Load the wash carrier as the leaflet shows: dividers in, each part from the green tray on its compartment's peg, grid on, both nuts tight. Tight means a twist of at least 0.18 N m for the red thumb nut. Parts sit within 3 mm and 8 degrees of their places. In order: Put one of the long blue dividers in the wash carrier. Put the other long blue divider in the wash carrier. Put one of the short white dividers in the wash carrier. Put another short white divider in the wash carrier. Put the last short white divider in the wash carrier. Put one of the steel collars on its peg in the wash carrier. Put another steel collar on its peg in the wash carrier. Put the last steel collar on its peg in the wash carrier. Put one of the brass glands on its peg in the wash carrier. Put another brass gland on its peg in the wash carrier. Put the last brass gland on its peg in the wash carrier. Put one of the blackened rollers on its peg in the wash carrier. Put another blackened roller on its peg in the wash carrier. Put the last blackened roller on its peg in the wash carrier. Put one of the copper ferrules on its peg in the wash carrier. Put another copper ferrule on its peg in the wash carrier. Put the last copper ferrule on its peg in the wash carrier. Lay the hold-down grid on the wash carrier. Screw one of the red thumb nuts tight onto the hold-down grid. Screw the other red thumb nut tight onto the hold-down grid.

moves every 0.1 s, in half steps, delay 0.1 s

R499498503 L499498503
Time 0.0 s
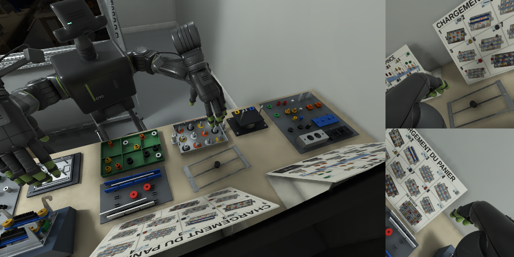C551 R414588300500600500558500419096t515488623i521606624m504606625r487607622l472604602e343593319 L503606350500600500442500581096t515512623i521394624m504394625r487393622l472396602e501617419

R498492504 L498492504
R498482504e494480506 L498482504e496486500
R497468507499500498500e488462512 L496468505499500498500e489474502
R495454508e488450515 L496454505e485462502
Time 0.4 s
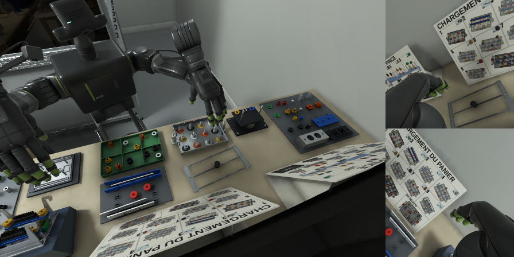C551 R414585300500600500558500419096t515488623i521606624m504606625r487607622l472604602e343591319 L504604351500600500442500581096t515512623i521394624m504394625r487393622l472396602e501616419

R494448506e493446516 L496448505e483456499
R498450501e498448515 L499448503e483456499
R502454499e497450514 L500454500e485458502
R501456502e497450514 L500456500e486456504
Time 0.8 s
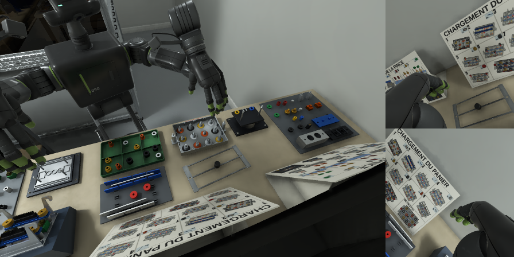C551 R414575301501600500558500419096t515488623i521606624m504606625r487607622l472604602e341580323 L503593351500600500442501581096t515512623i521394624m504394625r487393622l472396602e498606420

R499456503e496452512 L498456501e488458503
R499460503e495458510 L499462503e489464505
R498458501e496454509 L499458503e489460505
R500454500e497450511 L501454502e489456505
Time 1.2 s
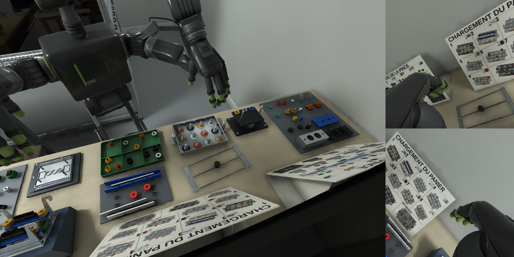C551 R414566301500600500558500419096t515488623i521606624m504606625r487607622l472604602e340570326 L503585351500600500442500581096t515512623i521394624m504394625r487393622l472396602e495597420

R498460501e496456509 L498458501e489460502
R498464501e498460508 L500464500e491464501
R500464500e500462507 L500466500e491466501
R501462502e500460507 L498464501e491464501
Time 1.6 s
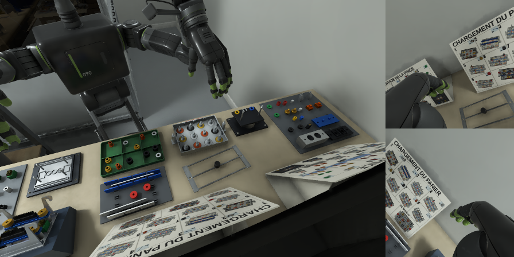C551 R414558300500600500558500419096t515488623i521606624m504606625r487607622l472604602e339560328 L503576351500600500442500581096t515512623i521394624m504394625r487393622l472396602e493588421

R499462503e499458505 L499462503e491464501
R499460503e499456505 L499458503e490460499
R500456500e500452507 L501456502e490458499
R500458500e501454506 L500460500e491460496
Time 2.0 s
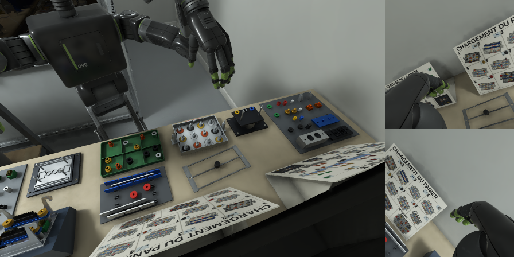C551 R414550300500600500558500419096t515488623i521606624m504606625r487607622l472604602e338551329 L503568351501600500442501581096t515512623i521394624m504394625r487393622l472396602e491580421

R501466502500500500500e499460503 L500468500e492468498
R501476502e496468500 L498476501500500500500e493476497
Re496482500 L499486503e493490497
hold
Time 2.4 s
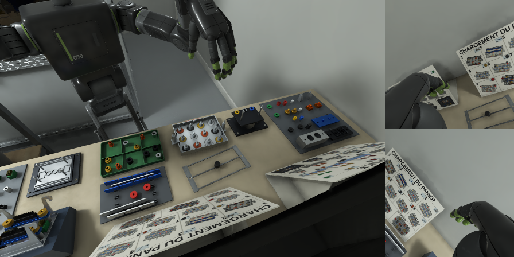C551 R415544300500600500558500419096t515488623i521606624m504606625r487607622l472604602e338543330 L503562350500600500442500581096t515512623i521394624m504394625r487393622l472396602e489574421

hold
hold
hold
hold
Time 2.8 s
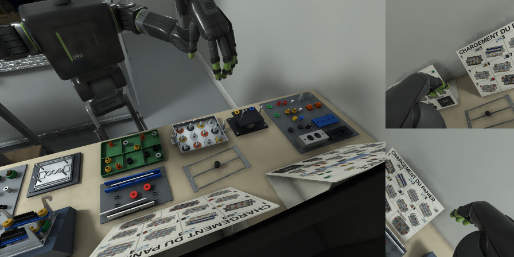C551 R414544300500600500558500419096t515488623i521606624m504606625r487607622l472604602e337542330 L504562350500600500442500581096t515512623i521394624m504394625r487393622l472396602e489574420

hold
R500498504502500499500
R504500507504500495500
R510500513506498491500e497500499
R515502517509498488500e490502499
R518502522514498484500e490502499
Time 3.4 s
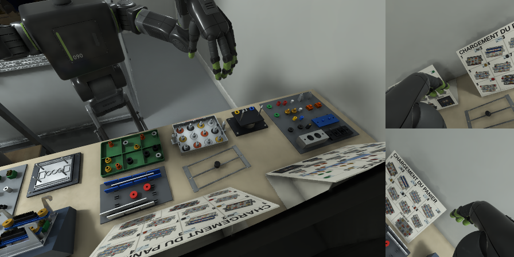C551 R416544301503600503559500419096t515488623i521606624m504606625r487607622l472604602e337543330 L504562350500600500442500581096t515512623i521394624m504394625r487393622l472396602e489574420

R522504529520498479500e486508497
R525502534523498476500e485506498
R527500540528498473500e482508497
R529496548535500469500e479508496
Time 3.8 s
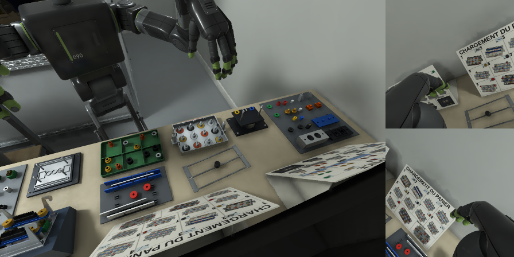C551 R421545307517597516560502420096t515488623i521606624m504606625r487607622l472604602e334543329 L503562350500600500442500581096t515512623i521394624m504394625r487393622l472396602e489574420

R528492553543502467500e476512496
R526486557547502466500e475512497
R525480560555504464500e473512498
R521470562562506464500e468514498
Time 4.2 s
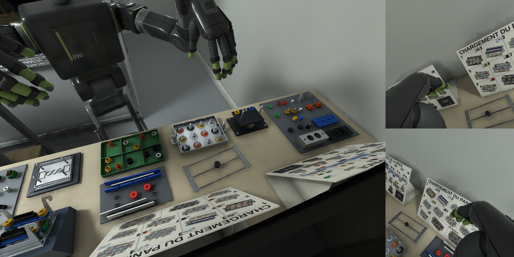C551 R428544318538582542561512422096t515488623i521606624m504606625r487607622l472604602e329545329 L504562350500600500442500581096t515512623i521394624m504394625r487393622l472396602e489574420

R515460559571508466500e468514498
R510452555579508468500e467514499
R504446545586510468500e465516500
R497438533595512472500e463516501
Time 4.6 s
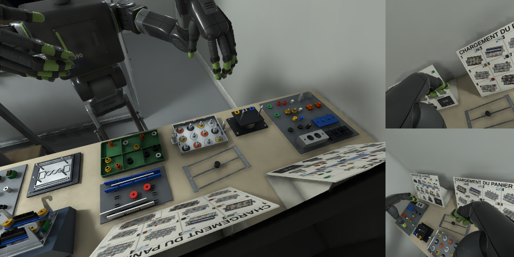C551 R433535331557541571563534430096t515488623i521606624m504606625r487607622l472604602e322548328 L503562350500600500442500581096t515512623i521394624m504394625r487393622l472396602e489574420

R492434517602514475500e463520501
R486434499609514478500e462520502
R479440478615514481500e458522504
R476450456619516484500e461520505
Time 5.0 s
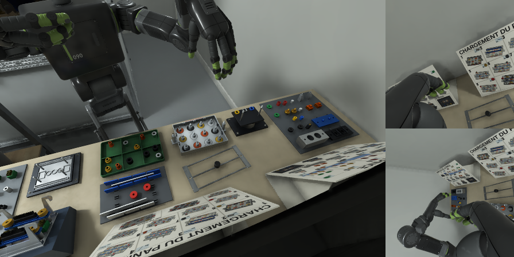C551 R432519335566474570566564461096t515488623i521606624m504606625r487607622l472604602e314551329 L503562350500600500442500581096t515512623i521394624m504394625r487393622l472396602e489574420

R473464437623516486500e462518507
R473480418633516487500e466518506
R477500404641516489500
R481524399643516488500
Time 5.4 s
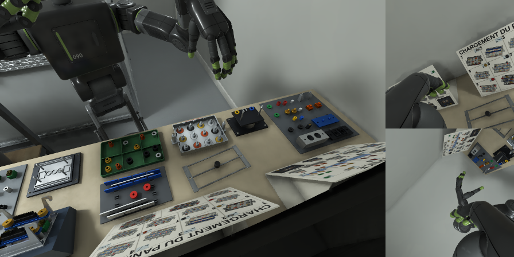C551 R427510319566426512572567516096t515488623i521606624m504606625r487607622l472604602e306555330 L503562350500600500442500581096t515512623i521394624m504394625r487393622l472396602e489574420

R481546404638518488500
R478568410637518486500
R475586424633520484500e488512503
R469606437631522483500e486512504 L499498503
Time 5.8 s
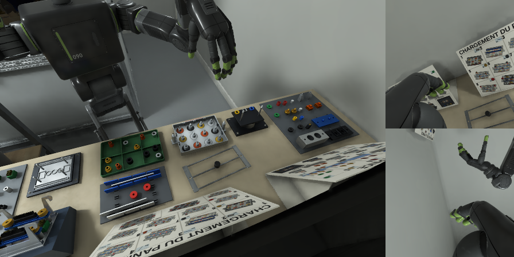C551 R422520295556450434581520555096t515488623i521606624m504606625r487607622l472604602e302558331 L503562350500600500442500581096t515512623i521394624m504394625r487393622l472396602e489574420

R465616454625526482500e484510505
R463622471619530484500
R460620485613534485500
R457614498602538487500e492508502
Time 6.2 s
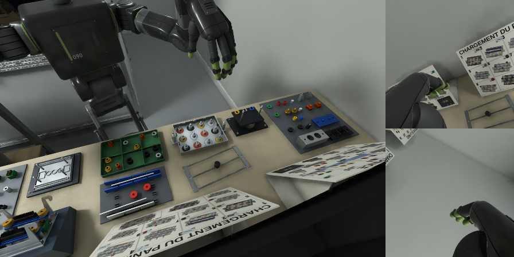C551 R414547283539520410589465531096t515488623i521606624m504606625r487607622l472604602e299561332 L503562350500600500442500581096t515512623i521394624m504394625r487393622l472396602e489574420

R454604509591542489500e490504504
R452596518583544489500e495500503
R452588525575546492500
R452578529569546493500
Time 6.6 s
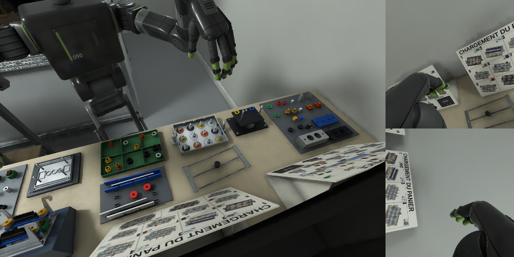C551 R404572284520573435585454475096t515488623i521606624m504606625r487607622l472604602e297563333 L503562350500600500442500581096t515512623i521394624m504394625r487393622l472396602e489574420

R454572533562544497500
R457560533551540499500
R461550536545538501500
R463542535539534502500
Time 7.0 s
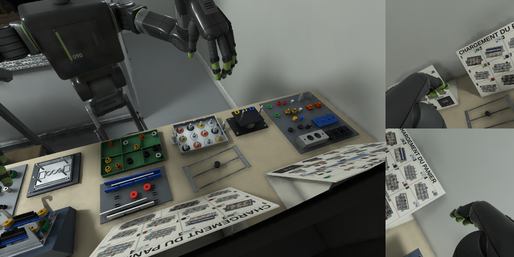C551 R393589292508595470568473432096t515488623i521606624m504606625r487607622l472604602e296564333 L503562350500600500442500581096t515512623i521394624m504394625r487393622l472396602e489574420

R468534531531530505500
R472528527524526504500
R479520522519520505500
R483514518515516502500
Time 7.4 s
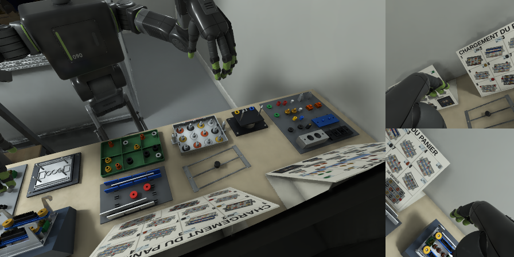C551 R386598299502600492551492414096t515488623i521606624m504606625r487607622l472604602e295565334 L503562350500600500442500581096t515512623i521394624m504394625r487393622l472396602e489573420

R489508513510510501500
R494502509505506501500
R499498505501502502500
hold
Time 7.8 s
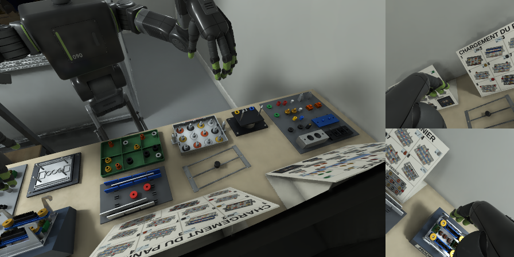C551 R383600301500600500543500410096t515488623i521606624m504606625r487607622l472604602e294565334 L503562350500600500442500581096t515512623i521394624m504394625r487393622l472396602e489573420

hold
hold
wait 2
R500494504
hold
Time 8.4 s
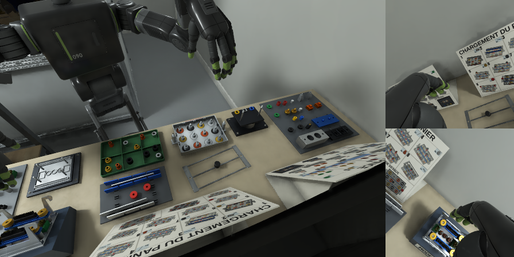C551 R383600301500600500543500410096t515488623i521606624m504606625r487607622l472604602e295565334 L503562350500600500442500581096t515512623i521394624m504394625r487393622l472396602e489573420

R500496504
hold
hold
B500501499
B501506497
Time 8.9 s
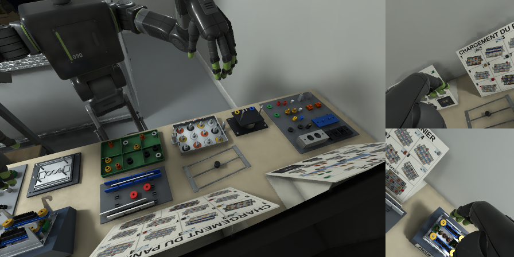C551 R383600302500600500543500410096t515488623i521606624m504606625r487607622l472604602e295565334 L503562350500600500442500581096t515512623i521394624m504394625r487393622l472396602e489573420

B504514494
B506522491
B508530487
B509538484
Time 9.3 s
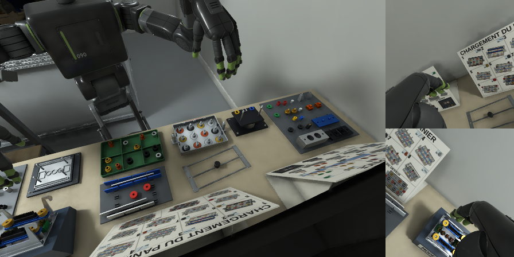C551 R385600303500600500542500409096t515488623i521606624m504606625r487607622l472604602e299565337 L506562350501600500443500582096t515512623i521394624m504394625r487393622l472396602e494574421

B511545481
B513550479
B515555476
B515558475
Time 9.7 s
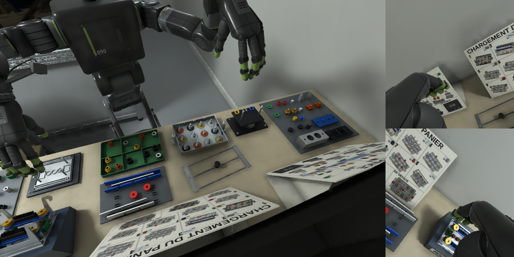C551 R398600312500600500536500407096t515488623i521606624m504606625r487607622l472604602e311565348 L522562350500600500449500586096t515512623i521394624m504394625r487393622l472396602e511574421

B517563473
B517565472
B518566471
B518566471
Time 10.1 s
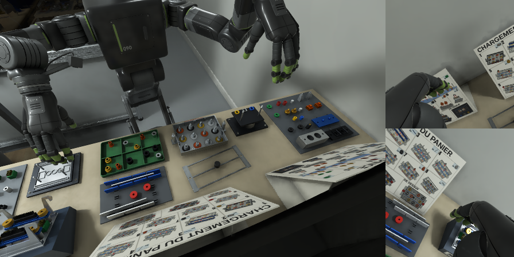C551 R415600320500600500528500404096t515488623i521606624m504606625r487607622l472604602e330565364 L541562348500600500456500590096t515512623i521394624m504394625r487393622l472396602e535574419

B517566471
B517564472
B516561473
B515557475
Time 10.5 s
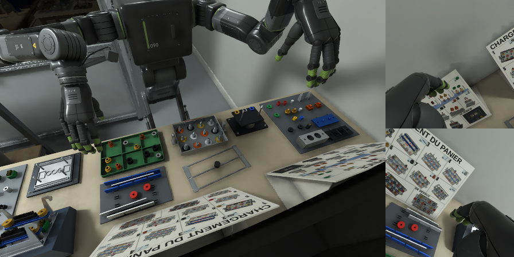C551 R432600327500600500519500402096t515488623i521606624m504606625r487607622l472604602e351565378 L560562344500600500464500593096t515512623i521394624m504394625r487393622l472396602e561573416

B514552478
B512546480
B510540483
L492496502500500500500 B509534485
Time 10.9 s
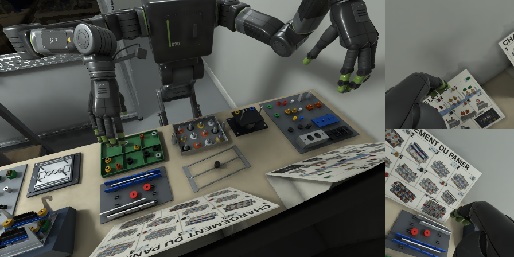C551 R446600331500600500513500401096t515488623i521606624m504606625r487607622l472604602e369565388 L575562340500600500470500595096t515512623i521394624m504394625r487393622l472396602e581573411

B507526489
B504518492
B502510496
hold
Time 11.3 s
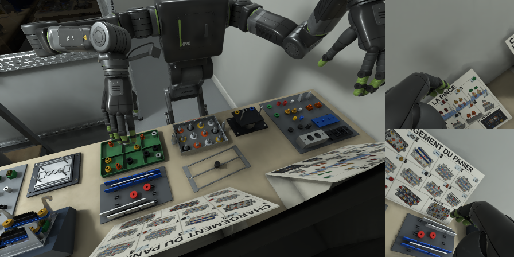C551 R453600333500600500510500400096t515488623i521606624m504606625r487607622l472604602e379565393 L582562337500600500473500596096t515512623i521394624m504394625r487393622l472396602e591573408

hold
hold
hold
hold
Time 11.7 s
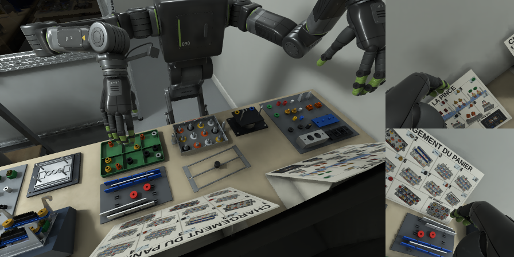C551 R451600333500600500510500400096t515488623i521606624m504606625r487607622l472604602e380565394 L581562337500600500473500596096t515512623i521394624m504394625r487393622l472396602e592573408

hold
hold
hold
hold
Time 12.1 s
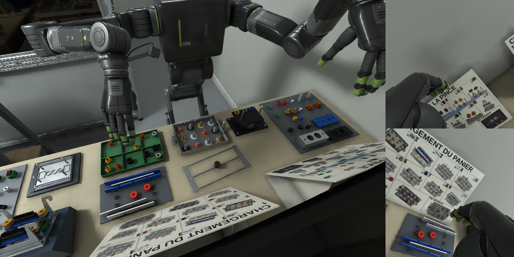C551 R452600333500600500510500400096t515488623i521606624m504606625r487607622l472604602e380565394 L582562337500600500473500596096t515512623i521394624m504394625r487393622l472396602e592574408

hold
Ri501500500r500494501l500499501
Ri502500500m501500500r500467498l502482507
Rm502500500r502438474l505451500
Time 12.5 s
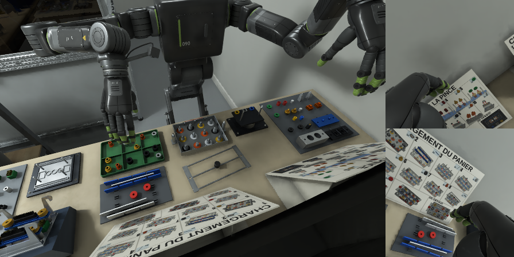C551 R452600333500600500510500400096t515488623i522606624m504606625r488603622l472603603e380565394 L581562337500600500473500596096t515512623i521394624m504394625r487393622l472396602e592574408

Ri502500500r502444453l507437474
Rr503468451l505456454
Rr502493472l503483458
Rl500499480
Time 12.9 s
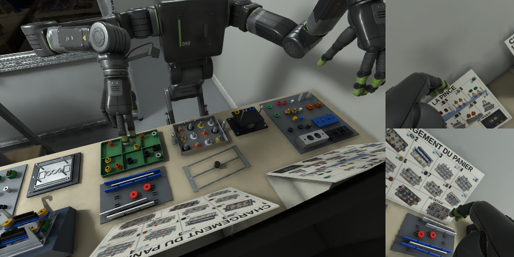C551 R452600333500600500510500400096t515488623i524605624m506606625r490540574l478538572e380565394 L581562337500600500473500596096t515512623i521394624m504394625r487393622l472396602e592573408

Rr500500498l501500497
R497490499t500505501i500492501m500495500r500501496l501501498
R490478495500498500500t500510501i500486501m500489500
R477490486497496499500t500511501i500486501m500488500r500500497
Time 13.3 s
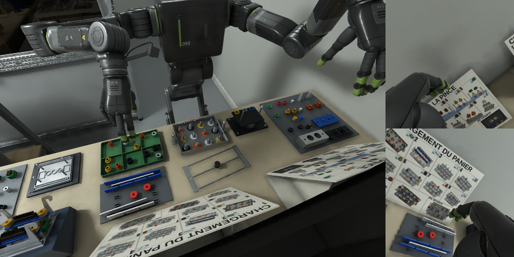C551 R451599333500600500510500400096t515490624i524600625m506604625r490540568l479539561e380565394 L581562337500600500473500596096t515512623i521394624m504394625r487393622l472396602e592574408

R461536475496492500500t500513500i500489500m500488500l500500499
R446580465496490500500t500512500i500489500m500488500
R439598462496490498500t500513500i500489500m500488500
R438600460495490499500t500513500i500489500m500488500
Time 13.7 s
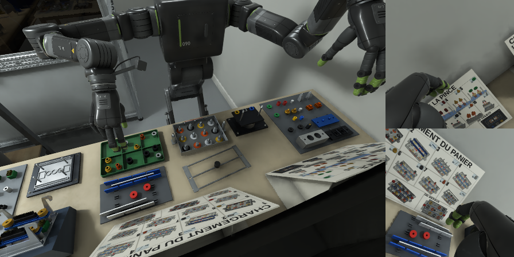C551 R443609326500600498516498401065t515506624i524584626m506588625r490540566l479539560e376569398 L582562337500600500473500596096t515512623i521394624m504394625r487393622l472396602e592574408

R440602459495490499500t500512500i500488500m500488500
R441602461495490499500t500510500i500488500m500488500
R441602461495490499500t500509500i500487500m500488500
R444598462493490500500t500509500i500488500m500488500e500514500
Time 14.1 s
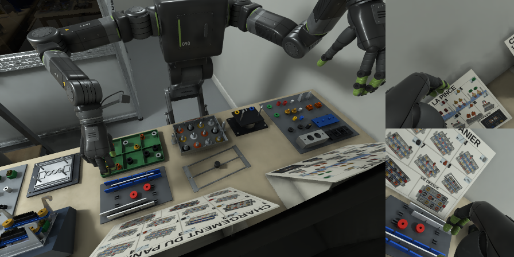C551 R430630317502600495523495403036t515520624i524570626m506573625r490540566l479539560e372575403 L581562337500600500473500596096t515512623i521394624m504394625r487393622l472396602e592574408

R449594466495490499500t500510500i500493500m500489500
R460584473495492499500t500510500i500495500m500495500
R477570486t500501499i500497499m500498499
R492546495t501511496i499492497m500493497r500500498l500500499
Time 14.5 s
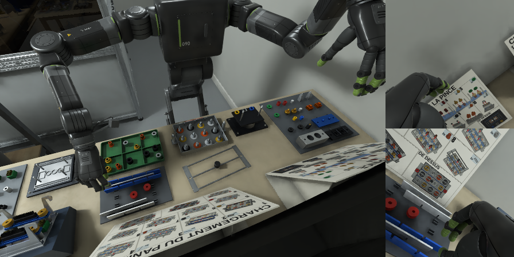C551 R420650310503600492529492405015t515531624i524560626m506561625r490540566l479539560e373578402 L581562337500600500473500596096t515512623i521394624m504394625r487393622l472396602e592574408

R501520502t500503500i500500499m501498500r500500499l500499500
R502504503t500508498i499497499m500497499l500500499
Rt501515495i499494498m500494497r500501498l500501498
Rt499497501i500502501m500501501r500500501l500500501
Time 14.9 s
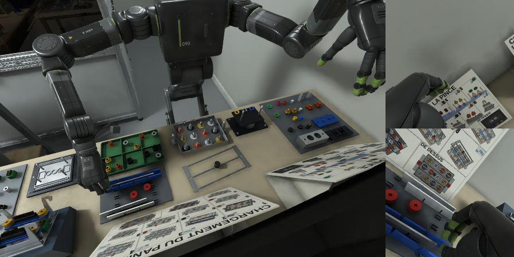C551 R419655310503600492529491405005t515537623i523556624m506558624r490540565l479539559e374580401 L582562337500600500473500596096t515512623i521394624m504394625r487393622l472396602e592574408

Rt500498501i500502501m500500501r500500501l500500501
R501506495500498500500t499491504i501506502m500505503
R504516488t500496502
R504522491
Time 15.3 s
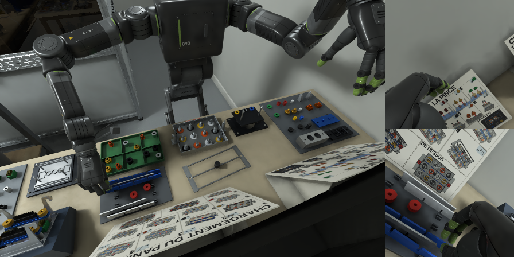C551 R419656309503600492530491405007t515536624i524558625m506558625r490540566l478539559e374581400 L581562337500600500473500596096t515512623i521394624m504394625r487393622l472396602e592574408

R503522498
R501512502
hold
hold
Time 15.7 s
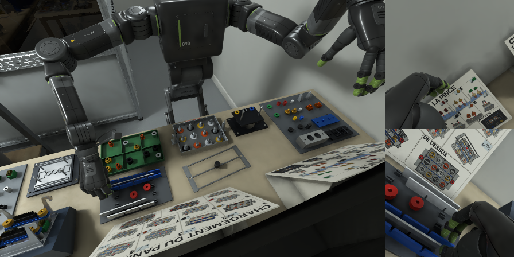C551 R420660308503600492530492405010t515534625i524559625m506559625r490540566l478539559e376582398 L581562337500600500473500596096t515512623i521394624m504394625r487393622l472396602e592574408

hold
hold
R501498502t500506500i500495500m500495500
hold
Rt500506500i500494500m500494500
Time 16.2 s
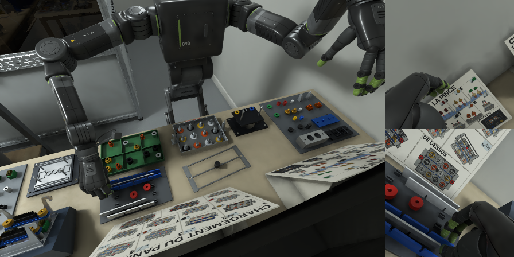C551 R419660308503600492530491405009t515535625i524559626m506559626r490540566l478539559e376582398 L581562337500600500473500596096t515512623i521394624m504394625r487393622l472396602e592574408

Rt500505500i500494500m500494500 L502498503
Rt501506498i499497499m500497498
Rt501513494i498495497m500495496r500500497l501500498
Rt502519492i498494496m499494495
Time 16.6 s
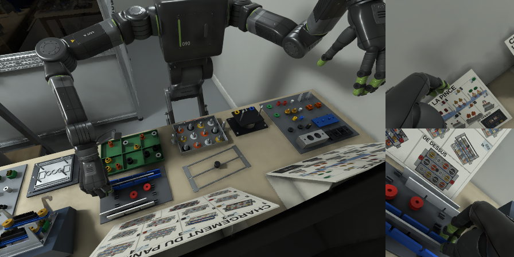C551 R419660308503600492530491405000t515539625i524553626m506554626r490540566l478539559e376582398 L581562337500600500473500596096t515512623i521394624m504394625r487393622l472396602e592574408

Rt502517493r500500497l501500497
Ri498492497m499492496r500500497l501500497
R502494503t502516494r500500497
R502472503r500500497l500500498
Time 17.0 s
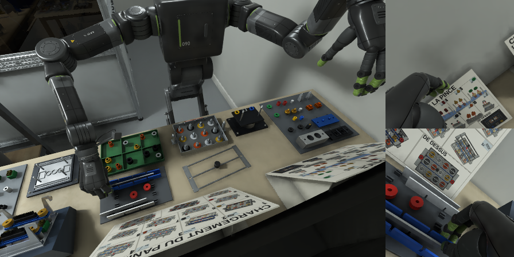C551 R419660308503600492530491405000t515541624i524554625m506554625r490540562l479539556e376582398 L581562337500600500473500596096t515512623i521394624m504394625r487393622l472396602e592574408

R501446502499500498500r500500497l500500498
R501416502501500497500
R499396503501500495500r500501498l500501498
R501380502501500495500
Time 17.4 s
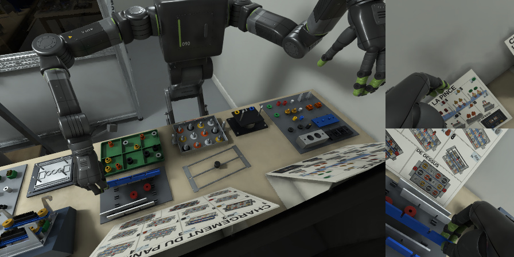C551 R419647308504600492530491405000t515541624i524554625m506554625r491540559l479539553e374580400 L581562337500600500473500596096t515512623i521394624m504394625r487393622l472396602e592574408

R502378503503498493500e490470511
R517394516503498493500r499501499l500501499
R538416531501500495500
R563462553
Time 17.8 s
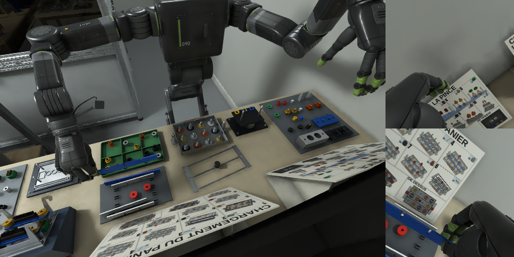C551 R422625309509599493530491405000t515541624i524554625m506554625r490541557l479541552e372574404 L582562337500600500473500596096t515512623i521394624m504394625r487393622l472396602e592574408

R581504568r500501499l500501499
R591528576
R595532578502502499500
R595532578m500492497r500501499
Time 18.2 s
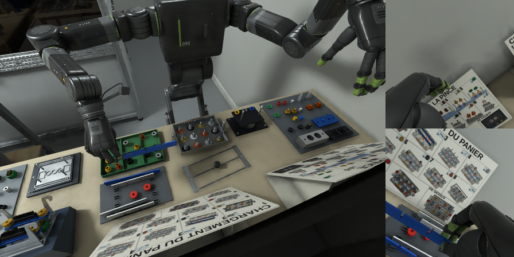C551 R438626323509599493529491405000t515541624i524554625m506554625r490542556l478542551e370574406 L582562337500600500473500596096t515512623i521394624m504394625r487393622l472396602e592574408

R594532576e517506473
R595532578e526508463
R595532578e533510454
R592532577
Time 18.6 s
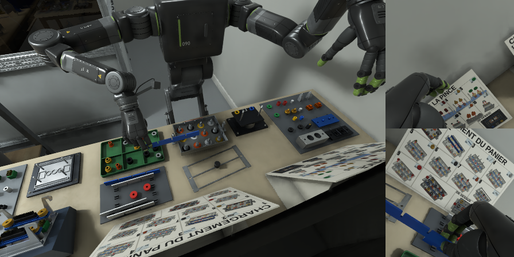C551 R458633339509599493529491405000t515541624i524554625m507554625r490543556l478542551e374576400 L582562337500600500473500596096t515512623i521394624m504394625r487393622l472396602e592573408

R594532576
R589530572
R581528568500502500500
R564522555
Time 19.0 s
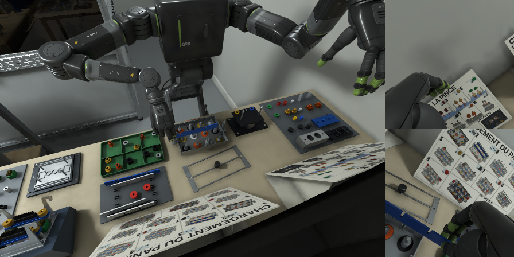C551 R475639353510599493529491405000t515541624i524554625m507554625r490543556l478542551e385581388 L582562337500600500473500596096t515512623i521394624m504394625r487393622l472396602e592574408

R547516542
R526508524e531510481
Re514498492
hold
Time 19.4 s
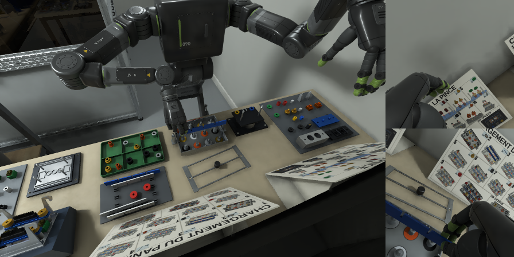C551 R485643361509599493528491404000t515541624i523554625m507554625r490543556l478542551e395586381 L582562337500600500473500596096t515512623i521394624m504394625r487393622l472396602e592574408

hold
hold
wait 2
R498500501
hold
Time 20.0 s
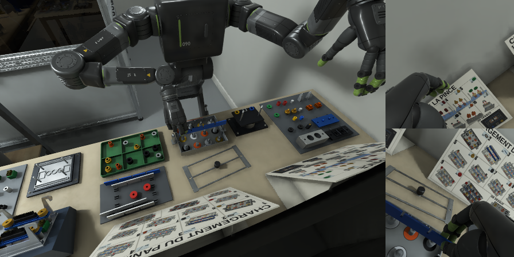C551 R485643361509599493528491404000t515541624i523554625m507554625r490543556l478542551e395585380 L582562337500600500473500596096t515512623i521394624m504394625r487393622l472396602e592574408

hold
hold
R494514501498498501500
R491528501498494501500
R493536500
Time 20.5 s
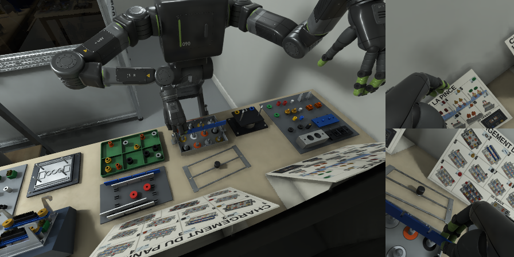C551 R484645361509599493528491405000t515541624i523554625m507554625r490543556l478542551e395586381 L582562337500600500473500596096t515512623i521394624m504394625r487393622l472396602e592574408

R496534500
R499520503
hold
hold
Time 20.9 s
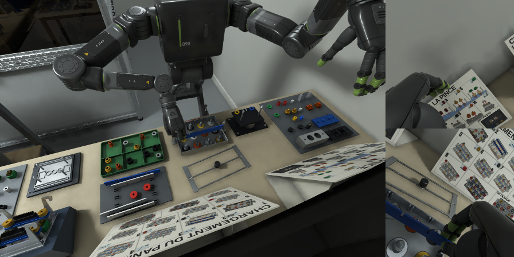C551 R483651361509599493530491405000t515541624i523554625m507554625r490543556l478542551e394589382 L582562337500600500473500596096t515512623i521394624m504394625r487393622l472396602e592574408

hold
R501500502m498491495
R501504502
R501508502
R501510502m500493497
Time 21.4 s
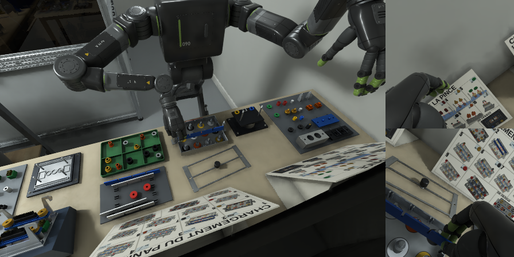C551 R484652361509599493530491405000t515541624i523554625m505553625r490543556l478542551e394590382 L582562337500600500473500596096t515512623i521394624m504394625r487393622l472396602e592574408

R501510502
R501510502
R499510503
R499510503
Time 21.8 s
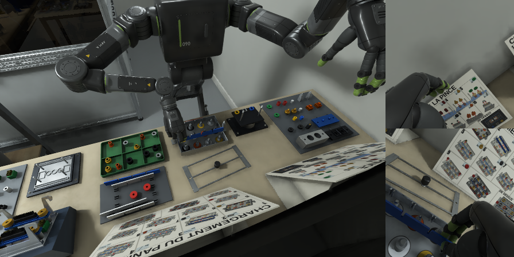C551 R484654361509599493530491405000t515541624i523554625m506554625r490543556l478542551e394591382 L582562337500600500473500596096t515512623i521394624m504394625r487393622l472396602e592574408

R499508503
R501508502e505498497
R501510502498500501500
R500510500
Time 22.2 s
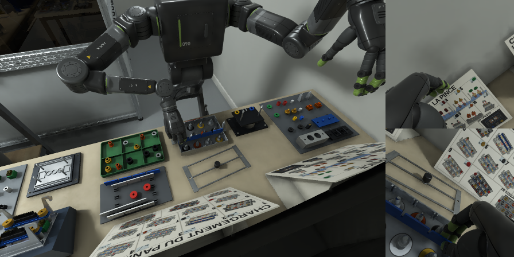C551 R484657361509599493530491405000t515541624i523554625m506554625r490543556l478542551e395592382 L582562337500600500473500596096t515512623i521394624m504394625r487393622l472396602e592573408

R499508503
R499498503
hold
hold
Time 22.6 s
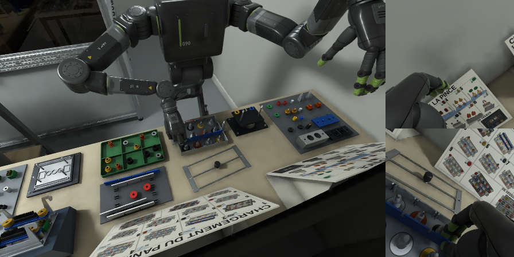C551 R484658361509599492530490405000t515541624i523554625m506554625r490543556l478542551e395592382 L582562338500600500473500596096t515512623i521394624m504394625r487393622l472396602e592573408

hold
hold
hold
Rt502514495i499494497
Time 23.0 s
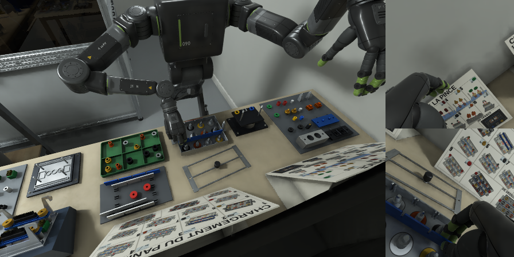C551 R484658361509599492530490405000t515541624i523554625m506554625r490543556l478542551e395592382 L582562337500600500473500596096t515512623i521394624m504394625r487393622l472396602e592573408

Rt501506498i500497499m500497499
Rt500499500i500501500m500501500
Rt500499500
Rt500499500i499502500m500502500
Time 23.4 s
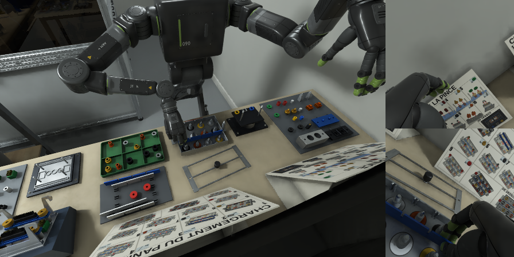C551 R484658361509599492530490405001t515539624i524555625m506554625r490543556l478542551e395592382 L582562337500600500473500596096t515512623i521394624m504394625r487393622l472396602e592573408

Rt500498500i500502500m500503500
Rt500496500i500504500m500505500r500500501
Rt500495500i500505500m500505500r500497503l500499501
Rr500498506l501498505
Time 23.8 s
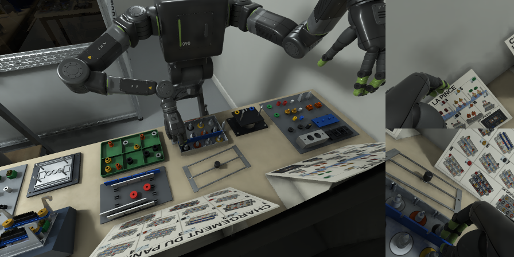C551 R484658361509599493530490405007t515536624i524558625m506558625r490542556l478542551e395592382 L582562337500600500473500596096t515512623i521394624m504394625r487393622l472396602e592573408

Ri500502500r500499504l500498504
R501496502t500499500r500500503l501499506
R501478502r500500502l500499504
R498456501l501499504
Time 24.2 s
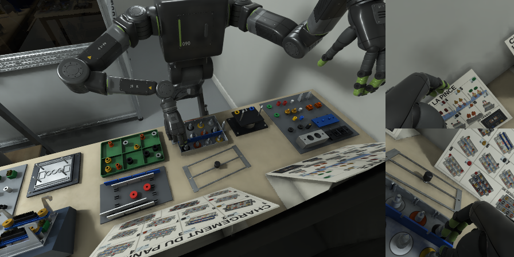C551 R484658361509599493530490405013t515533624i523561625m506561625r490540561l479540557e395592382 L582562337500600500473500596096t515512623i521394624m504394625r487393622l472396602e592573408

R473448483501500502500r500500502l500500502
R441452461r500500502
R412460441499502503500r500500502
R394468431r500500502e426454566
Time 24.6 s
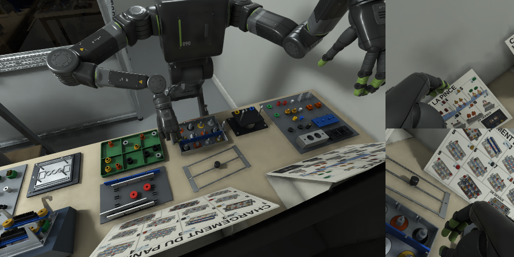C551 R476648355508599493530491405013t515533624i523561625m506561625r490540564l478539559e388586386 L582562337500600500473500596096t515512623i521394624m504394625r487393622l472396602e592573408

R388478423499502503500
R386488422499502503500
R389496425499502503500
R388498423499502503500
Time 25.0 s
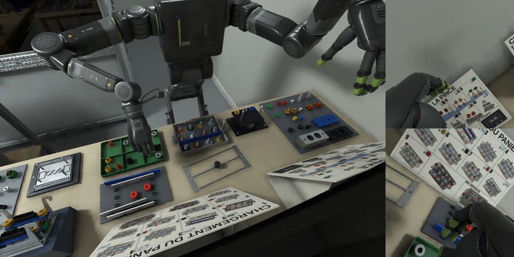C551 R452645339506600493529491405013t515533624i523561625m506561625r490540566l478539560e375579399 L581562337500600500473500596096t515512623i521394624m504394625r487393622l472396602e592573408

R386500424499504503500
R386502424
R392510428498502504500
R403520433498502504500e503498493
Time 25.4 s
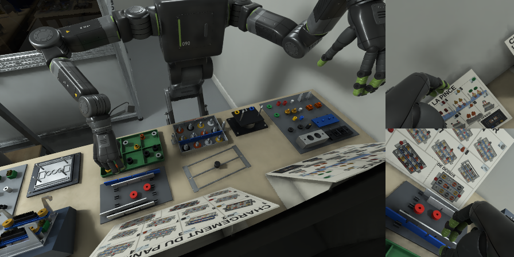C551 R428646322504600493527492404013t515533624i523561625m506561625r490540566l478539560e370577407 L581562337500600500473500596096t515512623i521394624m504394625r487393622l472396602e592573408

R432534455e510500482
R465544477
R488534496
R497514502
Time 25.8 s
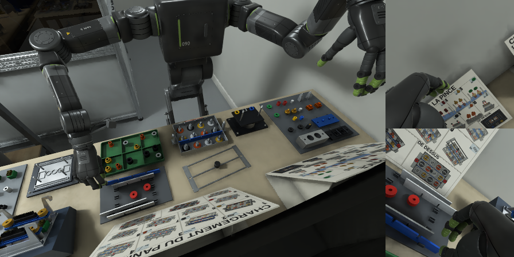C551 R415654314503600492527492404013t515533624i523561625m506561625r490540566l478539560e371577405 L581562337500600500473500596096t515512623i521394624m504394625r487393622l472396602e592574408

hold
hold
hold
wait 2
R504498502
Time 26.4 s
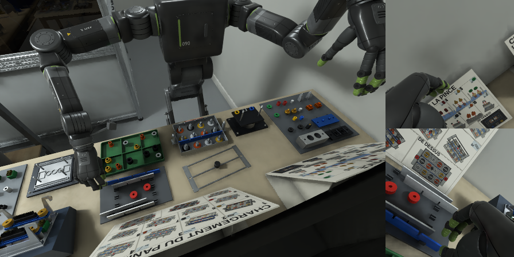C551 R415654314503600492527492404013t515533624i523561625m506561625r490540566l478539560e371578404 L582562337500600500473500596096t515512623i521394624m504394625r487393622l472396602e592574408

R504496502
hold
hold
hold
R497512502
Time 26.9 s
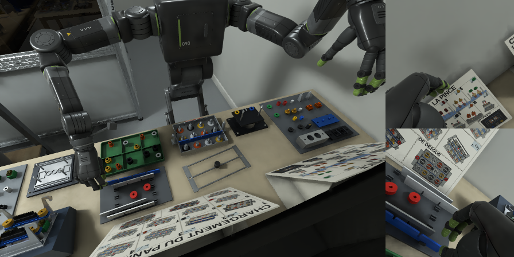C551 R415654314503600492527492404013t515533624i523561625m506561625r490540566l478539560e371578404 L582562337500600500473500596096t515512623i521394624m504394625r487393622l472396602e592574408

R491526501
R497526502
R509516504
R518506506
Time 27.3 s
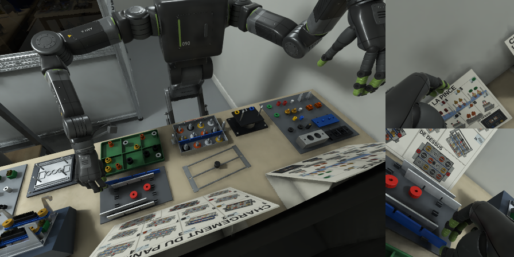C551 R414659314503600492527492404013t515533624i523561625m506561625r490540566l478539560e372579403 L581562337500600500473500596096t515512623i521394624m504394625r487393622l472396602e592574408

R519500507
R519496507
R519496507
R519496507
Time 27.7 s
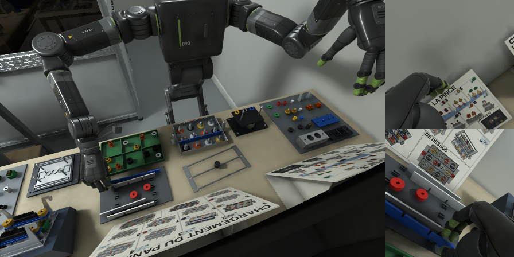C551 R418660315503600492527491404013t515533624i523561625m506561625r490540566l478539560e373580402 L582562337500600500473500596096t515512623i521394624m504394625r487393622l472396602e592574408

R516498507
R510498505
hold
R498496501
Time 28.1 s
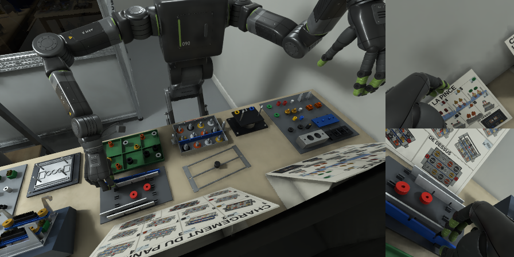C551 R420660315503600492527492404013t515533624i523561625m506561625r490540566l478539560e373580402 L582562337500600500473500596096t515512623i521394624m504394625r487393622l472396602e592574408

R496496500
hold
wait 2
Rt500505500i500495500m500495500
hold
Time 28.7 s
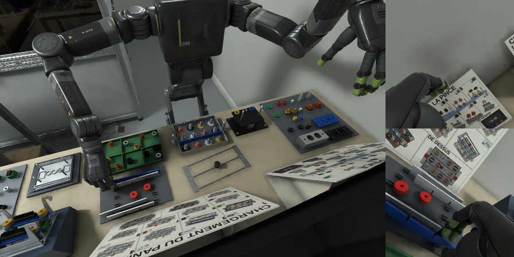C551 R420660315503600492527492404013t515533624i523561625m506561625r490540566l478539560e373580402 L581562337500600500473500596096t515512623i521394624m504394625r487393622l472396602e592574408

Rt500505500i500495500m500495500
Rt500505500i500495500m500495500
Rt500499500i500495500m500495500
Rt500501500i500497500m500499500
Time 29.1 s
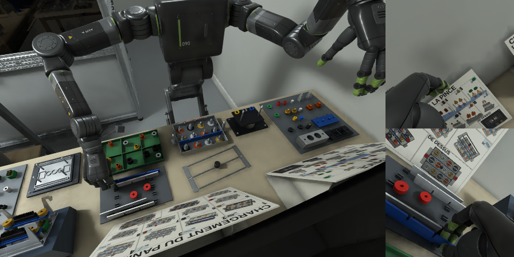C551 R420660315503600492527492404003t515538625i524555626m506555625r490540566l478539560e373580402 L581562337500600500473500596096t515512623i521394624m504394625r487393622l472396602e592574408

Rt501508497i499498498m500498498r500500499l501500499
Rt502516495i499496498m500496497r500500497l501500497
Rt502519493i498494497m500494496
Rt502516493m499493496r500500497
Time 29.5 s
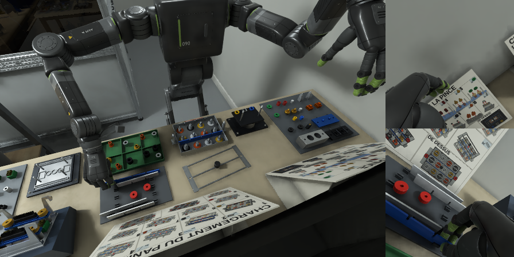C551 R420660315503600492527492404000t515539624i523553625m506554625r490540565l479539558e373580402 L582562337500600500473500596096t515512623i521394624m504394625r487393622l472396602e592574408

Rt502516494i498492497m499492496r500500497l500500498
R501494502l500500498
R501474502r500500497l501501498
R502448503501500497500r500500497l501501498
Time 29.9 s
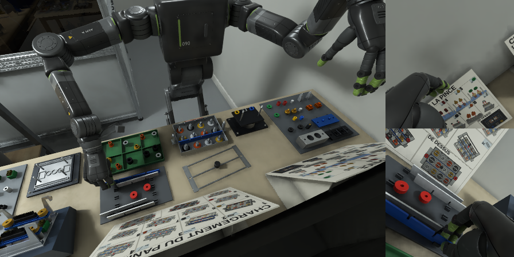C551 R420660315503600492527492404000t515540624i523553625m506553625r490540561l479539555e373580402 L581562337500600500473500596096t515512623i521394624m504394625r487393622l472396602e592574408

R508424509501500495500
R519414519502500492500r500501498l500500498
R545438543502500492500
R571472567
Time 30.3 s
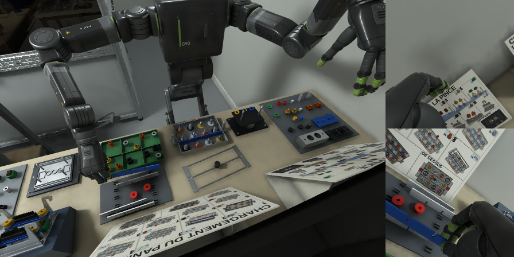C551 R421646317506600493526491404000t515540624i523553625m506553625r491540558l479540553e370577406 L581562337500600500473500596096t515512623i521394624m504394625r487393622l472396602e592574408

R584494580502498499500r499501499l500501499
R585496582500498500500
R585498582500498500500e504498491
R589500584t501516494r500501499l500501499
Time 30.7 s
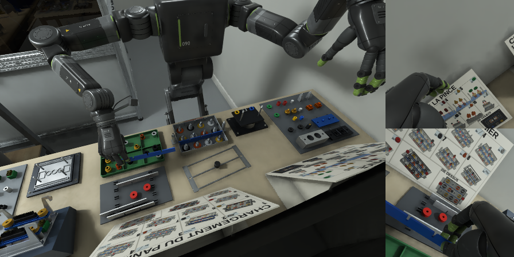C551 R437643331508599493527491404000t515540624i523553625m506553625r490541557l479541552e369577409 L582562337500600500473500596096t515512623i521394624m504394625r487393622l472396602e592574408

R587498581500498500500
R588498582
R586496579
R587498581
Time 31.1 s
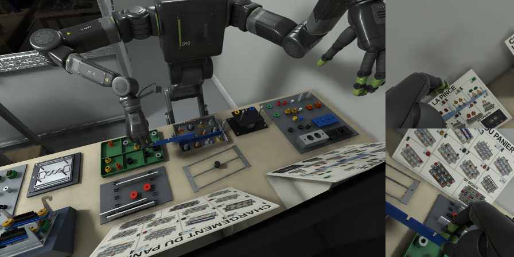C551 R455643348508599493528491404000t515540624i523553625m506553625r490542556l478542551e372578403 L582562337500600500473500596096t515512623i521394624m504394625r487393622l472396602e592573408

R586498583500498500500e557516432
R585500582
R577508572
R566520563503498501500
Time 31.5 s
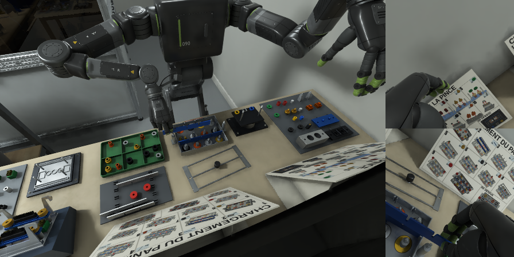C551 R473643365508599493528491405000t515540624i523553625m506553625r490542556l478542551e384582389 L582562337500600500473500596096t515512623i521394624m504394625r487393622l472396602e592573408

R541532540
R517540520
R501528506
hold
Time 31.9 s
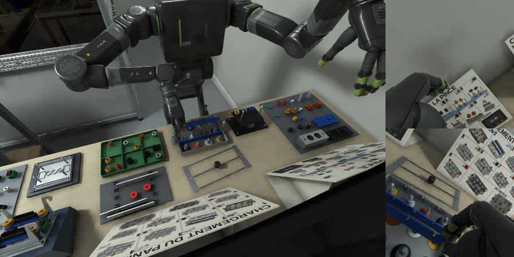C551 R482649374508599494529492405000t515540624i523553625m506553625r490542556l478542551e395590382 L582562337500600500473500596096t515512623i521394624m504394625r487393622l472396602e592573408

hold
hold
hold
hold
hold
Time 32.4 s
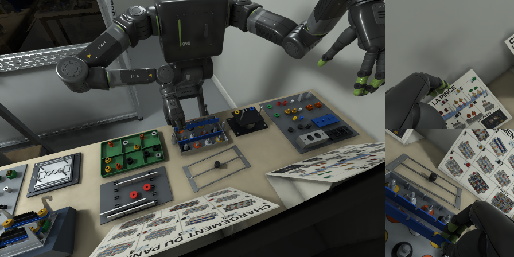C551 R482651374508599494529492405000t515540624i523553625m506553625r490542556l478542551e395591382 L582562337500600500473500596096t515512623i521394624m504394625r487393622l472396602e592573408

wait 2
R499500503
R499506503499498498500
R499510503
R499510505499498498500
R499510503
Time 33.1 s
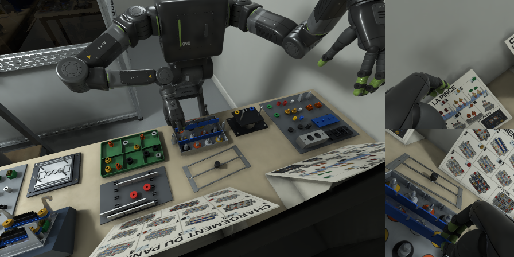C551 R482652374509599494530491405000t515540624i523553625m506553625r490542556l478542551e394592383 L582562337500600500473500596096t515512623i521394624m504394625r487393622l472396602e592573408

R499510503
R501510502
R501510502e505500497
R501510502
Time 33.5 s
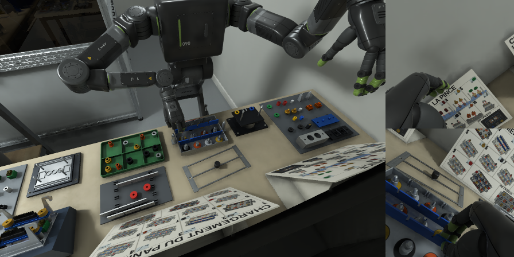C551 R482655374509599493530491405000t515540624i523553625m506553625r490542556l478542551e394593383 L582562337500600500473500596096t515512623i521394624m504394625r487393622l472396602e592573408

R499508503
R499508503
R499510503
R501510502
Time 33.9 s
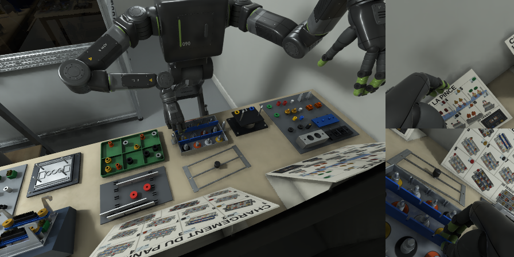C551 R482657374509599493530491405000t515540624i523553625m506553625r490542556l478542551e395594383 L582562337500600500473500596096t515512623i521394624m504394625r487393622l472396602e592574408

R501508502
Rt501515494i498491496m500493497r500501500
hold
hold
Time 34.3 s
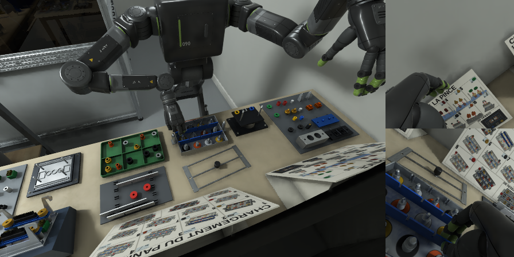C551 R482659374509599493530491405000t515540624i523553625m507553625r490543556l478542551e395595383 L582562337500600500473500596096t515512623i521394624m504394625r487393622l472396602e592574408

Rt501511496i499494498m499495498
Rt500503499i500498499m499499499
Rt500499500i500501500m500501500
Rt500499500i500501500m500502500
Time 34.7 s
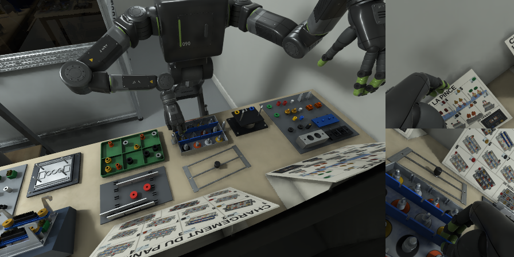C551 R482659374509599493530491405000t515539624i523554625m506554625r490543556l478542551e395595383 L582562337500600500473500596096t515512623i521394624m504394625r487393622l472396602e592574408

Rt500499500i500502500m500502500
Rt500498500i500503500m500503500
Rt500497500i500503500m500504500
hold
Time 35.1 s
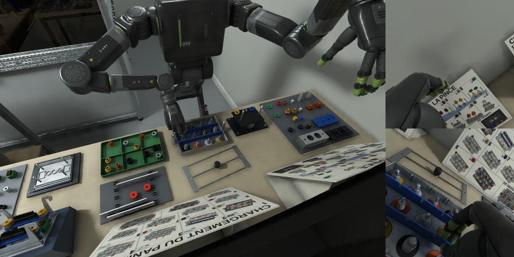C551 R482659374509599493530491405004t514537624i523556625m506556625r490543556l478542551e395595383 L582562337500600500473500596096t515512623i521394624m504394625r487393622l472396602e592574408

Rm500503500
hold
R499492503
R499472503
R494452494498500501500i500501500m500499500r500499502l500499501
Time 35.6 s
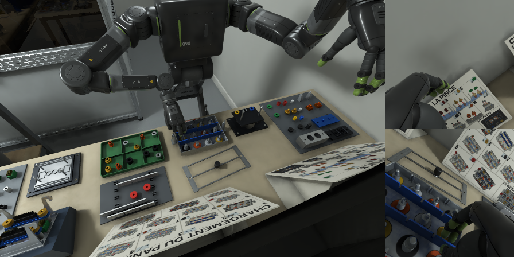C551 R482658374509599493530491405009t514535624i523558625m506559625r490543556l478542551e395595383 L582562337500600500473500596096t515512623i521394624m504394625r487393622l472396602e592574408

R475446466r500500504l501497503
R453450435499500503500m500500501r500499504l500499504
R436456410499500503500r500497504l500499503e434436545
R427466397499500503500r500497504l500501504
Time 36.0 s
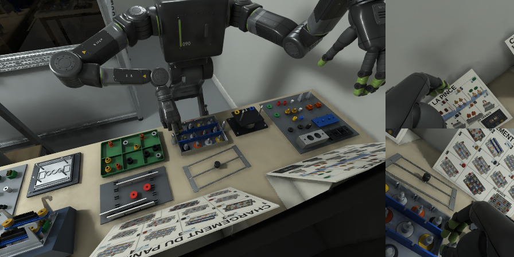C551 R477649367508599493530490405009t515535624i523559625m506559625r490542559l479540554e388587386 L582562337500600500473500596096t515512623i521394624m504394625r487393622l472396602e592574408

R423480390499500503500r500498504l501499504
R422492391498500504500t500499500r500500502l501499504
R421500389498500504500r500500502
R424506392498500504500
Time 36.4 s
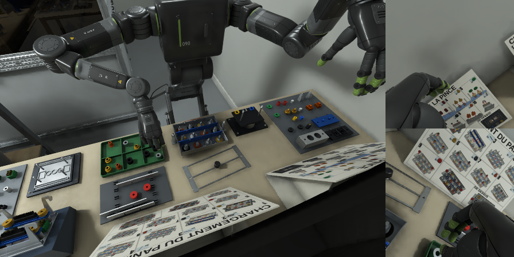C551 R461644344506600492531491405009t514535624i523559625m506560626r490539564l479539558e378579396 L582562337500600500473500596096t515512623i521394624m504394625r487393622l472396602e592574408

R426514395498500504500
R436524410498500504500r500501501e508498490
R458538443e512504485
R482544474e514512484
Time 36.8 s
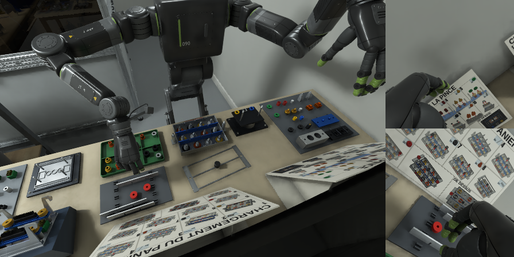C551 R446648322504600492531491405010t514534624i523559625m506560626r490540565l479539559e377578396 L581562337500600500473500596096t515512623i521394624m504394625r487393622l472396602e592573408

R494530494e510510489
hold
R502498503
hold
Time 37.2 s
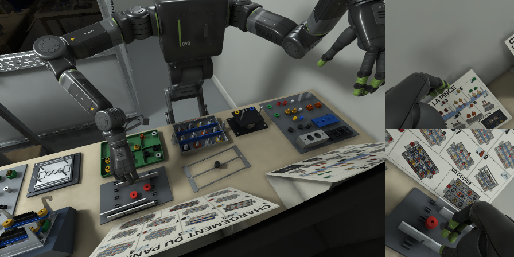C551 R443654318503600491531491405010t514534624i523559625m506560626r490540566l479539559e379579394 L582562337500600500473500596096t515512623i521394624m504394625r487393622l472396602e592573408

hold
hold
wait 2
R503496505
hold
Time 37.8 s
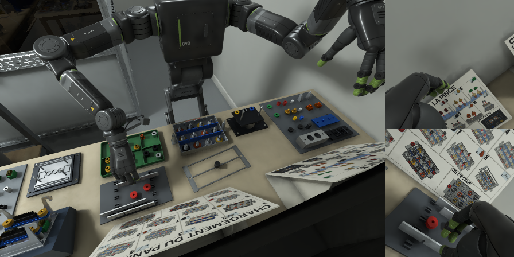C551 R443654318503600491531491405010t514534624i523559625m506560626r490540566l479539559e379579394 L582562337500600500473500596096t515512623i521394624m504394625r487393622l472396602e592573408

hold
R501500502
R500510500500498500500
R500522500
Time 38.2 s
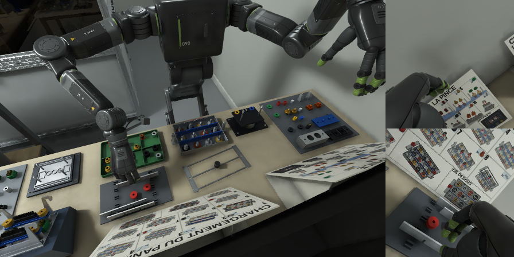C551 R443655318503600491531491406010t514534624i523559625m506560626r490540566l479539559e379579394 L582562337500600500473500596096t515512623i521394624m504394625r487393622l472396602e592573408

R501526502
R502520503
R502508503
hold
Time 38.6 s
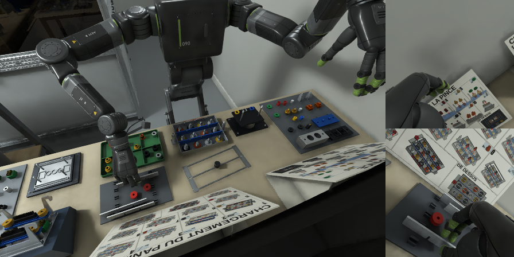C551 R443660318503600492532491406010t514534624i523559625m506560626r490540566l479539559e380581393 L581562337500600500473500596096t515512623i521394624m504394625r487393622l472396602e592573408

hold
R501498502t501503500i500497500m500497500
Rt501505500i500495500m500494500
Ri500495500
Rt500504500i500495500m500494500
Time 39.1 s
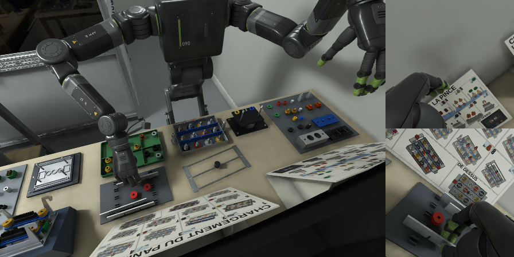C551 R443660318503600491532491406003t515537624i524556626m506556626r490540566l479539559e380581393 L581562337500600500473500596096t515512623i521394624m504394625r487393622l472396602e592573408

Ri500495500
Rt500506498i499497499m500497498
Rt501513495i499495497m499495496r500500497l500500498
Rt502518492i498494496m499493495
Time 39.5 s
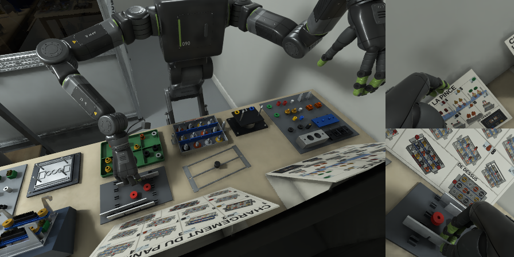C551 R443660318503600491532491406000t515538625i524553626m507553626r490540566l479539559e380581393 L582562337500600500473500596096t515512623i521394624m504394625r487393622l472396602e592573408

Rt502517493l501500497
Rt502516494i498492497m499492496r500500497
R501482502i498491497l501501497
R501458502r500500497
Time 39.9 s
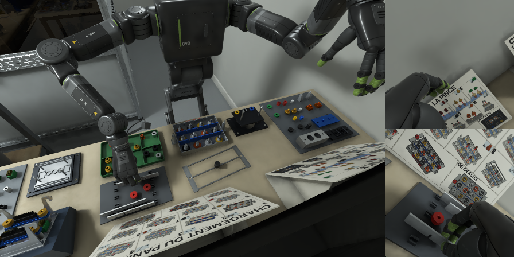C551 R443660318503600491532491406000t515540624i523554625m506553625r491540562l479539556e380581393 L581562337500600500473500596096t515512623i521394624m504394625r487393622l472396602e592573408

R507430507500496500500
R518414517501490502500r499500497l500500498
R539426533501476502500
R562460551500462500500
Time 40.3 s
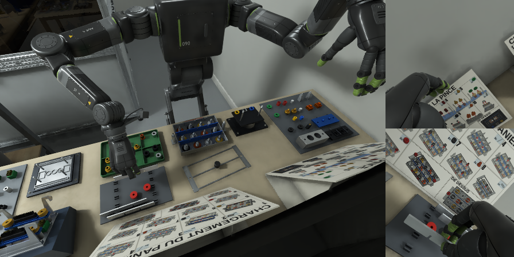C551 R445646320503600492537491408000t515540624i523553625m505553625r490540559l479540554e377577396 L581562337500600500473500596096t515512623i521394624m504394625r487393622l472396602e592573408

R580488566500452500500r500501498l500501498e506490491
R585498570500448500500
R584498568500448500500
R584498568500450500500
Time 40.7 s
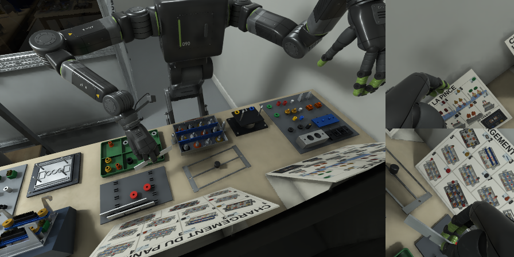C551 R461643333506600493566491426000t515540624i523553625m505553625r490541557l479541552e378575395 L582562337500600500473500596096t515512623i521394624m504394625r487393622l472396602e592574408

R584498568500450500500r500502499l500501499
R585498570502450499500e533494466
R582496569502450499500e538488463
R584496568500448500500
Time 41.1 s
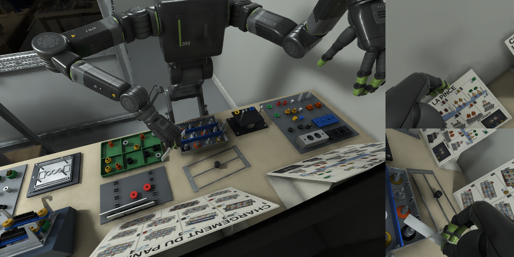C551 R479643347508600496589491455000t515540624i523553625m505553625r490542556l478542551e384574389 L581562337500600500473500596096t515512623i521394624m504394625r487393622l472396602e592573408

R582498569500448500500
R584498568502450499500
R585498570502450499500
R585498570500448500500e572506456
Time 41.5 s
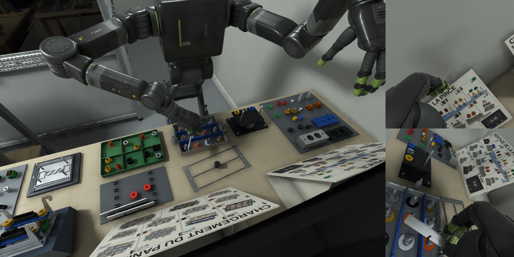C551 R497643362508600499599492490000t515540624i523553625m505553625r490543556l478542551e394574380 L582562337500600500473500596096t515512623i521394624m504394625r487393622l472396602e592573408

R578502567499452498500e575512461
R575510562499454498500e575520466
R555524548500464500500e564526475
R530538526500480500500
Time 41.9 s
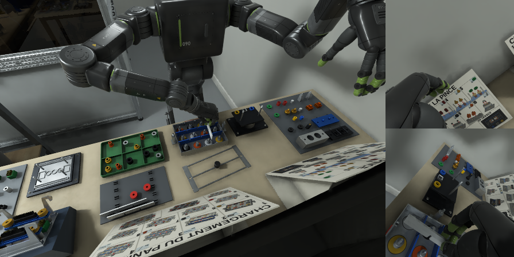C551 R511644373509600501597491521000t515540624i523553625m505553625r490543556l478542551e410576372 L582562337500600500473500596096t515512623i521394624m504394625r487393622l472396602e592574408

R509536511
R500518504
hold
hold
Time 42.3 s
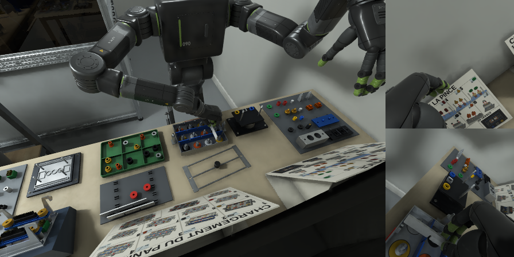C551 R516651377508600502595491530000t515540624i523553625m505553625r490543556l478542551e416581370 L582562337500600500473500596096t515512623i521394624m504394625r487393622l472396602e592574408

hold
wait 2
R498498501t501516494i498491496m500493497
R497498499
hold
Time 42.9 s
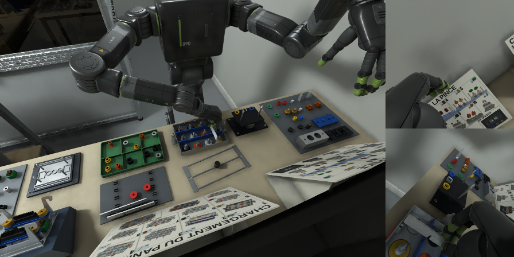C551 R516651377508600502595491530000t515540624i523553625m506553625r490543556l478542551e416581370 L582562337500600500473500596096t515512623i521394624m504394625r487393622l472396602e592574408

hold
R499498503
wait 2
R499502503501500497500
R498508504500502493500
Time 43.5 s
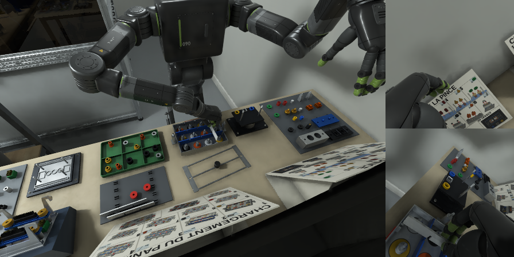C551 R515651377508600502595491530000t515540624i523553625m506553625r490543556l478542551e415581370 L582562337500600500473500596096t515512623i521394624m504394625r487393622l472396602e592574408

R497510502500502493500
R497510502
R499510503499500498500
R499510503
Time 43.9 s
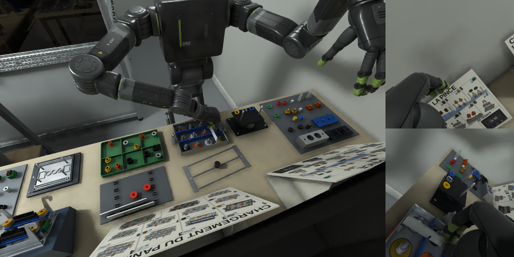C551 R515653377512599503595488529000t515540624i523553625m506553625r490543556l478542551e414584371 L582562337500600500473500596096t515512623i521394624m504394625r487393622l472396602e592574408

R501510502
R501510502
R499510503
R499510503
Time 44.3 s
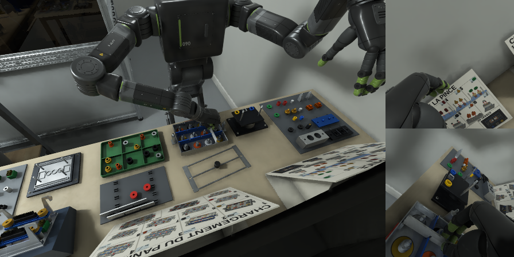C551 R515655377512599502595487529000t515540624i523553625m506553625r490543556l478542551e414585371 L582562337500600500473500596096t515512623i521394624m504394625r487393622l472396602e592574408

R499510503
R499510503
R499510503
hold
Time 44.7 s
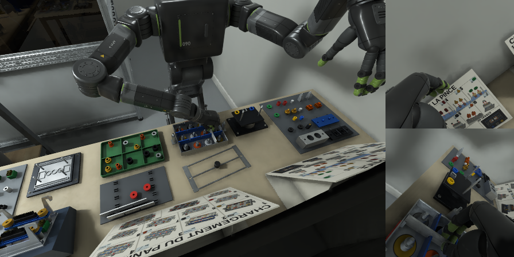C551 R515658377513599502595487529000t515540624i523553625m506553625r490543556l478542551e414587371 L582562337500600500473500596096t515512623i521394624m504394625r487393622l472396602e592574408

hold
R498498501
hold
hold
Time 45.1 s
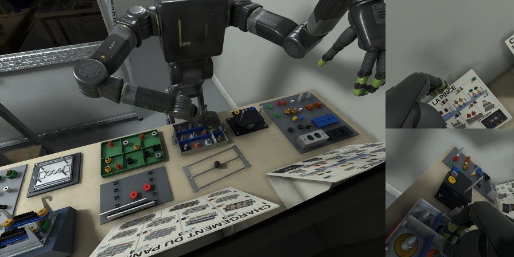C551 R515659377513599502595487529000t515540624i523553625m506553625r490543556l478542551e414587371 L582562337500600500473500596096t515512623i521394624m504394625r487393622l472396602e592574408

Rt501509497i499495498m500495498
Rt500502500i500499500m500499500
Rt500499500i500501500m500501500
Rt500499500i500501500m500502500
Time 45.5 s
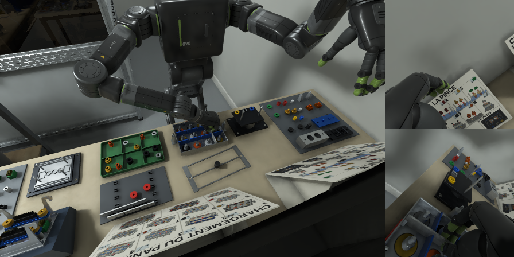C551 R515659377513599502595487529000t515539624i523554626m506554626r490543556l478542551e414587371 L582562337500600500473500596096t515512623i521394624m504394625r487393622l472396602e592574408

Rt500498499i500502499m500502499
Rt500498500i500502500m500502500
Rt500495500i500506500m500506500r500499502l500499502
Rm500505500r500499504l500499503
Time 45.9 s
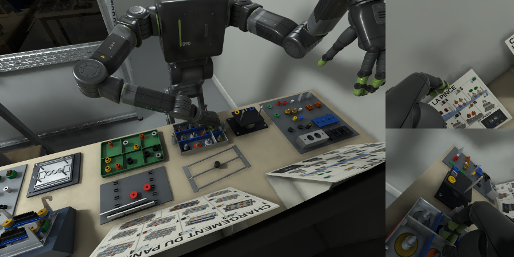C551 R515659377513599502595487529004t515537624i523556625m506556625r490543556l478542551e414587371 L582562337500600500473500596096t515512623i521394624m504394625r487393622l472396602e592574408

Rr500497505l501498506
Rt501495501r500499506l500499503
R499490503t501495501
R499468503t501495501r500500504l500500502
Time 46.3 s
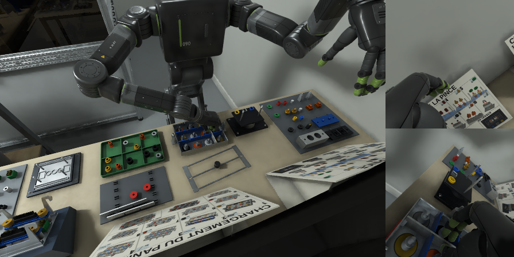C551 R515659377512599502595487529011t515535624i523561625m506561625r490540562l478540556e414587371 L582562337500600500473500596096t515512623i521394624m504394625r487393622l472396602e592574408

R489446493500504500500t501495501e482466502
R469432472500514500500t500499500r500500502e461454510
R447426452500524500500t500501500l500500502e436456522
R429424438500532500500e427460533
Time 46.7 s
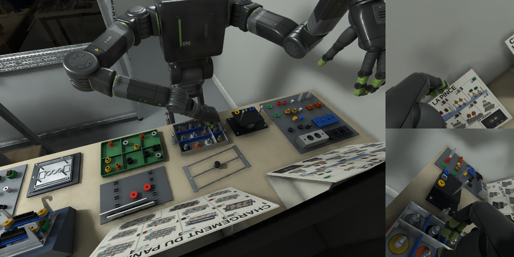C551 R511648373513599501597487522016t516531625i523561625m506561625r490540565l478540557e410581372 L582562337500600500473500596096t515512623i521394624m504394625r487393622l472396602e592573408

R416434425503538501500e422464541
R408462415503542501500e427478545
R404488411501542502500l501499501e434490545
R401496408501544502500e446496542
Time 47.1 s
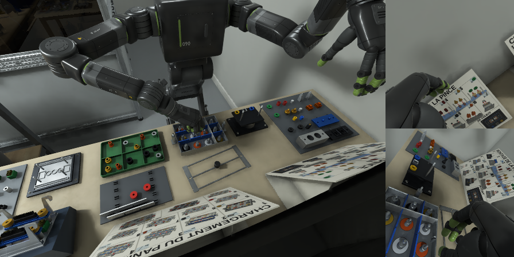C551 R493637356512599499599488494014t516532624i523561625m506561625r490540566l478540559e394574380 L582562337500600500473500596096t515512623i521394624m504394625r487393622l472396602e592574408

R403498410501544502500e454500540
R403496410499544503500e463498535
R403500410499544503500e472496527
R403498407501544502500e481496519
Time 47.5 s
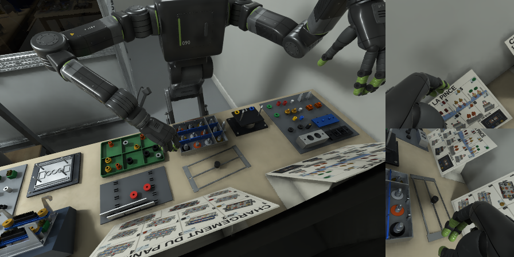C551 R472637336511599496592489463014t516532624i523561625m506561625r490540566l479539560e384573389 L582562337500600500473500596096t515512623i521394624m504394625r487393622l472396602e592573408

R404496409501546502500
R404496411499546503500
R403498410499544503500
R403498410501544502500
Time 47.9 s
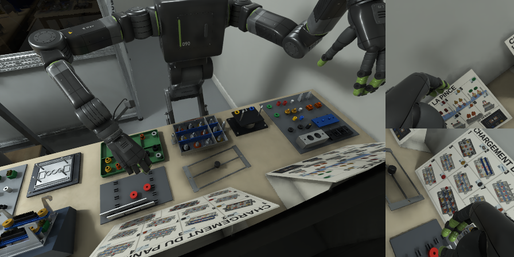C551 R454637319508599494578490438014t516532624i523561625m506561625r490540566l479539560e380573392 L582562337500600500473500596096t515512623i521394624m504394625r487393622l472396602e592573408

R404504409501544502500e513498487
R408518411499544503500e523502476
R414534417499542503500e531512470
R422552426499536503500e537526465
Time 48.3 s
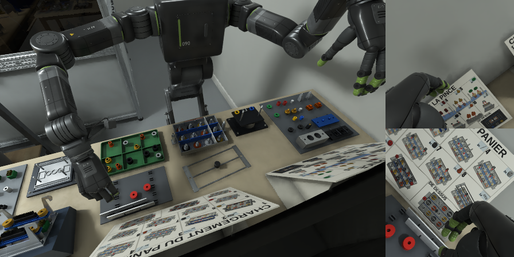C551 R430640297505600493551491414014t516532624i523561625m506561625r490540566l479539560e383573390 L581562337500600500473500596096t515512623i521394624m504394625r487393622l472396602e592573408

R436558438498530501500e540532466
R464562464498518501500
R487550487497508502500
R499528498
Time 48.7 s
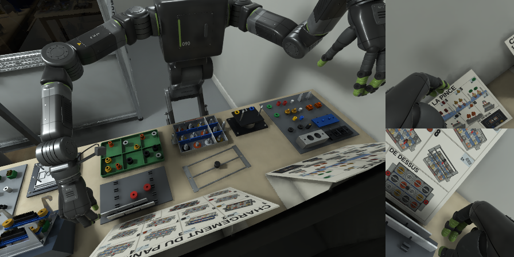C551 R419652286504600493535492407014t516532624i523561625m506561625r490540566l479539560e390580384 L581562337500600500473500596096t515512623i521394624m504394625r487393622l472396602e592573408

hold
hold
hold
hold
hold
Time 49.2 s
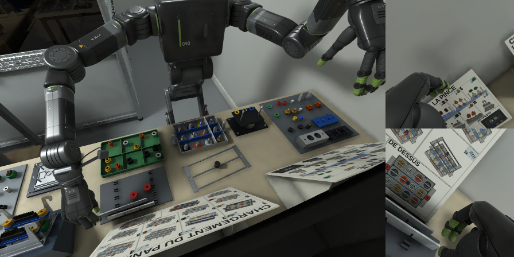C551 R418655286503600491534491407014t516532624i523561625m506561625r490540566l479539560e391582383 L582562337500600500473500596096t515512623i521394624m504394625r487393622l472396602e592574408

R502496503
R505494504
hold
hold
hold
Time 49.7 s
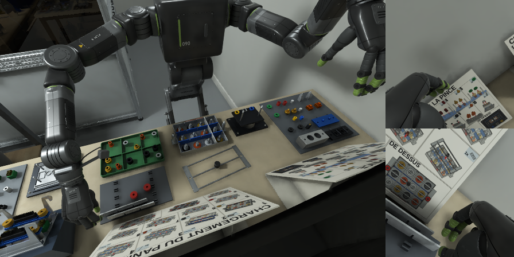C551 R419654286503600491534491407014t516532624i523561625m506561625r490540566l479539560e391581383 L582562337500600500473500596096t515512623i521394624m504394625r487393622l472396602e592574408

R503514505
R504528507
R509528506
R511514507500502500500
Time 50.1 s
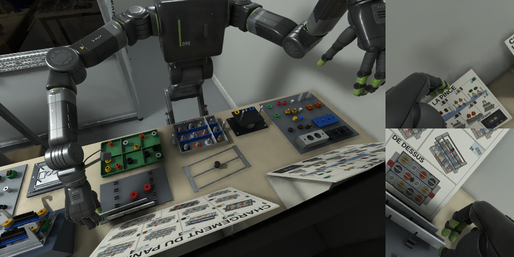C551 R419658286503600492534491406014t516532624i523561625m506561625r490540566l479539560e391583383 L582562337500600500473500596096t515512623i521394624m504394625r487393622l472396602e592574408

R516504507
R517498508
R518496510
R518496510
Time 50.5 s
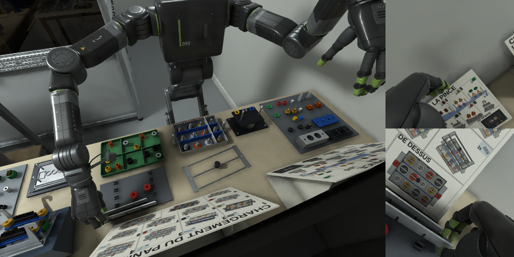C551 R422660287503600492534491406014t516532624i523561625m506561625r490540566l479539560e392583382 L582562337500600500473500596096t515512623i521394624m504394625r487393622l472396602e592574408

R517496508
R516496507
hold
hold
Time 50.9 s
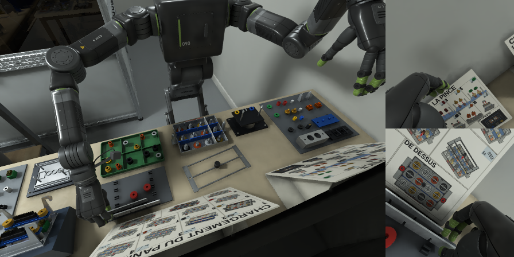C551 R425660288503600492533491406014t516532624i523561625m506561625r490540566l479539560e392582382 L582562337500600500473500596096t515512623i521394624m504394625r487393622l472396602e592574408

R499498503
R497498502
hold
R499496503
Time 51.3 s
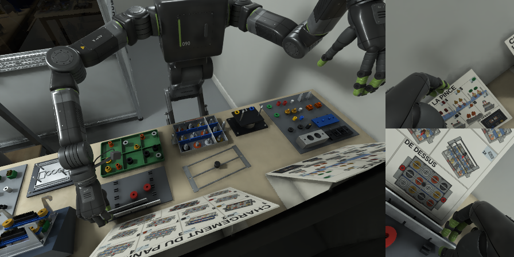C551 R425660288503600492534491406014t516532624i523561625m506561625r490540566l479539560e392582382 L582562337500600500473500596096t515512623i521394624m504394625r487393622l472396602e592574408

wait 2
Rt499505500i500495500m500495500
hold
Rt500505500i500495500m500495500
Rt500505500i500495500m500494500
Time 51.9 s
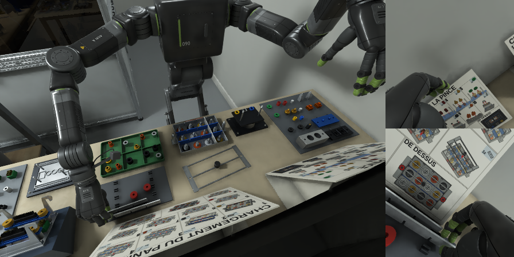C551 R425660288503600492534491406008t515535625i524558626m506558626r490540566l479539560e392582382 L582562337500600500473500596096t515512623i521394624m504394625r487393622l472396602e592574408

Rt500505500i500495500m500495500
Rt500505500i500495500m500495500
Rt501505498i500498499m500498498
Rt501512495i499496497m499496496r500500498l500500498
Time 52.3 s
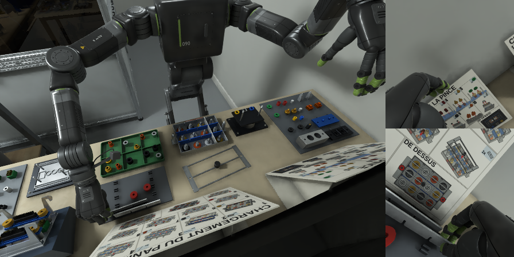C551 R425660288503600492534491406000t515538625i524553626m506553626r490540566l479539560e392582382 L582562337500600500473500596096t515512623i521394624m504394625r487393622l472396602e592574408

Rt502518492i498494496m499493495r500500497
Ri498493497l501500497
Rr500500497
R502492503t502515494i498492497m500492496r500500497l501501497
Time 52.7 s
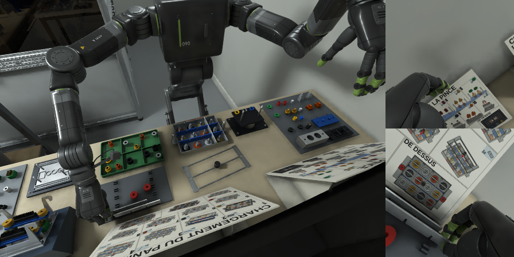C551 R424660288503600492534491406000t515540624i524554625m506553625r491540563l479539558e392582382 L581562337500600500473500596096t515512623i521394624m504394625r487393622l472396602e592574408

R501468502e497482499
R501442502r499500497l500500498e490472504
R502410503501498497500l500500498e483460510
R504392507502496496500r500501497l500500498
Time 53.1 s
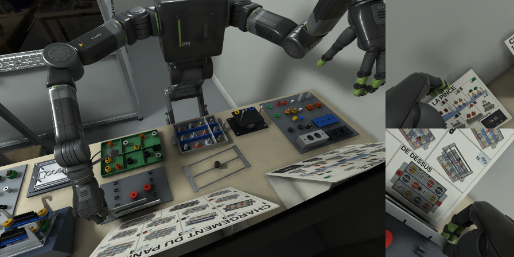C551 R424654288503600492533491406000t515540624i524553625m507553625r490540560l479540555e391579383 L581562337500600500473500596096t515512623i521394624m504394625r487393622l472396602e592574408

R515388517502492496500
R533404531501482497500r500501498l500501498
R561440554501468497500
R583478574502456499500
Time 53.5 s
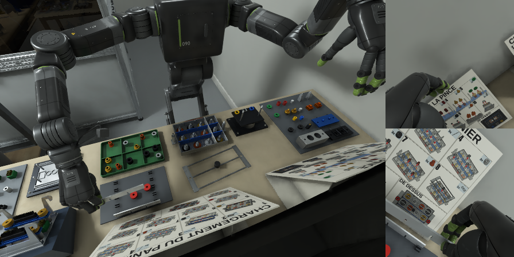C551 R427635290506600493538491408000t515540624i524553625m507553625r491541558l479540553e386571387 L581562337500600500473500596096t515512623i521394624m504394625r487393622l472396602e592573408

R594502585500450500500r500501499l500501499e489502509
R597508586500450500500e497502502
R596512584500450500500e504504495
R594516585502450499500r499501500
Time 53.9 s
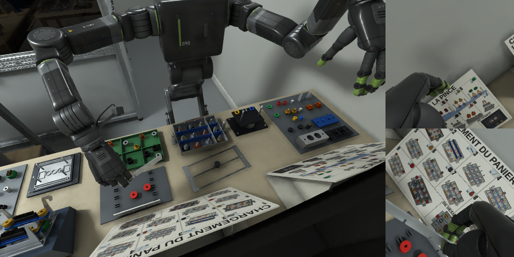C551 R446631307508600495568491427000t515540624i524553625m507553625r490542556l478541551e383571390 L582562337500600500473500596096t515512623i521394624m504394625r487393622l472396602e592573408

R596516584502448499500
R597518586502448499500
R596516584500450500500
R594516585500450500500e535508469
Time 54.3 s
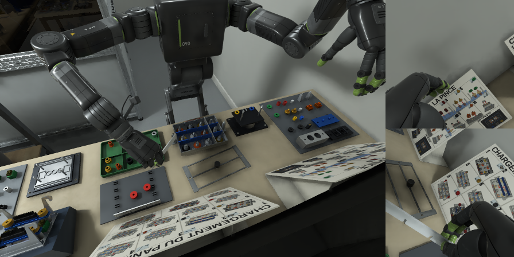C551 R464635322509600498588491453000t515540624i524553625m507553625r490542556l478542551e385573387 L582562337500600500473500596096t515512623i521394624m504394625r487393622l472396602e592573408

R597516586502450499500e541510468
R596514584502450499500e551512461
R596514584502450499500
R591522583500452500500
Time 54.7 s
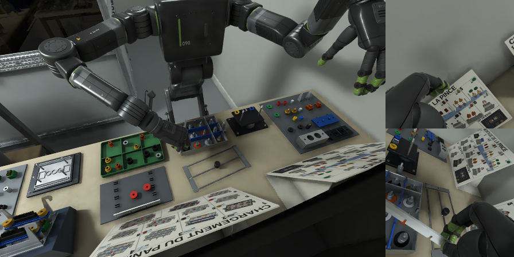C551 R486639342509600502599491492000t515540624i524553625m507553625r490543556l478542551e394575380 L582561337500600500473501596096t515512623i521394624m504394625r487393622l472396602e592573408

R587518578499456498500
R574530567500460500500e564522470
R548542544500474500500e551524480
R520546521500488500500
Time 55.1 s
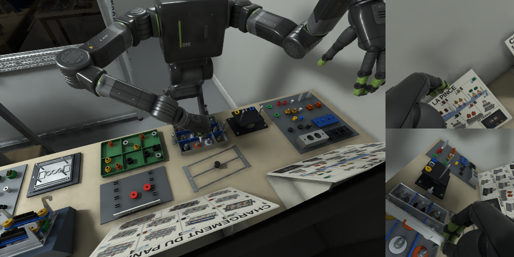C551 R504644358507600505597492525000t515540624i524553625m507553625r490543556l478542551e407580373 L582562337500600500473500596096t515512623i521394624m504394625r487393622l472396602e592574408

R504530507
hold
hold
hold
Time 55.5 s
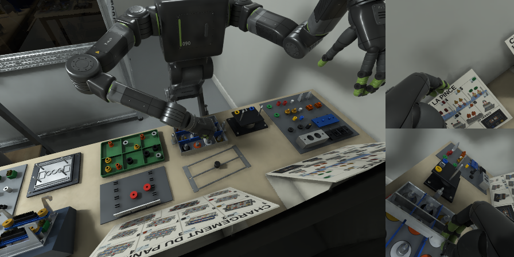C551 R507651361507600506595492530000t515540624i524553625m507553625r490543556l478542551e411583372 L582562337500600500473500596096t515512623i521394624m504394625r487393622l472396602e592574408

R499498503
R499500503502500499500
R498506501501500497500
R497508499501498497500
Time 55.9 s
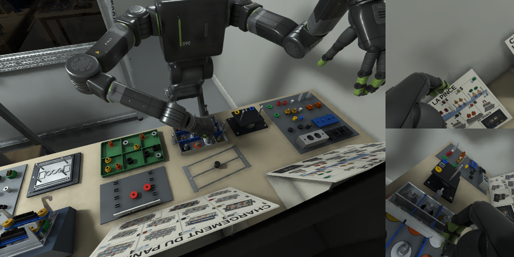C551 R507651361508600506595491530000t515540624i524553625m507553625r490543556l478542551e411584372 L582562337500600500473500596096t515512623i521394624m504394625r487393622l472396602e592573408

R497510499501498497500
R498510501
R499510503
R501508502
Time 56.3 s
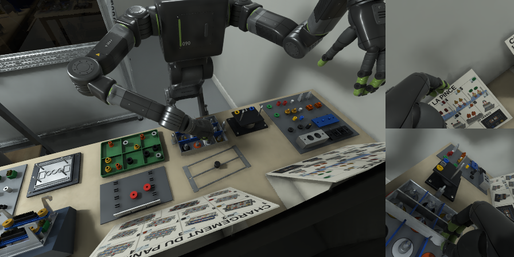C551 R507654361509599507595489531000t515540624i524553625m507553625r490543556l478542551e411586372 L582562337500600500473500596096t515512623i521394624m504394625r487393622l472396602e592573408

R501510502
R499510503
R499510503
R499508503
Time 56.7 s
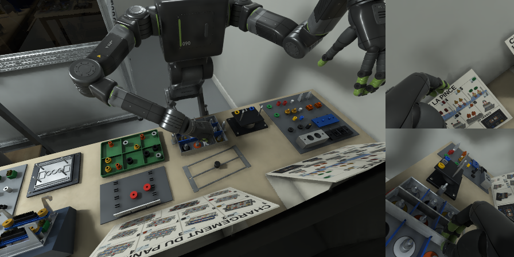C551 R507656361509599507595489531000t515540624i524553625m507553625r490543556l478542551e411588373 L582562337500600500473500596096t515512623i521394624m504394625r487393622l472396602e592573408

R501508502
R501510502
R499508503
R499504503
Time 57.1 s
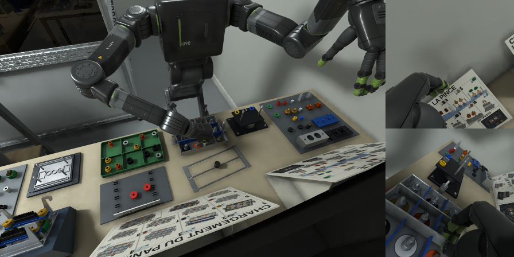C551 R507659361509599507595489531000t515540624i524553625m507553625r490543556l478542551e412589373 L582562337500600500473500596096t515512623i521394624m504394625r487393622l472396602e592573408

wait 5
R498498501
hold
hold
Rm499493497
Rt501507498i499497499m499497499
Rt500499500i500501500m500501500
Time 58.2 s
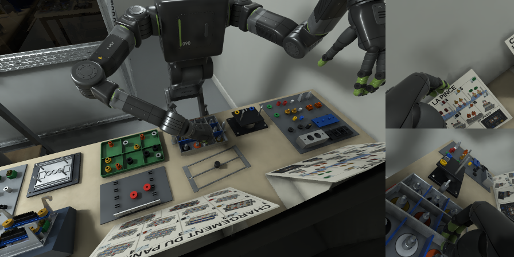C551 R507659361509599507595489531000t515540624i524553625m507553625r490543556l478542551e411590373 L582562337500600500473500596096t515512623i521394624m504394625r487393622l472396602e592573408

hold
Rt500498500i500501500m500502500
Rt500498500i500502500m500502500
Rt500497500i500503500m500503500
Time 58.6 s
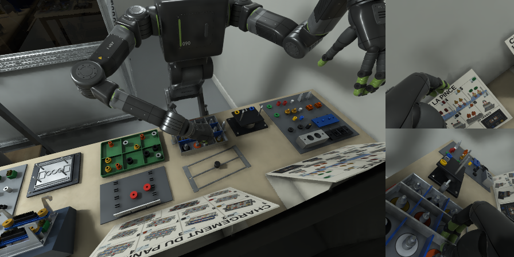C551 R507659361509599507595489531002t515538624i524555625m507555625r490543556l478542551e411590373 L582562337500600500473500596096t515512623i521394624m504394625r487393622l472396602e592573408

R499498503t500498500
Ri500502500m500502500r500499504l501498502
Rm500502500
Rt500498500r500499502
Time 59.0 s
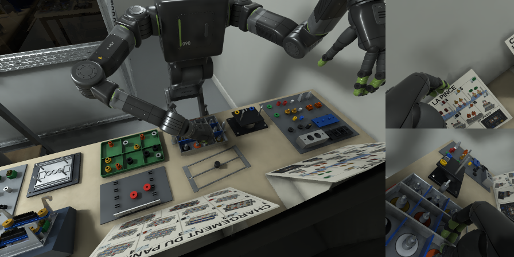C551 R507659361509599506595489531006t515537624i524558625m507558625r490542557l478541551e411589373 L582562337500600500473500596096t515512623i521394624m504394625r487393622l472396602e592573408

R499484503r500500501l500500501
R499462503m500501500e496480498
R487448487500510500500r500500502l500500502e484468500
R466450464500524500500i500501500r500498503l500500503e466466509
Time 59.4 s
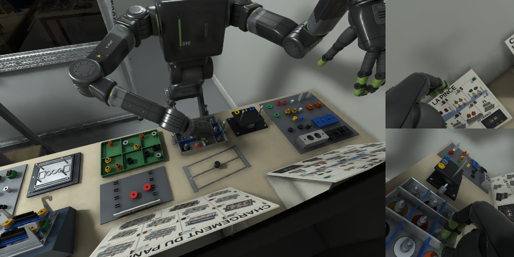C551 R506654360509599506595489530009t515535624i524558625m507559625r490542560l478540553e411588373 L582562337500600500473500596096t515512623i521394624m504394625r487393622l472396602e592573408

R447456444500538500500r500498503l500500503e450466519
R437462431500546500500r500499503l500500503e446468523
R432470424498550501500e450474526
R432480424498552501500r500500502l501500502e458476523
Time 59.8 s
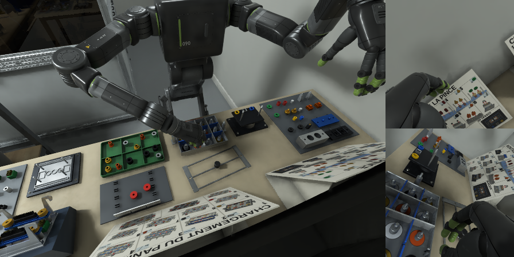C551 R495646347511599504599489502010t515535624i524559625m507559625r490540564l478539557e401580376 L582562337500600500473500596096t515512623i521394624m504394625r487393622l472396602e592573408

R432486424498552501500r500500502e464478522
R432492424499552503500l501500501e473478517
R434490423499552503500l500500501
R432492424499552503500
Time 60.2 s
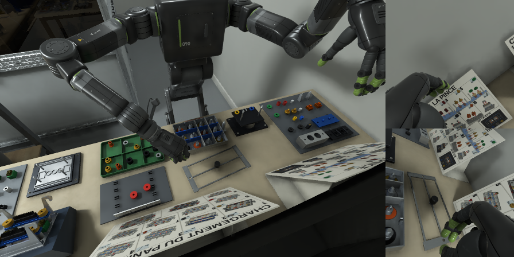C551 R481644331510600499593491465010t515535624i524559625m507560625r490540566l479539559e393575381 L582562337500600500473500596096t515512623i521394624m504394625r487393622l472396602e592573408

R432490424498552501500
R434492423498552501500
R434492423498552501500e503482498
R434492423498552504500
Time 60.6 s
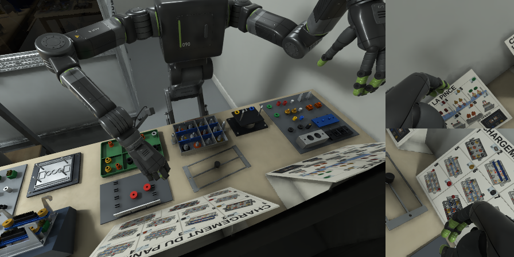C551 R466642314508600496573491433010t515535624i524559625m507560625r490540566l478539559e390572383 L581562337500600500473500596096t515512623i521394624m504394625r487393622l472396602e592574408

R434492423498552504500
R435494425499552503500
R443512434498546501500
R457540453498534501500
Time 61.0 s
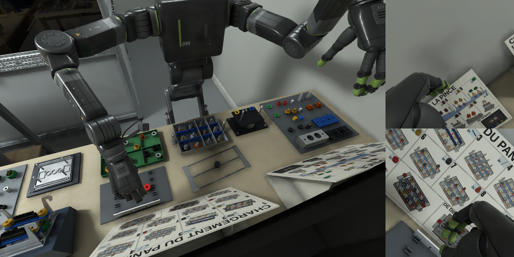C551 R452641297505600493544491410010t515535624i524559625m507560625r490540566l478539559e392570382 L582562337500600500473500596096t515512623i521394624m504394625r487393622l472396602e592574408

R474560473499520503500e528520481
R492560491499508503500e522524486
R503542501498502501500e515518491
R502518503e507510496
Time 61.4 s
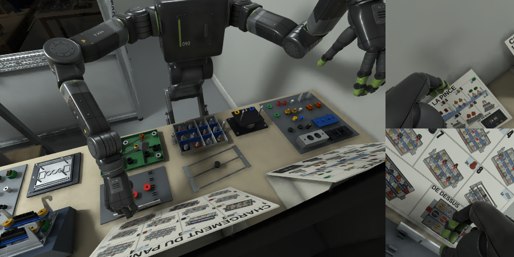C551 R447653292503600492532492406010t515535624i524559625m507560625r490540566l478539559e397574378 L582562337500600500473500596096t515512623i521394624m504394625r487393622l472396602e592573408

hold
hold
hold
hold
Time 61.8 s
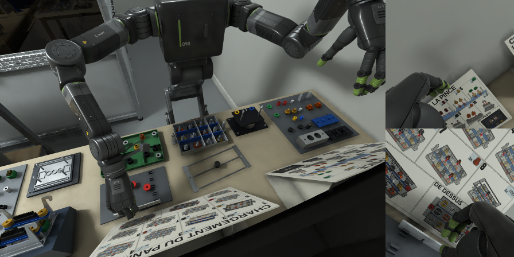C551 R447654292503600492532491406010t515535624i524559625m507560625r490540566l478539559e398575378 L582562337500600500473500596096t515512623i521394624m504394625r487393622l472396602e592574408

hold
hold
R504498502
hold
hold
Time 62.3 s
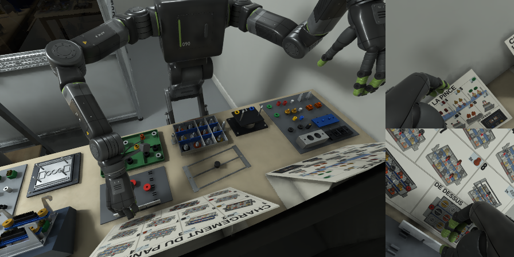C551 R448655292503600492532491406010t515535624i524559625m507560625r490540566l478539559e398575378 L582562337500600500473500596096t515512623i521394624m504394625r487393622l472396602e592574408

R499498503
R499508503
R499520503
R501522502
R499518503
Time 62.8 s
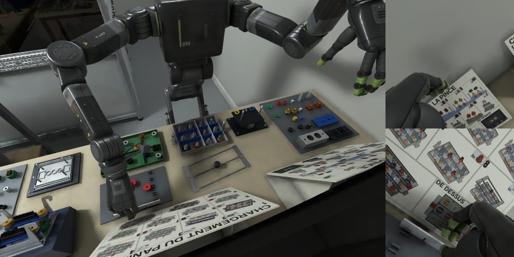C551 R447657292503600492532491406010t515535624i524559625m507560625r490540566l478539559e398576378 L582562337500600500473500596096t515512623i521394624m504394625r487393622l472396602e592574408

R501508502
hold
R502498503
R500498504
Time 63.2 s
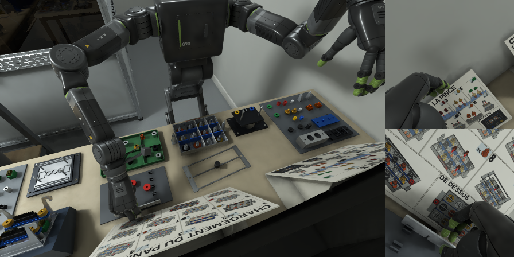C551 R447660292503600492532491406010t515535624i524559625m507560625r490540566l478539559e399578377 L582562337500600500473500596096t515512623i521394624m504394625r487393622l472396602e592574408

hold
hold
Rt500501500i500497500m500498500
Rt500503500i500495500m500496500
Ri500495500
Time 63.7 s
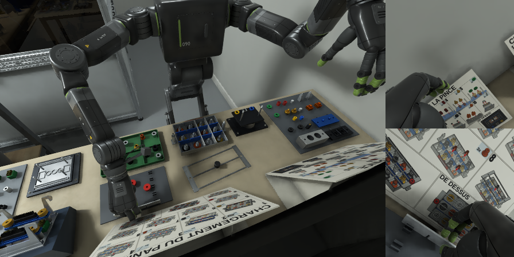C551 R447660292503600492532491406008t515535624i524558625m507559625r490540566l478539559e399578377 L582562337500600500473500596096t515512623i521394624m504394625r487393622l472396602e592574408

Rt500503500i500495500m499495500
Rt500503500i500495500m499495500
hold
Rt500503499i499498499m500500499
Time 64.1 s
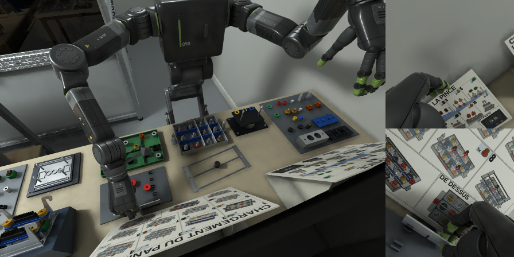C551 R447660292503600492532491406001t515537624i524553626m506553625r490540566l478539559e399578377 L582562337500600500473500596096t515512623i521394624m504394625r487393622l472396602e592574408

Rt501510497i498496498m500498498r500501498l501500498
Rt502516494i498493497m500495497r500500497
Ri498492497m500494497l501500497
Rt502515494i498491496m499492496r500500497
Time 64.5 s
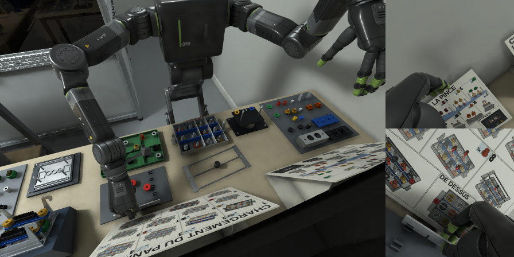C551 R447660292503600492532491406000t515540624i523553626m506553625r490540564l479539557e399578377 L582562337500600500473500596096t515512623i521394624m504394625r487393622l472396602e592574408

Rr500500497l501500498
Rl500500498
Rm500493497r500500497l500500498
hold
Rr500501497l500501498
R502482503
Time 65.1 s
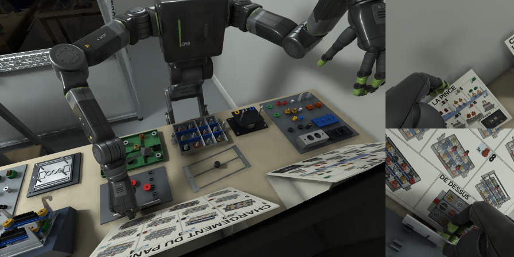C551 R447660292503600492532491406000t515540624i523552625m506553625r490540560l479540554e399578377 L582562337500600500473500596096t515512623i521394624m504394625r487393622l472396602e592574408

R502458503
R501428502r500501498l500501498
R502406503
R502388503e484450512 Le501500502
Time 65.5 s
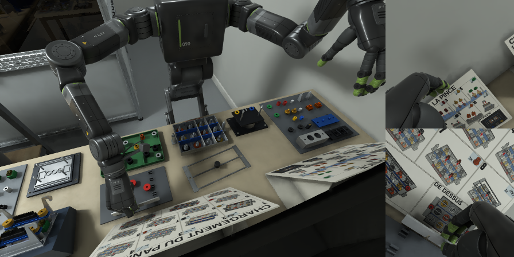C551 R447653292503600492532491406000t515540624i523552625m506553625r490541557l478541552e397575378 L582562337500600500473500596096t515512623i521394624m504394625r487393622l472396602e592574408

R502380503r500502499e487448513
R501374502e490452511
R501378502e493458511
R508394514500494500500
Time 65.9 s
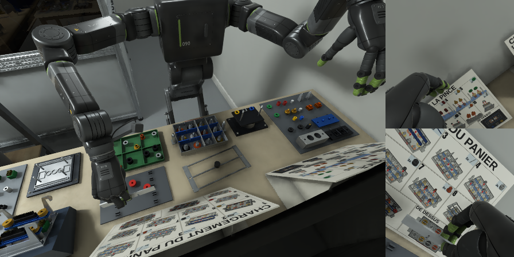C551 R447632292503600491532491406000t515540624i523552625m506553625r490542556l478541551e393565382 L581562337500600500473500596096t515512623i521394624m504394625r487393622l472396602e592573408

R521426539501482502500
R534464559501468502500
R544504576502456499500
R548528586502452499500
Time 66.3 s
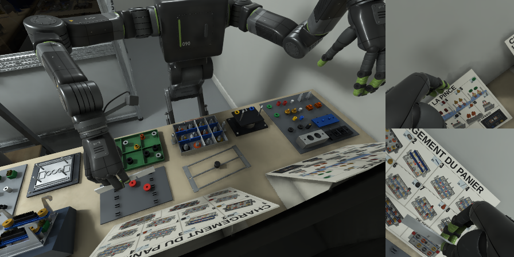C551 R451613298504600492543491410000t515540624i523552625m506553625r490543556l478541551e389560385 L582562337500600500473500596096t515512623i521394624m504394625r487393622l472396602e592573408

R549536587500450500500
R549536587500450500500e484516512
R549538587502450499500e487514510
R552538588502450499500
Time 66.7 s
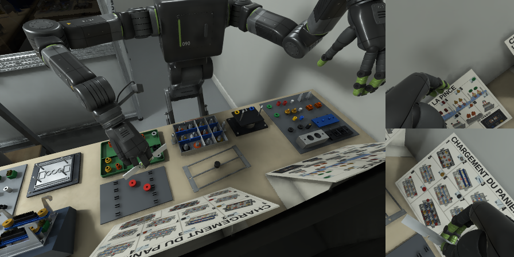C551 R460618314506600493569491428000t515540624i523552625m506553625r490543556l478541551e384564389 L581562337500600500473500596096t515512623i521394624m504394625r487393622l472396602e592573408

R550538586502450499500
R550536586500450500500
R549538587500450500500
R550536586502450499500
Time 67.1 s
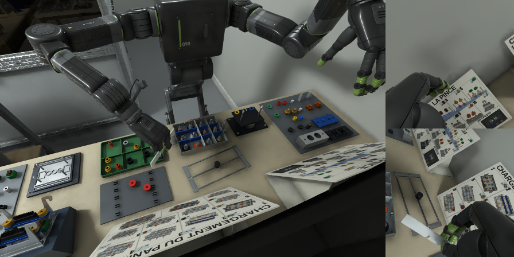C551 R471628334508600497592492461000t515540624i523552625m506553625r490543556l478541551e384568389 L582562337500600500473500596096t515512623i521394624m504394625r487393622l472396602e592573408

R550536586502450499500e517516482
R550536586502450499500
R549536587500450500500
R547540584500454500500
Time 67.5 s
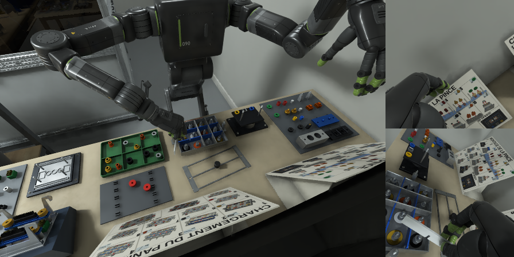C551 R482636352508600500600492497000t515540624i523552625m506553625r490543556l478541551e387572386 L582562337500600500473500596096t515512623i521394624m504394625r487393622l472396602e592573408

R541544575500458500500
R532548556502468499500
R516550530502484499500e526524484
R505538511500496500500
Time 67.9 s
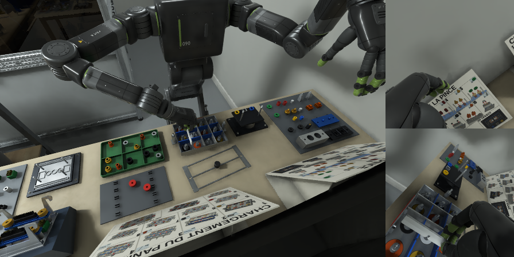C551 R490646367508600503596492527000t515540624i523552625m506553625r490543556l478541551e394578381 L582562337500600500473500596096t515512623i521394624m504394625r487393622l472396602e592573408

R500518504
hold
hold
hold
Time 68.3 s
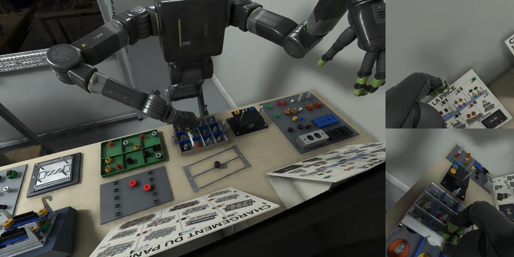C551 R491651368508600503595492529000t515540624i523552625m506553625r490543556l478541551e395580380 L582562337500600500473500596096t515512623i521394624m504394625r487393622l472396602e592573408

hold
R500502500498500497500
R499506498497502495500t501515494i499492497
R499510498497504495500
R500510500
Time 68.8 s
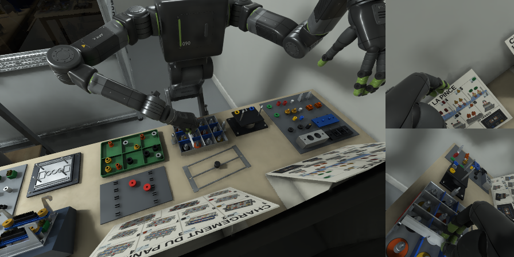C551 R491652368510599502595490528000t515540624i524552625m506553625r490543556l478541551e395580380 L582562337500600500473500596096t515512623i521394624m504394625r487393622l472396602e592573408

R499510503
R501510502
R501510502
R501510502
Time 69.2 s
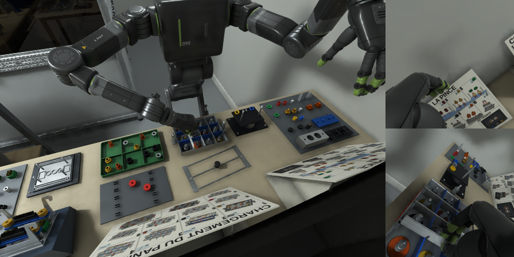C551 R491655368511599501596489528000t515540624i524552625m506553625r490543556l478541551e395582380 L582562337500600500473500596096t515512623i521394624m504394625r487393622l472396602e592573408

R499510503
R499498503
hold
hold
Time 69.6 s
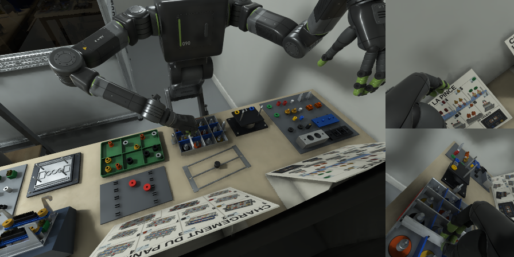C551 R491655368511599501596489527000t515540623i525552625m506553625r490543556l478541551e395583380 L582562337500600500473500596096t515512623i521394624m504394625r487393622l472396602e592573408

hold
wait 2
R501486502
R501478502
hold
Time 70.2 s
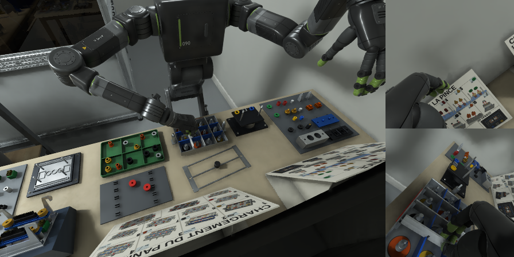C551 R491654368511599501596489527000t515540623i525552625m506553625r490543556l478541551e395582381 L582562337500600500473500596096t515512623i521394624m504394625r487393622l472396602e592573408

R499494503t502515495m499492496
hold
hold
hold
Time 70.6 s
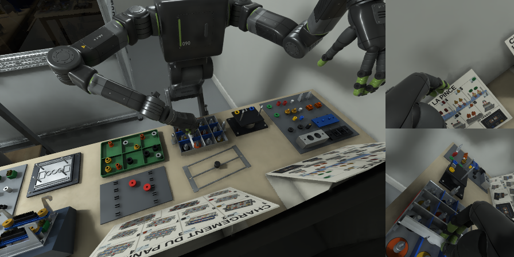C551 R491653368511599501596489527000t515540624i525552625m506553625r490543556l478541551e394581381 L582562337500600500473500596096t515512623i521394624m504394625r487393622l472396602e592573408

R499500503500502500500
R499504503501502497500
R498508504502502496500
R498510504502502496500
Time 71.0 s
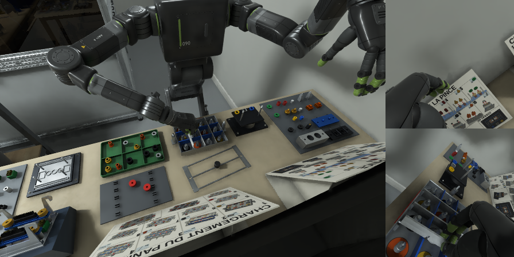C551 R491653368512599501596488527000t515540624i525552625m506553625r490543556l478541551e394582381 L582562337500600500473500596096t515512623i521394624m504394625r487393622l472396602e592573408

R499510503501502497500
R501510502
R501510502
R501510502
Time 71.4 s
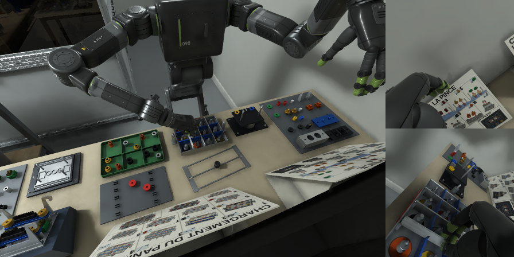C551 R491656368514599502596486525000t515540624i525552625m506553625r490543556l478541551e393584382 L582562337500600500473500596096t515512623i521394624m504394625r487393622l472396602e592573408

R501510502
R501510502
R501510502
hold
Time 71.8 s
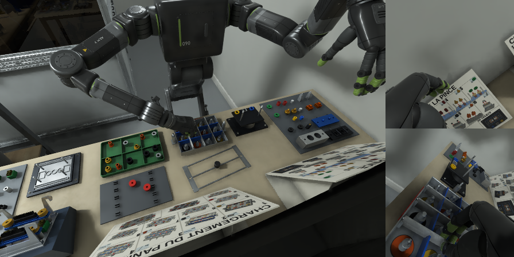C551 R491658368514599502596486525000t515540624i525552625m506553625r490543556l478541551e394585382 L582562338500600500473500596096t515512623i521394624m504394625r487393622l472396602e592573408

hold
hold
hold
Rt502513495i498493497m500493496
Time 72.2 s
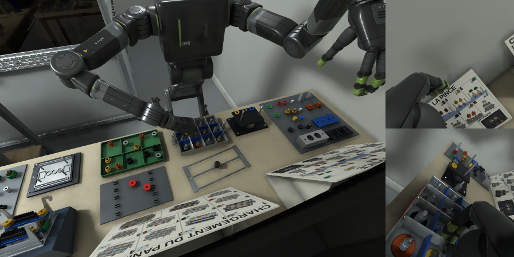C551 R491659368514599502596486525000t515540624i525552625m506553625r490543556l478541551e394586382 L582562337500600500473500596096t515512623i521394624m504394625r487393622l472396602e592573408

Rt501505498i499497499m500497498
Rt500499500i500501500m500501500
Rt500499500
Rt500499500i500502500m499502500
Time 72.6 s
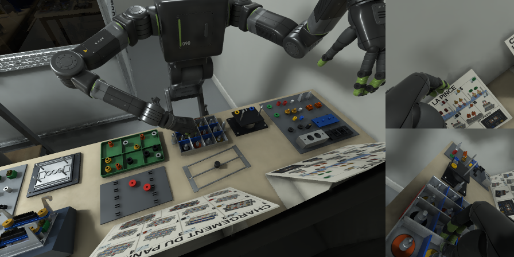C551 R491659368514599502596486525000t515538624i525553626m507554625r490543556l478541551e394586382 L582562337500600500473500596096t515512623i521394624m504394625r487393622l472396602e592573408

Rt500498500i500502500m500502500
Rt500496500i500505500m500505500
Rt500496500i500506500r500499502l501498503
Ri499505500r500498506l501498505
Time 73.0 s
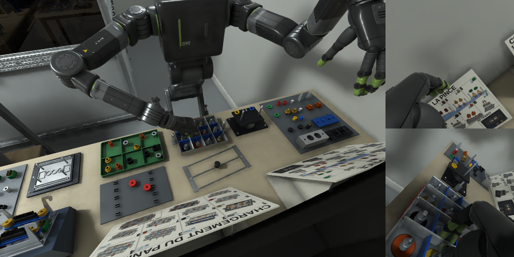C551 R491659368514599502596486525007t515535624i525557625m506558625r490543556l478541551e394586382 L582562337500600500473500596096t515512623i521394624m504394625r487393622l472396602e592573408

Rr500498505l500499504
R498496501m500501500r500497504l500499502
R498480501t500497501r500498503l500500502
R501456502r500499503
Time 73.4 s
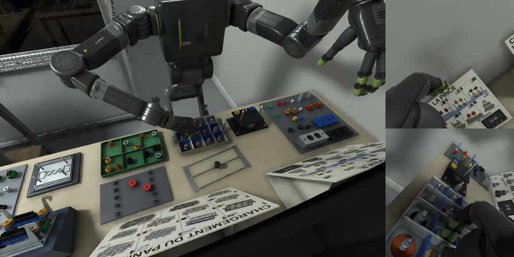C551 R491659368514599502596486525010t515535624i524560625m506560625r490540561l478539555e394586382 L582562337500600500473500596096t515512623i521394624m504394625r487393622l472396602e592573408

R501430502e489462502
R499414503t500501500r500500502l500500502
R499414503t500501500r500500502
R502430503r500501501
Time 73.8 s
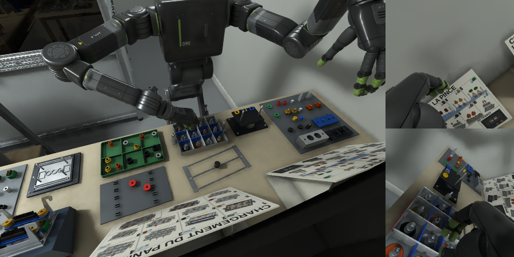C551 R491643368514599502596486525013t515533625i524560625m506560625r491539565l478539558e392579382 L582562337500600500473500596096t515512623i521394624m504394625r487393622l472396602e592573408

R501458502r500501501l501500501
R501482502l501500501
R501496502
hold
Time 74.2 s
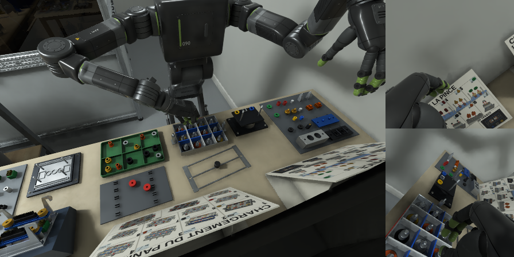C551 R491636368514599502596486525012t515533625i524560625m506560625r491540566l479539559e390576383 L582562337500600500473500596096t515512623i521394624m504394625r487393622l472396602e592573408

hold
Ri500501500
Rt500492501i500510502m499494495
Rt499477502i498526503m499484480
Rt500463500i496536500m499484463
Rt500464498i492534496m501490458
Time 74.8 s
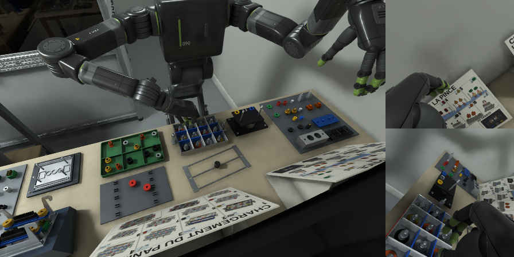C551 R491636368514599502596486525022t515525626i524571628m505553618r491540566l479539559e390576383 L582562337500600500473500596096t515512623i521394624m504394625r487393622l472396602e592573408

Rt501475496i494521495m501498473
Ri496509497m501499488
Ri498503499m500501495
hold
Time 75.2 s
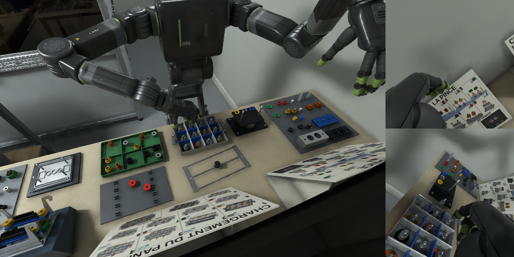C551 R491636368514599502596486525069t515489623i516605624m506543578r491540566l479539559e390576383 L582562337500600500473500596096t515512623i521394624m504394625r487393622l472396602e592573408

Rm500501498
hold
hold
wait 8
R494468501500504500500t500510502i500496502
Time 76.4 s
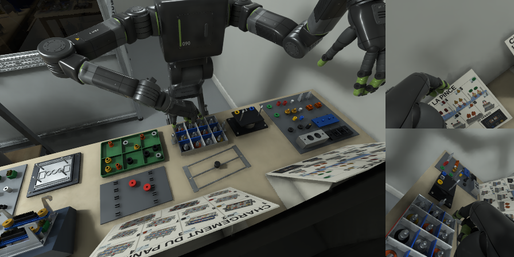C551 R491636368514599502596486525072t515488623i515606624m506544574r491540566l479539559e390576383 L582562337500600500473500596096t515512623i521394624m504394625r487393622l472396602e592573408

R486444499500512500500t500516502i500490502e482474516
R464456499501526502500t500516501i500489501e460472534
R442486498501542502500t500512500i500487500e442482554
R430506496501550502500t500510500i500488500
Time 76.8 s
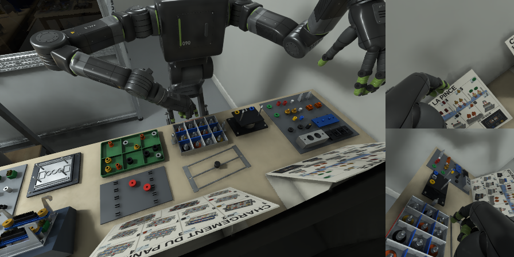C551 R487629367513599501598487516053t515502625i515596625m506544574r491540566l479539559e386571387 L582562337500600500473500596096t515512623i521394624m504394625r487393622l472396602e592573408

R427508495503552501500t500513500i500487500
R427512495503554501500t500515500i500487500
R430510496501554502500i500488500
R430510496502554503500t500508500i500488500
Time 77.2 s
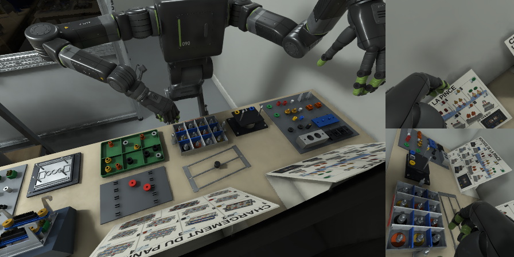C551 R470631366512599497596487473027t515519625i515579625m506544574r491540566l479539559e373572402 L581562337500600500473500596096t515512623i521394624m504394625r487393622l472396602e592573408

R430510496502554503500t500501499i500496499m500500499
R429510494501554502500t500498500i500499500m500501500
R427510495501554502500t500499500i499500500m500500501
R429510494502552503500t500506499i500493499m500500499r499500499
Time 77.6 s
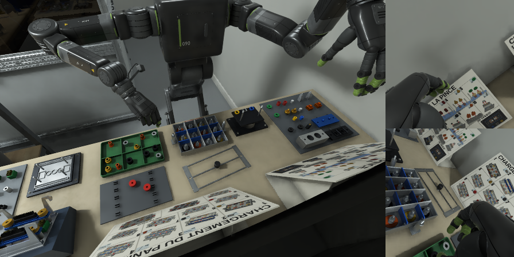C551 R454634364509599494578489438022t515521624i515572625m506544574r491540566l479539559e364574418 L582562337500600500473500596096t515512623i521394624m504394625r487393622l472396602e592573408

R429512494502554503500t500502500i500499500m500499500r499500500
R429512494501554502500t500502500i501499500
R429510494503554501500t500507499i501494499m500500499r500500499l500500499
R429510494504554502500t500501500i500499500m500501500r501500500l500500501e495508541
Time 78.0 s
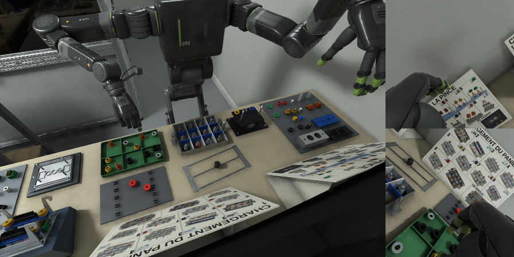C551 R438637363506600492549491413017t515524624i516570625m506543574r490540566l479539559e361576431 L581562337500600500473500596096t515512623i521394624m504394625r487393622l472396602e592573408

R430512493502554503500t500506499i500494499m500501499r500500499l500500499e497510530
R435516493502552503500t500496501i499503501m500500501r500500501l500500501e496510524
R440522494501546502500t500497501e500504512
R460536496501530502500
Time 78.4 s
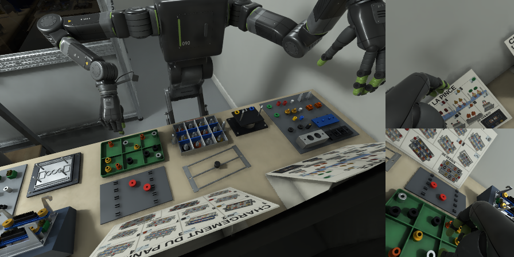C551 R423640361502600493513493401013t515527624i515567625m506544573r490540566l479539559e359577438 L581562338500600500473500596096t515512623i521394624m504394625r487393622l472396602e592573408

R481546500501514502500
R497532502
hold
R503498501498500501500
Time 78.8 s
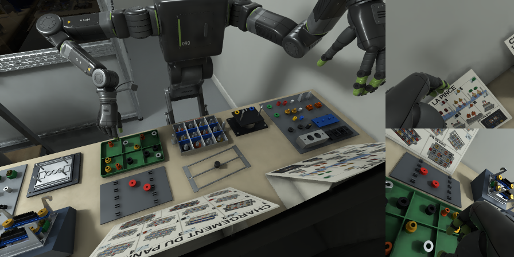C551 R419648361501600493503493400016t515525625i515569625m506543574r490540566l478539560e360577437 L581562337500600500473500596096t515512623i521394624m504394625r487393622l472396602e592573408

hold
hold
hold
R509514499500508500500
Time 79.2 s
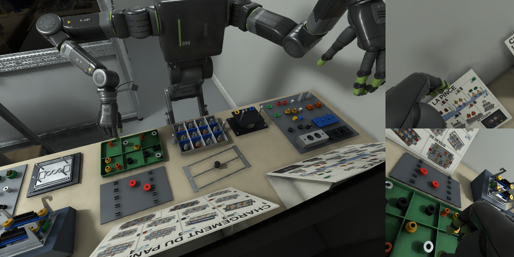C551 R419648361500600493503493400016t515525625i515569625m506543574r490540566l478539560e360577436 L581562338500600500473500596096t515512623i521394624m504394625r487393622l472396602e592573408

R516532500500514500500
R513544499
R507548500
R501546502
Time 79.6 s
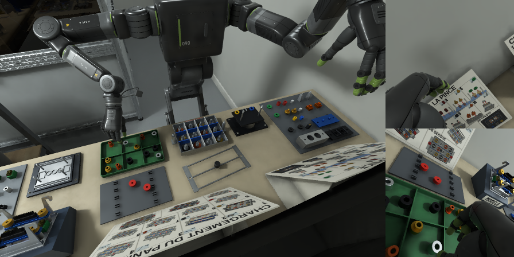C551 R421655360500600493496493400016t515525625i515569625m506543574r490540566l478539560e361576429 L582562337500600500473500596096t515512623i521394624m504394625r487393622l472396602e592573408

R502538503
R502520503
R502506503
R501498502
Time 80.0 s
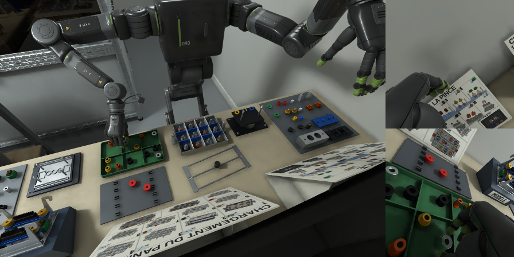C551 R421662360500600493497493400016t515525625i515569625m506543574r490540566l478539560e362577424 L581562337500600500473500596096t515512623i521394624m504394625r487393622l472396602e592573408

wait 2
Rt500506500i500495500
hold
Rt500506500i500495500
Rt500505500i500495500
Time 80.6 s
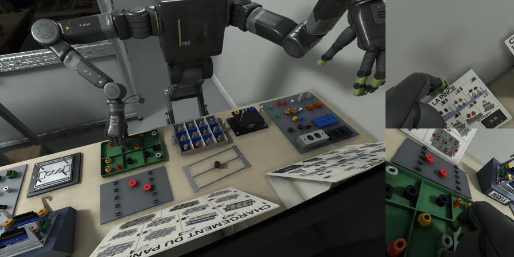C551 R421662360500600493497493400010t515530625i515565625m506543574r490540566l478539560e362577424 L581562337500600500473500596096t515512623i521394624m504394625r487393622l472396602e592573408

Rt500500499i500497500
Rt500504499i500496499r500500499l500500499
Rt500509497i501492497m500500497r500500497l500500497
Rt501512497i502491497l501500497
Ri501490497m500500497r500500497
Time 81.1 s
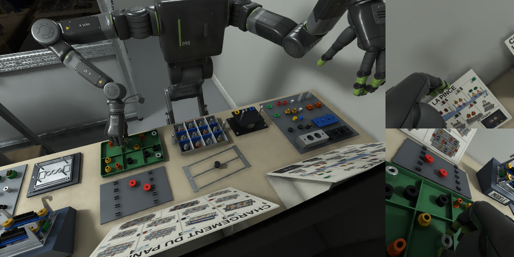C551 R421662360500600493497493400008t515530624i515563625m506543573r490540565l478539559e362577424 L581562337500600500473500596096t515512623i521394624m504394625r487393622l472396602e592573408

Rm500500497r500500497l501501497
Rm500500497
Rm500500497r500500497
Rm500500497r500500497l500500498
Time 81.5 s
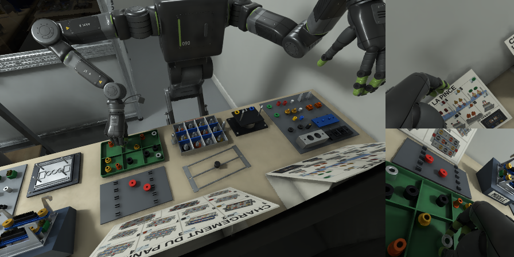C551 R421662360500600493497493400007t515531624i515562625m507544569r490540561l479540555e362577423 L581562337500600500473500596096t515512623i521394624m504394625r487393622l472396602e592573408

R501494502
R501472502m500500497r500501497l500501498
R505446501
R527424498500494500500m500500497l500501498
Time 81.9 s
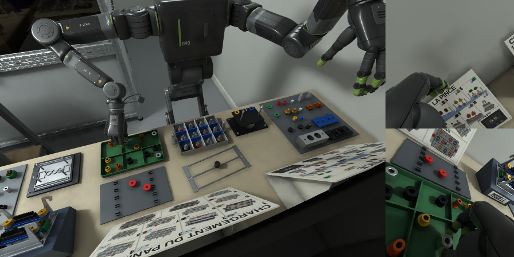C551 R421660360500600493497493400007t515531624i515562625m507544566r490540558l479540553e362576425 L581562337500600500473500596096t515512623i521394624m504394625r487393622l472396602e592573408

R552414494500486500500
R582410488501478502500m500501498r500501499l500501499
R606418485501472502500
R624444492500468500500
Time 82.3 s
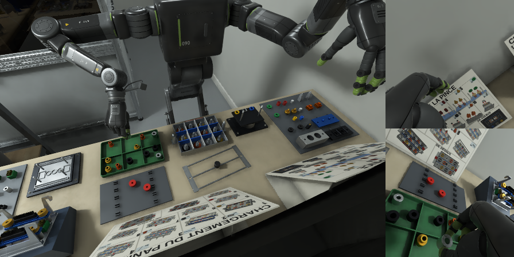C551 R431643359501600493506493400007t515531624i515563625m507544563r490541557l478542551e362576424 L581562338500600500473500596096t515512623i521394624m504394625r487393622l472396602e592573408

R636468504500462500500r499502499
R638486519500460500500
R636492531500460500500
R632496543499460498500
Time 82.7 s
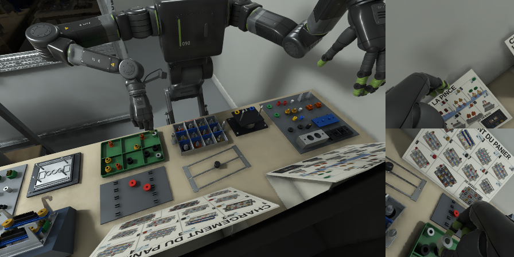C551 R458635359502600494531493405007t515531624i515563625m507545563r490543556l478542551e373573401 L582562337500600500473500596096t515512623i521394624m504394625r487393622l472396602e592573408

R631498553499458498500
R626498564500458500500e599496416
R621500571500460500500e610496423
R617512576500462500500e615510432
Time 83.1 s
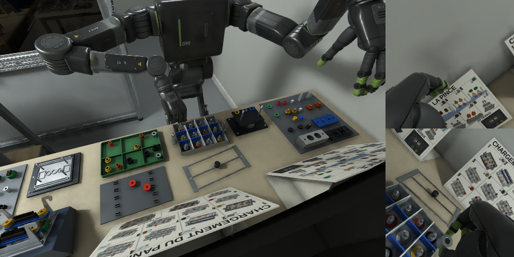C551 R483635367503600494555493417007t515531624i515563625m507545563r490543556l478542551e393573381 L582562337500600500473500596096t515512623i521394624m504394625r487393622l472396602e592573408

R611528578502462499500e615530446
R600540575501464497500e610540461
R586548567499470498500e600542472
R557556547499480498500
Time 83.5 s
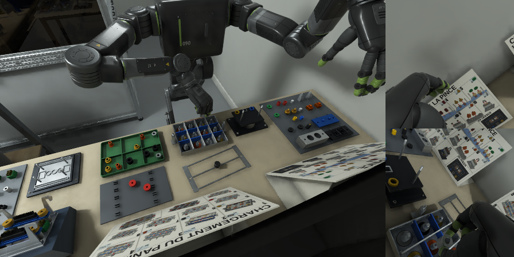C551 R510641385505600496578494438007t515531624i515563625m507545563r490543556l478542551e417577369 L582562337500600500473500596096t515512623i521394624m504394625r487393622l472396602e592573408

R526554524499490498500
R505534509
hold
hold
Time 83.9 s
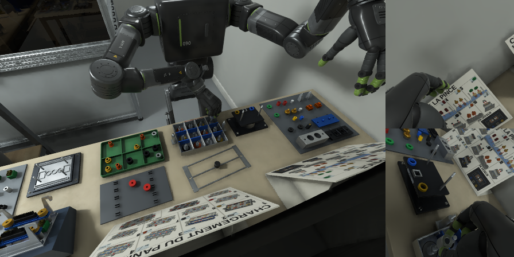C551 R518651391505600496584493446007t515531624i515563625m507545563r490543556l478542551e428586368 L582562337500600500473500596096t515512623i521394624m504394625r487393622l472396602e592573408

R498498501
hold
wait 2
R497498499
hold
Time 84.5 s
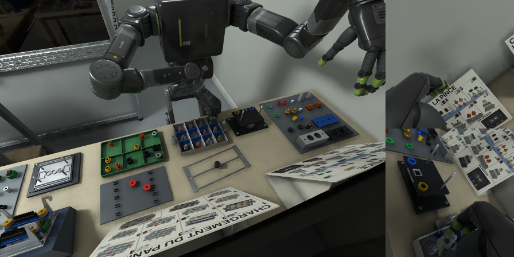C551 R518651391506600496584493446007t515531624i515563625m507545563r490543556l478542551e427586368 L582562337500600500473500596096t515512623i521394624m504394625r487393622l472396602e592573408

hold
hold
R497500502
R498506504
R498510504
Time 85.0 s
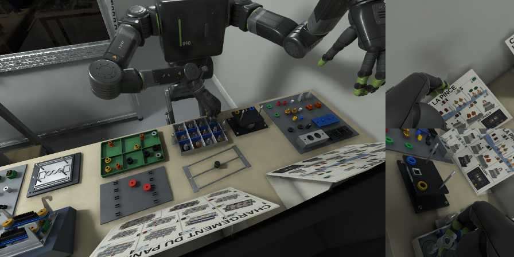C551 R517652391506600496584493446007t515531624i515563625m507545563r490543556l478542551e427586368 L582562337500600500473500596096t515512623i521394624m504394625r487393622l472396602e592573408

R499510503
R499510503
R499510503
R498510501
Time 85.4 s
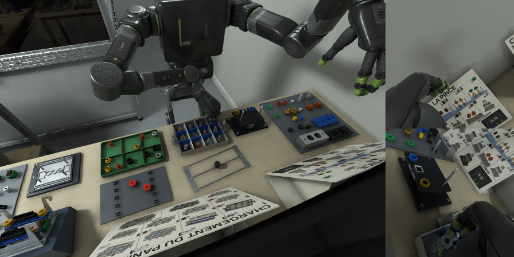C551 R517654391506600496584493446007t515531624i515563625m507545563r490543556l478542551e427588368 L582562337500600500473500596096t515512623i521394624m504394625r487393622l472396602e592573408

R498510501t502511497
R498510501
R499508503
R498504501
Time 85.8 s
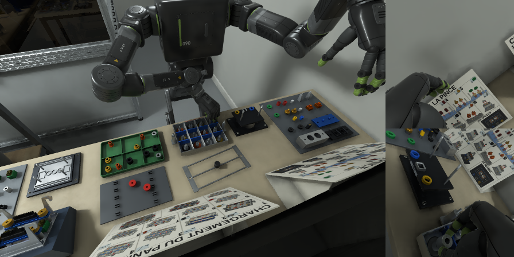C551 R517657391506600496584493446007t516531624i515562625m507545563r490543556l478542551e427590369 L582562337500600500473500596096t515512623i521394624m504394625r487393622l472396602e592573408

R498502501
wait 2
Rt501508498i501493498
Rt500503499i500497499
Rt500499500i500501500
Rt500499500i500501500
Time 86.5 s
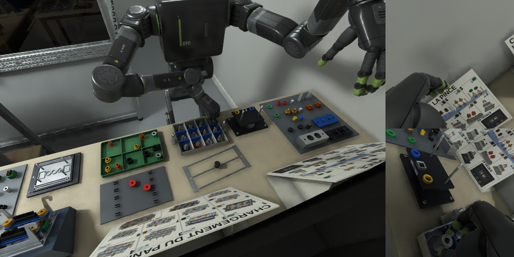C551 R517657391506600496584493446009t516531624i515564625m507545563r490543556l478542551e427591369 L582562337500600500473500596096t515512623i521394624m504394625r487393622l472396602e592573408

Rt500498500i500502500
Rt500498500i500502500
Rt500496500i500503500
Rm500499502r500499502l500499501
Rm500499506r500498504l500498503
Rm500498507r501497505l501498506
R499496503m500499507r500499506l501499503
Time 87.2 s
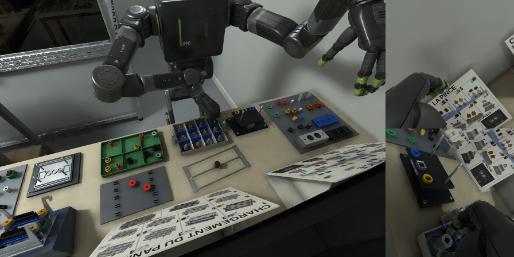C551 R517657391506600496584493446015t516526624i515567625m507544565r490542558l478541552e427591369 L582562337500600500473500596096t515512623i521394624m504394625r487393622l472396602e592573408

R499476503m500500502e504478495
R496454500m500500502r500500504l500500502
R469446484501504502500m499500502r500500502
R434452468501508502500r500500502
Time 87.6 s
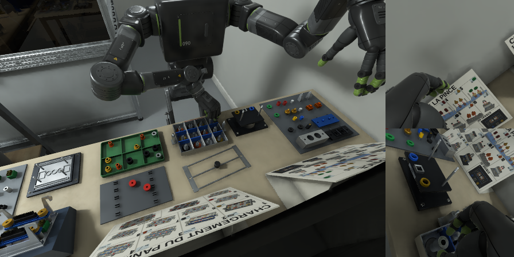C551 R517653391506600496584493446015t516526624i515568625m507543570r490541563l478540556e426587368 L582562337500600500473500596096t515512623i521394624m504394625r487393622l472396602e592573408

R401462453501512502500m500500502l500500502e383448532
R379474445501514502500m500501502r500500501
R370484441504516502500
R370494444504516502500l501499501
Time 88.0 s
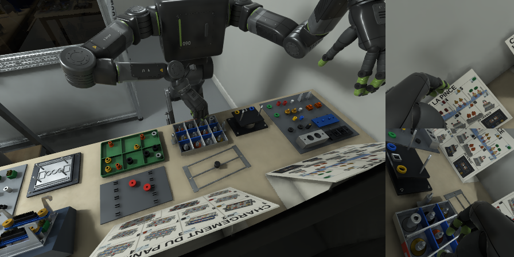C551 R499645382504600496579494439015t516526624i515568625m506542573r490540565l478540559e404577374 L582562337500600500473500596096t515512623i521394624m504394625r487393622l472396602e592573408

R370500455502516503500e376480604
R367502466502516503500e387486618
R372508487502514503500
R380516499501514502500
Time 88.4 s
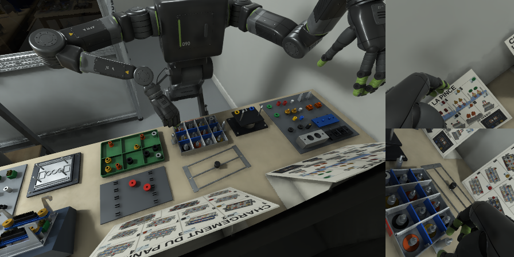C551 R470645372502600498572497430015t516526624i515568625m506543574r490540566l479539560e376573397 L582562337500600500473500596096t515512623i521394624m504394625r487393622l472396602e592573408

R417534506501510502500
R458546504
R488536503
hold
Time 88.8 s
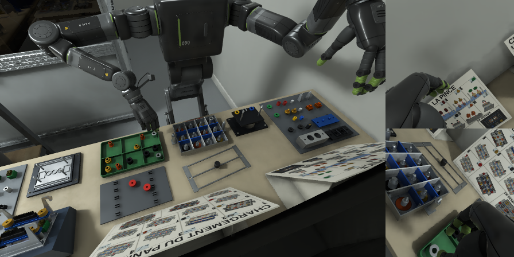C551 R452652372502600499567498425015t516526624i515568625m506543574r490540566l479539560e366576415 L581562338500600500473500596096t515512623i521394624m504394625r487393622l472396602e592573408

hold
hold
hold
hold
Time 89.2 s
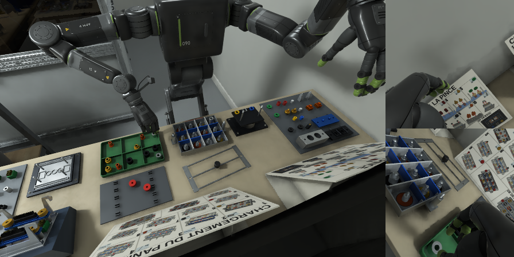C551 R452654372501600499567498425015t516526624i515568625m506543574r490540566l479539560e366576415 L582562337500600500473500596096t515512623i521394624m504394625r487393622l472396602e592573408

hold
R504498502
hold
hold
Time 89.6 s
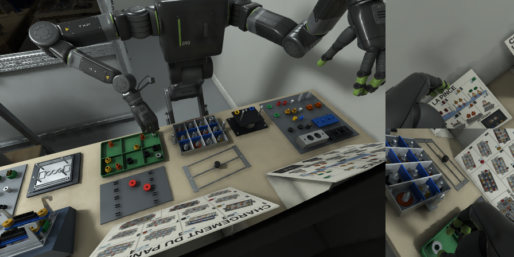C551 R452654372501600499567498425015t516526624i515568625m506543574r490540566l479539560e366576415 L581562337500600500473500596096t515512623i521394624m504394625r487393622l472396602e592573408

hold
R499508503
R498518504
R496522505
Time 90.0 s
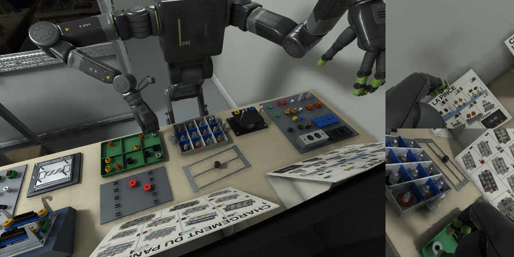C551 R452654372501600499567498425015t516526624i515568625m506543574r490540566l479539560e366576414 L581562337500600500473500596096t515512623i521394624m504394625r487393622l472396602e592573408

R499520505
hold
R499502503
hold
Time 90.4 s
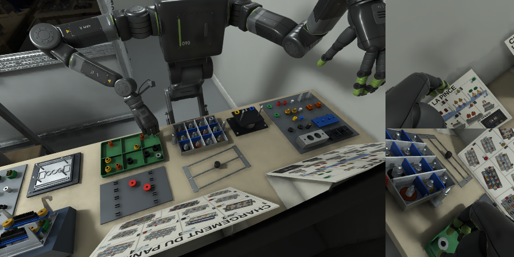C551 R451658373501600499567498425015t516526624i515568625m506543574r490540566l479539560e366577413 L581562337500600500473500596096t515512623i521394624m504394625r487393622l472396602e592573408

hold
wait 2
R503498501
R503500501
hold
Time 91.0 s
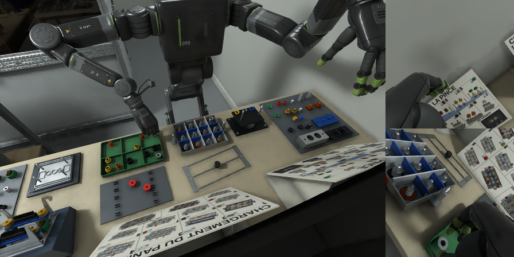C551 R451659373501600499567498425015t516526624i515568625m506543574r490540566l479539560e366577413 L581562337500600500473500596096t515512623i521394624m504394625r487393622l472396602e592573408

R500500500
R499500498
R498500497
R498500497
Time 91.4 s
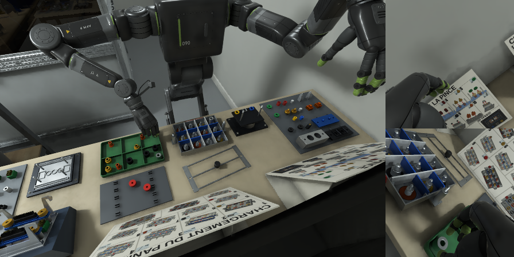C551 R451659372501600499567498425015t516526624i515568625m506543574r490540566l479539560e367577413 L582562337500600500473500596096t515512623i521394624m504394625r487393622l472396602e592573408

R498500497
R497500495
R497500495
R499500494
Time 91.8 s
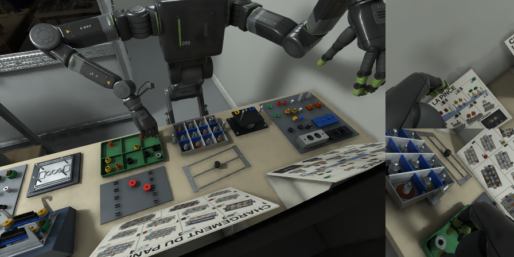C551 R450660371501600499567498425015t516526624i515568625m506543574r490540566l479539560e367577413 L582562337500600500473500596096t515512623i521394624m504394625r487393622l472396602e592573408

R500500496
R500500496
R498500497
hold
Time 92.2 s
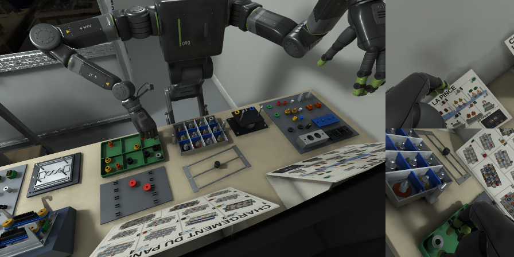C551 R450660369501600499567498425015t516526624i515568625m506543574r490540566l479539560e367577413 L581562337500600500473500596096t515512623i521394624m504394625r487393622l472396602e592573408

hold
hold
R502486503
R502476503
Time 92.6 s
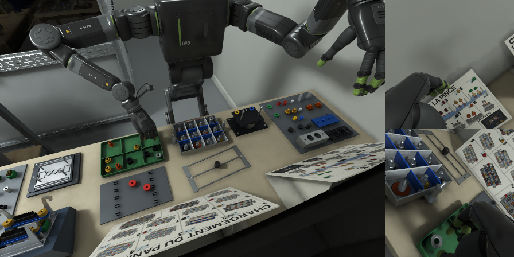C551 R449660369501600499567498425015t516526624i515568625m506543574r490540566l479539560e367577413 L581562337500600500473500596096t515512623i521394624m504394625r487393622l472396602e592573408

R501472502
R500476504
R502484503
hold
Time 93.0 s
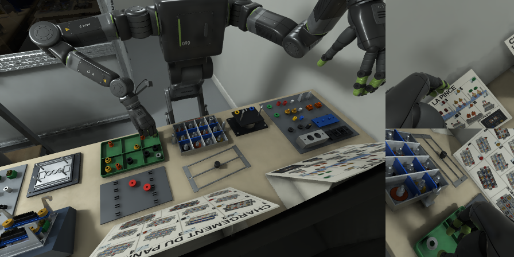C551 R449655369501600499567498425015t516526624i515568625m506543574r490540566l479539560e366576415 L581562337500600500473500596096t515512623i521394624m504394625r487393622l472396602e592573408

R501496502
hold
hold
R501492502500494500500t500499500i500501500
R501486502497488499500
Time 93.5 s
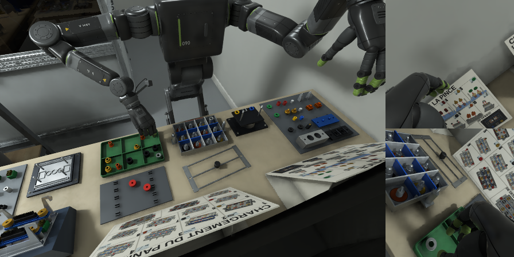C551 R449655369501600499567498426015t516526624i515568625m506543574r490540566l479539560e365576416 L581562337500600500473500596096t515512623i521394624m504394625r487393622l472396602e592573408

R501486502495482496500
R500494504494478494500
R499508503495484496500
R499516503498490497500
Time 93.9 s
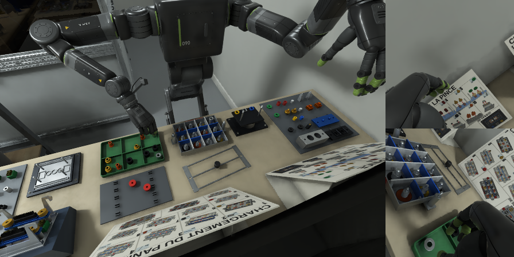C551 R449653369504600496576494435016t515525624i515569625m506543574r490540566l479539560e364576418 L581562337500600500473500596096t515512623i521394624m504394625r487393622l472396602e592573408

R502512503
R502504503500498500500
hold
hold
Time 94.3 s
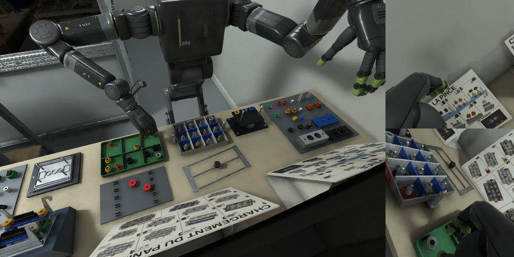C551 R449656369505600496578493438016t515525624i515569625m506543574r490540566l479539560e364576418 L581562337500600500473500596096t515512623i521394624m504394625r487393622l472396602e592573408

R503488505501500502500t500503500i500497500
R506480510502500503500t500505500i500495500
R510484517503500505500i500495500
R511494519504500507500t500505500i500495500
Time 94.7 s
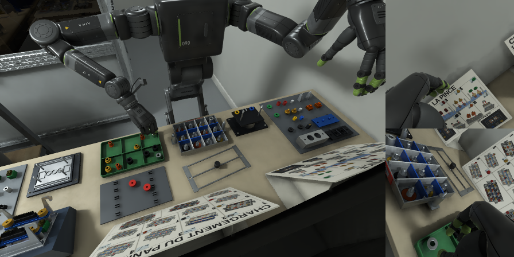C551 R450654370504600497578495438012t516528624i515566626m506543574r490540566l479539560e364576418 L581562337500600500473500596096t515512623i521394624m504394625r487393622l472396602e592573408

R511498514503500505500t499504500i500495500
Rt499504500i500495500
Rt499504500i500494500
Rt500504500i501494500
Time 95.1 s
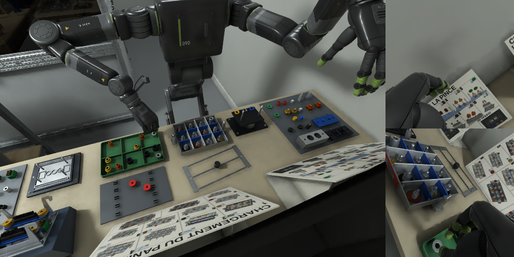C551 R451653373501600499578498438004t515533624i516560626m506543574r490540566l479539560e365576417 L582562337500600500473500596096t515512623i521394624m504394625r487393622l472396602e592573408

Rt500504500i501494500
Rt500505500i501494500
R501498502t500505500i500495500
R501502502t500505500
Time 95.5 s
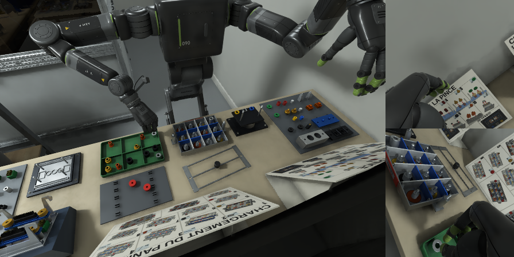C551 R451653373501600499578498438000t515538625i517553626m506543574r490540566l479539560e365576417 L581562337500600500473500596096t515512623i521394624m504394625r487393622l472396602e592573408

R501514502t500501499i500497499
R499522503t501506498i501493498m500500499r500500499l500500499
R499522503t501510497i502491497m500500497r500500497l500500497
R501514502500500500500t501512496i502490496l501500497
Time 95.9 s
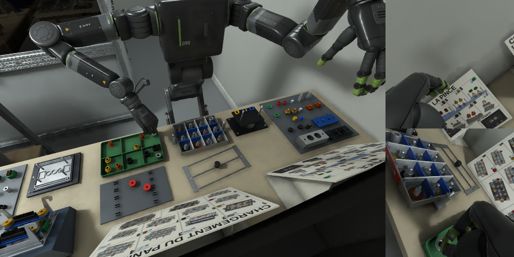C551 R451657373501600499578499438000t515539624i517550625m506543573r490540565l479539559e365576416 L582562337500600500473500596096t515512623i521394624m504394625r487393622l472396602e592573408

Rm500500497r500500497
Ri501490496m500500497r500500497l501501498
Ri501489496m500500497l500500498
Ri501490496m500500497r500500497l500500498
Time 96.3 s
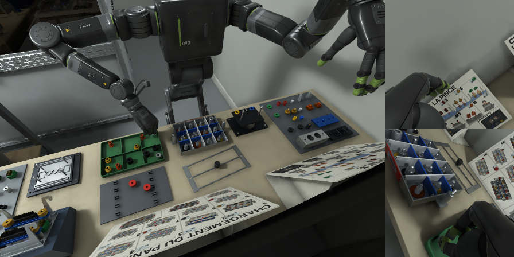C551 R451658373501600499578499438000t514540624i517550625m506543569r490540562l479540556e366576415 L581562337500600500473500596096t515512623i521394624m504394625r487393622l472396602e592573408

R501498502m500500497r500500497l500500498
Rt501507498i501495498m500500497l500501498
R501500502t501507498i500497499m500501499r500502499l500501499
Rm500500502r500501501l500501501
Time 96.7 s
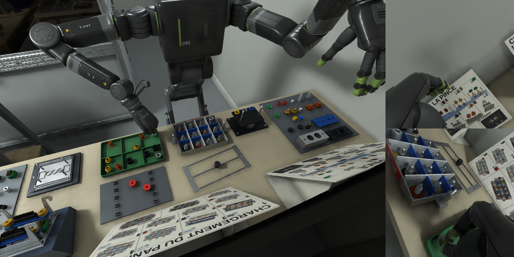C551 R451659373501600499578499438000t514538625i517548624m506543566r490540559l479540553e366577415 L582562337500600500473500596096t515512623i521394624m504394625r487393622l472396602e592573408

R503502501t501508498i500498499m500500503r500501503l500500503
Rm500500504
R500500500r500500503
R498500497t501507499i500499500m500500502l500499502
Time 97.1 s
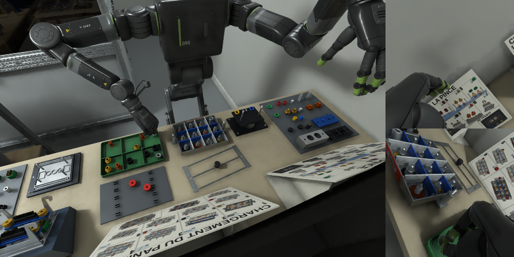C551 R451659372501600499578499438000t514539625i517549625m506544569r490541561l478540556e366577414 L581562338500600500473500596096t515512623i521394624m504394625r487393622l472396602e592573408

R497500495t501506499m500500502r500499502
R496500493500500500500t501505499i500501500
R496500493t502509497i501495498
R496500493m500500499r500500499
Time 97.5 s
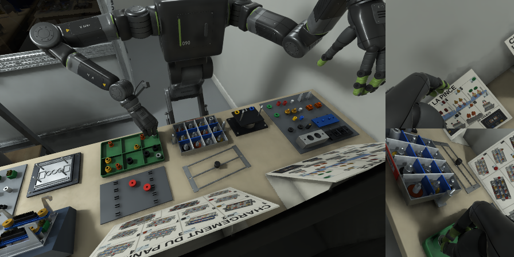C551 R451659371501600499578498438000t514539625i517550625m506544571r490540563l478539557e366576414 L582562338500600500473500596096t515512623i521394624m504394625r487393622l472396602e592573408

R496500493t501503499i500501500m500500501r499500500
R496500493r500500501l501500501
R497498495m500500502r500500502
R497500495i500501500m500500502r500500502l501500502
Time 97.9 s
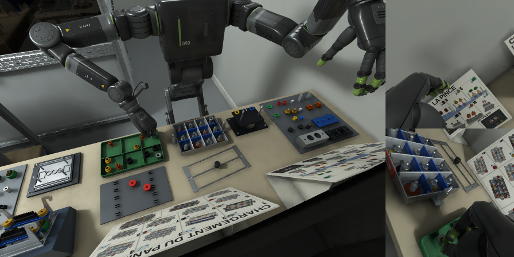C551 R450659370501600499578498438000t514539625i517549625m506544572r490540563l478539558e366576414 L582562337500600500473500596096t515512623i521394624m504394625r487393622l472396602e592573408

Rl500500501
hold
hold
R500488500
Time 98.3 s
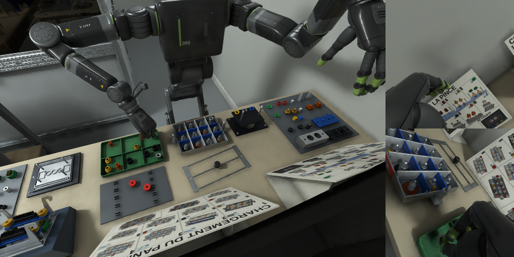C551 R449659369501600499578498438000t514538625i517549625m506544574r490540565l479539559e366576414 L582562337500600500473500596096t515512623i521394624m504394625r487393622l472396602e592573408

R501478502r500500501
R502472503
R502474503
R502482503
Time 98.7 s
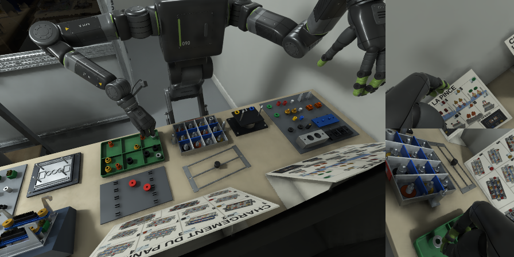C551 R449655369501600499578498438000t514538625i517550625m506544574r490540566l479539559e365576416 L581562337500600500473500596096t515512623i521394624m504394625r487393622l472396602e592573408

hold
hold
hold
R501498502
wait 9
R504496502498512497500
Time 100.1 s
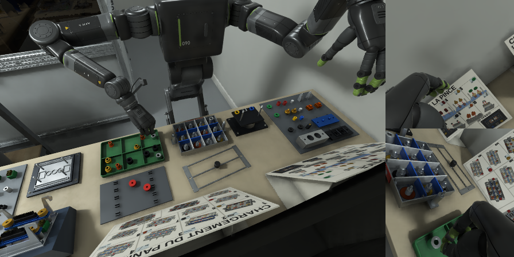C551 R449654369501600499578499438000t514538625i517550625m506544574r490540566l479539559e365576417 L581562337500600500473500596096t515512623i521394624m504394625r487393622l472396602e592573408

R507498503494522494500t501502500i499503501
R508506505494522494500t500494500i498511502
R506514506495516496500t500488499i498515500
R504512502498510497500t500487499i498518500
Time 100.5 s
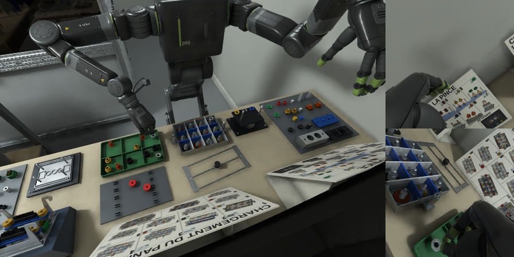C551 R450654369504600496571494429000t514538625i517552626m506544574r490540566l479539559e365576417 L581562337500600500473500596096t515512623i521394624m504394625r487393622l472396602e592573408

Ri499514499
R501498502i500507499
Rt501498500
hold
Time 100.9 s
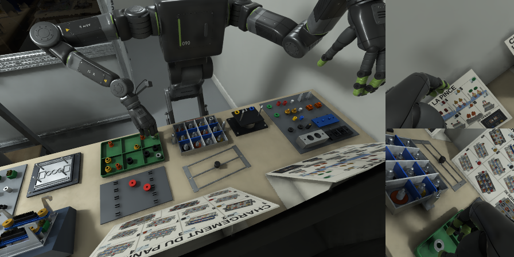C551 R451656369505600495567493426016t514526624i515570626m506544574r490540566l479539559e365577416 L581562337500600500473500596096t515512623i521394624m504394625r487393622l472396602e592573408

hold
R502510503
R502524503
R502528503
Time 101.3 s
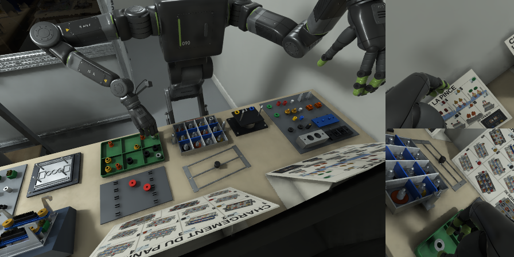C551 R451657369505600495567493426017t515525624i516569625m506544574r490540566l479539559e365577416 L581562337500600500473500596096t515512623i521394624m504394625r487393622l472396602e592573408

R502522503
R502512503
R499504503
hold
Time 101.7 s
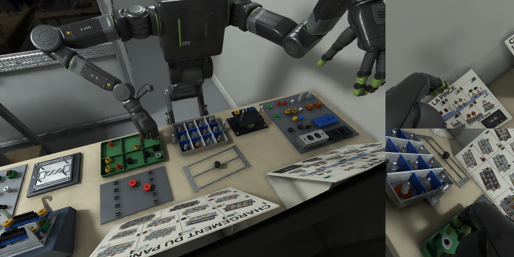C551 R451662370505600495567493426017t515525624i516569625m506544574r490540566l479539559e366578413 L581562337500600500473500596096t515512623i521394624m504394625r487393622l472396602e592573408

hold
hold
Rt500505500i500496500
hold
Rt500505500
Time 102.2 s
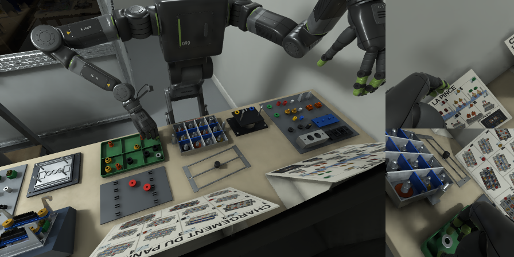C551 R451662370505600495567493426017t515525624i516569625m506544574r490540566l479539559e366578414 L581562337500600500473500596096t515512623i521394624m504394625r487393622l472396602e592573408

Rt500504500i500496500
Rt500504500i500496500
Rt500499500i500496500
Rt500502499i500498499
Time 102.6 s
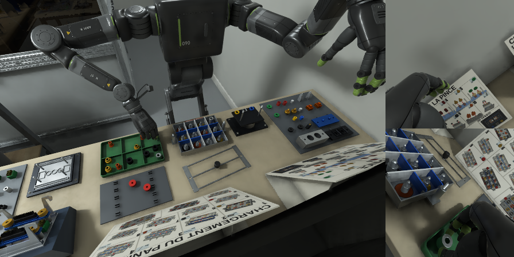C551 R451662370505600495567493426009t515530625i516564626m506544574r490540566l479539559e366578414 L581562337500600500473500596096t515512623i521394624m504394625r487393622l472396602e592573408

Rt500507498i500494498m500500498r500500498l500500499
Rt501511497i501492497m500500497r500500497l501500497
Rm500500497
Ri501492498m500500497r500500497
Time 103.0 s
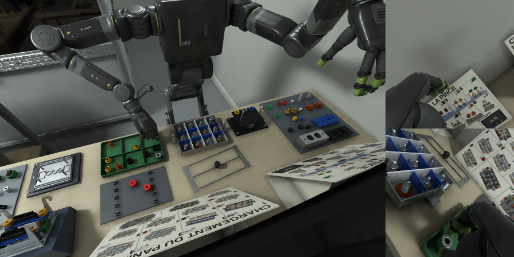C551 R451662370505600495567493426008t515531624i515563625m506544572r490540565l479539558e366578414 L581562337500600500473500596096t515512623i521394624m504394625r487393622l472396602e592573408

R503492501m500500497r500500497l501500498
R503472501m500500497l500500498
R505448501m500500497r500500497l500500498
R528432499498496501500m500500497l500500498
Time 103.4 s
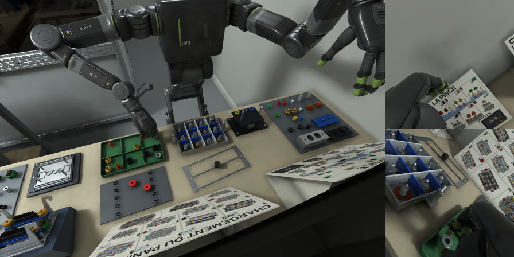C551 R451660369505600495567493426007t515531624i515563625m506544569r490540561l479539555e366577414 L581562337500600500473500596096t515512623i521394624m504394625r487393622l472396602e592573408

R558426495500492500500m500500497r500501497l500501498
R593436490500488500500e544484415
R617452487501486502500m500500497r500501498l500501498e569482383
R630470486499486503500
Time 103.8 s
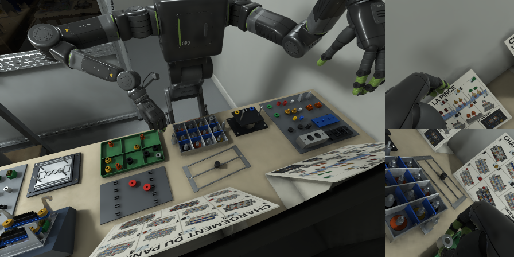C551 R465645368506600495572493431007t515531624i515563625m506544565r490541558l479540553e369575408 L581562338500600500473500596096t515512623i521394624m504394625r487393622l472396602e592573408

R635486488500486500500
R633496487499484498500m500501499r499501499l500501499
R631502488499484498500e622502412
R623508490500486500500e620506429
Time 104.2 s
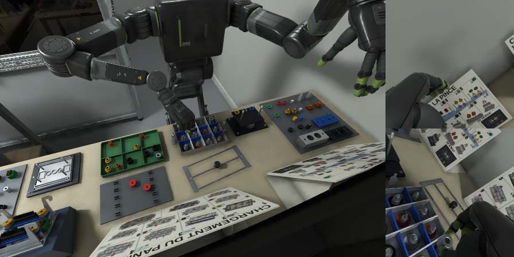C551 R492643364505600496579493439007t515532624i515563625m507545563r490541557l478541551e391574382 L582562337500600500473500596096t515512623i521394624m504394625r487393622l472396602e592573408

R612516492499486498500i501491498r500502499e612508446
R574534495499490498500e573524470
R536542497
R509530499
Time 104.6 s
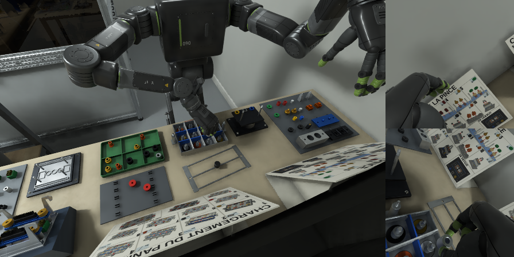C551 R512649363505600497584494446008t515532624i515563625m507545563r490543556l478541551e413576371 L582562337500600500473500596096t515512623i521394624m504394625r487393622l472396602e592573408

R498510501
hold
hold
hold
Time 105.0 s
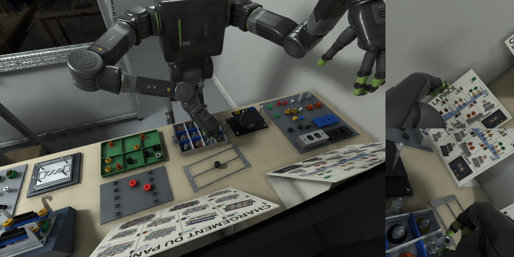C551 R513651362506600496584493446008t515531624i515563625m507545563r490543556l478541551e415579370 L582562338500600500473500596096t515512623i521394624m504394625r487393622l472396602e592573408

hold
hold
R498498501
R497498502
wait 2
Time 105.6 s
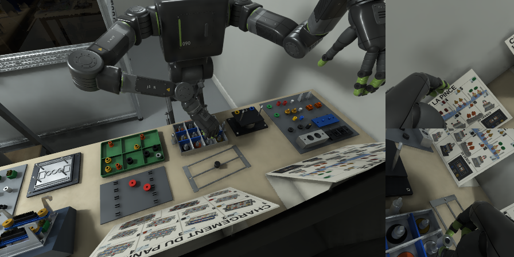C551 R513651362506600496584493446008t515531624i515563625m507545563r490543556l478541551e414579370 L582562337500600500473500596096t515512623i521394624m504394625r487393622l472396602e592573408

hold
R501500502
R499506503
R498508504
R498510504
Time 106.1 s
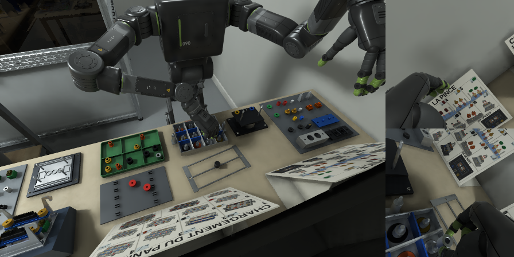C551 R513652363506600496584493446008t515531624i515563625m507545563r490543556l478541551e414580370 L582562337500600500473500596096t515512623i521394624m504394625r487393622l472396602e592573408

R499510503
R499510503
R499508503
R501508502
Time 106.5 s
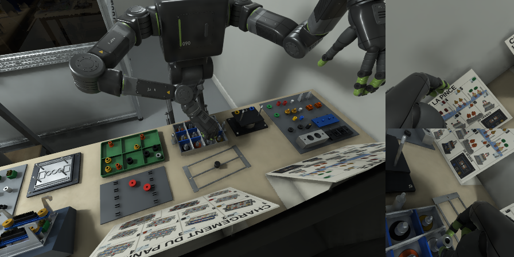C551 R512655363506600496584493446008t515531624i515563625m507545563r490543556l478541551e414582370 L582562337500600500473500596096t515512623i521394624m504394625r487393622l472396602e592573408

R501510502
R498508501
hold
hold
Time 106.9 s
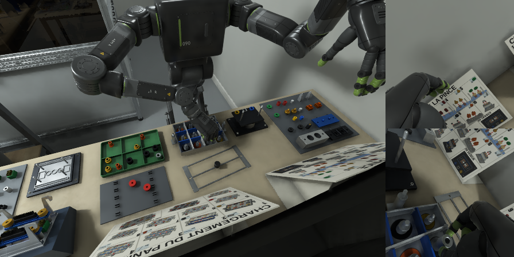C551 R513657363506600496584493446008t515531624i515563625m507545563r490543556l478541551e415584371 L582562337500600500473500596096t515512623i521394624m504394625r487393622l472396602e592573408

hold
Rt500505499i501494498
Rt500501500i500499500
Rt500499500i500501500
Rt500499500i500502500
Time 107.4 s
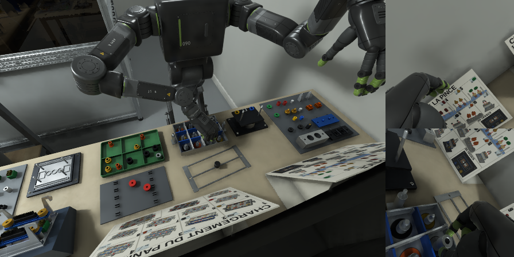C551 R512657363506600496584493446009t515530624i515564626m507545563r490543556l478541551e415584371 L582562337500600500473500596096t515512623i521394624m504394625r487393622l472396602e592573408

R501498502t500498500i500502500
Rt500498500i500503500
Rt500497500
Rt500498500i500502500m500499502r500499501l500499501
Rm500499506r500500503l501497503
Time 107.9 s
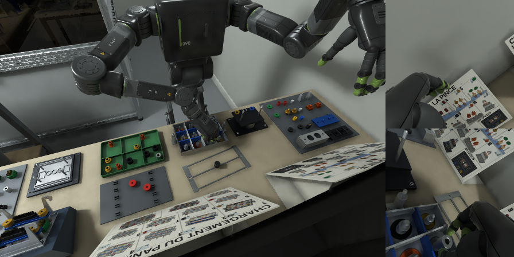C551 R513657363506600496584493446013t515528624i515567626m507545563r490543556l478541551e415584371 L582562337500600500473500596096t515512623i521394624m504394625r487393622l472396602e592573408

Rt500499500m500498507r500499504l500499504
R499490503m500499506r500498507l500499503
R499468503m500501504l500501504
R493452500500506500500m500501504r500500503l501500504e495466499
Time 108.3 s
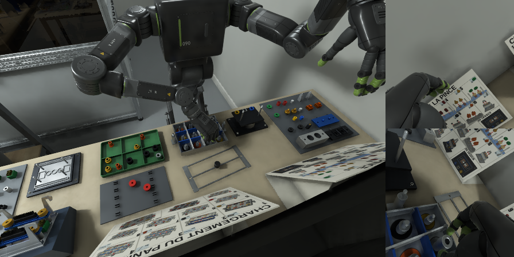C551 R513657363506600496584493446014t515526624i515568626m507543569r490542560l478540554e415583371 L582562337500600500473500596096t515512623i521394624m504394625r487393622l472396602e592573408

R477452493500518500500m500500502r500500502l501500504
R462464488501532502500m500500502r500500502
R450474484501544502500m500500502
R445482482501550502500r500499501l500500501
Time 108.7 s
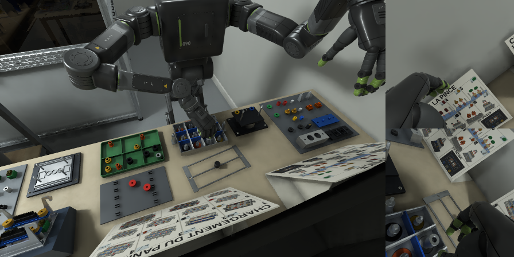C551 R508648361505600496576493436015t515526624i515568626m507543573r490541565l479539559e411579371 L582562337500600500473500596096t515512623i521394624m504394625r487393622l472396602e592573408

R441488480503552501500
R443492479503550501500e480500510
R444494481501550502500e485498507
R444494481501552502500e487500506
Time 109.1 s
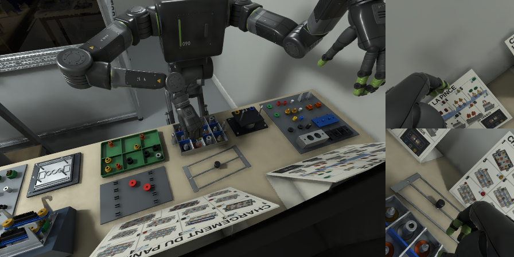C551 R496645357504600496548495412015t515526624i515568626m507544574r490540566l479539560e405580374 L582562337500600500473500596096t515512623i521394624m504394625r487393622l472396602e592573408

R442498482501552502500e490506506
R442500482501550502500e490506506
R441502480501552502500e493504504
R444500481501552502500
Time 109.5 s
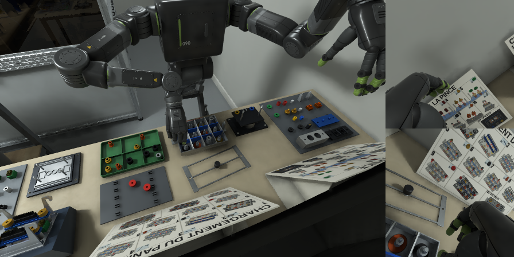C551 R484645352502600496512496401015t515526624i515568626m507544574r490540566l479539560e402580376 L582562337500600500473500596096t515512623i521394624m504394625r487393622l472396602e592573408

R444500481501550502500
R444502481503550501500
R443502479503552501500
R444502481501550502500
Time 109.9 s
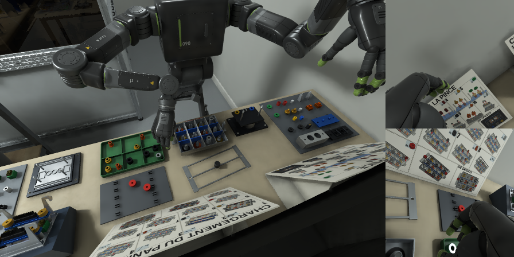C551 R472646348500600497475498403015t515526624i515568626m507544574r490540566l479539560e400581377 L582562337500600500473500596096t515512623i521394624m504394625r487393622l472396602e592573408

R446508481501548502500e497502502
R456518485501540502500
R474534492501524502500
R490540499
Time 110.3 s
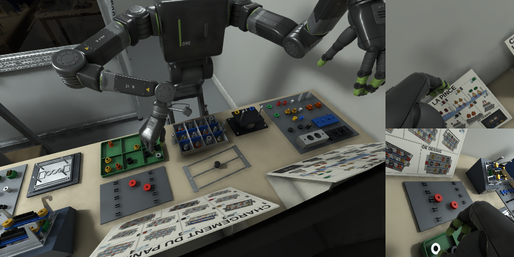C551 R461648343499600499444498417015t515526624i515568626m507544574r490540566l479539560e399583378 L582562337500600500473500596096t515512623i521394624m504394625r487393622l472396602e592573408

R498524501500502500500
hold
hold
hold
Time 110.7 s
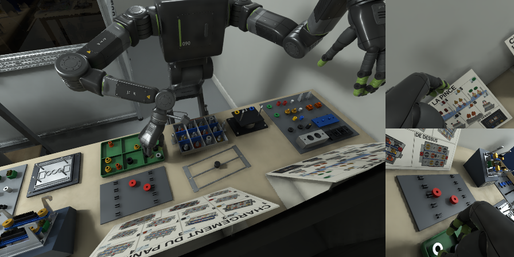C551 R459654343499600499440499420015t515526624i515568626m507544574r490540566l479539560e400586378 L582562337500600500473500596096t515512623i521394624m504394625r487393622l472396602e592573408

hold
R502498503
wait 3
R501508506
R502518508
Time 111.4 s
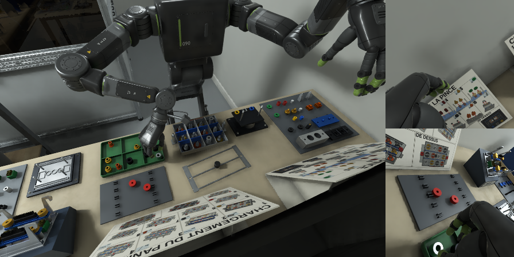C551 R459654343499600499440499420015t515526624i515568626m507544574r490540566l479539560e400586378 L582562337500600500473500596096t515512623i521394624m504394625r487393622l472396602e592573408

R502522508
R500518504
R499512503
R499502503
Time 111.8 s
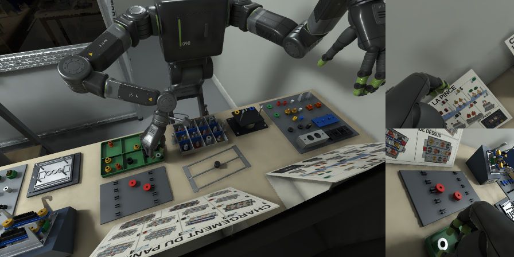C551 R460658344499600499441499420015t515526624i515568626m507544574r490540566l479539560e401588378 L582562337500600500473500596096t515512623i521394624m504394625r487393622l472396602e592573408

hold
hold
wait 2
R500500500498500501500
R498502501
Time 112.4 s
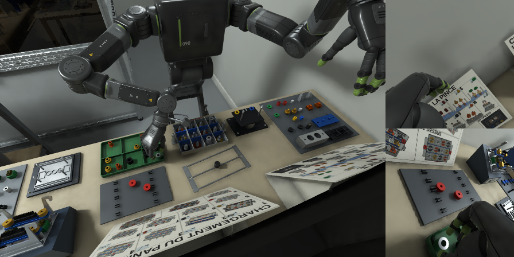C551 R460659344499600499441499420015t515526624i515568626m507544574r490540566l479539560e401588378 L582562337500600500473500596096t515512623i521394624m504394625r487393622l472396602e592573408

R499502503
R499502503
R498502504t500499500
R494502506
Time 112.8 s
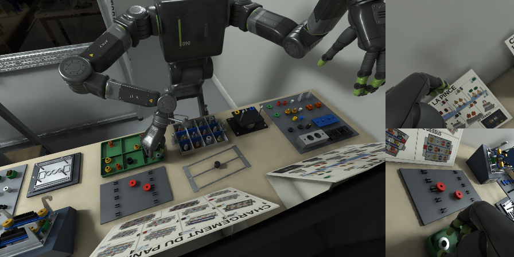C551 R459659344499600499441498420015t515526624i515568626m507544574r490540566l479539560e401589378 L582562337500600500473500596096t515512623i521394624m504394625r487393622l472396602e592573408

R493502507
R491502508
R491502508
R491498505
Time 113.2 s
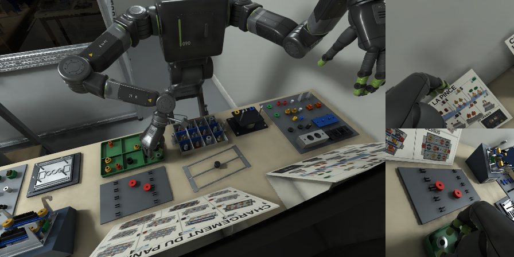C551 R458660345499600499440498420015t515526624i515568626m507544574r490540566l479539560e399589379 L582562337500600500473500596096t515512623i521394624m504394625r487393622l472396602e592573408

R493498504
R494500506
R494502506
hold
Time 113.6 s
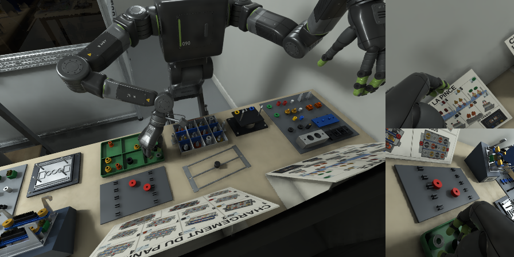C551 R457660346499600499441498420015t515526624i515568626m507544574r490540566l479539560e398589379 L582562337500600500473500596096t515512623i521394624m504394625r487393622l472396602e592573408

R498500504
R499498503
hold
hold
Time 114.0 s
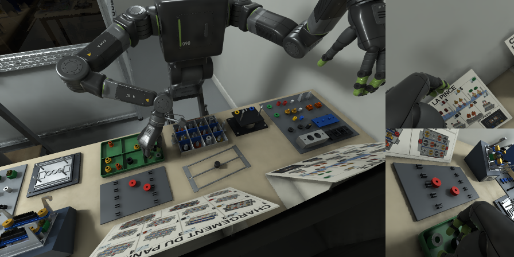C551 R456660346499600499441498420015t515526624i515568626m507544574r490540566l479539560e397589380 L582562337500600500473500596096t515512623i521394624m504394625r487393622l472396602e592573408

R501486502
R501476502
R501472502
R499474503
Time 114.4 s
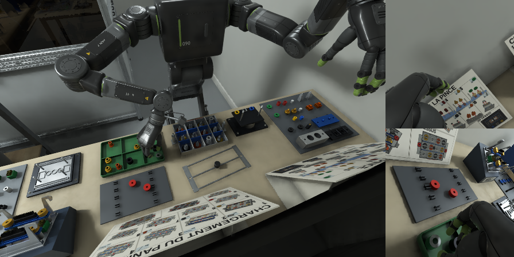C551 R456657346499600499441498420015t515526624i515568626m507544574r490540566l479539560e397588380 L582562337500600500473500596096t515512623i521394624m504394625r487393622l472396602e592573408

R499482503
hold
hold
hold
R501492502500490500500t500499500i500501500
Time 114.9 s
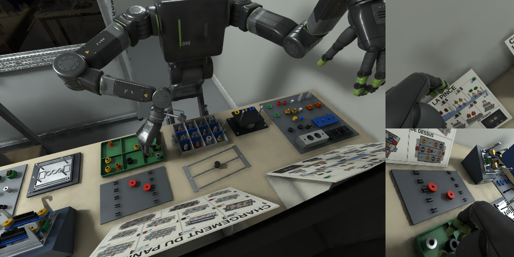C551 R456655346499600499441498420015t515526624i515568626m507544574r490540566l479539560e396587380 L582562337500600500473500596096t515512623i521394624m504394625r487393622l472396602e592573408

R501488502497478499500
R501488502497464499500
R499494503497454499500
R499496503497450499500e461482528
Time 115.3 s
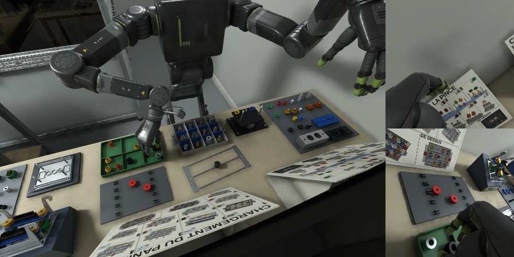C551 R456653346499600497453497412017t515525624i515569626m507544574r490540566l479539560e393585382 L582562337500600500473500596096t515512623i521394624m504394625r487393622l472396602e592573408

R501498502497448499500
R501498502499446498500
R501498502499446498500
R501496502497446499500
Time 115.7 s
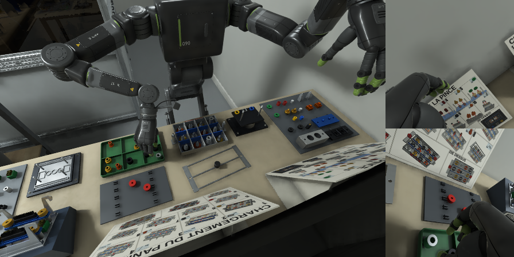C551 R456653346500600496489496401017t515525624i515569626m507544574r490540566l479539560e384582389 L582562337500600500473500596096t515512623i521394624m504394625r487393622l472396602e592573408

R501498502497448499500
R500498500497448499500
R498498501497448499500e476484529
R499498503499446498500
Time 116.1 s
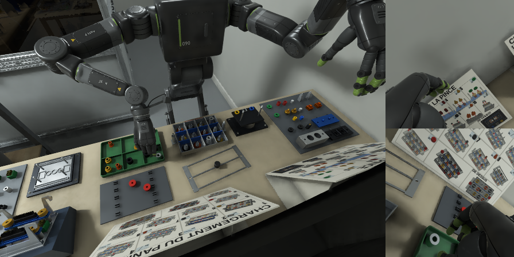C551 R456653346502600495527495404017t515525624i515569626m507544574r490540566l479539560e377580396 L582562337500600500473500596096t515512623i521394624m504394625r487393622l472396602e592573408

R501498502499446498500
R501498502499450498500
R501498502497454499500
R501504502497464499500
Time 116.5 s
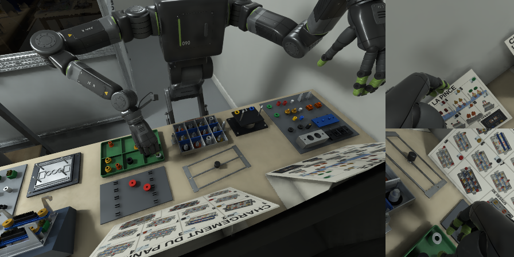C551 R456653346504600496561494421017t515525624i515569626m507544574r490540566l479539560e374577400 L581562337500600500473500596096t515512623i521394624m504394625r487393622l472396602e592573408

R501512502497476499500
R501510502500488500500
R501502502
hold
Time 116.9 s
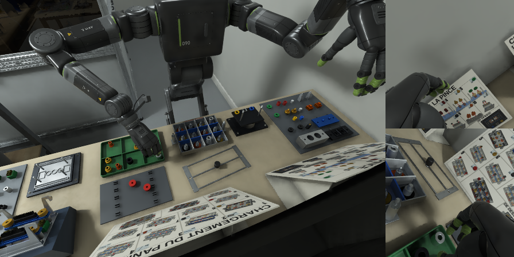C551 R456656345506600496575493434017t515525624i515569626m507544574r490540566l479539560e374576400 L581562337500600500473500596096t515512623i521394624m504394625r487393622l472396602e592573408

hold
hold
R514490496503500505500t500502500i500496500
R526484489507500507500t500505500i500494500e526484465
R523486491504500507500i500494500
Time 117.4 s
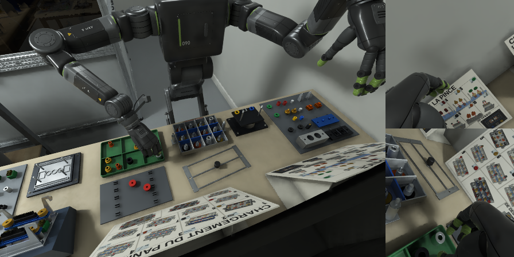C551 R457655345504600497575494434016t515525624i515569626m507544574r490540566l479539560e375575399 L581562337500600500473500596096t515512623i521394624m504394625r487393622l472396602e592573408

Rt500504500i500494500
Rt500504500i500494500
Ri501494500
Rt500504500i501494500
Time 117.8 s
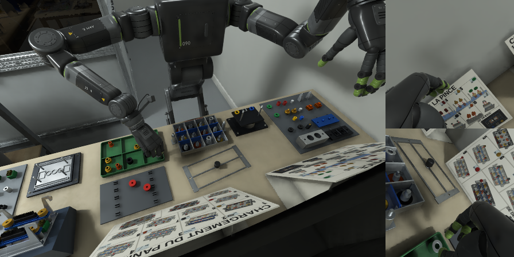C551 R460654344501600499575498434007t515530624i515561626m507544574r490540566l479539560e378574395 L582562337500600500473500596096t515512623i521394624m504394625r487393622l472396602e592573408

Rt500504500i501494500
Rt500504500i501494499
Rt500504500i501495499
R502500503t500504500
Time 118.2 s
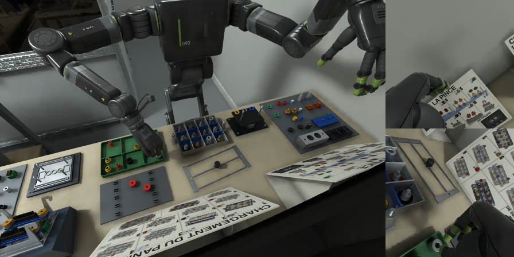C551 R459654344502600499575498434000t515534624i516555626m507544574r490540566l479539560e378574395 L581562337500600500473500596096t515512623i521394624m504394625r487393622l472396602e592573408

R502508503t500504500i500499500
R501518502t500504500
R500522500t500505500
R503520501t500503499i500497499
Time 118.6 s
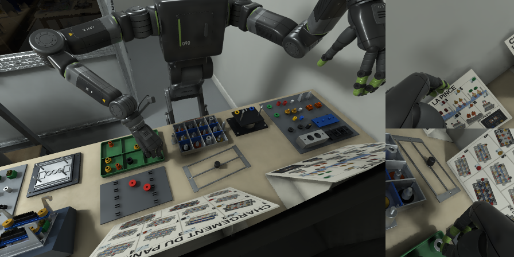C551 R459656344501600499575498434000t515539625i517552626m507544574r490540566l479539560e378575395 L582562337500600500473500596096t515512623i521394624m504394625r487393622l472396602e592573408

Rt500507497i501492497m500500498r500500498l500500498
R501502502t501509497i502490497m500500497r500500497l501500497
Rt501508497i501492497m500500497
Rm500500497r500500497l501500498
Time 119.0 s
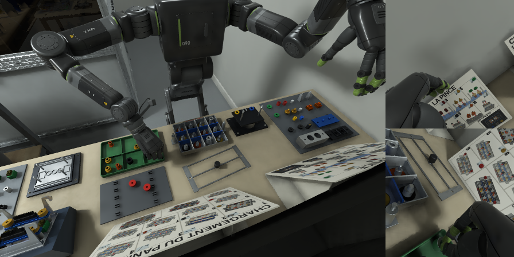C551 R460658344502600499575498434000t515539624i517550625m507544573r490540564l479539558e379576394 L582562337500600500473500596096t515512623i521394624m504394625r487393622l472396602e592573408

Rm500500497r500500497l500500498
Rt501508498i501497499r500501498l500501498
Rt501510498i501496499l500501499
hold
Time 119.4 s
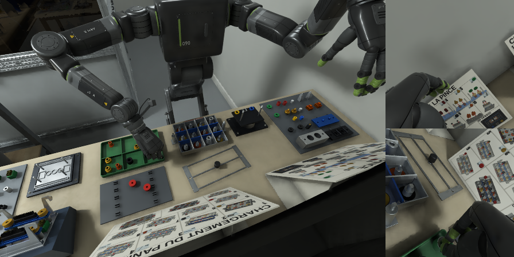C551 R460659343502600499575498434000t515538625i517548625m507544569r490540561l479540555e379576394 L582562337500600500473500596096t515512623i521394624m504394625r487393622l472396602e592573408

Rt501507498i500498499l500500501
Rt501507498i500498499m500500501r500500502l500499502
Rt501512496i501492497r500500501l500499501
R498500504t501513496i501490496m500500498r500501498l500500498
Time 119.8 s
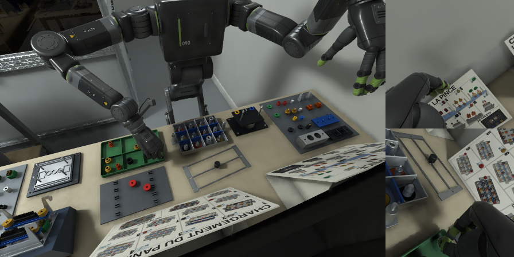C551 R460658344502600499575498434000t515540625i517550625m507544569r490541562l479540556e379576394 L582562337500600500473500596096t515512623i521394624m504394625r487393622l472396602e592573408

R494500506t501511497m500500497r500500497
R493500507t502509498i502491497r500501497
R494498506t502510497m500501498l500501499
R494500506t502511496i502490496m500501498l500501498
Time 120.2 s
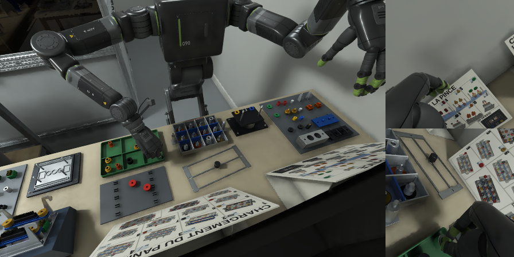C551 R459659344502600499575498434000t514541625i517551626m507544567r490541559l478540554e378576395 L582562337500600500473500596096t515512623i521394624m504394625r487393622l472396602e592573408

R494500506t501508497i500493497r499501499
R494498506t501507498i500494498m500500501r499500500l501500500
R494498506t501506498i500495498r500500501
R494500506i501494498m500499502l501499502
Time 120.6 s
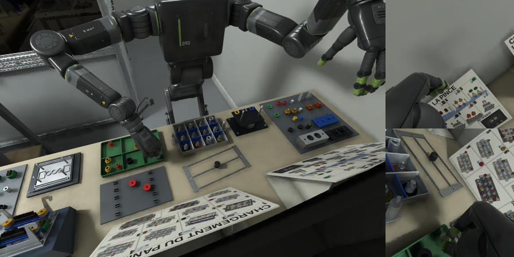C551 R457659345502600499575498434000t514541625i517552626m507545566r490542558l478541553e377576396 L582562337500600500473500596096t515512623i521394624m504394625r487393622l472396602e592573408

R494500506r500500501
R496500505t501503499i500501500m500499503r500499503l500499503
Rm500500504r500499504l500499504
Rm500500505r500499504
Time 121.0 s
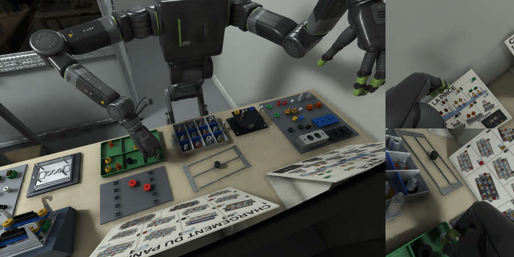C551 R456659346502600499575498434000t514539625i517550625m507543568r490541561l479540555e376576397 L582562337500600500473500596096t515512623i521394624m504394625r487393622l472396602e592573408

Rr500499503l500500503
Rm500500503r500499502
R501494502r500500502
R501484502
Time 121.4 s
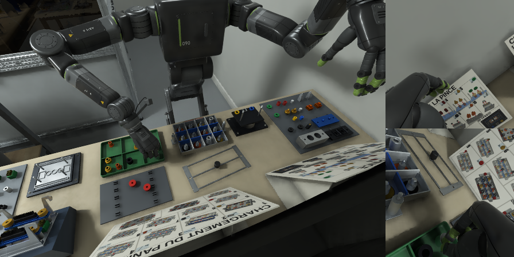C551 R456659346502600499575498434000t514539625i517550625m507543573r490540565l478539559e376576397 L582562337500600500473500596096t515512623i521394624m504394625r487393622l472396602e592573408

R502474503t501504499
R502470503
R501476502l500500501
R501486502
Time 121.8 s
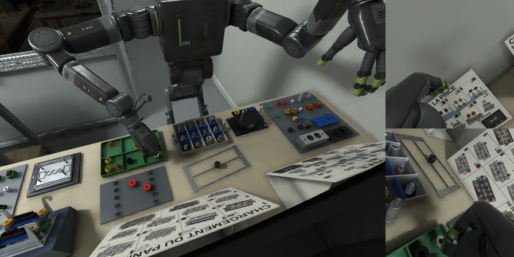C551 R456655346502600499575498434000t514539625i517550625m507544574r490540566l478539559e375575398 L581562337500600500473500596096t515512623i521394624m504394625r487393622l472396602e592573408

hold
hold
hold
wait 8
R501498502501512497500
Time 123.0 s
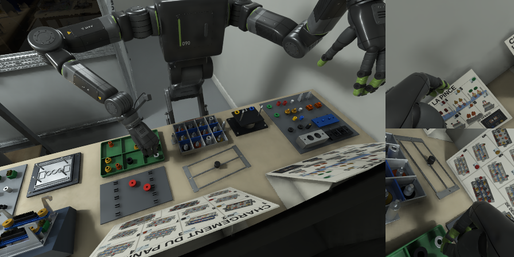C551 R456654346502600499575498434000t514539625i517550625m507544574r490540566l478539560e375574399 L582562337500600500473500596096t515512623i521394624m504394625r487393622l472396602e592573408

R501498502501526495500t501501500i499504501
R501498502500540493500t501494500i499511502
R501498502499550491500t501488499i498519501
R501496502498554489500t501487499
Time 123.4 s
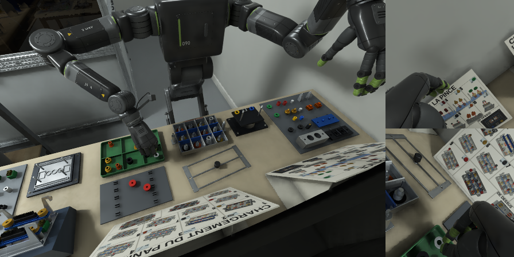C551 R456654346505600499560496420000t515536625i516554626m507544574r490540566l478539560e374576400 L581562337500600500473500596096t515512623i521394624m504394625r487393622l472396602e592573408

R501496502498556489500i499511498
R503496501498556489500
R503496501498556489500e515514482
R503498501498556489500
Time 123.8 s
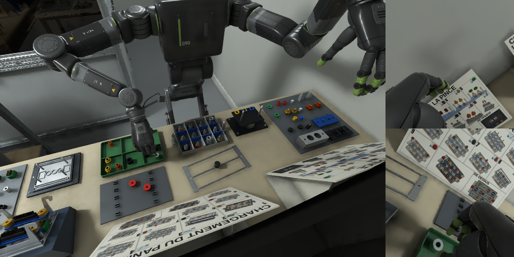C551 R456653345512599494523491403016t515525624i515568625m507544574r490540566l478539560e375580399 L582562337500600500473500596096t515512623i521394624m504394625r487393622l472396602e592573408

R501498502500556488500
R502498503500554488500
R502498503501554490500
R503498501499554491500e535514465
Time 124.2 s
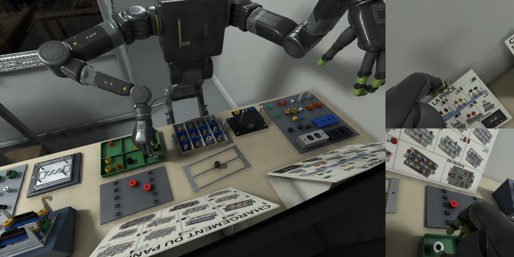C551 R457653345517598488482491402017t515525624i515569625m507544574r490540566l478539560e379584395 L582562337500600500473500596096t515512623i521394624m504394625r487393622l472396602e592573408

R503498501499550491500
R503506501499538494500
R502514503501524497500
R502510503501512497500
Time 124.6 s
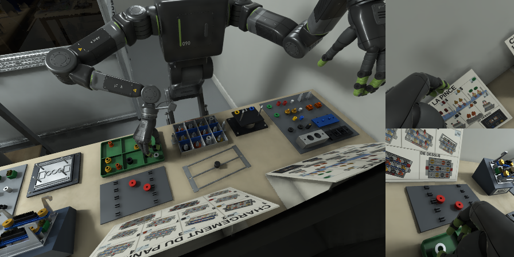C551 R457654344517597482452493413017t515525624i515569625m507544574r490540566l478539560e385587389 L582562337500600500473500596096t515512623i521394624m504394625r487393622l472396602e592573408

hold
R499500503
hold
hold
hold
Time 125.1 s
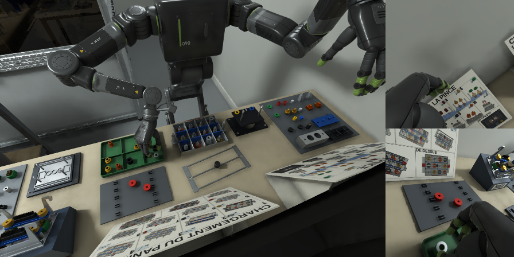C551 R457656345518597482449493414017t515525624i515569625m507544574r490540566l478539560e387588388 L582562337500600500473500596096t515512623i521394624m504394625r487393622l472396602e592573408

R501512502
R504526502
R502530503
R501522502
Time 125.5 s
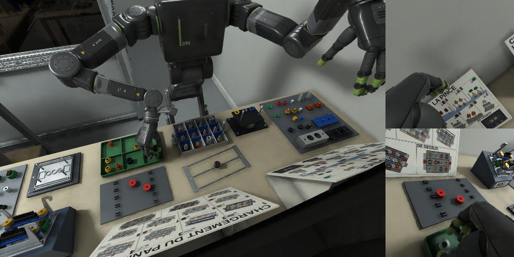C551 R457659345518597482449493414017t515525624i515569625m507544574r490540566l478539560e387590388 L582562337500600500473500596096t515512623i521394624m504394625r487393622l472396602e592573408

R499512503
hold
hold
hold
R501498502t500505500i500496500
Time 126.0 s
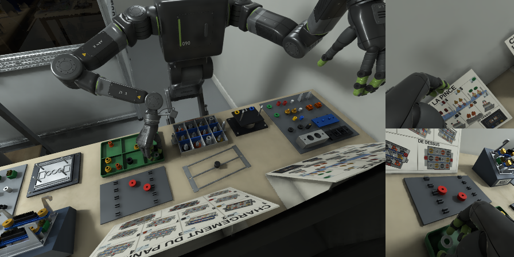C551 R457662345518597482449493414017t515525624i515569625m507544574r490540566l478539560e388592388 L582562337500600500473500596096t515512623i521394624m504394625r487393622l472396602e592573408

hold
Ri500496500
Rt500504500i500496500
Ri500496500
Rt499501500i500495500
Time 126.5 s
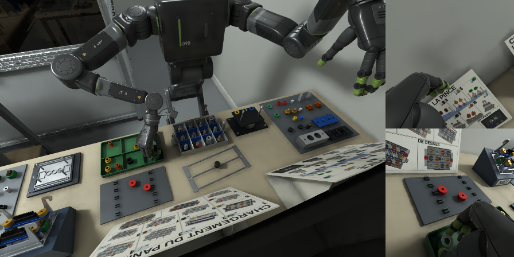C551 R457662345518597482449493414009t515530624i515564625m507544574r490540566l478539560e388592388 L582562337500600500473500596096t515512623i521394624m504394625r487393622l472396602e592573408

Rt500502499i501497499l501500499
Rt500507498i501493498m500500498r500500498l501500498
Rt501510497i501492497m500500497r500500497l501500497
hold
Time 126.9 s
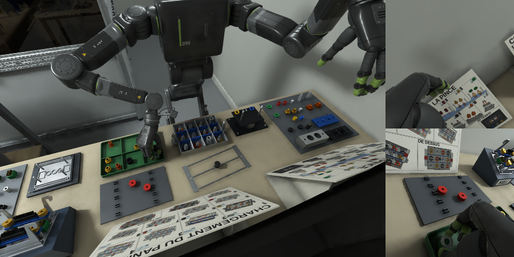C551 R457662345518597482449493414008t515530624i515562625m507544573r490540565l479539559e388592388 L582562337500600500473500596096t515512623i521394624m504394625r487393622l472396602e592573408

Rt501510497i501491497m500500497r500500497l501500497
R501492502t501510498m500500497r500500497
R501472502m500500497l500500498
R505448504m500500497r500500497l500500498e496478498
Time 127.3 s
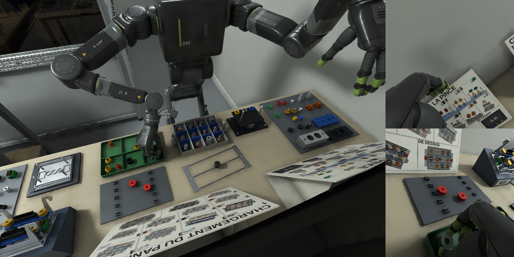C551 R457661345518597482449493414007t515531624i515562625m507544569r490540561l479540555e388591388 L582562337500600500473500596096t515512623i521394624m504394625r487393622l472396602e592573408

R522432517e508472486
R546428533m500500497r500501497l500501498
R573438551501502502500
R595454566m500500497l500501498
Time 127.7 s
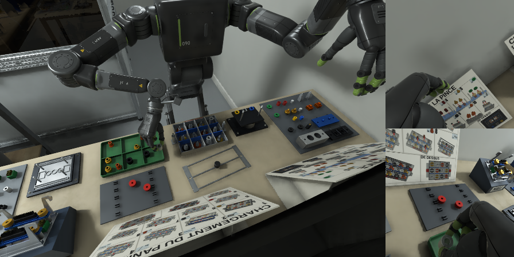C551 R463648349518597482449493414007t515531624i515562625m507544566r491541558l479540553e390587385 L581562337500600500473500596096t515512623i521394624m504394625r487393622l472396602e592573408

R606476574499502503500r499501498e620528436
R607496575498502501500e635536445
R603508573500504500500m499501499l500501499e642526456
R592516566e638496465
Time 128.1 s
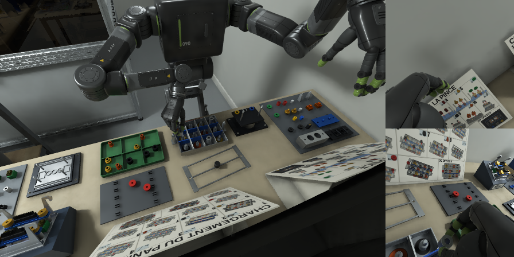C551 R482644362517597481448492415007t515531624i515562625m507544564r490542556l479541552e413592373 L582562337500600500473500596096t515512623i521394624m504394625r487393622l472396602e592573408

R559528543r500502499e596492481
R528538523e547510497
R506530510e514516503
hold
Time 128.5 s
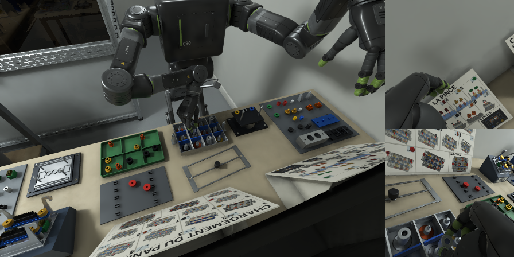C551 R496651372516597481446493416008t515531624i515562625m506545563r490543556l478542551e433594368 L582562338500600500473500596096t515512623i521394624m504394625r487393622l472396602e592573408

R498500501500500500500
hold
hold
R498500501
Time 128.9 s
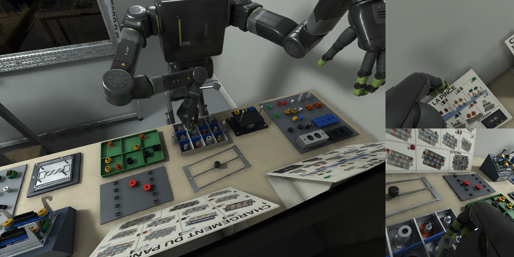C551 R496652372516597481446493416008t515531624i515562625m506545563r490543556l478542551e434595369 L582562337500600500473500596096t515512623i521394624m504394625r487393622l472396602e592573408

R498504501
R499508503
R499510503
R499510503
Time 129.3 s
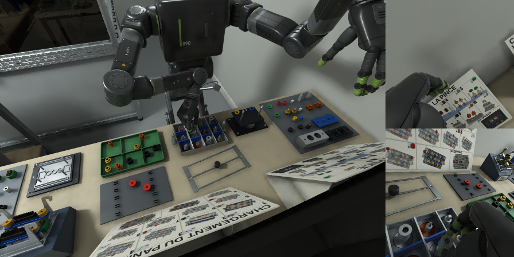C551 R496653372516597481446493416008t515531624i515562625m506545563r490543556l478542551e434595369 L582562337500600500473500596096t515512623i521394624m504394625r487393622l472396602e592573408

R499508503
R501508502
R498510501
R498510501
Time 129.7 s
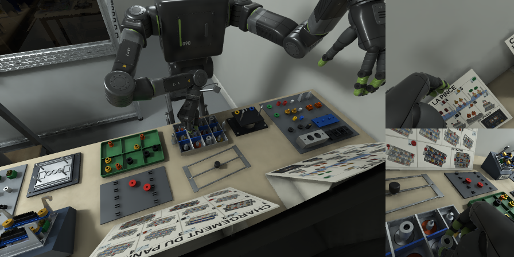C551 R497655372516597481446493416008t515531624i515562625m506545563r490543556l478542551e434597369 L582562337500600500473500596096t515512623i521394624m504394625r487393622l472396602e592573408

R498508501
hold
hold
R498498501
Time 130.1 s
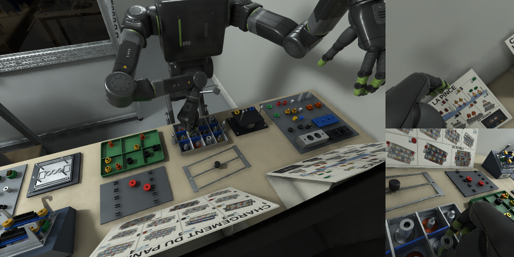C551 R496657372516597481446493416008t515531624i515562625m506545563r490543556l478542551e434598370 L582562337500600500473500596096t515512623i521394624m504394625r487393622l472396602e592573408

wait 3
R498498501
hold
hold
Rt501506499i501495499
Rt500501500i500499500
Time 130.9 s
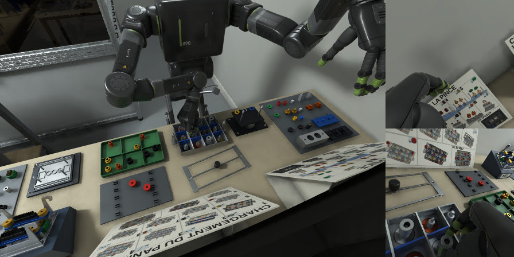C551 R496657372516597481446493416008t515531624i515562625m506545563r490543556l478542551e434598370 L582562337500600500473500596096t515512623i521394624m504394625r487393622l472396602e592573408

Rt500499500i500501500
R498498501t500499500i500502500
Rt500498500i500502500
Rt500497500i500503500
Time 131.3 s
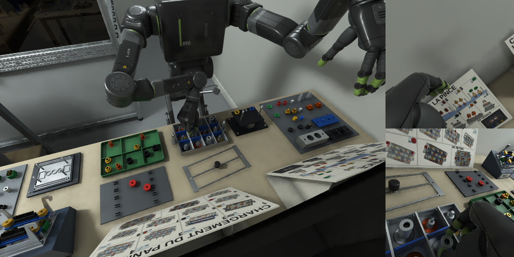C551 R496657372516597481446493416011t515529625i515564625m506545563r490543556l478542551e434598370 L582562337500600500473500596096t515512623i521394624m504394625r487393622l472396602e592573408

Ri500502500
Rt500497500m500500502r500499502l500499501
Rt500499500i500501500m500500506r500496504l501497503
Rm500500505r500499505l501498505
R498488501i500501500m500500503r500499503
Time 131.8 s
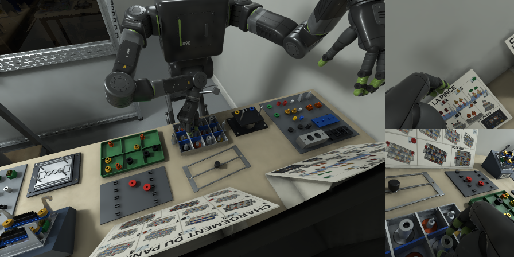C551 R496657372516597481446493416015t515526625i515567625m506545566r490541558l478540553e434598370 L582562337500600500473500596096t515512623i521394624m504394625r487393622l472396602e592573408

R498466501m500498505r500500506l500500502
R482450494501498502500l500500502e481464493
R452450480502494503500m500500505r500499505e444450497
R419458463503492505500m500500502r500500502l500500502e396442507
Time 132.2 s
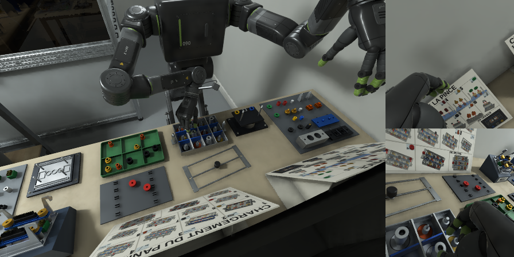C551 R494650370516597482447493415015t515526625i515568625m506542572r490540564l478539556e432594369 L582562337500600500473500596096t515512623i521394624m504394625r487393622l472396602e592573408

R393470448504490507500m500501502l500500502e366442526
R378480443505488509500e352448549
R376490442505488509500l501500502e353454566
R377494441505488509500e364460581
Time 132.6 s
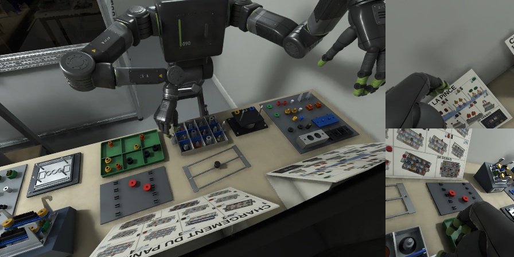C551 R471645360512598486455493411015t515526625i516568625m506543574r490540566l478539559e406582374 L582562337500600500473500596096t515512623i521394624m504394625r487393622l472396602e592573408

R379496440505488509500e378470591
R377496441505488509500e395478597
R378498443504488510500e415488594
R380498442504488510500e433492586
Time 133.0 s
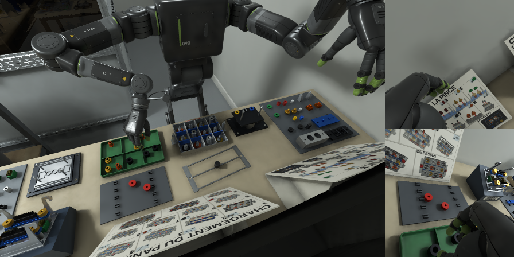C551 R445645347507599491463495407015t515526625i516568625m506544574r490540566l479539560e380576392 L582562337500600500473500596096t515512623i521394624m504394625r487393622l472396602e592573408

R378504443505486509500e448494576
R383508443505488509500
R390516447502488508500
R414528459501490506500
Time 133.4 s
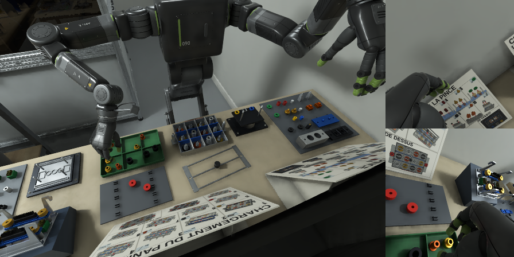C551 R420646334501600496472496404015t515526625i516568625m506544574r490540566l479539560e369574408 L581562337500600500473500596096t515512623i521394624m504394625r487393622l472396602e592573408

R449544477
R481542493499498503500
R496524500
hold
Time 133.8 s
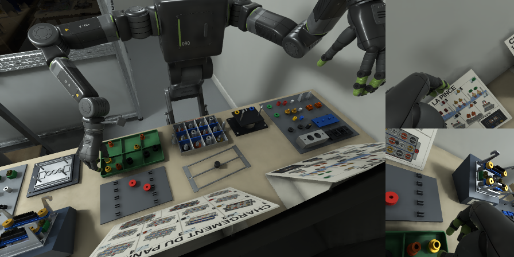C551 R410654330500600497476497403015t515526625i516568625m506544574r490540566l479539560e368576411 L581562337500600500473500596096t515512623i521394624m504394625r487393622l472396602e592573408

R502496503
hold
hold
hold
R504496502
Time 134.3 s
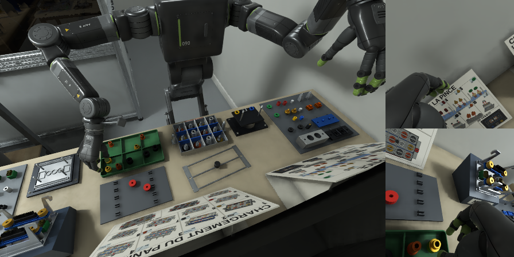C551 R410655330499600496476496403015t515526625i516568625m506544574r490540566l479539560e368576411 L581562337500600500473500596096t515512623i521394624m504394625r487393622l472396602e592573408

R505496501
hold
hold
hold
R504512502500508500500t500503500i500499500
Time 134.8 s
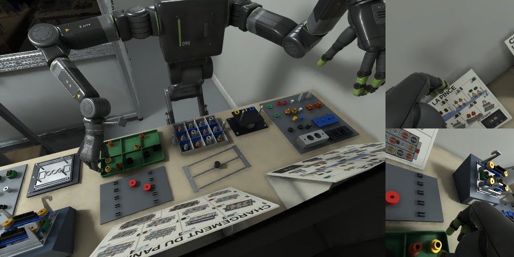C551 R410655330499600496476496403015t515526625i516568625m506544574r490540566l479539560e368576410 L582562337500600500473500596096t515512623i521394624m504394625r487393622l472396602e592573408

R505526501500516500500t500507499i500495499m500500499r500500499l500500499
R504530500500512500500t500502500i500498500m500500501r500500501l500499500
R503522501500506500500t500503499i500497499m500500501r499500500l500500499
R502512503t500498500i500501500m500500501r500500501l500500501
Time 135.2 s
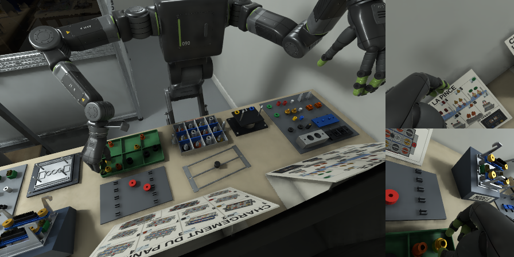C551 R411659329499600496469496405009t515530624i516565625m506543574r490540566l479539559e370577407 L582562337500600500473500596096t515512623i521394624m504394625r487393622l472396602e592573408

hold
Ri499501501
Rt500499500
hold
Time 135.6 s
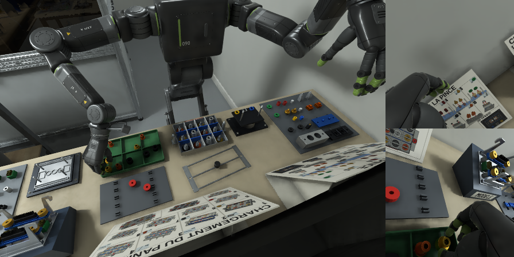C551 R411661330499600497468496405012t515528624i515566625m506543574r490540567l479539560e370577406 L581562337500600500473500596096t515512623i521394624m504394625r487393622l472396602e592573408

Rt500505500i500495500
Rt500505500i501494500
Ri501494500
Rt500501500i500498500
Rt500504499i500494498m500500499r500500499l500500499
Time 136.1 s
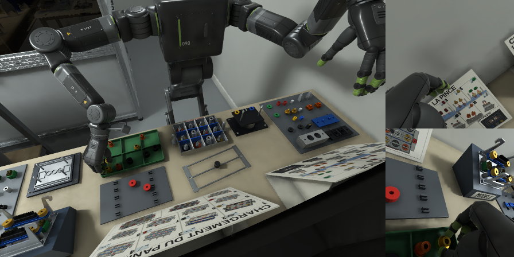C551 R411661330499600496468496405007t515531625i516562626m506543575r490540567l479539560e370577406 L582562337500600500473500596096t515512623i521394624m504394625r487393622l472396602e592573408

Rt501507498i501492497m500500497r500500497l501500497
hold
Rt501508498i501493498m500500497r500500497l501500497
Rt501509498i501492498m500500497r500500497l500500497
Rt501510497i502491497m500500497r500500497
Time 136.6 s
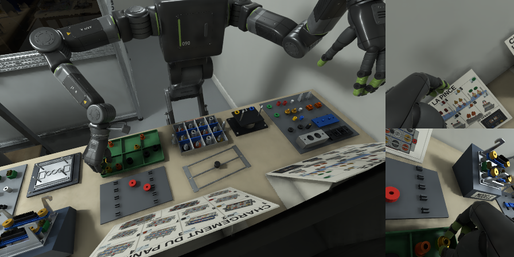C551 R411661330499600497468496405004t515533624i516560625m506544572r490540564l479539557e370577406 L582562337500600500473500596096t515512623i521394624m504394625r487393622l472396602e592573408

Rm500500497r500500497l500501498
R501494502m500500497r500500497l501501498
R501472502
R504446502m500500497r500501497l500501498
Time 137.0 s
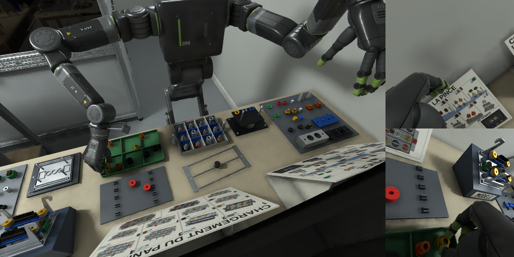C551 R411661330499600497468497405003t515534624i516560625m506544568r490540560l479540554e370577406 L582562337500600500473500596096t515512623i521394624m504394625r487393622l472396602e592573408

R524424509500498500500
R551412518500496500500m500500497l500501498
R581412528501494502500e507482484
R604422535501492502500m500501498r499501499l500501499e521478461
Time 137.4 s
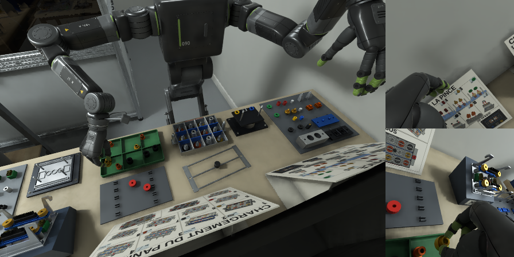C551 R416647331499600496469496405003t515534624i517560625m507544565r490541557l479541552e369575409 L581562337500600500473500596096t515512623i521394624m504394625r487393622l472396602e592573408

R620444539500492500500e536480443
R629466543500492500500e549484428
R636482546500490500500r500502499e568488416
R633492545501490502500e582492412
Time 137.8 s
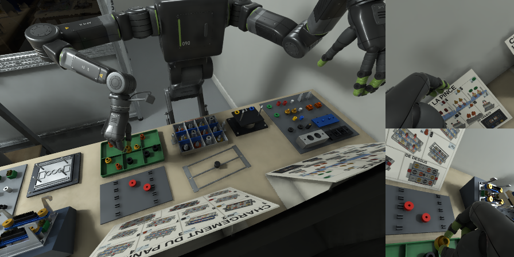C551 R439635339499600496474496403003t515534624i517559625m507545563r490542556l478542551e376571398 L582562337500600500473500596096t515512623i521394624m504394625r487393622l472396602e592573408

R633498545500490500500e594492412
R634498547502490499500
R634498547502490499500
R633496545500490500500e631502434
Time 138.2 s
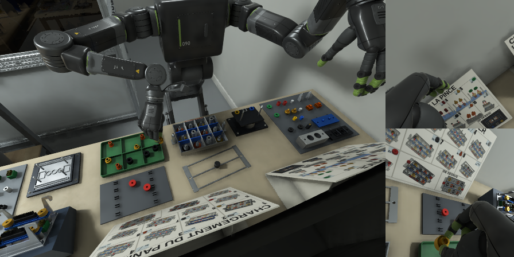C551 R468635348499600496482496402003t515534624i517559625m507545563r490543556l478542551e395570379 L582562337500600500473500596096t515512623i521394624m504394625r487393622l472396602e592573408

R634498547500490500500e637502444
R632500543500492500500t502509498i500491498e641506458
R630514545502492499500e638520472
R628524544500490500500e636526485
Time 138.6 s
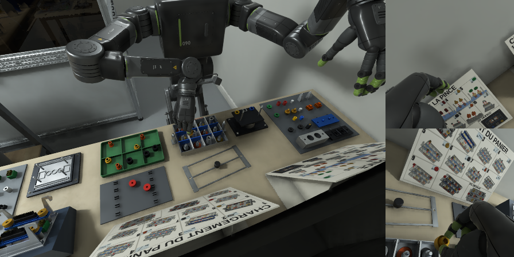C551 R496635357499600496488496401003t515534624i516560625m507545563r490543556l478542551e423571368 L582562337500600500473500596096t515512623i521394624m504394625r487393622l472396602e592573408

R617538541499490498500e626534498
R602552536499492498500t501509497i502490497e610542508
R568556524e573538509
R531554512
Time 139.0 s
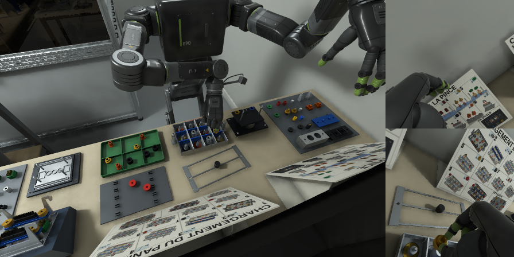C551 R518641364499600497494497400001t517535624i516559625m507545563r490543556l478542551e450577366 L582562337500600500473500596096t515512623i521394624m504394625r487393622l472396602e592573408

R507534503501498497500
R498512501500498500500t499503499
R496500500
R499496503500500500500t498498502i499501502m500499511r500497510l501497509
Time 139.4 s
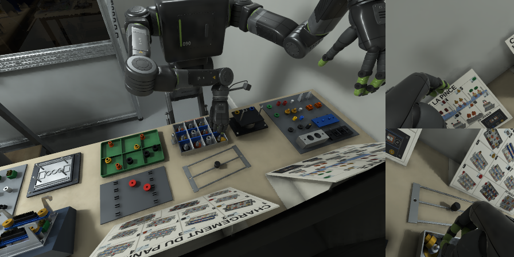C551 R525651366499600497495497400000t517541622i517552624m507545563r490543556l478542551e455582367 L582562337500600500473500596096t515512623i521394624m504394625r487393622l472396602e592573408

hold
Rt499500502i500499501
Rt499503501i500497500l500500502
Rt499504500
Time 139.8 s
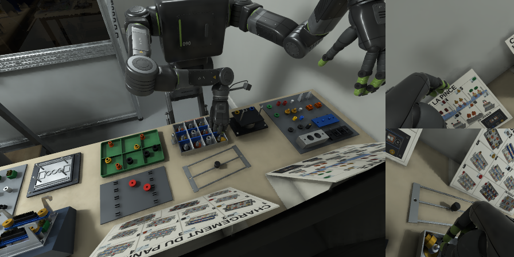C551 R526650367499600497495497400000t515539624i516553626m507544573r490540565l479539559e455582367 L582562338500600500473500596096t515512623i521394624m504394625r487393622l472396602e592573408

R498500501497502499500t500502500i500499500
R501506502490512499500t500498500i500502500
R503512501484520500500t500492500i499508500
R504514502482522502500t500489499i499511499
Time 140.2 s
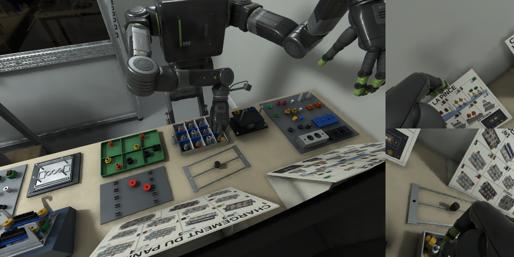C551 R526651366499600494492494401000t515540625i516553626m507544574r490540566l479539560e457583368 L582562337500600500473500596096t515512623i521394624m504394625r487393622l472396602e592573408

R504514502482522502500i499511499
R504516502480522503500
R504512502482520502500t500498500
R501506502
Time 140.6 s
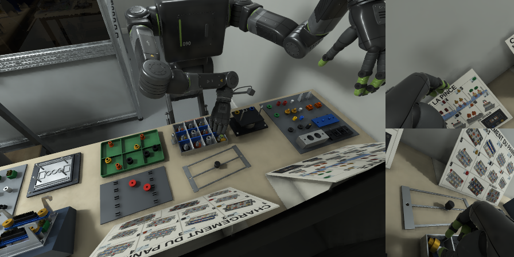C551 R527654366496598481476481405009t515529624i515564625m507544574r490540566l479539560e466588371 L582562338500600500473500596096t515512623i521394624m504394625r487393622l472396602e592573408

R498500501
R497498499498502501500
hold
R497498502500500500500
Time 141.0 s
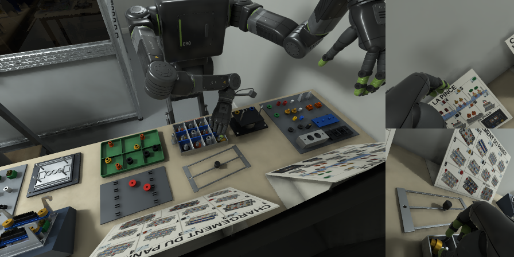C551 R527655366494597477471476407011t515529624i515565625m507544574r490540566l479539560e468590372 L582562337500600500473500596096t515512623i521394624m504394625r487393622l472396602e592573408

hold
R498498501
R498502501
R499506503
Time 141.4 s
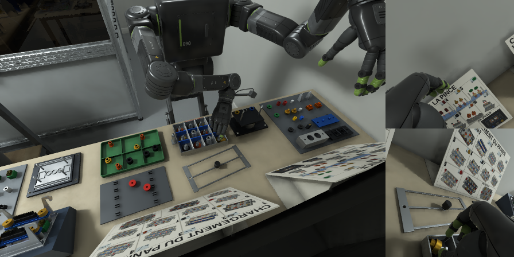C551 R527655366494597477471476407011t515529624i515565625m507544574r490540566l479539560e468590372 L582562338500600500473500596096t515512623i521394624m504394625r487393622l472396602e592573408

R499510503501500502500
R498510501
R498510501
R498510501
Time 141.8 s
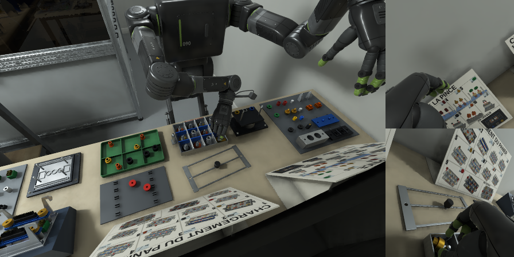C551 R527657366493597477471476407011t515529624i515565625m507544574r490540566l479539560e469591373 L582562338500600500473500596096t515512623i521394624m504394625r487393622l472396602e592573408

R498510504
R497506502
R498504501
hold
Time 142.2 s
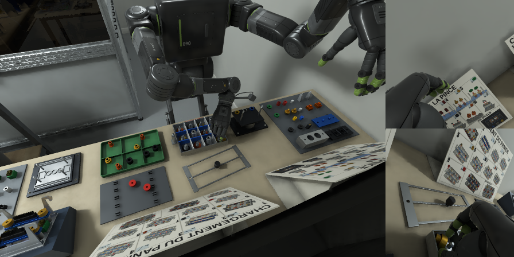C551 R527660366493597477472476407010t515529624i515564625m507544574r490540566l479539560e469593373 L582562338500600500473500596096t515512623i521394624m504394625r487393622l472396602e592573408

R498498501
hold
Ri499502501
hold
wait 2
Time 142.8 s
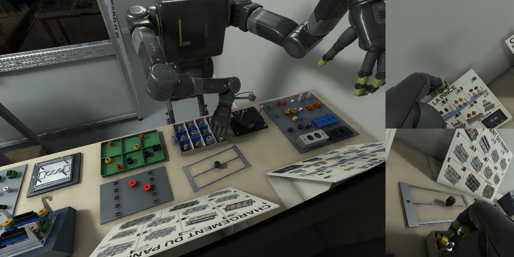C551 R527660366493597477471476407010t515529624i515564625m507544574r490540566l479539560e469593373 L582562337500600500473500596096t515512623i521394624m504394625r487393622l472396602e592573408

hold
R497500499497500499500
R498500501494500501500i499503500e503514505
R499502503490498504500e507518507
R499502503488498503500e508522509
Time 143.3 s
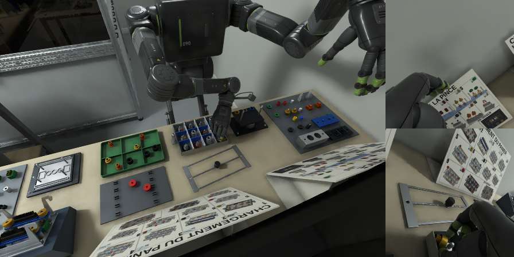C551 R527660366493596475472474408009t515530624i515564625m507544574r490540566l479539560e469594373 L582562338500600500473500596096t515512623i521394624m504394625r487393622l472396602e592573408

R498502501489500502500
Ri499504501
Rt500497501
hold
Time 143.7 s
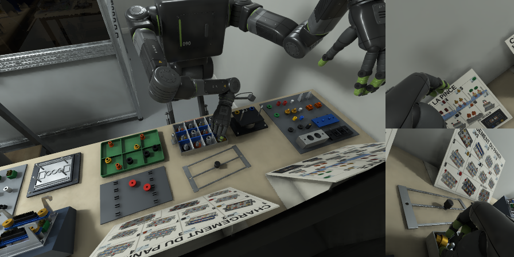C551 R528660366492595470472468409008t515531624i515563625m507544574r490540566l479539560e471596375 L582562338500600500473500596096t515512623i521394624m504394625r487393622l472396602e592573408

Rt500496501i499505501
hold
Rt500499500i500499500
Ri500496500
hold
Rt500501500i500499500
Rt501505499i501497499m500500499r500500499l500500499
Rt501507498i501496498m500500497r500500497l500500497
Ri501495498
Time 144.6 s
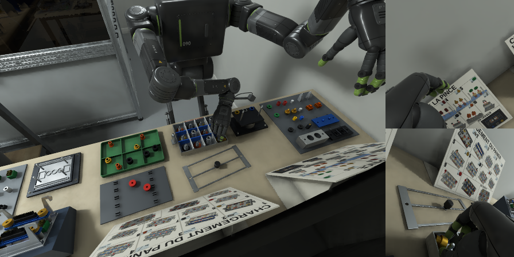C551 R528660366492595469472468409007t515531624i515561625m507544574r490540566l479539559e471596375 L582562338500600500473500596096t515512623i521394624m504394625r487393622l472396602e592573408

Rt501506499m500500497r500500497
R497494502m500500497r500500497l501501498
R498484501e495502499
R497476499i500496499m500500497r500501498l501501498e491500496
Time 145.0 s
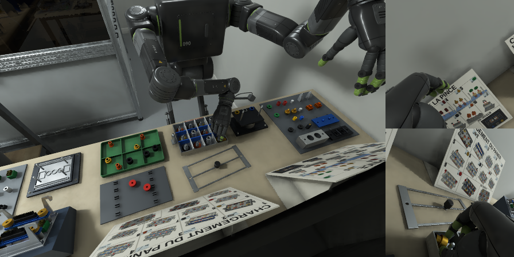C551 R527660366492595469472468409005t515532624i516561625m507544570r490540562l479539556e471596375 L582562338500600500473500596096t515512623i521394624m504394625r487393622l472396602e592573408

R497472499i500498500m500500497r500501498l500501498
R498472489
R497500502i500499500r500501499
Rt500501500i500499500
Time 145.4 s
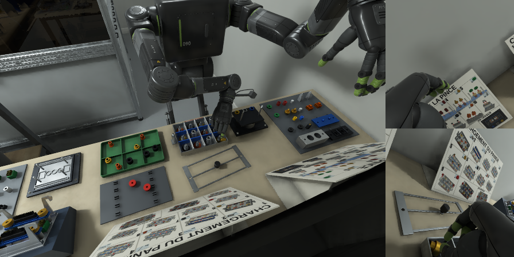C551 R527655366492595469472468409000t516537623i516556624m507544567r490541560l479541554e469595374 L582562337500600500473500596096t515512623i521394624m504394625r487393622l472396602e592573408

Ri500499500
Rt500501500i500499500
Rt500501500i500499500
R498498501t499498501i499504501m499499508r500499507l500498506
Rt499501501i500500501
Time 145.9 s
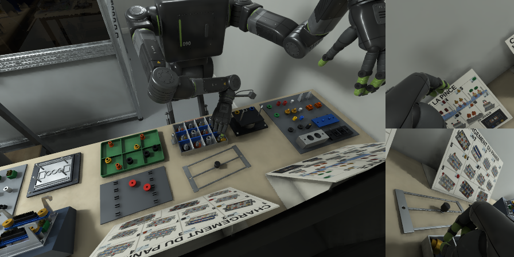C551 R527656366492595469472468409000t516538623i516555624m507544566r490542559l479541554e469596374 L582562338500600500473500596096t515512623i521394624m504394625r487393622l472396602e592573408

Ri500500501r500499506
Rt500504501i500498501m500501502
Rt500500501i500500501
R498498501501498495500t500493500i499506500
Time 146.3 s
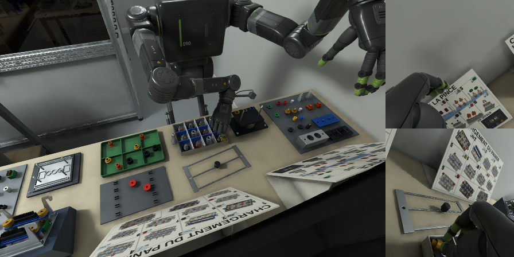C551 R527656366492595469472468409000t515539625i516556626m506543574r490540566l478539560e469596374 L582562338500600500473500596096t515512623i521394624m504394625r487393622l472396602e592573408

R496498500504498488500
R495500499507496484500
R495500499507496481500
R495498499507496481500
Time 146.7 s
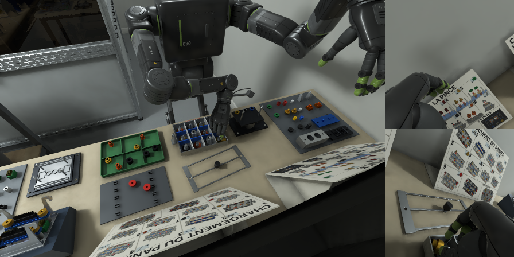C551 R527657366500596472472474408005t515532624i515561625m506544574r490540566l478539560e466597373 L582562337500600500473500596096t515512623i521394624m504394625r487393622l472396602e592573408

R495498499507496481500
R495500499507496481500e466496490
R496500500507496481500
R496502500505496485500
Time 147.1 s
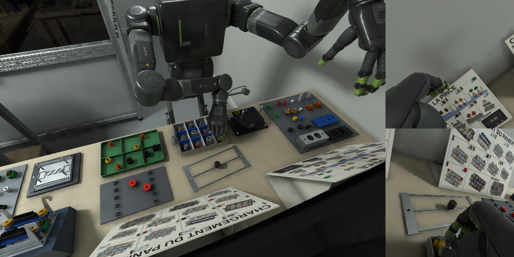C551 R527657365514597478472483406006t515532624i515561625m506544574r490540566l478539560e458597371 L582562337500600500473500596096t515512623i521394624m504394625r487393622l472396602e592573408

R496506500502498492500
R497510502502498496500
R498510501
R498510501
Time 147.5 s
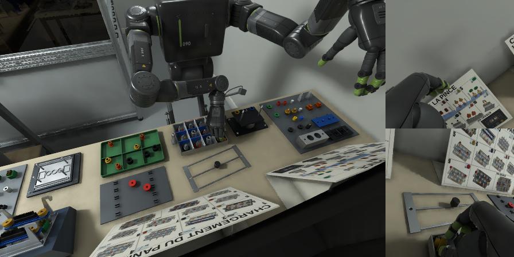C551 R527658365520596480472486405006t515532624i515561625m506544574r490540566l478539560e454598370 L582562337500600500473500596096t515512623i521394624m504394625r487393622l472396602e592573408

R498508501499506498500
R499506503500512500500
R499504503500518500500i500503501
R499504503500522500500
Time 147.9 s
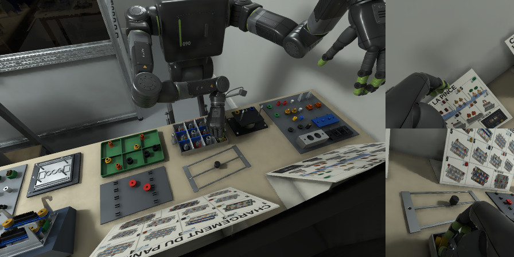C551 R527659366519596479467486407006t515531624i516560625m506544574r490540566l478539560e455599371 L582562338500600500473500596096t515512623i521394624m504394625r487393622l472396602e592573408

R500504504500524500500i499503501
R500504504501524502500
R499504505501516502500i499503501e519506507
hold
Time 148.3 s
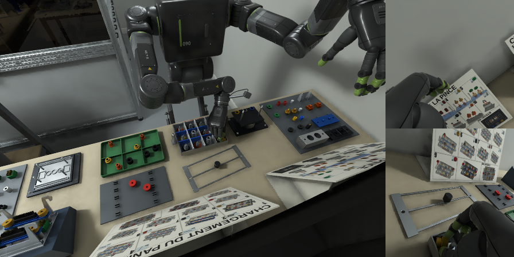C551 R528659366515596476453486413006t514532624i515562626m506544574r490540566l478539560e460603373 L582562338500600500473500596096t515512623i521394624m504394625r487393622l472396602e592573408

hold
R498496501502496499500t502500500
R497492499503488501500i499500500
R496492498504480502500i500499499
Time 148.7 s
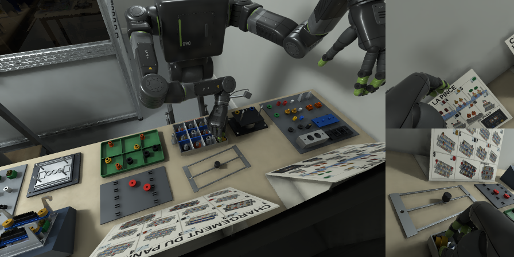C551 R527659366516596477453486413006t515532624i515564626m506544574r490540566l478539560e460602373 L582562337500600500473500596096t515512623i521394624m504394625r487393622l472396602e592573408

R496494498505476504500t501499500
R497500499504480502500
R497504499501490502500t499500500i500499500
R498502501500496500500
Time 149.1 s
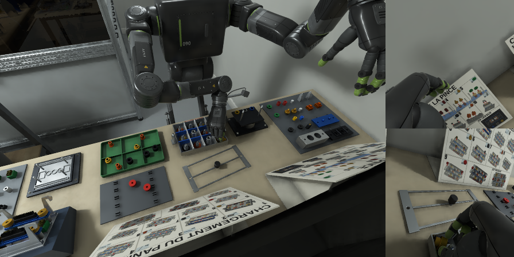C551 R527659366516597482467488406006t516531624i515561625m506544574r490540566l478539560e456600371 L582562337500600500473500596096t515512623i521394624m504394625r487393622l472396602e592573408

R498500501t499503500i500499500
Rt500506499i500497499m500500497r500500497l501501498
Rt500505499
Rm500500497l501500497
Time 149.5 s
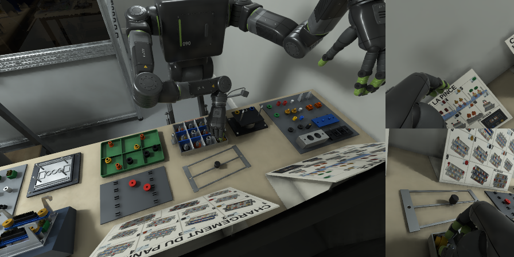C551 R527659366516597482468488406005t515532624i515561625m506544574r490540566l479539559e456599371 L582562338500600500473500596096t515512623i521394624m504394625r487393622l472396602e592573408

Rt501507498i501494498m500500497r500500497l500500498
Rm500500497l500500498
R498500501500506500500m500500497l500501498
R498500504500518500500i501495499r499501498
R499500505500526500500e527510509
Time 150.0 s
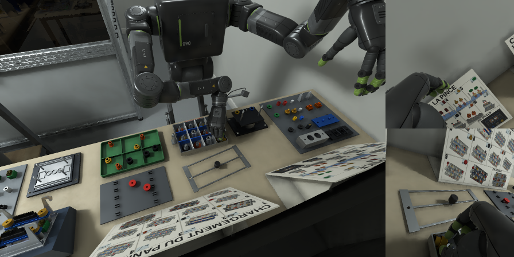C551 R527659366516597481465488407004t515533624i516559624m506544568r490540561l479540555e456600371 L582562338500600500473500596096t515512623i521394624m504394625r487393622l472396602e592573408

R500500504500530500500
R500500504500524500500
hold
R499500503500504500500
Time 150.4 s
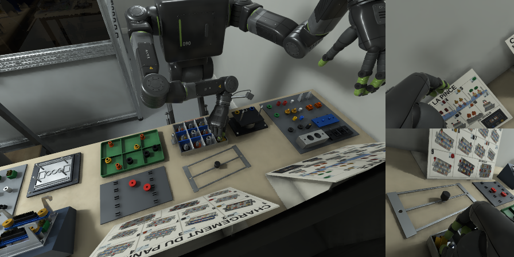C551 R527659366512597479449488415002t515535624i516560625m506544568r490541560l479540555e461602373 L582562338500600500473500596096t515512623i521394624m504394625r487393622l472396602e592573408

hold
hold
R496490498503498501500t501503499i500496499
R496480493504492502500t500501500i500499500
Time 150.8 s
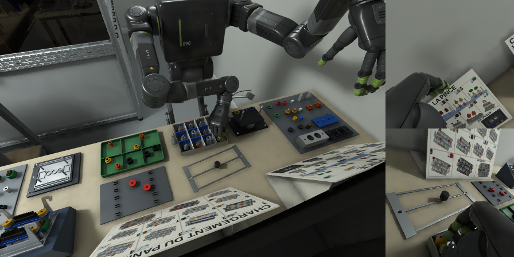C551 R528659366512597479448488415001t515536623i516559625m506544568r490541560l479540555e462602374 L582562338500600500473500596096t515512623i521394624m504394625r487393622l472396602e592573408

R493478485508484505500t500498500i500502500
R492482479513476506500t499491501i499509501m500500502r500500502l500500502
R491486473516474507500t500488501i499511501r500500503
R493488476513474506500t500490501m500501503r500501503
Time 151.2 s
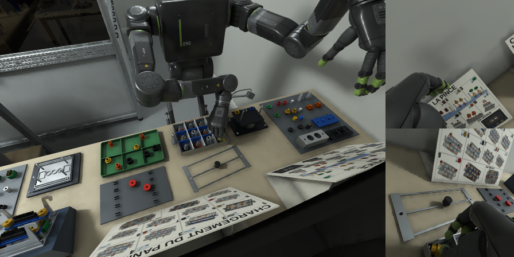C551 R526655363510599488461493408006t515532624i516562625m506544569r490541561l478540556e458598371 L582562337500600500473500596096t515512623i521394624m504394625r487393622l472396602e592573408

R494492487507484503500m500500502r500500502l500500502
R497496495503494501500m500500502r500500502
R498498501m500500502
Rm500500502r500500502
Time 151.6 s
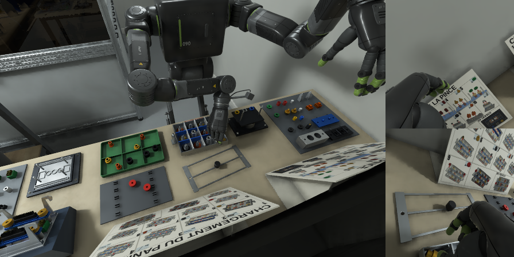C551 R526654360509599494470497405017t515525624i515569625m506544571r490541564l478540558e453595369 L582562337500600500473500596096t515512623i521394624m504394625r487393622l472396602e592573408

Rl500499501
Rr500499501
Rm500499501l501499501
R494500501
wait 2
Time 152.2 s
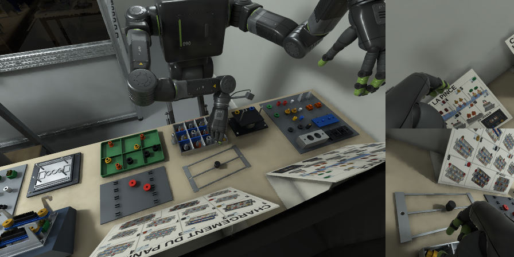C551 R526654360509599493470497405017t515524624i515569625m506544574r490540566l478539559e453595369 L582562337500600500473500596096t515512623i521394624m504394625r487393622l472396602e592573408

hold
Rt499491500i502498500
Rt499490500i502495499
Rt499490500i502495499
Rt499490500i502495499
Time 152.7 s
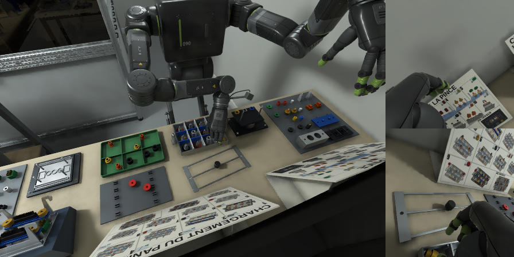C551 R525655360509599493470497405022t514518624i517567625m507543574r490540566l479539559e453595369 L582562337500600500473500596096t515512623i521394624m504394625r487393622l472396602e592573408

Rt499493500i502495499
Rt499494500i501495499
Ri501495499
Ri501495499
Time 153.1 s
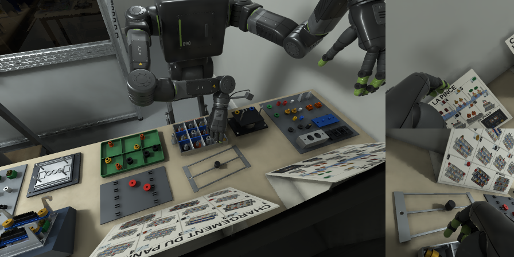C551 R525655360509599493469497405028t513509624i519561624m506543574r490540566l479539559e453595369 L582562337500600500473500596096t515512623i521394624m504394625r487393622l472396602e592573408

Ri501495498
Ri501495498
Ri501495498
Ri501495498
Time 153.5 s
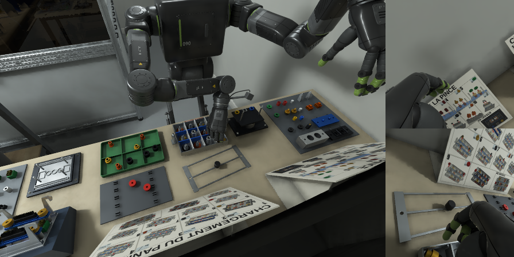C551 R525655360509599493470496405026t513508624i520554622m506543574r490540566l479539559e453595369 L582562337500600500473500596096t515512623i521394624m504394625r487393622l472396602e592573408

Ri500495498
Ri500495498
Ri500495498
Ri500495498
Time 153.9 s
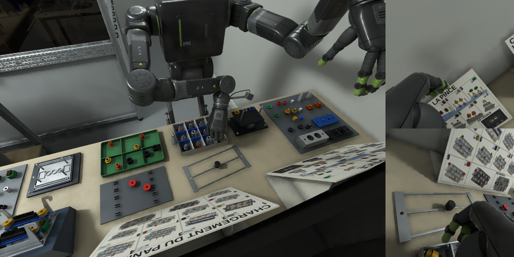C551 R525655360509599493470497405024t513507624i521548620m506543574r490540566l479539559e453595369 L582562337500600500473500596096t515512623i521394624m504394625r487393622l472396602e592573408

Ri499495497
Ri499496497
Ri499497498
Rt500499500i500498498
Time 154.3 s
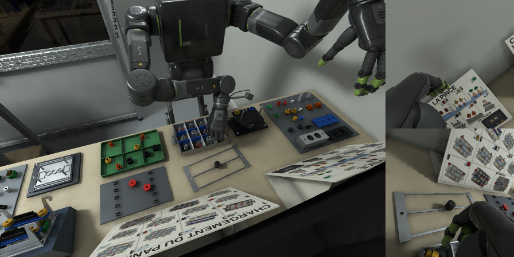C551 R525655360509599493470497405020t513507624i520542616m506543574r490540566l479539559e453595369 L582562337500600500473500596096t515512623i521394624m504394625r487393622l472396602e592573408

Ri500498498
hold
Ri500498498
hold
hold
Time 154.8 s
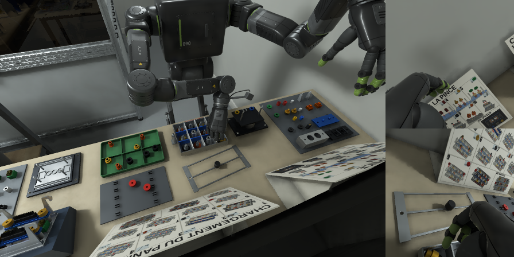C551 R525655360509599493470497405020t513507624i520539613m506543574r490540566l479539559e453595369 L582562337500600500473500596096t515512623i521394624m504394625r487393622l472396602e592573408

Ri500499499
Rt499498500i500499499
hold
Rt499498500i500499499
Rt500498500
Rt500498500i500500499
Rt500498500i500500499
Rt500498500
Ri500499499
Ri500499499
hold
Ri500500499
Ri500500499
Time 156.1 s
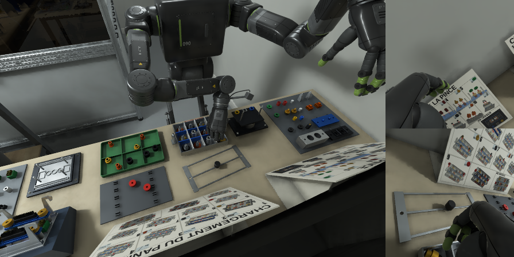C551 R525655360509599493470497405023t512502625i520536609m506543574r490540566l479539559e453595369 L582562337500600500473500596096t515512623i521394624m504394625r487393622l472396602e592573408

hold
Ri500499499
R497500502497508499500i500499499e507498500
R492504502493522500500
R492508502491526501500t500501500
R496510505494520501500
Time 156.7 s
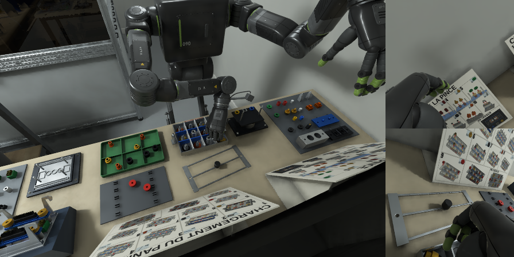C551 R524655360508599490460494408023t512502625i520535608m506543574r490540566l479539559e455596370 L582562337500600500473500596096t515512623i521394624m504394625r487393622l472396602e592573408

R497508502496514500500t500501500
R497508502496510500500t500501500
R497510502
R497510502
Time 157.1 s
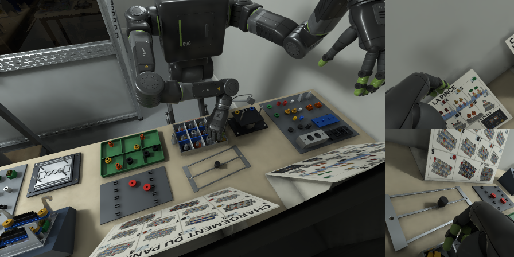C551 R524658360507599485452490413021t512503624i520535608m506543574r490540566l479539559e458599371 L582562337500600500473500596096t515512623i521394624m504394625r487393622l472396602e592573408

R497510502
R498510501
R498510501
R498510501
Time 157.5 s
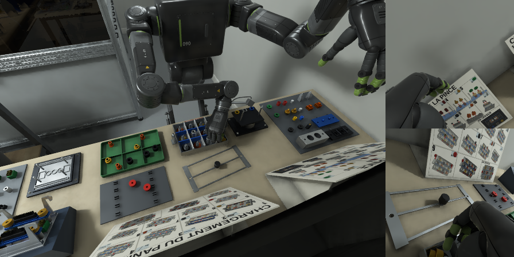C551 R524660360506599485452490413021t512503624i520535608m506543574r490540566l479539559e458600372 L582562337500600500473500596096t515512623i521394624m504394625r487393622l472396602e592573408

R498510501
R498506501t499500499
R497498502t499500499
hold
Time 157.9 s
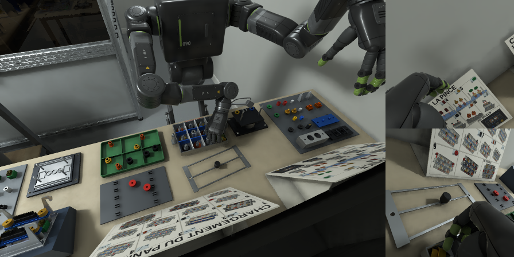C551 R524662360507599486452491413021t511503624i520535608m506543574r490540566l479539559e458601372 L582562338500600500473500596096t515512623i521394624m504394625r487393622l472396602e592573408

hold
hold
hold
hold
Ri500502502
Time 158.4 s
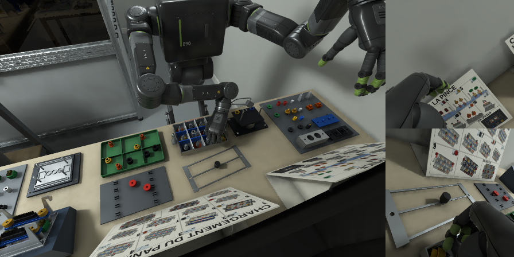C551 R524661360507599485452490413021t510503623i520535608m506543574r490540566l479539559e458601372 L582562337500600500473500596096t515512623i521394624m504394625r487393622l472396602e592573408

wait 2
Ri500501501
hold
Ri500500501
Ri500500501
hold
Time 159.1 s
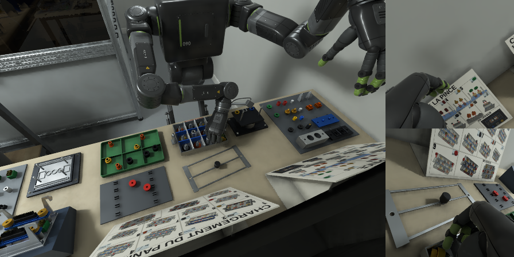C551 R524661360507599485452490413022t510503623i520537611m506543574r490540566l479539559e458601372 L582562338500600500473500596096t515512623i521394624m504394625r487393622l472396602e592573408

Ri500501501
Ri500501501
hold
Ri500501501
Ri500501501
R498498501502502499500
R498500501502504496500
R497502502502506496500i500500501
R497502502502506496500
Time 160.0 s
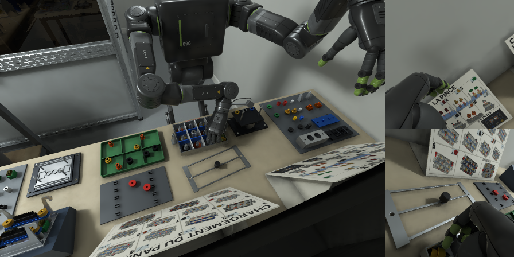C551 R524661360507599486451491414023t510503623i520539612m506543574r490540566l479539559e458601372 L582562338500600500473500596096t515512623i521394624m504394625r487393622l472396602e592573408

R498502501501504497500
Ri500502502
Ri500504502
Ri500504503
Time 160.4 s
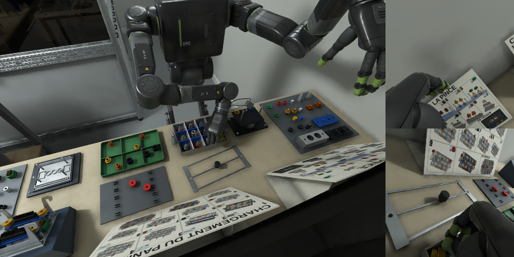C551 R524662360509599487448493415022t510504623i520537612m506543574r490540566l479539559e458602373 L582562338500600500473500596096t515512623i521394624m504394625r487393622l472396602e592573408

hold
Rt502508501i500504503
Rt503510501
hold
Ri500504503
Ri500504503
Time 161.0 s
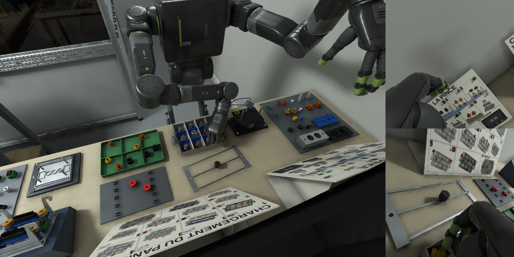C551 R524662361509599487448493415018t511508624i520539613m506543574r490540566l479539559e458602373 L582562338500600500473500596096t515512623i521394624m504394625r487393622l472396602e592573408

hold
hold
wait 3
R497502499492502502500
R498502501487502506500
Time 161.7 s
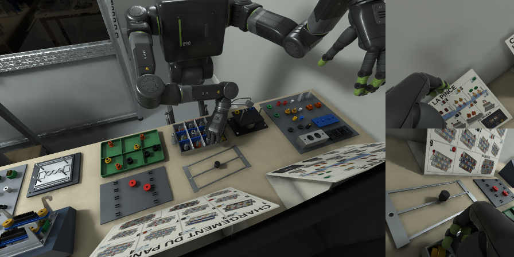C551 R524662361509599486448493415018t511508624i520539613m506543574r490540566l479539559e458602373 L582562338500600500473500596096t515512623i521394624m504394625r487393622l472396602e592573408

R498502501489500505500
hold
hold
Rt503510500i500501501
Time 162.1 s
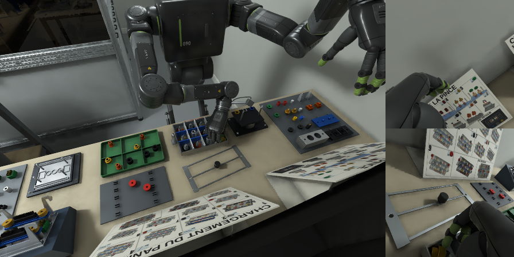C551 R524661361507598481448487415018t511509624i520541614m506543574r490540566l479539559e460602373 L582562338500600500473500596096t515512623i521394624m504394625r487393622l472396602e592573408

Rt502509500i500500501
Ri500499500
Ri500499499
Ri500499498
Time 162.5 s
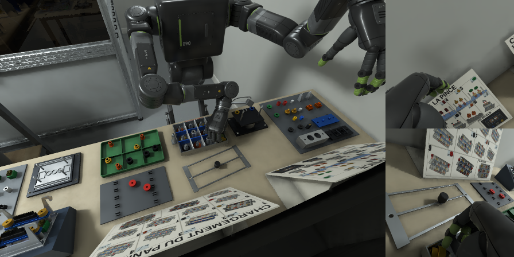C551 R524661361507598481448487415018t511509624i520540615m506543574r490540566l479539559e460602373 L582562338500600500473500596096t515512623i521394624m504394625r487393622l472396602e592573408

hold
Rt502506500i500498498
Ri500497499
Ri500498500
R496504498i500498500
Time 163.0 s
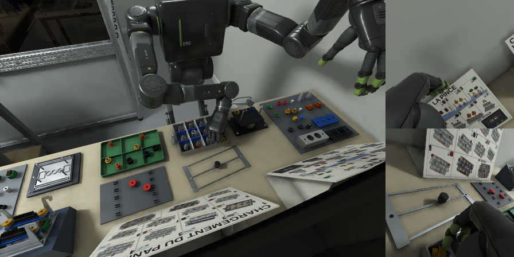C551 R524661361507598481448487415018t510509624i520540614m506543574r490540566l479539559e460602373 L582562338500600500473500596096t515512623i521394624m504394625r487393622l472396602e592573408

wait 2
R497502499
R498498501500500500500i500499499
R498496501i500500499
R498494501i500501500
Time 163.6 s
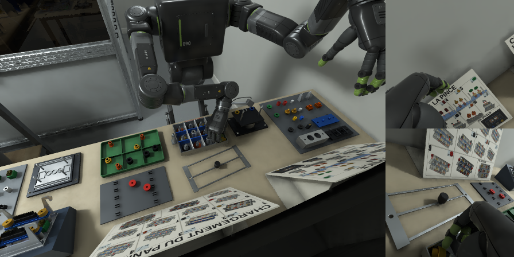C551 R524661361507598481448488415018t510509624i520540614m506543574r490540566l479539559e460602373 L582562337500600500473500596096t515512623i521394624m504394625r487393622l472396602e592573408

Ri500500499
R498494501
hold
Ri500499500
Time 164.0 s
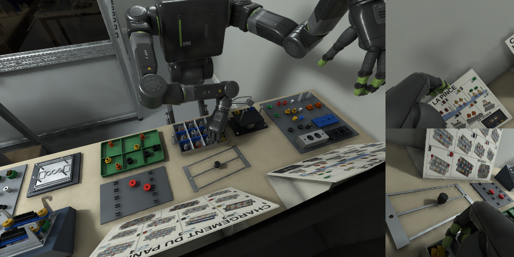C551 R524661361507598481448487415017t511510624i520540614m506543574r490540566l479539559e460602373 L582562338500600500473500596096t515512623i521394624m504394625r487393622l472396602e592573408

Ri500498500
R498492501t502506501i500498501
R499482503
R499472503i500499500
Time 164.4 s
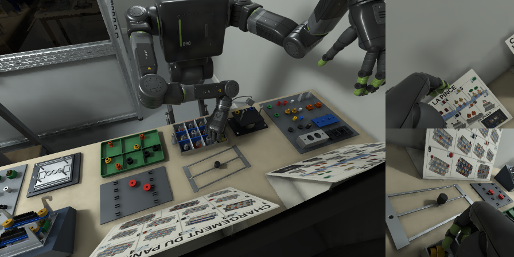C551 R524660361507598481448487415015t511511625i520539615m506543574r490540566l479539559e460602373 L582562338500600500473500596096t515512623i521394624m504394625r487393622l472396602e592573408

R498464501502496499500t502505500
R497464502503488501500i500501500
R497506502500502500500
hold
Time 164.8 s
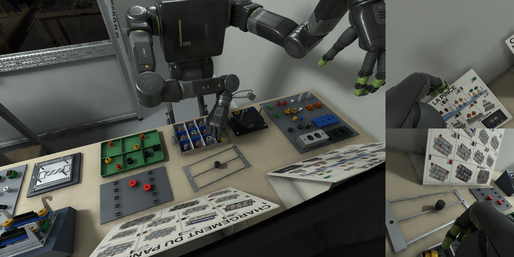C551 R525654361508598482452488413009t513517625i520539614m506543574r490540566l479539559e458599372 L582562337500600500473500596096t515512623i521394624m504394625r487393622l472396602e592573408

R499512503
Rt500502500
hold
Rt501503500i500502501
Rt519509500i501519508m499500510r500500502l500500501
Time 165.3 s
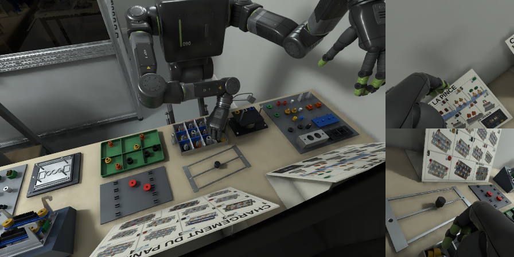C551 R525657361507598481448488415009t513518625i520539614m506543574r490540566l479539559e459601373 L582562337500600500473500596096t515512623i521394624m504394625r487393622l472396602e592573408

Rt544530491i504557510m498517538r499503524l500499509
Rt553551475i506587492m497564550r496536552l495512534
Rt536566459i506578478m499599525r493589540l485549543
Rt502560457i503546476m500592490r494596511l480579518
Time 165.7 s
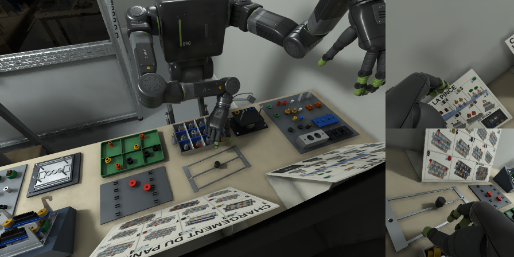C551 R525657361507598481448488415026t565553612i524610621m504579624r488554607l479542582e459601373 L582562338500600500473500596096t515512623i521394624m504394625r487393622l472396602e592573408

Rt485540471i501517487l485570493
Rt489517487i500505495m500511492l493532487
Rt499498502i496488511m500487510r500505495l499508493
Rt497483511i491456525m499442520r501472514l501491507
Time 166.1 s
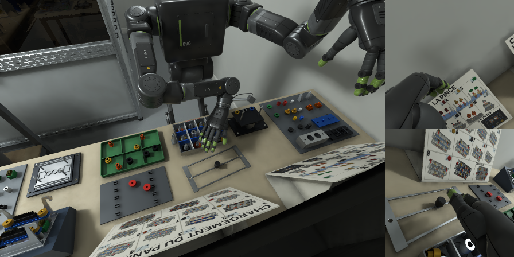C551 R525657361507598481448488415027t559602575i526639601m504648607r483639604l459617591e459601373 L582562337500600500473500596096t515512623i521394624m504394625r487393622l472396602e592573408

Rt486469513i492423524m501406493r504422507l509454512
Rt473459506i495427512m502414458r507406470l517425489
Rt469460495i500447498r506433452l515436466
Rt477471493i500482497m501488473r503477457l514469458
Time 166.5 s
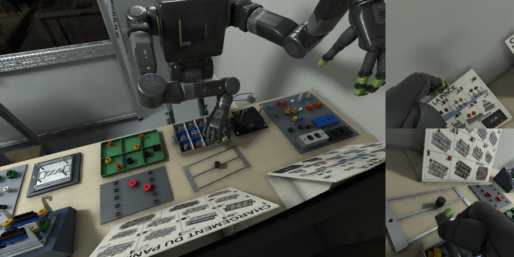C551 R525657361507598481448488415000t540567588i517562628m505548593r488549597l467552595e459601373 L582562337500600500473500596096t515512623i521394624m504394625r487393622l472396602e592573408

Rt486484495i500496499m501498493l506495478
Rt494496497i500498500m500500495r500500493
Rt499513507i500497499l500500497
Rt500513507
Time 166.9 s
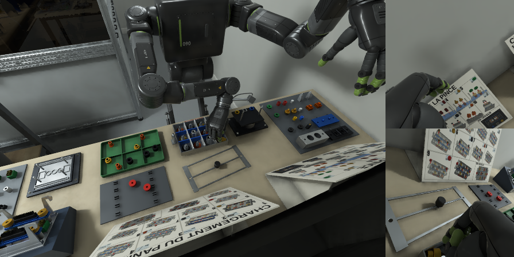C551 R525657361507598481448488415000t522546582i517551625m506543576r490540567l478538562e459601373 L582562338500600500473500596096t515512623i521394624m504394625r487393622l472396602e592573408

Rt500511508
Rt498492516
Rt498484518
Rt498483517
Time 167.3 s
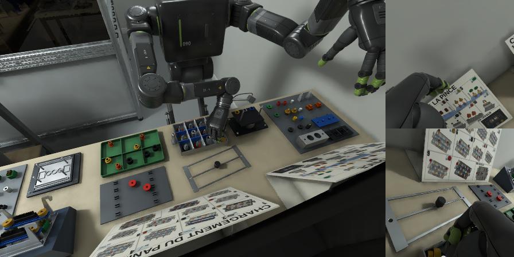C551 R525657361507598481448488415000t521548594i516556627m506544575r490540566l478539560e459601373 L582562337500600500473500596096t515512623i521394624m504394625r487393622l472396602e592573408

Rt499484514
Rt498487512
Rt498487510
Rt498486509
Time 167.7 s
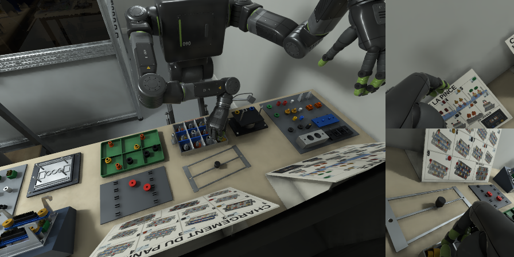C551 R525657361507598481448488415001t518528614i518545623m506544575r490540566l478539560e459601373 L582562337500600500473500596096t515512623i521394624m504394625r487393622l472396602e592573408

Rt498488507
Rt498490506
Rt499492504
Rt499495503
Rt500495501
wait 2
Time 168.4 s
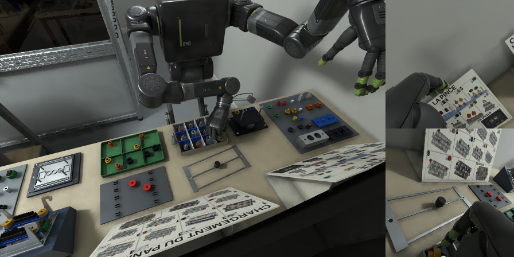C551 R525657361507598481448488415021t515508624i518545623m506544575r490540566l478538560e459601373 L582562337500600500473500596096t515512623i521394624m504394625r487393622l472396602e592573408

hold
Rt500498500
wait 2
Rt500497500
Rt500499501
Rt500501501
Rt500502501
Rt500500501
Rt500497500
Rt500496499
R500500500508496498500t500491498
R500500500514494496500t500488498
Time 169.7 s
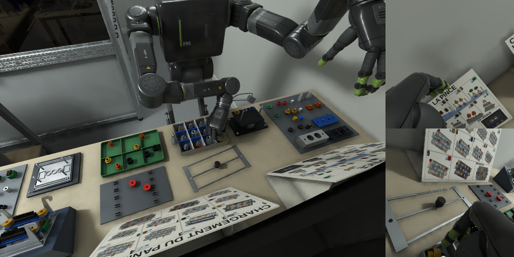C551 R525657361507598481448488415021t515508626i518545623m506544575r490540566l478538560e459601373 L582562337500600500473500596096t515512623i521394624m504394625r487393622l472396602e592573408

R500500500517492494500
R500500500517492494500t503492498
R501500497517492494500t501504500
R499500498517492494500t500508501
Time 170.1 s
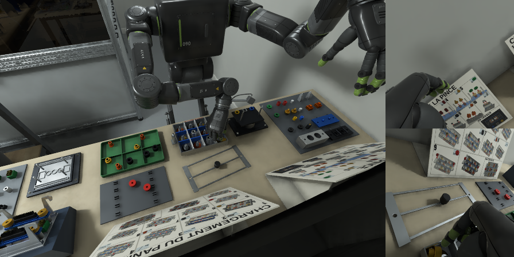C551 R525657361511599493453499412032t515497623i518545623m506544575r490540566l478539560e455601372 L582562337500600500473500596096t515512623i521394624m504394625r487393622l472396602e592573408

R499502498516494495500t499508501e482494494
R498504501511496495500t500505501
R499506503506498499500
R497506507t500501500
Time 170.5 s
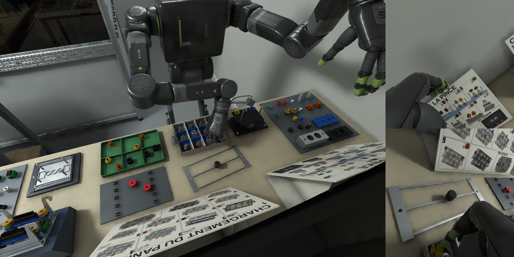C551 R526658361515599505457511410024t515506624i518545623m506544575r490540566l478539560e452600371 L582562337500600500473500596096t515512623i521394624m504394625r487393622l472396602e592574408

R498502508
R496500509
R498498508
R497498507
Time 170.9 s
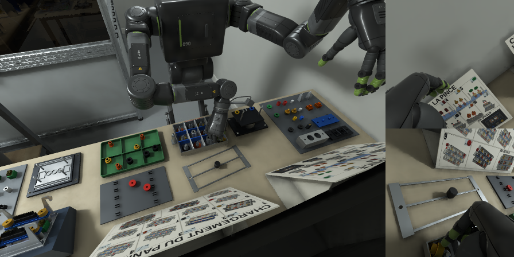C551 R525659362514599506457512410023t515507624i518545624m506544575r490540566l478539560e452601371 L582562337500600500473500596096t515512623i521394624m504394625r487393622l472396602e592573408

R498498508
R498498508
R498496508
hold
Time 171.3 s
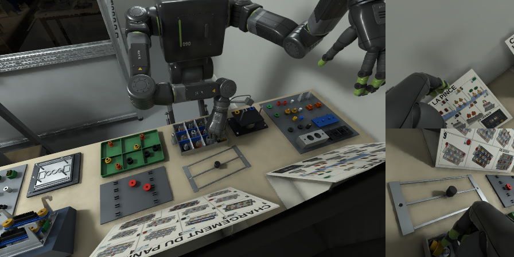C551 R525659363514599506457511410023t515507624i518546624m506544575r490540566l478539560e452601371 L582562337500600500473500596096t515512623i521394624m504394625r487393622l472396602e592573408

R499498505
hold
Rt499498500
Rt498500500
Rt499504501
R498494501497500499500t499507501
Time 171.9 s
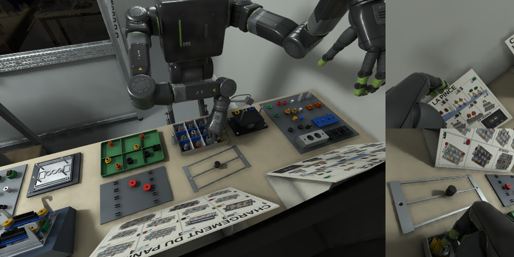C551 R525658364514599506457511410023t515508624i517546624m506544575r490540566l478539560e452601371 L582562337500600500473500596096t515512623i521394624m504394625r487393622l472396602e592573408

R497488502495502499500t498507501
R494486501487504498500t499498500
R493490500480508498500t500494499
R490494499476510498500t501493499
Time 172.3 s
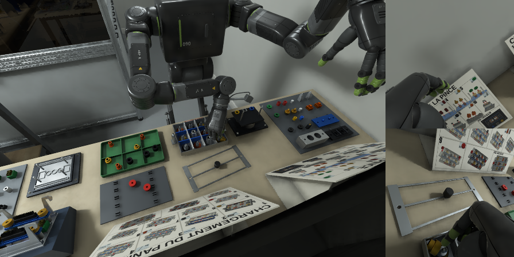C551 R525657364515599499455506411018t514512625i518546624m506544575r490540566l478539560e452601371 L582562338500600500473500596096t515512623i521394624m504394625r487393622l472396602e592573408

R490496499474512500500
R490498499474512500500
R491500501476510498500e518504506
R494504501482508497500e512502504
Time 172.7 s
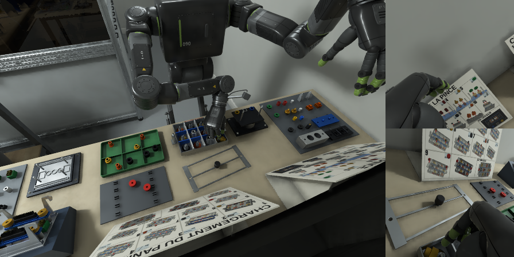C551 R523656363515597480448490415023t515507624i518546624m506544575r490540566l478539560e455602372 L582562338500600500473500596096t515512623i521394624m504394625r487393622l472396602e592573408

R497510499490504499500
R500514500
R502512499
R502510499
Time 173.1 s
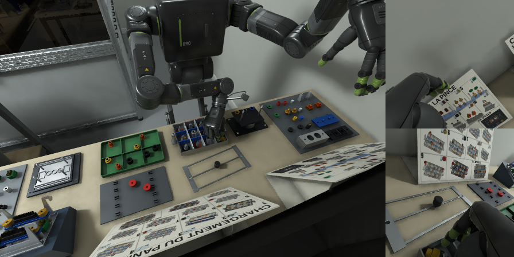C551 R523659362515595473446485417023t515507624i518546624m506544575r490540566l478539560e457603373 L582562337500600500473500596096t515512623i521394624m504394625r487393622l472396602e592573408

R500510500t501499500
R500508500t502500501
R500508500t503502501
Rt504503501
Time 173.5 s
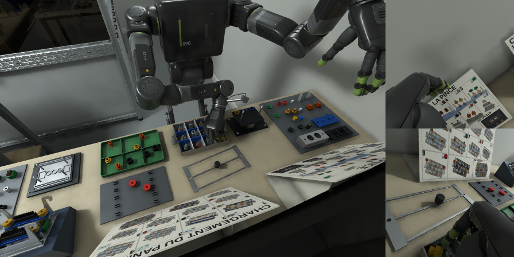C551 R523661362515595474446485417023t514507625i518546624m506544575r490540566l478539560e457604373 L582562338500600500473500596096t515512623i521394624m504394625r487393622l472396602e592573408

R500504500t505501501
Rt506498500
Rt507496500
Rt507493499
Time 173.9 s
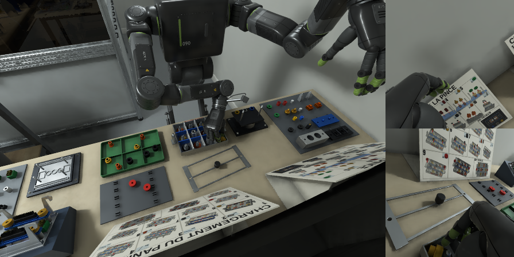C551 R523661362515595474446486417022t514508625i517546624m506544575r490540566l478539560e457605373 L582562338500600500473500596096t515512623i521394624m504394625r487393622l472396602e592573408

Rt506492499
R502500499t506492499
R503498501
R504498500t503494499
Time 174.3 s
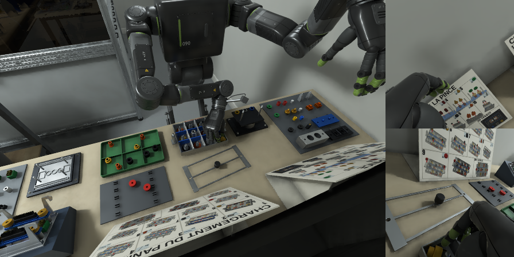C551 R523661362515595474446486417024t515506624i518545624m506544575r490540566l478539560e456605373 L582562337500600500473500596096t515512623i521394624m504394625r487393622l472396602e592573408

R507496500t501495499
Rt502496500
Rt502496500
hold
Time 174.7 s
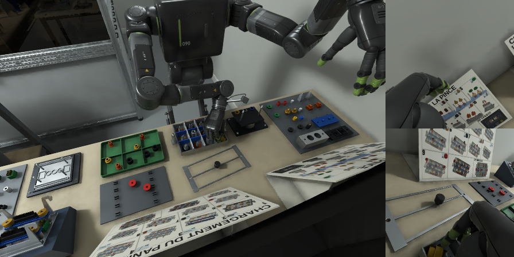C551 R523661362515595474446486417023t515506624i518544623m506544575r490540566l478539560e457605373 L582562337500600500473500596096t515512623i521394624m504394625r487393622l472396602e592573408

hold
Rt503505500i500503501
Rt504514500
hold
Ri500504501
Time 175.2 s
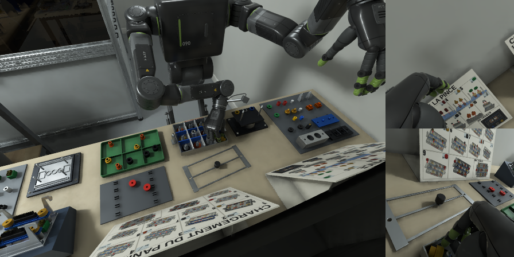C551 R524661362515595474446486417020t514509624i518544623m506544575r490540566l478539560e457605373 L582562338500600500473500596096t515512623i521394624m504394625r487393622l472396602e592573408

Rt505509500
Ri500503501
Ri500504501
hold
Ri500505502
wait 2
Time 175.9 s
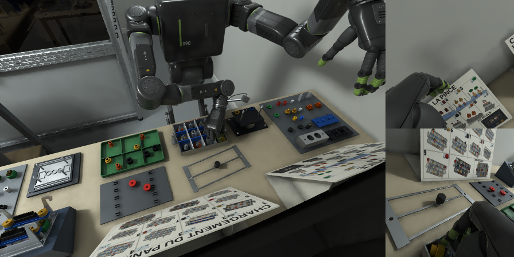C551 R524661362515595474446486417018t514512625i518546624m506544575r490540566l478539560e457605374 L582562338500600500473500596096t515512623i521394624m504394625r487393622l472396602e592573408

R499498498
R498498501t504507500
hold
R497498499
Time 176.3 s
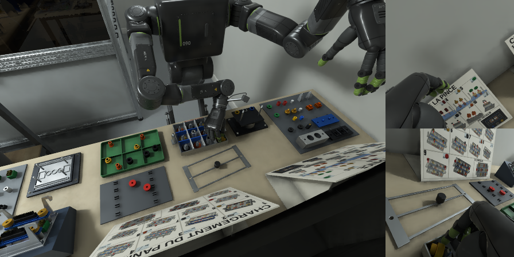C551 R524661363515595474446486417017t515513625i518548625m506544575r490540566l478539560e458605374 L582562338500600500473500596096t515512623i521394624m504394625r487393622l472396602e592573408

hold
Ri501503501
Rt503506500
Rt503511500i501503501
Rt503510500i501503501
Rt504509500i501503501
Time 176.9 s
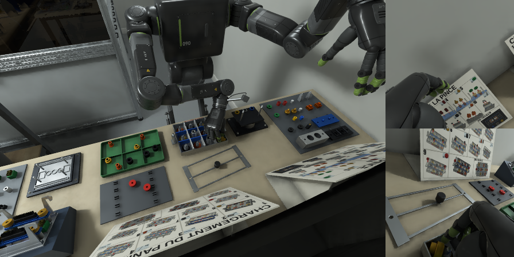C551 R524661363515595474446486417017t516515625i519550625m506544575r490540566l478539560e458605374 L582562338500600500473500596096t515512623i521394624m504394625r487393622l472396602e592573408

Rt505508500i501503501
Rt505508500i501503501
Ri501503501
Ri501503501
Rt505508499i501503501
hold
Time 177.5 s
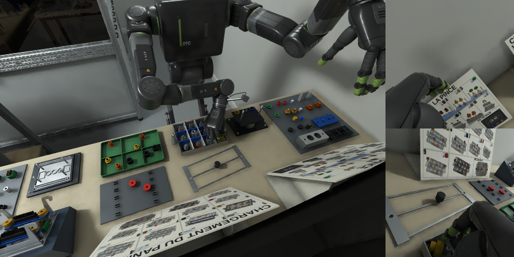C551 R524661364515595474446486417016t518516626i520551626m506544575r490540566l478539560e458605374 L582562338500600500473500596096t515512623i521394624m504394625r487393622l472396602e592573408

Ri501503501
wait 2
R498496497t505508500
R498496501
R498496501
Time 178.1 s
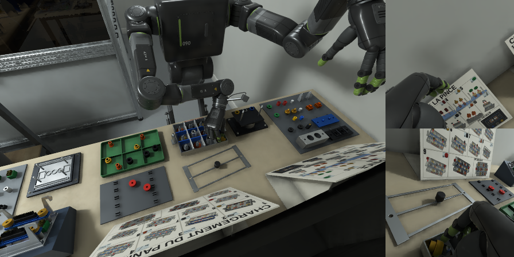C551 R524661364515595474446486417016t518516626i521551626m506544575r490540566l478539560e458605374 L582562338500600500473500596096t515512623i521394624m504394625r487393622l472396602e592573408

R498496504t504507499
Ri501501500
Rt505505499i501501500
Ri501501500
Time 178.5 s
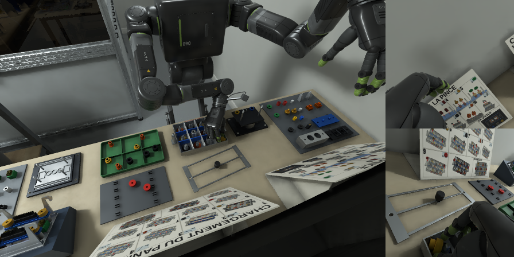C551 R524661365515595474446486417015t520519626i522554627m506544575r490540566l478539560e458606374 L582562337500600500473500596096t515512623i521394624m504394625r487393622l472396602e592573408

Ri501502501
hold
hold
R502496499t504505500i501502500
R504496502
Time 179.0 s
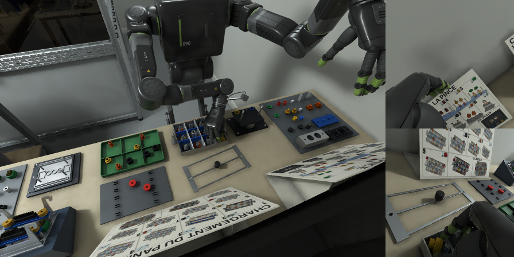C551 R524661365515595474446486417015t521520626i523555627m506544575r490540566l478539560e458606374 L582562338500600500473500596096t515512623i521394624m504394625r487393622l472396602e592573408

R504496502
R505496501t504503499i501501500
Rt504502499
Ri501500500
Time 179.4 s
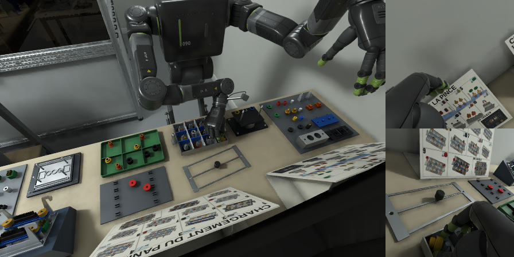C551 R524661365515595474446485417013t521522626i523556627m506544575r490540566l478539560e458606374 L582562338500600500473500596096t515512623i521394624m504394625r487393622l472396602e592573408

R504496500t504500500
hold
hold
R501496502
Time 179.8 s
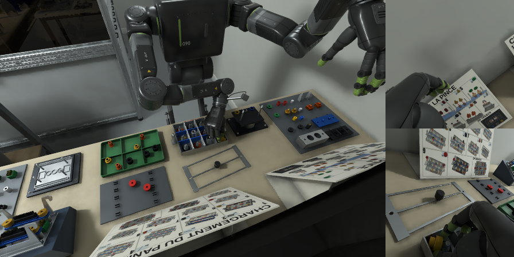C551 R524661366515595474446485417013t521523626i524556627m506544575r490540566l478539560e459606374 L582562337500600500473500596096t515512623i521394624m504394625r487393622l472396602e592573408

R499496503
hold
Ri501500500
R498498501
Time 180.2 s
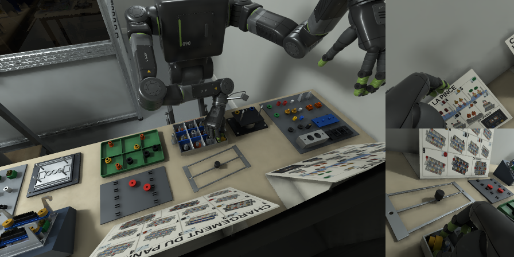C551 R524661366515595474446485417013t522523626i524557627m506544575r490540566l478539560e458606374 L582562337500600500473500596096t515512623i521394624m504394625r487393622l472396602e592573408

hold
Rt503501500i501500500
Rt503503500
Rt504504500
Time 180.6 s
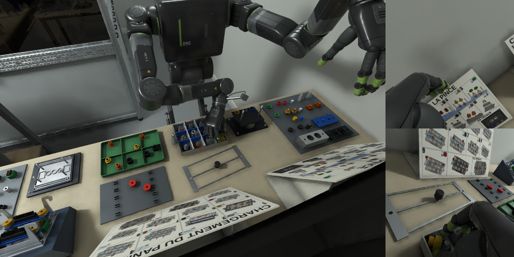C551 R524661366515595474446485417013t523522626i525557627m506544575r490540566l478539560e458606374 L582562338500600500473500596096t515512623i521394624m504394625r487393622l472396602e592573408

Rt504506499
R498490501t504507499i501500499
R495480503t504508499i501499499
R494472501500500500500
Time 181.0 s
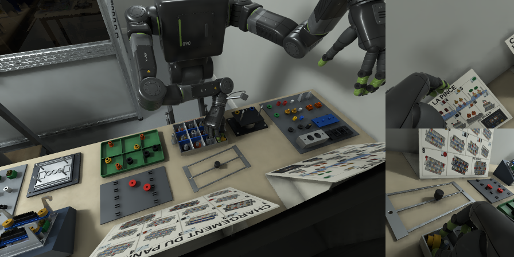C551 R524660366515595474446486417010t526526626i526557626m506544575r490540566l478539560e458606374 L582562338500600500473500596096t515512623i521394624m504394625r487393622l472396602e592573408

R498468501500498500500t504506499i502503501
R505468501499494503500t503504499
R512470500499492503500i501503501
R516472500499490503500
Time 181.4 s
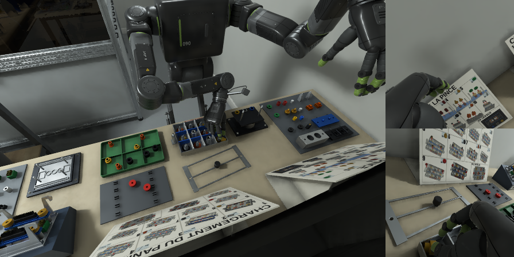C551 R524654366515595474449485416004t530532625i528559627m506544575r490540566l478539560e458604373 L582562337500600500473500596096t515512623i521394624m504394625r487393622l472396602e592573408

R517472501499490503500
R511480503499492503500
R504490502
hold
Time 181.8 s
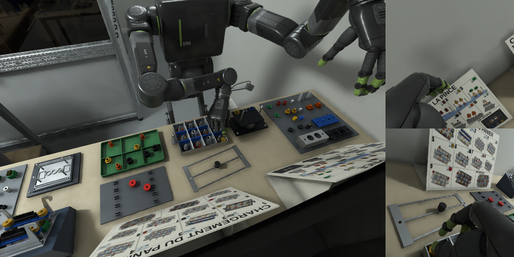C551 R527650366514596474454484413004t530533625i528560627m506544575r490540566l478539560e460600372 L582562337500600500473500596096t515512623i521394624m504394625r487393622l472396602e592573408

hold
R499496498512498497500e490490495
R501496497524496497500
R500494496528496497500
R499496498528496497500
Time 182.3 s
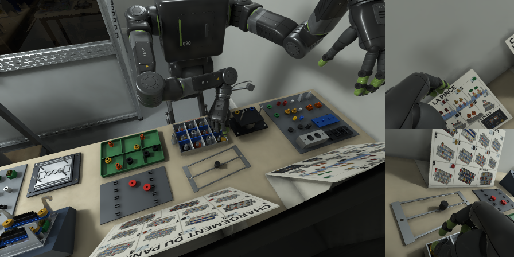C551 R528650366516597483455491411004t530533625i528560627m506544575r490540566l478539560e458599372 L582562338500600500473500596096t515512623i521394624m504394625r487393622l472396602e592573408

R499496498528498497500
R501498497524498497500e486486492
R499498498515498498500
hold
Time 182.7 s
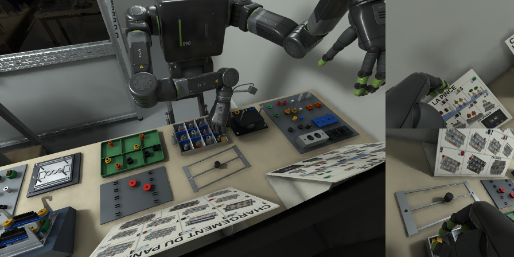C551 R528650366518598503457510410004t530533625i528560627m506544575r490540566l478539560e454598370 L582562337500600500473500596096t515512623i521394624m504394625r487393622l472396602e592573408

hold
hold
Rt500499501i500503501
R498498501t497490502i500514502
Rt492474502i496528501
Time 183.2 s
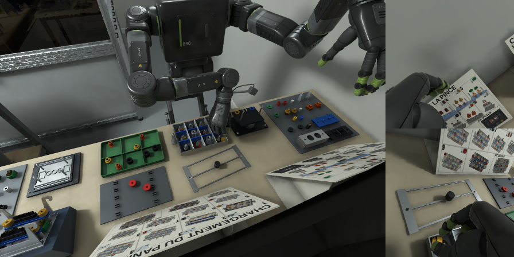C551 R528649366518598505457513410006t530532625i528562628m506544575r490540566l478539560e453597370 L582562338500600500473500596096t515512623i521394624m504394625r487393622l472396602e592573408

Rt487462499i490538497l501500500
Rt488465496i491532495
Ri494519495
Ri495507497
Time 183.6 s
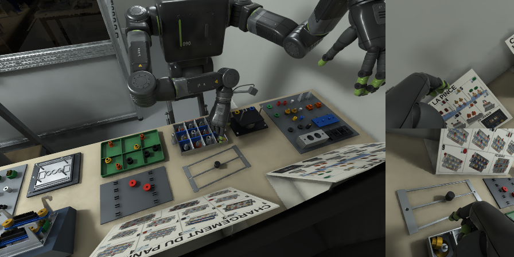C551 R528649366518598505457513410064t517494625i519602625m506544575r490540566l478539560e454597370 L582562337500600500473500596096t515512623i521394624m504394625r487393622l472396602e592573408

Rt499496499
hold
hold
R499500503t500508501i499498500
R499504503t500514501i500493500
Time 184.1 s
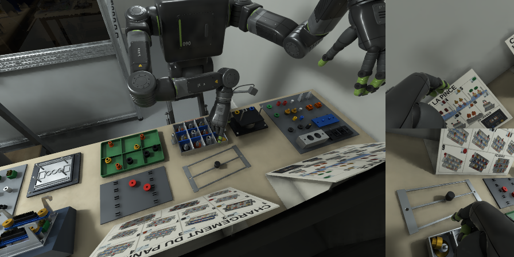C551 R528649366518598505457513410070t515487623i515601625m506544575r490540566l478539560e454597370 L582562337500600500473500596096t515512623i521394624m504394625r487393622l472396602e592573408

R498506504t500516501i500490500
R497504502498500501500t500514500
R498504501t500513500i500491499
R498504501t500513500i500489500
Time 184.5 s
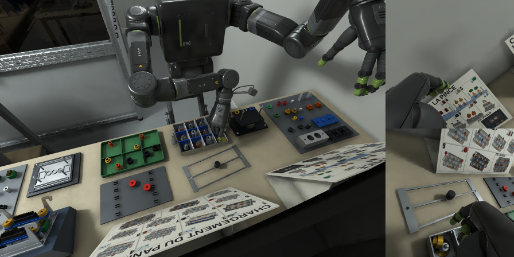C551 R528651366518598505457512410048t515504624i515591626m506544575r490540566l478539560e454598370 L582562337500600500473500596096t515512623i521394624m504394625r487393622l472396602e592573408

R498506501t500513500i500488500
R498506501t500511500i500488500
R498506501t500509500i500488500
R498504504t500508500i500488500
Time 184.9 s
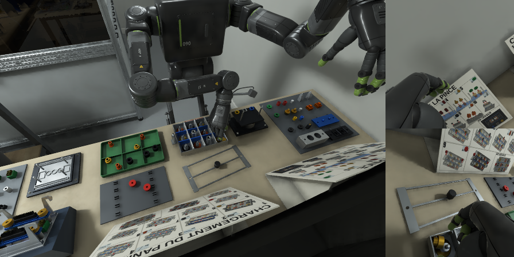C551 R529652366517598505457512410026t515519624i515577625m506544575r490540566l478539560e454599371 L582562337500600500473500596096t515512623i521394624m504394625r487393622l472396602e592573408

R498508501t500502500i500495500
R497512499t500503499i500494499m500500499r500500499l501501499
R496514498t500499500i499497500m501500500l501500500
R497514499t500503500
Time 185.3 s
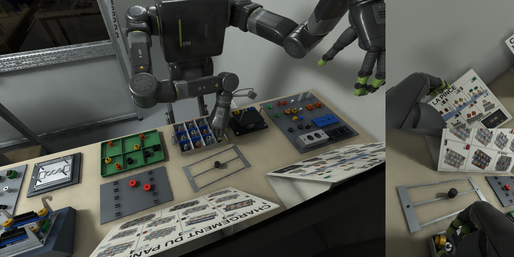C551 R529654366518598505457512410015t515525624i516568625m506544574r490540566l479539560e454600371 L582562338500600500473500596096t515512623i521394624m504394625r487393622l472396602e592573408

R498512501
R499510505t500501501i500499500m499500500
R498504508t500505499i501492498m499500499l500501499
R496500509t501507499i502490498m500500497r500500497l500500498
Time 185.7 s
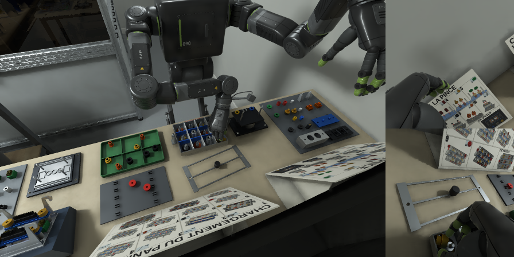C551 R528657366517598505457512410012t515527624i515565626m507543574r490540566l479539560e454601372 L582562337500600500473500596096t515512623i521394624m504394625r487393622l472396602e592573408

R496498509t500501500i500499500m500500501r500500501l500501500
R498498508i500503501m500500501r500500501l500500501
R498500508
R498500508i499503500
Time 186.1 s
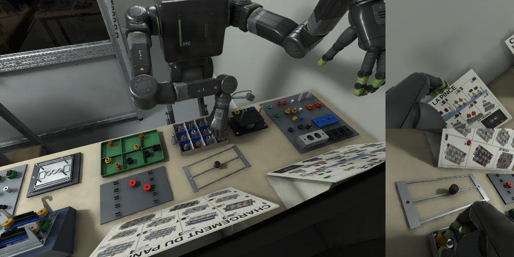C551 R528657367518598504457512410008t515530624i516563625m506543574r490540566l479539559e454602372 L582562337500600500473500596096t515512623i521394624m504394625r487393622l472396602e592573408

hold
R499498505
R499498505
Ri500499500
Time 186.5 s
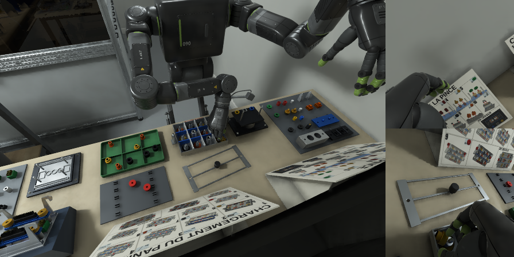C551 R528657368517598504457512410011t515529624i515566626m506543574r490540566l479539560e454602372 L582562337500600500473500596096t515512623i521394624m504394625r487393622l472396602e592573408

hold
Ri500497500
Ri500497499
R497496502497500499500i500496499
R496492500492502498500e501490497
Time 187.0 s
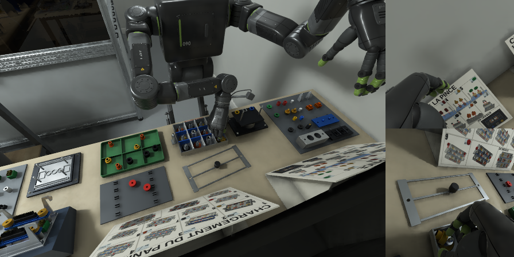C551 R528657368517598504457511410011t515529624i515566626m506543574r490540566l479539560e454602372 L582562337500600500473500596096t515512623i521394624m504394625r487393622l472396602e592573408

R493490500483504499500
R491494496476506498500i500499500
R491502496476506498500i500501500
R493508497480504498500
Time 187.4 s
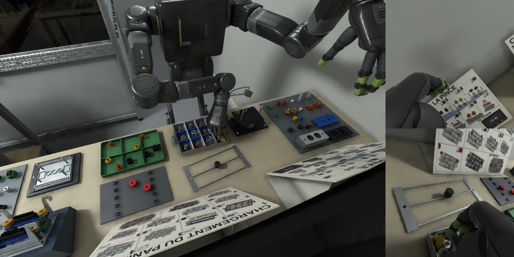C551 R527656367518598491455500411010t515529624i515563625m506543574r490540566l479539560e455601372 L582562338500600500473500596096t515512623i521394624m504394625r487393622l472396602e592573408

R496512498487502498500
R497512499
R498512501498502501500
R498508501
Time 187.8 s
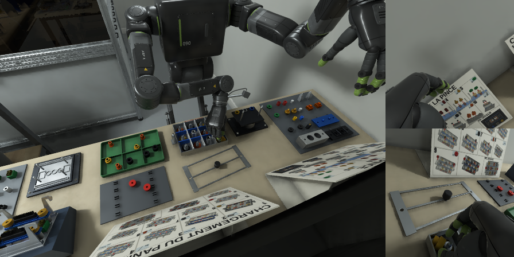C551 R527659366519597483453494412010t515529624i515564625m506543574r490540566l479539560e456603373 L582562337500600500473500596096t515512623i521394624m504394625r487393622l472396602e592573408

R500506500500500500500
R500508500
Rt501500500
hold
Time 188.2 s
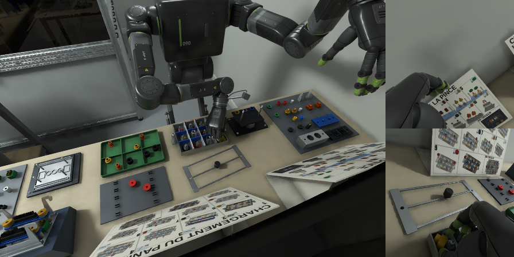C551 R527661366518597483453493412010t514529624i515564625m506543574r490540566l479539560e456604373 L582562338500600500473500596096t515512623i521394624m504394625r487393622l472396602e592573408

hold
R498498501t502500500
R497494499
R497492499
R497492499
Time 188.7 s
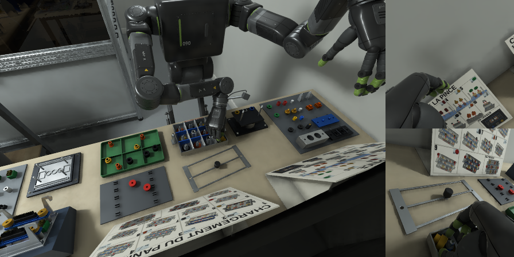C551 R527661366518597483453494412010t514529624i515564625m506543574r490540566l479539560e456604373 L582562337500600500473500596096t515512623i521394624m504394625r487393622l472396602e592573408

Rt503501500
R499498498t502501500
R500502500
R501504502t501504499i500498500
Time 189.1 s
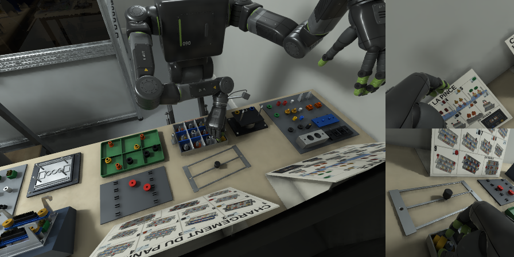C551 R526660366518597483453494412011t515528624i515564625m506543574r490540566l479539560e456604373 L582562338500600500473500596096t515512623i521394624m504394625r487393622l472396602e592573408

R500504500t501508498i501495499m500500498r500501498l500500498
R500502500t501501500i500501500m500500501r500501500l501500500
Rm500500501
Rt502499501i499503501r500500501l500500501
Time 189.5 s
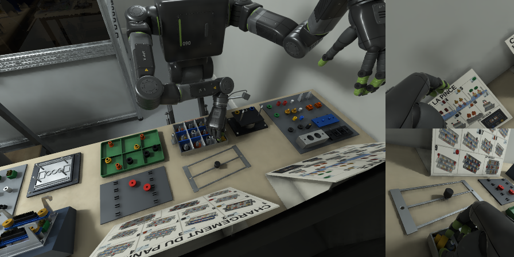C551 R527661366518597483453494412009t514529624i516563625m506543574r490541565l479539559e456604373 L582562338500600500473500596096t515512623i521394624m504394625r487393622l472396602e592573408

hold
R498498501
R497492502
R496484505t503501500
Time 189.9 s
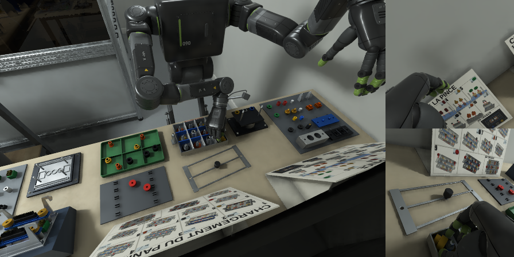C551 R527660366518597483453494412011t514528625i515564626m506543575r490541566l478539560e456604373 L582562337500600500473500596096t515512623i521394624m504394625r487393622l472396602e592573408

R498480504e504486495
R502482499497500507500
R507486496492500514500t499500500
R506494494492500517500
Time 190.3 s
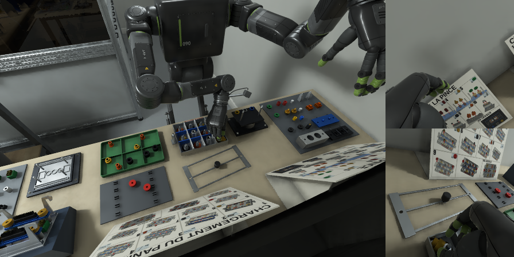C551 R527657366517597482453492412010t516529625i515565626m506543575r490541566l478539560e457602372 L582562337500600500473500596096t515512623i521394624m504394625r487393622l472396602e592573408

R503502493496498512500
R496506493497500507500
R493502497498500501500
R492498498
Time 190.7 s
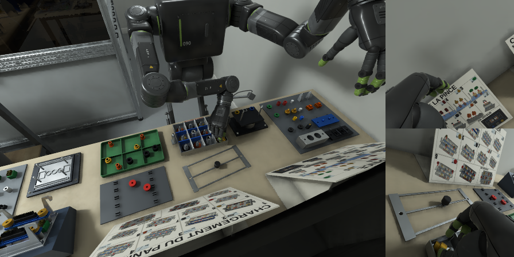C551 R527658364508597478455484412010t515529625i515565626m506543575r490541566l478539560e462601373 L582562338500600500473500596096t515512623i521394624m504394625r487393622l472396602e592573408

Rt499501499
R493500497
R493500497t499502499
R495498499t499503499
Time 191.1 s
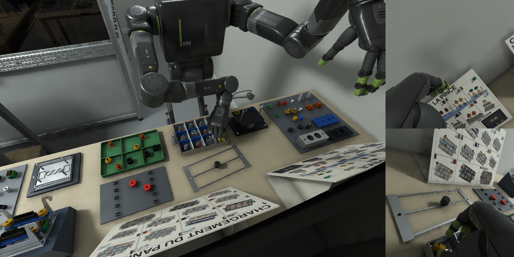C551 R527657364509597478455484412012t516527625i515565626m506543575r490541566l478539560e461601373 L582562338500600500473500596096t515512623i521394624m504394625r487393622l472396602e592573408

Rt499504499
Rt499505499
hold
Rt498505500
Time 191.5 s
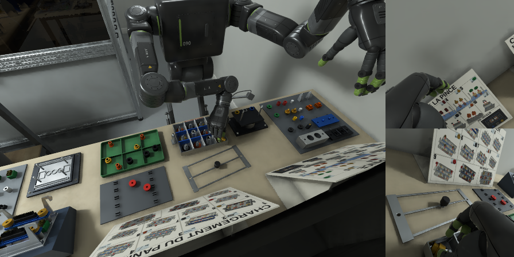C551 R526657364509597478455484412012t516527624i515565626m506543575r490541566l478539560e461601373 L582562338500600500473500596096t515512623i521394624m504394625r487393622l472396602e592573408

hold
hold
Rt499505499
hold
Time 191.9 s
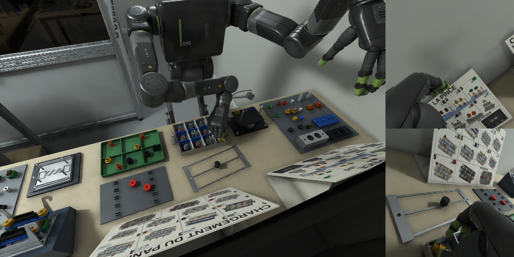C551 R527657364509597478455485412011t515528625i515565626m506543575r490541566l478539560e461601373 L582562338500600500473500596096t515512623i521394624m504394625r487393622l472396602e592573408

hold
R493500497
R493496497t499505499
R495492496
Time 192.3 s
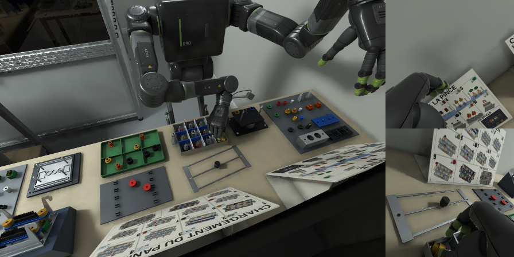C551 R526657364509597478455485412011t515529625i515565626m506543575r490541566l478539560e460601373 L582562338500600500473500596096t515512623i521394624m504394625r487393622l472396602e592573408

R496488498
Rt501502499
Rt501498500
Rt501496501
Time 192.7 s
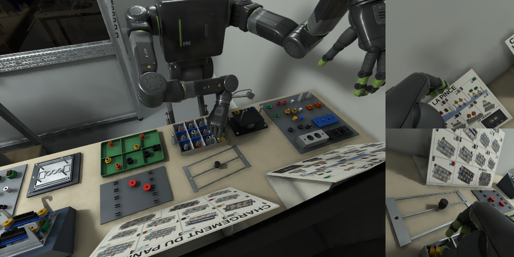C551 R526656363508597478454484412006t514533624i515565626m506543575r490541566l478539560e460600372 L582562337500600500473500596096t515512623i521394624m504394625r487393622l472396602e592573408

hold
hold
R499498503505498497500t500498500
R501498506513498494500t500499500
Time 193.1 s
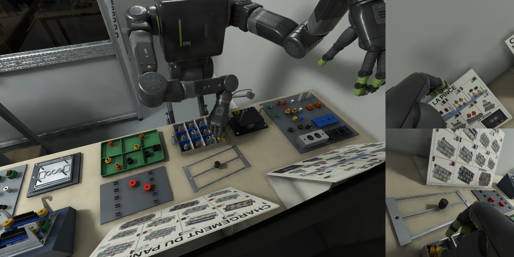C551 R526656363509597478455485412010t515529625i515565626m506543575r490541566l478539560e460600372 L582562338500600500473500596096t515512623i521394624m504394625r487393622l472396602e592573408

R502498511520498490500
R503498512522496489500
R503498512522496489500
R503500512520496490500e481500495
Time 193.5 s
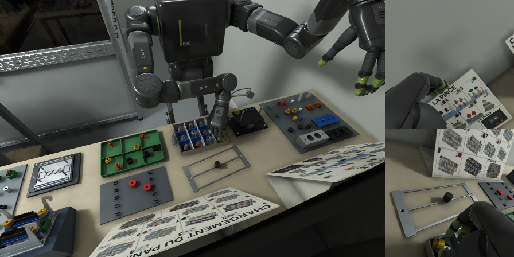C551 R527656365515599492456500410011t515528625i515565626m506543575r490541566l478539560e456601372 L582562337500600500473500596096t515512623i521394624m504394625r487393622l472396602e592573408

R501506509513498494500e487502498
R500510504505500497500e496504500
R500508504
R499504505
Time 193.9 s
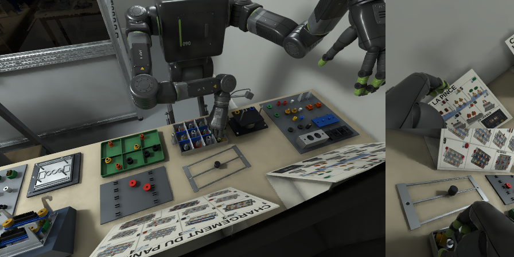C551 R528657367519598500457509410011t515528625i515565626m506543575r490541566l478539560e454601371 L582562337500600500473500596096t515512623i521394624m504394625r487393622l472396602e592573408

R498500508
R498498508
hold
hold
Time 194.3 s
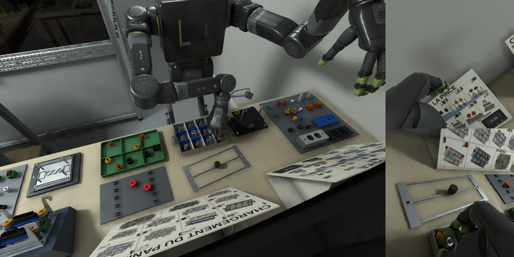C551 R528657368519598500457508410012t515528625i515566626m506543575r490541566l478539560e454602372 L582562337500600500473500596096t515512623i521394624m504394625r487393622l472396602e592573408

Ri500498499
R498498501
R497494499
R496490500496502500500
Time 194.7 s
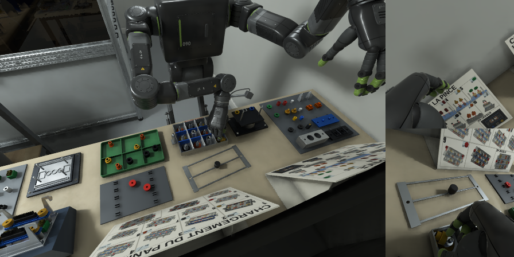C551 R528657368519598500457508410012t515528625i515566625m506544575r490541566l478539560e454602372 L582562337500600500473500596096t515512623i521394624m504394625r487393622l472396602e592573408

R495488499488504500500i500498500
R493494500485506502500i500500501
R490500499483508503500
R490504499483508503500i500501500
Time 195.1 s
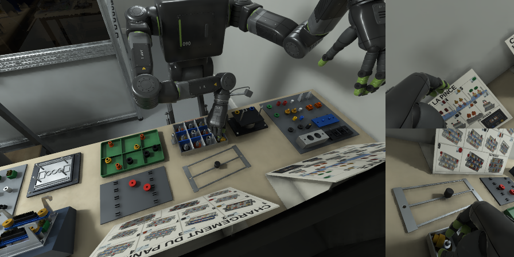C551 R527656367518598492454501411011t515528625i515565626m506543575r490541566l478539560e455601372 L582562338500600500473500596096t515512623i521394624m504394625r487393622l472396602e592573408

R491502501483506503500
R494502501489504502500
hold
hold
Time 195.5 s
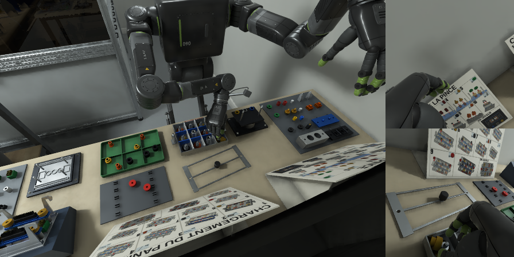C551 R526657367516597482451492413011t515528625i515565625m506543575r490541566l478539560e458602373 L582562338500600500473500596096t515512623i521394624m504394625r487393622l472396602e592573408

hold
R498496501506498499500
R501494502512494497500
R505492501517492497500
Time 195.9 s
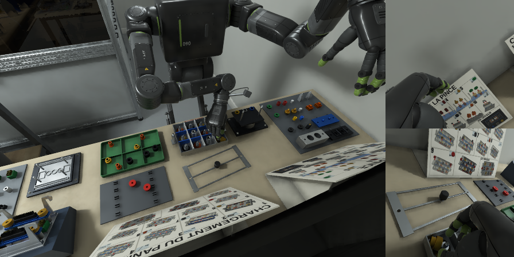C551 R526657367516597484451493413011t515528625i515565625m506544575r490541566l478539560e457602373 L582562337500600500473500596096t515512623i521394624m504394625r487393622l472396602e592573408

R507492503517492497500
R505498504517494497500
R504504502514494496500e489496497
R502506503
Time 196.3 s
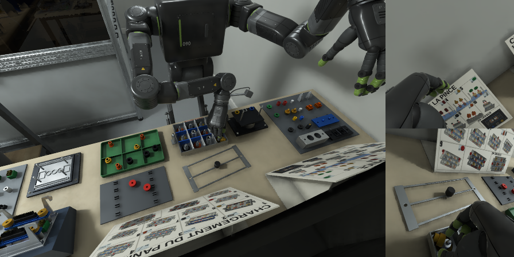C551 R528656368519598498456506410011t515528625i515565625m506544575r490541566l478539560e454602372 L582562337500600500473500596096t515512623i521394624m504394625r487393622l472396602e592573408

R500504504
R499502505
R500500504
R500500504
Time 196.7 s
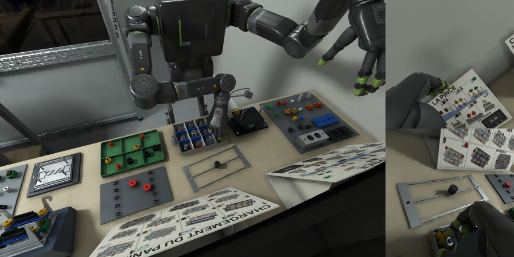C551 R528657368520598500457508410012t515528625i515566625m506544575r490541566l478539560e454602372 L582562337500600500473500596096t515512623i521394624m504394625r487393622l472396602e592573408

R500500504i500499500
hold
Ri500498500
hold
Ri500497500
Ri500497499
R498500504
R497496502i500497499
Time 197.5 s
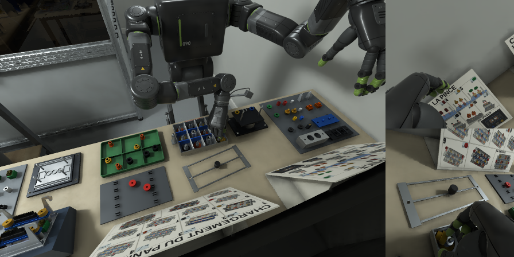C551 R528657368520598499457508410012t515528625i515566626m506543575r490541566l478539560e454602372 L582562337500600500473500596096t515512623i521394624m504394625r487393622l472396602e592573408

R497492502498502501500i500497499
R496490500492504502500
R495492499487506501500i500499500
R490498495485506502500i500501501
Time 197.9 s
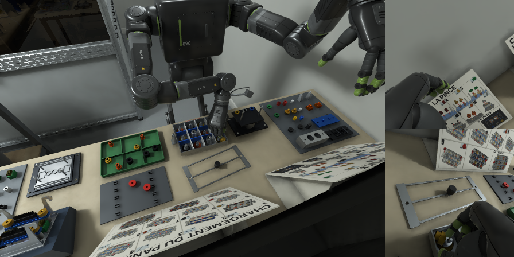C551 R528656368519598498457507410010t515528625i515564625m506543575r490541566l478539560e455601372 L582562337500600500473500596096t515512623i521394624m504394625r487393622l472396602e592573408

R487502494483506503500
R489502497483508503500i500501500
R494502501487506501500
R497500502
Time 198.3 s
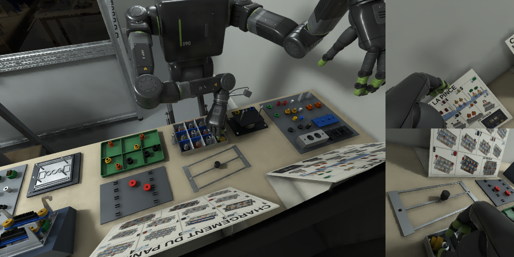C551 R526657367516597485452494413011t515528625i515565626m506543575r490541566l478539560e457602372 L582562337500600500473500596096t515512623i521394624m504394625r487393622l472396602e592573408

hold
hold
R496504500497492502500
R496508500495484503500
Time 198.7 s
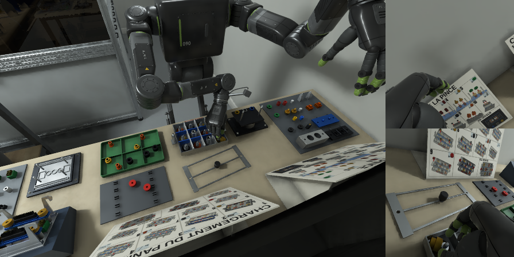C551 R526657367516597482451492413011t515528625i515565625m506543575r490541566l478539560e457603373 L582562338500600500473500596096t515512623i521394624m504394625r487393622l472396602e592573408

R496512500495488503500e498492497
R498512501
R501510502
R501508502
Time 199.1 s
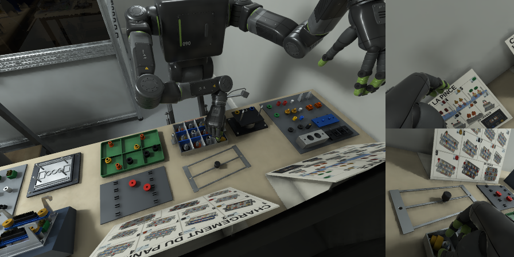C551 R525659366515597480458488410011t515528625i515565625m506543575r490541566l478539560e457602372 L582562337500600500473500596096t515512623i521394624m504394625r487393622l472396602e592573408

R500504500
R500502500
hold
R500502500
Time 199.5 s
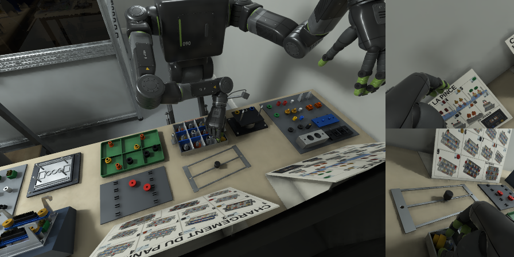C551 R526661366515597480457488410010t515529625i515565625m506543575r490541566l478539560e457602373 L582562338500600500473500596096t515512623i521394624m504394625r487393622l472396602e592573408

hold
R500500500
Rt501499500i500502501
R500500500500500500500t501498500
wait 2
Ri499502500
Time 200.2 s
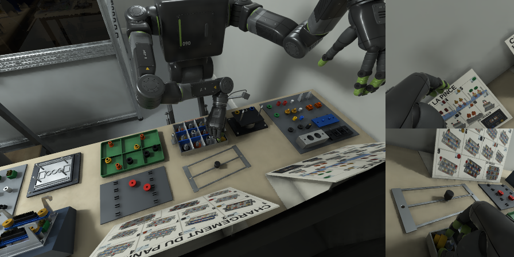C551 R526661366515597481457489410010t515529624i515564626m506543575r490541566l478539560e457602373 L582562338500600500473500596096t515512623i521394624m504394625r487393622l472396602e592573408

R500500500501500502500i499503500
R500500500505500504500
R502500499509500506500
R503500501510500508500t500498500
R503498501507500507500
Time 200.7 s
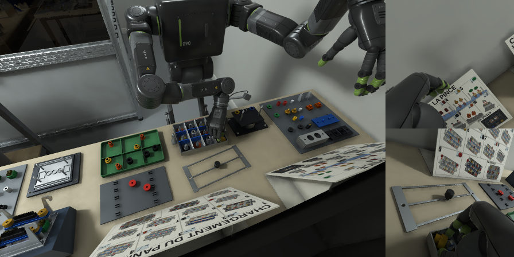C551 R526661366513598484458491410010t515529624i515564625m506543575r490541566l478539560e458602373 L582562338500600500473500596096t515512623i521394624m504394625r487393622l472396602e592573408

hold
Ri500503500
hold
hold
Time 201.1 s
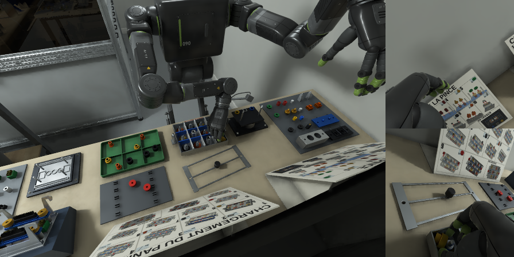C551 R527661366509599487458492410010t515529624i515565625m506544575r490541566l478539560e459602373 L582562337500600500473500596096t515512623i521394624m504394625r487393622l472396602e592573408

Rt501500501i500500501
Rt500503501i500498501
Rt500504500i500497500
R500500500t500501500i500498500
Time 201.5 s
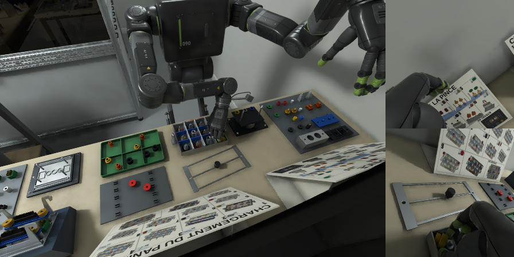C551 R527661366509599487458492410010t515529625i515565626m506543575r490541566l478539560e459602373 L582562338500600500473500596096t515512623i521394624m504394625r487393622l472396602e592573408

Rt501507498i501492498m500500499r500500499l501500499
Rt502513496i502487496m500500497r500500497l501500497
Rt502518494i503482494
Rm500500497r500500497
R498498501t503517495m500500497r500500497l501500498
Rm500500497l501501498
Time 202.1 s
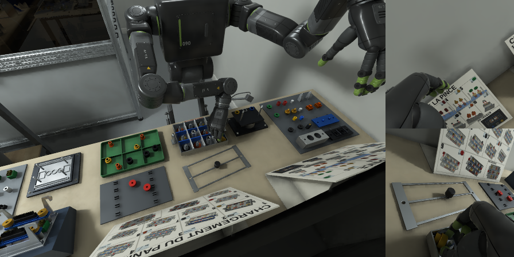C551 R527661366509599487458492410001t513535623i516558624m506544572r490540563l479539557e459602373 L582562338500600500473500596096t515512623i521394624m504394625r487393622l472396602e592573408

R498496501m500500497r500500497l500500498
R498494501m500500497r500500497l500500498
hold
R498494501t501513496i502489497m500500497r500501497l500501498
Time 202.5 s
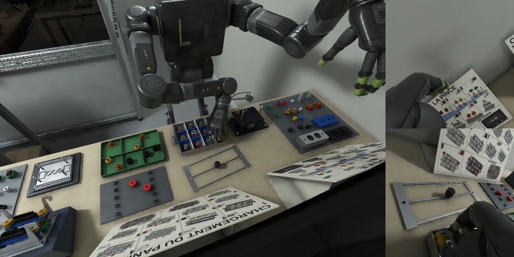C551 R527661366509599487458492410001t516535624i516558624m507544568r490540560l479540554e459602373 L582562337500600500473500596096t515512623i521394624m504394625r487393622l472396602e592573408

Rt501515495i502488496m500500497l500501498
Rm500500497
Rt501516495i502486495m500501498r499501499l500501499
Rt501512496i502489496
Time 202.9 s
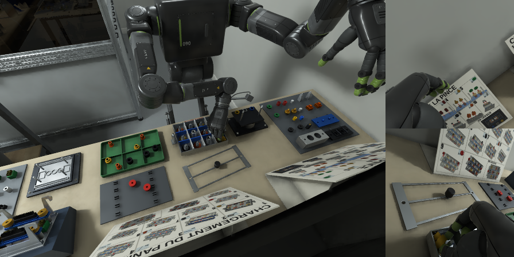C551 R527661366509599487458492410000t516536624i516558625m507544564r490541557l479541552e459602373 L582562337500600500473500596096t515512623i521394624m504394625r487393622l472396602e592573408

Rt500504499i500496499m500500501r500501500
Rt500499500i500501500r501499500l500499501
Rt500499500i500502500
Rt500499500
R497498502
R497496502
R497484502t501500499
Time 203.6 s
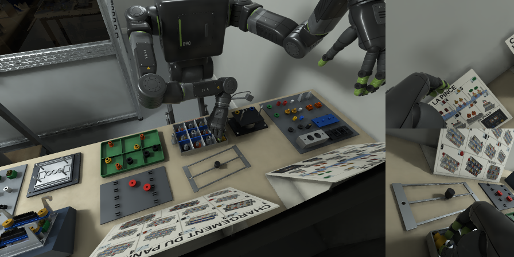C551 R527660366509599487458492410004t515533624i516560625m507544565r491541557l478540552e459602373 L582562338500600500473500596096t515512623i521394624m504394625r487393622l472396602e592573408

R496468500
R494452501500494500500m500500501r500500501
R490446504500486500500t499499500i499501500m500498503r500498503l501499504e483464484
R486462504502476499500t499498501i499502501m500498504r499500505l501499503e469466484
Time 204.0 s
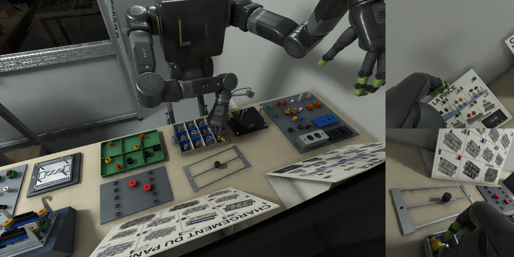C551 R526655366509599487459492409004t516533623i516560625m507544565r491541557l478540552e458599372 L582562337500600500473500596096t515512623i521394624m504394625r487393622l472396602e592573408

R482480504503468501500m499500507r499500504e456474485
R480490505503464501500r500500503l500500502e449476486
R482492504503464501500r500500502
R483492503504464500500m500500502r500500502l500500502
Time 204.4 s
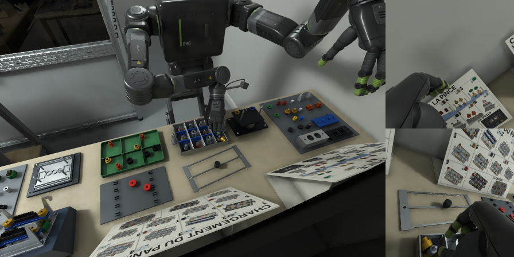C551 R523649367512599491480493402007t515531624i515562626m506543572r490540562l479539556e450593368 L582562337500600500473500596096t515512623i521394624m504394625r487393622l472396602e592573408

R482492504504464500500m500500502r500500502l500500502
R482492504502462499500r500500502
R482492504502462499500r500500502l500500502
R483492503503464501500e445476498
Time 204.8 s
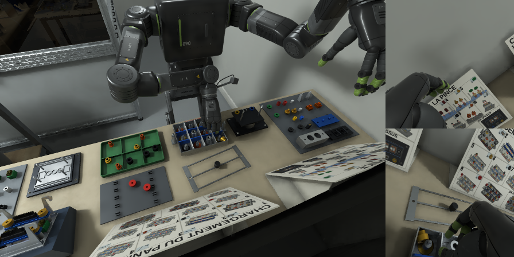C551 R520648368513599497507496400007t515531624i515562626m506543574r490540564l478539558e439589367 L582562337500600500473500596096t515512623i521394624m504394625r487393622l472396602e592573408

R483490503504464500500e447474502
R483490503503464498500e447476505
R483492503502464499500
R483492506503462501500
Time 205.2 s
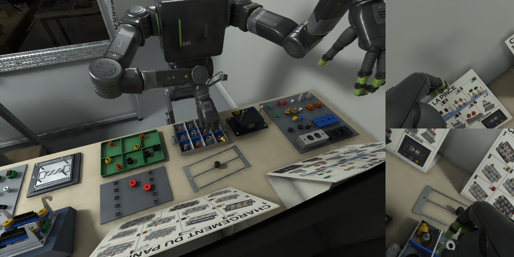C551 R517646369514599502532498405007t515531624i515562626m506543574r490540566l478539559e428584367 L582562337500600500473500596096t515512623i521394624m504394625r487393622l472396602e592573408

R483490503504464500500
R483492503504464500500
R484494505502464499500
R486492504502468499500e466476509
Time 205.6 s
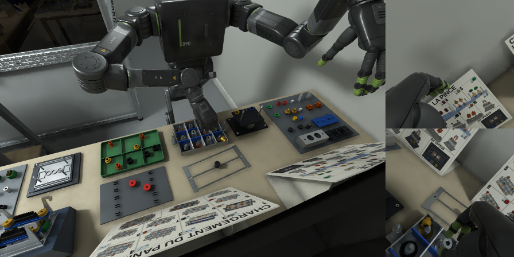C551 R513645369512599508557500418007t515531624i515562626m506543574r490540566l478539560e417580369 L582562337500600500473500596096t515512623i521394624m504394625r487393622l472396602e592573408

R489492505502474499500
R494494501502484499500
R497498502
hold
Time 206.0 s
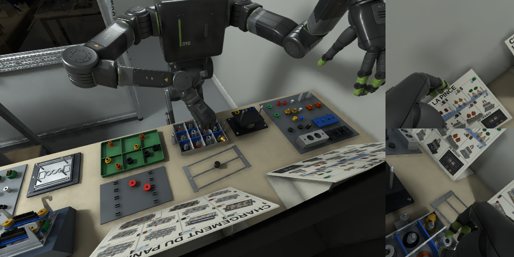C551 R511644370511599511571500429007t515531624i515562626m506543574r490540566l478539560e412576371 L582562337500600500473500596096t515512623i521394624m504394625r487393622l472396602e592573408

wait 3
R501498502
R502498503
hold
hold
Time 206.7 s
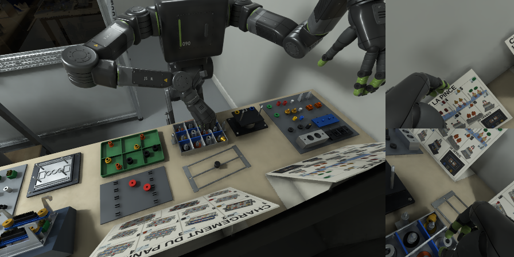C551 R511644370511599512572500430007t515531624i515562626m506543574r490540566l478539560e412576371 L582562337500600500473500596096t515512623i521394624m504394625r487393622l472396602e592573408

hold
Rt504502500i500505500m500500501
Rt527513497i499522501m500501515r500499505l501500501
Rt546531485i501552492m498530546r498509534l500501516
Rt546547469i505568478m496583543r493550554l492523541
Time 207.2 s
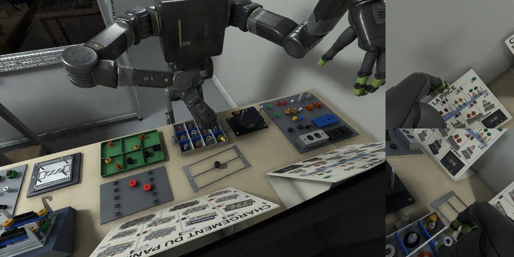C551 R511644370511599512572500430007t523534625i515569626m506543578r490539567l478539560e412577371 L582562337500600500473500596096t515512623i521394624m504394625r487393622l472396602e592573408

Rt521555457i510553476m498600515r493595533l482564537
Rt497546462i509529481m501576487r494596498l481576513
Rt492526477i507510491m502533482r498559477l486559487
Rt495508493i503502498m501507494l495524486
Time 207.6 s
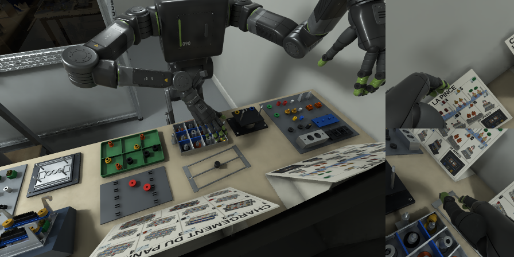C551 R511644370511599512572500430029t564598578i524638603m504644611r483635608l461605599e412577371 L582562337500600500473500596096t515512623i521394624m504394625r487393622l472396602e592573408

Rt498496507i503493506m500481511r501494504
Rt492488515i503484513m500424514r503446522l502483510
Rt482483517i503479515m501397476r507403498l513438510
Rt476483512i501478514m501420443r507408456l519421477
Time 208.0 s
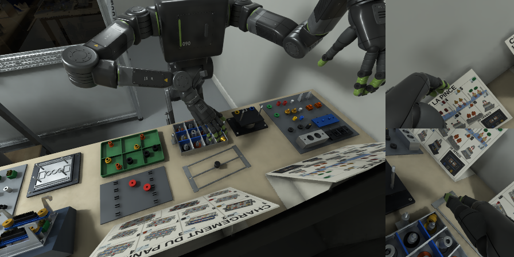C551 R511644370511599512572500430004t556594586i528629610m504598626r484611618l460608597e412577371 L582562337500600500473500596096t515512623i521394624m504394625r487393622l472396602e592573408

Rt481488505i500485508r505448441l515441454
Rt489495501l509478459
Rt496498500i500497501m500501493
Rt499498501m500500497r500501494l501501495
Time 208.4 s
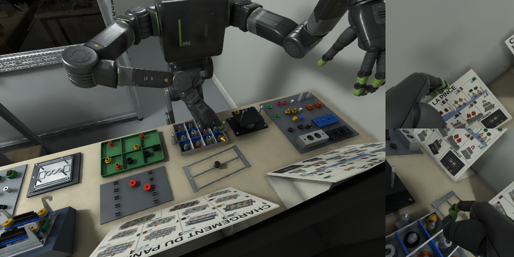C551 R511644370511599512572500430000t533580594i529610621m505540566r490536563l478536559e412577371 L582562337500600500473500596096t515512623i521394624m504394625r487393622l472396602e592573408

Rl500501496 Lt505497501i500497499m500499500
Rt500498501r500500498l501500498 Lt534476501i501487494m500492499r500497499
Rt500499500r500501499l500500499 Lt557446489i503478488m500478495r499488496l498496497
Lt553420469i505468477m500465486r497476488l494493495
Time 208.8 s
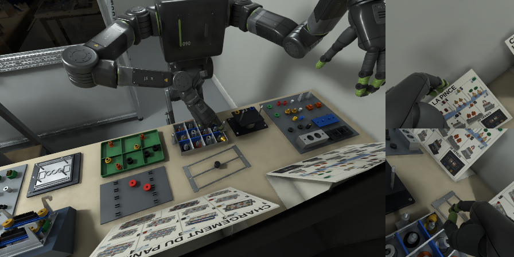C551 R511644370511599512572500430000t533578595i529610621m505540564r490537559l478537555e412577371 L582562337500600500473500596096t535500625i522387621m504389625r487391621l472396602e592573408

Rl500501499 Lt516411454i505474479m500468484r496472484l491487489
Lt486433461m500480486r497480487l490484486
Li501495495m500490491r498490492l493489489
Lt487490496i500501500m501497496
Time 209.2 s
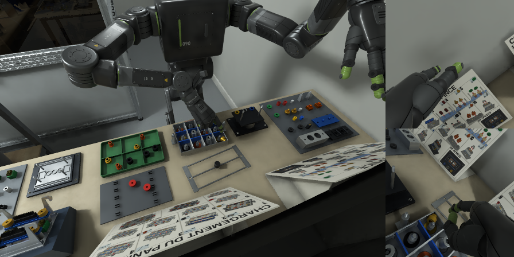C551 R511644370511599512572500430000t533578594i529610621m505540564r490538558l478538554e412577371 L582562337500600500473500596033t567404579i527359600m504353608r484362605l463383592e592573408

Lt494501504i501507507m500518511r500509506l499499499
Lt493510512i502519515m501575517r503554518l502522512
Lt485516515i502523517m501605480r506595492l511564507
Lt478519513i502518512m501583446r506587453l517579475
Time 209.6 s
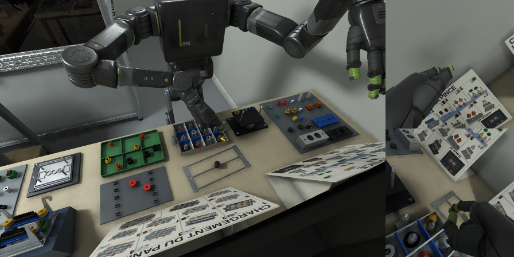C551 R511644370511599512572500430000t533578594i529610621m505540564r490538558l478538554e412577371 L582562337500600500473500596005t554404585i528371611m505399625r485394620l462394600e592573408

Lt481511506i501510505m501537443r504547439l512555454
Lt489508503i500509504l507518457
Lt497502500m500500492l503500481
Lt500503501r500500496l501499493
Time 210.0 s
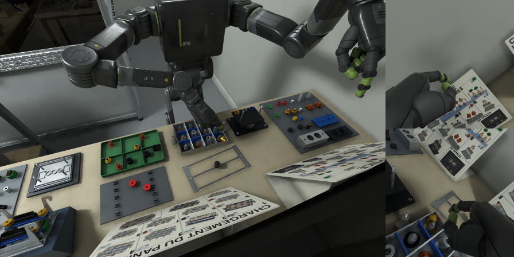C551 R511644370511599512572500430000t533578594i529610621m505540564r490538558l478538554e412577371 L582562337500600500473500596000t533420594i529387620m506460565r490463561l477463558e592573408

L498486504500502500500
L496462505500504500500t500502500
L489468509502514499500e501470502
L481506514502526496500e520500514
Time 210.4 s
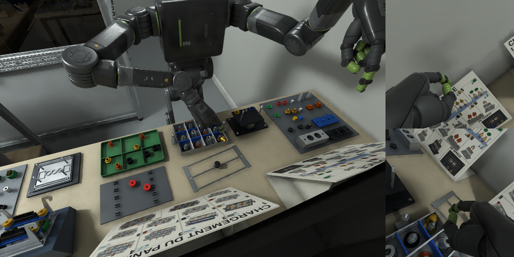C551 R511644370511599512572500430000t533578594i529610621m505540564r490538558l478538554e412577371 L581558338500600500475500597000t533422594i529390621m505460564r490463559l478462554e592571408

L476542519502534496500e534526521
L475560520503538498500e540534527
L473562521503540498500e543526532
L471566522503540498500e539532533
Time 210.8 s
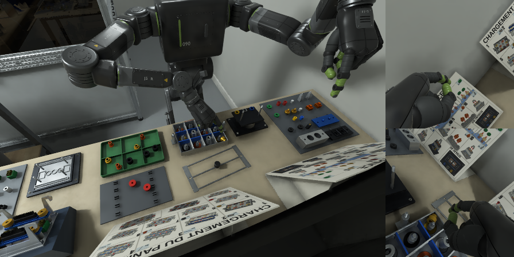C551 R511644370511599512572500430000t533578594i529610621m505540564r490538558l478538554e412577371 L576567341503600502500498600000t533422594i529390621m505460564r490463559l478462554e597573412

L471566522503540498500e526536524
L470564520503540498500
L470566520505540497500
L470564520505540497500
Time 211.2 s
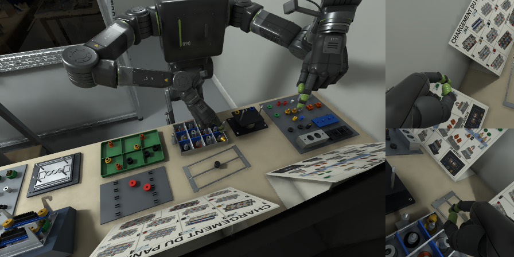C551 R511644370511599512572500430000t533578594i529610621m505540564r490538558l478538554e412577371 L571581345507600503529495596000t533422594i529390621m505460564r490463559l478462554e604581417

L473562521503538498500
L473562521503538498500
L473564521503540498500
L471564522503540498500
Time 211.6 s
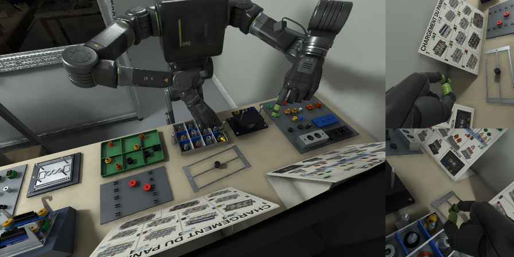C551 R511644370511599512572500430000t533578594i529610621m505540564r490538558l478538554e412577371 L565595349510599504555491583000t533422594i529390621m505460564r490463559l478462554e604590420

L472564519502538496500
L470564520504538495500
L470564520505540497500
L471564522503540498500
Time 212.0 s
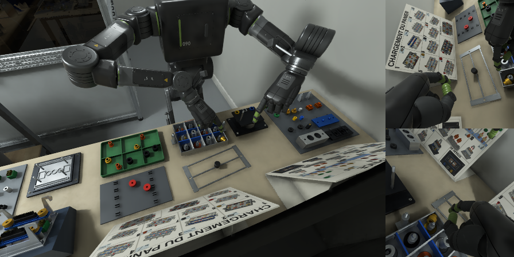C551 R511644370511599512572500430000t533578594i529610621m505540564r490538558l478538554e412577371 L559609353514599503576487564000t533422594i529390621m505460564r490463559l478462554e604598422

L473564521503538498500
L473564521502538496500
L473564521504538495500
L471562522505538497500
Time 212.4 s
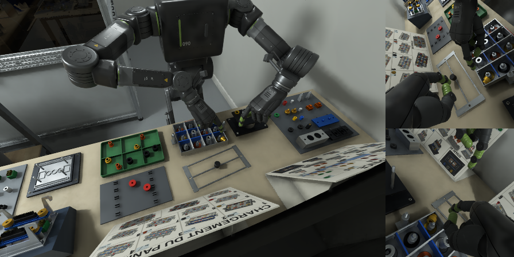C551 R511644370511599512572500430000t533578594i529610621m505540564r490538558l478538554e412577371 L554621357516599501589485543000t533422594i529390621m505460564r490463559l478462554e602604423

R500506504500504504500 L470564520505540497500
R505520509497514511500 L472564519503540498500
R509532511498520515500 L475566520502538496500
R513534513496522516500 L476568519502534496500
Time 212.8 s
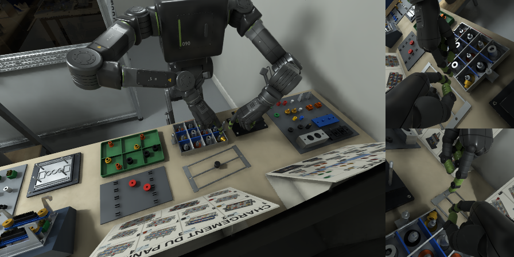C551 R512647371506599510567503426000t533578594i529610621m505540564r490538558l478538554e415578370 L548637361519598499597481512000t533422594i529390621m505460564r490463559l478462554e599610424

R512532512496522516500 L480568517503526498500
R510532513496522516500 L490562511502514499500
R506524510496518512500e550512493 L496544505500506500500
R502512508
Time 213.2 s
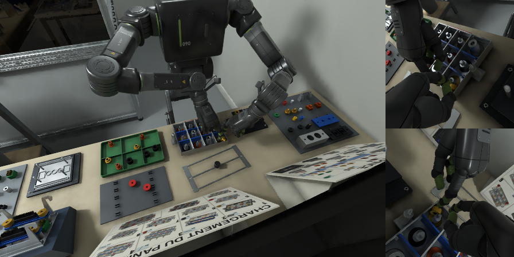C551 R514655373496600508554509416000t533578594i529610621m505540564r490538558l478538554e427582367 L545651363521598497598479496000t533422594i529390621m505460564r490463559l478462554e595615425

R499502503499502503500 L498502501
hold
hold
hold
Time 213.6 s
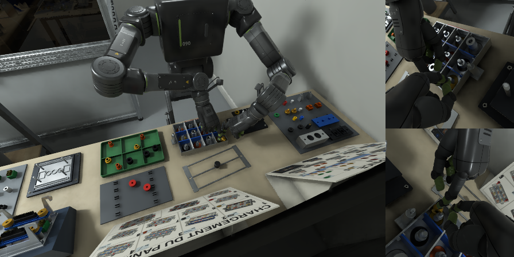C551 R514656373494600507551509415000t533578594i529610621m505540564r490538558l478538554e431583367 L545652363521598497598479495000t533422594i529390621m505460564r490463559l478462554e595616425

hold
L499496503
hold
L499496503
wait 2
R499506503 L499502503
R499514503499500498500 L498506501
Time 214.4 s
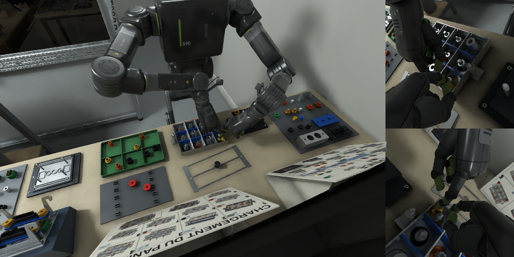C551 R514656373494600507552509415000t533578594i529610621m505540564r490538558l478538554e431583367 L545652364520598497598479495000t533422594i529390621m505460564r490463559l478462554e595616425

R499520503 L498510501
R498518501 L498510501
R499514503 L499510503
R501510502 L498506501
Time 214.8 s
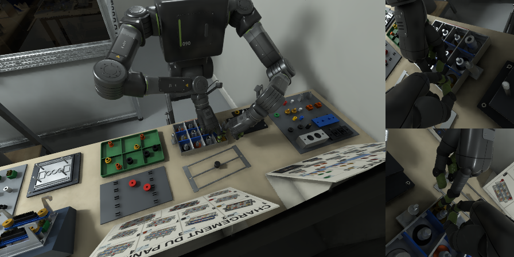C551 R514659373495600507552509415000t533578594i529610621m505540564r490538558l478538554e431586367 L545654363521598497598479495000t533422594i529390621m505460564r490463559l478462554e595617426

L498502501
L496500500
L495498499
L495498499
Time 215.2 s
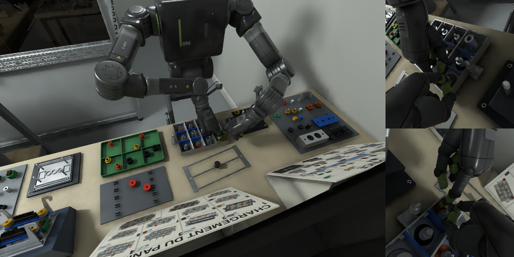C551 R514661373495600507552509415000t533578594i529609622m505540564r490538558l478538554e431587367 L544655363520598497598480495000t533422594i529391622m505460564r490463559l478462554e595617426

L495498499497498499500
L495498499i499498499
hold
Ri500501499 Li499498499
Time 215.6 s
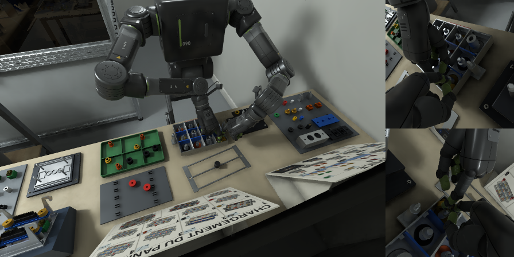C551 R514661373495600507552509415000t533578594i529609622m505540564r490538558l478538554e431587367 L543655363520598496598480496000t533422594i529391621m505460564r490463559l478462554e594617425

hold
Li499499500
Ri500501500
L502498503502500499500
L503494505502502499500i500501501
Ri500502500 L506494506
L508496509
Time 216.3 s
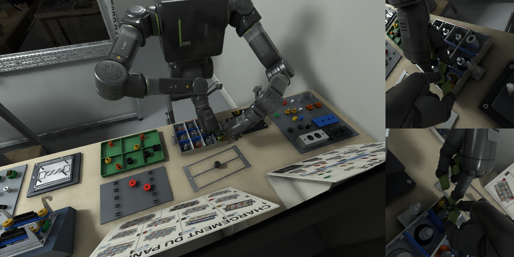C551 R514661373495600507552509415000t533578594i529609621m505540564r490538558l478538554e431587367 L544655363521598497598479496000t533422594i528389621m505460564r490463559l478462554e594617425

L508502509
Ri500503499 L504506507
L500506504
L498504501
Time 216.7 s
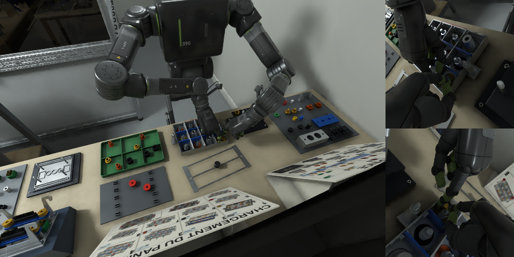C551 R514661373495600507552509415000t533578594i529610622m505540564r490538558l478538554e431587367 L545655364521598497598479495000t533422594i528390622m505460564r490463559l478462554e595617427

Ri500503498 L496502500
L495500499i501499499
L495500499
Ri499502499 L496500500
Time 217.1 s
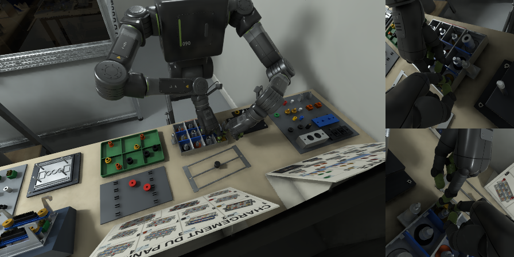C551 R514661373495600507552509415000t533578594i529610621m505540564r490538558l478538554e431587367 L545656364521598497598479495000t533422594i529391622m505460564r490463559l478462554e595618426

L496500500i499498499
hold
hold
hold
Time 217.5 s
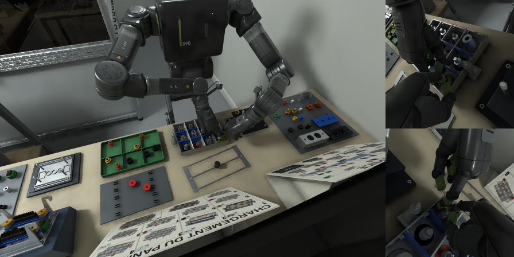C551 R514661373495600507552509415000t533578594i528610621m505540564r490538558l478538554e431587367 L544656364521598497598479495000t533422594i530390621m505460564r490463559l478462554e595618426

Ri500503499 L499494503i498499500
L501490502499498498500
L501488497i498500500
L500490493
L499496494i500501500
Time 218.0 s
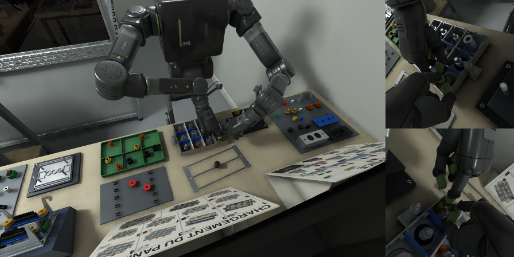C551 R514661373495600507552509415000t533578594i529610621m505540564r490538558l478538554e431587367 L545655364521598497598479496000t533422594i528389621m505460564r490463559l478462554e595617426

L498500497
L499504498i501500500
L500504500i501500500
L499506498
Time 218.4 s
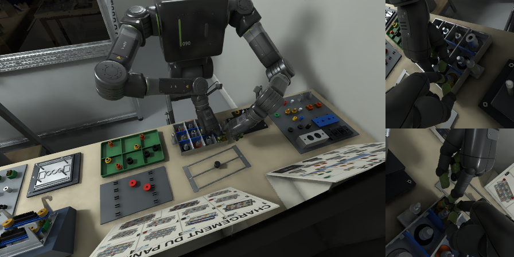C551 R514661373495600507552509415000t533578594i529610621m505540564r490538558l478538554e431587367 L544655363521598497598479496000t533422594i529390621m505460564r490463559l478462554e594617425

Li500501501
Ri500503499 L496504498
L496504498
L496504498
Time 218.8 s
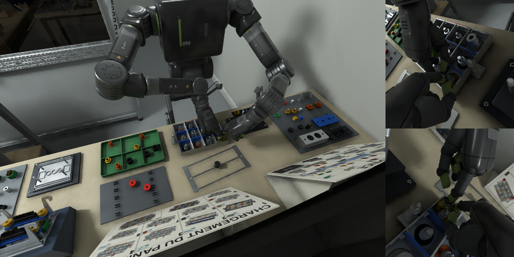C551 R514661373495600507552509415000t533578594i529610621m505540564r490538558l478538554e431587367 L544655362520598497598480495000t533422594i530391622m505460564r490463559l478462554e594617425

L495504499i498499500
hold
Li497498499
L496506498
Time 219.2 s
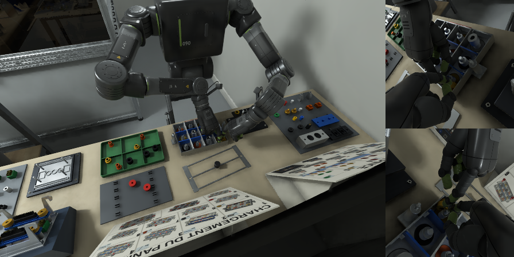C551 R514661374495600507552509415000t533578594i529610621m505540564r490538558l478538554e431587367 L544655362520598497598480495000t533422594i530392622m505460564r490463559l478462554e593617424

hold
L497504499i496497499
hold
Li496496499
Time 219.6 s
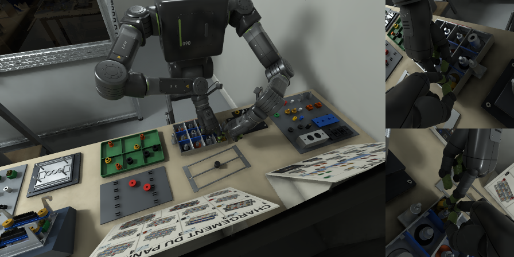C551 R514661374495600507552509415000t533578594i529610621m505540564r490538558l478538554e431587367 L543655362520598497598480495000t533422594i530392622m505460564r490463559l478462554e593617424

L499498503499498498500
R498500501 L503492505500498500500i498499500
L506494506501498506500
L509500506502498518500i501501500
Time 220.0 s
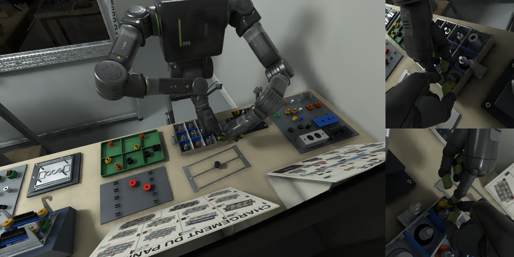C551 R514661373495600507552508415000t533578594i529610621m505540564r490538558l478538554e431587367 L544655362520598497598480496000t533422594i526388621m505460564r490463559l478462554e593617424

Ri500502498 L510506505501498525500i502502500
L510510505501500528500i503502500
L507514503501500528500
Ri500503499 L504516502501500528500
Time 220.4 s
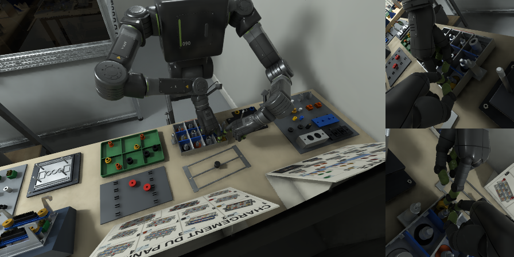C551 R514661373495600507552508415000t533578594i529610621m505540564r490538558l478538554e431587367 L545656363502600499600498496000t533422594i528390621m505460564r490463559l478462554e595620428

Ri500504499 L504516502502500527500
L504518502501500525500
Ri500503499 L501516502502500518500
Ri500501500 L498510501501500509500
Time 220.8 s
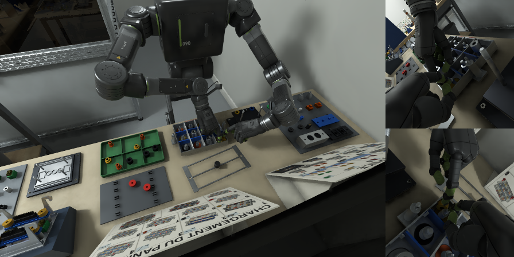C551 R514661374495600507552508415000t533578594i529610621m505540564r490538558l478538554e431587367 L545660363485599500599515496000t533422594i529391621m505460564r490463559l478462554e595624432

L497506502
L498506501
L498506501i500501501
Ri499502500
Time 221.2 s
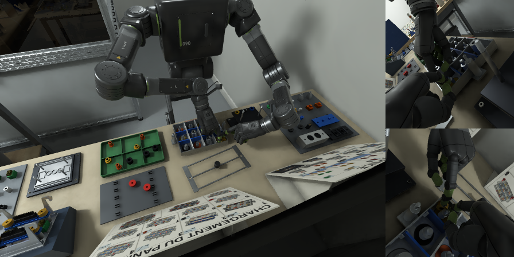C551 R514661373495600507552508415000t533578594i529610621m505540564r490538558l478538554e431587367 L545662363480598500598520497000t533422594i529390621m505460564r490463559l478462554e594625433

Li499501501
R498498501502500499500
R498498501i500503499
Ri500503498 Li499502501
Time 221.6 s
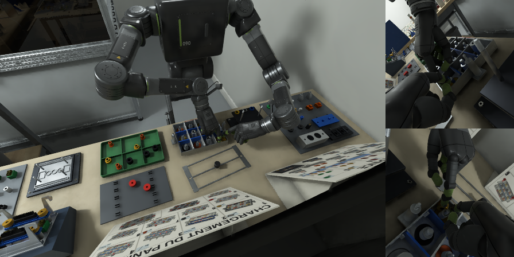C551 R514661374495600508552509415000t533578594i528610622m505540564r490538558l478538554e431587367 L545662363480598500598520496000t533422594i529389621m505460564r490463559l478462554e594625433

hold
hold
Ri500501499 L496502498
L497502495
L495502496i498502501
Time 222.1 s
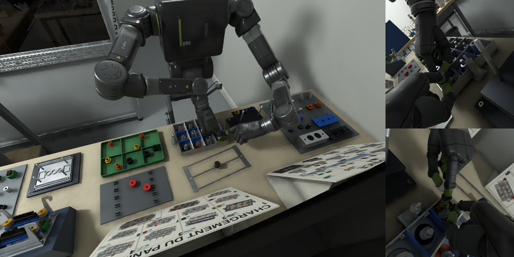C551 R514661374495600508552509415000t533578594i528610621m505540564r490538558l478538554e431587367 L545662363479598500598521496000t533422594i529390621m505460564r490463559l478462554e594625432

Ri500501500 L495502496
Ri500500501 L496502498
L496502498
Ri500501500
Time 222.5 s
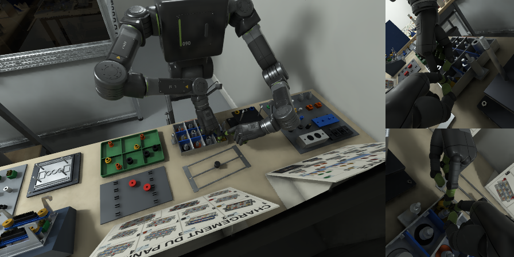C551 R514661373496600508552509415000t533578594i529610621m505540564r490538558l478538554e431587367 L545662362480598500598520496000t533422594i529389621m505460564r490463559l478462554e593625431

hold
hold
L499496503
L500492504
L502490508
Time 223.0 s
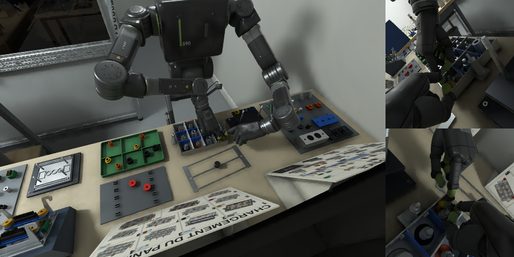C551 R514661373496600508552509415000t533578594i529610622m505540564r490538558l478538554e431587367 L544662361480598500598520496000t533422594i529389621m505460564r490463559l478462554e593624431

Ri500501499 L505492511i499502500
L505498511i501500499
L502504508i501499499
L499506503
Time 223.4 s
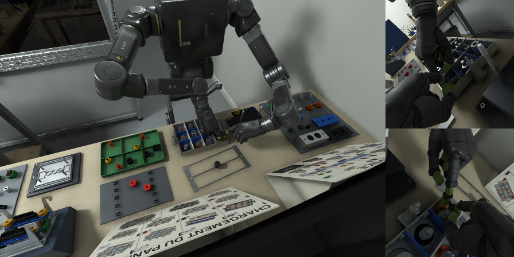C551 R514661373496600508552509415000t533578594i529610621m505540564r490538558l478538554e431587367 L545661363481598500598519497000t533422594i527392622m505460564r490463559l478462554e595625433

L498506501i501499500
L497506499
L496508498
L495506496
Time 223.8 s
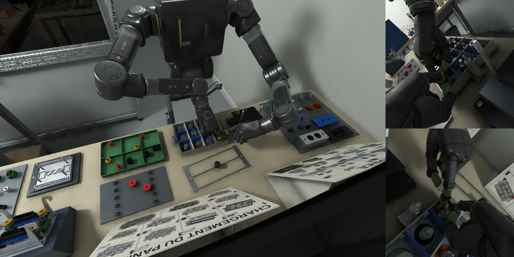C551 R514661374495600508552509415000t533578594i529610621m505540564r490538558l478538554e431587367 L545662363480598500598520497000t533422594i529390621m505460564r490463559l478462554e594625433

L492506495
Li498501501
L493506497i497501501
L493506497
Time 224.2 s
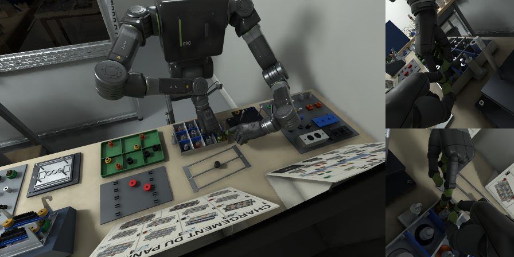C551 R514661374495600508552509415000t533578594i529610621m505540564r490538558l478538554e431587367 L545662362479598500598521496000t533422594i531390621m505460564r490463559l478462554e593625432

Li496501501
Ri500500501
Li495501500
hold
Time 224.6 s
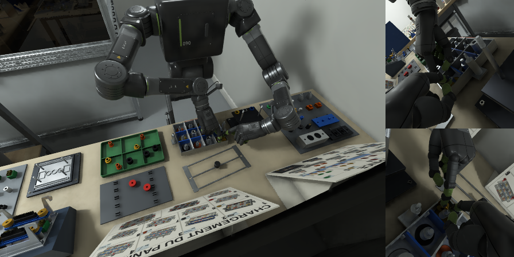C551 R514661374495600508552509415000t533578594i529610621m505540564r490538558l478538554e431587367 L545662362479598500598521496000t533422594i531390622m505460564r490463559l478462554e593625432

Li494500500
L494504501i494500500
Ri500500499 L494502501i493501501
L496500500
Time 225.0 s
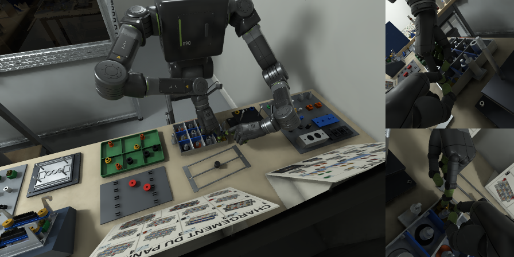C551 R514661374495600508552509415000t533578594i529610622m505540564r490538558l478538554e431587367 L545662362479598500598521496000t533422594i528389621m505460564r490463559l478462554e593625432

hold
hold
hold
R499490503 L498496501i499503501
R499484503 L498490501i499504501
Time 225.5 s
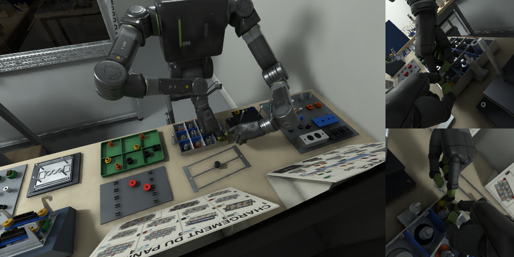C551 R514661373496600508552509415000t533578594i529610621m505540564r490538558l478538554e431587367 L544662362480598500598520496000t533422594i525388621m505460564r490463559l478462554e593625432

R501478502 L503490505i500504501
R504476502 L506492510i503502500
R510482505e512488497 L507496512i504499500
R514492508e520492497 L505500509
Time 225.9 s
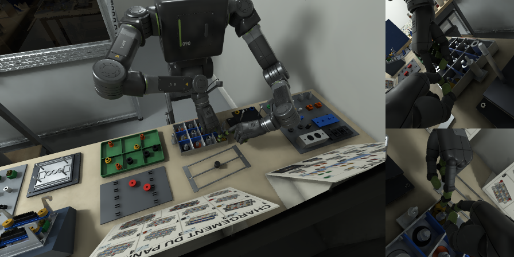C551 R514657373496600508552509415000t533578594i529610621m505540564r490538558l478538554e431585367 L545661363481598500598519496000t533422594i525392622m505460564r490463559l478462554e594625433

R510500505 L503504505i502498500
R504504502 L499506503
R501506502 L498506501
R502506503 L496504500
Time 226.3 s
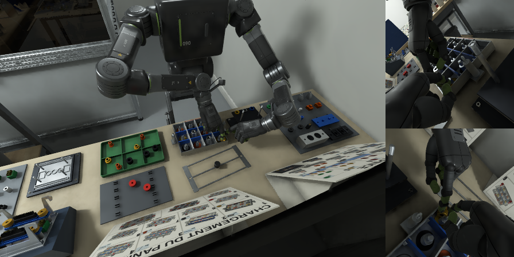C551 R517657374495600508552509415000t533578594i529610621m505540564r490538558l478538554e433584367 L546662364481598500598519497000t533422594i529390622m505460564r490463559l478462554e595625434

R500504504 L496502500i500500499
R500502504 L496502500
Ri500499501 Li499500500
R500500500 L496500500i499501501
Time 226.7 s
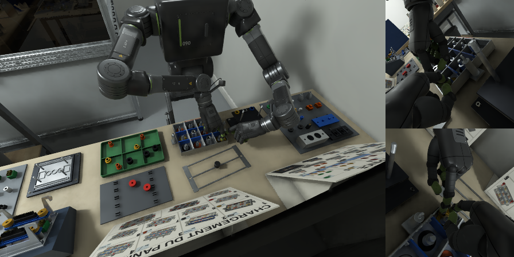C551 R517658375496600508552509415000t533578594i528611621m505540564r490538558l478538554e434585367 L546662364481598500598519496000t533422594i529390621m505460564r490463559l478462554e594625433

R502500499 L493500500
L493500500
R500500500501500502500i501499500 L493500500
Ri502500500 L491502501
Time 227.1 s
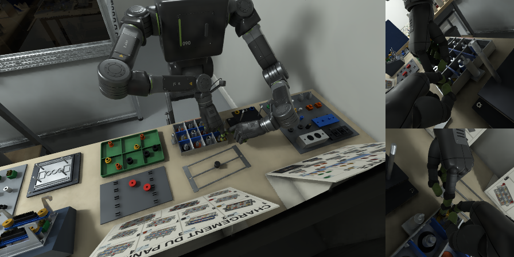C551 R517658374496600507552508415000t533578594i528609622m505540564r490538558l478538554e434585367 L545662364480598500598520496000t533422594i529391622m505460564r490463559l478462554e594625433

hold
Li498498499
Li498497499
Ri502501499
hold
R499502503 Li498496499
R501502502i502501500 Li498496498
R502502503i502500500
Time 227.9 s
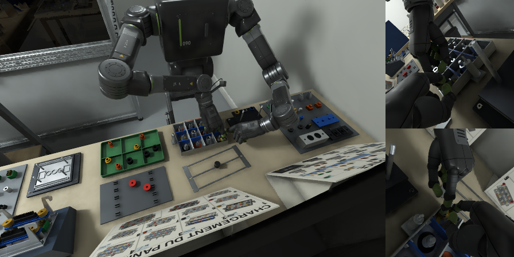C551 R517658374495600507551509415000t533578594i528610621m505540564r490538558l478538554e434585367 L545662364480598500598520496000t533422594i529392622m505460564r490463559l478462554e594625433

R502502503 L493504500i498496498
R502504503i503501499 Li498496499
R502504503 L493504500i497497499
Ri504501500 Li497498500
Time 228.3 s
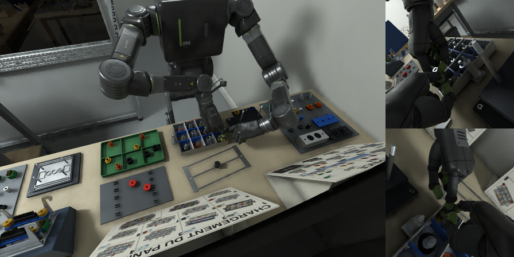C551 R518658374496600507551508414000t533578594i528609621m505540564r490538558l478538554e435586367 L544662364480598500598520496000t533422594i529389621m505460564r490463559l478462554e594625433

R502502503i504502500
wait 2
Ri505502499 L495504499i498498499
L493504497
R501502502
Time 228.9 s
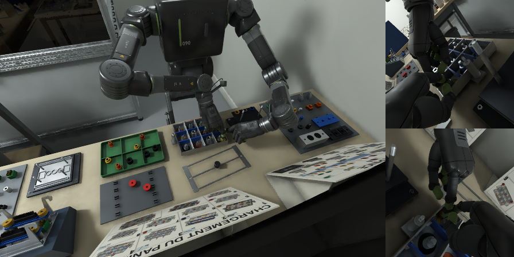C551 R518658374496600507551508414000t533578594i528609622m505540564r490538558l478538554e435586367 L544662364480598500598520496000t533422594i529390621m505460564r490463559l478462554e594625433

Ri505503499 L495502496
hold
Ri506503499
Ri506504498
Li497498500
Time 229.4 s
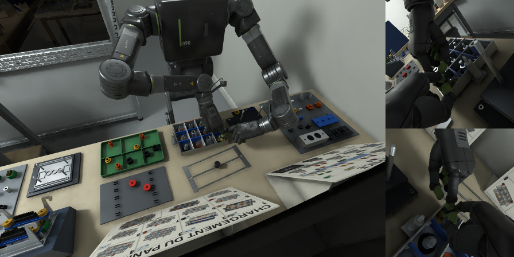C551 R518658374496600507551508414000t533578594i528609622m505540564r490538558l478538554e435586367 L544662363480598500598520496000t533422594i529390621m505460564r490463559l478462554e593625432

hold
R501502502 Li496499500
R497500502i506504498 L497502499
R494496501 Li496498499
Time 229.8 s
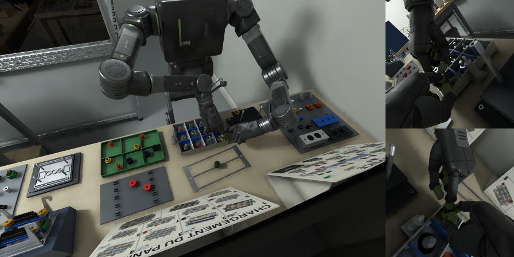C551 R518658374496600507550508414000t533578594i529609622m505540564r490538558l478538554e435586367 L544662363480598500598520496000t533422594i529389621m505460564r490463559l478462554e593625432

R494490501 L497500499i496499499
R490488499 Li498500500
R485490498i498499501
R482496497i495497501
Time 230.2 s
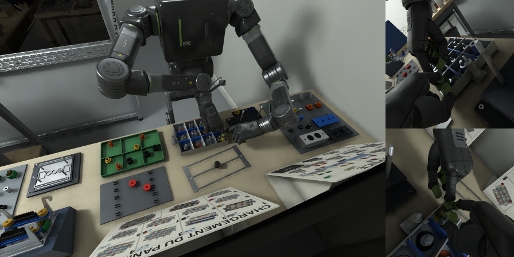C551 R516657374495600508551509415000t533578594i534613620m505540564r490538558l478538554e433584367 L544662363480598500598520496000t533422594i528388621m505460564r490463559l478462554e593625433

R485504498i495497501 L498500501i499501500
R491506501 L498500501i499501500
hold
Li499502501
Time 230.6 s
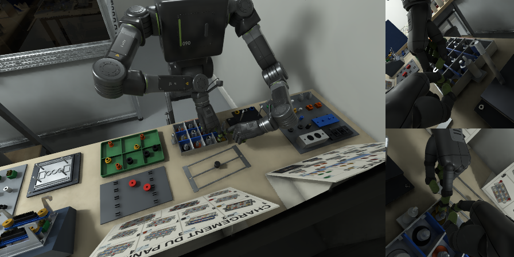C551 R514657374495600508551509415000t533578594i529610621m505540564r490538558l478538554e431585367 L544662363480598500598520496000t533422594i528389621m505460564r490463559l478462554e594625433

R498498501 Li500502501
hold
Li500502501
hold
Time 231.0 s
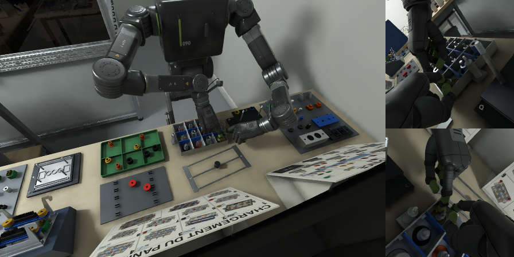C551 R514657374495600508551509415000t533578594i529610621m505540564r490538558l478538554e431585367 L544662363480598500598520496000t533422594i529389621m505460564r490463559l478462554e593625433

L499498503i499502501
L499492503
L501486506499500494500e512490500
L501482509498500482500i500502501e518484498
L500482512498500473500i501500500
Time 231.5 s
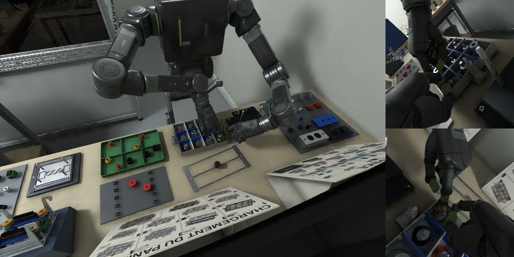C551 R514657373495600508551509415000t533578594i529610621m505540564r490538558l478538554e431585367 L544661364484599500599516496000t533422594i528391622m505460564r490463559l478462554e595625433

L498486513498500471500
R499496503 L497490511499500472500i501499499
R502494503 L495496508499500472500
R507494503 L495496503498500471500
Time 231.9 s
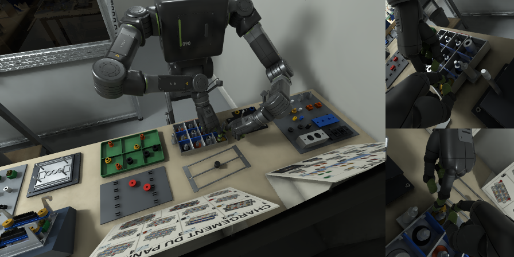C551 R514657374495600508551509415000t533578594i529610621m505540564r490538558l478538554e431585367 L545659366502600499600498496000t533422594i529391622m505460564r490463559l478462554e597621432

R508494502e511494498 L494496501498500471500
R507498503e511494498 L494496501498500478500
R505502504 L497500502
R503506505 L499502503
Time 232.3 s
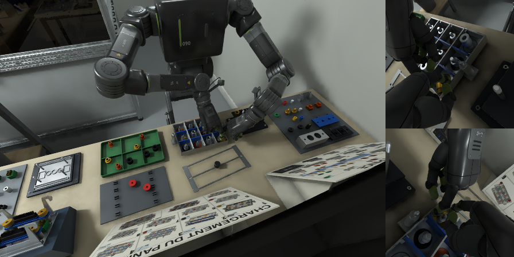C551 R515657374495600508551509415000t533578594i529610621m505540564r490538558l478538554e432584367 L544658366522598498598478497000t533422594i529390621m505460564r490463559l478462554e596618428

R501504506
R499502505
R499500505 L499498503
R499500505
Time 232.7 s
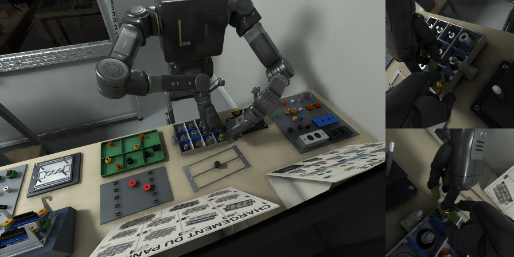C551 R516658375495600508551509415000t533578594i529610621m505540564r490538558l478538554e433585367 L545659366522598498598478497000t533422594i529390621m505460564r490463559l478462554e596619428

R500498507i500499501
hold
R499498505 Li499501501
hold
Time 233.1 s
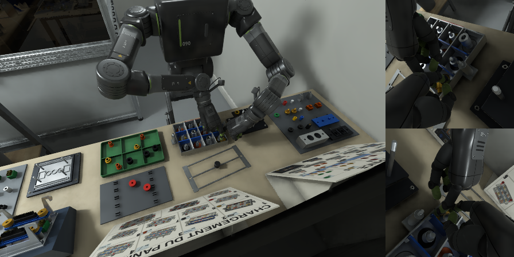C551 R516658375495600508551509415000t533578594i528611621m505540564r490538558l478538554e433585367 L544659366522598498598478497000t533422594i529390621m505460564r490463559l478462554e596619428

hold
Ri501497501
hold
hold
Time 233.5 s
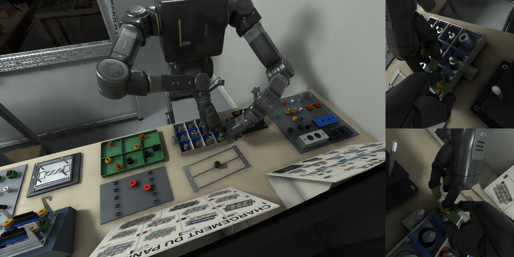C551 R516658375495600508551509415000t533578594i529611621m505540564r490538558l478538554e433585367 L544659366522598498598478497000t533422594i528390622m505460564r490463559l478462554e596619428

R500500504 Li501501500
Ri500497501
R501500506 L499498503
Ri501496501 L498498504
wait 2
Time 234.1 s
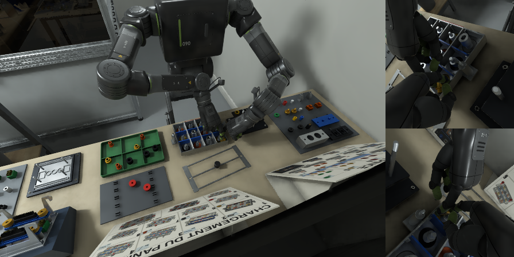C551 R516658376495600507551509414000t533578594i528611621m505540564r490538558l478538554e434585367 L544659366522598498598478497000t533422594i529391621m505460564r490463559l478462554e596619428

Ri502495502
hold
Li500499500
hold
Ri502495502 L500498500
R500500504
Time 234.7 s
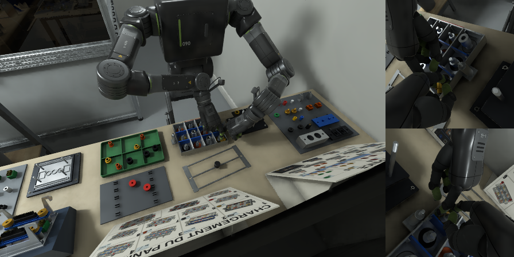C551 R516657376496600507551509414000t533578594i528611621m505540564r490538558l478538554e434585367 L544659366522598498598478497000t533422594i529390621m505460564r490463559l478462554e596619428

R500498504 L500498500i500501500
R500496504
R500494504
R498494501
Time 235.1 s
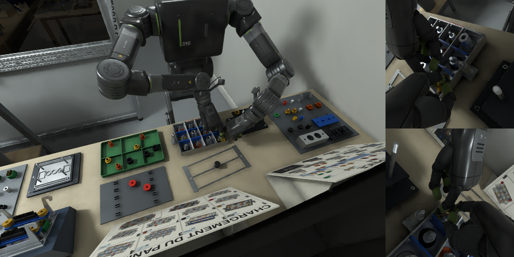C551 R516657376496600507551509414000t533578594i529610622m505540564r490538558l478538554e434585367 L544659366522598498598478497000t533422594i529390621m505460564r490463559l478462554e596619428

R496492498
R493494493
R489498490i500498500
R489506490i499502499
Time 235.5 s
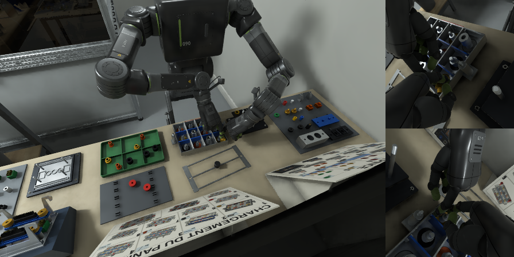C551 R516656376495600508551509415000t533578594i530607623m505540564r490538558l478538554e433584367 L544659366522598498598478497000t533422594i529390621m505460564r490463559l478462554e596619428

R491510494i499504498
R493508497i499504499
hold
R499500503
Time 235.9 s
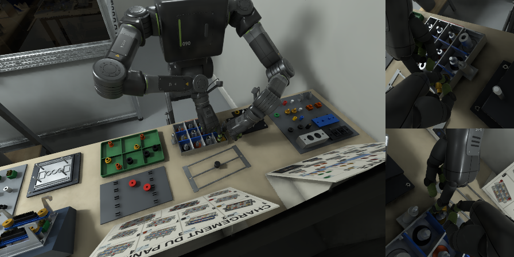C551 R514658374495600508551509415000t533578594i529609621m505540564r490538558l478538554e431585367 L544659366522598498598478497000t533422594i529390621m505460564r490463559l478462554e596619428

hold
hold
R498504501
R498510501
R498512501
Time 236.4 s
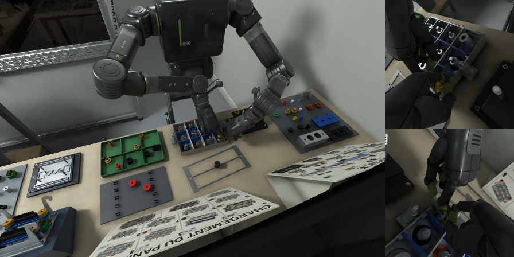C551 R514659374495600508551509415000t533578594i529610622m505540564r490538558l478538554e431585367 L544659366522598498598478497000t533422594i529390621m505460564r490463559l478462554e596619428

R500508500
R500504500
R501502502
R501500502
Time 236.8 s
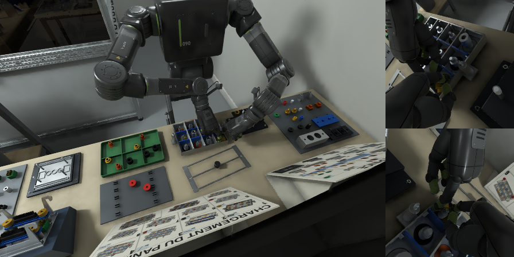C551 R514661373495600508551509415000t533578594i529610622m505540564r490538558l478538554e431587367 L544659366522598498598478497000t533422594i529390621m505460564r490463559l478462554e596619428

L500498500
R502498503 L499498498
R503498505i500501499
R501498506 L497498499
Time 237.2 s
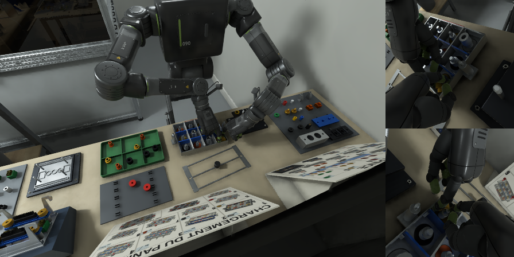C551 R514661373495600508551509415000t533578594i529610622m505540564r490538558l478538554e431587367 L544659366522598498598478497000t533422594i529390621m505460564r490463559l478462554e595619428

L496498498
R500498504
Li499499500
Ri502499500 Li498499500
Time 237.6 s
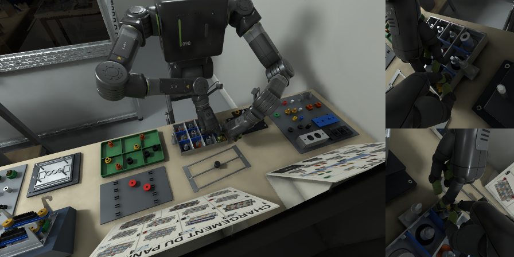C551 R514661374495600508551509415000t533578594i528611621m505540564r490538558l478538554e431587367 L544659365522598498598478496000t533422594i530391621m505460564r490463559l478462554e595619427

hold
Li498498499
Ri502498501 Li497498499
R500498504
R501498506i503497501 L499496498
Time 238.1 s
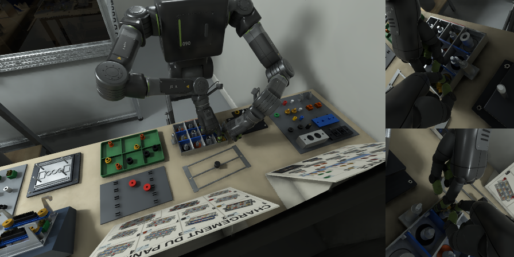C551 R514661374495600508551509414000t533578594i528611621m505540564r490538558l478538554e432587367 L544659365522598498598478496000t533422594i529390621m505460564r490463559l478462554e595619427

R500498507i503498501
hold
R500498504i503499501
hold
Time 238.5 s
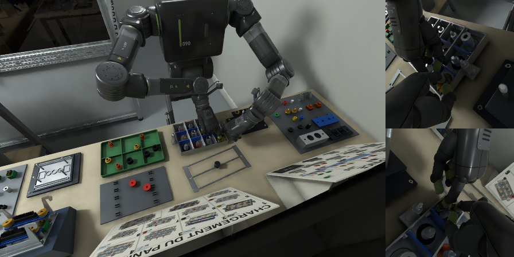C551 R514661374495600508551509414000t533578594i528610621m505540564r490538558l478538554e432587367 L544659365522598498598478496000t533422594i529390621m505460564r490463559l478462554e595618427

Li498500500
Ri504499500
Ri504498500
R499496503i504499500 L499496503
R497494499i504498500e497490499 L501496506i498500501
R497490499e496486498 L506494506501498509500
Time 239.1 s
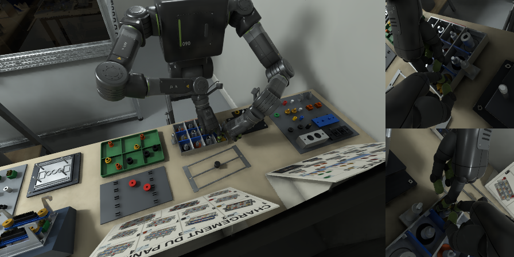C551 R514661374495600508551509414000t533578594i529610621m505540564r490538558l478538554e432587367 L544658365522598498597478496000t533422594i528390621m505460564r490463559l478462554e595618427

R497486499 L507494503502498518500
R500482500i501500500 L509496499501500525500
R504478500 L510494496501500528500i499501500
R507482503i500501500 L509500495501500532500i501500499
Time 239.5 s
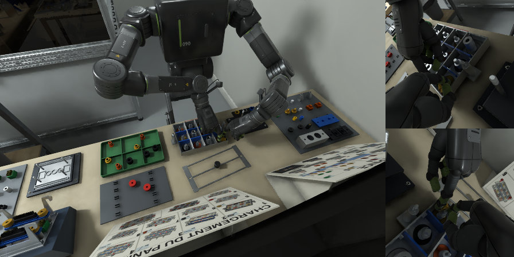C551 R514658374495600508551509415000t533578594i531608622m505540564r490538558l478538554e431585367 L545658365508600498600492496000t533422594i527390622m505460564r490463559l478462554e596620429

R508488502 L506504491501500532500
R505494501i498501500 L503510493503500531500
R504498502 L501510495502500527500i501500500
L499508498500498516500
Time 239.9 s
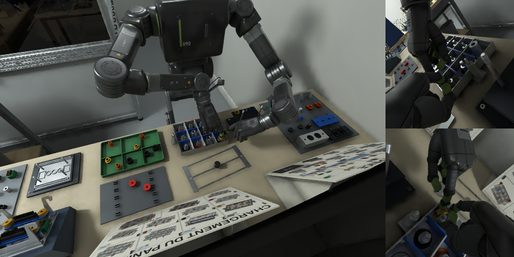C551 R515656374495600508552509415000t533578594i530610621m505540564r490538558l478538554e432584367 L545659363485599500599515496000t533422594i528390621m505460564r490463559l478462554e596623432

hold
L499498503500500500500
hold
L498498501
hold
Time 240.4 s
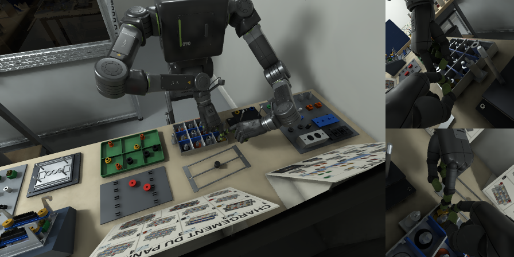C551 R516656374495600508551509415000t533578594i529610621m505540564r490538558l478538554e433584367 L545660363481598500598519497000t533422594i529390621m505460564r490463559l478462554e595624433

hold
L497498502
hold
hold
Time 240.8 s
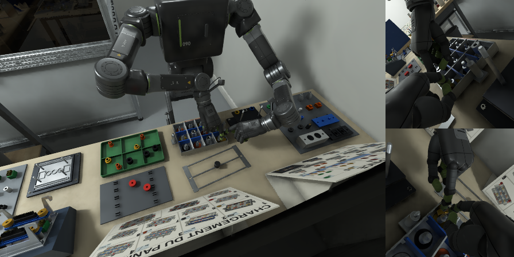C551 R516656374495600508551509415000t533578594i529610621m505540564r490538558l478538554e433584367 L545660363481598500598519497000t533422594i529390621m505460564r490463559l478462554e595624433

hold
R500502500 L500502500
R500504500 L501508497
R500504504 L498508497
R500504507 L498506497
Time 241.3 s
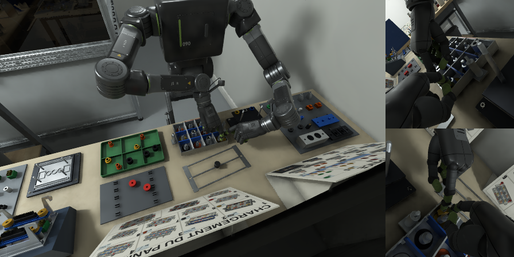C551 R516657374495600508551509415000t533578594i529610621m505540564r490538558l478538554e433584367 L545661362481598500598519497000t533422594i529390621m505460564r490463559l478462554e595624432

L499504498
R499502505
R499500505 L497502499
R499500505i500498500
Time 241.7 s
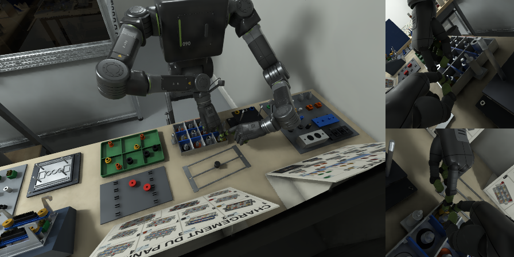C551 R516658375495600507551509415000t533578594i528611621m505540564r490538558l478538554e433585367 L545662362480598500598520497000t533422594i530389621m505460564r490463559l478462554e594624432

R499500505 L498502501i498502501
R497500507i501497501
L499500503
hold
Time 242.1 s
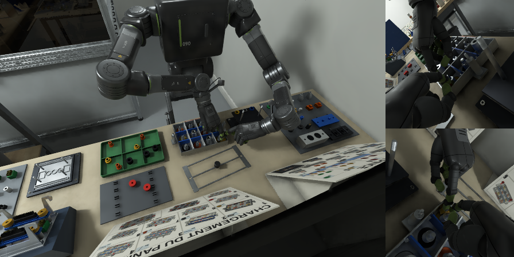C551 R516658375495600507551509415000t533578594i528612620m505540564r490538558l478538554e433585367 L545662362480598500598520496000t533422594i530389621m505460564r490463559l478462554e594624432

R498500504i501495502 Li497502501
hold
R499500503i501495502
Ri501494502 Li497503501
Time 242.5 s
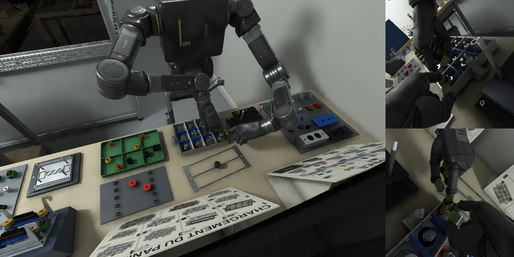C551 R516658376495600507551509415000t533578594i529612621m505540564r490538558l478538554e433585367 L545662362480598500598520496000t533422594i530389621m505460564r490463559l478462554e594624432

hold
R498498501i501494502
R498496497i501494502 Li497503501
R496496493 L501500502
R496500493 Li497503501
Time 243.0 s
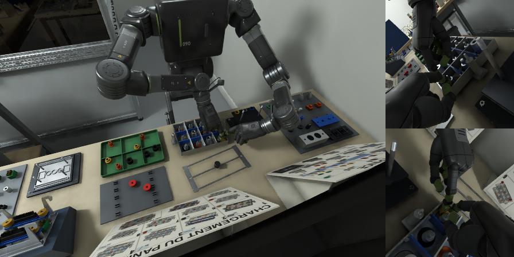C551 R515657375495600508551509415000t533578594i529610621m505540564r490538558l478538554e433585367 L545662362480598500598520496000t533422594i529390621m505460564r490463559l478462554e594624432

Li497503501
R498504501
R500504504 L499500498
R501504506i500500501
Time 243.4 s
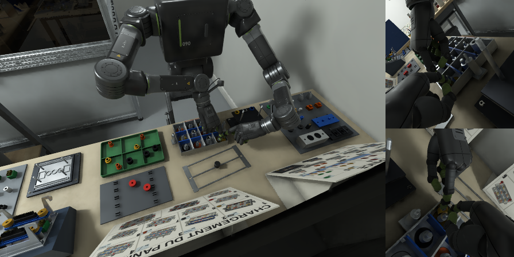C551 R515658374495600508551509415000t533578594i529607622m505540564r490538558l478538554e432585367 L545662362480598500598520496000t533422594i528390621m505460564r490463559l478462554e594624432

R500504507 Li498504502
R500502507i501500500
R500502507
hold
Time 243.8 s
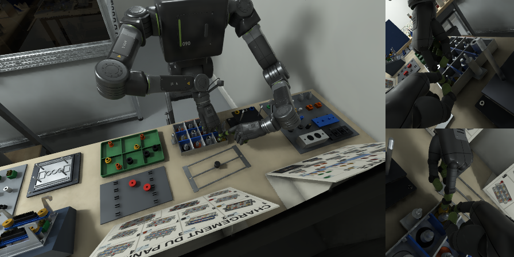C551 R515658375496600507551508414000t533578594i528609622m505540564r490538558l478538554e432586367 L545662362480598500598520496000t533422594i528390621m505460564r490463559l478462554e594624432

R499502505i502499500 L500502500
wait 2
Li498503501
Ri503498501
R501500502i503497501
R500496500 L500500500
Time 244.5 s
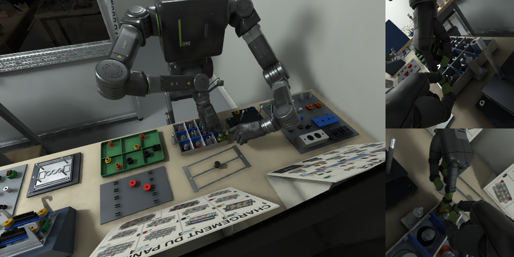C551 R515658375495600507551508414000t533578594i528611621m505540564r490538558l478538554e432586367 L545662362480598500598520496000t533422594i529390621m505460564r490463559l478462554e594624432

R501494497
R502494496 L501500502
R502496496
R502498499
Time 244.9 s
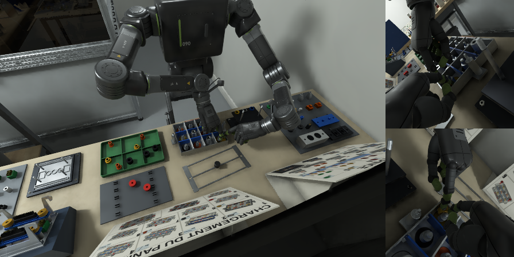C551 R515657374495600508551509415000t533578594i530608622m505540564r490538558l478538554e432585367 L545662362480598500598520496000t533422594i529390621m505460564r490463559l478462554e594624432

R501502502
R500504504i500501500 L500500500
R499504505e504498500
R500504507i500501500 L499500498i498504501
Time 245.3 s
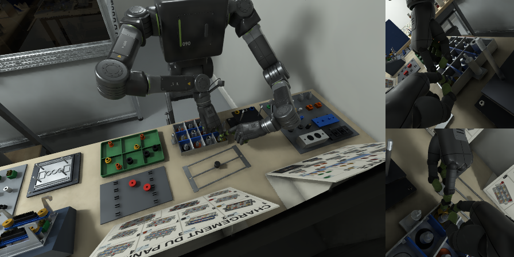C551 R516658374495600508551509415000t533578594i530609622m505540564r490538558l478538554e432586367 L545662362480598500598520496000t533422594i529390621m505460564r490463559l478462554e594624432

R500502507
R498502508i500499500
Li498503501
R499502505
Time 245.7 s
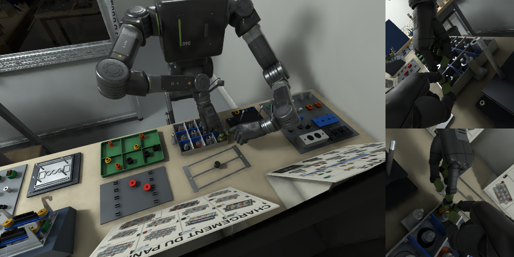C551 R515658375496600507551508415000t533578594i529612621m505540564r490538558l478538554e433585367 L545662362480598500598520496000t533422594i529390621m505460564r490463559l478462554e594624432

R499502505i500497501
hold
Ri501496502
Ri501495502 Li497503501
hold
R499500505i501494502
R497500507
R498500508i502494502
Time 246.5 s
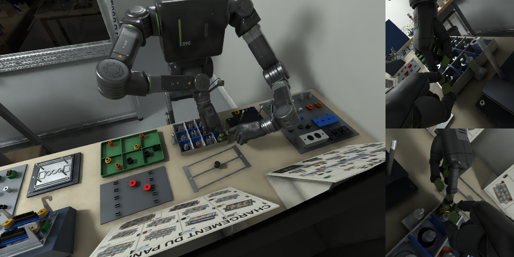C551 R516658375496600507551508414000t533578594i528612621m505540564r490538558l478538554e433585367 L545662362480598500598520496000t533422594i529390621m505460564r490463559l478462554e594624432

L500500500
Ri502493502
hold
hold
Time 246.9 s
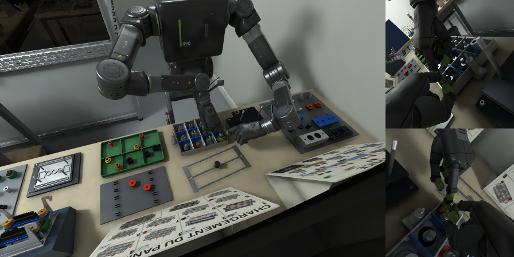C551 R515658376495600507551508414000t533578594i528611621m505540564r490538558l478538554e433585367 L545662362480598500598520496000t533422594i529390621m505460564r490463559l478462554e594624432

R498500504i502493503 Li497503502
R498500501 L499498503
R499498498
R498498497 L500496504
R496496498 L499492505499500494500i498502500
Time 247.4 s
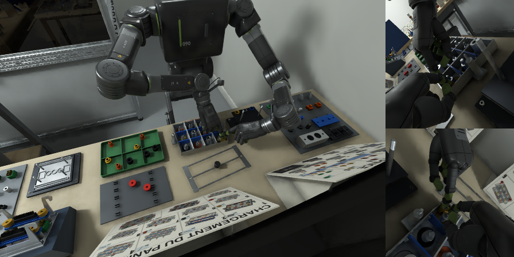C551 R515658375495600507551508414000t533578594i529609622m505540564r490538558l478538554e433585367 L545662362480598500598520496000t533422594i528391622m505460564r490463559l478462554e594624432

R496496498i500496501 L498486508499500487500
R493498497i499496501 L495482510498498478500i500501500
R493498497 L491480512498498471500i501499500
R495500499i499503499 L489482513498500466500i502498499
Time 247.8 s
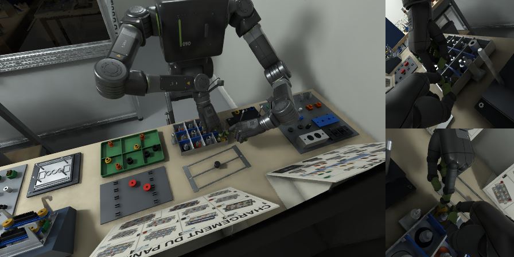C551 R515657374495600508551509415000t533578594i530604623m505540564r490538558l478538554e432585367 L546660364489599499599511497000t533422594i526393622m505460564r490463559l478462554e596623432

R496500500i499506498 L489484513498502466500i502498499
R497502499 L489484509498500466500
R498502501 L490486506499500468500
L492492502499500479500
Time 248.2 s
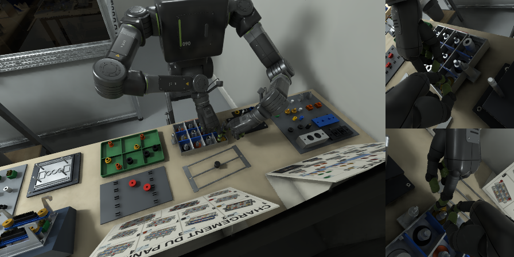C551 R514658374495600508551509415000t533578594i529609622m505540564r490538558l478538554e431585367 L545657366514599498599486497000t533422594i528391621m505460564r490463559l478462554e597619429

L497496502
hold
hold
hold
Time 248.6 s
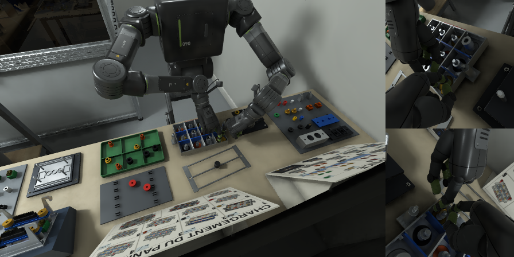C551 R514658374495600508551509415000t533578594i529609622m505540564r490538558l478538554e431585367 L544656366523597498597477497000t533422594i529391621m505460564r490463559l478462554e596618427

R498498501
hold
R497498499 L499500503
hold
hold
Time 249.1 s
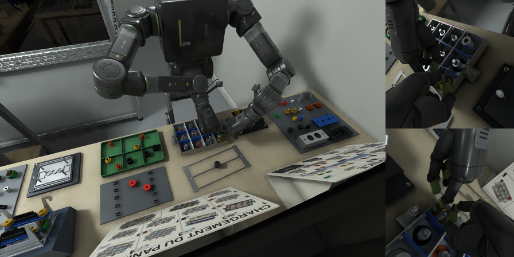C551 R514658373495600508551509415000t533578594i529609622m505540564r490538558l478538554e431585367 L544656366522597498597478497000t533422594i529391621m505460564r490463559l478462554e596618427

L499498503
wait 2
R499504503 L499504503
R498510501 L499510503
R498512501 L501512502
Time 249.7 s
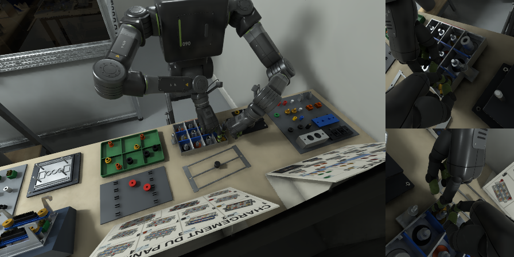C551 R514659373495600508551509415000t533578594i529609622m505540564r490538558l478538554e431585367 L544657366522597498597478497000t533422594i529391621m505460564r490463559l478462554e596618427

R500510500 L501510502
L500506500
R501502502 L500502500
R502500503
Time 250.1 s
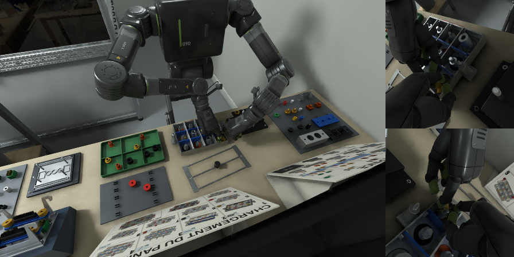C551 R514661373495600508552509415000t533578594i529609622m505540564r490538558l478538554e431587367 L544659366522597498597478497000t533422594i529390621m505460564r490463559l478462554e596619428

Ri500501499 L499498498
R502498503
hold
hold
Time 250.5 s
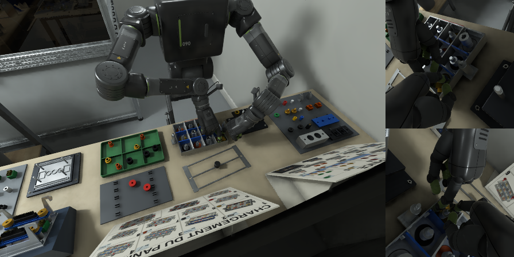C551 R514661374495600508551509415000t533578594i528609621m505540564r490538558l478538554e431587367 L544659366522597498597478497000t533422594i529390621m505460564r490463559l478462554e595619427

Ri501500500
L498498501i499500500
Ri501500501
hold
R499498503
Ri502501500 Li499499500
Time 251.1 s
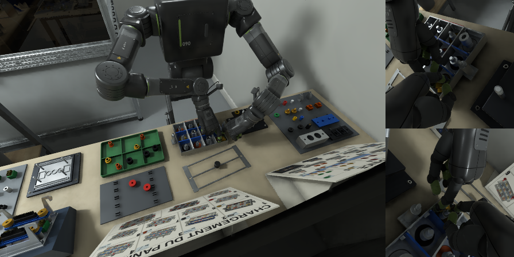C551 R514661374495600508551509415000t533578594i528610622m505540564r490538558l478538554e431587367 L544659366522597498597478496000t533422594i529391621m505460564r490463559l478462554e595619427

R500498504
Ri502500500
Ri501499500
hold
Ri502499499
Ri502500499
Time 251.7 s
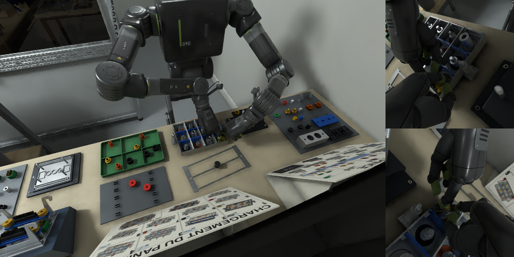C551 R514661374495600508551509415000t533578594i528610622m505540564r490538558l478538554e432587367 L544659366522597498597478496000t533422594i529390621m505460564r490463559l478462554e595619427

Li498499500
R499496503 L500496500
hold
R501494502 L497494499
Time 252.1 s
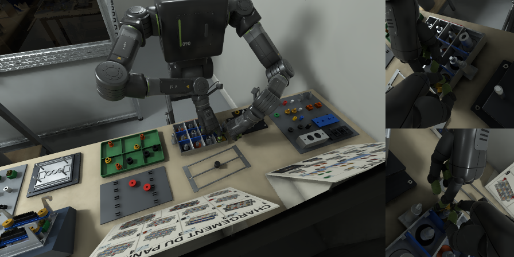C551 R514661374495600508551509415000t533578594i528611621m505540564r490538558l478538554e432587367 L544659366522597498597478496000t533422594i529390622m505460564r490463559l478462554e595619427

R501494502i502499500 L497494499i498498499
R501494502i502499501 L498492501
R499492503i502498501 L498492501
R499492503e502490499 L498492501i498499499
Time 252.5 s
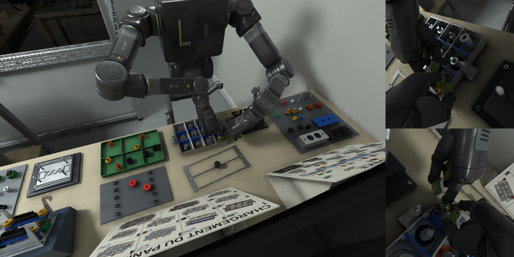C551 R514660374495600508551510415000t533578594i528610621m505540564r490538558l478538554e432587367 L544658366523597498597477496000t533422594i529390621m505460564r490463559l478462554e595619427

Ri503499500
hold
Li499499500
hold
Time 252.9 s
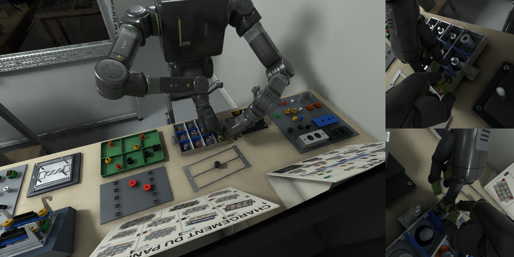C551 R514660374495600508551509415000t533578594i529610621m505540564r490538558l478538554e432586367 L544657365522597498597478496000t533422594i528390621m505460564r490463559l478462554e595618427

hold
Ri501499501 Li500499500
hold
R501500502 L501500502
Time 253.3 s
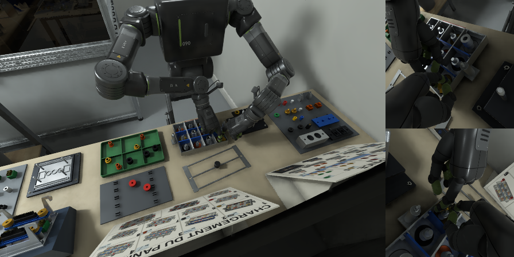C551 R514660374495600508551509415000t533578594i529610621m505540564r490538558l478538554e432586367 L544657365522597498597478496000t533422594i528390621m505460564r490463559l478462554e595618427

R501502502 L501504502
R501506502i501500500 L499506503
Ri501501499 L499506503
R500502504 L498504501500500500500
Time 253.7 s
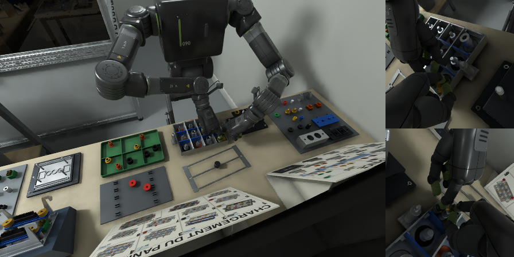C551 R514660374495600508551509415000t533578594i529610622m505540564r490538558l478538554e432586367 L544659366522597498597478496000t533422594i529390621m505460564r490463559l478462554e595618427

L499500498
R500500504i502499500 L498498497
R500500504
Li498499499
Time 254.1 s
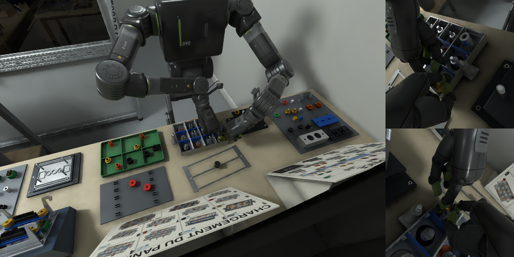C551 R514661374495600507551509414000t533578594i528611621m505540564r490538558l478538554e432586367 L544659365522597498597478496000t533422594i530390622m505460564r490463559l478462554e595619427

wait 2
R500500504i503498501 L497498499i497499500
R500500507 L496496498
R500498507i503497501 L498496497
R500498507 L498496497
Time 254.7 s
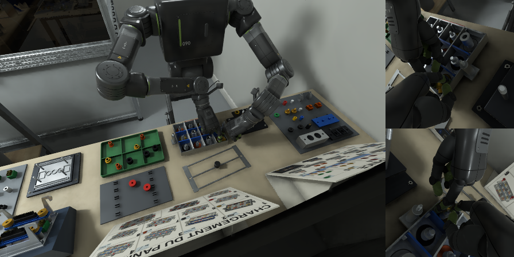C551 R514661374495600507551509414000t533578594i528612621m505540564r490538558l478538554e432587367 L544659365522597498597478496000t533422594i530391622m505460564r490463559l478462554e594619427

L498496497i496498499
Ri503495502
Li495498499
Ri503494502
Ri503494502 Li495497499
Ri503494502 Li494497499
R500498507i503494502 L496496498
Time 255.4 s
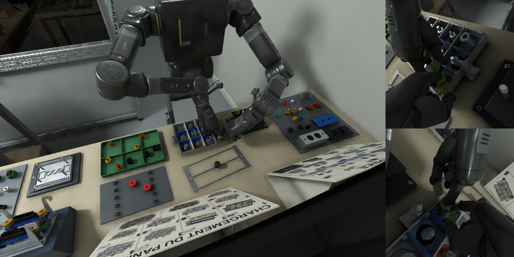C551 R514660374495600507550509414000t533578594i528611621m505540564r490538558l478538554e432587367 L544659365522597498597478495000t533422594i530391621m505460564r490463559l478462554e594618426

hold
R500498507 L496494498i494497499
R500496507i503493502 L496492498
R500494507i504493502 L498492497
L499492498i495497499
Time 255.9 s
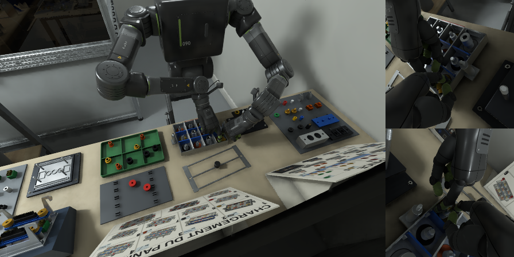C551 R514660375495600507550509414000t533578594i528610621m505540564r490538558l478538554e432586367 L543659365522597498597478495000t533422594i528390621m505460564r490463559l478462554e594618426

hold
hold
hold
R500498504 L500496500
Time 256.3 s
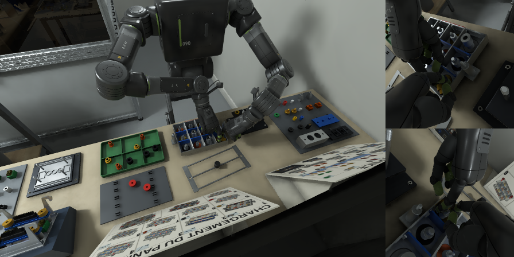C551 R514660375495600508550509414000t533578594i528609621m505540564r490538558l478538554e432586367 L543658365523597498597477495000t533422594i528390621m505460564r490463559l478462554e594618426

R498496501 L501496502i496498499
R497496499 L502496503
R497492499 L502494503499496503500
R500488500i502497501 L504492502500498512500i498499500
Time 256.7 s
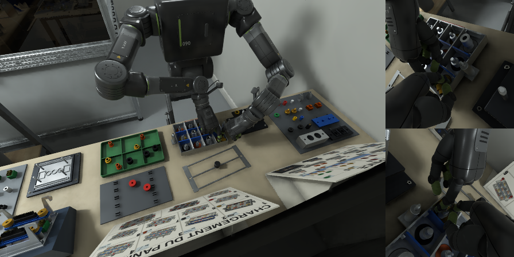C551 R514660374495600508551509414000t533578594i530608622m505540564r490538558l478538554e431586367 L544658365522597498597477495000t533422594i527389621m505460564r490463559l478462554e595618427

R503484501 L508492498500498523500
R505482501i501499501 L510496494501498528500i499499500
R508484502 L511500491502498529500
R508492502i498503499 L506504491502498529500i502501500
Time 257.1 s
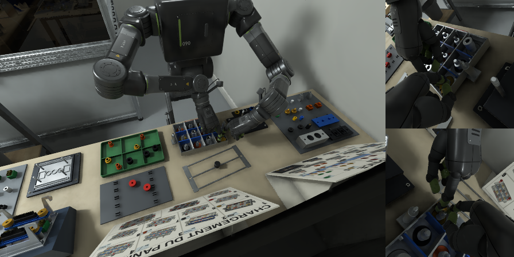C551 R514657374495600508551509415000t533578594i531606623m505540564r490538558l478538554e431585367 L545657365509600499600491496000t533422594i526388621m505460564r490463559l478462554e596620429

R505496501 L505508492501498528500i503502501
R503500501i498503499 L504514495501500528500
Ri499502499 L502514496500500526500
R499500503 L500510500500500516500
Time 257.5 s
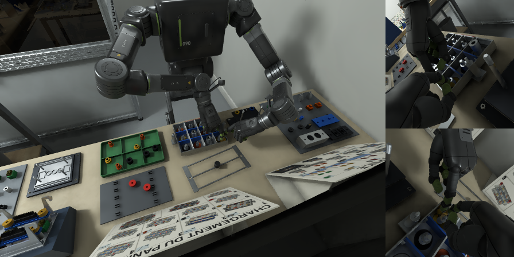C551 R516656374495600508551509415000t533578594i530609622m505540564r490538558l478538554e433584367 L545659363491600499600509497000t533422594i528389621m505460564r490463559l478462554e596623432

L500502500500500507500
hold
hold
hold
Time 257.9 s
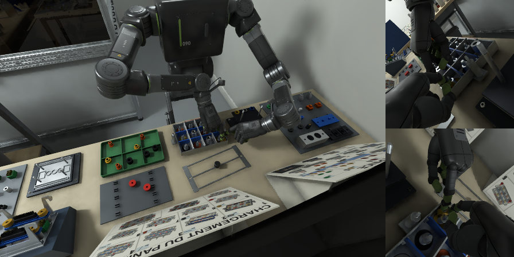C551 R516657374495600508551509415000t533578594i529610621m505540564r490538558l478538554e433585367 L545661363480598500598520497000t533422594i528390622m505460564r490463559l478462554e595624433

hold
hold
R497498499
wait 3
R498500504 L498502501
R498504504 L500506500
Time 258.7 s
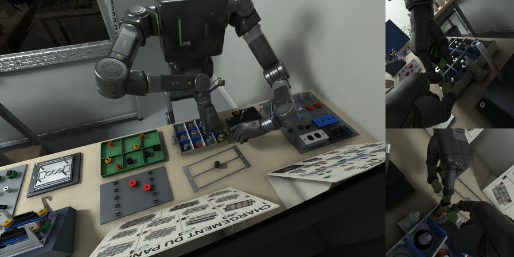C551 R516657374495600508551509415000t533578594i529610621m505540564r490538558l478538554e432585367 L545661363480598500598520497000t533422594i528390622m505460564r490463559l478462554e595624433

R496506505 L500506500
R499504505 L500504500i500499499
R499502505
R498502508 Li500501500
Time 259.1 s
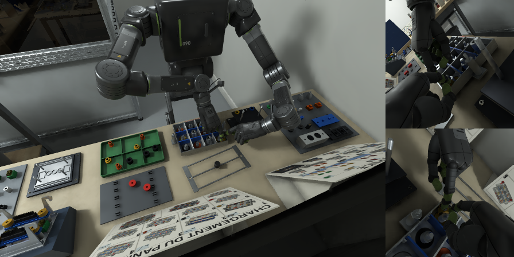C551 R516658374495600508551509415000t533578594i529610621m505540564r490538558l478538554e432585367 L546662362480598500598520497000t533422594i529388621m505460564r490463559l478462554e594624432

L497500499i500503501
R498500508i500498501
hold
R498500508i501496502e503494498 Li498503501
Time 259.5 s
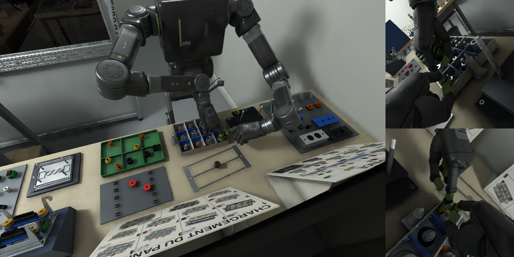C551 R515658375495600508551509415000t533578594i528613620m505540564r490538558l478538554e433586367 L545662362480598500598520497000t533422594i530389620m505460564r490463559l478462554e594624432

Li498504502
L500500500
Li497504502
R499500503
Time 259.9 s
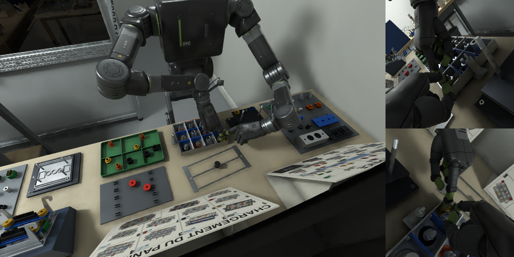C551 R515658376495600507551509414000t533578594i528613620m505540564r490538558l478538554e433585367 L546662362479598500598521496000t533422594i530389621m505460564r490463559l478462554e594625432

Ri502494502
R498500501 Li497504501
R499498498i502493502 L499500503
R498498497i501493502 L499498503i497504501
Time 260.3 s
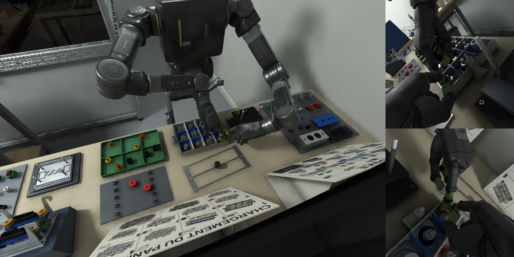C551 R515658376495600507551509414000t533578594i529612621m505540564r490538558l478538554e433585367 L546662362479598500598521496000t533422594i530390621m505460564r490463559l478462554e594625432

R498496497i501493502 L499496503i497504501
R498496497 L499492505499498494500
R497494495i500496501 L498488508495498489500i498503501
R495496496 L496484512490498483500i499503501e521488511
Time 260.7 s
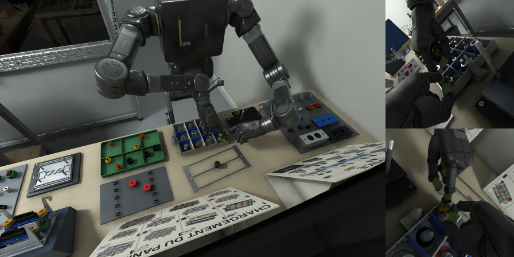C551 R515658375495600508551509415000t533578594i530606622m505540564r490538558l478538554e432585367 L546661363482598499598518497000t533422594i527393622m505460564r490463559l478462554e595624433

R495496496i499502500 L494480513485498476500i501499500
R496498498i499505499 L493478516483498473500i502497500
R495500499 L491482515483498473500i502496499
R496502500 L491484515482498471500
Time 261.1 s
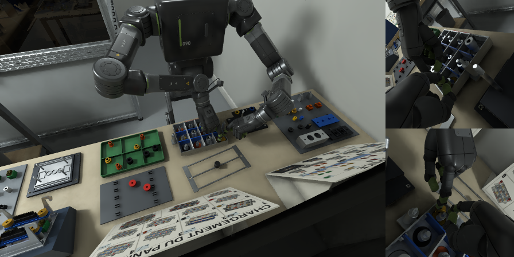C551 R514657374495600508551509415000t533578594i529608622m505540564r490538558l478538554e431584367 L545658365499599489600500497000t533422594i528391622m505460564r490463559l478462554e599622435

L489486513482496471500
R498502501 L491488512483496473500
L492490510485498476500
L494492506489500481500
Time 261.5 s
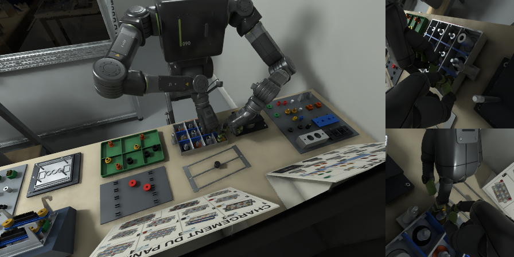C551 R514658373495600508551509415000t533578594i529609622m505540564r490538558l478538554e431584367 L544655367518596478598482500000t533422594i528390621m505460564r490463559l478462554e601621436

R498500501
hold
hold
hold
R499504503 L498504504
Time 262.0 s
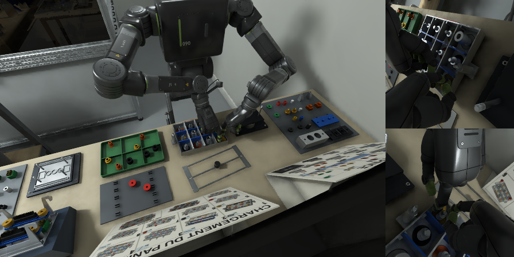C551 R514658373495600508551509415000t533578594i529609622m505540564r490538558l478538554e431585367 L544655367525593473597474502000t533422594i528390621m505460564r490463559l478462554e601620436

R499508503 L497510507
R499512503 L497514507
R500510500 L498512504
R500506500 L500508500
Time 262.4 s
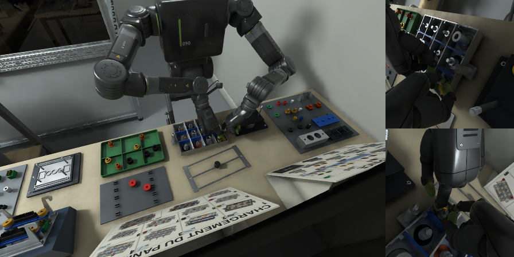C551 R514660374495600508551509415000t533578594i529609622m505540564r490538558l478538554e431586367 L544657368525593473597474501000t533422594i528390621m505460564r490463559l478462554e601621436

R501502502 L502504499
hold
L502500499
R499498503 L501498497
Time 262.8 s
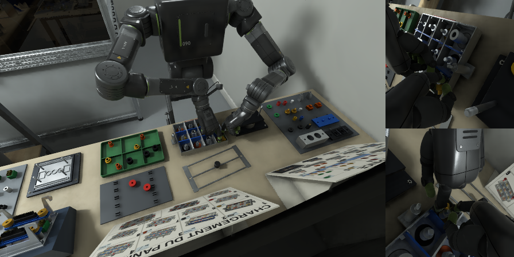C551 R514661373495600508551509415000t533578594i529609622m505540564r490538558l478538554e431587367 L544658368525593473597474501000t533422594i528390621m505460564r490463559l478462554e601621437

R500498504
L499496498
L497498499
R499498503 L497498499
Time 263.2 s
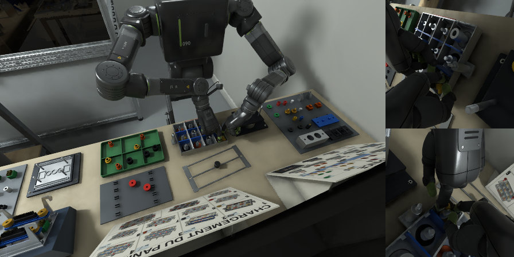C551 R514661374495600508551509415000t533578594i528609622m505540564r490538558l478538554e432587367 L544658367525593473597474501000t533422594i529390621m505460564r490463559l478462554e601621436

hold
hold
Ri501500499
hold
L500496500
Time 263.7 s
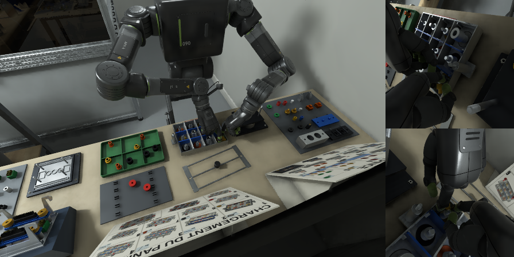C551 R514661374495600508551509415000t533578594i528610621m505540564r490538558l478538554e432587367 L544658367525593473597474501000t533422594i529390621m505460564r490463559l478462554e601621436

hold
Ri501499501
hold
hold
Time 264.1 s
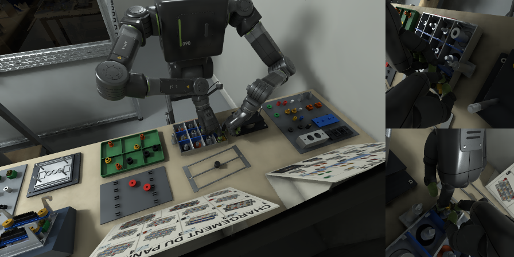C551 R514661374495600508551509415000t533578594i529610621m505540564r490538558l478538554e432587367 L544658367525593473597474501000t533422594i530390621m505460564r490463559l478462554e601621436

Ri501500500 L498498501i498500500
R501498502 L497498499
hold
L497498499
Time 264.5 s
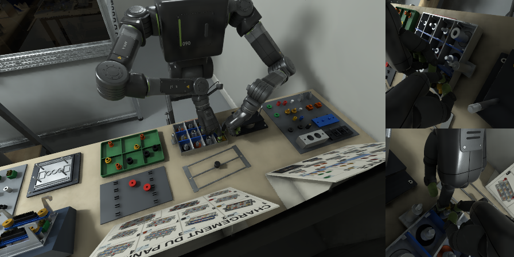C551 R514661374495600508551509415000t533578594i529610621m505540564r490538558l478538554e432587367 L544658367525593473597474501000t533422594i530390621m505460564r490463559l478462554e601621436

hold
Ri501501500 L496498500
Li497499500
hold
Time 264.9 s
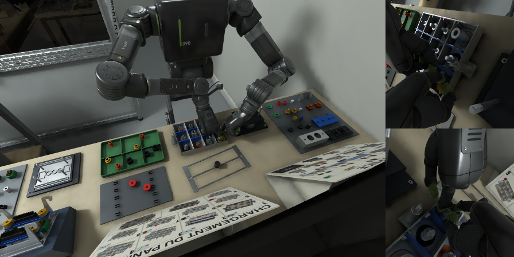C551 R514661374495600508551509415000t533578594i528610621m505540564r490538558l478538554e432587367 L544658366525593473597474501000t533422594i530390621m505460564r490463559l478462554e600621436

hold
R501498502
hold
R499498503 Li499501501
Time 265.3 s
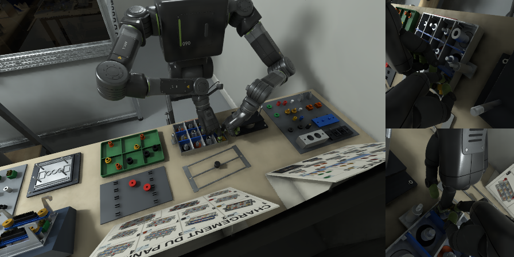C551 R515661374495600508551509415000t533578594i529610621m505540564r490538558l478538554e432587367 L543658366525593473597474501000t533422594i528389621m505460564r490463559l478462554e600621436

R499498505 Li499502501
L498498501i499501500
R499498505 Li499502500
Li500501500
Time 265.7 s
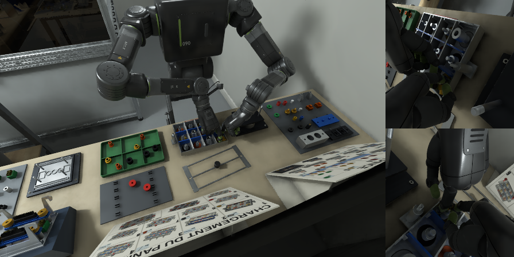C551 R515661374495600508551509415000t533578594i529611621m505540564r490538558l478538554e432587367 L543658366525593473597474501000t533422594i528389621m505460564r490463559l478462554e600621436

L498498501
hold
Li499501501
Ri501498500
hold
Ri501497500
R497498499 L500498504i500500499
R496498498i501497501 L501494506i500499499
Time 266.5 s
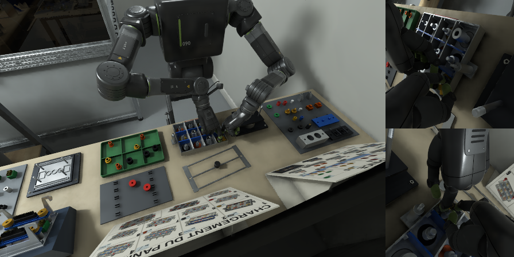C551 R515661374495600508551509415000t533578594i529610621m505540564r490538558l478538554e432587367 L543658366525593473597474501000t533422594i528390622m505460564r490463559l478462554e600621435

R497498495i501497501 L503490505503500505500i500500499
Ri500497501 L504488502506500510500
R498498497i500501500 L508492498511500519500i500501500
L510494494516502526500
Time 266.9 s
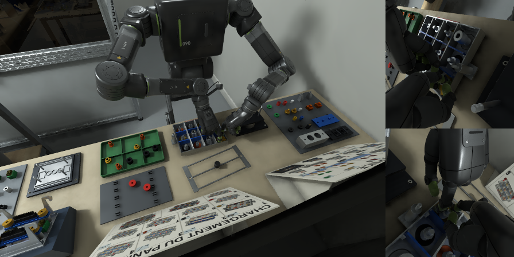C551 R514661374495600508551509415000t533578594i529607621m505540564r490538558l478538554e431587367 L544657367523594475597477501000t533422594i528390621m505460564r490463559l478462554e601621436

R498498501i500503500 L510498489517502527500
L509504488517502527500
Ri499501500 L508510490518504529500
L505514492516504530500
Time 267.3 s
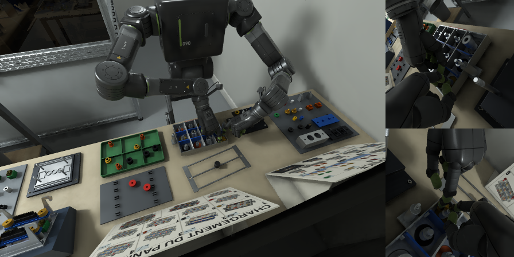C551 R514661373495600508551509415000t533578594i529609622m505540564r490538558l478538554e431587367 L545657365503599486600496498000t533422594i528390621m505460564r490463559l478462554e600621436

L501518495515502528500
Ri500501499 L501522497515502524500
L497516499508502514500
L497508499
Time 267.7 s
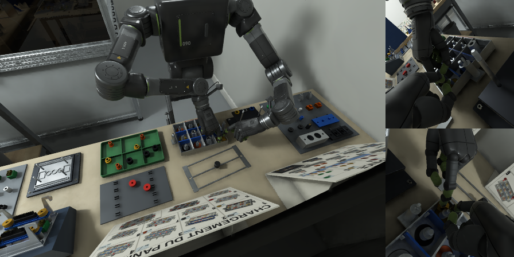C551 R514661373495600508552509415000t533578594i529609622m505540564r490538558l478538554e431587367 L545661364482598498598518497000t533422594i528391621m505460564r490463559l478462554e597624434

L495502499
L495500499i500501501
L495500499
L495500499
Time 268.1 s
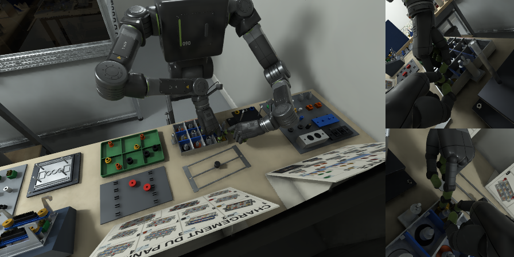C551 R514661373495600508551509415000t533578594i529609621m505540564r490538558l478538554e431587367 L545662364480598500598520496000t533422594i529391621m505460564r490463559l478462554e596624433

L493500500i499499500
Li499499500
Ri500501500 L496502500
Li499498500
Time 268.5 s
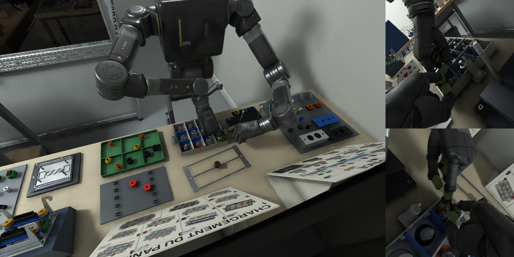C551 R514661373495600508551509415000t533578594i529609621m505540564r490538558l478538554e431587367 L544662363480598500598520496000t533422594i529391622m505460564r490463559l478462554e595624433

hold
Ri500502500 Li498498499
L496502500501498497500i498497499
hold
Li498498499
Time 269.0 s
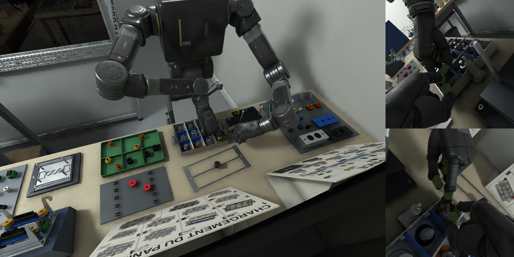C551 R514661373495600508552509415000t533578594i529610622m505540564r490538558l478538554e431587367 L544662363480598500598520496000t533422594i529389621m505460564r490463559l478462554e595624433

Ri500501499
L498500501
L498496501
Ri500502499 L499494503i498500500
L501492506
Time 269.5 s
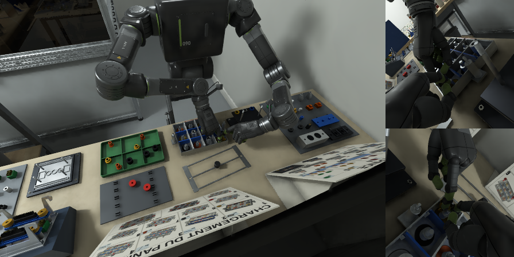C551 R514661373495600508552509415000t533578594i529609622m505540564r490538558l478538554e431587367 L544662363480598500598520496000t533422594i529389621m505460564r490463559l478462554e595624433

L504490510500500493500
R498498501 L504484510499500479500i500501500
Ri500503499 L498480508497500469500i501501500
L495480508497500464500
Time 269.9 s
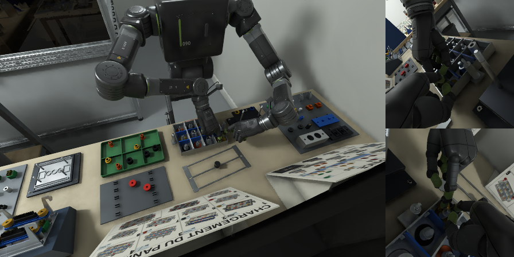C551 R514661373495600508552509415000t533578594i529609621m505540564r490538558l478538554e431587367 L545660365487599500599513496000t533422594i527389621m505460564r490463559l478462554e597623433

L494486506499500463500
L493490504499500463500
L492494502498500471500
R500500500 L494498501497500480500
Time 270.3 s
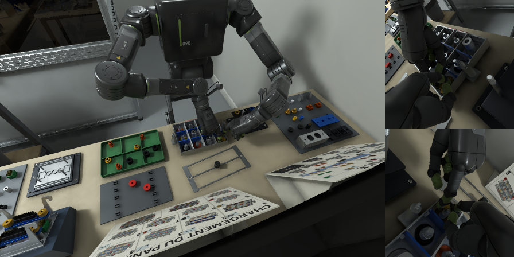C551 R514661373495600508552509415000t533578594i529610621m505540564r490538558l478538554e431587367 L545658365513599498599487496000t533422594i528390621m505460564r490463559l478462554e597618429

Ri499502499 L497504502499500491500
R501500502 L499506503i500501501
L499508503
L498508501i500500501
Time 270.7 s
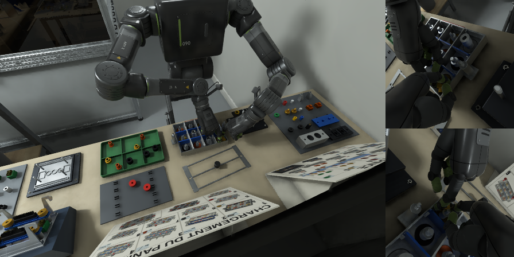C551 R514662373495600508552509415000t533578594i529609621m505540564r490538558l478538554e431587367 L545658366522598498598478496000t533422594i529390621m505460564r490463559l478462554e596618427

Ri500503499 L498506501
hold
hold
Li499501500
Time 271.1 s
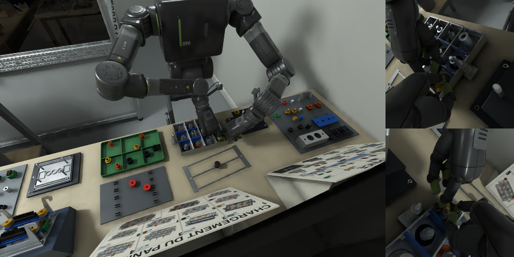C551 R514662374495600508552509415000t533578594i528610621m505540564r490538558l478538554e431587367 L544660366521598498598479496000t533422594i529390622m505460564r490463559l478462554e596618428

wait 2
R499500503i501503499 L500498500i499499499
R502498503 L499498498
R502498503 Li499500499
R502498503 L499496498
L499496498i498500500
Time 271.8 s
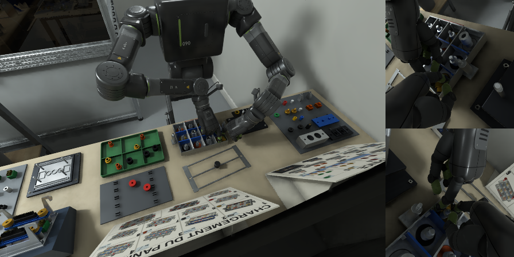C551 R514662374495600508551509415000t533578594i528610621m505540564r490538558l478538554e432587367 L544660365522598498598478496000t533422594i530390621m505460564r490463559l478462554e596618427

Ri502502498 Li498501501
Li497501501
hold
Ri502501500 Li497500500
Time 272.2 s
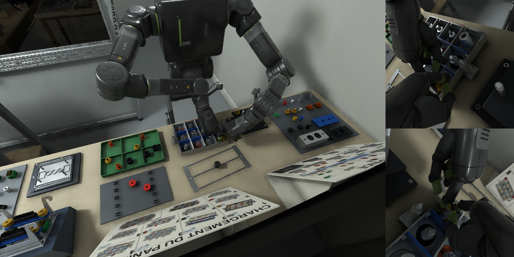C551 R514662374495600508551509415000t533578594i528610621m505540564r490538558l478538554e432588367 L544659365522598498598478496000t533422594i530391621m505460564r490463559l478462554e596618427

Ri503503499
R501496502 L500496500499498498500i496499500
Ri503501500
R502494503 L497494499
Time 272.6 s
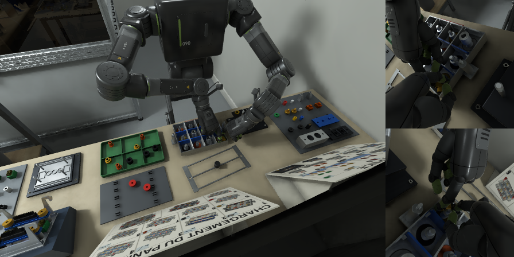C551 R514662374495600508551509415000t533578594i528611621m505540564r490538558l478538554e432587367 L545659365522597498597478496000t533422594i530390621m505460564r490463559l478462554e596618427

L497494499
R500494504 L499494498i496500500
R500492504 L499492498
Ri503500500
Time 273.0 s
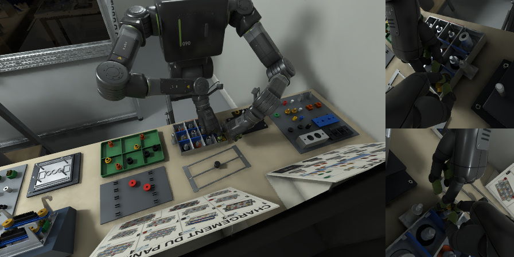C551 R514661374495600508551510414000t533578594i529611621m505540564r490538558l478538554e432587367 L544659365523597498597477496000t533422594i530390621m505460564r490463559l478462554e596618427

R501494502 L499492498
R501494502i503499500
Li496499500
Ri502499500 Li495499500
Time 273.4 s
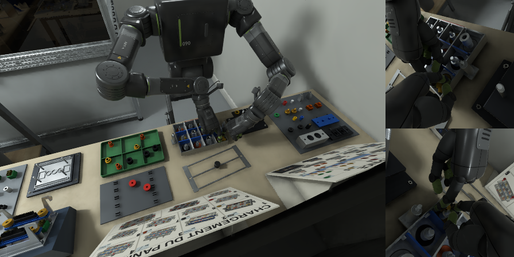C551 R514660374495600508551510414000t533578594i529611621m505540564r490538558l478538554e432587367 L544658365522597498597477496000t533422594i529390621m505460564r490463559l478462554e596617427

Ri502499500
Ri502498500
hold
R500496504i502498501 L497496499
Ri502497501 L498494501
R500494504i502497501
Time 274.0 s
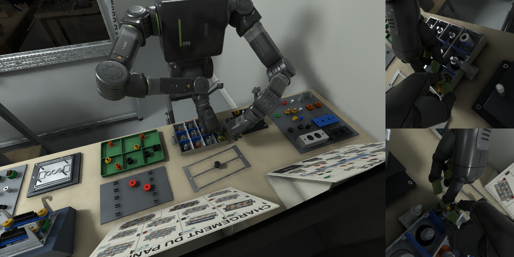C551 R514660374495600508551510414000t533578594i529611621m505540564r490538558l478538554e432587367 L544658365522597498597477495000t533422594i529390622m505460564r490463559l478462554e596617427

Ri502497501 L499494498i496499499
R500494504 L499494498
R500494504 L499492498
R502494503
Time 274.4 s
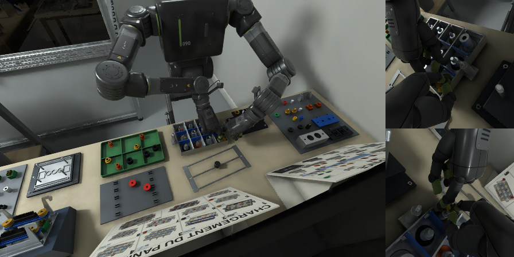C551 R514660374495600508551509414000t533578594i529611621m505540564r490538558l478538554e432587367 L545658365523597498597477495000t533422594i528390621m505460564r490463559l478462554e596617427

R502494503 L498492501
hold
Ri502497501
L499496498
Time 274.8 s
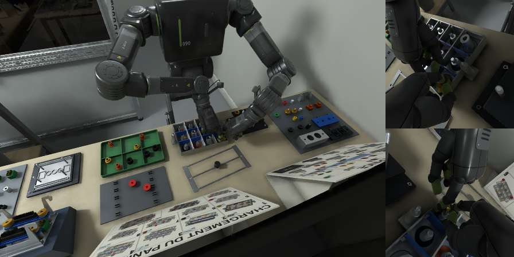C551 R515659374495600508551510414000t533578594i529610621m505540564r490538558l478538554e432586367 L545657366523597498597477496000t533422594i528390621m505460564r490463559l478462554e596617427

Li497499500
hold
R500496504
R500494504 L497494499i498499500
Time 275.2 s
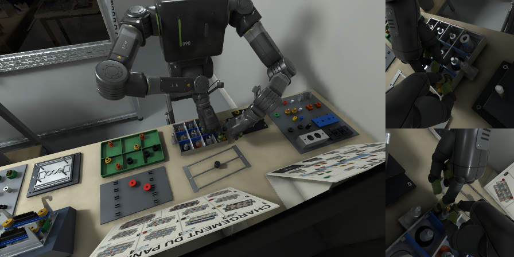C551 R515659374495600508551509414000t533578594i529610621m505540564r490538558l478538554e432586367 L545657365523597498597477496000t533422594i528390621m505460564r490463559l478462554e596617427

Ri502497502e503488498 L497492499
R500492504
L498492501
R500492504i502496501 L498490501
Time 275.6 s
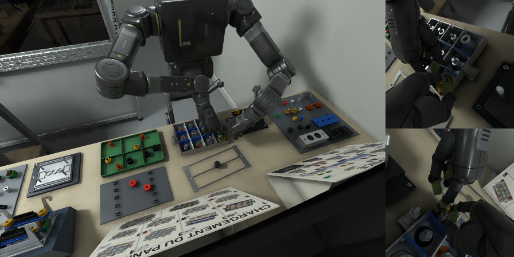C551 R515659374495600508551509414000t533578594i529610622m505540564r490538558l478538554e432585367 L545656365523597498597477496000t533422594i529391622m505460564r490463559l478462554e596617426

R500492504i502495501
R500492504 L497492499
Ri503499500 L497492499
Li498497498
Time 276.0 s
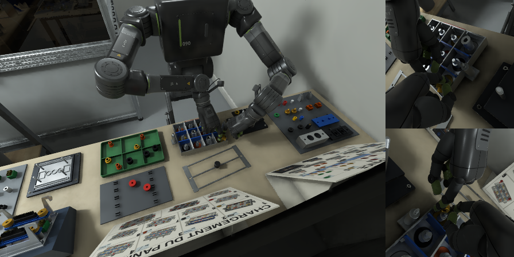C551 R515658374495600508551509414000t533578594i528607623m505540564r490538558l478538554e432584367 L545655366523597498597477496000t533422594i528392622m505460564r490463559l478462554e596616426

hold
Ri503500499 Li498496498
hold
Li498497499
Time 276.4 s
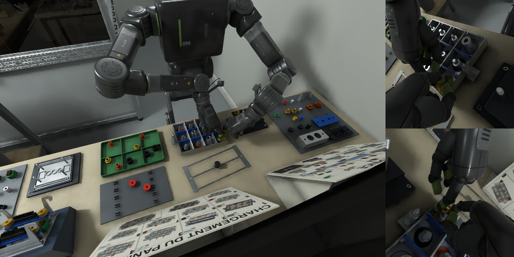C551 R515658374495600508551509414000t533578594i529609621m505540564r490538558l478538554e432584367 L545655366523597498597477496000t533422594i528392621m505460564r490463559l478462554e596616426

Li498497499
Ri502498501 Li498497499
Ri502497501
R500496504 L498496501i498497499
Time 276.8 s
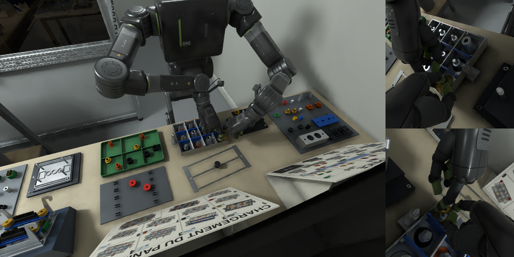C551 R515658374495600508551509414000t533578594i529611621m505540564r490538558l478538554e432584367 L545655366523597498597477496000t533422594i529391621m505460564r490463559l478462554e596616426

R500494504i502497501 L498494501i498497499
R500492504 L499492498
L499492498i498497499
R500492504 L497492499i498497499
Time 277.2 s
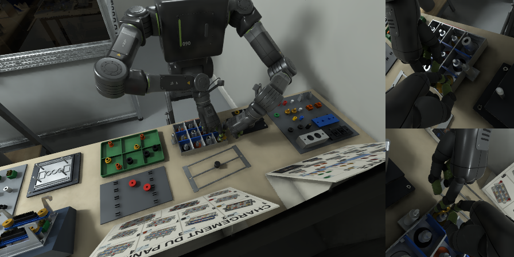C551 R515657374495600508551509414000t533578594i529610621m505540564r490538558l478538554e432584367 L545654365523597498597477496000t533422594i529390621m505460564r490463559l478462554e596616426

R500492504 L497490499
R500490504i502497502 L499490498
R500492504 L499490498
R500492504 L498490501
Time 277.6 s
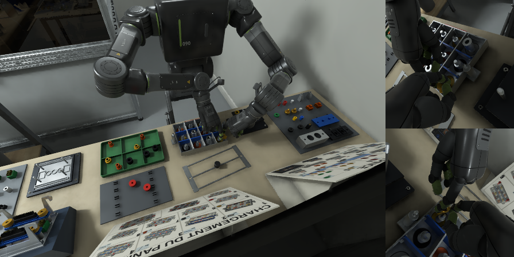C551 R515656374495600508551509414000t533578594i529611621m505540564r490538558l478538554e432583367 L545653365523597498597477496000t533422594i529390621m505460564r490463559l478462554e596616426

R500492504i502497501 L498490501
R500492504i502497501 L500492500
R499494503 L499492498i497498500
R499494503 L497492499
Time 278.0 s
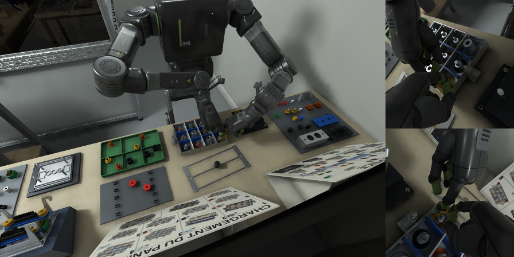C551 R515654374495600508551509414000t533578594i529610622m505540564r490538558l478538554e432583367 L545652365523597498597477496000t533422594i529389621m505460564r490463559l478462554e597615426

Ri502497500
Li498497499
Ri502498500
Ri502499500
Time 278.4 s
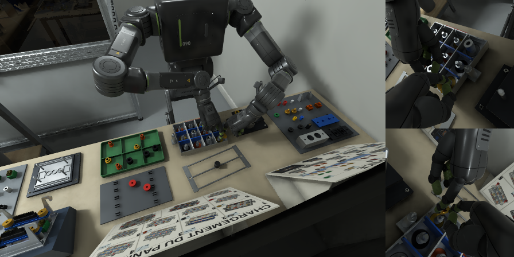C551 R515654374495600508551509414000t533578594i529609621m505540564r490538558l478538554e432582367 L545652365523597498597477496000t533422594i529389621m505460564r490463559l478462554e597615426

hold
Li497498499
hold
Ri499500500 Li500502500
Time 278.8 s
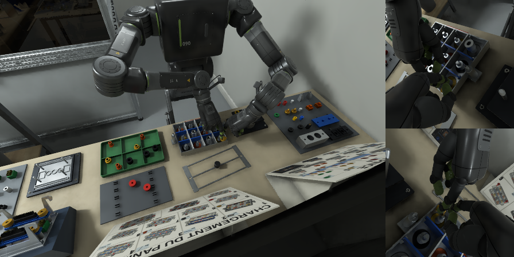C551 R515654374495600508551509415000t533578594i531609621m505540564r490538558l478538554e432582367 L545651365522597498597478496000t533422594i527386620m505460564r490463559l478462554e597615426

Ri498501500 Li502503501
Li502503501
hold
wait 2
R499494503 L500490504
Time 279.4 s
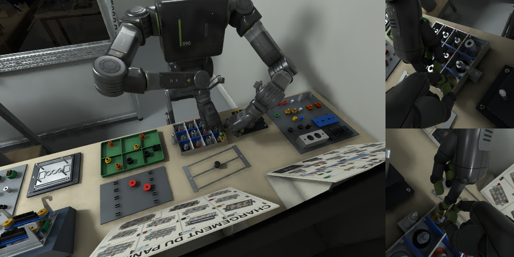C551 R515654374495600508551509415000t533578594i529610621m505540564r490538558l478538554e432582367 L545651365522597498597478497000t533422594i528390621m505460564r490463559l478462554e597615426

R499492503 L503484505
R498490501 L505478509
R497488502 L509476511
R496488500 L514474515
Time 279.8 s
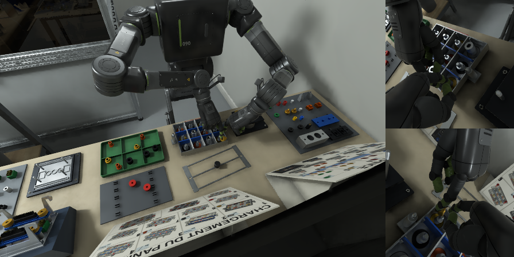C551 R515653374495600508551509415000t533578594i529610621m505540564r490538558l478538554e432582366 L546648366522597498597478497000t533422594i528390621m505460564r490463559l478462554e597614426

R496488500 L519474519
R496490500 L521478522
R496490500 L520482521
R496492500 L518488517
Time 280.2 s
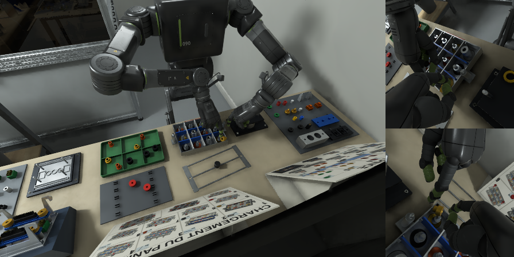C551 R514651374495600508551509415000t533578594i529610621m505540564r490538558l478538554e431580367 L550644370522597497597478497000t533422594i528390621m505460564r490463559l478462554e601613428

L511492514
R497498502 L505496509
hold
hold
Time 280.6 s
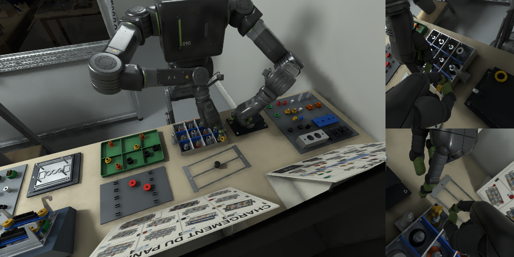C551 R514650374495600508551509415000t533578594i529610621m505540564r490538558l478538554e430580367 L552643372522597498597478497000t533422594i528390621m505460564r490463559l478462554e604612431

R498498501
hold
Lt500502502
Lt498515516i496501501m500499501
Lt493544531i491503502m501499505r500499501l501500501
Lt488571529i491504503m501499506r500498505l501500502
Lt487568515i492504501m501498508r500499505l501499504
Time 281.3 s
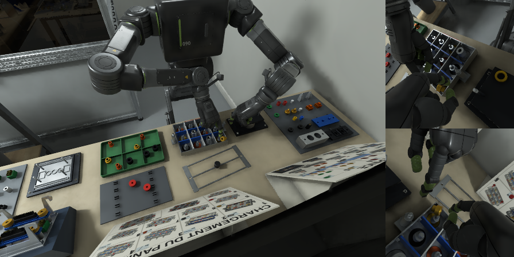C551 R514650374495600508551509415000t533578594i529610621m505540564r490538558l478538554e430580367 L552643372522597498597478497000t531436610i524390622m506459566r490463559l478462554e604612431

Lt488549501i494503501m500498505
Lt492527495m500498504r500500502l500499503
Lr500499501
Lr500499501
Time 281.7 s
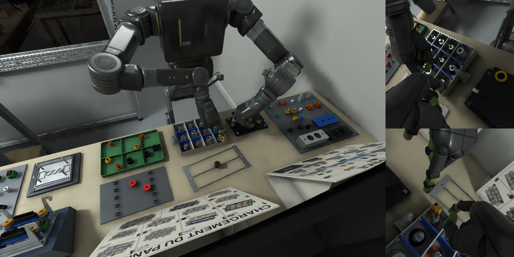C551 R514650374495600508551509415000t533578594i529610621m505540564r490538558l478538554e430580367 L552643372522597498597478497065t517507625i515395624m506457574r490461564l479461558e604612431

R493490500 L493496500499494503500t500492501i500505502r500499502
R483476499 L481492495499484505500t500485501i500511501
R465470496 L466492490499474505500t500484501i500515501
R442472493 L457498487498466508500t500488500i500512500
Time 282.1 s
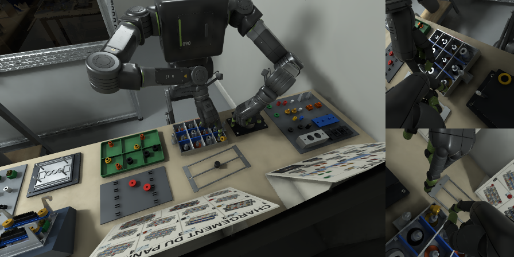C551 R512648373495600508551509415000t533578594i529610621m505540564r490538558l478538554e428579367 L550642371520598498598480502060t515504624i515400625m506457575r490460566l479461559e603613431

R428476490e423478519 L456504485498462508500t500488500i500511500
R427478491e419478524 L457504487498462508500t500486500i500513500
R434482491e427478526 L457504487496464509500t500486500i500512500
R447486495 L457506487497464511500t500490500i500512500
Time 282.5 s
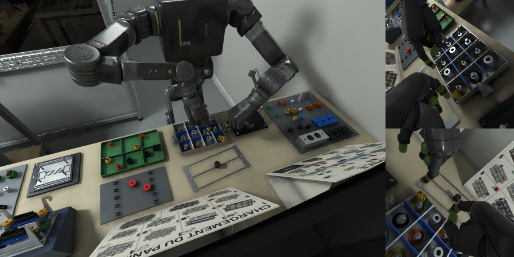C551 R499643371495600508551509415000t533578594i529610621m505540564r490538558l478538554e413574371 L541643368515599502595485527036t515487624i515417625m506457575r490460566l479461559e600616430

R466488495 L458510486497464511500t500491500i500512500
R486494499 L461518486496464509500t500492500i500511500
L469530491497472507500t500498499i500505499m500500499r500499500
L482540497498486504500t501484496i502516496m500500497r500499498l500500498
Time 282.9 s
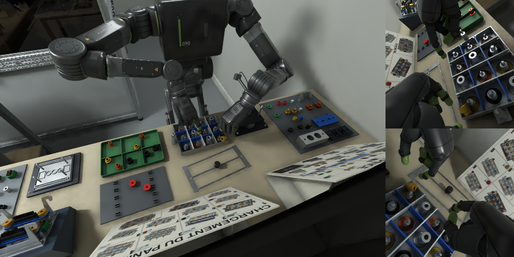C551 R491641370495600508552509415000t533578594i529610621m505540564r490538558l478538554e404572374 L532645365507600503585492552016t515475625i515432625m506457575r490460566l479461559e596621430

L496534500t500498500i500502500m500499500r500499500l500500501
L499516503t501491498i501508498m500500499r500500499l501500500
L502502503t500505502i499494502m500500502r500500501l501500501
hold
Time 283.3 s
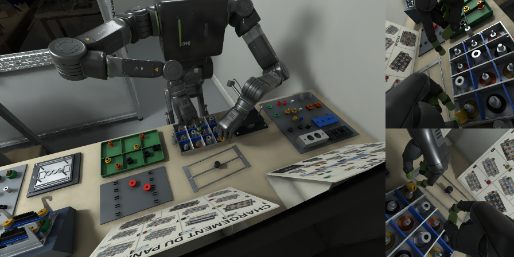C551 R491641370495600508551509415000t533578594i529610621m505540564r490538558l478538554e404572374 L530652364505600503582494557005t515468623i516439624m507456573r490459566l479461559e594624432

hold
hold
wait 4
L501500502
L499506503502502499500
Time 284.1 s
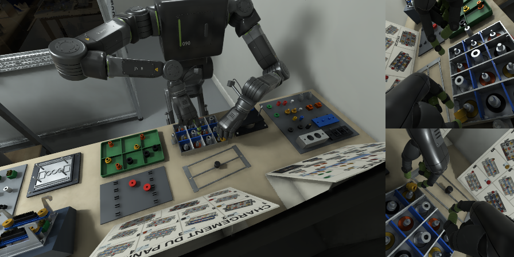C551 R491641370495600508551509415000t533578594i529610621m505540564r490538558l478538554e404572374 L530652364505600503582494557010t515471625i515436625m507457575r490459566l479461559e595625433

L498510504
L498510504500502500500
L499510503
L501510502
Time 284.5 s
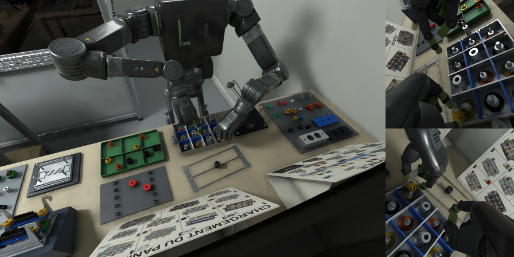C551 R491641370495600508551509415000t533578594i529610621m505540564r490538558l478538554e404572374 L529654365505600504583494556010t515471625i515436625m507457575r490459566l479461559e594625433

L501508502
L499508503
L499508503
hold
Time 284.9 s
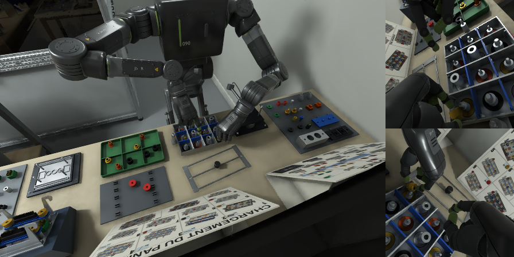C551 R491641370495600508551509415000t533578594i529610621m505540564r490538558l478538554e404572374 L530656365505600503583494556010t515471625i515436625m507457575r490459566l479461559e594626434

hold
hold
Lt499495500i500503500
Lt499494500i500505500
Lt500494500
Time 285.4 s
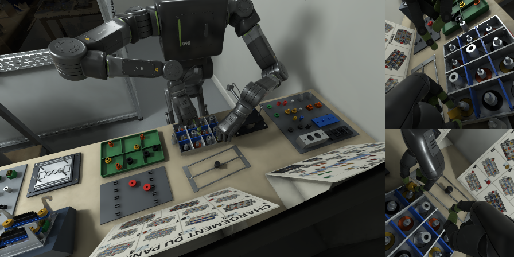C551 R491641370495600508551509415000t533578594i529610621m505540564r490538558l478538554e404572374 L530657365505600503583494556009t515470625i515436625m507457575r490459566l479461559e594626434

Lt500495500i500505500
Lt500499500i500502500
Lt501495498i501505498m500500499r500500499
Lt501491497i501509497m500500497r500500497l500500498
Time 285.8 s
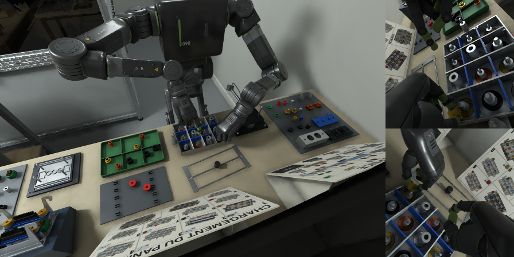C551 R491641370495600508551509415000t533578594i529610621m505540564r490538558l478538554e404572374 L530657365505600503583494556003t515466625i515440626m507457575r490459566l479461559e594626434

hold
Lt501491497m500500497r500500497l501500497
Lm500500497r500500497
Lm500500497l501499497
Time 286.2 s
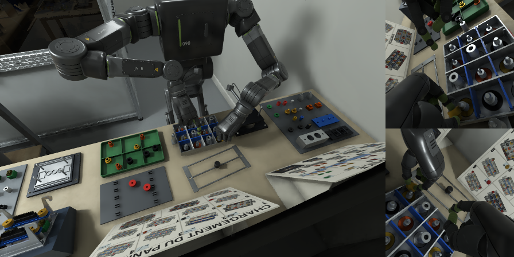C551 R491641370495600508551509415000t533578594i529610621m505540564r490538558l478538554e404572374 L530657365505600503583494556001t515465624i516441625m507456572r490459563l479461557e594626434

Lm500500497r499500497
hold
Li501508497m500500497r500500497l500500498
hold
L499496503m500500497r500499497l500500498
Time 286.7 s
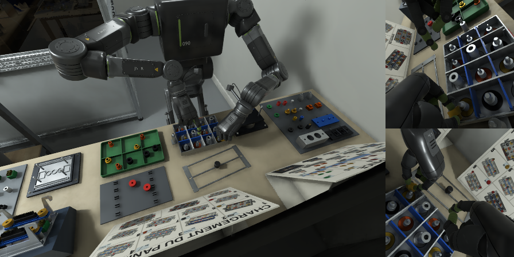C551 R491641370495600508551509415000t533578594i529610621m505540564r490538558l478538554e404572374 L530657365505600503583494556001t515465624i516441625m507456567r490460559l479460553e594626434

L499492503t500494498i501506498m500500497l500499499
L499488503t500496499i501504499m500499499r499498500
L498484501m500500501r500499501l500499501
L500482500m500500503r500500502l500500502
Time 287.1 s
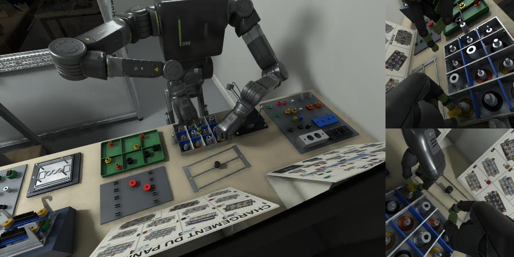C551 R491641370495600508551509415000t533578594i529610621m505540564r490538558l478538554e404572374 L529656365505600503583494556002t515465624i516441625m507456564r490458557l479459552e594626434

R501498502 L500480500r500500502
L501478502
L499478503
L499480503
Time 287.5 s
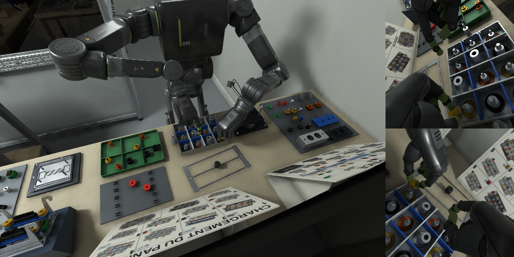C551 R491641370495600508551509415000t533578594i529610621m505540564r490538558l478538554e404572374 L529652364505600503583494556002t515465624i516441625m507456567r490458560l478459554e594625432

L499482503
L501486502
hold
hold
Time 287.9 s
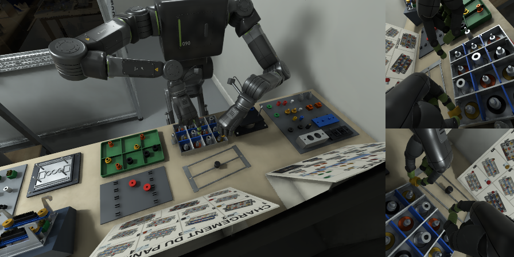C551 R491641370495600508551509415000t533578594i529610621m505540564r490538558l478538554e404572374 L529649364505600503583494556002t515465624i516441625m507456567r490458560l478459554e594623431

hold
L496500486504512491500
L493500469506522482500
L491500459508526479500t501495499i500505499
L492502460508524479500t501494498i500506498
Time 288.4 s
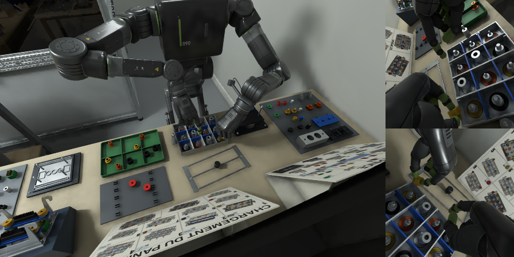C551 R491641370495600508551509415000t533578594i529610621m505540564r490538558l478538554e404572374 L529650361512599505586487549002t515465624i516441625m507456567r490458560l478459554e591621426

L494500459507526477500t501493498i501507498m500500499r500500499l500500499
L495502461507526477500t501492498i501508498m500500498r500500498
L494508464508524479500m500500497r500499498l500499498
L494516466506524480500i501508497r500499498
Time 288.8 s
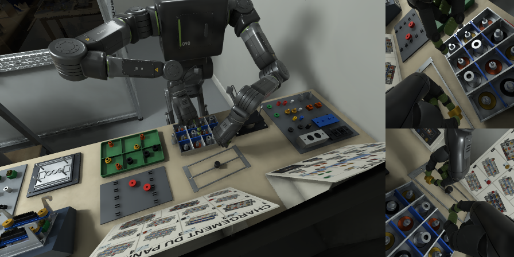C551 R491641370495600508551509415000t533578594i529610621m505540564r490538558l478538554e404572374 L528650353527596507590472533002t515465624i516441625m507456567r490458559l478459553e582613414

L494524471504522484500m500499498r500499498
L498532478503516486500
L500534488502510492500
L501530497500504496500
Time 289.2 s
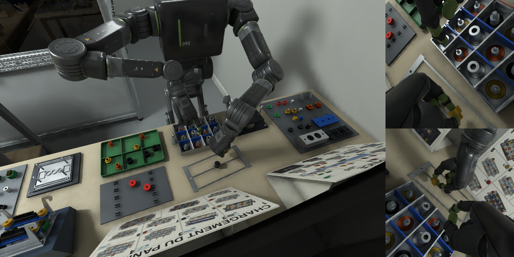C551 R491641370495600508551509415000t533578594i529610621m505540564r490538558l478538554e404572374 L527656346542591507589458516002t515465624i516441625m507455564r490457557l478458552e572608407

L501518502
L501506502t500496499i501504499m499501501r500500501
Lm499501502r500501502l501501501
Lm500501503r500501503l501501502
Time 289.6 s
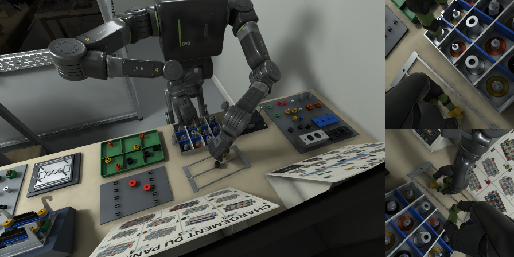C551 R491641370495600508551509415000t533578594i529610621m505540564r490538558l478538554e404572374 L527660345544590506589456514002t515465624i516441625m507455564r490457557l478458552e570609407

Li500504499
L502498503
L502502503
L502504503m500500502r500500501l500500501
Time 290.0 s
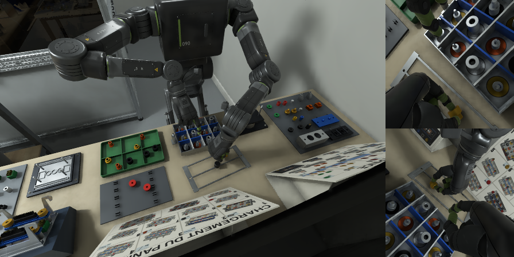C551 R491641370495600508551509415000t533578594i529610621m505540564r490538558l478538554e404572374 L527660345544590506589456514002t515465624i516440625m507456566r490458559l479459554e570609407

L501504502498498501500
hold
L504500502
hold
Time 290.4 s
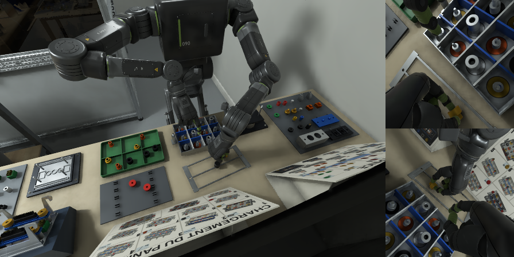C551 R491641370495600508551509415000t533578594i529610621m505540564r490538558l478538554e404572374 L527661345543590506589456515002t515465624i516441625m507456568r490458560l478460555e570610407

hold
hold
Lt500498499i500502499
Lt500501500i500501500
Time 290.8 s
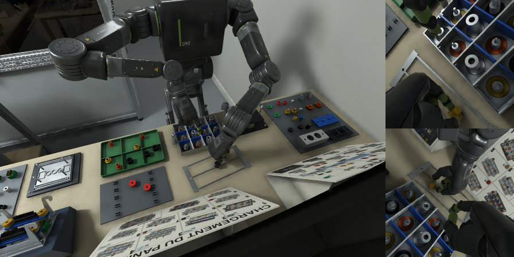C551 R491641370495600508551509415000t533578594i529610621m505540564r490538558l478538554e404572374 L528661345543590505589456515002t515465624i516441625m507456568r490458560l478459555e570610407

Li500499500
L501498502t500501500i500498500
Lt500502500i500497500
Lt500503500i499496500
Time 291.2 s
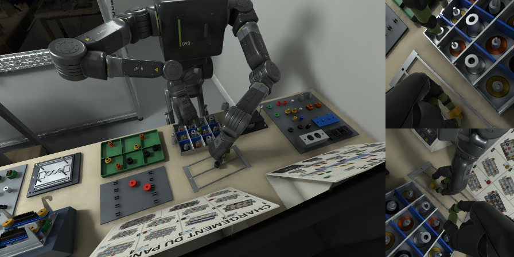C551 R491641370495600508551509415000t533578594i529610621m505540564r490538558l478538554e404572374 L528661345543590506589456515004t515467625i516439625m507456568r490458560l478459555e570610407

Lt500507500i499494500m500500502r500500502l500500502
Lm500501503r500502503l500501503
Lt500504500m499501504r500502503l501502503
Lr500501503l501501503
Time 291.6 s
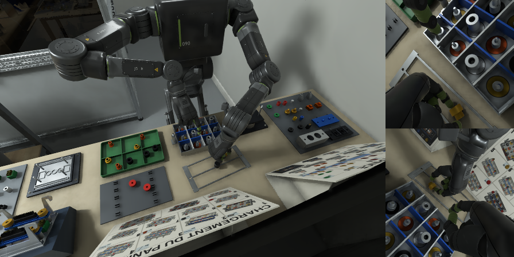C551 R491641370495600508551509415000t533578594i529610621m505540564r490538558l478538554e404572374 L528661345543590506589456515012t515473625i515434625m507456570r490459562l478460556e570610407

Lm500500502
Lm500499502r500500502
L501496502
hold
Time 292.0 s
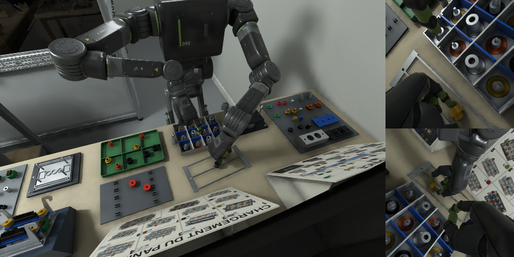C551 R491641370495600508551509415000t533578594i529610621m505540564r490538558l478538554e404572374 L528661345543590506589456515014t515474625i515433625m506457573r490460565l479461559e570610407

L502492503
L502488503
L502478503
L501468502
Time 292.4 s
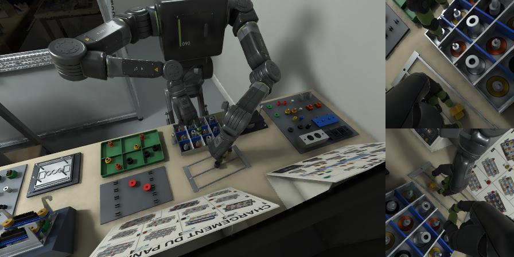C551 R491641370495600508551509415000t533578594i529610621m505540564r490538558l478538554e404572374 L528660345543590505589456515015t515474625i515433625m506456574r490460566l479461559e570610407

L501456502
L501446502
L501446502
L502458503
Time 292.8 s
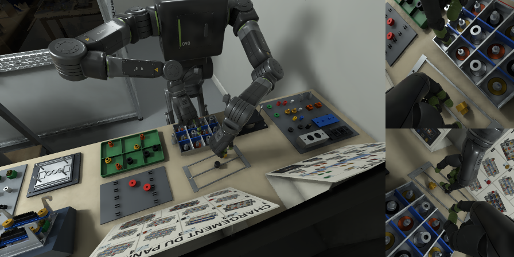C551 R491641370495600508551509415000t533578594i529610621m505540564r490538558l478538554e404572374 L528650345543590505589456515015t515474625i515433625m506456574r490460566l479461559e571606406

L502474503
L501486502
hold
L499498503
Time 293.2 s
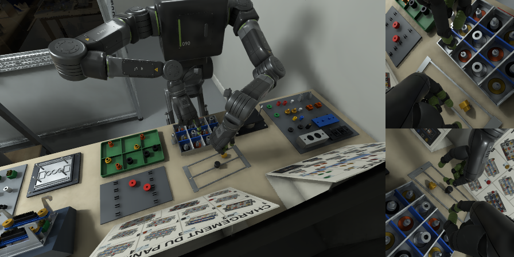C551 R491641370495600508551509415000t533578594i529610621m505540564r490538558l478538554e404572374 L528646345543590505589456515015t515474625i515433625m506456574r490460566l479461559e572604405

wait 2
Rt499493508i498500501m500500501
Rt497473523i494499501m501501503r500500502
Rt491438532i491497502m501501506r500500504l501500502
Rt486428523i491496502m501502508r500502506l501501503
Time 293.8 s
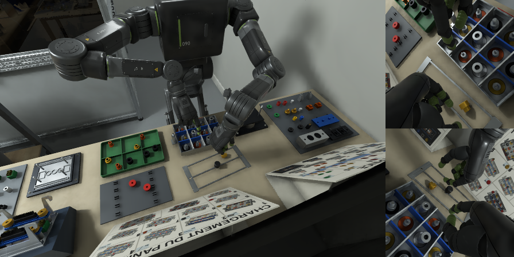C551 R491641370495600508551509415000t532571603i526610622m505540565r490538559l478538554e404572374 L528646345543590506589456515015t515474625i515433625m506456574r490460566l479461559e572604405

Rt486439507i492497501l501500503
Rt489462496m500502505r500501503
Rr500500502l500500501
Rt498492498r500500502
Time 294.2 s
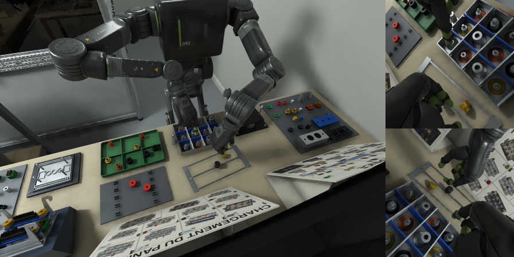C551 R491641370495600508551509415062t517496625i516604624m506542573r490540564l479538558e404572374 L528646345543590506589456515015t515474625i515433625m506456574r490460566l479461559e572604405

Rt500497499r500501501l500501501
hold
Rt500504501i500496501l500501501 L504486502
Rt500510501i500490501 L508456502499500503500e510476494
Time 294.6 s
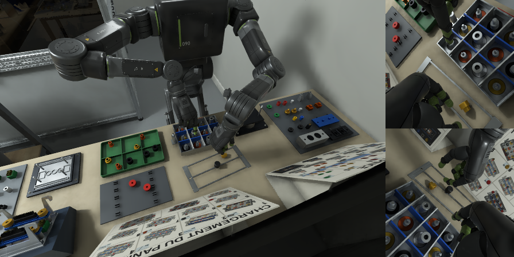C551 R491641370495600508551509415070t515488623i515603625m506543574r490540566l478539559e404572374 L528646345543590506589456515015t515474625i515433625m506456574r490460566l479461559e572604405

Rt500515501i500488500 L524426497498496508500e526466496
Rt500513500 L555406487495488519500
R505488501t500512500i500492499 L583400482493482527500
R512462497498502504500t500513500i500489500 L600396479492478533500
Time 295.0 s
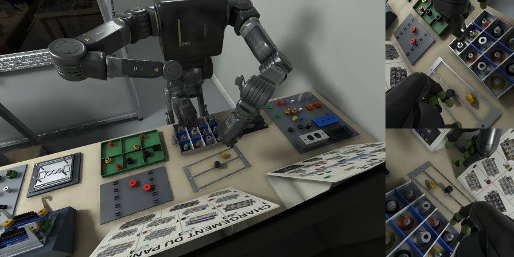C551 R491641370495600508551509415050t516502624i515590625m506543574r490540566l478539559e404572374 L532633343537593505591463519015t515474625i515433625m506456574r490460566l479461559e577599405

R528456488496508512500t500514500i500487500 L602400480490478534500
R559484471491514524500t500512500i500487500 L598406480490478534500
R588514456489520535500t500510500i500488500 L590414482491480531500
R601532447485524540500t500508500i500489500e694498468 L573434486494484525500
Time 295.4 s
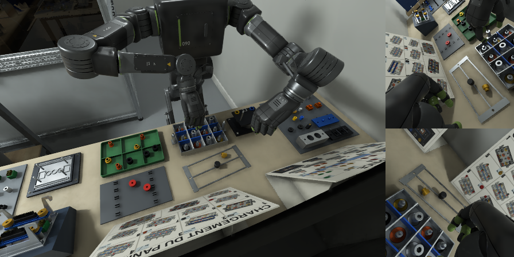C551 R497636366487599505546511412028t515517624i515576625m506543574r490540566l478539559e416568370 L552612339513599503593487535015t515474625i515433625m506456574r490460566l479461559e590593409

R600538446483526541500t500508500i500495500e694510492 L549456491496490516500
R594538450485524540500t500503500i500495500e682522513 L520476497
R587538454485522537500t500503500e671536531
R575538459485520533500e645560542 L495498503
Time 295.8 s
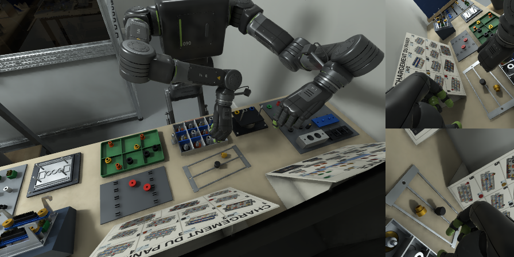C551 R519644353456590501524512404014t515526624i515566625m506543574r490540566l478539559e455570367 L563602336499600500590501543015t515474625i515433625m506456574r490460566l479461559e594589411

R566540462486518527500t500508498i501492498m500500498r500500499l501500499e620582551
R548544471489512521500t500502500i500498500m500501500r500500501l501500500e590584551
R525550483493506511500i499501500e550570540
R506544494496502505500i499504501m500500501r500500501l500500501e522550524
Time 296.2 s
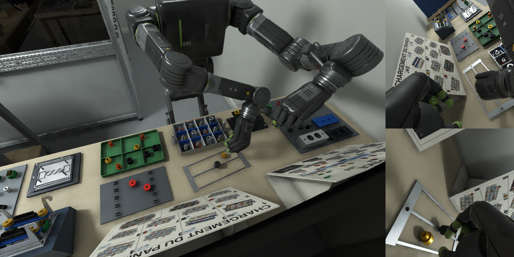C551 R532652346440580500510508401007t515530624i516562625m506544573r490540566l479539559e481584377 L563603336499600500590501543015t515474625i515433625m506456574r490460566l479461559e594589411

R496522498e505524509
hold
hold
hold
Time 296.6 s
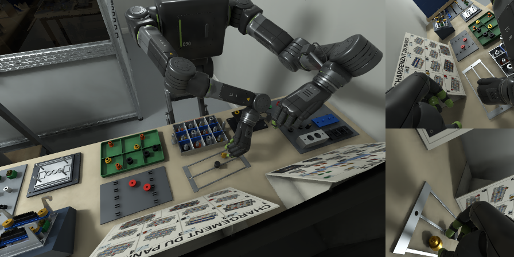C551 R532657346439580500510507401010t515529624i515564625m506544574r490540567l479539560e484590380 L562603336500600500590500543015t515474625i515433625m506456574r490460566l479461559e594589411

hold
hold
R496498500
L494498501
R496498500
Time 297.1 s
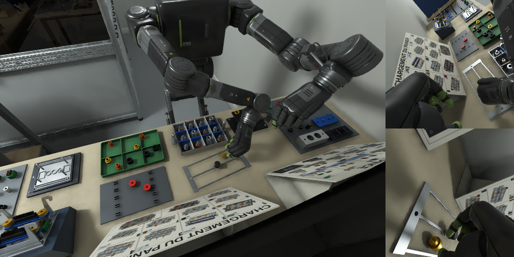C551 R532657346439580499510507401010t515529624i515564625m506544574r490540567l479539560e483590379 L563603336499600500590500543015t515474625i515433625m506456574r490460566l479461559e594589411

R497498502
hold
hold
hold
R497502502
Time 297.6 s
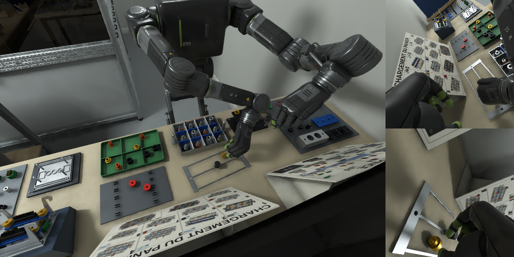C551 R532657346439580499510507401010t515529624i515564625m506544574r490540567l479539560e483590379 L562603336499600500590500543015t515474625i515433625m506456574r490460566l479461559e594589411

R497508502500498500500
R495510503
R495510503500498500500e495516503
R497508502e493518504
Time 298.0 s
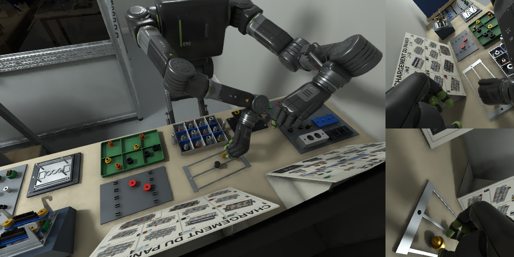C551 R531659346439579499511507401010t515529624i515564625m506544574r490540567l479539560e483591379 L562603336499600500590500543015t515474625i515433625m506456574r490460566l479461559e594589411

R497508502e498516504
R497510502e500514504
R497510499e499512505
R498510501e501512506
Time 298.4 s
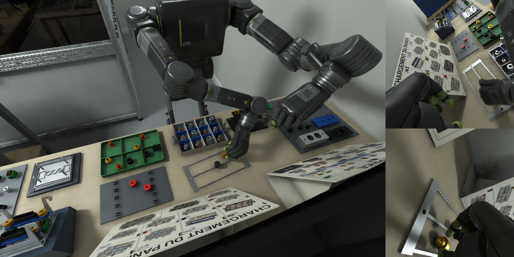C551 R531661346439579499511507401010t515529624i515564625m506544574r490540567l479539560e482595380 L562603336499600500590500543015t515474625i515433625m506456574r490460566l479461559e594589411

R497510502e501512506
R498508501e501512506
R498504501
hold
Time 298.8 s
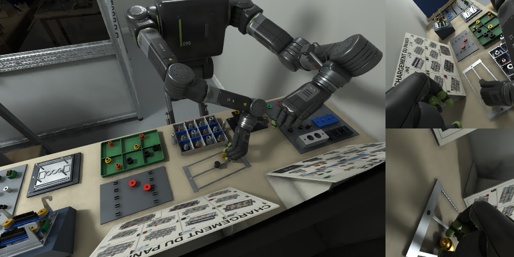C551 R531663346439579499511507401010t515529624i515564625m506544574r490540567l479539560e483597381 L562603336499600500590500543015t515474625i515433625m506456574r490460566l479461559e594589411

hold
Rt500503500i500498500
Rt500506500i501495500
hold
Rt499505500i500495500
Rt500502499i500497499
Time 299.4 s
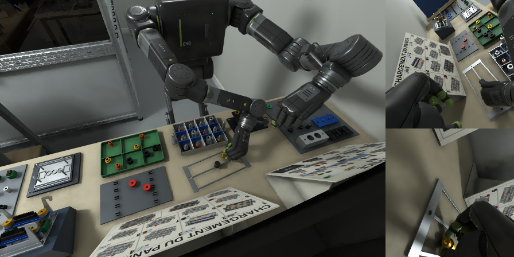C551 R531664346439579499511507401005t515533625i516561626m506543574r490540567l479539560e483597381 L562603336499600500590500543015t515474625i515433625m506456574r490460566l479461559e594589411

Rt501506498i501493498m500500499r500500498l500500499
Rt502511496i502490496m500500497r500500497l501500497
Rt501512496i501489496
Rt501510497i501491497m500500497r500500497
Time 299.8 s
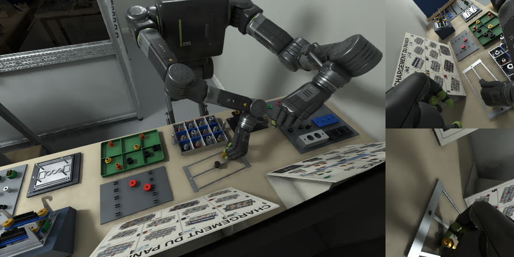C551 R531664346439579499511507401004t515533624i516560625m506544574r490540566l479539559e483597381 L562603336499600500590500543015t515474625i515433625m506456574r490460566l479461559e594589411

Rt500506499i501494499m500500497r500500497l500500497
Rt500505499i501496499m500500497
Rm500500497r500500497
Rm500500497r500501498l500501499
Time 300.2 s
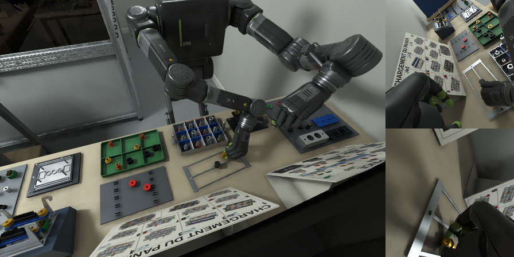C551 R531664346439579499511507401003t515533624i516560626m506544569r490540561l479539555e483597381 L562603336499600500590500543015t515474625i515433625m506456574r490460566l479461559e594589411

hold
R497488502
R497468502499498498500e490498492
R496456500503496493500e473494483
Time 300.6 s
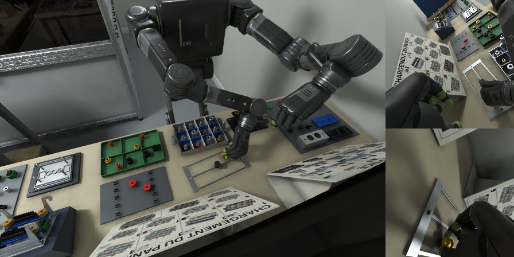C551 R531662346439580498512507401004t515533624i516560625m506544567r490541560l479540554e482597381 L562603336499600500590500543015t515474625i515433625m506456574r490460566l479461559e594589411

R494462501511494484500
R491472501516490476500i500494498
R489484502516488472500i500495499
R491490501517488471500
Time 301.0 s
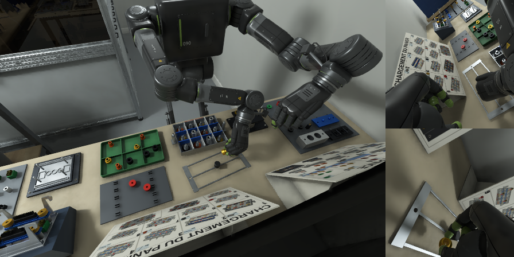C551 R531656346448585501517512402004t515533624i516560625m506544566r490541560l479540554e474595376 L562603336499600500590501543015t515474625i515433625m506456574r490460566l479461559e594589411

R492492502519488470500
R492490502517488471500
R490492504517488471500
R491494501519488470500
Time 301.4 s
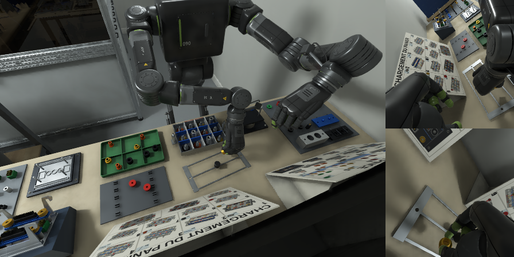C551 R530655347469595509531519407003t515534624i515560626m506544566r490541560l479540554e460597371 L562603336499600500590500543015t515474625i515433625m506456574r490460566l479461559e594589411

R491494501519488470500t500506498i501493498
R491492501517488471500i501494498
R489494502517488471500t500505498e443510499
R491494501517488471500t500505499
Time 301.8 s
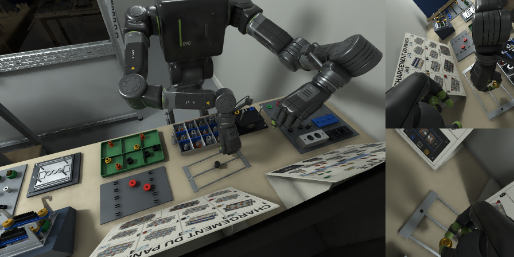C551 R529654347488597520543523413003t515534624i516560626m506544566r490541560l479540554e447600370 L562603336499600500590500543015t515474625i515433625m506456574r490460566l479461559e594589411

R491494501517488471500
R492494502517488471500
R492494502519490470500
R493496500519490470500
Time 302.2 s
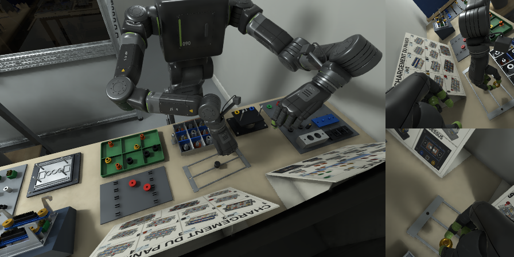C551 R529653347506594532556523420004t515533625i516560625m506544566r490541560l479540554e436603371 L562603336499600500590500543015t515474625i515433625m506456574r490460566l479461559e594589411

R493496500517488471500
R493496500517488471500
R494496501517488471500
R494496501517488471500
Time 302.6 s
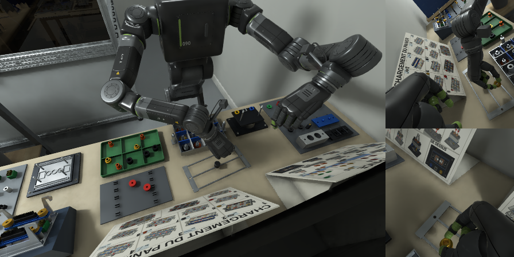C551 R528652348523586545567520428004t515533625i516560625m506544566r490541560l479540554e429608374 L562603336499600500590500543015t515474625i515433625m506456574r490460566l479461559e594589411

R494496501517488471500
R494496501517488471500
R494498501517488471500
R495498503517488471500
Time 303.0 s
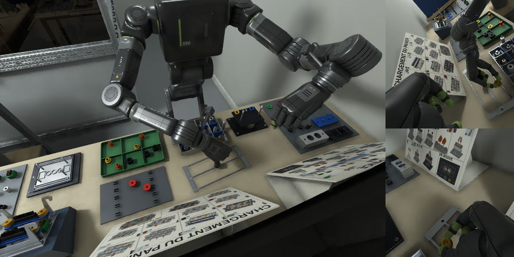C551 R527651348535573558577513437004t515533625i516560625m506544566r490541560l479540554e426614378 L562603336500600500590500543015t515474625i515433625m506456574r490460566l479461559e594589411

R497498502516490472500
R497496502513492478500
hold
hold
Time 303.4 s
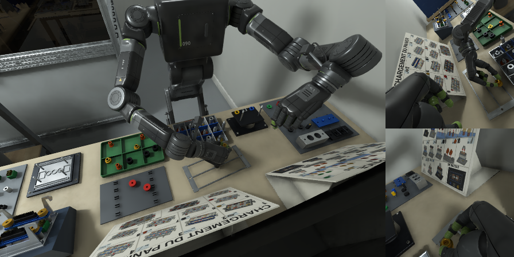C551 R527651348543560568582505443004t515533625i516560625m506544566r490541560l479540554e428620381 L562603336500600500590500543015t515474625i515433625m506456574r490460566l479461559e594589411

R498498501500500500500
hold
hold
Rt501506498i500496499
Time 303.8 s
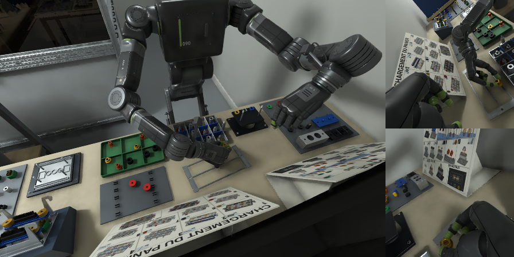C551 R527651348543560568582505444004t515533625i516560625m506544566r490541560l479540554e428620381 L562603336500600500590500543015t515474625i515433625m506456574r490460566l479461559e594589411

hold
R501498502
R502498503
hold
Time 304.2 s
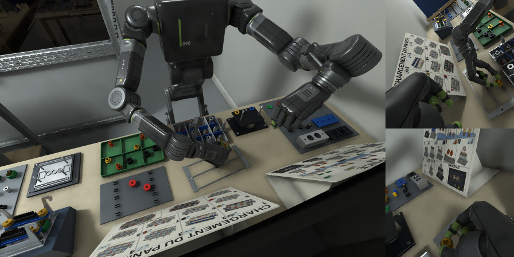C551 R527651348543560568582505444003t515534624i515560626m506544566r490541560l479540554e428620381 L562603336500600500590500543015t515474625i515433625m506456574r490460566l479461559e594589411

hold
hold
R495496519494500501500e481496500
R493494539490500504500
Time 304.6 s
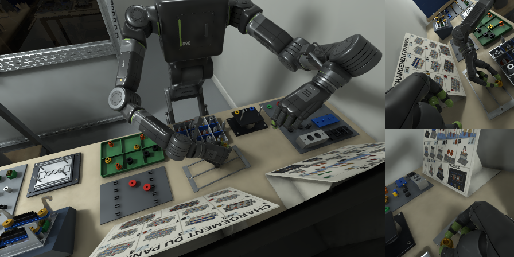C551 R527651349543560568582505444003t515534624i515560626m506544566r490541560l479540554e429620381 L562603336500600500590500543015t515474625i515433625m506456574r490460566l479461559e594589411

R491492550489500505500
R494492551488500503500i501494498
R493492549488500503500t501505499
R493494546489500505500
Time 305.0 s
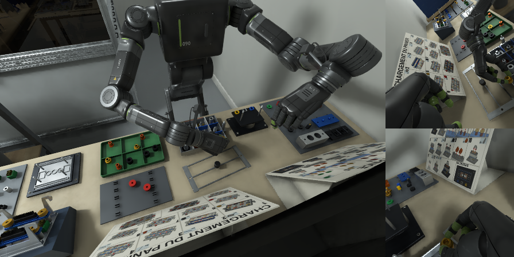C551 R526650358541567562582502443003t515534624i516560625m506544566r490541560l479540554e420619383 L562603336500600500590500543015t515474625i515433625m506456574r490460566l479461559e594589411

R495502541490498504500
R495508534492498502500i501496499
R496508521
hold
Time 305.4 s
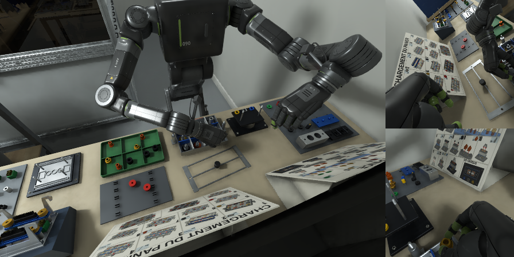C551 R525651366539572558583501444004t516533624i516560625m506544566r490541560l479540554e415619385 L562603336500600500590500543015t515474625i515433625m506456574r490460566l479461559e594589411

hold
hold
hold
hold
R500502500
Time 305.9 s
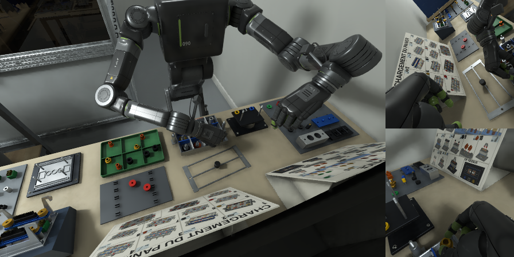C551 R525651366539572558583501444003t516533624i516560625m506544566r490541560l479540554e415620385 L562603336500600500590500543015t515474625i515433625m506456574r490460566l479461559e594589411

R500508500
R500510500
R498510501
R499510503498502501500
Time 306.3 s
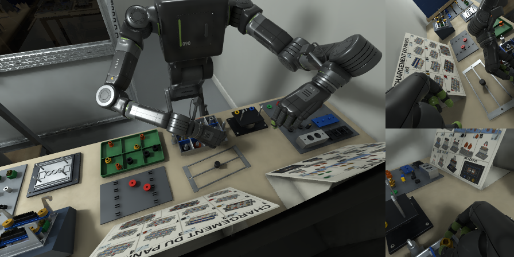C551 R525653366539572558583501444003t516533624i516560625m506544566r490541560l479540554e415620385 L562603336500600500590500543015t515474625i515433625m506456574r490460566l479461559e594589411

R499510503
R499510503
R498510501
hold
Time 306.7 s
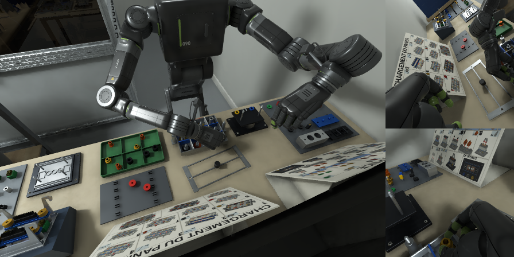C551 R525656366539573557582501443004t516533624i516560625m506544566r490541560l479540554e415621386 L562603336500600500590500543015t515474625i515433625m506456574r490460566l479461559e594589411

R501500502
hold
hold
Rt500505499i500496499
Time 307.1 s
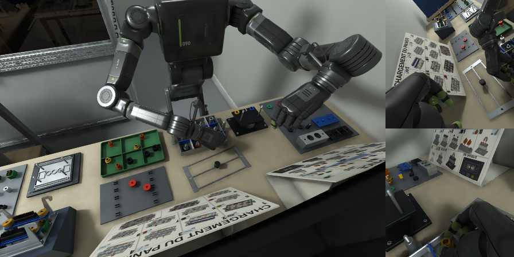C551 R525657366539573557582501443004t516533624i516560625m506544566r490541560l479540554e416622386 L562603336500600500590500543015t515474625i515433625m506456574r490460566l479461559e594589411

Rt500502499i500498499
Rt500499500i500501500
hold
Rt500499500i500502500
Rt500498500i500503500
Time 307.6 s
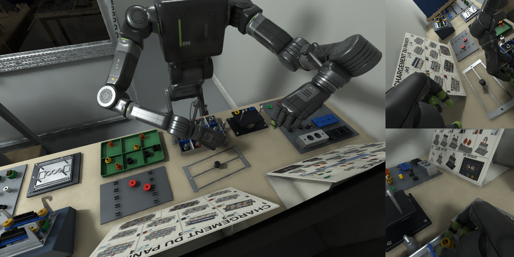C551 R525657366539573557582501443006t516532625i516561625m506544566r490541560l479540554e416622386 L562603336500600500590500543015t515474625i515433625m506456574r490460566l479461559e594589411

Rt500496500i500504500
hold
Ri499502500m500500502r500500502l500500502
Ri499501500m500498504r500500503
Rt499500500m500498504r500500504
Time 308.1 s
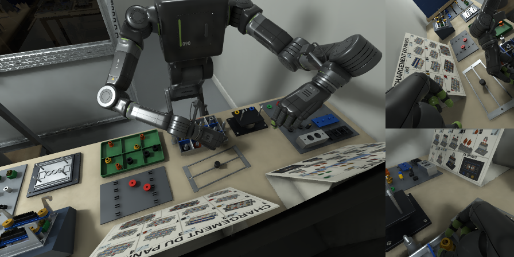C551 R525657366539573557582501443011t516528625i516565625m506544567r490541560l479540554e416622386 L562603336500600500590500543015t515474625i515433625m506456574r490460566l479461559e594589411

R498482501m500499504l500500502
R498458501
R474446500494498501500r499500502l500500502e474468488
R440450497487494506500m500501502l500500502
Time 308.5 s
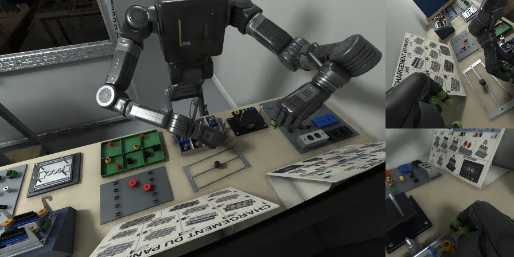C551 R525653365539573557582501443011t515528625i515566625m507542571r490541564l478540557e415620385 L562603336500600500590500543015t515474625i515433625m506456574r490460566l479461559e594589411

R404462493479492508500
R384474491474490511500r500499501
R374484490472490512500m500501501l501499501
R372490489472488512500
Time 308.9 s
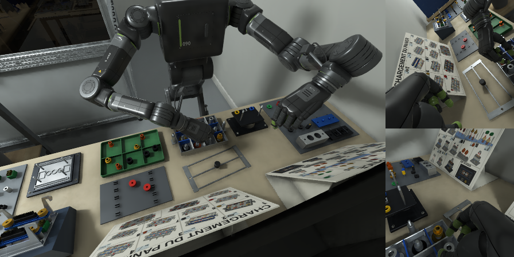C551 R507645364532582547585497447011t515528625i515566625m507543573r490541566l478540559e400611387 L562603336499600500590500543015t515474625i515433625m506456574r490460566l479461559e594589411

R370496490473488514500
R373496491472488515500
R373496491472488515500
R373498491471488513500
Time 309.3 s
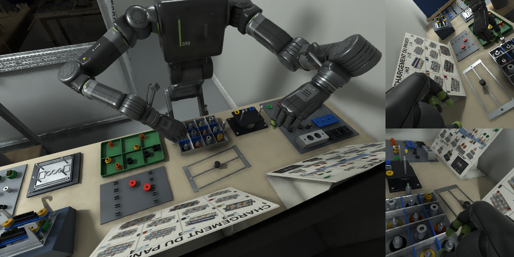C551 R479644360521593531589496455012t515528625i515566625m507543574r490540566l479539559e382601398 L562603336500600500590500543015t515474625i515433625m506456574r490460566l479461559e594589411

R375500492472490512500
R373504491472490512500
R378512492473490514500
R390522492475490513500
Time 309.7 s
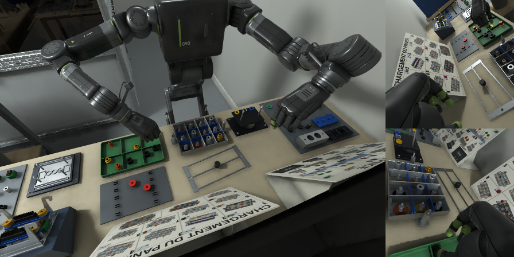C551 R452645357510599512593495462012t515528625i515566625m507543574r490540566l479539559e369588412 L562603336500600500590500543015t515474625i515433625m506456574r490460566l479461559e594589411

R422534496482492509500
R460546499
R488538500497498502500
hold
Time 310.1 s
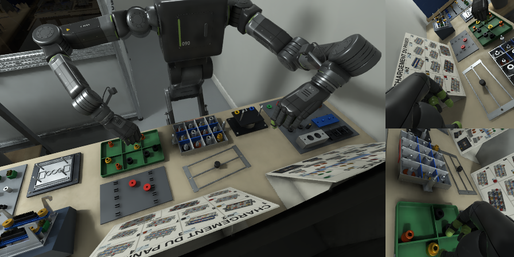C551 R434652356504600500595496468012t515528625i515566625m507543574r490540566l479539559e364580419 L562603336500600500590500543015t515474625i515433625m506456574r490460566l479461559e594589411

hold
hold
hold
hold
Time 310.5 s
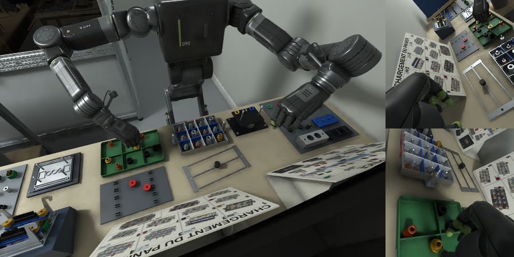C551 R434655355503600499595496468012t515528625i515566625m507543574r490540566l479539559e365581418 L562603336500600500590500543015t515474625i515433625m506456574r490460566l479461559e594589411

hold
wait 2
R504512502t500502500i500499500
R505526501t500506499i500495499m500500499r500500499l500500499
R504530502t500502500i500498500m500500501r500501500l500500501
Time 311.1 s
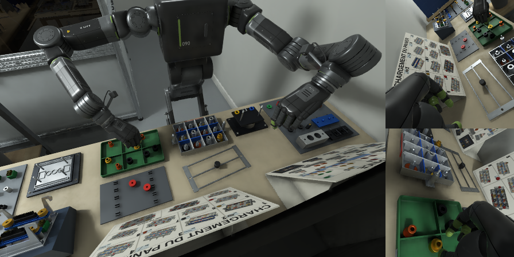C551 R434656355503600499595497468011t515528625i515565625m507543574r490540566l479539559e365581418 L562603336500600500590500543015t515474625i515433625m506456574r490460566l479461559e594589411

R503524501l500500501
R501512502l500500501
Rt500499500
Rr500499500
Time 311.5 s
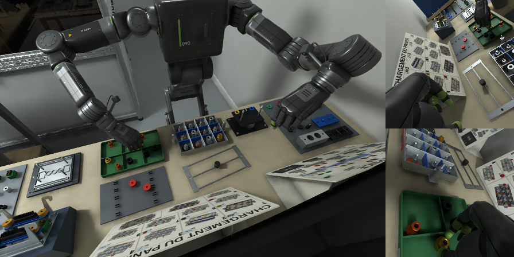C551 R435661355504600499595496468008t515530625i516563625m507543575r490541566l479539560e365584417 L562603336500600500590500543015t515474625i515433625m506456574r490460566l479461559e594589411

Ri499502501
hold
Rt500505500i500496500
R500502504i500495500
Rt500505500i501494500
Rt500502499i500498499
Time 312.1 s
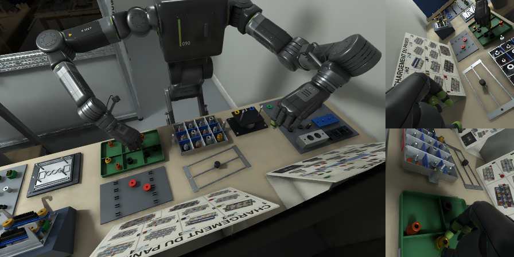C551 R435660355504600499595496468004t515533625i515560626m507543575r490540566l478539560e365584417 L562603336500600500590500543015t515474625i515433625m506456574r490460566l479461559e594589411

Rt501506498i501495498m500500498r500501499l500500499
Rt501510496i501491496m500500497r500500497l501500497
Rt501510497i501490497
Ri502490497m500500497r500500497l501501497
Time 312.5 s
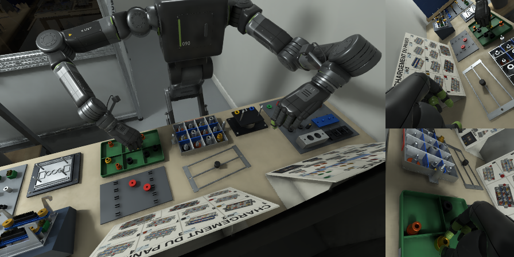C551 R435661355504600499595496468003t515534624i516560625m507544573r490540564l479539558e365584417 L562603336500600500590500543015t515474625i515433625m506456574r490460566l479461559e594589411

Rm500500497r500500497l501501497
Rm500500497r500500497
Ri501491497m500500497r500500497l500500498
Rm500500497r500500497l500500498
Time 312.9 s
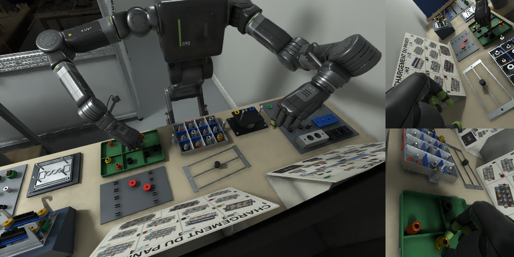C551 R435661355504600499595496468003t515534624i516559625m507544569r490540561l479540555e365584417 L562603336500600500590500543015t515474625i515433625m506456574r490460566l479461559e594589411

hold
R499496503m500500497r500501497l500501498
R499476503
R505450504m500500497l500501498
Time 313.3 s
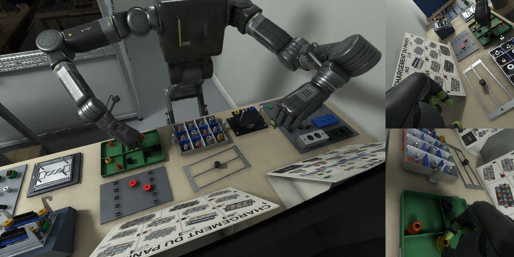C551 R434660356503600499595497468003t515534624i516559625m507544566r490540558l479541553e365584417 L562603336500600500590500543015t515474625i515433625m506456574r490460566l479461559e594589411

R527430514
R556426527m500501498r500501499l500501499
R586436541
R608452551500498500500e516524469
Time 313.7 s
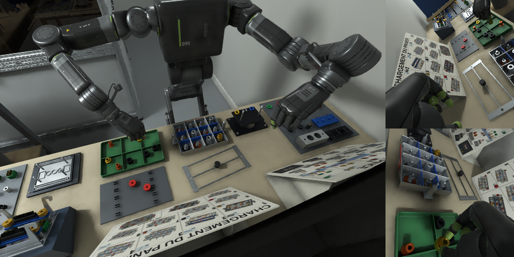C551 R442647359503600499595497468003t515534624i516559625m507544563r490541556l478542551e364580418 L562603336500600500590500543015t515474625i515433625m506456574r490460566l479461559e594589411

R618472555r499502499e527548456
R622484554e540564443 L501498502
R623494556502500499500
R623496556
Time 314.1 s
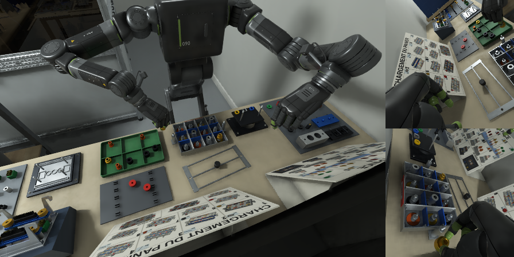C551 R467642370503600499595497469003t515534624i516559625m507545563r490543556l478542551e370589410 L562603336500600500590500543015t515474625i515433625m506456574r490460566l479461559e594589411

R625500559
R622502557
R616508556
R603516550
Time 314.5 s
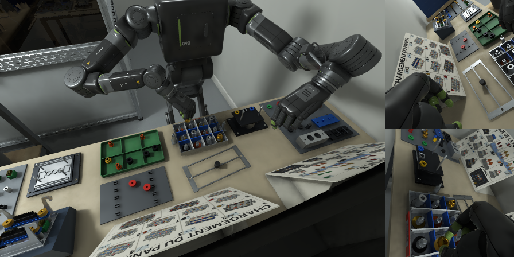C551 R489643380503600500595497469003t515534624i516559625m507545563r490543556l478542551e388607395 L562603336500600500590500543015t515474625i515433625m506456574r490460566l479461559e594589411

R570532534499498498500
R536542520
R510530508
R500510504500500500500
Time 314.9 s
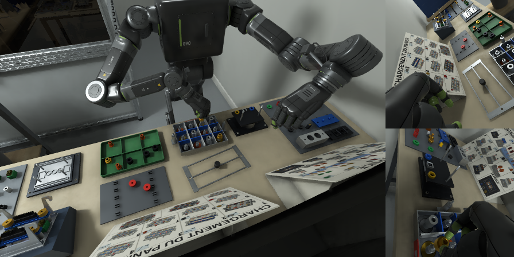C551 R506650387503600499595497470003t515534624i516559625m507545563r490543556l478542551e404619390 L562603336500600500590500543015t515474625i515433625m506456574r490460566l479461559e594589411

hold
R500498500
hold
R498500501502500499500
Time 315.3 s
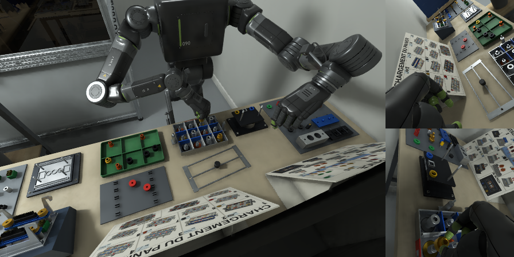C551 R506650387503600499595496470003t515534624i516559625m507545563r490543556l478542551e404620391 L562603336500600500590500543015t515474625i515433625m506456574r490460566l479461559e594589411

R496506500506500499500
R496508500508500498500
R497510499505498497500
R500510500
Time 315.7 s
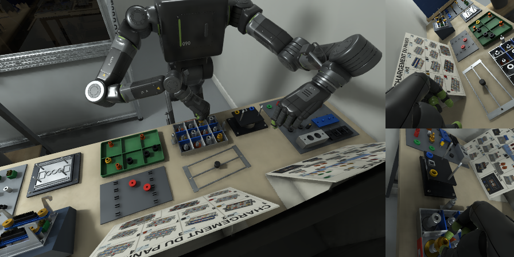C551 R505652387505600503595496470003t515534624i516559625m507545563r490543556l478542551e403620392 L562603336500600500590500543015t515474625i515433625m506456574r490460566l479461559e594589411

R498510501502500499500
R499510503
R499510503
R501508502
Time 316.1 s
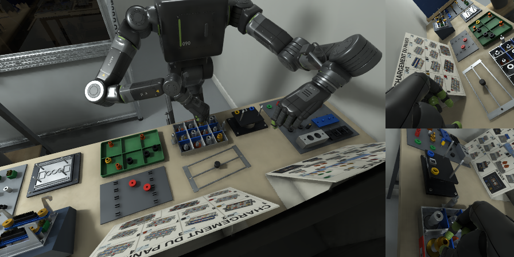C551 R505655387506600504595496470003t515534624i516559625m507545563r490543556l478542551e402620393 L562603336500600500590500543015t515474625i515433625m506456574r490460566l479461559e594589411

hold
Rt502510497
R499498503
Rt502509498i501492498
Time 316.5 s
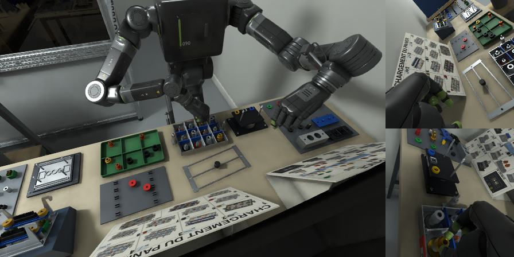C551 R505656387506600504595496470003t515534624i516559625m507545563r490543556l478542551e402621393 L562603336500600500590500543015t515474625i515433625m506456574r490460566l479461559e594589411

Rt502507498i501494498
Rm499500501r500500501
Rt501506498l501499501
R498498501
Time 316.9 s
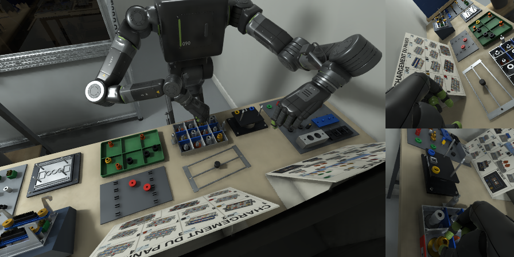C551 R505656387506600504595496470004t516534624i516560625m506545563r490543556l478542551e402621393 L562603336500600500590500543015t515474625i515433625m506456574r490460566l479461559e594589411

Rt500506499i501495499m500500501
Rt500504499i501497499m500499502r500499502l500500501
R499498503i500496499l500500502
Rm500500502r500499502
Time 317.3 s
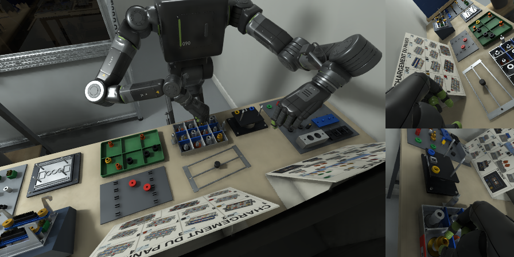C551 R505656387506600504595496470004t516534624i516560625m506544565r490542558l478541552e401621393 L562603336500600500590500543015t515474625i515433625m506456574r490460566l479461559e594589411

Ri500496499m500500502
Rt500502500i501498500m500500501
Rt500499500i501500500m500500499r500500499l500500499
Ri500501500
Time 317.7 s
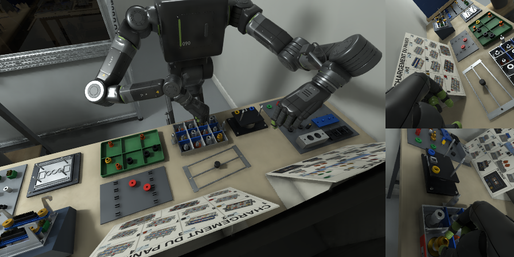C551 R505656387506600504595496470004t516533624i516561626m506544567r490542559l478541554e401621393 L562603336500600500590500543015t515474625i515433625m506456574r490460566l479461559e594589411

Rt500498500i500502500
Rt500498500i499503500
Rt500497500i500503500
Rt500497500m500500502r500500502l501499502
Ri500502500m500501504r500498503l501498503
Ri499501500m500500504r500497504l500499502
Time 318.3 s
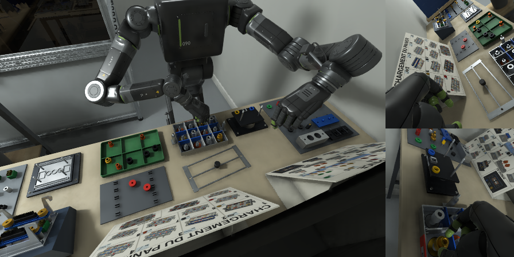C551 R505656387506600504595496470009t515530624i516564626m506544565r490542558l478541553e401621393 L562603336500600500590500543015t515474625i515433625m506456574r490460566l479461559e594589411

Rm500500504r500498504l500500502
R499482503r500500502l500500502
R499460503m500500502r500500502
R489446490500512500500m500500502r500500502l501500502
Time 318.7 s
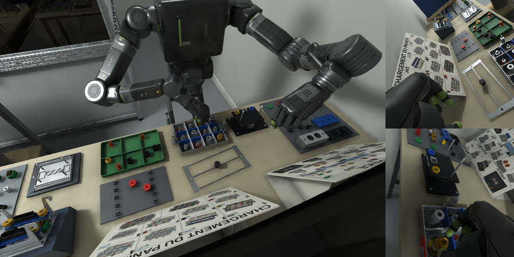C551 R505655387506600504595496470011t515529624i515565626m506544570r490539563l478540556e401620393 L562603336500600500590500543015t515474625i515433625m506456574r490460566l479461559e594589411

R476446477499526498500m500500502r500500502e485474491
R464450464498540497500m500500502l501500502
R455458457498550497500m500500502r500501501
R450464453500554496500r500501501
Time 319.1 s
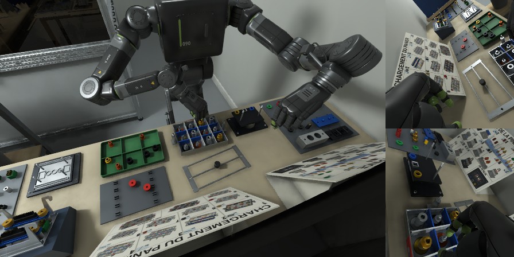C551 R501644382508600503589494455011t515528624i515565626m506544573r490539565l479539558e398616391 L562603336499600500590500543015t515474625i515433625m506456574r490460566l479461559e594589411

R449470451500554496500l500500501
R450478453498554497500
R451486455498554497500
R450492456497554495500
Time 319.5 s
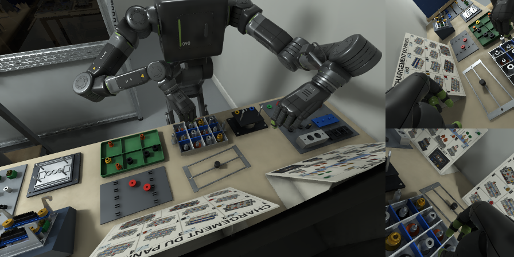C551 R490638372511599499565492424011t515528624i515565626m507544574r490540566l479539559e393613395 L562603336500600500590500543015t515474625i515433625m506456574r490460566l479461559e594589411

R449498459498554497500
R448500461498554497500
R446498465498554497500
R443498472498556497500
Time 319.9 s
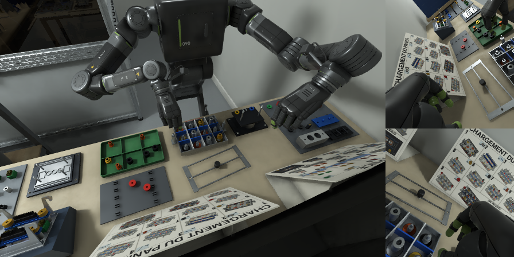C551 R479637363513599493530489405011t515528624i515565626m507544574r490540566l479539560e390614398 L562603336500600500590500543015t515474625i515433625m506456574r490460566l479461559e594589411

R441498477498554497500
R440498483498554497500e493500507
R438498484498554497500
R437498485498554497500
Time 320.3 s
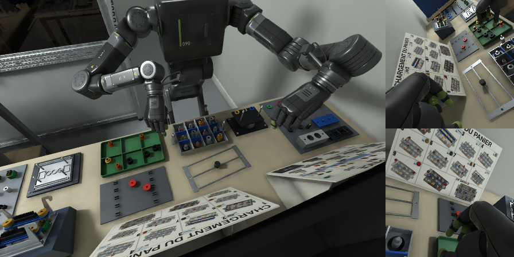C551 R467637357513598486490488401011t515528624i515565626m507544574r490540566l479539560e388615400 L562603336500600500590500543015t515474625i515433625m506456574r490460566l479461559e594589411

R437500485498554497500
R437500485498554497500
R440498485500554496500
R441498484500554496500e491466482
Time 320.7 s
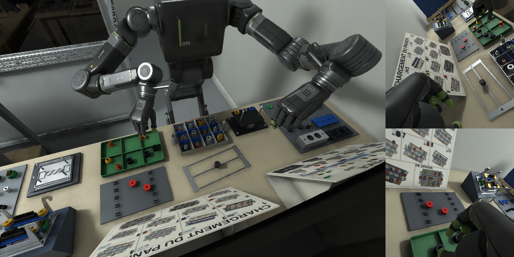C551 R453637353509598481452487413011t515528624i515565626m507544574r490540566l479539560e387616402 L562603336500600500590500543015t515474625i515433625m506456574r490460566l479461559e594589411

R441498484501554497500e473410460
R437498482499554498500e469386458
R437498485500554496500e478400471
R435498486499556494500e482418483
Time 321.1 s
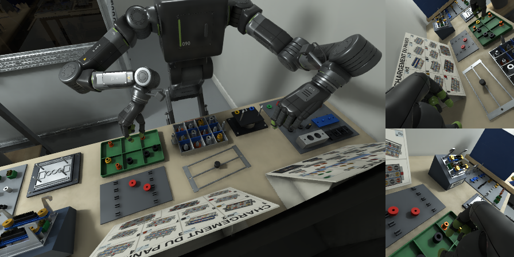C551 R440637349504597477422489438011t515528624i515565626m507544574r490540566l479539560e383602397 L562603336500600500590500543015t515474625i515433625m506456574r490460566l479461559e594589411

R435500486499556494500e491440489
R437506485500556496500e498462492
R438512484500554496500e500478496
R438520484500554496500e499490498
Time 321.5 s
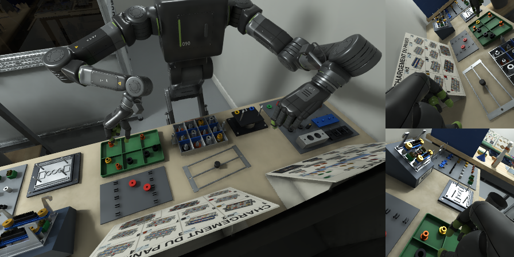C551 R426638345499597476404492474011t515528624i515565626m507544574r490540566l479539560e380588394 L562603336500600500590500543015t515474625i515433625m506456574r490460566l479461559e594589411

R438528484498554497500
R442534486498552497500
R445540487500548496500
R460546489498534497500
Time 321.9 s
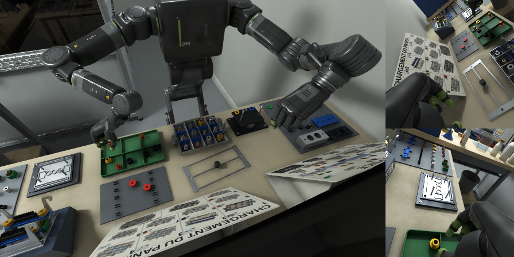C551 R414643342493597477401495508011t515528624i515565626m507544574r490540566l479539560e380588394 L562603336500600500590500543015t515474625i515433625m506456574r490460566l479461559e594589411

R481552495499518498500
R496538500500506500500
R499516503
hold
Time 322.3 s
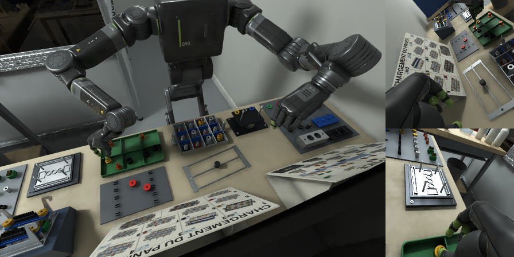C551 R407654339490597478405497530011t515528624i515565626m507544574r490540566l479539560e381592394 L562603336500600500590500543015t515474625i515433625m506456574r490460566l479461559e594589411

hold
hold
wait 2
R504496502
hold
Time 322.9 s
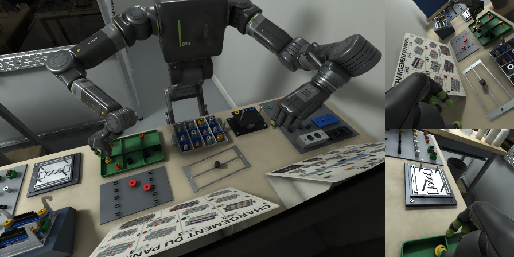C551 R407655340490597478405497530011t515528624i515565626m507544574r490540566l479539560e381592394 L562603336500600500590500543015t515474625i515433625m506456574r490460566l479461559e594589411

hold
R501496502
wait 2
R505510504500490500500t500501500i500498500
R508524505500482500500t500506499i501493499m500500499r500500499l500500499
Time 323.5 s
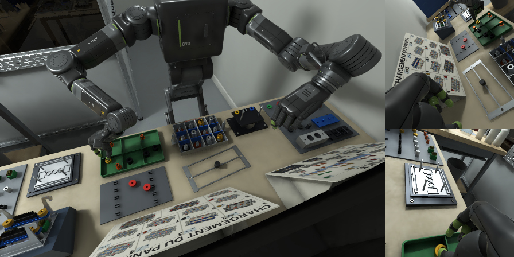C551 R407655340490597478404497529011t515528624i515565626m507544574r490540566l479539560e381592394 L562603336500600500590500543015t515474625i515433625m506456574r490460566l479461559e594589411

R507530503500484500500t500501500i500499500m500500501r500500499l500499500
R504524502r500500501
R502514503m500500501r500500501l500500501
hold
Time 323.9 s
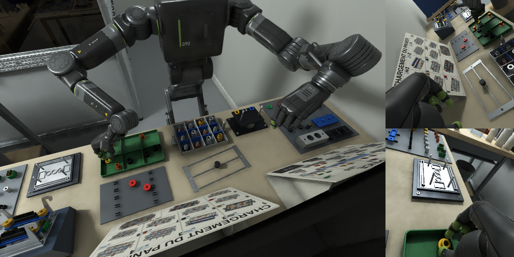C551 R408660340492597478402497520008t515531624i515563626m507544574r490540566l478539559e381593395 L562603336500600500590500543015t515474625i515433625m506456574r490460566l479461559e594589411

hold
hold
Rt500505500i501494500
hold
Rt500503500i501494500
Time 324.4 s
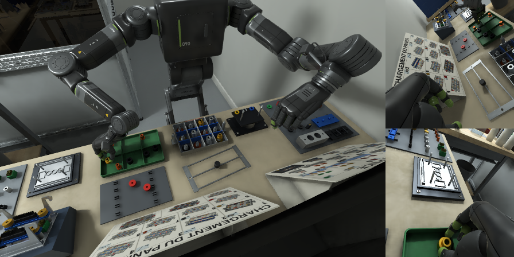C551 R408661340492597478402497520007t515531625i516562626m507544575r490540567l478539560e381594395 L562603336500600500590500543015t515474625i515433625m506456574r490460566l479461559e594589411

R501498502t500504499i500496499m500500499r500500499l501500499
Rt500507498i501493497m500500497r500500497l501500498
Rl501500497
Rt500510497i501491497m500500497r500500497
Rt500511497i501490497m500500497r500500497l501500497
Ri501489497m500500497r500500497
hold
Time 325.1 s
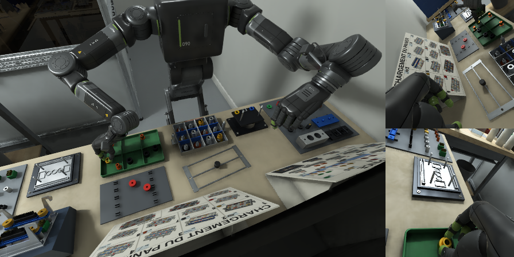C551 R408661340492597478402497520004t516533624i516559625m507544571r490540563l479539557e381594395 L562603336500600500590500543015t515474625i515433625m506456574r490460566l479461559e594589411

Rm500500497r500500497l500500498
R501494502
R501474502
R507448503498498501500t501511497m500500497r500501498l500501498e495476499
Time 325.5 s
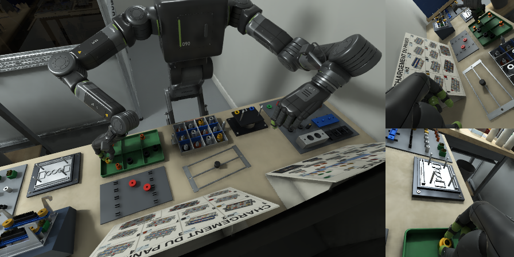C551 R408661340492597478402497520003t515533624i516559626m507544567r490540560l479539554e381594395 L562603336500600500590500543015t515474625i515433625m506456574r490460566l479461559e594589411

R528430511498486501500
R553428522500472500500m500500497r500501498
R579440534500458500500m500501498r499501498l500501499
R485514495500508500500t500499502i500501502m499499510r500500508l500499507
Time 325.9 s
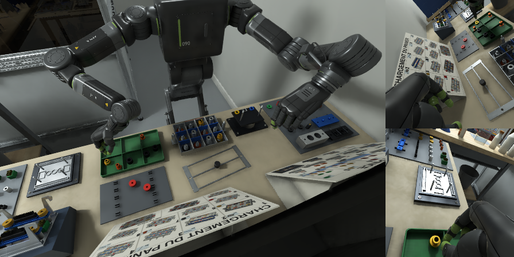C551 R414649342495597477401497510000t515540623i517552623m507544565r490541558l479540552e380589395 L562603336500600500590500543015t515474625i515433625m506456574r490460566l479461559e594589411

Rr500499509
R462524488500518500500t500501501i500500501
R498498501t500504500i500497500
Rt500504499i500496499m500501500
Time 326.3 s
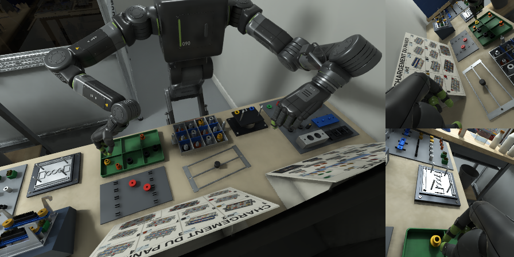C551 R412651341494597477401497514000t515539624i517553626m506543574r490540565l479539559e380590395 L562603336500600500590500543015t515474625i515433625m506456574r490460566l479461559e594589411

R500496504501498502500r500500499
R499496503502488503500t500499499i500501499
R497498499504474502500t500492500i499509500r500501500
R495498496507462503500t500488500i499513500r500500501
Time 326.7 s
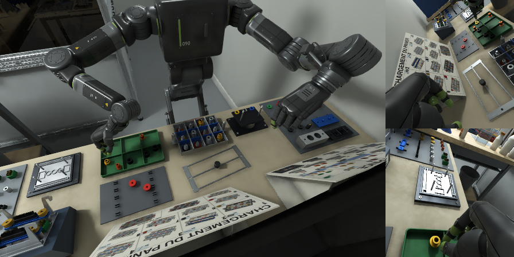C551 R411651341494597477401496510000t515540624i517552625m506544574r490540565l479539559e380590395 L562603336500600500590500543015t515474625i515433625m506456574r490460566l479461559e594589411

R493498497508456505500i499512500
R493496497508452505500i499507500
R495496499509450504500
R496496498510448505500e476478529
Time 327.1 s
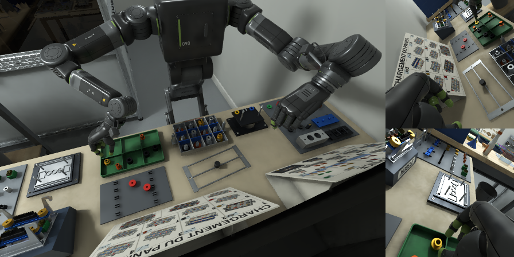C551 R410651340497598481401494484010t515529624i516564625m506544574r490540566l479539559e376587400 L562603336500600500590500543015t515474625i515433625m506456574r490460566l479461559e594589411

R496498498509448506500
R495496496508448505500
R493498497508450505500
R493496497508450505500
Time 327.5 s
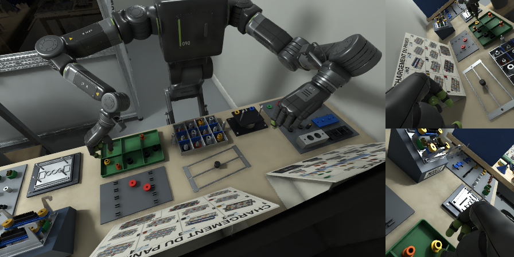C551 R409651339499599488417493444012t515528624i515565625m506544574r490540566l479539559e371583406 L562603336500600500590500543015t515474625i515433625m506456574r490460566l479461559e594589411

R496496498508450505500
R496496498508452505500
R496500498508458505500
R497514499505472501500
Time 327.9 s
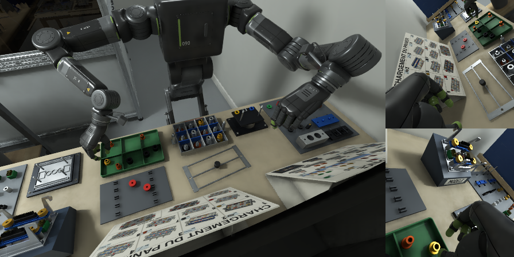C551 R408651338499600494443494418012t515528624i515565625m506544574r490540566l479539559e367580413 L562603336500600500590500543015t515474625i515433625m506456574r490460566l479461559e594589411

R500522500503486501500
R501514502500494500500
hold
hold
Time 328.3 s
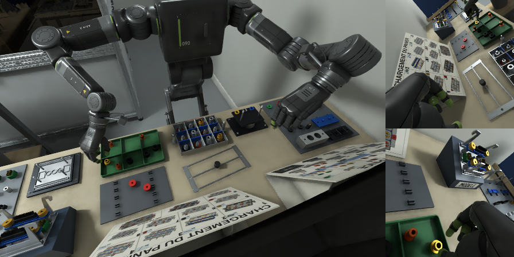C551 R407655338499600497455496411012t515528624i515565625m506544574r490540566l479539559e366579414 L562603336500600500590500543015t515474625i515433625m506456574r490460566l479461559e594589411

hold
R501512502
R501526502
R501530502
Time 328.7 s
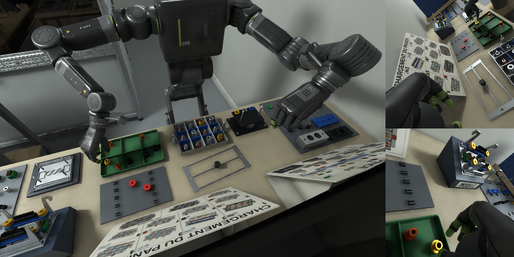C551 R407655338499600496455496411012t515528624i515565625m506544574r490540566l479539559e366580414 L562603336500600500590500543015t515474625i515433625m506456574r490460566l479461559e594589411

R501524502
R501512502
R502502503
hold
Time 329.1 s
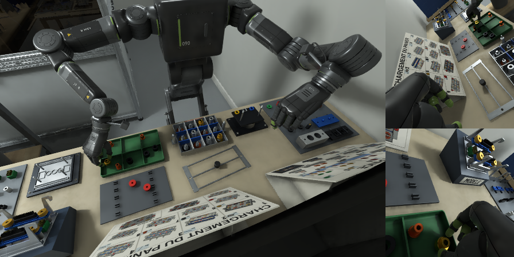C551 R407661338499600496455496411012t515528624i515565625m506544574r490540566l479539559e367581413 L562603336500600500590500543015t515474625i515433625m506456574r490460566l479461559e594589411

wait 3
Rt500502500i500498500
R501498502t499504500i500496500
R503498501
Rt500504500i500496500
Rt500499500i500499500
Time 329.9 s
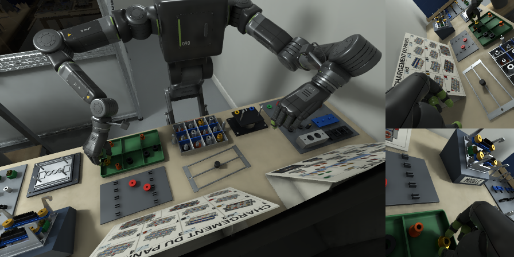C551 R407661338499600496455496411007t515531624i515562625m506544574r490540566l479539559e367581413 L562603336500600500590500543015t515474625i515433625m506456574r490460566l479461559e594589411

Rt501504499i501496499r500500499
Rt501506498i501495498m500500497r500500497l500500497
Rt501507498i501494498l501500497
Rm500500497r500500497
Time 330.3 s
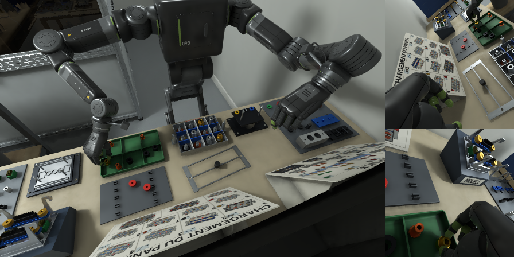C551 R407661338499600496455496411004t515533624i516560625m506544573r490540564l478539558e367581413 L562603336500600500590500543015t515474625i515433625m506456574r490460566l479461559e594589411

Rt501505499m500500497r500500497l501501498
R501492502m500500497l500500498
R501482502m500500497r500500497l500500498
R501474502
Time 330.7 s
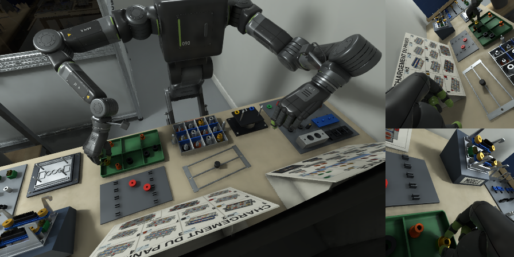C551 R407660338499600496455496411004t515533624i516560625m506544569r491540561l479540555e367581413 L562603336500600500590500543015t515474625i515433625m506456574r490460566l479461559e594589411

R501472502m500500497r499501498l500501499
R501478502
hold
hold
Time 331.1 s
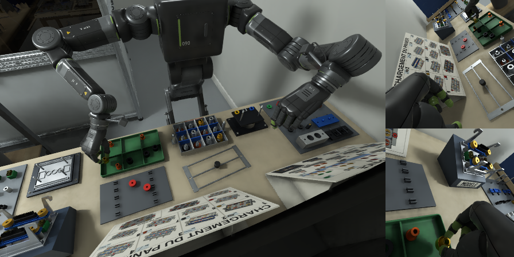C551 R407656338499600496455496411004t515533624i516560625m506544566r490540559l479540554e366580414 L562603336500600500590500543015t515474625i515433625m506456574r490460566l479461559e594589411

Rr500502499l500500499
hold
R502492503
R506472506
R514452508
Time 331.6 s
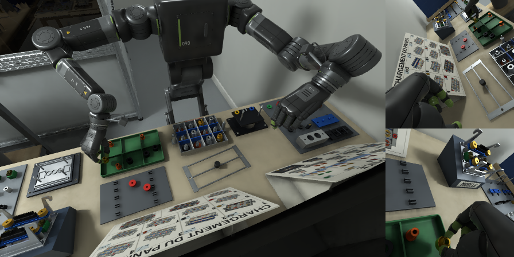C551 R408655338499600496455496411004t515533624i516560625m506544566r490542558l478541553e366580414 L562603336500600500590500543015t515474625i515433625m506456574r490460566l479461559e594589411

R541446517
R568452527501498502500
R585462535e516506465
R587470536500498500500
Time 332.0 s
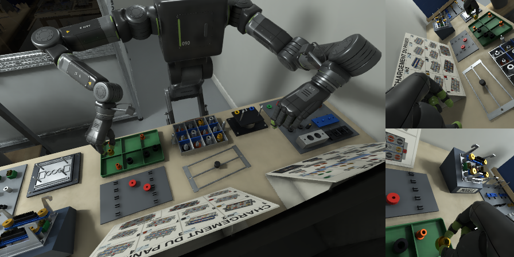C551 R417645342498600496456496411004t515533624i516560625m506544566r490542558l478541553e367579413 L562603336500600500590500543015t515474625i515433625m506456574r490460566l479461559e594589411

R590478536500496500500
R590486536
R591492538
R594496539500498500500
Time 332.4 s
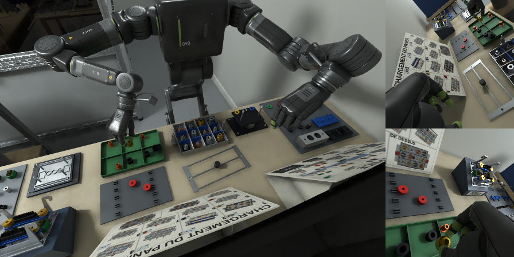C551 R436642349499600496457496410004t515533624i516560625m506544566r490542558l478541553e373583403 L562603336500600500590500543015t515474625i515433625m506456574r490460566l479461559e594589411

R593498537e563526431
R590498536501496502500e571524433
R591498538e580528435
R592502540e589534439
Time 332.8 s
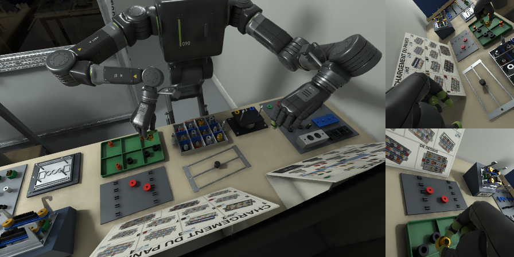C551 R455642356498600496459496409004t515533624i516560625m506544566r490542558l478541553e386588389 L562603336500600500590500543015t515474625i515433625m506456574r490460566l479461559e594589411

R592504540502498499500e593520441
R591506538e600496441
R587510536500496500500e605478445
R581518533e601472455
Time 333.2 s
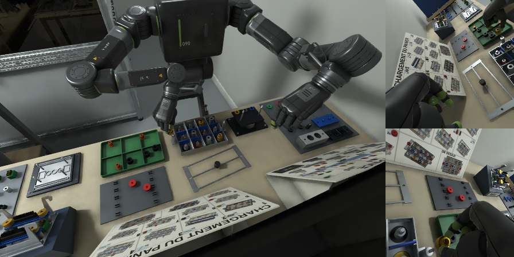C551 R474643364498600497460496408004t515533624i516560625m506544566r490542558l478541553e406592376 L562603336500600500590500543015t515474625i515433625m506456574r490460566l479461559e594589411

R553530522e574474471
R523536511e538484486
R506526506
R499508503 L497496502
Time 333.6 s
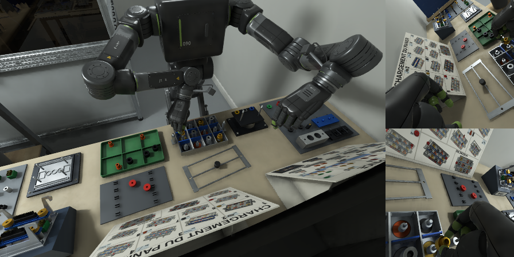C551 R484650368498600497461496408004t515533624i516560625m506544566r490542558l478541553e421587369 L562603336499600500590500543015t515474625i515433625m506456574r490460566l479461559e594589411

hold
hold
hold
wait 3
R497500502
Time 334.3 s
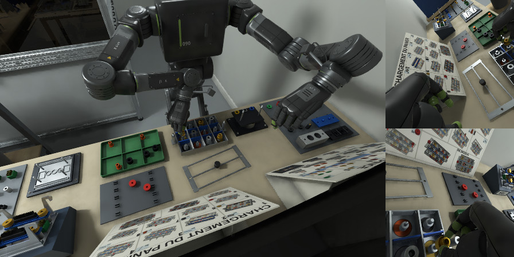C551 R484650368498600497461496408004t515533624i516560625m506544566r490542558l478541553e422588369 L562603336500600500590500543015t515474625i515433625m506456574r490460566l479461559e594589411

hold
R499498503
hold
hold
R501500502
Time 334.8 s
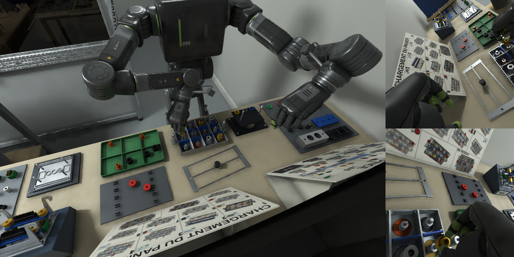C551 R484651368498600497461496408004t515533624i516560625m506544566r490542558l478541553e421588369 L562603336500600500590500543015t515474625i515433625m506456574r490460566l479461559e594589411

R499504503e504498500
R500508504e508492498
R500510504e508494498
R501510502e505494497
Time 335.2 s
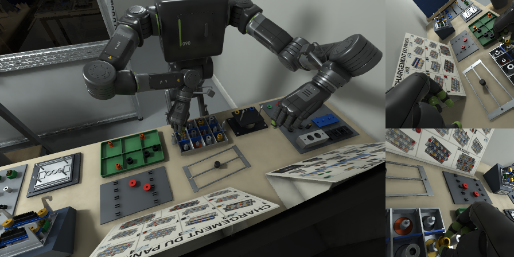C551 R484652368498600497461496408004t515533624i516560625m506544566r490542558l478541553e422587369 L562602336500600500590500543015t515474625i515433625m506456574r490460566l479461559e594589411

R498510501e506496499
R498508501e503494498
R499510503e502500499
R499510503
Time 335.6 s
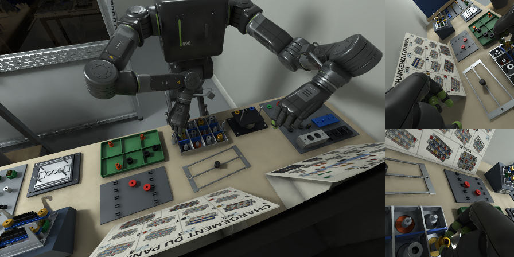C551 R484655368498600497461496408004t515533624i516560625m506544566r490542558l478541553e423586369 L562603336500600500590500543015t515474625i515433625m506456574r490460566l479461559e594589411

R499506503
hold
hold
Rt501503499i500497499
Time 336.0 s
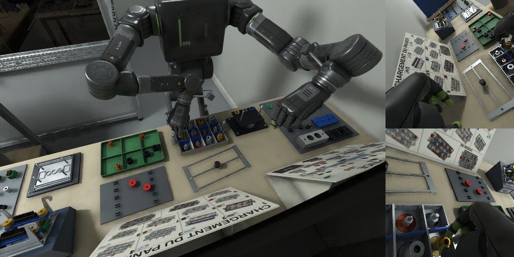C551 R484656368498600497461496408004t515533624i516560625m506544566r490542558l478541553e424587369 L562603336500600500590500543015t515474625i515433625m506456574r490460566l479461559e594589411

Rt500501500i500499500
Rt500499500i500501500
Rt500498500i500502500
Rt500498500i500502500
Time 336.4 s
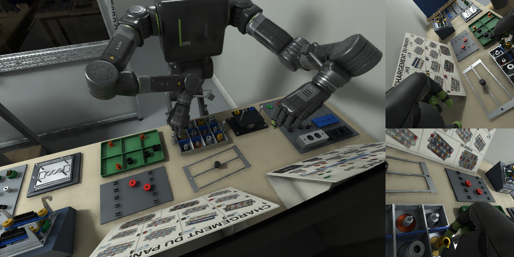C551 R484656368498600497461496408006t515532624i516561625m506544566r490542558l478541553e424587369 L562603336500600500590500543015t515474625i515433625m506456574r490460566l479461559e594589411

Rt500497500i500503500
Rt500493500i500506500m500500502r500500502l500500502
Ri499506500m500499505r500500503l500499504
Rr500498506
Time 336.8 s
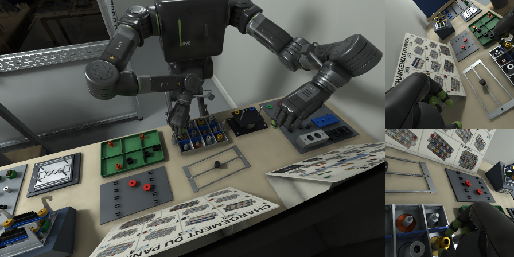C551 R484656368498600497461496408013t515527624i516566625m506544567r490542559l478540554e424587369 L562603336500600500590500543015t515474625i515433625m506456574r490460566l479461559e594589411

Ri499502500m500500505l500500503
R498492501t500499500i500501500m500499503l501500502
R499472503m500500502r500500502
R491452496500498500500m500500502r500500502l501500501e491452496
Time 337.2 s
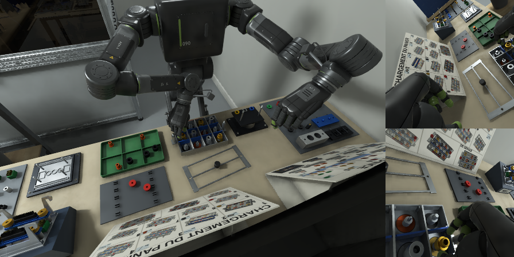C551 R484655368498600497461496408017t515525624i515569625m506543572r490540564l478540558e424587369 L562603336500600500590500543015t515474625i515433625m506456574r490460566l479461559e594589411

R462450481500488500500l500500501e450434507
R431458465498480501500l500500501e405436525
R405474452498472501500e362462554
R391484445499468498500
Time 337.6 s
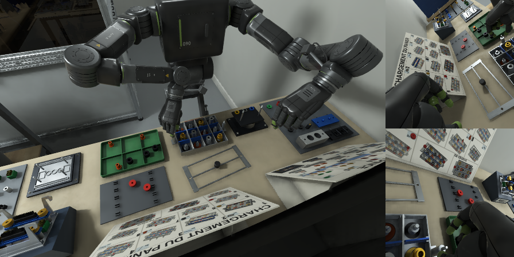C551 R475646363498600496471496404017t515524624i515570625m506543574r490540566l478540559e413576370 L562603336499600500590500543015t515474625i515433625m506456574r490460566l479461559e594589411

R382492441499466498500l501499501
R386496443497466499500
R386504441496466500500
R393512444496468500500
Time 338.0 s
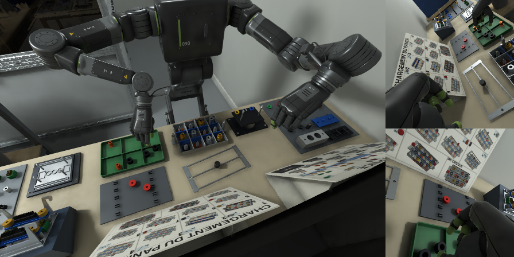C551 R450645350500600495495495400017t515524624i515570625m506543574r490540566l479539560e381573391 L562602336500600500590500543015t515474625i515433625m506456574r490460566l479461559e594589411

R400524448497470499500
R416536455497474499500
R449546475
R480546491498494501500e501502495
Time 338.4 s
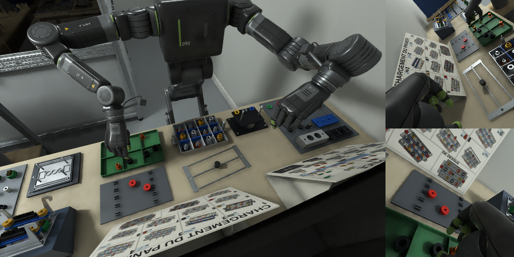C551 R431651339501600493515493401017t515524624i515570625m506543574r490540566l479539560e368575410 L562602336500600500590500543015t515474625i515433625m506456574r490460566l479461559e594589411

R497526499e505498490
hold
hold
hold
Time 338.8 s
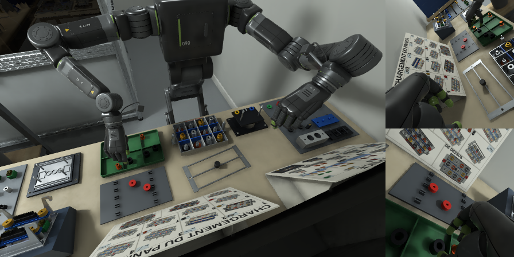C551 R430656339501600493517493402017t515524624i515570625m506543574r490540566l479539560e368575409 L562602336500600500590500543015t515474625i515433625m506456574r490460566l479461559e594588411

R499514503
R501528502
R504530502
R504522502
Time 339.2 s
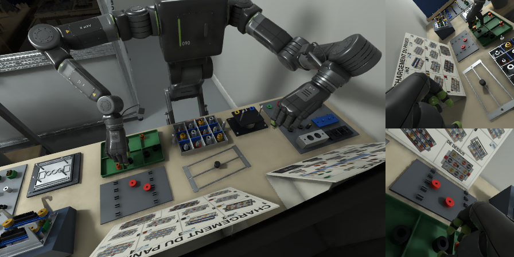C551 R430660339501600493516493402017t515524624i515570625m506543574r490540566l479539560e369576408 L562603336500600500590500543015t515474625i515433625m506456574r490460566l479461559e594589411

R502512503
hold
hold
hold
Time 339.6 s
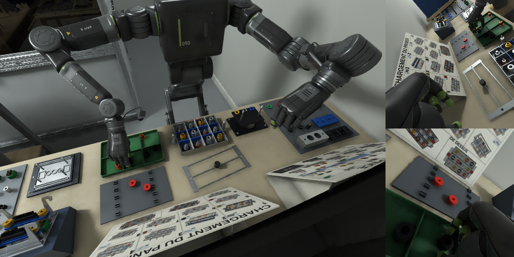C551 R430663339501600493516493402017t515524624i515570625m506543574r490540566l479539560e370576407 L562602336500600500590500543015t515474625i515433625m506456574r490460566l479461559e594589411

hold
Rt500504500i500496500
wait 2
Rt500503500i500496500
Rt500503500i500496500
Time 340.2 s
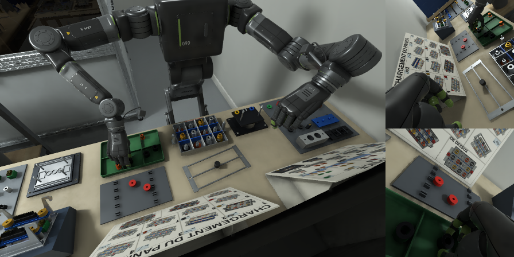C551 R430663339501600493516493402012t515528624i516566625m506543574r490540566l479539560e370576407 L562602336500600500590500543015t515474625i515433625m506456574r490460566l479461559e594589411

Rt500499500i500498500
Rt500503499i500497499r500500499l500500499
Rt501507498i501493498m500500497r500500497l500500498
Rt501510498i501492498l501500497
Rt501510498i501491498m500500497r500500497
Rt501508498i501493498m500500497r500500497l501501497
Rt500504499i500496499m500500497r500500497
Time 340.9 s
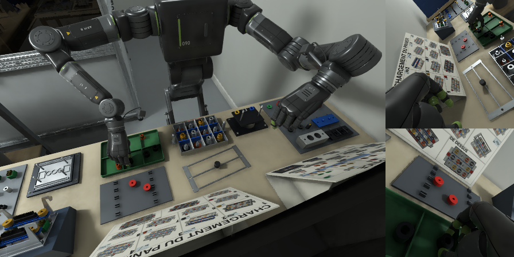C551 R430663339501600493516493402010t515529624i516564625m506543571r490540563l479539557e370576407 L562602336500600500590500543015t515474625i515433625m506456574r490460566l479461559e594589411

Rt500503499i500497499m500500497r500500497l500500498
Rr500501498l500501499
R503496501m500501499
Rl500501500
R501496502
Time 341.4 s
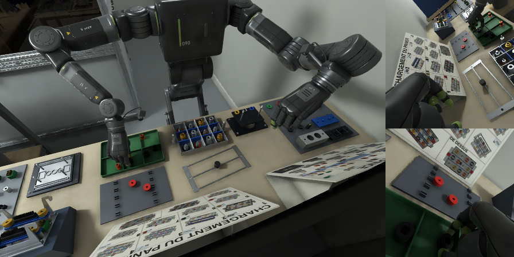C551 R430663339501600493516493402011t515529624i515565625m506544567r490541560l479540554e370576406 L562602336500600500590500543015t515474625i515433625m506456574r490460566l479461559e594589411

hold
hold
Rt500505499i501495499
Rt500506499i501494499
Rm500500499r500501499l500500499
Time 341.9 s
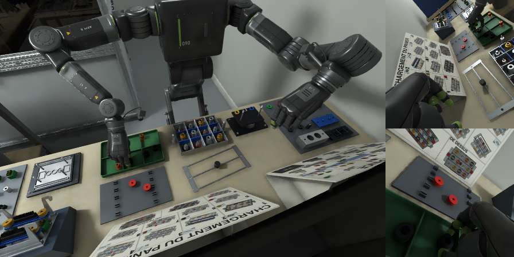C551 R430663339501600493516493402011t515529624i515565625m507544567r490541560l479540554e370576407 L562602336500600500590500543015t515474625i515433625m506456574r490460566l479461559e594589411

Rm500500498r500501498
Ri501493498l500501498
hold
hold
R502472503t501507499m500500499
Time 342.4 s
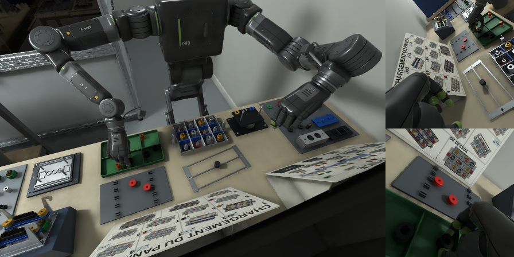C551 R430663339501600493516493402011t515529624i516564625m507544565r490542558l478541552e370576407 L562602336500600500590500543015t515474625i515433625m506456574r490460566l479461559e594589411

R505446504
R526430512500504500500
R552430524500510500500
R581440537500518500500t501508498
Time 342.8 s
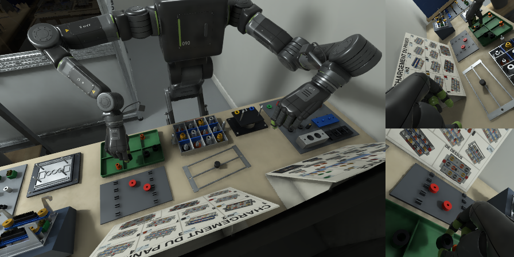C551 R432654340501600493515493401010t515529624i516564625m507544564r490542558l478541552e368575409 L562602336500600500590500543015t515474625i515433625m506456574r490460566l479461559e594589411

R601454546500524500500t501510497i501492498r499501499
R615470549501526502500t501511497i501490498m500501499l500500499e578488394
R618482552501526502500t501512497i502488497r500501498e604494383
R619490554500528500500t501513496i502486496e626502383
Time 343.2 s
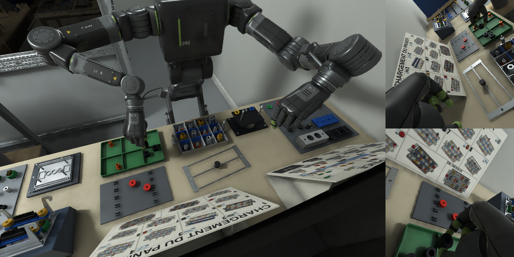C551 R451644348500600493500493400010t515530624i515564625m507544564r490543557l478541552e378573395 L562603336500600500590500543015t515474625i515433625m506456574r490460566l479461559e594589411

R621494555500528500500t501515496i502485495m500500499e648512393
R622498557500528500500e664520407
R618498555500526500500t501516496i502484495e666526431
R618500555500526500500t501516495e673512450
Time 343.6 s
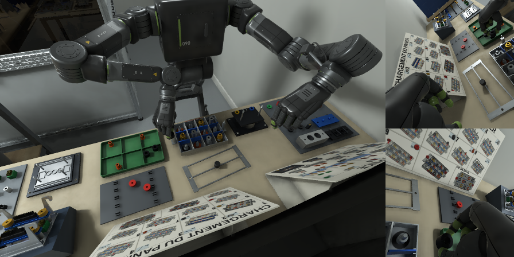C551 R476643359499600493480493402009t515530624i515563625m507545563r490543556l478541551e407575373 L562602336500600500590500543015t515474625i515433625m506456574r490460566l479461559e594589411

R617498553500526500500e676492470
R618500555500528500500e672508491
R615504554500528500500e655526508
R610512553502524499500
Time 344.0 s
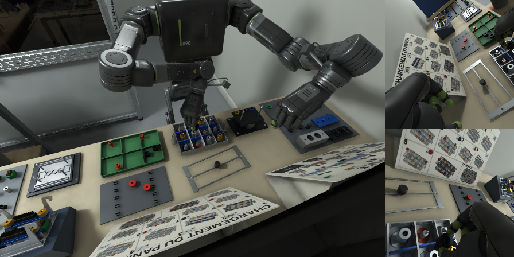C551 R501644370497600493461493408009t515530624i515564625m507545563r490543556l478541551e443577366 L562603336500600500590500543015t515474625i515433625m506456574r490460566l479461559e594589411

R595518545502520499500
R560532529500514500500e577530526
R530540514500508500500
R508528505
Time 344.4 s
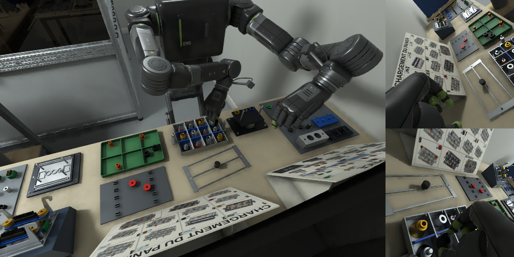C551 R521648379496600494447493415009t515530624i515563625m507545563r490543556l478541551e467585371 L563603336499600500590500543015t515474625i515433625m506456574r490460566l479461559e594589411

R498508501
Rt500513497i502486496
Rt500508498i502491498
R498498501t500506498i501493498
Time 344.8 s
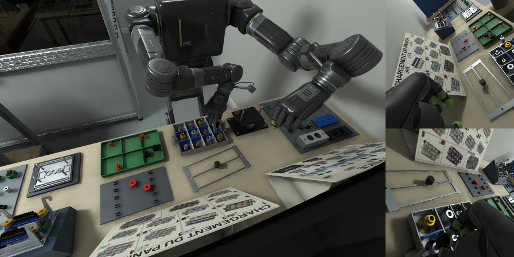C551 R522652379496600494446493416009t515530624i515564625m507545563r490543556l478541551e469587372 L562603336500600500590500543015t515474625i515433625m506456574r490460566l479461559e594589411

Rm500500501r499500501
hold
R494498501t501508498l501500501
hold
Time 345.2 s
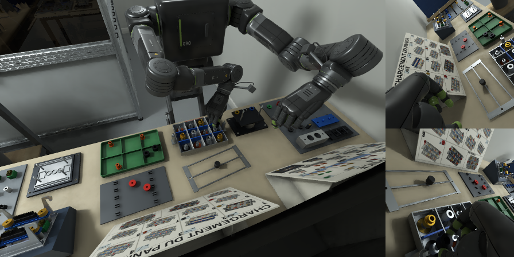C551 R522652379496600494446493416010t515529624i515564625m507545563r490543557l478541551e469587372 L562603336499600500590500543015t515474625i515433625m506456574r490460566l479461559e594589411

R496500500
hold
hold
hold
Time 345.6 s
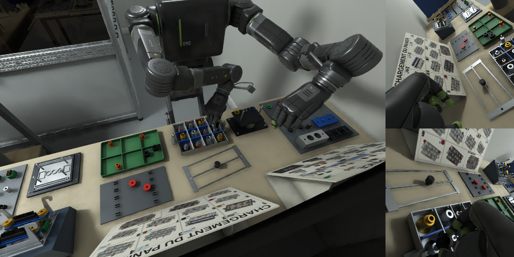C551 R521652379496600494446493416010t515529624i515564625m507545563r489543557l478541552e469587372 L562603336499600500590500543015t515474625i515433625m506456574r490460566l479461559e594589411

R497498502
R498504504e503496501
R496508505e505494501
R496508505e505496501
R497508502e503500501
R498510501
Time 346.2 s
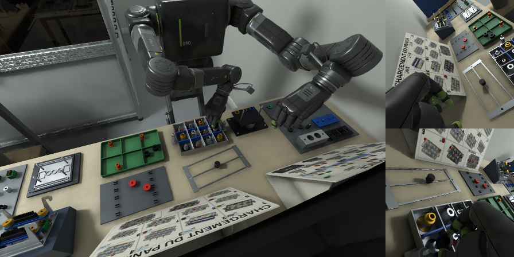C551 R521654380496600494446493416010t515529624i515564625m507545563r489543557l478541552e469586372 L562603336499600500590500543015t515474625i515433625m506456574r490460566l479461559e594589411

R498510501
R497510502
R497508502e497516502
R498508501e494518501
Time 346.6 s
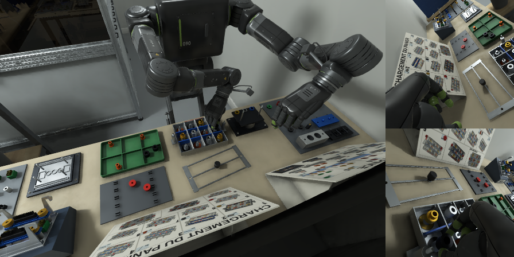C551 R521656380496600494446493416010t515529624i515564625m507545563r489543557l478541552e470587372 L562603336499600500590500543015t515474625i515433625m506456574r490460566l479461559e594589411

hold
hold
hold
Rt501505499i501496499
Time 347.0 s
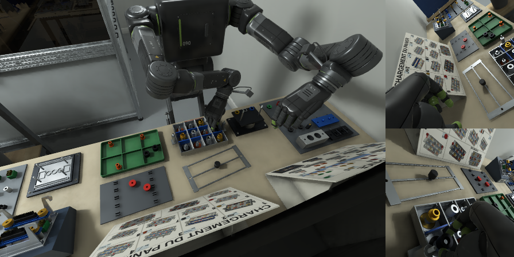C551 R521658380496600494446493416010t515529624i515564625m507545563r489543557l478541552e469590372 L562603336499600500590500543015t515474625i515433625m506456574r490460566l479461559e594589411

Rt500501500i500499500
Rt500499500i500501500
Rt500498500i500501500
Rt500498500i500502500
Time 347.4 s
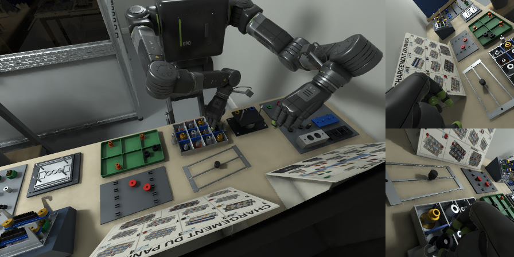C551 R521658380496600494446493416012t514528624i515565626m507545563r489543557l478541552e469590372 L562603336499600500590500543015t515474625i515433625m506456574r490460566l479461559e594589411

Rt500497500i500503500
hold
Ri500503500m500499505r500500502l500500502
Rt501499500m500498507r501497504l500500503
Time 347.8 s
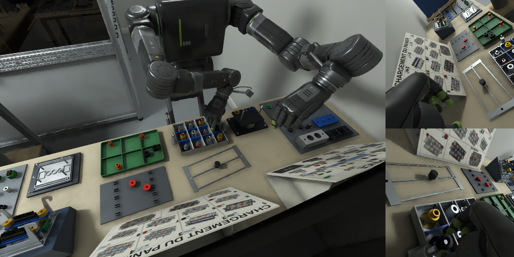C551 R521658380496600494446493416016t514525624i515568626m507545563r489543557l478541552e469590372 L562603336499600500590500543015t515474625i515433625m506456574r490460566l479461559e594589411

Rm500498508r500499504l500499504
R497490502m500500502
R497468502m500500502r500500502
R485450495500496500500m500501502r500500502l500500502e490448487
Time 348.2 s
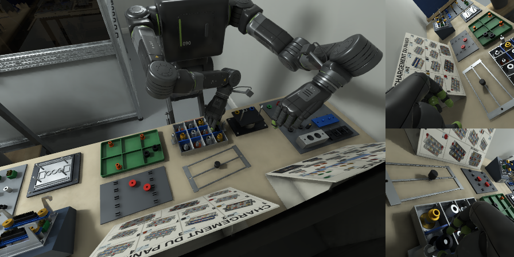C551 R521657380496600494446493416017t515525624i515570626m507543571r490541561l478541556e469590372 L562603336499600500590500543015t515474625i515433625m506456574r490460566l479461559e594589411

R454446482500488500500r500500502e454428474
R418454466500482500500m499500502r500500502e410434468
R390466455500476500500m499500502r500500502e369452470
R374476448500472500500l501499501e343462481
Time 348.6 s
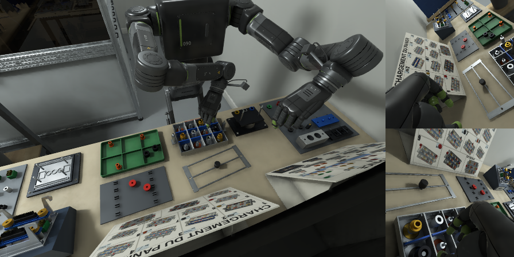C551 R513647376497600494453493412017t515525624i515570626m507543573r490541564l478540558e460578368 L563603336499600500590501543015t515474625i515433625m506456574r490460566l479461559e594589411

R372488447500470500500r500499501e330470498
R374494448500470500500r500499501e328464518
R373498449500470500500l500499501e325464539
R373500449500470500500e320476566
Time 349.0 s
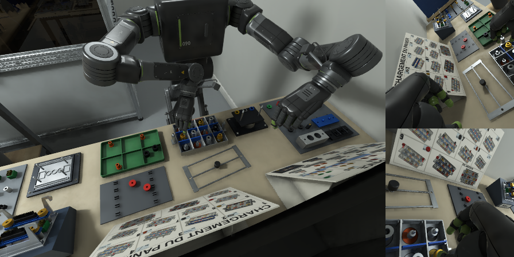C551 R486644364498600494473493404017t515525624i515570626m506543574r490540565l479540559e425570367 L562602336500600500590500543015t515474625i515433625m506456574r490460566l479461559e594589411

R371502446500470500500e321488591
R374512448500472500500e334518608
R385522453497474499500e361538618
R403534461497478499500e401546603
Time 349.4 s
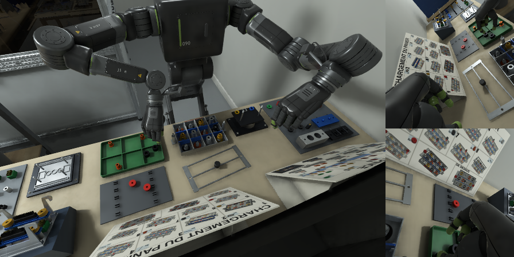C551 R460646353500600494494494400017t515525624i515570626m506543574r490540566l478539559e388568385 L562602336500600500590500543015t515474625i515433625m506456574r490460566l479461559e594589411

R440546475498486501500
R475546490
R496528498500498500500
hold
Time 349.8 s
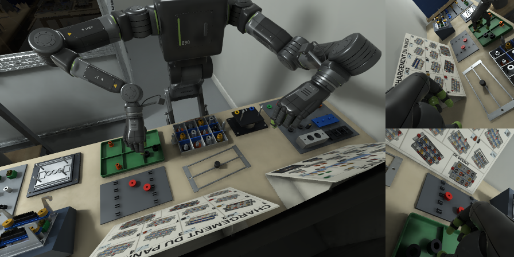C551 R446655347500600493506493400017t515525624i515570626m506543574r490540566l478539559e376575398 L562602336500600500590500543015t515474625i515433625m506456574r490460566l479461559e594588411

hold
hold
R500498504
hold
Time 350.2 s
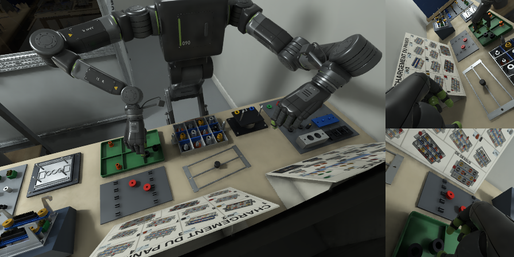C551 R446656347501600493506493400017t515525624i515570626m506543574r490540566l478539559e376576398 L562602336500600500590500543015t515474625i515433625m506456574r490460566l479461559e594588411

R501504502t500501500i500498500
R503516501t500506499i500493499m500500499r500500499l501500499
R504528502t500501500i500498500m501500500r500500501l501500500
R504528502
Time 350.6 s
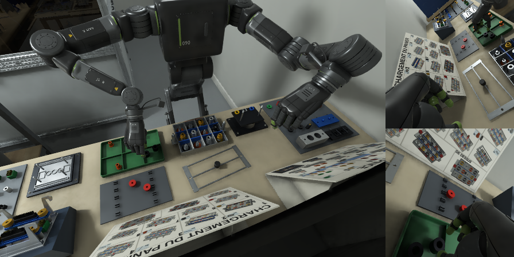C551 R446658347501600493506493400015t515526624i515568625m506543574r490540566l478539559e376576398 L562603336500600500590500543015t515474625i515433625m506456574r490460566l479461559e594588411

R502522503m500500501r500500501
hold
R501500502
hold
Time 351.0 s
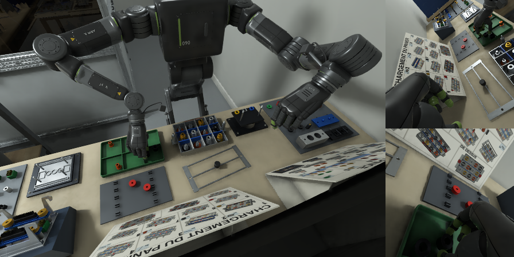C551 R446663347501600493506493400014t515526624i515568626m507543574r490540566l479539559e377578396 L562602336500600500590500543015t515474625i515433625m506456574r490460566l479461559e594588411

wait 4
R504496502
hold
hold
hold
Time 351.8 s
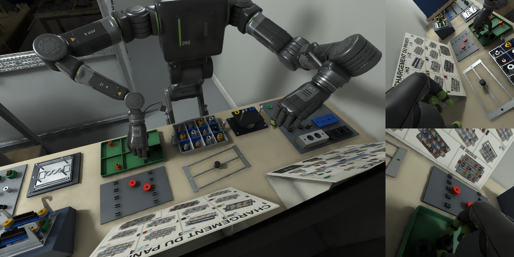C551 R447662347501600493506493400015t515526624i515568626m506543574r490540566l479539559e378578396 L562602336500600500590500543015t515474625i515433625m506456574r490460566l479461559e594588411

Rt500504500i500495500
Rt500505500
Ri500494500
Rt500501500i500497499
Rt501505499i501493498m500500498r500500498l500500499
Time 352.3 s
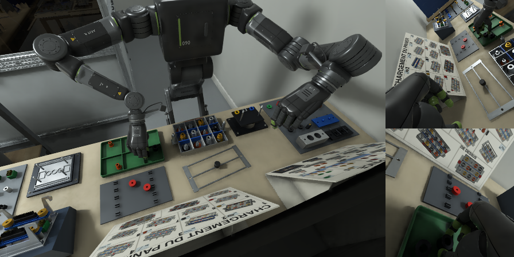C551 R447662347501600493506493400011t515528625i515565626m506543574r490540566l479539559e378578396 L562602336500600500590500543015t515474625i515433625m506456574r490460566l479461559e594588411

Rt501510497i502489496m500500497r500500497l500500497
Ri501490497m500500497l501500497
Rt500511497i501490497m500500497r500500497
Rm500500497r500500497l501501497
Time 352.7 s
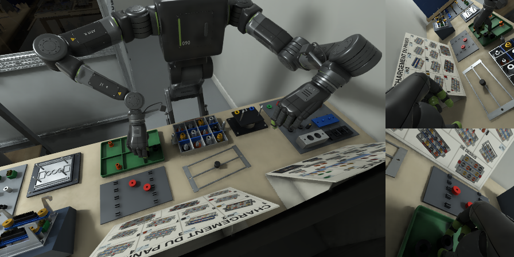C551 R446662347501600493506493400010t515528624i515563625m506543572r490540564l479539557e378578396 L562602336500600500590500543015t515474625i515433625m506456574r490460566l479461559e594588411

Rm500500497
Rm500500497r500500497
Rt501511497m500500497r500500497l500500498
hold
R499494503m500500497r500501497l500501498
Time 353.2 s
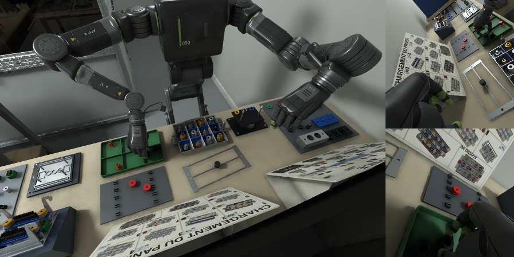C551 R446662347501600493506493400010t515529624i515563625m506544567r490540559l479540553e378578396 L562602336500600500590500543015t515474625i515433625m506456574r490460566l479461559e594588411

R499476503
R502452503
R518434515500504500500m500501498r500501499l500501499e502478499
R540430532500512500500e519478477
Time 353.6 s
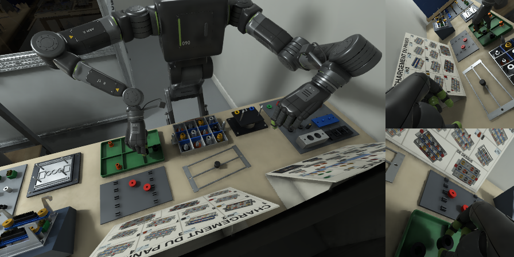C551 R447656347501600493506493400010t515529624i515563625m507544565r490541557l479541552e376577397 L562603336500600500590500543015t515474625i515433625m506456574r490460566l479461559e594588411

R565436552501520502500e545482447
R584450568501528502500m500501499r499501499e583494417
R599466578501532502500e621504395
R601482581499534503500e655516393
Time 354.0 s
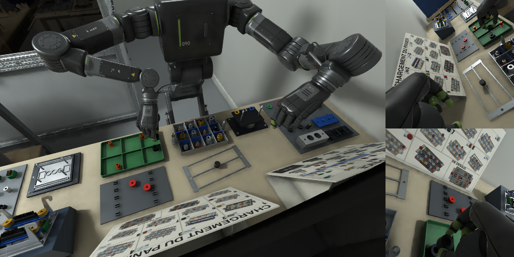C551 R458645356500600493493493401010t515529624i515563625m507545563r490542556l478541551e385573388 L562602336500600500590500543015t515474625i515433625m506456574r490460566l479461559e594589411

R605494583498534501500e677530406
R604502586500534500500e697518427
R598510580501532502500e700494451
R588516571501530502500e684486479
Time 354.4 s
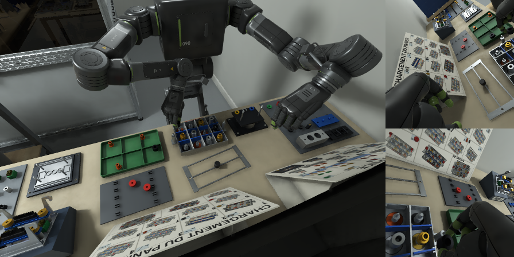C551 R482644375498600493466493406010t515529624i515563625m507545563r490542556l478542551e420577368 L562603336500600500590500543015t515474625i515433625m506456574r490460566l479461559e594589411

R560528552500522500500e634490497
R530540531500512500500e575510503
R509532511e527514502
R499514503
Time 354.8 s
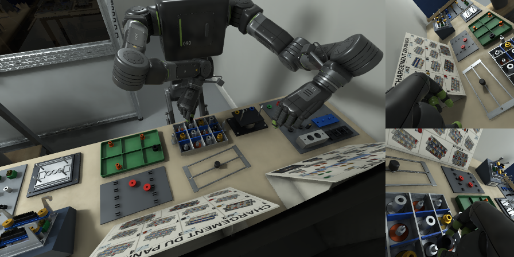C551 R493651384496600493454492412010t515529624i515563625m507545563r490542556l478542551e449576366 L563603336499600500590501543015t515474625i515433625m506456574r490460566l479461559e594589411

hold
hold
hold
R499500503
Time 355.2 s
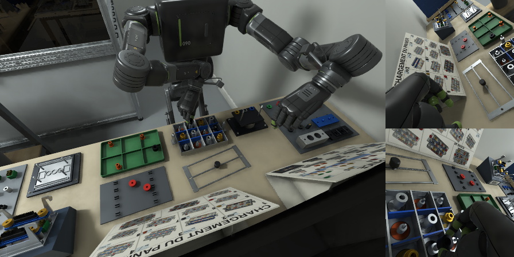C551 R493652384496600494454493412010t515529624i515563625m507545563r490542556l478542551e449577366 L562603336500600500590500543015t515474625i515433625m506456574r490460566l479461559e594589411

R499504503
R498508501
R498510501
R499510503
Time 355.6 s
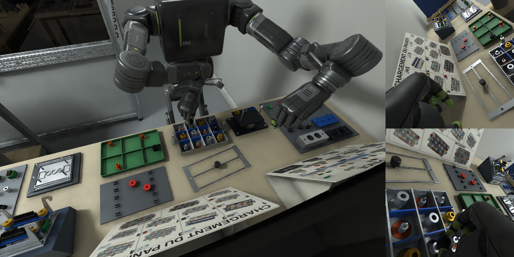C551 R493653384496600494454493412010t515529624i515563625m507545563r490542556l478542551e450578366 L562603336499600500590500543015t515474625i515433625m506456574r490460566l479461559e594589411

R499510503
R498510501
R498508501
R498508501t500510498r500501500
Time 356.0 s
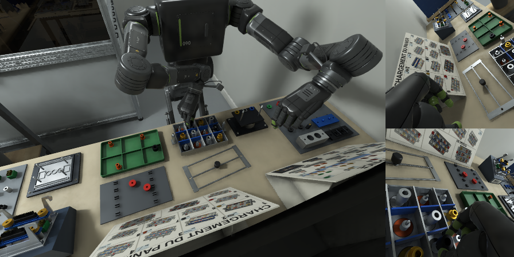C551 R493656384496600494454493412010t515529624i515563625m507545563r490542556l478542551e450580366 L562603336499600500590500543015t515474625i515433625m506456574r490460566l479461559e594589411

R499508503
R499506503
hold
hold
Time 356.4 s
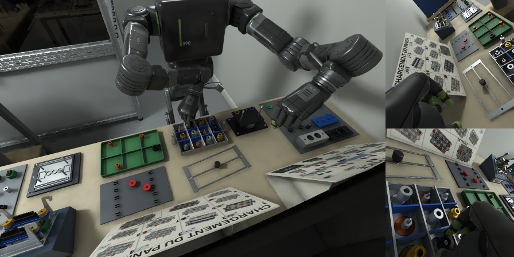C551 R493657384496600494454493412011t515529624i515563625m507545563r490543556l478542551e450581367 L562603336500600500590500543015t515474625i515433625m506456574r490460566l479461559e594589411

hold
hold
hold
R497500502
hold
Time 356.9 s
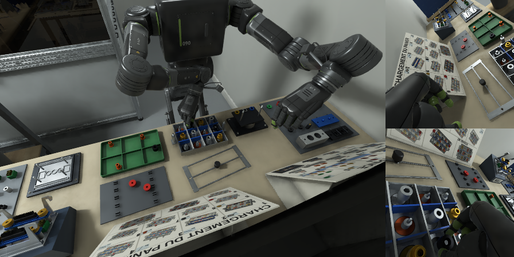C551 R493657384496600494454493411010t515529624i515563625m507545563r490543556l478542551e450581367 L562603336500600500590500543015t515474625i515433625m506456574r490460566l479461559e594589411

hold
hold
Rt500506499i501495499
Rt500501500i500499500
Rt500499500i500501500
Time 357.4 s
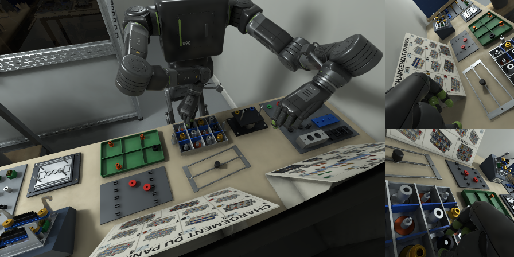C551 R493658384496600494454493411011t515529624i515563625m507545563r490543556l478542551e450581367 L562603336499600500590500543015t515474625i515433625m506456574r490460566l479461559e594589411

Rt500498500i500501500
Rt500498500i500502500
Rt500497500i500502500
Ri500503500
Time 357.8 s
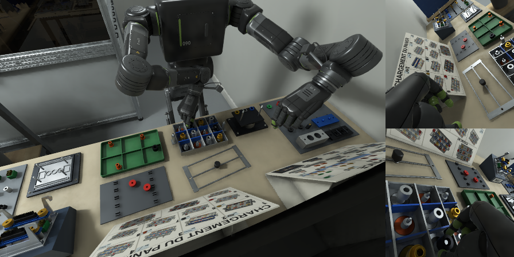C551 R493658384496600494454493411014t515527625i515565626m507545563r490543556l478542551e450581367 L562603336499600500590500543015t515474625i515433625m506456574r490460566l479461559e594589411

Rm500499505r500499504l501498502
Rm500499506l500498505
Rm500500506r500497504l501498505
R498488501m500501504r500499505l500499503
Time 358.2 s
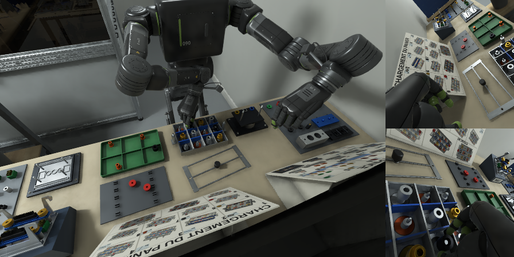C551 R493658384496600494454493411017t514524625i515569626m507544567r490542560l479540554e450581367 L562603336499600500590500543015t515474625i515433625m506456574r490460566l479461559e594589411

R498466501m500501503r500499505l500500502
R486450492500502500500r500500504l500500502e481458495
R462446472500506500500m500500502e445450494
R435456451502512499500r500500501l501500502e405454497
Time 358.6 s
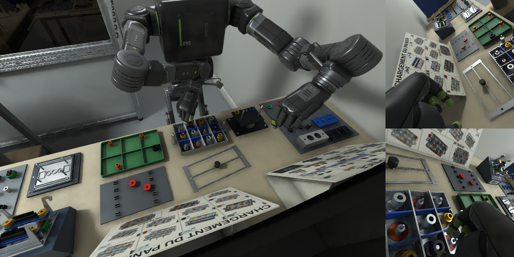C551 R492652383496600494454493412018t514524625i515569626m507545571r490540565l478539557e448577366 L562603336499600500590500543015t515474625i515433625m506456574r490460566l479461559e594589411

R411470435503518498500r500500501e375458506
R399484426503520498500m499500501e366464519
R396496423503522498500l500500501
R400506425503520498500m500499501
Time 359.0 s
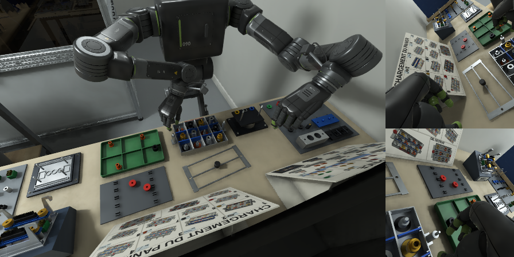C551 R472645368497600497442496418018t514524625i515569626m506545572r490540566l479539559e424568367 L562602336499600500590500543015t515474625i515433625m506456574r490460566l479461559e594589411

R407516433502518499500m500499501
R428524448499514498500e433506529
R458538469500510500500m500499501e477514512
R487538489500504500500
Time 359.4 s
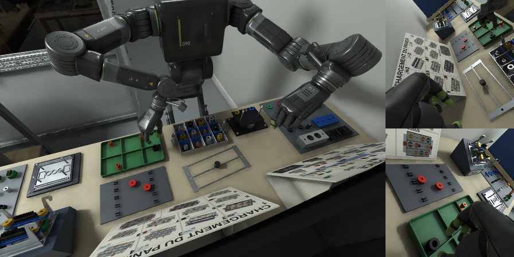C551 R455650355498600499433498426017t514524625i515569626m506544573r490540566l479539560e403568375 L562602336500600500590500543015t515474625i515433625m506456574r490460566l479461559e594589411

R499522498m500500501
R501504502
hold
hold
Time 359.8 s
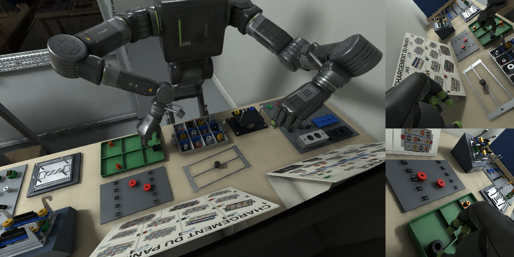C551 R454654354498600499432498427017t514524625i515569626m506544574r490540566l479539560e403570375 L562603336500600500590500543015t515474625i515433625m506456574r490460566l479461559e594589411

R501502502t501504500i500497500
R501508502t501506500i500494500
R501510502t500506500
R502510503t500505500i500494500
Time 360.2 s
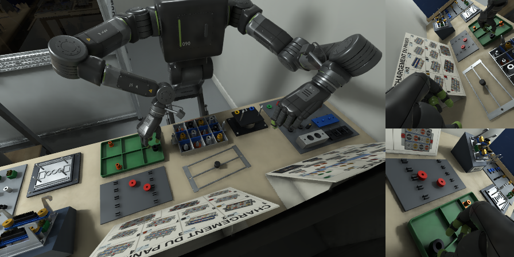C551 R454656354498600499432498427011t515528625i515565626m506544574r490540566l479539560e403571375 L562603336500600500590500543015t515474625i515433625m506456574r490460566l479461559e594589411

R502510503t500505500i501494500
R501510502t500505500i501494500
R501508502t500505500i501495500
R499508503t500502499i500497499
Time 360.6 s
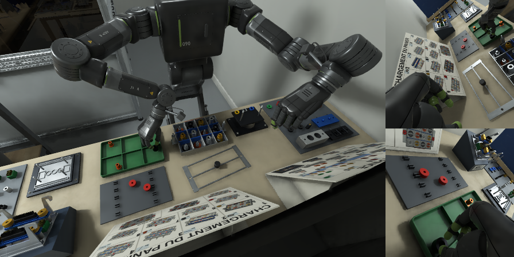C551 R454658354498600499432498427002t515534625i516558626m506544574r490540566l479539560e404573374 L562602336500600500590500543015t515474625i515433625m506456574r490460566l479461559e594589411

Rt500506498i500493498m500500499r500500499l500500499e497512502
Rt500502499i500498499m500499500r500500499l501500500
Rt500507498i501493498m500500499l500500499
Rt501510497i502490497m500500497r500500497l501500497
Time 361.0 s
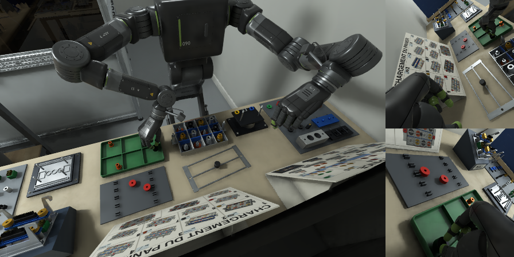C551 R454659355498600499432498427000t515535624i516556625m506543574r490540566l479539559e404574375 L562602336500600500590500543015t515474625i515433625m506456574r490460566l479461559e594589411

Rt501511497m500500497
R501500502m500500497r500500497
Ri501490496m500500497r500500497l501501498
R501500502499502498500t501510497m500500497l501501498
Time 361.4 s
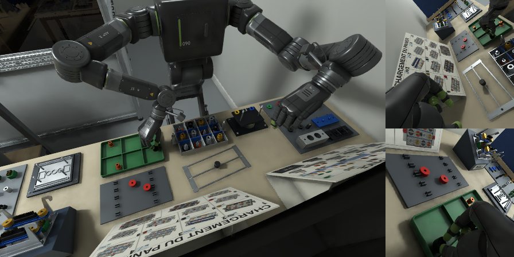C551 R454659355498600499432498427000t515536624i517556626m506544571r490540562l479539556e404574375 L562602336500600500590500543015t515474625i515433625m506456574r490460566l479461559e594589411

Rt501509497i501491497m500500497r500500497l500500498
R500500500m500500497r500500497l500500498
R499500498m500500497l500500498
R497500495m500500497r500501498l500501498
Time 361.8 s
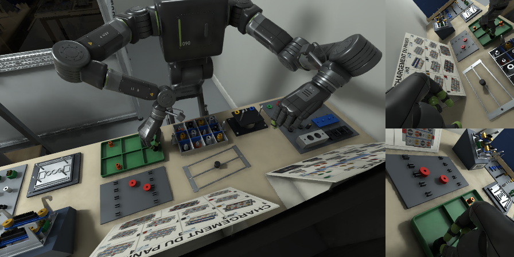C551 R454659354499600499431498427000t514536624i516556626m506544567r490540559l479540553e403575375 L562602336500600500590500543015t515474625i515433625m506456574r490460566l479461559e594589411

R496500493i501492497
R496500493t501508498i501493498m500501498l500501499
R497500495m500501499r499502499l500501500
R497500495
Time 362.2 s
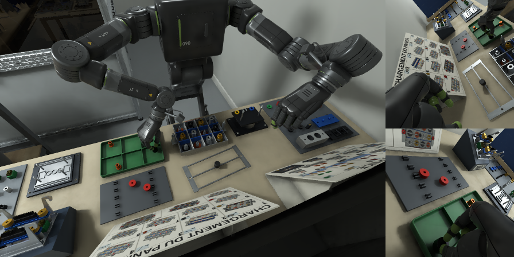C551 R454659353499600499432498427000t514535624i516555626m506544564r490541558l479541552e403574375 L562603336500600500590500543015t515474625i515433625m506456574r490460566l479461559e594589411

R495500496i501494498m500500501
R494500494t501506498i501496498r500500501l500500501
R494500494t501505499i501497499m500499503r500499502l501499502
R498500497t501504499m500499503r500499503l501499503
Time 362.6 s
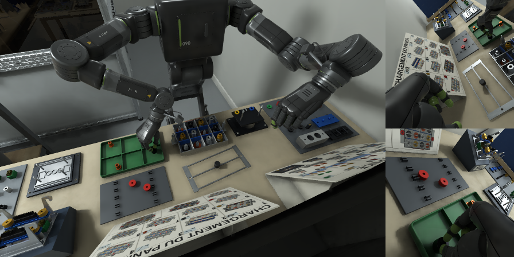C551 R453659351499600499431498427000t514535625i516555626m506545565r490542558l478541552e402574375 L562602336500600500590500543015t515474625i515433625m506456574r490460566l479461559e594589411

Rt501507498i501495498
Rt501508498i500494498r500501500l500500501
Rt501507498m500500499l500500499
Rt502508498i501493498r500501498
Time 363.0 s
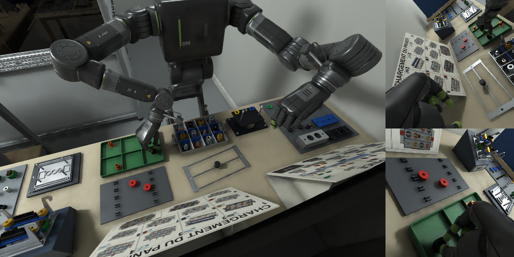C551 R453659351499600499431498427000t514536625i516556626m506544567r490542560l479540555e402574375 L562602336500600500590500543015t515474625i515433625m506456574r490460566l479461559e594589411

R498498501t501508498m500501498l500500498
R498490501t501507498i501494498
R499478503t501506498i501495498
R501472502t501505498i501496498m500500501r500500501l501500501
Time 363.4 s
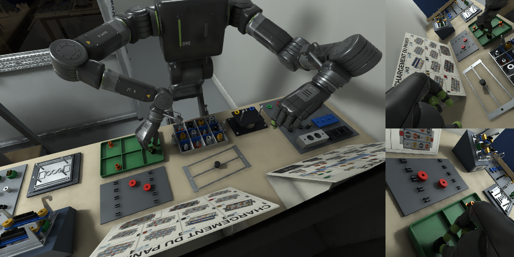C551 R452658351499600499431498427000t515536625i516556626m506545566r490542558l478540553e402574376 L562603336500600500590500543015t515474625i515433625m506456574r490460566l479461559e594589411

R501472502t501504499m500499502r500499502
R501482502t501506498i501494498l501500502
Rt501508498i501493498m500500499r500500499l500501500
Rt501507498i501494498m500501498r500501498l500501498
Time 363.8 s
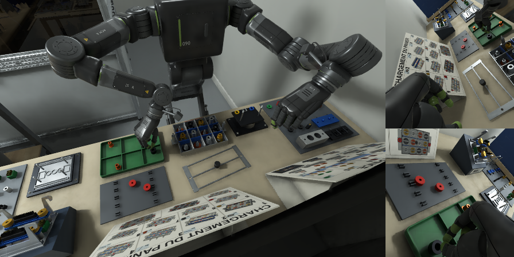C551 R453654351499600498431498427000t515539624i517552624m506544567r490542560l479540554e400572376 L562602336500600500590500543015t515474625i515433625m506456574r490460566l479461559e594589411

Rm500500497r500501497
Ri500494498m500500497
Rt500506498m500500498r500501498l500500499
hold
Rt501507498m500501499
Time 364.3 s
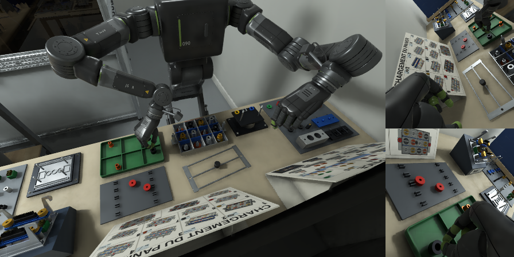C551 R453654351499600499431498427000t515540623i517551624m506545563r490543557l478541552e400572376 L562603336500600500590500543015t515474625i515433625m506456574r490460566l479461559e594589411

R499496503500496500500t500494501i499509501m500499508r500498506l501498506
R499494503500486500500t500488501i498514501
R501492502497472499500t500484501i498517501
R501494502497458499500r500500502
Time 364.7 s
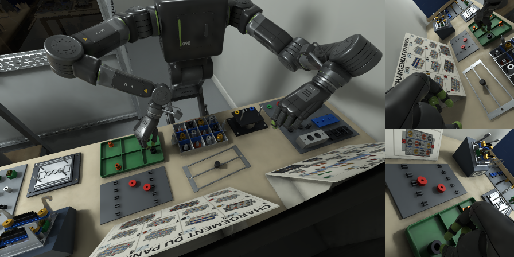C551 R453653351499600498437498423004t515533624i516560625m507543570r490541562l479539557e399572377 L562603336500600500590500543015t515474625i515433625m506456574r490460566l479461559e594589411

R499498503499450498500m500500502r500500502l500500502e452502532
R500498504499446498500m500500502r500500502
R500498504497444499500i500501500m500500502r500500502l500500502e444510543
R501498502497442499500m500500502e443514549
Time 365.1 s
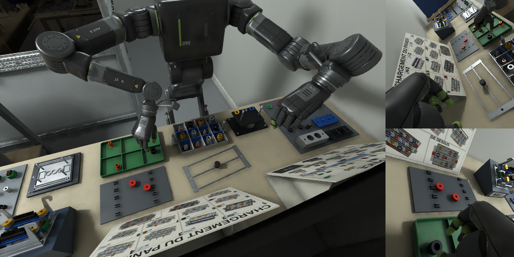C551 R453653351500600497469498405017t515524624i515569625m507543573r490541564l479539559e391571383 L562602336500600500590500543015t515474625i515433625m506456574r490460566l479461559e594589411

R499498503497444499500r500499501
R501496502497444499500r500499501e450510552
R501496502497442499500
R498498501497442499500
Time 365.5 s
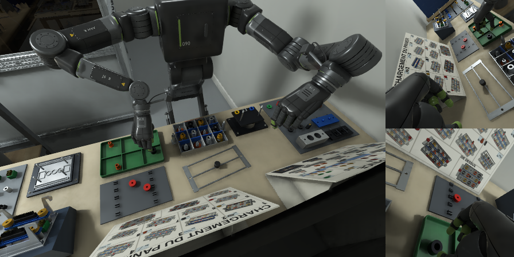C551 R453653351502600496510496401018t515524624i515570625m507543574r490540566l479539560e380574393 L562602336500600500590500543015t515474625i515433625m506456574r490460566l479461559e594589411

R499500503499444498500
R501498502499444498500
R501498502499442498500e479504531
R501498502499444498500
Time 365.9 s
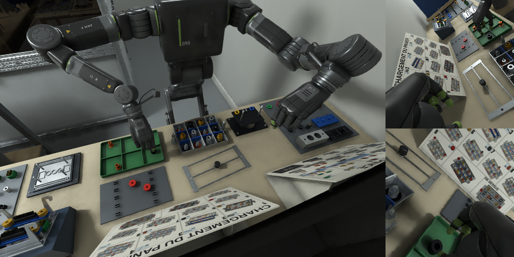C551 R453653351503600497550495413018t515524624i515570625m507543574r490540566l479539560e373573401 L562603336500600500590500543015t515474625i515433625m506456574r490460566l479461559e594589411

R501498502497446499500e493498511
R501496502497448499500
R501498502497450499500
R500496500497452499500e506496494
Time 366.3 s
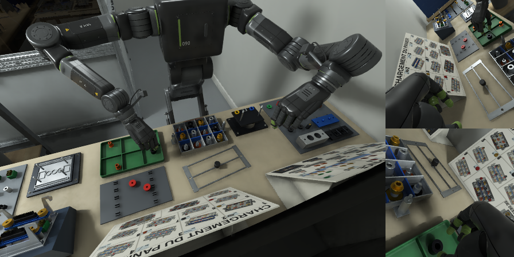C551 R453653351505600497579494438018t515524624i515570625m507543574r490540566l479539560e371573404 L562602336500600500590500543015t515474625i515433625m506456574r490460566l479461559e594589411

R501496502498454501500
R502504503500460500500
R504514502499470498500
R502516503499484498500
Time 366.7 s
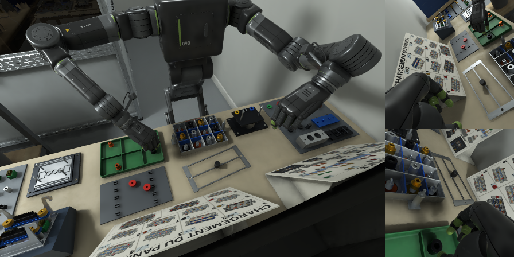C551 R453654351506600498593493465018t515524624i515570625m507543574r490540566l479539560e373573402 L562602336500600500590500543015t515474625i515433625m506456574r490460566l479461559e594589411

hold
R502500503500498500500
R502498503
hold
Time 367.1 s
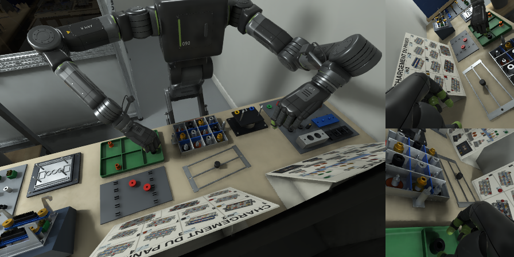C551 R453656351507600498595493470018t515524624i515570625m507543574r490540566l479539560e373574401 L562602336500600500590500543015t515474625i515433625m506456574r490460566l479461559e594589411

hold
hold
hold
R504496502
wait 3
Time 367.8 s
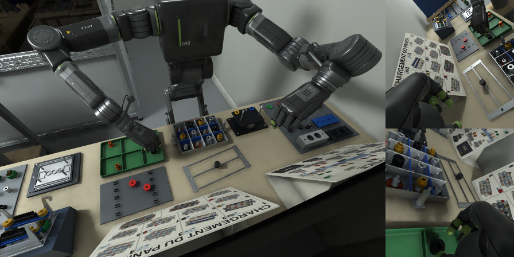C551 R453656351507600498595493470018t515524624i515570625m507543574r490540566l479539560e373574401 L562602336500600500590500543015t515474625i515433625m506456574r490460566l479461559e594589411

R501512502500490500500
R499526503500482500500
R499530503500486500500
R501526502
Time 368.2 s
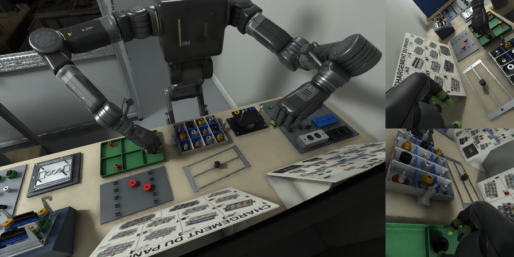C551 R453660351507600499597493477018t515524624i515570625m507543574r490540566l479539560e375576399 L562602336500600500590500543015t515474625i515433625m506456574r490460566l479461559e594589411

R501514502
hold
hold
hold
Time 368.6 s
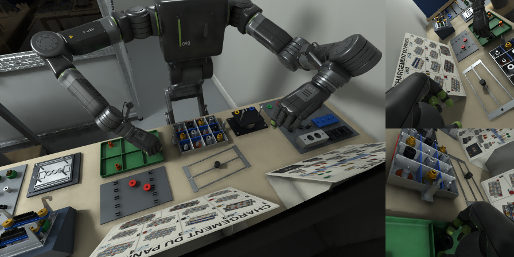C551 R453663351507600499597493478018t515524624i515570625m507543574r490540566l479539560e376577398 L562602336500600500590500543015t515474625i515433625m506456574r490460566l479461559e594589411

hold
Rt500505500i500494500
hold
Rt500505500i500494500
Rt500505500i501494500
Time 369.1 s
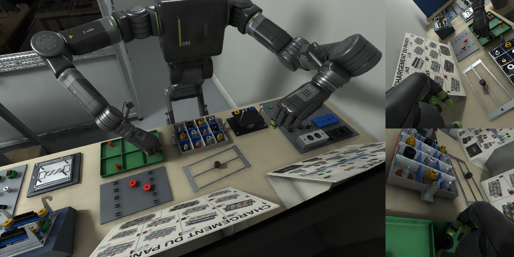C551 R453663351507600499597493478012t515528625i515565626m507543574r490540566l479539560e375577398 L562603336500600500590500543015t515474625i515433625m506456574r490460566l479461559e594589411

Rt500502499i500497499
R501498502t500506498i501493498m500500498r500500499l500500499
Rt501510497i502489496m500500497r500500497l501500497
Ri502490497
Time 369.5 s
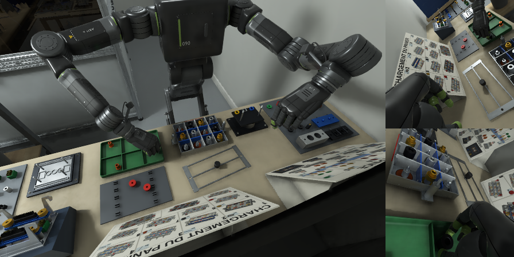C551 R453663351507600499597493478010t515528624i515563625m507544574r490540565l479539559e375577398 L562602336500600500590500543015t515474625i515433625m506456574r490460566l479461559e594589411

Rt501511497m500500497r500500497
Rm500500497r500500497l501500497
Rm500500497
Rt501510498m500500497r500500497
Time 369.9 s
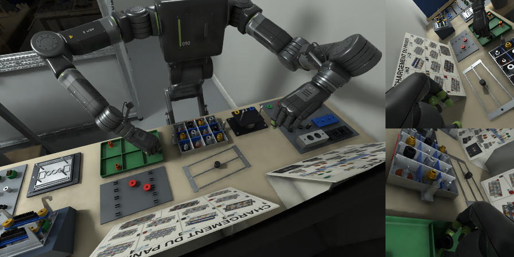C551 R453663351507600499597493478009t515529624i516563625m507544570r490540561l479539556e376577398 L562602336500600500590500543015t515474625i515433625m506456574r490460566l479461559e594589411

Rm500500497r500500497l500500498
hold
Rm500500497r500501498l500500498
R501492502
R501472502
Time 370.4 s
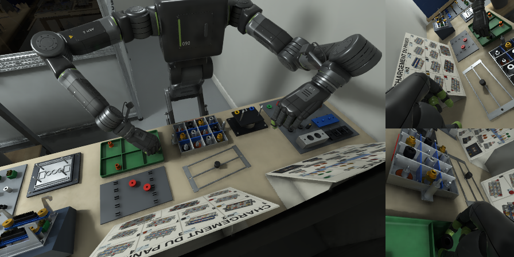C551 R453663351507600499597493478010t515529624i516563625m507544566r491540558l479539553e376577398 L562602336500600500590500543015t515474625i515433625m506456574r490460566l479461559e594589411

R507448503m500501498r499501499l500501499
R530432507500506500500
R557426509498512501500
R582440511499518503500t502511497r500501499l500501499e527464464 Le500500500
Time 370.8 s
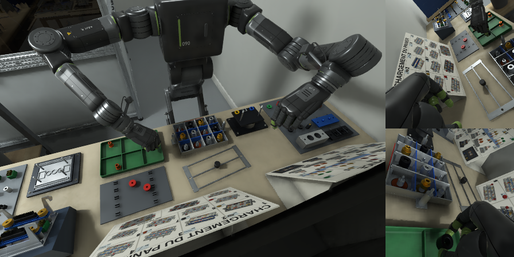C551 R455654351507600499597493476010t515529624i516563625m507545563r490541557l479540552e374574400 L562602336500600500590500543015t515474625i515433625m506456574r490460566l479461559e594589411

R597458513501520502500e541470449
R605478515500522500500e552496443 Le499498498
R608498516500524500500e560522440 Le498498497
R594518515500522500500
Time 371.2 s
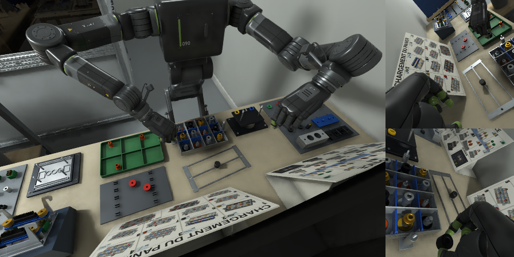C551 R474645353505600497593494464010t516529624i516563625m507545563r490542556l478541551e382570391 L562603336500600500590500543015t515474625i515433625m506456574r490460566l479461559e594588411

R560534510499514498500
R526536505
R507522503
R501504502499502498500
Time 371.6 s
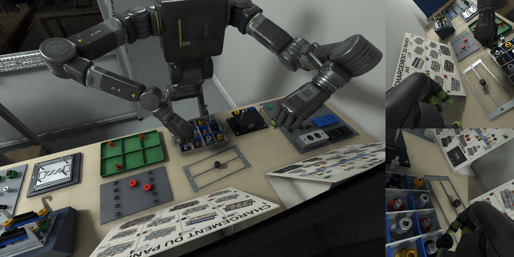C551 R488651355505600497589494454010t516529624i516563625m507545563r490542556l478541551e392576382 L562603336500600500590500543015t515474625i515433625m506456574r490460566l479461559e594589411

R499498503
hold
hold
R501502502
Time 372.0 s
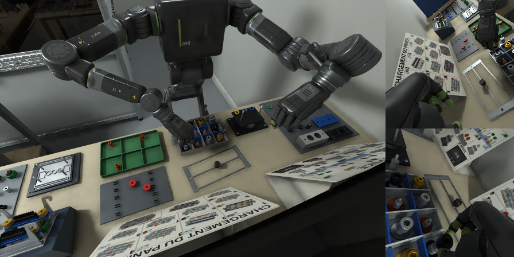C551 R488652355506600496588493454010t516529624i516563625m507545563r490542556l478541551e392578382 L562602336500600500590500543015t515474625i515433625m506456574r490460566l479461559e594589411

R498508501
R498510501
R499510503498500501500
R502508503
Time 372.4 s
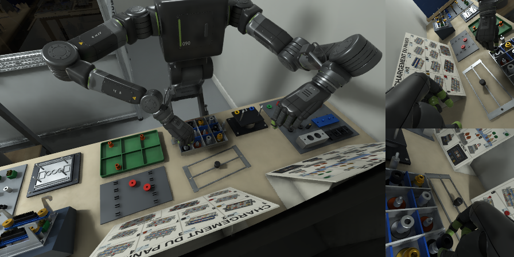C551 R488654355506600497588493454010t516529624i516563625m507545563r490542556l478541551e392578382 L562603336500600500590500543015t515474625i515433625m506456574r490460566l479461559e594589411

R502510503
R501510502
R499510503
R499508503
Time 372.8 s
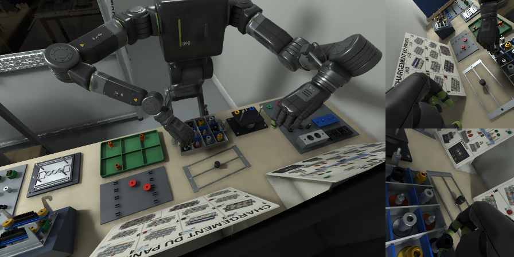C551 R488656355506600496588493454010t516529624i516563625m507545563r490542556l478541551e392580382 L562602336500600500590500543015t515474625i515433625m506456574r490460566l479461559e594589411

R499504503
R501500502
hold
R501498502
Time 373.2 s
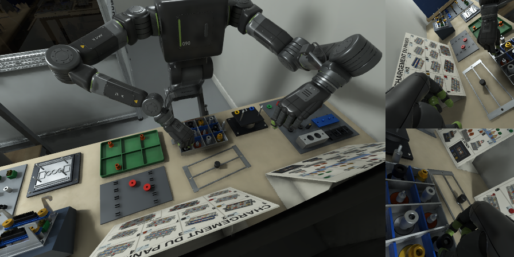C551 R488658355506600496588493454010t516529624i516563625m507545563r490542556l478541551e392581382 L562603336500600500590500543015t515474625i515433625m506456574r490460566l479461559e594589411

hold
Rt501507499i500494499r500501500
Rt500502500i500499500r500501500
Rt500499500i500501500r500499500
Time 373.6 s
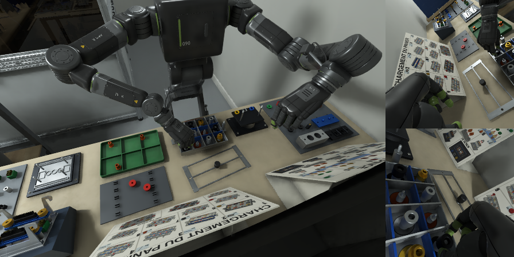C551 R488658355506600496588493454010t516529624i516563625m507545563r490542556l478541551e392581382 L562602336500600500590500543015t515474625i515433625m506456574r490460566l479461559e594589411

Rt500498500r500499500
Rt500498500i500501500
Rt500498500i500502500
Rt500497500i500503500
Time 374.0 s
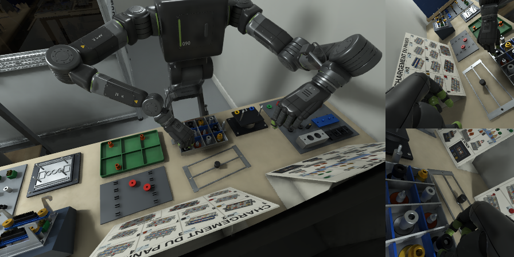C551 R488658355506600496588493454013t516527625i516565626m507545563r490542556l478541551e392581382 L562603336500600500590500543015t515474625i515433625m506456574r490460566l479461559e594589411

Rt500498500m500499502r500500502l500499501
Ri500502500m500499506r500500504l501498503
Rm500498507r500499503l500499505
R499492503m499499507r500499506l500499504
R499470503m499500505
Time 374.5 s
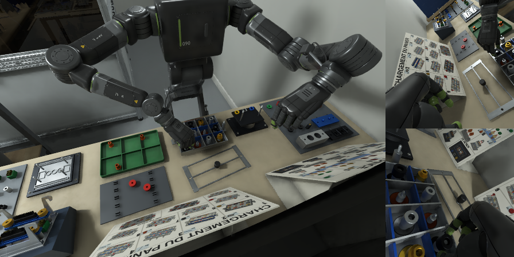C551 R488658355506600496588493454016t515525625i516568626m507543568r490541559l479539554e392581382 L562603336500600500590500543015t515474625i515433625m506456574r490460566l479461559e594589411

R495452503500504500500r500500504l500500502
R479450504500518500500r500500502l501500502
R459460506500534500500m500501502r500500502e464490529
R443472507500546500500i499500500l501500502
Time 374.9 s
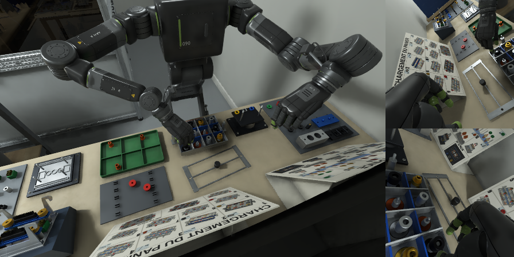C551 R486650355506600496586493449017t515524625i516569626m506543573r490541564l478539557e389578384 L562603336500600500590500543015t515474625i515433625m506456574r490460566l479461559e594589411

R436480506500552500500l500500502
R434486507500554500500
R434488507500554500500
R436490506500554500500
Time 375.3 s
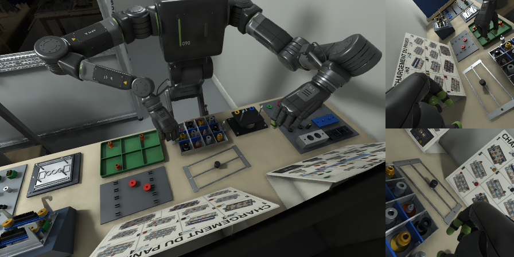C551 R473646356504600494562493422017t515524625i515569626m506544574r490540566l479539559e380579393 L562602336500600500590500543015t515474625i515433625m506456574r490460566l479461559e594589411

R436494506501554502500
R436496506501554502500
R434498507501554502500
R434498507498556501500
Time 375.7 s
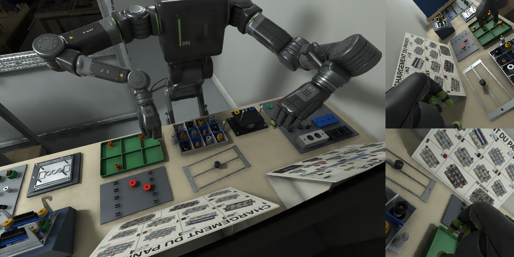C551 R459645357502600493527493404017t515524625i515569626m506544574r490540566l479539559e375580399 L562603336500600500590500543015t515474625i515433625m506456574r490460566l479461559e594589411

R436498506498554501500e493498511
R436500506501554502500e493492507
R436498506501554502500
R436498506501554502500
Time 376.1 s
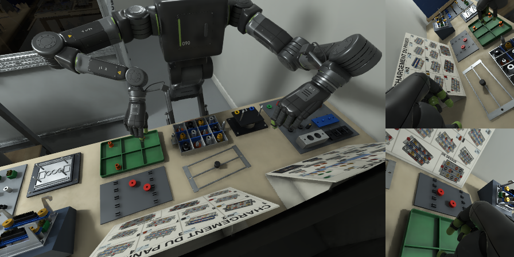C551 R445645358499600493487493401017t515524625i515569626m506544574r490540566l479539559e373579402 L562602336500600500590500543015t515474625i515433625m506456574r490460566l479461559e594589411

R436498506500554500500
R434500507500556500500
R434500507501556502500
R436502506501554502500
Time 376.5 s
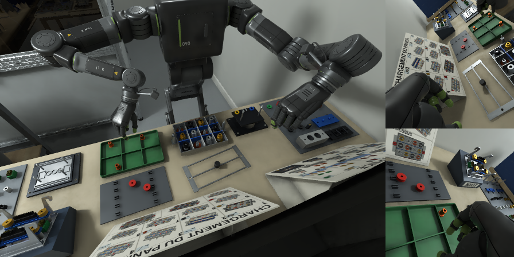C551 R430645359497600494449493414017t515524625i515569626m506544574r490540566l479539559e371579405 L562602336500600500590500543015t515474625i515433625m506456574r490460566l479461559e594589411

R433504506501554502500
R434506507500554500500
R436508506500554500500
R440514506500550500500
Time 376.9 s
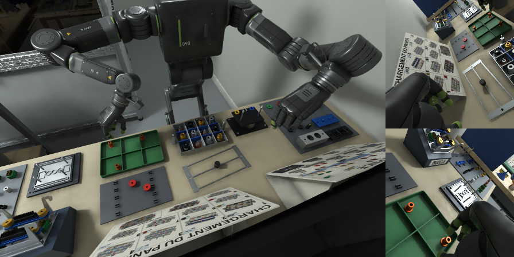C551 R416646360495600496420493441017t515524625i515569626m506544574r490540566l479539559e369579408 L562603336500600500590500543015t515474625i515433625m506456574r490460566l479461559e594589411

R448522506501544502500
R468538505501528502500
R488544503500512500500
R497528502500504500500
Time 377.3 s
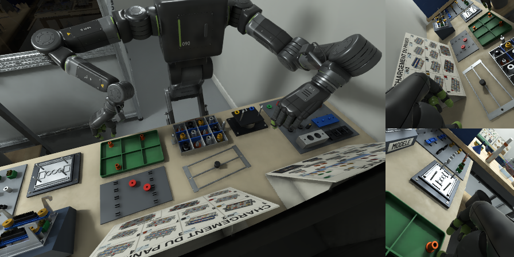C551 R405651361494600498406493468017t515524625i515569626m506544574r490540566l479539559e369580408 L562602336500600500590500543015t515474625i515433625m506456574r490460566l479461559e594589411

hold
R502498503
hold
Rt499502500i500497500
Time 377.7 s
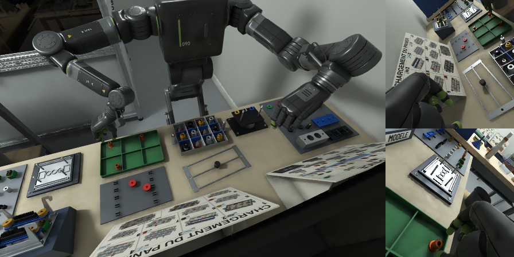C551 R405655361494600498405493469017t515524625i515569626m506544574r490540566l479539559e370581408 L562602336500600500590500543015t515474625i515433625m506456574r490460566l479461559e594589411

R502506499498492501500t500504499i501496499
R501520495498484501500t500501500i500498500
R501528497500484500500t500502499i500497499e501496497
R502526499t500506499i500494499m500500498r500500499l500500499e503498493
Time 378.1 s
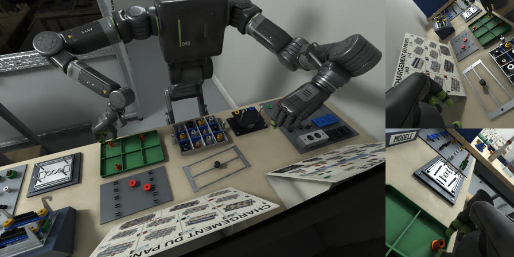C551 R405657360493600497406493466013t515527624i516566625m506544574r490540566l479539559e370581408 L562603336500600500590500543015t515474625i515433625m506456574r490460566l479461559e594589411

R503516501t500499500i500499500m500499500
Rt500499500i499500500r500500501l501500500
Rt500498501i500503501m500500501r500500501l500500501
R501496502i500501500
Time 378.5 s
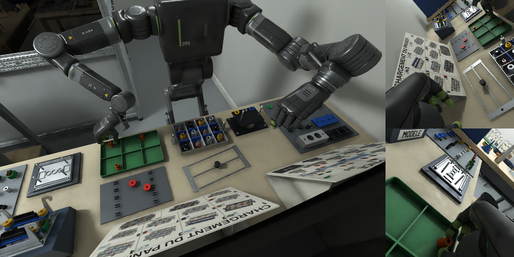C551 R405662360494600497408493461011t515528624i515564625m506543574r490540565l479539559e370581407 L562603336500600500590500543015t515474625i515433625m506456574r490460566l479461559e594589411

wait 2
Rt500502500
Rt500506500i500496500
hold
Rt500505500
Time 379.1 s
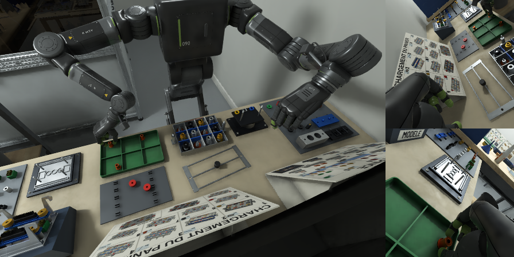C551 R405662359494600497408493461007t515531625i516563625m506544574r490540566l478539560e370581407 L562603336500600500590500543015t515474625i515433625m506456574r490460566l479461559e594589411

Rt500505500i500496500
Rt500505500i500496500
Rt500502499i500498499
Rt501506498i501495498m500500498r500500498l501500498
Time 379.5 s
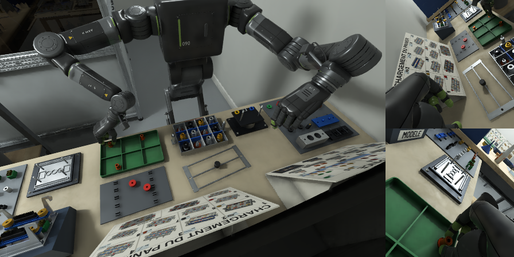C551 R405662359494600497408493461003t515534625i515561626m506544574r490540566l478539560e370581407 L562602336500600500590500543015t515474625i515433625m506456574r490460566l479461559e594589411

Rt501507497i501494497m500500497r500500497
Rt500508498i501493499l501500497
Rm500500497r500500497
Ri501493498m500500497r500500497l500500497
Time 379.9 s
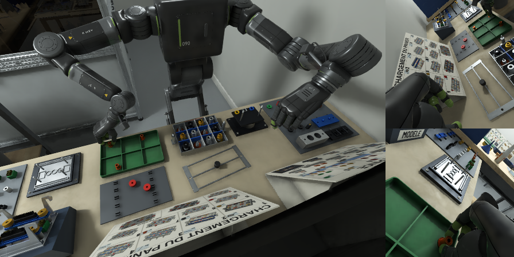C551 R405662359494600497408493461002t515535624i516561625m506544572r490540563l479539557e370581407 L562602336500600500590500543015t515474625i515433625m506456574r490460566l479461559e594589411

Rm500500497
Rm500500497r500500497l500500498
R501490502
R501468502t501507498m500500497r499501498l500501498
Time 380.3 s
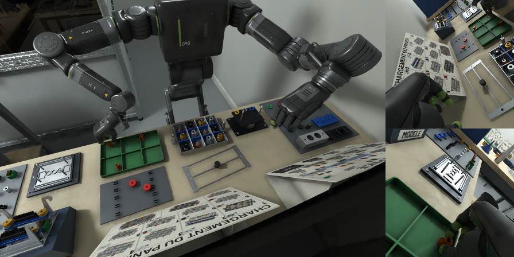C551 R405662360494600497408493461002t515535625i516560625m506544568r491540560l479539554e370581407 L562602336500600500590500543015t515474625i515433625m506456574r490460566l479461559e594589411

R507440503500498500500
R529420508500492500500
R556408511500486500500r500501499l500501499
R587412515500478500500
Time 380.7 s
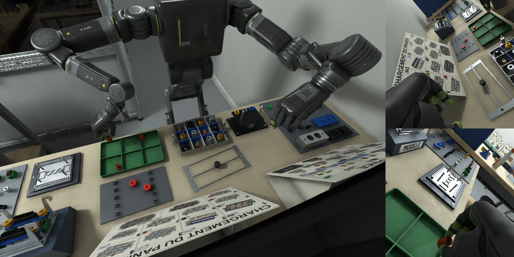C551 R407651360494600497409493459002t515535625i516560625m506544566r490541559l479540553e369579409 L562602336500600500590500543015t515474625i515433625m506456574r490460566l479461559e594589411

R611424517500472500500
R627450521501468502500e563504412
R636472523501464502500e584500399
R638490523500464500500e603492397
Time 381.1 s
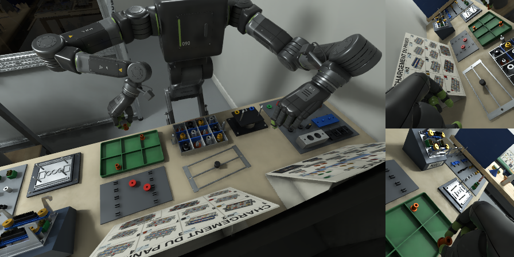C551 R432636364494600496421493439002t515535625i516560625m506544566r490542558l478541552e377579397 L562603336500600500590500543015t515474625i515433625m506456574r490460566l479461559e594589411

R638496523500464500500e620480401
R639498525500464500500e634462409
R641496524502464499500e645440423
R639496525502464499500e653426444
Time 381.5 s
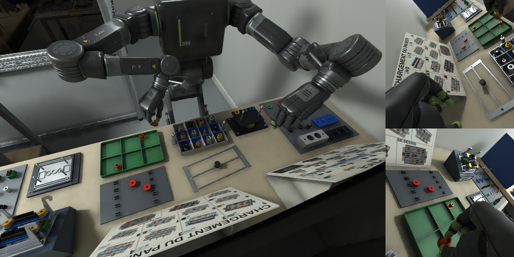C551 R462635368495600494439492421002t515535625i516560625m506544566r490542558l478541552e401574376 L562602336500600500590500543015t515474625i515433625m506456574r490460566l479461559e594589411

R638500523499464498500e659420464
R636510523499464498500e647448480
R631522523502464499500e631490492
R621544522502468499500e613534497
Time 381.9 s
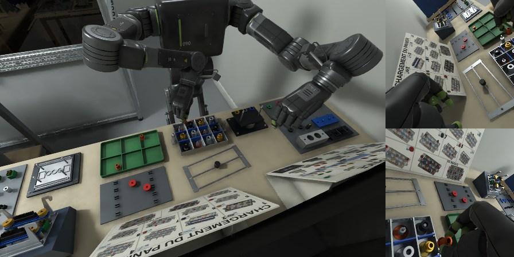C551 R491637372497600493462492408002t515535625i516560625m506544566r490542558l478541552e434560367 L562602336500600500590500543015t515474625i515433625m506456574r490460566l479461559e594589411

R600558518501472497500e585558502
R561562512501482497500
R526554505499492498500
R505530501
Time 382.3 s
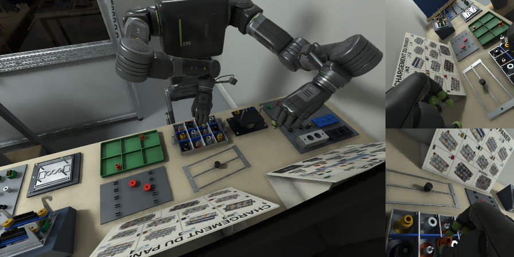C551 R509648375498600493477493403002t515535625i516560625m506544566r490542558l478541552e453569367 L562603336499600500590500543015t515474625i515433625m506456574r490460566l479461559e594589411

hold
hold
hold
hold
hold
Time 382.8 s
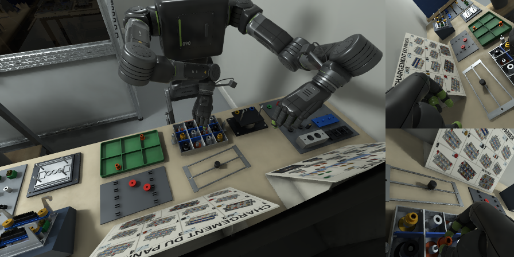C551 R509651375498600493478493403002t515535625i516560625m506544566r490542558l478541552e455572367 L562602336499600500590500543015t515474625i515433625m506456574r490460566l479461559e594589411

hold
R496500500
hold
hold
hold
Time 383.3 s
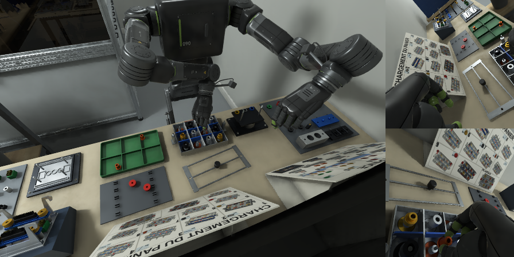C551 R509651375498600493478493403002t515535625i516560625m506544566r490542558l478541552e454572367 L562603336499600500590500543015t515474625i515433625m506456574r490460566l479461559e594589411

hold
R498502504
R499508505
R500510507
R500510504
R499510503
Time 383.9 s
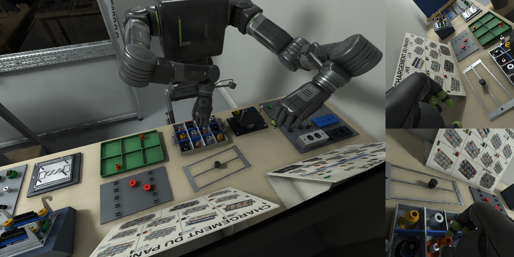C551 R509653376498600493478493403002t515535625i516560625m506544566r490542558l478541552e455574367 L562603336499600500590500543015t515474625i515433625m506456574r490460566l479461559e594589411

R498510501
R497510502
R498510501
R498508501
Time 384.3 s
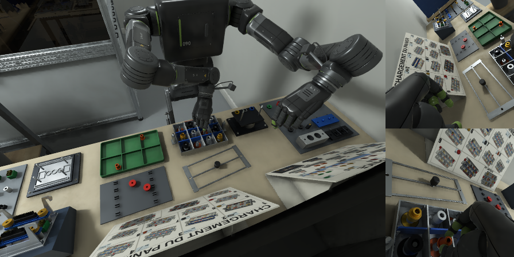C551 R509655376498600493478493403002t515535625i516560625m506544566r490542558l478541552e456575367 L562603336499600500590500543015t515474625i515433625m506456574r490460566l479461559e594589411

R498504501
hold
hold
Rt500506498i500495499
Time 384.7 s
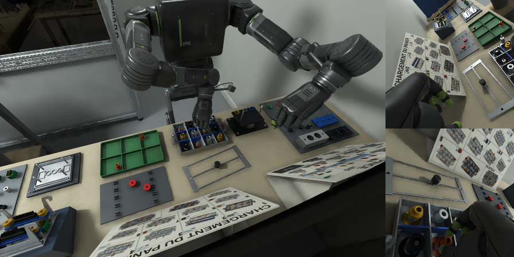C551 R509657376498600493478493403002t515535625i516560625m506544566r490542558l478541552e456576367 L562603336499600500590500543015t515474625i515433625m506456574r490460566l479461559e594589411

Rt500502499i500498499
Rt500499500i500501500
hold
Rt500498500i500502500
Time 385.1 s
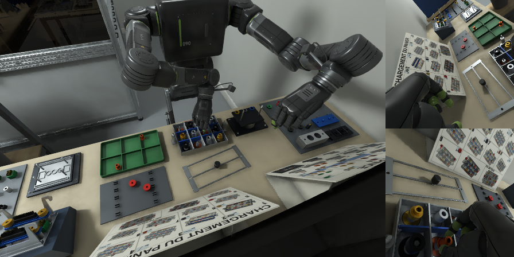C551 R509657376498600493478493403003t515534625i515561625m506544566r490542558l478541552e456576367 L562603336499600500590500543015t515474625i515433625m506456574r490460566l479461559e594589411

Rt500498500i500502500
Rt500496500i500504500
Rt500495500i500503500m500500502r500500502l500500502
Ri499501500m500501504l500499504
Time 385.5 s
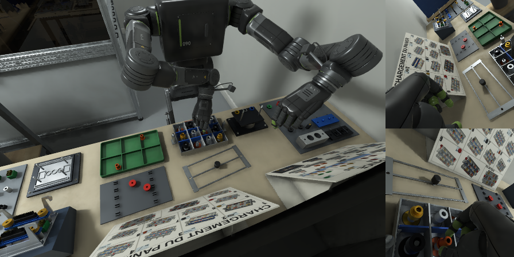C551 R509657376498600493478493403007t515532625i516564625m506544565r490542558l478541552e456576367 L562603336499600500590500543015t515474625i515433625m506456574r490460566l479461559e594589411

Rt500498500m500500504r500497504l500499503
R498496501m500501504r500497504
R498478501m500500502l500500502
R493456500m500500502r500500502e489464497
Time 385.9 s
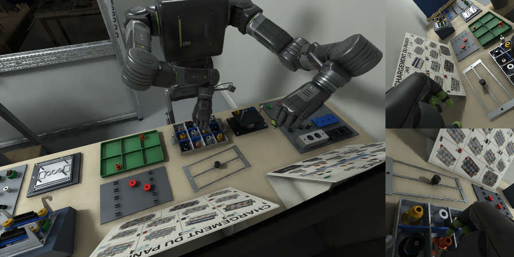C551 R509657376498600493478493403012t515528625i515565625m507544570r490539562l478540555e456576367 L562603336499600500590500543015t515474625i515433625m506456574r490460566l479461559e594589411

R466448486500498500500i500501500m500500502r500500502
R432454469500494500500i500501500l501500502
R399466454500492500500m500500502r500501501
R379476445500492500500i500499500r500501501e349456510
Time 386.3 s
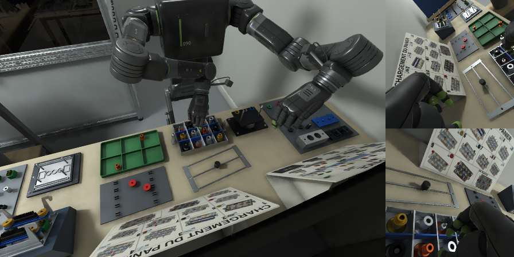C551 R503648372498600493480492402012t515528625i515566625m507544572r490539564l478540558e446568366 L563603336499600500590501543015t515474625i515433625m506456574r490460566l479461559e594589411

R371488443500492500500i500499500m500500502r500501501l500499501e341462527
R373494442500490500500e323494547
R373496442500490500500e312532573
R372498440500492500500e319546594
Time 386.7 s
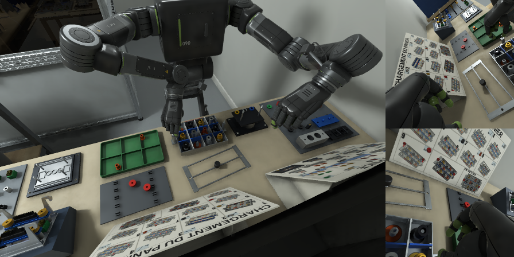C551 R480645362499600493485493401012t515528625i515565625m507544574r490540565l479540559e413562371 L562602336499600500590500543015t515474625i515433625m506456574r490460566l479461559e594589411

R372496440500492500500e350536608
R372500440500492500500e374524612
R372500440498492501500e399524615
R376502442498492501500e424520603
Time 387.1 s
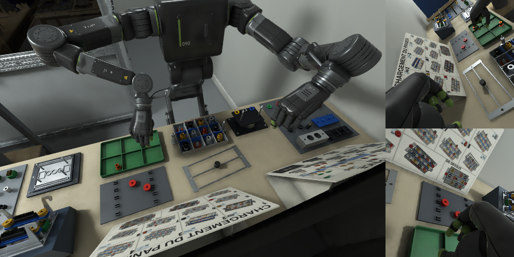C551 R450645347500600494492494400012t515528625i515565625m507544574r490540566l478539559e380570393 L562603336500600500590500543015t515474625i515433625m506456574r490460566l479461559e594589411

R379512445498492501500e447516582
R392522449500492500500e467510560
R425538466500494500500e484508528
R465546484
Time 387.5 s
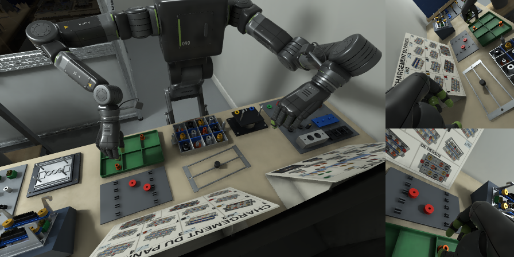C551 R425648335500600494498494400012t515528625i515565625m507544574r490540566l478539559e368573411 L562602336500600500590500543015t515474625i515433625m506456574r490460566l479461559e594589411

R489534497
R498512501
hold
hold
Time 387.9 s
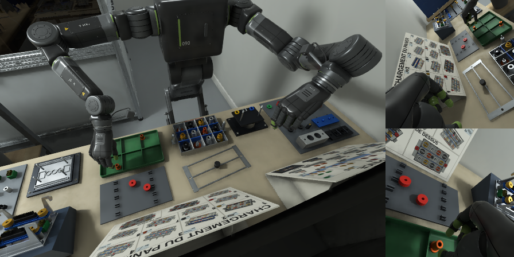C551 R420655333500600494500494400012t515528625i515565625m507544574r490540566l478539559e368574410 L562603336500600500590500543015t515474625i515433625m506456574r490460566l479461559e594589411

hold
hold
hold
R505496501
hold
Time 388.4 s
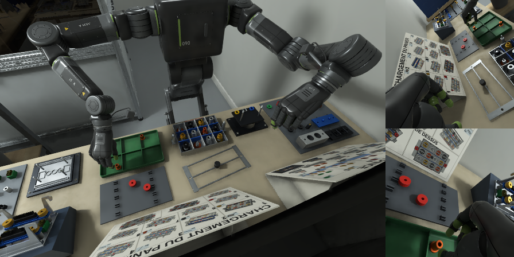C551 R419655333500600493500493400012t515528625i515565625m507544574r490540566l478539559e368574410 L562603336500600500590500543015t515474625i515433625m506456574r490460566l479461559e594589411

hold
hold
R501512502498508501500
R500526500498516501500
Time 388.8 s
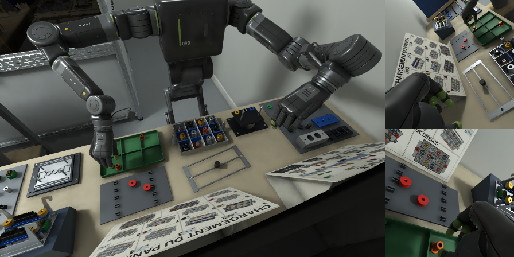C551 R420655333500600493499493400012t515528625i515565625m507544574r490540566l478539559e368574410 L562602336500600500590500543015t515474625i515433625m506456574r490460566l479461559e594589411

R500530500500514500500
R500522500
R501512502
hold
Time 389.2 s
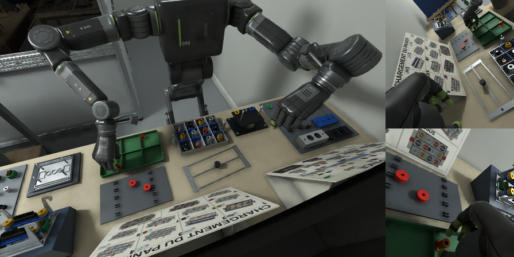C551 R420661332499600493491493401012t515528625i515565625m507544574r490540566l478539559e370575406 L562603336500600500590500543015t515474625i515433625m506456574r490460566l479461559e594589411

hold
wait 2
Rt500506500i500496500
hold
Rt500506500i500496500
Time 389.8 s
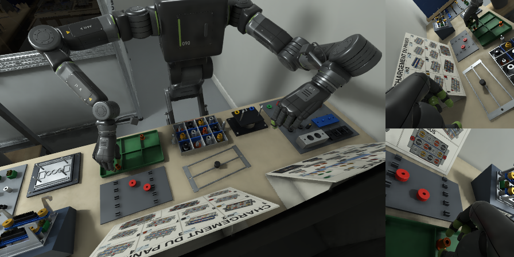C551 R420661332499600493491493401010t515529625i515564625m507544574r490540566l478539559e370576406 L562603336500600500590500543015t515474625i515433625m506456574r490460566l479461559e594589411

Rt500506500i500495500
Rt500503500i501495500
Rt500503499i500497499
Rt501508497i501494497m500499497r500501498l501500498
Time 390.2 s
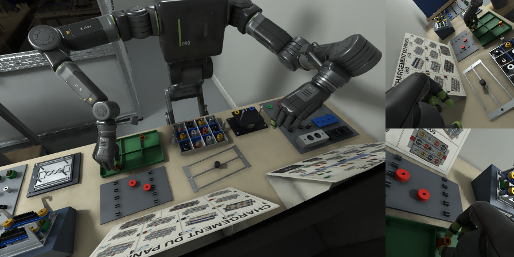C551 R420661332499600493492493401003t515534625i515561626m507544574r490540566l478539559e370576406 L562602336500600500590500543015t515474625i515433625m506456574r490460566l479461559e594589411

Rr500500497
Rt501509497i501492498m500500497l501500497
Rm500500497r500500497
Rm500500497r500500497l500500498
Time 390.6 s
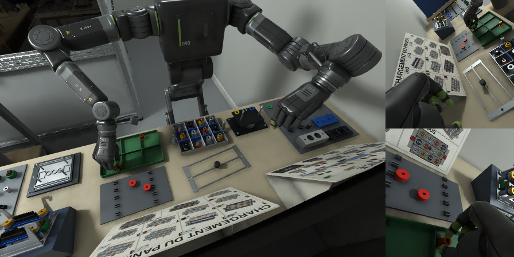C551 R420661332499600493491493401002t515535624i516560625m507543572r490540563l479539557e370576406 L562602336500600500590500543015t515474625i515433625m506456574r490460566l479461559e594589411

Rm500500497r500500497l500500498
hold
R501492502t501508498m500500497r500501498l500501498
R501472502
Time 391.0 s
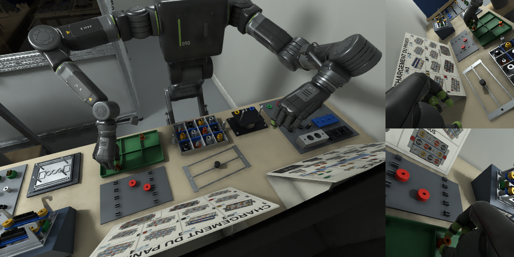C551 R420661332499600493492493401002t515535624i516560626m507544568r490540560l479539555e370576406 L562602336500600500590500543015t515474625i515433625m506456574r490460566l479461559e594589411

R505448504
R523432511m500501498r499501499l500501499
R551428518
R581438528
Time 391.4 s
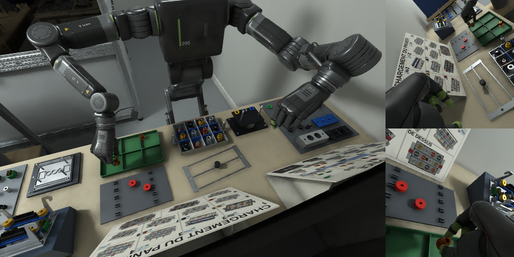C551 R423650333500600493491493401002t515535624i516560626m507544565r490541558l478541553e369574409 L562602336500600500590500543015t515474625i515433625m506456574r490460566l479461559e594589411

R604452535500498500500
R616470540e546484430
R621484541500498500500e564482414
R624492541e580488409
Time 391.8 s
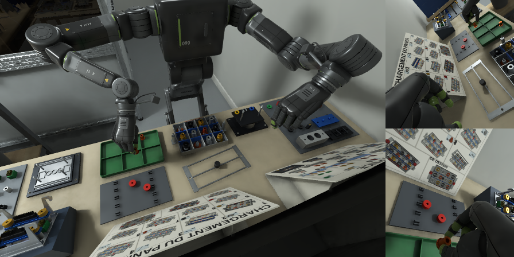C551 R444642340500600493492493401003t515535624i516560626m507545565r490541558l478541553e374572400 L562602336500600500590500543015t515474625i515433625m506456574r490460566l479461559e594588411

R622498543500498500500e593496410
R620496544500498500500e603498416
R622498543e615502420
R622500543500498500500e622510430
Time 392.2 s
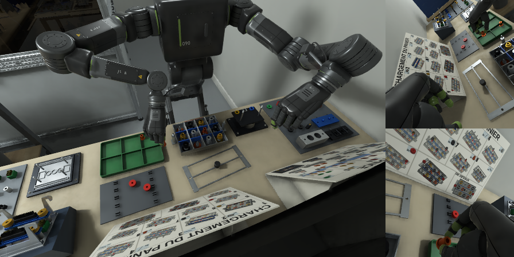C551 R470642349500600492493492401003t515535624i516560626m507545565r490541558l478541553e393570381 L562602336500600500590500543015t515474625i515433625m506456574r490460566l479461559e594588411

R619506542e629514442
R610510538500498500500e619520457
R596520535e606524470
R562532525502498499500e576530486
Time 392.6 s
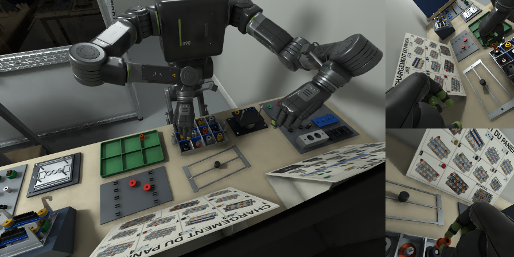C551 R494644357500600493495493400003t515535624i516560626m507545565r490541558l478541553e419573369 L562602336500600500590500543015t515474625i515433625m506456574r490460566l479461559e594588411

R532540513e541526494
R508528505
hold
hold
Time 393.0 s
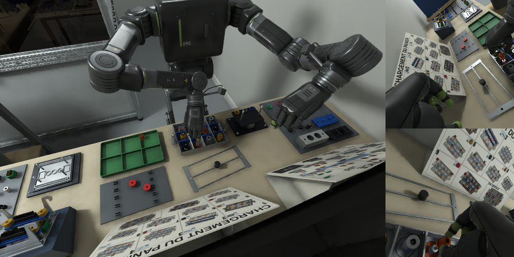C551 R501650359500600493495493400003t515535624i516560626m507545565r490541558l478541553e430578366 L562603336500600500590500543015t515474625i515433625m506456574r490460566l479461559e594589411

hold
hold
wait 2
R496500500
hold
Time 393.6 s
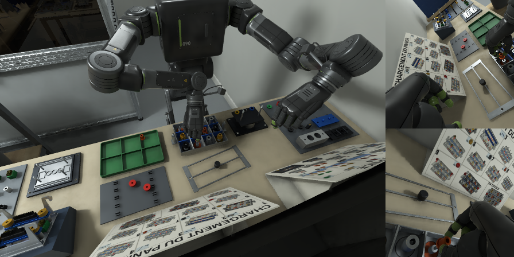C551 R501650359500600493495493400003t515535624i516560626m507545565r490541558l478541553e430578366 L562603336500600500590500543015t515474625i515433625m506456574r490460566l479461559e594589411

hold
hold
R499500503
R500504504
R499508505
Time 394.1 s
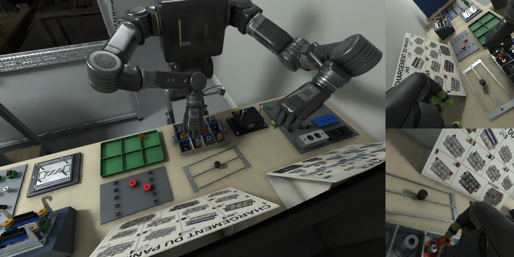C551 R500651359500600493495493400003t515535624i516560626m507545565r490541558l478541553e429578367 L562603336500600500590500543015t515474625i515433625m506456574r490460566l479461559e594589411

R499508505
R499510503
R498510501
R498510501
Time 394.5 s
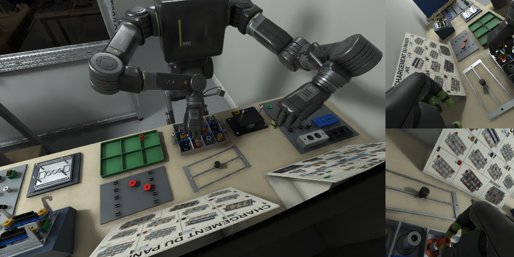C551 R500653360500600493495493400003t515535624i516560626m507545565r490541558l478541553e430580367 L562603336500600500590500543015t515474625i515433625m506456574r490460566l479461559e594589411

R498508501
R499510503
R499508503
R499504503
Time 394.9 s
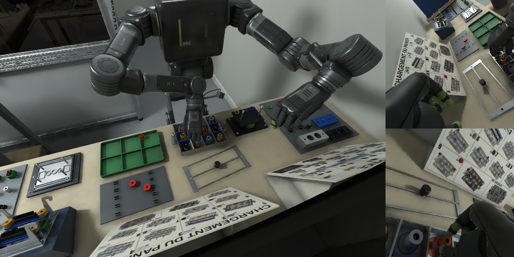C551 R500655359500600493495493400003t515535624i516560626m507545565r490541558l478541553e430582367 L562603336500600500590500543015t515474625i515433625m506456574r490460566l479461559e594589411

hold
hold
Rt501507498r500501499
Rt501503499i501496499
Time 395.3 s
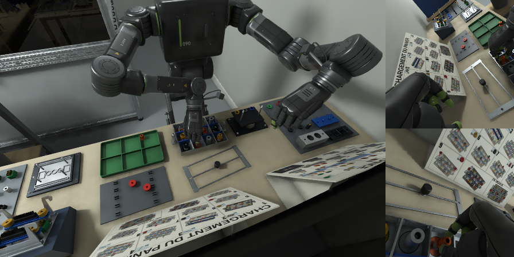C551 R500656360500600493495493400002t515535624i516560626m507545565r490541558l478541553e430582367 L562603336500600500590500543015t515474625i515433625m506456574r490460566l479461559e594589411

Rt500499500i500501500r500499500
Rr500499501
Rt500499500i500502500
Rt500498500i500502500
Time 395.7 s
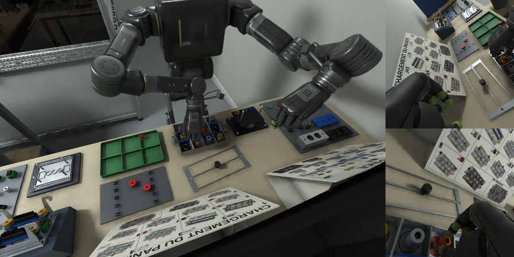C551 R500656360500600493495493400005t515534625i516561626m507545565r490541558l478541553e430582367 L562603336500600500590500543015t515474625i515433625m506456574r490460566l479461559e594589411

R500498500t500497500i499503500
Rt500495500i499504500m500499503r500500502l500500502
Ri499502500m500499505r500498503l500500503
Rm499500505r501498503l500500503
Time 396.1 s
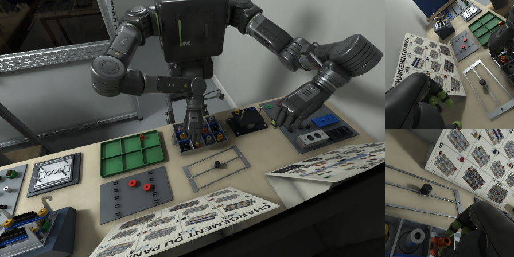C551 R500656359500600493495493400009t515531625i515564626m507545565r490541559l478541553e430582367 L562603336500600500590500543015t515474625i515433625m506456574r490460566l479461559e594589411

Rm499501504r500498503l501498503
R499484503m499501503r500500502l501498503
R499462503m500500502r500500502l501499503
R480450505499508498500m500500502l500500502e484468500
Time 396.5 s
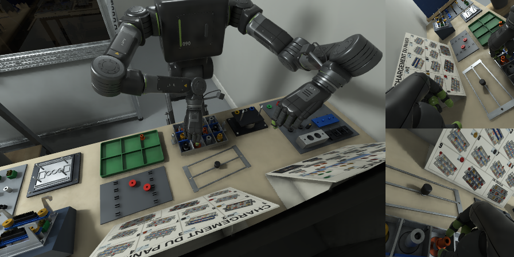C551 R500656359500600493495493400012t515528625i515566626m506544570r490539562l478540557e430582367 L562603336500600500590500543015t515474625i515433625m506456574r490460566l479461559e594589411

R451452509500522500500m500500502r500501502
R424466514500536500500m500500502l500500501
R404478516500546500500
R397486519501550502500m500499501r500501501e443502514
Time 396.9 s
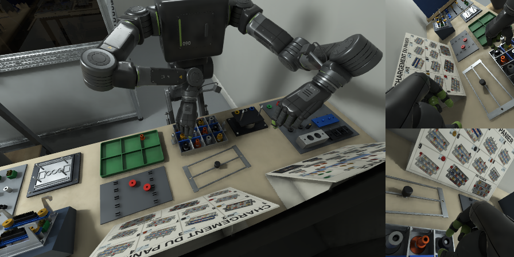C551 R491646361500600493481493402012t515528625i515565626m506544573r490540565l478539559e424577367 L562602336499600500590500543015t515474625i515433625m506456574r490460566l479461559e594589411

R395492520501550502500e445498517
R394496518499552503500e445484517
R394500518499552503500e441488522
R394502518501552502500e432498530
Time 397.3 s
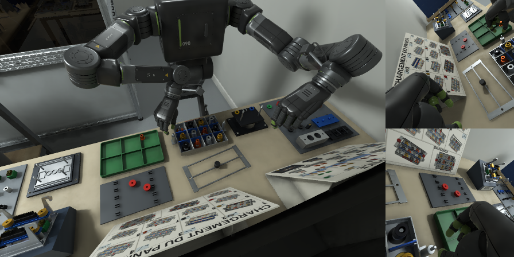C551 R469645365497600494447493415011t515528625i515565626m506543574r490540566l479539560e412576371 L562602336500600500590500543015t515474625i515433625m506456574r490460566l479461559e594589411

R393506521501552502500e429508537
R399512519501548502500e431510540
R407520517501544502500e436510541
R433532513500534500500
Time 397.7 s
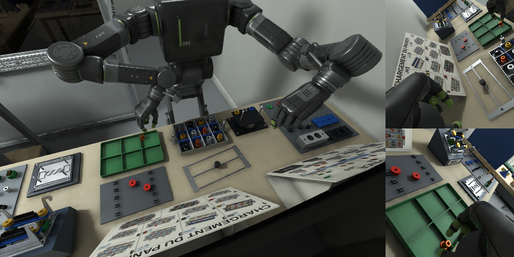C551 R447646368495600496420493440011t515528625i515565626m506543574r490540566l479539560e397577379 L562603336500600500590500543015t515474625i515433625m506456574r490460566l479461559e594589411

R465544507498518501500
R489536505499506503500
R499516503
R501502502500500500500
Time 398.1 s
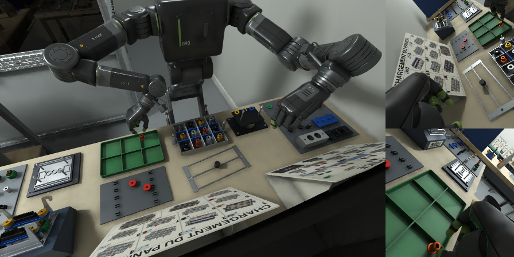C551 R437654370494600496412493454011t515528625i515565626m506543574r490540566l479539560e391581383 L562602336500600500590500543015t515474625i515433625m506456574r490460566l479461559e594589411

hold
hold
hold
hold
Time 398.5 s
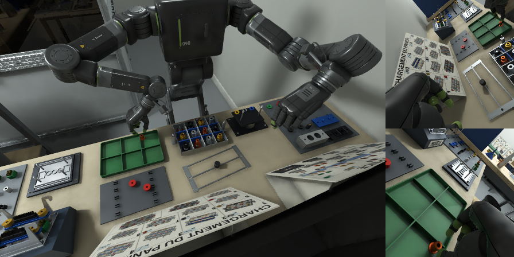C551 R437655370494600497412493454011t515528625i515565626m506543574r490540566l479539560e391581383 L562602336500600500590500543015t515474625i515433625m506456574r490460566l479461559e594589411

R504496502
hold
hold
hold
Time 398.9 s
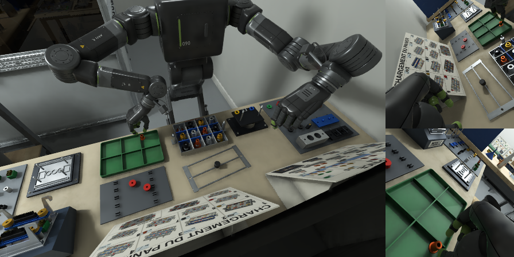C551 R438654370494600497412493454011t515528625i515565626m506543574r490540566l479539560e391581383 L562603336500600500590500543015t515474625i515433625m506456574r490460566l479461559e594589411

R502512499
R502526496
R502530499
R501524502
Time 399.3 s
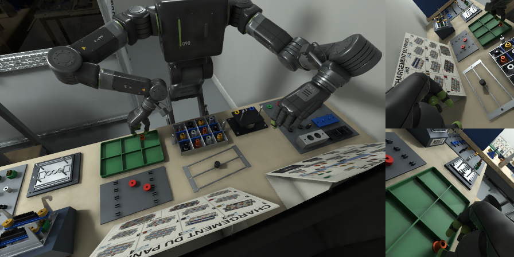C551 R438658369494600497412493453011t515528625i515565626m506543574r490540566l479539560e392582382 L562602336500600500590500543015t515474625i515433625m506456574r490460566l479461559e594589411

R499514503
hold
hold
hold
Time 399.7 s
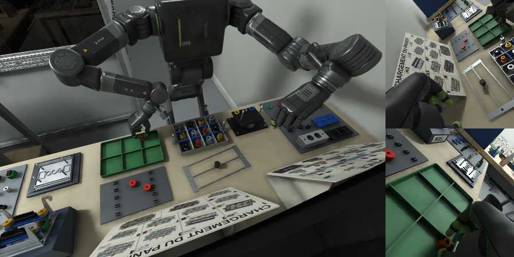C551 R438661369494600497412493454011t515528625i515565626m506543574r490540566l479539560e393584382 L562602336500600500590500543015t515474625i515433625m506456574r490460566l479461559e594589411

Rt500506500i501493500
hold
Ri501493500
Rt500505500i501492500
R501498502t500504499i501494498
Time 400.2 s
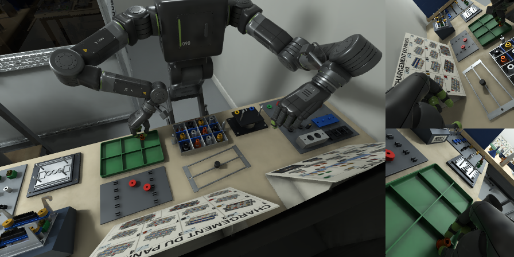C551 R438661369494600497412493454005t515532625i516560626m506543574r490540566l479539560e393584382 L562603336500600500590500543015t515474625i515433625m506456574r490460566l479461559e594589411

Rt501508497i502491496m500500498r500500498l500500498
Ri501492496m500500497r500500497l501500497
Rt501511497i501490497m500500497
Rm500500497r500500497l501501497
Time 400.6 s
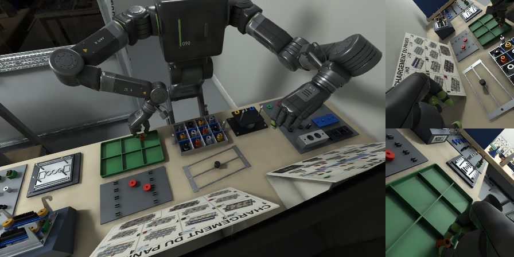C551 R438661369494600497412493454003t515533624i516559626m506543572r490540564l479539558e393584382 L562603336500600500590500543015t515474625i515433625m506456574r490460566l479461559e594589411

Rm500500497r500500497
hold
R501494502m500500497r500500497l500500498
R501474502
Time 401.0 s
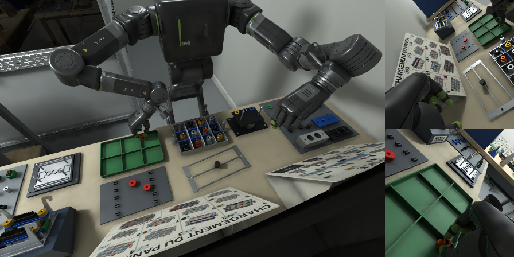C551 R438661369494600497412493454003t515533625i516558626m506544569r490540561l479540555e393584382 L562602336500600500590500543015t515474625i515433625m506456574r490460566l479461559e594589411

R504450502500498500500m500500497r500501498l500500498e496472500
R519436505500490500500
R540434508500478500500
R567444513500466500500m500501499r499501499l500501499
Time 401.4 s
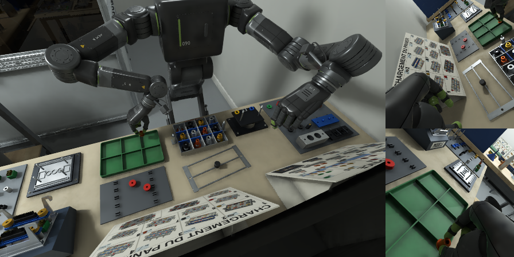C551 R440652369494600496413493451003t515534625i516558626m506544566r490541559l479540553e392580382 L562602336500600500590500543015t515474625i515433625m506456574r490460566l479461559e594589411

R587456515500458500500e564480459
R592472516500454500500e580464454
R593482518500452500500e584466458
R591492522500452500500e582484466
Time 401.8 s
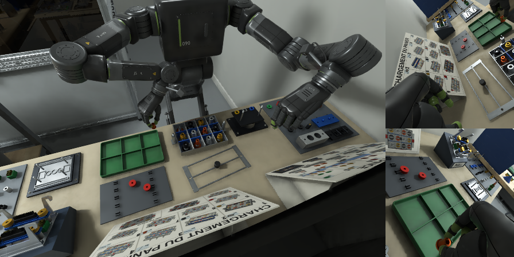C551 R456643372495600495431493428003t515534625i516558626m506545565r490542558l478541552e404574374 L562603336500600500590500543015t515474625i515433625m506456574r490460566l479461559e594589411

R588502526500452500500e579502473
R580510531500456500500e573508477
R568518534502462499500e569516486
R543530525502476499500e546518491
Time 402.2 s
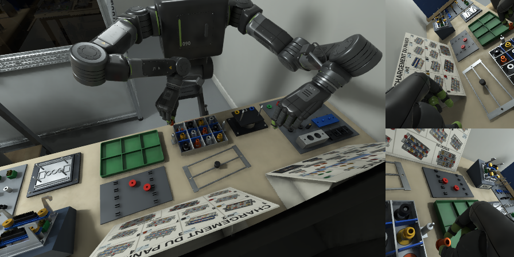C551 R474644377496600494459493409003t515534625i516558626m506545565r490542558l478541552e422573368 L562603336500600500590500543015t515474625i515433625m506456574r490460566l479461559e594589411

R520540514499488498500
R504526507499496498500
R498508504
hold
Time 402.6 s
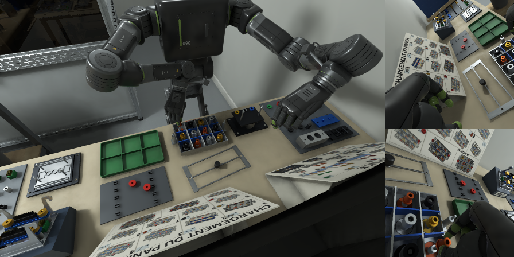C551 R480650380498600493470493405003t515534625i516558626m506545565r490542558l478541552e429578367 L562603336500600500590500543015t515474625i515433625m506456574r490460566l479461559e594589411

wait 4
R498498501
hold
hold
hold
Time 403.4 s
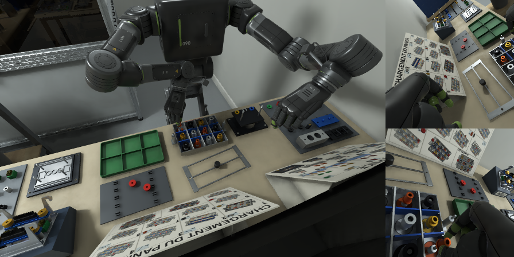C551 R480650380498600494470493405003t515534625i516558626m506545565r490542558l478541552e428578367 L562603336500600500590500543015t515474625i515433625m506456574r490460566l479461559e594589411

R498502501
R499506503
R499508503
R499510503
R499510503
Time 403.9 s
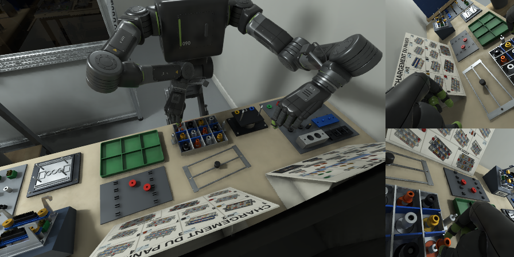C551 R480652380498600494470493405003t515534625i516558626m506545565r490542558l478541552e429579367 L562603336500600500590500543015t515474625i515433625m506456574r490460566l479461559e594589411

R501510502
R501508502
R499510503
R499510503
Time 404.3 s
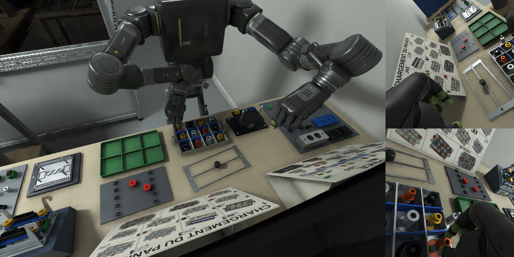C551 R480654380498600494470493405003t515534625i516558626m506545565r490542558l478541552e429580367 L562603336500600500590500543015t515474625i515433625m506456574r490460566l479461559e594589411

R499508503
hold
R498500501
hold
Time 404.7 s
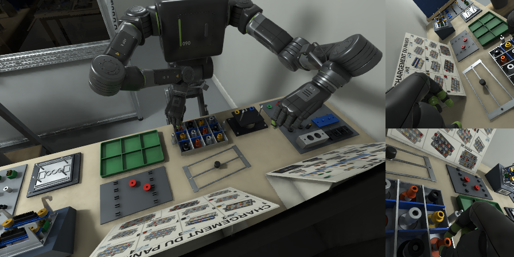C551 R480656380498600494470493405003t515534625i516558626m506545565r490542558l478541552e429582367 L562603336500600500590500543015t515474625i515433625m506456574r490460566l479461559e594589411

hold
hold
Lt500503500i500495501m500500503
Lt500514502i501485502m499499518
Lt500527501i504472501m498480540
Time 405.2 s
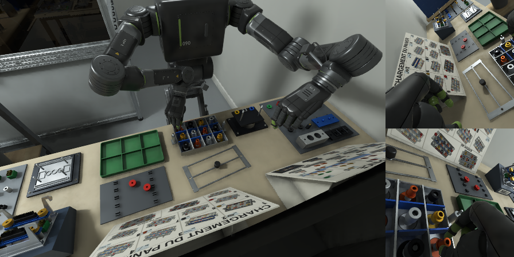C551 R480656380498600494470493405003t515534625i516558626m506545565r490542558l478541552e429582367 L562603336500600500590500543015t515474625i515432625m506456575r490460566l479461559e594589411

Lt500533498i507469498m498450546
Lt501525497i504478497m500441532
Li505488497m502461511
Lm502480500
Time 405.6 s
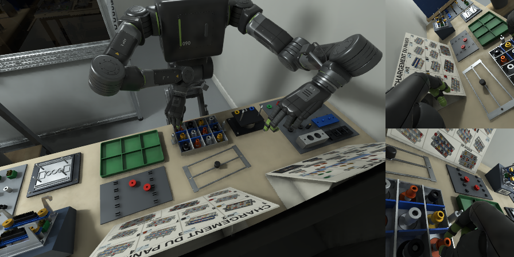C551 R480656380498600494470493405003t515534625i516558626m506545565r490542558l478541552e429582367 L562603336500600500590500543086t515507624i521399625m504414625r490460566l479461559e594589411

Li503498500
Lt500501500
Rt500507498i501491497 L499494503t500499500i500506501m500503500
Rt500503499i501497499 L492478502500496500500t500493501i500513501m500509500
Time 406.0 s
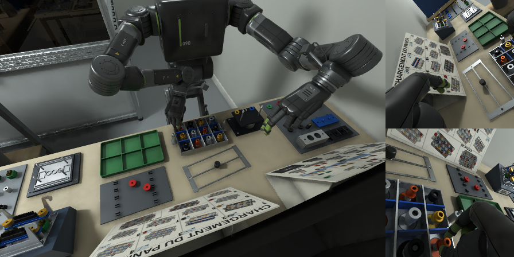C551 R480656380498600494470493405003t515534625i516558626m506545565r490542558l478541552e429582367 L562603336500600500590500543096t515512623i524394624m506394625r490460566l479461559e594589411

R499494503t500499500i500501500 L482464502500488500500t500487501i500515501m500512500
R499476503t500499500 L458498500498472501500t500486501i500513500m500512500
R497456499500498500500t500498500i499502500e492464498 L436550499497458502500i500512500m500512500
R487442475502492499500t500498500i499502500 L423588500497450502500i500512500m500512500
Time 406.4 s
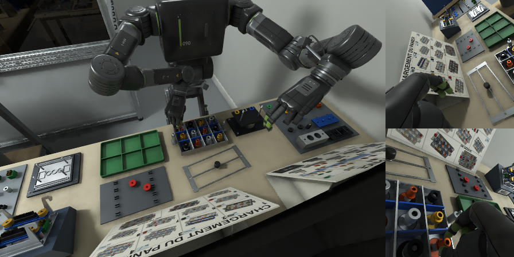C551 R480654380498600494470493405006t515532625i516560626m506545565r490542558l478541552e429581367 L558599335499600500586501551078t515501625i524410625m506406625r490460566l479461559e594589411

R473438448503486501500t500495500i499506500m500500501r500500501l500500501 L420596500497446502500t499497498i500512500m500512500
R452440426504480500500t500497500m500499505r500500502l500499504 L417596499497446502500t499492499i500512500m500512500
R436444415504474500500t500499500i500503499m500500504r501497504l500499503 L416596500497446502500t500488500i500511500m500512500
R428444408504472500500m500501504r500499506l500500503e354452583 L416596500497446502500t500488500i500505500m500511500
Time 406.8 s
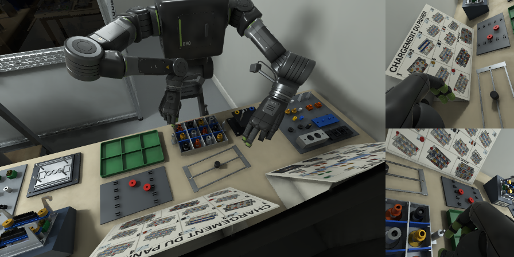C551 R475642370498600495479495402011t515528625i515564626m507544567r490542559l478541553e413568371 L542619335499600497560503580055t515494624i524425625m506421625r490460566l479461559e592605415

R427444411504472500500m500500502l500500502e370470591 L418596501497446502500t500488500i500504500m500505500
R432446415503472498500m500500502r500501503e393488589 L427596500497450502500t500489500m500503500
R438450421502474499500m500500502r500500502l500500502e418500576 L437594501497456502500t500499500i500503500m500502500
R452460438502480499500m500500502e448500553 L462580500496470500500t501496499i500504499m500505499r500499498l500500498
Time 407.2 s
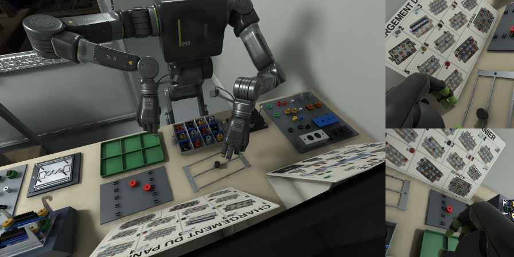C551 R460631351500600499499499400011t515529625i515565625m507544571r490540564l478540557e385561389 L525640334499600495526505596033t515479624i524432625m506431625r490460566l479461559e581618417

R465470454502484499500 L484566500497486499500t500498500i500499500m500501500r500500501l500500501
R481482476m500500502r500500501l501499501 L498538501t500496500i500501500r500500501l500500501
R495490491498496501500m500500501 Lt500500501i500498501
Rm500499501 Lt500499500
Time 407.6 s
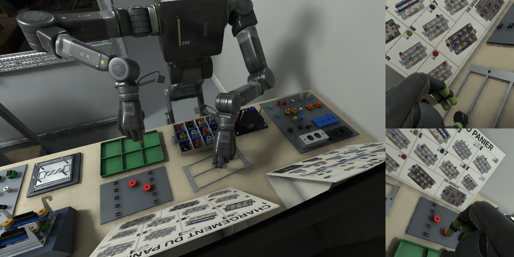C551 R451625341501600501510501401011t515529625i515565625m507544573r490540566l478540558e377561397 L519654334500600493513507599027t515476624i524433625m506433625r490460566l479461560e574625419

R502498503l500499501 Li500499500m500499500
hold
hold
hold
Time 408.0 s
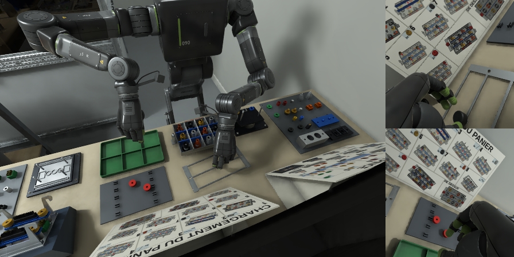C551 R451625341500600500511500401011t515529625i515565625m507543574r490540566l478539560e377561397 L519654334500600493513507599027t515475624i524433625m506432625r490460566l479461560e574625419

R503498505 L504498502
hold
L504498502
hold
hold
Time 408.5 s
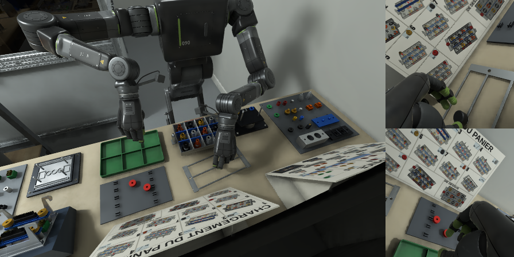C551 R452625341500600500511500401011t515529625i515565625m507543574r490540566l478539560e377561397 L519654334500600493513507599027t515475624i524433625m506432625r490460566l479461560e574625419

L505514501
L507530500
L505536501
L503528501
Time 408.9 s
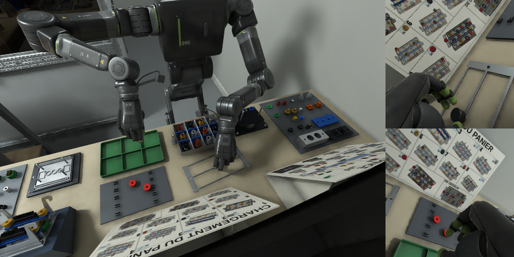C551 R452625341500600500511500401011t515529625i515565625m507543574r490540566l478539560e377561397 L520658334500600493513507599027t515475624i524433625m506432625r490460566l479461560e574626420

L501516502
hold
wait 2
Lt500496500i500505500m500505500
hold
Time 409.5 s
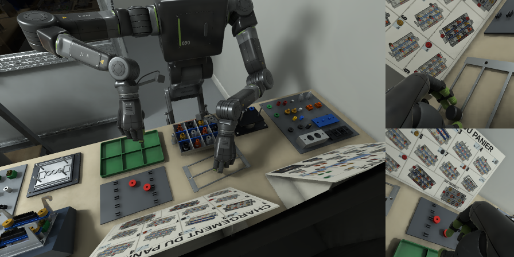C551 R452625341500600500511500401011t515529625i515565625m507543574r490540566l478539560e377561397 L520662333500600493513507599027t515475624i524433625m506432625r490460566l479461560e574627421

Lt500496500i500505500m500505500
Lt500496500i500505500m500505500
Lt500501500i500501500m500505500
Lm500505500
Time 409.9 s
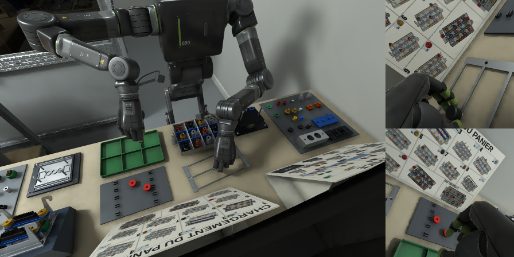C551 R452625341500600500511500401011t515529625i515565625m507543574r490540566l478539560e377561397 L520662333500600493513507599019t515472624i524437626m506438625r490460566l479461560e574627421

Lt500495499i499504499m500501499
Lt501486497i499507498m500503498r500500497l500500498
Lt501483495i499508497m500504497l501500497
Lt501485496
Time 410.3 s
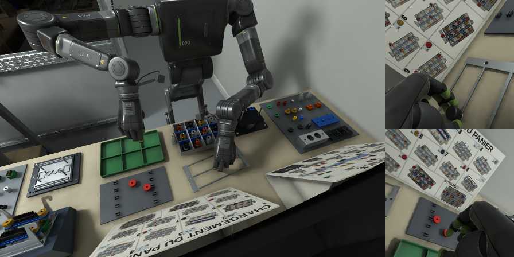C551 R452625341500600500511500401011t515529625i515565625m507543574r490540566l478539560e377561397 L520662333500600493513507599017t515471624i524438626m506440625r490460565l479461559e574627421

Lt501485496i499509498m500506498r500500497l501499497
L501492502t501485496i498510498m500506498
L501470502i498510497r500500497l500500498
L501442502t501484495r500500497l500500498
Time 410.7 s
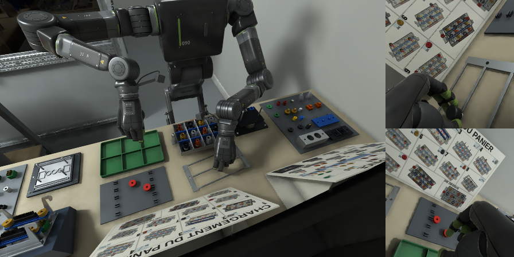C551 R452625341500600500511500401011t515529625i515565625m507543574r490540566l478539560e377561397 L520661334500600493513507599016t515470624i524438626m506440625r491460561l479460555e574627421

L501410502t502483495m499507497l500500498
L501388502t502480493i498511496m499508496r499499497l500500498
L499376503l500499498
L497378511t503480493i498512496
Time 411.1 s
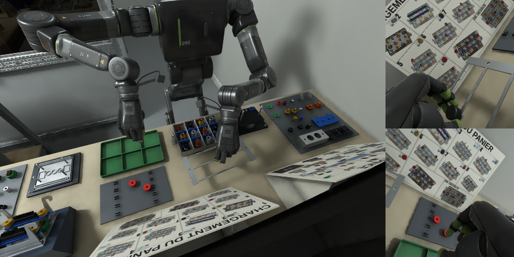C551 R452625341500600500511500401011t515529625i515565625m507543574r490540566l478539560e377561397 L520642333499600493513507599015t515470624i524439626m506441625r490460558l479460553e575622417

L482410546500504500500r500499499e506472480
L465450585500508500500r500499499l500499499e509498499
L456484609500510500500e513514513
R502496503 L453502615501510502500e518510515
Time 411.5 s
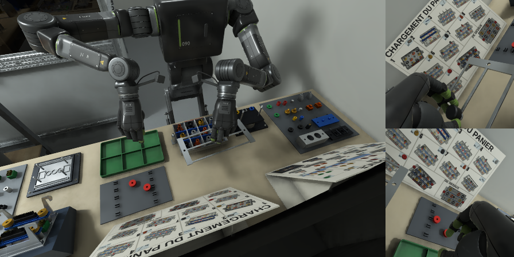C551 R452625341500600500511500401011t515529625i515565625m507543574r490540566l478539560e377562397 L515626345499600492517508598015t515469624i525438626m506441625r490458557l478459552e576617413

L453514618503510501500m500507497r500499499e524496509
L454522613502510499500e514500508
L464540587502508499500e504520518
L475562562503506501500e501536528
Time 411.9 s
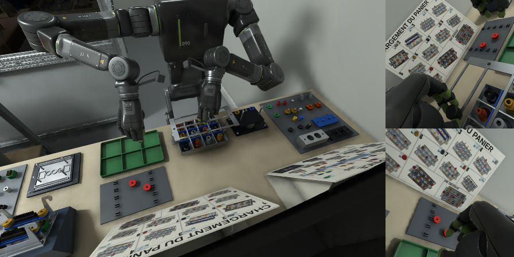C551 R452625341500600500511500401011t515529625i515565625m507543574r490540566l478539560e377561397 L505630368499600492524508597015t515469624i525438626m506441625r490458556l478458551e580618416

L488566531e504534530
L497556511e506526525
L502530503
L502510503
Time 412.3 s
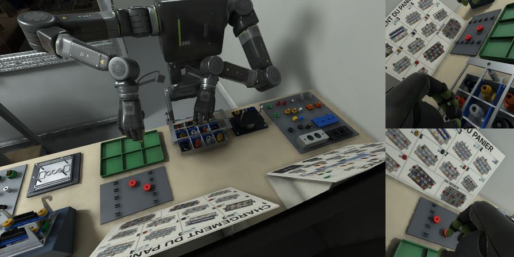C551 R452625341500600500511500401011t515529625i515565625m507543574r490540566l478539560e377561397 L503643374499600494525507597015t515469624i525438626m506441625r490458556l478458551e581624422

hold
hold
hold
L503498501
L503504501502496503500
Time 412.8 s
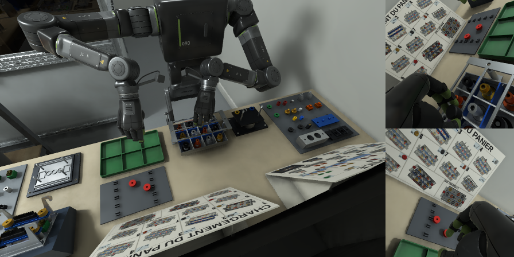C551 R452625341500600500511500401011t515529625i515565625m507543574r490540566l478539560e377561397 L503643374499600494525507597015t515469624i525438626m506441625r490458556l478458551e581625423

L504508500501494506500
L503510501500494504500i497513495r500499500
L503508501
L501508502
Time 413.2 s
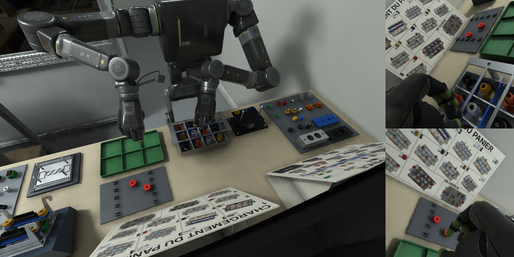C551 R452625341500600500511500401011t515529625i515565625m507543574r490540566l478539560e377561397 L503646373496600494522506597015t515469624i524438626m506441625r490457556l478458551e581626424

L501508502
L501510502
L502510503
L502508503
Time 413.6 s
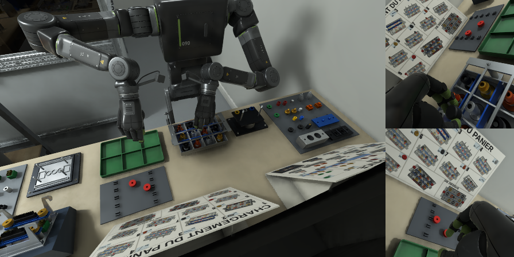C551 R452625341500600500511500401011t515529625i515565625m507543574r490540566l478539560e377561397 L503648373496600494522506597015t515469624i524438626m506441625r490457556l478458551e581627425

hold
hold
hold
Rt500499500i500502501m499500502
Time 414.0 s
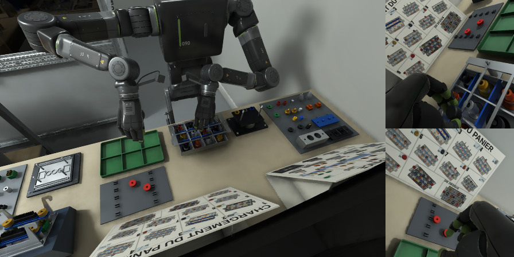C551 R452625341500600500511500401011t515529625i515565625m507543574r490540566l478539560e377561397 L503649373496600494522506597015t515469624i524438626m506441625r490457556l478458551e582628426

Rt500489501i500513502m499501513
Rt500475502i504527502m498512534
Rt500466500i506531500m498542547
Rt500469497i505527497m498560537
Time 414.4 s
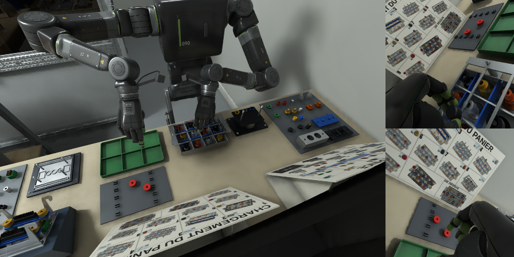C551 R452625341500600500511500401028t515518626i516578628m506544589r490540566l478539560e377561397 L503649373496600494522506597015t515469624i524438626m506441625r490457556l478458551e581628426

Ri505516496m502543517
Rm502526502
Rm502510499
hold
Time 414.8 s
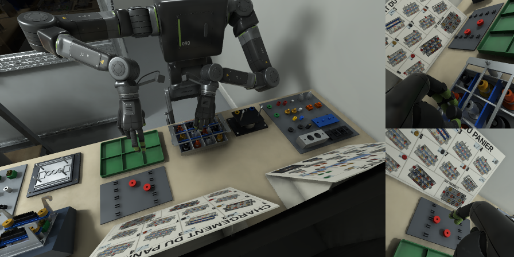C551 R452625341500600500511500401096t515488623i523602625m506602626r490540566l478539560e377561397 L503649373496600494522506597015t515469624i524438626m506441625r490457556l478458551e581628426

Ri501504499
Lt504480494i497514495m500506498
hold
hold
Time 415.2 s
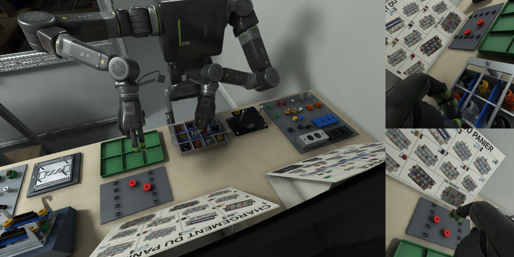C551 R452625341500600500511500401096t515488623i524604625m506606625r490540566l478539560e377561397 L503649373496600494522506597015t515470624i524438626m506441625r490457556l478458551e581628426

hold
hold
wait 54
R498478492500502500500t500509502i500496501m500496500 L501498502t502487496i498510497m500503499
R490466480500504500500t500514502i500490501m500491500 L501494502t500497499i500502499m500501499
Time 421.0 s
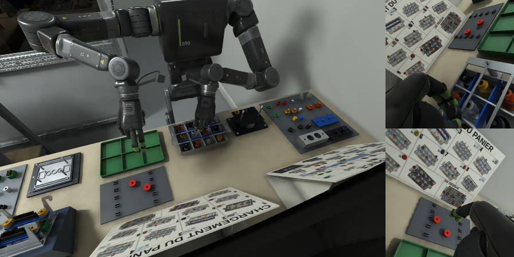C551 R452625341500600500511500401096t515488623i524605625m506606625r490540566l478539560e377561397 L503649373496600494522506597015t515470624i524438626m506441625r490457556l478458551e582628426

R478504457500506500500t500515501i500489500m500488500 L501476502t500501500i500499500m500499500
R468558435501508502500t500511500m500488500e511508484 L503452498t500501500i500499500m500499500
R463590424501510502500t500509499i500492499m500488500e523518469 L519436481503498501500t500502500i500498500m500498500
R463596420498512501500t500511500i500489500m500488500e524534467 L535430462503496501500t500502500i500497500m500496500r500501501l500500501
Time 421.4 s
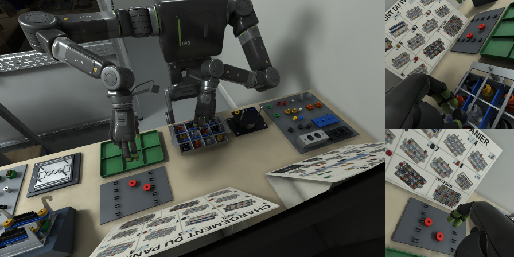C551 R446630330500600501506501400073t515505625i524592625m506592625r490540566l478539560e378562396 L503643373496600494522507597018t515471624i524437626m506439625r490457556l478458551e581626424

R465598428497510499500t500513500i500487500m500488500e522540470 L553426444503494498500t500503500i500496500m500494500r500503503l501502503
R471594441498508501500t500512500i500488500m500488500e523540469 L565428434503492498500r500503504
R483578464t500510500i500488500m500488500e524530474 L568424430503492498500t500501500m501497500r500501506l501503504
R493560485497502499500t500499500i500499500m500499500 L568422430503492498500r500500504l500501505
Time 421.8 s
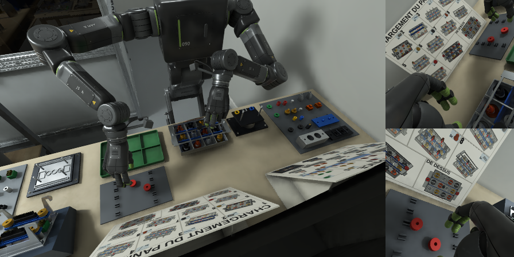C551 R439650316499600501499501400044t515519624i524577625m506577625r490540566l478539560e384569389 L515628360497600497517504598026t515474624i524433626m506434625r490460559l479460554e584617418

R499534498t500504499i500497500m500498499r500500498l501501498 L567424429503492498500r500501503
R499510503t500502500i500496500m500496500r500500499l501500500 L565426430502492499500r500500502
Rt500504500i500495500m500495500r500500501 L561428435502492499500r500500502l500500502
Rt500499500i500499500m500499500r500500501 L556436442501492497500r500500502
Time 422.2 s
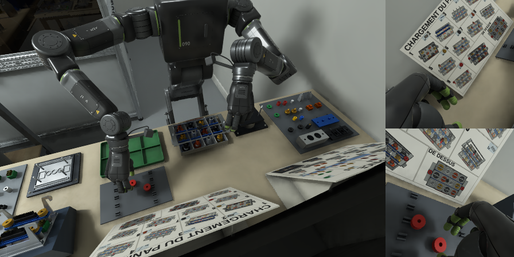C551 R439656315500600500499500400037t515522624i524573625m506574625r490540565l479539559e386572387 L527614347498600499512501599027t515474624i524433626m507433625r490460563l478461558e587605412

Rt500504499i500498499m500499499r500500499l500500499 L545448454501494497500r500500502e502452485
Rt500501500i500499500m500499500r500500499l500501500 L534462467
Rt500503500i500498500m500498500 L520478483500498500500
Rt500505500i500498500m500497500r500501498l500500498
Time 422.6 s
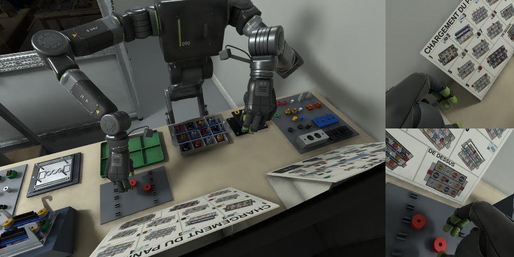C551 R439656315500600500499500400031t515524624i524570625m506570625r490540565l479539559e386572387 L537603336500600501508499600027t515474624i524433626m507433625r490460566l478461560e587595408

Rt500506499i500497499m500497499r500500497l500500497
Rt500498500i500501500m500501500r500500501l500499501
Rl500500502
Rr500500502
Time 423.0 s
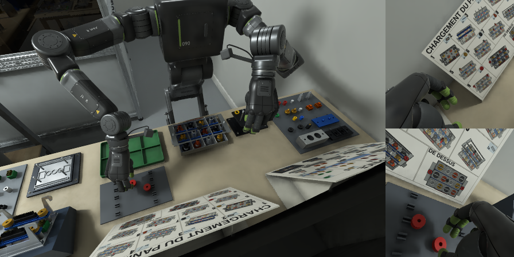C551 R439656315500600500499500400027t515527624i524568625m506569624r490540564l479539558e386572387 L537602335500600501508499600027t515474624i524433626m507433625r490460566l478461560e587594408

Rr500500501
R501496502 L502500503
hold
R501496502
hold
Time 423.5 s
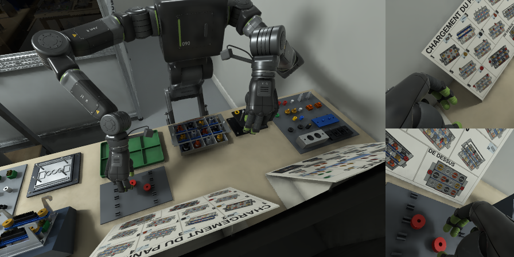C551 R439656315500600500499500400031t515524624i524570625m506570625r490540566l478539559e386572387 L537603335500600500507500600027t515474624i524433626m507433625r490460566l478461560e587595408

R501496502
hold
R501504502
R501520502
R502528503
R502526503
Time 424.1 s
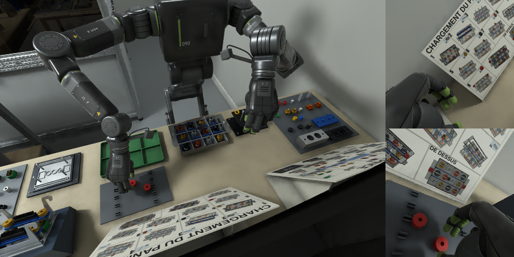C551 R439659315500600500499500400031t515524624i524570625m506570625r490540566l478539559e386573386 L537603335500600500507500600027t515474624i524433626m507433625r490460566l478461560e587595408

R504518502
hold
hold
hold
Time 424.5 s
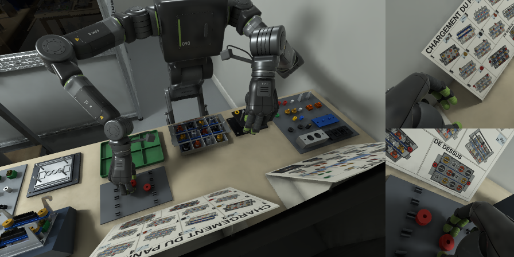C551 R439663315500600500499500400031t515524624i524570625m506570625r490540566l478539559e388575385 L537603335500600500507500600027t515474624i524433626m507433625r490460566l478461560e587595408

R499498503t500504500i500496500m500496500
hold
R499498503t500504500i500496500m500496500
R499496503t500503500i500496500m500496500
Rt500503500i500496500m500496500
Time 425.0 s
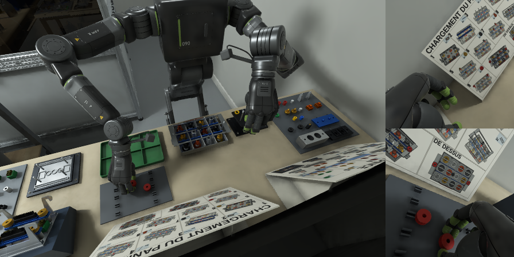C551 R439663315500600500499500400023t515528624i524566625m506566625r490540566l478539559e387575385 L537603335500600500507500600027t515474624i524433626m507433625r490460566l478461560e587595408

Rt500501500i500496500m500496500
Ri500499500m500501500
Rt500505499i500499499m500499499r500500499
Rt501510498i499497499m500497499r500500497l501500497
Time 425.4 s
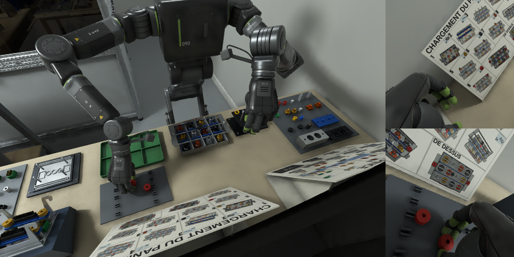C551 R438663315500600500499500400022t515527624i524564626m506564625r490540566l478539559e387575386 L537603335500600500507500600027t515474624i524433626m507433625r490460566l478461560e587595408

Rt501512497i499495498m500495498
Rt501510497r500500497
Rt501510497i499493498m500494498r500500497l501500498
Rr500500497l501500498
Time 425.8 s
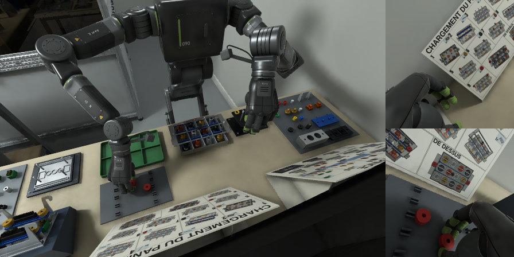C551 R438663315500600500499500400019t515530624i524564625m506564625r490540563l479539557e387575386 L537603335500600501507500600027t515474624i524433626m507433625r490460566l478461560e587595408

R501494502i499494499r500500497l500500498
R501474502r500500497l500500498
R502448503
R502416503r500501498l500501498
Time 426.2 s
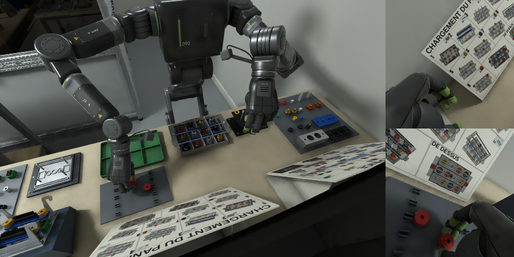C551 R438659315500600500499500400019t515530624i524563625m506563625r491540559l479539554e387574386 L537603335500600501507499600027t515474624i524433626m507433625r490460566l478461560e587595408

R504396507500496500500e480460521 Le500500500
R519406528500480500500
R536436551501460502500r499501499l500501499
R546466563501448502500
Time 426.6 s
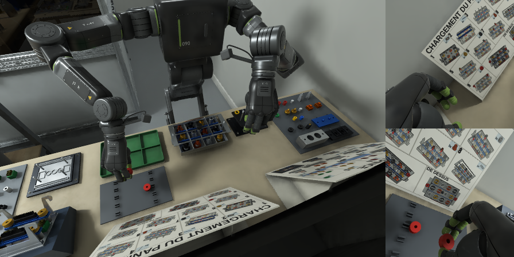C551 R441641318500600500508500400019t515530624i524563625m506563625r491541558l479540552e382567391 L537603336500600500507500600027t515474624i524433626m507433625r490460566l478461560e587595408

R549486569500444500500
R550496570500444500500r500501499l500501499
R550498570502444499500e491494512
R550498570502444499500
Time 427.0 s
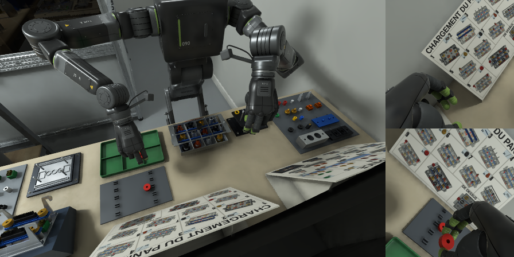C551 R451639332499600499547500412019t515530624i524563625m506563625r490542557l478542551e377567396 L537603335500600501507499600027t515474624i524433626m507433625r490460566l478461560e587595408

R549498569500444500500
R550498570500442500500e498510501
R549498569502444499500
R549498569502444499500
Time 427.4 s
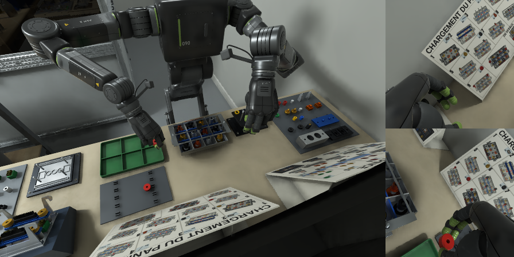C551 R461638346499600499579500438019t515530624i524563625m506563625r490542556l478542551e377567397 L537603335500600500507500600027t515474624i524433626m507433625r490460566l478461560e587595408

R550498570500442500500
R548500567500446500500
R544506560500450500500
R531524542502466499500
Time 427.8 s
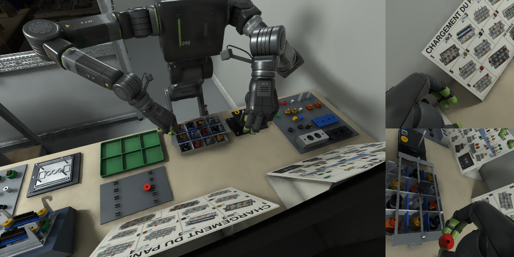C551 R471639360499600500596501474019t515530624i524563625m506563625r490542556l478542551e379567394 L537603335500600501507500600027t515474624i524433626m507433625r490460566l478461560e587594408

R517542525502482499500
R505534511
hold
R501498502
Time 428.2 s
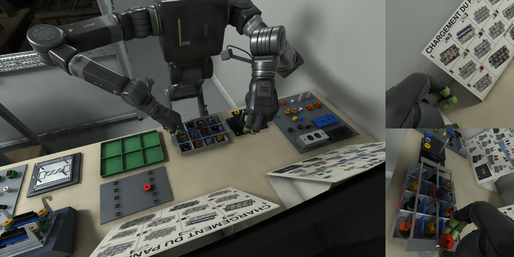C551 R474645364500600500599500486019t515530624i524563625m506563625r490542556l478542551e382569391 L537603335500600501507499600027t515474624i524433626m507433625r490460566l478461560e587594408

hold
hold
R501500502
R501504502
R502508503
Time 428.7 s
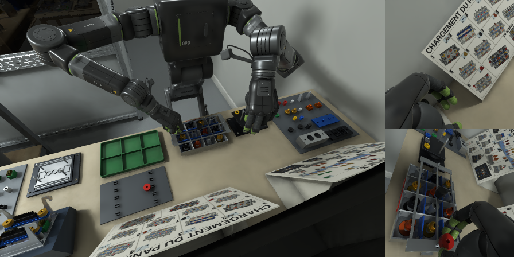C551 R474645364500600500599500486019t515530624i524563625m506563625r490542556l478542551e382569391 L537603336500600500507500600027t515474624i524433626m507433625r490460566l478461560e587594408

R502510503
R501510502e504498495
R501510502
R501508502
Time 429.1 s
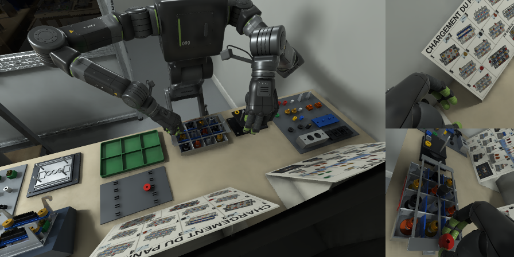C551 R474648365500600500599500486019t515530624i524563625m506563625r490542556l478542551e383570390 L537603335500600501507499600027t515474624i524433626m507433625r490460566l478461560e587594408

R500510504
hold
hold
R501498502500502500500
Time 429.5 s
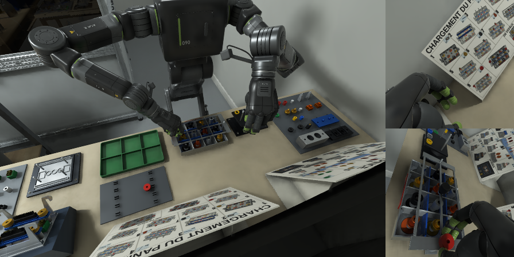C551 R474650365500600500599500486019t515530624i524563625m506563625r490542556l478542551e383570389 L537603335500600501507500600027t515474624i524433626m507433625r490460566l478461560e587594408

R500496500498514501500
R500496500498528501500
R501496502500544500500e487520513 Le502500499
R501496502500556500500
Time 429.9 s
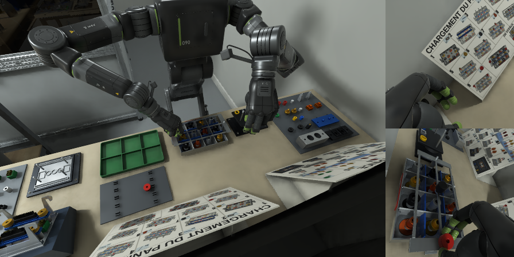C551 R474650364500600500598500479019t515530624i524564625m506563625r490542556l478542551e383570390 L537603335500600500507500600027t515474624i524433626m507433625r490460566l478461560e587594408

R500496500498564501500
R501496502498574501500
R501496502500580500500
R501496502500588500500
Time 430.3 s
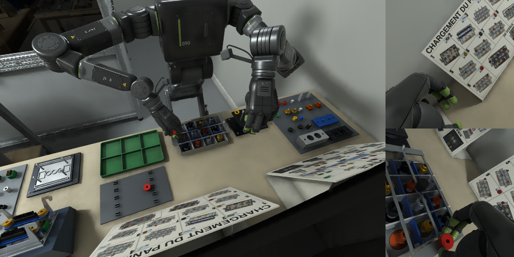C551 R474650365499600500581501441019t515530624i524564626m506563625r490542556l478542551e381577391 L537603335500600501507500600027t515474624i524433626m507433625r490460566l478461560e587594408

R503498501498594501500
R503498501498598501500t502510498i499493498r500501499
R503496501498600501500e586534441
R502496499500598500500
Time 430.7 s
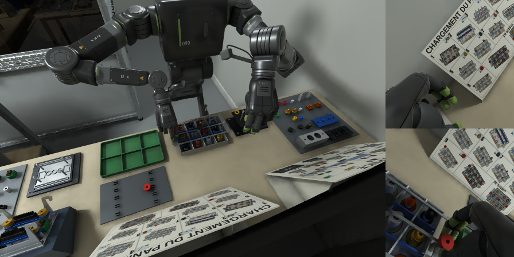C551 R474650365500600500521500402019t515529624i524563625m506562625r490542556l478542551e391585383 L537603336500600500507500600027t515474624i524433626m507433625r490460566l478461560e587594408

R503498501501598502500e592532455
R501498502501598502500t503512497i499496499m500497499e593506457
R503498501499598503500e595470456
R503496501499574503500e572462468
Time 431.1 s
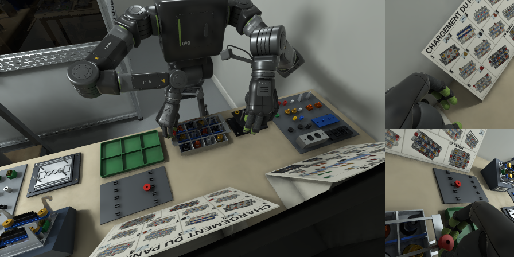C551 R474650364501600500452501412019t514528624i524562625m506562625r490543556l478542551e410590374 L537603335500600500507500600027t515474624i524433626m507433625r490460566l478461560e587594408

R501496502501536502500
hold
Rt505511497
R500498500501500502500
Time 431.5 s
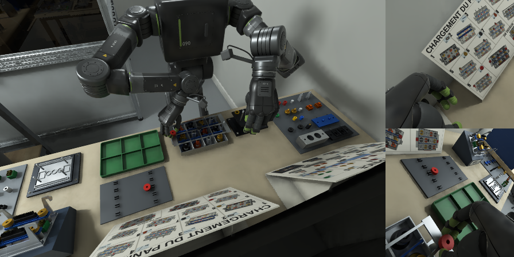C551 R474650365500600500426500433019t514529624i524562625m506563625r490543556l478542551e418586370 L537603335500600501507500600027t515474624i524433626m507433625r490460566l478461560e587594408

hold
hold
R503498501500494500500t503508498i499497499m500497499e501486497
R503500501500488500500t501502500i500499500m500499500e498480497
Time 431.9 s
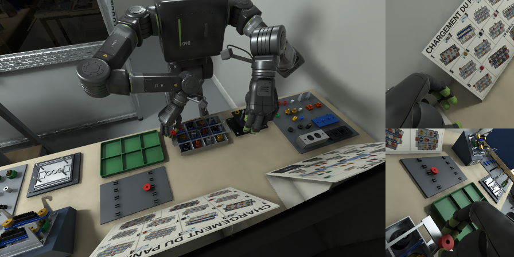C551 R474650365500600500426500433019t515529624i524562625m506563625r490543556l478542551e419586370 L537603336500600500507500600027t515474624i524433626m507433625r490460566l478461560e587594408

R501500502500484500500t500499500i500501500m500501500e496476498
R499498503502484499500t500498500i500501500m500502500
R490498511502484499500t500498500i500502500m500502500e483482503
R477500516501484502500t500498500i500502500m500503500
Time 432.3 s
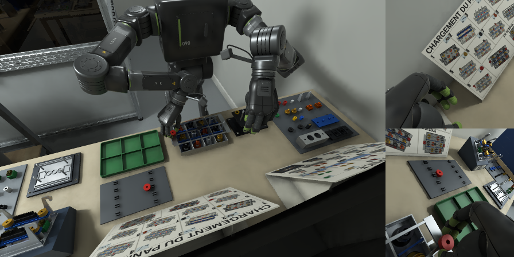C551 R474650365500600500433500426022t515527624i524564626m506564625r490543556l478542551e418582369 L537603335500600500507500600027t515474624i524433626m507433625r490460566l478461560e587594408

R467500504501486502500t500496500i500504500m500504500
R468498487500486500500t500498500i500504500r500500501
R497498480500484500500r500499502l500500503
R531498481500484500500m500501500r500498506l501498505 L501498502
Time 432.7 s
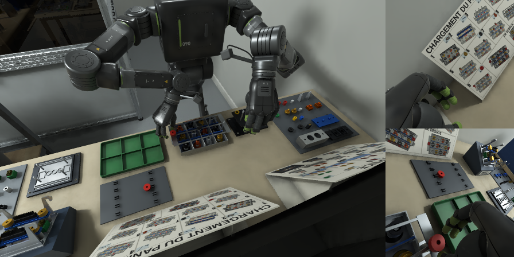C551 R470650365500600500440500420028t515524624i524567626m506567625r490543556l478542551e411579372 L537603336499600500507500600027t515474624i524433626m507433625r490460566l478461560e587594408

R547498474500486500500
R548496468499486498500t507502500r500499504
R539496488497486499500t510508500e527490491
R528498518500486500500t507510499l500500501e524494493
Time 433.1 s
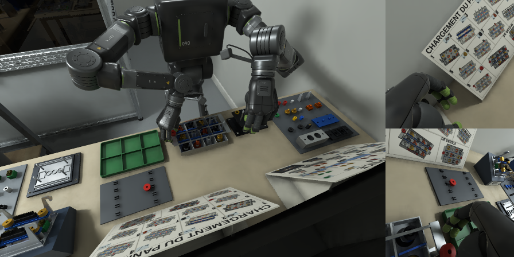C551 R476650360500600501450500413037t511517625i524569626m506569625r490541561l479540556e415579370 L537603336500600500507500600027t515474624i524433626m507433625r490460566l478461560e587594408

R518498538500486500500t501503500r500500502l500500502
R509498541499486498500t499500500l500499502
R484498528499486498500t498499500r500500502l500499502
R462498518500486500500r500500502
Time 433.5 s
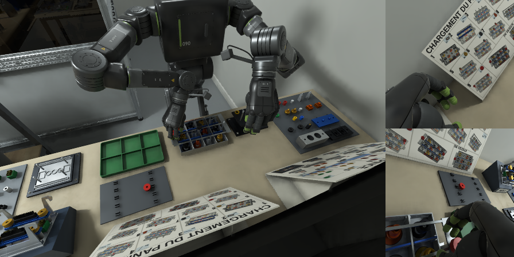C551 R480650365500600500460500408029t517526624i524570626m506570625r490541563l479540557e418578369 L537603335500600500507500600027t515474624i524433626m507433625r490460566l478461560e587594408

R450500521501486502500t499499500l500500501
R452500525500484500500m499494499
R462500507500484500500i499497499m500496499
R476498484501486502500i498493499m500499500
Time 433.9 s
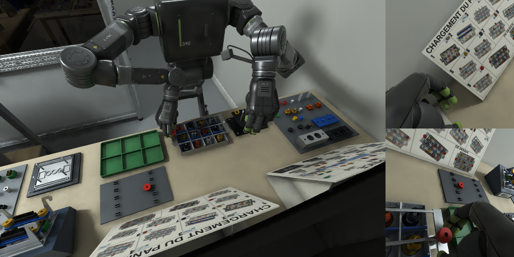C551 R472650368500600500470500405033t515525624i525575626m506569625r490541565l478539559e408577373 L537603335500600501507500600027t515474624i524433626m507433625r490460566l478461560e587594408

R490498464501486502500m500501500
R498498459500486500500i500499500
R520498476500486500500r500500501
R541496494500486500500i501501500l501500501
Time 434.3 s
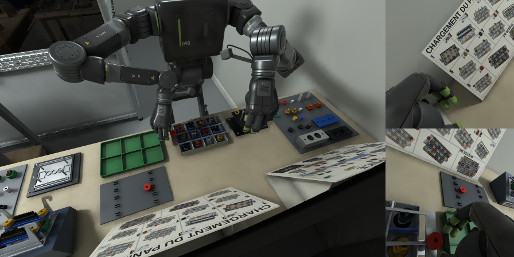C551 R469650362500600500481500402029t515524624i523568625m506569625r490541565l478539559e400575376 L537603336500600501507500600027t515474624i524433626m507433625r490460566l478461560e587594408

R555496497499484498500i500501500
R557496493499484498500t507502500
R542496507499486498500t510508500
R521498527500486500500t507510499
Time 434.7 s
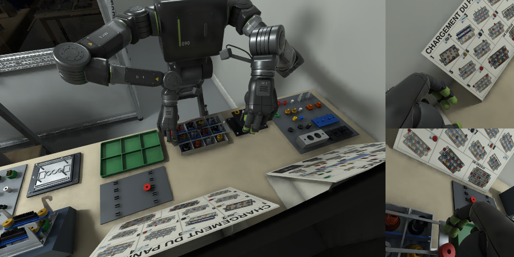C551 R477650361500600501492501400038t511517625i524569625m506569625r490541566l479539560e406576373 L537602336500600500508500600027t515474624i524433626m507433625r490460566l478461560e587594408

R503500543500486500500t501503500
R492498540499486498500t499500500
R473498521499486498500t498499500e464490517
R459498502500484500500
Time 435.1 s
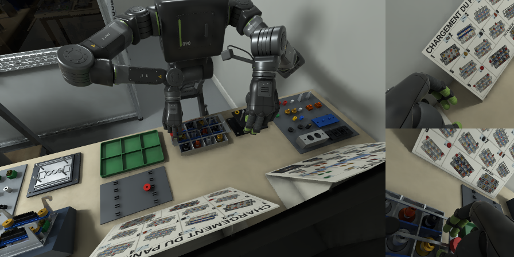C551 R480650367500600500502500400029t517525624i523569625m506570625r490541566l479539560e406577373 L537603335499600501507500600027t515474624i524433626m507433625r490460566l478461560e587594408

R445500498501486502500
R447500502500486500500m499494498
R464500491500486500500m500497499
R487498475500486500500i499493499m500499500
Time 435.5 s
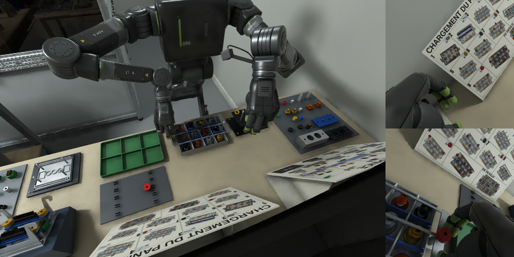C551 R471650367500600500513500401032t516525624i524575626m506570625r490541566l479539560e393574381 L538603335499600501507500600027t515474624i524433626m507433625r490460566l478461560e587594408

R507498461500486500500
R516498462500486500500i500499500m500501500
R529498487500484500500i500501500e518488487
R541496513500484500500e531494478
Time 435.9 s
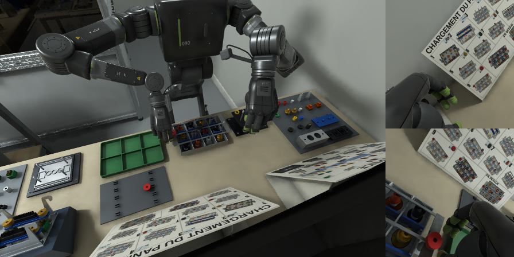C551 R470650360500600500524500403029t515525624i523568625m506569625r490541566l479539560e390573383 L537603335500600501507500600027t515474624i524433626m507433625r490460566l478461560e587594408

R550496521500486500500e542500472
R554496519500486500500
R538496524499486498500t510506500
R511498533497486499500t508509499
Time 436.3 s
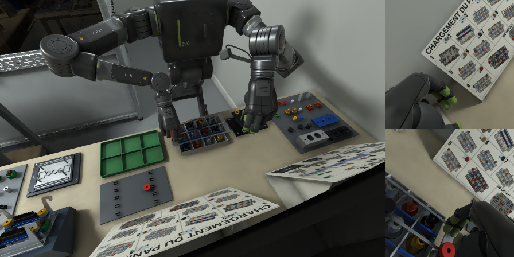C551 R478650363499600501534501406037t511517625i523569625m506569625r490541566l479539560e397572378 L537602336500600500508500600027t515474624i524433626m507433625r490460566l478461560e587594408

R486498539500486500500t502503500
R476498533500486500500t499500500
R469498510500484500500
R463498485500484500500m500499500
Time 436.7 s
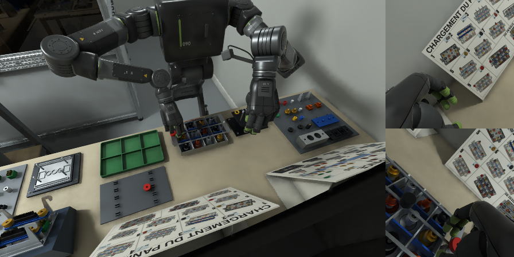C551 R478650369499600500544500410030t517525624i523569625m506570625r490541566l479539560e394573381 L538603335499600501507500600027t515474624i524433626m507433625r490460566l478461560e587594408

R454500474500486500500t499500500m499495499
R454500479500486500500m499493499e442502552
R471500476500488500500e464506534
R498500471500486500500i499493499m500499500e496502505
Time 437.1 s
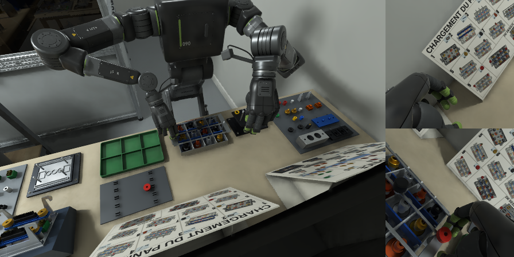C551 R470650365500600500555500416033t515524624i525575626m506569625r490541566l479539560e383572390 L538603335499600501507500600027t515474624i524433626m507433625r490460566l478461560e587594408

R522498468500486500500m500501500e517496482
R533496473500486500500i500499500
R533498501500486500500i500501500
R534498529500484500500
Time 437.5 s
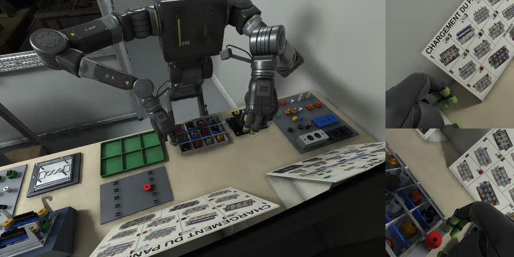C551 R472650359500600500563500422029t515524624i524568625m506569625r490541566l479539560e384572388 L537603335500600501507500600027t515474624i524433626m507433625r490460566l478461560e587594408

R538498540500484500500
R540496539500486500500
R519496535499486498500t511506500
R489496523499486498500t509510499
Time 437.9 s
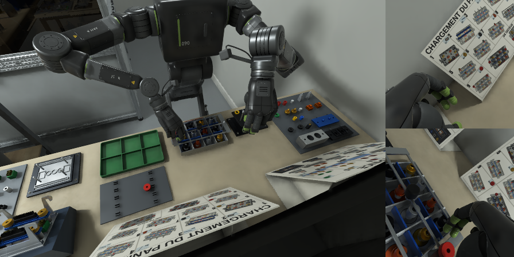C551 R478651364499600500571501430037t510517625i524569625m506569625r490541566l479539560e388572385 L537603335500600500508500600027t515474624i524433626m507433625r490460566l478461560e587594408

R471498502500486500500t503504500
R470498486500486500500t499500500
R482498485
Rt498499500
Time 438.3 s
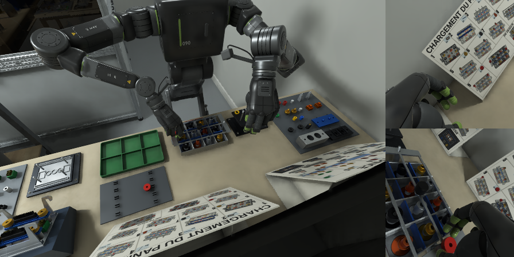C551 R475650365500600500578500437029t517526624i524569625m506569625r490541566l479539560e384571389 L537603336500600500507500600027t515474624i524433626m507433625r490460566l478461560e587594408

hold
hold
hold
hold
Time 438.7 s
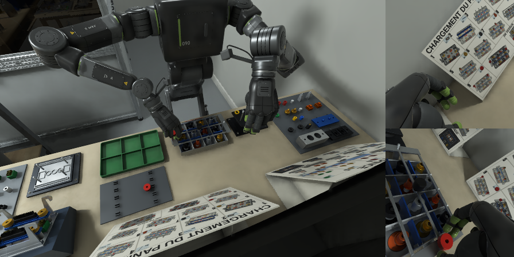C551 R474650364500600500579500438030t515525624i524569625m506569625r490541566l479539560e383571389 L537603335500600501507500600027t515474624i524433626m507433625r490460566l478461560e587594408

R500500504
hold
hold
hold
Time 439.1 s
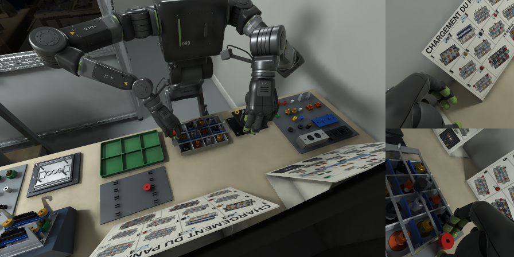C551 R474651365500600500579500438030t515525624i524569625m506569625r490541566l479539560e383571390 L537603335500600501507500600027t515474624i524433626m507433625r490460566l478461560e587594408

R493496488500492500500e491500508
R487496475500486500500e490502511
R502496468500484500500e506496494
R522496475500484500500
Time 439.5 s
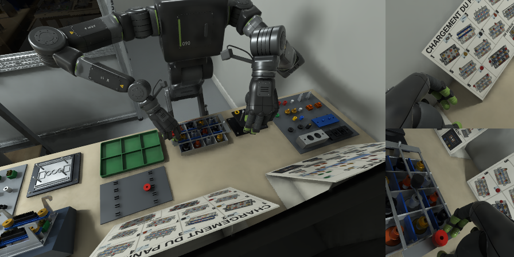C551 R472650361500600500582500443030t515525624i524569625m506569625r490541566l479539560e382571391 L537603335500600501507500600027t515474624i524433626m507433625r490460566l478461560e587594408

R527498502500484500500
R523498533500484500500
R526498550500484500500
R528498553500484500500
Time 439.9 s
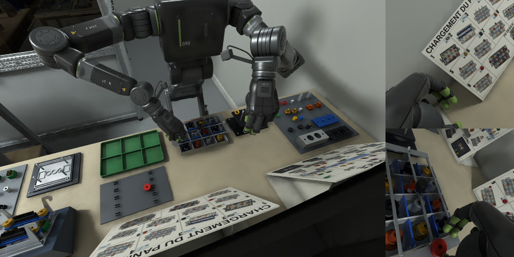C551 R477650362499600500588501453033t508522624i524569625m506569625r490541566l479539560e385570388 L537603335500600501507499600027t515474624i524433626m507433625r490460566l478461560e587594408

R511496545501484497500t510506500
R486496530499484498500t508510499
R465498519500486500500t502503500e465506535
R463500509500486500500t499500500e467512534
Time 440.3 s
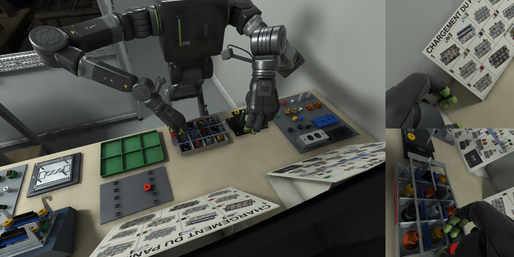C551 R477650369500600499593500464029t517525624i524569625m506569625r490541566l479539560e384570388 L538603336499600500507500600027t515474624i524433626m507433625r490460566l478461560e587594408

R474500485502484499500e483508518
R486500462501484502500t498499500
R485500448499484503500m499495499
R484500451501484502500m499493499
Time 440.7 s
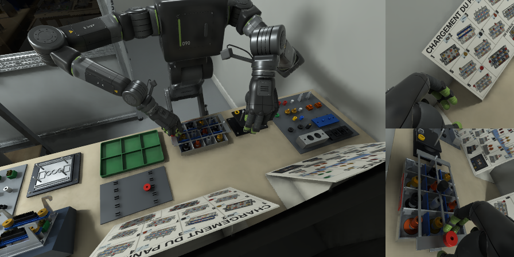C551 R472650365500600500597500475033t515525624i524571625m507574626r490541566l479539560e380571392 L537603336500600500507500600027t515474624i524433626m507433625r490460566l478461560e587594408

R499498463500486500500m500496499
R522500482500486500500i499493499m500499500
R539498495498484501500m500501500
R543496504498484501500i500499500
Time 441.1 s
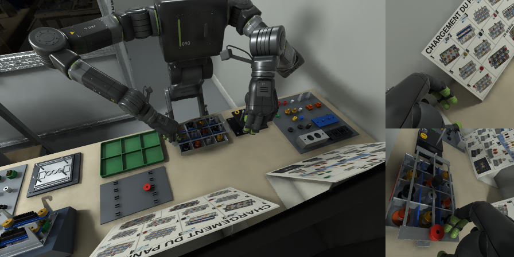C551 R473651359500600500599500486029t515524624i524569625m506568625r490541566l479539560e384571389 L537603335500600501508500600027t515474624i524433626m507433625r490460566l478461560e587594408

R526496524500484500500
R506498544500484500500i500501500e497496502
R500498554500484500500
R504498556500484500500t506501500
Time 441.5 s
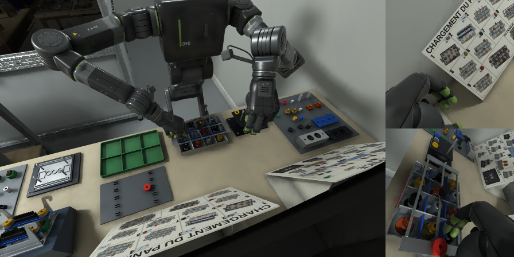C551 R477650363500600500600500498033t509521624i524569625m506569625r490541566l479539560e387571386 L537603335500600501507499600027t515474624i524433626m507433625r490460566l478461560e587594408

R491498543502484499500t509506500
R472498519500484500500t507509499
R462500502500484500500t501503500
R466500490500484500500t499500500
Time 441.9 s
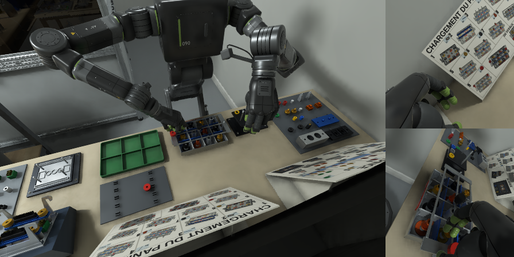C551 R474650370500600500599500510030t517525624i524569625m506569625r490541566l479539560e384571389 L538603336500600500507500600027t515474624i524433626m507433625r490460566l478461560e587594408

R487498475500486500500
R505498459501486502500
R511500444499484503500t499500500m499494499
R508500448500484500500t499500500m499492498e532500471
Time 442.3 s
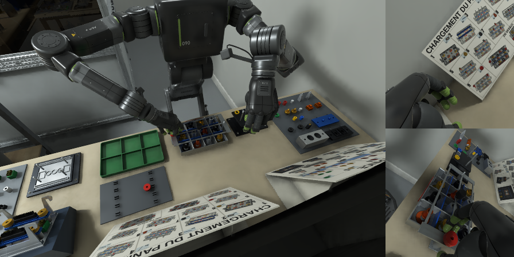C551 R472650364500600500598500522033t516524624i524571625m507574626r490541566l479539560e384573388 L537603336500600500507500600027t515474624i524433626m507433625r490460566l478461560e587594408

R517498466498486501500i499495500m500495499e531502474
R528498492498486501500i499492499m500499500e531500474
R538498512500484500500m500501500
R535498523500484500500i500499500
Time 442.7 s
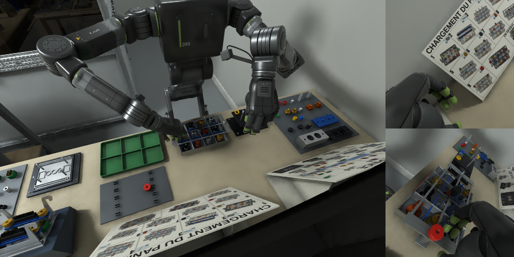C551 R476651359500600500594500533029t515524624i524569625m506568625r490541566l479539560e391574383 L537603335500600501507499600027t515474624i524433626m507433625r490460566l478461560e587594408

R514494531498484501500i500501500m500501500
R488498542498484501500
R478498549500486500500i500501500
R478500553502484499500t505501500
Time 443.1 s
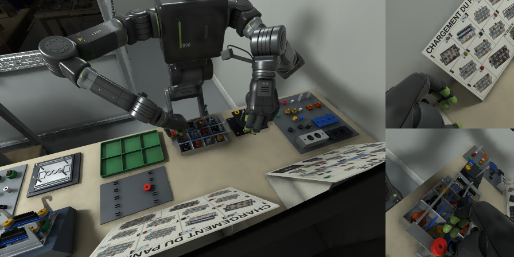C551 R478650365500600499590501544033t509521624i524569625m506569625r490541566l479539560e392574381 L537603335500600501507500600027t515474624i524433626m507433625r490460566l478461560e587595408

R474500535502484499500t508506500e487498513
R468498505500484500500t506508499
R468498482501484502500t501502500
R474502476501484502500t499500500
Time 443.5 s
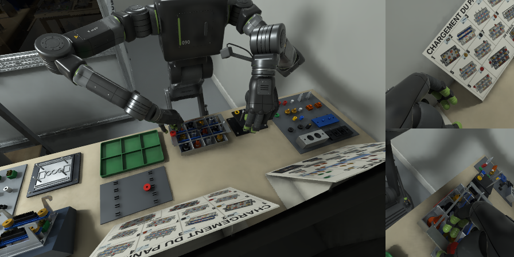C551 R471650369500600500584500554029t517525624i524569625m506569625r490541566l479539560e389573384 L537602336500600500508500600027t515474624i524433626m507433625r490460566l478461560e587593408

R500496469500484500500
R524498467500486500500m500498500
R534498456498486501500m499494499
R531500455498486501500m499492498
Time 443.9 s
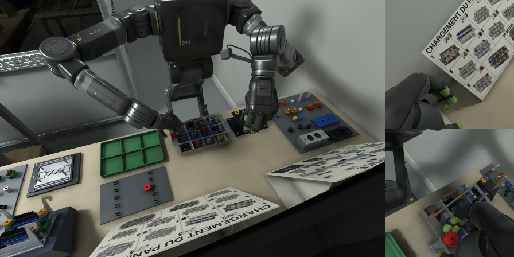C551 R472651363500600501577499563033t515525624i524571625m507574626r490541566l479539560e392575382 L537603336500600500507500600027t515474624i524433626m507433625r490460566l478461560e587594408

R529498475498486501500m500494498
R531500505498484501500i498491499m500499500e532496480
R529498529498484501500m500501500
R524496539500484500500i500499500m500502501
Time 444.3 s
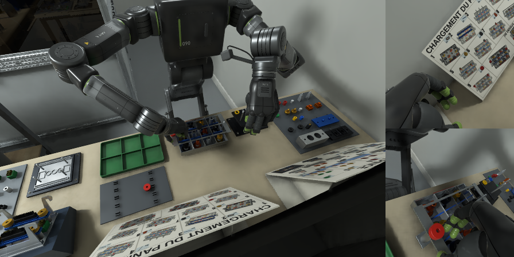C551 R478651360500600500569500572029t515524624i524568625m506568625r490541566l479539560e401576376 L537603335500600501507499600027t515474624i524433626m507433625r490460566l478461560e587594408

R498496534500484500500
R472498531500484500500
R459498532500484500500i500501500
R461500536500484500500
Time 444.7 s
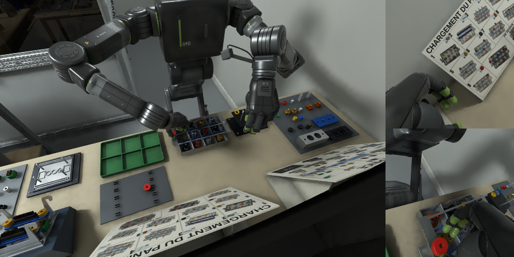C551 R477651366500600500561500579033t510521624i524569625m506569625r490541566l479539560e401576376 L538603335499600500507500600027t515474624i524433626m507433625r490460566l478461560e587594408

R470500516500484500500t507505500
R483498484500486500500t505507500e510494494
R506496471501486502500t501502500
R525498475501484502500t499500500
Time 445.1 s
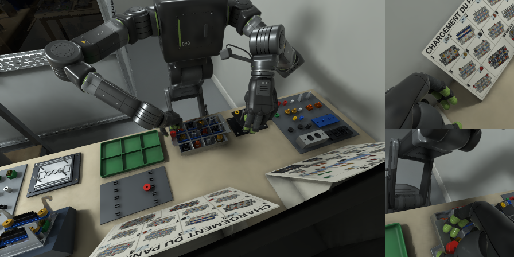C551 R471651367500600499551500586030t517525625i524569625m506569625r490541566l479539560e398575378 L537602336500600500508500600027t515474624i524433626m507433625r490460566l478461560e587594408

R523500488
R508498498
hold
hold
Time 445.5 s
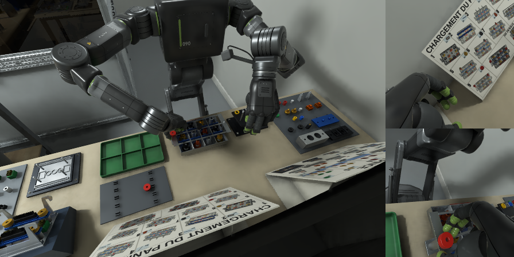C551 R475651364500600500546500589030t515524624i524569625m506569625r490541566l479539560e404576374 L538603335499600501507499600027t515474624i524433626m507433625r490460566l478461560e587594408

hold
hold
hold
R502500499
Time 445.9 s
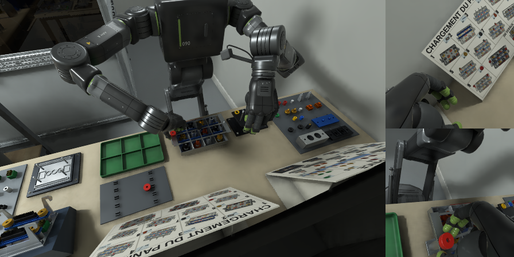C551 R474651364500600500546500589030t515524624i524569625m506569625r490541566l479539560e404575375 L537603335500600501507500600027t515474624i524433626m507433625r490460566l478461560e587594408

hold
R501498502
hold
hold
R500496504500508500500t500506500i500495500m500494500
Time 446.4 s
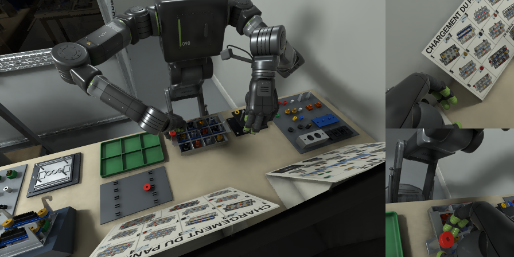C551 R474651364500600500546500589030t515524624i524569625m506569625r490541566l479539560e404576374 L537603335500600500507500600027t515474624i524433626m507433625r490460566l478461560e587594408

R500494504500518500500t500511500i500489500m500489500
R500496504499536498500t500506499i500498500m500497499l500500499
R499496503499550498500t501514495i499494497m500494496r500500497l500500498
R499498503500556500500t503528488i497488495m499489493l500500497e457492526
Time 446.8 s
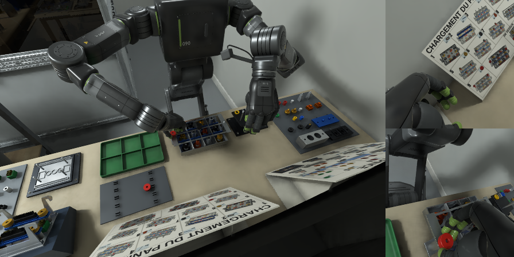C551 R474651364500600500562500579021t515530625i524565626m506565626r490541566l479539559e400576376 L537603335500600500507500600027t515474624i524433626m507433625r490460566l478461560e587594408

R499496503500560500500t504530486i497485494m499486493r500500497
R502496503500558500500t504522492i498489497m499490496r500500497l501500497
R502496503500558500500t504523492i498487497m500488496r500500497
R502494503500558500500i498487496r500500497l501501498e468482524
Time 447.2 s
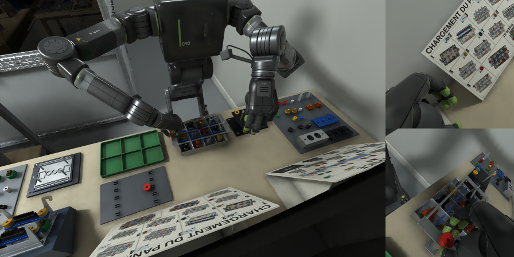C551 R474651364500600500589500546017t515532623i523565625m506564624r490540562l479539556e391575382 L537603335500600501507500600027t515474624i524433626m507433625r490460566l478461560e587594408

R502496503498560501500t503523491r500500497l500500498
R502496503498558501500
R501496502500558500500t504524490r500501497l500500498
R501498502500558500500
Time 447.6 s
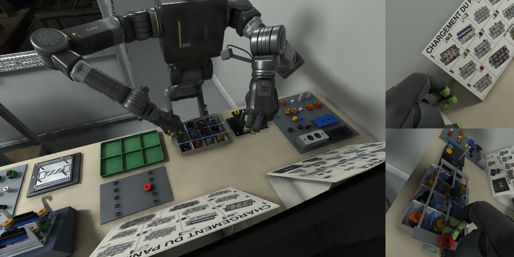C551 R474651364499600500600501505017t515532624i523564625m506563625r491540559l479539554e386571387 L537602335500600500507500600027t515474624i524433626m507433625r490460566l478461560e587595408

R502498503500558500500e479516520 Le498500501
R502496503500558500500t503524491r499501499l500501499e477540524
R501496502500560500500t503526489r499501499
R504498502500560500500t504530487i498485495m499487494
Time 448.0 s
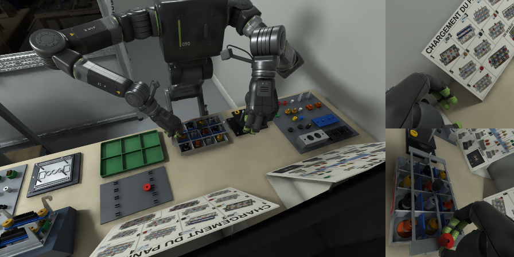C551 R474651365500600500593501464017t515532624i523564625m506563625r490542557l479540552e382573391 L537602335500600501508500600027t515474624i524433626m507433625r490460566l478461560e587595408

R503496501498560501500t504528488i498486495r500501499l500501499
R503496501498560501500t504530487i498486495
R503496501498560501500t505533485i498484494m500486494r500501499
R503496501500560500500t505535483i498483493m500485493
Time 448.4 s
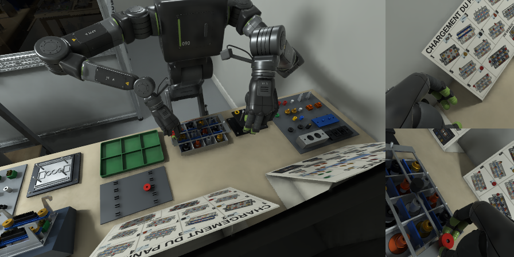C551 R474651365500600500574500432017t515532624i523564625m505563624r490542556l478542551e381579391 L537603336500600500507500600027t515474624i524433626m507433625r490460566l478461560e587595408

R502496499500560500500e534518472
R502496499498560501500i497483494
R502496499498560501500
R502496499499560503500
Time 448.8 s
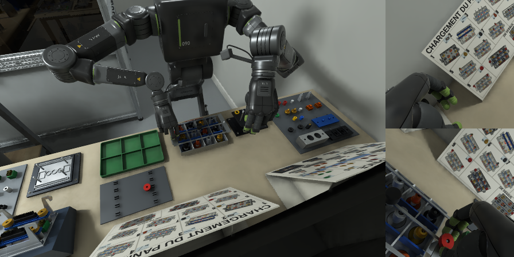C551 R474651365500600500539500408016t514532624i524563624m505562624r490543556l478542551e387583386 L537603335500600500507500600027t515474624i524433626m507433625r490460566l478461560e587594408

R502496499499560503500e556518461
R502496499501560502500e561512462
R502496499501560502500e561510465
R502496499499560503500
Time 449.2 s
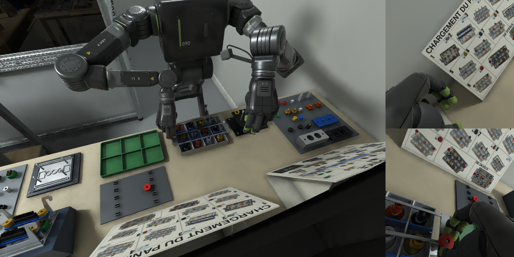C551 R474651365501600501491501400016t514532624i523564625m505562624r490543556l478542551e398587379 L537603335500600500507500600027t515474624i524433626m507433625r490460566l478461560e587594408

R502496499499560503500
R502496499501558502500e556508477
R502496499501558502500e556482473
R502496499499560503500e559466471
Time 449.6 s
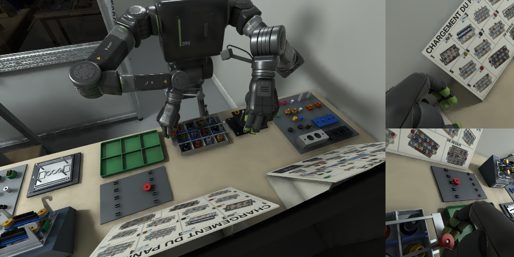C551 R475651365501600500451501413016t513532624i523563625m505563624r490543556l478542551e409591374 L537603335500600500507500600027t515474624i524433626m507433625r490460566l478461560e587594408

R500496500499556503500e555462476
R500496500501536502500
R500496500501516502500
R500496500501504502500
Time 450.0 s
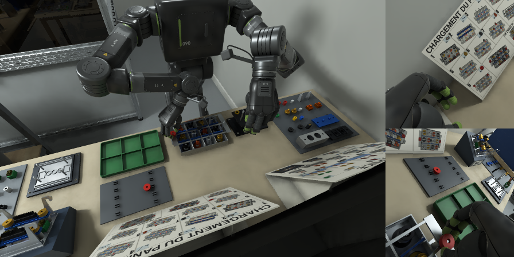C551 R475651365501600500427500432016t512532623i523563625m505563624r490543556l478542551e419585369 L538603335500600501507500600027t515474624i524433626m507433625r490460566l478461560e587594408

hold
Rt509535483
Rt505519494i499491497m501492497e503490498
Rt499500500i500499500m500499500
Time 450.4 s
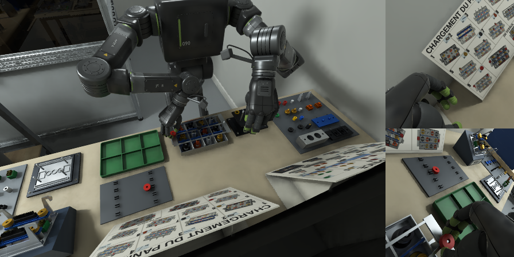C551 R475651365500600500426500433016t512532623i523563625m505563624r490543556l478542551e419585369 L537603336500600500507500600027t515474624i524433626m507433625r490460566l478461560e587594408

R500496500501492502500t500499500i500501500m500501500e500474496
R498498501501476502500t500499500i500502500m499501500e492468498
R498498501501448502500t501499500i500503500m500502500
R498498501500414500500t500499499i500503500m500503500
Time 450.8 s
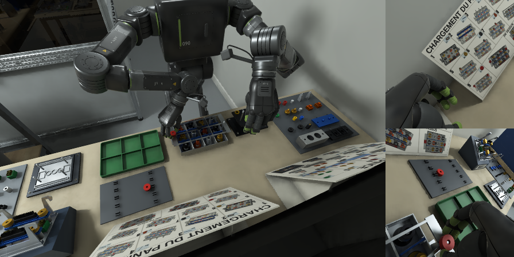C551 R475651364500600500435500424022t512528624i523565625m505565625r490543556l478542551e419580369 L538603335500600501507500600027t515474624i524433626m507433625r490460566l478461560e587594408

R498498504500392500500t501495499i500504500m501506500r500499504l500499503
R496498505500386500500t502496500i500502500m501504500
R495498503500386500500m501502500r500498507l501498506e390468558
R497498502500386500500t502499501
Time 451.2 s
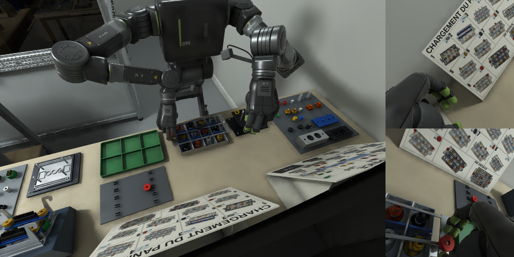C551 R475651364500600500495500400030t513524623i523569625m505570625r490542559l478541553e403575375 L537603336499600500507500600027t515474624i524433626m507433625r490460566l478461560e587594408

R499496503500388500500t501501500r500500503l500500503e416466563 Le500500500
R499498503502392499500i500501500r500500502l500500502
R501498502501406497500t500501500r500500502l500500502e480448524
R502496499501432497500
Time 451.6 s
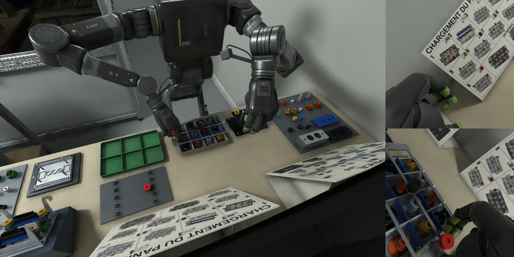C551 R474651365499600501575501434030t515524624i523569625m506570625r490541564l478540558e387567386 L537603336500600500507500600027t515474624i524433626m507433625r490460566l478461560e587594408

R502496499499454498500r500500502
R500498500500464500500e521460492
R498498501500466500500e519472493
R500496500500466500500
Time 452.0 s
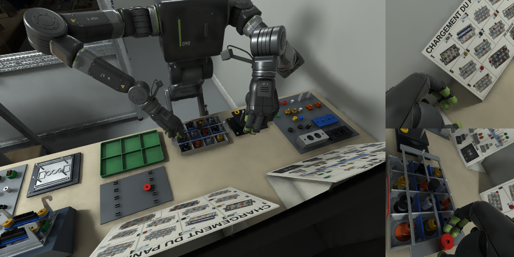C551 R474651365499600500593501464030t515524624i523569625m506570625r490541566l479540559e389557386 L537603335500600501507499600027t515474624i524433626m507433625r490460566l478461560e587594408

R501498502500466500500e509496495
R503498501500462500500e490522499
R502498503500458500500
R502496503500454500500e482562504
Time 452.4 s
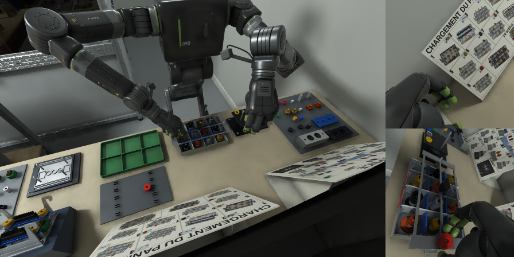C551 R474651364499600500599501489030t515524624i523569625m506570625r490541566l479540559e390557385 L537602335500600500507500600027t515474624i524433626m507433625r490460566l478461560e587594408

R500498504500452500500
R499498503500452500500e497554495
R503494501499432498500
R501500502500406500500
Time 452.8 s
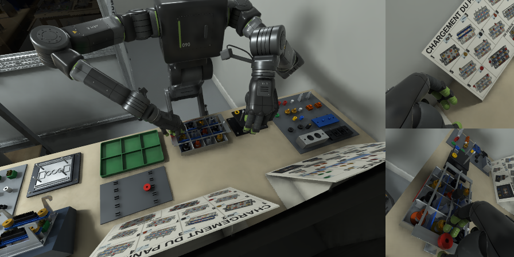C551 R474650364499600500598501519030t515524624i523569625m506570625r490541566l479540559e388568385 L537603335500600501507500600027t515474624i524433626m507433625r490460566l478461560e587595408

R503500501500392500500e569524451
R503498501500388500500
R504498502500416500500e568504461
R502500503500460500500
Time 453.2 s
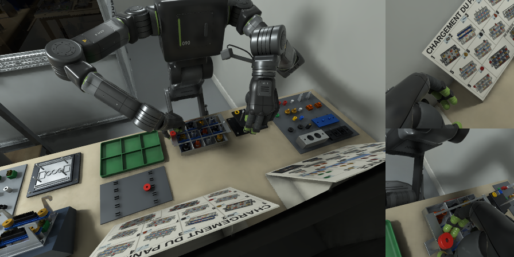C551 R474650364501600500554500584030t515524624i523569625m506570625r490541566l479540559e400574377 L537603335500600500507500600027t515474624i524433626m507433625r490460566l478461560e587594408

hold
hold
hold
hold
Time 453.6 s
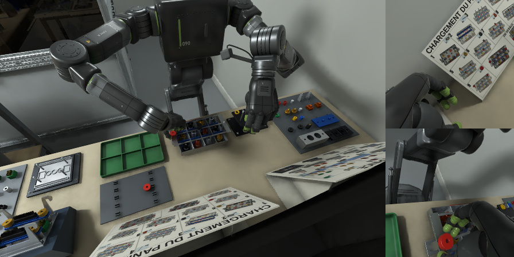C551 R474650364501600500546500589030t515524624i523569625m506570625r490541566l479540559e404574375 L537603336500600500507500600027t515474624i524433626m507433625r490460566l478461560e587594408

R503500501501508502500i500501500
R501500502501518502500t500506500i500495500m501494500
R499498503498536501500t500511500i500490500m501489500
R499496503498550501500i500490500m500490500
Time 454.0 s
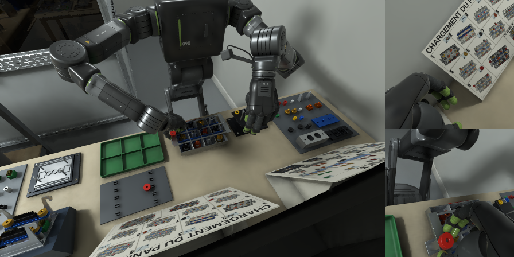C551 R474651364500600500554500584025t515527624i523568625m506567625r490541566l479540559e403574375 L537603335500600501507500600027t515474624i524433626m507433625r490460566l478461560e587594408

R499496503500558500500t501502499i500501500m500500499e459494525
R500498500499558498500t503516494i499496498m499494496r500500498l500500499
R500498500499560498500t505529487i498489495m499488492r500500497l501500497
R501498502500558500500t505530487i498485495m499485493e465486526 Le499500498
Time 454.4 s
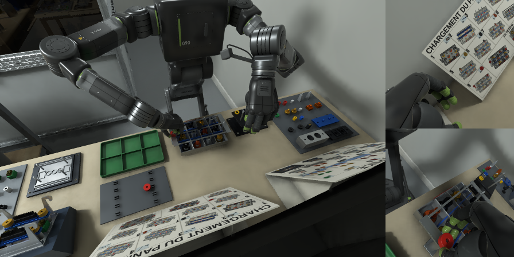C551 R474651364500600500583500555019t514532624i524566625m506565625r490541565l478540559e394573380 L537603336500600500507500600027t515474624i524433626m507433625r490460566l478461560e587594408

R502496503500558500500i497484495m499484494r500500497
R504496502498558501500r500500497l500500498
R502496503500560500500t507531485i496482493m500483493l500500498
R502496503500560500500t509534484i497481493r500500497l500500498e474500523 Le500500500
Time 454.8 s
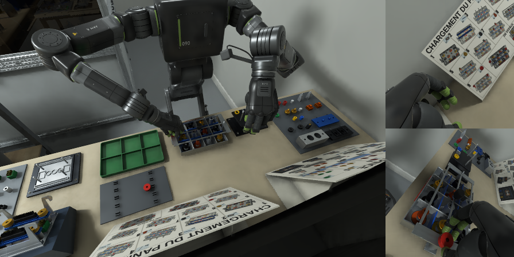C551 R474651364500600500598500521016t512533623i524565625m505562624r490541562l479540556e388570385 L537603335500600501507499600027t515474624i524433626m507433625r490460566l478461560e587594408

R502498503500558500500l500501498e475510525
R503498505500556500500r500501497l500501498e478520521 Le497502499
R502496503500544500500
R502496503500530500500t513534483r500501498l500501498
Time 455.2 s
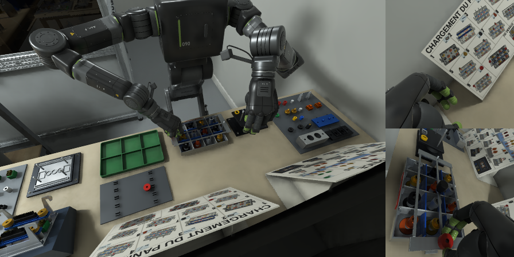C551 R474651364500600500597500476015t509533623i524563625m507562625r490541558l479541553e383572390 L537603335500600501507499600027t515474624i524433626m507433625r490460566l478461560e587595408

R502498503498522501500
R502498503498520501500t515534484i497484494r499501498
R502498503500492500500
Rt516534484r499501499
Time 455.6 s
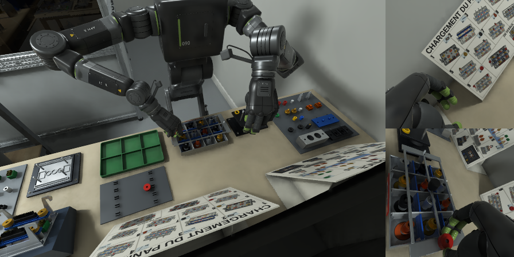C551 R474651364500600499593500463015t508533623i524563625m508562625r490542556l478541551e381574391 L537603335500600501507500600027t515474624i524433626m507433625r490460566l478461560e587595408

hold
Rt516534483
hold
R502498503501504502500
R502496503503508501500t516533484m498486493
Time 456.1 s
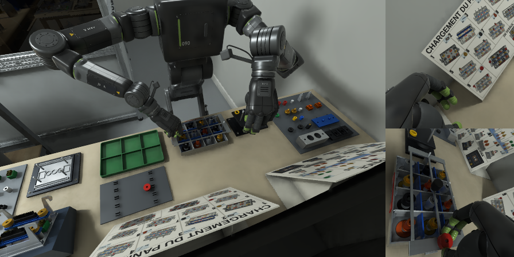C551 R474651364500600500595500469015t511533623i525563625m508562624r489542556l478541551e382573391 L537603335500600501507500600027t515474624i524433626m507433625r490460566l478461560e587595408

R503496505503514501500
R503496505500522500500
R503496505500520500500
R503496505500512500500
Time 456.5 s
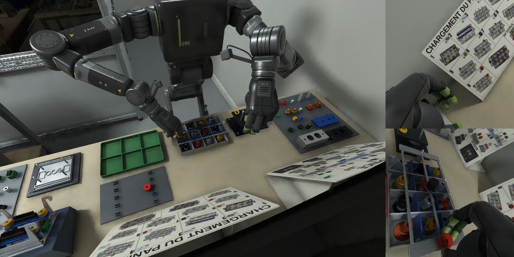C551 R474651364500600500591500459015t511533623i525563625m507562624r489542556l478541551e381574391 L537603335500600501507499600027t515474624i524433626m507433625r490460566l478461560e587595408

Rt517533484i496483493
hold
hold
R502498503500500500500
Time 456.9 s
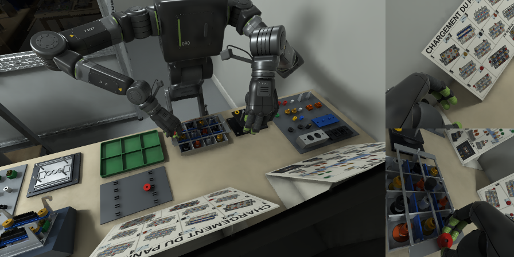C551 R474651364500600500590500456015t512532623i524564625m507561624r489542556l478541551e381574392 L537603335500600501507500600027t515474624i524433626m507433625r490460566l478461560e587595408

hold
hold
Rt516534483i497481493m499487494
Rt511521492i498489496m499492497 L502488503
Rt502504499i499498499m500499499 L502466503
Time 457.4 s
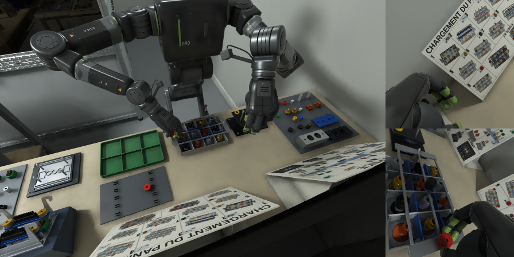C551 R474651364500600500590500457015t513532624i524564625m506561624r489542556l478541551e381574392 L537603335500600501507499600027t515474624i524433626m507433625r490460566l478461560e587595408

Rt500499500i499501500m500501500 L501442502
Rt500499500i500502500m501502500 L501424502
R502488503t501499500i500502500m500502500 L500422504
R502468503t502498500i500503500m500502500 L500432504
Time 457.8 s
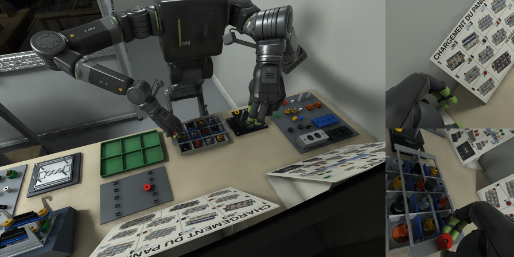C551 R474651364500600500590500457020t511529624i524566625m507563624r489542556l478541551e381574392 L537590335500600500507500600027t515474624i524433626m507433625r490460566l478461560e585588406

R499454494500508500500t503493500i500505500m500506500r500499502l500499502 L502452503
R489458471501520502500i500504500r500499504l501497503 L502474503
R478476445501532502500t502496501i500501501m500504501r501497505l501498505
R470492424500542500500r500499506l500499503
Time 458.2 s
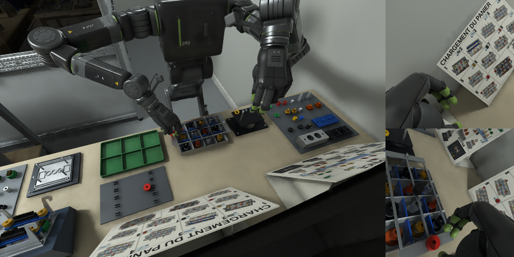C551 R473644362500600501587500451030t514524624i524570625m507568624r490541558l478540553e380572393 L537582336500600501507500600027t515474624i524433626m507433625r490460566l478461560e584582404

R467502415500548500500l500500502
R465504411498550501500t500501500r500501503l500500502
R466504410498550501500r500500502e516500483
R467506412498550501500r500500502l501500502e521498478
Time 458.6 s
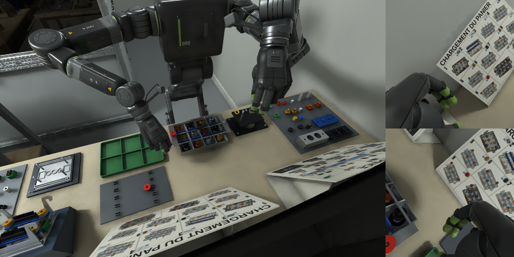C551 R465644342500600501563501422031t515523625i524570626m506570625r490541564l478539557e380573392 L537582335500600501507499600027t515474624i524433626m507433625r490460566l478461560e584582404

R467506412498550501500l501500502
R466512413498550501500
R466516413498550501500
R468526421498546501500
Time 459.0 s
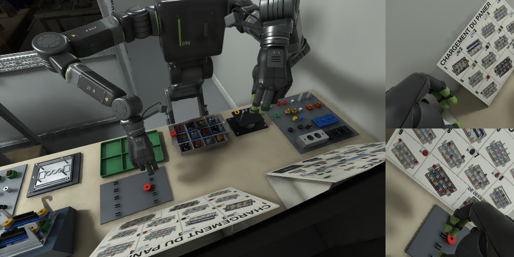C551 R458646322501600501530501405031t515524625i524570626m506570625r490540566l479539559e385574387 L537582335500600500507500600027t515474624i524433626m507433625r490460566l478461560e584582404

R477534439498536501500
R486544466498520501500
R495540489498508501500e519512486
R500522500e509506495
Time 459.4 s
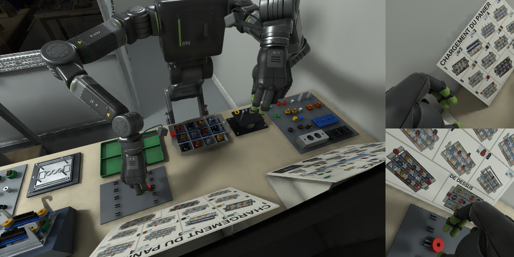C551 R453653311501600501510501400031t515524625i524570626m506570625r490540566l479539559e392578382 L537582335500600501507500600027t515474624i524433626m507433625r490460566l478461560e584582404

Re503502498
hold
hold
hold
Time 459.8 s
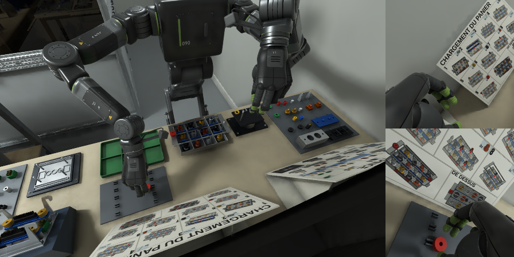C551 R453656311501600500509500400031t515524625i524570626m506570625r490540566l479539559e393578381 L537582336500600501507500600027t515474624i524433626m507433625r490460566l478461560e584582404

hold
hold
R500496504
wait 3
R503512501
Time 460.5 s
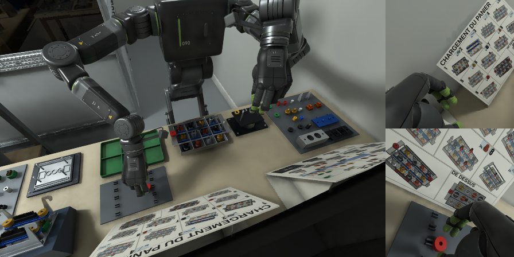C551 R453656311500600500509500400031t515524625i524570626m506570625r490540566l479539559e392578382 L537582336500600500507500600027t515474624i524433626m507433625r490460566l478461560e584582404

R503526501
R501530502
R501522502
R502512503
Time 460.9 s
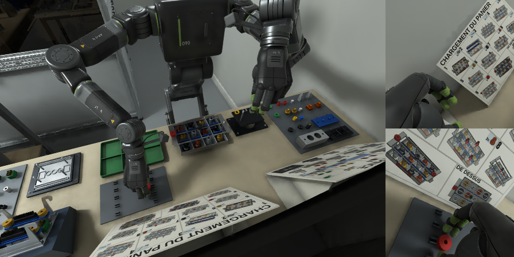C551 R453661311500600501509500400031t515524625i524570626m506570625r490540566l479539559e394580381 L537582335500600501507500600027t515474624i524433626m507433625r490460566l478461560e584582404

hold
hold
R501498502t500504500i500496500m500497500
Rt501506500i500493500m500495500
Rm500495500
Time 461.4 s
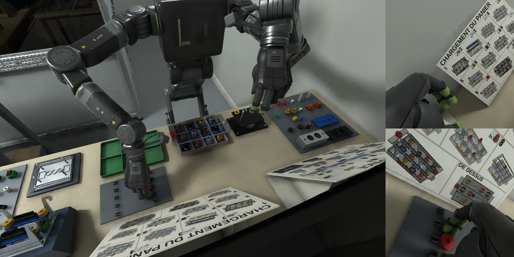C551 R453663311501600500509500400030t515525625i524569626m506569625r490540566l479539559e394581381 L537582336500600500507500600027t515474624i524433626m507433625r490460566l478461560e584582404

Rt500505500i500493500m500495500
Rt500500499i500498499m500495500
R499498503t500503499i499497499m500499499
Rt501508498i499496499m500498499r500500499l500500499
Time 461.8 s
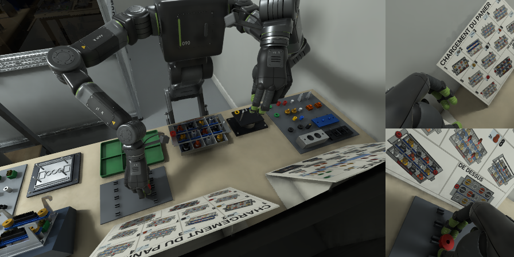C551 R453662311501600500509500400021t515528625i524563626m506564626r490540566l479539559e394581381 L537582335500600501507500600027t515474624i524433626m507433625r490460566l478461560e584582404

Rt501513497i499494499m500497498r500500497l500500497
Rt501513496i499494498l501500497
Rt501513497i499493498m500495498r500500497
Rt501512497r500500497l501501498
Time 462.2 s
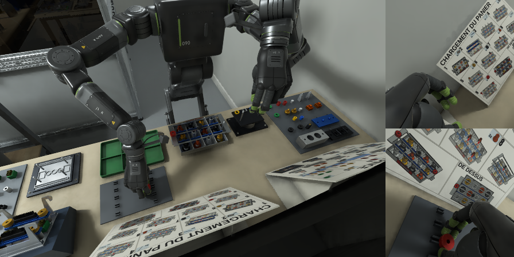C551 R453663311501600500509500400019t515529624i524563626m507564625r490540564l479539557e394581381 L537582336500600500507500600027t515474624i524433626m507433625r490460566l478461560e584582404

Ri499492498m499494498l501501498
Rr500500497l500500498
Rr500500497l500500498
hold
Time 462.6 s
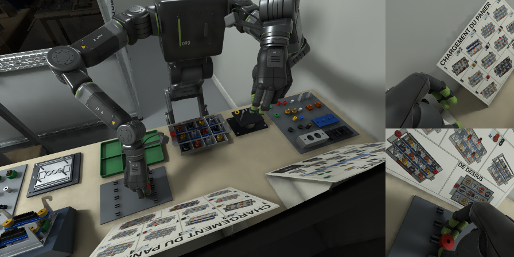C551 R453663311501600500509500400018t515530624i524562626m506563625r490540561l479540554e394581381 L537582335500600501507500600027t515474624i524433626m507433625r490460566l478461560e584582404

Rm500495498r500501497l500501498
R501484502
R501462502
R501434502
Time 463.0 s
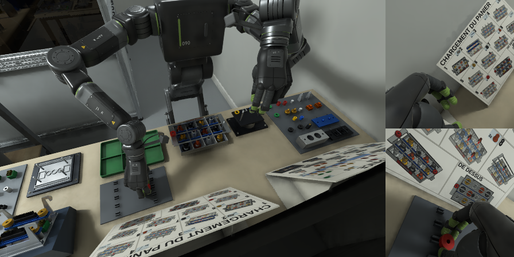C551 R453662311500600500509500400018t515530624i524562626m506563625r490541557l479540552e394581381 L537582335500600501507500600027t515474624i524433626m507433625r490460566l478461560e584582404

R504410502r500501499l500501499e485460509
R519404519500492500500e485456509
R548414544500476500500e491460505
R572444568501464502500r499501499
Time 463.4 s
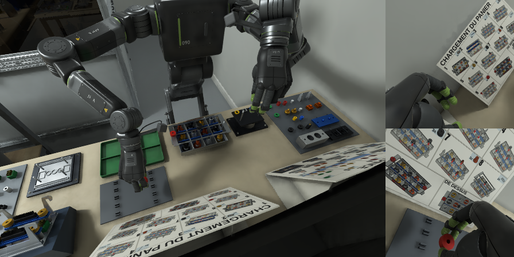C551 R454646312501600500511500401018t515530624i524562626m506563625r490542556l478541551e391574383 L537582335500600500507500600027t515474624i524433626m507433625r490460566l478461560e584581404

R588470580501456502500
R597490590500452500500
R599498592500450500500
R597498590502450499500e531498478
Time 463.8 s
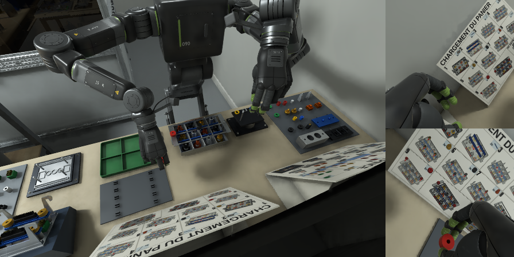C551 R471638328500600500540500408018t515530624i524562626m506563625r490542556l478542551e391571382 L537582336500600500507500600027t515474624i524433626m507433625r490460566l478461560e584582404

R598496588502450499500e538494474
R597496590500450500500e548494471
R597498590500450500500e556496468
R597496590500452500500e566494467
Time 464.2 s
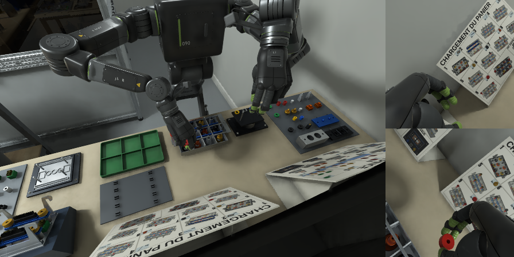C551 R492638346500600500570500428018t515530624i524562626m506563625r490542556l478542551e399570377 L537582335500600501507499600027t515474624i524433626m507433625r490460566l478461560e584582404

R597496590500452500500e573494467
R597496590500450500500
R599496592502450499500
R593500586502454499500
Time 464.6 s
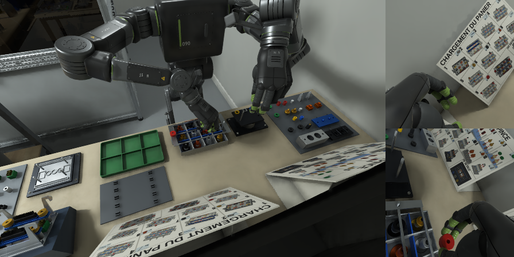C551 R512638365499600500591501458018t515530624i524562626m506563625r490542556l478542551e414569370 L537582335500600501507500600027t515474624i524433626m507433625r490460566l478461560e584582404

R587506581501456497500e587502482
R565522561499466498500e573510488
R535540535500482500500e545522493
R510538513
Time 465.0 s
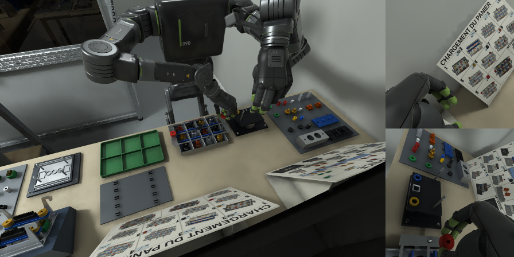C551 R528639380500600500599500485018t515530624i524562626m506563625r490542556l478542551e432570366 L537582336500600501507500600027t515474624i524433626m507433625r490460566l478461560e584582404

R498520504
R498502501499500498500
hold
hold
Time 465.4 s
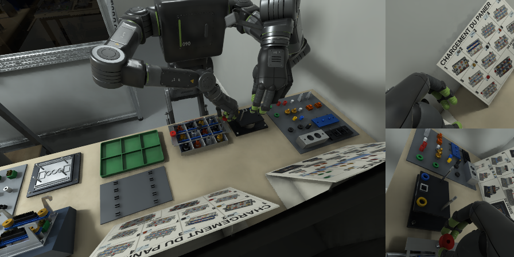C551 R531645382499600500599501490018t515530624i524562626m506563625r490542556l478542551e435573366 L537582335500600500507500600027t515474624i524433626m507433625r490460566l478461560e584582404

hold
R499504503
R498508504
R498510504
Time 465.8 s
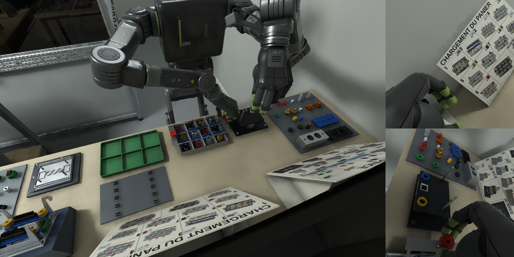C551 R531646382500600500599500490018t515530624i524562626m506563625r490542556l478542551e434574366 L537582336499600500507500600027t515474624i524433626m507433625r490460566l478461560e583582404

R499508503
R499510503
R499510503
R499510503
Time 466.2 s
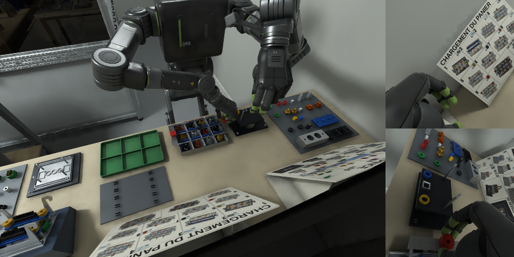C551 R531649382500600500599500490018t515530624i524562626m506563625r490542556l478542551e435576366 L537582336499600500507500600027t515474624i524433626m507433625r490460566l478461560e583582404

R501506502
R500502500
hold
hold
hold
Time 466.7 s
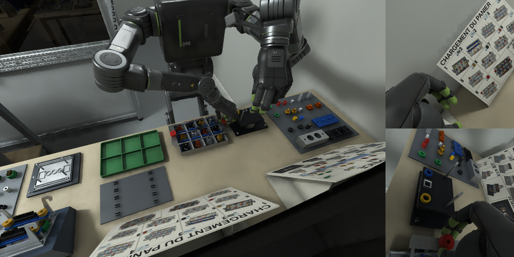C551 R531650382500600500599500490018t515529624i524562626m506563625r490542556l478542551e435577366 L537582336499600500507500600027t515474624i524433626m507433625r490460566l478461560e584582404

Rt500512497r500501500
R497500499
hold
R499498503
R498498501
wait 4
R496498498500514500500i498492497m501496499
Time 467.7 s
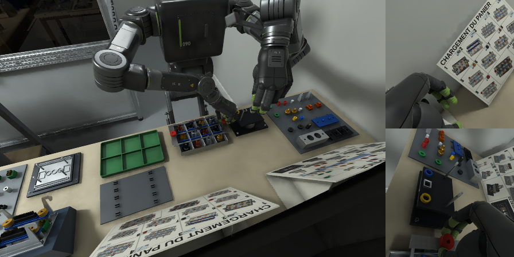C551 R531650382500600500599500490018t515530624i525562626m506563625r490543556l478542551e434577366 L538582336499600500507500600027t515474624i524433626m507433625r490460566l478461560e583582404

R496496498500532500500
R496498498498560501500
R496498498498584501500
R497498499498598501500e549546503
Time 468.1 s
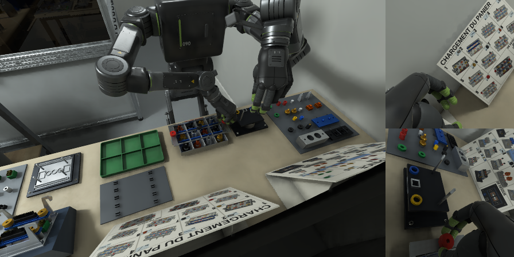C551 R531650382499600500592501461018t515530624i525563626m507564625r490543556l478542551e435582366 L538582336499600500507500600027t515474624i524433626m507433625r490460566l478461560e584582404

R497498499497600499500
R499498498497600499500
R499496498498598501500t500509498i498492498e586540518
R497496499499598503500t500511497
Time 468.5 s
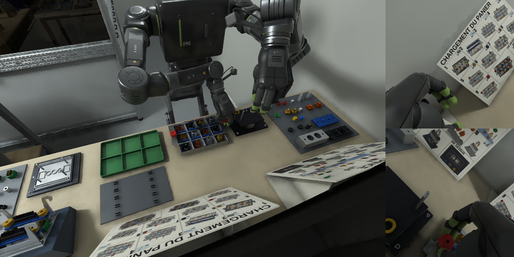C551 R531650382500600500543500410019t515529625i524562625m507563625r490543556l478542551e447592368 L538582336499600500507500600027t515474624i524433626m507433625r490460566l478461560e583582404

R497498499499598503500t500513497e588510521
R497498499498598501500e588476517
R497498499498598501500e579470518
R497498499498600501500t502513496e573462519
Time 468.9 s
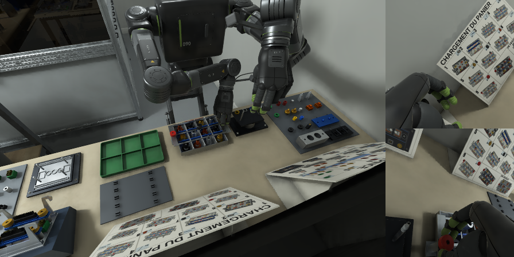C551 R531650382500600500473500404019t514528625i524561625m507563625r490543556l478542551e465594372 L538582336499600500507500600027t515474624i524433626m507433625r490460566l478461560e583582404

R497496499500592500500e560456517
R497496499500558500500
R497496499500522500500e512490504
Rt504513497
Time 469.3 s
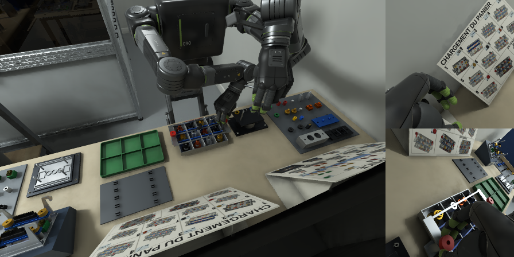C551 R531650382500600500428500430019t513528624i524561625m507563625r490543556l478542551e477588376 L538582336499600500507500600027t515474624i524433626m507433625r490460566l478461560e583582404

hold
hold
R498498501500496500500t502507498i499497499m500498499
R498500501500492500500t499500500i500499500m500500501
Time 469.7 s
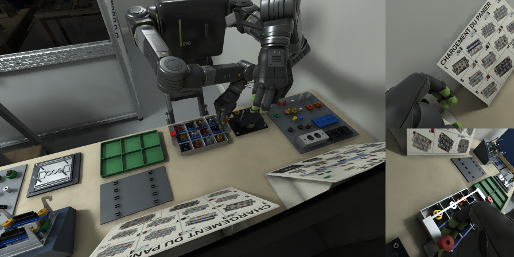C551 R531650382500600500428500431019t514528624i524561625m507563625r490543556l478542551e478588376 L538582336499600500507500600027t515474624i524433626m507433625r490460566l478461560e583582404

R497500499502490499500t500499500i500501500m500501500
R495500503502490499500t500498500i500502500m500502500
R486500511500490500500t500498500i500503500m500503500
R474498518500490500500t500498500i500503500m500503500
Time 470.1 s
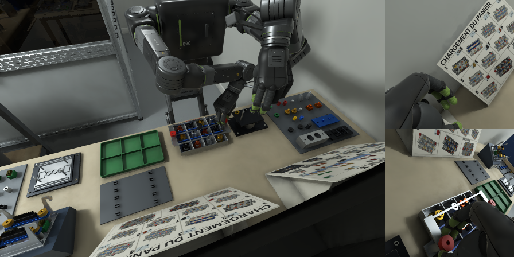C551 R531650382500600500433500426023t513526625i524563626m507564625r490543556l478542551e477587375 L538582336499600500507500600027t515474624i524433626m507433625r490460566l478461560e584582404

R465498505500490500500t500497500i500507500m500504500r500498503l500499503
R468498487500490500500t501499500i500505500r500499503e466506486
R496498479500490500500m499502500r500498506l501498506e482512494
R527498479500490500500r500500504l500499504e509514506
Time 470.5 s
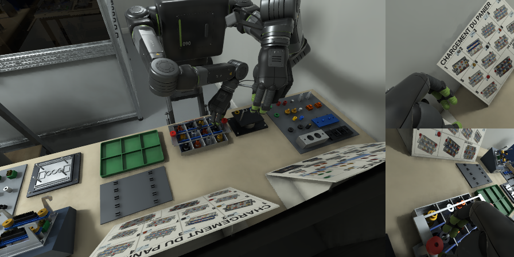C551 R525650382500600500438500421031t513523625i524569626m507569626r490542559l478540553e472587373 L538582336499600500507500600027t515474624i524433626m507433625r490460566l478461560e584582404

R542498472500490500500t503501500r500499503l500500502
R541498468499490498500t509502500r500500502l500500502
R535498484499492498500t513508500r500500502
R528498511499492498500t509511499r500500502e522512513
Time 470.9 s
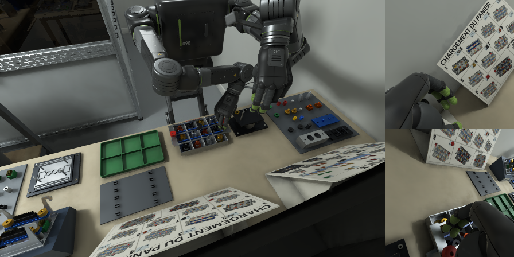C551 R533650377499600501444500417035t514520625i524569626m506569626r490541563l478540557e474589374 L538582336499600500507500600027t515474624i524433626m507433625r490460566l478461560e583582404

R523498533499490498500t501504500r500500502l501500502e521526515
R511498538500490500500t498500500e515522512
R487498532500490500500t497498500r500499501
R461496521499490498500r500499501
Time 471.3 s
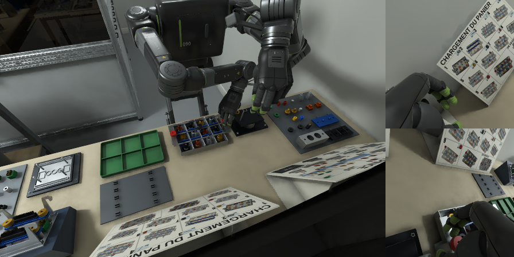C551 R537650381500600501450500414029t517526624i524569626m506569626r490541565l479539559e478592376 L538583335499600501507500600027t515474624i524433626m507433625r490460566l478461560e583582404

R450500526500492500500t499499500e469494484
R453500531500492500500m499494498e478488487
R463498513501490502500i499497499m500497499
R474498488501490502500i498494499m500500499
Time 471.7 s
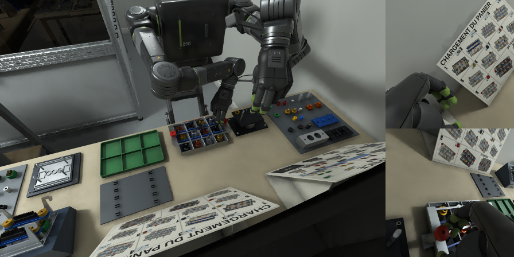C551 R529650386500600500456500410033t515524624i525574626m506569626r490540566l479539560e472591374 L538582335499600501507500600027t515474624i524433626m507433625r490460566l478461560e584582404

R482498467500490500500i499497499m500501500
R489500460500490500500
R510498470500492500500i500501500
R536498485500492500500
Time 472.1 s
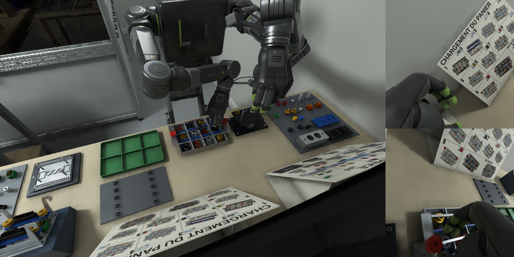C551 R525650380500600500463500407030t515524624i523568625m506569625r490540566l479539560e466588371 L538582336499600500507500600027t515474624i524433626m507433625r490460566l478461560e584582404

R547496485500490500500e524502509
R550496481499490498500t508503500e521516511
R539498495499492498500t511509500e517528513
R524500520499492498500t508512499e516534514
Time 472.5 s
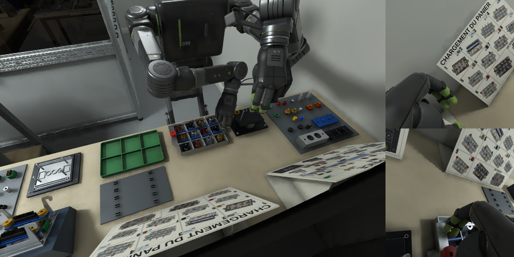C551 R534650377499600500470500405035t514519625i523569625m506569625r490540566l479539560e470589372 L538582336499600500507500600027t515474624i524433626m507433625r490460566l478461560e583582404

R512498539499490498500t502504499e515526512
R500496542499490498500t498500500
R478496525500490500500t497498500
R458500512500490500500e469484484
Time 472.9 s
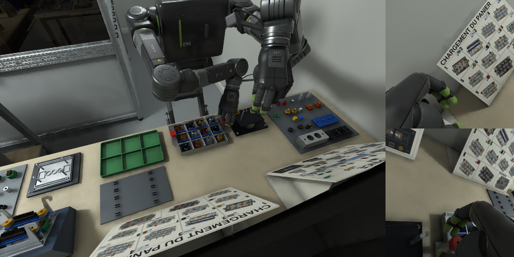C551 R537650384500600500477500403030t516526624i523569625m506572626r490540566l479539560e472594375 L538582336499600500508500600027t515474624i524433626m507433625r490460566l478461560e583582404

R446500512500492500500e463468478
R448498515500492500500m500494499e470464481
R461500501501490502500i500496500e473472486
R479498480501490502500m500499500
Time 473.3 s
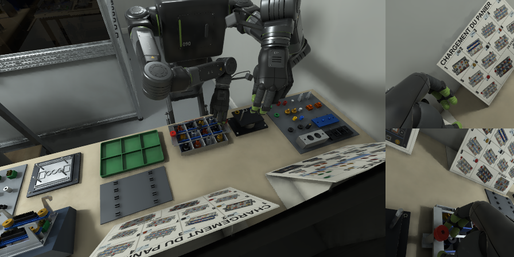C551 R527650386500600500484500401031t515525624i524573626m506569625r490540566l479539560e466589371 L538582335499600500507500600027t515474624i524433626m507433625r490460566l478461560e584582404

R491498463500490500500m500501500
R501498460500492500500
R520498479500492500500
R540498497500490500500
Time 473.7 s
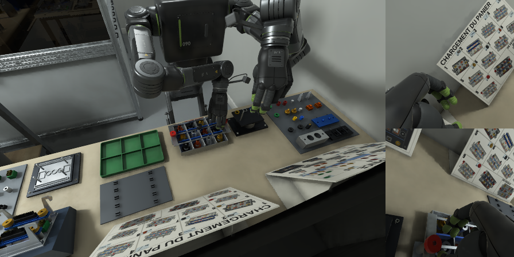C551 R526650378499600500490500400030t515525624i524569626m506569625r490540566l479539560e460586369 L538582336499600500507500600027t515474624i524433626m507433625r490460566l478461560e584582404

R552498501499490498500
R553496495499490498500t508501501i500501500e534492510
R540496508499492498500t512507501
R518498526499492498500t510511500
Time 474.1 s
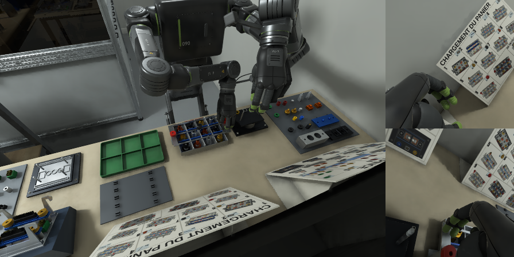C551 R535650378499600500498500400036t513518625i524569626m506569625r490540566l479539560e466585370 L537582336500600500507500600027t515474624i524433626m507433625r490460566l478461560e583582404

R502500541500490500500t502505499e508518505
R489498540500490500500t499501500
R472498519499492498500t497499500
R455498499500490500500
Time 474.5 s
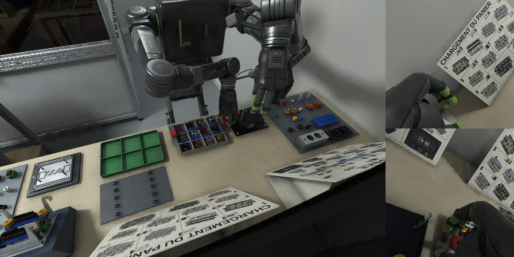C551 R536650385500600500505500400030t517525624i524570626m507572626r490540566l479539560e468587371 L538583336499600500507500600027t515474624i524433626m507433625r490460566l478461560e584582404

R444500497501490502500m499496499
R447498502500490500500m499494499
R464498491500492500500i499496499
R485500476500492500500i498493499m500499500
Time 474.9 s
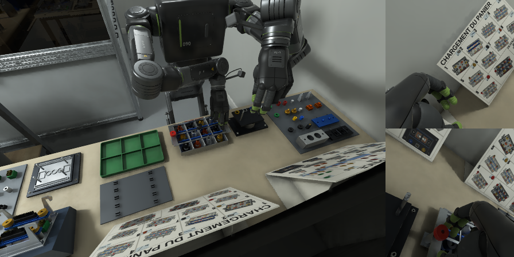C551 R526650384500600500512500401032t515525625i525573626m506569625r490540566l479539560e459586369 L538582335499600500507500600027t515474624i524433626m507433625r490460566l478461560e584582404

R500498462500490500500i499497499e475484494
R512498462500490500500m500501500e485482495
R527498483500490500500i500501500e510490501
R538498509500490500500e529502506
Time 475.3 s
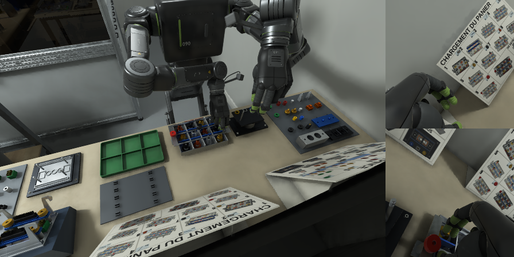C551 R527650377500600500519500402029t515525625i523568625m506569625r490540566l479539560e454584367 L537582336499600500507500600027t515474624i524433626m507433625r490460566l478461560e583582404

R549498515500490500500e540502508
R552498513501490497500t507501500e538502509
R530496519499492498500t511506500
R500498526499492498500t510511499
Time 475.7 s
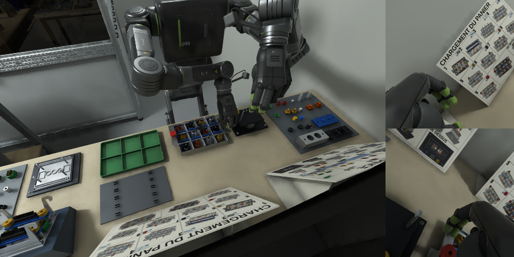C551 R536650380500600500526501404037t512517625i523569625m506569625r490540566l479539560e460584369 L537582336500600500508500600027t515474624i524433626m507433625r490460566l478461560e583582404

R474500518500492500500t503505499
R465498500500492500500t499501500
R475496497499494498500t497499500
hold
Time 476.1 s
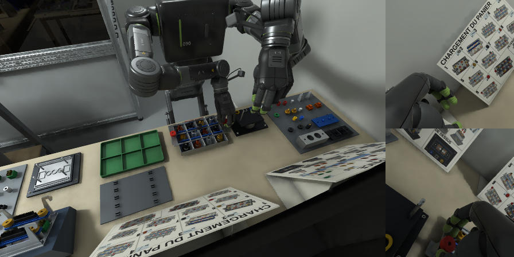C551 R531651382499600500532500405029t517525624i523569625m506569625r490540566l479539560e457584368 L538582336499600500507500600027t515474624i524433626m507433625r490460566l478461560e584582404

hold
hold
hold
hold
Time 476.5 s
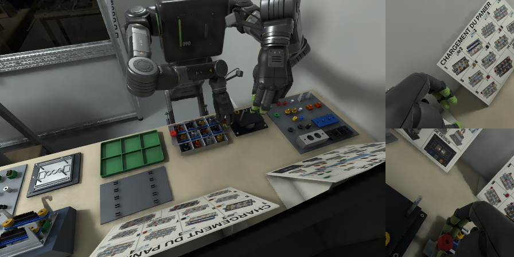C551 R531650382500600500532500405030t515524624i523569625m506569625r490540566l479539560e456583368 L538582336499600500507500600027t515474624i524433626m507433625r490460566l478461560e584582404

hold
R497498502
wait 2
R499498503
hold
R497498502
R485498498
R475498490
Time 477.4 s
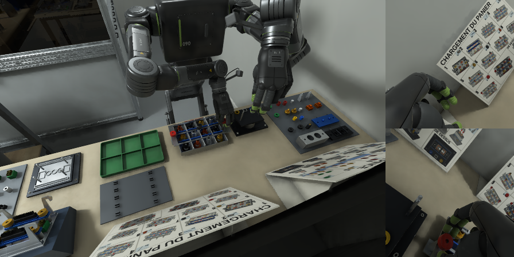C551 R531650382500600500532500405030t515524624i523569625m506569625r490540566l479539560e456583368 L538582336499600500507500600027t515474624i524433626m507433625r490460566l478461560e584582404

R481498476
R496498470e484488496
R517498490
R533498512
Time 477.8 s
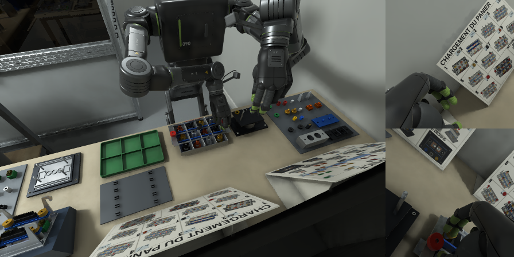C551 R528650378500600500532500405030t515524624i523569625m506569625r490540566l479539560e451582367 L537582336499600500507500600027t515474624i524433626m507433625r490460566l478461560e584582404

R548498520
R552496515t506501501
R534498521t510507500
R510498531500500500500t507510500e522500505
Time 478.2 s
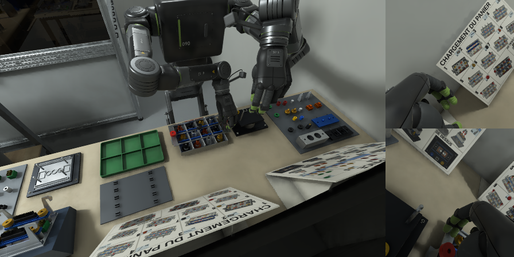C551 R535650380500600500533500405038t511517625i523569625m506569625r490540566l479539560e459584368 L537582336500600500507500600027t515474624i524433626m507433625r490460566l478461560e583582404

R491498538t502503500
R479496531t499500500
R470498512
R460500489t498499500
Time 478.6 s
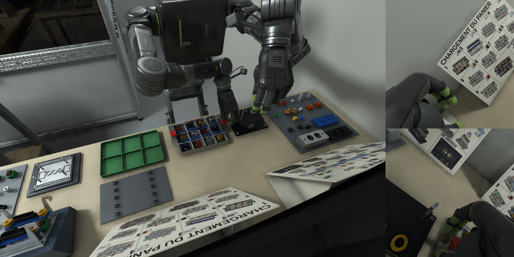C551 R536650386500600500533500405029t517526625i523569625m506569625r490540566l479539560e462584369 L538583335499600501507500600027t515474624i524433626m507433625r490460566l478461560e584582404

R447500483m499495499
R444500489m499493498e453492491
R463500485m499495499e465488493
R490500476i499493499m500499500
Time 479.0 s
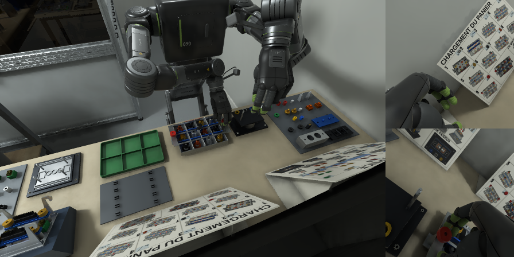C551 R527650384500600500533500406033t515524625i524575626m506570625r490540566l479539560e453583367 L538582335499600500507500600027t515474624i524433626m507433625r490460566l478461560e584582404

R510498466
R520498467i500499500m500501500
R529498489m500501500
R537498515i500501500
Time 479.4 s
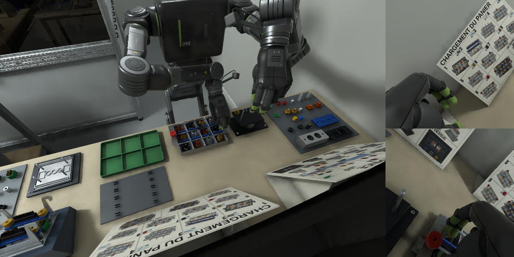C551 R527651378500600500533500405029t515524625i523568625m506569625r490540566l479539560e451582367 L537582336499600500507500600027t515474624i524433626m507433625r490460566l478461560e583582404

R545498520
R550496516t507502500e548502510
R534496521t510507499e538500509
R509498530t508510499e519500505
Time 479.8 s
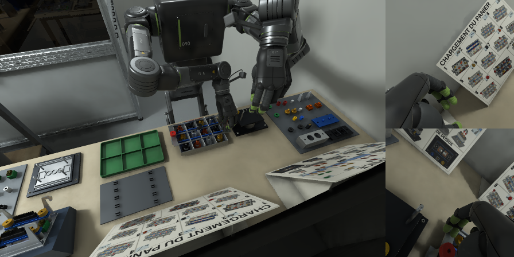C551 R535651380499600501533501406037t511517625i523569625m506569625r490540566l479539560e459583368 L537582336500600500508500600027t515474624i524433626m507433625r490460566l478461560e583582404

R488500538t501503500
R480500533t499500500
R470498512t498499500
R460498489t498499500
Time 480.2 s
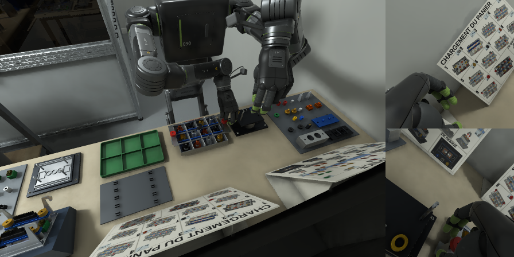C551 R535651386500600500533500405029t517526624i523569625m506570625r490540566l479539560e462584369 L538582336499600500507500600027t515474624i524433626m507433625r490460566l478461560e584582404

R447500483m499495499
R445500491m499493498
R464500487i499496500m499495499
R490500476i499493499m500499500e481488495
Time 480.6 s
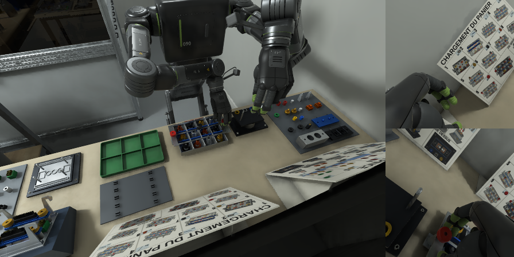C551 R527651384500600500533500406033t515524624i525575626m506570625r490540566l479539560e453583367 L538582335499600500507500600027t515474624i524433626m507433625r490460566l478461560e584582404

R509498464i500495499
R517498466i500499500m500501500
R529498489m500501500
R539498514i500501500
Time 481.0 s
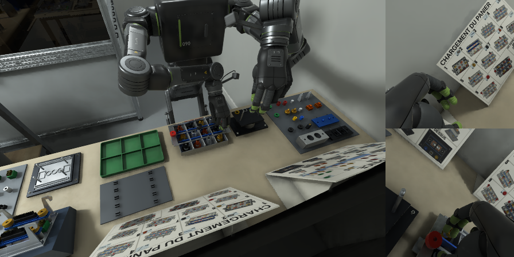C551 R527651378500600500533500406029t515524624i524568625m506568625r490540566l479539560e451582367 L537582336499600500507500600027t515474624i524433626m507433625r490460566l478461560e583582404

R545496520t501500500
R550496516t507502500i500501500
R534498521t511507500e538502509
R510498531t508510499e522500505
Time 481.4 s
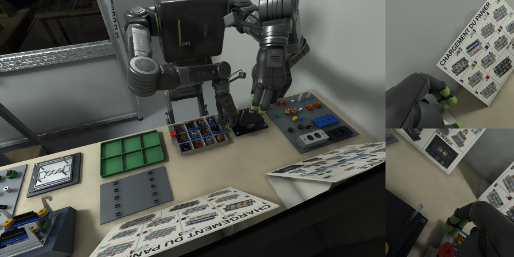C551 R535651380499600501533501406038t510517625i524569625m506569625r490540566l479539560e459583368 L537582336500600500508500600027t515474624i524433626m507433625r490460566l478461560e583582404

R491498538t502503500e511500503
R480498533t499500500
R469498510t498499500
R459500490t498499500
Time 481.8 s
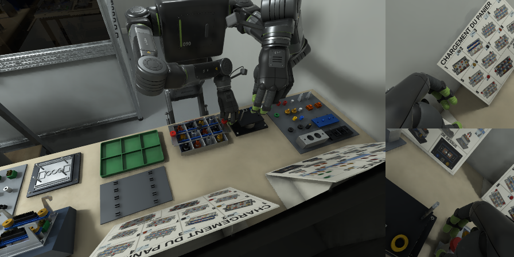C551 R535651386500600500533500406030t517525624i524569625m506570625r490540566l479539560e462583369 L538582336499600501507500600027t515474624i524433626m507433625r490460566l478461560e584582404

R448502485m499495499
R448500492m499493499
R471500487m500495499
R501500483i499492499m500499500
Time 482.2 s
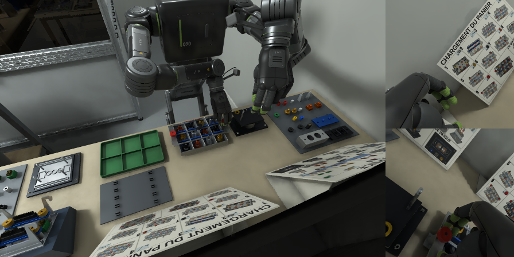C551 R527651384500600500533500406033t515524624i525575626m506569625r490540566l479539560e454583367 L538582335499600500507500600027t515474624i524433626m507433625r490460566l478461560e584582404

R524498490i499494499m500501500e518494503
R531498505i500498500
R523498507i500501500
hold
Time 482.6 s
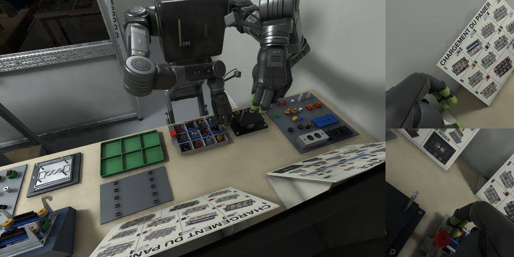C551 R530651382500600500533500406029t515524624i523568625m506569625r490540566l479539560e455582367 L537582336500600500507500600027t515474624i524433626m507433625r490460566l478461560e583582404

hold
hold
R497496502499488498500
R497496502499470498500
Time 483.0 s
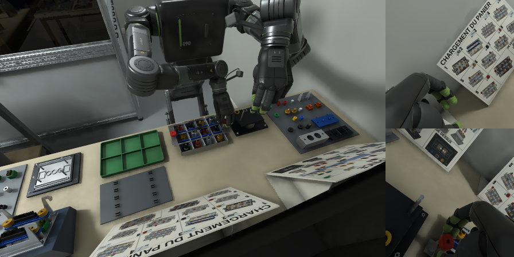C551 R531651382500600500533500405030t515524624i524569625m506569625r490540566l479539560e456583368 L538582336499600500507500600027t515474624i524433626m507433625r490460566l478461560e584582404

R496496500499444498500
R497496499500420500500e433464490
R497498499500410500500
R498496501502408499500e441450496
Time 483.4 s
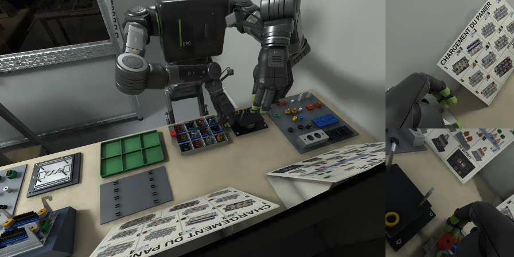C551 R531651382500600500565500424030t515524624i524569625m506569625r490540566l479539560e447578366 L538582336499600500507500600027t515474624i524433626m507433625r490460566l478461560e584582404

R498498501502406499500
R498496501502412499500e491424505
R500494500501444497500
R502494499501478497500
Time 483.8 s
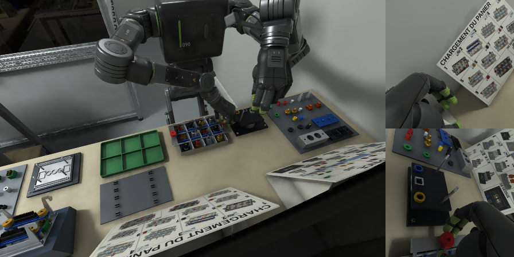C551 R530651382499600500598501480030t515524624i524569625m506569625r490540566l479539560e440567366 L537582335500600500507500600027t515474624i524433626m507433625r490460566l478461560e583582404

hold
hold
hold
R501500502500510500500t500505500i500495500m500495500
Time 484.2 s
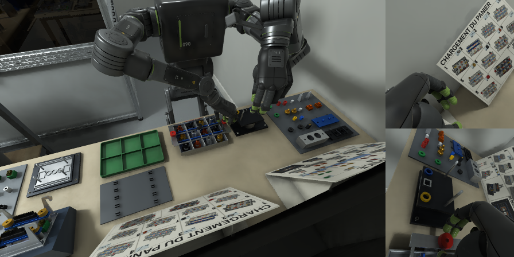C551 R531650382500600501599500490030t515524624i524569625m506569625r490540566l479539560e440563366 L538582336499600500507500600027t515474624i524433626m507433625r490460566l478461560e583582404

R501500502500520500500t500511500i500490500m500489500
R499500503500536500500t500505499i500499499m500498499
R499498503498550501500t501515495i499494498m500495497r500500498l500500498e501546497
R499498503498558501500t504528488i498487495m499489494r500500497
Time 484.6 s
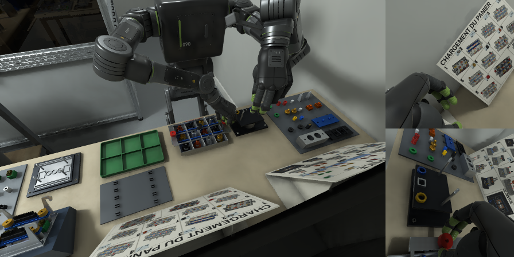C551 R531651382500600501597500476020t515529625i524565626m506563626r490540566l479539560e439568366 L538582336499600500507500600027t515474624i524433626m507433625r490460566l478461560e583582404

R502496503499560498500t505534484i497482494m499484493l501500497
R502496503499560498500t506532485r500500497e533528501
R502496503498560501500t506533485i497480493m500486494r500500497l501501498
R504496502498560501500l500500498
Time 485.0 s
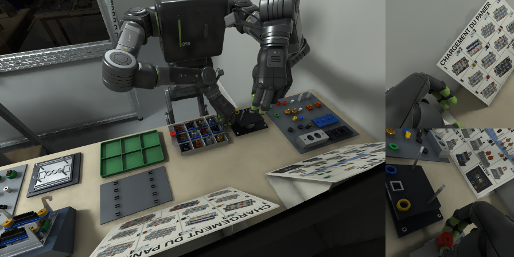C551 R530651382501600501578500437016t514533623i524565625m505561623r490540563l479539557e442577366 L537582336500600501507500600027t515474624i524433626m507433625r490460566l478461560e583582404

R504496502498560501500r500500497l500500498
R504496502500560500500t507534484l500500498e555522509
R503498501500560500500
R503496501498560501500t509534484r500501498l500501498
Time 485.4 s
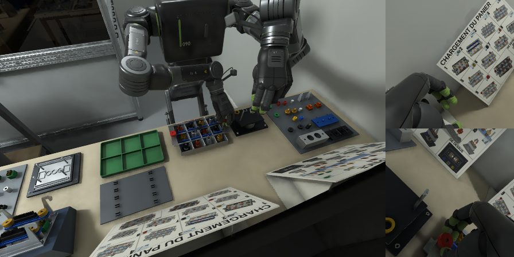C551 R531651382501600500544500410015t512532623i525564625m506561624r490540560l479540554e452582367 L537582336500600500507500600027t515474624i524433626m507433625r490460566l478461560e583582404

R503496501498560501500e554524516
R503498501500560500500
R504498500500560500500t509535483r500501498l500501498e548520517
R504496500498560501500
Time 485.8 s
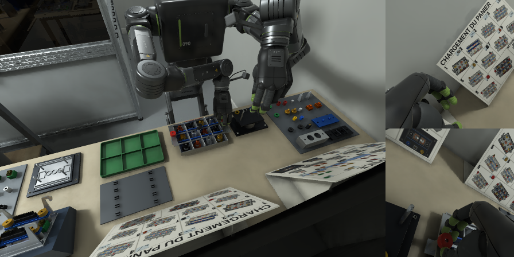C551 R531651383501600500502500400015t513532623i525563625m506561624r490541558l478541552e462588370 L537582336500600500507500600027t515474624i524433626m507433625r490460566l478461560e583582404

R503496498498560501500
R503498498500562500500t510535483r499502499e538520519
R503498498500560500500e540492515
R502496496500560500500e542470512
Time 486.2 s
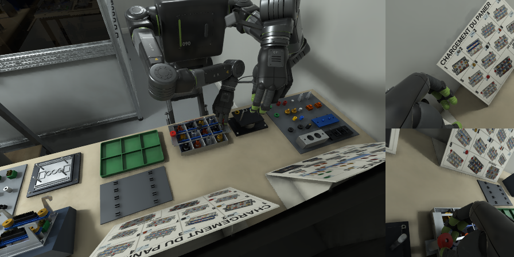C551 R531651383500600500459500409015t513532623i525563625m506561624r490542556l478542551e471593374 L538582336499600500507500600027t515474624i524433626m507433625r490460566l478461560e583582404

R502496496500556500500e537468510
R502496496500538500500
hold
hold
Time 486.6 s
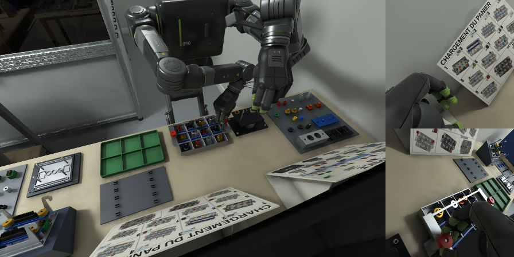C551 R531651383500600500429500430015t513532623i525564625m506560624r490543556l478542551e478589376 L538582336499600500507500600027t515474624i524433626m507433625r490460566l478461560e583582404

hold
hold
R498498501t510535483i496480493m500488495
hold
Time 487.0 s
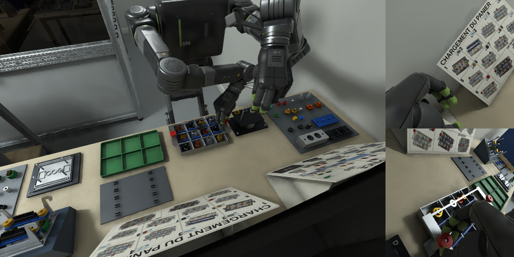C551 R531651383500600500428500430015t513532623i525564625m506560624r490543556l478542551e478589376 L538582336499600500507500600027t515474624i524433626m507433625r490460566l478461560e583582404

hold
Ri496479491
R498498501
hold
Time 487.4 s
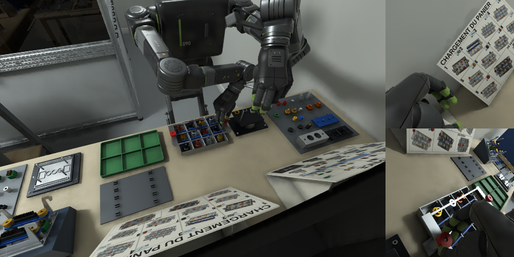C551 R531651383500600500428500431015t517532624i524565625m506559624r490543556l478542551e478589376 L538582336499600500507500600027t515474624i524433626m507433625r490460566l478461560e583582404

hold
hold
Rt504535483m499491495
R498498501
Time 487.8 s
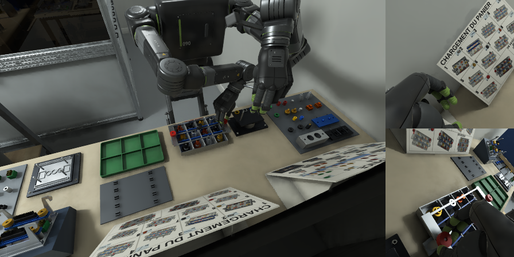C551 R531651384500600500428500431015t519532623i523565625m506559624r490543556l478542551e478589376 L538582336499600500507500600027t515474624i524433626m507433625r490460566l478461560e584582404

hold
Rt503534483i498477491m500492496
hold
R497498499t501522492i498486496m501495498
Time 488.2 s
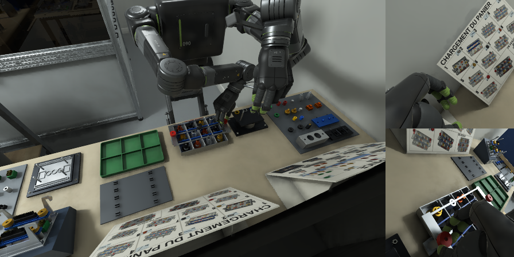C551 R531651384500600500428500430015t519532623i524566625m505558623r490543556l478542551e478589376 L538582336499600500507500600027t515474624i524433626m507433625r490460566l478461560e584582404

R501498495t500504499i498498499m500499499
R502496492500496500500t501499500i499501500m500501500
R503498493500482500500t501499500i499502500m499501500
R501498495499462498500t501499500i499502500m500502500e481508493
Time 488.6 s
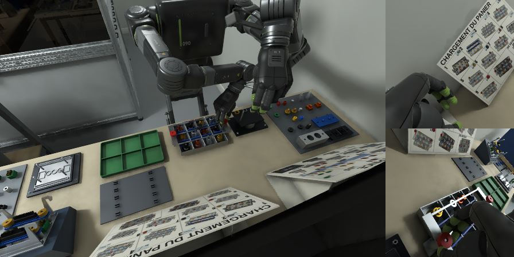C551 R531651383500600500430500429019t517529624i523567625m505560624r490543556l478542551e478589376 L538582336499600500507500600027t515474624i524433626m507433625r490460566l478461560e584582404

R501498497499432498500t501499500i499503500m500502500e458524486
R499498498500410500500t501496499i500504500m501506500r500498502l500499502e438526479
R497498502500402500500t499496500i501502500m501507501r500499504l500499503
R497498502499402498500t497496500i501500500m502507501r501497505l501497504
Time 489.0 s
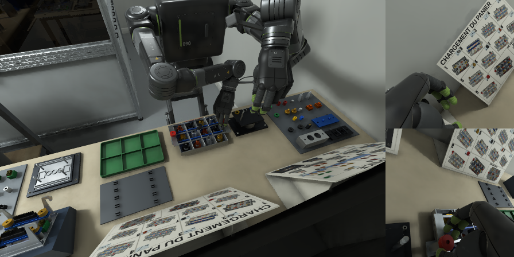C551 R531651382500600500474500403026t518526624i523570625m505565624r490542557l478541552e470592373 L538583335499600501507500600027t515474624i524433626m507433625r490460566l478461560e583582404

R498498504499402498500t497498501m501503501r500499506l501499505
R498498504500402500500t498500500
R497498502502402499500r500500504l500500503e416456481
R497498502502402499500t500501500l501499502
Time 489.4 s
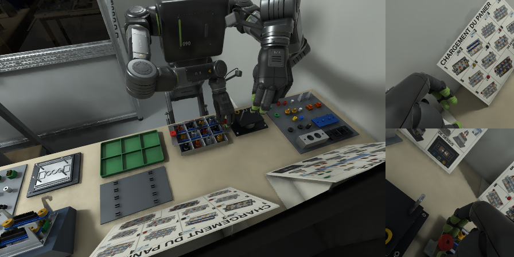C551 R531651382500600499544500410031t515524624i523570625m506569625r490540563l478540557e455585368 L538582336499600500507500600027t515474624i524433626m507433625r490460566l478461560e584582404

R497496502502402499500r500500502l500500502e425454492
R498498501502402499500
R498498501502400499500r500500501l500500501e465434500
R500498500502416499500
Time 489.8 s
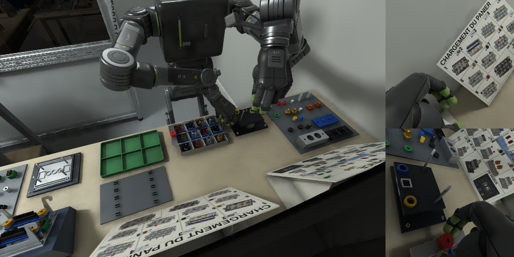C551 R531651382499600500592501461030t515524624i523570625m506569625r490540565l478539559e440576366 L537582336499600501507500600027t515474624i524433626m507433625r490460566l478461560e584582404

R502494499501456497500
hold
hold
R498498501502500499500
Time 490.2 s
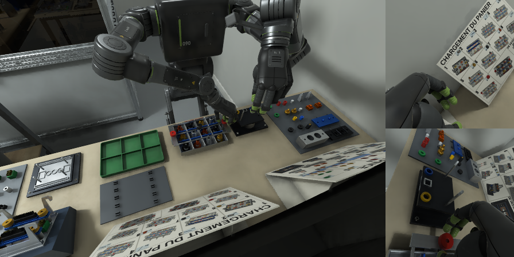C551 R531651382500600500599500490030t515524624i523570625m506569625r490540566l478539560e439566366 L538582336499600500507500600027t515474624i524433626m507433625r490460566l478461560e584582404

hold
hold
R501500502500510500500t500501500i500499500m500499500
R501500502500520500500t500507500i500493500m500493500
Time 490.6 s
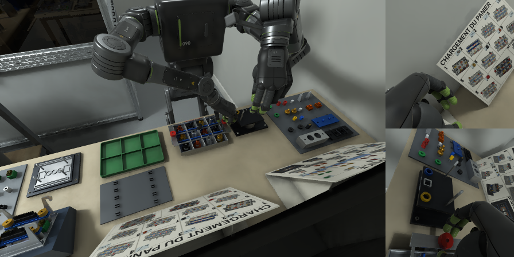C551 R531651382501600500599499489030t515524624i523570625m506569625r490540566l478539560e439566366 L537582336500600500507500600027t515474624i524433626m507433625r490460566l478461560e584582404

R500500504500536500500t500509500i500491500m500492500
R499498503500550500500t501510498i500496499m500496499r500500499l500500499e504542500
R499498503500558500500t502521493i499491497m500492496r500500497l501501498
R499498503498560501500t505534484i497484493m499485492l501500497
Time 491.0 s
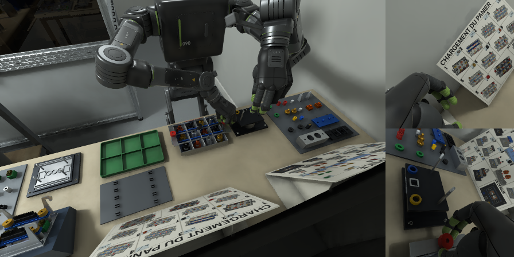C551 R531651382501600501592500461020t514530624i524565625m506564625r490540565l478539559e438573366 L537582336499600500507500600027t515474624i524433626m507433625r490460566l478461560e584582404

R502496503498562501500t506534483i497482493m499484492r500500497l501501497e535530500
R504496502500562500500t507534484i497480493m499483493r500500497
R503496501500560500500r500500497l500500498
R503496501498560501500m500485494r500500497l500500498e554522507
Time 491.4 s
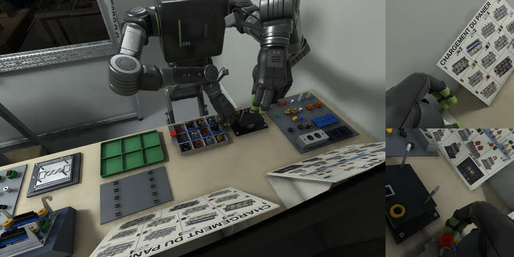C551 R531651382501600501566500425016t513532623i524564625m505561624r490540562l479540556e444581366 L537582336500600501507500600027t515474624i524433626m507433625r490460566l478461560e584582404

R504496502498560501500t508535483r500500497l500500498
R504496502498560501500
R503496501500560500500m500486493r500501498l500501498e552522513
R503496501500560500500
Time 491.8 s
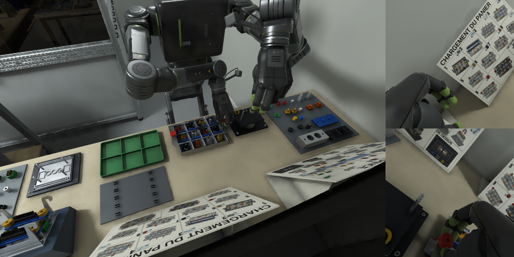C551 R531651382501600500529500404015t511532623i525563625m505561624r490540559l479540553e455586368 L537582336500600500507500600027t515474624i524433626m507433625r490460566l478461560e583582404

R503496501498560501500
R503496501499562503500t512534484i496483493m500486493r500501499l500501499e550514516
R502496499501562502500
R500496500500558500500t514533485i496484494m500486493l500501499
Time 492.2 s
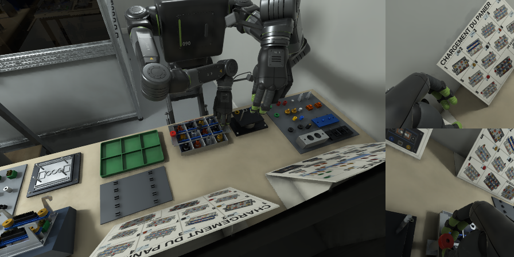C551 R531651383500600500485500401015t509532623i524562625m506562624r490541557l478541552e465591371 L538582336500600500507500600027t515474624i524433626m507433625r490460566l478461560e583582404

R500496500500544500500t515533485r499501499e527516514
R500498500498530501500
R498498501500498500500
hold
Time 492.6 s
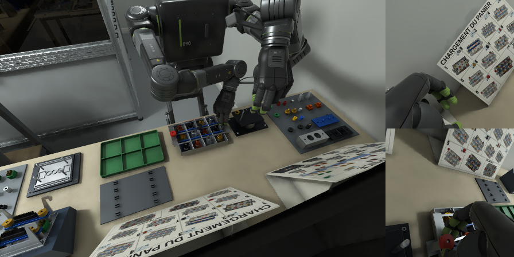C551 R532651383500600499460499408016t510532623i523562625m506563625r490542556l478542551e471594374 L538582336499600500507500600027t515474624i524433626m507433625r490460566l478461560e584582404

Rt515533484r500501499
hold
R498498501500502500500
Rt515535483m499484492
R497498499500504500500
R497496499500506500500
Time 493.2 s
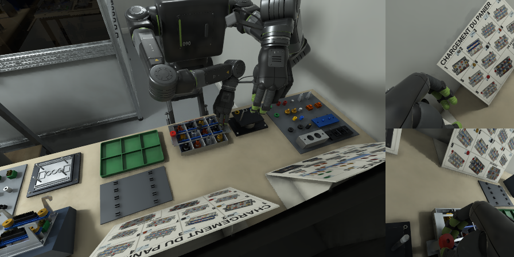C551 R531651383500600500465500406016t512532624i523563625m506563625r490543556l478542551e470594374 L538582336499600500507500600027t515474624i524433626m507433625r490460566l478461560e584582404

R496496500500512500500
R496496500498516501500e509498504
R497496499498514501500i497482493
hold
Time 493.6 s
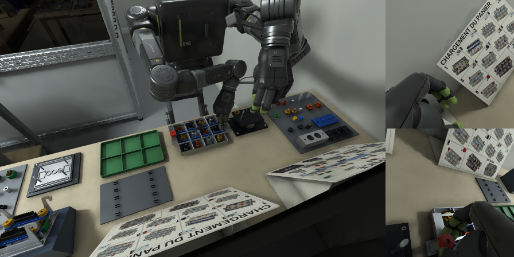C551 R531651383500600500459500409017t514531624i523563625m506563624r490543556l478542551e471594374 L538582336499600500507500600027t515474624i524433626m507433625r490460566l478461560e584582404

hold
R496496500500508500500e504492500
R496496500500514500500e510488501
hold
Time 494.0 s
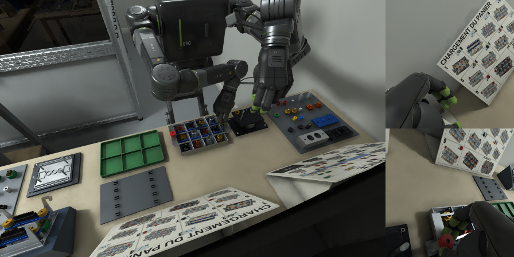C551 R531651383500600500455500411017t514531624i523563625m506563624r490543556l478542551e472593374 L538582336499600500507500600027t515474624i524433626m507433625r490460566l478461560e584582404

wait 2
Rt507519494i499491497m500492497
Rt499500500i500499500m500499500
Rt500499500i500501500m500501500
Rt501499500i499502500m500502500
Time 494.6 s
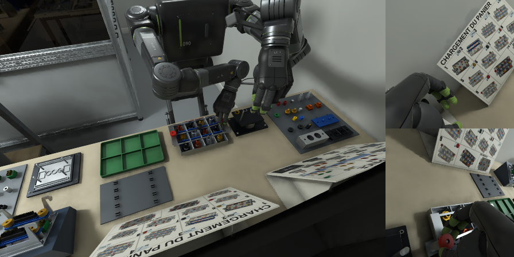C551 R531651383500600499452499412018t514530624i524563625m506563625r490543556l478542551e473592374 L538582336499600500507500600027t515474624i524433626m507433625r490460566l478461560e584582404

Rt501499500i499503500m500502500
Ri500503500m500503500
Rt501494499i500506500m500505500r500499504l501498502
Rt502494499i500504500l500499503
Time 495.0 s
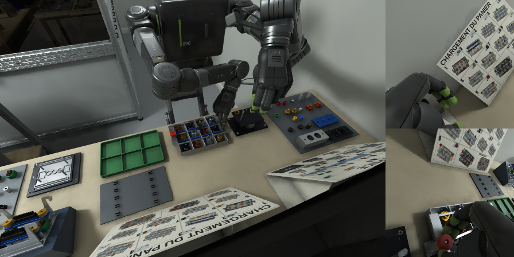C551 R531650382500600499451499413024t513527624i523566625m506566625r490543556l478542551e473592374 L538582336499600500508500600027t515474624i524433626m507433625r490460566l478461560e583582404

Rt501496500i500502500r500498507l501498506
Rl500500504
Rt500501500r500500504l500500502
Rt500501500r500500502l500500502
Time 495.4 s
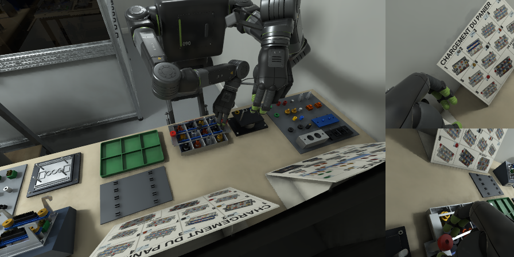C551 R531650382500600500451499413033t515522624i523570625m506570625r490541562l478540556e473592374 L538582336499600500507500600027t515474624i524433626m507433625r490460566l478461560e584582404

R498486501r500500502e501486497
R498464501e503464493
R489436509r500500502l500500501e499432487
R473414521e496408486
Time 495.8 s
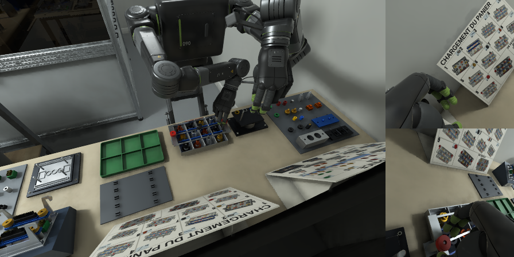C551 R531647382500600499451499413032t515523624i523570625m506570625r490541565l478540558e473589374 L538582336499600500507500600027t515474624i524433626m507433625r490460566l478461560e584582404

R458400531e484392486
R447394537l501499501e477386493 Le500500500
R447404537e478388502
R456424532e481392511
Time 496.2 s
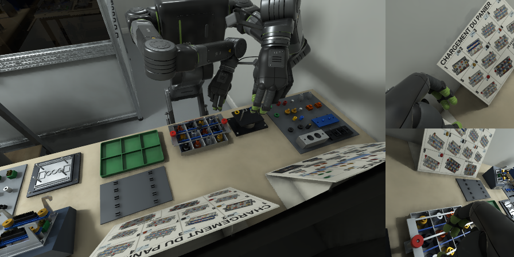C551 R524628388500600499452499413032t515523624i523570625m506570625r490541566l478540559e470568371 L538582336499600500507500600027t515474624i524433626m507433625r490460566l478461560e584582404

R471452522e487420513
R487478510e493464507
hold
hold
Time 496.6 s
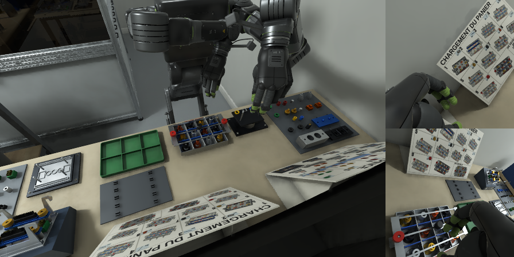C551 R518617392500600499451499413032t515523624i523570625m506570625r490541566l479539560e468552373 L538582336499600500507500600027t515474624i524433626m507433625r490460566l478461560e584582404

hold
hold
hold
hold
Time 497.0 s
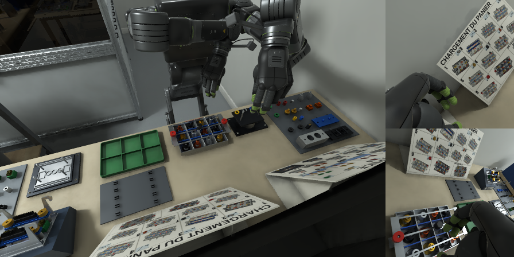C551 R518617392500600500451500413032t515523624i523570625m506570625r490541566l479539560e468552373 L538582335499600501507500600027t515474624i524433626m507433625r490460566l478461560e584582404

hold
hold
hold
hold
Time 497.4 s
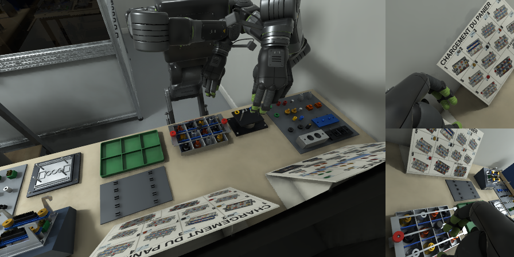C551 R518617392500600500451500413032t515523624i523570625m506570625r490541566l479539560e468552373 L538582336499600500507500600027t515474624i524433626m507433625r490460566l478461560e584582404

hold
hold
hold
hold
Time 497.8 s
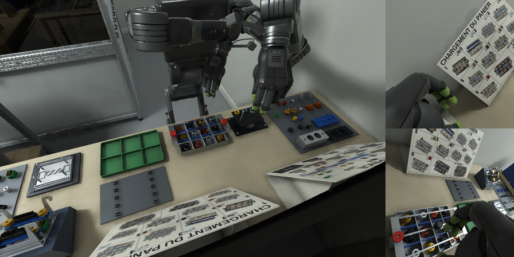C551 R518617392500600500451500413032t515523624i523570625m506570625r490541566l479539560e468552373 L538582336499600500507500600027t515474624i524433626m507433625r490460566l478461560e584582404

done
